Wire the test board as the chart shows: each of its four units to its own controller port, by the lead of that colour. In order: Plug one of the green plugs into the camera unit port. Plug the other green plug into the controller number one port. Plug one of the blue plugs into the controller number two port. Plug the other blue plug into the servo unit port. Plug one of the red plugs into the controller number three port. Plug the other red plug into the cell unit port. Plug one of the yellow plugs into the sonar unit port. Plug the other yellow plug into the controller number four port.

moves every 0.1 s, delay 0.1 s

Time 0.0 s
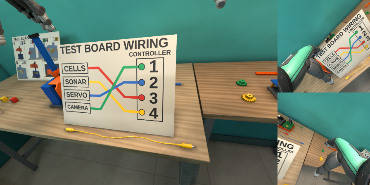C536 R542507331500600500543500590096t515488623i521606624m504606625r487607622l472604602e577502251 L432507334500600500457500410096t515512623i521394624m504394625r487393622l472396602e382523274 E527520

hold
R500498499 L500498499
R499494499e499493497 L499494499e499494498
R499488498e498485494 L499489498e498488495
R499482497501500500500e497479492 L499484497501500500500e497482493
R500481497e496477492 L499481497e496478492
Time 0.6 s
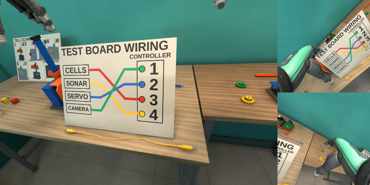C536 R543507332500600500543500590096t515488623i521606624m504606625r487607622l472604602e576502250 L432507334500600500457500410096t515512623i521394624m504394625r487393622l472396602e383523274 E527520

R500477499e494473491 L500477499e496472490
R499474500e492471491 L500474499e496466488
R499474499e492472492 L500475499e496466488
R499475499e493472492 L500475500501500499500e496468489
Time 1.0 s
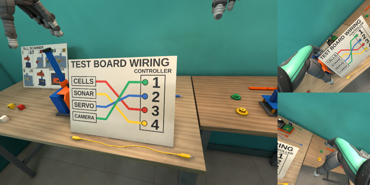C533 R545508336500600500544500590096t515488623i521606624m504606625r487607622l472604602e576502251 L435509339500600500456500410096t515512623i521394624m504394625r487393622l472396602e384522276 E527520

R501477500501500499500e494473492 L500476500e496469490
R501478500e494475493 L500478500e497470491
R500480500e494477494 L500480500e497472492
R500479500e493476494 L500479500e497471492
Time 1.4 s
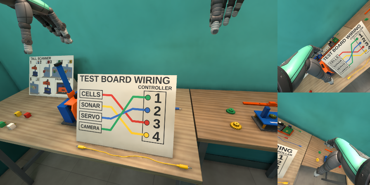C530 R549510341501600501544499590096t515488623i521606624m504606625r487607622l472604602e576503253 L438511345501600501455501410096t515512623i521394624m504394625r487393622l472396602e385521278 E527520

R500478500e493475494 L500478500e498469492
R500478500e493475494 L500478500e498470492
R500480500e493477495 L500480499e498472493
R501481500e494479496 L500480500500500500500e498473493
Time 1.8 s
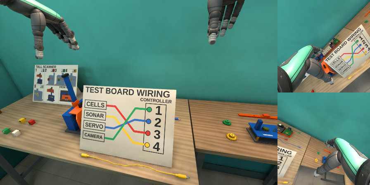C528 R551512345501600501544499590096t515488623i521606624m504606625r487607622l472604602e575504255 L441514350501600501455501411096t515512623i521394624m504394625r487393622l472396602e387520279 E527520

R500480500e494478496 L500480500e499472493
R500480500e493478496 L501479501e499472494
R500482500e494479497 L500482500e499475495
R500481500e494480497 L500481500e499475495
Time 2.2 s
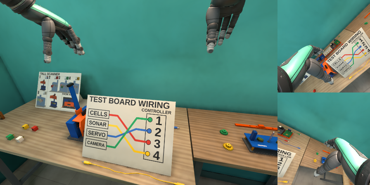C526 R553514349501600501545499589096t515488623i521606624m504606625r487607622l472604602e574505257 L443515354501600501455501411096t515512623i521394624m504394625r487393622l472396602e388518280 E527520

R500480500500500500500e493479497 L500480500e499474495
R501480500e493479497 L500480500e499473495
R501481500e494479497 L500481500e499474495
R500481500e494479497 L500481500e499474496
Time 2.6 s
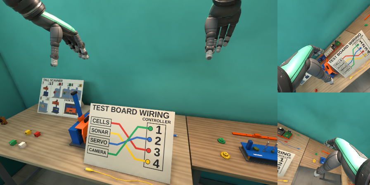C524 R555516353501600501545499589096t515488623i521606624m504606625r487607622l472604602e574506259 L445517357501600501455501411096t515512623i521394624m504394625r487393622l472396602e389517282 E527520

R500480500500500500500e493478497 L501479500500500500500e500473496
R500480501e493479498 L501479500e500474497
R501479501e494478498 L500480500e500474497
R500478500e494477498 L500478501e500473497
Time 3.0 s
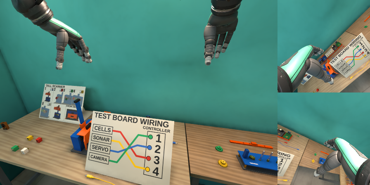C523 R557517356501600501545499589096t515488623i521606624m504606625r487607622l472604602e572507261 L447518360500600501455501411096t515512623i521394624m504394625r487393622l472396602e391515283 E527520

R500479500e494477498 L500478501e500473497
R500480500e494478498 L500479500e500474498
R501480500e495479499 L500480500e500476498
R501481501500500501500e495479499 L501481500e500477498
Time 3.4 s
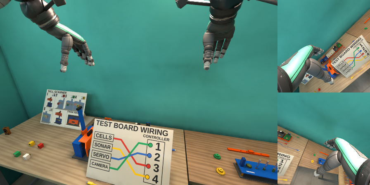C522 R558519358501600500545499589096t515488623i521606624m504606625r487607622l472604602e571507263 L448519363500600501455501411096t515512623i521394624m504394625r487393622l472396602e392514284 E527520

R501481501e495480499 L501481500e500477499
R500481500e496480499 L501481500499500500500e500477499
R500482500e498480499 L500482501e500478500
R500486500e501481499 L500486501e498482500
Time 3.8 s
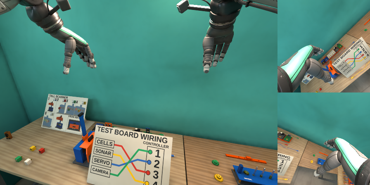C521 R559519360500600500545500589096t515488623i521606624m504606625r487607622l472604602e570508264 L449520365500600500455500411096t515512623i521394624m504394625r487393622l472396602e393514285 E527520

R500490500e502485499 L500490500e497487500
R500495500 L500495500
hold
hold
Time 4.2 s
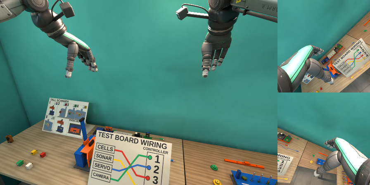C520 R560522361500600500545500589096t515488623i521606624m504606625r487607622l472604602e571508264 L450523366500600500455500411096t515512623i521394624m504394625r487393622l472396602e393515286 E527520

hold
hold
hold
E499507
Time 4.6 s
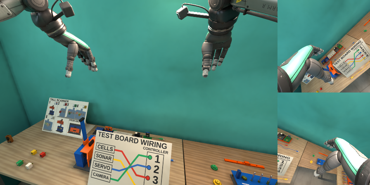C520 R560522361500600500545500589096t515488623i521606624m504606625r487607622l472604602e571508264 L449522366500600500455500411096t515512623i521394624m504394625r487393622l472396602e393515286 E527520

E494528
E487561
E480596
E475622
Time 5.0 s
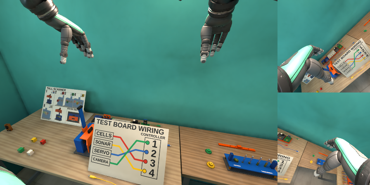C528 R556519364500600500542500591096t515488623i521606624m504606625r487607622l472604602e570505267 L446519365500600500457500410096t515512623i521394624m504394625r487393622l472396602e392511284 E525528

E473631
E475623
E481596
E488560
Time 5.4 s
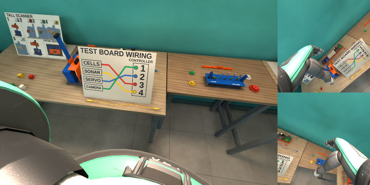C558 R541508374500600500533500595096t515488623i521606624m504606625r487607622l472604602e565495279 L431509364501600500467500406096t515512623i521394624m504394625r487393622l472396602e386501277 E519557

hold
hold
hold
hold
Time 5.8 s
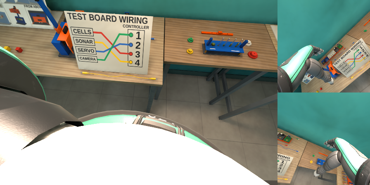C566 R537505378500600500530500595096t515488623i521606624m504606625r487607622l472604602e564492284 L427506365501600500470500405096t515512623i521394624m504394625r487393622l472396602e385498276 E517566

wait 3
Ri499500500m500491500r500498500
Ri497500500m500470494r500475500l501490505
Ri495500500m501447474r501445484l504460505
Ri495500500m502448453r502440459l507437484
Rm502468456r503460446l506447458
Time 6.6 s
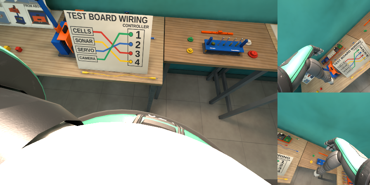C566 R537505378500600500530500595087t515488623i518605624m504575619r488580621l473591608e564492284 L427506365501600500470500405096t515512623i521394624m504394625r487393622l472396602e385498276 E517566

Rr501486460l503474456
Rm501499492r501498482l501496471
Rm500500498
hold
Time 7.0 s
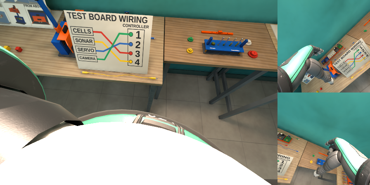C566 R537505378500600500530500595072t515488623i515605624m506544575r490540568l479539564e564492284 L427506365501600500470500405096t515512623i521394624m504394625r487393622l472396602e385498276 E517566

Rr500500499l500500498
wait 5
R501501500 L501501500
R501506500499500500500e500504501 L501506500e499506501
R501515501e500512501 L500514500e499515502
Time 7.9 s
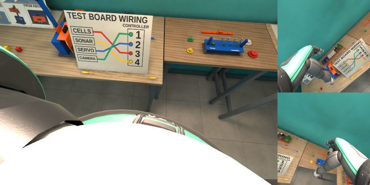C566 R537505378500600500530500595072t515488623i515605624m506544575r490540566l478539560e564492284 L427506365501600500470500405096t515512623i521394624m504394625r487393622l472396602e385498276 E517566

R500523501e502520502 L500522501e499523502
R500529501e507525502 L500528501e499529503
R500525500e506523501 L500525501e500527503
R501524500e505523502 L500524500e500527503
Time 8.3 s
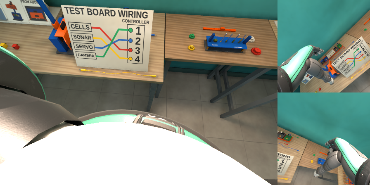C567 R537507378500600499530501595072t515488623i515605624m506544575r490540566l478539560e565494284 L427508364501600500470500405096t515512623i521394624m504394625r487393622l472396602e384502277 E517566

R500521499e503522502 L500521499500500501500e501525503
R500522499e504523502 L500522499e500527504
R500522499e504523503 L500522499e500527504
R500522500e505523503 L500523500e500528504
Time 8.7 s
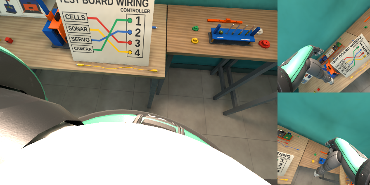C568 R536507375500600500530501595072t515488623i515605624m506544575r490540566l478539560e567492283 L427508362500600500470500405096t515512623i521394624m504394625r487393622l472396602e383501276 E517566

R500518500e503520502 L500519499e500525503
R500510499e501515501 L500511499e501518502
R500503498 L500503498
hold
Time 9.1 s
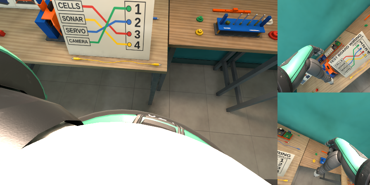C569 R536505373500600499530501595072t515488623i515605624m506544575r490540566l478539560e567490281 L426506359500600500470500405096t515512623i521394624m504394625r487393622l472396602e383501274 E517566

hold
hold
R500501500
hold
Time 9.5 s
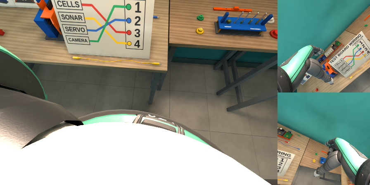C569 R535504372500600500530500595072t515488623i515605624m506544575r490540566l478539560e567490281 L426505359500600500470500405096t515512623i521394624m504394625r487393622l472396602e383501274 E517566

hold
hold
hold
hold
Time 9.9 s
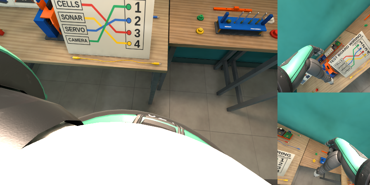C569 R535504372500600500530501595072t515488623i515605624m506544575r490540566l478539560e567490281 L426505359500600500470500405096t515512623i521394624m504394625r487393622l472396602e383501274 E517566

hold
hold
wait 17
L503499489494501498500
L506498479488501496500
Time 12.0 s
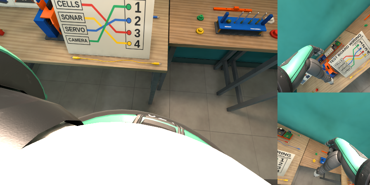C569 R535504372500600500530501595072t515488623i515605624m506544575r490540566l478539560e567490281 L426505359500600499470499405096t515512623i521394624m504394625r487393622l472396602e383501274 E517566

L508498473485502495500
L508498474485502495500
L508499474485502495500
L507500474484502496500
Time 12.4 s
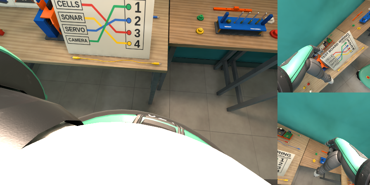C569 R535504372500600500530501595072t515488623i515605624m506544575r490540566l478539560e567490281 L429504348506598479467482407096t515512623i521394624m504394625r487393622l472396602e383499274 E517566

L508500474484502496500
L508500474484502496500
L508500474484502495500
L508500474484502495500
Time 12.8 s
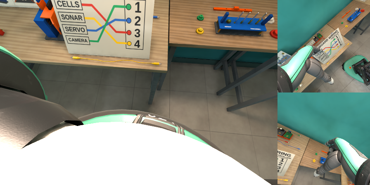C569 R535504372500600499530501595072t515488623i515605624m506544575r490540566l478539560e567490281 L432504336511590458463465414096t515512623i521394624m504394625r487393622l472396602e384498274 E517566

L508501474485502495500
L508501474485502495500
L508501473484502495500
L508500475485502496500
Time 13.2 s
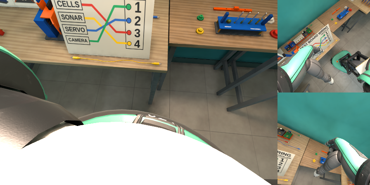C569 R535504372500600499530501595072t515488623i515605624m506544575r490540566l478539560e567490281 L436504325515578440458450424096t515512623i521394624m504394625r487393622l472396602e383500274 E517566

L505500484490502498500
L502500494496501499500
hold
hold
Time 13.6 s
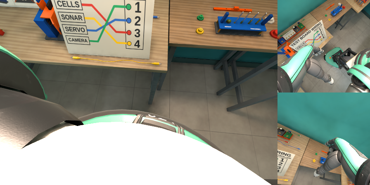C569 R535504372500600500530501595072t515488623i515605624m506544575r490540566l478539560e567490281 L437504319516570431455443432096t515512623i521394624m504394625r487393622l472396602e383501274 E517566

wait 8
B501501504
B502503510
B503506518
B505509525
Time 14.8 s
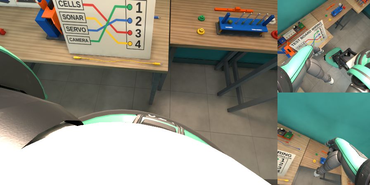C569 R535504372500600500530501595072t515488623i515605624m506544575r490540566l478539560e567490282 L437504319516570431455443431096t515512623i521394624m504394625r487393622l472396602e382501274 E517566

B506511533
B508513540
B508515547
B510518553
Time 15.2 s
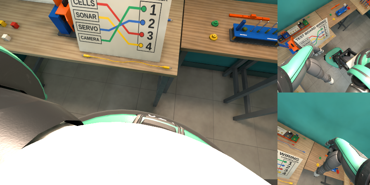C569 R535504372500600500530501595072t515488623i515605624m506544575r490540566l478539560e567490281 L437504319516570431455443432096t515512623i521394624m504394625r487393622l472396602e383501274 E517566

B510520559
B512522564
B512523569
B513525574
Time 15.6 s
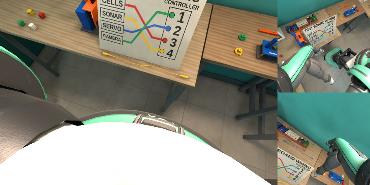C569 R535504372499600499530501595072t515488623i515605624m506544575r490540566l478539560e567490281 L437504319516570431455443431096t515512623i521394624m504394625r487393622l472396602e382501274 E517566

B514527578
B515528582
B515529585
B514529587
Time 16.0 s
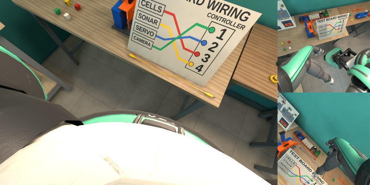C569 R535504372499600499530501595072t515488623i515605624m506544575r490540566l478539560e564490284 L437504319516570431455443431096t515512623i521394624m504394625r487393622l472396602e380501272 E517566

B515530589
B515531590
B516531591
B515531590
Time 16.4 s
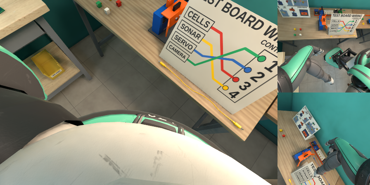C569 R535504372500600499530501595072t515488623i515605624m506544575r490540566l478539560e564490284 L437504319516570431455443432096t515512623i521394624m504394625r487393622l472396602e380501272 E517566

B515530590
B515530588
B515529586
B515529583
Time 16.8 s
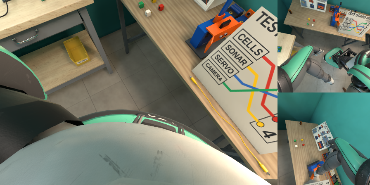C569 R535504372500600499530501595072t515488623i515605624m506544575r490540566l478539560e567490280 L437504319516570431455443432096t515512623i521394624m504394625r487393622l472396602e383501274 E517566

B514527580
B513526576
B513524572
B512522567
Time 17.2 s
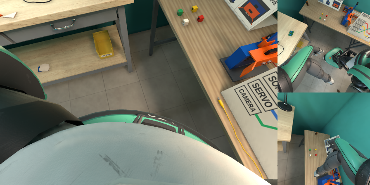C570 R535504372500600499530501595072t515488623i515605624m506544575r490540566l478539560e567490280 L437504319516570431455443432096t515512623i521394624m504394625r487393622l472396602e383501274 E517566

B511520562
B510519556
B509517550
B508515543
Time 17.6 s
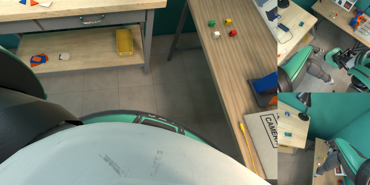C569 R535504372500600499530501595072t515488623i515605624m506544575r490540566l478539560e567490281 L437504319516570431455443431096t515512623i521394624m504394625r487393622l472396602e383501274 E517566

B507512536
B506509529
B504507522
B503505514
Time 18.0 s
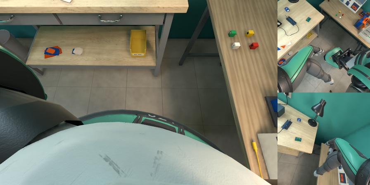C569 R535504372500600499530501595072t515488623i515605624m506544575r490540566l478539560e568490281 L437504319516570431454443432096t515512623i521394624m504394625r487393622l472396602e383501274 E517566

B501502507
hold
hold
hold
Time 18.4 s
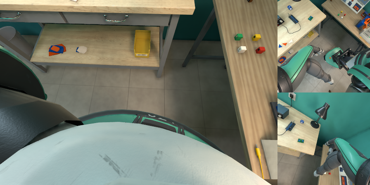C569 R535504372500600499530501595072t515488623i515605624m506544575r490540566l478539560e567490281 L437504319516570431455443432096t515512623i521394624m504394625r487393622l472396602e383501274 E517566

hold
hold
hold
hold
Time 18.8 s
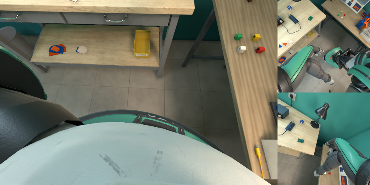C569 R535504372500600500530501595072t515488623i515605624m506544575r490540566l478539560e567490281 L437504319516570431455443432096t515512623i521394624m504394625r487393622l472396602e383501274 E517566

hold
hold
hold
hold
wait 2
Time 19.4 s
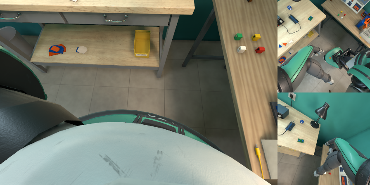C569 R535504372500600500530501595072t515488623i515605624m506544575r490540566l478539560e567490281 L437504319516570431455443432096t515512623i521394624m504394625r487393622l472396602e383501274 E517566

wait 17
B501498500
B507489500
B516476500
B524463500
B527456499
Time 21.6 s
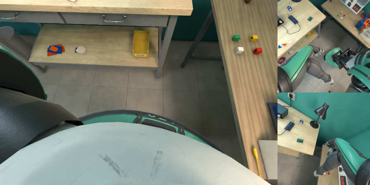C569 R535504372501600500530500596072t515488623i515605624m506544575r490540566l478539560e570490282 L437504319517570431454444431096t515512623i521394624m504394625r487393622l472396602e385501275 E517566

B528455499
B524462500
B517473500
B508487500
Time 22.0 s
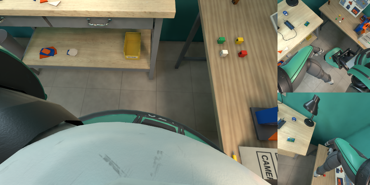C569 R536505372499600499530501595072t515488623i515605624m506544575r490540566l478539560e567490281 L437504319516570431455443432096t515512623i521394624m504394625r487393622l472396602e383501274 E517566

hold
hold
B501498500
B502497500
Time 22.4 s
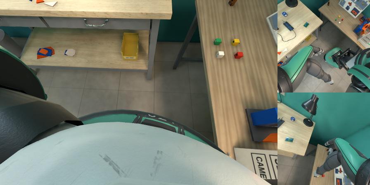C569 R535504372500600500530501596072t515488623i515605624m506544575r490540566l478539560e568490281 L437504319516570431454443432096t515512623i521394624m504394625r487393622l472396602e384501274 E517566

B503496500
B503496500
B503495500
B503494500
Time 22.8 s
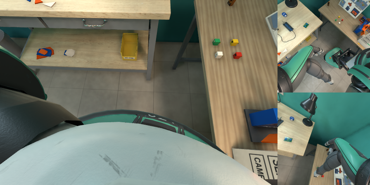C569 R535504372499600499530501595072t515488623i515605624m506544575r490540566l478539560e567490281 L437504319516570431455443432096t515512623i521394624m504394625r487393622l472396602e382501274 E517566

B504494500
B505493500
B505492500
B505491500
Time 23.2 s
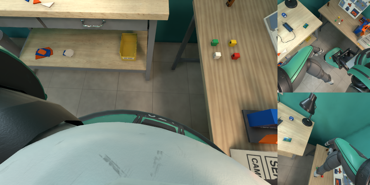C569 R535504372500600500530500595072t515488623i515605624m506544575r490540566l478539560e567490281 L437504319516570431455443431096t515512623i521394624m504394625r487393622l472396602e383501274 E517566

B505492500
B506491500
B506491500
B506490500
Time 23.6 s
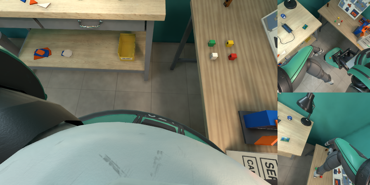C569 R535504372500600500530501595072t515488623i515605624m506544575r490540566l478539560e567490281 L437504319516570431455443431096t515512623i521394624m504394625r487393622l472396602e383501274 E517566

B506490499
B506490500
B506491500
B506490500
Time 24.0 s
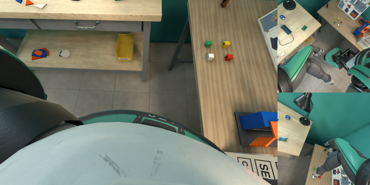C569 R535504372500600499530501595072t515488623i515605624m506544575r490540566l478539560e567490281 L437504319516570431455443432096t515512623i521394624m504394625r487393622l472396602e383501274 E517566

B506490500
B506491500
B506491500
B506491500
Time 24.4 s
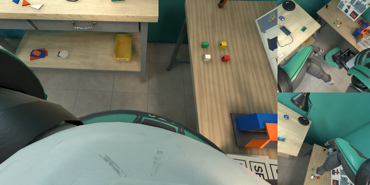C569 R535504372500600500530501595072t515488623i515605624m506544575r490540566l478539560e567490281 L437504319516570431455443431096t515512623i521394624m504394625r487393622l472396602e383501274 E517566

B505492500
B505493499
B504493500
B504493500
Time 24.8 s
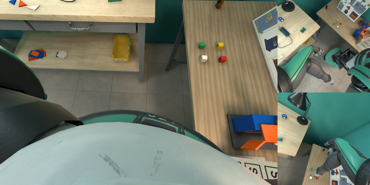C569 R535504372500600499530501595072t515488623i515605624m506544575r490540566l478539560e567490281 L437504319516570431455443432096t515512623i521394624m504394625r487393622l472396602e383501274 E517566

B504494500
B504495500
B503496500
B502496500
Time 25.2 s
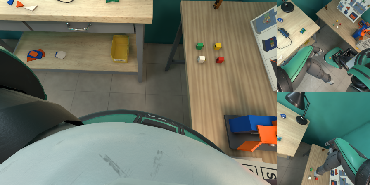C569 R535504372500600500530501595072t515488623i515605624m506544575r490540566l478539560e567490281 L437504319516570431455443431096t515512623i521394624m504394625r487393622l472396602e383501274 E517566

B502497500
hold
hold
hold
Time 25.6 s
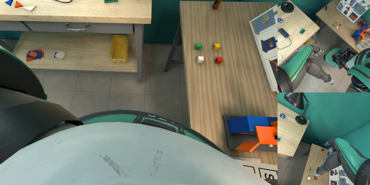C569 R535504372500600500530501595072t515488623i515605624m506544575r490540566l478539560e567490281 L437504319516570431455443431096t515512623i521394624m504394625r487393622l472396602e383501274 E517566

hold
hold
hold
hold
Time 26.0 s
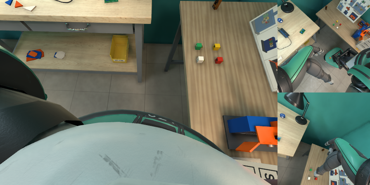C569 R535504372500600500530501595072t515488623i515605624m506544575r490540566l478539560e567490281 L437504319516570431455443431096t515512623i521394624m504394625r487393622l472396602e383501274 E517566

hold
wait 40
E491496
E471487
E441475
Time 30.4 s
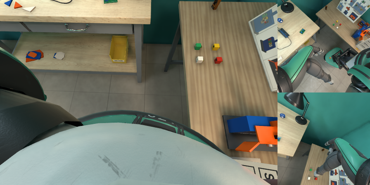C569 R535504372500600500529501596072t515488623i515605624m506544575r490540566l478539560e567490281 L437504319517570431455443431096t515512623i521394624m504394625r487393622l472396602e383501274 E517566

E408461
E378449
E355439
E339432
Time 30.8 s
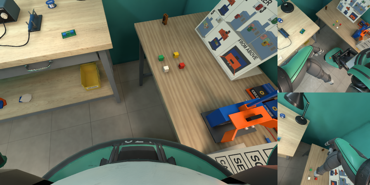C562 R492506374500600499499501600072t515488623i515605624m506544575r490540566l478539560e550492297 L415506293537570439478443421096t515512623i521394624m504394625r487393622l472396602e376503234 E499558

E332429
E334430
E345435
E365444
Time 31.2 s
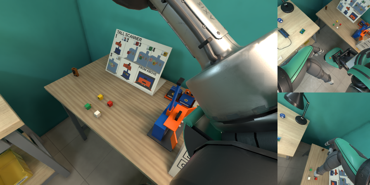C543 R397513325500600499431501572072t515488623i515605624m506544575r490540566l478539560e493498309 L397512213568570481538443427096t515512623i521394624m504394625r487393622l472396602e410510144 E456540

E393456
E427470
hold
hold
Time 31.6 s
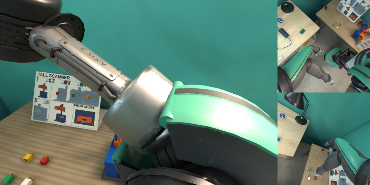C531 R366517270500600500406501535072t515488623i515605624m506544575r490540566l478539560e460503296 L413517169570570512566443451096t515512623i521394624m504394625r487393622l472396602e455514112 E431530

hold
hold
hold
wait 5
R514503515501503500500t500503501i500491502
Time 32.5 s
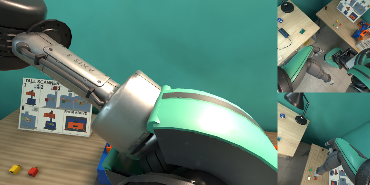C530 R365517265500600500405501532072t515488623i515605624m506544575r490540566l478539560e457503295 L416517166570570515567443453096t515512623i521394624m504394625r487393622l472396602e459515110 E428529

R527506530502507500500t500509502i500486502
R535507542502509500500t500511501i500484501
R535507542502509500500t500511501i500488500
R535508541503509500500t500510500i500489500
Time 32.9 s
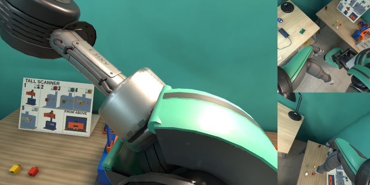C530 R373519274500600502408499539057t515495625i515592626m506544575r490540566l478539560e462503308 L416517166570570515567443453096t515512623i521394624m504394625r487393622l472396602e459515110 E428529

R535508539503509499500t500510500i500488500
R534507538503509499500t500510500i500488500
R534507538502509499500t500510500i500488500
R533508538502509499500t500509500i500495500
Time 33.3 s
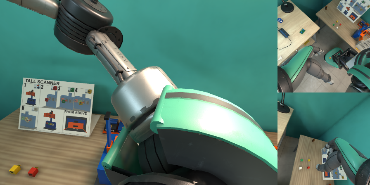C530 R387523290500600505413497550038t515508625i515578626m506544575r490540566l478539560e473504324 L416517166570570515567443453096t515512623i521394624m504394625r487393622l472396602e459515110 E428529

R533509538503509499500t500509500i500495500
R533508539503509499500t500509500i500496500
R534507540503509499500i500499500
R534506540503509499500t500507498i500490498m500500499r500500499l500501499
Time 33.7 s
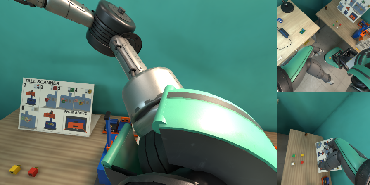C530 R402526308501600509421495562022t515520625i515570626m506544574r490540566l478539560e485507335 L416517166570570515567443453096t515512623i521394624m504394625r487393622l472396602e459515110 E428529

R534507539503509499500t500502500i500499500m500500499r500501500l500501500
R534507539502509499500t500504499i500497499
R534508539502509499500t500511498i501492498m500500498r500500498l501500499
R533507539503509499500t499500500i500501500m500500501r500500501l501500500
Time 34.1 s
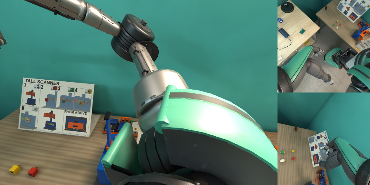C530 R416529324503599512430493571016t515524624i516566625m506544574r490541566l478539560e498512344 L416517166570570515567443453096t515512623i521394624m504394625r487393622l472396602e459515110 E428529

R532507538503509500500t500504499i500496499m500500499r500500499l501500499e532512511
R531507538503509500500t500495501i499507501m500500502r500500501l500500501
R532508538503509500500i499504501
R533509538503509499500t500497501
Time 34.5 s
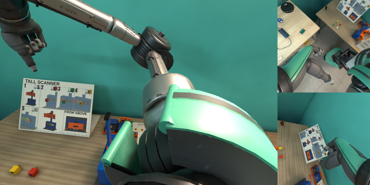C530 R427532338504599515438490578010t515528623i516563624m506544573r490540565l479539559e511519349 L416518166570570515567443453096t515512623i521394624m504394625r487393622l472396602e459515110 E428529

R534509538503509499500
R533508539502509500500
R533508538502509500500
R533506539503509500500
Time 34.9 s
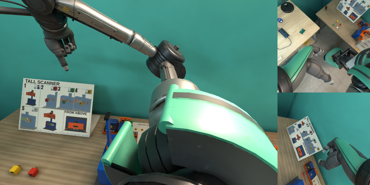C530 R443536356506598518450487585016t515525624i515568625m506544575r490540566l479539560e524527351 L416518166570570515567443453096t515512623i521394624m504394625r487393622l472396602e459515110 E428529

R534505539503509499500
R534506539503509499500
R533507539503509500500
R532508539503509500500
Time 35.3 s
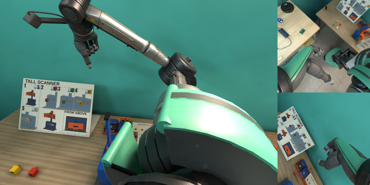C530 R455539369509598520459485590016t515525624i515568625m506544575r490540566l479539560e535535351 L416518166570570515567443453096t515512623i521394624m504394625r487393622l472396602e459515110 E428529

R530507536503509500500e518517495
R520504523
hold
hold
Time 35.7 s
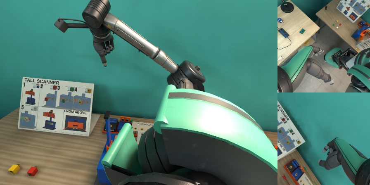C530 R467541383511597522469482593016t515525624i515568625m506544575r490540566l479539560e543541348 L416517166570570515567443453096t515512623i521394624m504394625r487393622l472396602e459514110 E428529

hold
hold
hold
R500501500
R500504501
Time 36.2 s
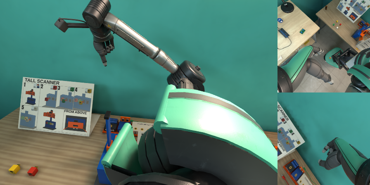C530 R467540383511597523469481593016t515525624i515568625m506544575r490540566l479539560e543541348 L416517166570570515567443453096t515512623i521394624m504394625r487393622l472396602e459514110 E428529

R500510503499501499500
R500518505498501499500
R501526508497502499500
R502533509496502499500
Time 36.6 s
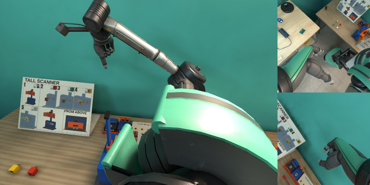C530 R467544384512597521470483594016t515525624i515568625m506544575r490540566l479539560e544542348 L416517166570570515567443453096t515512623i521394624m504394625r487393622l472396602e459514110 E428529

R505540511495502499500
R508546511495503499500
R513551511495504499500e519503491
R519555511495504499500
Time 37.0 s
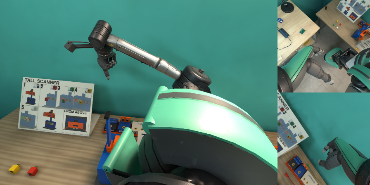C530 R469557388514598516472489595016t515525624i515568625m506544575r490540566l479539560e549544346 L416517166570570515567443453096t515512623i521394624m504394625r487393622l472396602e459514110 E428529

R525557510495505498500e525497488
R532560509495506497500e524494486 Le500502500
R538557508496507497500e524489485
R545554507496507497500e526485483
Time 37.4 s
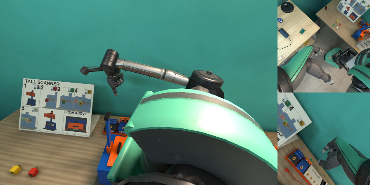C530 R478584392518598506479497598016t515525624i515568625m506544575r490540566l479539560e557544341 L416518166570570515567443453096t515512623i521394624m504394625r487393622l472396602e459515110 E428529

R552549505497507497500e522480483
R557543503497508497500e521475482
R560537502498508496500e517471483
R562529501499507496500e513468483
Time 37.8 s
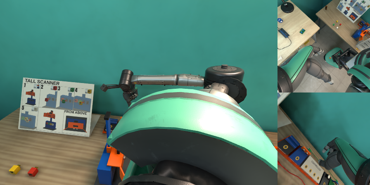C530 R496603394522597500488502599016t515525624i515568625m506544575r490540566l479539560e567536334 L416517166570570515567443453096t515512623i521394624m504394625r487393622l472396602e459515110 E428529

R562521500500507495500e509465484
R561514499500507495500e504465485
R558507499501506495500e500464487
R554501499501505496500e497465488
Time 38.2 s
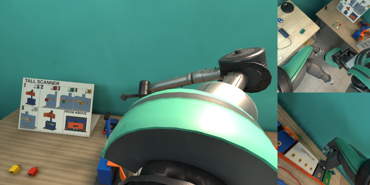C530 R524614394529596496500504600016t515525624i515568625m506544575r490540566l479539560e570522328 L416517166570570515567443453096t515512623i521394624m504394625r487393622l472396602e459514110 E428529

R549496499501504496500e494466489
R543493499501503496500e491470491
R537491499501503496500e489473492
R531489500501502496500e489477494
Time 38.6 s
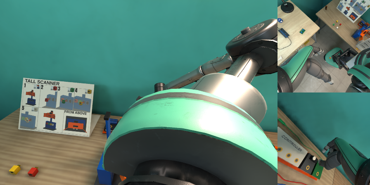C530 R545614393534594496506503600016t515525624i515568625m506544575r490540566l479539560e568509324 L416517166570570515567443453096t515512623i521394624m504394625r487393622l472396602e459515110 E428529

R525490500501502497500e490481495
R519491500501501498500e491485496
R513494500501501498500
R508496500
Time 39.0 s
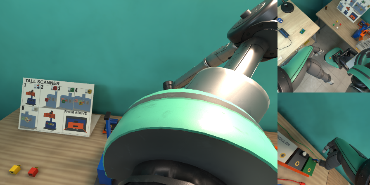C530 R555610393537593496509501600016t515525624i515568625m506544575r490540566l479539560e564501321 L416517166570570515567443453096t515512623i521394624m504394625r487393622l472396602e459515110 E428529

hold
hold
hold
R513505503500500498500
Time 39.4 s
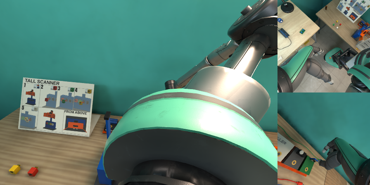C530 R558609393539592496509500600016t515525624i515568625m506544575r490540566l479539560e564500321 L416517166570570515567443453096t515512623i521394624m504394625r487393622l472396602e459514110 E428529

R525511506500500497500
R532515507499500496500
R532515507499500496500
R533515507500500495500
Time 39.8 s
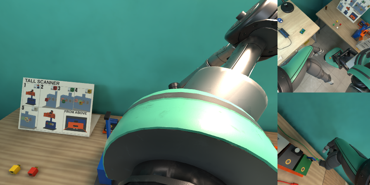C530 R564611395541591496509500600016t515525624i515568625m506544575r490540566l479539560e564502323 L416517166570570515567443453096t515512623i521394624m504394625r487393622l472396602e459514110 E428529

R532515508500500495500
R531516508500500496500
R531516508500500496500
R527519506
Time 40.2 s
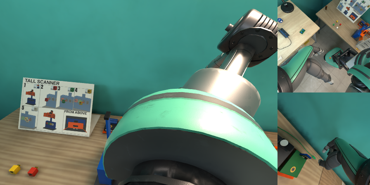C530 R580619398548588495509501600016t515525624i515568625m506544575r490540566l479539560e564507327 L416517166570570515567443453096t515512623i521394624m504394625r487393622l472396602e459514110 E428529

R524523505
R522525505
R522525505
R522525504
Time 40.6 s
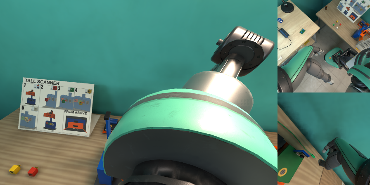C530 R590628400549587495509501600016t515525624i515568625m506544575r490540566l479539560e564515331 L416517166570570515567443453096t515512623i521394624m504394625r487393622l472396602e459515110 E428529

R521524504
R513516502
hold
hold
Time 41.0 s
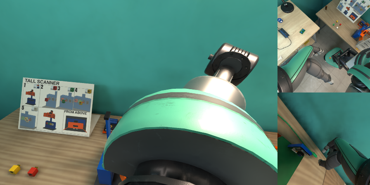C530 R598637402549587495509501600016t515525624i515568625m506544575r490540566l479539560e564524334 L416517166570570515567443453096t515512623i521394624m504394625r487393622l472396602e459514110 E428529

R500499500
hold
hold
R500502500500500499500
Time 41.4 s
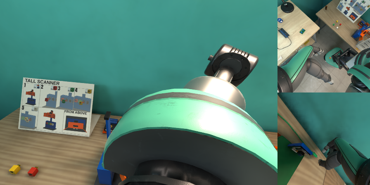C530 R598637402549587495509500600016t515525624i515568625m506544575r490540566l479539560e564524334 L416517166570570515567443453096t515512623i521394624m504394625r487393622l472396602e459515110 E428529

R500504501500500498500
R500506501500500498500
R500507501500500498500e500508502
R500507501500500498500
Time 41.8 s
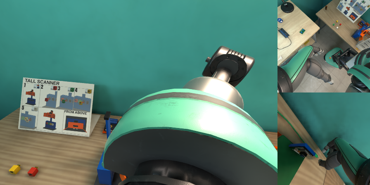C530 R598639402551586495509500600016t515525624i515568625m506544575r490540566l479539560e564525335 L416517166570570515567443453096t515512623i521394624m504394625r487393622l472396602e459514110 E428529

R500506501500500498500
R500505501500500498500
R500506501500500498500
R500506501
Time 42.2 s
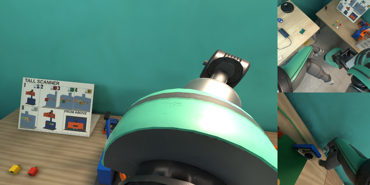C530 R599641402554584495509500600016t515525624i515568625m506544575r490540566l479539560e563528336 L416517166570570515567443453096t515512623i521394624m504394625r487393622l472396602e459514110 E428529

R500506500
R501505500
R501506500
R500505500
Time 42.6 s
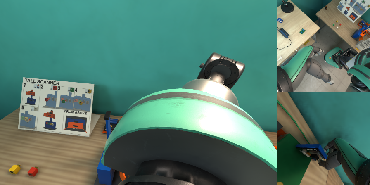C530 R599644403554584495509500600016t515525624i515568625m506544575r490540566l479539560e562530338 L416517166570570515567443453096t515512623i521394624m504394625r487393622l472396602e459514110 E428529

R499504500
hold
R500501500
hold
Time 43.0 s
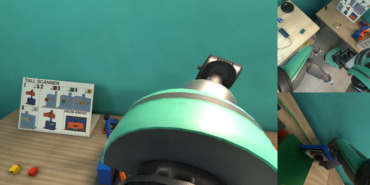C530 R599645403554584495509500600016t515525624i515568625m506544575r490540566l479539560e561532338 L416517166570570515567443453096t515512623i521394624m504394625r487393622l472396602e459514110 E428529

hold
R500501500
hold
R501502500
hold
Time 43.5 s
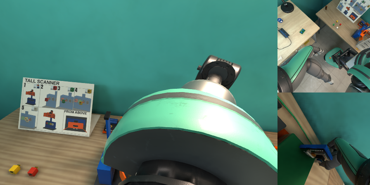C530 R599646403554584495509500600016t515525624i515568625m506544575r490540566l479539560e561532339 L416517166570570515567443453096t515512623i521394624m504394625r487393622l472396602e459514110 E428529

R500501500
hold
R499501500
R500501501
R500501501
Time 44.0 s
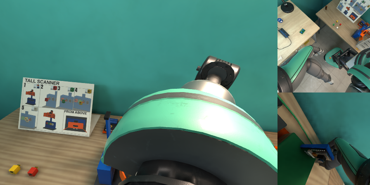C530 R599647403554584495509500600016t515525624i515568625m506544575r490540566l479539560e561533339 L416517166570570515567443453096t515512623i521394624m504394625r487393622l472396602e459514110 E428529

R500501500
hold
R500502500
R500500500
hold
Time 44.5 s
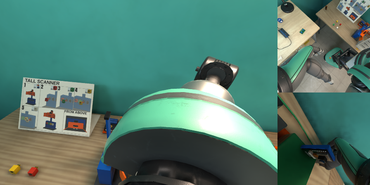C530 R599647403554584495509500600015t514525624i515568625m506544575r490540566l479539560e560533339 L416517166570570515567443453096t515512623i521394624m504394625r487393622l472396602e459514110 E428529

hold
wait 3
Rt500505500i500495500
hold
Rt500505500i500495500
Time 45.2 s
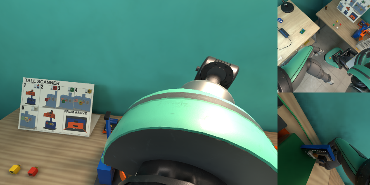C530 R599647403554584495509500600015t515526624i515567626m506544575r490540566l479539560e560533339 L416517166570570515567443453096t515512623i521394624m504394625r487393622l472396602e459514110 E428529

Rt501504500i501494500
Rt501504500i501494500
Rt500504500i501494500
Rt500504500i501493500
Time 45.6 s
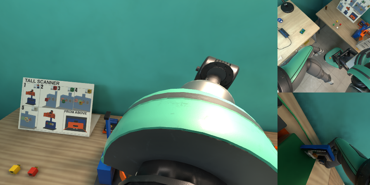C530 R599647403554584495509500600006t515532624i515561626m506544575r490540566l479539560e560533339 L416517166570570515567443453096t515512623i521394624m504394625r487393622l472396602e459514110 E428529

Rt500504500i501493500
Rt500504500i501492499
R500499499t500504498i501492497
R500497500t501516494i503482492m500500497r500500498l500500498
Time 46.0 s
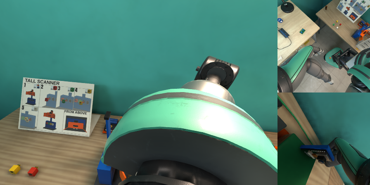C530 R599646403554584495509500600001t515534625i516558627m506544575r490540566l479539560e561533339 L416517166570570515567443453096t515512623i521394624m504394625r487393622l472396602e459514110 E428529

R500494500t503526489i505474487r500500497
R500492500t502520493i503482493m500500497l501500497
R503489499t502515495i502488495m500500497r500500497l501501497
R506484497m500500497r500500497
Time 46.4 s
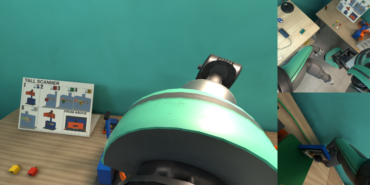C530 R599645403554584495509500600000t515535624i516554625m506544572r490540563l479539558e561531338 L416517166570570515567443453096t515512623i521394624m504394625r487393622l472396602e459514110 E428529

R509479496i502489495m500500497r500500497l500500498
R510477497t502513495i503486494m500500497r500500497l500500498
R511477497t500499502i500501502m500500505r500500505l500499504
R511477497t500500502i500501502m500500506l500499505
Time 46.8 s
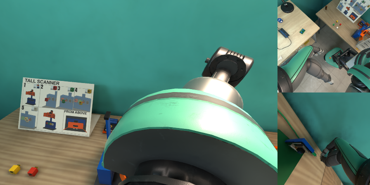C530 R602637402554584495509500600000t515540623i517550624m506544568r490540560l479540555e564525335 L416517166570570515567443453096t515512623i521394624m504394625r487393622l472396602e459514110 E428529

R510478497t500501501
R510478497t500504500
R509482497t502512496i502488496m500500499r500500499l500500499
R505490499t503523491i504478490m500500497r500500497l501500497
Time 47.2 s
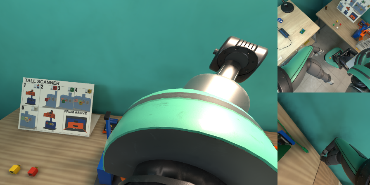C530 R605629401554584495509500600000t515539625i517551626m506544574r490540565l479539559e565518331 L416517166570570515567443453096t515512623i521394624m504394625r487393622l472396602e459514110 E428529

Ri503480491
R500500500t502512496i501491496m500500497r500500497l501500497
Rt503514495i502489495m500500497l500501498
Rt505531485i505472484m500500497r500501498
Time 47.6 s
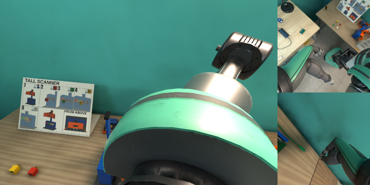C530 R607626400554584495509500600000t513541624i517549625m506544571r491540563l479539557e565516330 L416517166570570515567443453096t515512623i521394624m504394625r487393622l472396602e459514110 E428529

R498503500t505528487i505474486
R494511501501499500500t503512494i501489494m500500501r500500501l500500501
R490518503502498500500t504492500i498512501m500500505r499500503l500500502
R488521503503498500500t503484501i498517501m500500506r499500504e508519500
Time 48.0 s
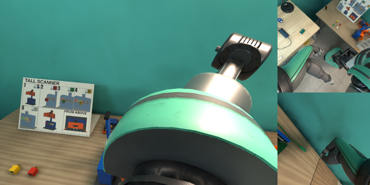C530 R606627400554584496509499600000t511543624i517550625m506544568r491541561l479540555e566517331 L416517166570570515567443453096t515512623i521394624m504394625r487393622l472396602e459514110 E428529

R489520503503498500500t502486501i498515501l500500502
R489519503503498500500i499509500r500500502l500500502
R489518502502498500500r500500502
R490516501
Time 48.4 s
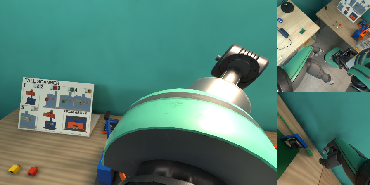C530 R602635402554584500506496600011t515528624i515565626m506544574r490541565l478540558e568524331 L416517166570570515567443453096t515512623i521394624m504394625r487393622l472396602e459514110 E428529

R494515500l500499501
R497513500
R500511500
R500508500l501500500
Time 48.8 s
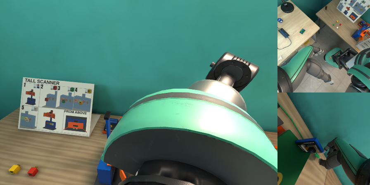C530 R599641402554584502505495600012t515528624i515566625m506544574r490541566l478539559e567529334 L416517166570570515567443453096t515512623i521394624m504394625r487393622l472396602e459514110 E428529

R500504500
R499501500
hold
hold
R500500500
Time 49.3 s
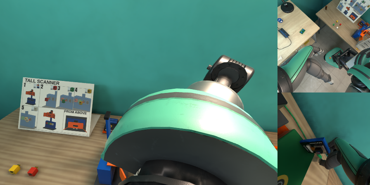C530 R599644402554584502505495600012t515527624i515566625m506544574r490541566l479539560e566531335 L416517166570570515567443453096t515512623i521394624m504394625r487393622l472396602e459514110 E428529

R500501500
R498502499e503503498
R498503498
hold
R500502499
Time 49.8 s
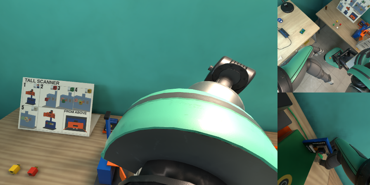C530 R598645402554584502505495600012t515527624i515566625m506544574r490541566l479539560e567532334 L416517166570570515567443453096t515512623i521394624m504394625r487393622l472396602e459514110 E428529

R499501500e502502498
R499501500
R499501500
Re503502498
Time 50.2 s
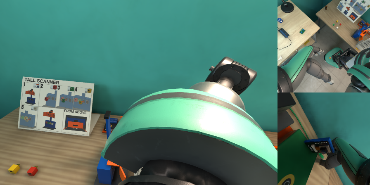C530 R598645401554584502505495600012t515527624i515566625m506544574r490541566l479539560e567532333 L416516165570570515567443453096t515512623i521394624m504394625r487393622l472396602e459514110 E428529

R500501500
R501501500
hold
hold
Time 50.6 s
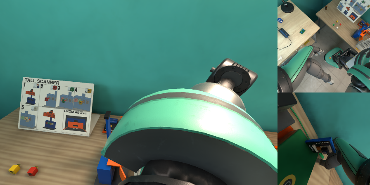C530 R598646401554584502505495600012t515527624i515566625m506544574r490541566l479539560e568533333 L416517166570570515567443453096t515512623i521394624m504394625r487393622l472396602e459514110 E428529

R500501500e503502498
hold
R501501499
Re503503497
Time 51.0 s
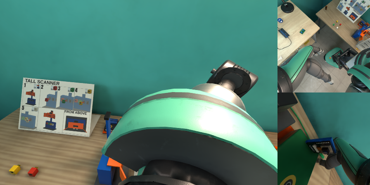C530 R598647401554584502505495600012t514528624i515566625m506544574r490541566l479539560e569534333 L416517166570570515567443453096t515512623i521394624m504394625r487393622l472396602e459515110 E428529

R500500500e500500500
hold
Rt501499500
hold
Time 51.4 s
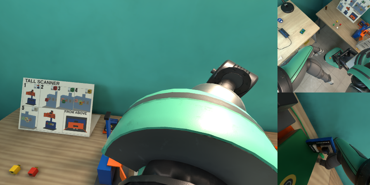C530 R598647401554584501505495600012t514528624i515566625m506544574r490541566l479539560e569534333 L416517166570570515567443453096t515512623i521394624m504394625r487393622l472396602e459515110 E428529

hold
Rt501499501
Rt501502500i500497500
Rt501504500i500496500
Rt500505500i500496500
Rt501504500i501495500
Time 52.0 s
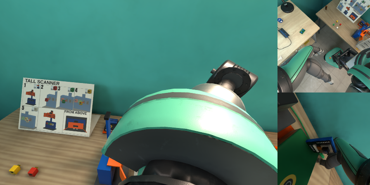C530 R598647401554584501505495600009t515529624i515563625m506544574r490541566l479539560e568534333 L416517166570570515567443453096t515512623i521394624m504394625r487393622l472396602e459515110 E428529

Rt501504500i501495500
Rt501504500
Ri500495500
Rt500504500i500495500
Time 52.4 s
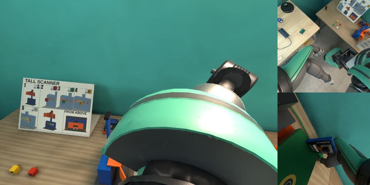C530 R598647401554584502505495600002t515534624i516558625m506544574r490541566l479539560e568534333 L416517166570570515567443453096t515512623i521394624m504394625r487393622l472396602e459515110 E428529

Rt501501500i500499500
Rt502511496i502489495m500500499r500500498l500500499
Rt503521491i504480490m500500497r500500497l500500497
Rt502516494i503484493l501500497
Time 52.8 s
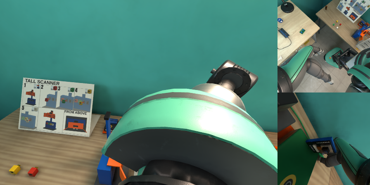C530 R598647401554584502505495600000t515535624i516556625m506544574r490541566l479539559e568534333 L416517166570570515567443453096t515512623i521394624m504394625r487393622l472396602e459515110 E428529

Rt501513496i502489496m500500497r500500497
Rt501512496m500500497r500500497l501501498
Rm500500497l500500498
Ri502488496m500500497r500500497l500500498
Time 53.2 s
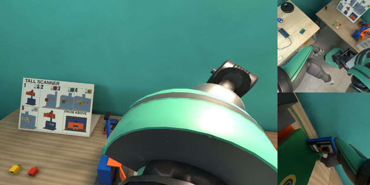C530 R598647401554584502505495600000t515536624i516556625m506544570r490540562l479540556e568534333 L416517166570570515567443453096t515512623i521394624m504394625r487393622l472396602e459515110 E428529

Rm500500497l500500498
hold
Rt502512496m500500497r500501497l500501498
hold
Rm500500497l500501498
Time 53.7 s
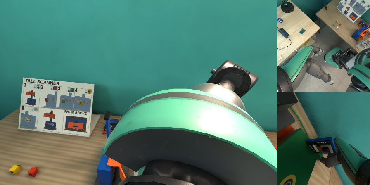C530 R598647401554584502505495600000t514536624i517556625m506544566r490540559l479540553e568534333 L416517166570570515567443453096t515512623i521394624m504394625r487393622l472396602e459515110 E428529

hold
Rm500501498r500501499l500501499
hold
R500499500
R500497499r500501499
R500496500
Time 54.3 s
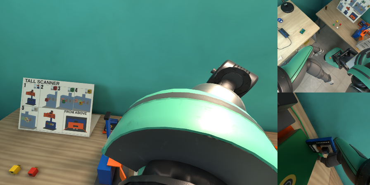C530 R598647401554584502505495600000t515536624i517556625m506545563r490542557l478541551e568534333 L416517166570570515567443453096t515512623i521394624m504394625r487393622l472396602e459515110 E428529

R500496500
R500497500
R500497500
R500497500
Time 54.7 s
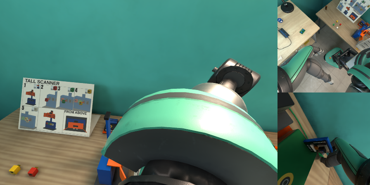C530 R598645401554584502505495600000t515536624i517556625m506545563r490543556l478542551e569533332 L416517166570570515567443453096t515512623i521394624m504394625r487393622l472396602e459515110 E428529

R500496500
R502494500
R502491500
R502490500
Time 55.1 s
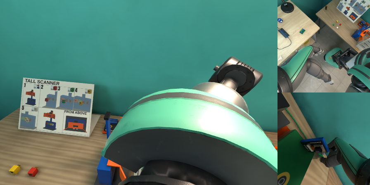C530 R598643401554584502505495600000t515536624i517556625m506545563r490543556l478542551e569532332 L416517166570570515567443453096t515512623i521394624m504394625r487393622l472396602e459515110 E428529

R502490500e505494494
R502491500
R502491500
R501491500
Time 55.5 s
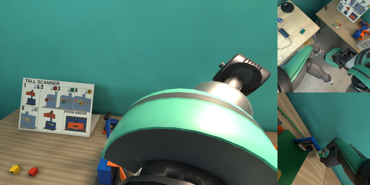C530 R599639401554584502505495600000t515536624i517556625m506545563r490543556l478542551e571529330 L416517166570570515567443453096t515512623i521394624m504394625r487393622l472396602e459515110 E428529

R500491500
R500494500
hold
hold
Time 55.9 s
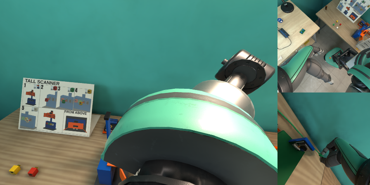C530 R599637401554584502505495600000t515536624i517556625m506545563r490543556l478542551e571526329 L416517166570570515567443453096t515512623i521394624m504394625r487393622l472396602e459515110 E428529

R501499500
R504493498500502502500
R508486497500505504500
R511482496500506505500t503512496
R512481496500506505500
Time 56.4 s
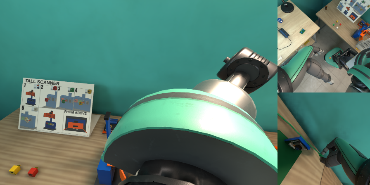C530 R601634401552585500508495600000t515536624i517556625m506545563r490543556l478542551e571524328 L416517166570570515567443453096t515512623i521394624m504394625r487393622l472396602e459515110 E428529

R511481496500506505500
R511480496500506504500
R511481496500506504500
R511481496500506505500
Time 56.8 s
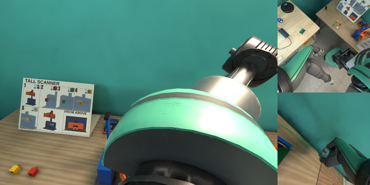C530 R605627399546589496517496598000t515536624i517556625m506545563r490543556l478542551e571517325 L416517166570570515567443453096t515512623i521394624m504394625r487393622l472396602e459515110 E428529

R511482496500506505500
R511482496500506505500
R512482496500506505500
R512482496500506505500
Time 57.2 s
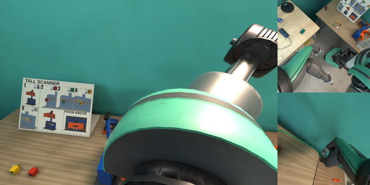C530 R609619397540591492525497597000t516536624i517555625m506545563r490543556l478542551e568511325 L416517166570570515567443453096t515512623i521394624m504394625r487393622l472396602e459515110 E428529

R512481497500506505500t500511496i501490495
R499500500500500500500t499496502i499503502m500498511r500498510l501498509
Rt499499502i500501502
R495508501i500500502
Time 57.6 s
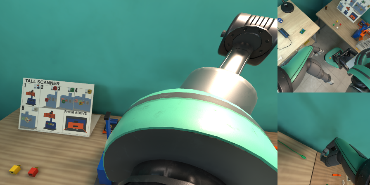C530 R613614396535593490531498595000t516540623i517551624m507544565r490542558l478541552e564507326 L416517166570570515567443453096t515512623i521394624m504394625r487393622l472396602e459515110 E428529

Rt499503501i500497500
Rt500504500
Rt500507497i501492497l500500499
Rt501504498i501497499r500500499
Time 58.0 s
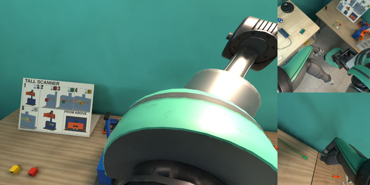C530 R611616396536593491530498595000t515539625i516552626m506543574r490541566l479539560e566508325 L416517166570570515567443453096t515512623i521394624m504394625r487393622l472396602e459515110 E428529

Rt500489502i499513503
Rt500474503i497535503
Rt499458501i498548499r500500501
Rt501463499i500537497l500500501
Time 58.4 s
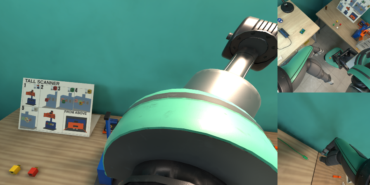C530 R611616396536593491530498595007t515531626i516564628m506543574r490541565l479539559e566508325 L416517166570570515567443453096t515512623i521394624m504394625r487393622l472396602e459515110 E428529

Rt501473497
R500500500t501484497i501511497
hold
Ri500506498
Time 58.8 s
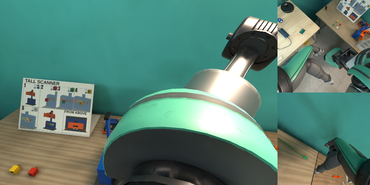C530 R611616396536593491530498595064t516492624i515600626m506543574r490541566l479539560e566508325 L416517166570570515567443453096t515512623i521394624m504394625r487393622l472396602e459515110 E428529

hold
hold
R501506500499500499500t499508501i499496501
R503513500499500498500t499514501i499491501
R503518499499499497500t500515500i500488501
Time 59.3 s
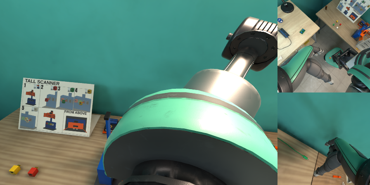C530 R612617396536593491530498595069t515490623i515603624m506543574r490541566l479539560e566509326 L416517166570570515567443453096t515512623i521394624m504394625r487393622l472396602e459515110 E428529

R504517499499499497500t500512494i500492499
R503517499499500497500t500511488
R502517499499500497500t501511484i500494491
R502517498499500497500t501510487i501489484
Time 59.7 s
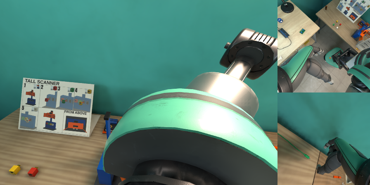C530 R613624396540591489529498596044t515508619i515590625m506543574r490541566l479539560e568515327 L416517166570570515567443453096t515512623i521394624m504394625r487393622l472396602e459515110 E428529

R503517499499500497500t501511493i501489484
R504517499499500497500t501510497i501490489
R503517499498499497500t501511499i501490496
R503517499i501490499
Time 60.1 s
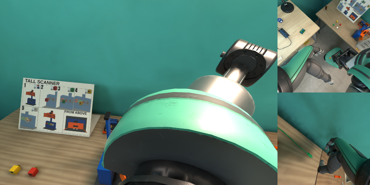C530 R614631395544589488529499596024t517521607i516577609m506543574r490541566l479539560e569521329 L416517166570570515567443453096t515512623i521394624m504394625r487393622l472396602e459515110 E428529

R503517500499500497500t499498500i500499500
R503517500499500497500t500501499i501496498m500500498r500500498l500500498
R503515500499500497500t500496500i501497500m500500501r500499500l500499500
R502510500t501502500
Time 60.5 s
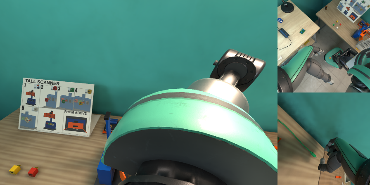C530 R616638395547587486528500596016t517525606i517570607m507543574r490541566l479539560e568527332 L416517166570570515567443453096t515512623i521394624m504394625r487393622l472396602e459515110 E428529

Rt500501499i500499500m500500501r500500501
Rt501509497i501493497m500500498r500501498l500501498
Rt500502500i499499500m500501500r500501500l500501500
Rt500502500i500496500m500500499r500500499l500501499
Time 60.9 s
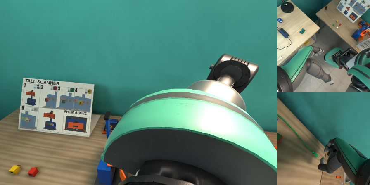C530 R616641395548587486528500596011t517528605i518565606m507543574r490540566l479539559e567529333 L416517166570570515567443453096t515512623i521394624m504394625r487393622l472396602e459515110 E428529

Rt500497502i499503502m500500501r500500501l500500501
hold
hold
R500501500500499500500
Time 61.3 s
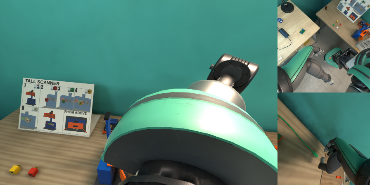C530 R616640395548587486528500596011t518528606i518565607m507543574r490541566l478539559e567529333 L416517166570570515567443453096t515512623i521394624m504394625r487393622l472396602e459515110 E428529

R500503500500498500500
R500505500500497500500
R500506499500497500500
R500506499500497500500
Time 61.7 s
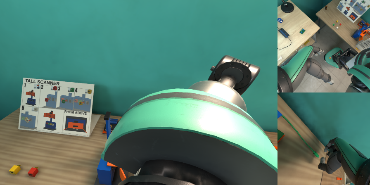C530 R617642395548587487526500597011t518528606i517565608m507543574r490541566l478539559e568530333 L416517166570570515567443453096t515512623i521394624m504394625r487393622l472396602e459515110 E428529

R500506499500497500500
R500505501500496500500e509507492
R500505500500496500500e518511483
R500506499500497500500e519513480
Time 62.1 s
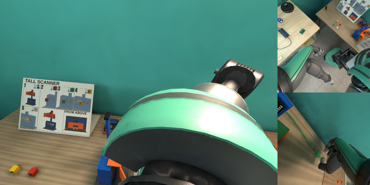C530 R617644395549587489521500598011t518528606i517565608m507543574r490541566l478539559e570533331 L416517166570570515567443453096t515512623i521394624m504394625r487393622l472396602e459515110 E428529

R500507498500497500500
R500506499e509510490
R500505500e508510491
R500505500
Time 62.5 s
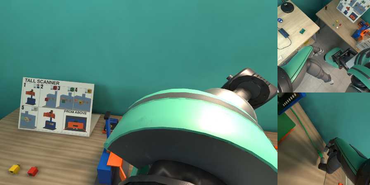C530 R617647395550586491517500598011t518528606i517565608m507543574r490541566l478539559e576537325 L416517166570570515567443453096t515512623i521394624m504394625r487393622l472396602e459515110 E428529

R500506500e505510494
R500504500
R500503500
R500502500e502504497
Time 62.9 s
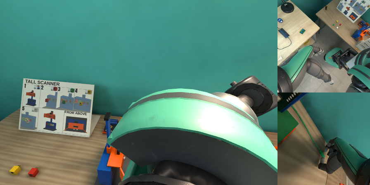C530 R617650395550586491518500598011t518528606i517565608m507543574r490541566l478539559e578541322 L415518166570570515567443453096t515512623i521394624m504394625r487393622l472396602e459515110 E428529

hold
R500500500
R500501500
R500502500
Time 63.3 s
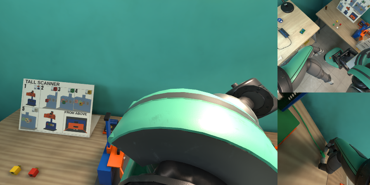C530 R616650395550586491517500598011t518528606i517565608m507543574r490541566l478539559e578543322 L415518166570570515567443453096t515512623i521394624m504394625r487393622l472396602e459515110 E428529

hold
hold
R500500500
R500501500
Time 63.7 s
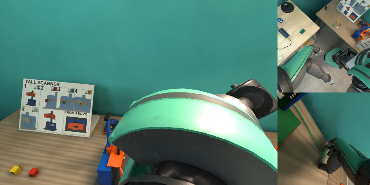C530 R616651395550586491517500598011t518528606i517565608m507543574r490541566l478539559e578543322 L415518166570570515567443453096t515512623i521394624m504394625r487393622l472396602e459515110 E428529

hold
R500501500
R500501500
R500501500
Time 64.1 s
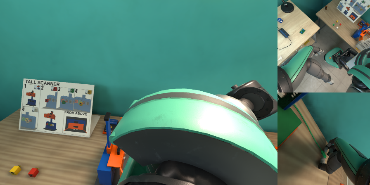C530 R616651395550586491517500598011t518528606i517565608m507543574r490541566l478539559e578544321 L415518166570570515567443453096t515512623i521394624m504394625r487393622l472396602e459515110 E428529

R500501500
R500501500
hold
R500502500
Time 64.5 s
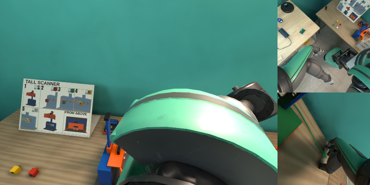C530 R616652395550586491517500598011t518528606i517565607m507543574r490541566l478539559e579545321 L415518166570570515567443453096t515512623i521394624m504394625r487393622l472396602e459515110 E428529

R500500500
hold
Ri500500501
hold
hold
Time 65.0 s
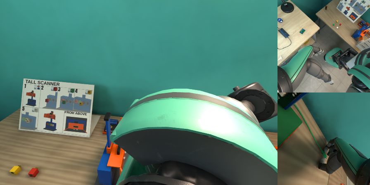C530 R616651395550586491517500598011t518528606i517565608m507543574r490541566l478539559e579545320 L415518166570570515567443453096t515512623i521394624m504394625r487393622l472396602e459515110 E428529

hold
Rt500504500i500496500
Rt500505500i501495500
Ri501495500
Rt500503500i501495500
Ri500495500
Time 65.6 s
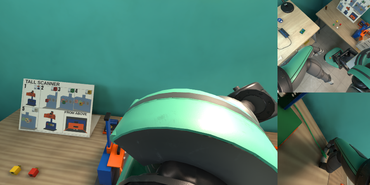C530 R616651395550586491517500598005t518532606i518561608m507543574r490541566l478539559e579545320 L415518166570570515567443453096t515512623i521394624m504394625r487393622l472396602e459515110 E428529

Rt500502500i500495500
Rt500502500i500495500
Rt500500499i500499499
R500501500t501502498i501497498m500500497r500500497l501500498
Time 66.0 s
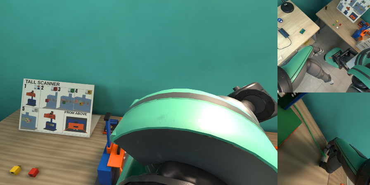C530 R616651395550586491517500598002t517534607i518557608m507543574r490541566l478539559e579545320 L415518166570570515567443453096t515512623i521394624m504394625r487393622l472396602e459515110 E428529

hold
Rt500503499m500500497l501500497
Rt500502500i500498500m500500497r500500497
Rt500502499m500500497l500500498
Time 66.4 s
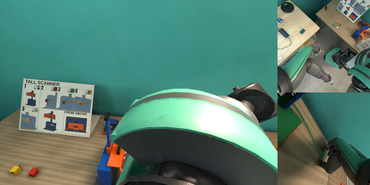C530 R616651395550586491517500598001t518534606i519557607m507543571r490541563l479539557e579545320 L415518166570570515567443453096t515512623i521394624m504394625r487393622l472396602e459515110 E428529

Ri500497499m500500497l500500498
Rt500504499i500496499r499501498
Rm500501498l500501498
R500501500m500501498r500501498
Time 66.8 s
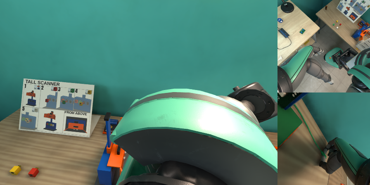C530 R616651395550586491517500598001t518534606i519557607m507543568r490541561l479539555e579545320 L415518166570570515567443453096t515512623i521394624m504394625r487393622l472396602e459515110 E428529

Rt501504498i501496498m500501498r500501498l500501498
Rm500500498r500501498
hold
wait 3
R500500500
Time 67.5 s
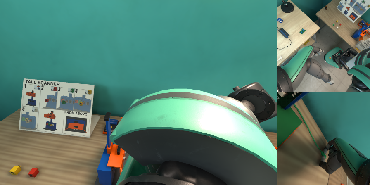C530 R616651395550586491517500598001t518534606i519557608m507544565r490542558l478541553e579545320 L415518166570570515567443453096t515512623i521394624m504394625r487393622l472396602e459515110 E428529

hold
Rt500503499i500497499
Rm500500501
Rt500502499i500498499m500500502r500500501l500500501
Rr500499502
R500499500m500500502l500500502
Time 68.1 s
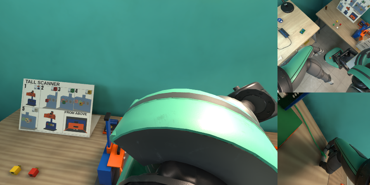C530 R616651395549586491517500598002t517534607i519557608m507544566r490542558l478541553e579545320 L415518166570570515567443453096t515512623i521394624m504394625r487393622l472396602e459515110 E428529

R501496501
R501493501
R500491500
R500491499
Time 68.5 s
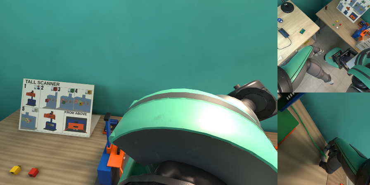C530 R616650395550586491517500598002t518534606i518557608m507544567r490541560l478541555e579544320 L415518166570570515567443453096t515512623i521394624m504394625r487393622l472396602e459515110 E428529

R500491499
R500492500
hold
hold
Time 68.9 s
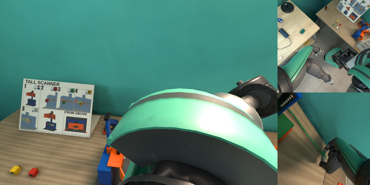C530 R616646395550586491517500598002t518534606i518557608m507544567r490541560l478541555e579540320 L415518166570570515567443453096t515512623i521394624m504394625r487393622l472396602e459515110 E428529

hold
R500498500t501503499i501497499m500500501
R500496500t501504498i501496498m500500499l501500499
R500495500m500500498r500501498l501500498
R500495500t500505498i500495498
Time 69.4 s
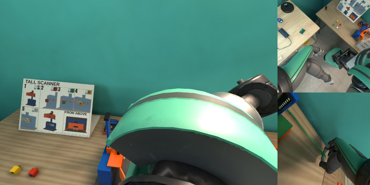C530 R616646395550586491517500598001t518534606i519557608m507544567r490541560l478541554e579539320 L415518166570570515567443453096t515512623i521394624m504394625r487393622l472396602e459515110 E428529

R500495500m500501498r500501498l500501498
R500494500
R499494500
R500495500
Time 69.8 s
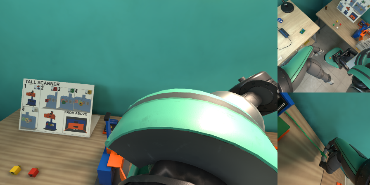C530 R616644395550586491517500598002t517534607i518556608m507545565r490542558l478541552e579537320 L415518166570570515567443453096t515512623i521394624m504394625r487393622l472396602e459515110 E428529

R500495500
R500495500
hold
hold
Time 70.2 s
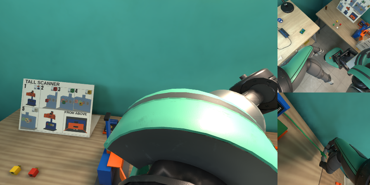C530 R616641395550586491517500598002t517534607i518556608m507545565r490542557l478542552e579536320 L415518166570570515567443453096t515512623i521394624m504394625r487393622l472396602e459515110 E428529

hold
hold
R501495500500501501500t501507497i501494497m500500499r500501499
R503490499500502502500t501508496i501493496l500500499
R504488499500503502500i501492496
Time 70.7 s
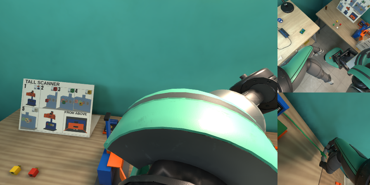C530 R616641395549587491518500598002t517534607i518556608m507545564r490542557l478542552e579535320 L415518166570570515567443453096t515512623i521394624m504394625r487393622l472396602e459515110 E428529

R504488499501504502500m500500499
R504488499501504502500r500500499
R504489499501503502500
R503489499500503503500e500491497
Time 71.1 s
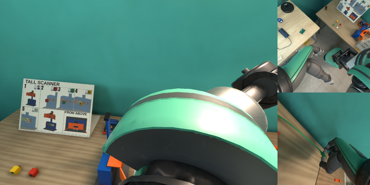C530 R618636394546588489523500597002t517534607i518556608m507545563r490543556l478542551e579530320 L415518166570570515567443453096t515512623i521394624m504394625r487393622l472396602e459515110 E428529

R503488498500503503500
R503488499500504502500
R503488499501504502500
R503489500501503502500
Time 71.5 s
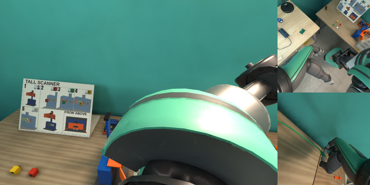C530 R619631394543590488527500596002t517534607i518556608m507545563r490543556l478542551e579526319 L415518166570570515567443453096t515512623i521394624m504394625r487393622l472396602e459515110 E428529

R504489500500503502500
R504489499500503502500
R504488499500503502500
R503492499
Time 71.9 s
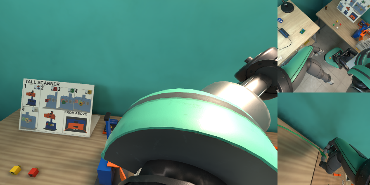C530 R620627393540591487531500595002t517534607i518556608m507545563r490543556l478542551e577523319 L415518166570570515567443453096t515512623i521394624m504394625r487393622l472396602e459515110 E428529

R501497500500501501500
R500500500
hold
hold
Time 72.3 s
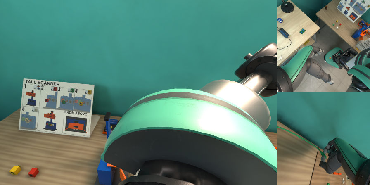C530 R621625393538592486533501594002t517534607i518556608m507545563r490543556l478542551e577521319 L415518166570570515567443453096t515512623i521394624m504394625r487393622l472396602e459515110 E428529

R501499500
R502497500
R505495500501501501500e494494505
R507493500501502502500e489491510
R508492500501502502500e485490514
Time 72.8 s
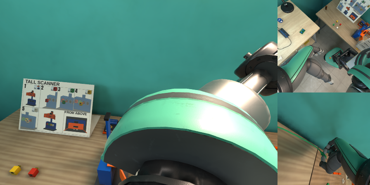C530 R621625393538592486533501594002t517534607i518556608m507545563r490543556l478542551e576520320 L415518166570570515567443453096t515512623i521394624m504394625r487393622l472396602e459515110 E428529

R508491501501502502500e482490517
R508491501501502502500e478491520
R507491501501502502500
R507492500501502502500e473496523
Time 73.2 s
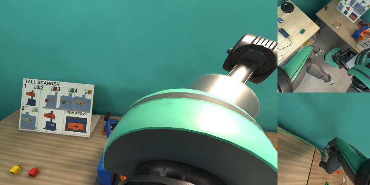C530 R625621393535593486536500593002t517534607i518556608m507545563r490543556l478542551e569516327 L416518166570570515567443453096t515512623i521394624m504394625r487393622l472396602e459515110 E428529

R508490499501503502500
R511486498501503503500e473501522
R514479498502505505500e483500513
R518471497503507507500e492496505
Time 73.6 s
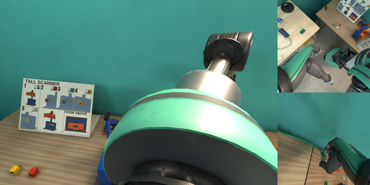C530 R629616393531594487540500592002t517534607i518556608m507545563r490543556l478542551e558515335 L416518166570570515567443453096t515512623i521394624m504394625r487393622l472396602e459515110 E428529

R519465495504508508500e499491497
R519458492505510508500e503485490
R517454489505513509500e503480487
R514450487505515509500
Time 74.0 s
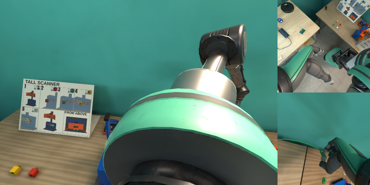C530 R635604392519598489549500587002t517534607i518556608m507545563r490543556l478542551e557512335 L415518166570570515567443453096t515512623i521394624m504394625r487393622l472396602e459515110 E428529

R510451486506515508500t502509496i502491495e495478491
R506459487505514507500t502511495i502490494
R503468490504512505500t502513494i503488493e493485494
R501480494502508503500t502515492i503487491
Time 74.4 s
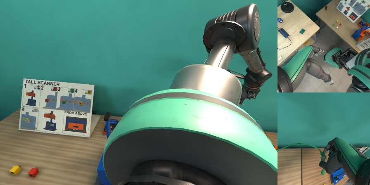C530 R639587387508600494564500577002t518534607i519556608m507545563r490543556l478542551e555503331 L415518166570570515567443453096t515512623i521394624m504394625r487393622l472396602e459515110 E428529

R500491498t502516491i503485490
Rt502517490
Rt501512493i503489493m500500499
Rt500508496i501492496
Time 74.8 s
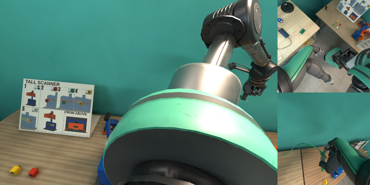C530 R639579385504600496571500570001t519534607i519556608m507545563r490543556l478542551e553501331 L415518166570570515567443453096t515512623i521394624m504394625r487393622l472396602e459515110 E428529

R500500499
hold
hold
R501500499501501500500
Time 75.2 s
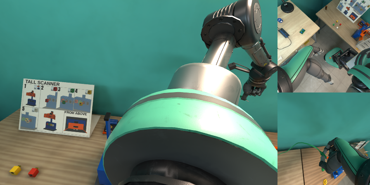C530 R639580385504600496571500570001t519534607i519556608m507545562r490543556l478542551e553501330 L415518166570570515567443453096t515512623i521394624m504394625r487393622l472396602e459515110 E428529

R502500494505503501500
R503500489510506501500
R503500485512509501500
R503500484513509502500i501493495
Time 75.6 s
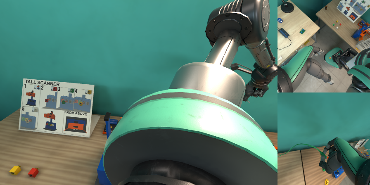C530 R640580383503600503574496567001t518534607i519556608m507545562r490543556l478542551e555498327 L415518166570570514567443453096t515512623i521394624m504394625r487393622l472396602e459515110 E428529

R504499485513509502500
R504500485512509502500i501493496
R504501486511508501500t500507496e512492474
R504501487510507502500e504495488
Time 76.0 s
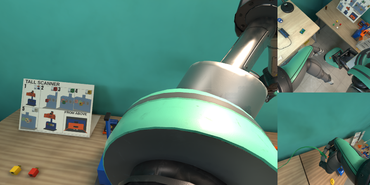C530 R641580377502598520582487555001t518534607i519556608m507545562r490543556l478542551e561492314 L415518166570570515567443453096t515512623i521394624m504394625r487393622l472396602e459515110 E428529

R504501487510508502500e498497498
R503501487511508501500e494498505
R497503492512509501500e485500518
R488504501512508501500
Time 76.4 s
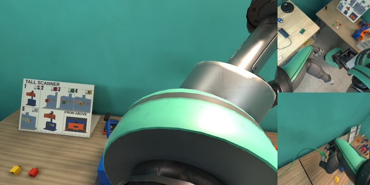C530 R643580372502594534588482544001t518534607i519556608m507545562r490543556l478542551e562490312 L415518166570570515567443453096t515512623i521394624m504394625r487393622l472396602e459515110 E428529

R481506509512508501500t501508496m500500501e470508538
R478508511511508501500t500507497
R478510510511509501500t501508496
R478509510511508502500t500507497
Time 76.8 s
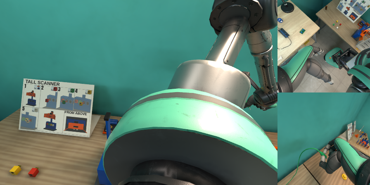C530 R637582375506587548592477530001t518534607i519556608m507545563r490543556l478542551e551493325 L415518166570570515567443453096t515512623i521394624m504394625r487393622l472396602e459515110 E428529

R478509510512508502500
R478508511512508502500
R478509511511508501500t501508496
R478509512511508501500t501507497
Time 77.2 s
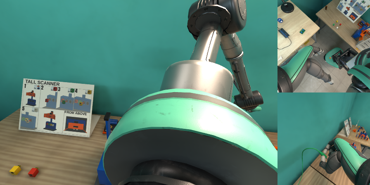C530 R628585380511579561596475515001t518534607i519556608m507545563r490543556l478542551e543496333 L415518166569570515567443453096t515512623i521394624m504394625r487393622l472396602e459515110 E428529

R478510511511508502500
R479509511511507502500
R480509511511507501500e494506506
R480509511511508501500
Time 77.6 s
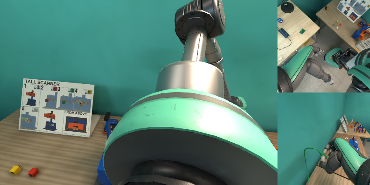C530 R619589384517569571597476501001t518534607i519555608m507545563r490543556l478542551e537499337 L415518166570570515567443453096t515512623i521394624m504394625r487393622l472396602e459515110 E428529

R479509511511508502500
R478509511511508502500
R477513507510507501500
R475519500508505501500
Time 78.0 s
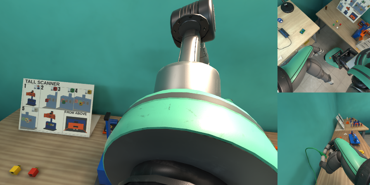C530 R612591389523559577597478488001t518534607i519555608m507545563r490543556l478542551e535501339 L416518166570570515567443453096t515512623i521394624m504394625r487393622l472396602e459515110 E428529

R474523495507504501500
R473524494507504501500
R472524495507504501500
R470524495506504501500e509518507
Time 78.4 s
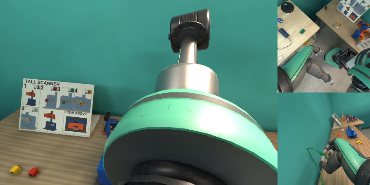C530 R601600388529549582596482477001t518534607i519555608m507545563r490543556l478542551e535506342 L415518166570570515567443453096t515512623i521394624m504394625r487393622l472396602e459515110 E428529

R471524495506505501500
R473523495506505501500
R474524494507504501500
R474524495507504500500
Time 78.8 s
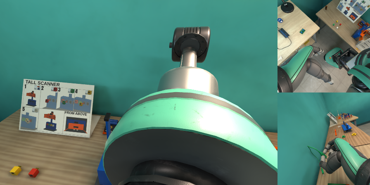C530 R590609387534544583594485470001t518534607i519555608m507545563r490543556l478542551e538515345 L415518166570570515567443453096t515512623i521394624m504394625r487393622l472396602e459515110 E428529

R474524495506504500500
R474524495506504501500
R480518496505503501500
R490508498
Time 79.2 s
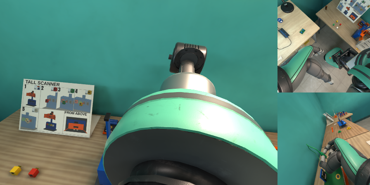C530 R579620384539536585592489462001t518534607i519555608m507545563r490543556l478542551e540526348 L415518166570570515567443453096t515512623i521394624m504394625r487393622l472396602e459515110 E428529

hold
hold
hold
R500500500
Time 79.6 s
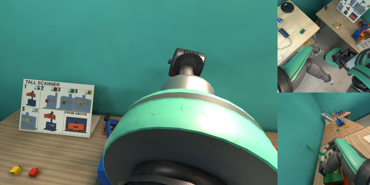C530 R576622384540534585591490461001t518534607i519555608m507545563r490543556l478542551e540529348 L415518166570570515567443453096t515512623i521394624m504394625r487393622l472396602e459515110 E428529

hold
R500501500501500500500
R498503499502502500500
R497506497503504499500
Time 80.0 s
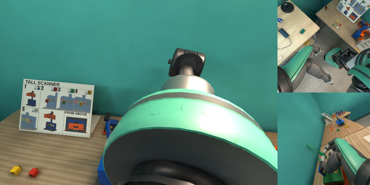C530 R576622384540533585592490461001t518534607i519555608m507545563r490543556l478542551e540530349 L415518166570570515567443453096t515512623i521394624m504394625r487393622l472396602e459515110 E428529

R496507497504505499500
R496508497504504499500
R496508498504504499500
R496508497504504499500
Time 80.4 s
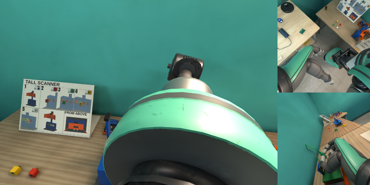C530 R575624383545529584589491455001t518534607i519555608m507545563r490543556l478542551e541535349 L415518166570570515567443453096t515512623i521394624m504394625r487393622l472396602e459515110 E428529

R496507497504505499500
R496507497504505499500
R497507498504504499500
R497507498504504499500
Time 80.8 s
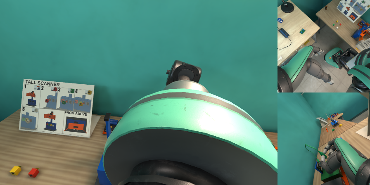C530 R574627382551523583586493449001t518534607i519555608m507545563r490543556l478542551e541540349 L415518166570570515567443453096t515512623i521394624m504394625r487393622l472396602e459515110 E428529

R497506498505504499500
R497507498504504499500
R498508499
R499509499501501500500
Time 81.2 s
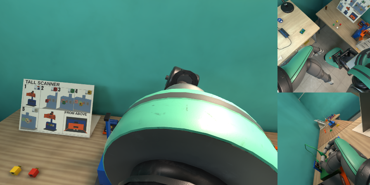C530 R573630381556517581583495444001t518534607i519555608m507545563r490543556l478542551e540546349 L415518166570570515567443453096t515512623i521394624m504394625r487393622l472396602e459515110 E428529

R500510500
R500509500
R500505500
hold
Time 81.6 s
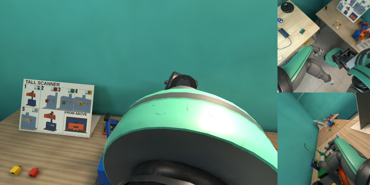C530 R572634381557517581582495443001t518534607i519555608m507545563r490543556l478542551e540550349 L415518166570570515567443453096t515512623i521394624m504394625r487393622l472396602e459515110 E428529

hold
hold
hold
R501501501
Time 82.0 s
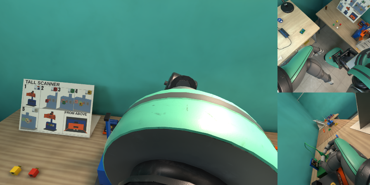C530 R572634381557517581582495443001t518534607i519555608m507545563r490543556l478542551e540551349 L415518166570570515567443453096t515512623i521394624m504394625r487393622l472396602e459515110 E428529

R501501502
R502501503
hold
R501501501
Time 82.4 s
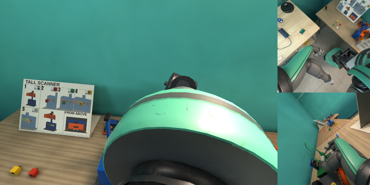C530 R573634381557517581582495443001t518534607i519555608m507545563r490543556l478542551e540551349 L415518166570570515567443453096t515512623i521394624m504394625r487393622l472396602e459515110 E428529

hold
R500501500
R500501500
R500501500
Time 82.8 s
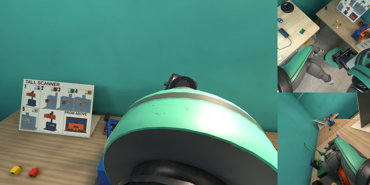C530 R573635382557517581582495443001t518534607i519555608m507545563r490543556l478542551e540551348 L415518166570570515567443453096t515512623i521394624m504394625r487393622l472396602e459515110 E428529

R500501500
R500502500
hold
R500501500
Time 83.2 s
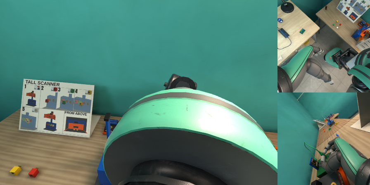C530 R573636382557517581582495443001t518534607i519555608m507545563r490543556l478542551e540552348 L415518166570570515567443453096t515512623i521394624m504394625r487393622l472396602e459515110 E428529

R500501500
hold
hold
R500501500
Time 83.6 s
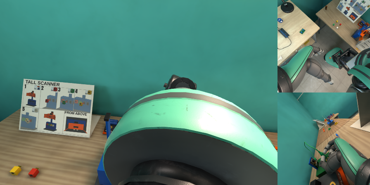C530 R573636382557517581582495443001t518534607i519555608m507545563r490543556l478542551e540553348 L415518166570570515567443453096t515512623i521394624m504394625r487393622l472396602e459515110 E428529

hold
R500501500
hold
R500501500
R500502500
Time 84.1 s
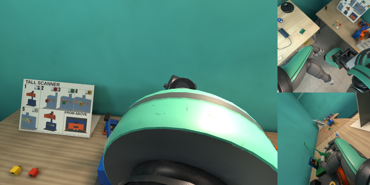C530 R573636382557517581582495443001t518534607i519555608m507545563r490543556l478542551e540553348 L415518166570570515567443453096t515512623i521394624m504394625r487393622l472396602e459515110 E428529

hold
R500500500t499508496i501493495
Rt499509495i502492494
hold
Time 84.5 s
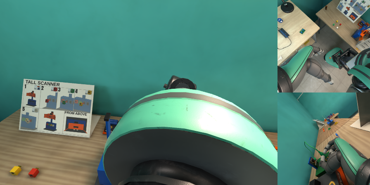C530 R573637382557517581582495443001t518534607i519555608m507545563r490543556l478542551e540553348 L415518166570570515567443453096t515512623i521394624m504394625r487393622l472396602e459515110 E428529

hold
Ri501492495
hold
hold
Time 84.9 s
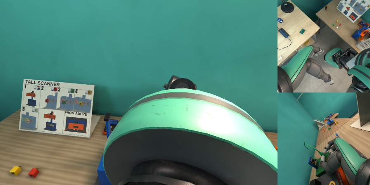C530 R573637382557517581582495443001t518534607i519555607m507545563r490543556l478542551e540553348 L415518166570570515567443453096t515512623i521394624m504394625r487393622l472396602e459515110 E428529

Rt499507497i501494497
hold
R500501500
hold
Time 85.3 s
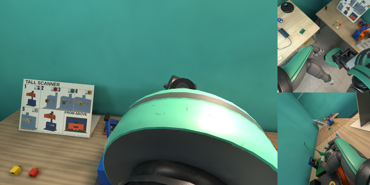C530 R573637382557517581582495443001t518534607i519555608m507545563r490543556l478542551e540553348 L415518166570570515567443453096t515512623i521394624m504394625r487393622l472396602e459515110 E428529

R500502500
R500503500t500508495i502492495
Rt500510495i502491495
R500503499t500511494i502490494
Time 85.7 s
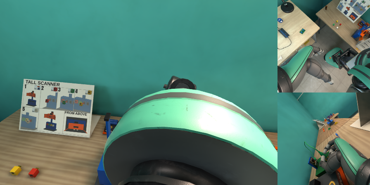C529 R573637382557516581582495443001t518534607i519555608m507545563r490543556l478542551e540554348 L415518166570570515567443453096t515512623i521394624m504394625r487393622l472396602e459515110 E428529

Rt500513493i502489493
R501503499t500514492i502488492
Rt500515492i503487492
hold
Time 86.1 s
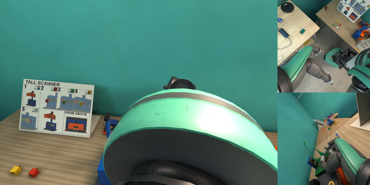C530 R573638382557517581582495443001t518534607i519555607m507545563r490543556l478542551e540554348 L415518166570570515567443453096t515512623i521394624m504394625r487393622l472396602e459515110 E428529

R500503500
hold
hold
R500503500
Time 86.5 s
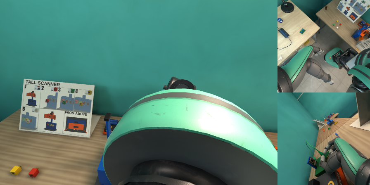C529 R573638382557516581582495443001t518534607i519555607m507545563r490543556l478542551e540555348 L415519166570570515567443453096t515512623i521394624m504394625r487393622l472396602e459515110 E428529

hold
hold
hold
hold
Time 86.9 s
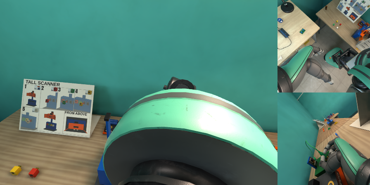C529 R573638382557516581582495443001t518534607i519555607m507545563r490543556l478542551e540555348 L415519166570570515567443453096t515512623i521394624m504394625r487393622l472396602e459515110 E428529

hold
R500504500498500501500
hold
R500504500497500502500
R501504500497500502500
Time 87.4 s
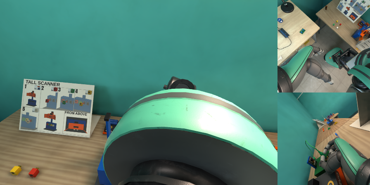C529 R573638382557518580582495443001t519534607i519555607m507545563r490543556l478542551e540554348 L415519166570570515567443453096t515512623i521394624m504394625r487393622l472396602e459515110 E428529

R501505500497500502500
R500505500497500502500
R500505500497500502500
R500505500497500503500
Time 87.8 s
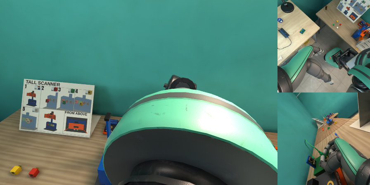C529 R573638382556522580582495443001t520534607i519555607m507545563r490543556l478542551e540553349 L415519166570570515567443453096t515512623i521394624m504394625r487393622l472396602e459515110 E428529

R500505500497500503500
R500505500497500502500
R500506500497500502500
R500506500497500502500
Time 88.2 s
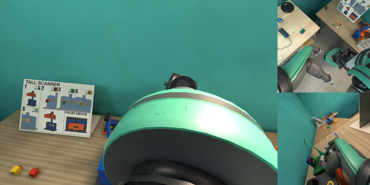C529 R573639382556526579582495444001t520534607i519555607m507545563r490543556l478542551e540551349 L415519166570570515567443453096t515512623i521394624m504394625r487393622l472396602e459515110 E428529

R501506500
R501506501
R501507501t497515491
hold
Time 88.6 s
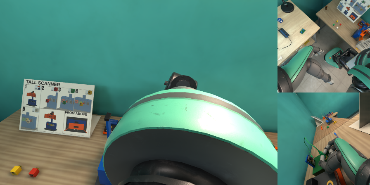C529 R573639382555528579582495444001t520534607i519555607m507545563r490543556l478542551e540551349 L415519166570570515567443453096t515512623i521394624m504394625r487393622l472396602e459515110 E428529

hold
R501506501
R501506501499500501500
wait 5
R501506500
R501507500
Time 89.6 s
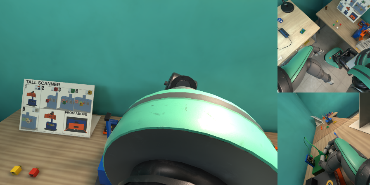C529 R573640382555528578582495444001t520534607i519555607m507545563r490543556l478542551e540551349 L415519166570570515567443453096t515512623i521394624m504394625r487393622l472396602e459515110 E428529

hold
R501507501
hold
R500505500t496515491
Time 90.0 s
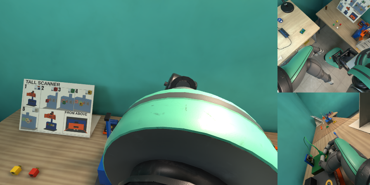C529 R573641382555528578582495444001t520534607i519555607m507545563r490543556l478542551e540551349 L415519166570570515567443453096t515512623i521394624m504394625r487393622l472396602e459515110 E428529

R501506501
hold
R501506501
hold
R501507501
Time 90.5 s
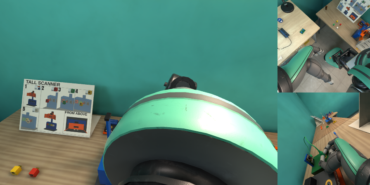C529 R573641382555528578582495444001t520534607i519555607m507545563r490543556l478542551e540552349 L415519166570570515567443453096t515512623i521394624m504394625r487393622l472396602e459515110 E428529

R501507500
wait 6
R501506500
R501505500t495515490
R500504500
R501503500
hold
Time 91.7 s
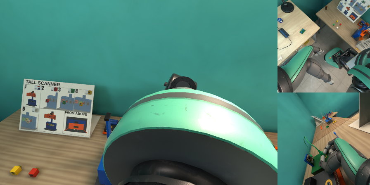C529 R573641382555528578582495444001t519534607i519555607m507545563r490543556l478542551e540552349 L415519166570570515567443453096t515512623i521394624m504394625r487393622l472396602e459515110 E428529

R501502500
R501501500
hold
hold
R501501500
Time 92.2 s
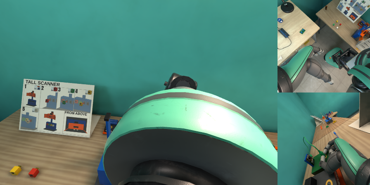C530 R573641382555529578582496444001t518534607i519555607m507545563r490543556l478542551e540551349 L415518166570570515567443453096t515512623i521394624m504394625r487393622l472396602e459515110 E428529

hold
hold
R501501500
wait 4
R501500500
hold
R501499500
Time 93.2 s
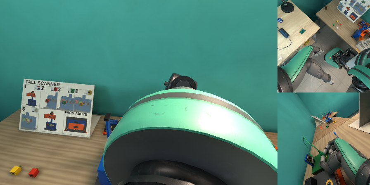C529 R573641382555529578582496444001t518534607i519555607m507545563r490543556l478542551e540551349 L415518166570570515567443453096t515512623i521394624m504394625r487393622l472396602e459515110 E428529

R501499499
R501498499
hold
hold
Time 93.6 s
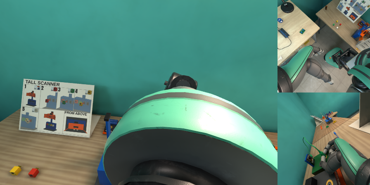C530 R573640381555529578582496444001t517534607i519555608m507545563r490543556l478542551e540550348 L415518166570570515567443453096t515512623i521394624m504394625r487393622l472396602e459515110 E428529

hold
hold
hold
R500500499500500500500
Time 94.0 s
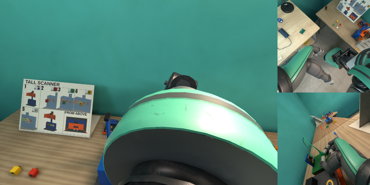C530 R573640381555529578582496444001t517534607i519555608m507545563r490543556l478542551e540550348 L415518166570570515567443453096t515512623i521394624m504394625r487393622l472396602e459515110 E428529

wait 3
Rt499510495i502492496
Rt500502499i500498499
Rt500499500i500501500
Rt500498500i500502500
Rt500497500i500502500
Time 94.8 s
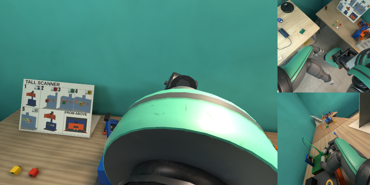C530 R573640381555529578582496444002t517533607i519556608m507545563r490543556l478542551e540550349 L415518166570570515567443453096t515512623i521394624m504394625r487393622l472396602e459515110 E428529

Rt499497501i499503500
Rt499493500i498509500m500499503r500499502l500499502
Rt499492498i498510499m500499506r500499504l500499503
R500499501t500491499r500497505l501497504
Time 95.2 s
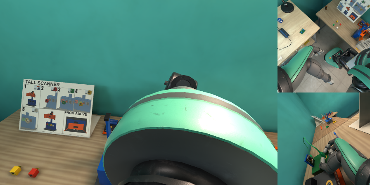C530 R573640381555529578582496444010t517528607i518562608m507544564r490542557l478541552e540550349 L415518166570570515567443453096t515512623i521394624m504394625r487393622l472396602e459515110 E428529

Rt500493499m499500506r500498506l501499505
Rt501497500i500501500m499500506r500500504
Rt500501500r500501504l500500503
Rt500503500r500500502
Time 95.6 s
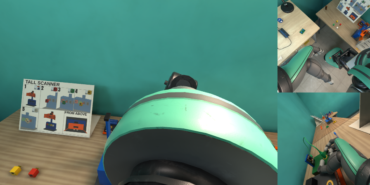C530 R573640381555529578582496444020t517520606i517568607m506544572r490541563l479539557e540550349 L415518166570570515567443453096t515512623i521394624m504394625r487393622l472396602e459515110 E428529

R500500500t500504500r500500502l500500502
R499500499t501504500m500500501r500499501
R498499496
R496497493t500502500
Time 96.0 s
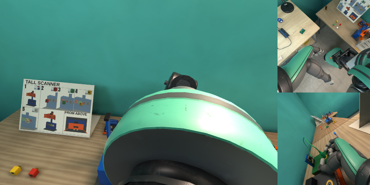C530 R573640381555529578582496444016t517525606i517568608m506544574r490540566l479539559e540550349 L415518166570570515567443453096t515512623i521394624m504394625r487393622l472396602e459515110 E428529

R495496491
R494496491
R495496492
R496494494
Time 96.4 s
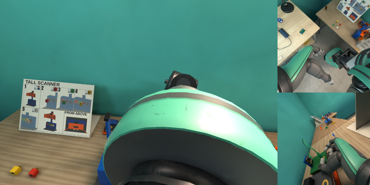C530 R571639378555529578583496444014t517526606i517568608m506544574r490540566l479539559e540549349 L415518166570570515567443453096t515512623i521394624m504394625r487393622l472396602e459515110 E428529

R497489495
R498484497
R498482497
R498484498
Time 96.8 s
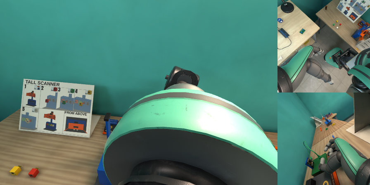C530 R569634376555529578583496444014t517526606i517568608m506544574r490540566l479539559e540545349 L415518166570570515567443453096t515512623i521394624m504394625r487393622l472396602e459515110 E428529

R499491499
hold
hold
R502485503495499502500t500497500i500502500
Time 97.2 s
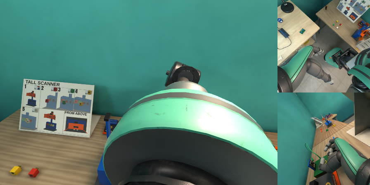C530 R569631375555529578582496444014t517526606i517568608m506544574r490540566l479539559e540541349 L415518166570570515567443453096t515512623i521394624m504394625r487393622l472396602e459515110 E428529

R504470505490498506500t499492501i499508500
R507461505487498508500t498489503i498513503
R507463504487498508500t497485511i498516512
R508468506489498507500t499485515i499517517
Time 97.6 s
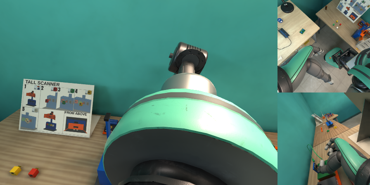C530 R571620377550544575584495446028t516518608i516578610m506544574r490540566l479539559e540526348 L415518166570570514567443453096t515512623i521394624m504394625r487393622l472396602e459515110 E428529

R508474510490498506500t501482514i500514513
R509478512490499506500
R510479512489499506500t501492503i500504501
R510478511490498507500e504470481
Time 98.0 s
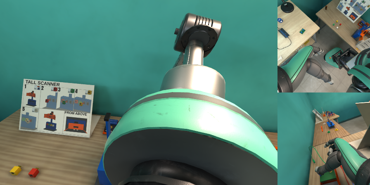C530 R574610380544558568586495449056t516499624i515595625m506544574r490540566l479539559e539508342 L415518166570570514567443453096t515512623i521394624m504394625r487393622l472396602e459515110 E428529

R509479510491498506500t499499500i500502500
R506486506494499504500
hold
hold
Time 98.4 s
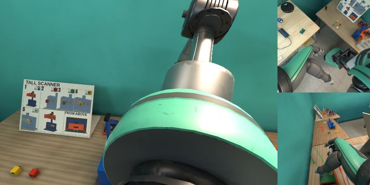C529 R577604384538568562587496452058t515497624i515597625m506544574r490540566l479539559e540498335 L415519166570570515567443453096t515512623i521394624m504394625r487393622l472396602e459516110 E428529

hold
hold
hold
R502500501500500499500
R507501505501498497500
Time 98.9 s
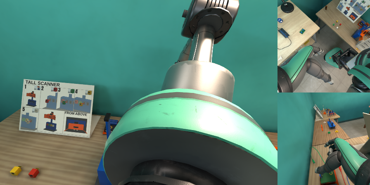C530 R577604384538568562587496452058t515497624i515597625m506544574r490540566l479539559e540497335 L415519166570570515567443453096t515512623i521394624m504394625r487393622l472396602e459516110 E428529

R515502511501496495500e493508508
R523504515502494493500e488512512
R531504518502492490500e486518516
R538504520501490488500e486523518
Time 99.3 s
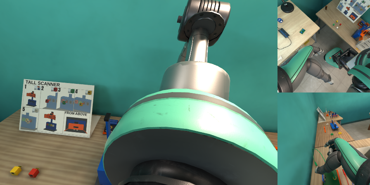C529 R582605388539565565589491456058t515497624i515597625m506544574r490540566l479539559e538500338 L415519166570570515567443453096t515512623i521394624m504394625r487393622l472396602e459516110 E428529

R545503521499488486500e487528519
R551503520497487485500e489533518
R556501516495486485500e492537516
R560498512493485485500e497538514
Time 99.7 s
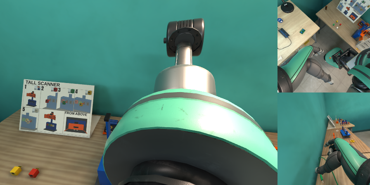C529 R597606395539559570592477468058t515497624i515597625m506544574r490540566l479539559e533512345 L415519166570570515567443453096t515512623i521394624m504394625r487393622l472396602e459516110 E428529

R562494507490486485500e502538511
R562490502487488485500
R560488497486490486500e511532503
R556484494486491487500
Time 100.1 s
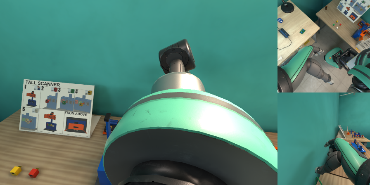C530 R621605400537559571589455490058t515497624i515597625m506544574r490540566l479539559e534527350 L415519166570570515568443453096t515512623i521394624m504394625r487393622l472396602e459516110 E428529

R551482491486494489500
R543482490487496490500e513518499
R534484491490498492500
R525487493493499494500
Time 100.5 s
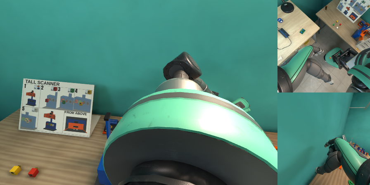C530 R645598396541567562579440512058t515497624i515597625m506544574r490540566l479539559e539536350 L415518166570570515567443453096t515512623i521394624m504394625r487393622l472396602e459515110 E428529

R514492496496499497500
R506496498498500498500
hold
hold
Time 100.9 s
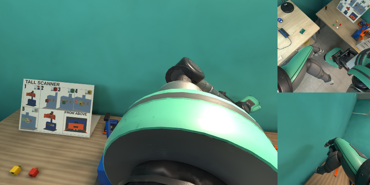C530 R652595394544569557576437518058t515497624i515597625m506544574r490540566l479539559e542538349 L415518166570570515567443453096t515512623i521394624m504394625r487393622l472396602e459515110 E428529

hold
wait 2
R499500501500498500500
R498500504498494499500
R495502507496489498500
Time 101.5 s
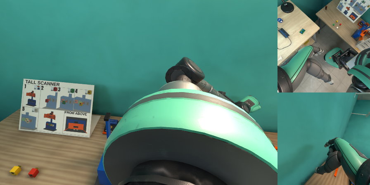C530 R652595394544569558575437518058t515497624i515597625m506544574r490540566l479539559e542538349 L415518166570570515567443453096t515512623i521394624m504394625r487393622l472396602e459515110 E428529

R491506510495483498500
R486512510493477500500
R479520508490473503500
R471529503486470506500
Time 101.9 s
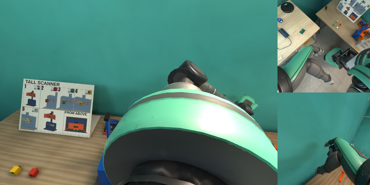C530 R648598398532572561568437539058t515497624i515597625m506544574r490540566l479539559e545541348 L415518166570570515567443453096t515512623i521394624m504394625r487393622l472396602e459515110 E428529

R463537494484469510500
R458542484481469514500
R456543475479471517500e513515492
R458541468479475519500
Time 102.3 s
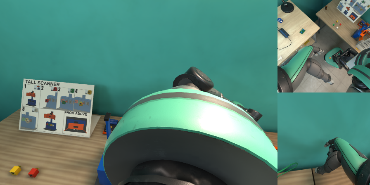C530 R635610397503585553553453571058t515497624i515597625m506544574r490540566l479539559e550545345 L415518166570570515567443453096t515512623i521394624m504394625r487393622l472396602e459515110 E428529

R462535466480480519500e508516494 Le500501500
R470525468482485516500
R477518475486489512500
R488509484491494507500
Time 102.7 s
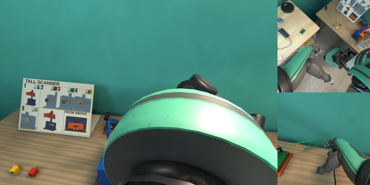C530 R616626382466592521531491594058t515497624i515597625m506544574r490540566l479539559e553550343 L416518166569570515567443453096t515512623i521394624m504394625r487393622l472396602e459515110 E428529

R495503493496497503500
hold
hold
R499501501
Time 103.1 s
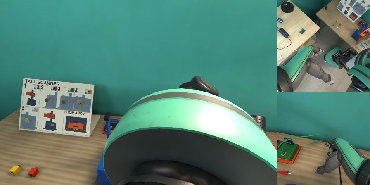C530 R613629378459591511526500597058t515497624i515597625m506544574r490540566l479539559e554551342 L416518166570570515567443453096t515512623i521394624m504394625r487393622l472396602e459515110 E428529

R495505503
R491509505
R490511507
R491511508
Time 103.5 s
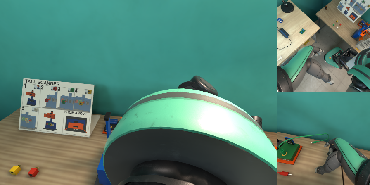C530 R611631379459591511526500597058t515497624i515597625m506544574r490540566l479539559e554551343 L416518166570570515567443453096t515512623i521394624m504394625r487393622l472396602e459515110 E428529

R490511508
R489511507
R490511507
R490511508
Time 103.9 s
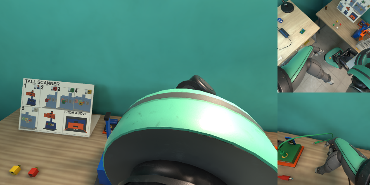C530 R606636382459591511526500597058t515497624i515597625m506544574r490540566l479539559e552551343 L416518166570570515567443453096t515512623i521394624m504394625r487393622l472396602e459515110 E428529

R491509512
R492506515
R493504516
R493503517
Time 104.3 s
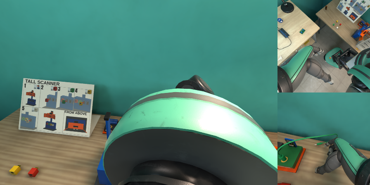C530 R603639387459591511526500597058t515497624i515597625m506544574r490540566l479539559e552551344 L416518166570570515567443453096t515512623i521394624m504394625r487393622l472396602e459515110 E428529

R493502517
R493502517500500500500
R493503515
R493503515
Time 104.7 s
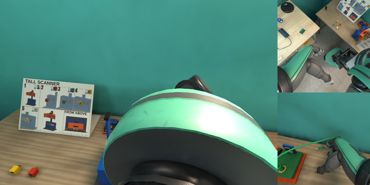C530 R600640393459591511526500597058t515497624i515597625m506544574r490540566l479539559e551551344 L416518166570570515567443453096t515512623i521394624m504394625r487393622l472396602e459515110 E428529

R495505513
R497506510
R499505505
R499502502
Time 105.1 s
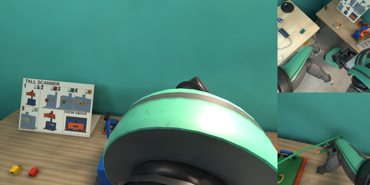C530 R598642399459591511526500597058t515497624i515597625m506544574r490540566l479539559e551553344 L416518166570570515567443453096t515512623i521394624m504394625r487393622l472396602e459515110 E428529

hold
hold
R500500500
R501502500
R501505501
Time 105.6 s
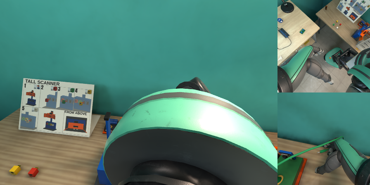C530 R598643399459591511526500597058t515497624i515597625m506544574r490540566l479539559e551553343 L416518166570570515567443453096t515512623i521394624m504394625r487393622l472396602e459515110 E428529

R501506501
R500506502
R500505500
R499504500
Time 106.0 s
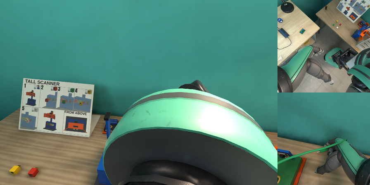C530 R598645400459591511526500597058t515497624i515597625m506544574r490540566l479539559e552555343 L416518166570570515567443453096t515512623i521394624m504394625r487393622l472396602e459515110 E428529

R499503498
R499501496
R499500494
R499499494
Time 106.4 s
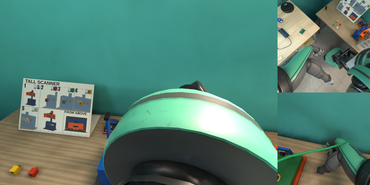C530 R598646398459591511526500597058t515497624i515597625m506544574r490540566l479539559e553556342 L416518166570570515567443453096t515512623i521394624m504394625r487393622l472396602e459515110 E428529

R499500494
R499500495
R499501494
R499500494
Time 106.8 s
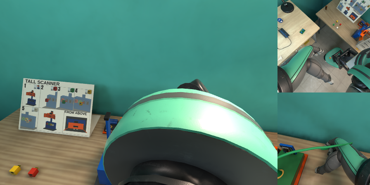C530 R598647396459591511526500597058t515497624i515597625m506544574r490540566l479539559e552554343 L416518166570570515567443453096t515512623i521394624m504394625r487393622l472396602e459515110 E428529

R498500494
R498500494
R499500494
R500500493
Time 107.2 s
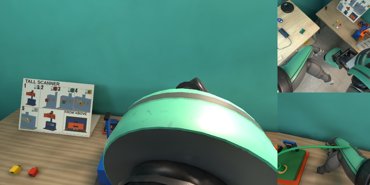C530 R597647394459591511526500597058t515497624i515597625m506544574r490540566l479539559e551553344 L416518166570570515567443453096t515512623i521394624m504394625r487393622l472396602e459515110 E428529

R500499493
R499500493
R499500494
R499501494
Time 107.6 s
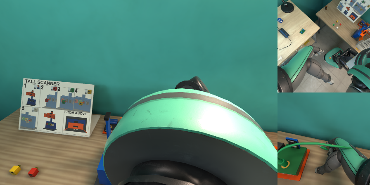C530 R597647391459591511526500597058t515497624i515597625m506544574r490540566l479539559e551552344 L416518166570570515567443453096t515512623i521394624m504394625r487393622l472396602e459515110 E428529

R499500494
R499500494
hold
hold
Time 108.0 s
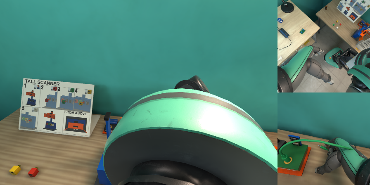C530 R596647389459591511526500597058t515497624i515597625m506544574r490540566l479539559e550552344 L416518166570570515567443453096t515512623i521394624m504394625r487393622l472396602e459515110 E428529

hold
R500500506500502501500t500506500i500493500
R501500512500503501500t500509496i500488492
R501500516500504502500t500513489i500487489
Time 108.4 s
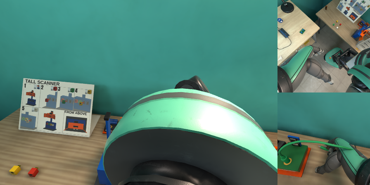C530 R596647389459590511527500596057t515498624i515596625m506544574r490540566l479539559e550552344 L416518166570570515567443453096t515512623i521394624m504394625r487393622l472396602e459515110 E428529

R501501516501504501500t501513483i501488483
R500501516501505501500t501510486i501490489
R500501515501505501500t501511492i501490494
R500500510t501511497i501490499
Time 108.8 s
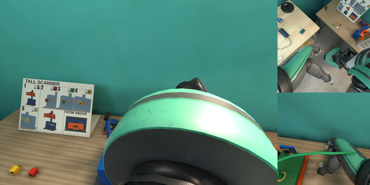C530 R597647397458589515533500594030t516516608i516576608m506544574r490540566l479539559e551553344 L416518166570570515567443453096t515512623i521394624m504394625r487393622l472396602e459515110 E428529

R501500504t501510499i501494500
R500499501500500500500t501508499i501494499
Rt499497500i500498499
Rt499500499i501493497m500500498r500501498l500500499
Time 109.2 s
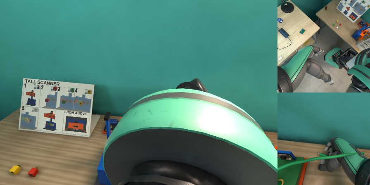C530 R597647399457589516535500594015t517526606i517569608m506544574r490540566l479539559e551554343 L416518166570570515567443453096t515512623i521394624m504394625r487393622l472396602e459515110 E428529

Rt499497500i500498500m501500500r500500501l500499500
Rt501503500r500500501
Rt501501500i500500501m500500501l500500501
Rt501507498i501494498m500500498r500500498l500501499
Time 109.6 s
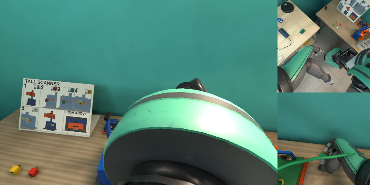C530 R597647399458589516535500594014t517525606i518565607m507544574r490540566l479539559e551554344 L416518166570570515567443453096t515512623i521394624m504394625r487393622l472396602e459515110 E428529

Rt500501500i500500501m499500500r499500500l501500500
Rt500504499i500497499m500500499r500500499l501500499
R501502502t500499501i499504501m500500502r500500501l500500501
R501504503m500500501
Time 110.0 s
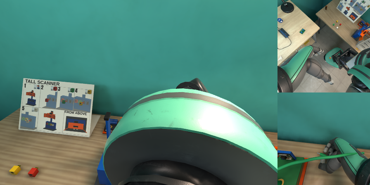C530 R597647399457589516535500594009t517529606i518563607m506544573r490540565l479539559e551554344 L416518166570570515567443453096t515512623i521394624m504394625r487393622l472396602e459515110 E428529

R501505503
R501505503
R501504502
R500502501
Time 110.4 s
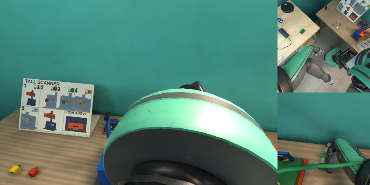C530 R597649400457589516535500594011t517528606i517566607m506543574r490540566l478539560e552556342 L416518166570570515567443453096t515512623i521394624m504394625r487393622l472396602e459515110 E428529

R500501500
R500501500
R500501500
hold
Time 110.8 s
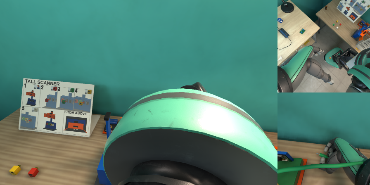C530 R597650400457589516535500594011t517528606i517566607m506543574r490540566l478539560e552557342 L416518166570570515567443453096t515512623i521394624m504394625r487393622l472396602e459515110 E428529

hold
R500501500
hold
R499501500
R499501500
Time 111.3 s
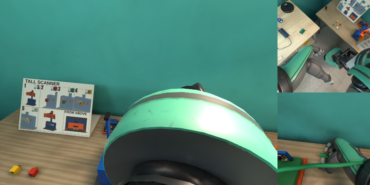C530 R597650400457589516535500594011t517528606i517566607m506543574r490540566l478539560e553557342 L416518166570570515567443453096t515512623i521394624m504394625r487393622l472396602e459515110 E428529

hold
R500501499
R500501500
hold
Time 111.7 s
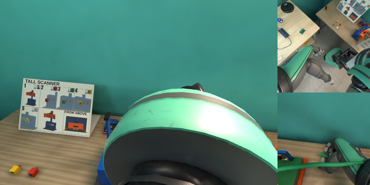C530 R597651400458589516535500594011t517528606i517566607m506543574r490540566l478539560e553557342 L416518166570570515567443453096t515512623i521394624m504394625r487393622l472396602e459515110 E428529

R500501500
R500501500
R500501500
R500501500
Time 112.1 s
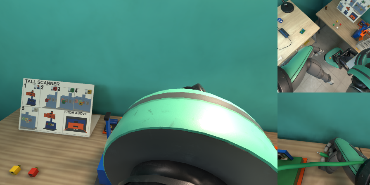C530 R597651400457589516535500594011t517528606i517566607m506543574r490540566l478539560e553558342 L416518166570570515567443453096t515512623i521394624m504394625r487393622l472396602e459515110 E428529

hold
R500501500
hold
hold
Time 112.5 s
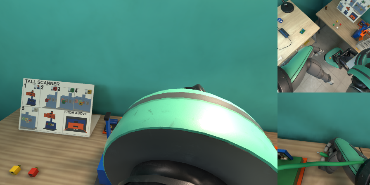C530 R597652400457589516535500594011t517528606i517566607m506543574r490540566l478539560e553558341 L416518166570570515567443453096t515512623i521394624m504394625r487393622l472396602e459515110 E428529

Rt500502500i500498500
Rt500505500i501495500
hold
Ri501495500
R500501500i500495500
Rt500501500i500495500
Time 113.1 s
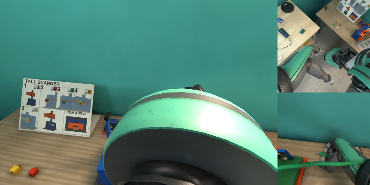C530 R597652400457589516535500594004t518533606i518561608m506543574r490540566l478539560e553558341 L416518166570570515567443453096t515512623i521394624m504394625r487393622l472396602e459515110 E428529

Rt500502500i500495500
Rt500500501i500500501
Rt500501499i500499499m500500499r500500499l501500499
Rt500502498i501497498m500500497r500500497l501500497
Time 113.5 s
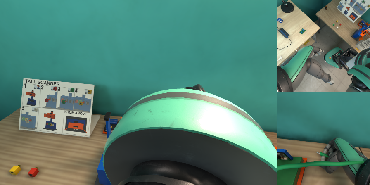C530 R597652400458589516535500594002t518534606i518557608m506543574r490540566l478539560e553558341 L416518166570570515567443453096t515512623i521394624m504394625r487393622l472396602e459515110 E428529

hold
Rt500503499i501496499m500500497r500500497
Rt500502500i500497500m500500497r500500497l500500498
R500501500t500501500i500498500m500500497l500500498
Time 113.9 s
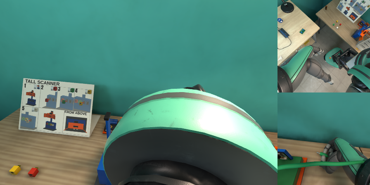C530 R597652400458589516535500594001t518534605i519557607m506543571r490540563l479539557e553558341 L416518166570570515567443453096t515512623i521394624m504394625r487393622l472396602e459515110 E428529

Rm500500497r500501498l500501498
Ri500498499
Rt500502499
R500501500i500497499r499501499l500500499
Rt500503499m500501499
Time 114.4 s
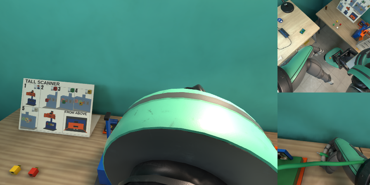C530 R597652400458589516535500594001t518534606i519557608m506544567r490541560l479540554e553558341 L416518166570570515567443453096t515512623i521394624m504394625r487393622l472396602e459515110 E428529

Rm500501498r500501498l500500498
Rr500501498
Ri501497498l500501499
Rm500500499
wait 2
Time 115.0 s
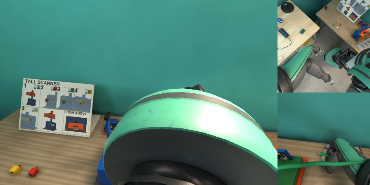C530 R597652400458589516535500594001t518534606i519557607m506545565r490542558l478541553e553558341 L416518166570570515567443453096t515512623i521394624m504394625r487393622l472396602e459515110 E428529

R500497500t500504498i500496498
R500494500t501507497i501493497
R500491500t501508496i501492496m500500499r500501499l500500499
R500491500t501505498i501495498r500501498
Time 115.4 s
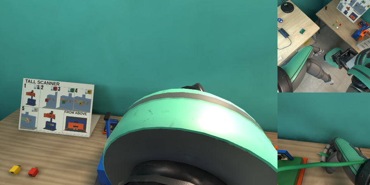C530 R597651400458589516535500594001t518535606i519556607m506544565r490542558l478541553e553557342 L416518166570570515567443453096t515512623i521394624m504394625r487393622l472396602e459515110 E428529

R500490500t500503498i500497498m500501499
R500490500
R500490498m500500499
R500491495i501496498
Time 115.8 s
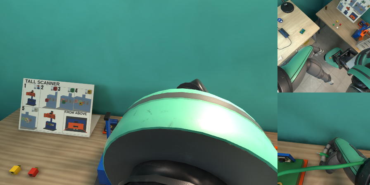C530 R597647400458589516535500594001t518535606i519557607m506545563r490543556l478541551e551554343 L416518166570570515567443453096t515512623i521394624m504394625r487393622l472396602e459515110 E428529

R499490495
R499491495
R499490496
R500491496
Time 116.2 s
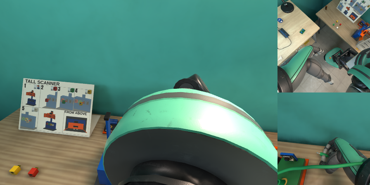C530 R597643398458589516535500594001t518535605i519557607m506545563r490543556l478541551e550551345 L416518166570570515567443453096t515512623i521394624m504394625r487393622l472396602e459515110 E428529

R500494498
R500498499
hold
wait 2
R499498498498500501500
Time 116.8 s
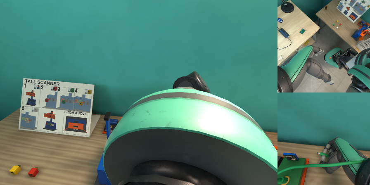C530 R597641397458589516535500594001t518535605i519557608m506545563r490543556l478541551e549549345 L416518166570570515567443453096t515512623i521394624m504394625r487393622l472396602e459515110 E428529

R498496497497500501500
R497495497496500501500
R497495497496499501500
R497495497496499501500
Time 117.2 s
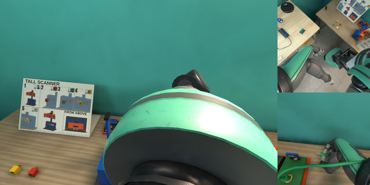C530 R596640396456589512535504594001t518535605i519557608m506545563r490543556l478541551e548547346 L416518166570570515567443453096t515512623i521394624m504394625r487393622l472396602e459515110 E428529

R498496496496499501500
R498496496496500501500
R498496497496500501500
R497496497496499501500
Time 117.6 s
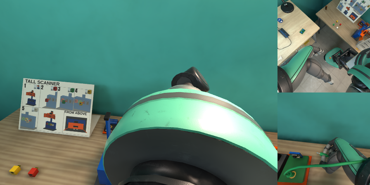C530 R595638394455589507534510593001t518535605i519557608m506545563r490543556l478541551e547545347 L416518166570570515567443453096t515512623i521394624m504394625r487393622l472396602e459515110 E428529

R498496497496499502500
R498496497496499502500
R498496497496500501500
R498496497496500501500
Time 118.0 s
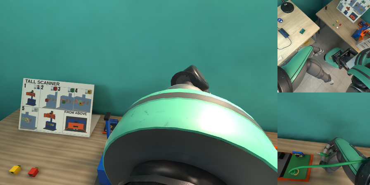C530 R594637393453588501533516593001t518535605i519557608m506545563r490543556l478541551e547544347 L416518166570570515567443453096t515512623i521394624m504394625r487393622l472396602e459515110 E428529

R498496497496500501500
R498496497496499501500
R497496497496499501500
R497496496496499501500
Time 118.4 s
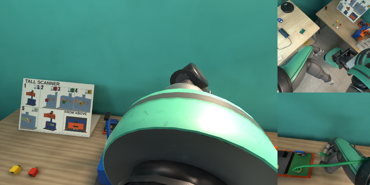C530 R593636391452588497532521592001t518535605i519557608m506545563r490543556l478541551e546542347 L416518166570570515567443453096t515512623i521394624m504394625r487393622l472396602e459515110 E428529

R497496496496500501500
R498495497496500501500
R498496497496499502500
R498496497496499502500
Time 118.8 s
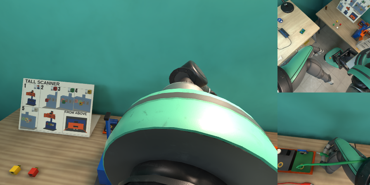C530 R592634390451587491532527591001t518535605i519557608m506545563r490543556l478541551e545541348 L416518166570570515567443453096t515512623i521394624m504394625r487393622l472396602e459515110 E428529

R497496496496499501500
R497496497496500501500
R497496497496500501500
R498496497496500501500
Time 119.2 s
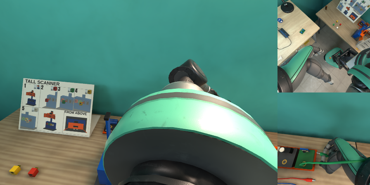C530 R590632388449585487530532590001t518535605i519557608m506545563r490543556l478541551e544540348 L416518166570570515567443453096t515512623i521394624m504394625r487393622l472396602e459515110 E428529

R498495496496499501500
R498495497497499501500
R498495497498499501500
R498495497498500501500
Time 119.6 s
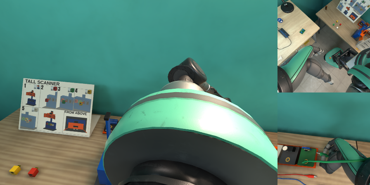C530 R589630387448584482529537588001t518535605i519557608m506545563r490543556l478541551e544539348 L416518166570570515567443453096t515512623i521394624m504394625r487393622l472396602e459515110 E428529

R498495497497500501500
R498494498497500501500
R498494498498500501500
R498495497498500501500
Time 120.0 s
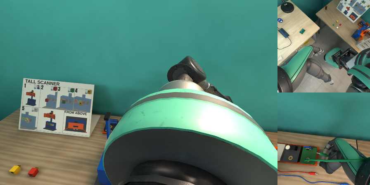C530 R589629386447582479529540587001t518535605i519557608m506545563r490543556l478541551e543537348 L416518166570570515567443453096t515512623i521394624m504394625r487393622l472396602e459515110 E428529

R498495496498499501500
R498495497497499501500
R498495498
R498495498498500501500
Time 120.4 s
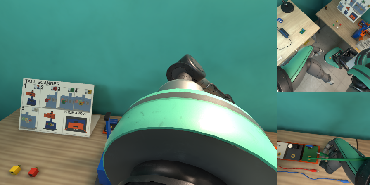C530 R588627384447581476528543586001t518535605i519557607m506545563r490543556l478541551e542536349 L416518166570570515567443453096t515512623i521394624m504394625r487393622l472396602e459515110 E428529

R498495497498500501500
R498494497497500501500
R498494497497500501500
R498495497
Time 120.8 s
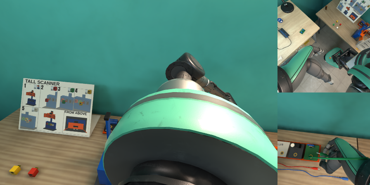C530 R587624383446580473527547584001t518535605i519557607m506545563r490543556l478541551e541535349 L416518166570570515567443453096t515512623i521394624m504394625r487393622l472396602e459515110 E428529

R498495498498499500500t500504499i500495498
R498494498497499501500t501505498i501494497
R499494498t500507498i501493497
R499494497498500501500t501508497i502492496l501501499
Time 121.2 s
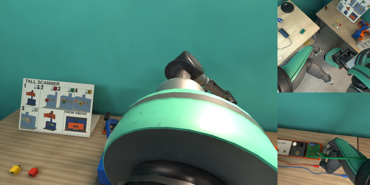C530 R586623382446579471526549583001t517535606i519556608m506545563r490543556l478541551e540534349 L416518166570570515567443453096t515512623i521394624m504394625r487393622l472396602e459515110 E428529

R500500500500500500500t501509496i502491495
R501501501t501510495i502490495
hold
R501499500
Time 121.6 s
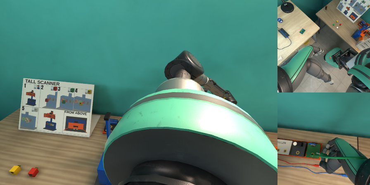C530 R586622382445578470526550583000t517535606i520556608m506545563r490543556l478542551e540533349 L416518166570570515567443453096t515512623i521394624m504394625r487393622l472396602e459515110 E428529

Ri501490494
hold
hold
R500499498499500501500
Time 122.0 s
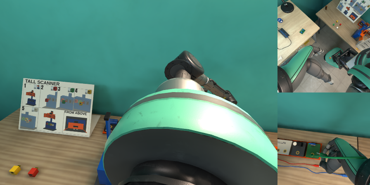C530 R586622382445578470526550583000t517535606i519556608m506545563r490543556l478542551e540534349 L416518166570570515567443453096t515512623i521394624m504394625r487393622l472396602e459515110 E428529

R499499496
R498499494
R498499494
R498499494
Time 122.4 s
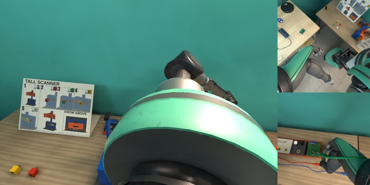C530 R585622380445578469526551582000t517535606i519556608m506545563r490543556l478542551e540533349 L416518166570570515567443453096t515512623i521394624m504394625r487393622l472396602e459515110 E428529

R498500494
R498500494
R498500494
R498499494
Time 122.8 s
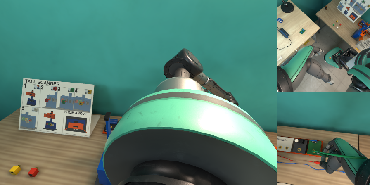C530 R584622377445578469526551582000t517535606i519556608m506545563r490543556l478542551e539532349 L416518166570570515567443453096t515512623i521394624m504394625r487393622l472396602e459515110 E428529

R498499494
R498500494
R498500494
R498500494t501507497i501493497
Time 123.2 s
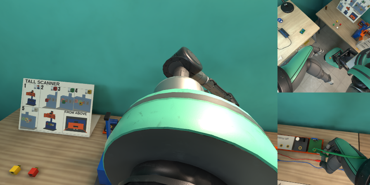C530 R584622375445578470526551582000t517535606i519556608m506545563r490543556l478542551e538531349 L416518166570570515567443453096t515512623i521394624m504394625r487393622l472396602e459515110 E428529

R498500494t501505498i501495498
R498500494
R498499494
R498499494
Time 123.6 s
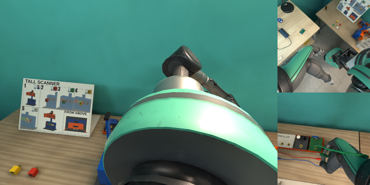C530 R583622373445578470526551582000t517535607i519556608m506545563r490543556l478542551e537530349 L416518166570570515567443453096t515512623i521394624m504394625r487393622l472396602e459515110 E428529

R498500494
R498500494
R498500494
R498500494
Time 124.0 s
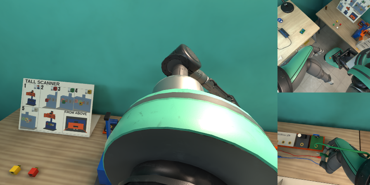C530 R582622371445578470526551582000t517535607i519556608m506545563r490543556l478542551e537529350 L416518166570570515567443453096t515512623i521394624m504394625r487393622l472396602e459515110 E428529

R498500494
R498500494
R498500494
R498500494
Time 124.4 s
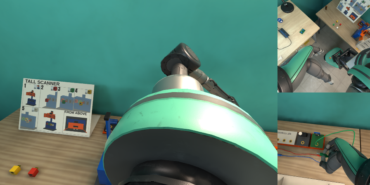C530 R581623368445578470526551582000t517535607i519556608m506545563r490543556l478542551e536528350 L416518166570570515567443453096t515512623i521394624m504394625r487393622l472396602e459515110 E428529

R497499494
R496499496
R496499497501499499500
R495499497
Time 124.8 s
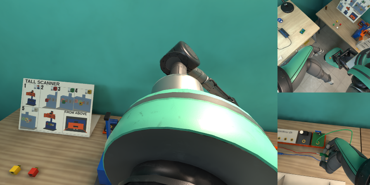C530 R580622366445578470526551582000t517535607i519556608m506545563r490543556l478542551e535527350 L416518166570570515567443453096t515512623i521394624m504394625r487393622l472396602e459515110 E428529

R495499497500499500500
R494499497
R495499498500499500500
R495499498501499500500
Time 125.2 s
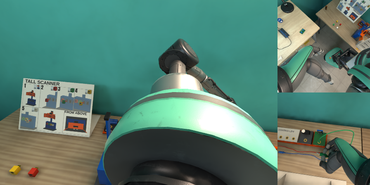C530 R578622365446578469525550583000t517535607i519556608m506545563r490543556l478542551e534525350 L416518166570570515567443453096t515512623i521394624m504394625r487393622l472396602e459515110 E428529

R495500498
R494500497500499500500
R494499497
R495499497500499500500
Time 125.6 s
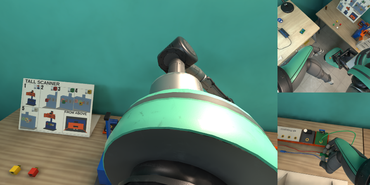C530 R576622364446578469524549583000t517535607i519556608m506545563r490543556l478542551e532524350 L416518166570570515567443453096t515512623i521394624m504394625r487393622l472396602e459515110 E428529

R495499498501499500500
R495499498
R495499497
R494500497500499500500
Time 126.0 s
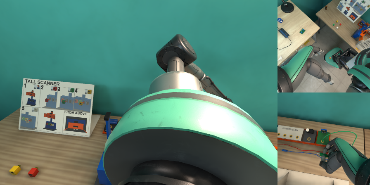C530 R573622363447579469523549584000t517535607i519556608m506545563r490543556l478542551e531522349 L416518166570570515567443453096t515512623i521394624m504394625r487393622l472396602e459515110 E428529

R494500498
R494499498500499500500
R495499497
R495499497501499500500
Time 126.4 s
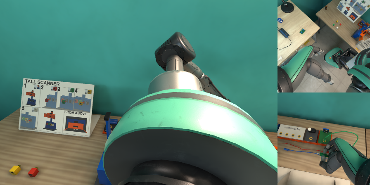C530 R571622362447579469522549584000t517535607i519556608m506545563r490543556l478542551e530521349 L416518166570570515567443453096t515512623i521394624m504394625r487393622l472396602e459515110 E428529

R495500497
R494499497500499500500
R494499497500499500500
R494499497
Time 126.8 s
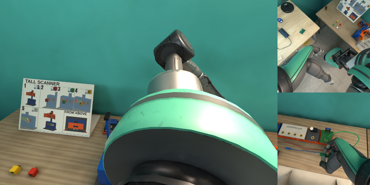C530 R569622360447579468521548585000t517535607i519556608m506545563r490543556l478542551e529520349 L416518166570570515567443453096t515512623i521394624m504394625r487393622l472396602e459515110 E428529

R495500497501499500500
R495500498
R494500498500499500500
R494499498500499500500
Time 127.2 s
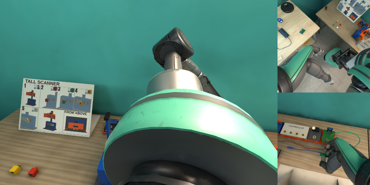C530 R567622359448579469520547586000t517535607i519556608m506545563r490543556l478542551e528518349 L416518166570570515567443453096t515512623i521394624m504394625r487393622l472396602e459515110 E428529

R494499499501499500500
R494499500501499500500
R494499500501498500500
R494499500
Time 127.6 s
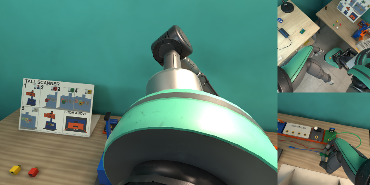C530 R564622359448580469519547586000t517535607i519556608m506545563r490543556l478542551e527517348 L416518166570570515567443453096t515512623i521394624m504394625r487393622l472396602e459515110 E428529

R494499500501499500500
R494499500501499500500
R494499500501499500500
R494499500501499500500
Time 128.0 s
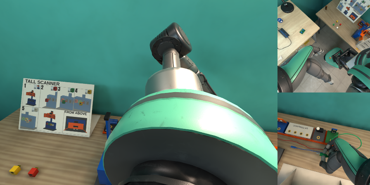C530 R562621359449580469517545587000t517535607i519556608m506545563r490543556l478542551e525515348 L416518166570570515567443453096t515512623i521394624m504394625r487393622l472396602e459515110 E428529

R494499501501499500500
R494499501501498500500
R494499501
R494499500501499500500
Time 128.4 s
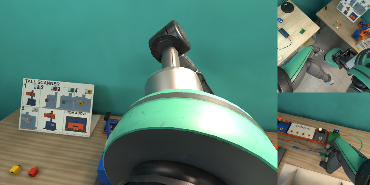C530 R559621359450581469516544588000t517535607i519556608m506545563r490543556l478542551e524514348 L416518166570570515567443453096t515512623i521394624m504394625r487393622l472396602e459515110 E428529

R494499500502499500500
R494499501
R494499501501499500500
R494499500501498500500
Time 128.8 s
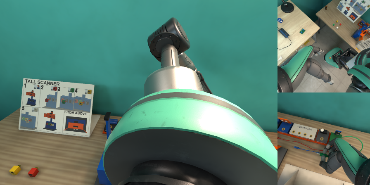C530 R557621360450581470515542589000t517535607i519556608m506545563r490543556l478542551e523513347 L416518166570570515567443453096t515512623i521394624m504394625r487393622l472396602e459515110 E428529

R494499500
R494499501501499499500
R494499501501499499500
R494499500501499500500
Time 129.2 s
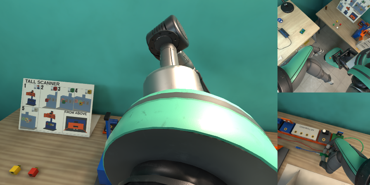C530 R554621360452582470513541590000t517535607i519556608m506545563r490543556l478542551e522511347 L416518166570570515567443453096t515512623i521394624m504394625r487393622l472396602e459515110 E428529

R493499500501499500500
R493499501501498500500
R494499501501498500500
R494499501501499500500
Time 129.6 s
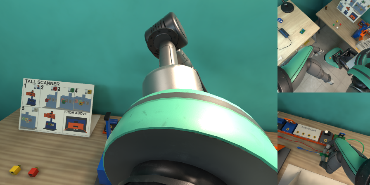C530 R552620360452583470511540591000t517535607i519556608m506545563r490543556l478542551e521510346 L416518166570570515567443453096t515512623i521394624m504394625r487393622l472396602e459515110 E428529

R494499501501499500500
R494499500501499500500
R494499500501499500500
R494499500502499500500
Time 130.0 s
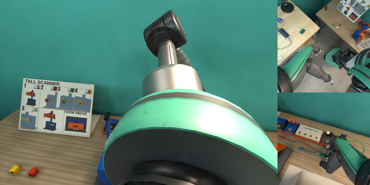C530 R550620360453583470510539592000t517535607i519556608m506545563r490543556l478542551e520509346 L416518166570570515567443453096t515512623i521394624m504394625r487393622l472396602e459515110 E428529

R494499500
R494499500501498500500
R494499501501498500500
R494499501
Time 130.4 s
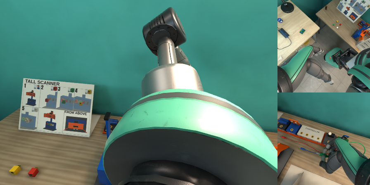C530 R547620360453584471508537593000t517535607i519556608m506545563r490543556l478542551e519507345 L416518166570570515567443453096t515512623i521394624m504394625r487393622l472396602e459515110 E428529

R494499500501499500500
R494499500501499500500
R494499500501499500500
R495499500501499500500
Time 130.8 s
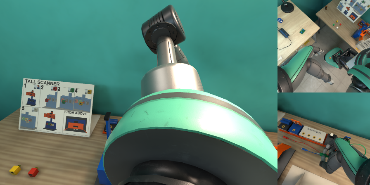C530 R545620361454584472507535593000t517535607i519556608m506545563r490543556l478542551e518506344 L416518166570570515567443453096t515512623i521394624m504394625r487393622l472396602e459515110 E428529

hold
hold
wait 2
R504495501500505500500
R507489502500510500500
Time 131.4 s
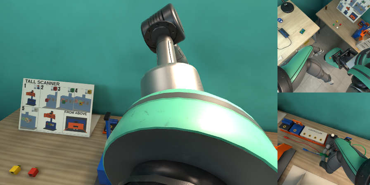C530 R543619361454584472506535594000t517535607i519556608m506545563r490543556l478542551e518505344 L416518166570570515567443453096t515512623i521394624m504394625r487393622l472396602e459515110 E428529

R508486503500512500500
R508485503500512500500
R509486503500512500500
R510486503500512500500
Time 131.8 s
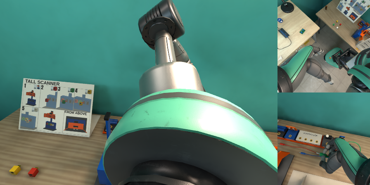C530 R546615362450584479520535592000t517535607i519556608m506545563r490543556l478542551e516503343 L416518166570570515567443453096t515512623i521394624m504394625r487393622l472396602e459515110 E428529

R509486503500512500500
R509486503500512500500
R509485503500513500500
R509486503500513500500
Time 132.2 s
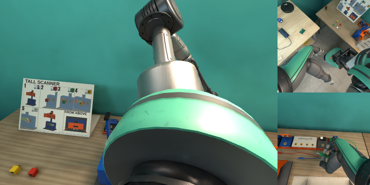C530 R550608364447584489537534586000t517535607i519556608m506545563r490543556l478542551e514500340 L416518166570570515567443453096t515512623i521394624m504394625r487393622l472396602e459515110 E428529

R513489506501512498500
R516494508502511497500
R518496510503511496500
R517497509503511496500
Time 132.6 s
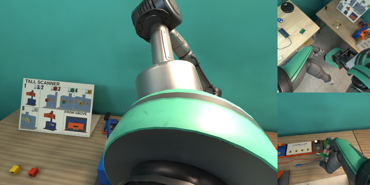C530 R556604367448586500552532579000t517535607i519556608m506545563r490543556l478542551e512498339 L416518166570570515567443453096t515512623i521394624m504394625r487393622l472396602e459515110 E428529

R517496509503511495500
R516496509503511495500
R516496510503512496500
R516497510503512496500
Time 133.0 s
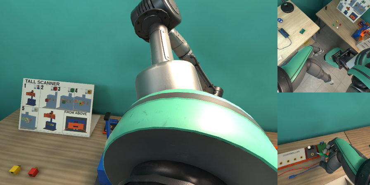C530 R563603371455589511566525571000t517535607i519556608m506545563r490543556l478542551e511498339 L416518166570570515567443453096t515512623i521394624m504394625r487393622l472396602e459515110 E428529

R516497510503511496500
R516497510502511496500
R517496510502511496500
R517496510503512495500
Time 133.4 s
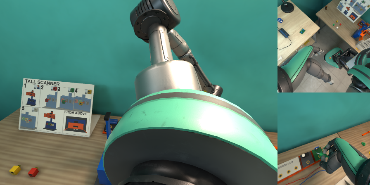C530 R570602375462590521578519560000t517535607i519556608m506545563r490543556l478542551e511498339 L416518166570570515567443453096t515512623i521394624m504394625r487393622l472396602e459515110 E428529

R516497510503512495500
R514497510503511495500i501494497
R515497510503511496500
R515498510503511496500
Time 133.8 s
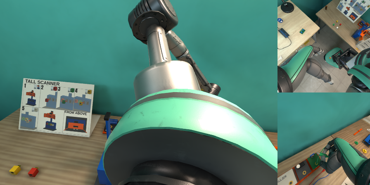C530 R577601380472591530587511548000t517535607i519556608m506545563r490543556l478542551e510499340 L416518166570570515567443453096t515512623i521394624m504394625r487393622l472396602e459515110 E428529

R510499507
R504499503501503499500
hold
hold
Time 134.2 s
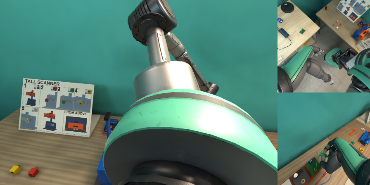C530 R581600382477591534591508540000t517535607i519556608m506545563r490543556l478542551e509500340 L416518166570570515567443453096t515512623i521394624m504394625r487393622l472396602e459515110 E428529

R508497501502507498500
R515494503503514497500
R519493503504517497500
R519492503505517497500
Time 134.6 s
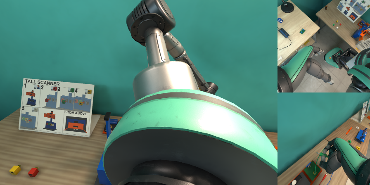C530 R585599383484591539596505529000t517535607i519556608m506545563r490543556l478542551e509500340 L416518166570570515567443453096t515512623i521394624m504394625r487393622l472396602e459515110 E428529

R519492502506518498500
R518492500506518498500
R517493498505518499500
R516494498505518499500
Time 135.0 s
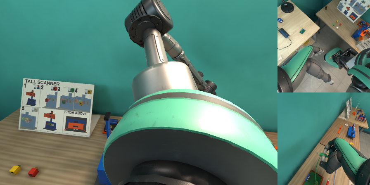C530 R593596384497587549600501505000t518535607i519556608m506545563r490543556l478542551e507501341 L416518166570570515567443453096t515512623i521394624m504394625r487393622l472396602e459515110 E428529

R514494498505518499500
R513494496505518500500
R511494495505518501500
R510495494506518501500
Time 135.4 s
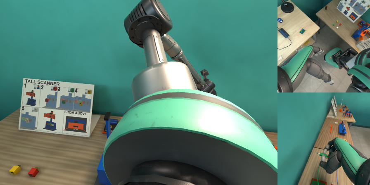C530 R599593383510584554598501479000t518535607i519556608m506545563r490543556l478542551e507502341 L416518166570570515567443453096t515512623i521394624m504394625r487393622l472396602e459515110 E428529

R509497493506517501500
R508498493505517501500
R506499493505518502500
R504499493505518503500
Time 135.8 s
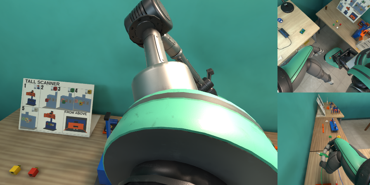C530 R603592380523580556590505456000t518535607i519555608m506545563r490543556l478542551e507502341 L416518166570570515567443453096t515512623i521394624m504394625r487393622l472396602e459515110 E428529

R503500492505517504500
R502501491505517504500
R500502491505518504500
R498502492505518504500
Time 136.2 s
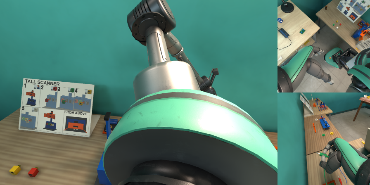C530 R605592377531577555578513438000t518535607i519555608m506545563r490543556l478542551e509500340 L416518166570570515567443453096t515512623i521394624m504394625r487393622l472396602e459515110 E428529

R496503493505517505500
R495504493505516505500
R493505493505516506500
R492505493504517506500
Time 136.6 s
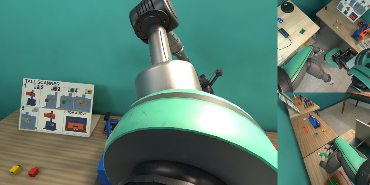C530 R603593373541575552557523421000t518535607i519555608m506545563r490543556l478542551e510499339 L416518166570570515567443453096t515512623i521394624m504394625r487393622l472396602e459515110 E428529

R490506494504517507500
R489506495504516507500
R487507496505516508500
R485507496505516508500
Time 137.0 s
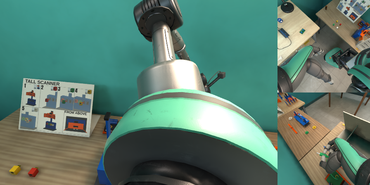C530 R599596371545576546535533412000t518535607i519555608m506545563r490543556l478542551e513497339 L416518166570570515567443453096t515512623i521394624m504394625r487393622l472396602e459515110 E428529

R484507497504516509500
R483507499504515509500
R482507499504515509500t500506497
R480507499504515510500i501495497
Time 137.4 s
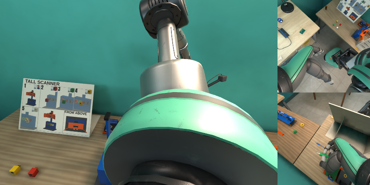C530 R593599370546579542513541410000t518535607i519555608m506545563r490543556l478542551e516495338 L416518166570570515567443453096t515512623i521394624m504394625r487393622l472396602e459515110 E428529

R478506501503514510500
R477506502503514510500
R476506504503514511500
R476506505504513511500
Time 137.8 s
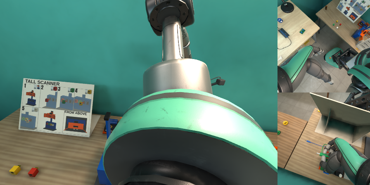C530 R583602370543583536486546412000t517535607i519556608m506545563r490543556l478542551e519494336 L416518166570570515567443453096t515512623i521394624m504394625r487393622l472396602e459515110 E428529

R475505506504513512500i501494497
R474503507503513512500i501495497
R473502507503512513500t501506497i501494497
R472502508503512513500t501505497i501495497
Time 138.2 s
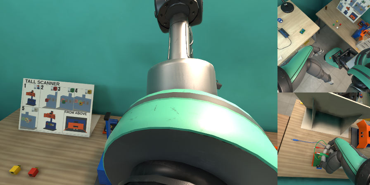C530 R572604372535588533462545419000t517535607i519556608m506545563r490543556l478542551e523492335 L416518166570570515567443453096t515512623i521394624m504394625r487393622l472396602e459515110 E428529

R471501509503511513500t501506497i501494497
R471499511502511513500t501505497i501495497
R471497512502510514500
R474497511502509513500t501506497i501494497
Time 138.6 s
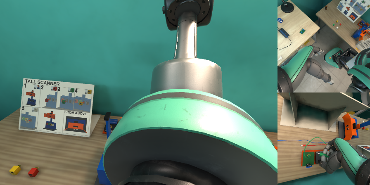C530 R560604376524592531442539429000t517535606i519556608m506545563r490543556l478542551e527491333 L416518166570570515567443453096t515512623i521394624m504394625r487393622l472396602e459515110 E428529

R483498507502506509500
Ri501495498
Ri501495497
hold
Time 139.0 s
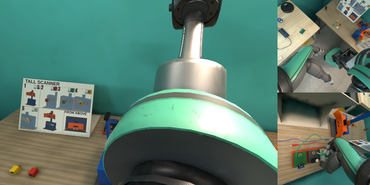C530 R554604379517593532434534434000t518535606i519555608m506545563r490543556l478542551e531491332 L416518166570570515567443453096t515512623i521394624m504394625r487393622l472396602e459515110 E428529

hold
hold
hold
hold
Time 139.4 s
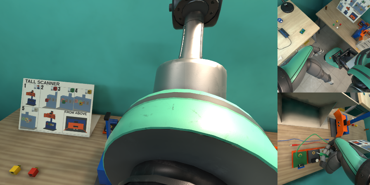C530 R554604379516593532434534434000t518535606i519555608m506545563r490543556l478542551e531491332 L416518166570570515567443453096t515512623i521394624m504394625r487393622l472396602e459515110 E428529

R495500501503501505500
R489500502507501510500
R487500502509501513500
R487500502508501513500
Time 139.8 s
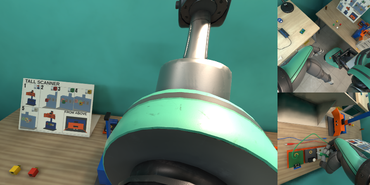C530 R551604379509592538430533436000t518535606i519555608m506545563r490543556l478542551e534490331 L416518166570570515567443453096t515512623i521394624m504394625r487393622l472396602e459515110 E428529

R487500502508501513500
R486500503508501513500
R486499503509501513500
R486499502509502513500
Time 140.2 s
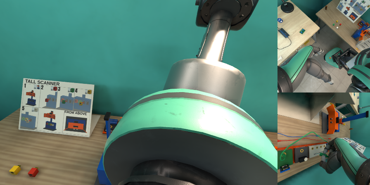C530 R545604381493588548424526441000t518535606i519555608m506545563r490543556l478542551e543490327 L416518166570570515567443453096t515512623i521394624m504394625r487393622l472396602e459515110 E428529

R486500502509502513500
R486500502508501513500
R486501503508501512500
R486501504508501512500
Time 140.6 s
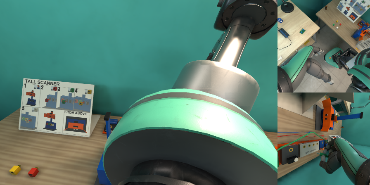C530 R539603382481580557419520445000t518535606i519555608m506545563r490543556l478542551e553492323 L416518166570570515567443453096t515512623i521394624m504394625r487393622l472396602e459515110 E428529

R485501503509501513500
R486501503509501513500
R486502503508502513500
R486502504508502513500e517518498
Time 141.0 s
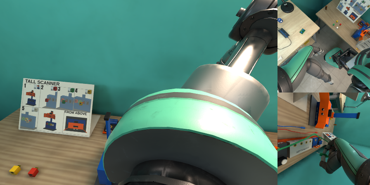C530 R532603384467566568415511449000t518535606i519555608m506545563r490543556l478542551e563498320 L416518166570570515567443453096t515512623i521394624m504394625r487393622l472396602e459515110 E428529

R485501504509501513500
R486501504509501512500
R485502504508501512500
R485503504508501512500
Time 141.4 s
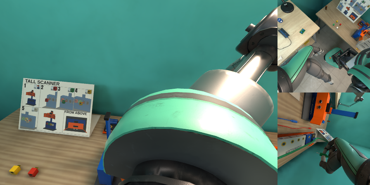C530 R526603386458551575413501451000t518535606i519555608m506545563r490543556l478542551e570505318 L416518166570570515567443453096t515512623i521394624m504394625r487393622l472396602e459515110 E428529

R483509502505501508500
R480516500
R479520499
R479521500
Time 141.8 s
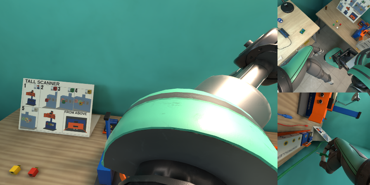C530 R519608387455542579412496452000t518535606i519555608m506545563r490543556l478542551e573514320 L416518166570570515567443453096t515512623i521394624m504394625r487393622l472396602e459515110 E428529

R481522500
R481522500i501494497
R481522500t501507497
R481520500t501508496i502492496
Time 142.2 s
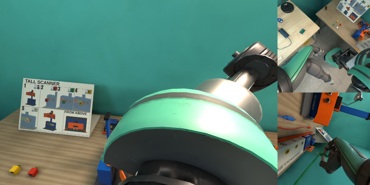C530 R512616387455542578412496452000t518535606i519555608m506545563r490543556l478542551e573521325 L416518166570570515567443453096t515512623i521394624m504394625r487393622l472396602e459515110 E428529

R486517499t501509496i502491495
R491512499t501511495
R495510498t501512494i501490493
R495509498
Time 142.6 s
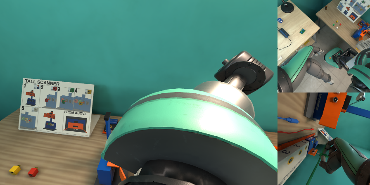C530 R506623387455542578413496452000t518534607i520555608m506545563r490543556l478542551e571528329 L416518166570570515567443453096t515512623i521394624m504394625r487393622l472396602e459515110 E428529

R495509498
R494509498
hold
hold
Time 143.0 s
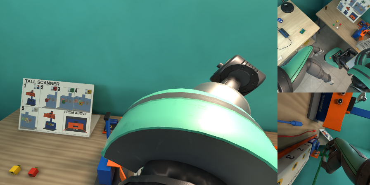C530 R504627386455543578413496452000t517535607i520555608m506545563r490543556l478542551e569531331 L416518166570570515567443453096t515512623i521394624m504394625r487393622l472396602e459515110 E428529

hold
hold
hold
hold
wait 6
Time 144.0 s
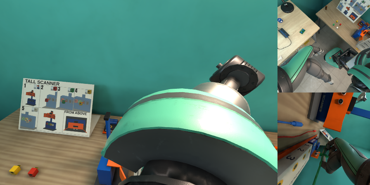C530 R504627386455543578413496452000t517535607i520555608m506545563r490543556l478542551e569531331 L416518166570570515567443453096t515512623i521394624m504394625r487393622l472396602e459515110 E428529

hold
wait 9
R499500500
hold
hold
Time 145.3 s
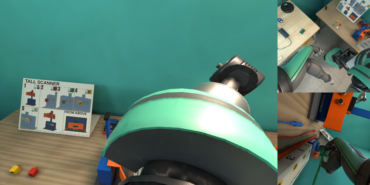C530 R504627386455543578413496452000t517535607i520555608m506545563r490543556l478542551e569531331 L416518166570570515567443453096t515512623i521394624m504394625r487393622l472396602e459515110 E428529

hold
hold
hold
hold
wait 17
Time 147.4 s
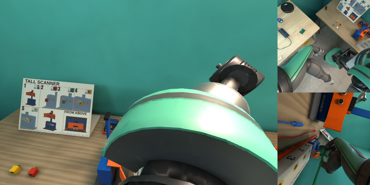C530 R504628386455543578413496452000t517535607i520555608m506545563r490543556l478542551e569531331 L416518166570570515567443453096t515512623i521394624m504394625r487393622l472396602e459515110 E428529

hold
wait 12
R503495500
R507490500
R512486499
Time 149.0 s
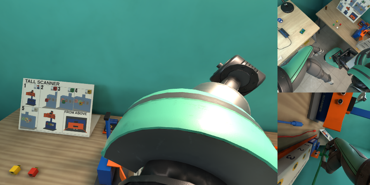C530 R505627386455543578413496452000t517535607i520555608m506545563r490543556l478542551e570531331 L416518166570570515567443453096t515512623i521394624m504394625r487393622l472396602e459515110 E428529

R515483499t501510495i501491495
R519481498t501507497i501494497
R519481499t500506497i500495497
R513487499t501506497
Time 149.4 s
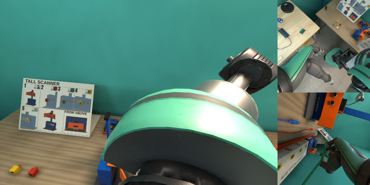C530 R512620386455543578412496452000t517535607i519555609m506545563r490543556l478542551e572525327 L416518166570570515567443453096t515512623i521394624m504394625r487393622l472396602e459515110 E428529

hold
hold
hold
hold
R509493499496502498500
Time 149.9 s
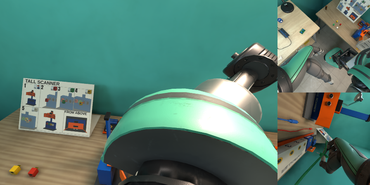C530 R514617386455543578412496452000t517535607i519555608m506545563r490543556l478542551e573522325 L416518166570570515567443453096t515512623i521394624m504394625r487393622l472396602e459515110 E428529

R517487499491504495500
R522483499489506494500
R520484499488506494500
R521485499488506494500
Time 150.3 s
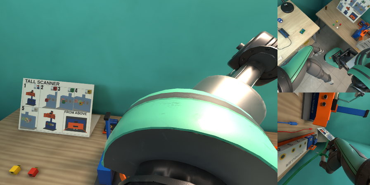C530 R519614385461552576410496457000t517535607i519555608m506545563r490543556l478542551e572514322 L416518166570570515567443453096t515512623i521394624m504394625r487393622l472396602e459515110 E428529

R521485499488505494500
R521485500488505494500
R521484501488505494500
R520484501489506494500
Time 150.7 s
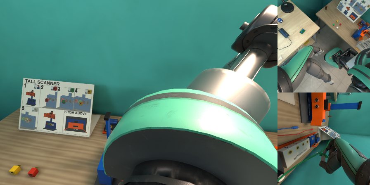C530 R528608384472568568407497464000t518535607i519555608m506545563r490543556l478542551e567503320 L416518166570570515567443453096t515512623i521394624m504394625r487393622l472396602e459515110 E428529

R519485501489506494500
R514490500488505495500
R510495500487505497500
R507498500487506499500
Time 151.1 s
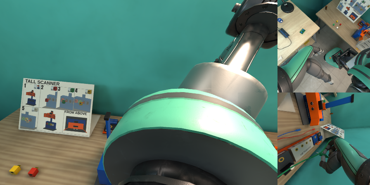C530 R536603384483580558404500472000t518535607i519555608m506545563r490543556l478542551e559494320 L416518166570570515567443453096t515512623i521394624m504394625r487393622l472396602e459515110 E428529

R506498500487506499500
R506498500487506499500
R507498499487506498500
R507498499487505499500
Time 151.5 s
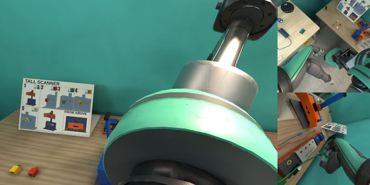C530 R539603384489589543402497480000t518535607i519555608m506545563r490543556l478542551e553493324 L416518166570570515567443453096t515512623i521394624m504394625r487393622l472396602e459515110 E428529

R507498499487505499500
R506499500486506499500
R506499500487506498500
R506499500487506498500
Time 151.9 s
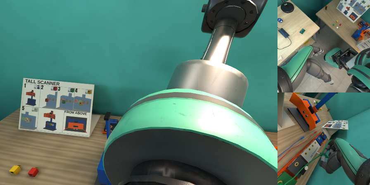C530 R542602383493596526401496489000t518534607i519555608m506545563r490543556l478542551e547493328 L416518166570570515567443453096t515512623i521394624m504394625r487393622l472396602e459515110 E428529

R507498500487506498500
R507498499487505499500
R507499499487505499500
R507500500487506499500
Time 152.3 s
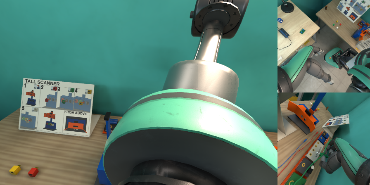C530 R545602382496600508400497498000t518534607i519555608m506545563r490543556l478542551e543495332 L416518166570570515567443453096t515512623i521394624m504394625r487393622l472396602e459515110 E428529

R507500500487506498500
R508499500487506498500
R505499500488505499500
R492501502492506500500
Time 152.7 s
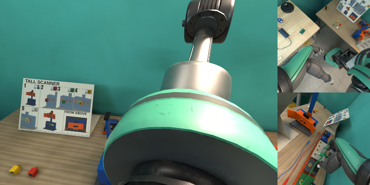C530 R548602381498600492400499505000t518535607i519555608m506545563r490543556l478542551e541499336 L416518166570570515567443453096t515512623i521394624m504394625r487393622l472396602e459515110 E428529

R478503505497507500500
R470504506499508500500
R468504506500507500500
R468504506500507500500i501494497
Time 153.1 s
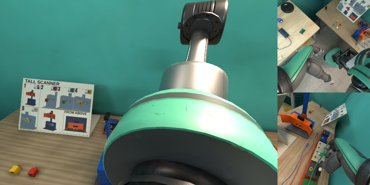C530 R541603382497598483401500516000t518534607i519555608m506545563r490543556l478542551e539500337 L416518166570570515567443453096t515512623i521394624m504394625r487393622l472396602e459515110 E428529

R468505506501507500500
R468505505501508500500t501508496i502493496
R469504505500508500500t501509496i502492496
R469504505500507500500t501510495i502491495
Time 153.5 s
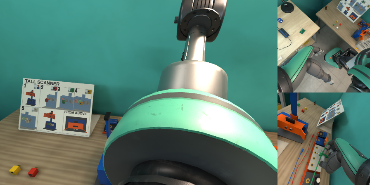C530 R530605384496599483403500524000t517534607i519555608m506545563r490543556l478542551e536498337 L416518166570570515567443453096t515512623i521394624m504394625r487393622l472396602e459515110 E428529

R470504505500507500500t501512494i501491494
R478502504t502514493i501490493
hold
Ri501490493
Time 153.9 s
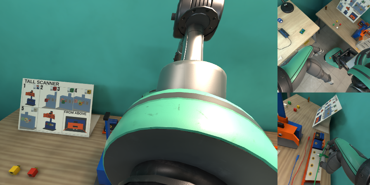C530 R519608386495598483406501534001t516533608i521553609m506545563r490543556l478542551e534497337 L416517166569570514568443453096t515512623i521394624m504394625r487393622l472396602e459515110 E428529

hold
hold
hold
hold
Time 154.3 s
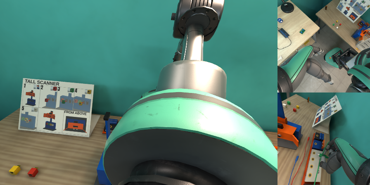C530 R518608387495599484406501534001t516533608i519553609m506545563r490543556l478542551e534497337 L416517166569570515568443453096t515512623i521394624m504394625r487393622l472396602e459515110 E428529

hold
hold
hold
hold
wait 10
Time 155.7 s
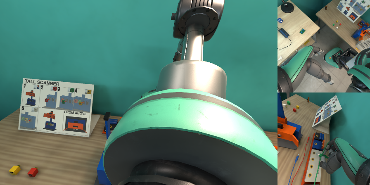C530 R518608387495599484406500534001t516533608i519553609m506545563r490543556l478542551e534497337 L416517166569570515568443453096t515512623i521394624m504394625r487393622l472396602e459515110 E428529

hold
hold
hold
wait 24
R502499499
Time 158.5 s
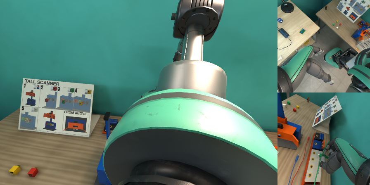C530 R518608387495599484406500534000t516533608i520553609m506545563r490543556l478542551e534497337 L416517166569570515568443453096t515512623i521394624m504394625r487393622l472396602e459515110 E428529

R509501498
R517503498
R523505498
R527506498
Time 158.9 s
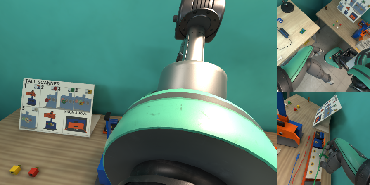C530 R523609386494598484406500534000t516534608i519553609m506545563r490543556l478542551e536498337 L416518166570570515567443453096t515512623i521394624m504394625r487393622l472396602e459515110 E428529

R526506497
R517504497t502512494i501492495
Rt502509496i501494497
hold
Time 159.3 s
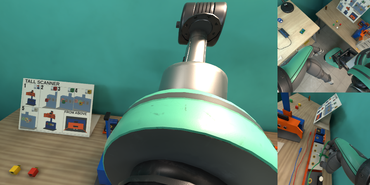C530 R531611385494598484406500534000t516534608i519554609m506545563r490543556l478542551e538501338 L416518166570570515567443453096t515512623i521394624m504394625r487393622l472396602e459515110 E428529

hold
Ri500494496
hold
hold
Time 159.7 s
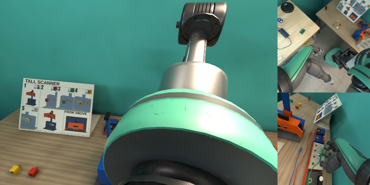C530 R531611385494598484406500534000t517534608i520554609m506545563r490543556l478542551e539501338 L416518166570570515567443453096t515512623i521394624m504394625r487393622l472396602e459515110 E428529

hold
hold
hold
hold
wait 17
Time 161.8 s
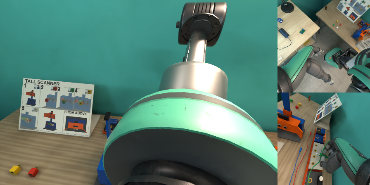C530 R531611385494598484406500534000t517534608i519554609m506545563r490543556l478542551e538501338 L416518166570570515567443453096t515512623i521394624m504394625r487393622l472396602e459515110 E428529

hold
hold
hold
hold
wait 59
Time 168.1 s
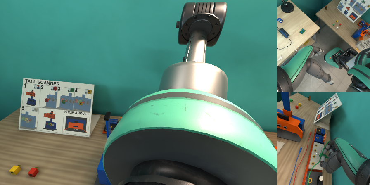C530 R531611385494598484406500534000t517534608i519554609m506545563r490543556l478542551e538501338 L416518166570570515567443453096t515512623i521394624m504394625r487393622l472396602e459515110 E428529

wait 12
R501499501502493499500
R502498501503487498500
R502498500504483497500
R502498500504482497500
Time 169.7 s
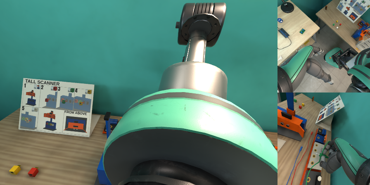C530 R532610385497599485403501526000t517534608i519554609m506545563r490543556l478542551e538501338 L416518166570570515567443453096t515512623i521394624m504394625r487393622l472396602e459515110 E428529

R502498500504482497500
R503498500503483496500
R503498500503483496500
R502498500504482496500e492500502
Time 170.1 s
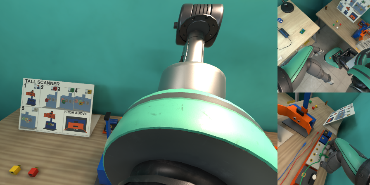C530 R533610385504599491400504504000t517534608i519554609m506545563r490543556l478542551e537501339 L416518166570570515567443453096t515512623i521394624m504394625r487393622l472396602e459515110 E428529

R502498501504482497500
R502498501503483497500
R503498500503483497500
R503498500504483497500
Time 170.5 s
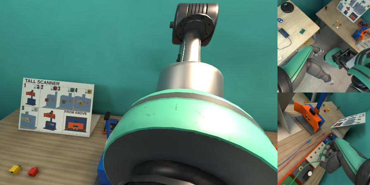C530 R534609386511599498403510477000t517534608i519554609m506545563r490543556l478542551e535501340 L416517166570570515567443453096t515512623i521394624m504394625r487393622l472396602e459515110 E428529

R503498500504482497500
R503498499504482496500
R503498499504482496500
R503498500504483496500
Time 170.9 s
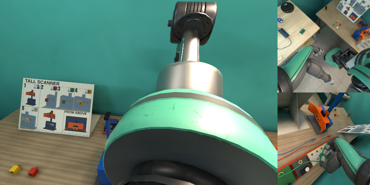C530 R535608386515599507412516455000t517534608i519554609m506545563r490543556l478542551e533500339 L416517166570570515567443453096t515512623i521394624m504394625r487393622l472396602e459515110 E428529

R503499500503483497500
R503499500503483497500
R504498500503483497500
R504498500504483496500
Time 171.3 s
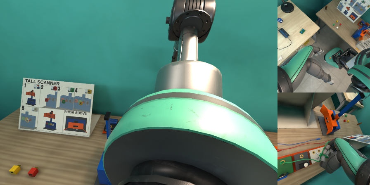C530 R537608386516598515425522438000t517534608i519554609m506545563r490543556l478542551e532499339 L416517166570570515567443453096t515512623i521394624m504394625r487393622l472396602e459515110 E428529

R503498499504482496500
R503498499504482496500
R503498499503483497500
R503498500504483497500
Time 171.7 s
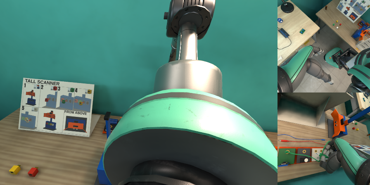C530 R538607387516595526446530421000t517534608i519554609m506545563r490543556l478542551e530497337 L416517166570570515567443453096t515512623i521394624m504394625r487393622l472396602e459515110 E428529

R503499500503482498500
R503499501503482499500
R503499501503482500500
R503499500503482500500e498495497
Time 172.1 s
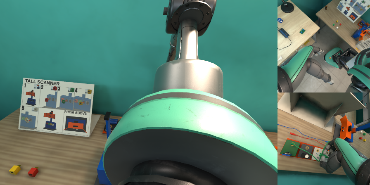C530 R539606387512593534468536412000t517534608i519554609m506545563r490543556l478542551e529495336 L416517166570570515567443453096t515512623i521394624m504394625r487393622l472396602e459515110 E428529

R503499501503482499500
R503499500503482499500
R503499501503482500500
R503499501503481500500
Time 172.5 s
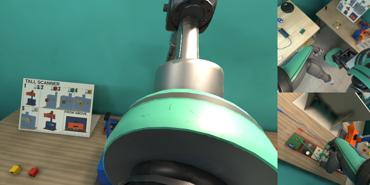C530 R540606388503592540492540409000t517534608i519554609m506545563r490543556l478542551e529493335 L416518166570570515567443453096t515512623i521394624m504394625r487393622l472396602e459515110 E428529

R504500501503481500500
R504500501503482500500
R504499501504482500500
R503499501504482499500
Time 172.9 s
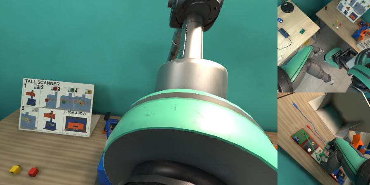C530 R541606388491590543515544411000t517534608i519554609m506545563r490543556l478542551e531492333 L416518166570570515567443453096t515512623i521394624m504394625r487393622l472396602e459515110 E428529

R503499501503482499500
R503499501503482499500
R503499501503482500500
R503499501503482500500
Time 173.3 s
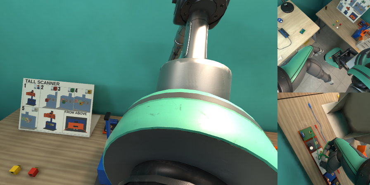C530 R542606389482588544535547419000t517534608i519554609m506545563r490543556l478542551e532490331 L416518166570570515567443453096t515512623i521394624m504394625r487393622l472396602e459515110 E428529

R504499502503481500500
R504500501503481500500
R504500502503482500500
R503499502503482499500
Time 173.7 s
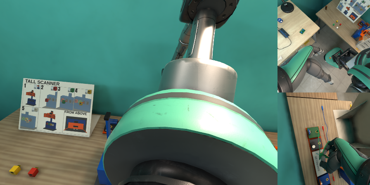C530 R543606389471586541555550433000t517534608i519554609m506545563r490543556l478542551e536489329 L416518166570570515567443453096t515512623i521394624m504394625r487393622l472396602e459515110 E428529

R503499502503482499500
R503499502503483500500
R502499501502489500500
hold
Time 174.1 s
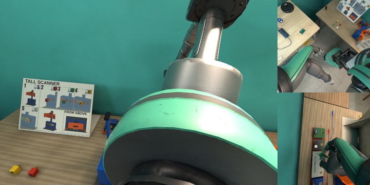C530 R544605390460585535571553454000t517534608i519554609m506545563r490543556l478542551e539489327 L416518166570570515567443453096t515512623i521394624m504394625r487393622l472396602e459515110 E428529

hold
hold
hold
R500500500
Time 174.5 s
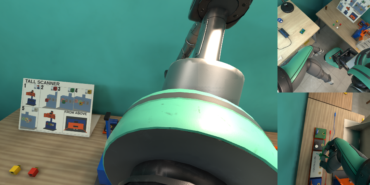C530 R544605390459585534573553457000t517534608i519554609m506545563r490543556l478542551e540489327 L416518166570570515567443453096t515512623i521394624m504394625r487393622l472396602e459515110 E428529

hold
hold
hold
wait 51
R498500500500503500500
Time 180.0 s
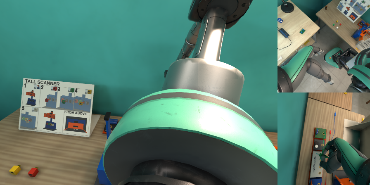C530 R544605390459585534573553457000t517534608i519554609m506545563r490543556l478542551e540489327 L416518166570570515567443453096t515512623i521394624m504394625r487393622l472396602e459515110 E428529

R496500499500507500500
R494501498499510500500
R493501498499511500500
R493501498499512500500
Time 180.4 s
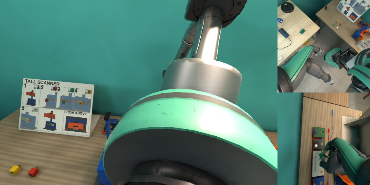C530 R543606390462585537569553451000t517534608i519554609m506545563r490543556l478542551e538488328 L416518166570570515567443453096t515512623i521394624m504394625r487393622l472396602e459515110 E428529

R493500498499512500500
R493500498499512500500
R493500499499511500500
R494501499499511500500
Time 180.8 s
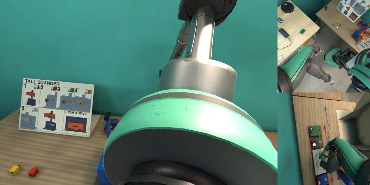C530 R540606389470585543559552438000t517534608i519554609m506545563r490543556l478542551e534488329 L416518166570570515567443453096t515512623i521394624m504394625r487393622l472396602e459515110 E428529

R494501499498511500500
R494501499498511499500
R494501499499512499500
R493500498499512500500
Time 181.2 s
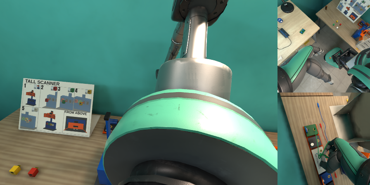C530 R537606389477587545549550428000t517534608i519554609m506545563r490543556l478542551e531489330 L416518166570570515567443453096t515512623i521394624m504394625r487393622l472396602e459515110 E428529

R493500498499511500500
R494500499499511500500
R494500498499511500500
R493500498499512500500
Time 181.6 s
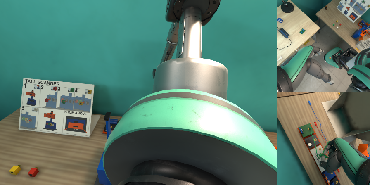C530 R535607388485587547536549421000t517534608i519554609m506545563r490543556l478542551e527489331 L416518166570570515567443453096t515512623i521394624m504394625r487393622l472396602e459515110 E428529

R493500499499512500500
R493500499499511500500
R494500499499511500500e489501502
R493500499499511499500
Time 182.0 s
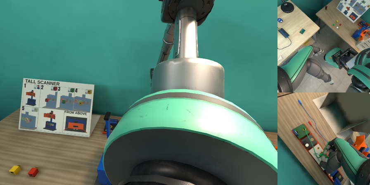C530 R533607388493588547523547415000t517534608i519554609m506545563r490543556l478542551e525489332 L416518166570570515567443453096t515512623i521394624m504394625r487393622l472396602e459515110 E428529

R493500499499511499500
R493500499499511500500
R493500499499512500500
R494501499499512500500
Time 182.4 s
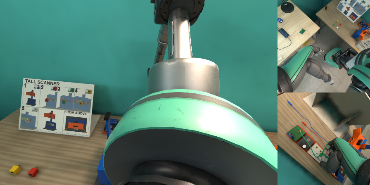C530 R530607387501589546510546412000t517534608i519554609m506545563r490543556l478542551e521490333 L416518166570570515567443453096t515512623i521394624m504394625r487393622l472396602e459515110 E428529

R494501499499512500500
R493501499499511500500
R493501499499511500500
R494501499499511500500
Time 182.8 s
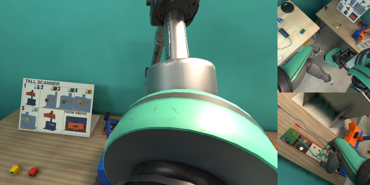C530 R528607387509589544495545411000t517534608i519554609m506545563r490543556l478542551e518491334 L416518166570570515567443453096t515512623i521394624m504394625r487393622l472396602e459515110 E428529

R494501499499511500500
R493501499499511500500
R493501499499512500500
R493500499499512500500
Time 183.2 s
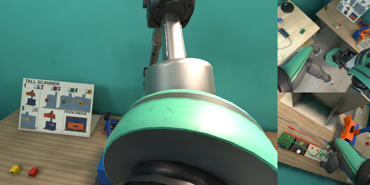C530 R525608386516590541481544412000t517534608i519554609m506545563r490543556l478542551e517492335 L416518166570570515567443453096t515512623i521394624m504394625r487393622l472396602e459515110 E428529

R493500499499512499500
R494500500499510501500
R494499500500506504500
R495499499501504506500
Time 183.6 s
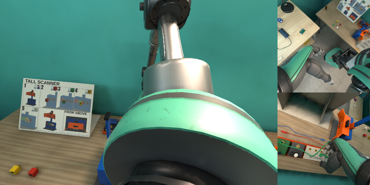C530 R523608386522590537467542415000t517534608i519554609m506545563r490543556l478542551e515493336 L416518166570570515567443453096t515512623i521394624m504394625r487393622l472396602e459515110 E428529

R495498499502503507500
R496498499502503507500
R495498500502503506500
R495499500502503506500
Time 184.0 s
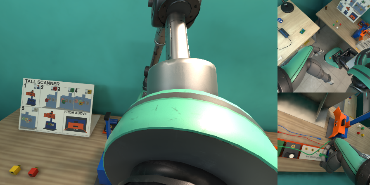C530 R521608386516591538460541418000t517534608i519554609m506545563r490543556l478542551e519492335 L416518166570570515567443453096t515512623i521394624m504394625r487393622l472396602e459515110 E428529

R495499500501503506500
R495499499501503507500
R495498500502503507500
R495498500502503507500
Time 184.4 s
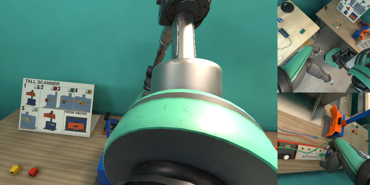C530 R518607386509592539453538421000t517534608i519554609m506545563r490543556l478542551e524491334 L416518166570570515567443453096t515512623i521394624m504394625r487393622l472396602e459515110 E428529

R495498499501503506500
R495499499501503506500
R495499500502503506500
R495498500502502506500
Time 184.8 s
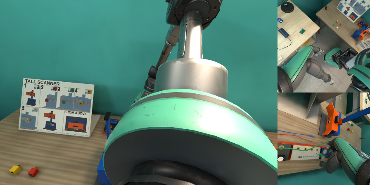C530 R516607386502591541446536424000t517534608i519554609m506545563r490543556l478542551e529491333 L416518166570570515567443453096t515512623i521394624m504394625r487393622l472396602e459515110 E428529

R494498500503499505500
R494499500503496504500
R495499500504495503500
R495499500504495503500
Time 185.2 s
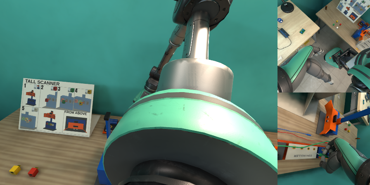C530 R513606386496590544445535424000t517534608i519554609m506545563r490543556l478542551e533491332 L416518166570570515567443453096t515512623i521394624m504394625r487393622l472396602e459515110 E428529

R495499500504495503500
R495499499504494503500
R495499499504495503500
R495499500504495503500
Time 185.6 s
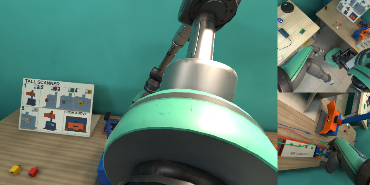C530 R511606386489587549449537422000t517534608i519554609m506545563r490543556l478542551e536491331 L416518166570570515567443453096t515512623i521394624m504394625r487393622l472396602e459515110 E428529

R495499499504495503500
R495499500504495503500
R495499500504495503500
R495499500504494503500
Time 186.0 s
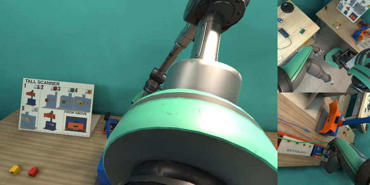C530 R509605386482583553453540421000t517534608i519554609m506545563r490543556l478542551e539491330 L416518166570570515567443453096t515512623i521394624m504394625r487393622l472396602e459515110 E428529

R495499500504494503500
R494499500504495503500
R495500499503496503500
hold
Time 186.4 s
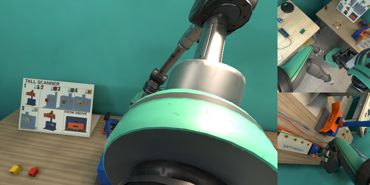C530 R506605386475579556457542420000t517534608i519554609m506545563r490543556l478542551e542492329 L416518166570570515567443453096t515512623i521394624m504394625r487393622l472396602e459515110 E428529

hold
hold
R499500500498501497500
R497500499496502492500
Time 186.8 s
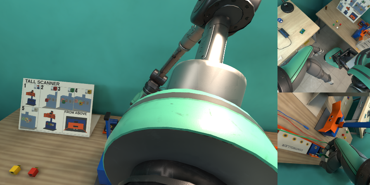C530 R505605386472578556458543420000t517534608i519554609m506545563r490543556l478542551e544492329 L416518166570570515567443453096t515512623i521394624m504394625r487393622l472396602e459515110 E428529

R496501498494502488500
R495502497494502487500
R495502497494503488500t501509495
R495502497494503488500
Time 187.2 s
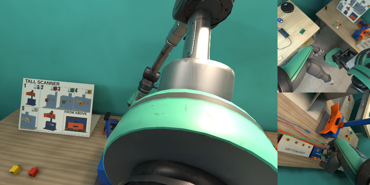C530 R505606385487586550463543418000t517534608i519554609m506545563r490543556l478542551e533490331 L416518166570570515567443453096t515512623i521394624m504394625r487393622l472396602e459515110 E428529

R495502497494502488500
R495502496494502488500e472502504
R495502497495503488500e478504505
R495503497495503488500e482506506
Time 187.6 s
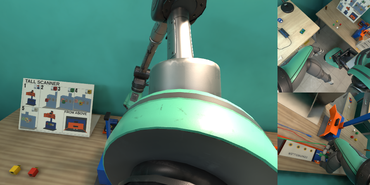C530 R503607383503590543467541415000t517534608i519554609m506545563r490543556l478542551e520490333 L416518166570570515567443453096t515512623i521394624m504394625r487393622l472396602e459515110 E428529

R495503498494502487500e483508507
R495503497494502487500e484510507
R494502497494503488500e486511507
R494502497494503488500i501493496e488512508
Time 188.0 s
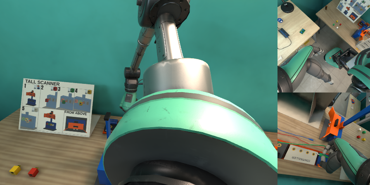C530 R502609382521591535472540413000t517534608i519554609m506545563r490543556l478542551e513493335 L416518166570570515567443453096t515512623i521394624m504394625r487393622l472396602e459515110 E428529

R495503498494502488500t501508496e489513509
R496503498495502488500e490515509
R496503498495505491500e497514509
R496501499496510496500e508512509
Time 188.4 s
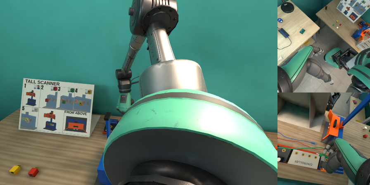C530 R501610380537589527475538411000t517534608i519554609m506545563r490543556l478542551e509498339 L416518166570570515567443453096t515512623i521394624m504394625r487393622l472396602e459515110 E428529

R497499500496513500500
R498500499497513502500
R497500499497513502500
R497500499497513502500
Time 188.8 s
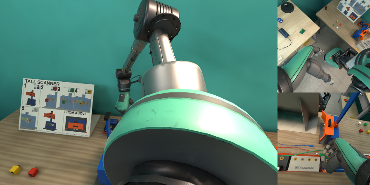C530 R499610380541590515460533415000t517534608i519554609m506545563r490543556l478542551e511502342 L416518166570570515567443453096t515512623i521394624m504394625r487393622l472396602e459515110 E428529

R497500500497514501500
R498500500497514501500
R498500500496514502500
R498500500496513502500
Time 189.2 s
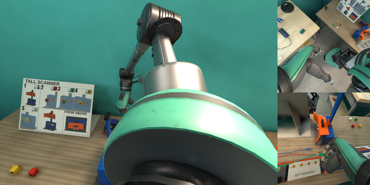C530 R498610379542591503444528423000t517534608i519554609m506545563r490543556l478542551e514504343 L416518166570570515567443453096t515512623i521394624m504394625r487393622l472396602e459515110 E428529

R498500499497513502500
R498500499497513501500
R498500499497514501500
R498500500497514501500
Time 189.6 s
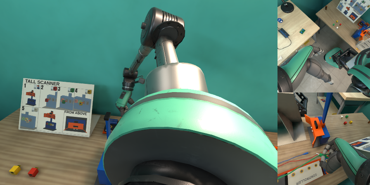C530 R497610378539592491429523433000t517534608i519554609m506545563r490543556l478542551e516506345 L416518166570570515567443453096t515512623i521394624m504394625r487393622l472396602e459515110 E428529

R498499500498510501500
hold
hold
R500500500
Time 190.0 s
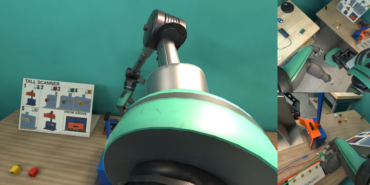C530 R497610378537592484422521441000t517534608i519554609m506545563r490543556l478542551e518507345 L416518166570570515567443453096t515512623i521394624m504394625r487393622l472396602e459515110 E428529

R500500500500502504500
R500501501500504510500
R501501501501505514500
R501500501501506515500
R501500501501506515500
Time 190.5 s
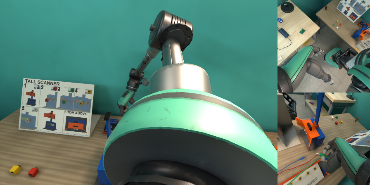C530 R496611378528595483418514444000t517534608i519554609m506545563r490543556l478542551e524508345 L416518166570570515567443453096t515512623i521394624m504394625r487393622l472396602e459515110 E428529

R500500502501506515500
R500501501501506514500
R500501501501506514500
R501501501501506515500
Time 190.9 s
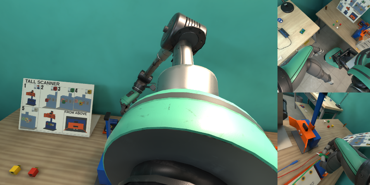C530 R496611379503599484412495453000t517534608i519554609m506545563r490543556l478542551e532509344 L416518166570570515567443453096t515512623i521394624m504394625r487393622l472396602e459515110 E428529

R501501502501506515500
R501501502501506515500
R500502501501506515500
R499503499502504513500
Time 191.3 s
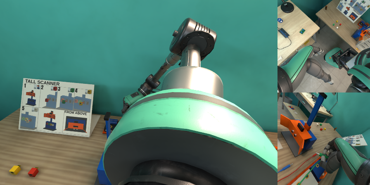C530 R495611379484598485411480459000t517534608i519554609m506545563r490543556l478542551e539512344 L416518166570570515567443453096t515512623i521394624m504394625r487393622l472396602e459515110 E428529

R498503498504502510500
R497504497506500508500
R497504497507499508500
R497504497507499509500
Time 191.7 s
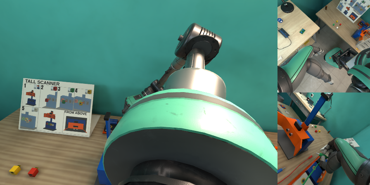C530 R494613379466594492414466462000t517534608i519554609m506545563r490543556l478542551e543514343 L416518166570570515567443453096t515512623i521394624m504394625r487393622l472396602e459515110 E428529

R497504498507499509500
R497504498507500508500
R498504498508500507500
R499504498508500507500
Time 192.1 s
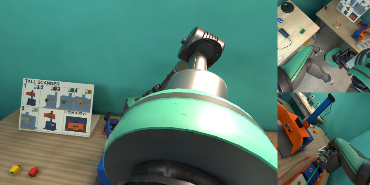C530 R492614379455589500419460457000t517534608i519554609m506545563r490543556l478542551e545516343 L416518166570570515567443453096t515512623i521394624m504394625r487393622l472396602e459515110 E428529

R499504499508501507500
R499504500508502507500
R499504501509502506500
R499504501510502506500
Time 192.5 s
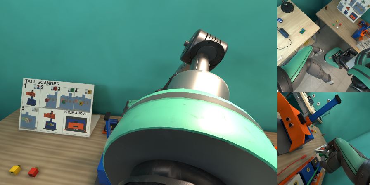C530 R491616379447584511423457453000t517534608i519554609m506545563r490543556l478542551e548517343 L416518166570570515567443453096t515512623i521394624m504394625r487393622l472396602e459515110 E428529

R500503501510502505500
R501503500509502505500
R502503501509503504500
R502504501510503504500
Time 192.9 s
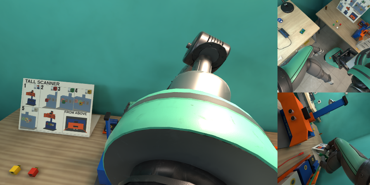C530 R491617380441577524424458450000t517534608i519554609m506545563r490543556l478542551e550519342 L416518166570570515567443453096t515512623i521394624m504394625r487393622l472396602e459515110 E428529

R503504502510503503500
R503504503510504503500
R503503503510504502500
R503504502509503502500
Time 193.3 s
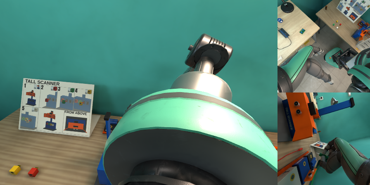C530 R492618381439571535424461448000t517534608i519554609m506545563r490543556l478542551e551520342 L416518166570570515567443453096t515512623i521394624m504394625r487393622l472396602e459515110 E428529

R504504502508503501500
R504504502508503501500
R505503502508503500500
R505503501507503500500
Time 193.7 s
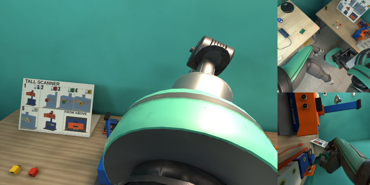C530 R494620382440564548422466447000t517534608i519554609m506545563r490543556l478542551e553521341 L416518166570570515567443453096t515512623i521394624m504394625r487393622l472396602e459515110 E428529

R506503502507503500500
R505503502507503500500
R505503502507503499500
R505502502506503499500
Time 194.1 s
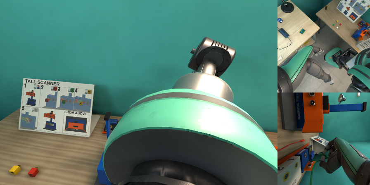C530 R496621383441559556420471447000t517534608i519554609m506545563r490543556l478542551e554521341 L416518166570570515567443453096t515512623i521394624m504394625r487393622l472396602e459515110 E428529

R505502502506503499500
R504502501506503499500
R504502501505503499500
R505502501505503498500
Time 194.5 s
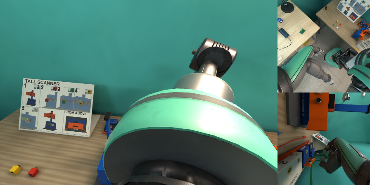C530 R498622385445554564418478448000t517534608i519554609m506545563r490543556l478542551e554522341 L416518166570570515567443453096t515512623i521394624m504394625r487393622l472396602e459515110 E428529

R505502501505502498500
R505502501505502498500
R505502501505502499500
R505502501505502499500
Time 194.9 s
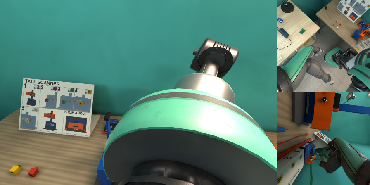C530 R500622385448551569416483449000t517534608i519554609m506545563r490543556l478542551e555522340 L416518166570570515567443453096t515512623i521394624m504394625r487393622l472396602e459515110 E428529

R504502501505502498500
R505502500505503498500
R505502500504503498500
R505502500504502498500
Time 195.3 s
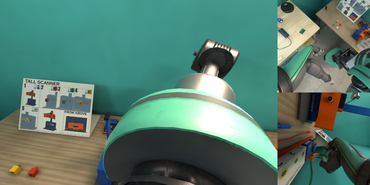C530 R502623386452547574414488451000t517534608i519554609m506545563r490543556l478542551e556522340 L416518166570570515567443453096t515512623i521394624m504394625r487393622l472396602e459515110 E428529

R505502501504502498500
R505502501504502498500
R504501500504502498500
hold
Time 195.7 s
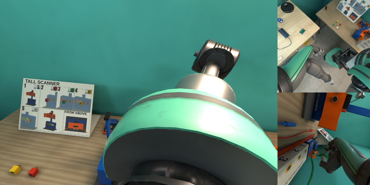C530 R504624386456544578412494454000t517534608i519554609m506545563r490543556l478542551e556522340 L416518166570570515567443453096t515512623i521394624m504394625r487393622l472396602e459515110 E428529

R500500500
hold
hold
R500501500
R500503500
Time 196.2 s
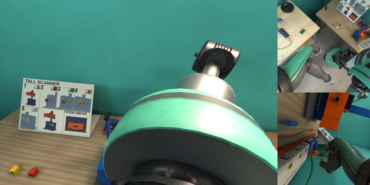C530 R505624386457542580411496454000t517534608i519554609m506545563r490543556l478542551e556522340 L416518166570570515567443453096t515512623i521394624m504394625r487393622l472396602e459515110 E428529

R500505501
R500506501
R500506501
R500506501
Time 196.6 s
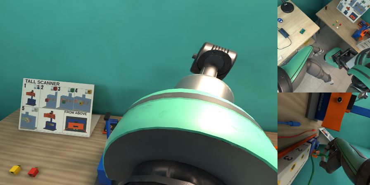C530 R504627386457542580411496454000t517534608i519554609m506545563r490543556l478542551e555524341 L416518166570570515567443453096t515512623i521394624m504394625r487393622l472396602e459515110 E428529

R500506501
R500506500
R500505500
R501505501
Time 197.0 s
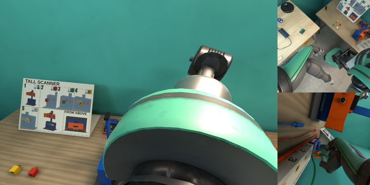C530 R504629387457542580411496454000t517534608i519554609m506545563r490543556l478542551e554526342 L416518166570570515567443453096t515512623i521394624m504394625r487393622l472396602e459515110 E428529

R501505501
R500506500
R500505500
R500504500
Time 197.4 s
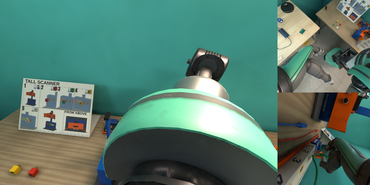C530 R505631387457542580411496454000t517534608i519554609m506545563r490543556l478542551e553528343 L416518166570570515567443453096t515512623i521394624m504394625r487393622l472396602e459515110 E428529

R500503500
hold
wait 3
R500501499
R500502499
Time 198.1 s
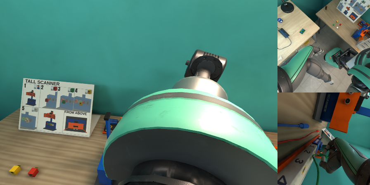C530 R505632387457542580411496454000t517534608i519554609m506545563r490543556l478542551e553529343 L416518166570570515567443453096t515512623i521394624m504394625r487393622l472396602e459515110 E428529

R499503499
R500502500
R500502500
hold
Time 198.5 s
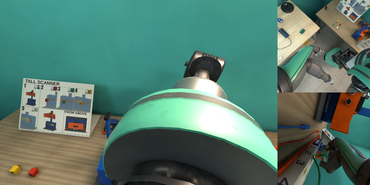C530 R504633387457542580411496454000t517534608i519554609m506545563r490543556l478542551e552530344 L416518166570570515567443453096t515512623i521394624m504394625r487393622l472396602e459515110 E428529

R500501500
R500501500
hold
R500501500
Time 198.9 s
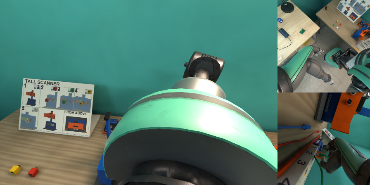C530 R504634387457542580411496454000t517534608i519554609m506545563r490543556l478542551e552531344 L416518166570570515567443453096t515512623i521394624m504394625r487393622l472396602e459515110 E428529

R500502500
R500500500t501509495
Rt502510495i502492496
Ri502492495
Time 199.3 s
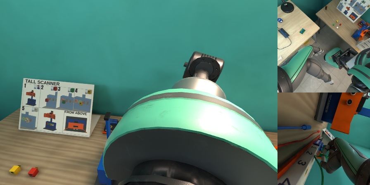C530 R504634387457542580411496454000t516534608i519554609m506545563r490543556l478542551e552531344 L416518166570570515567443453096t515512623i521394624m504394625r487393622l472396602e459515110 E428529

hold
hold
hold
Rt502508496i500494497
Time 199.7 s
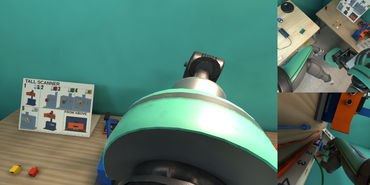C530 R504634387457542580411496454000t517534608i520554609m506545563r490543556l478542551e552531344 L416518166570570515567443453096t515512623i521394624m504394625r487393622l472396602e459515110 E428529

R500500500
R500501500
hold
hold
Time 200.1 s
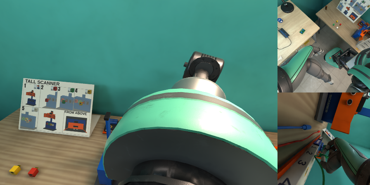C530 R504634387457542580411496454000t517534608i519554609m506545563r490543556l478542551e552531344 L416518166570570515567443453096t515512623i521394624m504394625r487393622l472396602e459515110 E428529

R500501500
hold
Rt502509495
hold
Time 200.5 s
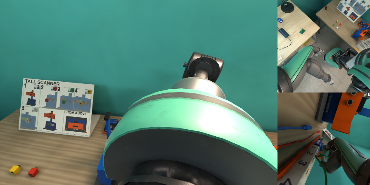C530 R505634387457542580411496454000t517534608i519554609m506545563r490543556l478542551e552531344 L416518166570570515567443453096t515512623i521394624m504394625r487393622l472396602e459515110 E428529

hold
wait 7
R500501500
hold
hold
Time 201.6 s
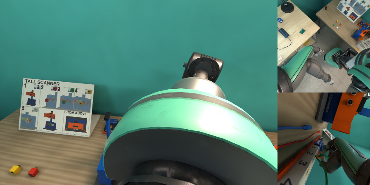C530 R504635387457542580411496454000t517534608i519554609m506545563r490543556l478542551e552531344 L416518166570570515567443453096t515512623i521394624m504394625r487393622l472396602e459515110 E428529

R500501500
R500502500
hold
R500502500t503510494i501493496
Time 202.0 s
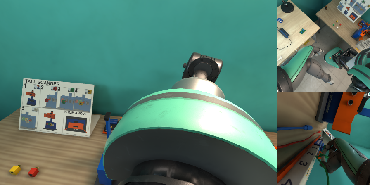C530 R504635387457542580411496454000t517534608i519554609m506545563r490543556l478542551e552532344 L416518166570570515567443453096t515512623i521394624m504394625r487393622l472396602e459515110 E428529

R500503500t503512494i501492496
R500500500t503513493i502491495
Rt503514492i502490494
hold
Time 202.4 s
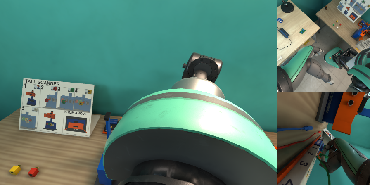C530 R504635387457542580411496454000t518535608i521554609m506545563r490543556l478542551e551532344 L416518166570570515567443453096t515512623i521394624m504394625r487393622l472396602e459515110 E428529

hold
hold
hold
Ri497490494
Rt502514491i497489494
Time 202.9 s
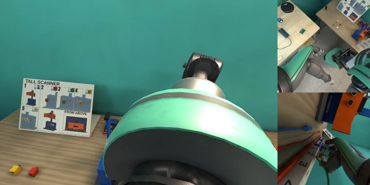C530 R504635387457542580411496454000t518535608i524553608m506545563r490543556l478542551e552532344 L416518166570570515567443453096t515512623i521394624m504394625r487393622l472396602e459515110 E428529

R501501501i498489494
R500501501t503511493i498492496
Rt503509495i499494497
R499501500i501495498
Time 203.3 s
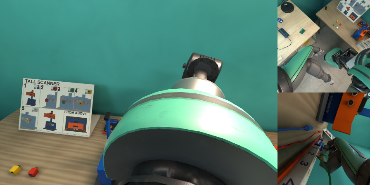C530 R505635387457542580411496454000t517534608i519554609m506545563r490543556l478542551e551532344 L416518166570570515567443453096t515512623i521394624m504394625r487393622l472396602e459515110 E428529

Ri500494497
R500502500t502511494i501493496
Ri501492495
R499502501t502512493i502491495
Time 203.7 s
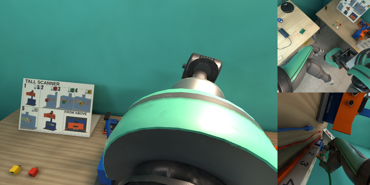C530 R505635387457542580411496454000t518534608i519554609m506545563r490543556l478542551e551532345 L416518166570570515567443453096t515512623i521394624m504394625r487393622l472396602e459515110 E428529

R499503501t502513492i501490494
Rt502514492i501489494
R499502501t499505498i499496498
Rt499504499i499498499m500500502r500499501l500499502
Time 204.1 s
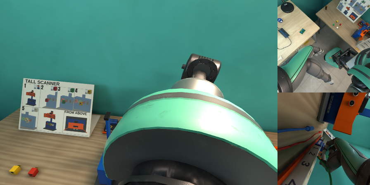C530 R505636387457542580411496454000t519540605i521550606m506545563r490543556l478542551e551533345 L416518166570570515567443453096t515512623i521394624m504394625r487393622l472396602e459515110 E428529

R499502500t499505498i499497498r500499502
Rt500506498i501495498m500500502
R499502501t501506497i501494497
Rt501507497
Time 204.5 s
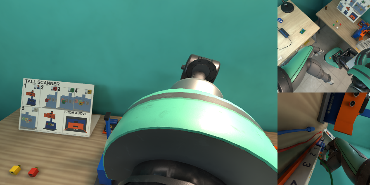C530 R505637386457542580411496454000t518540605i519550607m506545564r490542558l478541552e551533345 L416518166570570515567443453096t515512623i521394624m504394625r487393622l472396602e459515110 E428529

Rt501508496i501493496
R499500501t501509496r500500499
Rt501509495i501492495m500500499r500501499l500500499
Rt501510495
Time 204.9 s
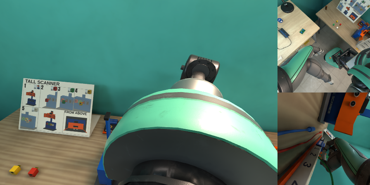C530 R505637386457542580411496454000t517540605i522549607m506545565r490542558l478541552e550533345 L416518166570570515567443453096t515512623i521394624m504394625r487393622l472396602e459515110 E428529

Rm500500498r500501499
hold
Ri501492495r499500499l500501499
hold
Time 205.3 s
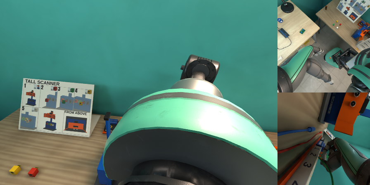C530 R505637386457542580411496454000t517540605i520550607m506545563r490543557l478541552e550533345 L416518166570570515567443453096t515512623i521394624m504394625r487393622l472396602e459515110 E428529

hold
Rl501500500
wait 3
Rt502508496i501494496m500500501l500500501
R499499501t502500500i500502499m500498503r501499504
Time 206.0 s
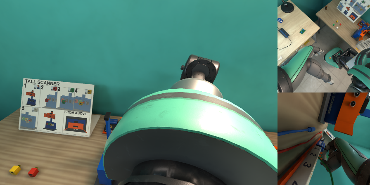C530 R505637386457542580411496454000t516540606i519550607m506545563r489543556l478542551e550533345 L416518166570570515567443453096t515512623i521394624m504394625r487393622l472396602e459515110 E428529

R499498501t501492501i499512501m500499506r501496506l501499504
Rt500489501i497514501m500498508r500498505l501498505
Rt500488502i498513501m500499507
Rt500490502i498507500m500501506r500500502
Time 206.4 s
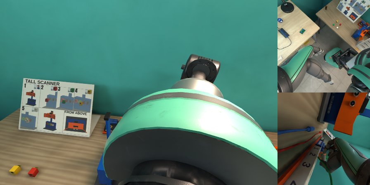C530 R504637386457542580411496454000t518537606i520556607m506543567r490540561l478541553e551533345 L416518166570570515567443453096t515512623i521394624m504394625r487393622l472396602e459515110 E428529

Rt500497500i499503500r500500502l500500502
Rr500500502
Rr500500502l500500502
R500499500r500500502
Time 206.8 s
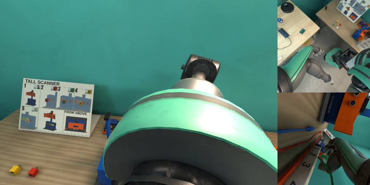C530 R504637387457542580411496454012t517528607i518566608m506544574r490540564l478540558e551533345 L416518166570570515567443453096t515512623i521394624m504394625r487393622l472396602e459515110 E428529

R500498500r500500502
R500497500l500499501
R500498501
R500498501
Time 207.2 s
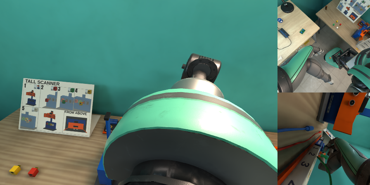C530 R504636387457542580411496454012t517528606i518566608m506544574r490540566l478539559e551532345 L416518166570570515567443453096t515512623i521394624m504394625r487393622l472396602e459515110 E428529

R499499502
R499499502l501500500
R499499502
R499499501
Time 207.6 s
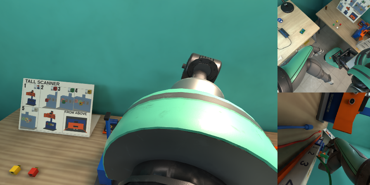C530 R504636387457542580411496454012t517528606i518566608m506544574r490540566l479539559e551532344 L416518166570570515567443453096t515512623i521394624m504394625r487393622l472396602e459515110 E428529

hold
R500500500
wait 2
R500499501
R499498502
R499497503
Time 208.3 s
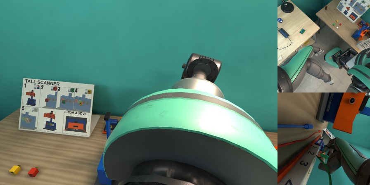C530 R504635388457542580411496454012t517528606i518566608m506544574r490540566l479539559e551532344 L416518166570570515567443453096t515512623i521394624m504394625r487393622l472396602e459515110 E428529

hold
R500499501
hold
hold
Rt500505500i500495500
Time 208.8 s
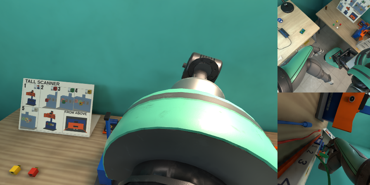C530 R504635389457542580411496454012t517528606i518566608m506544574r490540566l479539559e551532344 L416518166570570515567443453096t515512623i521394624m504394625r487393622l472396602e459515110 E428529

hold
Ri500495500
Ri501495500
Rt500501500i501495500
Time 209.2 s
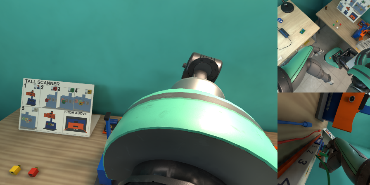C530 R504635389457542580411496454005t517532607i518561608m506544574r490540566l479539559e551532344 L416518166570570515567443453096t515512623i521394624m504394625r487393622l472396602e459515110 E428529

Rt500502500i501495500
Rt500503500i500495500
Rt500500499i500499499
Rt501502497i501497497m500500497r500500498l500500498
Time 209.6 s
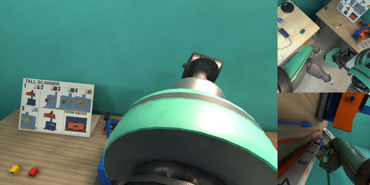C530 R504635389457542580411496454002t517533607i519557609m506544574r490540566l479539559e551532344 L416518166570570515567443453096t515512623i521394624m504394625r487393622l472396602e459515110 E428529

Rt501504496i501496496r500500497
Rt501505498i501496498m500500497l501500497
Ri500495499m500500497r500500497
Rt500504499m500500497r500500497l501501498
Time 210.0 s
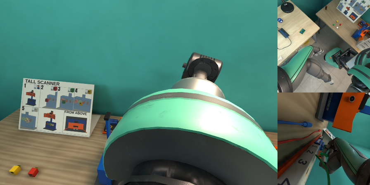C530 R504635389457542580411496454001t518534606i519557607m507544571r490540563l479539557e551532344 L416518166570570515567443453096t515512623i521394624m504394625r487393622l472396602e459515110 E428529

Rt500505498i501494498m500500497l500500498
Rm500500497r500500497l500500498
hold
Rm500500497r500501497l500501498
hold
Rm500500497r500501498l500501498
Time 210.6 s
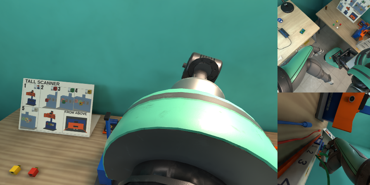C530 R504635389457542580411496454001t518534606i519556608m507544567r490540560l479539554e551532344 L416518166570570515567443453096t515512623i521394624m504394625r487393622l472396602e459515110 E428529

hold
hold
Rt501509496i502491495m500501500r500501499l500501499
R500501501t501513493i502487492
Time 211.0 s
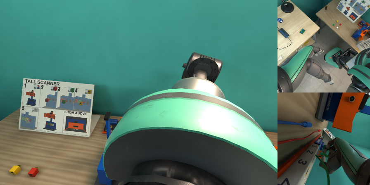C530 R504635389457542580411496454001t518534606i519556608m507544564r490541557l479541552e551532344 L416518166570570515567443453096t515512623i521394624m504394625r487393622l472396602e459515110 E428529

Rm500501500
R501502501t502514493i501486491m500500499r499501499
R501502501
R501503500
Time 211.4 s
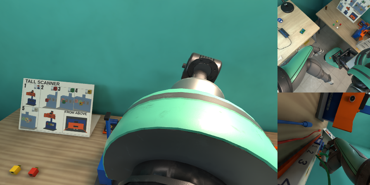C530 R504635389457542580411496454000t517535606i520555608m507545564r490542557l478542551e551532345 L416518166570570515567443453096t515512623i521394624m504394625r487393622l472396602e459515110 E428529

R501503500i503487492
hold
R500504500
hold
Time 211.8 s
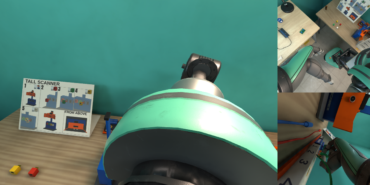C529 R504635389457542580411496454000t517535606i519555608m507545563r490542556l478542551e551532345 L416518166570570515567443453096t515512623i521394624m504394625r487393622l472396602e459515110 E428529

R500504500
R501505500
hold
R501505500
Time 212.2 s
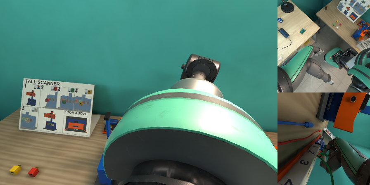C529 R504636389457542580411496454000t517535606i519556608m507545563r490542556l478542551e551533345 L416518166570570515567443453096t515512623i521394624m504394625r487393622l472396602e459515110 E428529

R501506500
hold
R501506501
R500506501
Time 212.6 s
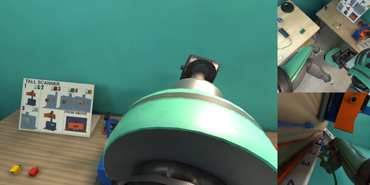C529 R504636389457542580411496454000t516535606i519556608m507545563r490542556l478542551e550533345 L416518166570570515567443453096t515512623i521394624m504394625r487393622l472396602e459515110 E428529

R500507501
hold
hold
R501506502
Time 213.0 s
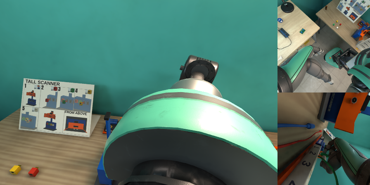C529 R504637389457542580411495454000t516536605i519556607m507545563r490542556l478542551e550534346 L416518166570570515567443453096t515512623i521394624m504394625r487393622l472396602e459515111 E428529

hold
hold
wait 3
R500506501
R500507501
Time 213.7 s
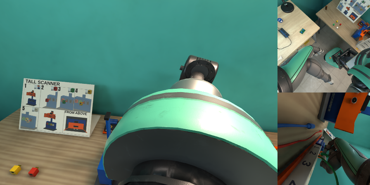C529 R504637389457542580411495454000t516536605i519556607m507545563r490542556l478542551e550534346 L416518166570570515567443453096t515512623i521394624m504394625r487393622l472396602e459515111 E428529

hold
R500507501
R500507501
R500508501
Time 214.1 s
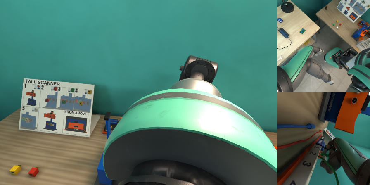C529 R504637389457542580411495454000t515536605i519556607m507545563r490542556l478542551e550534346 L416518166570570515567443453096t515512623i521394624m504394625r487393622l472396602e459515111 E428529

R500509501t506513495
hold
R500509502
R500508502t504513493
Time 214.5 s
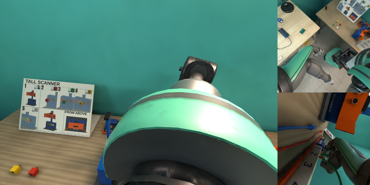C529 R504638389457542580411495454000t515536605i519556607m507545563r490542556l478542551e550535346 L416518166570570515567443453096t515512623i521394624m504394625r487393622l472396602e459515111 E428529

R500506502
R500506502
hold
hold
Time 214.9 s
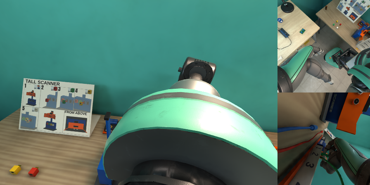C529 R504639389457542580411496454000t515536605i519556607m507545563r490542556l478542551e549536346 L416518166570570515567443453096t515512623i521394624m504394625r487393622l472396602e459515111 E428529

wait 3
R500504502
R501502502
R500501502
R500500502
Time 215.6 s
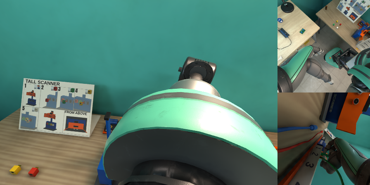C529 R504638388457542580411496454000t515536605i519556607m507545563r490542556l478542551e549535346 L416518166570570515567443453096t515512623i521394624m504394625r487393622l472396602e459515110 E428529

R500499502
R500498502
R500498502
R500498502
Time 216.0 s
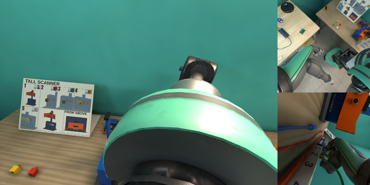C530 R504638388457543580411496454000t517535605i519555607m507545563r490542556l478542551e550534345 L416518166570570515567443453096t515512623i521394624m504394625r487393622l472396602e459515110 E428529

R500498502
hold
R500498502
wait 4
R500497501
hold
R500496501
hold
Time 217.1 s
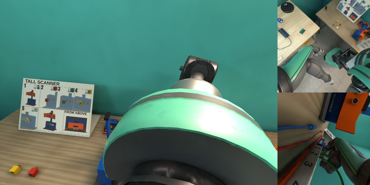C530 R504638388457543580411496454000t517535605i519555607m507545563r490542556l478542551e550534345 L416518166570570515567443453096t515512623i521394624m504394625r487393622l472396602e459515110 E428529

R500496501
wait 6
R500499499
hold
hold
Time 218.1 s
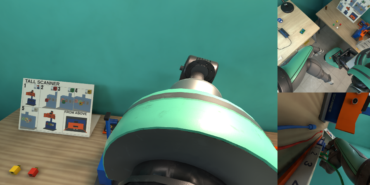C530 R504638388457542580411496454000t518535606i519555607m507545563r490542556l478542551e550534345 L416518166570570515567443453096t515512623i521394624m504394625r487393622l472396602e459515110 E428529

R500499500
Rt502514493r500501499
Rt501511495i502490494m500500501r500500501l500500501
Rt501503499i501499498m500499506r501498503l501498503
Rt500495501i499509500m500501508r500498506l501497505
Rt500494499i499511500m500499509l500499504
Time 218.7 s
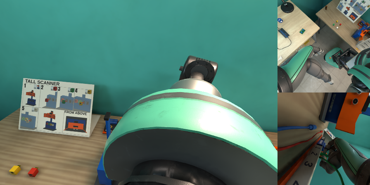C530 R504638388457542580411496454000t517535606i519557608m507544566r490541558l478540553e550534345 L416518166570570515567443453096t515512623i521394624m504394625r487393622l472396602e459515110 E428529

Rt500492501i498511500m499500506l500499503
Ri499505501r500500502
Rt500497501i500501500m500500502r500500502l500500502
Ri500499500r500500502
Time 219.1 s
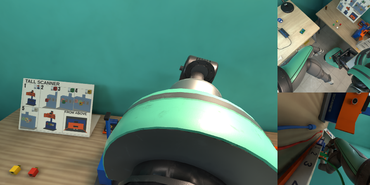C530 R504637388457542580411496454013t517527606i517568608m506544573r490541562l478539557e550534345 L416518166570570515567443453096t515512623i521394624m504394625r487393622l472396602e459515110 E428529

Rr500500502l501500502
Rt500501500r500500502l501500502
Rr500500502
Rl500500501
R500497499
R501494498
R502492498
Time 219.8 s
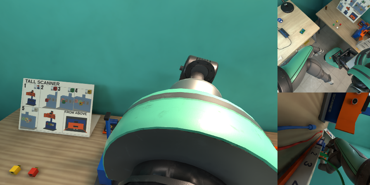C530 R504637388457542580411496454013t518527607i517567608m507544574r490541566l479539560e550534345 L416518166570570515567443453096t515512623i521394624m504394625r487393622l472396602e459515110 E428529

R502492498
R502492497
R503490497
R503488497
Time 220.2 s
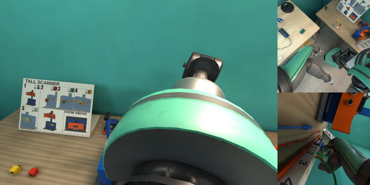C530 R505634387457542580411496454013t518528607i517567608m507544574r490541566l479539560e552531344 L416518166570570515567443453096t515512623i521394624m504394625r487393622l472396602e459515110 E428529

R502486496
R503486496
R503486497
R502486498
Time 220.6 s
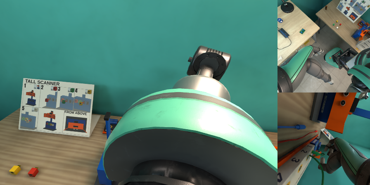C530 R506630385457542580411496454013t518528607i517567608m507544574r490541566l479539560e554526342 L416518166570570515567443453096t515512623i521394624m504394625r487393622l472396602e459515110 E428529

R502485498
R503485498
R503485499
R503487498499497498500
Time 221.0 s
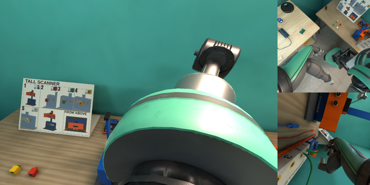C530 R507623384457542580411496455013t518528607i517567608m507544574r490541566l479539560e556520339 L416518166570570515567443453096t515512623i521394624m504394625r487393622l472396602e459515110 E428529

R505489497498494495500
R506491496498492492500
R505490495498491492500
R505490495498491492500
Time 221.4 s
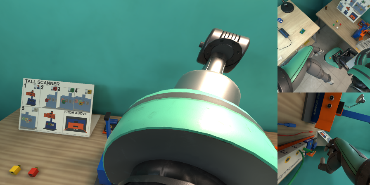C530 R509619383455547576414500449013t518528607i517567608m507544574r490541566l479539560e556514336 L416518166570570515567443453096t515512623i521394624m504394625r487393622l472396602e459515110 E428529

R505490495498491492500
R505490496497491491500
R504490496497491491500
R504490496498491492500
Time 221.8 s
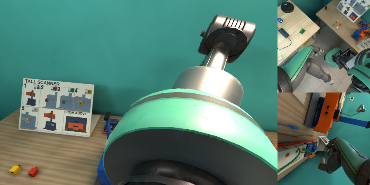C530 R511615381452554568422508438013t518528607i517567608m507544574r490541566l479539560e554507334 L416518166570570515567443453096t515512623i521394624m504394625r487393622l472396602e459515110 E428529

R505490495498491492500
R505490495497491492500
R505490495497492492500
R503494496498494494500
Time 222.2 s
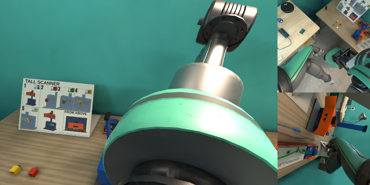C530 R512612379451561562430514430013t518528607i517567608m507544574r490541566l479539560e549500333 L416518166570570515567443453096t515512623i521394624m504394625r487393622l472396602e459515110 E428529

hold
hold
hold
R513499497498498495500i500499500
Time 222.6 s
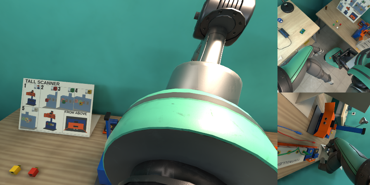C530 R513610377451566557437517425013t518528607i517567608m507544574r490541566l479539560e547498332 L416518166570570515567443453096t515512623i521394624m504394625r487393622l472396602e459515110 E428529

R526500494495496489500t500501499i500498499m500500499
R533500494493495486500t500504498i501496498m500500497r500500498l500500498
R532501494493495486500t500501500i500499500m499500500r500499500l500500499
R532501493493495486500t500500501m500500501l500500501
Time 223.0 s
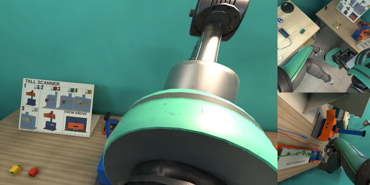C530 R520610375455573552441520422012t518528606i517566607m507544574r490541566l479539560e543495332 L416518166570570515567443453096t515512623i521394624m504394625r487393622l472396602e459515110 E428529

R532501492493495486500t500498501m500500502r500500501l500500501
R532501492493495486500
R533501493493495486500
R533501493493496486500
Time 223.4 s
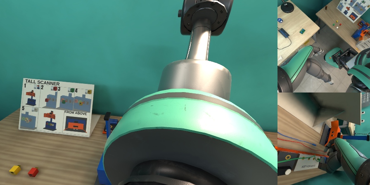C530 R535611372469586540452522415011t518528606i517565608m506544574r490540566l479539560e536494334 L416518166570570515567443453096t515512623i521394624m504394625r487393622l472396602e459515110 E428529

R532502493493496486500
R531503492493495486500
R531503492493495486500
R532505493493496487500
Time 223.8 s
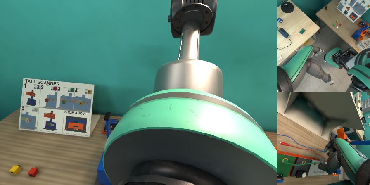C530 R549612368484594530462522410011t518528606i517565608m506544574r490540566l479539560e531496337 L416518166570570515567443453096t515512623i521394624m504394625r487393622l472396602e459515110 E428529

R533507494494496488500
R535508493494497489500
R537507492494497489500
R537508491494497488500e496518511
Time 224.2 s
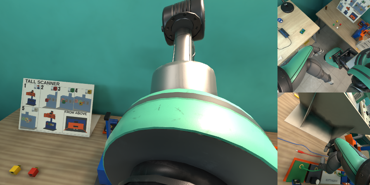C530 R563615365499598521471519406011t518528606i517565608m506544574r490540566l479539560e529501341 L416518166570570515567443453096t515512623i521394624m504394625r487393622l472396602e459515110 E428529

R536509491494496488500
R535509492494496488500
R535508492494496488500
R536508492494497488500
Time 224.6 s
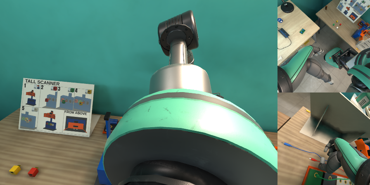C530 R579618361514598512479515403011t518528606i517565608m506544574r490540566l479539560e529509345 L416518166570570515567443453096t515512623i521394624m504394625r487393622l472396602e459515110 E428529

R537508492494497489500
R537509493494497489500
R535510494495497489500
R528514495496497491500
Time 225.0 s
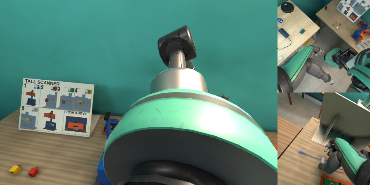C530 R594622357528596504485509402011t518528606i517565608m506544574r490540566l479539560e531518348 L416518166570570515567443453096t515512623i521394624m504394625r487393622l472396602e459515110 E428529

R521518497497498494500
R516520498498499496500
R515520498498499497500
R515520497498499497500
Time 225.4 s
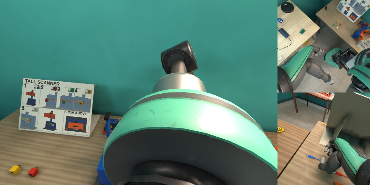C530 R604627356537593501488506401011t518528606i517565608m506544574r490540566l479539560e535527350 L416518166570570515567443453096t515512623i521394624m504394625r487393622l472396602e459515110 E428529

R515520497498499496500
R515521497498499496500
R514521498498499497500
R515521497498499497500
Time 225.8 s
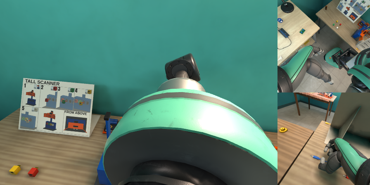C530 R611637354542591498490503401011t518528606i517565608m506544574r490540566l479539560e540536349 L416518166570570515567443453096t515512623i521394624m504394625r487393622l472396602e459515110 E428529

R514520498498499497500
R509513498499499498500
R503505500
hold
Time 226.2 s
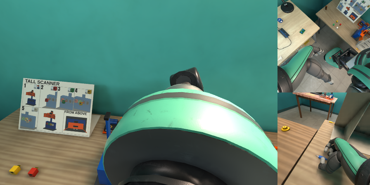C530 R616645353545589496491500400011t518528606i517565608m506544574r490540566l479539560e545546347 L416518166570570515567443453096t515512623i521394624m504394625r487393622l472396602e459515110 E428529

hold
hold
R501502500
R501503501
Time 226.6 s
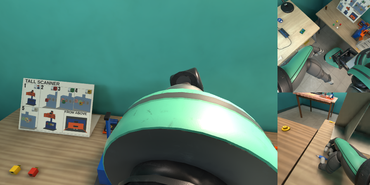C530 R616645353545589496491500400011t518528606i517565608m506544574r490540566l479539560e545546347 L416518166570570515567443453096t515512623i521394624m504394625r487393622l472396602e459515110 E428529

R501504501
R500504501
R500505500
R500505501
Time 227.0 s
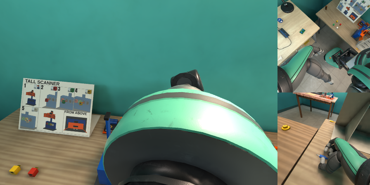C530 R617646354545589496491500400011t518528606i517565608m506544574r490540566l479539560e546547347 L416518166570570515567443453096t515512623i521394624m504394625r487393622l472396602e459515110 E428529

R501505500
R501505500
R500505500
R500504500
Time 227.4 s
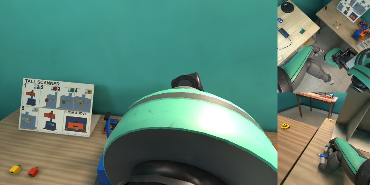C530 R617648354545589496491500400011t518528606i517565608m506544574r490540566l479539560e547549346 L416518166570570515567443453096t515512623i521394624m504394625r487393622l472396602e459515110 E428529

R500503500
hold
R500501500
R500501500
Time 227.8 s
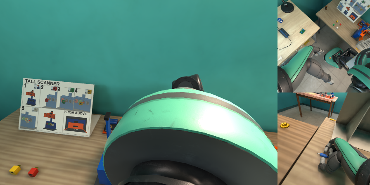C530 R617650354545589496491500400011t518528606i517565608m506544574r490540566l479539560e547550346 L416518166570570515567443453096t515512623i521394624m504394625r487393622l472396602e459515110 E428529

hold
R500501500
R500501500
R500501499
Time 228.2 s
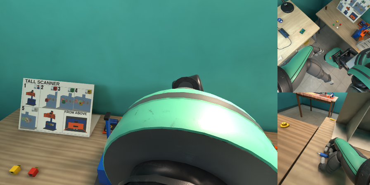C530 R617650354545589496491500400011t518528606i517565608m506544574r490540566l479539560e547551346 L416518166570570515567443453096t515512623i521394624m504394625r487393622l472396602e459515110 E428529

R500501500
R500501500
R500501500
R500501500
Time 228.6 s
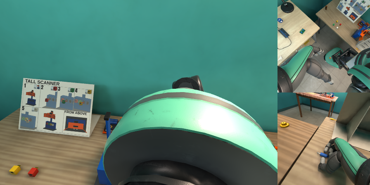C530 R617651354545589496491500400011t518528606i517565608m506544574r490540566l479539560e548551346 L416518166570570515567443453096t515512623i521394624m504394625r487393622l472396602e459515110 E428529

R500501501
R500501501
R500501500
hold
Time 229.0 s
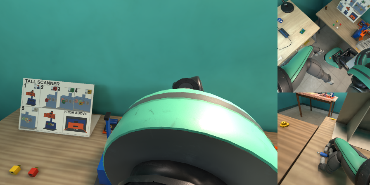C530 R617651354545589496491500400011t518528606i517565608m506544574r490540566l479539560e548552345 L416518166570570515567443453096t515512623i521394624m504394625r487393622l472396602e459515110 E428529

R500501499
hold
R500501500
R500501500
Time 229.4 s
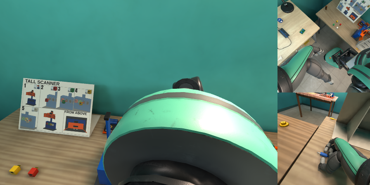C530 R617652354545589496491500400011t518528606i517565608m506544574r490540566l479539560e548552345 L416518166570570515567443453096t515512623i521394624m504394625r487393622l472396602e459515110 E428529

R500501500
hold
hold
Rt500505500i501495500
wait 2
R500501500i500495500
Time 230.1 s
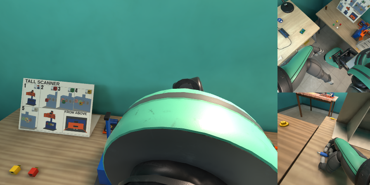C530 R617652354545589496491500400007t518531606i518562608m506544574r490540566l479539560e548552345 L416518166570570515567443453096t515512623i521394624m504394625r487393622l472396602e459515110 E428529

Ri500495500
Rt499502500
Rt499503500
Rt500500499i500499499
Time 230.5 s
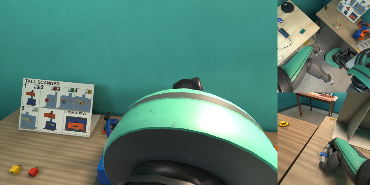C530 R617652354545589496491500400002t518533606i518557608m506544574r490540566l479539560e548552345 L416518166570570515567443453096t515512623i521394624m504394625r487393622l472396602e459515110 E428529

Rt500502498i501497498m500500497r500500497l500500498
Rl501500497
Rt500503499m500500497r500500497
Rt500502500m500500497r500500497l501501497
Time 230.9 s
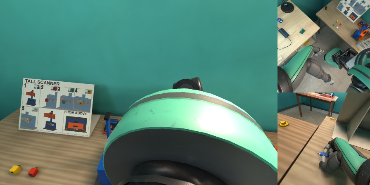C530 R617652354545589496491500400001t518534605i519557607m506544572r490540564l479539558e548553345 L416518166570570515567443453096t515512623i521394624m504394625r487393622l472396602e459515110 E428529

Rt500501500i500498500m500500497r500500497
R501501500m500500497r500501498
hold
hold
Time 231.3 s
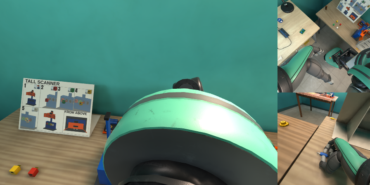C530 R617652354545589496491500400001t518534606i519557607m506544569r490540561l479540555e548553345 L416518166570570515567443453096t515512623i521394624m504394625r487393622l472396602e459515110 E428529

hold
R500501500i500497499m500500499r500501499l500500499
Rt500502499
Rt500503499i500496499m500501498r500501498l500501498
Rm500501498
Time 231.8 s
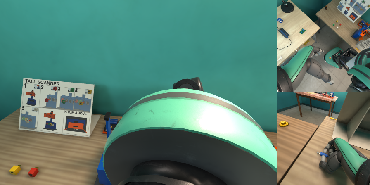C530 R617652354545589496491500400001t518534606i519557607m507544567r490542560l479540554e548553345 L416518166570570515567443453096t515512623i521394624m504394625r487393622l472396602e459515110 E428529

R500498500r500500498
R501496500m500500499l500500499
R501493500
R501491500t500501500i500498499l500500501
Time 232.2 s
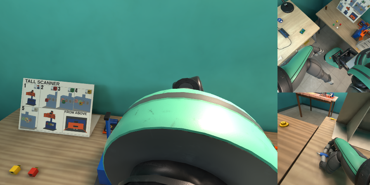C530 R617651354545589496491500400001t518534606i518556608m507545565r490542558l479541553e548552345 L416518166570570515567443453096t515512623i521394624m504394625r487393622l472396602e459515110 E428529

R500490501m500500502r500500501
R500491500t500502499r500500502
R500491501m500499502l500499501
R501491500
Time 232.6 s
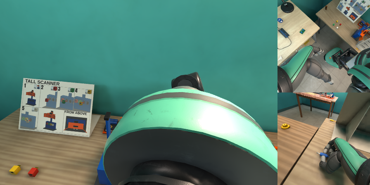C530 R617647354545589496491500400002t518534606i518557608m507544567r490542559l478541554e547549346 L416518166570570515567443453096t515512623i521394624m504394625r487393622l472396602e459515110 E428529

R501493500
hold
hold
hold
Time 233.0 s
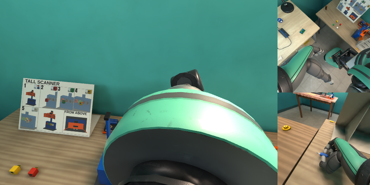C530 R617645354545589496491500400001t518534606i518557608m507544567r490542560l478540554e546547347 L416518166570570515567443453096t515512623i521394624m504394625r487393622l472396602e459515110 E428529

R498487499i501496498
R495473499t501504498i501495497m500501499r500500499
R494464500t501505498m500501498r500501498l501501498
R494465499t501504498m500500497
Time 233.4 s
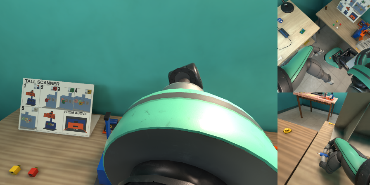C530 R616638354545589496491501400001t518534606i519556608m507544567r490542559l478540554e543542348 L416517166570570514567443453096t515512623i521394624m504394625r487393622l472396602e459515110 E428529

R496466499499500499500t501505498m500500497r500501498
R496467500t501504498m500501498r499501498l500501498
R496467500
R496467499t500504498m500501499
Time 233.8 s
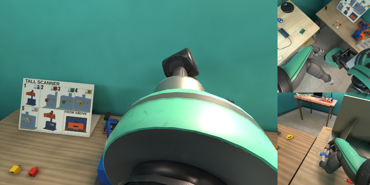C530 R614625354546589496491500400001t518534606i519556608m507545564r490543557l479541552e537531350 L416518166570570515567443453096t515512623i521394624m504394625r487393622l472396602e459515110 E428529

R496467499
R496467498
R496467498
R498467499
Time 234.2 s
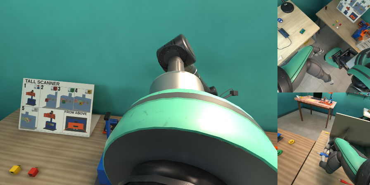C530 R613613353546589496491500400001t518534606i519556608m507545563r490543556l478542551e531522349 L416518166570570515567443453096t515512623i521394624m504394625r487393622l472396602e459515110 E428529

R500467500
R500467499
R500466499
R499466499
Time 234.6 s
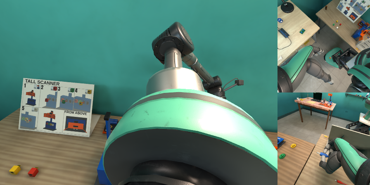C530 R612599353546589496491500400001t518534606i519556608m507545563r490543556l478542551e527515348 L416518166570570515567443453096t515512623i521394624m504394625r487393622l472396602e459515110 E428529

R498467499
R498467498
R498467498
R499467498
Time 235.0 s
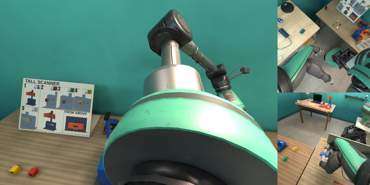C530 R611584352546589496491500400001t518534606i519556608m507545563r490543556l478542551e523508345 L416518166570570515567443453096t515512623i521394624m504394625r487393622l472396602e459515110 E428529

R500467499
R500466499
R500466498
R499468498
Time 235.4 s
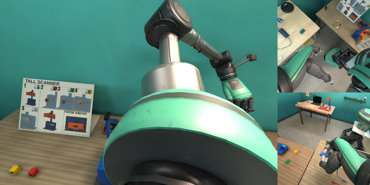C530 R611572352546589496491500400001t518534606i519556608m507545563r490543556l478542551e520503343 L416518166570570515567443453096t515512623i521394624m504394625r487393622l472396602e459515110 E428529

R499476499
R500485500
R501491500
R501493500
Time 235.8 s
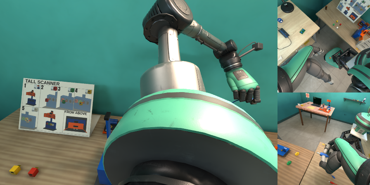C530 R611562351546589496491500400001t518534606i519556607m507545563r490543556l478542551e518499340 L416518166570570515567443453096t515512623i521394624m504394625r487393622l472396602e459515110 E428529

R501492500
R500491500
R500491500
R500492500
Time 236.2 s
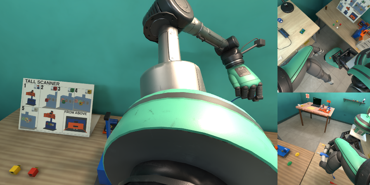C530 R611558351546589496491500400001t518534606i519556607m507545563r490543556l478542551e518498340 L416518166570570515567443453096t515512623i521394624m504394625r487393622l472396602e459515110 E428529

R500492500
R500491500
R500491500
R500492499
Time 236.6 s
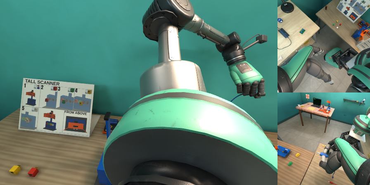C530 R611555351546589496491500400001t518534606i519556607m507545563r490543556l478542551e518497339 L416518166570570515567443453096t515512623i521394624m504394625r487393622l472396602e459515110 E428529

R501492499
R501491499
R501491500
R501492500e499501500
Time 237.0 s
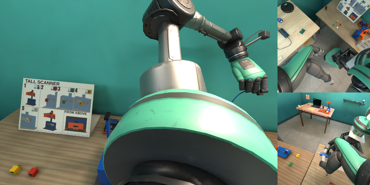C530 R611552351546589496491500400001t518534606i519556607m507545563r490543556l478542551e518497338 L416518166570570515567443453096t515512623i521394624m504394625r487393622l472396602e459515110 E428529

R501492499
R501491499
R501491499
R500492500
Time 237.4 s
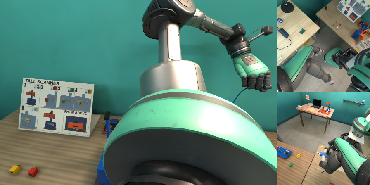C530 R612548350546589496491500400001t518534606i519556607m507545563r490543556l478542551e518496338 L416517166570570515567443453096t515512623i521394624m504394625r487393622l472396602e459515110 E428529

R500495500
hold
hold
hold
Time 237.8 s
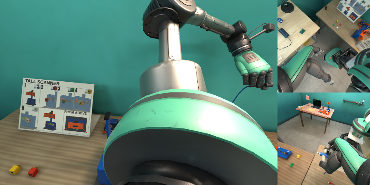C530 R612546350546589496491500400001t518534606i519556607m507545563r490543556l478542551e518496338 L416517166570570515567443453096t515512623i521394624m504394625r487393622l472396602e459515110 E428529

hold
hold
hold
hold
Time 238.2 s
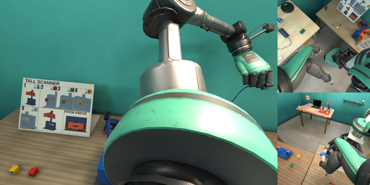C530 R612546350546589496491500400001t518534606i519556607m507545563r490543556l478542551e518496338 L416517166570570515567443453096t515512623i521394624m504394625r487393622l472396602e459515110 E428529

hold
hold
hold
hold
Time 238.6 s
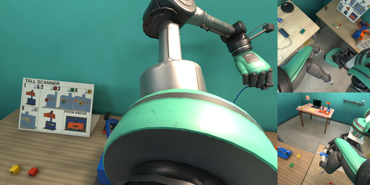C530 R612546350546589496491500400001t518534606i519556607m507545563r490543556l478542551e518496338 L416517166570570515567443453096t515512623i521394624m504394625r487393622l472396602e459515110 E428529

hold
hold
hold
hold
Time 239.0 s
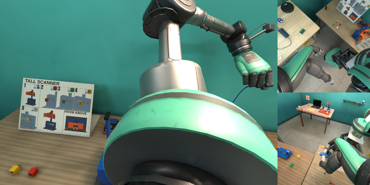C530 R612546350546589496491500400001t518534606i519556607m507545563r490543556l478542551e518496338 L416517166570570515567443453096t515512623i521394624m504394625r487393622l472396602e459515110 E428529

hold
hold
hold
hold
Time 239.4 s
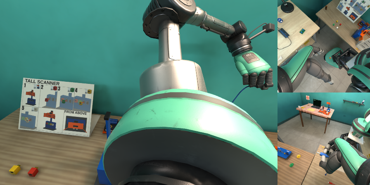C530 R612546350546589496491500400001t518534606i519556607m507545563r490543556l478542551e518496338 L416517166570570515567443453096t515512623i521394624m504394625r487393622l472396602e459515110 E428529

hold
hold
hold
hold
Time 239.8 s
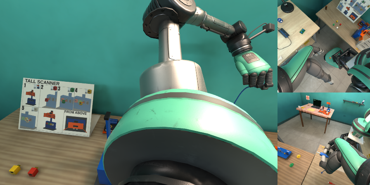C530 R612546350546589496491500400001t518535606i519556607m507545563r490543556l478542551e518496338 L416517166570570515567443453096t515512623i521394624m504394625r487393622l472396602e459515110 E428529

hold
hold
hold
hold
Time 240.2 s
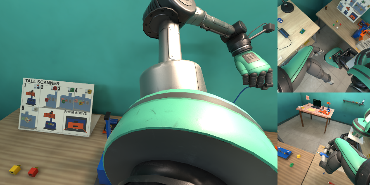C530 R612546350546589496491500400001t518535606i519556607m507545563r490543556l478542551e518496338 L416517166570570515567443453096t515512623i521394624m504394625r487393622l472396602e459515110 E428529

hold
hold
hold
hold
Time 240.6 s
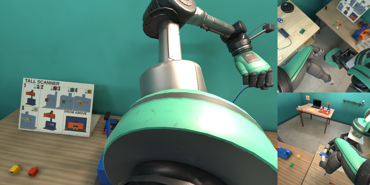C530 R612546350546589496491500400001t518535606i519556607m507545563r490543556l478542551e518496338 L416517166570570515567443453096t515512623i521394624m504394625r487393622l472396602e459515110 E428529

hold
hold
hold
hold
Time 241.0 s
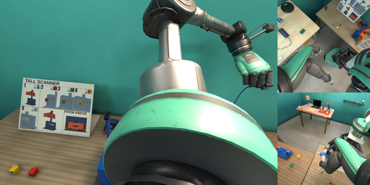C530 R612546350546589496491500400001t518535606i519556607m507545563r490543556l478542551e518496338 L416517166570570515567443453096t515512623i521394624m504394625r487393622l472396602e459515110 E428529

hold
hold
hold
hold
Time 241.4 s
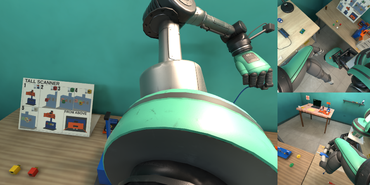C530 R612546350546589496491500400001t518535606i519556607m507545563r490543556l478542551e518496338 L416517166570570515567443453096t515512623i521394624m504394625r487393622l472396602e459515110 E428529

hold
hold
hold
hold
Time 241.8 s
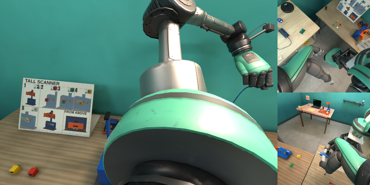C530 R612546350546589496491500400001t518535606i519556607m507545563r490543556l478542551e518496338 L416517166570570515567443453096t515512623i521394624m504394625r487393622l472396602e459515110 E428529

hold
hold
hold
hold
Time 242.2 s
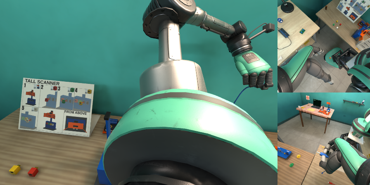C530 R612546350546589496491500400001t518535606i519556607m507545563r490543556l478542551e518496338 L416517166570570515567443453096t515512623i521394624m504394625r487393622l472396602e459515110 E428529

hold
Rt501503499
hold
hold
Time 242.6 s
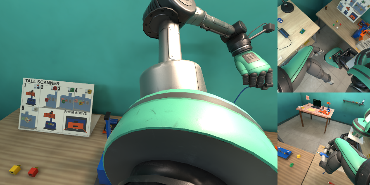C530 R612546350546589496491500400001t518534606i519556607m507545563r490543556l478542551e518496338 L416517166570570515567443453096t515512623i521394624m504394625r487393622l472396602e459515110 E428529

hold
hold
hold
hold
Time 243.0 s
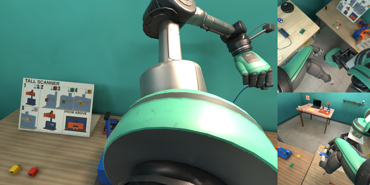C530 R612546350546589496491500400001t519534606i519556607m507545563r490543556l478542551e518496338 L416517166570570515567443453096t515512623i521394624m504394625r487393622l472396602e459515110 E428529

hold
hold
hold
hold
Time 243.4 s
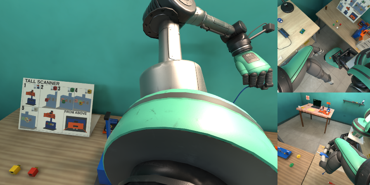C530 R612546350546589496491500400001t519534606i519556607m507545563r490543556l478542551e518496338 L416517166570570515567443453096t515512623i521394624m504394625r487393622l472396602e459515110 E428529

hold
hold
hold
hold
hold
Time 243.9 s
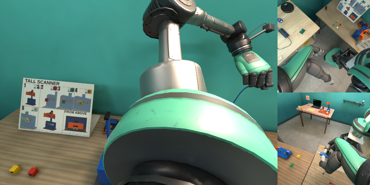C530 R612546350546589496491500400001t519534606i519556607m507545563r490543556l478542551e518496338 L416517166570570515567443453096t515512623i521394624m504394625r487393622l472396602e459515110 E428529

hold
hold
hold
hold
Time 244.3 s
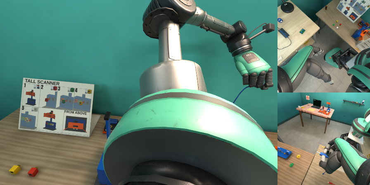C530 R612546350546589496491500400001t519534606i519556607m507545563r490543556l478542551e518496338 L416517166570570515567443453096t515512623i521394624m504394625r487393622l472396602e459515110 E428529

hold
hold
hold
hold
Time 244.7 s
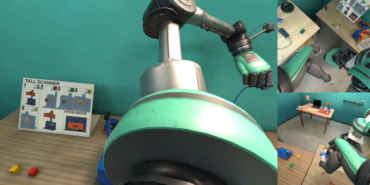C530 R612546350546589496491500400001t519534606i519556607m507545563r490543556l478542551e518496338 L416517166570570515567443453096t515512623i521394624m504394625r487393622l472396602e459515110 E428529

hold
R499504500
R498508500
R498510501
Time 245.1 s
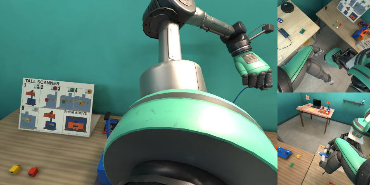C530 R612547350546589496491500400001t519534606i519556607m507545563r490543556l478542551e518496338 L416517166570570515567443453096t515512623i521394624m504394625r487393622l472396602e459515110 E428529

R496510501501501501500
R489511501502505502500
R481511502504509503500
R477511502505512503500
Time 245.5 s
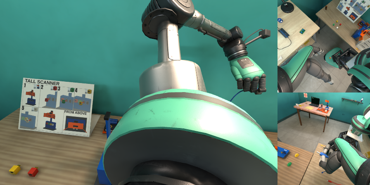C530 R608552351544590495487501401001t519534606i519556607m507545563r490543556l478542551e517496338 L416517166570570515567443453096t515512623i521394624m504394625r487393622l472396602e459515110 E428529

R476512502505512503500t500504499
R475513501505512504500t500503499
R475513501505513504500
R477513502504513504500t500505498i501495497
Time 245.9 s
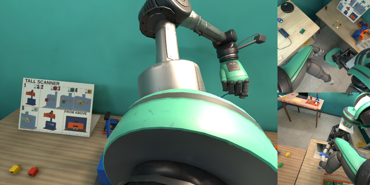C530 R598557352540592495470508405001t519534606i519556607m507545563r490543556l478542551e515496338 L416517166570570515567443453096t515512623i521394624m504394625r487393622l472396602e459515110 E428529

R478515502504514505500t500506498i501494497
R479516502504514506500t500507497i501493496e502503503
R480516502503514506500t500505498
R480516502503514505500t500506497
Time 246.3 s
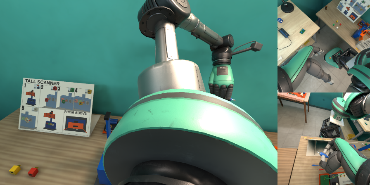C530 R590563352533594493454510412001t518535606i519556608m507545563r490543556l478542551e515496338 L416517166570570515567443453096t515512623i521394624m504394625r487393622l472396602e459515110 E428529

R479517502504514505500t500505498i501494496r500500499
R479517502504514505500t500503499i501496498
R478517501503514505500
R478517501503514506500
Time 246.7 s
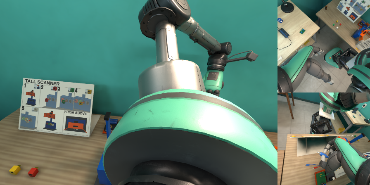C530 R580571353525597492435510425001t518535606i519556608m507545563r490543556l478542551e516496338 L416518166570570515567443453096t515512623i521394624m504394625r487393622l472396602e459515110 E428529

R478516502504514506500
R478515504504514505500t500504498i501494497
R479515506503513504500i501495497
R479515507503512504500t500503498
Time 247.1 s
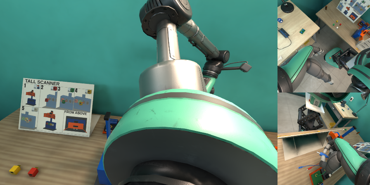C530 R572577354517598492422509438001t518535606i519556608m507545563r490543556l478542551e516496338 L416518166570570515567443453096t515512623i521394624m504394625r487393622l472396602e459515110 E428529

R480515507503512504500
R480514507503512504500
R480514507503512504500
R480514507504512504500e498500500
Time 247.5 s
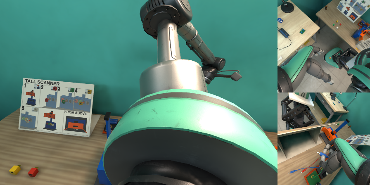C530 R562584357510599494411506454001t518534606i519556608m507545563r490543556l478542551e517496338 L416518166570570515567443453096t515512623i521394624m504394625r487393622l472396602e459515110 E428529

R480514507504512504500
R480514507503512504500t501505498
R479515507503512504500t500504499
R479515508503512504500
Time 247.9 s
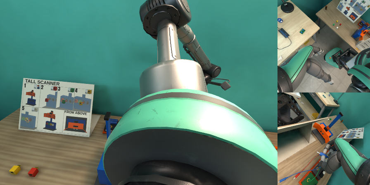C530 R555589360505600497405503469001t518534606i519556608m507545563r490543556l478542551e516496338 L416518166570570515567443453096t515512623i521394624m504394625r487393622l472396602e459515110 E428529

R480514508504511504500
R481512509506509504500t501505498
R482511510508506504500t501506497i501494496
R482511510509504505500t501505498i501495497
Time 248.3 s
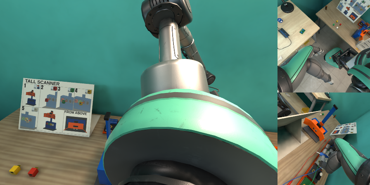C530 R545595364498600503401499485001t519534606i519556608m507545563r490543556l478542551e517495337 L416518166570570515567443453096t515512623i521394624m504394625r487393622l472396602e459515110 E428529

R482511510510504505500t500503498i500496497e505499499
R482511511510504505500t500504498
R481511512510504505500
R481512511510504505500i501496498
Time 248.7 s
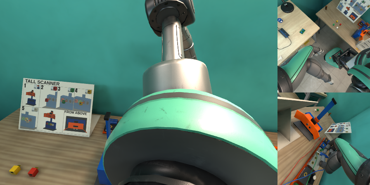C530 R539600369493599515401495489001t519534606i519556607m507545563r490543556l478542551e519494336 L416518166570570515567443453096t515512623i521394624m504394625r487393622l472396602e459515110 E428529

R482512510510504505500i501495497
R482512510509504505500t500506498i501494497
R483511510509504505500t500504498i501495497
R489507506t500503499i501496498
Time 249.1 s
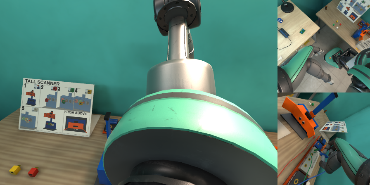C530 R531604374488595528401489494001t519534606i519556607m507545563r490543556l478542551e523494336 L416518166570570515567443453096t515512623i521394624m504394625r487393622l472396602e459515110 E428529

hold
R500499500501500501500
hold
hold
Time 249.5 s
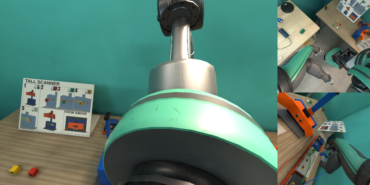C530 R528606376486593533401486495001t519534606i519556607m507545563r490543556l478542551e525494336 L416518166570570515567443453096t515512623i521394624m504394625r487393622l472396602e459515110 E428529

R500500501
R498501501502499500500
R497502502505499500500
R496503502506499501500
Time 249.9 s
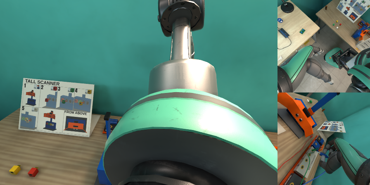C530 R527606376485592535401486494001t519534606i519556607m507545563r490543556l478542551e525495336 L416518166570570515567443453096t515512623i521394624m504394625r487393622l472396602e459515110 E428529

R496503503507499501500
R496503503507498501500
R496503503506498501500
R497503502506498501500
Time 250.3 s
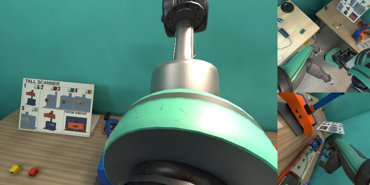C530 R526607378483589543401485491001t519534606i519556607m507545563r490543556l478542551e528495337 L416518166570570515567443453096t515512623i521394624m504394625r487393622l472396602e459515110 E428529

R496503502506498501500e502504502
R496502502507498501500
R496503503507499501500
R496503503507499501500
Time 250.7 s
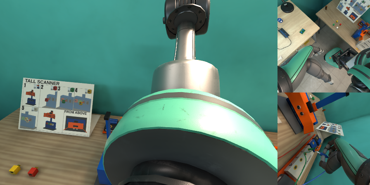C530 R524608379480584551402485487001t519534606i519556607m507545563r490543556l478542551e529496337 L416517166570570515567443453096t515512623i521394624m504394625r487393622l472396602e459515110 E428529

R496503502506498501500
R496503502506498501500
R496503503506498501500
R496503502506498501500
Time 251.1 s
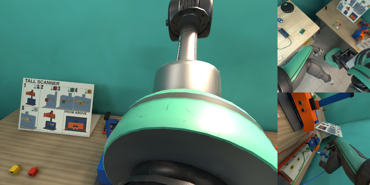C530 R522610380478579558403485483001t519534606i519556607m507545563r490543556l478542551e531498338 L416517166570570515567443453096t515512623i521394624m504394625r487393622l472396602e459515110 E428529

R496503502507499501500
R496503502507499501500
R496504503506498501500
R497504503506498501500
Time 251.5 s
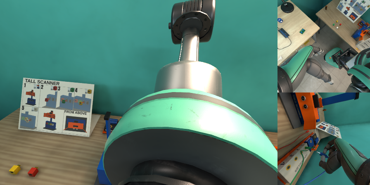C530 R521611381476573564403486480001t519534606i519556607m507545563r490543556l478542551e534500339 L416517166570570515567443453096t515512623i521394624m504394625r487393622l472396602e459515110 E428529

R497503503507498501500
R496503502507498501500
R495503502506498501500
R496503503506498501500
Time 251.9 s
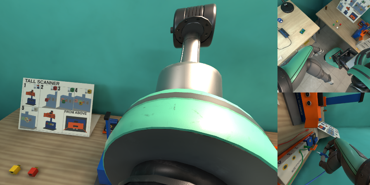C530 R519612383473567569404486476001t519534606i519556607m507545563r490543556l478542551e536503340 L416517166570570515567443453096t515512623i521394624m504394625r487393622l472396602e459515110 E428529

R497504503507497500500
R498505502508495499500
R498506502508494498500
R498506502507495498500
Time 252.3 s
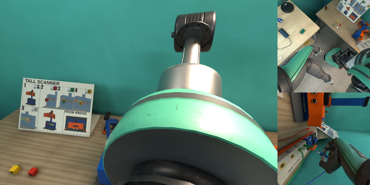C530 R518614384469559575405489469001t519534606i519556607m507545563r490543556l478542551e537506341 L416517166570570515567443453096t515512623i521394624m504394625r487393622l472396602e459515110 E428529

R498505502507495499500
R498505502507495499500
R498505502508494499500
R498506502508494498500
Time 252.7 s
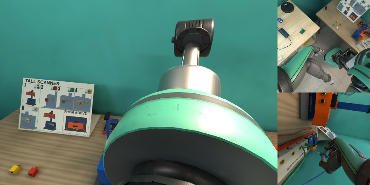C530 R517616385465552578408495462001t519534606i519556607m507545563r490543556l478542551e538509343 L416517166570570515567443453096t515512623i521394624m504394625r487393622l472396602e459515110 E428529

R498506502507495498500
R498505503507495499500
R498505503507495499500
R498505503507495498500
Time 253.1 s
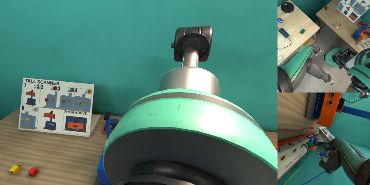C530 R516618386460544580411501455001t519534606i519556607m507545563r490543556l478542551e539513344 L416517166570570515567443453096t515512623i521394624m504394625r487393622l472396602e459515110 E428529

R498505502507495498500
R498505502
R499506500502499500500
R499506500
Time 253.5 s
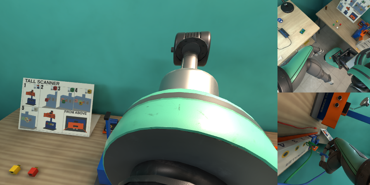C530 R515620387456539581414506450001t519534606i519556607m507545563r490543556l478542551e540517345 L416517166570570515567443453096t515512623i521394624m504394625r487393622l472396602e459515110 E428529

R499506500
R499506500
R499506499
R499506499
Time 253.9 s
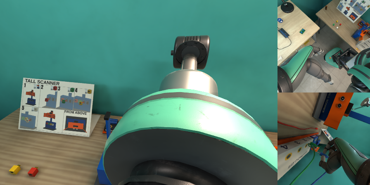C530 R514622387456539581414506450001t519534606i519556607m507545563r490543556l478542551e541519346 L416517166570570515567443453096t515512623i521394624m504394625r487393622l472396602e459515110 E428529

R499506499
R499506500
R500506500
R500505500
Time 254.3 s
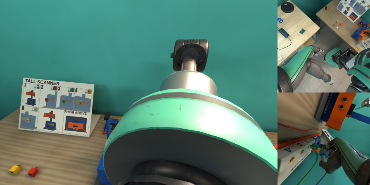C530 R514625387456539581414506450001t519534606i519556607m507545563r490543556l478542551e541521347 L416517166570570515567443453096t515512623i521394624m504394625r487393622l472396602e459515110 E428529

R500504500
hold
hold
hold
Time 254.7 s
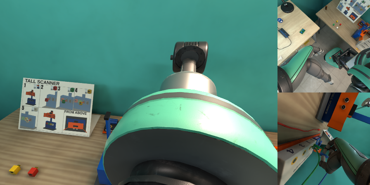C530 R514626387456539581414506450001t519534606i519556607m507545563r490543556l478542551e541523347 L416517166570570515567443453096t515512623i521394624m504394625r487393622l472396602e459515110 E428529

hold
R500500500
R499502500
R498504500
R498506500
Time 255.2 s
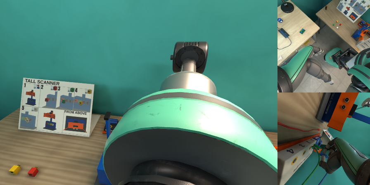C530 R514627387456539581414506450001t519534606i519556607m507545563r490543556l478542551e541523347 L416517166570570515567443453096t515512623i521394624m504394625r487393622l472396602e459515110 E428529

R499506500
R499506500
R499505500
R499505500
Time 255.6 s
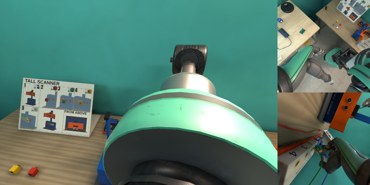C530 R513629387456539581414506450001t519534606i519556607m507545563r490543556l478542551e541525347 L416517166570570515567443453096t515512623i521394624m504394625r487393622l472396602e459515110 E428529

R500505500
R500506500
R500505500
Rt499505498
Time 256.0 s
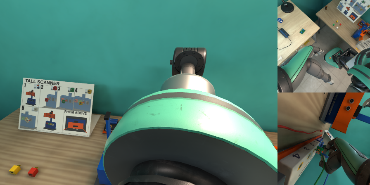C530 R513631387456539581414506450001t519534606i519556607m507545563r490543556l478542551e542528348 L416517166570570515567443453096t515512623i521394624m504394625r487393622l472396602e459515110 E428529

hold
hold
hold
hold
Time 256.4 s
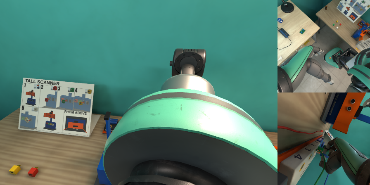C530 R513632387456539581414506450001t518535606i519556608m507545563r490543556l478542551e542528348 L416517166570570515567443453096t515512623i521394624m504394625r487393622l472396602e459515110 E428529

hold
R499501500
R498502501
R498502501
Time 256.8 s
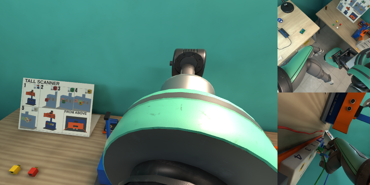C530 R513632387456539581414506450001t518535606i519556608m507545563r490543556l478542551e542528348 L416517166570570515567443453096t515512623i521394624m504394625r487393622l472396602e459515110 E428529

R500502500
R500501500
R500501500
hold
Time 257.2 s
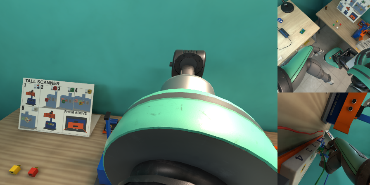C530 R512633387456539581414506450001t518535606i519556608m507545563r490543556l478542551e542529348 L416517166570570515567443453096t515512623i521394624m504394625r487393622l472396602e459515110 E428529

R500501500
R500501500
R500502499
hold
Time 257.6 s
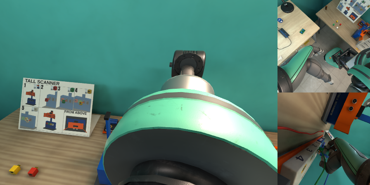C530 R512634387456539581414506450001t518535606i519556608m507545563r490543556l478542551e542530348 L416517166570570515567443453096t515512623i521394624m504394625r487393622l472396602e459515110 E428529

hold
R500501500
hold
R500501501
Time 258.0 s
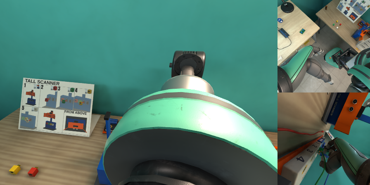C530 R512634387456539581413506450001t517535606i519556608m507545563r490543556l478542551e542530348 L416517166570570515567443453096t515512623i521394624m504394625r487393622l472396602e459515110 E428529

R500501501t501506497i501494497
R500502500t501507497i501493497
R500500500t501508497i501492496
Rt502508496
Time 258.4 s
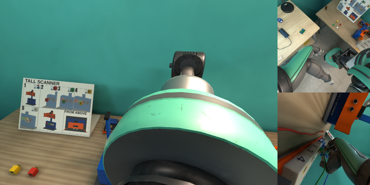C530 R512634387456539581414506450001t517535606i519556608m507545563r490543556l478542551e542530348 L416517166570570515567443453096t515512623i521394624m504394625r487393622l472396602e459515110 E428529

Ri502491495
hold
hold
hold
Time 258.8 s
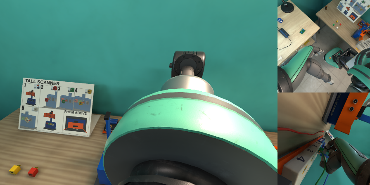C530 R512634387456539581414506450001t517535606i519556608m507545563r490543556l478542551e542530348 L416517166570570515567443453096t515512623i521394624m504394625r487393622l472396602e459515110 E428529

Rt501510496i501490495
R501500500t501511495i501489494
hold
hold
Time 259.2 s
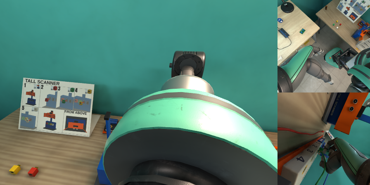C530 R512634387456539581414506450000t517535606i520556609m507545563r490543556l478542551e542530348 L416517166570570515567443453096t515512623i521394624m504394625r487393622l472396602e459515110 E428529

R501500500t501509496i500491495
Rt501505498i500494497
hold
R500500499
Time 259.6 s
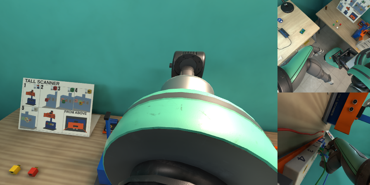C530 R513634387456539581413506450000t517535607i518556609m507545563r490543556l478542551e542530348 L416517166570570515567443453096t515512623i521394624m504394625r487393622l472396602e459515110 E428529

hold
hold
R501500500
hold
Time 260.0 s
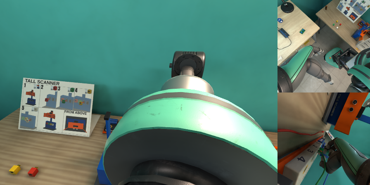C530 R513634387456539581413506450001t517535607i519555609m507545563r490543556l478542551e542530348 L416517166570570515567443453096t515512623i521394624m504394625r487393622l472396602e459515110 E428529

hold
R500501500
hold
hold
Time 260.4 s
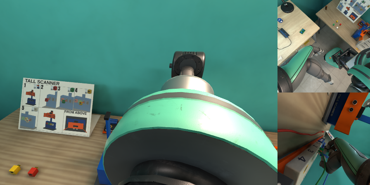C530 R513634387456539581414506450001t517535607i519555609m507545563r490543556l478542551e542530348 L416517166570570515567443453096t515512623i521394624m504394625r487393622l472396602e459515110 E428529

hold
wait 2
R500501500
hold
R501502500
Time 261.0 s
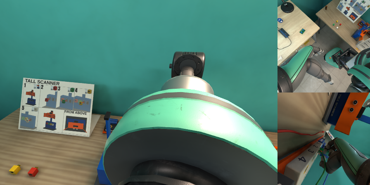C530 R513635387456539581414506450001t517535607i519555609m507545563r490543556l478542551e542531348 L416517166570570515567443453096t515512623i521394624m504394625r487393622l472396602e459515110 E428529

Rt501507497i501493496
Rt501508496i501492495
R500502501t501509496
Rt501510495i502490494
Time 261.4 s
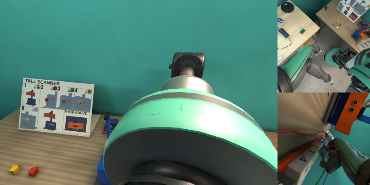C530 R513635387456539581414506450000t517535607i518555609m507545563r490543556l478542551e542531348 L416517166570570515567443453096t515512623i521394624m504394625r487393622l472396602e459515110 E428529

Rt501511494
R500503500t502511494i503489493
hold
R500500500
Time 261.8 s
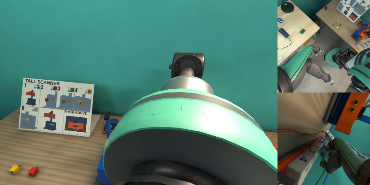C530 R513635387456538581414507450000t517535606i518555609m507545563r490543556l478542551e542531348 L416517166570570515567443453096t515512623i521394624m504394625r487393622l472396602e459515110 E428529

hold
hold
hold
hold
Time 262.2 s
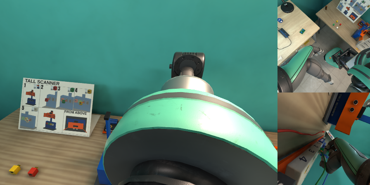C530 R513635387456539581414507450000t517535607i519555608m507545563r490543556l478542551e542531348 L416517166570570515567443453096t515512623i521394624m504394625r487393622l472396602e459515110 E428529

hold
Rt502512494
R500502500t502515492i503486491
R500503500
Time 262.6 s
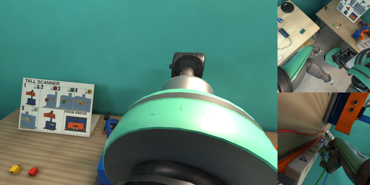C530 R513635387456539581414507450000t517535607i519555608m507545563r490543556l478542551e542531348 L416517166570570515567443453096t515512623i521394624m504394625r487393622l472396602e459515110 E428529

R500503500
R500504500
R500505501
R500506500
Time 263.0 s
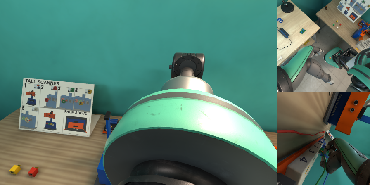C530 R513635387456538581414507450000t516535606i519555609m507545563r490543556l478542551e542531349 L416517166570570515567443453096t515512623i521394624m504394625r487393622l472396602e459515110 E428529

R500506500
R501506500
R501506500
R501507500
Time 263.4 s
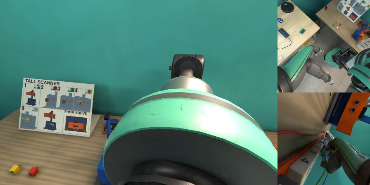C529 R513636387456538581414506450000t514536606i519555609m507545563r490543556l478542551e542532349 L416517166570570515567443453096t515512623i521394624m504394625r487393622l472396602e459515110 E428529

R500507500
R500507500
R501508500
R501508500
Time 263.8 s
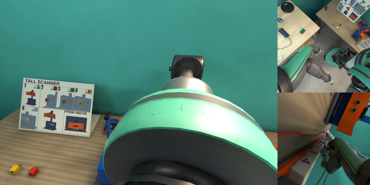C529 R513637388456538581414507450000t513536606i519555609m507545563r490543556l478542551e542533349 L416517166570570515567443453096t515512623i521394624m504394625r487393622l472396602e459515110 E428529

R501508500
R501508500
R501509500
hold
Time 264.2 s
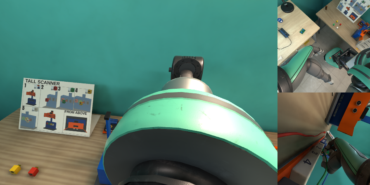C529 R513638388456538581414506450000t513536606i519555609m507545563r490543556l478542551e542534349 L416518166570570515567443453096t515512623i521394624m504394625r487393622l472396602e459515111 E428529

R501508501
R501508501
hold
hold
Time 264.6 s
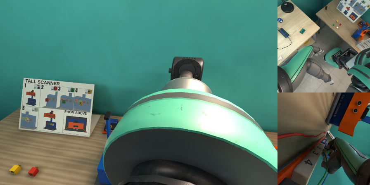C529 R513638388456538581414506450000t512536605i519555609m507545563r490543556l478542551e542535349 L416518166570570515567443453096t515512623i521394624m504394625r487393622l472396602e459515111 E428529

R502506500
R502505500
R502504500
R502503499
R503502499
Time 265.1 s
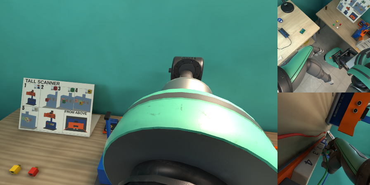C529 R513638388456538581413506450000t512536605i519555609m507545563r490543556l478542551e542534349 L416517166570570515567443453096t515512623i521394624m504394625r487393622l472396602e459515110 E428529

R503501499
R503500498
R503500498
hold
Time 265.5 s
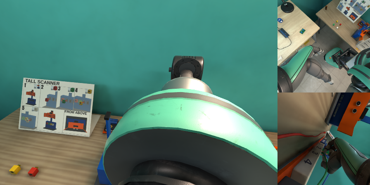C530 R513638387456539581413506450000t513536606i519556609m507545563r490543556l478542551e542534349 L416517166570570515567443453096t515512623i521394624m504394625r487393622l472396602e459515110 E428529

R502501499
hold
hold
hold
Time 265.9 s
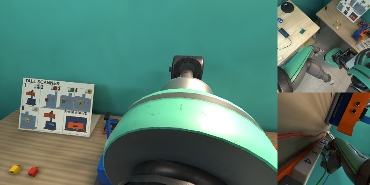C530 R513637387456538581413506450000t515536606i519556609m507545563r490543556l478542551e542533349 L416517166570570515567443453096t515512623i521394624m504394625r487393622l472396602e459515110 E428529

hold
hold
R500500500
hold
hold
hold
R500500500
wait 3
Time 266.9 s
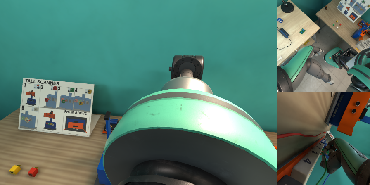C530 R513637387456539581414506450000t515536606i519555609m507545563r490543556l478542551e542533348 L416517166570570515567443453096t515512623i521394624m504394625r487393622l472396602e459515110 E428529

hold
Rt504509496i502492494m500499503r500499502l500499501
Rt503500500i500502497m500499506r500499504l501499503
Rt503494501i499509499m500498509r500498509l501498507
Rt502493501i498510499m500500506r500499505l500499505
Rt501492502m499500506l500499503
Rt500496500r500500502l500500502
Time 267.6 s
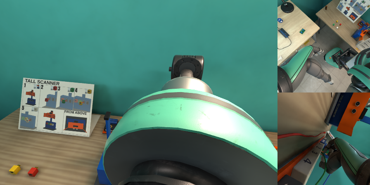C530 R513637387456539581414506450007t518531607i518563607m507543571r490541563l479540556e542533348 L416517166570570515567443453096t515512623i521394624m504394625r487393622l472396602e459515110 E428529

Rt500499499i500500501m500500502
Rm500500501
Ri500499500r500500502l500500501
hold
R501498499t500501500r500499501
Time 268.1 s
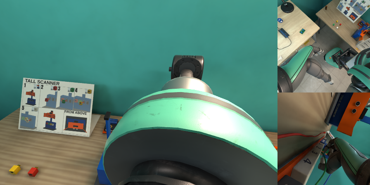C530 R513637387456539581414506450012t518528606i517565608m506544574r490541565l478540559e542533348 L416517166570570515567443453096t515512623i521394624m504394625r487393622l472396602e459515110 E428529

R502497499l500499501
R502496499
R500495500
R500494500
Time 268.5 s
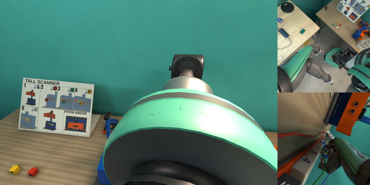C530 R514636386456539581413506450011t518529606i517565608m506544574r490540566l478539560e542532348 L416517166570570515567443453096t515512623i521394624m504394625r487393622l472396602e459515110 E428529

R500495500
hold
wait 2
R499499501
R498498502
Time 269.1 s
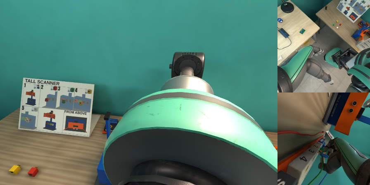C530 R514635386456539581414506450011t518529606i517565608m506544574r490540566l478539560e542531348 L416517166570570515567443453096t515512623i521394624m504394625r487393622l472396602e459515110 E428529

R498498502
R498498502
hold
hold
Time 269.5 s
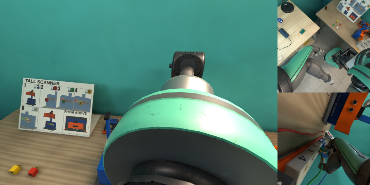C530 R513634387456539581414506450011t518529606i517565608m506544574r490540566l478539560e542530348 L416517166570570515567443453096t515512623i521394624m504394625r487393622l472396602e459515110 E428529

hold
Rt500505500i501495500
hold
hold
Ri500495500
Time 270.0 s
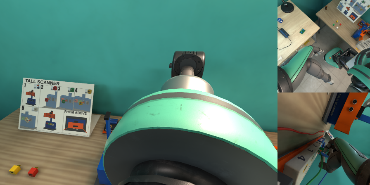C530 R513634387456539581414506450005t518533606i518561608m506544574r490540566l478539560e542530348 L416517166570570515567443453096t515512623i521394624m504394625r487393622l472396602e459515110 E428529

Ri500495500
Rt499501500i500495500
Rt500498500i500499500
Rt500501498i500498498m500500499r500500499l501501499
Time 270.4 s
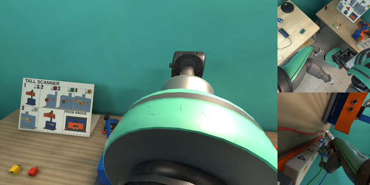C530 R513634387456539581414506450002t518533607i518558609m506544574r490540566l478539560e542530348 L416517166570570515567443453096t515512623i521394624m504394625r487393622l472396602e459515110 E428529

Rt501504497i501496497m500500497r500500497l501501497
hold
Rt500505498i501495498m500500497r500500497
Rm500500497r500500497l500500498
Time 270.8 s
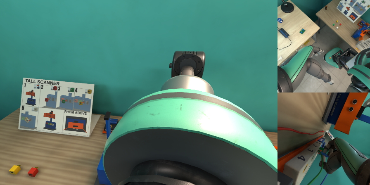C530 R513634387456539581414506450001t518534605i519557607m506544572r490540563l479540557e542530348 L416517166570570515567443453096t515512623i521394624m504394625r487393622l472396602e459515110 E428529

Rt500504499m500500497l501500498
Ri501495498m500500497r500500497l501501498
Rm500500497r500501497l500501498
hold
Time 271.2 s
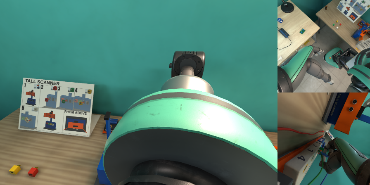C530 R513634387456539581414506450001t518535606i519557608m506544568r490540560l479540555e542530348 L416517166570570515567443453096t515512623i521394624m504394625r487393622l472396602e459515110 E428529

Rt500505498m500500497r500501497l500500498
hold
Rm500500497r500501498l500501498
hold
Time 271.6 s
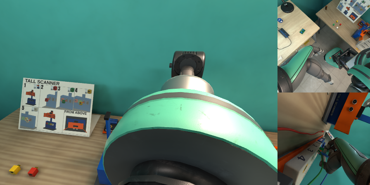C530 R513634387456539581413506450001t518535606i519557608m506544565r490541557l479540552e542530348 L416517166570570515567443453096t515512623i521394624m504394625r487393622l472396602e459515110 E428529

hold
Rt501508496i501491495m500501500r500501500
R500501500t501513493i502487492
R500502500t502513493m500501500r500501499
R500502500t502513493i503487492
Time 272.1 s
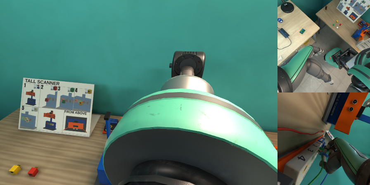C530 R513634387456539581414506450000t518535605i519556608m506545563r490542557l478542552e542530348 L416517166570570515567443453096t515512623i521394624m504394625r487393622l472396602e459515110 E428529

R500503500t502513494
R501503500
R500503500m500500499
R500504500
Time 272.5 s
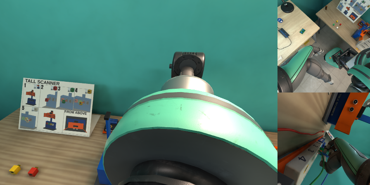C530 R513634387456538581413506450000t517536605i519556607m506545563r490543556l478542551e542531348 L416517166570570515567443453096t515512623i521394624m504394625r487393622l472396602e459515110 E428529

R500504500
R501504500
R501505500
R501506500
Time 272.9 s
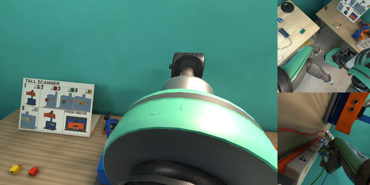C529 R513635388456538581414506450000t517536605i519556607m506545562r490543556l478542551e542531349 L416517166570570515567443453096t515512623i521394624m504394625r487393622l472396602e459515110 E428529

R501506500
R501505500
R501506500
hold
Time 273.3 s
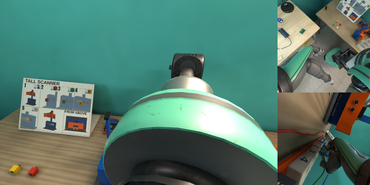C529 R513635387456538581414506450000t517536605i519556607m506545562r490543556l478542551e542532349 L416517166570570515567443453096t515512623i521394624m504394625r487393622l472396602e459515110 E428529

R500506500
hold
R500505500
hold
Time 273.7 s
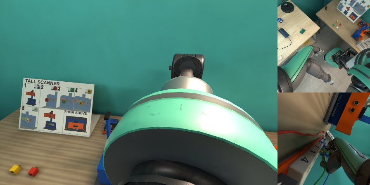C529 R513636387456538581413506450000t516536605i519556607m506545562r490543556l478542551e542532349 L416517166570570515567443453096t515512623i521394624m504394625r487393622l472396602e459515110 E428529

hold
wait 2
R500506501
hold
R500506500
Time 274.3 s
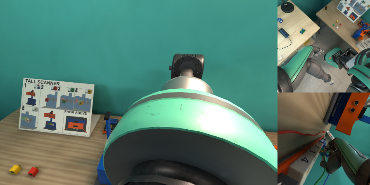C529 R513636388456538581414506450000t516536605i519556607m506545562r490543556l478542551e542532349 L416517166570570515567443453096t515512623i521394624m504394625r487393622l472396602e459515111 E428529

R500507500
hold
R500508500
hold
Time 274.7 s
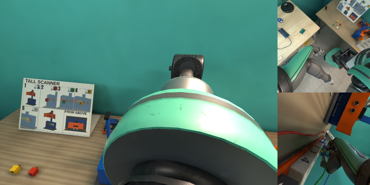C529 R513636387456538581414506450000t515536605i519556607m506545562r490543556l478542551e542533349 L416517166570570515567443453096t515512623i521394624m504394625r487393622l472396602e459515111 E428529

R500508500
R501508501
hold
R500509500
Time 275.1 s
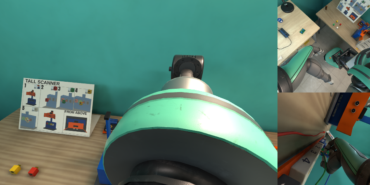C529 R513637388456538581414506450000t515536605i519556607m506545562r490543556l478542551e542533349 L416518166570570515567443453096t515512623i521394624m504394625r487393622l472396602e459515111 E428529

R500509500
R500509500
R500508500
hold
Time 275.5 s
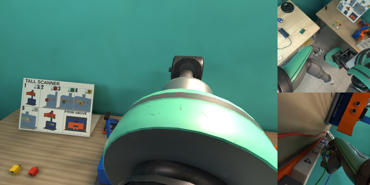C529 R513637387456538581414506450000t515536605i519556607m506545562r490543556l478542551e542534349 L416517166570570515567443453096t515512623i521394624m504394625r487393622l472396602e459515111 E428529

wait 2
R500505500
R500504500
R500503500
R500501501
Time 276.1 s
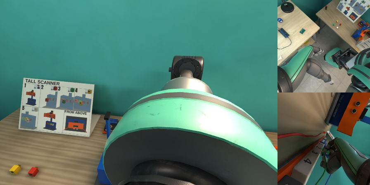C529 R513637387456538581413506450000t515536605i519556607m506545562r490543556l478542551e542534349 L416517166570570515567443453096t515512623i521394624m504394625r487393622l472396602e459515110 E428529

R500500501
R500499500
hold
hold
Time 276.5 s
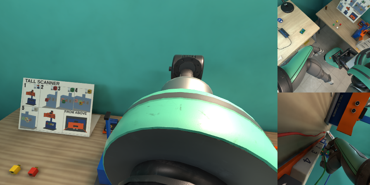C530 R513637387456539581413506450000t516536605i519556607m506545562r490543556l478542551e542533349 L416517166570570515567443453096t515512623i521394624m504394625r487393622l472396602e459515110 E428529

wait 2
Rt502509496i502492495m500499503r500500502l500499501
Rt501501500i500501499m500499506r500499503l501498503
Rt501495501i499508500m500499510r500498508l501498507
Rt501494501i498509500m500500509r500499505
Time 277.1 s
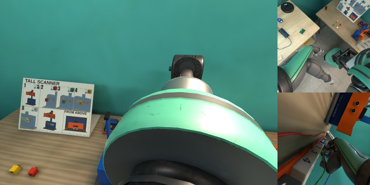C530 R513637387456539581413506450001t516535606i519557607m506544566r490542558l479540553e542533348 L416517166570570515567443453096t515512623i521394624m504394625r487393622l472396602e459515110 E428529

R499500501t501493501i498508500m500500503
Rt500497500i499503500m500500502r500500502l500500502
Rm500500501
Rt500501500i500499500m500500502r500500502l500500501
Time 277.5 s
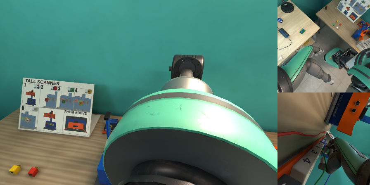C530 R513637387456539581414506450011t517528607i517566607m506544572r490541563l479539558e542533348 L416517166570570515567443453096t515512623i521394624m504394625r487393622l472396602e459515110 E428529

Rr500500502
hold
Rr500499501
hold
R500497500
R500495500
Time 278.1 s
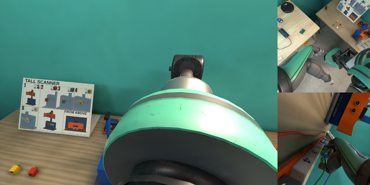C530 R513637387456539581414506450010t517529607i517565608m506543574r490540566l479539559e542533348 L416517166570570515567443453096t515512623i521394624m504394625r487393622l472396602e459515110 E428529

R500493500
R499493500
R499493500
R500493500
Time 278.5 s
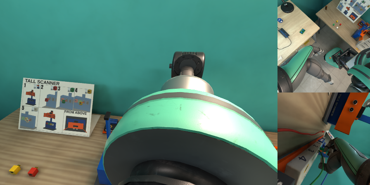C530 R513634387456539581413507450010t517529607i517565608m506543574r490540566l479539559e542530348 L416517166570570515567443453096t515512623i521394624m504394625r487393622l472396602e459515110 E428529

R500494500
R500496500
R500497500
hold
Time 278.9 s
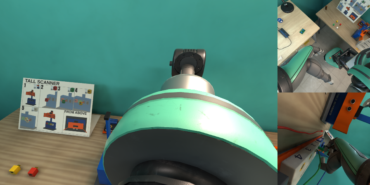C530 R513632387456539581414507450010t517529607i517565608m506543574r490540566l479539559e542528348 L416517166570570515567443453096t515512623i521394624m504394625r487393622l472396602e459515110 E428529

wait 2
Rt500505500i500495500
R501499499
Ri501495500
Ri501495500
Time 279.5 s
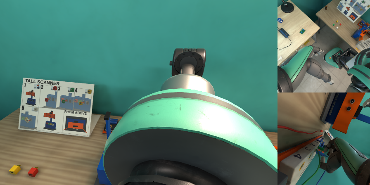C530 R513632387456539581414506450005t517532607i518562608m506543574r490540566l479539559e542528348 L416517166570570515567443453096t515512623i521394624m504394625r487393622l472396602e459515110 E428529

Ri501495500
Rt500501500i500495500
Rt500502500i500495500
Rt500503500i500495500
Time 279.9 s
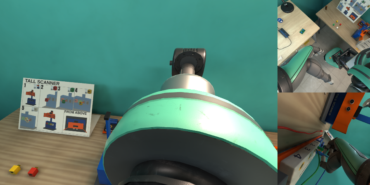C530 R513632387456539581414506450000t517535607i519556608m506544574r490540566l479539559e542528348 L416517166570570515567443453096t515512623i521394624m504394625r487393622l472396602e459515110 E428529

Rt500499500i500499500
Rt501502498i501498498m500500499r500500499
Rt501504496i501496496m500500497r500500497l500500497
Ri501496497
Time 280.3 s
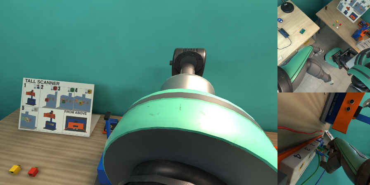C530 R513632387456539581414506450000t517535607i519555608m506544574r490540566l479539559e542528348 L416517166570570515567443453096t515512623i521394624m504394625r487393622l472396602e459515110 E428529

Rt500505498i501495498m500500497r500500497l501500497
Rm500500497r500500497l501501498
Rt500506498i501493497m500500497r500500497l501501498
Rt501510495i502490494m500500497r500500497l500500498
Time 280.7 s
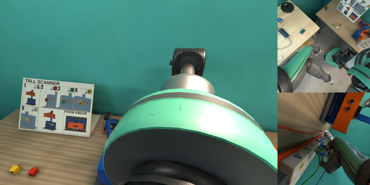C530 R513632387456539581414506450000t518535606i519555608m506544570r490540562l479540556e542528348 L416517166570570515567443453096t515512623i521394624m504394625r487393622l472396602e459515110 E428529

Rt501513493i502487491m500500497r500500497l500500498
Ri502487491m500500497l500500498
Rt501514493i500486491m500500497r500501498l500501498
R501502500m500500497
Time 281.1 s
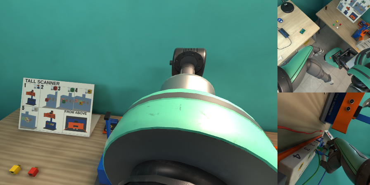C530 R513631387456539581413506450000t518537606i521554608m507544567r490540559l479540554e542528348 L416517166570570515567443453096t515512623i521394624m504394625r487393622l472396602e459515110 E428529

R501502500m500501498r499501498l500501499
R501503500i502486491m500501498r499501499l500501499
R501504500
R501505500
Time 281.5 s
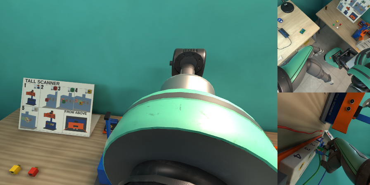C530 R513632387456538581414506450000t517538606i520554608m507544563r490541557l479541552e542528348 L416517166570570515567443453096t515512623i521394624m504394625r487393622l472396602e459515110 E428529

R501505500r500501499l500500499
R501505500
R501506500
hold
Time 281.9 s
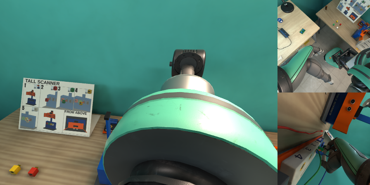C530 R513632387456538581414506450000t517538606i519554608m507545563r490542556l478542551e542529348 L416517166570570515567443453096t515512623i521394624m504394625r487393622l472396602e459515110 E428529

hold
hold
hold
hold
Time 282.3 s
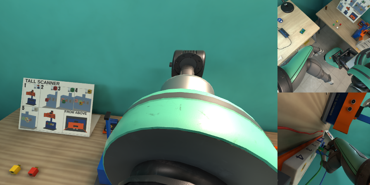C530 R513633387456538581414506450000t517538606i519554608m507545563r490542556l478542551e542529348 L416517166570570515567443453096t515512623i521394624m504394625r487393622l472396602e459515110 E428529

hold
R501504500
R500505500
R500505500
R500505500
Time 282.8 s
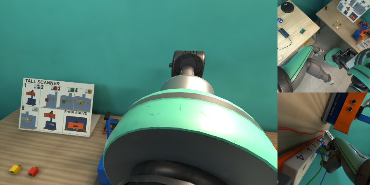C530 R513633387456538581413506450000t516538606i519553608m507545563r490542556l478542551e542530348 L416517166570570515567443453096t515512623i521394624m504394625r487393622l472396602e459515110 E428529

R501505500
R501506500
R501507500
hold
R501508500
hold
R501509500
hold
R500501502500500500500
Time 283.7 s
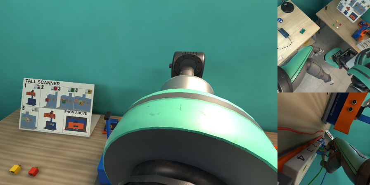C529 R513634388456538581414506450000t516538606i519553608m507545563r490542556l478542551e542530349 L416518166570570515567443453096t515512623i521394624m504394625r487393622l472396602e459515111 E428529

R501501501
R501502501500500500500
hold
hold
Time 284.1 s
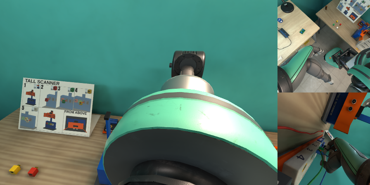C530 R513633387456538581414506450000t517538606i519553608m507545563r490542556l478542551e542530348 L416517166570570515567443453096t515512623i521394624m504394625r487393622l472396602e459515110 E428529

hold
R501501499
hold
R500500499
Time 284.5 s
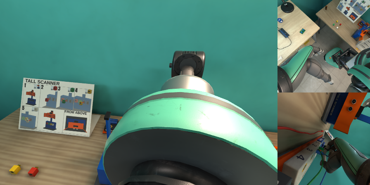C530 R513633387456538581413506450000t517538606i519553608m507545563r490542556l478542551e542530348 L416517166570570515567443453096t515512623i521394624m504394625r487393622l472396602e459515110 E428529

R500499499
R500498499
R500497500
hold
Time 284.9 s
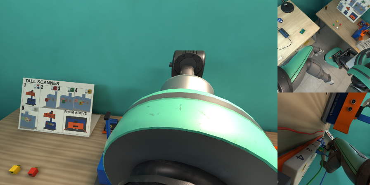C530 R513633387456538581413506450000t517537606i519553608m507545563r490542556l478542551e542529348 L416517166570570515567443453096t515512623i521394624m504394625r487393622l472396602e459515110 E428529

Rt501512493i502488492r500501500
Rt501508496i502492495r500501499
R500498499t500506497i501493496
Rt500508496i500491495r500501500
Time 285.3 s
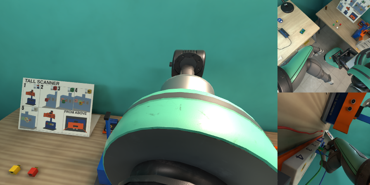C530 R513633387456538581413506450000t518537606i520553608m507545563r490542556l478542551e542529348 L416517166570570515567443453096t515512623i521394624m504394625r487393622l472396602e459515110 E428529

R501500499t500509495i498490493
R500498499t500510495i500489493
R500497499t500506497i501493496
R500497499
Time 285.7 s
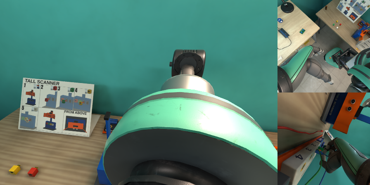C530 R513632387456538581413506450000t518537606i519553608m507545563r490543556l478542551e542529348 L416517166570570514567443453096t515512623i521394624m504394625r487393622l472396602e459515110 E428529

hold
hold
R500498500
hold
R500497499
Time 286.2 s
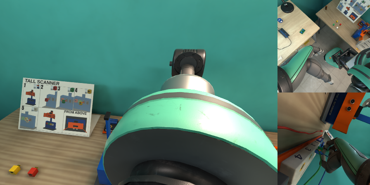C530 R513632387456538581413506450000t519537606i521553609m507545563r490543556l478542551e542528348 L416517166570570515567443453096t515512623i521394624m504394625r487393622l472396602e459515110 E428529

R500496499
hold
hold
hold
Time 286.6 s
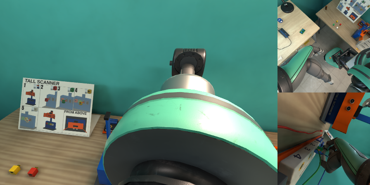C530 R513631387456538581413506450000t519537606i521553609m507545563r490543556l478542551e542528348 L416517166570570514567443453096t515512623i521394624m504394625r487393622l472396602e459515110 E428529

R500499499t499506497i499494496m500500501r500499500l500500501
Rt499500500i499500497m500499505r500500503
Rt499494500i499509499m500498508r500496506l501498505
Rt499492501i498512500m500500506r500498509l501498508
Rt499491501i498512500m500500506r500498507l501498507
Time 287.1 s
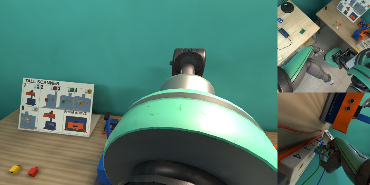C530 R513631387456538581414506450001t518534606i520557607m507543569r490541560l478540553e542528348 L416517166570570515567443453096t515512623i521394624m504394625r487393622l472396602e459515110 E428529

Rt499495500i498506500m500500505
Rr500500502
Rt500500499l500500501
R502499498
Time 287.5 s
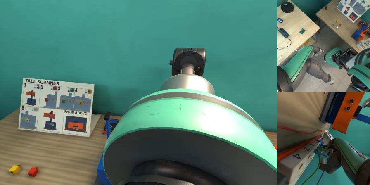C530 R513631387456538581414506450012t517528607i517566608m507543574r490540566l479539559e542528348 L416517166570570515567443453096t515512623i521394624m504394625r487393622l472396602e459515110 E428529

R503498495
R503498494
R503498495
R503498495
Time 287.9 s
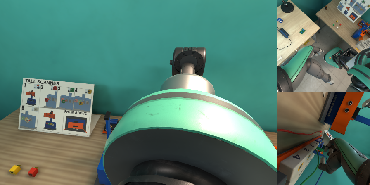C530 R514631385456538581413506450011t517528606i517566608m507543574r490540566l479539560e542527348 L416517166570570515567443453096t515512623i521394624m504394625r487393622l472396602e459515110 E428529

R503498495
R502498495
R502497496
R503497495
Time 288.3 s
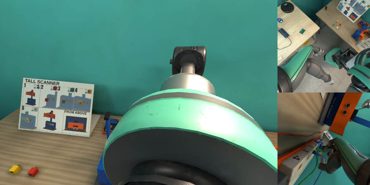C530 R515630383456538581413506450011t517528606i517566608m507543574r490540566l479539560e541526348 L416517166570570515567443453096t515512623i521394624m504394625r487393622l472396602e459515110 E428529

R503497495
R503497496
R503497496
R503497496
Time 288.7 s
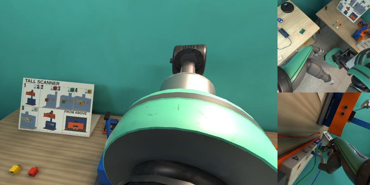C530 R516629381456538581413506450011t517528606i517566608m507543574r490540566l479539560e541525347 L416517166570570515567443453096t515512623i521394624m504394625r487393622l472396602e459515110 E428529

R502496496
R502495497
R502495497
R502495497
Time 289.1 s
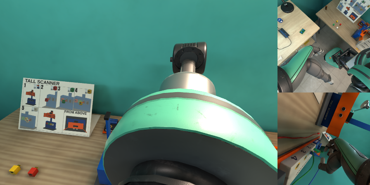C530 R517627380456538581413506450011t517528606i517566608m507543574r490540566l479539560e541524347 L416517166570570515567443453096t515512623i521394624m504394625r487393622l472396602e459515110 E428529

R502495497
R502495497
R503495497
R503495496
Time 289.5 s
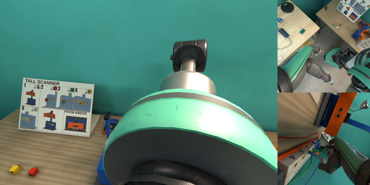C530 R518625379456538581413506450011t517528606i517566608m507543574r490540566l479539560e541522347 L416517166570570515567443453096t515512623i521394624m504394625r487393622l472396602e459515110 E428529

R502495496
R502495497
R502494499
R502494499
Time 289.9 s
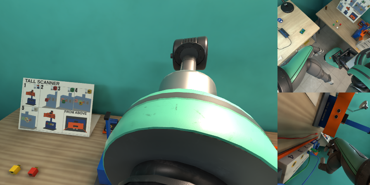C530 R519623377456538581413506450011t517528606i517566608m507543574r490540566l479539560e541520346 L416517166570570515567443453096t515512623i521394624m504394625r487393622l472396602e459515110 E428529

R502495499
R502495498
R502494498
R502494499
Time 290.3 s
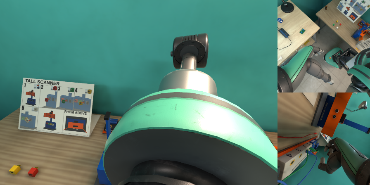C530 R520621377456538581413506450011t517528606i517566608m507543574r490540566l479539560e540519346 L416517166570570515567443453096t515512623i521394624m504394625r487393622l472396602e459515110 E428529

R502494499
R502495499
R502494498
R502494498
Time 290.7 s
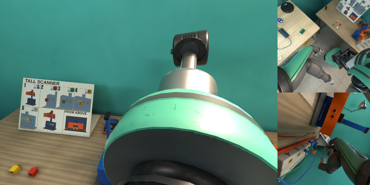C530 R521619376456538581414506450011t517528606i517566608m507543574r490540566l479539560e540517346 L416517166570570515567443453096t515512623i521394624m504394625r487393622l472396602e459515110 E428529

R502494499
R502495499
R502494499
R502494499
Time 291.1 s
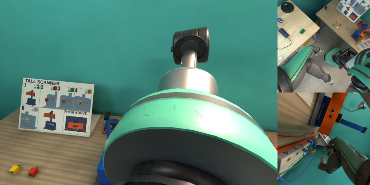C530 R521617376456538581413506450011t517528606i517566608m507543574r490540566l479539560e539515345 L416517166570570515567443453096t515512623i521394624m504394625r487393622l472396602e459515110 E428529

R502494499
R502494499
R502494499
R502494500
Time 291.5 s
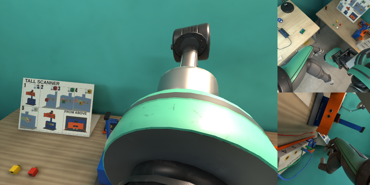C530 R522614375456538581413506450011t517528606i517566608m507543574r490540566l479539560e539513344 L416517166570570515567443453096t515512623i521394624m504394625r487393622l472396602e459515110 E428529

R502494500
R502494500
R502494499
R502494499
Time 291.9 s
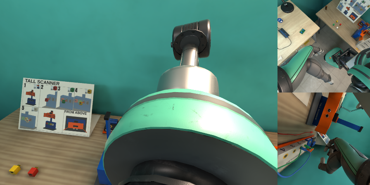C530 R523612375456538581414506450011t517528606i517566608m507543574r490540566l479539560e538511344 L416517166570570515567443453096t515512623i521394624m504394625r487393622l472396602e459515110 E428529

R502494499
R502495499
R502495499
R502494500
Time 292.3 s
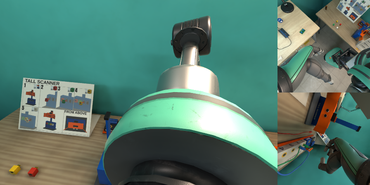C530 R524610375456538581414506450011t517528606i517566608m507543574r490540566l479539560e538509343 L416517166570570515567443453096t515512623i521394624m504394625r487393622l472396602e459515110 E428529

R502495500
hold
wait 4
R501501500
hold
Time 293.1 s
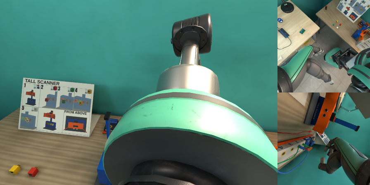C530 R524608375456538581414506450011t517528606i517566608m507543574r490540566l479539560e537508343 L416517166570570515567443453096t515512623i521394624m504394625r487393622l472396602e459515110 E428529

hold
hold
R509497499497498495500
R518494497494496490500
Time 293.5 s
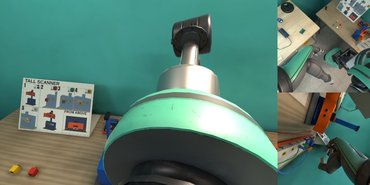C530 R525609375456538581414506450011t517528606i517566608m507543574r490540566l479539560e538508343 L416517166570570515567443453096t515512623i521394624m504394625r487393622l472396602e459515110 E428529

R524492496492494488500
R524493495491494488500
R524493496491494488500
R523493497491494487500
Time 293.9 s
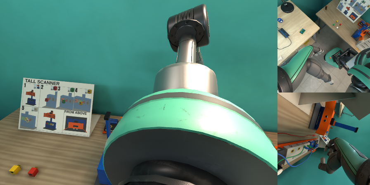C530 R533607373457553574419513443011t517528606i517566608m507543574r490540566l479539560e533504341 L416517166570570515567443453096t515512623i521394624m504394625r487393622l472396602e459515110 E428529

R523493497492494487500
R523493497492494487500
R523496496491494488500
R523498496491495488500
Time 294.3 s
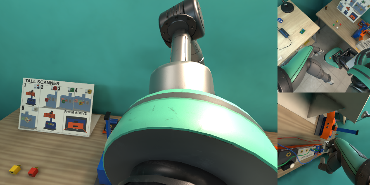C530 R543604371462568563427520435011t517528606i517566608m507543574r490540566l479539560e528501341 L416517166570570515567443453096t515512623i521394624m504394625r487393622l472396602e459515110 E428529

R523500495492495488500
R522500494492494487500e488506504
R523500494491494487500
R523500494491494487500
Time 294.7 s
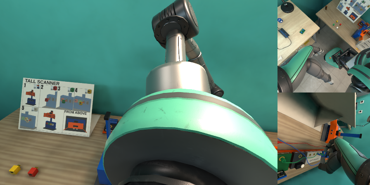C530 R551604369469579553435523428011t517528606i517566608m507543574r490540566l479539560e524502342 L416517166570570515567443453096t515512623i521394624m504394625r487393622l472396602e459515110 E428529

R523500495492494488500
R523501496492494488500
R523504497491494487500
R521507497491494486500
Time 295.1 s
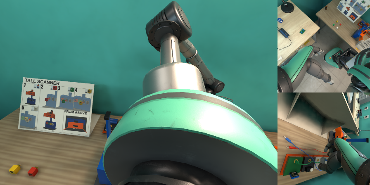C530 R563605365481590539447524419011t517528606i517566608m507543574r490540566l479539560e521505344 L416517166570570515567443453096t515512623i521394624m504394625r487393622l472396602e459514110 E428529

R520508496491494486500
R520509496491493486500
R521510496490493486500
R521511496490494485500
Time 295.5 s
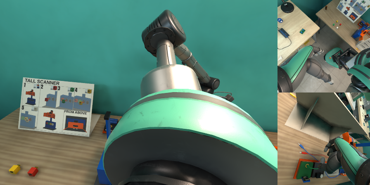C530 R572608363496597526460522411012t517528606i517566608m507543574r490540566l479539560e519509346 L416517166570570515567443453096t515512623i521394624m504394625r487393622l472396602e459514110 E428529

R521511496491494485500
R520512496491493486500
R519516496490493486500
R518521497490493485500
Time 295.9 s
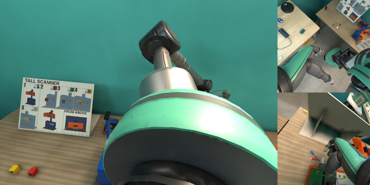C530 R581613361514598513472516405012t517528606i517566608m507543574r490540566l479539560e517516349 L416517166570570515567443453096t515512623i521394624m504394625r487393622l472396602e459514110 E428529

R518524496491494485500
R519525497491493485500e511519505
R520525497490493485500e518518504
R518524498491493486500e520516502
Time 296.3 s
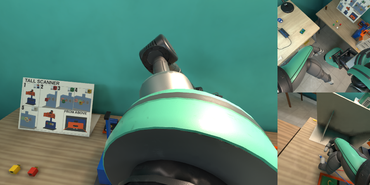C530 R588621359531595503482509402012t517528606i517566608m507543574r490540566l479539560e519524351 L416517166570570515567443453096t515512623i521394624m504394625r487393622l472396602e459514110 E428529

R512515499495496491500
R504506500
R500499500500500499500
hold
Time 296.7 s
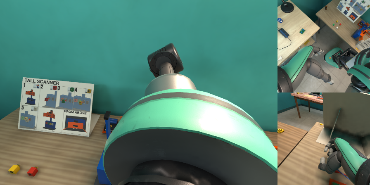C530 R595629359545589496490501400012t517528606i517566608m507543574r490540566l479539560e524529351 L416517166570570515567443453096t515512623i521394624m504394625r487393622l472396602e459514110 E428529

hold
hold
hold
R495506498500506500500
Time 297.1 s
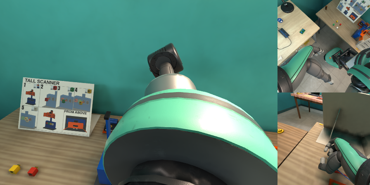C530 R595628359545589496490501400012t517528606i517566608m507543574r490540566l479539560e525529352 L416517166570570515567443453096t515512623i521394624m504394625r487393622l472396602e459514110 E428529

R489512497499512501500
R486515496499516501500
R486515496500516501500
R487515496500516501500
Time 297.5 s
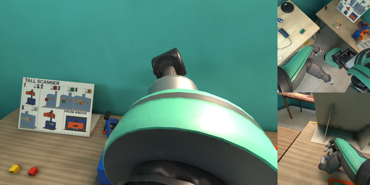C530 R591633357543589488474500403012t517528606i517566608m507543574r490540566l479539560e528532352 L416517166570570515567443453096t515512623i521394624m504394625r487393622l472396602e459514110 E428529

R487515496500516501500
R487515496500516501500
R488515496500515500500
R493515498500510500500
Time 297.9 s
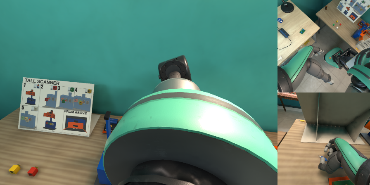C530 R585639355539590479453499412012t517528606i517566608m507543574r490540566l479539560e534537351 L416517166570570515567443453096t515512623i521394624m504394625r487393622l472396602e459514110 E428529

R497514499
R500509500
hold
hold
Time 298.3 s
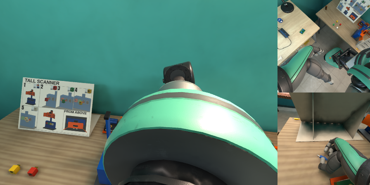C530 R584644354537590476448499415012t517528606i517566608m507543574r490540566l479539560e538541350 L416517166570570515567443453096t515512623i521394624m504394625r487393622l472396602e459514110 E428529

hold
R500501500
R499503501
R499505501
R499505501
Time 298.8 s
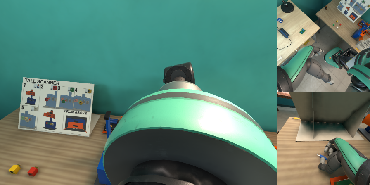C530 R584645355537590476448499415012t517528606i517566608m507543574r490540566l479539560e539541350 L416517166570570515567443453096t515512623i521394624m504394625r487393622l472396602e459514110 E428529

R499505501
R499504501
R500504500
R500505500
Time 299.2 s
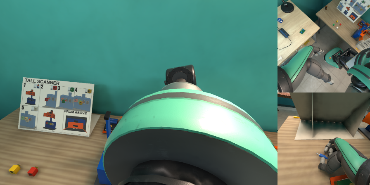C530 R583647355537590476448499415012t517528606i517566608m507543574r490540566l479539560e540543349 L416517166570570515567443453096t515512623i521394624m504394625r487393622l472396602e459514110 E428529

R500505500
R500505500
R500504500
R500503500
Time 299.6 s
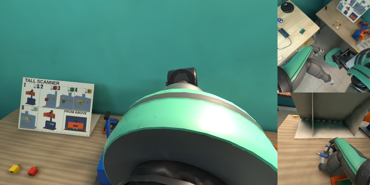C530 R583649355538590476448499415012t517528606i517566608m507543574r490540566l479539560e542544349 L416517166570570515567443453096t515512623i521394624m504394625r487393622l472396602e459514110 E428529

hold
R500501500
hold
R500501500
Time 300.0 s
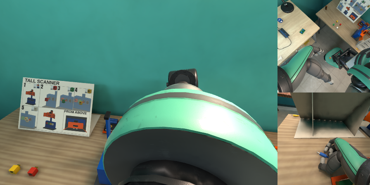C530 R583650355537590476448499415012t517528606i517566608m507543574r490540566l479539560e542545348 L416517166570570515567443453096t515512623i521394624m504394625r487393622l472396602e459514110 E428529

R500501500
R500501500
R500501500
R500501500
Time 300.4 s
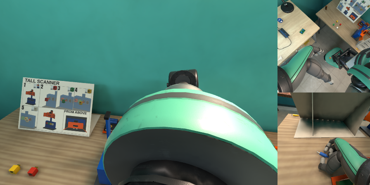C530 R583650355537590477448499415012t517528606i517566608m507543574r490540566l479539560e543546348 L416517166570570515567443453096t515512623i521394624m504394625r487393622l472396602e459514110 E428529

hold
R500501500
hold
R500501501
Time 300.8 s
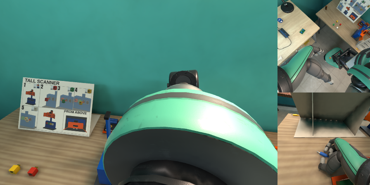C530 R583650355537590477448499415012t517528606i517566608m507543574r490540566l479539560e543546348 L416517166570570515567443453096t515512623i521394624m504394625r487393622l472396602e459514110 E428529

hold
R500501500
R500501500
R500501500
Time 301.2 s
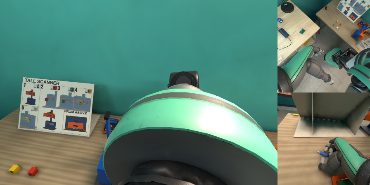C530 R583651355537590476448499415011t517528606i517566608m507543574r490540566l479539560e543547348 L416517166570570515567443453096t515512623i521394624m504394625r487393622l472396602e459514110 E428529

R500501500
hold
R500500500
hold
hold
Rt499500501
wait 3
Rt500505500i501495500
hold
hold
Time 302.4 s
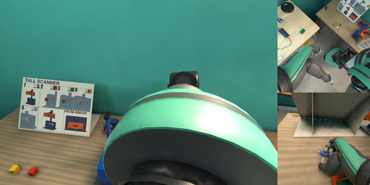C530 R583651355538590477448500415010t518529607i518565608m507543574r490540566l479539560e543547348 L416517166570570515567443453096t515512623i521394624m504394625r487393622l472396602e459514110 E428529

Ri500495500
Ri500495500
Rt499501500i500495500
Rt500503500i501495500
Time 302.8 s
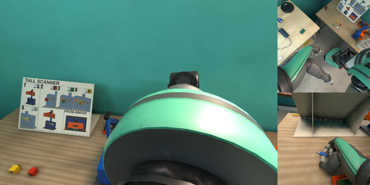C530 R583651355538590477448499415003t518533606i518559608m507543574r490540566l479539560e543547348 L416517166570570515567443453096t515512623i521394624m504394625r487393622l472396602e459514110 E428529

Rt499500499i500499499r500500499
Rt500502498i501497498m500500498r500500497l500500498
R501501500m500500497
Rt500503499m500500497r500500497l501500497
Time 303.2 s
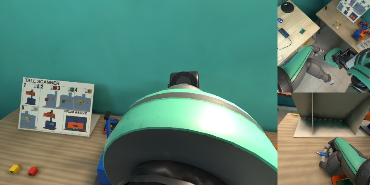C530 R583651355537590477448499415002t518533606i519557608m507543574r490540565l479539559e544547348 L416517166570570515567443453096t515512623i521394624m504394625r487393622l472396602e459514110 E428529

Rt500501500m500500497r500500497
Rm500500497l500500498
Rr500501498l500501498
R500501500m500501498
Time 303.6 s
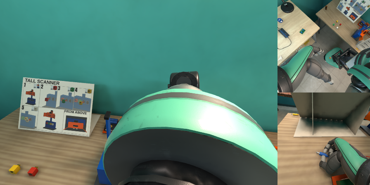C530 R583651355537590477448499415001t518534606i519557607m507543570r490540562l479539556e544547348 L416517166570570515567443453096t515512623i521394624m504394625r487393622l472396602e459514110 E428529

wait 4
Rt500502499
Ri500497499m500500499r500501499l500500499
Rm500500498r499501498l500501498
Rt500503499i500496499
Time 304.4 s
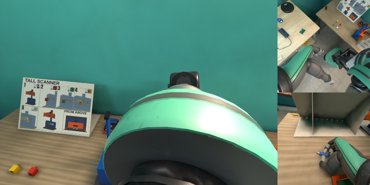C530 R583651356538590477448499415001t518534606i519557607m507544568r490541561l479540555e544547348 L416517166570570515567443453096t515512623i521394624m504394625r487393622l472396602e459514110 E428529

Rm500500498r500501498
R500500500l500500499
R500498500
R501495500
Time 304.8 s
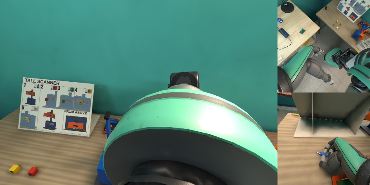C530 R583651355537590477448499415001t518534606i519556608m507544566r490542558l479541553e544547348 L416517166570570515567443453096t515512623i521394624m504394625r487393622l472396602e459514110 E428529

R500492500t500501499i500498498
R499491500i500498499m500500501r500499501l500500501
R500491500m500500502
R501491500r500499502l501499502
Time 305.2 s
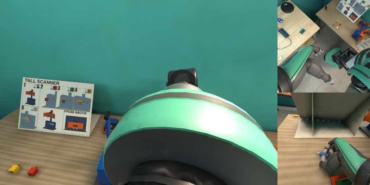C530 R583649355538590477448499415001t518534606i518557608m507544565r490542558l478541553e542545349 L416517166570570515567443453096t515512623i521394624m504394625r487393622l472396602e459514110 E428529

R500491500t500501500
R500491500
R500493500
Rt501502499i501496498m500500501
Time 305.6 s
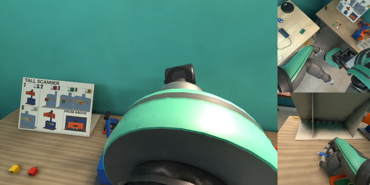C530 R583645355537590477448499414001t518534606i518557608m507544567r490541560l479540555e539542350 L416517166570570515567443453096t515512623i521394624m504394625r487393622l472396602e459514110 E428529

hold
hold
R497487502501504501500t500504499
R494473504501509501500t500505498i500495497m500500499r499500499l500501499
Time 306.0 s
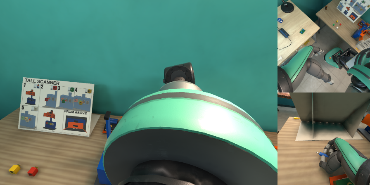C530 R583644355537590477448499415001t518534606i519556608m507544568r490541560l479540555e539541350 L416517166570570515567443453096t515512623i521394624m504394625r487393622l472396602e459514110 E428529

R493464506501511501500i501495497m500500497r499501498l500501498
R492465505501512501500t501506497i501494497r500501497
R493465505501512502500t501507496i501493496m500500497l500501498
R492465505501512502500t501508496i501492496m500501498r500501498
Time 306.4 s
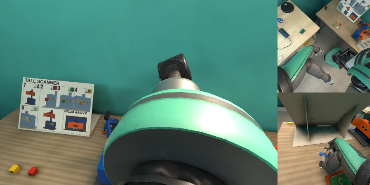C530 R581632357533591474437500422001t518534606i519556608m507544566r490542558l479541553e533535351 L416517166570570515567443453096t515512623i521394624m504394625r487393622l472396602e459514110 E428529

R491467508503512503500t501509496i502491495m500501498l500501499
R489470510505513503500t501510496i502490495l500500499
R489472511505514504500r500500499
R489472511505514504500t501510495i502490494
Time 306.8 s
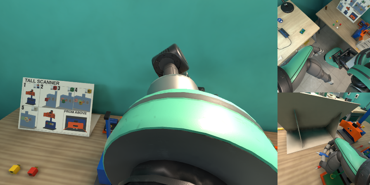C530 R577619360525593473424501435001t518535606i519556608m507545563r490543557l478542551e528529351 L416517166570570515567443453096t515512623i521394624m504394625r487393622l472396602e459514110 E428529

R489472512506514505500
R488471512506514505500
R487472512506515504500
R487473512507514504500
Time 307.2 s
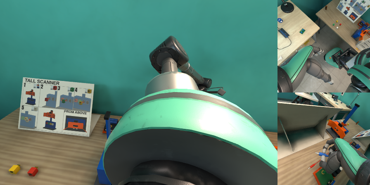C530 R571607365514596477413501451001t518535607i522556608m507545563r490543556l478542551e526523350 L416517166570570515567443453096t515512623i521394624m504394625r487393622l472396602e459514110 E428529

R487477512510512504500e490487497
R488482513513510504500
R488484514515509504500t502509495
R488483515515509504500t502506497i498493495
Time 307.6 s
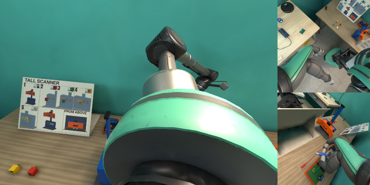C530 R566597371506599488406501467001t518535607i522556608m507545563r490543556l478542551e522517349 L416517166570570515567443453096t515512623i521394624m504394625r487393622l472396602e459514110 E428529

R488482514515509504500t502504498i498495497
R488482514516509503500
R487482514516509503500i500496498
R487483514515509504500t500505498
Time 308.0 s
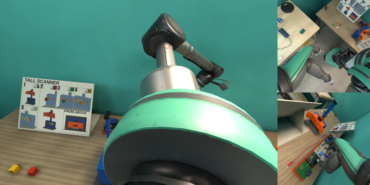C530 R561591378500600510402502480001t519534606i519555608m507545563r490543556l478542551e518509346 L416517166570570514567443453096t515512623i521394624m504394625r487393622l472396602e459514110 E428529

R487484514515509504500
R487485514516509503500e489485491
R487491515517508502500
R487498516518506501500
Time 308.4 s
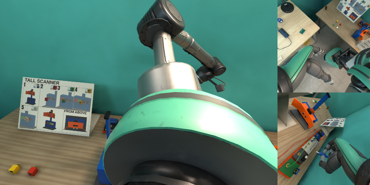C530 R556584384498596528400501491001t519534606i519556608m507545563r490543556l478542551e514502342 L416517166570570514567443453096t515512623i521394624m504394625r487393622l472396602e459514110 E428529

R488502516519505500500
R488502516519504500500
R488502516518504500500
R488502517518505500500e498494496
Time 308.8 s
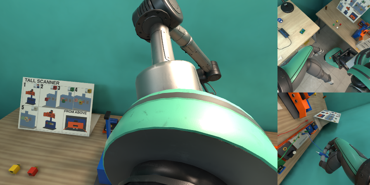C530 R550583392501584555400501501001t519534606i519555608m507545563r490543556l478542551e512498339 L416517166570570515567443453096t515512623i521394624m504394625r487393622l472396602e459514110 E428529

R488503517519505500500
R489507516519505499500i501495497
R492523513518504499500i501496497
R496541509517504498500i501495497e523521516
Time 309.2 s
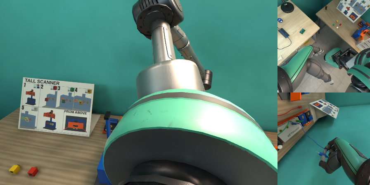C530 R546585400506567574400500508001t519535606i519555608m507545563r490543556l478542551e512496338 L416517166570570515567443453096t515512623i521394624m504394625r487393622l472396602e459514110 E428529

R499553507517504498500t500507497i501494496
R501551506516504498500t501508497i502493496
R501533503511502499500t501509496i502492495
Ri502491495
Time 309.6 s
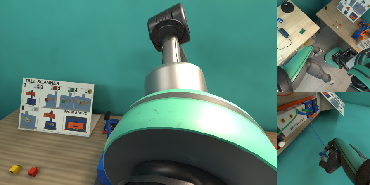C530 R545602404512548587401500514000t519535606i519555608m507545563r490543556l478542551e523506344 L416517166570570515567443453096t515512623i521394624m504394625r487393622l472396602e459515110 E428529

Rt501510495i501490494
R499499499t501507497i500493496
Rt500504498i499495497
hold
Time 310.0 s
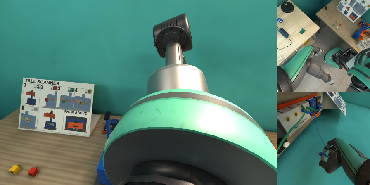C530 R545605404513544589401500514000t519535606i519555608m507545563r490543556l478542551e526509346 L416517166570570515567443453096t515512623i521394624m504394625r487393622l472396602e459515110 E428529

R501501501i501496498
hold
hold
hold
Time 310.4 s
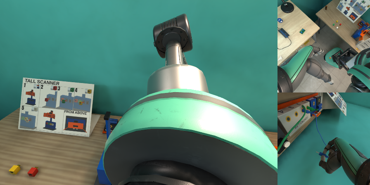C530 R545606404513544589401500514001t519535606i519555608m507545563r490543556l478542551e526510346 L416517166570570515567443453096t515512623i521394624m504394625r487393622l472396602e459515110 E428529

hold
R503503492501501500500
R507507484503501499500
R509509479504501498500
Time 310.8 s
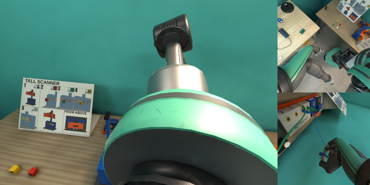C530 R545606403513544589401500515001t519535606i519556608m507545563r490543556l478542551e526510346 L416517166570570515567443453096t515512623i521394624m504394625r487393622l472396602e459515110 E428529

R510510478503501498500
R510509478503502499500
R510510479503502499500
R508511481
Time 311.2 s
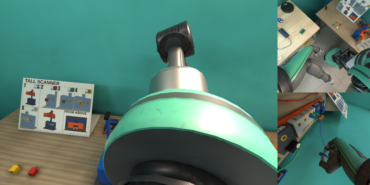C530 R549610395516539591401501517001t519535606i519556608m507545563r490543556l478542551e529514347 L416517166570570515567443453096t515512623i521394624m504394625r487393622l472396602e459515110 E428529

R505513483501500499500
R503514484
R503514485
R502516489
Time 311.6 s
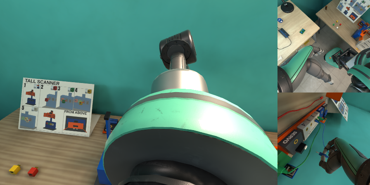C530 R552614388517537591402502517001t519535606i519556608m507545563r490543556l478542551e532519348 L416517166570570515567443453096t515512623i521394624m504394625r487393622l472396602e459515110 E428529

R500518495
R499520499
R500519500
R500512500
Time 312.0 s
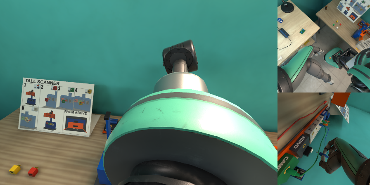C530 R552621385517537591402502517001t519535606i519556608m507545563r490543556l478542551e536526349 L416517166570570515567443453096t515512623i521394624m504394625r487393622l472396602e459515110 E428529

R500504500
hold
hold
hold
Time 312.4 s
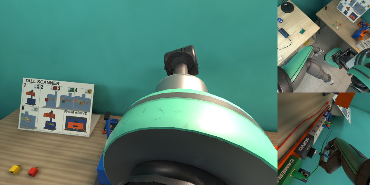C530 R552625385517537591402502517001t519535606i519556608m507545563r490543556l478542551e537528349 L416517166570570515567443453096t515512623i521394624m504394625r487393622l472396602e459515110 E428529

hold
R500499499
hold
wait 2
R500503501
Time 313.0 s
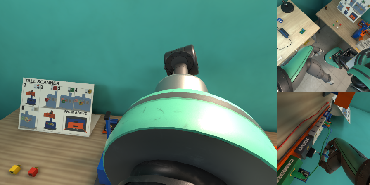C530 R552625384517537591402502517001t519535606i519556608m507545563r490543556l478542551e537528349 L416517166570570515567443453096t515512623i521394624m504394625r487393622l472396602e459515110 E428529

R499507501
R498509501
R498508501
R499508500
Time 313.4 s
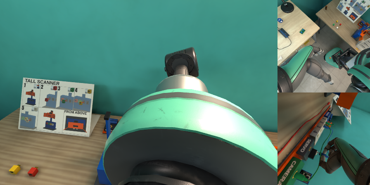C530 R552627385517537591402502517001t519535606i519556608m507545563r490543556l478542551e538530349 L416517166570570515567443453096t515512623i521394624m504394625r487393622l472396602e459515110 E428529

R499508499
R500507499
R500506500
R500504500
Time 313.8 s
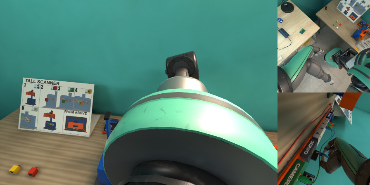C530 R551630384517537591402502517001t519535606i519556608m507545563r490543556l478542551e539532349 L416517166570570515567443453096t515512623i521394624m504394625r487393622l472396602e459515110 E428529

hold
hold
hold
hold
hold
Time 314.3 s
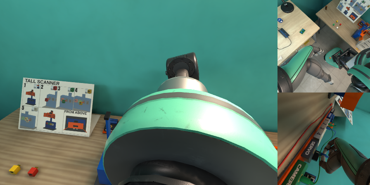C530 R551631384517537591402502517001t519535606i519556608m507545563r490543556l478542551e539533349 L416517166570570515567443453096t515512623i521394624m504394625r487393622l472396602e459515110 E428529

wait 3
R500501501
R500502501
R500502500
R499502500
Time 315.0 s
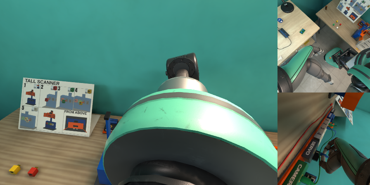C530 R551632385517537591402502517001t519535606i519556608m507545563r490543556l478542551e539534349 L416517166570570515567443453096t515512623i521394624m504394625r487393622l472396602e459515110 E428529

hold
R500501500
hold
R501501500
hold
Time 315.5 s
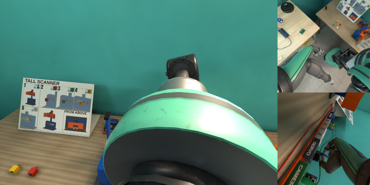C530 R551632385517537591402502517001t519535606i519556608m507545563r490543556l478542551e540534349 L416517166570570515567443453096t515512623i521394624m504394625r487393622l472396602e459515110 E428529

R500501500
R500501500
R500501500
R500501500
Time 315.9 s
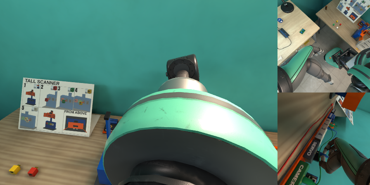C530 R551633385517537591402502517001t519535606i519556608m507545563r490543556l478542551e540535349 L416517166570570515567443453096t515512623i521394624m504394625r487393622l472396602e459515110 E428529

R500502499
hold
R500500500t500506497i501494497
Rt500507497i501493497
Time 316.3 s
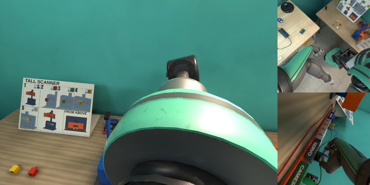C530 R551633385517537591402502517001t518535606i519556608m507545563r490543556l478542551e540535349 L416517166570570515567443453096t515512623i521394624m504394625r487393622l472396602e459515110 E428529

hold
hold
hold
hold
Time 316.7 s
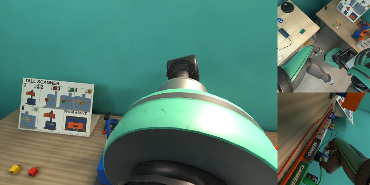C530 R551633385517537591402502517000t518535606i519555608m507545563r490543556l478542551e540535349 L416517166570570515567443453096t515512623i521394624m504394625r487393622l472396602e459515110 E428529

Rt500505498i501495497
R500498500
hold
R500498499
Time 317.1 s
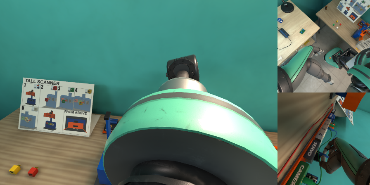C530 R551633385517537591402502517000t518535606i519555608m507545563r490543556l478542551e540535349 L416517166570570515567443453096t515512623i521394624m504394625r487393622l472396602e459515110 E428529

R500499497
R500500498
hold
R500501500
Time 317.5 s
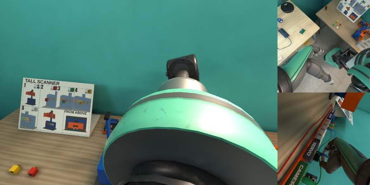C530 R551633384517537591402502517001t517535607i519555608m507545563r490543556l478542551e540535349 L416517166570570515567443453096t515512623i521394624m504394625r487393622l472396602e459515110 E428529

R500501500
R500501501
R500501501
R500501500
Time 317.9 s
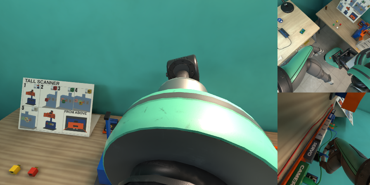C530 R551633384517537591402502517001t517535607i519555608m507545563r490543556l478542551e540535349 L416517166570570515567443453096t515512623i521394624m504394625r487393622l472396602e459515110 E428529

R500501500
R500501500
hold
hold
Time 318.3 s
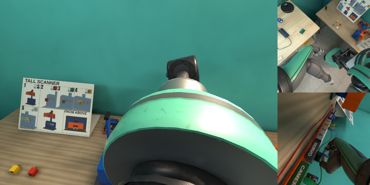C530 R551634384517537591402502517001t517535607i519555608m507545563r490543556l478542551e540535349 L416517166570570515567443453096t515512623i521394624m504394625r487393622l472396602e459515110 E428529

R500501500
R501502500
hold
R500502500
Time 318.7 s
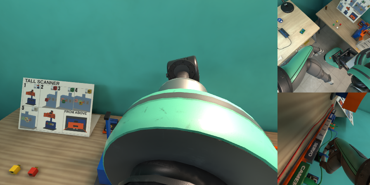C530 R551634384517537591402502517001t517535607i519556608m507545563r490543556l478542551e540536349 L416517166570570515567443453096t515512623i521394624m504394625r487393622l472396602e459515110 E428529

R500502500t501506497i501493497
Rt501508496i501492496
R500499500i502491495
Rt501509496
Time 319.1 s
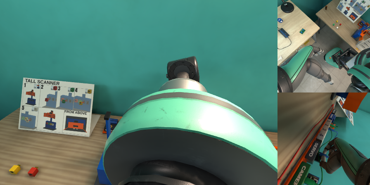C530 R551634384517537591402502517000t517535607i519555609m507545563r490543556l478542551e541536349 L416517166570570515567443453096t515512623i521394624m504394625r487393622l472396602e459515110 E428529

hold
hold
hold
hold
Rt500505497i500494497m500500499
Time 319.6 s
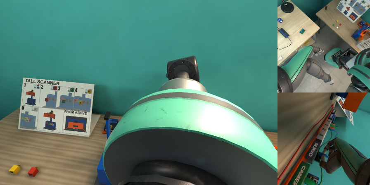C530 R551634384517537591402502517000t518535607i519555609m507545563r490543556l478542551e540536349 L416517166570570515567443453096t515512623i521394624m504394625r487393622l472396602e459515110 E428529

R500501500
R500501501
R499502501
Rt501507497i501493496m500500501
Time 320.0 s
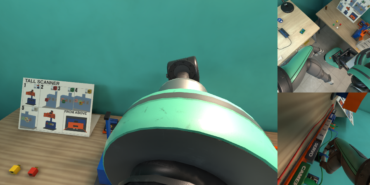C530 R551634384517537591402502517001t517535606i519555609m507545562r490543556l478542551e540536349 L416517166570570515567443453096t515512623i521394624m504394625r487393622l472396602e459515110 E428529

Rt501508497
R501502501t502509496i502491495
Rt502510495i502490494
R500503500t502511495
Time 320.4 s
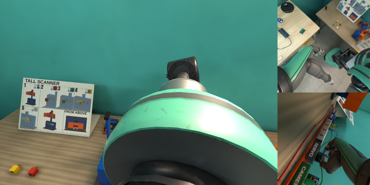C530 R551635385517537591402502517000t517535606i519555609m507545563r490543556l478542551e540536349 L416517166570570515567443453096t515512623i521394624m504394625r487393622l472396602e459515110 E428529

R500500500t502512494i502489493
hold
hold
hold
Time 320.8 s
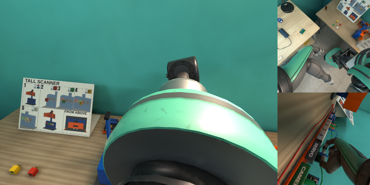C530 R551634385517537591402502517000t518535607i523556609m507545563r490543556l478542551e540536349 L416517166570570515567443453096t515512623i521394624m504394625r487393622l472396602e459515110 E428529

hold
hold
hold
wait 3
Rt502510495i497489493
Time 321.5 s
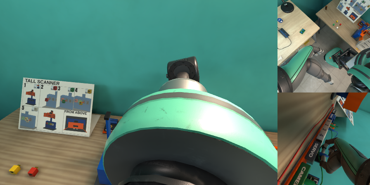C530 R551635384517537591402502517000t517535606i524556609m507545563r490543556l478542551e541536349 L416517166570570515567443453096t515512623i521394624m504394625r487393622l472396602e459515110 E428529

Rt501505498i495496496m500499504r500499502l501499502
Rt500498500i493504498m500498508r500498507l501498506
R501500500t500494500i492509498m499499507r500498506
Rt501493500i497509499m499500506
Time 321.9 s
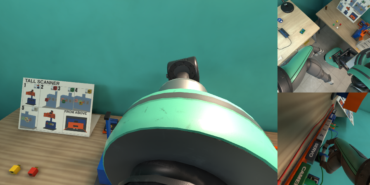C530 R551635384517537591402502518000t517535607i523556609m507544565r490542557l478541552e541536349 L416517166570570515567443453096t515512623i521394624m504394625r487393622l472396602e459515110 E428529

R499499500t500494500m500500502r500500502
Rt500498500m500500502r500500502l500500502
Rm500500502r500500502
Ri500499501r500500502
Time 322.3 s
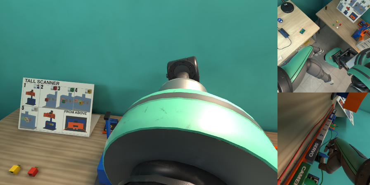C530 R551634384517537591402502517011t517529606i518565607m506543572r490541563l479540557e540536349 L416517166570570515567443453096t515512623i521394624m504394625r487393622l472396602e459515110 E428529

Rm500500502r500500502l500500501
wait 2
R500499500
R501497500
R501495500
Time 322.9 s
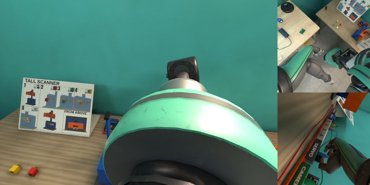C530 R551634384517537591402502517010t517529606i518565608m506543574r490541566l479539559e540536349 L416517166570570515567443453096t515512623i521394624m504394625r487393622l472396602e459515110 E428529

R501494500
R501494500
R501494501
R500495501
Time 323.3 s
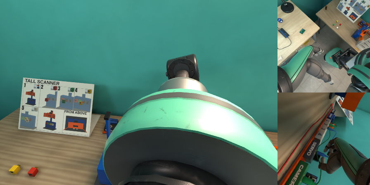C530 R551632384517537591402502517010t517529606i518565608m506543574r490541566l479539559e540534349 L416517166570570515567443453096t515512623i521394624m504394625r487393622l472396602e459515110 E428529

R500497500
hold
hold
hold
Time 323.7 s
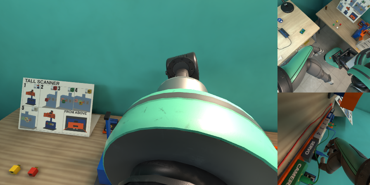C530 R552631384517537591402502517010t517529606i518565608m506543574r490541566l479539559e539533349 L416517166570570515567443453096t515512623i521394624m504394625r487393622l472396602e459515110 E428529

R501502500
R501505500
R501506499
R501506499
R501505500
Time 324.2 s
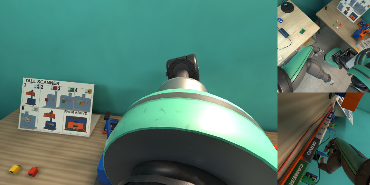C530 R552633384517537591402502517010t517529606i518565608m506543574r490541566l479539559e540535349 L416517166570570515567443453096t515512623i521394624m504394625r487393622l472396602e459515110 E428529

R500505500
R499506500
R499506500
R500505500
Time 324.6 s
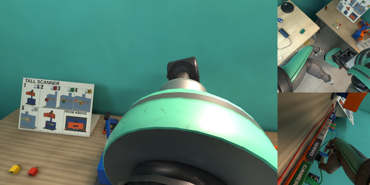C530 R552635384517537591402502517010t517529606i518565608m506543574r490541566l479539559e541537349 L416517166570570515567443453096t515512623i521394624m504394625r487393622l472396602e459515110 E428529

R500503500
R500502500
R500502500
R500502500
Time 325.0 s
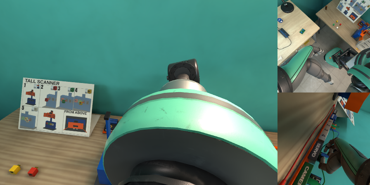C530 R552636384517537591402502517010t517529606i518565608m506543574r490541566l479539559e541538349 L416517166570570515567443453096t515512623i521394624m504394625r487393622l472396602e459515110 E428529

R500502500
hold
R500502500
Rt500501500
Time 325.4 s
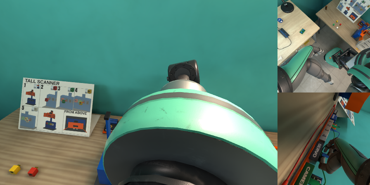C530 R552637384517537591402502517010t517529606i518565608m506543574r490541566l479539559e541539349 L416517166570570515567443453096t515512623i521394624m504394625r487393622l472396602e459515110 E428529

hold
R500500500
hold
Rt501500500
hold
R500501500
R500501499
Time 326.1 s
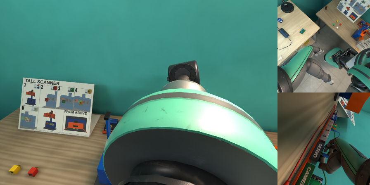C530 R552638384517537591402502517010t517529606i518565608m506543574r490541566l479539559e542539349 L416517166570570515567443453096t515512623i521394624m504394625r487393622l472396602e459515110 E428529

R499501497
R499500496
R500500495
R500500496
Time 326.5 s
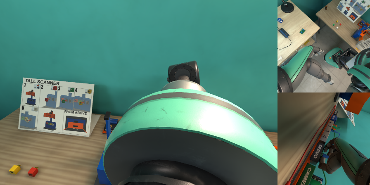C530 R552638383517537591402502517010t518529607i518564608m506543574r490541566l479539559e542540349 L416517166570570515567443453096t515512623i521394624m504394625r487393622l472396602e459515110 E428529

R500500496
R499500496
R500499497
R500498498
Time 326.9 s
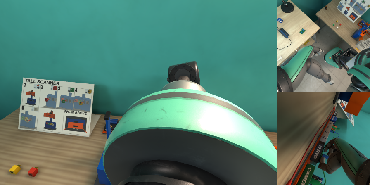C530 R552638381517537591402502517010t518529607i518564608m506543574r490541566l479539559e542540349 L416517166570570515567443453096t515512623i521394624m504394625r487393622l472396602e459515110 E428529

R500495499
R500493500
R500491501
R500490500
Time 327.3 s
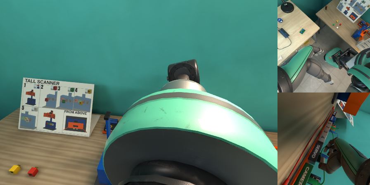C530 R552636381517537591402502517010t518529606i518564608m506543574r490541566l479539559e541538349 L416517166570570515567443453096t515512623i521394624m504394625r487393622l472396602e459515110 E428529

R501490500
R502491500
R501494500
hold
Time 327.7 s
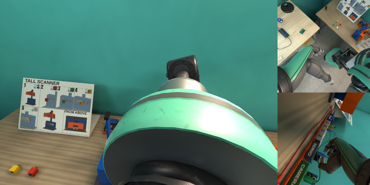C530 R552632381517537591402502517010t518529606i518564608m506543574r490541566l479539559e540535349 L416517166570570515567443453096t515512623i521394624m504394625r487393622l472396602e459515110 E428529

hold
hold
R501495498495500502500t499495500i499505499
R500490497490501504500t499492499i499510500
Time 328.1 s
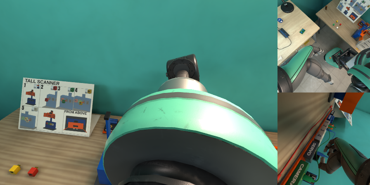C530 R552632381517538591402502517010t518529606i518564608m506543574r490541566l479539559e540535349 L416517166570570515567443453096t515512623i521394624m504394625r487393622l472396602e459515110 E428529

R499489498490501504500t498487502i498515502
R498492499492500503500t497486510i498517511
R498494500492500502500t498484516i499515517
R497494501492500501500t500483515i500512513
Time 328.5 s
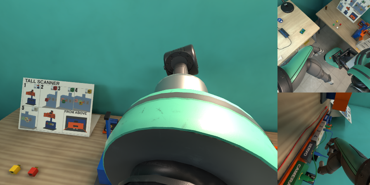C530 R552629380516549586402500518029t516517609i515579612m506543574r490541566l479539559e537528349 L416517166570570515567443453096t515512623i521394624m504394625r487393622l472396602e459515110 E428529

R494493503491500501500t502488509
R490492504489500502500t501495503i500505501
R489492505490500502500t501498501
R490494504492500501500
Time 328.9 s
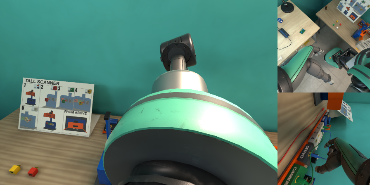C530 R549627381514560579402500518052t516500624i515592625m506543574r490541566l479539559e533521349 L416517166570570515567443453096t515512623i521394624m504394625r487393622l472396602e459515110 E428529

R491494504494500501500t499498500
R491495504494500501500
R494498506
R497501508
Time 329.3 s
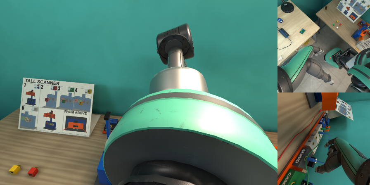C530 R545625382513568572402500518055t516499625i515595625m506543574r490541566l479539559e529515347 L416517166570570515567443453096t515512623i521394624m504394625r487393622l472396602e459515110 E428529

R498503509
R499503509
hold
R500500502
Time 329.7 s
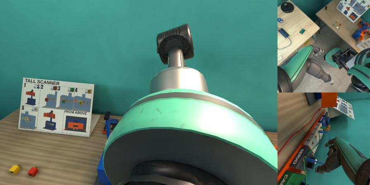C530 R544626386513568572402500518055t516499625i515595625m506543574r490541566l479539559e529515347 L416517166570570515567443453096t515512623i521394624m504394625r487393622l472396602e459515110 E428529

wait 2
R500501500
R501503500
R501506499
R501506499
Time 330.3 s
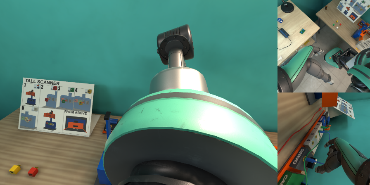C530 R544626386513568572402500518055t516499625i515595625m506543574r490541566l479539559e529515348 L416517166570570515567443453096t515512623i521394624m504394625r487393622l472396602e459515110 E428529

R501506499
R500506499
R500506500
R500506500
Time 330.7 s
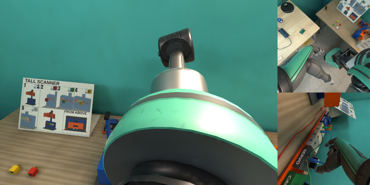C530 R545629386513568572402500518055t516499625i515595625m506543574r490541566l479539559e531518348 L416517166570570515567443453096t515512623i521394624m504394625r487393622l472396602e459515110 E428529

R500506500
R500506499
R500506499
R500506500
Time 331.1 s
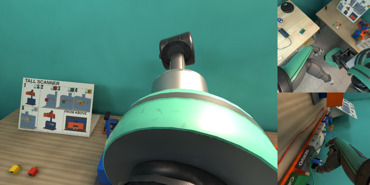C530 R545631386513568572402500518055t516499625i515595625m506543574r490541566l479539559e532520349 L416517166570570515567443453096t515512623i521394624m504394625r487393622l472396602e459515110 E428529

R500506500
R500506500
R500506500
R500506499
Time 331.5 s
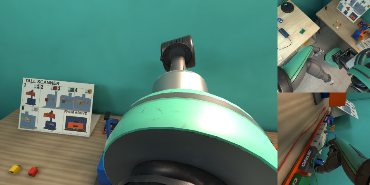C530 R545634385513568572402500518055t516499625i515595625m506543574r490541566l479539559e533522349 L416517166570570515567443453096t515512623i521394624m504394625r487393622l472396602e459515110 E428529

R500505499
R500504500
R500503501
R500502500
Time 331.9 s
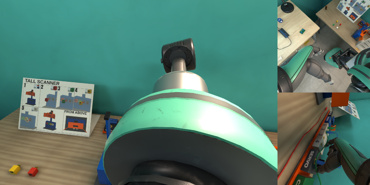C530 R545636385513568572402500518055t516499625i515595625m506543574r490541566l479539559e534524349 L416517166570570515567443453096t515512623i521394624m504394625r487393622l472396602e459515110 E428529

R500501500
R500501500
R500501500
R500501500
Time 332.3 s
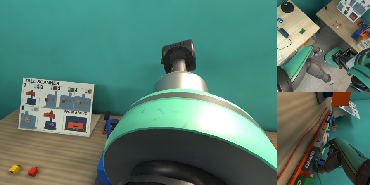C530 R545637386513568572402500518055t515499625i515595625m506543574r490541566l479539559e534524349 L416517166570570515567443453096t515512623i521394624m504394625r487393622l472396602e459515110 E428529

hold
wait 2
R500500499
R500500496
R499500494
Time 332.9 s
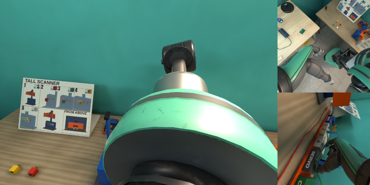C530 R545637385513568572402500518055t515499625i515595625m506543574r490541566l479539559e534524349 L416517166570570515567443453096t515512623i521394624m504394625r487393622l472396602e459515110 E428529

R499500493
R500499494
R500499494
R500499494
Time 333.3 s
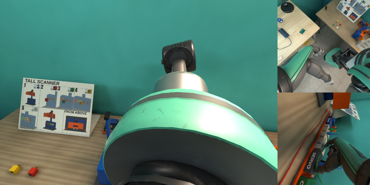C530 R544637383513568572402500518055t515499625i515595625m506543574r490541566l479539559e534524349 L416517166570570515567443453096t515512623i521394624m504394625r487393622l472396602e459515110 E428529

R499500494
R500500494
R500500494
R500499494
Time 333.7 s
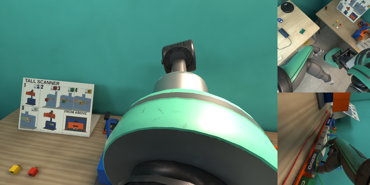C530 R544637380513568572402500518055t515499625i515595625m506543574r490541566l479539559e534524349 L416517166570570515567443453096t515512623i521394624m504394625r487393622l472396602e459515110 E428529

R500499494
R500498495
R500497495
R499496495
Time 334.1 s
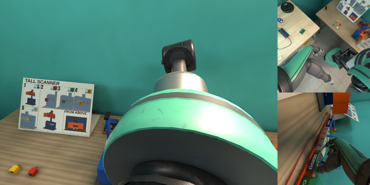C530 R544637378513568572402500518055t515499625i515595625m506543574r490541566l479539559e534524349 L416517166570570515567443453096t515512623i521394624m504394625r487393622l472396602e459515110 E428529

R499496496
R499495497
R500494498
R500494499
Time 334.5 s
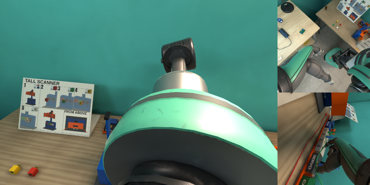C530 R544635376513568572402500518055t515499625i515595625m506543574r490541566l479539559e534523349 L416517166570570515567443453096t515512623i521394624m504394625r487393622l472396602e459515110 E428529

R500494500
R500493500
R500493500
R500493500
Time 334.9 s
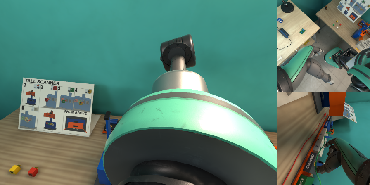C530 R544633376513568572402500518055t515499625i515595625m506543574r490541566l479539559e533521349 L416517166570570515567443453096t515512623i521394624m504394625r487393622l472396602e459515110 E428529

R500494499
R500494499
R500494500
R500495500
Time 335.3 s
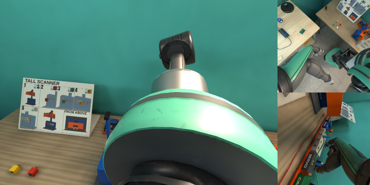C530 R544630376513568572402500518055t515499625i515595625m506543574r490541566l479539559e531519348 L416517166570570515567443453096t515512623i521394624m504394625r487393622l472396602e459515110 E428529

hold
hold
R501499500i500497501
R504497500504499500500t500504500i500492495
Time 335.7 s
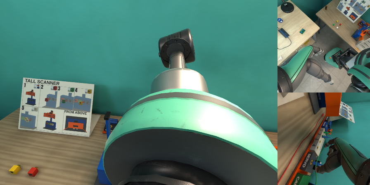C530 R544629376513568572402500518055t515499625i515595625m506543574r490541566l479539559e531518348 L416517166570570515567443453096t515512623i521394624m504394625r487393622l472396602e459515110 E428529

R508494501508499499500t500508496i500487487
R509495502509499498500t500511489i501488483
R509497504509500498500t500511484i501490487
R508499505509500499500t500509486i501490494
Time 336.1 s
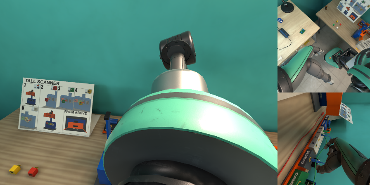C530 R546627376513562577401500517040t515507621i515581614m506543574r490541566l479539559e532520348 L416517166570570515567443453096t515512623i521394624m504394625r487393622l472396602e459515110 E428529

R507499505509500499500t501511491i501489498
R506500507508500499500t501512496i501489500
R505501508507500498500i501495500
R504502509507500499500t501506500i500499500
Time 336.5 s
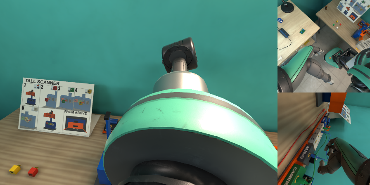C530 R549626379514552584401500517020t516520607i517568608m506543574r490541566l479539559e535524349 L416517166570570515567443453096t515512623i521394624m504394625r487393622l472396602e459515110 E428529

R503502509507500499500t500499499i500498499m500500499r500500499
R502503509506501499500t500495500i500498500m500501500r500499500
R501504507505500499500t500501500m500501500
R501505506504500499500m500500501r500500501
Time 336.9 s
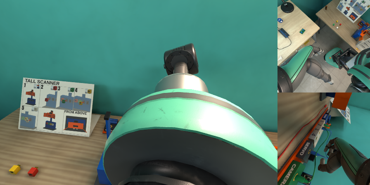C530 R551627382515545588401500517015t517525606i517566607m506543574r490541565l479539559e537528349 L416517166570570515567443453096t515512623i521394624m504394625r487393622l472396602e459515110 E428529

R501505505504500499500
R501507504t500503500
R500509501t501503498i501496498m500500499r500500499
R500506500t500502500i500499500r500500499
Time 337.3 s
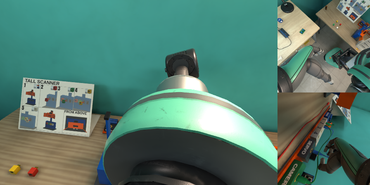C530 R551629385516539591401500517012t517527607i517565608m506543575r490540566l479539559e539531349 L416517166570570515567443453096t515512623i521394624m504394625r487393622l472396602e459515110 E428529

Rt500502499i500498499
R500500500t500501501i499502501r500500501
Rm500500501
Rt500502501i500498501
R500501500t500505500i500495500
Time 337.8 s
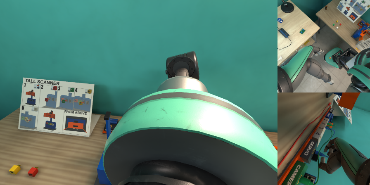C530 R551631385516539591401500517009t517530607i518564608m506544574r490540566l479539559e539533349 L416517166570570515567443453096t515512623i521394624m504394625r487393622l472396602e459515110 E428529

R500502500
Ri501495500
Ri500495500
Rt501497500i501495500
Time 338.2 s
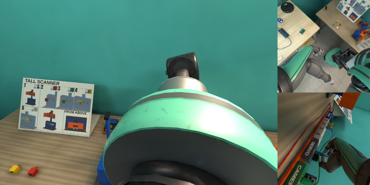C530 R551631385516539591401500517003t517534607i518559608m506543574r490540566l479539559e539533349 L416517166570570515567443453096t515512623i521394624m504394625r487393622l472396602e459515110 E428529

Ri501495500
Ri501495500
Rt500498500i501495499
Rt500502499i500499499r500500499
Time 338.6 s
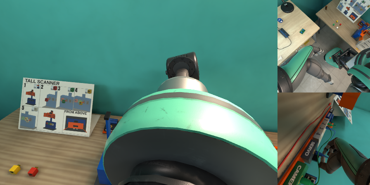C530 R551631385516539591401500517002t518531607i519553608m506543575r490540566l479539559e539533349 L416517166570570515567443453096t515512623i521394624m504394625r487393622l472396602e459515110 E428529

Rt500505499i500498498m500500497r500500497l500500499
Rt500504499l500500497
Rt500503499m500500497r500500497
Rt500503499m500500497r500500497
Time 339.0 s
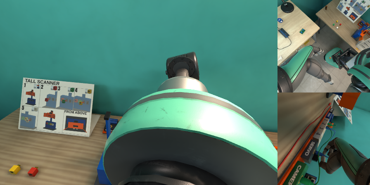C530 R551631385516539591401500517000t518533607i519553608m506544572r490540564l479540557e539533349 L416517166570570515567443453096t515512623i521394624m504394625r487393622l472396602e459515110 E428529

Rm500500497l500501498
Rt500504498i501495498m500500497r500501498
Rt501506497i502493497m500500497r500501498l500501498
Rt501507496i502492496m500500497r500501497l500501498
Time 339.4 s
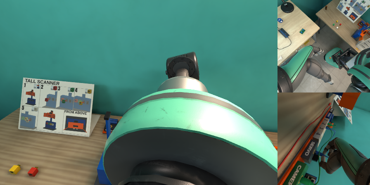C530 R551631385516539591401500517000t517534607i519553608m507544569r490540561l478540555e539533349 L416517166570570515567443453096t515512623i521394624m504394625r487393622l472396602e459515110 E428529

Rm500500497
R501501500t501509495i500490494m500500497r500501497l500501498
R501502500t501511494i500489493l500501498
R501503500t501512493i500488492m500501498
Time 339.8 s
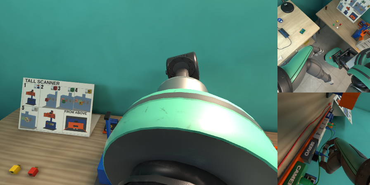C530 R551631385516539591401500517000t518534607i521553609m507544565r490541558l478541553e539533349 L416517166570570515567443453096t515512623i521394624m504394625r487393622l472396602e459515110 E428529

R501503500t501514493i501486491m500501498r499501498
R501503500t502514492i503486491
R501504499t502515492
R501505499
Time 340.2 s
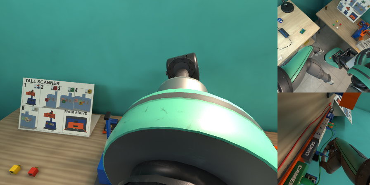C530 R551632386516539591401500517000t517535606i519552608m507545563r490543556l478542551e540534350 L416517166570570515567443453096t515512623i521394624m504394625r487393622l472396602e459515110 E428529

R501505499
R501506499
hold
R501506499
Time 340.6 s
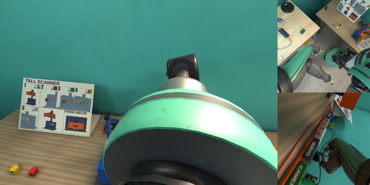C530 R551632386516539591401500517000t516535606i519552608m507545563r490543556l478542551e540534350 L416517166570570515567443453096t515512623i521394624m504394625r487393622l472396602e459515110 E428529

R501506500
hold
hold
hold
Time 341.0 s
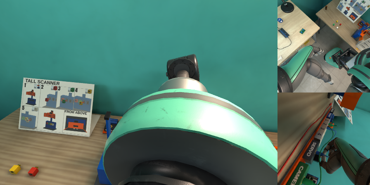C530 R551633386516539591401500517000t516535606i519552608m507545563r490543556l478542551e540535350 L416517166570570515567443453096t515512623i521394624m504394625r487393622l472396602e459515110 E428529

hold
R501505499
hold
R502506499
hold
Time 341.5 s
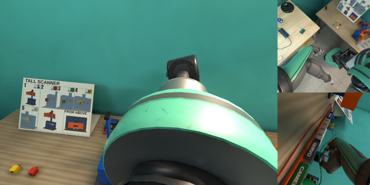C530 R551633385516539591401500517000t516535606i519552608m507545563r490543556l478542551e540535349 L416517166570570515567443453096t515512623i521394624m504394625r487393622l472396602e459515110 E428529

R502505499
R501506500
R501507500
R502508500
hold
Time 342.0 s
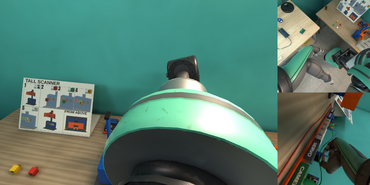C529 R551634386516539591401500517000t516535606i519552608m507545563r490543556l478542551e541535350 L416517166570570515567443453096t515512623i521394624m504394625r487393622l472396602e459515111 E428529

R502509500
R501510499
hold
R501501502500500500500
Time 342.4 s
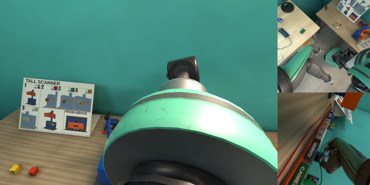C529 R551634386515538591401499517000t516536606i519552608m507545563r490543556l478542551e541536350 L416518166570570515567443453096t515512623i521394624m504394625r487393622l472396602e459515111 E428529

hold
R501502502500500500500
hold
hold
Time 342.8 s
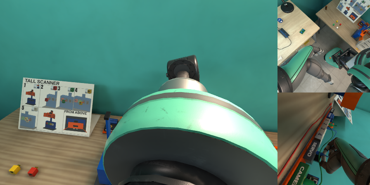C530 R551633385515539591401499517000t517536606i519552608m507545563r490543556l478542551e540535349 L416517166570570515567443453096t515512623i521394624m504394625r487393622l472396602e459515110 E428529

hold
R501501500
R501500500
R500499500
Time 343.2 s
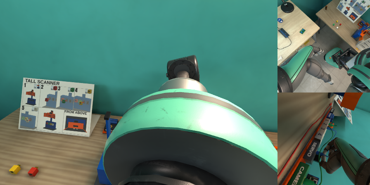C530 R551633385515539591401499517000t517536606i519552608m507545563r490543556l478542551e540535349 L416517166570570515567443453096t515512623i521394624m504394625r487393622l472396602e459515110 E428529

R500498500
R500498500
R500497499t501511495i502489494l500500499
R500496499t501507497i501493496
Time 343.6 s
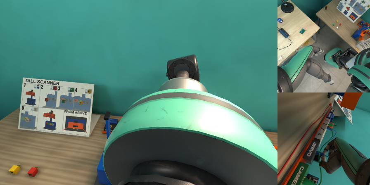C530 R551633385515539591401499517000t517535606i519551608m507545563r490543556l478542551e540535349 L416517166570570515567443453096t515512623i521394624m504394625r487393622l472396602e459515110 E428529

hold
hold
Rt500508496
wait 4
R499497499
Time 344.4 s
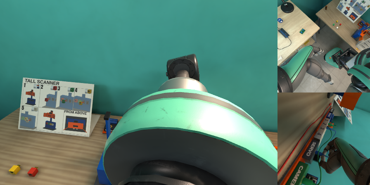C530 R551632385515539591401499517000t518535607i519551608m507545563r490543556l478542550e540534349 L416517166570570514567443453096t515512623i521394624m504394625r487393622l472396602e459515110 E428529

hold
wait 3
Rl500500501
Rt499500500i500502500m500500502r500499502
Rt497488505i497518504m500499507r500499504l501498505
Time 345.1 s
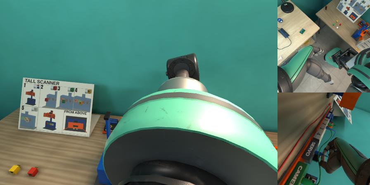C530 R551632385515539591401499517000t518535607i519551608m507545563r490543556l477542551e540534349 L416517166570570515567443453096t515512623i521394624m504394625r487393622l472396602e459515110 E428529

Rt497480505i496526505r500498508l502496506
Rt498480504i497525504m500499509r500499505l501498507
Rt498488501i498517501
Rt499492500i499508500r500500502
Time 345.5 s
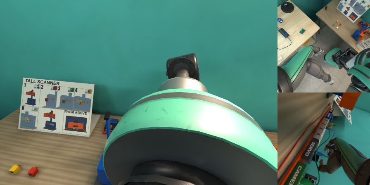C530 R551632385515539591401499517025t515518612i516574613m507543570r490541562l479539557e540534349 L416517166570570515567443453096t515512623i521394624m504394625r487393622l472396602e459515110 E428529

Rt500494499
R500499500t500495499r500500502
R500495498498500500500t500497499r500500502l501499501
R500491496495501500500t500498500
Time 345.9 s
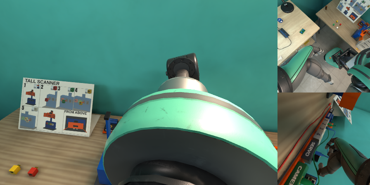C530 R551632385515539591401499517037t515511611i515582613m507543574r490541564l478540559e540534349 L416517166570570515567443453096t515512623i521394624m504394625r487393622l472396602e459515110 E428529

R501489497493500500500t500500501
R501489498492498501500t500502501
R502489498491496501500
R503489498491496501500t500502500
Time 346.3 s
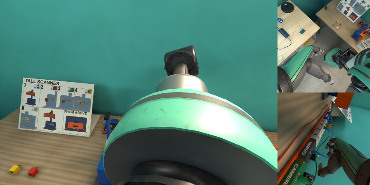C530 R551628384515546587401500516038t515510612i515582613m507543574r490540566l479539560e537528349 L416517166570570515567443453096t515512623i521394624m504394625r487393622l472396602e459515110 E428529

R503489498491497501500
R502490498491497502500
R501493498494498501500
hold
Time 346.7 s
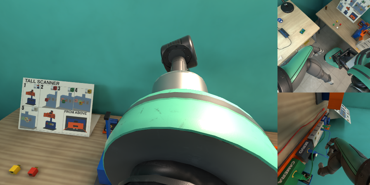C530 R552625383510556582401501512036t515512612i515582613m507543574r490540566l479539560e533522349 L416517166570570515567443453096t515512623i521394624m504394625r487393622l472396602e459515110 E428529

hold
hold
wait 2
R500501501
hold
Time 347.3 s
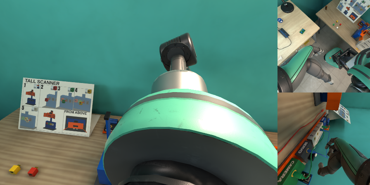C530 R552624382509559580401500511036t515512612i515582613m507543574r490540566l479539560e533521349 L416517166570570515567443453096t515512623i521394624m504394625r487393622l472396602e459515110 E428529

hold
hold
R505494498494497500500t500496507i500506509
R509489496488494500500t502493511i500504510
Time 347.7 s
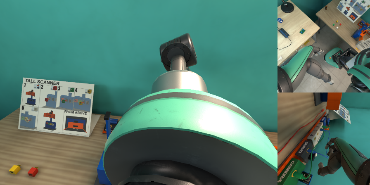C530 R552624382509559580401500511036t515512612i515582613m507543574r490540566l479539560e533521349 L416517166570570515567443453096t515512623i521394624m504394625r487393622l472396602e459515110 E428529

R511485495485492500500t501494510i501502509
R510486495485492500500t500497505i501502504
R510486496485492500500
R510487497485492500500t499499501
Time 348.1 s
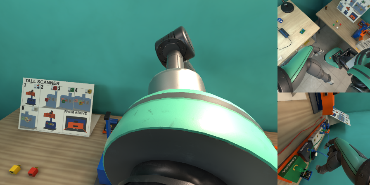C530 R555620380502573569400501501045t516505623i515587624m507543574r490540566l479539560e529517348 L416517166570570515567443453096t515512623i521394624m504394625r487393622l472396602e459515110 E428529

R511487496485492500500
R511487495486492500500t500499500
R510490495487491498500
R509496495488489496500
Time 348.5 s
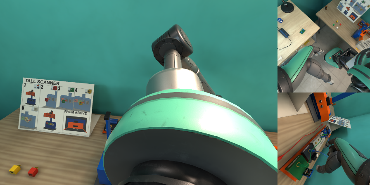C530 R560614377494586550401500488047t515504624i515589624m507543574r490540566l479539560e527516348 L416517166570570515567443453096t515512623i521394624m504394625r487393622l472396602e459515110 E428529

R509499495488487495500
R508500494488486495500
R508500494488487495500
R508500494489487495500
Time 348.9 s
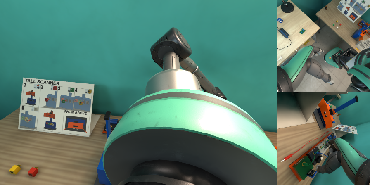C530 R563614375493593536404503472047t515504623i515589624m507543574r490540566l479539560e526519349 L416517166570570515567443453096t515512623i521394624m504394625r487393622l472396602e459515110 E428529

R508499494489487495500
R507499494488487495500
R508499494488487495500
R508499494489487495500
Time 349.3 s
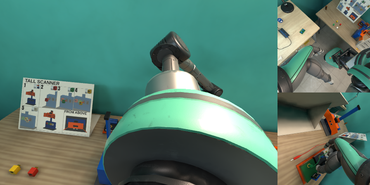C530 R567614371495598517412503452047t515504623i515589624m507543574r490540566l479539560e526521350 L416517166570570515567443453096t515512623i521394624m504394625r487393622l472396602e459515110 E428529

R508500495489487495500
R507501495489487495500
R505504494491486494500
R503507493493486493500
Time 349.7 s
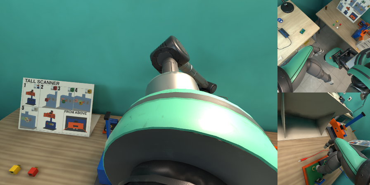C530 R570614368500600501423501436047t515504623i515589624m507543574r490540566l479539560e527524350 L416517166570570515567443453096t515512623i521394624m504394625r487393622l472396602e459515110 E428529

R501509494495486493500
R501510493496486493500e488502501
R501510493496486493500
R501510492495486492500
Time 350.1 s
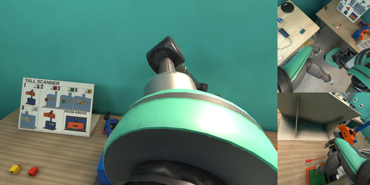C530 R571618365510599495437503422047t515504623i515589624m507543574r490540566l479539560e524524351 L416517166570570515567443453096t515512623i521394624m504394625r487393622l472396602e459514110 E428529

R501510492495486493500
R501510492495486493500e494496499
R501510492495486493500
R501510493496486493500e495496499
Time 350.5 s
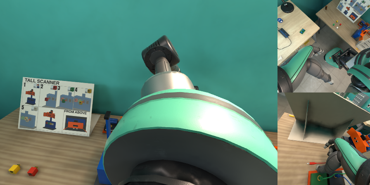C530 R572622362521597492454502411047t515504623i515589624m507543574r490540566l479539560e520524351 L416517166570570515567443453096t515512623i521394624m504394625r487393622l472396602e459514110 E428529

R502510492496486493500e495496499
R501511493496486493500
R502519495497486493500
R504529497498487494500e508512503
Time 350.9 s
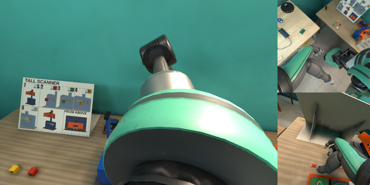C530 R573626359531595491471501404047t515504623i515589624m507543574r490540566l479539560e518523351 L416517166570570515567443453096t515512623i521394624m504394625r487393622l472396602e459514110 E428529

R505535498499488495500
R504533499499489496500e518514502
R503521498500493497500
hold
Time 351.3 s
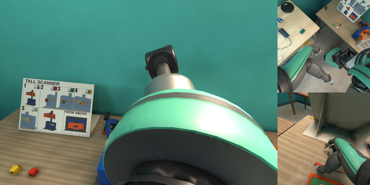C530 R575641358540592495489500401047t515504623i515589624m507543574r490540566l479539560e522530352 L416518166570570515567443453096t515512623i521394624m504394625r487393622l472396602e459515110 E428529

hold
R500499500500500500500
hold
hold
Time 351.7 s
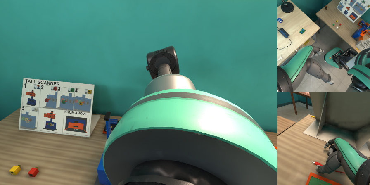C530 R575641358540591497491500400047t515504623i515589624m507543574r490540566l479539560e523530352 L416518166570570515567443453096t515512623i521394624m504394625r487393622l472396602e459515110 E428529

hold
hold
R499500499
R499503499
R500505499
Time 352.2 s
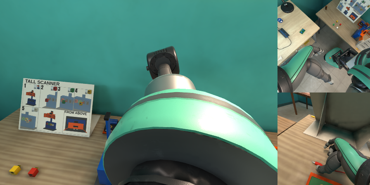C530 R575641358540591496491500400047t515504623i515589624m507543574r490540566l479539560e523530352 L416518166570570515567443453096t515512623i521394624m504394625r487393622l472396602e459515110 E428529

R501506500
R500506500
R499505500
R499505499e507503500
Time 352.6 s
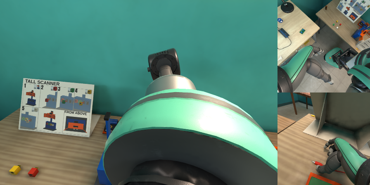C530 R575643358540591496491500400047t515504623i515589624m507543574r490540566l479539560e524532352 L416518166570570515567443453096t515512623i521394624m504394625r487393622l472396602e459515110 E428529

R499506499
R500506499
R500504499
R500503498
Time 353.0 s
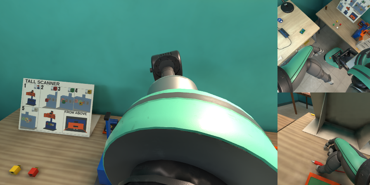C530 R575646358540591496491500400047t515504623i515589624m507543574r490540566l479539560e527533352 L416518166570570515567443453096t515512623i521394624m504394625r487393622l472396602e459515110 E428529

R499501496
R500500494
R499499493
R499499493
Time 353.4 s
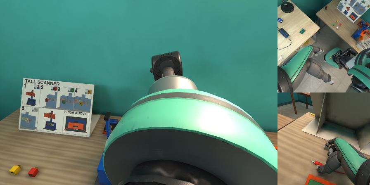C530 R575647356540591496491500400047t515504623i515589624m507543574r490540566l479539560e526533352 L416518166570570515567443453096t515512623i521394624m504394625r487393622l472396602e459515110 E428529

R499500494
R500500494
R500500494
R500500494t497500500
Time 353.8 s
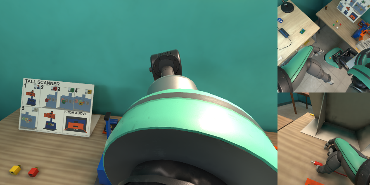C530 R575647354540591496491500400047t515504623i515589624m507543574r490540566l479539560e526532352 L416518166570570515567443453096t515512623i521394624m504394625r487393622l472396602e459515110 E428529

R500500494
R500499495
R499499497t501500500
hold
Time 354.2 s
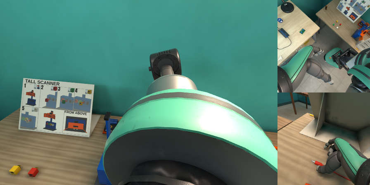C530 R574647351540591496491500400047t513504623i515589624m507543574r490540566l479539560e525531352 L416518166570570515567443453096t515512623i521394624m504394625r487393622l472396602e459515110 E428529

hold
Rt501500500
hold
hold
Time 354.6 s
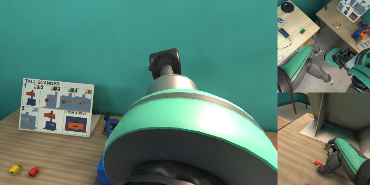C530 R574647351540591496491500400047t514504623i515589624m507543574r490540566l479539560e525531352 L416518166570570515567443453096t515512623i521394624m504394625r487393622l472396602e459515110 E428529

R502497506500500499500t501503496i500494491
R503495512499501498500t501508489i500489483
R504495515499501498500t501511484i500489485
R504497513500501498500t501511486i501491491
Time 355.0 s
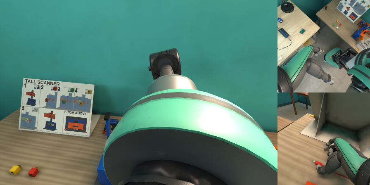C530 R575646353541591496490500400040t515508620i516582616m507543574r490540566l479539560e525532352 L416518166570570515567443453096t515512623i521394624m504394625r487393622l472396602e459515110 E428529

R504499510500501498500t501511492i502490498
R503500507t501510498i501489500
R501500504t501510500i501495500
Rt500503500i500500499
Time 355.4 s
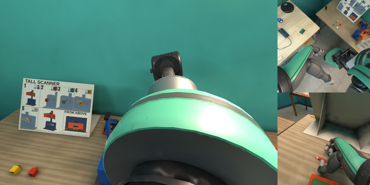C530 R576645357543590495489500401020t517521606i517569608m507543574r490540566l479539560e527534352 L416518166570570515567443453096t515512623i521394624m504394625r487393622l472396602e459515110 E428529

Rt500500499i501497498m500500499r500500499l500500499
Rt499494500i500498500m500500501r500500501
Rt500501500
Rt501504500r500500501
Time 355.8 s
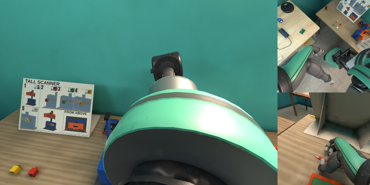C530 R576645358543590495489500401015t517524606i518566607m507543573r490540565l479539559e527534352 L416518166570570515567443453096t515512623i521394624m504394625r487393622l472396602e459515110 E428529

Rt501505500
Rt500502499i500497499m500500499
R500502501t500501500i500499500m499500500l500500501
R501504503t500502499i500497499m500500499r500500499l500501500
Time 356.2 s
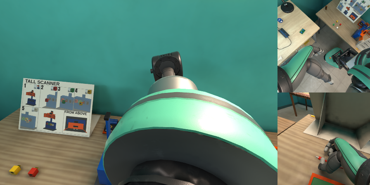C530 R576645358543590495489500401012t517527606i517565607m507543574r490540566l479539559e527534352 L416518166570570515567443453096t515512623i521394624m504394625r487393622l472396602e459515110 E428529

R501505503t500501501i500501501m500501500r501500500
R500506503
R500506502m500500501
R500505501i500501500l500499500
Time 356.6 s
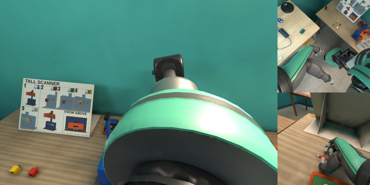C530 R577647359543590495489500401011t517529607i518565608m506544574r490540566l479540559e529536352 L416518166570570515567443453096t515512623i521394624m504394625r487393622l472396602e459515110 E428529

R500505500r499500500
R500506500
R500505500
hold
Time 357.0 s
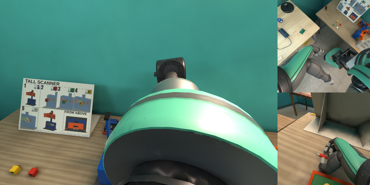C530 R576649359543590495489500401011t517529607i518566608m506543575r490540566l478539559e531538352 L416518166570570515567443453096t515512623i521394624m504394625r487393622l472396602e459515110 E428529

R500501500
R499501500
R500501500
R500501500
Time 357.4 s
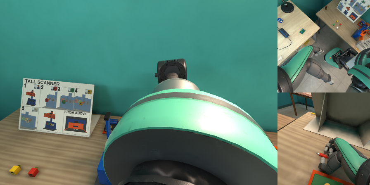C530 R576650359543590495489500401011t517529607i518566608m506543575r490540566l478539559e531538351 L416518166570570515567443453096t515512623i521394624m504394625r487393622l472396602e459515110 E428529

hold
R500501500
hold
R500501500
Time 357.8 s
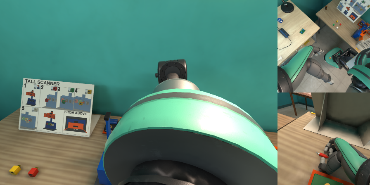C530 R577651359543590495489500401011t517529607i518566608m506543575r490540566l478539559e532539351 L416518166570570515567443453096t515512623i521394624m504394625r487393622l472396602e459515110 E428529

hold
R500501500
R500501500
R500501500
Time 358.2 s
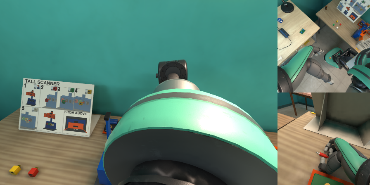C530 R576651359543590495489500401011t517529607i518566608m506543575r490540566l478539559e532539351 L416518166570570515567443453096t515512623i521394624m504394625r487393622l472396602e459515110 E428529

R500501500
R500501500
R500501500
R500501500
R500502500
R500500500t500499500
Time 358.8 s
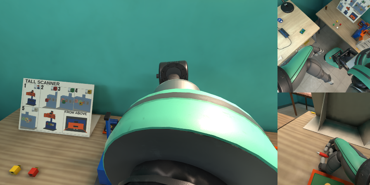C530 R577652360544590495489500401011t518529606i518566608m506543575r490540566l478539559e533539351 L416518166570570515567443453096t515512623i521394624m504394625r487393622l472396602e459515110 E428529

Rt500499500
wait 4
Rt500501500i500499500
Rt500505500i500495500
hold
Ri501495500
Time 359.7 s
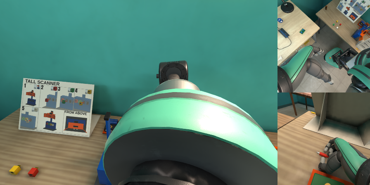C530 R576652359543590495489500401008t518530606i518563608m506543575r490540566l478539559e533539351 L416518166570570515567443453096t515512623i521394624m504394625r487393622l472396602e459515110 E428529

Rt500502500i501495500
Ri501495500
Rt500502500i500495500
Ri500499500
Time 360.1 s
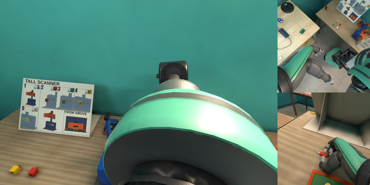C530 R576652359543590495489500401002t518533607i519558608m506543575r490540566l478539559e533539351 L416518166570570515567443453096t515512623i521394624m504394625r487393622l472396602e459515110 E428529

Rt500501499i500498499m500500499r500500499
R500501500t500502498i501497498m500500497r500500497l501501498
hold
Rt500504498i500495498m500500497r500500497l501501497
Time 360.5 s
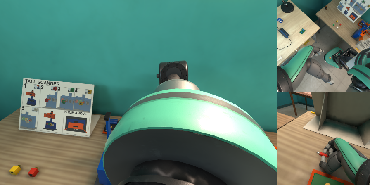C530 R576652359543590495489500401001t518534606i519557608m507543573r490540565l479539558e533540351 L416518166570570515567443453096t515512623i521394624m504394625r487393622l472396602e459515110 E428529

Rt500503499i500496498m500500497r500500497
Rm500500497l500500498
R500501500m500500497r500500497l500500498
hold
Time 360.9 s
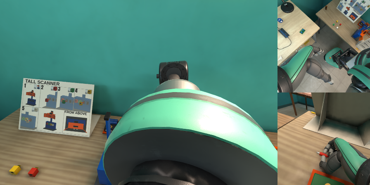C530 R576652359543590495489500401001t518534606i519556608m507543569r490540561l479540555e533540351 L416518166570570515567443453096t515512623i521394624m504394625r487393622l472396602e459515110 E428529

Rm500500497r500501497l500501498
hold
hold
Rm500501498r500501499l500501499
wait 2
R500500500
hold
R500501500
hold
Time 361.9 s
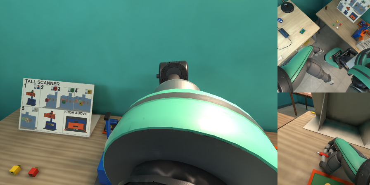C530 R576652359543590495489500401001t518534606i519556608m507544564r490542558l478542552e533540351 L416518166570570515567443453096t515512623i521394624m504394625r487393622l472396602e459515110 E428529

hold
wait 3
R500497500
R500494500
R500491500
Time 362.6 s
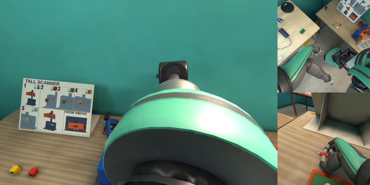C530 R576651360543590495489500401001t518534606i519556608m507544564r490542558l478542552e533539351 L416518166570570515567443453096t515512623i521394624m504394625r487393622l472396602e459515110 E428529

R501490500e497492500
R500490501
R500491500
R500492499
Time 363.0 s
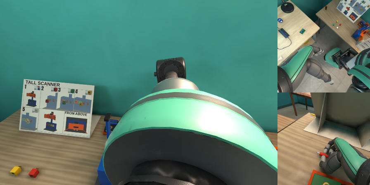C530 R576649360543590495489500401001t518534606i519556608m507544564r490542558l478542552e531537352 L415518166570570515567443453096t515512623i521394624m504394625r487393622l472396602e459516110 E428529

R500491500
R500493500
hold
hold
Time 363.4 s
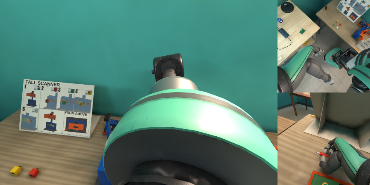C530 R576646360543590495489500401001t518534606i519556608m507544564r490542558l478542552e528535352 L415519166570570515567443453096t515512623i521394624m504394625r487393622l472396602e459516110 E428529

hold
R500500500
R499497500500501499500t500504498i501495498r500501499e493501501
R494483499500502499500t500506497i501493497m500500499
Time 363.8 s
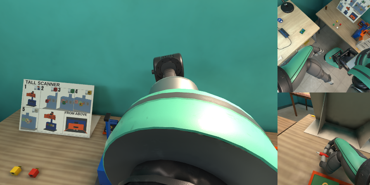C530 R576646360543590495489500401001t518534606i519556608m507544564r490542558l478542552e528535352 L415519166570570515567443453096t515512623i521394624m504394625r487393622l472396602e459516110 E428529

R488468499500504500500l500500499
R479460501501510501500t501507497i502493497r500501499
R475463503501515502500m500501499
R474466504500518502500
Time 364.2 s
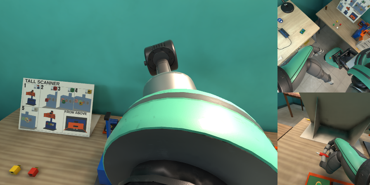C530 R571632359543590492479501402001t517534606i519556608m507544564r490543557l478542552e521526351 L416518166570570515567443453096t515512623i521394624m504394625r487393622l472396602e459515110 E428529

R476467504500519503500
R479473505501518504500
R482479506503516505500
R484483506504515505500
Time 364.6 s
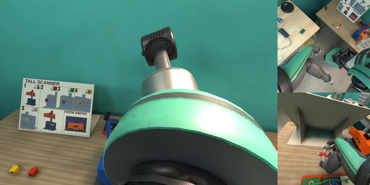C530 R562621361537592484458501409001t517534606i520555608m507545563r490543557l478542551e518517349 L416518166570570515567443453096t515512623i521394624m504394625r487393622l472396602e459515110 E428529

R484484505504515506500
R483483505504515506500
R483482504504515506500
R484482504504515505500
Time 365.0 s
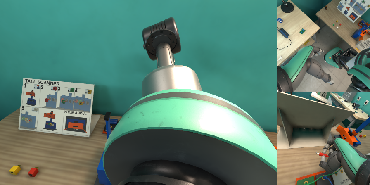C530 R553613363525595483438502422001t517534606i520555608m507545563r490543557l478542551e518512347 L416518166570570515567443453096t515512623i521394624m504394625r487393622l472396602e459515110 E428529

R484483505505514505500
R484483505505514506500
R484483506505514506500e499487492
R486486508507514506500
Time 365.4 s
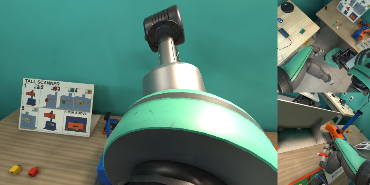C530 R546606365514598486423501436001t517534606i520555608m507545563r490543557l478542551e519505344 L416518166570570515567443453096t515512623i521394624m504394625r487393622l472396602e459515110 E428529

R488489509511513506500
R489491510513512507500
R489492510514511507500
R489492511514511506500
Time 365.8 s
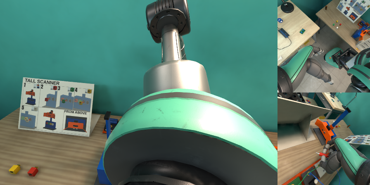C530 R541602370504600499413503451001t517534606i520555608m507545563r490543557l478542551e519499340 L416517166570570515567443453096t515512623i521394624m504394625r487393622l472396602e459514110 E428529

R488491511514511506500
R488492511514511507500
R488492510514511507500t502507497i500493496r500500499
R488493510513511506500
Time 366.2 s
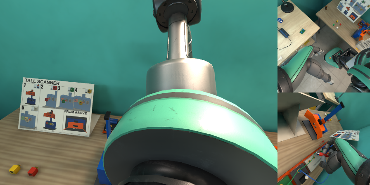C530 R537599374497599516407503464001t517534606i520555608m507545563r490543557l478542551e522492335 L416517166570570515567443453096t515512623i521394624m504394625r487393622l472396602e459514110 E428529

R488493511514511506500e506488488
R489498511516507506500
R490502511518502505500
R490506512519499505500
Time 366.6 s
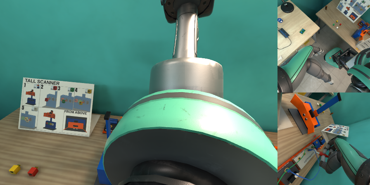C530 R532596380493593536402501478001t518534606i519555608m507545563r490543556l478542551e525487330 L416517166570570515567443453096t515512623i521394624m504394625r487393622l472396602e459514110 E428529

R490506512519498505500
R491507512519498505500
R491506512519499505500
R490506513520499505500
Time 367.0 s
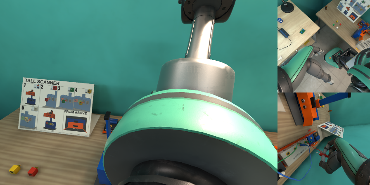C530 R527599386485577562403500476001t518534606i519555608m507545563r490543556l478542551e535488329 L416517166570570515567443453096t515512623i521394624m504394625r487393622l472396602e459514110 E428529

R491507512519498504500
R495512507516495504500
R498516502512493504500
R500519499510491504500
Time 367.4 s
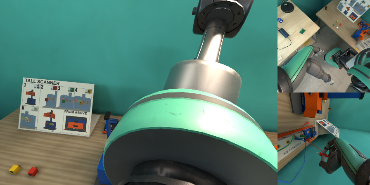C530 R524602391478559577404500472001t518534606i519555608m507545563r490543556l478542551e544494330 L416517166570570515567443453096t515512623i521394624m504394625r487393622l472396602e459515110 E428529

R500520499509491503500
R499520498509491503500
R499519498509492503500
R499512498506495502500
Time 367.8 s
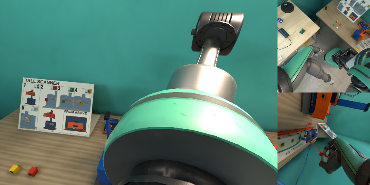C530 R523610390465547581408500460001t518534606i519555608m507545563r490543556l478542551e549505336 L416517166570570515567443453096t515512623i521394624m504394625r487393622l472396602e459515110 E428529

R500505499502498501500
hold
hold
hold
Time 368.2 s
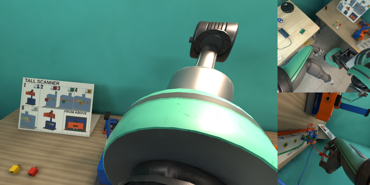C530 R523612390462544581410500457001t518534606i519555608m507545563r490543556l478542551e550510338 L416517166570570515567443453096t515512623i521394624m504394625r487393622l472396602e459515110 E428529

R500507497501499501500
R501514494502498502500
R501519492502498503500
R501518493503498503500
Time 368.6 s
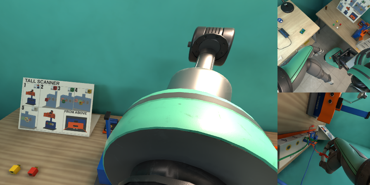C530 R523614389460542581410500456001t518534606i519555608m507545563r490543556l478542551e550513340 L416517166570570515567443453096t515512623i521394624m504394625r487393622l472396602e459515110 E428529

R500518494
R500518496
R501518498
R501517499
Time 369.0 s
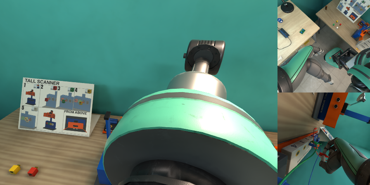C530 R523623386457539582411498454001t518534606i519555608m507545563r490543556l478542551e550521343 L416517166570570515567443453096t515512623i521394624m504394625r487393622l472396602e459515110 E428529

R501511499
hold
hold
hold
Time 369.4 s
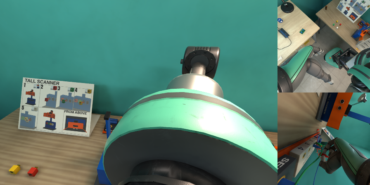C530 R523627386457539582411498454001t518534606i519555608m507545563r490543556l478542551e549525344 L416517166570570515567443453096t515512623i521394624m504394625r487393622l472396602e459515110 E428529

hold
R500503500
R500507499
R499509499
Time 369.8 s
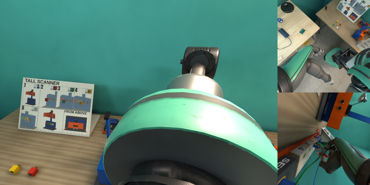C530 R523627386457539582411499454001t518534606i519555608m507545563r490543556l478542551e549526345 L416517166570570515567443453096t515512623i521394624m504394625r487393622l472396602e459515110 E428529

R499508499
R499508499
R500507499
R500504500
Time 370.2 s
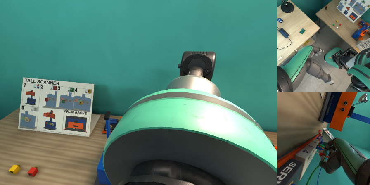C530 R523631385457539581411499454001t518534606i519555608m507545563r490543556l478542551e548529345 L416517166570570515567443453096t515512623i521394624m504394625r487393622l472396602e459514110 E428529

hold
hold
hold
hold
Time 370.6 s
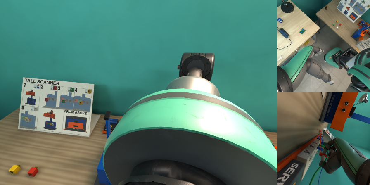C530 R523632385457539582411499454001t518534606i519555608m507545563r490543556l478542551e548530346 L416517166570570515567443453096t515512623i521394624m504394625r487393622l472396602e459514110 E428529

hold
hold
R500500500
R500501501
R500502501
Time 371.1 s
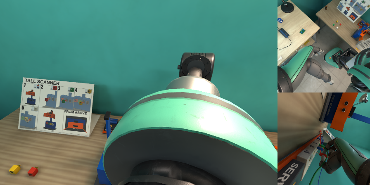C530 R523632385457539582411499454001t518534606i519555608m507545563r490543556l478542551e548530346 L416517166570570515567443453096t515512623i521394624m504394625r487393622l472396602e459514110 E428529

R499502501
R499502500
Rt500508496i501492496
hold
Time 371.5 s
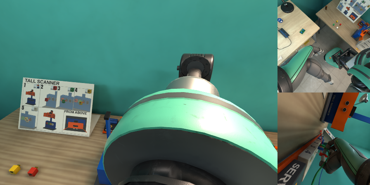C530 R523633386457539582411499454001t518534606i519555608m507545563r490543556l478542551e548531346 L416517166570570515567443453096t515512623i521394624m504394625r487393622l472396602e459514110 E428529

R500500500
R500501500
hold
R500501500
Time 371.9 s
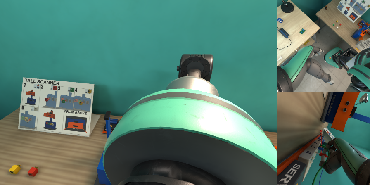C530 R523633386457539582411499454001t518534606i519555608m507545563r490543556l478542551e548531346 L416517166570570515567443453096t515512623i521394624m504394625r487393622l472396602e459514110 E428529

R500501500
hold
R500502499
hold
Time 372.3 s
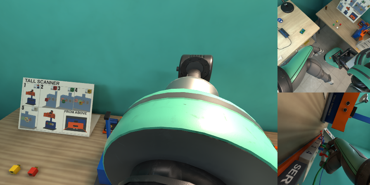C530 R523633386457539582411499454001t517534606i519555608m507545563r490543556l478542551e548532346 L416517166570570515567443453096t515512623i521394624m504394625r487393622l472396602e459515110 E428529

R500500500
hold
hold
hold
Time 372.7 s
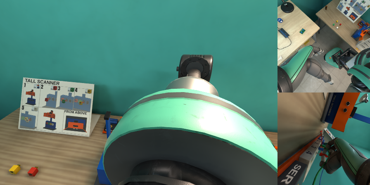C530 R523633386458539582411499454001t517534606i519555608m507545563r490543556l478542551e548532346 L416517166570570515567443453096t515512623i521394624m504394625r487393622l472396602e459515110 E428529

hold
hold
hold
R500499500
R500497500
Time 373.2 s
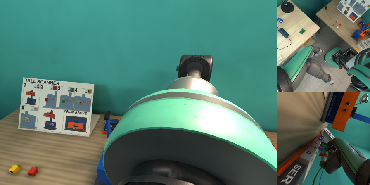C530 R523633386457539582411499454001t517534606i519555608m507545563r490543556l478542551e548532346 L416517166570570515567443453096t515512623i521394624m504394625r487393622l472396602e459514110 E428529

R501497500
R502499499
hold
hold
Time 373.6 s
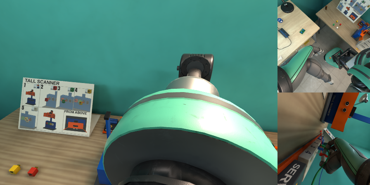C530 R523633386457539582411499454001t517534606i519555608m507545563r490543556l478542551e548531346 L416517166570570515567443453096t515512623i521394624m504394625r487393622l472396602e459514110 E428529

R500501500
hold
R500501500
hold
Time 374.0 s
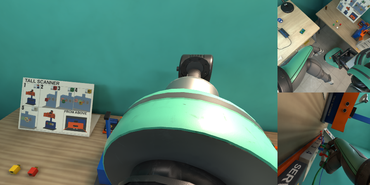C530 R523633385457539582411499454001t517534606i519555608m507545563r490543556l478542551e548532346 L416517166570570515567443453096t515512623i521394624m504394625r487393622l472396602e459514110 E428529

R500501500
hold
R500501499
hold
R500501500
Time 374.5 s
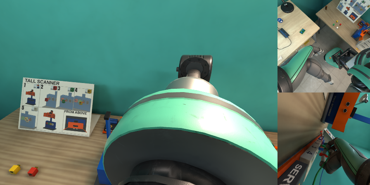C530 R523634385457539582411499454001t517534606i519555608m507545563r490543556l478542551e548532346 L416517166570570515567443453096t515512623i521394624m504394625r487393622l472396602e459514110 E428529

R500501500
R500501500
R500501500
R500502501
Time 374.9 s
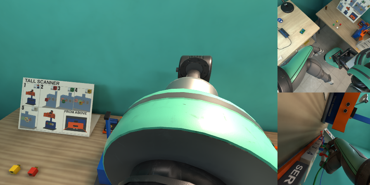C530 R523634385457539582411499454001t517534606i519555608m507545563r490543556l478542551e548533346 L416517166570570515567443453096t515512623i521394624m504394625r487393622l472396602e459515110 E428529

hold
hold
R500501500
hold
hold
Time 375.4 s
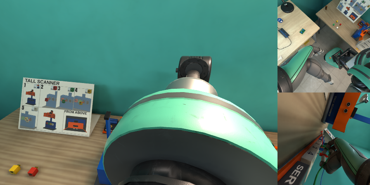C530 R523634385457539582411499454001t517534606i519555608m507545563r490543556l478542551e547533346 L416517166570570515567443453096t515512623i521394624m504394625r487393622l472396602e459515110 E428529

R500500500
hold
hold
hold
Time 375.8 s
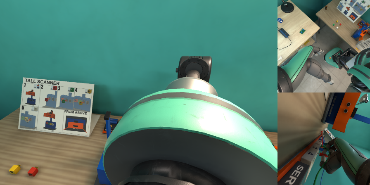C530 R523634385457539582411499454001t517534606i519555608m507545563r490543556l478542551e547533346 L416517166570570515567443453096t515512623i521394624m504394625r487393622l472396602e459515110 E428529

hold
hold
hold
hold
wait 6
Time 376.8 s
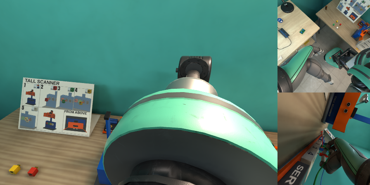C530 R523634385457539582411499454001t517534606i519555608m507545563r490543556l478542551e547533346 L416517166570570515567443453096t515512623i521394624m504394625r487393622l472396602e459515110 E428529

hold
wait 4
R500501501
hold
R500502501
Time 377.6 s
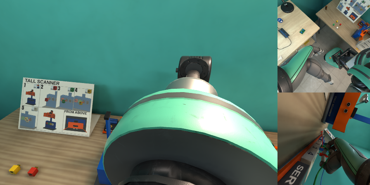C530 R523634385457539582411499454001t517534606i519555608m507545563r490543556l478542551e547533346 L416517166570570515567443453096t515512623i521394624m504394625r487393622l472396602e459515110 E428529

hold
R500503500
hold
R500502500
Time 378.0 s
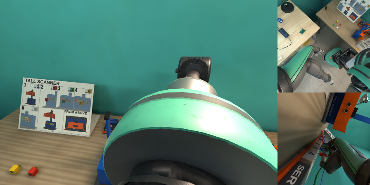C530 R523635386457539582411499454001t517534606i519555608m507545563r490543556l478542551e547534347 L416517166570570515567443453096t515512623i521394624m504394625r487393622l472396602e459515110 E428529

R500502500
hold
hold
hold
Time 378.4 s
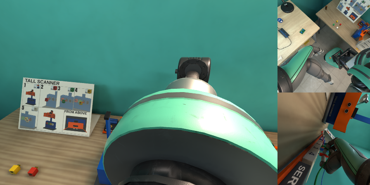C530 R523635386457539582411499454001t517534606i519555608m507545563r490543556l478542551e547534347 L416517166570570515567443453096t515512623i521394624m504394625r487393622l472396602e459515110 E428529

hold
R500500500
hold
hold
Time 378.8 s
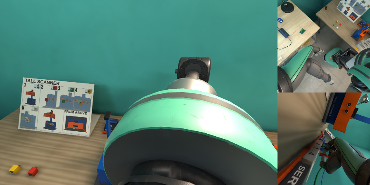C530 R523635385457539582411499454001t517534606i519555608m507545563r490543556l478542551e547534347 L416517166570570515567443453096t515512623i521394624m504394625r487393622l472396602e459515110 E428529

hold
hold
Rt501507497i501493496r499500500
R500501500t501503499i500499498m500499504r499500503l501500501
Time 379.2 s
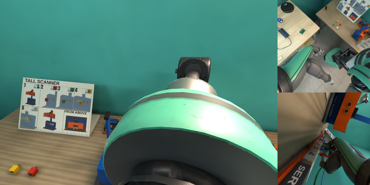C530 R523635385457539582411499454001t517534606i519555608m507545563r490543556l478542551e547534347 L416517166570570515567443453096t515512623i521394624m504394625r487393622l472396602e459514110 E428529

Rt501497500i499507499m500498507r500496505l501499504
Rt501495502i499509500m500497509r500497509l501498505
Rt501494502i499509500m500499508
Rt500496500i499505500
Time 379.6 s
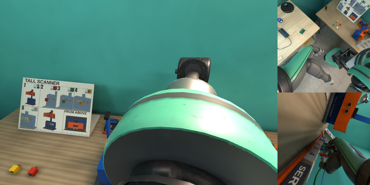C530 R523635385457539581411499454005t518532607i519560607m507543569r490540561l479540555e547534347 L416517166570570515567443453096t515512623i521394624m504394625r487393622l472396602e459514110 E428529

Rt500499499l500500502
Rr500500501
Ri500499500l500500502
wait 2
Rl500500501
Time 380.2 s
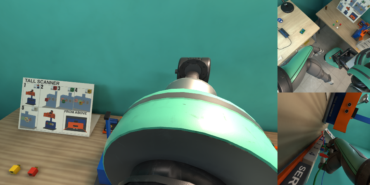C530 R523635385457539582411499454010t518529607i518564608m507543574r490540566l478540559e547534347 L416517166570570515567443453096t515512623i521394624m504394625r487393622l472396602e459514110 E428529

R500499501
R500497501
R500496501
R500494500l501499500
R500494501
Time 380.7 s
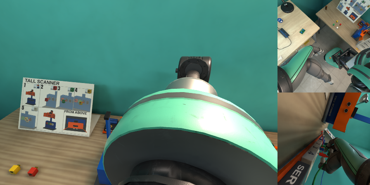C530 R523634386457539582411499454010t518529607i518564608m507543574r490540566l478540559e547533346 L416517166570570515567443453096t515512623i521394624m504394625r487393622l472396602e459514110 E428529

R500494501
R499495500
hold
R500499500
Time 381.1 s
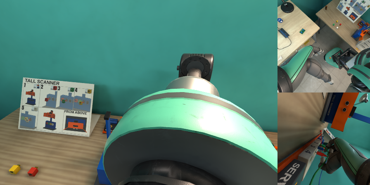C530 R523632386458539582411499454010t518529607i518564608m507543574r490540566l479539559e548531346 L416517166570570515567443453096t515512623i521394624m504394625r487393622l472396602e459514110 E428529

hold
hold
R500498500
R499497500
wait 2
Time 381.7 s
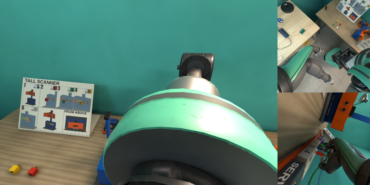C530 R523632386457539582411499454010t518529607i518564608m507543574r490540566l479539559e548530346 L416517166570570515567443453096t515512623i521394624m504394625r487393622l472396602e459514110 E428529

hold
Rt500505499i501495500
hold
R500499500t500505500
Ri500495500
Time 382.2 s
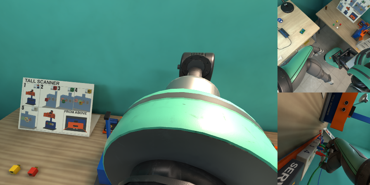C530 R523631386457539582411499454004t518533606i519560608m507543574r490540566l479539559e548530346 L416517166570570515567443453096t515512623i521394624m504394625r487393622l472396602e459514110 E428529

Ri500495500
Rt500502500
Rt500497500i501495500
Ri501495500
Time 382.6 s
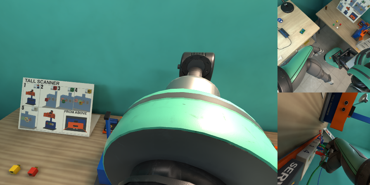C530 R523631386457539582411499454000t518535607i519555608m507543574r490540566l479539559e548530346 L416517166570570515567443453096t515512623i521394624m504394625r487393622l472396602e459514110 E428529

Rt500501499i500499499
Ri500500499m500500497r500501498l500501498
Rt500505499i500499499r500500497l500500497
Rt500503499m500500497
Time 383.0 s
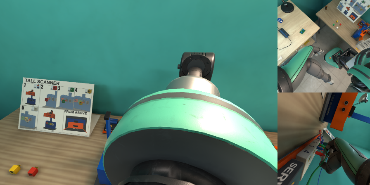C530 R523631386457539582411499454000t518534606i519554608m507543573r490540565l479539558e548530346 L416517166570570515567443453096t515512623i521394624m504394625r487393622l472396602e459514110 E428529

Rm500500497r500500497l500500498
Rl500501498
Rm500500497r500501498
Rt500503499i500497498
Rr500501499
Rm500501499r500501499l500500499
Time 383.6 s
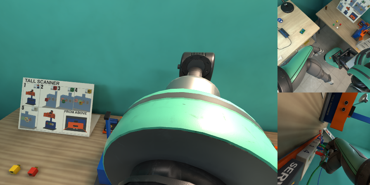C530 R523631386457539582411499454000t517534607i519554608m507543569r490540561l479540555e548530346 L416517166570570515567443453096t515512623i521394624m504394625r487393622l472396602e459514110 E428529

Ri501497498r500501498
hold
Rm500500499
Rt501506497i501494497l500501499
R500500501t501509495i501492495m500500498r500501499
Rt501510495i501491494m500500498r500501498l500501498
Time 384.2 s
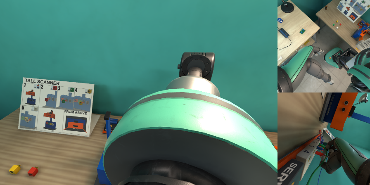C530 R523631386457539582411499454000t517535607i519554608m507544567r490542559l478540554e548530346 L416517166570570515567443453096t515512623i521394624m504394625r487393622l472396602e459514110 E428529

Rt501511495i502490494m500500497r500501498
R500501500t501511495i502491495m500501498r500501498l500501498
hold
R501502500t502511494i502489494
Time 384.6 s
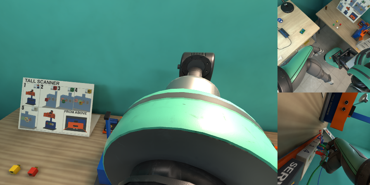C530 R523631386457539582411499454000t517536606i519553608m507544564r490543557l478541552e548530346 L416517166570570515567443453096t515512623i521394624m504394625r487393622l472396602e459515110 E428529

R500503500t502513493i502488493m500500499r500500499
R500504500t503514492i503487492
R500504500t503515492i503487491
R501504500
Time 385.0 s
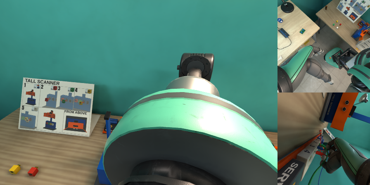C530 R522632387457539582411498454000t517537606i519553608m507545563r490543556l478542551e548531346 L416517166570570515567443453096t515512623i521394624m504394625r487393622l472396602e459515110 E428529

R501505500
R501506499
R500506499
R500506500
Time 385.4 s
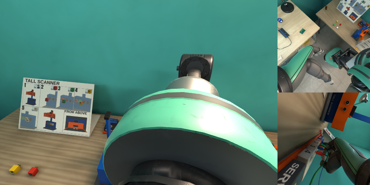C530 R523632387457539582411498454000t516537606i519553608m507545562r490543556l478542551e548531346 L416517166570570515567443453096t515512623i521394624m504394625r487393622l472396602e459515110 E428529

R500506500
R501507500
R501507500
R501507500
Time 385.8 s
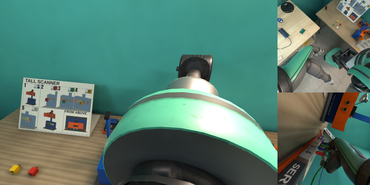C530 R523633387457539582411498454000t516537606i519553608m507545562r490543556l478542551e548532347 L416517166570570515567443453096t515512623i521394624m504394625r487393622l472396602e459515110 E428529

R500506500
R500507500
hold
R501508500
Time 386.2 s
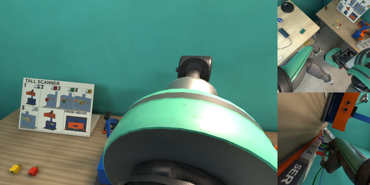C529 R522633387457539582411498454000t516537606i519553607m507545562r490543556l478542551e547533347 L416517166570570515567443453096t515512623i521394624m504394625r487393622l472396602e459515111 E428529

R501508500499500500500
R500501502500500500500
R500501501
R500502500500500500500
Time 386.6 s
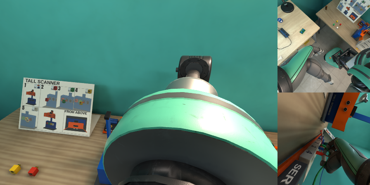C529 R523633387457539582411498454000t517537606i519553607m507545562r490543556l478542551e547533347 L416517166570570515567443453096t515512623i521394624m504394625r487393622l472396602e459515110 E428529

hold
hold
R500502500
hold
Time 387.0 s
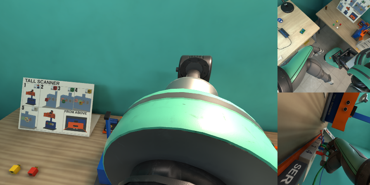C530 R523633387457539582411498454000t517537606i519553607m507545562r490543556l478542551e547532347 L416517166570570515567443453096t515512623i521394624m504394625r487393622l472396602e459515110 E428529

R501502499
R501501498
R501500498
R501499498
R501498498
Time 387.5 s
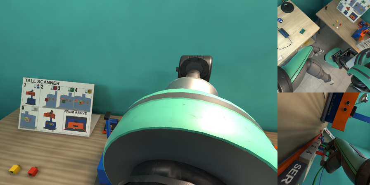C530 R523633386457539582411498454000t517537606i519553608m507545562r490543556l478542551e548532346 L416517166570570515567443453096t515512623i521394624m504394625r487393622l472396602e459514110 E428529

R501497499
R501497499
R501496499
hold
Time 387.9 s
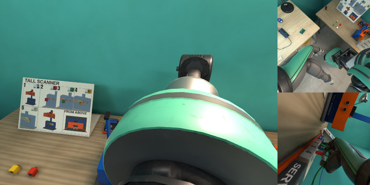C530 R523633386457539582411498454000t518537606i519553608m507545562r490543556l478542551e548532346 L416517166570570514567443453096t515512623i521394624m504394625r487393622l472396602e459514110 E428529

hold
hold
Ri503487492
Rt500509494i501494495m500500502r500499502l501499502
Rt499499499i499505499m499499504r500498506l500499503
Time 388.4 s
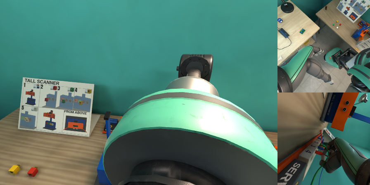C530 R523632386457539582411498454000t518537607i519552608m507545562r490543556l478542551e548531346 L416517166570570514567443453096t515512623i521394624m504394625r487393622l472396602e459514110 E428529

Rt499493500i498512500m499499510r500499506l501498507
Rt499491501i498513501m500499506r500499504
Rt500491502i499510501r500500502
Rt500496500i500504500m500500502r500500502l500499503
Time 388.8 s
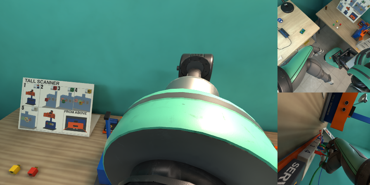C530 R523632386457539582411498454006t518532607i518563608m506544570r490541562l479540557e548531346 L416517166570570515567443453096t515512623i521394624m504394625r487393622l472396602e459515110 E428529

R500500500t500499499i500500499m500500504r500500502l500500501
Ri500499500r500500502l500500501
Rr500500502
R500499500
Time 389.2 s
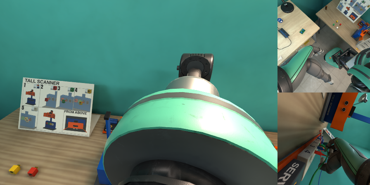C530 R523632386457539582411498454012t518528607i517566607m507543574r490541564l478539559e548531346 L416517166570570515567443453096t515512623i521394624m504394625r487393622l472396602e459514110 E428529

R500496500r500499501
R500493499
R501492499
R501491499
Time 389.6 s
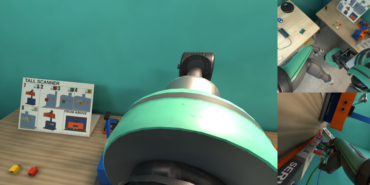C530 R523630386457539582411498454012t518528606i517566608m507544574r490540566l479540559e548529346 L416517166570570515567443453096t515512623i521394624m504394625r487393622l472396602e459514110 E428529

R501490499
R501488498
R502487498
R503487497
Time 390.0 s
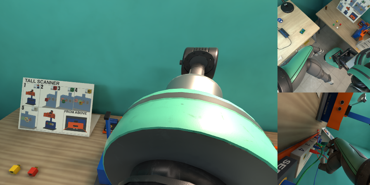C530 R523626385457539582411498454012t518528606i517566608m507544574r490540566l479540559e549525345 L416517166570570515567443453096t515512623i521394624m504394625r487393622l472396602e459514110 E428529

R503488496498498498500
R503489495497497497500
R503488496497496497500
R503488495497496497500
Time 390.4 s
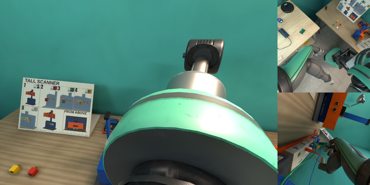C530 R525622384457542580412499453012t518528606i517566608m507544574r490540566l479540559e549520343 L416517166570570515567443453096t515512623i521394624m504394625r487393622l472396602e459514110 E428529

R504488495497496497500
R503490495497496497500
R502494497
hold
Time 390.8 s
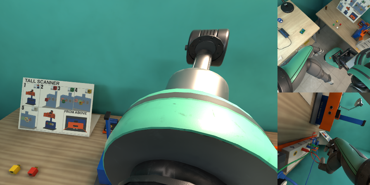C530 R526617381454547576415501448012t518528606i517566608m507544574r490540566l479540559e549514341 L416517166570570515567443453096t515512623i521394624m504394625r487393622l472396602e459514110 E428529

hold
hold
R499495498497495497500
R498490496493489494500
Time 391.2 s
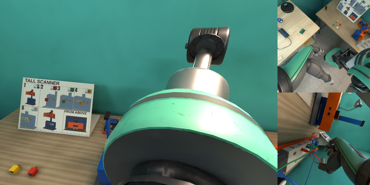C530 R526617381454548575415501447012t518528606i517566608m507544574r490540566l479540559e548513341 L416517166570570515567443453096t515512623i521394624m504394625r487393622l472396602e459514110 E428529

R497487495492486493500
R497488495492486493500
R497488495492486493500
R498488496491486493500
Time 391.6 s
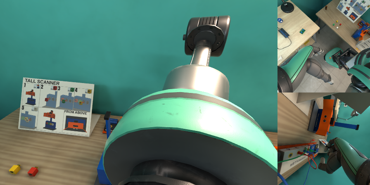C530 R525612378446560559427502432012t518528606i517566608m507544574r490540566l479540559e545507339 L416517166570570515567443453096t515512623i521394624m504394625r487393622l472396602e459515110 E428529

R498488496491486493500
R496488495492486492500
R488491495494486492500
R480494496495486492500
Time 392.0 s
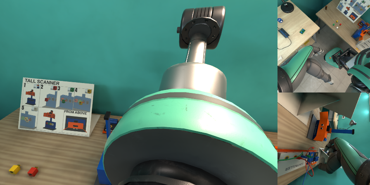C530 R523608375444572541442501419012t518528606i517566608m507544574r490540566l479540559e540503339 L416517166570570515567443453096t515512623i521394624m504394625r487393622l472396602e459514110 E428529

R476496498496486493500
R476497498496486493500
R477498498497487492500
R477497498497487492500
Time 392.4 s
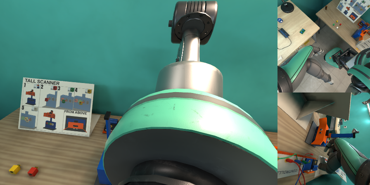C530 R514607374445580525459501409012t518528606i517566608m507544574r490540566l479540559e534500339 L416517166570570515567443453096t515512623i521394624m504394625r487393622l472396602e459514110 E428529

R476496498496487492500
R474496498496487492500
R468498499497488493500
R461499501499489494500e478501503
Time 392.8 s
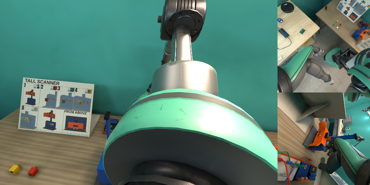C530 R505606373450586513474500403012t518528606i517566608m507544574r490540566l479540559e527499340 L416517166570570515567443453096t515512623i521394624m504394625r487393622l472396602e459514110 E428529

R457500501499490494500
R458499500499491494500
R473499500499494497500
R490499500
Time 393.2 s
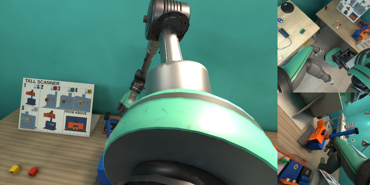C530 R487606372458591504490500400012t518528606i517566608m507544574r490540566l479540559e518501341 L416517166570570515567443453096t515512623i521394624m504394625r487393622l472396602e459515110 E428529

hold
hold
hold
hold
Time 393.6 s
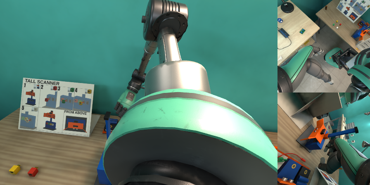C530 R487606373457590504491500400012t518528606i517566608m507544574r490540566l479540559e516501341 L416517166570570515567443453096t515512623i521394624m504394625r487393622l472396602e459515110 E428529

hold
R501500500 B501500500
R502500500 B502500500
R503500500 B503501500
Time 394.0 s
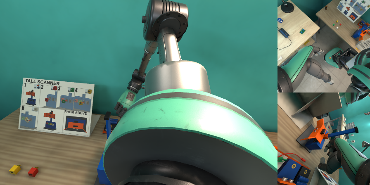C530 R487606373457590504491500400012t518528606i517566608m507544574r490540566l479540559e517501341 L416517166570570515567443453096t515512623i521394624m504394625r487393622l472396602e459515110 E428529

R503500500 B503501500
R504499499 B504501500
R506499499 B505501500
R507500500 B507502500
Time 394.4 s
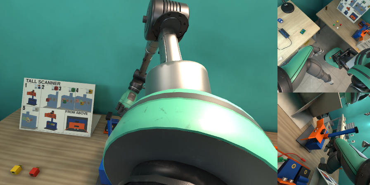C530 R488606372457590504491500400012t518528606i517566608m507544574r490540566l479540559e518501341 L416517166570570515567443453096t515512623i521394624m504394625r487393622l472396602e459515110 E428529

R507500500 B507502500
R508500499 B508502500
R509500499 B509502500
R510500499e499498498 B510502500
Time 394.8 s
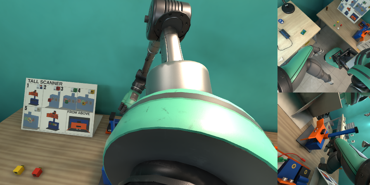C530 R492606372457590504491500400012t518528606i517566608m507544574r490540566l479540559e519500341 L416517166570570515567443453096t515512623i521394624m504394625r487393622l472396602e460515110 E428529

R510500499 B510502500
R512499499 B511503500
R512499499 B512503500
R513499499 B512503500
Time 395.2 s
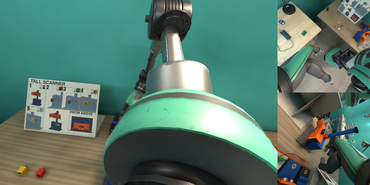C530 R496606372457590504491500400012t518528606i517566608m507544574r490540566l479540559e519500341 L416517166570570515567443453096t515512623i521394624m504394625r487393622l472396602e459514110 E428529

R513500498 B513503500
R515500499 B514504499
R515500498 B515503499
R515500499 B515503500
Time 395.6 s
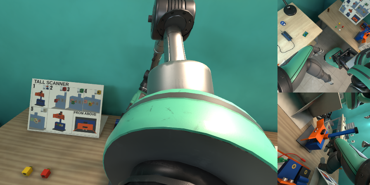C530 R502606371457590504491500400012t518528606i517566608m507544574r490540566l479540559e521499340 L416517166570570515567443453096t515512623i521394624m504394625r487393622l472396602e460514110 E428529

R516500499 B515504500
R517500499 B516504500
R517500497 B516504500
R517500498 B517504500
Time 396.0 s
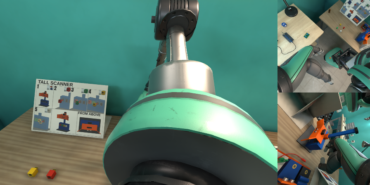C530 R508606371457590504491500400012t518528606i517566608m507544574r490540566l479540559e524499340 L416517166570570515567443453096t515512623i521394624m504394625r487393622l472396602e460515110 E428529

R517500499 B517504500
R518499499e500500500 B518504500
R518500499 B517504500
R519500498 B518504500
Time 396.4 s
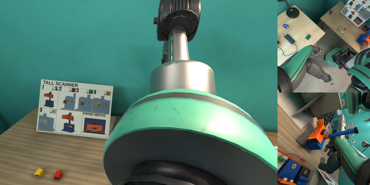C530 R516606370457590504491500400012t518528606i517566608m507544574r490540566l479540559e525499340 L416517166570570515567443453096t515512623i521394624m504394625r487393622l472396602e460515110 E428529

R518500498 B518504500
R519500498 B518505500
R519500498 B518505499
R519499498 B518504500
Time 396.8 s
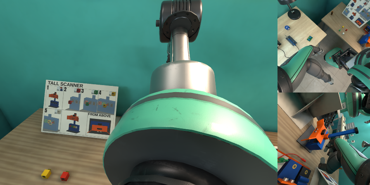C530 R523606369457590504491500400012t518528606i517566608m507544574r490540566l479540559e527500340 L416517166570570515567443453096t515512623i521394624m504394625r487393622l472396602e460515110 E428529

R518500498 B518504500
R518500499 B518504500
R519500499 B518505499
R518500498 B518504500
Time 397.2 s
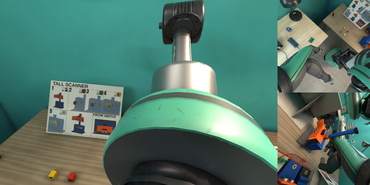C530 R531606368457590504491500400012t518528606i517566608m507544574r490540566l479540559e529501340 L416517166570570515567443453096t515512623i521394624m504394625r487393622l472396602e460515110 E428529

R518500497 B518504500
R518500498 B517504500
R518500500 B517505500
R518500499 B517504500
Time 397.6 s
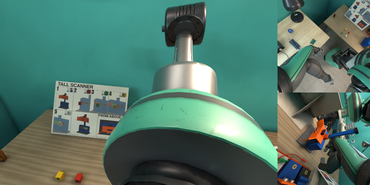C530 R537606368457590504491500400012t518528606i517566608m507544574r490540566l479540559e530502341 L416517166570570515567443453096t515512623i521394624m504394625r487393622l472396602e459515110 E428529

R517499498 B516504500
R515500498 B515503500
R515500499 B515504500
R515500498 B515503500
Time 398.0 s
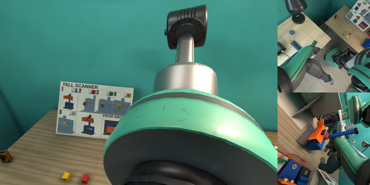C530 R545606367457590504491500400012t518528606i517566608m507544574r490540566l479540559e533504341 L416517166570570515567443453096t515512623i521394624m504394625r487393622l472396602e460515110 E428529

R515500499 B514504500
R514499499e500504502 B513503500
R513500499 B513503500
R513500498 B512502500
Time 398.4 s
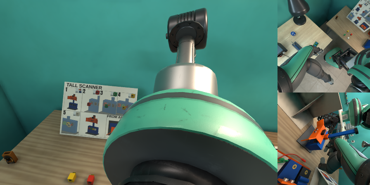C530 R551606367457590504491500400012t518528606i517566608m507544574r490540566l479540559e534505342 L416517166570570515567443453096t515512623i521394624m504394625r487393622l472396602e460515110 E428529

R512501499 B512503500
R511500499 B511503499
R510499499 B510503500
R509499499 B509502500
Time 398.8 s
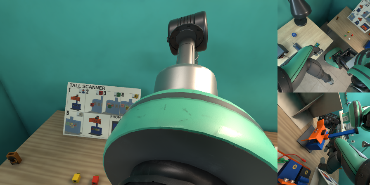C530 R555606366457590504491500400012t518528606i517566608m507544574r490540566l479540559e534507343 L416517166570570515567443453096t515512623i521394624m504394625r487393622l472396602e459515110 E428529

R509500499 B508502500
R508500499 B507501499
R507500500 B506502500
R507500500 B506501500
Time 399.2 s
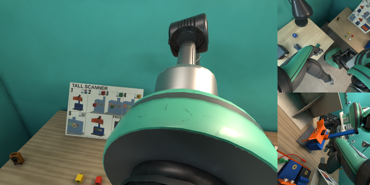C530 R559606366457590504491500400012t518528606i517566608m507544574r490540566l479540559e536508343 L416517166570570515567443453096t515512623i521394624m504394625r487393622l472396602e460515110 E428529

R505500499 B505501500
R503499499 B504501500
R503500500 B503501500
hold
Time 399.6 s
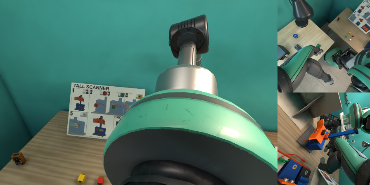C530 R561606365457590504491500400012t518528606i517566608m507544574r490540566l479540559e537509343 L416517166570570515567443453096t515512623i521394624m504394625r487393622l472396602e459515110 E428529

R502500500 B501500500
hold
hold
hold
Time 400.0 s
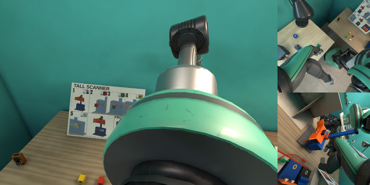C530 R561606366457590504491500400012t518528606i517566608m507544574r490540566l479540559e536509343 L416517166570570515567443453096t515512623i521394624m504394625r487393622l472396602e459515110 E428529

R495504501501495499500t500505500i501495500
R490509502502490499500
R487512502503488499500i500495500
R487512502503488499500i500495500
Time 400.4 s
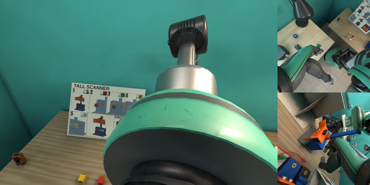C530 R559609366458591501500501400006t518532606i518562608m507544574r490540566l479540559e536509344 L416517166570570515567443453096t515512623i521394624m504394625r487393622l472396602e459515110 E428529

R487511503503487498500t500501500i500495500
R488510503503487498500t500502500i501495500
R488510503503488499500t500503500i501495500
R489511502503488499500t500503500i501495500
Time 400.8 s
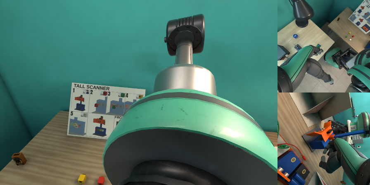C530 R554613367460592498517506402001t518534606i519556608m507544574r490540566l479540559e533508344 L416517166570570515567443453096t515512623i521394624m504394625r487393622l472396602e459515110 E428529

R490514502503487499500t500503500i500495500
R492517502502486500500t500503500
R493519501502486501500t500503500
R495519501503486501500t500504500
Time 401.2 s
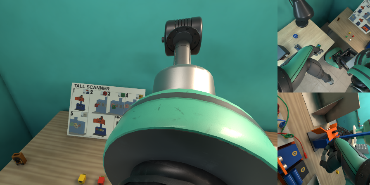C530 R550620368461592494535509407000t518537607i519551608m507544574r490540566l479540559e532509345 L416517166570570515567443453096t515512623i521394624m504394625r487393622l472396602e459515110 E428529

R495518500503486500500t500505499
R495518500503486500500t500502499i500499499
R494518501503486500500t501502498i501497498m500500499r500500499
R494517501502487500500t501503498i501495497m500500497r500500497l500500497
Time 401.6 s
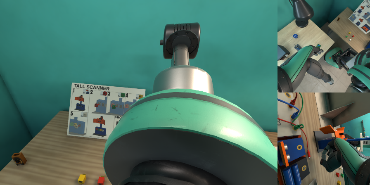C530 R548627368462592490553513416000t517540607i519552609m507544574r490540566l479540559e531512346 L416517166570570515567443453096t515512623i521394624m504394625r487393622l472396602e459515110 E428529

R496511500501492500500l501500497
Rm500500497r500500497
Rm500500497r500500497l501501498
R500499500m500500497r500500497l500500498
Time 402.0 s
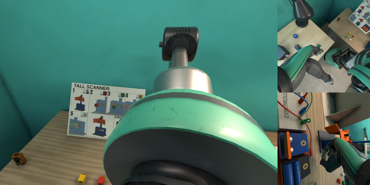C530 R547631368463592487561514422000t518540606i519550608m507544571r490540562l479540556e531514347 L416517166570570515567443453096t515512623i521394624m504394625r487393622l472396602e459515110 E428529

Rt500504498m500500497r500500497l500500498
R500502500m500500497r500501497l500500498
R500504500m500500497l500501498
R500506500m500500497
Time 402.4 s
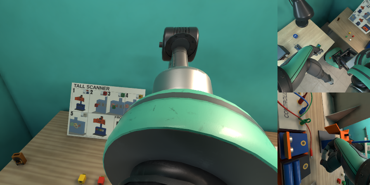C530 R547631368463592487561514422000t518540606i519550608m507544568r490540559l479540554e531514347 L416517166570570515567443453096t515512623i521394624m504394625r487393622l472396602e459515110 E428529

R500506500m500501498r499501499l500501499
R500506500r499501499
R500505500r499501499
R500505500
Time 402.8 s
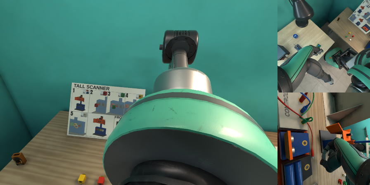C530 R547634368463592487561514422000t518540606i519550608m507545565r490542558l478541553e532516347 L416517166570570515567443453096t515512623i521394624m504394625r487393622l472396602e459515110 E428529

R500506500
R500506500r500501500
R501506500
R501506500
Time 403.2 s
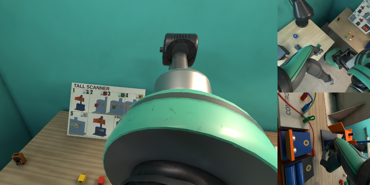C530 R547636368463592487561514422000t518540606i519550608m507545565r490542557l478541552e532518348 L416517166570570515567443453096t515512623i521394624m504394625r487393622l472396602e459515110 E428529

R500506500
R500506500
R500506500
R500506500
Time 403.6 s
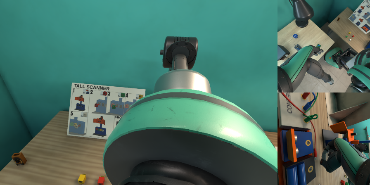C530 R547639368463592487561514422000t518540606i519550608m507545565r490542557l478541552e533520349 L416517166570570515567443453096t515512623i521394624m504394625r487393622l472396602e459515110 E428529

R500506500
R501506500
R501506500
R500506500
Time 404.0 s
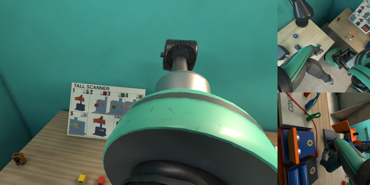C530 R547642368463592487561514422000t518540606i519550608m507545565r490542557l478541552e534523349 L416517166570570515567443453096t515512623i521394624m504394625r487393622l472396602e459515110 E428529

R499506500
R499506500
R500505500
R500505500
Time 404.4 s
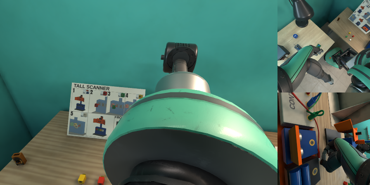C530 R547644368463592487561514422000t518540606i519550608m507545565r490542557l478541552e534525349 L416517166570570515567443453096t515512623i521394624m504394625r487393622l472396602e459515110 E428529

R500505500
hold
R500502500
hold
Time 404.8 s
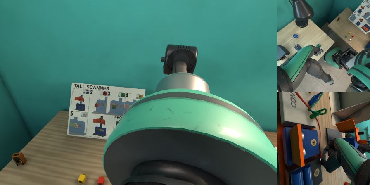C530 R547646368463592487561514422000t518540606i519550608m507545565r490542557l478541552e535526350 L416517166570570515567443453096t515512623i521394624m504394625r487393622l472396602e459515110 E428529

R500501500
R500501500
hold
R500501500
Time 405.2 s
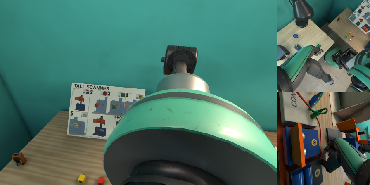C530 R547646368463592487561514422000t518540606i519550608m507545565r490542557l478541552e535527350 L416517166570570515567443453096t515512623i521394624m504394625r487393622l472396602e459515110 E428529

R500501500
R500502500
hold
R501501499
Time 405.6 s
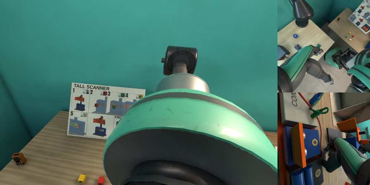C530 R547647368463592487561514422000t517540606i519550608m507545565r490542557l478541552e535527350 L416517166570570515567443453096t515512623i521394624m504394625r487393622l472396602e459515110 E428529

R501501499
R500502500
hold
R500502500
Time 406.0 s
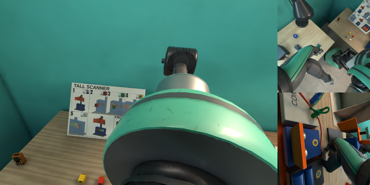C530 R547648368463592487561514422000t517540606i519550608m507545565r490542557l478541552e535528350 L416517166570570515567443453096t515512623i521394624m504394625r487393622l472396602e459515110 E428529

R500500500
hold
hold
hold
hold
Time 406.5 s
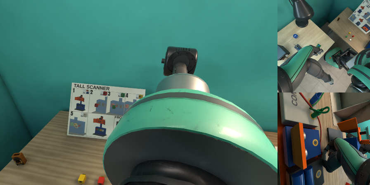C530 R547648368463592487561514422000t517540606i519550608m507545565r490542557l478541552e535528350 L416517166570570515567443453096t515512623i521394624m504394625r487393622l472396602e459515110 E428529

hold
R500499500500498500500
R500499500498494498500
R500499500497491497500
R500500500497489497500
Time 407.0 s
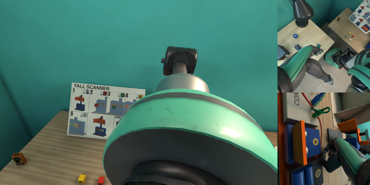C530 R547647367465592484565512425000t517540606i519550608m507545565r490542557l478541552e535528350 L416517166570570515567443453096t515512623i521394624m504394625r487393622l472396602e459515110 E428529

R500500500497489497500
R499499499497489497500
R499499499498491498500
R500500500
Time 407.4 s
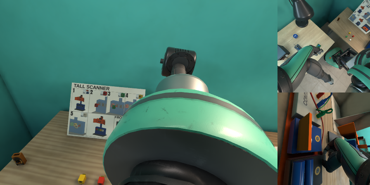C530 R547647367471593476575507434000t517540606i519550608m507545565r490542557l478541552e534529350 L416517166570570515567443453096t515512623i521394624m504394625r487393622l472396602e459515110 E428529

hold
R500501500
R500501500
R500502500
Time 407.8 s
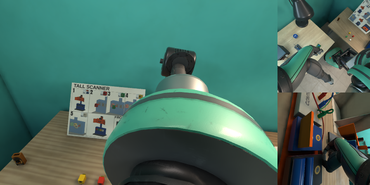C530 R547648367472593474578506437000t517540606i519550608m507545565r490542557l478541552e534529350 L416517166570570515567443453096t515512623i521394624m504394625r487393622l472396602e459515110 E428529

hold
R500500500
hold
hold
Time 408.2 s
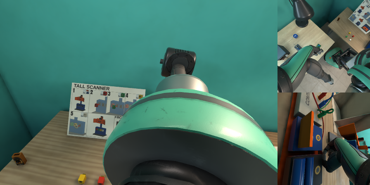C530 R547648367472593475578506437000t517540606i519550608m507545565r490542557l478541552e534530350 L416517166570570515567443453096t515512623i521394624m504394625r487393622l472396602e459515110 E428529

hold
hold
hold
hold
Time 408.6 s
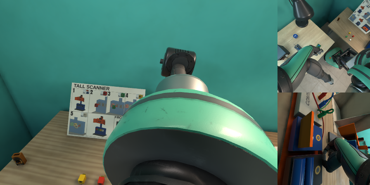C530 R547648367472593475578506437000t517540606i519550608m507545565r490542557l478541552e534529350 L416517166570570515567443453096t515512623i521394624m504394625r487393622l472396602e459515110 E428529

hold
R500498500t500502499i500499499m500499502r500499501l501499501
R500497501500500499500t500499500i499504500m499499505r500500503l500500503
R499498501502500496500t500496500i499507500m500497506r500499505l501498505
R499499501505501493500i499507500m499500507l500499503
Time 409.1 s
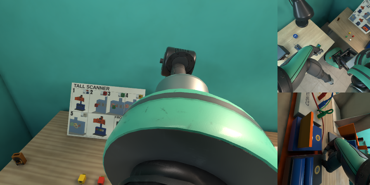C530 R547647367473593475578506437000t517540606i519552608m507544567r490542559l479541553e534529350 L416517166570570515567443453096t515512623i521394624m504394625r487393622l472396602e459515110 E428529

R499499500507501492500l500499502
R500499500507501491500m500501503r500500502l500500502
R499500500507501491500r500500502l500499502
R499500501506501491500m500500501r500500502l500500502
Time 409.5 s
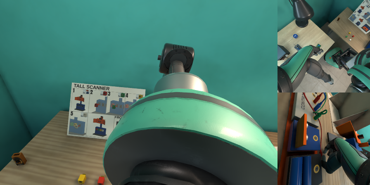C530 R547647368483597483577503437000t517536606i518559608m506543573r490541563l478540557e531526350 L416517166570570515567443453096t515512623i521394624m504394625r487393622l472396602e459515110 E428529

R499500501504501494500r500500502
R499501500502501497500
R500501499r500499501
R500501499
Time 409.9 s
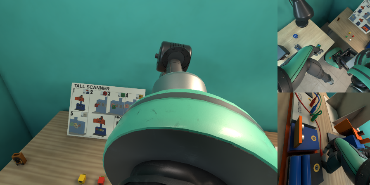C530 R547647368491599489577500436000t517536606i518559608m506543574r490541565l478539559e529525350 L416517166570570515567443453096t515512623i521394624m504394625r487393622l472396602e459515110 E428529

R500501499
R500501500
R501501500
R501501500
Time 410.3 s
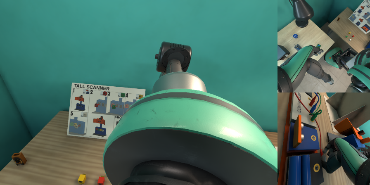C530 R547648368491599489576500436000t517536606i518559608m506543574r490540566l478539559e530526350 L416517166570570515567443453096t515512623i521394624m504394625r487393622l472396602e459515110 E428529

hold
R500501500
hold
R500501500i500499500
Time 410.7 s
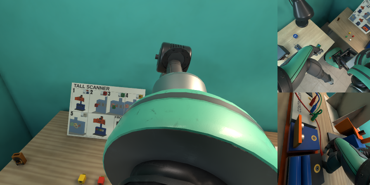C530 R547648368491599489576500436000t517536606i518559607m506543574r490540566l478539559e530526351 L416517166570570515567443453096t515512623i521394624m504394625r487393622l472396602e459515110 E428529

R500502501
hold
R500500500i500500501
hold
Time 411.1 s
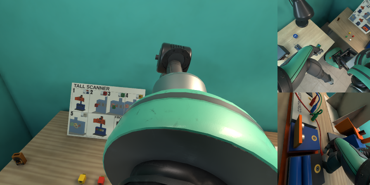C530 R548649368491599489576500436000t517536606i519558607m506543574r490540566l478539559e530526351 L416517166570570515567443453096t515512623i521394624m504394625r487393622l472396602e459515110 E428529

hold
hold
Ri499500501
hold
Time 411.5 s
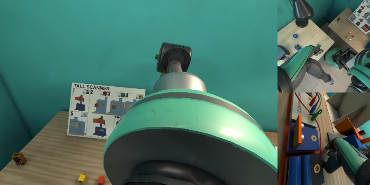C530 R548648368491599489576500436000t517536606i519558607m506543574r490540566l478539559e530526351 L416517166570570515567443453096t515512623i521394624m504394625r487393622l472396602e459515110 E428529

R500500501
hold
R500501501i499501501
hold
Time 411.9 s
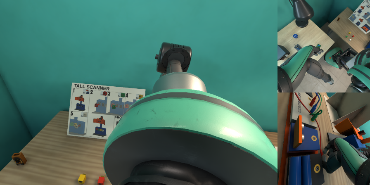C530 R548648368491599489576500436000t517536606i518558608m506543574r490540566l478539559e530526351 L416517166570570515567443453096t515512623i521394624m504394625r487393622l472396602e459515110 E428529

hold
hold
R499501500
R498501500502500499500
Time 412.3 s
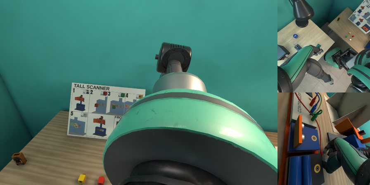C530 R547648368491599489576500436000t517536606i518558608m506543574r490540566l478539559e530526351 L416517166570570515567443453096t515512623i521394624m504394625r487393622l472396602e459515110 E428529

R497501500503500498500
R496501500503500498500i500500501
R496502499503500498500
R497501499503500498500
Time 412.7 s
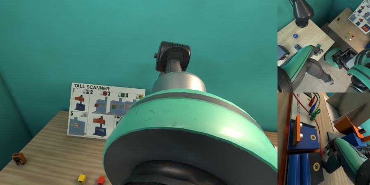C530 R547648368493599492576500436000t517536606i518559608m506543574r490540566l478539559e529525351 L416517166570570515567443453096t515512623i521394624m504394625r487393622l472396602e459515110 E428529

R497501500503500498500
R497501500502500498500
R497501500502500498500i500499499
R497500500503500498500
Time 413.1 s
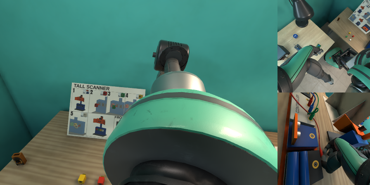C530 R545649368497600496576500435000t517536606i518559609m506543574r490540566l478539559e527525350 L416517166570570515567443453096t515512623i521394624m504394625r487393622l472396602e459515110 E428529

R497501500503500497500
R496501499503500497500
R497501499502500498500
R497501500502500498500
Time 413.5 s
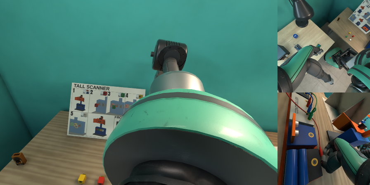C530 R544649368500600501576500436000t517536606i518558608m506543574r490540566l478539559e526524351 L416517166570570515567443453096t515512623i521394624m504394625r487393622l472396602e459515110 E428529

R497501500503500498500t500499502
R497501500503500498500
R497501500503500498500
R497500500502500497500t501500500
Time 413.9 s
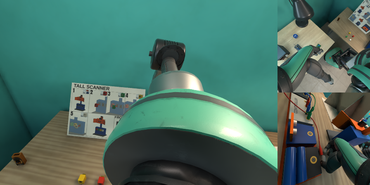C530 R543649368503600504576501435000t517535607i518558608m506543574r490540566l478539559e524524351 L416517166570570515567443453096t515512623i521394624m504394625r487393622l472396602e459515110 E428529

R498500500502500498500t500500499
R499500500
hold
hold
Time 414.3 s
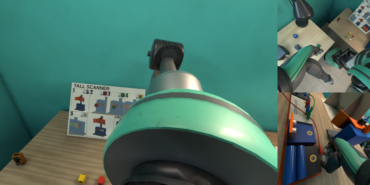C530 R542649368505600507576500436000t517535607i518558608m506543574r490540566l478539559e523524351 L416517166570570515567443453096t515512623i521394624m504394625r487393622l472396602e459515110 E428529

hold
hold
hold
R500494499
R500489498
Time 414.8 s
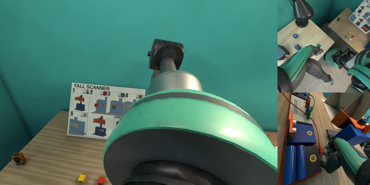C530 R542649368505600507576500436000t517535606i518558608m506543574r490540566l478539559e523524351 L416517166570570515567443453096t515512623i521394624m504394625r487393622l472396602e459515110 E428529

R499486497
R500486497500501500500
R500488498500506500500
R501491499500511500500
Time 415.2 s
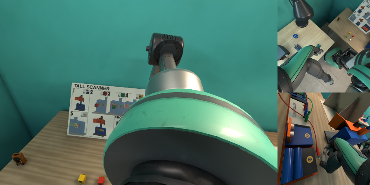C530 R542645367505600507576500435000t517535606i518558608m506543574r490540566l478539559e522519350 L416517166570570515567443453096t515512623i521394624m504394625r487393622l472396602e459515110 E428529

R501493499499514501500
R501493499499514501500
R501492499499515501500
R500492499499515500500
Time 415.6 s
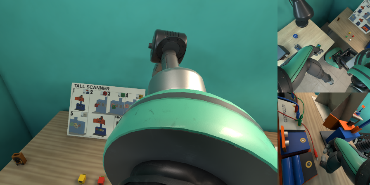C530 R542642367505600505566501425000t517535606i518558608m506543574r490540566l478539559e524517349 L416517166570570515567443453096t515512623i521394624m504394625r487393622l472396602e459515110 E428529

R501492499499515501500
R501492498500514501500
R501492498500514501500
R500492499499515500500
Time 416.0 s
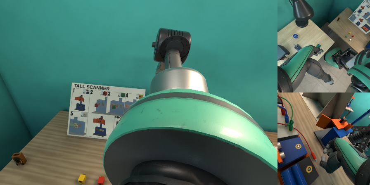C530 R543638366505600503546501411000t517535606i518558608m506543574r490540566l478539559e526516348 L416517166570570515567443453096t515512623i521394624m504394625r487393622l472396602e459515110 E428529

R501494500499516501500
R500497500499516501500
R501498499500516501500
R501498499499516501500
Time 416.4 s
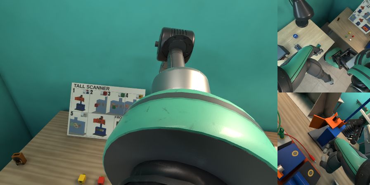C530 R543636366505600501526500403000t517535606i518558608m506543574r490540566l478539559e528516348 L416517166570570515567443453096t515512623i521394624m504394625r487393622l472396602e459515110 E428529

R501498499499516502500
R500498499499517502500
R500498499500517501500
R500499499500516501500
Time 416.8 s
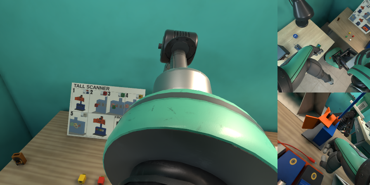C530 R543635365503600499503499400000t517535606i518558608m506543574r490540566l478539559e531517348 L416517166570570515567443453096t515512623i521394624m504394625r487393622l472396602e459515110 E428529

R500499499499516501500
R501498499499516501500
R501498499499517501500
R501498499500517502500
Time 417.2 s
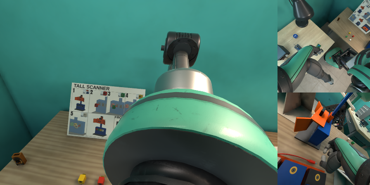C530 R543634365502600498483498402000t517535606i518558608m506543574r490540566l478539559e533518348 L416517166570570515567443453096t515512623i521394624m504394625r487393622l472396602e459515110 E428529

R500499499500516502500
R500498499500515501500
R500499499499510501500
hold
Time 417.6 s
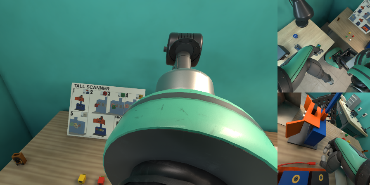C530 R543634364499600498460497408000t517535606i518558608m506543574r490540566l478539559e535518347 L416517166570570515567443453096t515512623i521394624m504394625r487393622l472396602e459515110 E428529

R500500500
hold
Rt500497500i500503500
R502500499500503500500t500492500i499509500
R503500499500506500500t499486500i498514500
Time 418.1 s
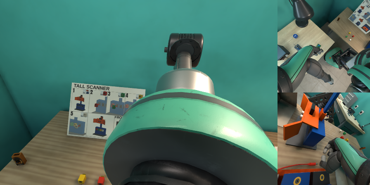C530 R543634364498600497455496411001t517535606i518559608m506543574r490540566l478539559e535518347 L416517166570570515567443453096t515512623i521394624m504394625r487393622l472396602e459515110 E428529

R503500498500507500500t498484501i498516499
R503500497500507500500t497486506i497517507
R504500497500507500500t498485513i498518516
R503501497500507500500t499483516i499515516
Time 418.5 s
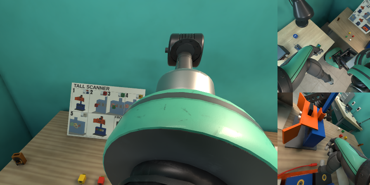C530 R544634364498600497448496414023t516520607i516574608m506543574r490540566l478539559e536518347 L416517166570570515567443453096t515512623i521394624m504394625r487393622l472396602e459515110 E428529

R502501497499507500500t500480512i500514510
R502501497499507500500t503487505i501507503
R503500498500507501500t501494501i500506500
R503500498500506501500t500497500
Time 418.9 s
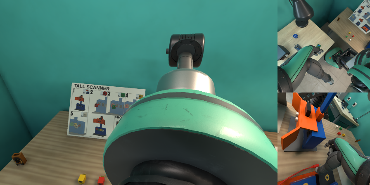C530 R545634363498600496440496420055t515499624i515595626m506543574r490540566l478539559e537518347 L416517166570570515567443453096t515512623i521394624m504394625r487393622l472396602e459515110 E428529

R502502499500506500500t499498500
R501505500500505500500i500501500
R499506501500505500500
R499505501500505500500
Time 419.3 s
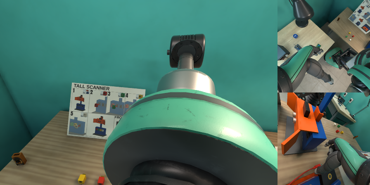C530 R546635362497600497432496426062t515494624i515599625m506543574r490540566l478539559e538519347 L416517166570570515567443453096t515512623i521394624m504394625r487393622l472396602e459515110 E428529

R499505501500505500500
R499505501500505500500
hold
hold
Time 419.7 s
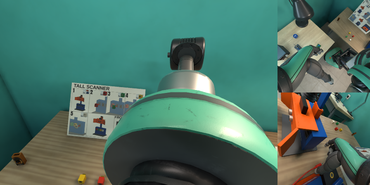C530 R546637362497600497428495431062t515494624i515599625m506543574r490540566l478539559e539521347 L416517166570570515567443453096t515512623i521394624m504394625r487393622l472396602e459515110 E428529

hold
R499501500
R499504500
R500506500
R500506500
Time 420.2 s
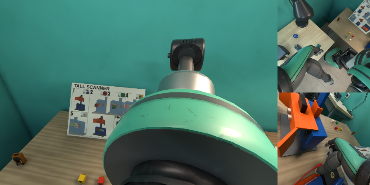C530 R545638362497600497427495432062t515494624i515599625m506543574r490540566l478539559e539522347 L416517166570570515567443453096t515512623i521394624m504394625r487393622l472396602e459515110 E428529

R500506500
R500506499
R500506499
R500506500
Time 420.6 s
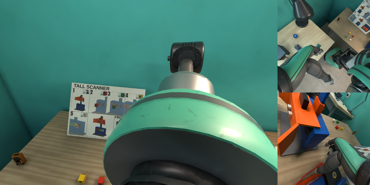C530 R545641362497600497427495432062t515494624i515599625m506543574r490540566l478539559e539524348 L416517166570570515567443453096t515512623i521394624m504394625r487393622l472396602e459515110 E428529

R500505500
R501505500
R500504500
R500503500
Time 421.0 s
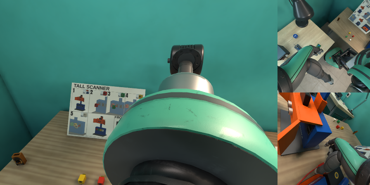C530 R545643362497600497427495432062t515494624i515599625m506543574r490540566l478539559e540526348 L416517166570570515567443453096t515512623i521394624m504394625r487393622l472396602e459515110 E428529

R499502500
R499502499
R499502499
R499502499
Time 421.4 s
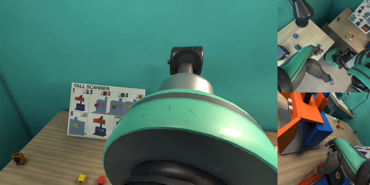C530 R545644362497600497427495432062t515494624i515599625m506543574r490540566l478539559e540527348 L416517166570570515567443453096t515512623i521394624m504394625r487393622l472396602e459515110 E428529

R499502499
R498502499
hold
R499501499t499500500
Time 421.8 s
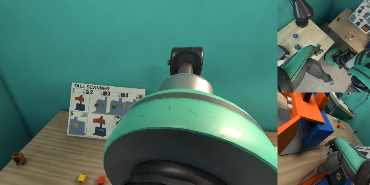C530 R545645362497600497427495432062t516494624i515599625m506543574r490540566l478539559e540527348 L416517166570570515567443453096t515512623i521394624m504394625r487393622l472396602e459515110 E428529

hold
hold
hold
hold
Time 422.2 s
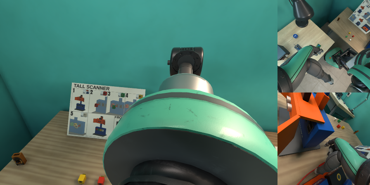C530 R544646362497600497427495432062t515494624i515599625m506543574r490540566l478539559e540527348 L416517166570570515567443453096t515512623i521394624m504394625r487393622l472396602e459515110 E428529

hold
hold
R499500500
R498500499
R496500497
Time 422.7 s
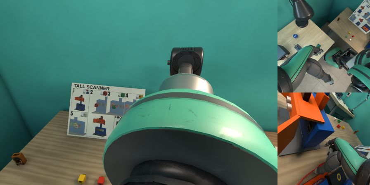C530 R544646362497600497427495432062t515494624i515599625m506543574r490540566l478539559e540527348 L416517166570570515567443453096t515512623i521394624m504394625r487393622l472396602e459515110 E428529

R496500497
R496500497
R496500497
R495500497
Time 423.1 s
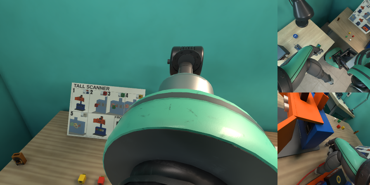C530 R543646361497600497427495432062t515494624i515599625m506543574r490540566l478539559e540526348 L416517166570570515567443453096t515512623i521394624m504394625r487393622l472396602e459515110 E428529

R495500498
R496500498
R496499498
R496499497
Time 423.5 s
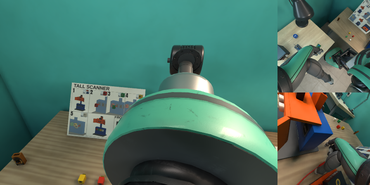C530 R541646360497600497427495432062t515494624i515599625m506543574r490540566l478539559e539526348 L416517166570570515567443453096t515512623i521394624m504394625r487393622l472396602e459515110 E428529

R496500497
R495500497
R495499498
R495499498
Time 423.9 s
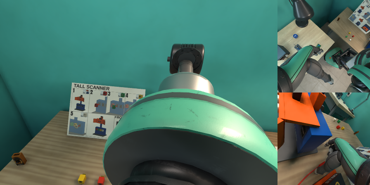C530 R540646359497600497427496432062t515494624i515599625m506543574r490540566l478539559e539525348 L416517166570570515567443453096t515512623i521394624m504394625r487393622l472396602e459515110 E428529

R496500497
R497500498
hold
R500500500
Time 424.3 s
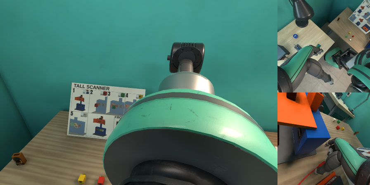C530 R538646358497600497427495432062t515494624i515599625m506543574r490540566l478539559e539524348 L416517166570570515567443453096t515512623i521394624m504394625r487393622l472396602e459515110 E428529

hold
hold
R500500500
hold
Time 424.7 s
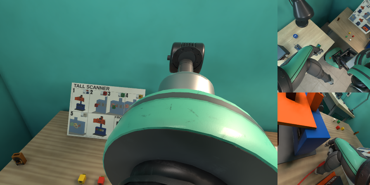C530 R537646358497600497427495432062t515494624i515599625m506543574r490540566l478539559e539524348 L416517166570570515567443453096t515512623i521394624m504394625r487393622l472396602e459515110 E428529

R499500499500498501500
R499500497501496502500
R498499496502494502500
R498499495502493502500
R498499495501493502500
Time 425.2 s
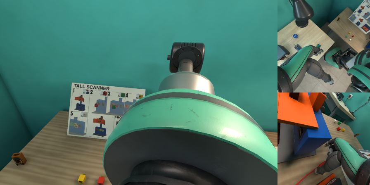C530 R537646357495600498430495428062t515494624i515599625m506543574r490540566l478539559e539524348 L416517166570570515567443453096t515512623i521394624m504394625r487393622l472396602e459515110 E428529

R498500495501493502500
R498500495502494502500
R498500495502494502500
R499500495501493502500
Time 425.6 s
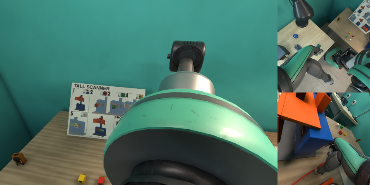C530 R536646355492600500438495422062t515494624i515599625m506543574r490540566l478539559e539523348 L416517166570570515567443453096t515512623i521394624m504394625r487393622l472396602e459515110 E428529

R499500496501493502500
R499500495501493502500
R498500496501494502500
R498500496501494502500
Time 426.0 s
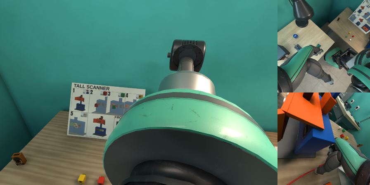C530 R536646353490599501446495416062t515494624i515599625m506543574r490540566l478539559e539522348 L416517166570570515567443453096t515512623i521394624m504394625r487393622l472396602e459515110 E428529

R498500496501493502500
R499500496501493502500
R499499496501494502500
R499499497501495502500
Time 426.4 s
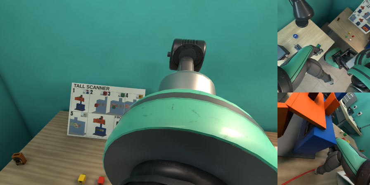C530 R535646351487599501453495412062t515494624i515599625m506543574r490540566l478539559e539522347 L416517166570570515567443453096t515512623i521394624m504394625r487393622l472396602e459515110 E428529

hold
R500500500
hold
hold
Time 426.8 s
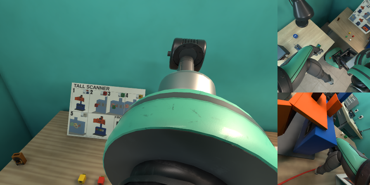C530 R534645350485599501458495409062t515494624i515599625m506543574r490540566l478539559e539521347 L416517166570570515567443453096t515512623i521394624m504394625r487393622l472396602e459515110 E428529

hold
R500499502
R500498504
R500495505
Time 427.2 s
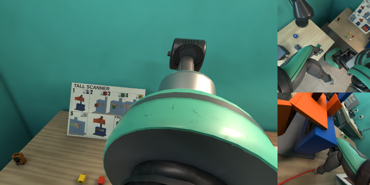C530 R534646350485599501458495409062t515494624i515599625m506543574r490540566l478539559e539521347 L416517166570570515567443453096t515512623i521394624m504394625r487393622l472396602e459515110 E428529

R499491506500499500500
R499487507501495502500
R499487506502490504500
R500491504
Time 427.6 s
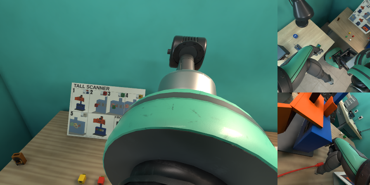C530 R534642353484599501460495408062t515494624i515599625m506543574r490540566l478539559e538519347 L416517166570570515567443453096t515512623i521394624m504394625r487393622l472396602e459515110 E428529

R500496502500496501500
hold
R500501500500500500500
R500501500500500501500t500503500i500497500
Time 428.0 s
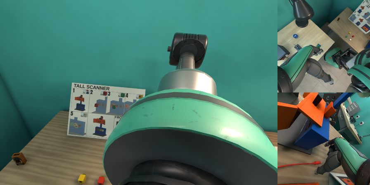C530 R534640354481598501468495406062t515494624i515599625m506543574r490540566l478539559e538518347 L416517166570570515567443453096t515512623i521394624m504394625r487393622l472396602e459515110 E428529

R499501501501497503500t500509500i500491500
R499502503502494504500t500511497i500488494
R499502504502493505500t500511492i500488490
R499502504502493505500t500512485i501488483
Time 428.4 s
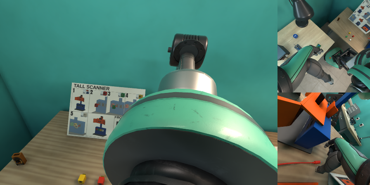C530 R534641355478598502471495404050t515502624i515590625m506543574r490540566l478539559e538519347 L416517166570570515567443453096t515512623i521394624m504394625r487393622l472396602e459515110 E428529

R499502504502492505500t501510485i501490487
R499502504502492505500t502511489i502490492
R498502504501493505500t502512495i502490498
R499503503501493505500t501510498
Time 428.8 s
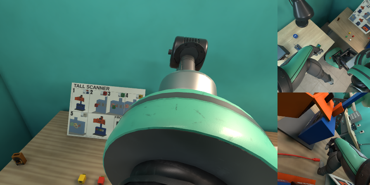C530 R533641357471596502482496402029t516516608i516576608m506543574r490540566l478539559e539521347 L416517166570570515567443453096t515512623i521394624m504394625r487393622l472396602e459515110 E428529

R499503504502492506500t500509499i500495500
R499503504502492506500t500502500i499500500
R499502505502493505500t499497499i500498499m500500499r500500499l501500499
R499502505502493505500t500496500i500498500m500500501r500500501l501500500
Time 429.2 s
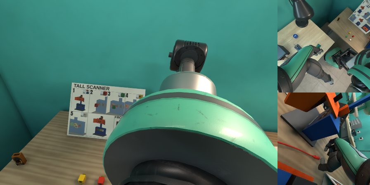C530 R532642358463593500493497400014t517527606i517568608m506543574r490540566l478539559e540523347 L416517166570570515567443453096t515512623i521394624m504394625r487393622l472396602e459515110 E428529

R499502505502492505500t500502500i500497500m500500501
R499502504502493505500m500500501r500500501
R499501502501495503500
Rt500500499i500498499m500500499r500500499
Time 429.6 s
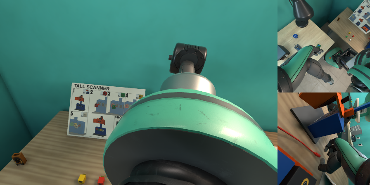C530 R532643360458591498502499400015t517525606i517566608m506543575r490540566l479539559e540526348 L416517166570570515567443453096t515512623i521394624m504394625r487393622l472396602e459515110 E428529

R500500500t501500500i500499500
Ri500498500
Rt500503499i500497499m500500497r500500497l500500498
R501502500500499500500t500501500i500501500m500500501r500500501l500500501
R501505500500498500500r500500501
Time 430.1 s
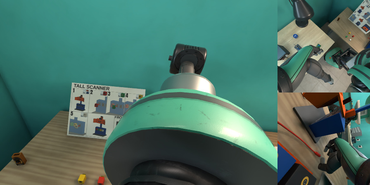C530 R531643360456590498505500400011t518528606i518564607m506543573r490540565l479539559e540526348 L416517166570570515567443453096t515512623i521394624m504394625r487393622l472396602e459515110 E428529

R501507500500497500500l500500501
R501506500500497500500
R501506501500497500500
R501506500500497500500
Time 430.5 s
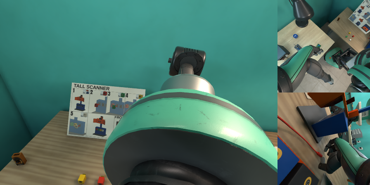C530 R532646360456590496508500400011t518528606i518566607m506543574r490540566l479539560e540528348 L416517166570570515567443453096t515512623i521394624m504394625r487393622l472396602e459515110 E428529

R501506500
R500505500
R500504500
R500503499
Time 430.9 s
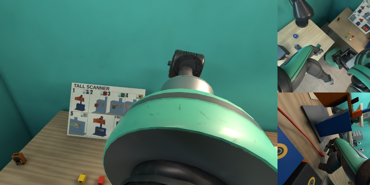C530 R532648360456590495512500401011t518528606i518566607m506543575r490540566l479539559e540531349 L416517166570570515567443453096t515512623i521394624m504394625r487393622l472396602e459515110 E428529

hold
R499501500
hold
R499501500
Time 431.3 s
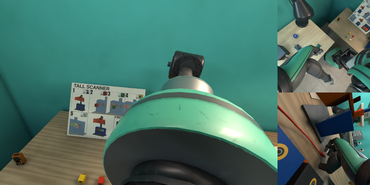C530 R532649360456590495512500401011t518528606i518566607m506543575r490540566l479539559e541532349 L416517166570570515567443453096t515512623i521394624m504394625r487393622l472396602e459515110 E428529

R500501500
R500501500
R500501500
R500501500
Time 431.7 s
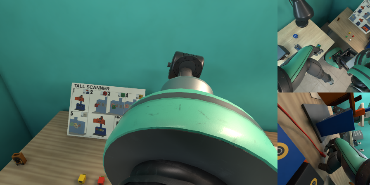C530 R532650360456590495512500401011t518528606i518566607m506543575r490540566l479539559e541532349 L416517166570570515567443453096t515512623i521394624m504394625r487393622l472396602e459515110 E428529

R500501500
R500501500
R500501500
R500501500
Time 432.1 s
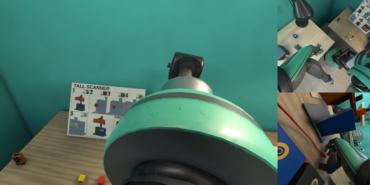C530 R532650360456590495512500401011t518528606i518566607m506543575r490540566l479539559e541532349 L416517166570570515567443453096t515512623i521394624m504394625r487393622l472396602e459515110 E428529

hold
R500501500
hold
hold
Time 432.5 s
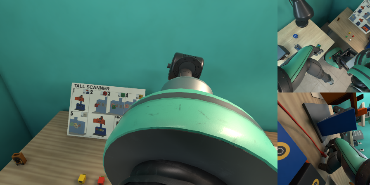C530 R532651360456590495512500401011t518528606i518566607m506543575r490540566l479539559e541533349 L416517166570570515567443453096t515512623i521394624m504394625r487393622l472396602e459515110 E428529

R500501500
hold
R500502500
R500500500i500499501
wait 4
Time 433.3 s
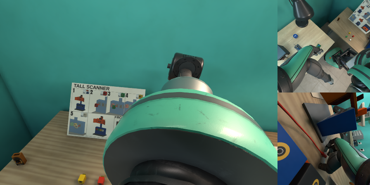C530 R532651360456590495512500401011t518528606i518565608m506543575r490540566l479539559e541533349 L416517166570570515567443453096t515512623i521394624m504394625r487393622l472396602e459515110 E428529

hold
Rt500505500i500495500
hold
Ri501495500
Ri501495500
Rt500501500i501495500
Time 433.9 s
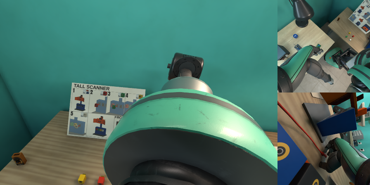C530 R532651360456590495512500401004t518533606i518561608m506543575r490540566l479539559e541533349 L416517166570570515567443453096t515512623i521394624m504394625r487393622l472396602e459515110 E428529

Rt500501500i500495500
Rt500503500i500498500
Rt500500499m500500499
Rt500502498i500497498m500500497r500500497l500500498
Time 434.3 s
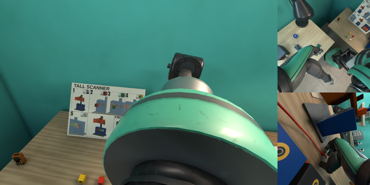C530 R532651360456590495512500401002t517533607i518557608m506543575r490540566l479539559e541533349 L416517166570570515567443453096t515512623i521394624m504394625r487393622l472396602e459515110 E428529

hold
Rt501504499i501496499m500500497r500500497l501500497
Rt500502499i500497499m500500497r500500497
Rm500500497r500500497l500500498
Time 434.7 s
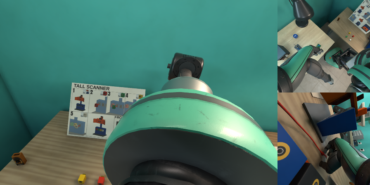C530 R532651360456590495512500401001t518534606i519557607m506543571r490540563l479540557e541533349 L416517166570570515567443453096t515512623i521394624m504394625r487393622l472396602e459515110 E428529

Rt500502499m500500497l500500498
Rt500501500i500498499r500501498l500501498
R500501500m500501498
Rt500502499
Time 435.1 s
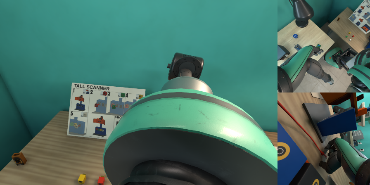C530 R532651360456590495512500401001t518534606i518557607m506543568r490540560l479540555e541533349 L416517166570570515567443453096t515512623i521394624m504394625r487393622l472396602e459515110 E428529

Ri501497499r500501499
Rt500503499i501496499m500500499l500500499
Rr500501498
Rm500500498
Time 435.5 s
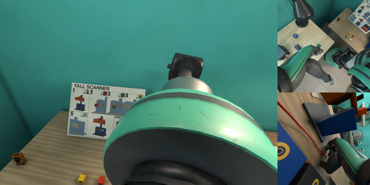C530 R532651360456590495512500401001t518534606i519557607m506544567r490541559l479541554e541533349 L416517166570570515567443453096t515512623i521394624m504394625r487393622l472396602e459515110 E428529

Rl500501499
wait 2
R500497500
R500495500
R500493500
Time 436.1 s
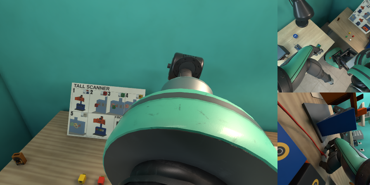C530 R532651360456590495512500401001t518534606i519557608m506544565r490542558l478542552e541533349 L416517166570570515567443453096t515512623i521394624m504394625r487393622l472396602e459515110 E428529

R500492500t500502499i500498498m500500501l500499501
R500492500m500500502r500500501
R500492500r500500502l501499502
Rm500500502
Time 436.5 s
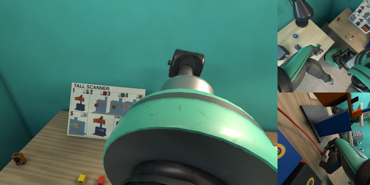C530 R532647360456590495512500401001t518534606i519557608m506544566r490542558l478541553e540530349 L416517166570570515567443453096t515512623i521394624m504394625r487393622l472396602e459515110 E428529

hold
hold
hold
R496498499i501496499
R491496498
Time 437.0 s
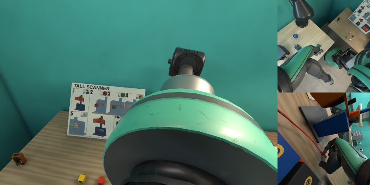C530 R532646360456590495512500401001t518534606i518557608m506544567r490542560l479540554e540529348 L416517166570570515567443453096t515512623i521394624m504394625r487393622l472396602e459515110 E428529

R489496498m500500499l500500499
R489496498t500503499r500500499
R489496497i500496498
R488496496
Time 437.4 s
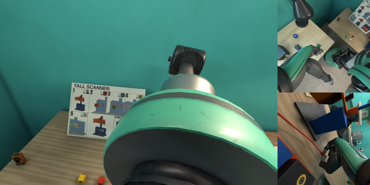C530 R528645359456590495511500401001t518534606i519557608m506544567r490542560l479540554e540527348 L416517166570570515567443453096t515512623i521394624m504394625r487393622l472396602e459515110 E428529

R489496496
R489495496
R489494497
R489494496
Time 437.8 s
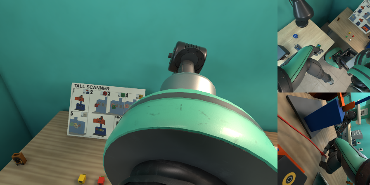C530 R523643358456590495512500401001t518534606i518557608m506544566r490542559l479540554e539525348 L416517166570570515567443453096t515512623i521394624m504394625r487393622l472396602e459515110 E428529

R489494496
R490494497500500499500
R493492499503498497500
R498491501505496495500
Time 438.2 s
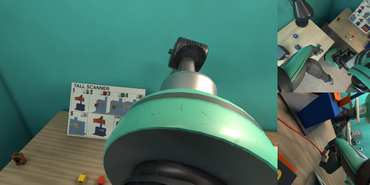C530 R519641356457590495512500401001t518534606i518557608m506544566r490542559l479540554e539522347 L416517166570570515567443453096t515512623i521394624m504394625r487393622l472396602e459515110 E428529

R501489503506495494500
R502490503506494493500
R502490503506494493500
R502490503506495493500
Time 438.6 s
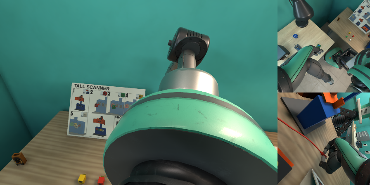C530 R519637357464593500518507402001t518534606i518557608m506544566r490542559l479540554e537515346 L416517166570570515567443453096t515512623i521394624m504394625r487393622l472396602e459515110 E428529

R502489503506495493500
R503489503506495492500
R502489503506494493500
R502490503506495493500
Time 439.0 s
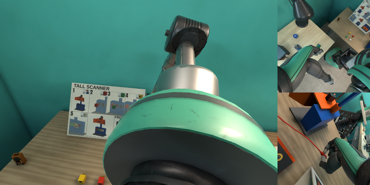C530 R520633359474596506527513404001t518534606i518557608m506544566r490542559l479540554e533508344 L416517166570570514567443453096t515512623i521394624m504394625r487393622l472396602e459515110 E428529

R501493502
R501497501501499498500
hold
hold
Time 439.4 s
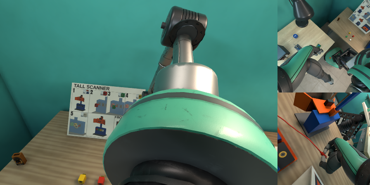C530 R521630360480597510532516407001t518534606i518557608m506544566r490542559l479540554e530505343 L416517166570570515567443453096t515512623i521394624m504394625r487393622l472396602e459515110 E428529

R501498502503500497500
R503496503507500495500
R504495503509500493500
R503495503508501493500
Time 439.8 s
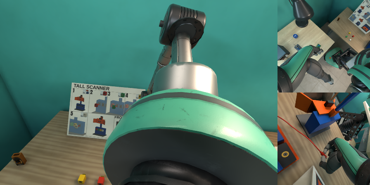C530 R522630360483598514533519407001t518534606i518557608m506544566r490542559l479540554e528503342 L416517166570570515567443453096t515512623i521394624m504394625r487393622l472396602e459515110 E428529

R504496503508501492500
R504496504508500493500
R504495503508500493500
R503495503508501493500
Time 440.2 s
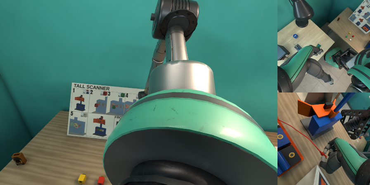C530 R524628362492597524534525409001t518534606i518557608m506544566r490542559l479540554e521499340 L416517166570570515567443453096t515512623i521394624m504394625r487393622l472396602e459515110 E428529

R504495504508501492500
R504495504508501493500
R504495504508500493500
R504496503508500493500
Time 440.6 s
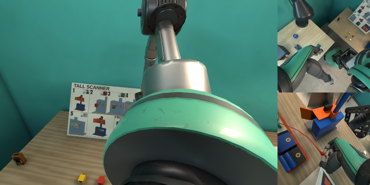C530 R526626364503593536537533413001t518534606i518557608m506544566r490542559l479540554e513496338 L416517166570570515567443453096t515512623i521394624m504394625r487393622l472396602e459515110 E428529

R505497504507498492500
R505498505507495492500e479501496
R505498506507494492500
R505498505507494492500e479503496
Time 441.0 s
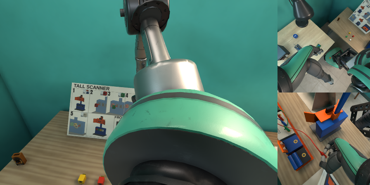C530 R528625366512588546543537418001t518534606i518557608m506544566r490542559l479540554e503496336 L416517166570570515567443453096t515512623i521394624m504394625r487393622l472396602e459515110 E428529

R505497505506494491500e478505496
R505498506506494492500e484505497
R505499505507494492500e489505499
R505499505507494492500e494505501
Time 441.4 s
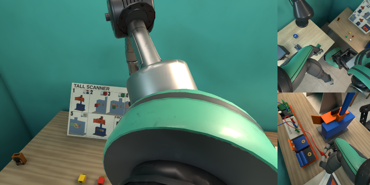C530 R530624369517582555554539425001t518534606i518557608m506544566r490542559l479540554e495498335 L416517166570570515567443453096t515512623i521394624m504394625r487393622l472396602e459515110 E428529

R505498505507494492500i501496497e494505501
R506499505506494491500t500502499e492507502
R505499505506494491500e491508502
R505498505507494492500e492508502
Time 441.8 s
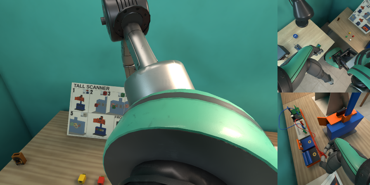C530 R532623371521575563563539433001t518534606i519556608m506544566r490542559l479540554e493500335 L416517166570570515567443453096t515512623i521394624m504394625r487393622l472396602e459514110 E428529

R505500505506493492500e494509503
R505501505504493492500e497510505
R505501505504493492500e500510506
R505501504504494492500e503509507
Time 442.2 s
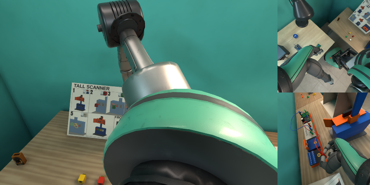C530 R535623374523566571575535443001t518534606i519556607m506544566r490542559l479540554e490504337 L416517166570570515567443453096t515512623i521394624m504394625r487393622l472396602e459515110 E428529

R505501504504494492500e506510508
R504500505503493492500e508510509
R505501505503493492500e509511510
R505501504504494491500e511513511
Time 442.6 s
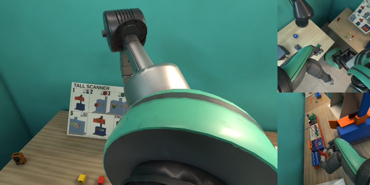C530 R537623376523560576583528452001t518534606i519556607m506544566r490542559l479540554e493508340 L416517166570570515567443453096t515512623i521394624m504394625r487393622l472396602e459514110 E428529

R505502504504494491500e512514511
R505502504504493492500e513514510
R506502505503493492500e514514510
R505502505503493492500t500503499e514515510
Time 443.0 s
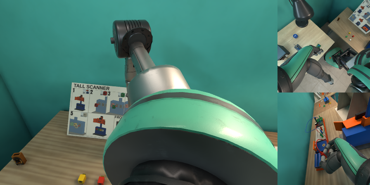C530 R539623378523553581590520461001t518534606i519556607m506544566r490542559l479540554e497513344 L416517166570570515567443453096t515512623i521394624m504394625r487393622l472396602e459514110 E428529

R504504505504494492500t499503499e512517510
R505507505504495492500e511521510
R505509505504495492500e510524509
R504509506503495492500e511523508
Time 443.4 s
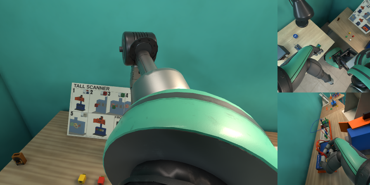C530 R540625380522547586595511470001t517534607i519556607m506544566r490542559l479540554e502521348 L416517166570570515567443453096t515512623i521394624m504394625r487393622l472396602e459515110 E428529

R504510505503495492500e512524507
R504508505503496493500
R503505503502497496500e507515503
Rm500500499
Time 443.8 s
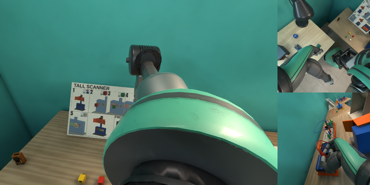C530 R542628382521541589597501476001t517534607i519556607m506544566r490542559l479540554e507529351 L416517166570570515567443453096t515512623i521394624m504394625r487393622l472396602e459514110 E428529

R500500500
R500500499500500500500t501503499
hold
R500500500
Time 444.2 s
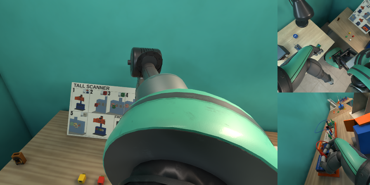C530 R542629383520540590597500478001t517534607i519556607m506544566r490542559l479540554e508531351 L416517166570570515567443453096t515512623i521394624m504394625r487393622l472396602e459514110 E428529

hold
R501500500501500500500
R500502500502500500500e506506502
R500505500503500500500e513510503
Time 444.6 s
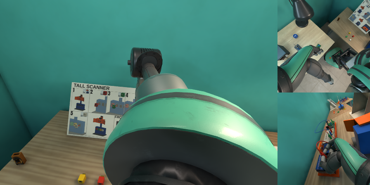C530 R543629383520539590597500478001t517534607i519556607m506544565r490542559l479540554e508531351 L416517166570570515567443453096t515512623i521394624m504394625r487393622l472396602e459514110 E428529

R501506500504500500500
R501507500504500500500e516514502
R499506500504500500500e520514502
R501505499504501500500e523514501
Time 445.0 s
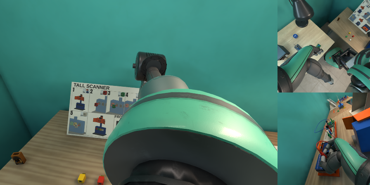C530 R543631383520535592597501478001t518534607i519556607m506544565r490542559l479540554e513535352 L416516165570570515567443453096t515512623i521394624m504394625r487393622l472396602e459514110 E428529

hold
hold
hold
R500500500
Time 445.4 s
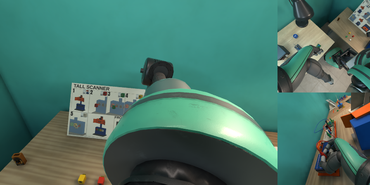C530 R543633383521531593597502477001t518534607i519556607m506544565r490542559l479540554e519539353 L416517166569570515567443453096t515512623i521394624m504394625r487393622l472396602e459515110 E428529

Ri500497499m500500501
R499502501e509504500
R499503501e517506499
R500503500e520508499
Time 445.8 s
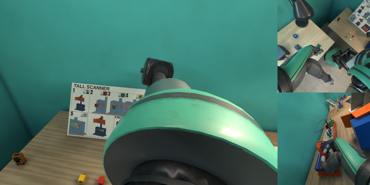C530 R543633383521531593597502477001t518534607i519556608m506544566r490542559l479540554e520540353 L416517166570570515567443453096t515512623i521394624m504394625r487393622l472396602e459515110 E428529

R500501500e518506498
Re514506499
R500500500
R500502500e512506498
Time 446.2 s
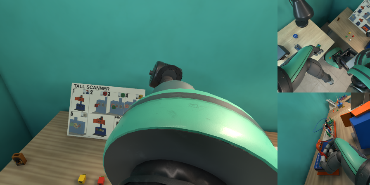C530 R542634383522531592597502477001t518534607i519556608m506544566r490542559l479540554e527542352 L416517166570570515567443453096t515512623i521394624m504394625r487393622l472396602e459515110 E428529

Re517507497
Re518507496
R501500500e516506496
R501500501e525510493
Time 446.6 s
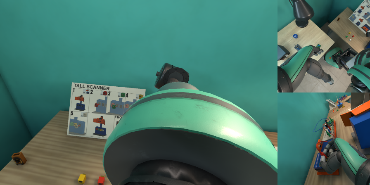C530 R542634383522532592597502477001t518534607i519556608m506544566r490542559l479540554e533544351 L416517166570570515567443453096t515512623i521394624m504394625r487393622l472396602e459514110 E428529

R500502500e533515489
Rt500504498
R499502499
R499501500t500503498m500500499r500500499e503504498
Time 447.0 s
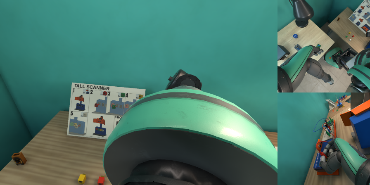C530 R543635383522532592597502476001t518534607i519556608m506544566r490542559l479540554e543548348 L416517166570570515567443453096t515512623i521394624m504394625r487393622l472396602e459515110 E428529

hold
R500501500e498500501
hold
R500501500e499501500
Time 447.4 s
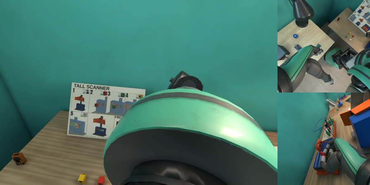C530 R542635383521531593597502477001t517534606i519556608m507544565r490542558l479540553e544549348 L416517166570570515567443453096t515512623i521394624m504394625r487393622l472396602e459514110 E428529

R500501500e500501500
Rm500500501
R501502500i501496498e500502499
R500499500t500505498i501495497m500501499r499501499l500501499e500500500
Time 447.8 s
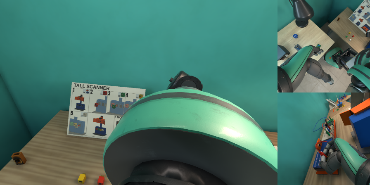C530 R542635383521531593597502477001t518534606i519556608m507544565r490542558l479540553e543549348 L416517166570570515567443453096t515512623i521394624m504394625r487393622l472396602e459514110 E428529

Rm500501498r499501498
Rl500501498
Rm500500498
R500500500
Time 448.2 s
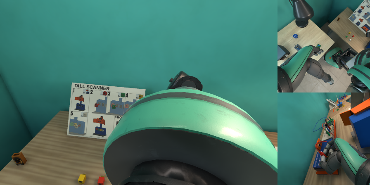C530 R542635383521532592597502477001t518534606i519556608m507545564r490543557l478541552e543550348 L416517166570570515567443453096t515512623i521394624m504394625r487393622l472396602e459515110 E428529

hold
Rt500504498i501496498
R501501501m500500502r500500501l500500501
Re500501500
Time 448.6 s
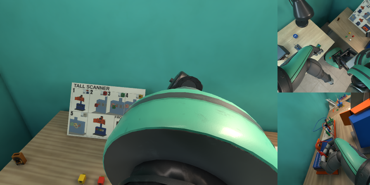C530 R542635383521531592597502477001t518534606i519556608m507545563r490543557l478542551e544550348 L416517166570570515567443453096t515512623i521394624m504394625r487393622l472396602e459515110 E428529

Rm500500502e498501501
R500501500i501495498e498501501
Rt500505498m500500499
R500501500t500506497i501494497r500500499l501500499e500502500
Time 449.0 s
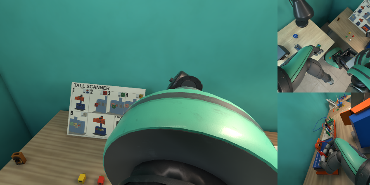C530 R543635384521531593597502477001t518534606i519556608m507545565r490542558l478542552e543549348 L416517166570570515567443453096t515512623i521394624m504394625r487393622l472396602e459514110 E428529

R500501500t500507497m500500498e500502499
Rt500508496i501493496e499502500
R500501500r500501499l500500499e500502500
R501502500t500507497i501494497e500502499
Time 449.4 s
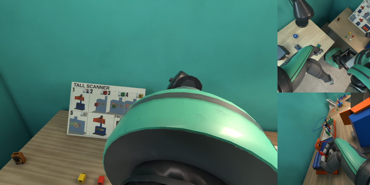C530 R543635383521531593597502477001t518534607i519556608m507545563r490542557l478542551e543549348 L416516165570570515567443453096t515512623i521394624m504394625r487393622l472396602e459514110 E428529

Ri501493496
Rt499508496
Rt499506497i500495497
hold
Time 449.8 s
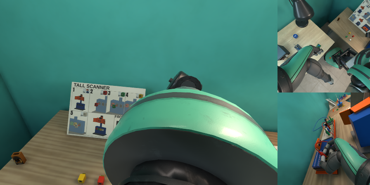C530 R543636383521531593597502477001t518534607i520556608m507545563r490543556l478542551e543550348 L416516165570570515567443453096t515512623i521394624m504394625r487393622l472396602e460514110 E428529

Rt500504498i500497498
R500500500t500501500i500499500
Rt500499500i500501500
Rt500498500i500502500
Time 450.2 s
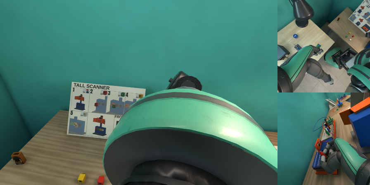C530 R543636383521531592597502477001t518534607i519556608m507545563r490543556l478542551e543550348 L416516165570570515567443453096t515512623i521394624m504394625r487393622l472396602e459514110 E428529

Rt500497500i500503500
Rt500497500
Rt500495500i500507500m500499503r500498502l500499502
Rt500498500m500500506r500499503l500499503
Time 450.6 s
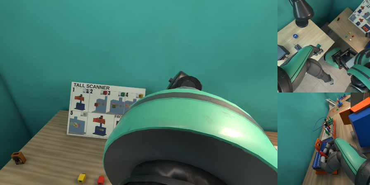C530 R543636383521532592597502477005t518532607i519558608m507545563r490543556l478542551e543550348 L416516165570570515567443453096t515512623i521394624m504394625r487393622l472396602e459514110 E428529

Ri499505500m500500507r500498507l501497504
Rm500500506l501499505
Ri499500500m500499505r500499503
Rm500499504r500500502l500500503
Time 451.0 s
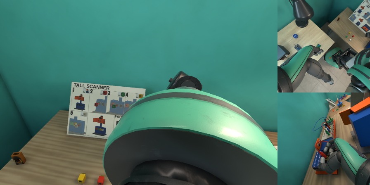C530 R543636383521531592597502477011t518529607i518565608m507544569r490541561l478539554e543550348 L416516165570570515567443453096t515512623i521394624m504394625r487393622l472396602e459514110 E428529

Rr500500502
Rl500500502
R500499500r500500502
R500497500
R500495500
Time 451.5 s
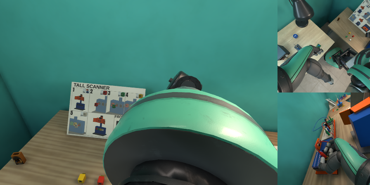C530 R543636383521531592597502477010t518529607i518565608m507543574r490541565l478539559e543550348 L416516165570570515567443453096t515512623i521394624m504394625r487393622l472396602e459514110 E428529

R499494501e490491504
R499494501
R500494501e491491503
R501494500
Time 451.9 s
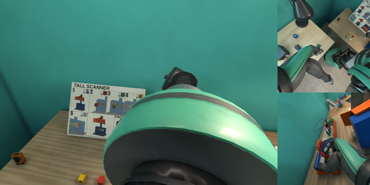C530 R542634384521531593597502477010t518529607i518565608m507543574r490541566l478539559e538546350 L416517166570570515567443453096t515512623i521394624m504394625r487393622l472396602e459514110 E428529

R501495500
hold
hold
R500499500
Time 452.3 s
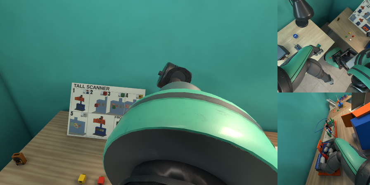C530 R543633384521531593597502477010t518529607i518565608m507543574r490541566l478539559e534543351 L416517166570570515567443453096t515512623i521394624m504394625r487393622l472396602e459515110 E428529

hold
hold
R500499501t500505500i501495500
hold
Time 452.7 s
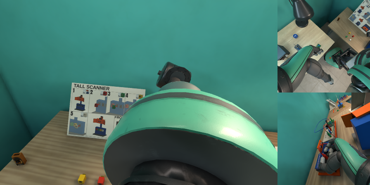C530 R542633384521532592597502477010t518529607i518565608m507543574r490541566l478539559e533543351 L416517166570570515567443453096t515512623i521394624m504394625r487393622l472396602e459515110 E428529

R499498501i501495500
Ri500495500
Rt499501500i500495500
Rt499502500i500495500
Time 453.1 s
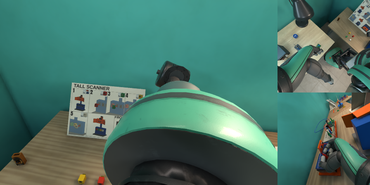C530 R542632384521531593597502477003t518534607i519560608m507543574r490541566l478539559e532542351 L416517166570570515567443453096t515512623i521394624m504394625r487393622l472396602e459515110 E428529

Rt500503500i501495500
Rt500503500i501495500
Rt500499499i500499499
Rt500502498i500497498
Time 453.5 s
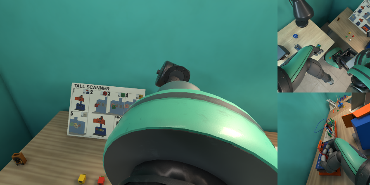C530 R542632384521531593597502477000t517536607i519554609m507543574r490541566l478539559e532542351 L416517166570570515567443453096t515512623i521394624m504394625r487393622l472396602e459515110 E428529

Rt501505497i501495497m500500497r500500497l501500498
Rt501507497i501494497
Rm500500497l501501497
R500500500m500500497r500500497
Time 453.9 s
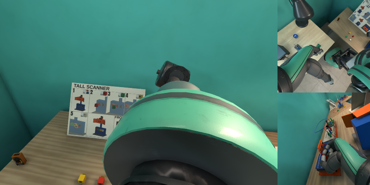C530 R542632384521531592597502477000t517536606i519553608m507543572r490541564l479539558e532542351 L416517166570570515567443453096t515512623i521394624m504394625r487393622l472396602e459515110 E428529

Rt501505498m500500497l500500498
R501500500t501506497i501494496m500500497r500500497l500500498
Rm500500497r500500497l500500498e504502499
R501500500t501507497m500500497l500501498
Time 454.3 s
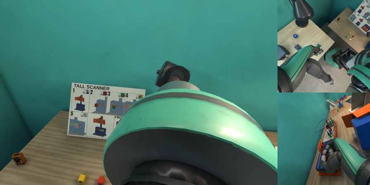C530 R542632384521531593597502477000t517536606i519553608m507543568r490541561l479540555e532542351 L416517166570570515567443453096t515512623i521394624m504394625r487393622l472396602e459515110 E428529

R501500500m500500497r500501497l500501498
R501501500m500500497l500501498
R500502500m500501498r500501498l500501498
R500502500i502493496r500501498
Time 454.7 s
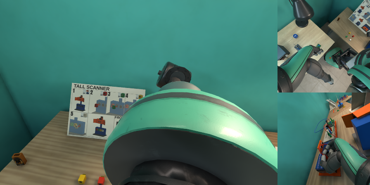C530 R543632384521531593597502477000t518536606i519553608m507543565r490541558l478541552e533543351 L416517166570570515567443453096t515512623i521394624m504394625r487393622l472396602e459515110 E428529

R500503500t501509496i502491495m500501499
R501503500t501510495i502490494m500501499r500501499e506506499
R501503500t500511494i501489493
R500504500t500513493i502488492
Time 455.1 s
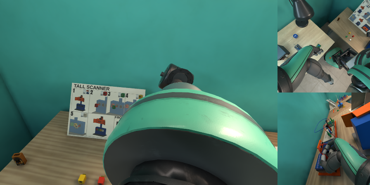C530 R543633384521531593597502477000t519537606i519553608m507545563r490542556l478542551e536544351 L416517166570570515567443453096t515512623i521394624m504394625r487393622l472396602e459515110 E428529

R500504500t501514492i503486491e506506498
R501504501
R501504501
R501504501
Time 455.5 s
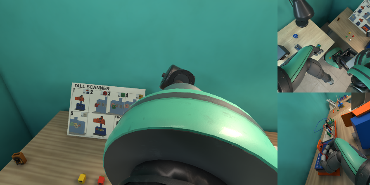C530 R543633384521531593597502477000t518537606i519552608m507545563r490543556l478542551e537545350 L416517166570570515567443453096t515512623i521394624m504394625r487393622l472396602e459515110 E428529

R501504500
R500504500
R500505500
R501505501e506506498
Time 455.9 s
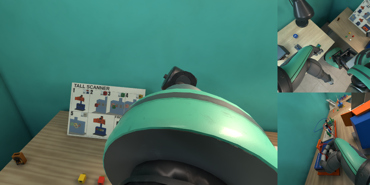C530 R543634384521531593597502477000t518537606i519552608m507545563r490543556l478542551e539546350 L416517166570570515567443453096t515512623i521394624m504394625r487393622l472396602e459514110 E428529

hold
R501505501
R501506501499500500500
R501507501e509509496
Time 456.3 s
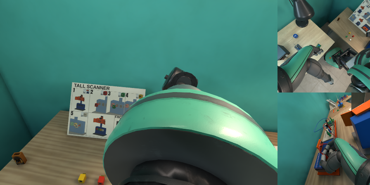C529 R543634385521531593597502477000t519537606i519552608m507545563r490543556l478542551e540547350 L416517166570570515567443453096t515512623i521394624m504394625r487393622l472396602e459514111 E428529

R501501501500500500500
hold
hold
hold
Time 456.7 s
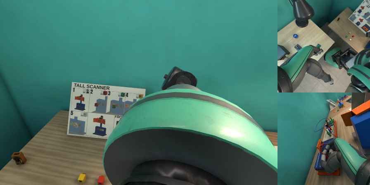C530 R543634384521530593597501477000t518537605i519552608m507545563r490543556l478542551e539546350 L416517166570570515567443453096t515512623i521394624m504394625r487393622l472396602e460514110 E428529

hold
hold
R501501501499500500500
hold
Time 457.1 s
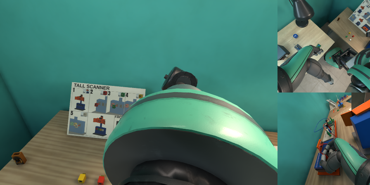C530 R543634384521530593597502477000t518537605i519552608m507545563r490543556l478542551e539547350 L416517166570570515567443453096t515512623i521394624m504394625r487393622l472396602e459514110 E428529

R500500500
hold
R500499501e498497501
R500498501t501513494i503488492
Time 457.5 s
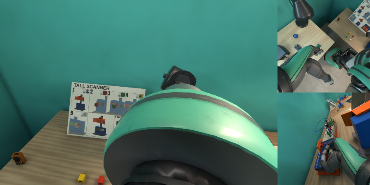C530 R543633384521531593597501477000t518537606i519552608m507545563r490543556l478542551e538546350 L416517166570570515567443453096t515512623i521394624m504394625r487393622l472396602e459514110 E428529

R500498500t501511495i503489493
R500498500t501510495i502490494e497496501
Rt501506497i502493496l500500499
R500498500
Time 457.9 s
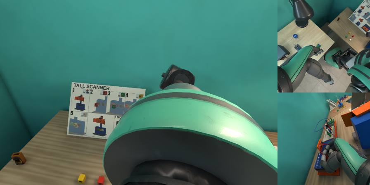C530 R543633384521531593597501477000t517537606i519552608m507545563r490543556l478542551e537545350 L416517166570570515567443453096t515512623i521394624m504394625r487393622l472396602e459514110 E428529

Rt501507496i501492495
Rt501508496
Rt501507497i498493496
hold
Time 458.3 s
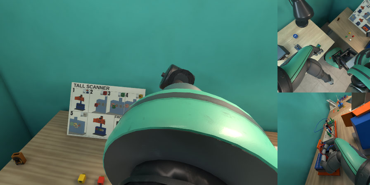C530 R543633384521531593597501477000t517537606i522552608m507545563r490543556l478542550e537545350 L416517166570570515567443453096t515512623i521394624m504394625r487393622l472396602e459514110 E428529

hold
Rt502506497i501495496m500500501r500500501l500500501
Rt502500500i500502498m500500502r500500503l501499503
Rt501494500i499511499m500499506r500498509l501498507
Rt501493501i498513500m499499510r500499506l500498505
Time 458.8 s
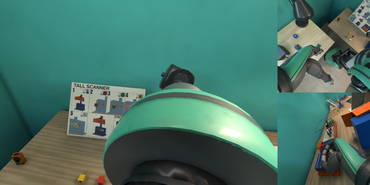C530 R543633384521531593597501477000t516536606i519553608m507545563r490543557l478542551e536545350 L416517166570570515567443453096t515512623i521394624m504394625r487393622l472396602e459514110 E428529

Rt501492501i499512500l500499503
R501500500t500496500i499505500m499500506r500500502l500500502
Ri500501500m500500502
hold
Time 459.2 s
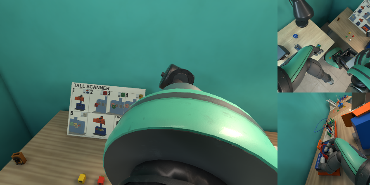C530 R543633384521531593597501477011t518529607i518566607m506544573r490541563l478540557e536544350 L416517166570570515567443453096t515512623i521394624m504394625r487393622l472396602e459514110 E428529

Rr500500502l500500502
Rr500499501
R500499499r500499501
R499499497l501499501
R499499496
R499499495
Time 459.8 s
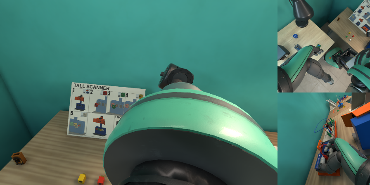C530 R543633384521531593597501477011t517528606i518566608m506544574r490540566l478539560e536544350 L416517166570570515567443453096t515512623i521394624m504394625r487393622l472396602e459514110 E428529

R500498495
R500498495
R499498495499500501500e497496501
R497497495497500501500
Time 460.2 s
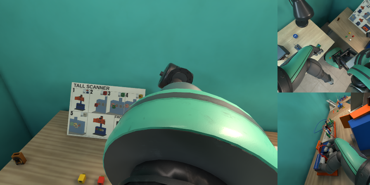C530 R542632382521531593597501477011t517528606i518566608m506544574r490540566l479539560e535544351 L416517166570570515567443453096t515512623i521394624m504394625r487393622l472396602e459514110 E428529

R496496495496500501500
R497496495495500500500
R497496495495500500500
R497496495495500500500
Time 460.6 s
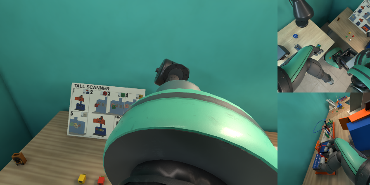C530 R541631379521536591597501477011t517528606i518566608m506544574r490540566l479539560e531540352 L416517166570570515567443453096t515512623i521394624m504394625r487393622l472396602e459515110 E428529

R496494495494501501500
R495490494492503502500
R494485493491504502500
R494484492491505502500
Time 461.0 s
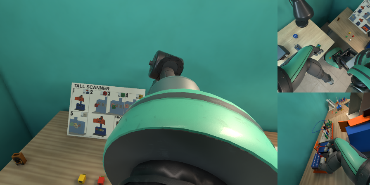C530 R539629377521544587597501476011t517528606i518566608m506544574r490540566l479539560e524532352 L416517166570570515567443453096t515512623i521394624m504394625r487393622l472396602e459515110 E428529

R496485493491506503500
R499486495491508504500
R501486497491508504500
R501487498491508504500
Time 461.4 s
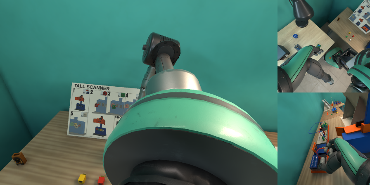C530 R538624374526556579595501468011t517528606i518566608m506544574r490540566l479539560e519519350 L416517166570570515567443453096t515512623i521394624m504394625r487393622l472396602e459515110 E428529

R501487498491508504500
R501487499491508504500
R501487499490508504500
R501487498490508504500
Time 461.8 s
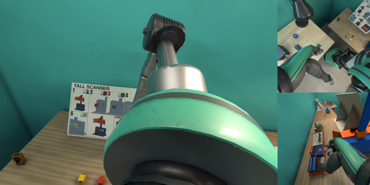C530 R539619372530567568591502458011t517528606i518566608m506544574r490540566l479539560e518508345 L416517166570570515567443453096t515512623i521394624m504394625r487393622l472396602e459515110 E428529

R501487498491508504500
R501488499491507504500
R501490500493506503500
hold
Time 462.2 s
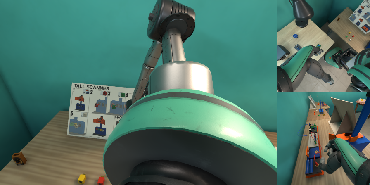C530 R539614371533577555585501448011t517528606i518566608m506544574r490540566l479539560e521500341 L416517166570570515567443453096t515512623i521394624m504394625r487393622l472396602e459515110 E428529

hold
R500500500500500500500
hold
R501498500498502502500
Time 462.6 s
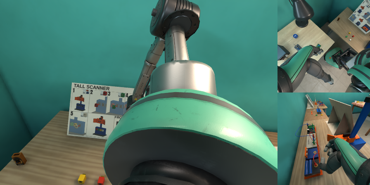C530 R539613371533579552584501445011t517528606i518566608m506544574r490540566l479539560e522499340 L416517166570570515567443453096t515512623i521394624m504394625r487393622l472396602e459515110 E428529

R504495501494506505500
R506492502492510508500
R507492502491511510500
R507492501490511510500
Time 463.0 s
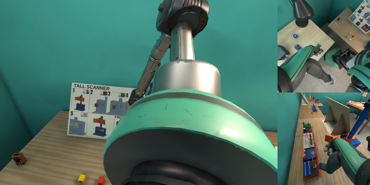C530 R541611371531584544579502439011t517528606i518566608m506544574r490540566l479539560e526497338 L416517166570570515567443453096t515512623i521394624m504394625r487393622l472396602e459515110 E428529

R506492501490511510500
R506491501490511509500
R506492501490510510500
R506493501490510510500
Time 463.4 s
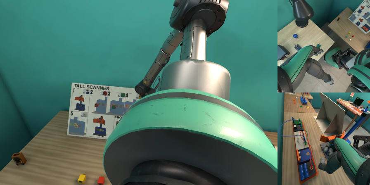C530 R543608371523594525567503426011t517528606i518566608m506544574r490540566l479539560e533495335 L416517166570570515567443453096t515512623i521394624m504394625r487393622l472396602e459515110 E428529

R506493501491511510500
R506492501491511509500
R506492501491510509500
R507493501492512509500
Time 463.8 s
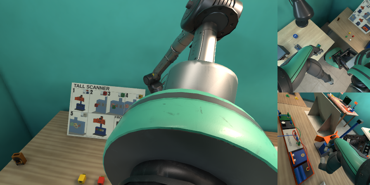C530 R545605370512599510555502416011t517528606i518566608m506544574r490540566l479539560e540496334 L416517166570570515567443453096t515512623i521394624m504394625r487393622l472396602e459515110 E428529

R509494500495515509500
R511494500497516509500
R512494500498517508500
R512493499498517508500
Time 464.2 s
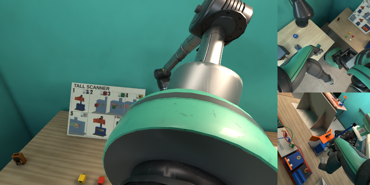C530 R548603370502600502539501408011t517528606i518566608m506544574r490540566l479539560e546498333 L416517166570570515567443453096t515512623i521394624m504394625r487393622l472396602e459515110 E428529

R512493499498517508500
R512493499498517508500
R512494499498517508500
R511494499498517508500
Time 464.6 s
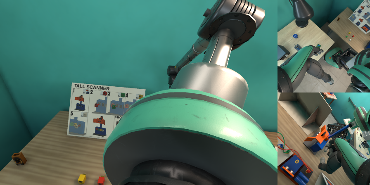C530 R553600370490599500513502401011t517528606i518566608m506544574r490540566l479539560e551499331 L416517166570570515567443453096t515512623i521394624m504394625r487393622l472396602e459515110 E428529

R511494499499517508500
R511493500499517507500
R511492501500518505500
R510491502501519503500
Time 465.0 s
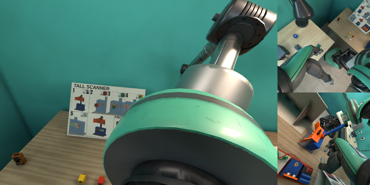C530 R557597370480598502488500401011t517528606i518566608m506544574r490540566l479539560e556501329 L416517166570570515567443453096t515512623i521394624m504394625r487393622l472396602e459515110 E428529

R509490502501520502500
R509490502501520502500
R510490503501520502500
R511490503501519502500
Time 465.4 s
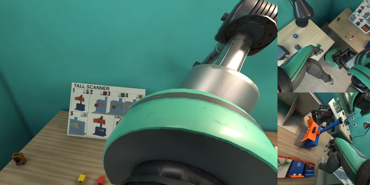C530 R560593371478597510461501408011t517528606i518566608m506544574r490540566l479539560e559500326 L416517166570570515567443453096t515512623i521394624m504394625r487393622l472396602e459515110 E428529

R510490502500519501500
R510490502501520501500
R510490502501520502500
R510489503501519502500
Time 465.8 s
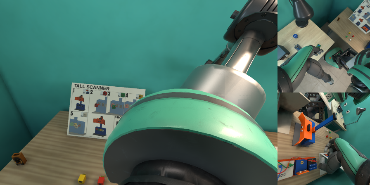C530 R565589372480597517437501422011t517528606i518566608m506544574r490540566l479539560e562498322 L416517166570570515567443453096t515512623i521394624m504394625r487393622l472396602e459515110 E428529

R509489503501519501500
R509488504502519501500
R508488504502518501500e498492491
R508487505502518501500e492490496
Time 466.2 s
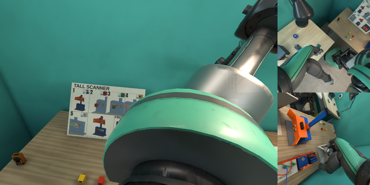C530 R568585374483596523421500439011t517528606i518566608m506544574r490540566l479539560e564496317 L416517166570570515567443453096t515512623i521394624m504394625r487393622l472396602e459515110 E428529

R508488505501518500500e488489498
R509487505502518500500e488488498
R508488504502518501500e488488499
R508487504502519501500e487488499
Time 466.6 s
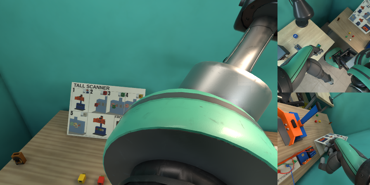C530 R572579376490595529407501464011t517528606i518566608m506544574r490540566l479539560e560492316 L416517166570570515567443453096t515512623i521394624m504394625r487393622l472396602e459514110 E428529

R508487504502519501500e488489498
R509487504502518500500e486490499
R508487504502518500500e484491502
R507490504501514500500e485493504
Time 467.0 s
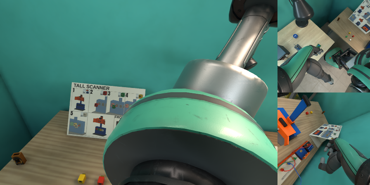C530 R576574378497594533401501490011t517528606i518566608m506544574r490540566l479539560e555487315 L416517166570570515567443453096t515512623i521394624m504394625r487393622l472396602e459514110 E428529

hold
R501499501500502500500
hold
hold
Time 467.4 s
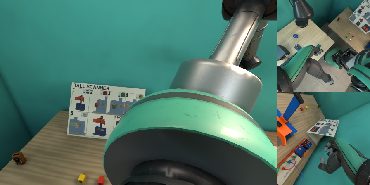C530 R577572379500594534400501500011t517528606i518566608m506544574r490540566l479539560e551485316 L416517166570570515567443453096t515512623i521394624m504394625r487393622l472396602e459514110 E428529

B497500497
B489500490
B477501479
B465502467
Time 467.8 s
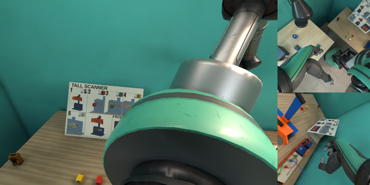C530 R578572379501594533400501500011t517528606i518566608m506544574r490540566l479539560e551485316 L416517166570570514567443453096t515512623i521394624m504394625r487393622l472396602e461514110 E428529

B454503456
B444503448
B437504441
B433505437
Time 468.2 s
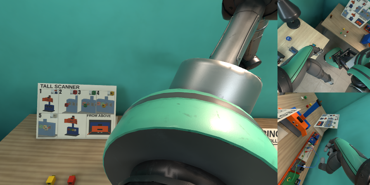C530 R578572378501594533400501500011t517528606i518566608m506544574r490540566l479539560e551485316 L416517166570570514567443453096t515512623i521394624m504394625r487393622l472396602e460514110 E428529

B431505434
B431505435
B433505437
B438505442
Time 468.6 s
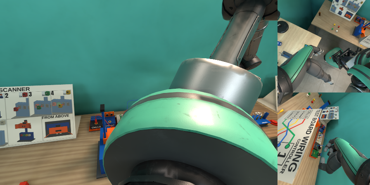C530 R577573379500594534400500500011t517528606i518566608m506544574r490540566l479539560e545485318 L416517166570570514567443453096t515512623i521394624m504394625r487393622l472396602e458514110 E428529

B446503448
B456502458
B467501468
B478501480
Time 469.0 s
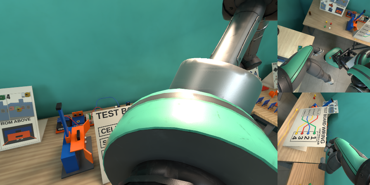C530 R577573379500594534400500500011t517528606i518566608m506544574r490540566l479539560e547486318 L416517166569571515568443453096t515512623i521394624m504394625r487393622l472396602e458514111 E428529

hold
hold
hold
hold
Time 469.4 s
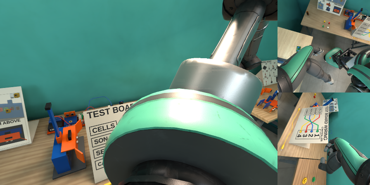C530 R577572379500594534400500500011t517528606i518566608m506544574r490540566l479539560e551485316 L416517166569570515567443453096t515512623i521394624m504394625r487393622l472396602e459514110 E428529

hold
hold
hold
hold
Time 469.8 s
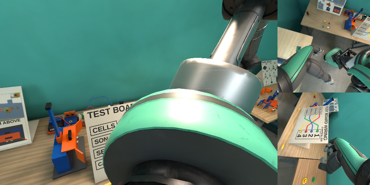C530 R577572379500594534400500500011t517528606i518566608m506544574r490540566l479539560e550485316 L416517166569570515567443453096t515512623i521394624m504394625r487393622l472396602e459514110 E428529

hold
hold
hold
R500500500
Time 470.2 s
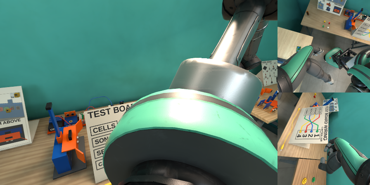C530 R577572379501594534400501500011t517528606i518566608m506544574r490540566l479539560e551485316 L416517166570570515567443453096t515512623i521394624m504394625r487393622l472396602e459514110 E428529

R496501500499500501500
R489504501499501502500e491500508
R481508501498502504500e484501514
R476512501497503505500e479503519
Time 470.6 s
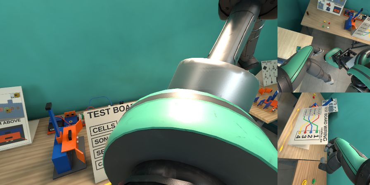C530 R574573379499594533400499501011t517528606i518566608m506544574r490540566l479539560e549485317 L416517166570570515567443453096t515512623i521394624m504394625r487393622l472396602e459514110 E428529

R473516500496504507500e476506522
R474520498496507507500e472510525
R477523496496510507500e470513527
R482526493497513506500e470518528
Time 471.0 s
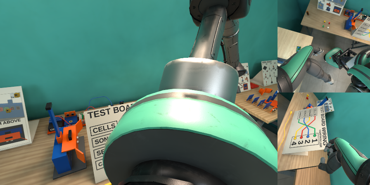C530 R565579378493596528401491507011t517528606i518566608m506544574r490540566l479539560e540488326 L416517166570570515567443453096t515512623i521394624m504394625r487393622l472396602e459514110 E428529

R490527490498515504500e471522528
R500528487499517502500e474526527
R511526486500519499500e478529525
R519522484501520497500e482530522
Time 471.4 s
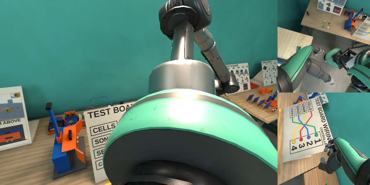C530 R561592374494596527406486531011t517528606i518566608m506544574r490540566l479539560e528496337 L416517166570570515567443453096t515512623i521394624m504394625r487393622l472396602e459515110 E428529

R526518482503520495500e486531519
R530512481504519492500e490529515
R532507481505517491500e493525512
R529502483505514491500e496521510
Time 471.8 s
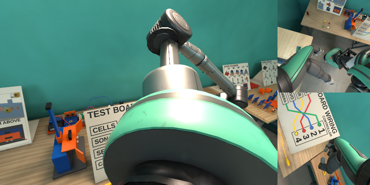C530 R571598368508595530415490552011t517528606i518566608m506544574r490540566l479539560e522508345 L416517166570570515567443453096t515512623i521394624m504394625r487393622l472396602e459514110 E428529

R525500485504511492500e498517507
R519498489502508494500
R511499494501505496500e499507502
hold
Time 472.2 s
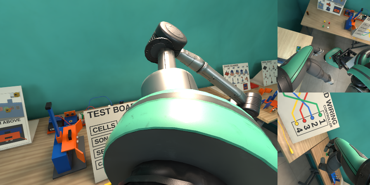C530 R582597361523592532425496566011t517528606i518566608m506544574r490540566l479539560e521515348 L416517166570570515567443453096t515512623i521394624m504394625r487393622l472396602e459514110 E428529

hold
hold
hold
R497511498501503500500
R494523497501507500500
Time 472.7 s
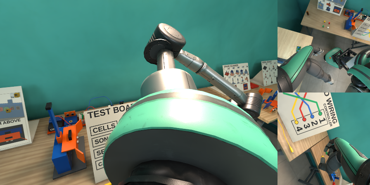C530 R583598361525591532426497567011t517528606i518566608m506544574r490540566l479539560e521516349 L416517166570570515567443453096t515512623i521394624m504394625r487393622l472396602e459514110 E428529

R492529497501509500500
R492529498501508499500
R492528497501508499500
R493528496501508499500
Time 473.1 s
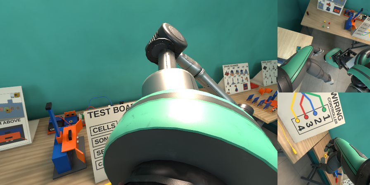C530 R580608360528591531433496574011t517528606i518566608m506544574r490540566l479539560e522516349 L416517166570570515567443453096t515512623i521394624m504394625r487393622l472396602e459514110 E428529

R493528496501508500500
R493529496501509500500
R493530497501509499500
R493529498501508499500
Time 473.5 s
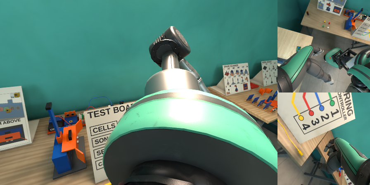C530 R578620359532590528442495581011t517528606i518566608m506544574r490540566l479539560e526518349 L416517166570570515567443453096t515512623i521394624m504394625r487393622l472396602e459514110 E428529

R494524499501506500500
R496518499500505500500
R498515499500504500500
R499514498500504500500
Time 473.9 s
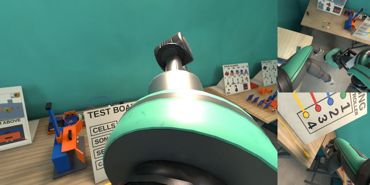C530 R576629358535590526449494586011t517528606i518566608m506544574r490540566l479539560e530521349 L416517166570570515567443453096t515512623i521394624m504394625r487393622l472396602e459514110 E428529

R498514499500504500500
R497514500500504500500
R498514500500504499500
R498514500500503499500
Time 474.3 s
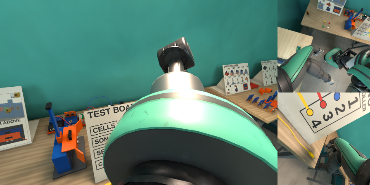C530 R575636357537590524455495589011t517528606i518566608m506544574r490540566l479539560e532524350 L416517166570570515567443453096t515512623i521394624m504394625r487393622l472396602e459514110 E428529

R498515500500503500500
R499515499500503500500
R499510499500503500500
hold
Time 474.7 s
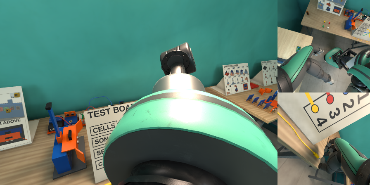C530 R574642357538590522459495591011t517528606i518566608m506544574r490540566l479539560e535528350 L416517166570570515567443453096t515512623i521394624m504394625r487393622l472396602e459514110 E428529

hold
hold
hold
hold
R501502500500500499500
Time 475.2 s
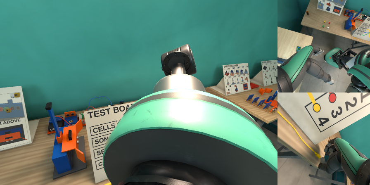C530 R574643357539590522461495592011t517528606i518566608m506544574r490540566l479539560e535528350 L416517166570570515567443453096t515512623i521394624m504394625r487393622l472396602e459514110 E428529

R501504500500499498500
R501506500499499497500
R500506500499500497500
R500506501499500497500
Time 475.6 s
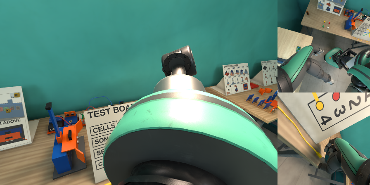C530 R574645357541589521460497591011t517528606i518566608m506544574r490540566l479539560e536529350 L416517166570570515567443453096t515512623i521394624m504394625r487393622l472396602e459514110 E428529

R500506501
R500505500500500499500
R500505500
R500504500
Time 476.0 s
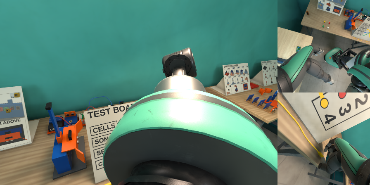C530 R574647357543588521460498592011t517528606i518566608m506544574r490540566l479539560e536531350 L416517166570570515567443453096t515512623i521394624m504394625r487393622l472396602e459514110 E428529

R500503500
hold
R500501500
R501501500
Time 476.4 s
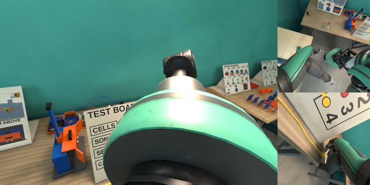C530 R575648357543588521460498592011t517528606i518566608m506544574r490540566l479539560e537532350 L416517166570570515567443453096t515512623i521394624m504394625r487393622l472396602e459514110 E428529

R501501500
R500501500
R500501500
R500501500
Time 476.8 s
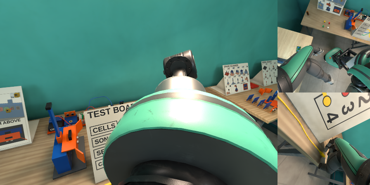C530 R575649357543588521460498592011t517528606i518566608m506544574r490540566l479539560e537532350 L416517166570570515567443453096t515512623i521394624m504394625r487393622l472396602e459514110 E428529

R500501500
hold
R500501500
R500502500
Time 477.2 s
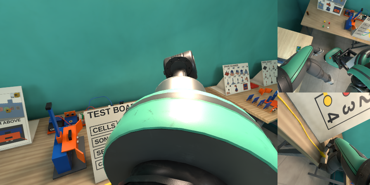C530 R575649357543588521460498592011t517528606i518566608m506544574r490540566l479539560e537533350 L416517166570570515567443453096t515512623i521394624m504394625r487393622l472396602e459514110 E428529

R500502500
R500502500
hold
R500501500
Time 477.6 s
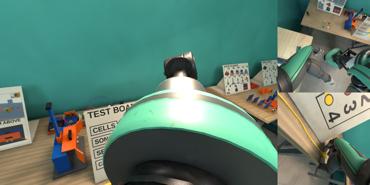C530 R575650357543588521460498592011t517528606i518566608m506544574r490540566l479539560e538533350 L416517166570570515567443453096t515512623i521394624m504394625r487393622l472396602e459514110 E428529

R499502500
hold
R500500500
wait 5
R499500500t500505500i500495500
hold
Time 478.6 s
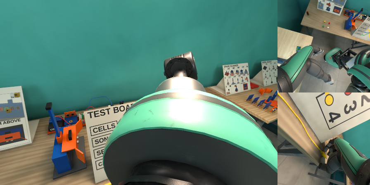C530 R575650357543588521460498592011t517528606i518566607m506544574r490540566l479539560e538533350 L416517166570570515567443453096t515512623i521394624m504394625r487393622l472396602e459514110 E428529

R498501499
Ri501495500
Ri501495500
Rt501501500
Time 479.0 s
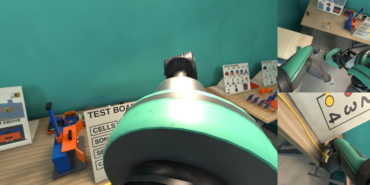C530 R574650357543588521460498592003t517533606i518560607m506544574r490540566l479539560e538533350 L416517166570570515567443453096t515512623i521394624m504394625r487393622l472396602e459514110 E428529

Rt500502500i500496500
Rt501499500i499500500
Rt501501499i500498499m500500499r500500499l500501498
R500500500t501502498i501497498m500500497r500500497l500500497
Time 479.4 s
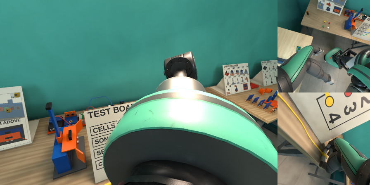C530 R574650357543588521460498592002t517534606i518558607m506544574r490540566l479539560e538533350 L416517166570570515567443453096t515512623i521394624m504394625r487393622l472396602e459514110 E428529

R500500500t501503499
R500501500i500497499m500500497r500500497l500500497
Rt500501500i500498500m500500497r500500497
Rm500500497l500501498
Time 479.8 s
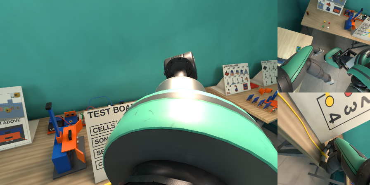C530 R574650357543588521460498592001t518534606i519557607m506544570r490540562l479539556e538533350 L416517166570570515567443453096t515512623i521394624m504394625r487393622l472396602e459514110 E428529

Rr500501498
Rl500501499
Rt500502499m500500499
R501499500t500503499i501496499m500501498r499501499l500501499
R501496501r499501498l500501498
R502494501
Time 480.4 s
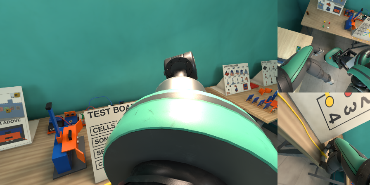C530 R574650357543588521460498592001t518534606i519557608m506544567r490541560l479541554e538533350 L416517166570570515567443453096t515512623i521394624m504394625r487393622l472396602e459514110 E428529

R502493500t500502500i500498499
R502493500t500502499m500499501r500500501l501499501
R501492501
R501494501
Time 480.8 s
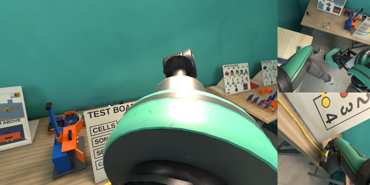C530 R575648357543588521460498592002t517534606i519557608m506544566r490542558l478541553e537531350 L416517166570570515567443453096t515512623i521394624m504394625r487393622l472396602e459514110 E428529

hold
hold
hold
R501495501502497497500
R502490502504495494500
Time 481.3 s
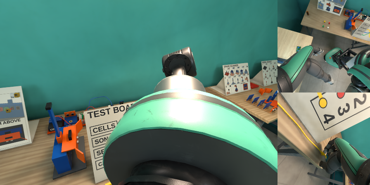C530 R575646357543588521460498592001t517534606i519557608m506544567r490541560l479540554e536530350 L416517166570570515567443453096t515512623i521394624m504394625r487393622l472396602e459514110 E428529

R503488503505494492500
R503489503505494492500
R503490503504494493500
R504490503504494493500
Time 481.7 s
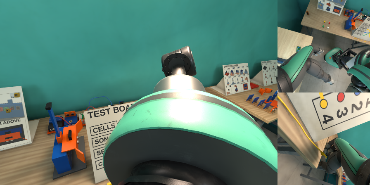C530 R576643359549583528454497589001t517534606i519557608m506544567r490541560l479540554e535530350 L416517166570570515567443453096t515512623i521394624m504394625r487393622l472396602e459514110 E428529

R504491504504492495500
R504492506503491497500
R503493507502490498500
R503492507502489498500
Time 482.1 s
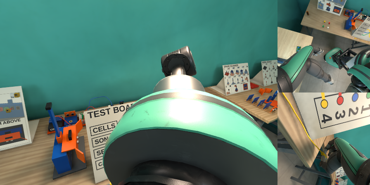C530 R578638360552577537445497583001t517534606i519557608m506544567r490541560l479540554e535530350 L416517166570570515567443453096t515512623i521394624m504394625r487393622l472396602e459514110 E428529

R503492506502489498500
R503493506502489498500
R503493506502489498500i501497498m500500501
R504493506502489498500
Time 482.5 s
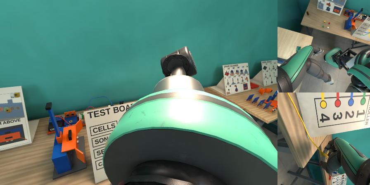C530 R579635364547574548431496573001t517534606i519557608m506544567r490541560l479540554e536531350 L416517166570570515567443453096t515512623i521394624m504394625r487393622l472396602e459514110 E428529

R504493507502490498500
R503493507502490498500
R502495505
hold
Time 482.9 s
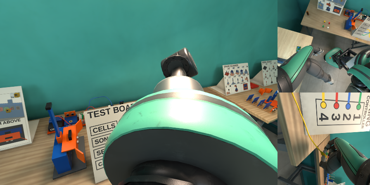C530 R580632367542571557421497562001t517534606i519557608m506544568r490541560l479540554e536532350 L416517166570570515567443453096t515512623i521394624m504394625r487393622l472396602e459514110 E428529

hold
hold
R500500501500499500500
R499499503500497500500
R498496508501494500500e503497499
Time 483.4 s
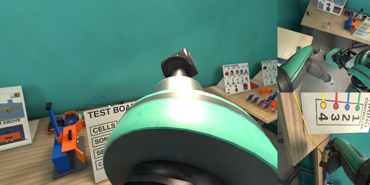C530 R580632368540571558420497559001t517534606i519557608m506544568r490541560l479540554e536532350 L416517166570570515567443453096t515512623i521394624m504394625r487393622l472396602e459514110 E428529

R497494512501491500500e505494498
R497492515501488501500e508492497
R498492514501486500500e510493496
R500491513501485500500e511493495
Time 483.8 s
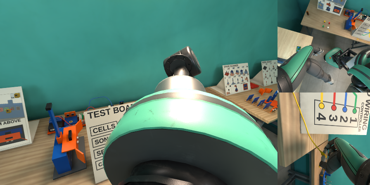C530 R578629373531570564412496548001t517534606i519557608m506544568r490541560l479540554e538530349 L416517166570570515567443453096t515512623i521394624m504394625r487393622l472396602e459515110 E428529

R501493509500486500500e511495496
R502494506500489500500
R502495503500492499500e507496497
R501499501i500497498
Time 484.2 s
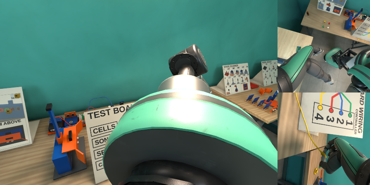C530 R578627377520570569405496531001t517534606i519557608m506544568r490541560l479540554e542529348 L416517166569570515568443453096t515512623i521394624m504394625r487393622l472396602e459515110 E428529

Rt500502500
hold
hold
hold
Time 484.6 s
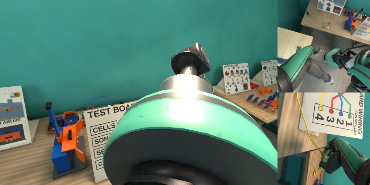C530 R579626377519569569405497529001t517534607i519557607m506544568r490541560l479540554e543527347 L416516166570570515567443453096t515512623i521394624m504394625r487393622l472396602e459514110 E428529

hold
hold
hold
B499499501
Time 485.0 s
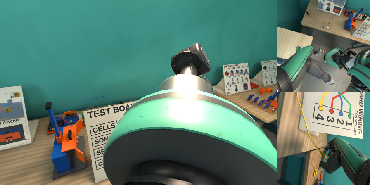C530 R579626377519569569405497530001t517534607i519557607m506544568r490541560l479540554e543527347 L416517166570570515567443453096t515512623i521394624m504394625r487393622l472396602e459514110 E428529

B498499502
B497498504
B497497505
B496495507
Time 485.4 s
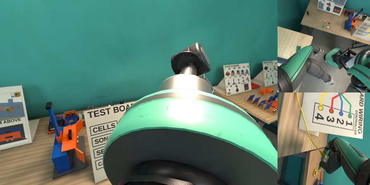C530 R579626377519570569405497530001t517534607i519557607m506544568r490541560l479540554e543527347 L416517166570570515567443453096t515512623i521394624m504394625r487393622l472396602e459514110 E428529

B495494508
B494494509
B493493510
B492492511
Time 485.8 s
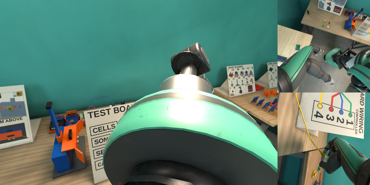C530 R579626377519570569405497530001t517534607i519556607m506544568r490541560l479540554e543527347 L416517166570570515567443453096t515512623i521394624m504394625r487393622l472396602e459514110 E428529

B491491513
B490491514
B490491515
B489490515
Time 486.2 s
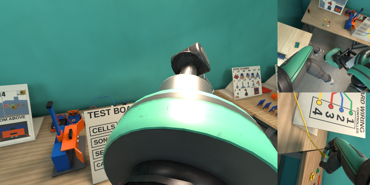C530 R579626377519569569405497530001t517534607i519556607m506544568r490541560l479540554e543527347 L416517166570570515567443453096t515512623i521394624m504394625r487393622l472396602e459514110 E428529

B489489516
B488488517
B488488517
B488488518
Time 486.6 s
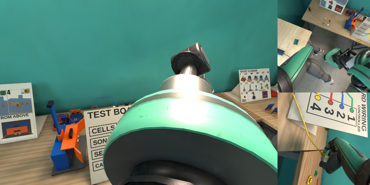C530 R579626377519569569405497530001t517534607i519556607m506544568r490541560l479540554e543527347 L416517166570570515567443453096t515512623i521394624m504394625r487393622l472396602e458514110 E428529

B488488518
Rt499503498i500498500 B487487519
B487487518
B487487519
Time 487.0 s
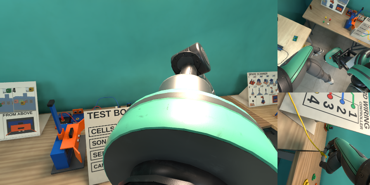C530 R579626377519569569405497530001t517534607i519557607m506544568r490541560l479540554e543527347 L416517166570570515567443453096t515512623i521394624m504394625r487393622l472396602e460514110 E428529

B487488519
B487487519
B488488518
B488488518
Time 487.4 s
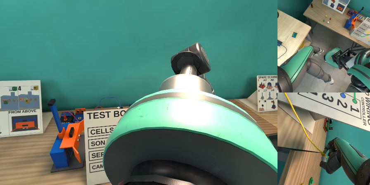C530 R579626377519569569405497530001t516534606i518557608m506544568r490541560l479540554e543527347 L416517166570570515567443453096t515512623i521394624m504394625r487393622l472396602e458514110 E428529

B488488517
B488488517
B488489516
B489490516
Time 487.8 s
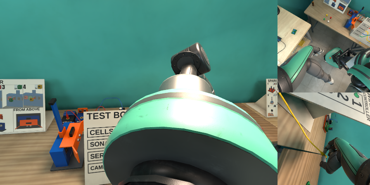C530 R579626377519570569405497530001t516534606i518557608m506544568r490541560l479540554e543527347 L416517166570570515567443453096t515512623i521394624m504394625r487393622l472396602e458514110 E428529

B490490514
B491491514
B491492512
B492492512
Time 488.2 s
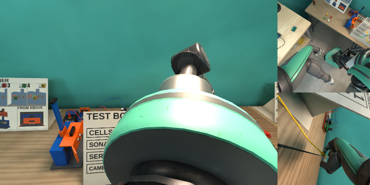C530 R579626377519569569405497530001t516534606i518557608m506544568r490541560l479540554e543527347 L416517166570570515567443453096t515512623i521394624m504394625r487393622l472396602e459514110 E428529

B493493510
B494494509
B495495507
Rt501502500i501497498 B495495507
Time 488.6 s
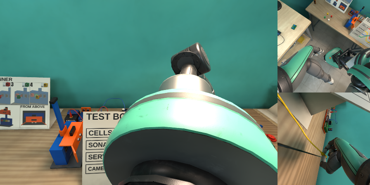C530 R579626377519570569405496530001t516534606i518557608m506544568r490541560l479540554e543527347 L416516166570570515567443453096t515512623i521394624m504394625r487393622l472396602e458514110 E428529

B496497505
B497498504
hold
hold
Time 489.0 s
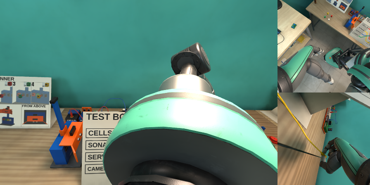C530 R579626377519570569405496530001t517534607i519557608m506544568r490541560l479540554e543527347 L416516166569570515567443453096t515512623i521394624m504394625r487393622l472396602e459514110 E428529

hold
hold
hold
hold
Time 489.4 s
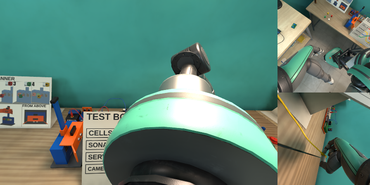C530 R579626377519569569405497530001t517534607i519557608m506544568r490541560l479540554e543527347 L416517166570570515567443453096t515512623i521394624m504394625r487393622l472396602e460514110 E428529

B499499501
B498498503
B496496506
B495495509
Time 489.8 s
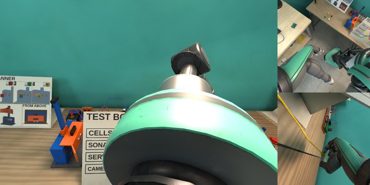C530 R579626377519569569405497530001t517534607i519557608m506544568r490541560l479540554e543527347 L416517166570570515567443453096t515512623i521394624m504394625r487393622l472396602e459514110 E428529

B493493511
B491491514
B489489516
B489489517
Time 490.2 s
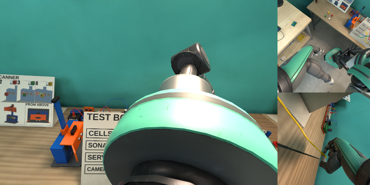C530 R579626377519569569405497530001t517534607i519557608m506544568r490541560l479540554e543527347 L416517166570570515567443453096t515512623i521394624m504394625r487393622l472396602e460514110 E428529

B489489517
B489489517
B489489517
B490490516
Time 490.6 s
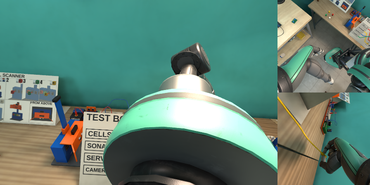C530 R579626377519570569405497530001t517534607i519557608m506544568r490541560l479540554e543527347 L416517166570570515567443453096t515512623i521394624m504394625r487393622l472396602e458514110 E428529

B491490514
B492492512
B494494510
B496496507
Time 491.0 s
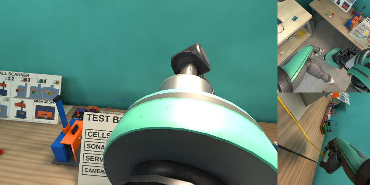C530 R579626377519570569405496530001t517534607i519557608m506544568r490541560l479540554e543527347 L416516166569570515567443453096t515512623i521394624m504394625r487393622l472396602e458514110 E428529

hold
hold
hold
hold
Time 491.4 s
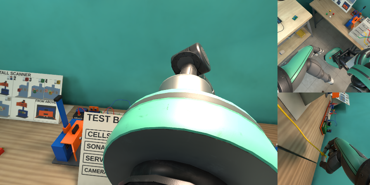C530 R579626377519570569405497530001t517534607i519557608m506544568r490541560l479540554e543527347 L416517166570570515567443453096t515512623i521394624m504394625r487393622l472396602e459514110 E428529

hold
hold
R501497506500499500500
R501494511500498499500
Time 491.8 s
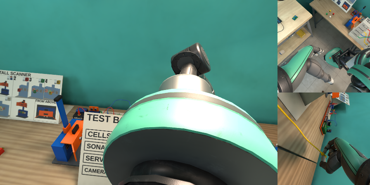C530 R579626377519570569405496530001t517534607i519557608m506544568r490541560l479540554e543527347 L416517166570570515567443453096t515512623i521394624m504394625r487393622l472396602e459514110 E428529

R501492514501497499500
R500493513501497499500
R501493513501497499500
R501493513501497499500
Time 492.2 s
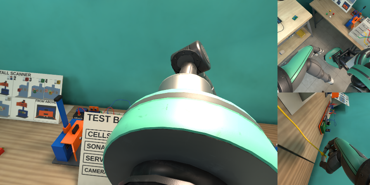C530 R579623382517569571403498526001t517534607i519557608m506544568r490541560l479540554e543525347 L416517166570570515567443453096t515512623i521394624m504394625r487393622l472396602e459514110 E428529

R501493513501497499500t501503498i500498499
R501493514500497499500
R501492514500497499500
R501492514501497499500
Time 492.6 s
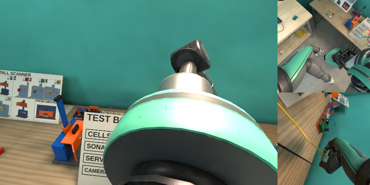C530 R579621387515568572402499522001t517534606i519557608m506544568r490541560l479540554e542524347 L416517166570570515567443453096t515512623i521394624m504394625r487393622l472396602e459514110 E428529

R501493513501497499500
R500493513501497499500
R498492513500495499500
R495491512500493500500
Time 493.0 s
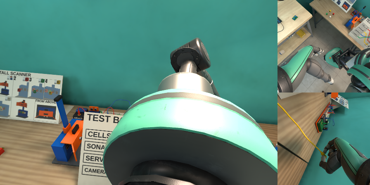C530 R579618393513567573402500518001t517534606i519557608m506544568r490541560l479540554e542524347 L416517166570570515567443453096t515512623i521394624m504394625r487393622l472396602e459514110 E428529

R493490512500493500500
R493490511500493500500
R493489512500493500500
R493489512500492500500
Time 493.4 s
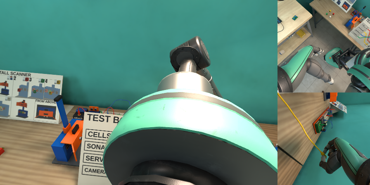C530 R577613398505567574400500507001t518534606i519557608m506544568r490541560l479540554e541523347 L416517166570570515567443453096t515512623i521394624m504394625r487393622l472396602e459514110 E428529

R493490511500492500500
R493490511500493500500
R493490511500493500500
R494490511501493501500
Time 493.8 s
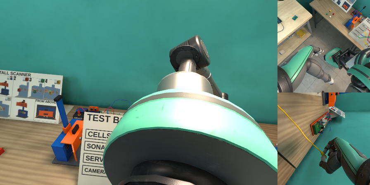C530 R573609403498567574400500497001t518534606i519557608m506544568r490541560l479540554e541522347 L416517166570570515567443453096t515512623i521394624m504394625r487393622l472396602e459514110 E428529

R496494506
R499498502500498500500
hold
hold
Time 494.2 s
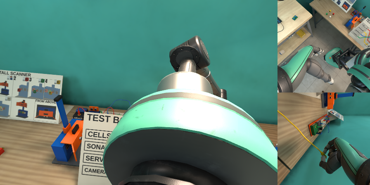C530 R572607405493567574400500491001t518534606i519557608m506544568r490541560l479540554e541522347 L416517166570570515567443453096t515512623i521394624m504394625r487393622l472396602e459514110 E428529

R492498500498495500500
R484496500497489499500
R479495500496486498500
R478496499496486498500
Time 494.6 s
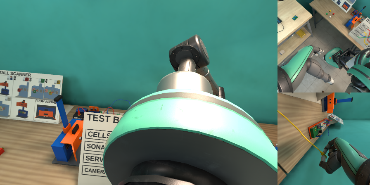C530 R569607405488569572401500484001t518534606i519557608m506544568r490541560l479540554e540522347 L416517166570570515567443453096t515512623i521394624m504394625r487393622l472396602e459514110 E428529

R478496499496486499500
R478496499496486499500
R478496499495486499500
R478496499495485499500
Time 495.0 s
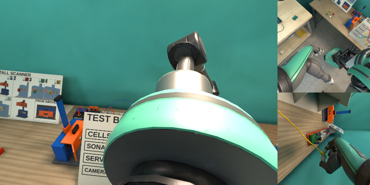C530 R558605404475573564407501462001t518534606i519557608m506544568r490541560l479540554e539520347 L416517166570570515567443453096t515512623i521394624m504394625r487393622l472396602e459514110 E428529

R480497497496486499500
R481498496496486498500
R482499495496487497500
R482499496497487497500t500502499
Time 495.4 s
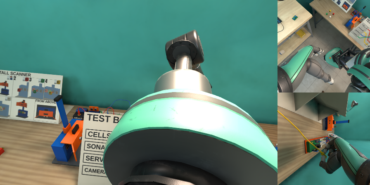C530 R550604403465577553417501445001t518534606i519557608m506544568r490541560l479540554e537519347 L416517166570570515567443453096t515512623i521394624m504394625r487393622l472396602e459514110 E428529

R482499496497487497500
R482498497496486497500
R482498497496486497500
R482499496496487497500
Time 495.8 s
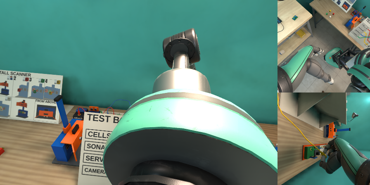C530 R542604401460581542429501430001t517534606i519557608m506544568r490541560l479540554e534517347 L416517166570570515567443453096t515512623i521394624m504394625r487393622l472396602e459514110 E428529

R481499495497487497500
R482499496497488497500
R488499497498492498500
hold
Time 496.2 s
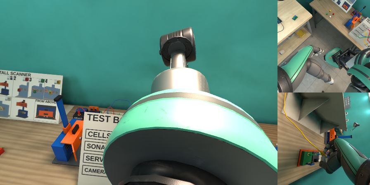C530 R535604399457585532442501419001t517534606i519557608m506544568r490541560l479540554e531517348 L416517166570570515567443453096t515512623i521394624m504394625r487393622l472396602e459514110 E428529

hold
hold
hold
hold
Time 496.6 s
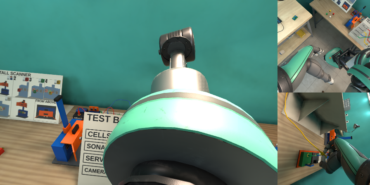C530 R534604399457585531443501418001t517534606i519557608m506544568r490541560l479540554e531516348 L416517166570570515567443453096t515512623i521394624m504394625r487393622l472396602e459514110 E428529

B501500500
B503501500
B504501500
B504501500
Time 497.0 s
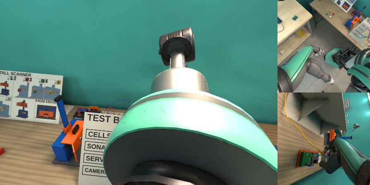C530 R534604399457585531443500418001t517534606i519557608m506544568r490541560l479540554e531516348 L416516166569570515568443453096t515512623i521394624m504394625r487393622l472396602e459514110 E428529

B504501500
B505501500
B506501500
B507501500
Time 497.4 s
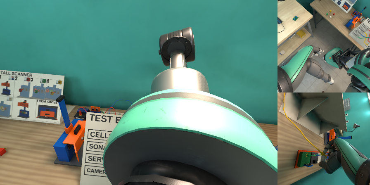C530 R534604399457585531443501418001t517534606i519557608m506544568r490541560l479540554e531516348 L416517166570570515567443453096t515512623i521394624m504394625r487393622l472396602e459514110 E428529

B508502500
B509502500
B509502500
B510502500
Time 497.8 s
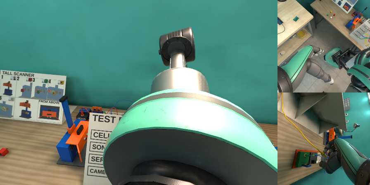C530 R534604399457585531443501418001t517534606i519557608m506544568r490541560l479540554e531516348 L416517166570570515567443453096t515512623i521394624m504394625r487393622l472396602e460514110 E428529

B510503500
B511503500
B511502500
B513502500
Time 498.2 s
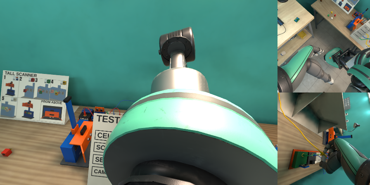C530 R534604399457585531443501418001t517534606i519557608m506544568r490541560l479540554e531516348 L416517166570570515567443453096t515512623i521394624m504394625r487393622l472396602e460514110 E428529

R500500501 B513503500
B514504500
B514503500
B515503500
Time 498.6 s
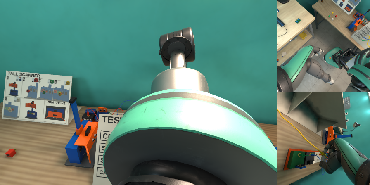C530 R534604399457585531443501418001t517534606i519557608m506544568r490541560l479540554e532517347 L416516166570570515567443453096t515512623i521394624m504394625r487393622l472396602e460514110 E428529

B515503500
B515504500
B515504500
B516504500
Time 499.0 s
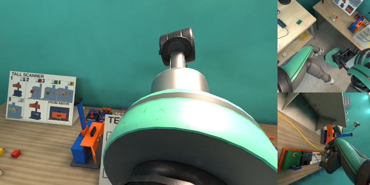C530 R534604399457585531443501418001t517534606i519557608m506544568r490541560l479540554e531517348 L416517166570570515567443453096t515512623i521394624m504394625r487393622l472396602e459514110 E428529

B517503500
B517503500
B517504500
B518504499
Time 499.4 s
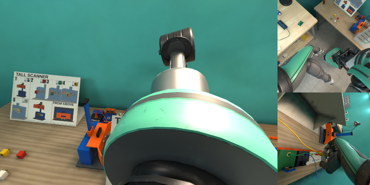C530 R534604399457585531443501418001t517534606i519557608m506544568r490541560l479540554e532517348 L416517166570570515567443453096t515512623i521394624m504394625r487393622l472396602e460514110 E428529

B518504499
B518504500
B518504500
B518504500
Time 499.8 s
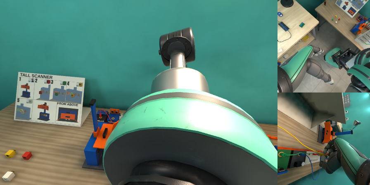C530 R534604399457585531443501418001t517534606i519557608m506544568r490541560l479540554e532517348 L416517166570570515567443453096t515512623i521394624m504394625r487393622l472396602e460514110 E428529

B518504500
B518504500
B519504500
B518505500
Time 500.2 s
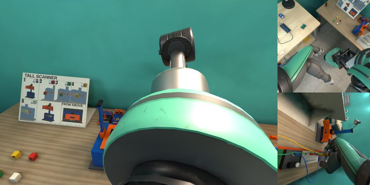C530 R534604399457585531443501418001t517534606i519557608m506544568r490541560l479540554e531517348 L416517166570570515567443453096t515512623i521394624m504394625r487393622l472396602e459514110 E428529

B518505500
B518504500
B519504500
B518504500
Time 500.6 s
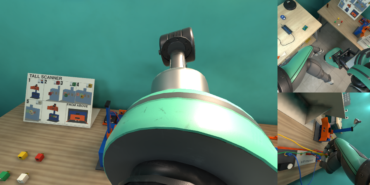C530 R534604399457585531443501418001t517534606i519557608m506544568r490541560l479540554e531517348 L416517166570570515567443453096t515512623i521394624m504394625r487393622l472396602e459514110 E428529

B517504500
B517503500
B517504500
B517504500
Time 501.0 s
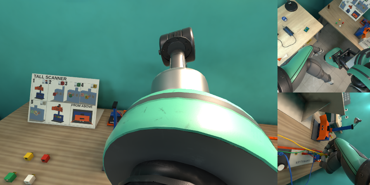C530 R534604399457585531443501418001t517534606i519557608m506544568r490541560l479540554e531517348 L416517166570570515567443453096t515512623i521394624m504394625r487393622l472396602e459514110 E428529

B517504500
B517503500
B516504500
B515504500
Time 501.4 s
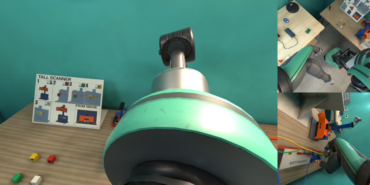C530 R534604399457585531443501418001t517534606i519557608m506544568r490541560l479540554e532517348 L416517166570570515567443453096t515512623i521394624m504394625r487393622l472396602e460514110 E428529

B515503500
B514503500
B514503500
B513503499
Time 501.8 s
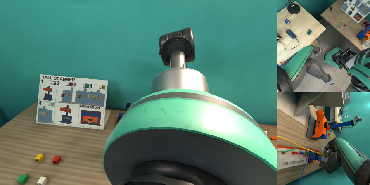C530 R534604399457585531443501418001t517534606i519557608m506544568r490541560l479540554e532517348 L416517166570570515567443453096t515512623i521394624m504394625r487393622l472396602e460514110 E428529

B513503500
B512503500
B512503500
B511502500
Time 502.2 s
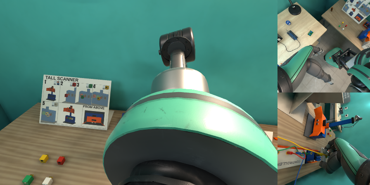C530 R534604399457585531443501418001t517534606i519557608m506544568r490541560l479540554e531517348 L416517166570570515567443453096t515512623i521394624m504394625r487393622l472396602e459514110 E428529

B511502500
B510502500
B509502500
B508502500
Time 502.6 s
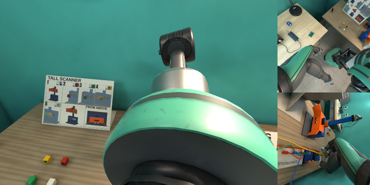C530 R534604399457585531443501418001t517534606i519557608m506544568r490541560l479540554e531517347 L416517166570570514567443453096t515512623i521394624m504394625r487393622l472396602e460514110 E428529

B507502500
B507502500
B506501500
B506501500
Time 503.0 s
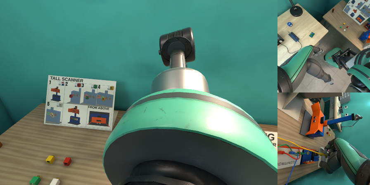C530 R534604399457585531443501418001t517534606i519557608m506544568r490541560l479540554e531517348 L416517166570570515567443453096t515512623i521394624m504394625r487393622l472396602e460514110 E428529

B504501500
B504501500
B503501500
hold
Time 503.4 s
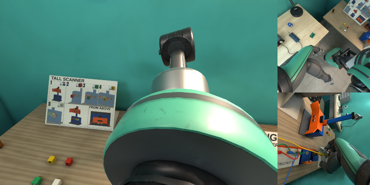C530 R534604399457585531443501418001t517534606i519557608m506544568r490541560l479540554e531517348 L416517166570570515567443453096t515512623i521394624m504394625r487393622l472396602e460514110 E428529

hold
hold
hold
R499501490500497500500
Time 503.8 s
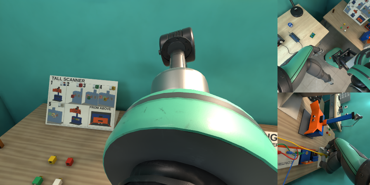C530 R534604399457585531443501418001t517534606i519557608m506544568r490541560l479540554e531517348 L416517166570570515567443453096t515512623i521394624m504394625r487393622l472396602e459514110 E428529

R497503479499495499500
R495503473499494499500
R494503474499494499500
R495503474499493499500t499503499i500496498
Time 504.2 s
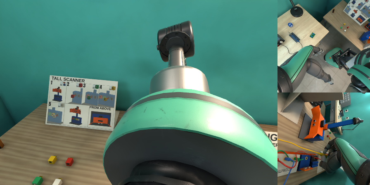C530 R533605392456585528447501415001t517534606i519557608m506544568r490541560l479540554e529513347 L416517166570570514567443453096t515512623i521394624m504394625r487393622l472396602e459514110 E428529

R496504475499493499500i501496498m500500499
R497504475499493499500
R497504476499494499500t500502499i500497499
R498502484i500497499
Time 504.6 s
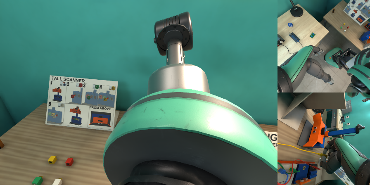C530 R531607380455586523456501410001t516534607i519556607m506544567r490541560l479540554e526508345 L416517166570570514567443453096t515512623i521394624m504394625r487393622l472396602e459514110 E428529

hold
Rm500500501
hold
hold
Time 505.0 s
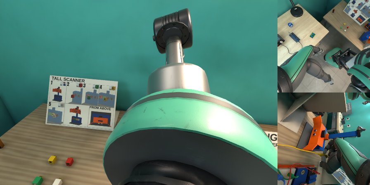C530 R530607377455586521458500409001t516534607i519556608m506543567r490541560l479540554e525506344 L416517166570570515567443453096t515512623i521394624m504394625r487393622l472396602e459514110 E428529

B504500500
B512499500
B522498500
B529497500
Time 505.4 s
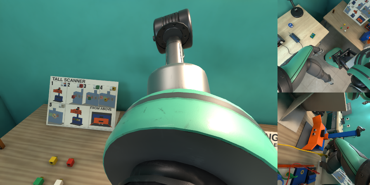C530 R530607378454586521458500409001t516534607i519556608m506543568r490541560l479540554e524507345 L416516166569571515568443453096t515512623i521394624m504394625r487393622l472396602e458514111 E428529

B536497500
B541496500
B544496500
B545495500
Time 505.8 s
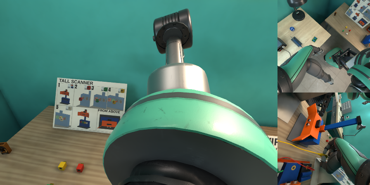C530 R530607377455586521458500409001t516534607i519556608m506543568r490541560l479540554e527507343 L416517166570570515567443453096t515512623i521394624m504394625r487393622l472396602e461514109 E428529

B544496499
B541496499
B536497500
B531497501
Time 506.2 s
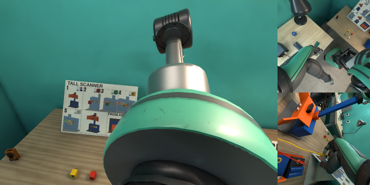C530 R531607377455587521458500409001t516534607i519556608m506543568r490541560l479540554e525507344 L416517166570570514567443453096t515512623i521394624m504394625r487393622l472396602e460514110 E428529

B523498500
B514499500
hold
hold
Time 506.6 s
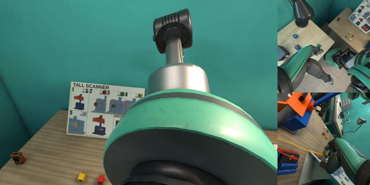C530 R531607377455587521458500409001t516534607i519556608m506543568r490541560l479540554e526507344 L416517165570570514567443453096t515512623i521394624m504394625r487393622l472396602e461514110 E428529

hold
hold
hold
R498507495500499500500
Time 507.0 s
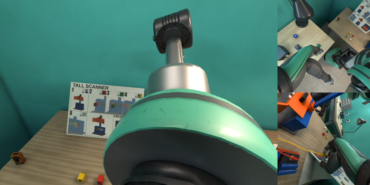C530 R530607378455586521458500409001t516534607i519556608m506543568r490541560l479540554e524507344 L416517166569570515567443453096t515512623i521394624m504394625r487393622l472396602e459514110 E428529

R499514490500498499500
R501518487
R501517487500498499500
R501517486
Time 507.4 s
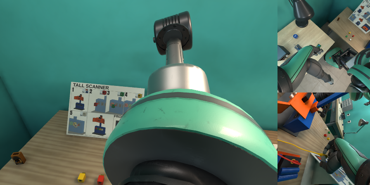C530 R530613374455587520460501408001t516534607i519556608m506543568r490541560l479540554e525508345 L416517166570570515567443453096t515512623i521394624m504394625r487393622l472396602e459514110 E428529

R500517486499498499500
R500518487499498499500
R500518488500498499500
R502519490500498500500
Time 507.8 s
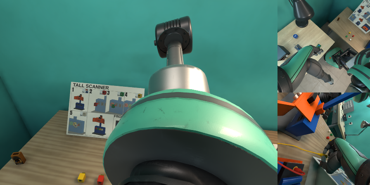C530 R530619369455587519462500407001t517534607i519556608m506543568r490541560l479540554e526510346 L416517166570570515567443453096t515512623i521394624m504394625r487393622l472396602e459514110 E428529

R503521493500498500500
R503522495500498500500
R503523495
R502522494500498500500
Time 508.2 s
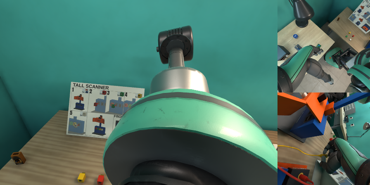C530 R531629365455587517465500406001t516534607i519556608m506543568r490541560l479540554e529515348 L416517166570570515567443453096t515512623i521394624m504394625r487393622l472396602e459514110 E428529

R502522494
R502521495t501503499
R502520497t502504499i501497498m500501499
R501520499t501504499i500497499m500501498r500501499l500500499
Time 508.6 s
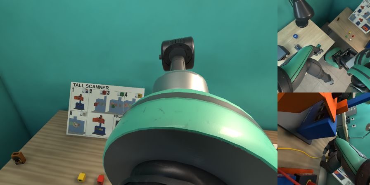C530 R532638363454587517466500406000t517536606i519554607m506543568r490541560l479540554e532522349 L416517166570570515567443453096t515512623i521394624m504394625r487393622l472396602e459514110 E428529

R501518500t501504498m500500497r500501498l500501498
R500495500t500502501i500498502m500499508r500499507l500499506
Rt500503501
R499490500i500499501
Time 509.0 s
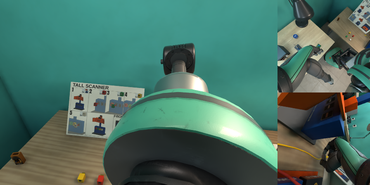C530 R532640363454587517466500406000t518539606i519552607m507543569r490541562l479540556e534526349 L416516166570570514567443453096t515512623i521394624m504394625r487393622l472396602e459514110 E428529

Rt500502500
Rt500502498i500496498m500501500r500500499l500500499
R499500500m500500499
R493501500500498500500t500498500i500502499l500500499
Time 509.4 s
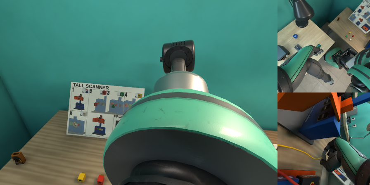C530 R532640363454587517466500406000t518540606i519552608m507543574r490541566l479539559e533524349 L416517166570570515567443453096t515512623i521394624m504394625r487393622l472396602e459514110 E428529

R486502499500496500500t500492501i499511500r500500501
R483502499500496500500t500489501i498514500m500500501l500500501
R483502499499496499500t500489501i499512500
R483502499499496499500i499507500
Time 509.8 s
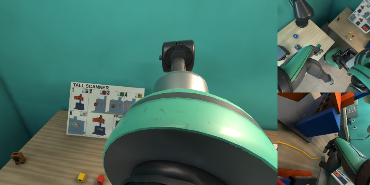C530 R527641362454587515471500404006t517532607i518562608m507543574r490540566l479539559e533523349 L416517166570570515567443453096t515512623i521394624m504394625r487393622l472396602e459514110 E428529

R483501498500496499500t500497499
R483501498500496500500
R483502499500496500500
R484502499500496500500
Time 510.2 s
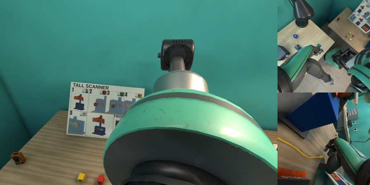C530 R520641362454588511476500403013t518527606i517567608m507543574r490541566l479539560e532522349 L416517166570570515567443453096t515512623i521394624m504394625r487393622l472396602e459514110 E428529

R486501500500497499500
R492500500
R497500500
hold
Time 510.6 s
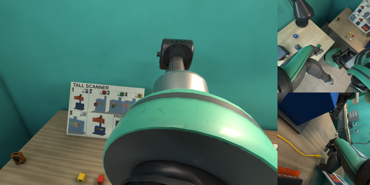C530 R515642362454588510480500402013t518527606i517567608m507543574r490541566l479539560e531522349 L416517166570570515567443453096t515512623i521394624m504394625r487393622l472396602e459514110 E428529

R500500500
hold
R498502500
R497503501500501500500
R496504501500502500500
R495504501500503500500
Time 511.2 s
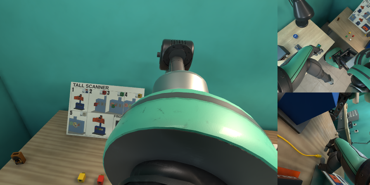C530 R515643362454588510479500402013t518527606i517567608m507543574r490541566l479539560e531523350 L416517166570570515567443453096t515512623i521394624m504394625r487393622l472396602e459514110 E428529

R495504501
R496504502500502500500
R499504501
R500505500
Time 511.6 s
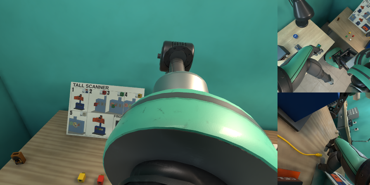C530 R513644362455588511476500403013t518527606i517567608m507543574r490541566l479539560e532524350 L416517166570570515567443453096t515512623i521394624m504394625r487393622l472396602e459514110 E428529

R500505500
R500505500
R500506500
R500506500
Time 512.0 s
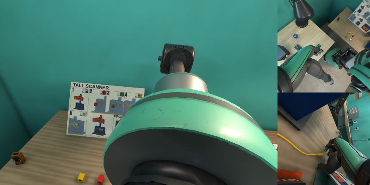C530 R513647362455589511475500403013t518527606i517567608m507543574r490541566l479539560e532526350 L416517166570570515567443453096t515512623i521394624m504394625r487393622l472396602e459514110 E428529

hold
R500501500
R500501500
hold
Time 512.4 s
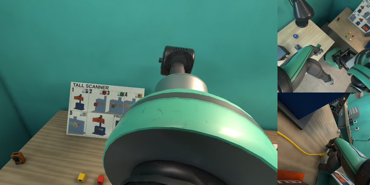C530 R513648362455588512475500403013t518527606i517567608m507543574r490541566l479539560e533528350 L416517166570570515567443453096t515512623i521394624m504394625r487393622l472396602e459514110 E428529

R500501500
R500501500
R500501500
R500501500
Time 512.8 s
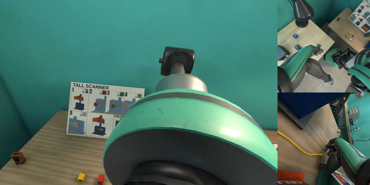C530 R513649362455588512475500403013t518527606i517567608m507543574r490541566l479539560e533528350 L416517166570570515567443453096t515512623i521394624m504394625r487393622l472396602e459514110 E428529

R500501500
R500501500
R500501500
R500501500
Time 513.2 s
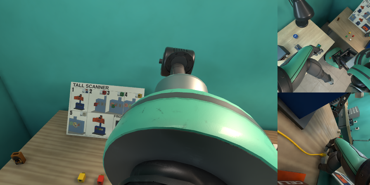C530 R513649362455588511475500403013t518527606i517567608m507543574r490541566l479539560e533529350 L416517166570570515567443453096t515512623i521394624m504394625r487393622l472396602e459514110 E428529

R500501500
R500501500
hold
R500501500
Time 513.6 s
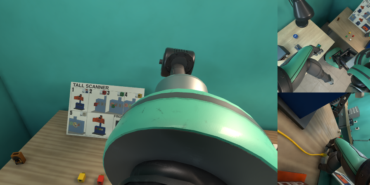C530 R513650362455588511475500403013t518527606i517567608m507543574r490541566l479539560e534529350 L416517166570570515567443453096t515512623i521394624m504394625r487393622l472396602e459514110 E428529

hold
R500501500
R500502500
R500500500
Ri500500501
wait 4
Ri500499500
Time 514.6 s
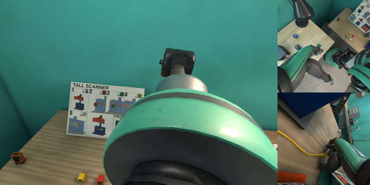C530 R513650362455588511475500403013t517527606i517567608m507543574r490541566l479539560e534530350 L416517166570570515567443453096t515512623i521394624m504394625r487393622l472396602e459514110 E428529

Rt500505500i500495500
hold
Ri501495500
Ri501495500
Rt500501500i501495500
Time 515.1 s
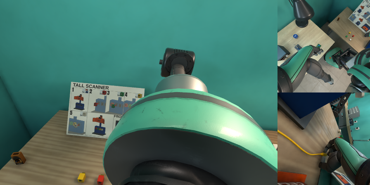C530 R513650362455588511475500403006t518532606i518562607m507543574r490541566l479539560e534530350 L416517166570570515567443453096t515512623i521394624m504394625r487393622l472396602e459514110 E428529

Rt500502500
Rt500503500i500496500
Rt500499500i499500500
Rt500501499i500498499m500500499r500500499l500500499
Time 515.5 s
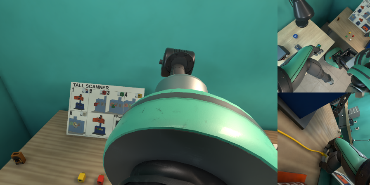C530 R513650362455589512475500403002t517533606i518558608m507543574r490541566l479539560e534530350 L416517166570570515567443453096t515512623i521394624m504394625r487393622l472396602e459514110 E428529

Rt501502498i501497498m500500497r500500497l501500497
hold
R500501500t500503499i500496499m500500497r500500497
Rt499501500i500497499m500500497r500500497l500500498
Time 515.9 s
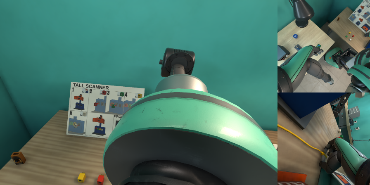C530 R513650362455588512475500403001t518534605i519557607m507543572r490541564l479539557e534530350 L416517166570570515567443453096t515512623i521394624m504394625r487393622l472396602e459514110 E428529

Ri500498500m500500497l500500498
Rm500500497r500501497l500501498
Ri500497499
Rt500502499m500501498r500501498l500501499
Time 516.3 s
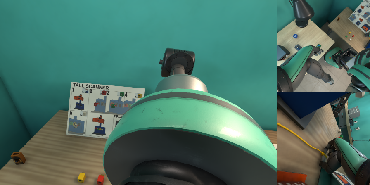C530 R513650362455589512475500403001t518534606i519557607m507543568r490541561l479540555e534530350 L416517166570570515567443453096t515512623i521394624m504394625r487393622l472396602e459514110 E428529

Rt500503499i500496499m500501498r500501498l500501498
R500500500m500501498r500501498
Rm500500498
R500501501i501496498
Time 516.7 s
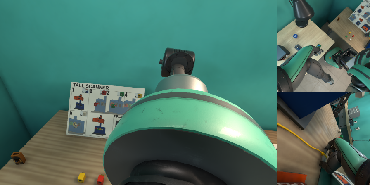C530 R513650362455589512475500403001t517534606i518557608m507544566r490542558l479541553e534530350 L416517166570570515567443453096t515512623i521394624m504394625r487393622l472396602e459514110 E428529

Rt500502499
hold
Rt500503499r500500499
R500500500
R500499500t501505498i501494497m500501499l500500499
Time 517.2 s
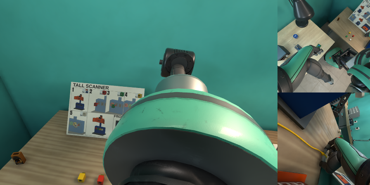C530 R513650362455588511475500403001t517534606i519557607m507544565r490542558l479541553e534530350 L416517166570570515567443453096t515512623i521394624m504394625r487393622l472396602e459514110 E428529

R500497500r500501499
R501494500t500503499i500496498
R502492500t500502499i500497499
R503492499m500499501r500499501l500500501
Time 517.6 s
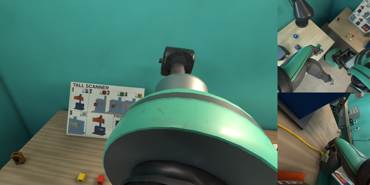C530 R513649362455588512475500403001t518534606i519557607m507545564r490543557l478541552e533528350 L416517166570570515567443453096t515512623i521394624m504394625r487393622l472396602e459514110 E428529

R503491499m500499502r500499502l500500502
R505489500500500501500
R508488502500502501500
R510488502500503501500
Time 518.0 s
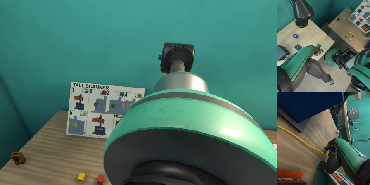C530 R515645362454588512475500403001t518534606i518557608m507544566r490542559l478541553e532525350 L416517166570570515567443453096t515512623i521394624m504394625r487393622l472396602e459514110 E428529

R511488502500503501500
R511488502500502501500
R511488503500502501500
R511489503501502500500
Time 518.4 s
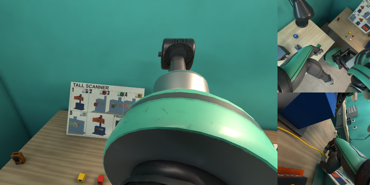C530 R519640363454588514471500404001t518534606i518557608m507544566r490542559l478541553e532522349 L416517166570570515567443453096t515512623i521394624m504394625r487393622l472396602e459514110 E428529

R511489503503502497500
R511489503504501495500
R511489503505501494500
R511488503505501495500
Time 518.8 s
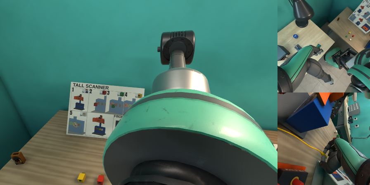C530 R524635365458589518469505405001t518534606i518557608m507544566r490542559l478541553e530517348 L416517166570570515567443453096t515512623i521394624m504394625r487393622l472396602e459514110 E428529

R511488503504501495500
R511488503504501494500
R512489503504501494500
R511489504505500494500
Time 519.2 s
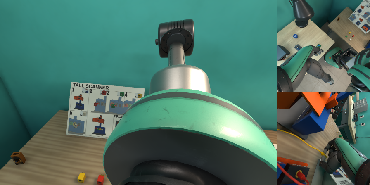C530 R528631366465590525469514406001t518534606i518557608m507544566r490542559l478541553e528511346 L416517166570570515567443453096t515512623i521394624m504394625r487393622l472396602e459514110 E428529

R509491504505499493500
R507492504504498491500
R506493504504498491500
R507493503504499491500
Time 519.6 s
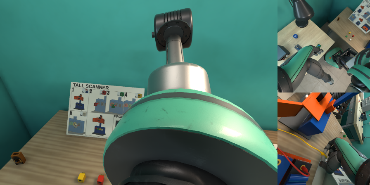C530 R532628368473592530471522407001t518534606i518557608m507544566r490542559l478541553e524506344 L416517166570570515567443453096t515512623i521394624m504394625r487393622l472396602e459514110 E428529

R507493503504499491500
R507493503504498491500
R507493503504498491500
R507494502504499492500e484494496
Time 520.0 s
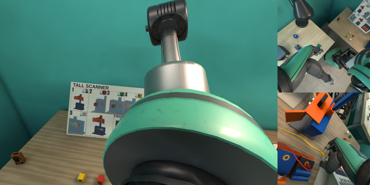C530 R536625370485592535478532408001t518534606i518557608m507544566r490542559l478541553e519501342 L416517166570570515567443453096t515512623i521394624m504394625r487393622l472396602e459514110 E428529

R507493503504499492500t500501500i501497498m500500501
R505495502503499493500
hold
R501499500
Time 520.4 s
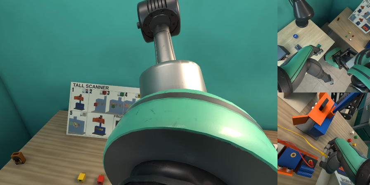C530 R538622371494592540483538409001t518534606i519556607m507544567r490542559l478541553e513499340 L416517166570570515567443453096t515512623i521394624m504394625r487393622l472396602e459514110 E428529

hold
hold
hold
R502499502502498496500
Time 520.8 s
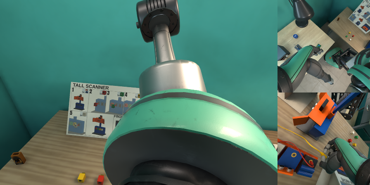C530 R539622371494592540483538409001t518534607i519556607m507544567r490542559l478541553e513499340 L416517166570570515567443453096t515512623i521394624m504394625r487393622l472396602e459514110 E428529

R504497503503496492500t500503499i500497499
R505496503504495490500
R504496503504495490500
R504496503504496490500
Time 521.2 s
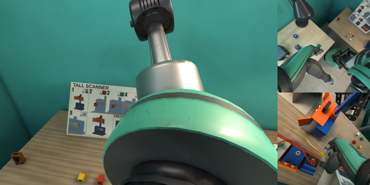C530 R541621372502590544492543410001t517534607i519556608m507544567r490542559l478541553e509498339 L416517166570570515567443453096t515512623i521394624m504394625r487393622l472396602e459514110 E428529

R505496503504496490500
R505496503505495490500
R505496502505495490500
R505496502504495490500
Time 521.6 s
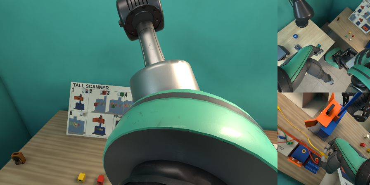C530 R543620373510587548502549413001t517534607i519556608m507544567r490542559l478541553e502498337 L416517166570570515567443453096t515512623i521394624m504394625r487393622l472396602e459514110 E428529

R505497501504496490500
R505497502504496490500e493499496
R506496502504496490500e503494497
R505496503504495491500e507493497
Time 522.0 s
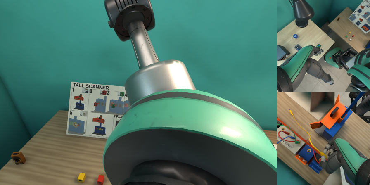C530 R545618374520581555517553417001t517534607i519556608m507544567r490542559l478541553e497498335 L416517166570570515567443453096t515512623i521394624m504394625r487393622l472396602e460514110 E428529

R506496503504495490500e504495498
R506497503504495490500e501498499
R504497504505495490500e499500499
R504499503503495490500e495503501
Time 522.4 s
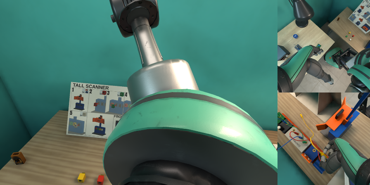C530 R548617376526575561530554421001t517534607i519556608m507544567r490542559l478541553e498496335 L416517166570570515567443453096t515512623i521394624m504394625r487393622l472396602e459514110 E428529

R506500503502495490500e492507502
R506499504501495490500e491507502
R507500503500494490500e490509502
R506500503500494490500e490509502
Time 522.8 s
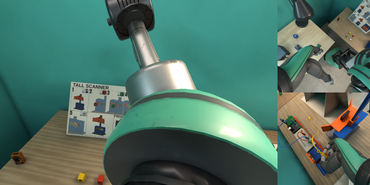C530 R550616377531569565543551425001t517534607i519556608m507544567r490542559l478541553e496498335 L416516166570570515567443453096t515512623i521394624m504394625r487393622l472396602e459514110 E428529

R506500502500494490500e489510503
R506500503501494491500e489511503
R506500503501494491500e489511503
R506501503500495490500e490513503
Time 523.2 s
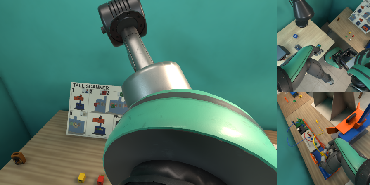C530 R553616379534565568555545430001t517534607i519556608m507544567r490542559l478541553e492502336 L416517166570570515567443453096t515512623i521394624m504394625r487393622l472396602e459514110 E428529

R506500503500495490500e490513502
R506500503500494490500e490513502
R506500502501494490500e491513502
R507500502501494490500e493512503
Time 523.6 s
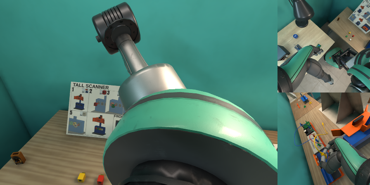C530 R555616380537560571567536435001t517534607i519556608m507544567r490542559l478541553e488507337 L416516166570570515567443453096t515512623i521394624m504394625r487393622l472396602e459514110 E428529

R507501502500494491500e497512505
R506502502500495490500e500511506
R504505502500495490500e504512508
R504506503500495490500e507513509
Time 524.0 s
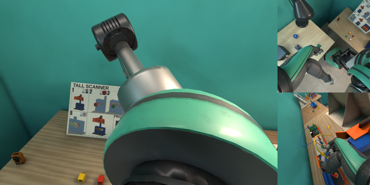C530 R558617381540554574576526440001t517534607i519556608m507544567r490542559l478541553e487512339 L416517166570570515567443453096t515512623i521394624m504394625r487393622l472396602e459514110 E428529

R504504503500494490500e510511509
R504505502500494490500e511512510
R504505502501494490500e512513510
R504505502501494490500e513512510
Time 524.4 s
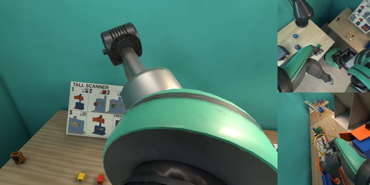C530 R560619382541548578583515447001t517534607i519556608m507544567r490542559l478541553e490517343 L416516165570570515567443453096t515512623i521394624m504394625r487393622l472396602e459514110 E428529

R504507501500495491500e515514510
R503505502500495490500e517513510
R503505503500495491500e517513509
R503503501500496494500
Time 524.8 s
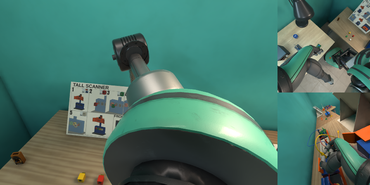C530 R561621383541542581588503453001t517534607i519556608m507544567r490542559l478541553e496522347 L416517166570570515567443453096t515512623i521394624m504394625r487393622l472396602e459514110 E428529

hold
hold
hold
hold
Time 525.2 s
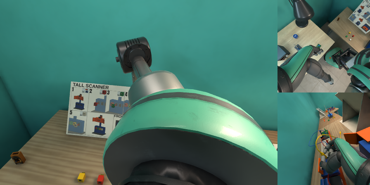C530 R562621384541541582590500456001t517534607i519556608m507544567r490542559l478541553e499524348 L416516165570570515567443453096t515512623i521394624m504394625r487393622l472396602e459514110 E428529

hold
R500502500e506501502
R500505500501500500500
R500506499e512505504
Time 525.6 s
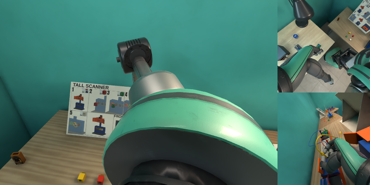C530 R561622384541541582590500455001t517534607i519556608m507544567r490542559l478541553e499525348 L416517166570570515567443453096t515512623i521394624m504394625r487393622l472396602e459514110 E428529

R501506498501500500500
R500506498e511504503
R500506499501500500500e514504504
R501506499502500501500
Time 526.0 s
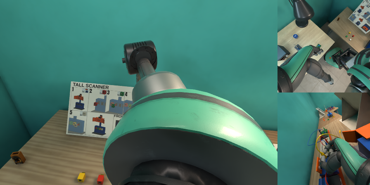C530 R562624383541540582589501455001t517534607i519556608m507544567r490542559l478541553e504526350 L416516165570570515567443453096t515512623i521394624m504394625r487393622l472396602e460514110 E428529

R501505499e513504503
R501506499
R499505500e513504502
R499505500
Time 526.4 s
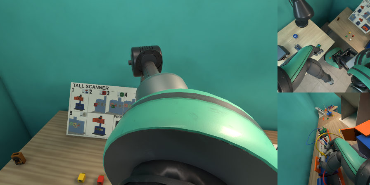C530 R561627383540539583589502455001t517534607i519556608m507544567r490542559l478541553e508529351 L416517166570570515567443453096t515512623i521394624m504394625r487393622l472396602e459515110 E428529

R500506500e514505502
R500504501
R500505501e515506502
R501505500
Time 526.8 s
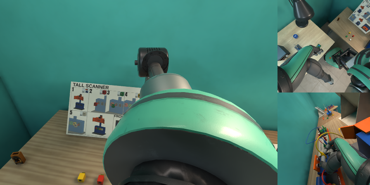C530 R562629383540539583589502455001t517534607i519556608m507544567r490542559l478541553e514530352 L416516165570570515567443453096t515512623i521394624m504394625r487393622l472396602e459514110 E428529

R500505500e515506501
R500506499
Re510504500
hold
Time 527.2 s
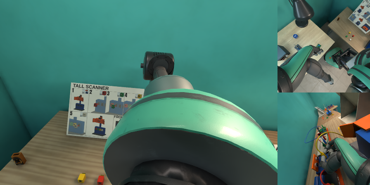C530 R561632383540539583589502455001t517534607i519556608m507544567r490542559l478541553e519533352 L416517166570570515567443453096t515512623i521394624m504394625r487393622l472396602e459515110 E428529

R500500500
hold
hold
R500501500
Re507503499
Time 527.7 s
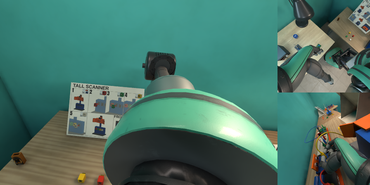C530 R561632383540539583590502455001t517534607i519556608m507544567r490542559l478541553e520533352 L416517166570570515567443453096t515512623i521394624m504394625r487393622l472396602e459515110 E428529

R500502500
R500503500e510504500
hold
R500501500e511503499
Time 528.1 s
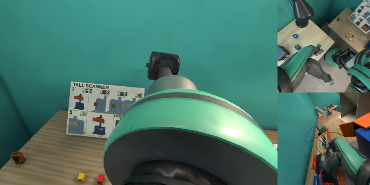C530 R562632383540539583589502455001t517534607i519556608m507544567r490542559l478541553e523533352 L416516165570570515567443453096t515512623i521394624m504394625r487393622l472396602e460514110 E428529

R501502499
Re508503499
hold
R500501500
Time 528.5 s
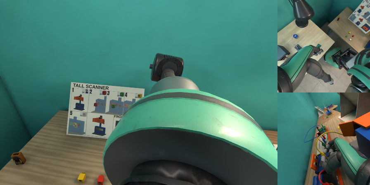C530 R561633383540539583589502455001t517534607i519556608m507544567r490542559l478541553e526535352 L416517166570570515567443453096t515512623i521394624m504394625r487393622l472396602e459514110 E428529

hold
R500501500
R500501500
R500501500
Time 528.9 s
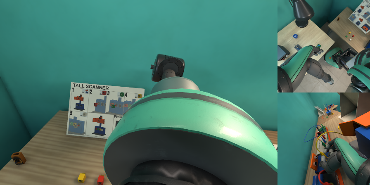C530 R561633383540539583590502455001t517534607i519556608m507544567r490542559l478541553e527536352 L416517166570570515567443453096t515512623i521394624m504394625r487393622l472396602e459514110 E428529

R500501500
R499501500
R500502500
hold
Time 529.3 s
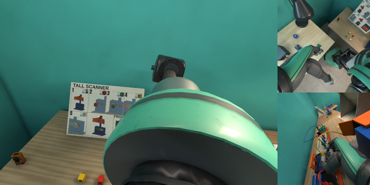C530 R561634383540539583589502455001t517534607i519556608m507544567r490542559l478541553e528536352 L416517166570570515567443453096t515512623i521394624m504394625r487393622l472396602e459514110 E428529

R500501500
hold
R500501500
hold
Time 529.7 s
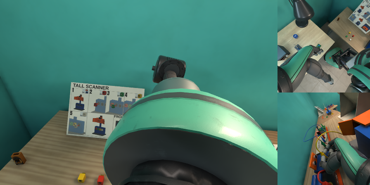C530 R561635383540539583590502455001t517534607i519556608m507544567r490542559l478541553e528537352 L416517166570570515567443453096t515512623i521394624m504394625r487393622l472396602e459514110 E428529

R500501500
R500501501
R500502501t500504498
R500502500
Ri500496498
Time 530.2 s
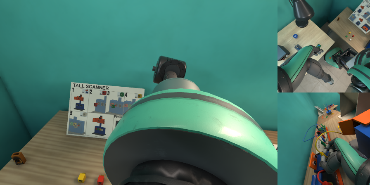C530 R561635383540539583590502456001t518534607i519556608m507544567r490542559l478541553e529537352 L416517166570570515567443453096t515512623i521394624m504394625r487393622l472396602e459514110 E428529

Ri501496498m500500499
Rt500505498i501495498m500500498r500500499l501500499
Rt500506497r500501498l500500498
Rt500505498m500501498
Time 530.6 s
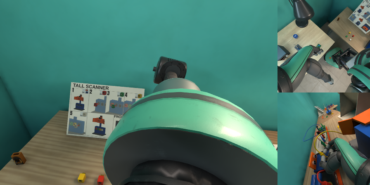C530 R561635383540539583590502455001t518534607i519556608m507544566r490542559l478541553e529538352 L416517166570570515567443453096t515512623i521394624m504394625r487393622l472396602e459514110 E428529

hold
R500501500t501506497r499500499
Rt501507497i501494497m500500499
R500501499l500501499
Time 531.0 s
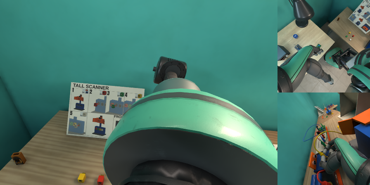C530 R561635383540539583590502455001t518534607i519556608m507545564r490543557l478541552e529538352 L416517166570570515567443453096t515512623i521394624m504394625r487393622l472396602e459514110 E428529

R500501500
R500502500r500501499
hold
R501502500
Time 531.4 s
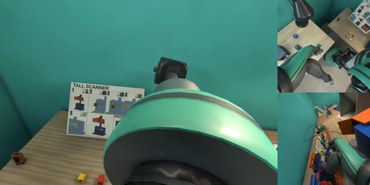C530 R561636383540539583589502455001t518534607i519555608m507545563r489543556l478542551e530538352 L416517166570570515567443453096t515512623i521394624m504394625r487393622l472396602e459514110 E428529

R501502501t500508496i501494497
R501503501
R500502501
hold
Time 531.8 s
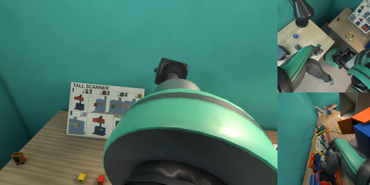C530 R561636383540539583589502455000t519535607i519555607m507545563r490543556l478542551e531539352 L416517166570570515567443453096t515512623i521394624m504394625r487393622l472396602e459514110 E428529

hold
hold
hold
R501501500
R500500500
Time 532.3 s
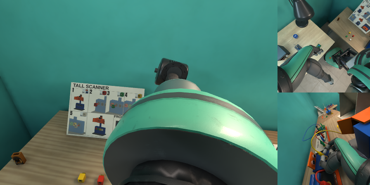C530 R561636383540539583589502455000t519535607i519555607m507545563r490543556l478542551e531539352 L416517166570570515567443453096t515512623i521394624m504394625r487393622l472396602e459514110 E428529

R500500500
Rt500503499i501497499
R501500500t499500501i500499501l501500501
R500500499i500500501m500500501r500499502l501499502
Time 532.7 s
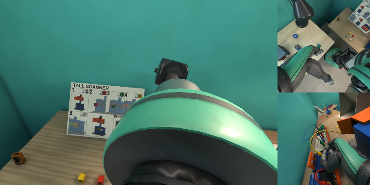C530 R561636382540539583589502455000t518540604i520551606m507545563r490543556l478542551e531539352 L416517166570570515567443453096t515512623i521394624m504394625r487393622l472396602e459514110 E428529

Rt499502501i500498501m499499511r500497510l501497509
Rt499503501i500497500
Rt500504501
Rt500504500i500496499
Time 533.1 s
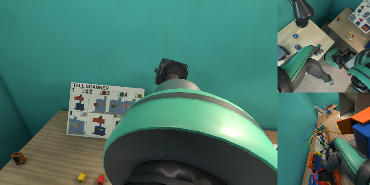C530 R561636382540539583590502455000t517540606i519551608m506543571r490540564l479539558e531539352 L416517166570570515567443453096t515512623i521394624m504394625r487393622l472396602e459514110 E428529

Rt500505500
hold
Rt500505499
Rt501506499
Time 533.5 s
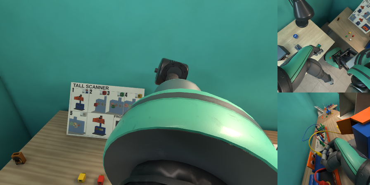C530 R561636382540539583590502455000t517542608i519552609m506543574r490540566l479539560e531539352 L416517166570570515567443453096t515512623i521394624m504394625r487393622l472396602e459514110 E428529

Rt501503498i501497498
Rt501505496i501494496m500500498r500500498l500500498
Rt502508495i502492495m500500497r500500497l501500497
R500500500i502492495m500500497
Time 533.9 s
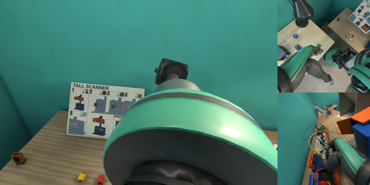C530 R561636382540539583590502456000t517542607i519552608m506544573r490540565l479539559e531539352 L416517166570570515567443453096t515512623i521394624m504394625r487393622l472396602e459514110 E428529

Rm500500497r500500497l501501497
Rt501507496m500500497r500500497
Rm500500497l500500498
Ri496495497m500500497r500501497l500500498
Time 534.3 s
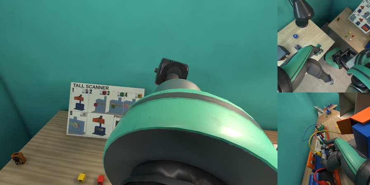C530 R561636382540539583590502455000t518542607i524550608m506544569r490540561l479540555e531539352 L416517166570570515567443453096t515512623i521394624m504394625r487393622l472396602e459514110 E428529

Rm500500497l500500498
Rm500500497r500501497l500501498
Ri501493496m500500497r500501497l500501498
hold
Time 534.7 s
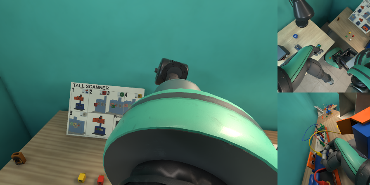C530 R561636382540539583590502455000t517542607i519552608m506544565r490541558l479540553e531539352 L416517166570570515567443453096t515512623i521394624m504394625r487393622l472396602e459514110 E428529

Rt502505497i501496497m501500500r500500499l501500500
Rt501497499i499503499m500500505r500498503l501498502
Rt500488500i498511500m500498508r500500505l501499506
Rt500487500i498513500m500499508r500499505l500499505
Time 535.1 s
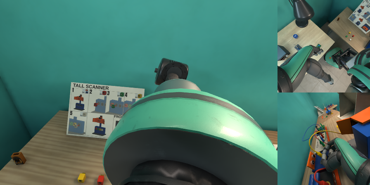C530 R561636382540539583590502455000t517541606i519553608m506543567r490540558l479540553e531539352 L416517166570570515567443453096t515512623i521394624m504394625r487393622l472396602e459514110 E428529

Rt500489501m500501506
Rt500493500r500500502l500500502
Rt500495500r500500502l500500502
Rr500500502
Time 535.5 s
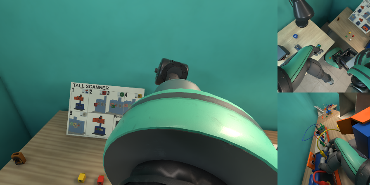C530 R561636382540539583590502456010t517529607i518565608m506543574r490540563l479539557e531539352 L416517166570570515567443453096t515512623i521394624m504394625r487393622l472396602e459514110 E428529

Rr500500502
Rr500500502l500500501
Rt501500500
hold
Rt501501500
Rt500501500
R500498500t500501500
R500497500
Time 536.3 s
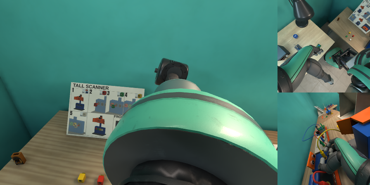C530 R561636382540539583590502455013t518527606i518565608m506544574r490540566l479539560e531539352 L416517166570570515567443453096t515512623i521394624m504394625r487393622l472396602e459514110 E428529

R500496500t500501500
R501496500
R500496500
R500496500
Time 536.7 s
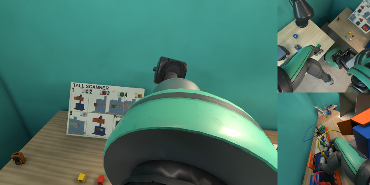C530 R561635382540539583590502456011t518528606i518565608m506544574r490540566l479539560e529537352 L416517166570570515567443453096t515512623i521394624m504394625r487393622l472396602e459514110 E428529

R500497500
hold
hold
R500498500
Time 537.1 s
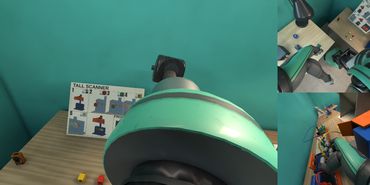C530 R561634382540539583590502455011t518528606i518565608m506544574r490540566l479539560e528536352 L416517166570570515567443453096t515512623i521394624m504394625r487393622l472396602e459514110 E428529

R501496500
R501495500
R501496499
R501496499
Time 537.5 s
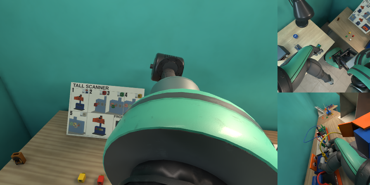C530 R561633382540539583590502456011t518528606i518565608m506544574r490540566l479539560e527535352 L416517166570570515567443453096t515512623i521394624m504394625r487393622l472396602e459514110 E428529

R501496500
hold
hold
hold
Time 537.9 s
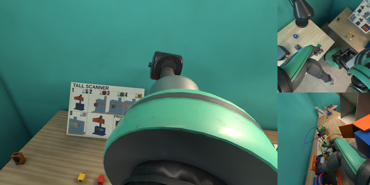C530 R562631382540539583590502455011t518528606i518565608m506544574r490540566l479539560e525533352 L416517166570570515567443453096t515512623i521394624m504394625r487393622l472396602e459514110 E428529

Rt499505500i500495500
hold
Rt500504500i501495500
Ri501495500
Rt501501500i501495500
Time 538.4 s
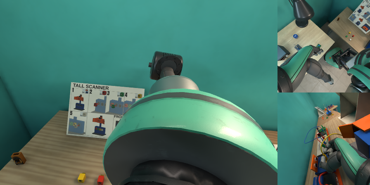C530 R562631382540539583590502455005t517533606i518561608m506544574r490540566l479539560e525533352 L416517166570570515567443453096t515512623i521394624m504394625r487393622l472396602e459514110 E428529

Rt500502500i500495500
Rt500503500i500495500
Rt500503500i501495500
Rt500499499i500499499
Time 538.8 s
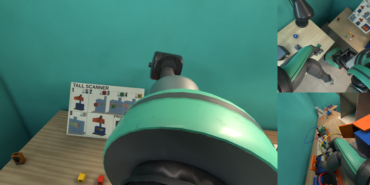C530 R562631382540539583590502455000t518534607i519556608m506544574r490540566l479539560e525533352 L416517166570570515567443453096t515512623i521394624m504394625r487393622l472396602e459514110 E428529

Rt500502498i501497497m500500498r500500498l500500498
Ri500498497m500500497r500500497
Rt500504499i500497499m500500497l501500497
Rt500503499m500500497r500500497
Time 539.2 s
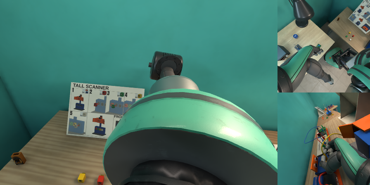C530 R562631382540539583590502455000t518535606i519554607m506544573r490540564l478539558e525533352 L416517166570570515567443453096t515512623i521394624m504394625r487393622l472396602e459514110 E428529

Rt500502500i500498500m500500497r500500497l501501498
Rt500502499m500500497l500501498
R500500500r500501498
hold
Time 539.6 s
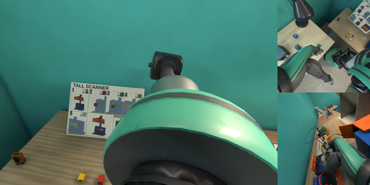C530 R562631382540539583590502455000t518535606i519554608m507544569r490540561l479540556e525533352 L416517166570570515567443453096t515512623i521394624m504394625r487393622l472396602e459514110 E428529

hold
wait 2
R500500501
R500499502
R500499503
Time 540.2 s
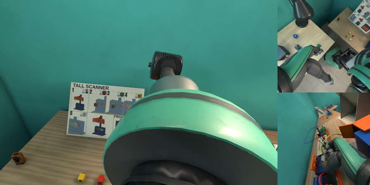C530 R562631382540539583590502455000t518535606i519554608m507544568r490541560l479540555e525533352 L416517166570570515567443453096t515512623i521394624m504394625r487393622l472396602e459514110 E428529

R500499503
R500500503
hold
R500500503
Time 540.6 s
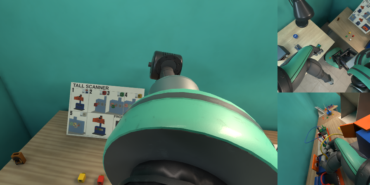C530 R562631383540539583590502455000t517535606i519554608m507544568r490541560l479540555e525533352 L416517166570570515567443453096t515512623i521394624m504394625r487393622l472396602e459514110 E428529

R500500503
hold
Ri500497499
hold
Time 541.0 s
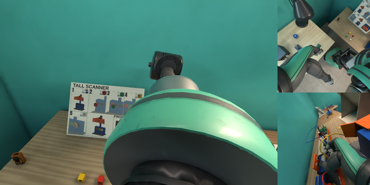C530 R562631384540539583589502455000t517535606i519554608m507544568r490541560l479540555e525533352 L416517166570570515567443453096t515512623i521394624m504394625r487393622l472396602e459514110 E428529

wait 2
Rt501505498i501496497m500500499
R501500500t501507497i501494496m500500497r500501498l500501498
hold
R501499500i501494497m500500497r500501497
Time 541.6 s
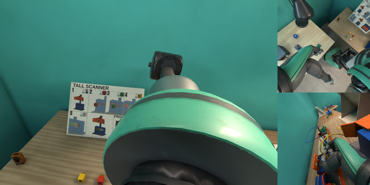C530 R562631384540539583590502455000t517535606i519553608m507544568r490541560l479540555e525533352 L416517166570570515567443453096t515512623i521394624m504394625r487393622l472396602e459514110 E428529

R501500500m500501498l500501498
Rm500501498r500501498
R500502500
R500503501
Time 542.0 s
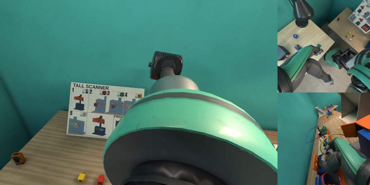C530 R562631384540539583590502455000t518536606i519552607m507545564r490542557l478542552e525533352 L416517166570570515567443453096t515512623i521394624m504394625r487393622l472396602e459514110 E428529

R500503501
R500503500t501508497i502493496
R500504499t501509496i502492495
R500504500t501510495i502490494
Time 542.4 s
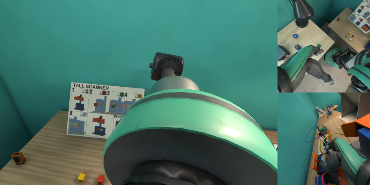C530 R562632384540539583590502455000t518536606i520552607m507545563r490543556l478542551e526534352 L416517166570570515567443453096t515512623i521394624m504394625r487393622l472396602e459514110 E428529

R500504500t501511494i499489493
R500503500t501512494i499489493l500500499
R500503500t501513494i502488492
R500504499i502489493
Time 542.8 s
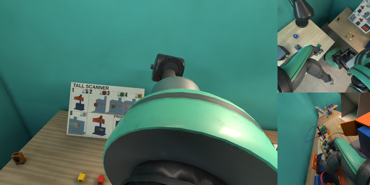C530 R562633384540539583590502456000t519538604i520551607m507545563r490543556l478542551e527535352 L416517166570570515567443453096t515512623i521394624m504394625r487393622l472396602e459514110 E428529

Rt501512494
R500505497
Rt501513494i503488492
R500506498
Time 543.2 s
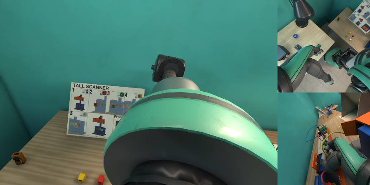C530 R562633385540538583590502456000t519540605i520549607m507545563r490543556l478542551e528536352 L416517166570570515567443453096t515512623i521394624m504394625r487393622l472396602e459514110 E428529

R500506498
R500507498
Ri503488491
R500501501500500500500
hold
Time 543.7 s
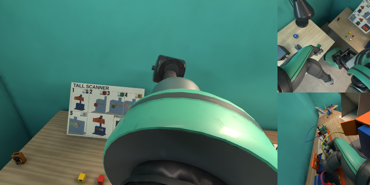C529 R562633385540538583590502456000t519540605i520549607m507545563r490543556l478542551e528536353 L416517166570570515567443453096t515512623i521394624m504394625r487393622l472396602e459515111 E428529

Rt501513493
R501502499t501513492
hold
hold
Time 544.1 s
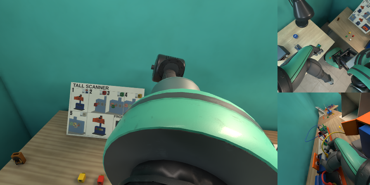C530 R562633385540538583590502456000t519540605i519549608m507545563r490543556l478542551e528536352 L416517166570570515567443453096t515512623i521394624m504394625r487393622l472396602e459514110 E428529

R500501499
Rt500510494i502492493m500500501r500499501l500499501
R500500499t499500499i500503498m500500502r500499502l501497503
R500499499t499491501i498513500m500497508r500497506l501498507
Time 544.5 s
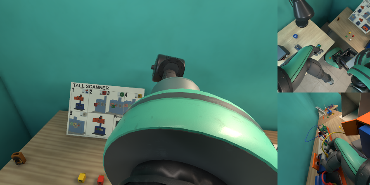C530 R562633385540538583590502456000t519540605i519549608m507545563r490543556l478542551e528536352 L416517166570570515567443453096t515512623i521394624m504394625r487393622l472396602e459514110 E428529

Rt499490501i498514500m500499509r500498508l501498507
R500499498t499490502i498512501
Ri499505501r500500504l500500503
R500499500m499500502
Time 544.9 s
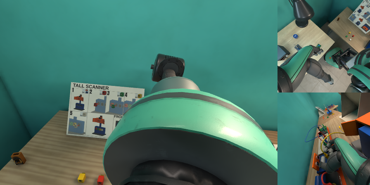C530 R562633385540538583590502456008t518531606i518564607m507544572r490540565l479539558e527535352 L416517166570570515567443453096t515512623i521394624m504394625r487393622l472396602e459514110 E428529

R500499500
R500499499t500499500
R500499497m500500501
R500499497
R500500496
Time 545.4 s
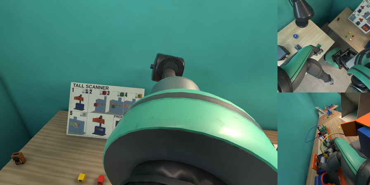C530 R562632384540538583590502456009t517530606i517565608m506543574r490540566l479539559e527535352 L416517166570570515567443453096t515512623i521394624m504394625r487393622l472396602e459514110 E428529

R500500496
R500500496
R500500497
hold
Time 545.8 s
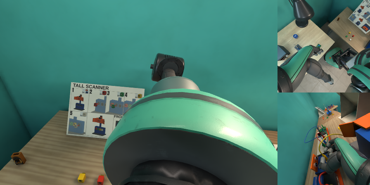C530 R562632383540538583590502456009t517529606i517565608m506543574r490540566l479539559e527535352 L416517166570570515567443453096t515512623i521394624m504394625r487393622l472396602e459514110 E428529

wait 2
R499499501t500505500i501495500
hold
Ri501494500
Ri500494500
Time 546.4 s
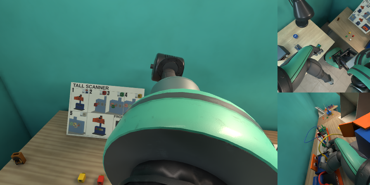C530 R562632382540538583590502456006t517531606i518563608m506543574r490540566l479539559e527535352 L416517166570570515567443453096t515512623i521394624m504394625r487393622l472396602e459514110 E428529

Rt500497500i500494500
Ri500494500
Ri501494499
Rt500503499i500498498m500500499
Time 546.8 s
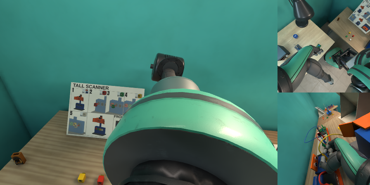C530 R562632383540538583590502456002t517532607i519555609m506543574r490540566l479539559e527535352 L416517166570570515567443453096t515512623i521394624m504394625r487393622l472396602e459514110 E428529

Rt501506498i501497497m500500497r500500498l500500498
Rr500500497
Rt500503499i500499499m500500497l501500497
Ri500498499m500500497r500500497
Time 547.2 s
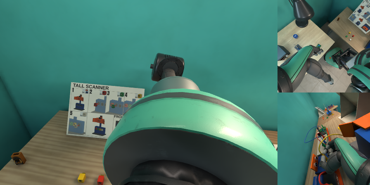C530 R562632383540538583590502456000t518534606i519553607m506543572r490540564l479539558e527535352 L416517166570570515567443453096t515512623i521394624m504394625r487393622l472396602e459514110 E428529

Rm500500497l500500498
Rr500501498
Rt500502499i501497499l500501499
Rt500505497i501495497m500501498r499501498l500501498
R499500501i501494497m500500497r499501497
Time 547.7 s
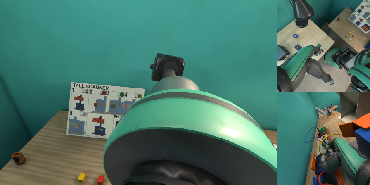C530 R562632383540538583590502456000t518535606i519553607m506543569r490541561l479539555e527535352 L416517166570570515567443453096t515512623i521394624m504394625r487393622l472396602e459514110 E428529

Rt500507497i501493497l500501498
Rm500500497r500501497l500501498
R500501500l500501498
R500502500m500501498r500501498l500501498
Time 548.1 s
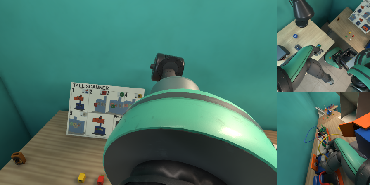C530 R561632383540538583590502456000t518534607i519553608m506544565r490542558l478541553e527535352 L416517166570570515567443453096t515512623i521394624m504394625r487393622l472396602e459514110 E428529

R500503500t500509496i501493496m500501498
R500504500t501510495i502491495r500501499
R500504501t501511494i502490493
R500505501t501513494i503489493
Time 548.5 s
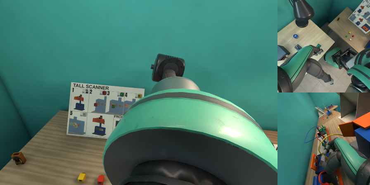C530 R561633383541538583590502456000t518535607i519553608m506545563r490543556l478542551e528536352 L416517166570570515567443453096t515512623i521394624m504394625r487393622l472396602e459514110 E428529

R500505501t501514493i503488492
R499505501t501516491i503486491
R499505501
R499505501
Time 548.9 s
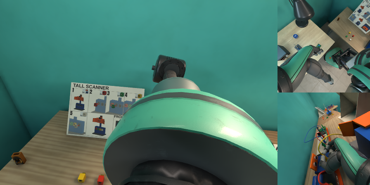C530 R562633383541538583590502456000t519535607i519553608m506545563r490543556l478542551e529537352 L416517166570570515567443453096t515512623i521394624m504394625r487393622l472396602e459514110 E428529

hold
R500505501
R500505501
R499505501
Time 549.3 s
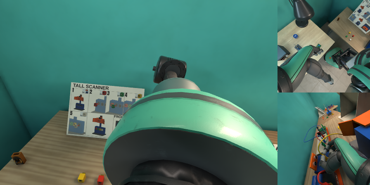C530 R561634383541538583590502456000t519535607i519553608m506545563r490543556l478542551e529537352 L416517166570570515567443453096t515512623i521394624m504394625r487393622l472396602e459514110 E428529

R499506501
hold
R499507501
R499508501
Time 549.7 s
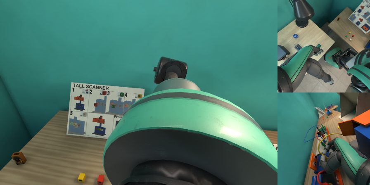C529 R562634384541537583590502456000t519535607i519553608m506545563r490543556l478542551e530538352 L416517166570570515567443453096t515512623i521394624m504394625r487393622l472396602e459515111 E428529

R500501502500500500500
R499501501499500501500
hold
hold
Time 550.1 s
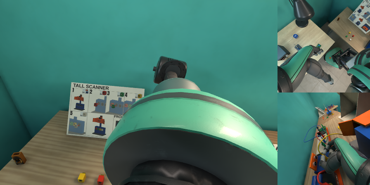C529 R562634383541538583590502456000t519535607i519553608m506545563r490543556l478542551e529537352 L416517166570570515567443453096t515512623i521394624m504394625r487393622l472396602e459515111 E428529

hold
hold
hold
hold
R499501501
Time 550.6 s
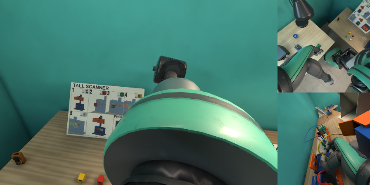C530 R562634383541538583590502456000t519535607i519553608m506545563r490543556l478542551e529537352 L416517166570570515567443453096t515512623i521394624m504394625r487393622l472396602e459514110 E428529

R499500501
hold
R499499500
hold
R499498500
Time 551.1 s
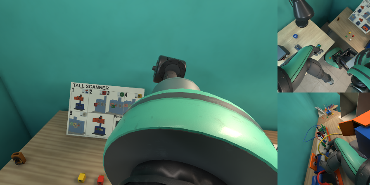C530 R561634383540538583590502456000t519535607i519553608m506545563r490543556l478542551e529537352 L416517166570570515567443453096t515512623i521394624m504394625r487393622l472396602e459514110 E428529

hold
R499497500
Rt501514492i503487492
Rt501509495i502491494
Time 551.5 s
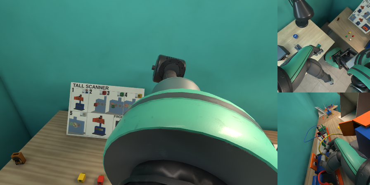C530 R561634383540538583590502456000t518536607i519553609m506545563r490543556l478542551e528536352 L416517166570570515567443453096t515512623i521394624m504394625r487393622l472396602e459514110 E428529

R499499499i502492495
Rt502509496i502490494
Rt501507496i501493495m500500501r500500501
Rt500501498i498500497m500499505r500500503l501498503
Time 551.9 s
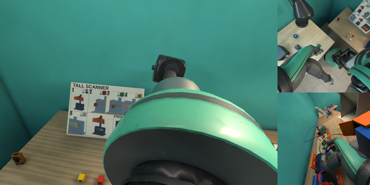C530 R561633383540538583590502456000t517536607i521552609m506545563r490543556l478542551e528536352 L416517166570570515567443453096t515512623i521394624m504394625r487393622l472396602e459514110 E428529

Rt501495500i499511499m500501507r500498508l501499505
Rt501493501i499513499m500499510r500498508l501498507
Rt500492502i498513500r500498506
Rt500495501i499506500r500499503l500498503
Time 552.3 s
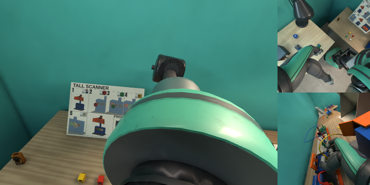C530 R561633383540538583590502456007t518531607i518563607m506544571r490541564l479540557e528536352 L416517166570570515567443453096t515512623i521394624m504394625r487393622l472396602e459514110 E428529

Rt500498499i499501500m500500502l500500502
Rt500499499r500500501l500500501
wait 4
R499499499500502500500
R498498498499504500500
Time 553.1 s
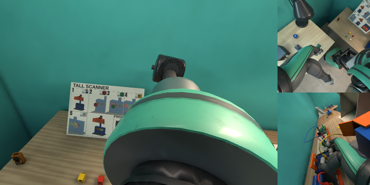C530 R561633383541538583590502455011t517528606i517566608m506544574r490540566l479539559e528536352 L416517166570570515567443453096t515512623i521394624m504394625r487393622l472396602e459514110 E428529

R497497497499506500500
R496496496499506499500
R496495496499506499500
R497495497499507500500
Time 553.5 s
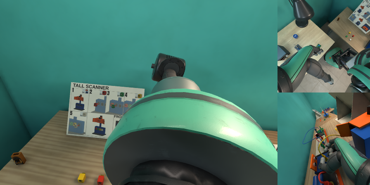C530 R560632382546539580586501450011t517528606i517566608m506544574r490540566l479539559e528535352 L416517166570570515567443453096t515512623i521394624m504394625r487393622l472396602e459514110 E428529

R497495498499507500500
R497495498499507500500
R497495497499507501500
R497495497500507501500
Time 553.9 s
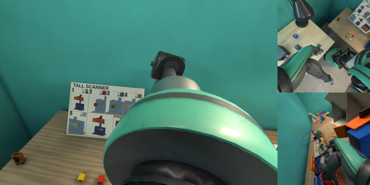C530 R559630380553540574581500442011t517528606i517566608m506544574r490540566l479539559e527534352 L416517166570570515567443453096t515512623i521394624m504394625r487393622l472396602e459514110 E428529

R497494497499506501500
R497493498497506502500
R498491498496506503500
R497491498497506503500
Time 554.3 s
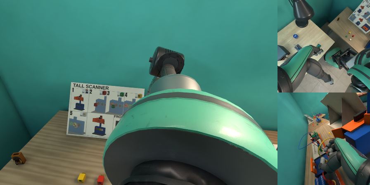C530 R558628379559543569576500435012t517528606i517566608m506544574r490540566l479539559e525531352 L416517166570570515567443453096t515512623i521394624m504394625r487393622l472396602e459514110 E428529

R497491498497506503500
R497491499496506504500
R497491499496505504500
R498491498496505504500
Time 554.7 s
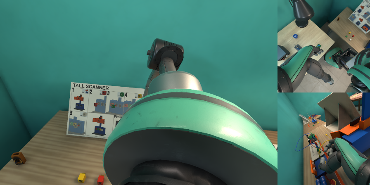C530 R557624378562550560569500428012t517528606i517566608m506544574r490540566l479539559e523525351 L416517166570570515567443453096t515512623i521394624m504394625r487393622l472396602e459514110 E428529

R499492498496505505500
R499491499496505505500
R499491499495505505500
R499491498495505506500
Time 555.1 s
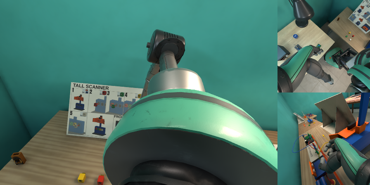C530 R556621377562557553564501424012t517528606i517566608m506544574r490540566l479539559e522518349 L416517166570570515567443453096t515512623i521394624m504394625r487393622l472396602e459514110 E428529

R499491498496505506500
R499491498496505505500
R499491499496505505500
R499492499495505505500
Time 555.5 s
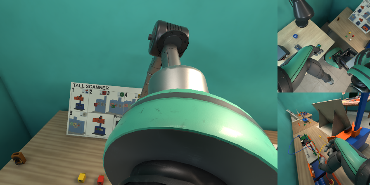C530 R556618376561565545559501419012t517528606i517566608m506544574r490540566l479539559e522513347 L416517166570570515567443453096t515512623i521394624m504394625r487393622l472396602e459514110 E428529

R499493500497504504500
hold
hold
R500500499499501500500
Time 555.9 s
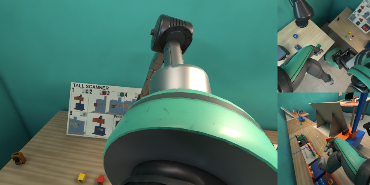C530 R555616375560569540555501417012t517528606i517566608m506544574r490540566l479539559e523509346 L416517166570570515567443453096t515512623i521394624m504394625r487393622l472396602e459514110 E428529

R500497498498505503500
R500493496497510505500
R500491496497512506500
R500491495497512506500
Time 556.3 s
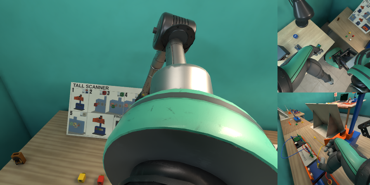C530 R555614374560573533548500412012t517528606i517566608m506544574r490540566l479539559e525508345 L416517166570570515567443453096t515512623i521394624m504394625r487393622l472396602e459514110 E428529

R500491495497512507500
R500491495497513507500
R499492496497513507500
R499492496497513506500
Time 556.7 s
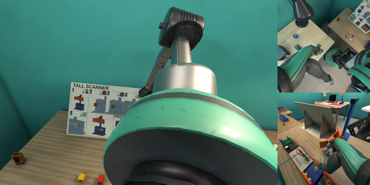C530 R555611371557580519531501405012t517528606i517566608m506544574r490540566l479539559e528505343 L416517166570570515567443453096t515512623i521394624m504394625r487393622l472396602e459514110 E428529

R499493494498514506500
R500493493499515506500
R500493492499516507500
R500493492499516507500
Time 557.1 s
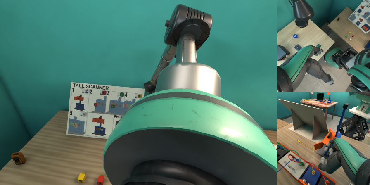C530 R555608369552585507512500401012t517528606i517566608m506544574r490540566l479539559e532504342 L416517166570570515567443453096t515512623i521394624m504394625r487393622l472396602e459514110 E428529

R499493491499517507500
R499494492500516506500
R499496495500510504500
hold
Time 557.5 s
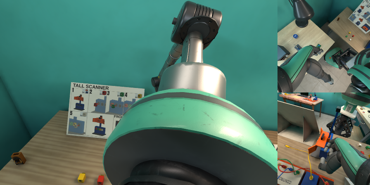C530 R554606365544590495490500401012t517528606i517566608m506544574r490540566l479539559e536502340 L416517166570570515567443453096t515512623i521394624m504394625r487393622l472396602e459514110 E428529

R500500500
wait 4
R501500499
hold
hold
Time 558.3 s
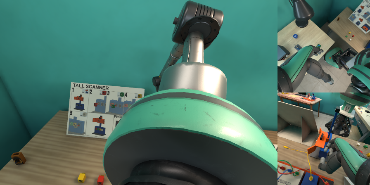C530 R554606365544590495488500401012t517528606i517566608m506544574r490540566l479539559e536502339 L416517166570570515567443453096t515512623i521394624m504394625r487393622l472396602e459514110 E428529

R500499500
hold
B497499500
B487496500
B473492500
B460488499
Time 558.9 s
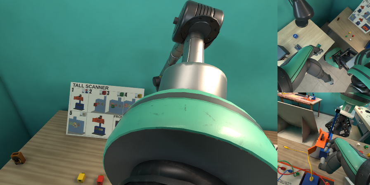C530 R555606364544590495489500401012t517528606i517566608m506544574r490540566l479539559e538502339 L416517166570570515567443453096t515512623i521394624m504394625r487393622l472396602e461514110 E428529

B451486499
B445484499
B445484500
B449485500
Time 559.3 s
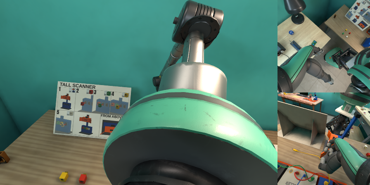C530 R554606364544590495489500401012t517528606i517566608m506544574r490540566l479539559e536502339 L416517166569570514567443453096t515512623i521394624m504394625r487393622l472396602e459514110 E428529

B458488500
B469491499
B483495500
hold
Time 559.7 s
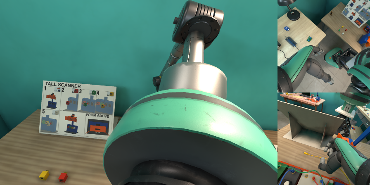C530 R554606364543590495488500401012t517528606i517566608m506544574r490540566l479539559e535502339 L416517166569571515568443453096t515512623i521394624m504394625r487393622l472396602e458515110 E428529

hold
B499499499
B497499500
B496499500
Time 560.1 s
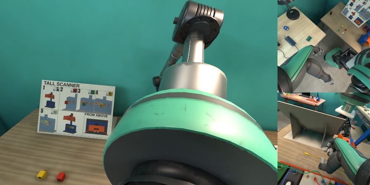C530 R554606364544590495488500401012t517528606i517566608m506544574r490540566l479539559e538502339 L416517166570570515567443453096t515512623i521394624m504394625r487393622l472396602e460514110 E428529

B495499500
B494498500
B494498500
B494498500
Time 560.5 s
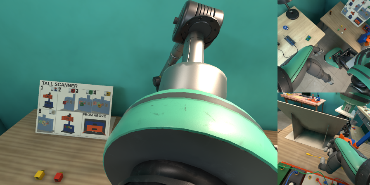C530 R554606364543590495488500401012t517528606i517566608m506544574r490540566l479539559e536502339 L416517166569570515568443453096t515512623i521394624m504394625r487393622l472396602e459514110 E428529

B493498500
B491497500
B490497500
B490497500
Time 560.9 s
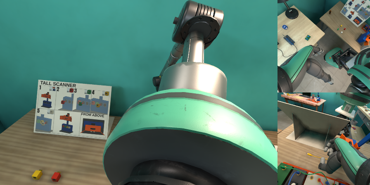C530 R554606364544590495488500401012t517528606i517566608m506544574r490540566l479539559e537502339 L416517166570570515567443453096t515512623i521394624m504394625r487393622l472396602e460514110 E428529

B490497500
B490497500
B489497500
B489497500
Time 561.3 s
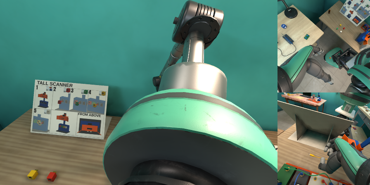C530 R554606364544590495488500401012t517528606i517566608m506544574r490540566l479539559e537502339 L416517166570570515567443453096t515512623i521394624m504394625r487393622l472396602e460514110 E428529

B489497499
B489497500
B489497500
B489497500
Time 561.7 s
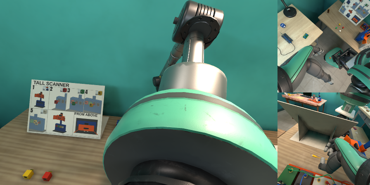C530 R554606364544590495488500401012t517528606i517566608m506544574r490540566l479539559e537502339 L416517166570570515567443453096t515512623i521394624m504394625r487393622l472396602e460514110 E428529

B489497499
B490497500
B490497500
B491497500
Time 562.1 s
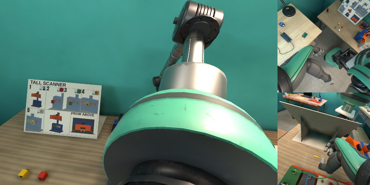C530 R554606364544590495488500401012t517528606i517566608m506544574r490540566l479539559e536502339 L416517166570570515567443453096t515512623i521394624m504394625r487393622l472396602e459514110 E428529

B491497500
B492497500
B492498500
B493498500
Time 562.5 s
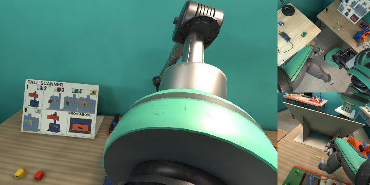C530 R554606364544590495488500401012t517528606i517566608m506544574r490540566l479539559e537502339 L416517166570570515567443453096t515512623i521394624m504394625r487393622l472396602e460514110 E428529

B494498500
B495498500
B496499500
B496499500
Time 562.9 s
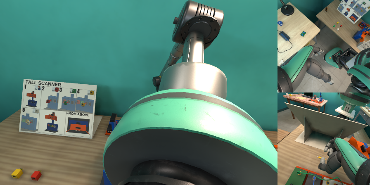C530 R554606364544590495488500401012t517528606i517566608m506544574r490540566l479539559e537502339 L416517166570570515567443453096t515512623i521394624m504394625r487393622l472396602e459514110 E428529

hold
B498500500
hold
hold
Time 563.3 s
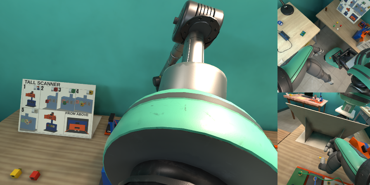C530 R554606364543590495488500401012t517528606i517566608m506544574r490540566l479539559e536502339 L416517166570570515567443453096t515512623i521394624m504394625r487393622l472396602e459514110 E428529

hold
hold
hold
hold
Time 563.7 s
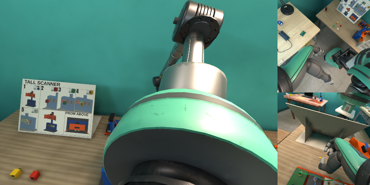C530 R554606364544590495488500401012t517528606i517566608m506544574r490540566l479539559e537502339 L416517166570570515567443453096t515512623i521394624m504394625r487393622l472396602e459514110 E428529

hold
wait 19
R499511495
R498522489
R499529485500501500500
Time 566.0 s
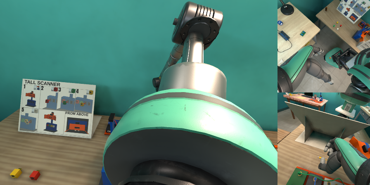C530 R554609363544590495488500401012t517528606i517566608m506544574r490540566l479539559e537502340 L416517166570570515567443453096t515512623i521394624m504394625r487393622l472396602e459514110 E428529

R499529486
R499528486
R499527486
R499525487
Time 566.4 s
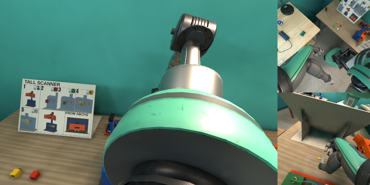C530 R553619358544590494488500401012t517528606i517566608m506544574r490540566l479539559e537508343 L416517166570570515567443453096t515512623i521394624m504394625r487393622l472396602e459514110 E428529

R500523490
R500521492
R499522493
R499522493
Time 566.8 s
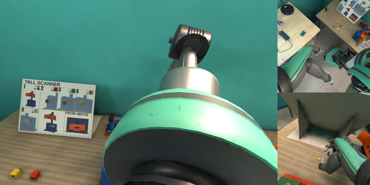C530 R553630353544590494488500401012t517528606i517566608m506544574r490540566l479539559e537514345 L416517166570570515567443453096t515512623i521394624m504394625r487393622l472396602e459514110 E428529

R500521494
R501519496
R500517498
R500516500
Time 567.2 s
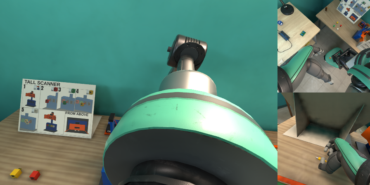C530 R553639351544590494488500401012t517528606i517566608m506544574r490540566l479539559e538520347 L416517166570570515567443453096t515512623i521394624m504394625r487393622l472396602e459514110 E428529

R500514500
R501509500
hold
hold
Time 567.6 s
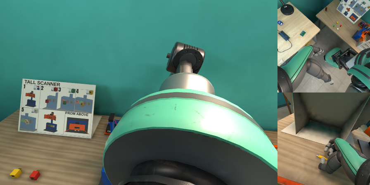C530 R553644351544590494488500401012t517528606i517566608m506544574r490540566l479539559e538526348 L416517166570570515567443453096t515512623i521394624m504394625r487393622l472396602e459514110 E428529

hold
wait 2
R500502500
R500504500
R501505500
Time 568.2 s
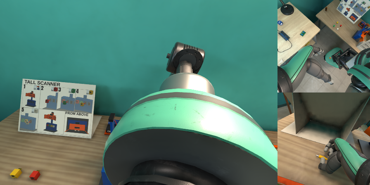C530 R553644351543590494488500401012t517528606i517566608m506544574r490540566l479539559e538526348 L416517166570570515567443453096t515512623i521394624m504394625r487393622l472396602e459514110 E428529

R501505500
R500505500
R500505500
R500504500
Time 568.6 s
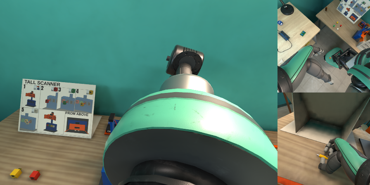C530 R554646351543590494488500401012t517528606i517566608m506544574r490540566l479539559e539528349 L416517166570570515567443453096t515512623i521394624m504394625r487393622l472396602e459514110 E428529

R500505500
R499505500
R500505500
R500503500
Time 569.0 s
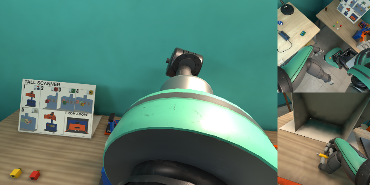C530 R554648351544590494487500401012t517528606i517566608m506544574r490540566l479539559e539530349 L416517166570570515567443453096t515512623i521394624m504394625r487393622l472396602e459514110 E428529

hold
R500501500
hold
R500501500
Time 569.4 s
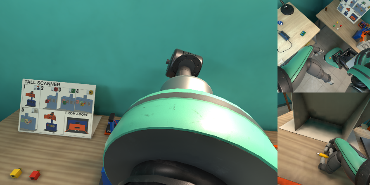C530 R554649351544590494488500401012t517528606i517566608m506544574r490540566l479539559e539531349 L416517166570570515567443453096t515512623i521394624m504394625r487393622l472396602e459514110 E428529

R500501500
R500502500
hold
R500501500
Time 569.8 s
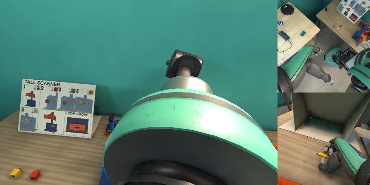C530 R554650351543590494488500401012t517528606i517566608m506544574r490540566l479539559e539531349 L416517166570570515567443453096t515512623i521394624m504394625r487393622l472396602e459514110 E428529

hold
R500501500
R500501500
hold
R500501500
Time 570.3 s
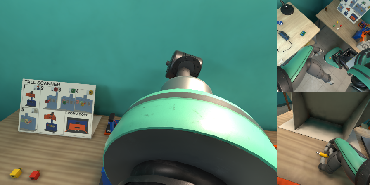C530 R554650351543590494488500401012t517528606i517566608m506544574r490540566l479539559e539532349 L416517166570570515567443453096t515512623i521394624m504394625r487393622l472396602e459514110 E428529

hold
hold
R500501500
hold
hold
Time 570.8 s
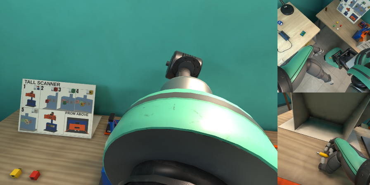C530 R554651351543590494488500401012t517528606i517566608m506544574r490540566l479539559e539533349 L416517166570570515567443453096t515512623i521394624m504394625r487393622l472396602e459514110 E428529

R500501500
hold
hold
R500500500
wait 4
Rt500500501
R500500499t500505500i501495500
hold
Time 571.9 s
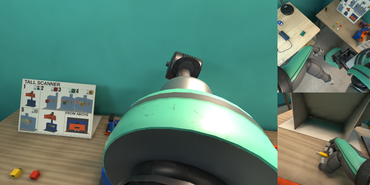C530 R553651351543590495488500401011t518528606i517566608m506544574r490540566l479539559e539533349 L416517166570570515567443453096t515512623i521394624m504394625r487393622l472396602e459514110 E428529

hold
Ri500495500
Rt500501500i500495500
Rt500501500i500495500
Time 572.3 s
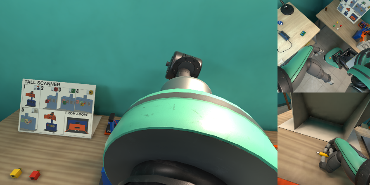C530 R553651351543590495488500401004t518533606i518559608m506544574r490540566l479539559e539533349 L416517166570570515567443453096t515512623i521394624m504394625r487393622l472396602e459514110 E428529

Rt500503500i501495500
R500501500t500500499i500499499
Rt500502498i500498498m500500497r500500498l500500498
Rt500503498i500498498r500500497
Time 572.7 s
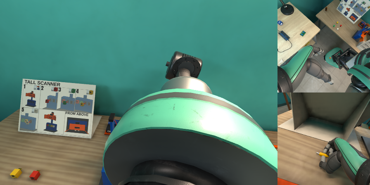C530 R553651351544590494488500401002t518533606i519557608m506544574r490540566l479539559e539533349 L416517166570570515567443453096t515512623i521394624m504394625r487393622l472396602e459514110 E428529

R500500501t500504499i500496499m500500497l501500497
Rm500500497r500500497
R500501500i501496499m500500497r500500497l501500498
R500501500m500500497l500500498
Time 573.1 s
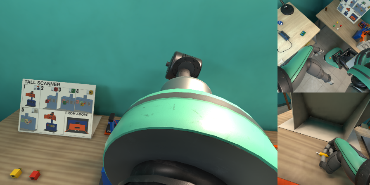C530 R553651351543590494488500401001t518534606i518556608m507544570r490540562l479539556e539533349 L416517166570570515567443453096t515512623i521394624m504394625r487393622l472396602e459514110 E428529

Rm500500497r500500497l500500498
hold
Rm500500497r500501498l500501498
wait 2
Rm500501499r499501499l500501499
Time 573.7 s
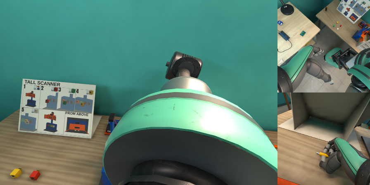C530 R553651351543590495488500401001t518534606i519556608m507544565r490541559l479540553e539533349 L416517166570570515567443453096t515512623i521394624m504394625r487393622l472396602e459514110 E428529

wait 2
R500497500
R500495500
R500493500
R500493501t501501500i500498499m500499501l500500501
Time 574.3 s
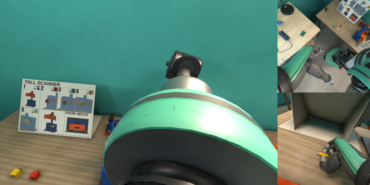C530 R553650351543590494488500401001t518534606i519556608m507545565r490542558l478541552e539532349 L416517166570570515567443453096t515512623i521394624m504394625r487393622l472396602e459514110 E428529

R501492500m500499502r500500501l500499501
R501492499r500500502l500499502
R501492500t500502499m500500502
R500493500
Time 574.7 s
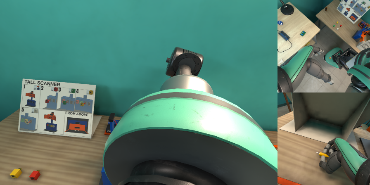C530 R554647351543590495488500401001t518534607i519557608m507544566r490541559l478540553e539529349 L416517166570570515567443453096t515512623i521394624m504394625r487393622l472396602e459514110 E428529

hold
hold
hold
R498490501500501500500
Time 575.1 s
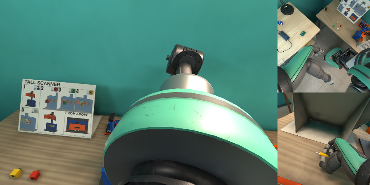C530 R554646351543590495488500401001t518534607i519557608m507544567r490542560l478540554e538527349 L416517166570570515567443453096t515512623i521394624m504394625r487393622l472396602e459514110 E428529

R497480502500502500500
R496474502500503500500l501500500
R497474501500504500500i500497498
R497476504500507500500
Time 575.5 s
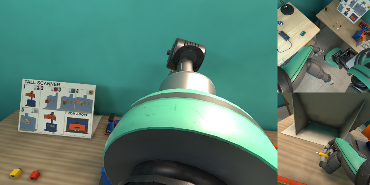C530 R552639351543590494485500401001t518534606i519557608m507544567r490542560l478540554e538522348 L416517166570570515567443453096t515512623i521394624m504394625r487393622l472396602e459514110 E428529

R497477506500510501500
R496478507500512502500t500503499
R497477506500512502500
R497478506500512501500
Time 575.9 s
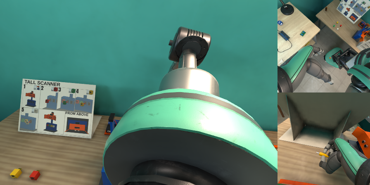C530 R551631353542590490475500403001t518534606i519556608m507544567r490542560l479540554e538515345 L416517166570570515567443453096t515512623i521394624m504394625r487393622l472396602e459514110 E428529

R497478506501513501500
R497481506502513503500
R497484507503513505500
R497486507504514506500
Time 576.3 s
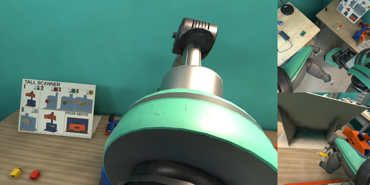C530 R549621355536592483457501410001t518534607i519556608m507544567r490542560l479540554e539509343 L416517166570570515567443453096t515512623i521394624m504394625r487393622l472396602e459514110 E428529

R496486508504514506500
R496485507504514505500
R497485507504513505500
R497485506505513505500
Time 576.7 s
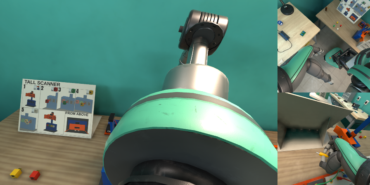C530 R547615358525595483440502420001t518534607i519556608m507544567r490542560l479540554e542505339 L416517166570570515567443453096t515512623i521394624m504394625r487393622l472396602e459514110 E428529

R496486507505514506500
R496486507504514506500
R497486507504513506500
R497488508507512505500
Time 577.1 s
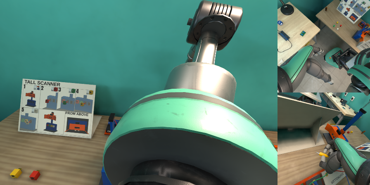C530 R545609361515598485425501433001t518534607i519556608m507544567r490542560l479540554e545501335 L416517166570570515567443453096t515512623i521394624m504394625r487393622l472396602e459514110 E428529

R497492509510511505500
R497493509511510506500
R497492509511509506500
R497492509511509506500
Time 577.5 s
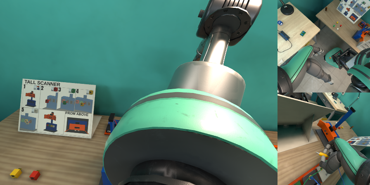C530 R544606365506600495416502446001t518534607i519556608m507544567r490542560l479540554e549496330 L416517166570570515567443453096t515512623i521394624m504394625r487393622l472396602e459514110 E428529

R497493509511510505500
R496494509511510505500
R496494509512509506500
R496493509512509506500
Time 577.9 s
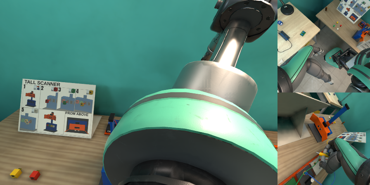C530 R542603369499600509410503457001t518534607i519556608m507544567r490542560l479540554e554493324 L416517166570570515567443453096t515512623i521394624m504394625r487393622l472396602e459514110 E428529

R497493509511510506500
R497494509511510505500
R497495508511509505500
R498496505507505503500
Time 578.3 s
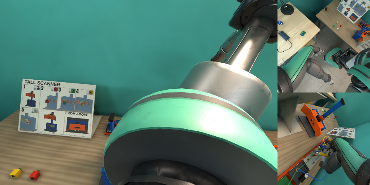C530 R541600374493596527404501472001t518534607i519556608m507544567r490542560l479540554e560492316 L416517166570570515567443453096t515512623i521394624m504394625r487393622l472396602e459514110 E428529

R499498502
hold
R500500500500500500500
R500500500t501503498i500498499
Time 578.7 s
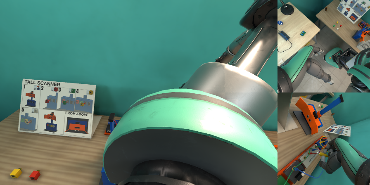C530 R540599376492594533403500476001t518534607i519556608m507544567r490542560l479540554e562492313 L416517166570570515567443453096t515512623i521394624m504394625r487393622l472396602e459514110 E428529

hold
hold
hold
hold
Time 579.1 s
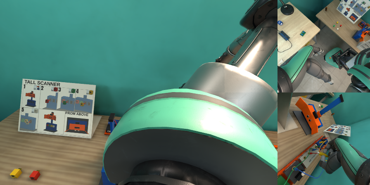C530 R540599376492594533403500476001t518534606i518557608m507544567r490542560l479540554e562492313 L416517166570570515567443453096t515512623i521394624m504394625r487393622l472396602e459514110 E428529

hold
hold
hold
hold
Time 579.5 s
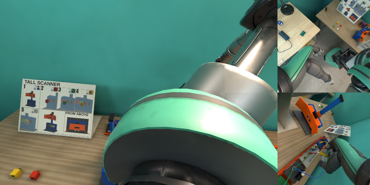C530 R540599376492594533403500476001t518534606i518557608m507544567r490542560l479540554e562492313 L416517166570570515567443453096t515512623i521394624m504394625r487393622l472396602e459514110 E428529

hold
hold
hold
hold
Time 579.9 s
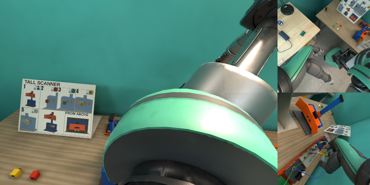C530 R540599376492594533403500476001t518534606i518557608m507544567r490542560l479540554e562492313 L416517166570570515567443453096t515512623i521394624m504394625r487393622l472396602e459514110 E428529

hold
R499501503505500501500e503502498
R498503506510501502500e505503497
R498505507512501503500e507504497
R499505508512501503500e509506497
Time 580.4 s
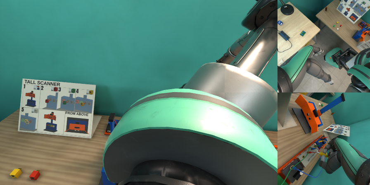C530 R540600377491592539403501477001t518534606i518557608m507544567r490542560l479540554e563492313 L416517166570570515567443453096t515512623i521394624m504394625r487393622l472396602e459514110 E428529

R499506508512500503500e512509496
R498506508512500503500e513511495
R498505507512500503500e513511495
R498505507512501503500e514512494
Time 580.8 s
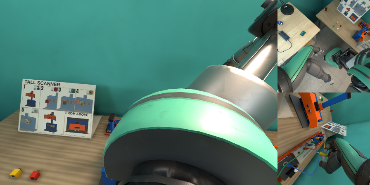C530 R539602381488583554403500477001t518534606i518557608m507544567r490542560l479540554e567496311 L416517166570570515567443453096t515512623i521394624m504394625r487393622l472396602e459514110 E428529

R499505507512501503500e515514494
R499505507512500503500
R499505508513500503500e516518494
R498506508513500503500
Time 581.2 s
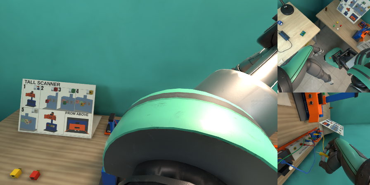C530 R538604384485573567402500478001t518534606i518557608m507544567r490542560l479540554e573501309 L416517166570570515567443453096t515512623i521394624m504394625r487393622l472396602e459514110 E428529

R498510505512499503500e513520499
R499514502512497503500e510521502
R500516500512496503500e507521506
R499517499512496503500e506522507
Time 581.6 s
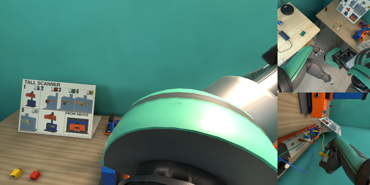C530 R537607387482561577403500477001t518534606i518557608m507544567r490542560l479540554e579510308 L416517166570570515567443453096t515512623i521394624m504394625r487393622l472396602e459515110 E428529

R499516500512496503500e504521509
R499515500511496503500e502520510
R499510500507498502500t499502500
hold
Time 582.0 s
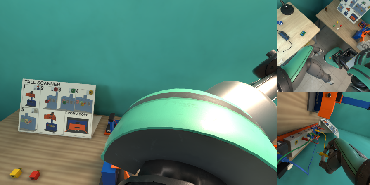C530 R537613387474544586404500471001t518534606i518557608m507544567r490542560l479540554e581518312 L416517166570570515567443453096t515512623i521394624m504394625r487393622l472396602e459514110 E428529

hold
hold
Rt501503499i501496499
hold
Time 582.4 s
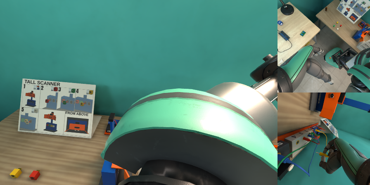C530 R537614387473542587404500470001t517534607i518557608m507544567r490542560l479540554e581520312 L416517166570570515567443453096t515512623i521394624m504394625r487393622l472396602e459514110 E428529

hold
hold
hold
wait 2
Re495495507
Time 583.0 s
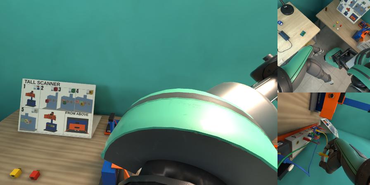C530 R537614387473542587404500470001t518534607i519556608m507544567r490542560l479540554e581520312 L416517166570570515567443453096t515512623i521394624m504394625r487393622l472396602e459514110 E428529

Re487490517
Re481487523
R500500500e478488524
Re477489524
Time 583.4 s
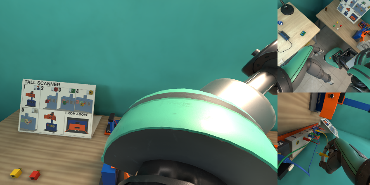C530 R537614387473542587405500470001t518534607i519556608m507544567r490542560l479540554e577517318 L416517166570570515567443453096t515512623i521394624m504394625r487393622l472396602e459515110 E428529

Re476491524
Re476493523
Re480496519
hold
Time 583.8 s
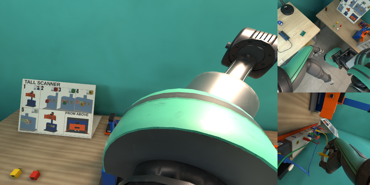C530 R537614387473542586405500470001t518534607i519556608m507544567r490542560l479540554e567513327 L416517166570570515567443453096t515512623i521394624m504394625r487393622l472396602e459514110 E428529

hold
R500500500
hold
hold
R500501500
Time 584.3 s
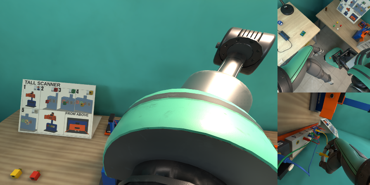C530 R537615387473542587404500470001t518534607i519556608m507544567r490542560l479540554e564513330 L416517166570570515567443453096t515512623i521394624m504394625r487393622l472396602e459515110 E428529

R500503499
R499505498500499501500
R499506498
R500506499
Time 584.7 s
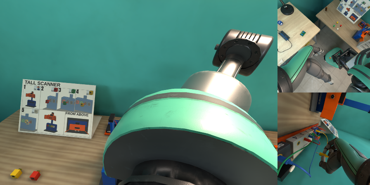C530 R536616387472542586405499470001t518534607i519556608m507544567r490542560l479540554e564514330 L416517166570570515567443453096t515512623i521394624m504394625r487393622l472396602e459515110 E428529

R500506499501500500500
R499506498501500501500
R499505498
R499505498
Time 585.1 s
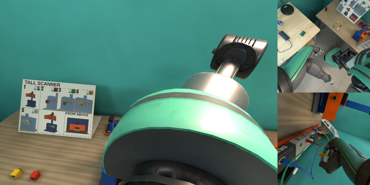C530 R536618386472541587405499469001t518534607i519556608m507544567r490542560l479540554e564517332 L416517166570570515567443453096t515512623i521394624m504394625r487393622l472396602e459515110 E428529

R500506498
R499506498500499501500
R500505499
R500505500
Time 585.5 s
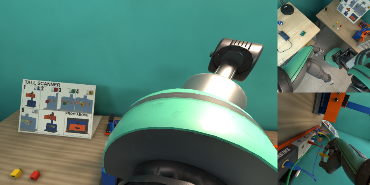C530 R536621386470540587405498469001t518534607i519556608m507544567r490542560l479540554e564519333 L416517166570570515567443453096t515512623i521394624m504394625r487393622l472396602e459515110 E428529

R500506500
R500506499
R500505499
R500505499
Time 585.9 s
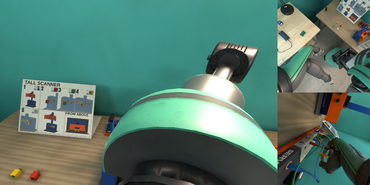C530 R536623385470540587405498469001t518534607i519556608m507544567r490542560l479540554e564521334 L416517166570570515567443453096t515512623i521394624m504394625r487393622l472396602e459515110 E428529

R500506500
R500506500
R500506500
R500506499
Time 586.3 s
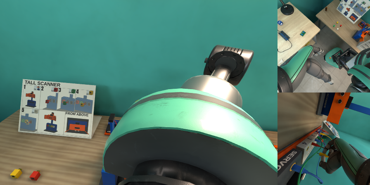C530 R536625385470540587405497469001t518534607i519556608m507544567r490542560l479540554e563523335 L416517166570570515567443453096t515512623i521394624m504394625r487393622l472396602e459515110 E428529

R500506499
R501504499
hold
R500500500
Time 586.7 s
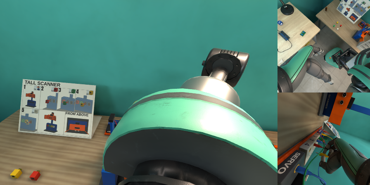C530 R536628385470540587405498469001t518534607i519556608m507544567r490542560l479540554e562525336 L416517166570570515567443453096t515512623i521394624m504394625r487393622l472396602e459515110 E428529

hold
hold
hold
hold
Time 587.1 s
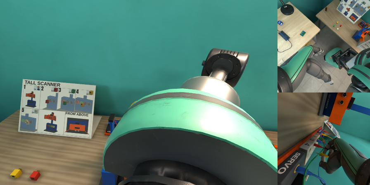C530 R536628385470540587405498469001t518534607i519556608m507544567r490542560l479540554e562526336 L416517166570570515567443453096t515512623i521394624m504394625r487393622l472396602e459515110 E428529

hold
hold
hold
hold
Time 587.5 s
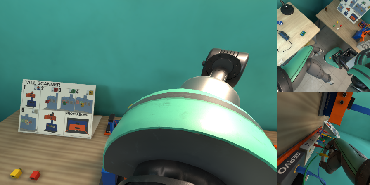C530 R536628385470540587405498469001t518534607i519556608m507544567r490542560l479540554e562526336 L416517166570570515567443453096t515512623i521394624m504394625r487393622l472396602e459515110 E428529

hold
hold
hold
hold
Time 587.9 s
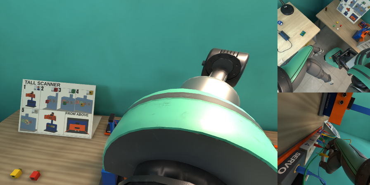C530 R536628385470540587405498469001t518534607i519556608m507544567r490542560l479540554e562525336 L416517166570570515567443453096t515512623i521394624m504394625r487393622l472396602e459515110 E428529

hold
hold
hold
hold
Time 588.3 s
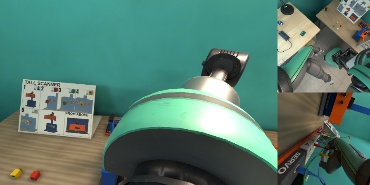C530 R536628385470540587405498469001t518534607i519556608m507544567r490542560l479540554e562525336 L416517166570570515567443453096t515512623i521394624m504394625r487393622l472396602e459515110 E428529

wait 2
R500501499
R501503498e495504504
R501505498
R501506498e491506507
R501504498
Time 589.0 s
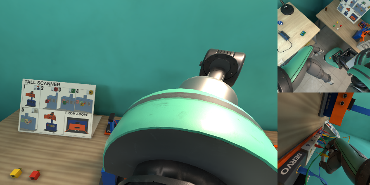C530 R536628384470541586405498468001t518534607i519556608m507544567r490542560l479540554e561526337 L416517166570570515567443453096t515512623i521394624m504394625r487393622l472396602e459514110 E428529

R500505498e491505507
R500504499
R500505499e491506507
R500503500
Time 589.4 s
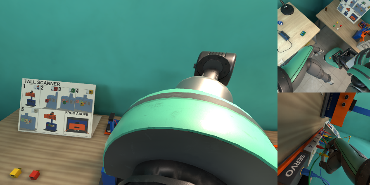C530 R536630384470541586405497469001t518534607i519556608m507544567r490542560l479540554e558528340 L416516166570570515567443453096t515512623i521394624m504394625r487393622l472396602e459514110 E428529

hold
hold
hold
hold
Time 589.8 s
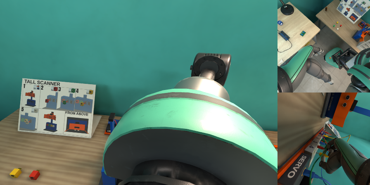C530 R536631384470540587405497469001t518534607i519556608m507544567r490542560l479540554e557529341 L416517166570570515567443453096t515512623i521394624m504394625r487393622l472396602e459514110 E428529

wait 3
R501500500
R501501500e495502504
R501501499
R501501499e493503505
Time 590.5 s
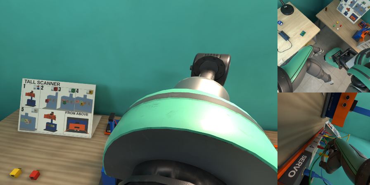C530 R537632384470540587405498469001t518534607i519556608m507544567r490542560l479540554e556530342 L416517166570570515567443453096t515512623i521394624m504394625r487393622l472396602e459514110 E428529

R500502500
hold
Re495502503
R500500500
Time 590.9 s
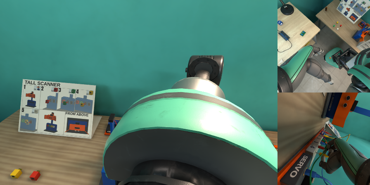C530 R537633384470541586405498469001t518534607i519556608m507544567r490542560l479540554e554531343 L416517166570570515567443453096t515512623i521394624m504394625r487393622l472396602e459515110 E428529

R500501499
Re495503503
R500501500
R500502500
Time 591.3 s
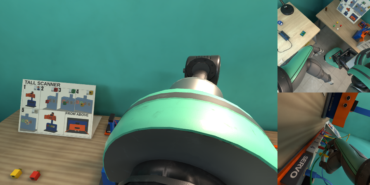C530 R536633384470540587405498469001t518534607i519556608m507544567r490542560l479540554e552532344 L416517166570570515567443453096t515512623i521394624m504394625r487393622l472396602e459515110 E428529

Re496503502
R500501500
R500501500
Re496502502
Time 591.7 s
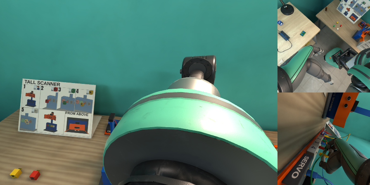C530 R537633383470541586405498469001t518534607i519556608m507544567r490542560l479540554e550532345 L416517166570570515567443453096t515512623i521394624m504394625r487393622l472396602e459514110 E428529

R500501500
hold
R500501500
Re496502502
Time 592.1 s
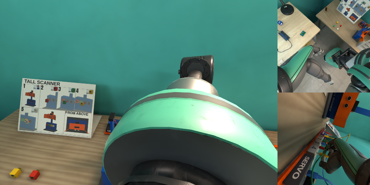C530 R537633383470540587405498469001t518534607i519556608m507544567r490542560l479540554e549533345 L416516166570570515567443453096t515512623i521394624m504394625r487393622l472396602e459514110 E428529

hold
hold
R499500501
hold
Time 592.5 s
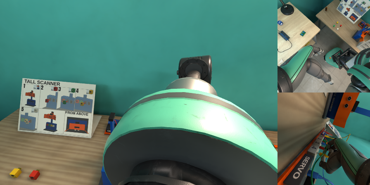C530 R537633383470541586405498469001t518534607i519556608m507544567r490542560l479540554e548533346 L416516166570570515567443453096t515512623i521394624m504394625r487393622l472396602e459514110 E428529

hold
hold
hold
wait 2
R500501501
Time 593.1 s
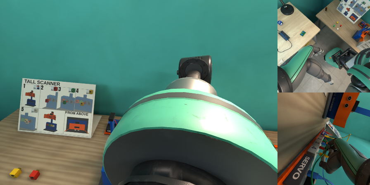C530 R537633384470540587405498469001t518534607i519556608m507544567r490542560l479540554e548533346 L416516166570570515567443453096t515512623i521394624m504394625r487393622l472396602e459514110 E428529

hold
R500502501
Rt500504498i500496498m500500499r500500499
Rt500505498i500495498l500500499
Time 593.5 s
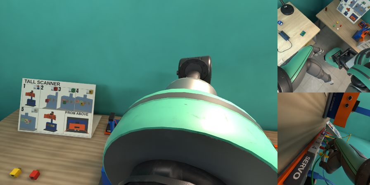C530 R537633384470540587405498469001t518534607i519556608m507544567r490542560l479540554e548533346 L416516166570570515567443453096t515512623i521394624m504394625r487393622l472396602e459514110 E428529

R499501500i501495497m500500498r500501498l500501498
Rm500501498r500501498
R499501500t501505498m500501498r500501498
R500502501t501506497i501494497m500501498r500501498l500500499
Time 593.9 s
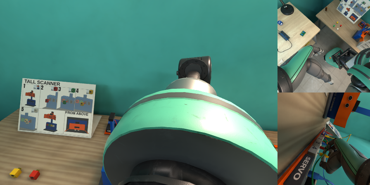C530 R537634384470540587405498469001t517534607i519556608m507545565r490542558l478541553e548534346 L416516166570570515567443453096t515512623i521394624m504394625r487393622l472396602e459514110 E428529

Rt501507497i501493497
Rl500500499
Ri501493496m500500499
Rr500500499
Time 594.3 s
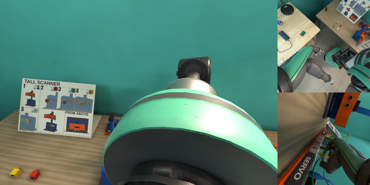C530 R537634384470540587405498469001t517535606i519555608m507545564r490543557l478541552e548534346 L416516166570570515567443453096t515512623i521394624m504394625r487393622l472396602e459514110 E428529

R500501500
hold
Rt501503498i501498498m500499504r500498502l501500501
Rt501499499i500504499m500498507r500498507l500499503
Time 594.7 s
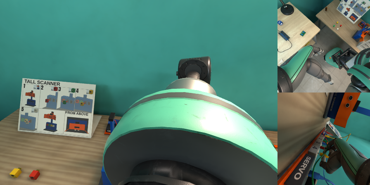C530 R537634384470540587405498469001t517535606i519555608m507545563r490543556l478541551e548534346 L416516166570570515567443453096t515512623i521394624m504394625r487393622l472396602e459514110 E428529

Rt500497500i499507499m500499507r500498506l501498507
Rt501496501i499507500m499500506r500499505l500499504
Rt500497501m499500505
Ri500501500r500500502l500500502
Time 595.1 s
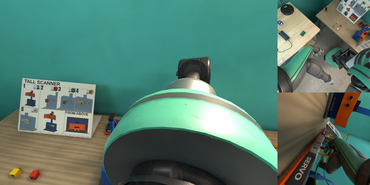C530 R537634384470541587405498469007t518531606i518562608m506544571r490540563l478540557e548534346 L416516166570570515567443453096t515512623i521394624m504394625r487393622l472396602e459514110 E428529

Rm500500502r500500502
Rr500500502
Rr500500502l500500501
R500499500
R500497500t500501500l501500501
R500496499
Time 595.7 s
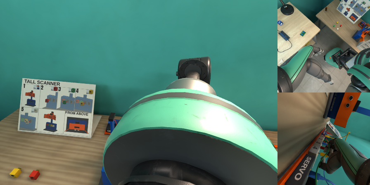C530 R537634384470540587405498469008t518531607i518563608m506543574r490540566l478539559e548534346 L416516166570570515567443453096t515512623i521394624m504394625r487393622l472396602e459514110 E428529

R500495499
R500494500
R501494501
R501495500
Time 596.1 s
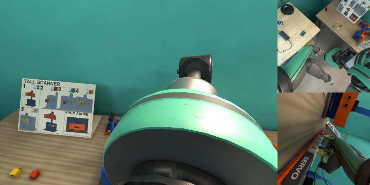C530 R536632384470540587405498469007t518532607i518563608m506543574r490540566l479539559e549532346 L416516166570570515567443453096t515512623i521394624m504394625r487393622l472396602e459514110 E428529

hold
R500499500
hold
hold
R500499500
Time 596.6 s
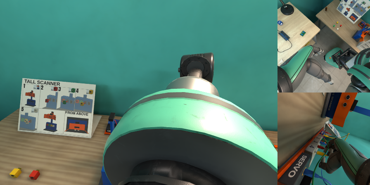C530 R537631384470540587405498469007t518532607i518563608m506543574r490540566l479539559e549531345 L416516166570570515567443453096t515512623i521394624m504394625r487393622l472396602e459514110 E428529

R500497500
R499496500
R499497500
R499498500
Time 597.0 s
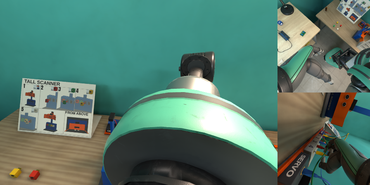C530 R536630384470540587405498469007t518532607i518563608m506543574r490540566l479539559e549530345 L416516166570570515567443453096t515512623i521394624m504394625r487393622l472396602e459514110 E428529

R500499500
hold
hold
Rt500504500i500495500
hold
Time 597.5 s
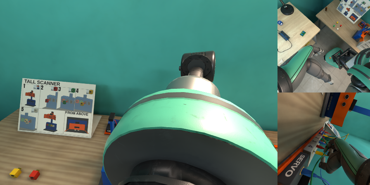C530 R536630384470540587405498469007t518532607i518563608m506543574r490540566l479539559e549530345 L416516166570570515567443453096t515512623i521394624m504394625r487393622l472396602e459514110 E428529

Rt500504500
Ri501495500
Ri501495500
Rt500501500i501495500
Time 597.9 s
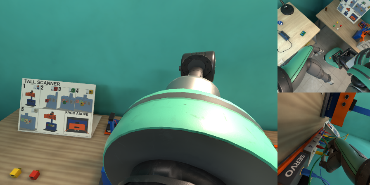C530 R536630384470540587405498469000t518536607i519557608m506543574r490540566l479539559e549530345 L416516166570570515567443453096t515512623i521394624m504394625r487393622l472396602e459514110 E428529

Rt500498499i500499499
Rt500502498i500497498r500500499l500500499
Rt501505497i501494497m500500497r500500497l500500497
hold
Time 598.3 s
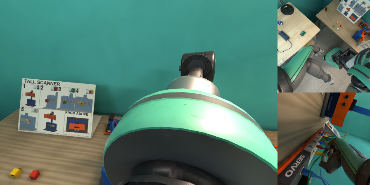C530 R536630384470540587405498469000t518535606i519555608m506544574r490540566l479539559e549530345 L416516166570570515567443453096t515512623i521394624m504394625r487393622l472396602e459514110 E428529

Ri501494497m500500497r500500497
Rt501506497m500500497r500500497l500500498
Rt500506497m500500497l501500498
Rm500500497r500500497l501501498
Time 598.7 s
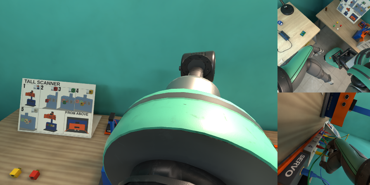C530 R536630384470540587405498469000t518535607i519555608m506544570r490540562l479540556e549530345 L416516166570570515567443453096t515512623i521394624m504394625r487393622l472396602e459514110 E428529

Rm500500497r500500497l500501498
hold
Rm500500497r500501497l500500498
hold
Rm500500497l500501498
hold
Rm500501498r499501499
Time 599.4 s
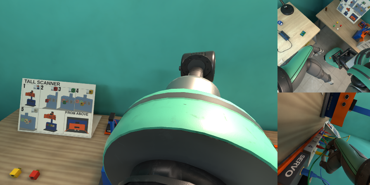C530 R536630384470540587405498469000t517535607i519555608m506544565r490541557l479540552e549530345 L416516166570570515567443453096t515512623i521394624m504394625r487393622l472396602e459514110 E428529

hold
Rt501510495i502491495m500501501r500502500
Rt502515492i503487492r500501500
R501500500i503486491m500500501
Rt502514492m500500499
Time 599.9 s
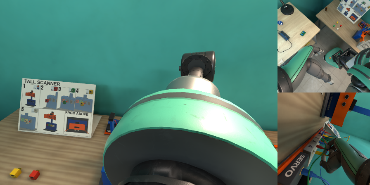C530 R536630384470540587405498469000t517537606i519553608m506545564r490543557l478542551e549530345 L416516166570570515567443453096t515512623i521394624m504394625r487393622l472396602e459514110 E428529

R500501500t502510495i502491495r500501499
R500502500t501506497i501494497
R500503500t501507497i501493497
R501503500t502508496i502492496
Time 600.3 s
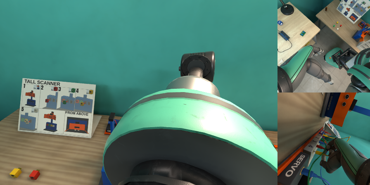C530 R537630384470540587405498469000t517537606i519553608m506545563r490543556l478542551e549530345 L416516166570570515567443453096t515512623i521394624m504394625r487393622l472396602e459514110 E428529

R501504500t502510495i502490495
Rt502512493i502489493
R501504500t502513493i501487492
R501505500t503515492i503486491
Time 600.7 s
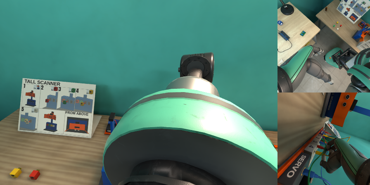C530 R537631384470540587405497469000t517537606i519553608m506545563r490543556l478542551e549531346 L416517166570570515567443453096t515512623i521394624m504394625r487393622l472396602e460514110 E428529

Ri503486491
R501505500t503514492
R501506500
R501506499
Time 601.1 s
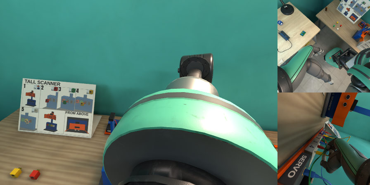C530 R537631384470540587405497469000t516538606i519553608m506545563r490543556l478542551e549531346 L416517166570570515567443453096t515512623i521394624m504394625r487393622l472396602e460514110 E428529

R501506499
R501507499
R501508499
R501508499
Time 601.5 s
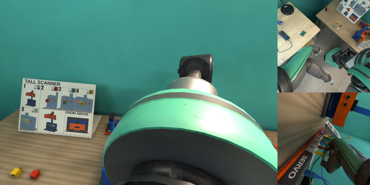C530 R537632384470540587405497469000t515538606i519553608m506545563r490543556l478542551e549532346 L416517166570570515567443453096t515512623i521394624m504394625r487393622l472396602e460514111 E428529

R501509500
R501501501
hold
hold
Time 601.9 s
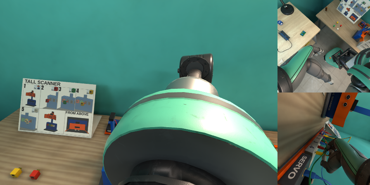C530 R537631384470541586405497469000t516538606i519553608m506545563r490543556l478542551e549532346 L416517166570570515567443453096t515512623i521394624m504394625r487393622l472396602e460514110 E428529

R501502499
hold
hold
hold
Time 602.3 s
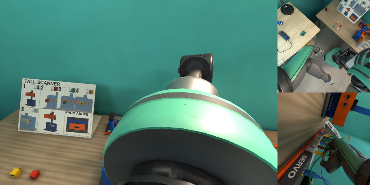C530 R536631384470540587405497469000t516538606i519553608m506545563r490543556l478542551e549531346 L416516166570570515567443453096t515512623i521394624m504394625r487393622l472396602e460514110 E428529

R501501498t503513493i503488492m500500501
R502501498t502507496i501495496m500498503r500498503l501499502
R502500499t502499500i500504499m500500506r500498507l501498505
Rt501495501i499508500m500500510r500498506l501497506
Rt501495501i499508500m500500508l500499506
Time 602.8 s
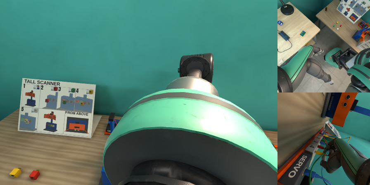C530 R537631384470540587405497469000t516537606i519554608m506544564r490542557l479541552e549531346 L416516166570570515567443453096t515512623i521394624m504394625r487393622l472396602e459514110 E428529

Rt501495500r500500502
Rt501498500i500502500m500500502r500500502l500500502
R500499499i500499500r500500502l500500501
Rt500501500i500499500m500500501r500500502
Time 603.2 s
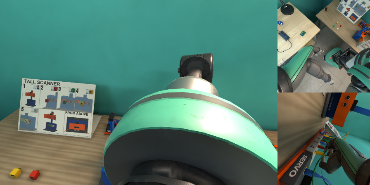C530 R537631384470540587405498469006t518532606i518562608m506543573r490541563l479539559e549531346 L416516166570570515567443453096t515512623i521394624m504394625r487393622l472396602e459514110 E428529

R501500499
Rr500499501
Rr500499501
hold
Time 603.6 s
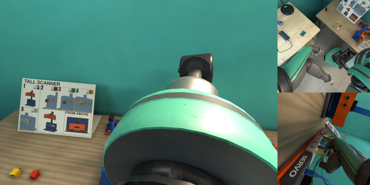C530 R537631383470540587405498469005t518533606i518562608m506543574r490540566l479539559e549531346 L416516166570570515567443453096t515512623i521394624m504394625r487393622l472396602e459514110 E428529

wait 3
R499499500t500504500i501495500
R498498501
R498498501
R498498501t499497500i500495500
Ri500495500
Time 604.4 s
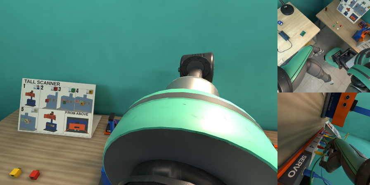C530 R537631384471540587405498469000t518536607i519557608m506543574r490540566l479539559e549531345 L416516166570570515567443453096t515512623i521394624m504394625r487393622l472396602e459514110 E428529

Ri500495500
Ri501495499
Ri501495499
Rt500502499i500499499
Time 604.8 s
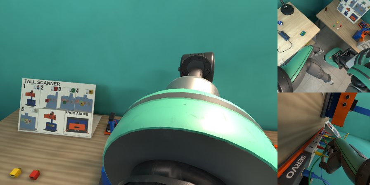C530 R536631384470540587405498469000t517532607i519552608m506543574r490540566l479539559e549530345 L416516166570570515567443453096t515512623i521394624m504394625r487393622l472396602e459514110 E428529

Rt501505498i501497498m500500498r500501498l500500498
Rm500500497r500500497
Rt500503499l501500497
Rt500503499i500496498m500500497r500500497
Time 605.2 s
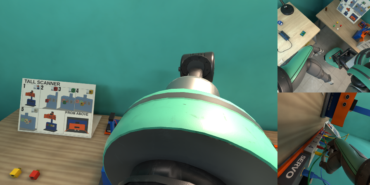C530 R536631384470540587405498469000t517534606i519552608m507543573r490540565l479539559e549530345 L416516166570570515567443453096t515512623i521394624m504394625r487393622l472396602e459514110 E428529

Rt500504498i500495497m500500497r500500497l501501498
Rm500500497l500500498
Rt500503499i500496498m500500497r500501498l500501498
Ri501496498
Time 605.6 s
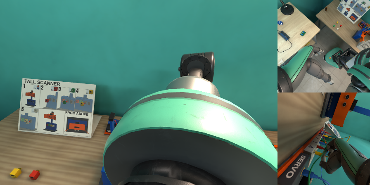C530 R536631384470540587405498469000t517535606i519552608m507544569r490540561l479540556e549530345 L416516166570570515567443453096t515512623i521394624m504394625r487393622l472396602e459514110 E428529

Rt501505498i501495497r500501499l500501499
Rt501508496i502492495m500501499r499501498l500501499
R500502501t502513493i503488492m500501498l500501498
Rt502515492i503486491m500501497r500501498
R499503500r500501498l500501498
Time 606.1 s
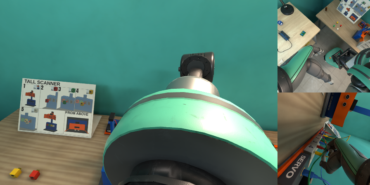C530 R536631384470540587405498469000t517535606i519551608m507544566r490542558l479541553e549530346 L416516166570570515567443453096t515512623i521394624m504394625r487393622l472396602e459514110 E428529

Rm500500498r500501498
R500504501i503486490
R500504501
R500505501
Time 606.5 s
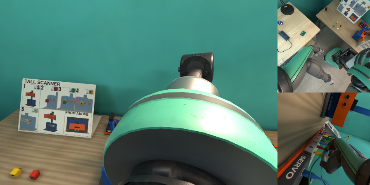C530 R536631384470540587405498469000t517535606i519551608m507545563r490543557l478542551e549531346 L416517166570570515567443453096t515512623i521394624m504394625r487393622l472396602e459514110 E428529

R500506500
R501506500
R500506500
R500505500
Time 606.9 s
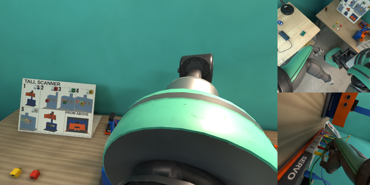C530 R536632384470540587405498469000t517535606i519551608m507545563r490543556l478542551e549532346 L416517166570570515567443453096t515512623i521394624m504394625r487393622l472396602e459514110 E428529

R500505500
R500506500
hold
R500507500
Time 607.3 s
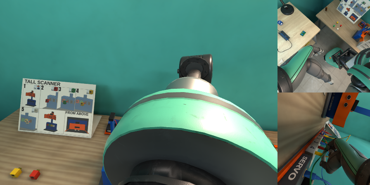C529 R536632385470540587405498469000t517535606i519551608m507545563r490543556l478542551e549532346 L416517166570570515567443453096t515512623i521394624m504394625r487393622l472396602e460514111 E428529

R500508500
R500509500
hold
R500501502500500500500
hold
R500502502500500500500
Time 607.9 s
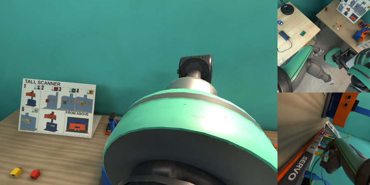C529 R536632385470540587405498469000t517535606i519551608m507545563r490543556l478542551e549532347 L416517166570570515567443453096t515512623i521394624m504394625r487393622l472396602e460514111 E428529

R500502500
hold
hold
hold
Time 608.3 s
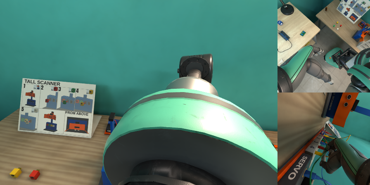C530 R536632384470540587405498469000t517536606i519551608m507545563r490543556l478542551e548532346 L416516166570570515567443453096t515512623i521394624m504394625r487393622l472396602e459514110 E428529

R500501500
R501501499
R501500499
R501499499
hold
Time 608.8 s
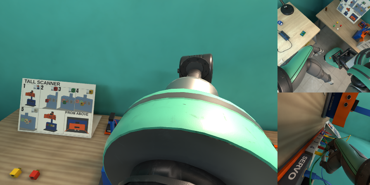C530 R536632384470540587405498469000t517536606i519551608m507545563r490543556l478542551e549532346 L416516166570570515567443453096t515512623i521394624m504394625r487393622l472396602e459514110 E428529

R500498499t501511494i502490493m500501499r500501499l500500499
R500497500t501507497i501493496
R500496500
hold
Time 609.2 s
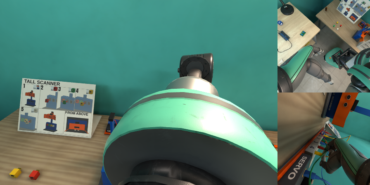C530 R536632384470540587405498469000t517536606i519551608m507545563r490543556l478542551e549531345 L416516165570570515567443453096t515512623i521394624m504394625r487393622l472396602e459514110 E428529

hold
hold
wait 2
R500497500
hold
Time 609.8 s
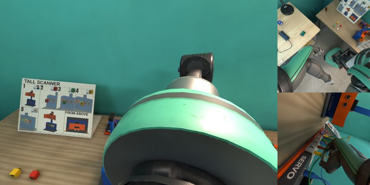C530 R536631384470540587405498469000t518535607i519551608m507546562r490543556l478542550e549531345 L416516165570570515567443453096t515512623i521394624m504394625r487393622l472396602e459514110 E428529

hold
R499498500
hold
hold
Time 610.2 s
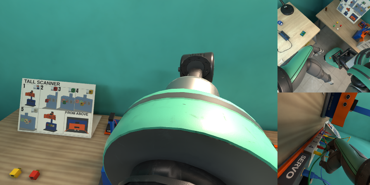C530 R536631384470540587405498469000t518535607i519550608m507546562r490543556l478542550e549530345 L416516166570570515567443453096t515512623i521394624m504394625r487393622l472396602e459514110 E428529

Rt500507496i501495496m500499501r500499501l500499501
Rt499502499i500502499m500499505r500500503l500500503
Rt499498499i499510500m500499506r500498505l501497507
Rt499496500i499512500m500499507r500498508l501498505
Rt499495501i498511501
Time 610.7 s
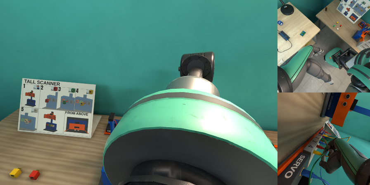C530 R536630384470539587405498469000t518535606i519556607m507544567r490542560l478540555e549530345 L416516166570570515567443453096t515512623i521394624m504394625r487393622l472396602e459514110 E428529

Rt499497500i499505500m499500506r500499505l500500502
Rt500499500
Rm500500502l500500502
Ri500499500m500500501
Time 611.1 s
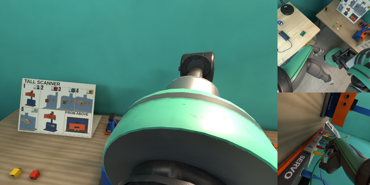C530 R536630384470540587405498469008t517531606i518563608m506544573r490540565l478539558e549530345 L416516166570570515567443453096t515512623i521394624m504394625r487393622l472396602e459514110 E428529

Rl501500501
Rl501500501
hold
R500499500
R500497499
R501495498
R501495498
R501495498
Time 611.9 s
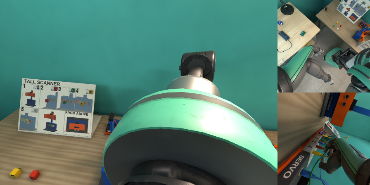C530 R536629384470540587405498469007t518531607i518563608m506543574r490540566l479539559e549529345 L416516166570570515567443453096t515512623i521394624m504394625r487393622l472396602e459514110 E428529

R501495499
R501495499
R501495498
R500495497
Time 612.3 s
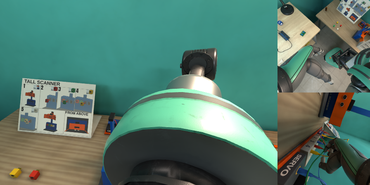C530 R536628383470540587405498469007t518531607i518563608m506544574r490540566l479539559e549527345 L416516166570570515567443453096t515512623i521394624m504394625r487393622l472396602e459514110 E428529

R500495497
R500495498
R501496498
R501496498
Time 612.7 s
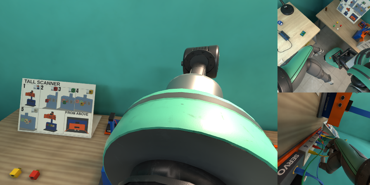C530 R536626382470540587405498469007t518531607i518563608m506544574r490540566l479539559e550525344 L416516166570570515567443453096t515512623i521394624m504394625r487393622l472396602e459514110 E428529

R501496498
R501494497499500499500
R502492497498500498500
R503490496497500498500
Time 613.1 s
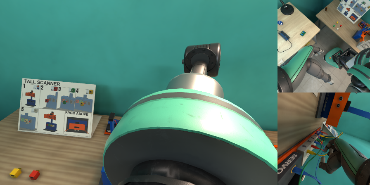C530 R537624381470540587405498469007t518531607i518563608m506544574r490540566l479539559e550523343 L416516166570570515567443453096t515512623i521394624m504394625r487393622l472396602e459514110 E428529

R503490496496500498500
R503491495496500498500
R504491496496500498500
R503491496497499498500
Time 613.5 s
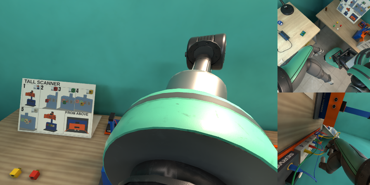C530 R538620379472545585405499469007t518531607i518563608m506543574r490540566l479539559e550517342 L416516166570570515567443453096t515512623i521394624m504394625r487393622l472396602e459514110 E428529

R503491496497499498500
R502493497497500499500
hold
hold
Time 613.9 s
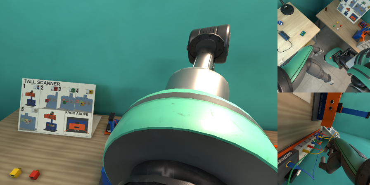C530 R539617378473549583405501468007t518531607i518563608m506544574r490540566l479539559e549512340 L416516166570570515567443453096t515512623i521394624m504394625r487393622l472396602e459514110 E428529

hold
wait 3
R501501500
hold
hold
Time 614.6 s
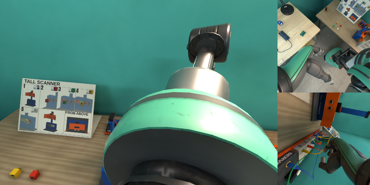C530 R539617378473550582405500469007t518531607i518563608m506544574r490540566l479539559e549512340 L416516166570570515567443453096t515512623i521394624m504394625r487393622l472396602e459514110 E428529

hold
R503493499496500498500
R507486498491500496500
R509482497488499496500
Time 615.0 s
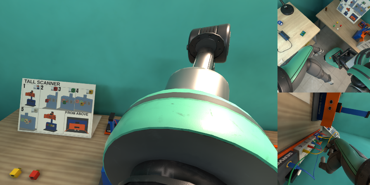C530 R540617377473551582405500469007t518531607i518563608m506544574r490540566l479539559e549511340 L416516166570570515567443453096t515512623i521394624m504394625r487393622l472396602e459514110 E428529

R509482497488499496500
R509483498488500496500
R508484498489500496500
R505490499493500498500
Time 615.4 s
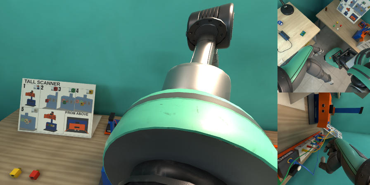C530 R544610376476566571405501468007t518531607i518563608m506544574r490540566l479539559e544502336 L416516166570570515567443453096t515512623i521394624m504394625r487393622l472396602e459514110 E428529

hold
hold
R501500500
R501499500499500500500t500497500i500503500
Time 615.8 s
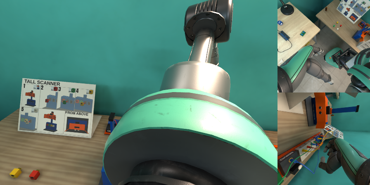C530 R545608375478571567405500468007t518531607i518563608m506544574r490540566l479539559e542499336 L416516166570570515567443453096t515512623i521394624m504394625r487393622l472396602e459514110 E428529

R502495500496500499500t499492500i499508500
R504490500493500497500t499487501i499513500
R507488499492500497500t497486504i497516505
R507488499492500497500t497485512i498518514
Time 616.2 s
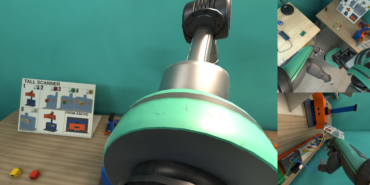C530 R546606375479574563405500468018t517524607i517570608m506544574r490540566l479539559e541498335 L416516166570570515567443453096t515512623i521394624m504394625r487393622l472396602e459514110 E428529

R507488500491500497500t499484515i499517516
R507488500491500497500t500480513i500517511
R507488500491500498500t503486507i501508505
R506488499491500498500t502492502i500506501
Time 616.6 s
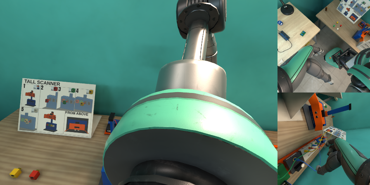C530 R550601374483583553405500468055t515500624i515596625m506544574r490540566l479539559e536495334 L416516166570570515567443453096t515512623i521394624m504394625r487393622l472396602e459514110 E428529

R505488500491500497500t499497500
R504488501491500497500t498498500
R503488501491500497500
R502488500491500497500
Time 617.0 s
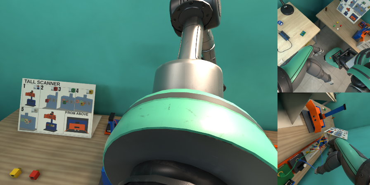C530 R551597374485589543405500468062t515495624i515600625m506544574r490540566l479539559e532494334 L416516166570570515567443453096t515512623i521394624m504394625r487393622l472396602e459514110 E428529

R503488500492500497500
R503488501492500497500
R503488501491500497500
R503488501491500497500
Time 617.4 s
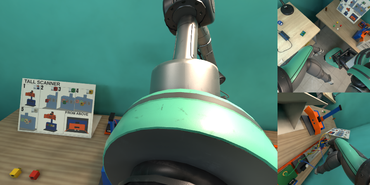C530 R553592374489594532405500468063t515494625i515600625m506544574r490540566l479539559e529493335 L416516166570570515567443453096t515512623i521394624m504394625r487393622l472396602e459514110 E428529

R502492501
hold
hold
hold
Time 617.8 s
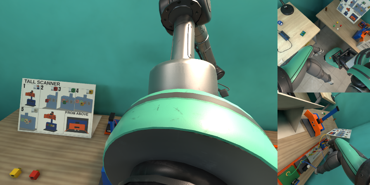C530 R554589374492597524405500468063t515494625i515600625m506544574r490540566l479539559e527493335 L416516166570570515567443453096t515512623i521394624m504394625r487393622l472396602e459514110 E428529

hold
hold
hold
hold
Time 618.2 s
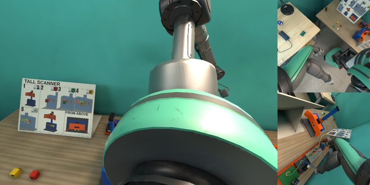C530 R554589374492597524405500468063t515494625i515600625m506544574r490540566l479539559e527493335 L416516166570570515567443453096t515512623i521394624m504394625r487393622l472396602e459514110 E428529

hold
hold
hold
hold
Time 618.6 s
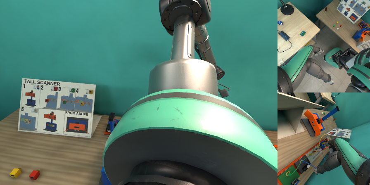C530 R554589374492597524405500468063t515494625i515600625m506544574r490540566l479539559e527493335 L416516166570570515567443453096t515512623i521394624m504394625r487393622l472396602e459514110 E428529

done
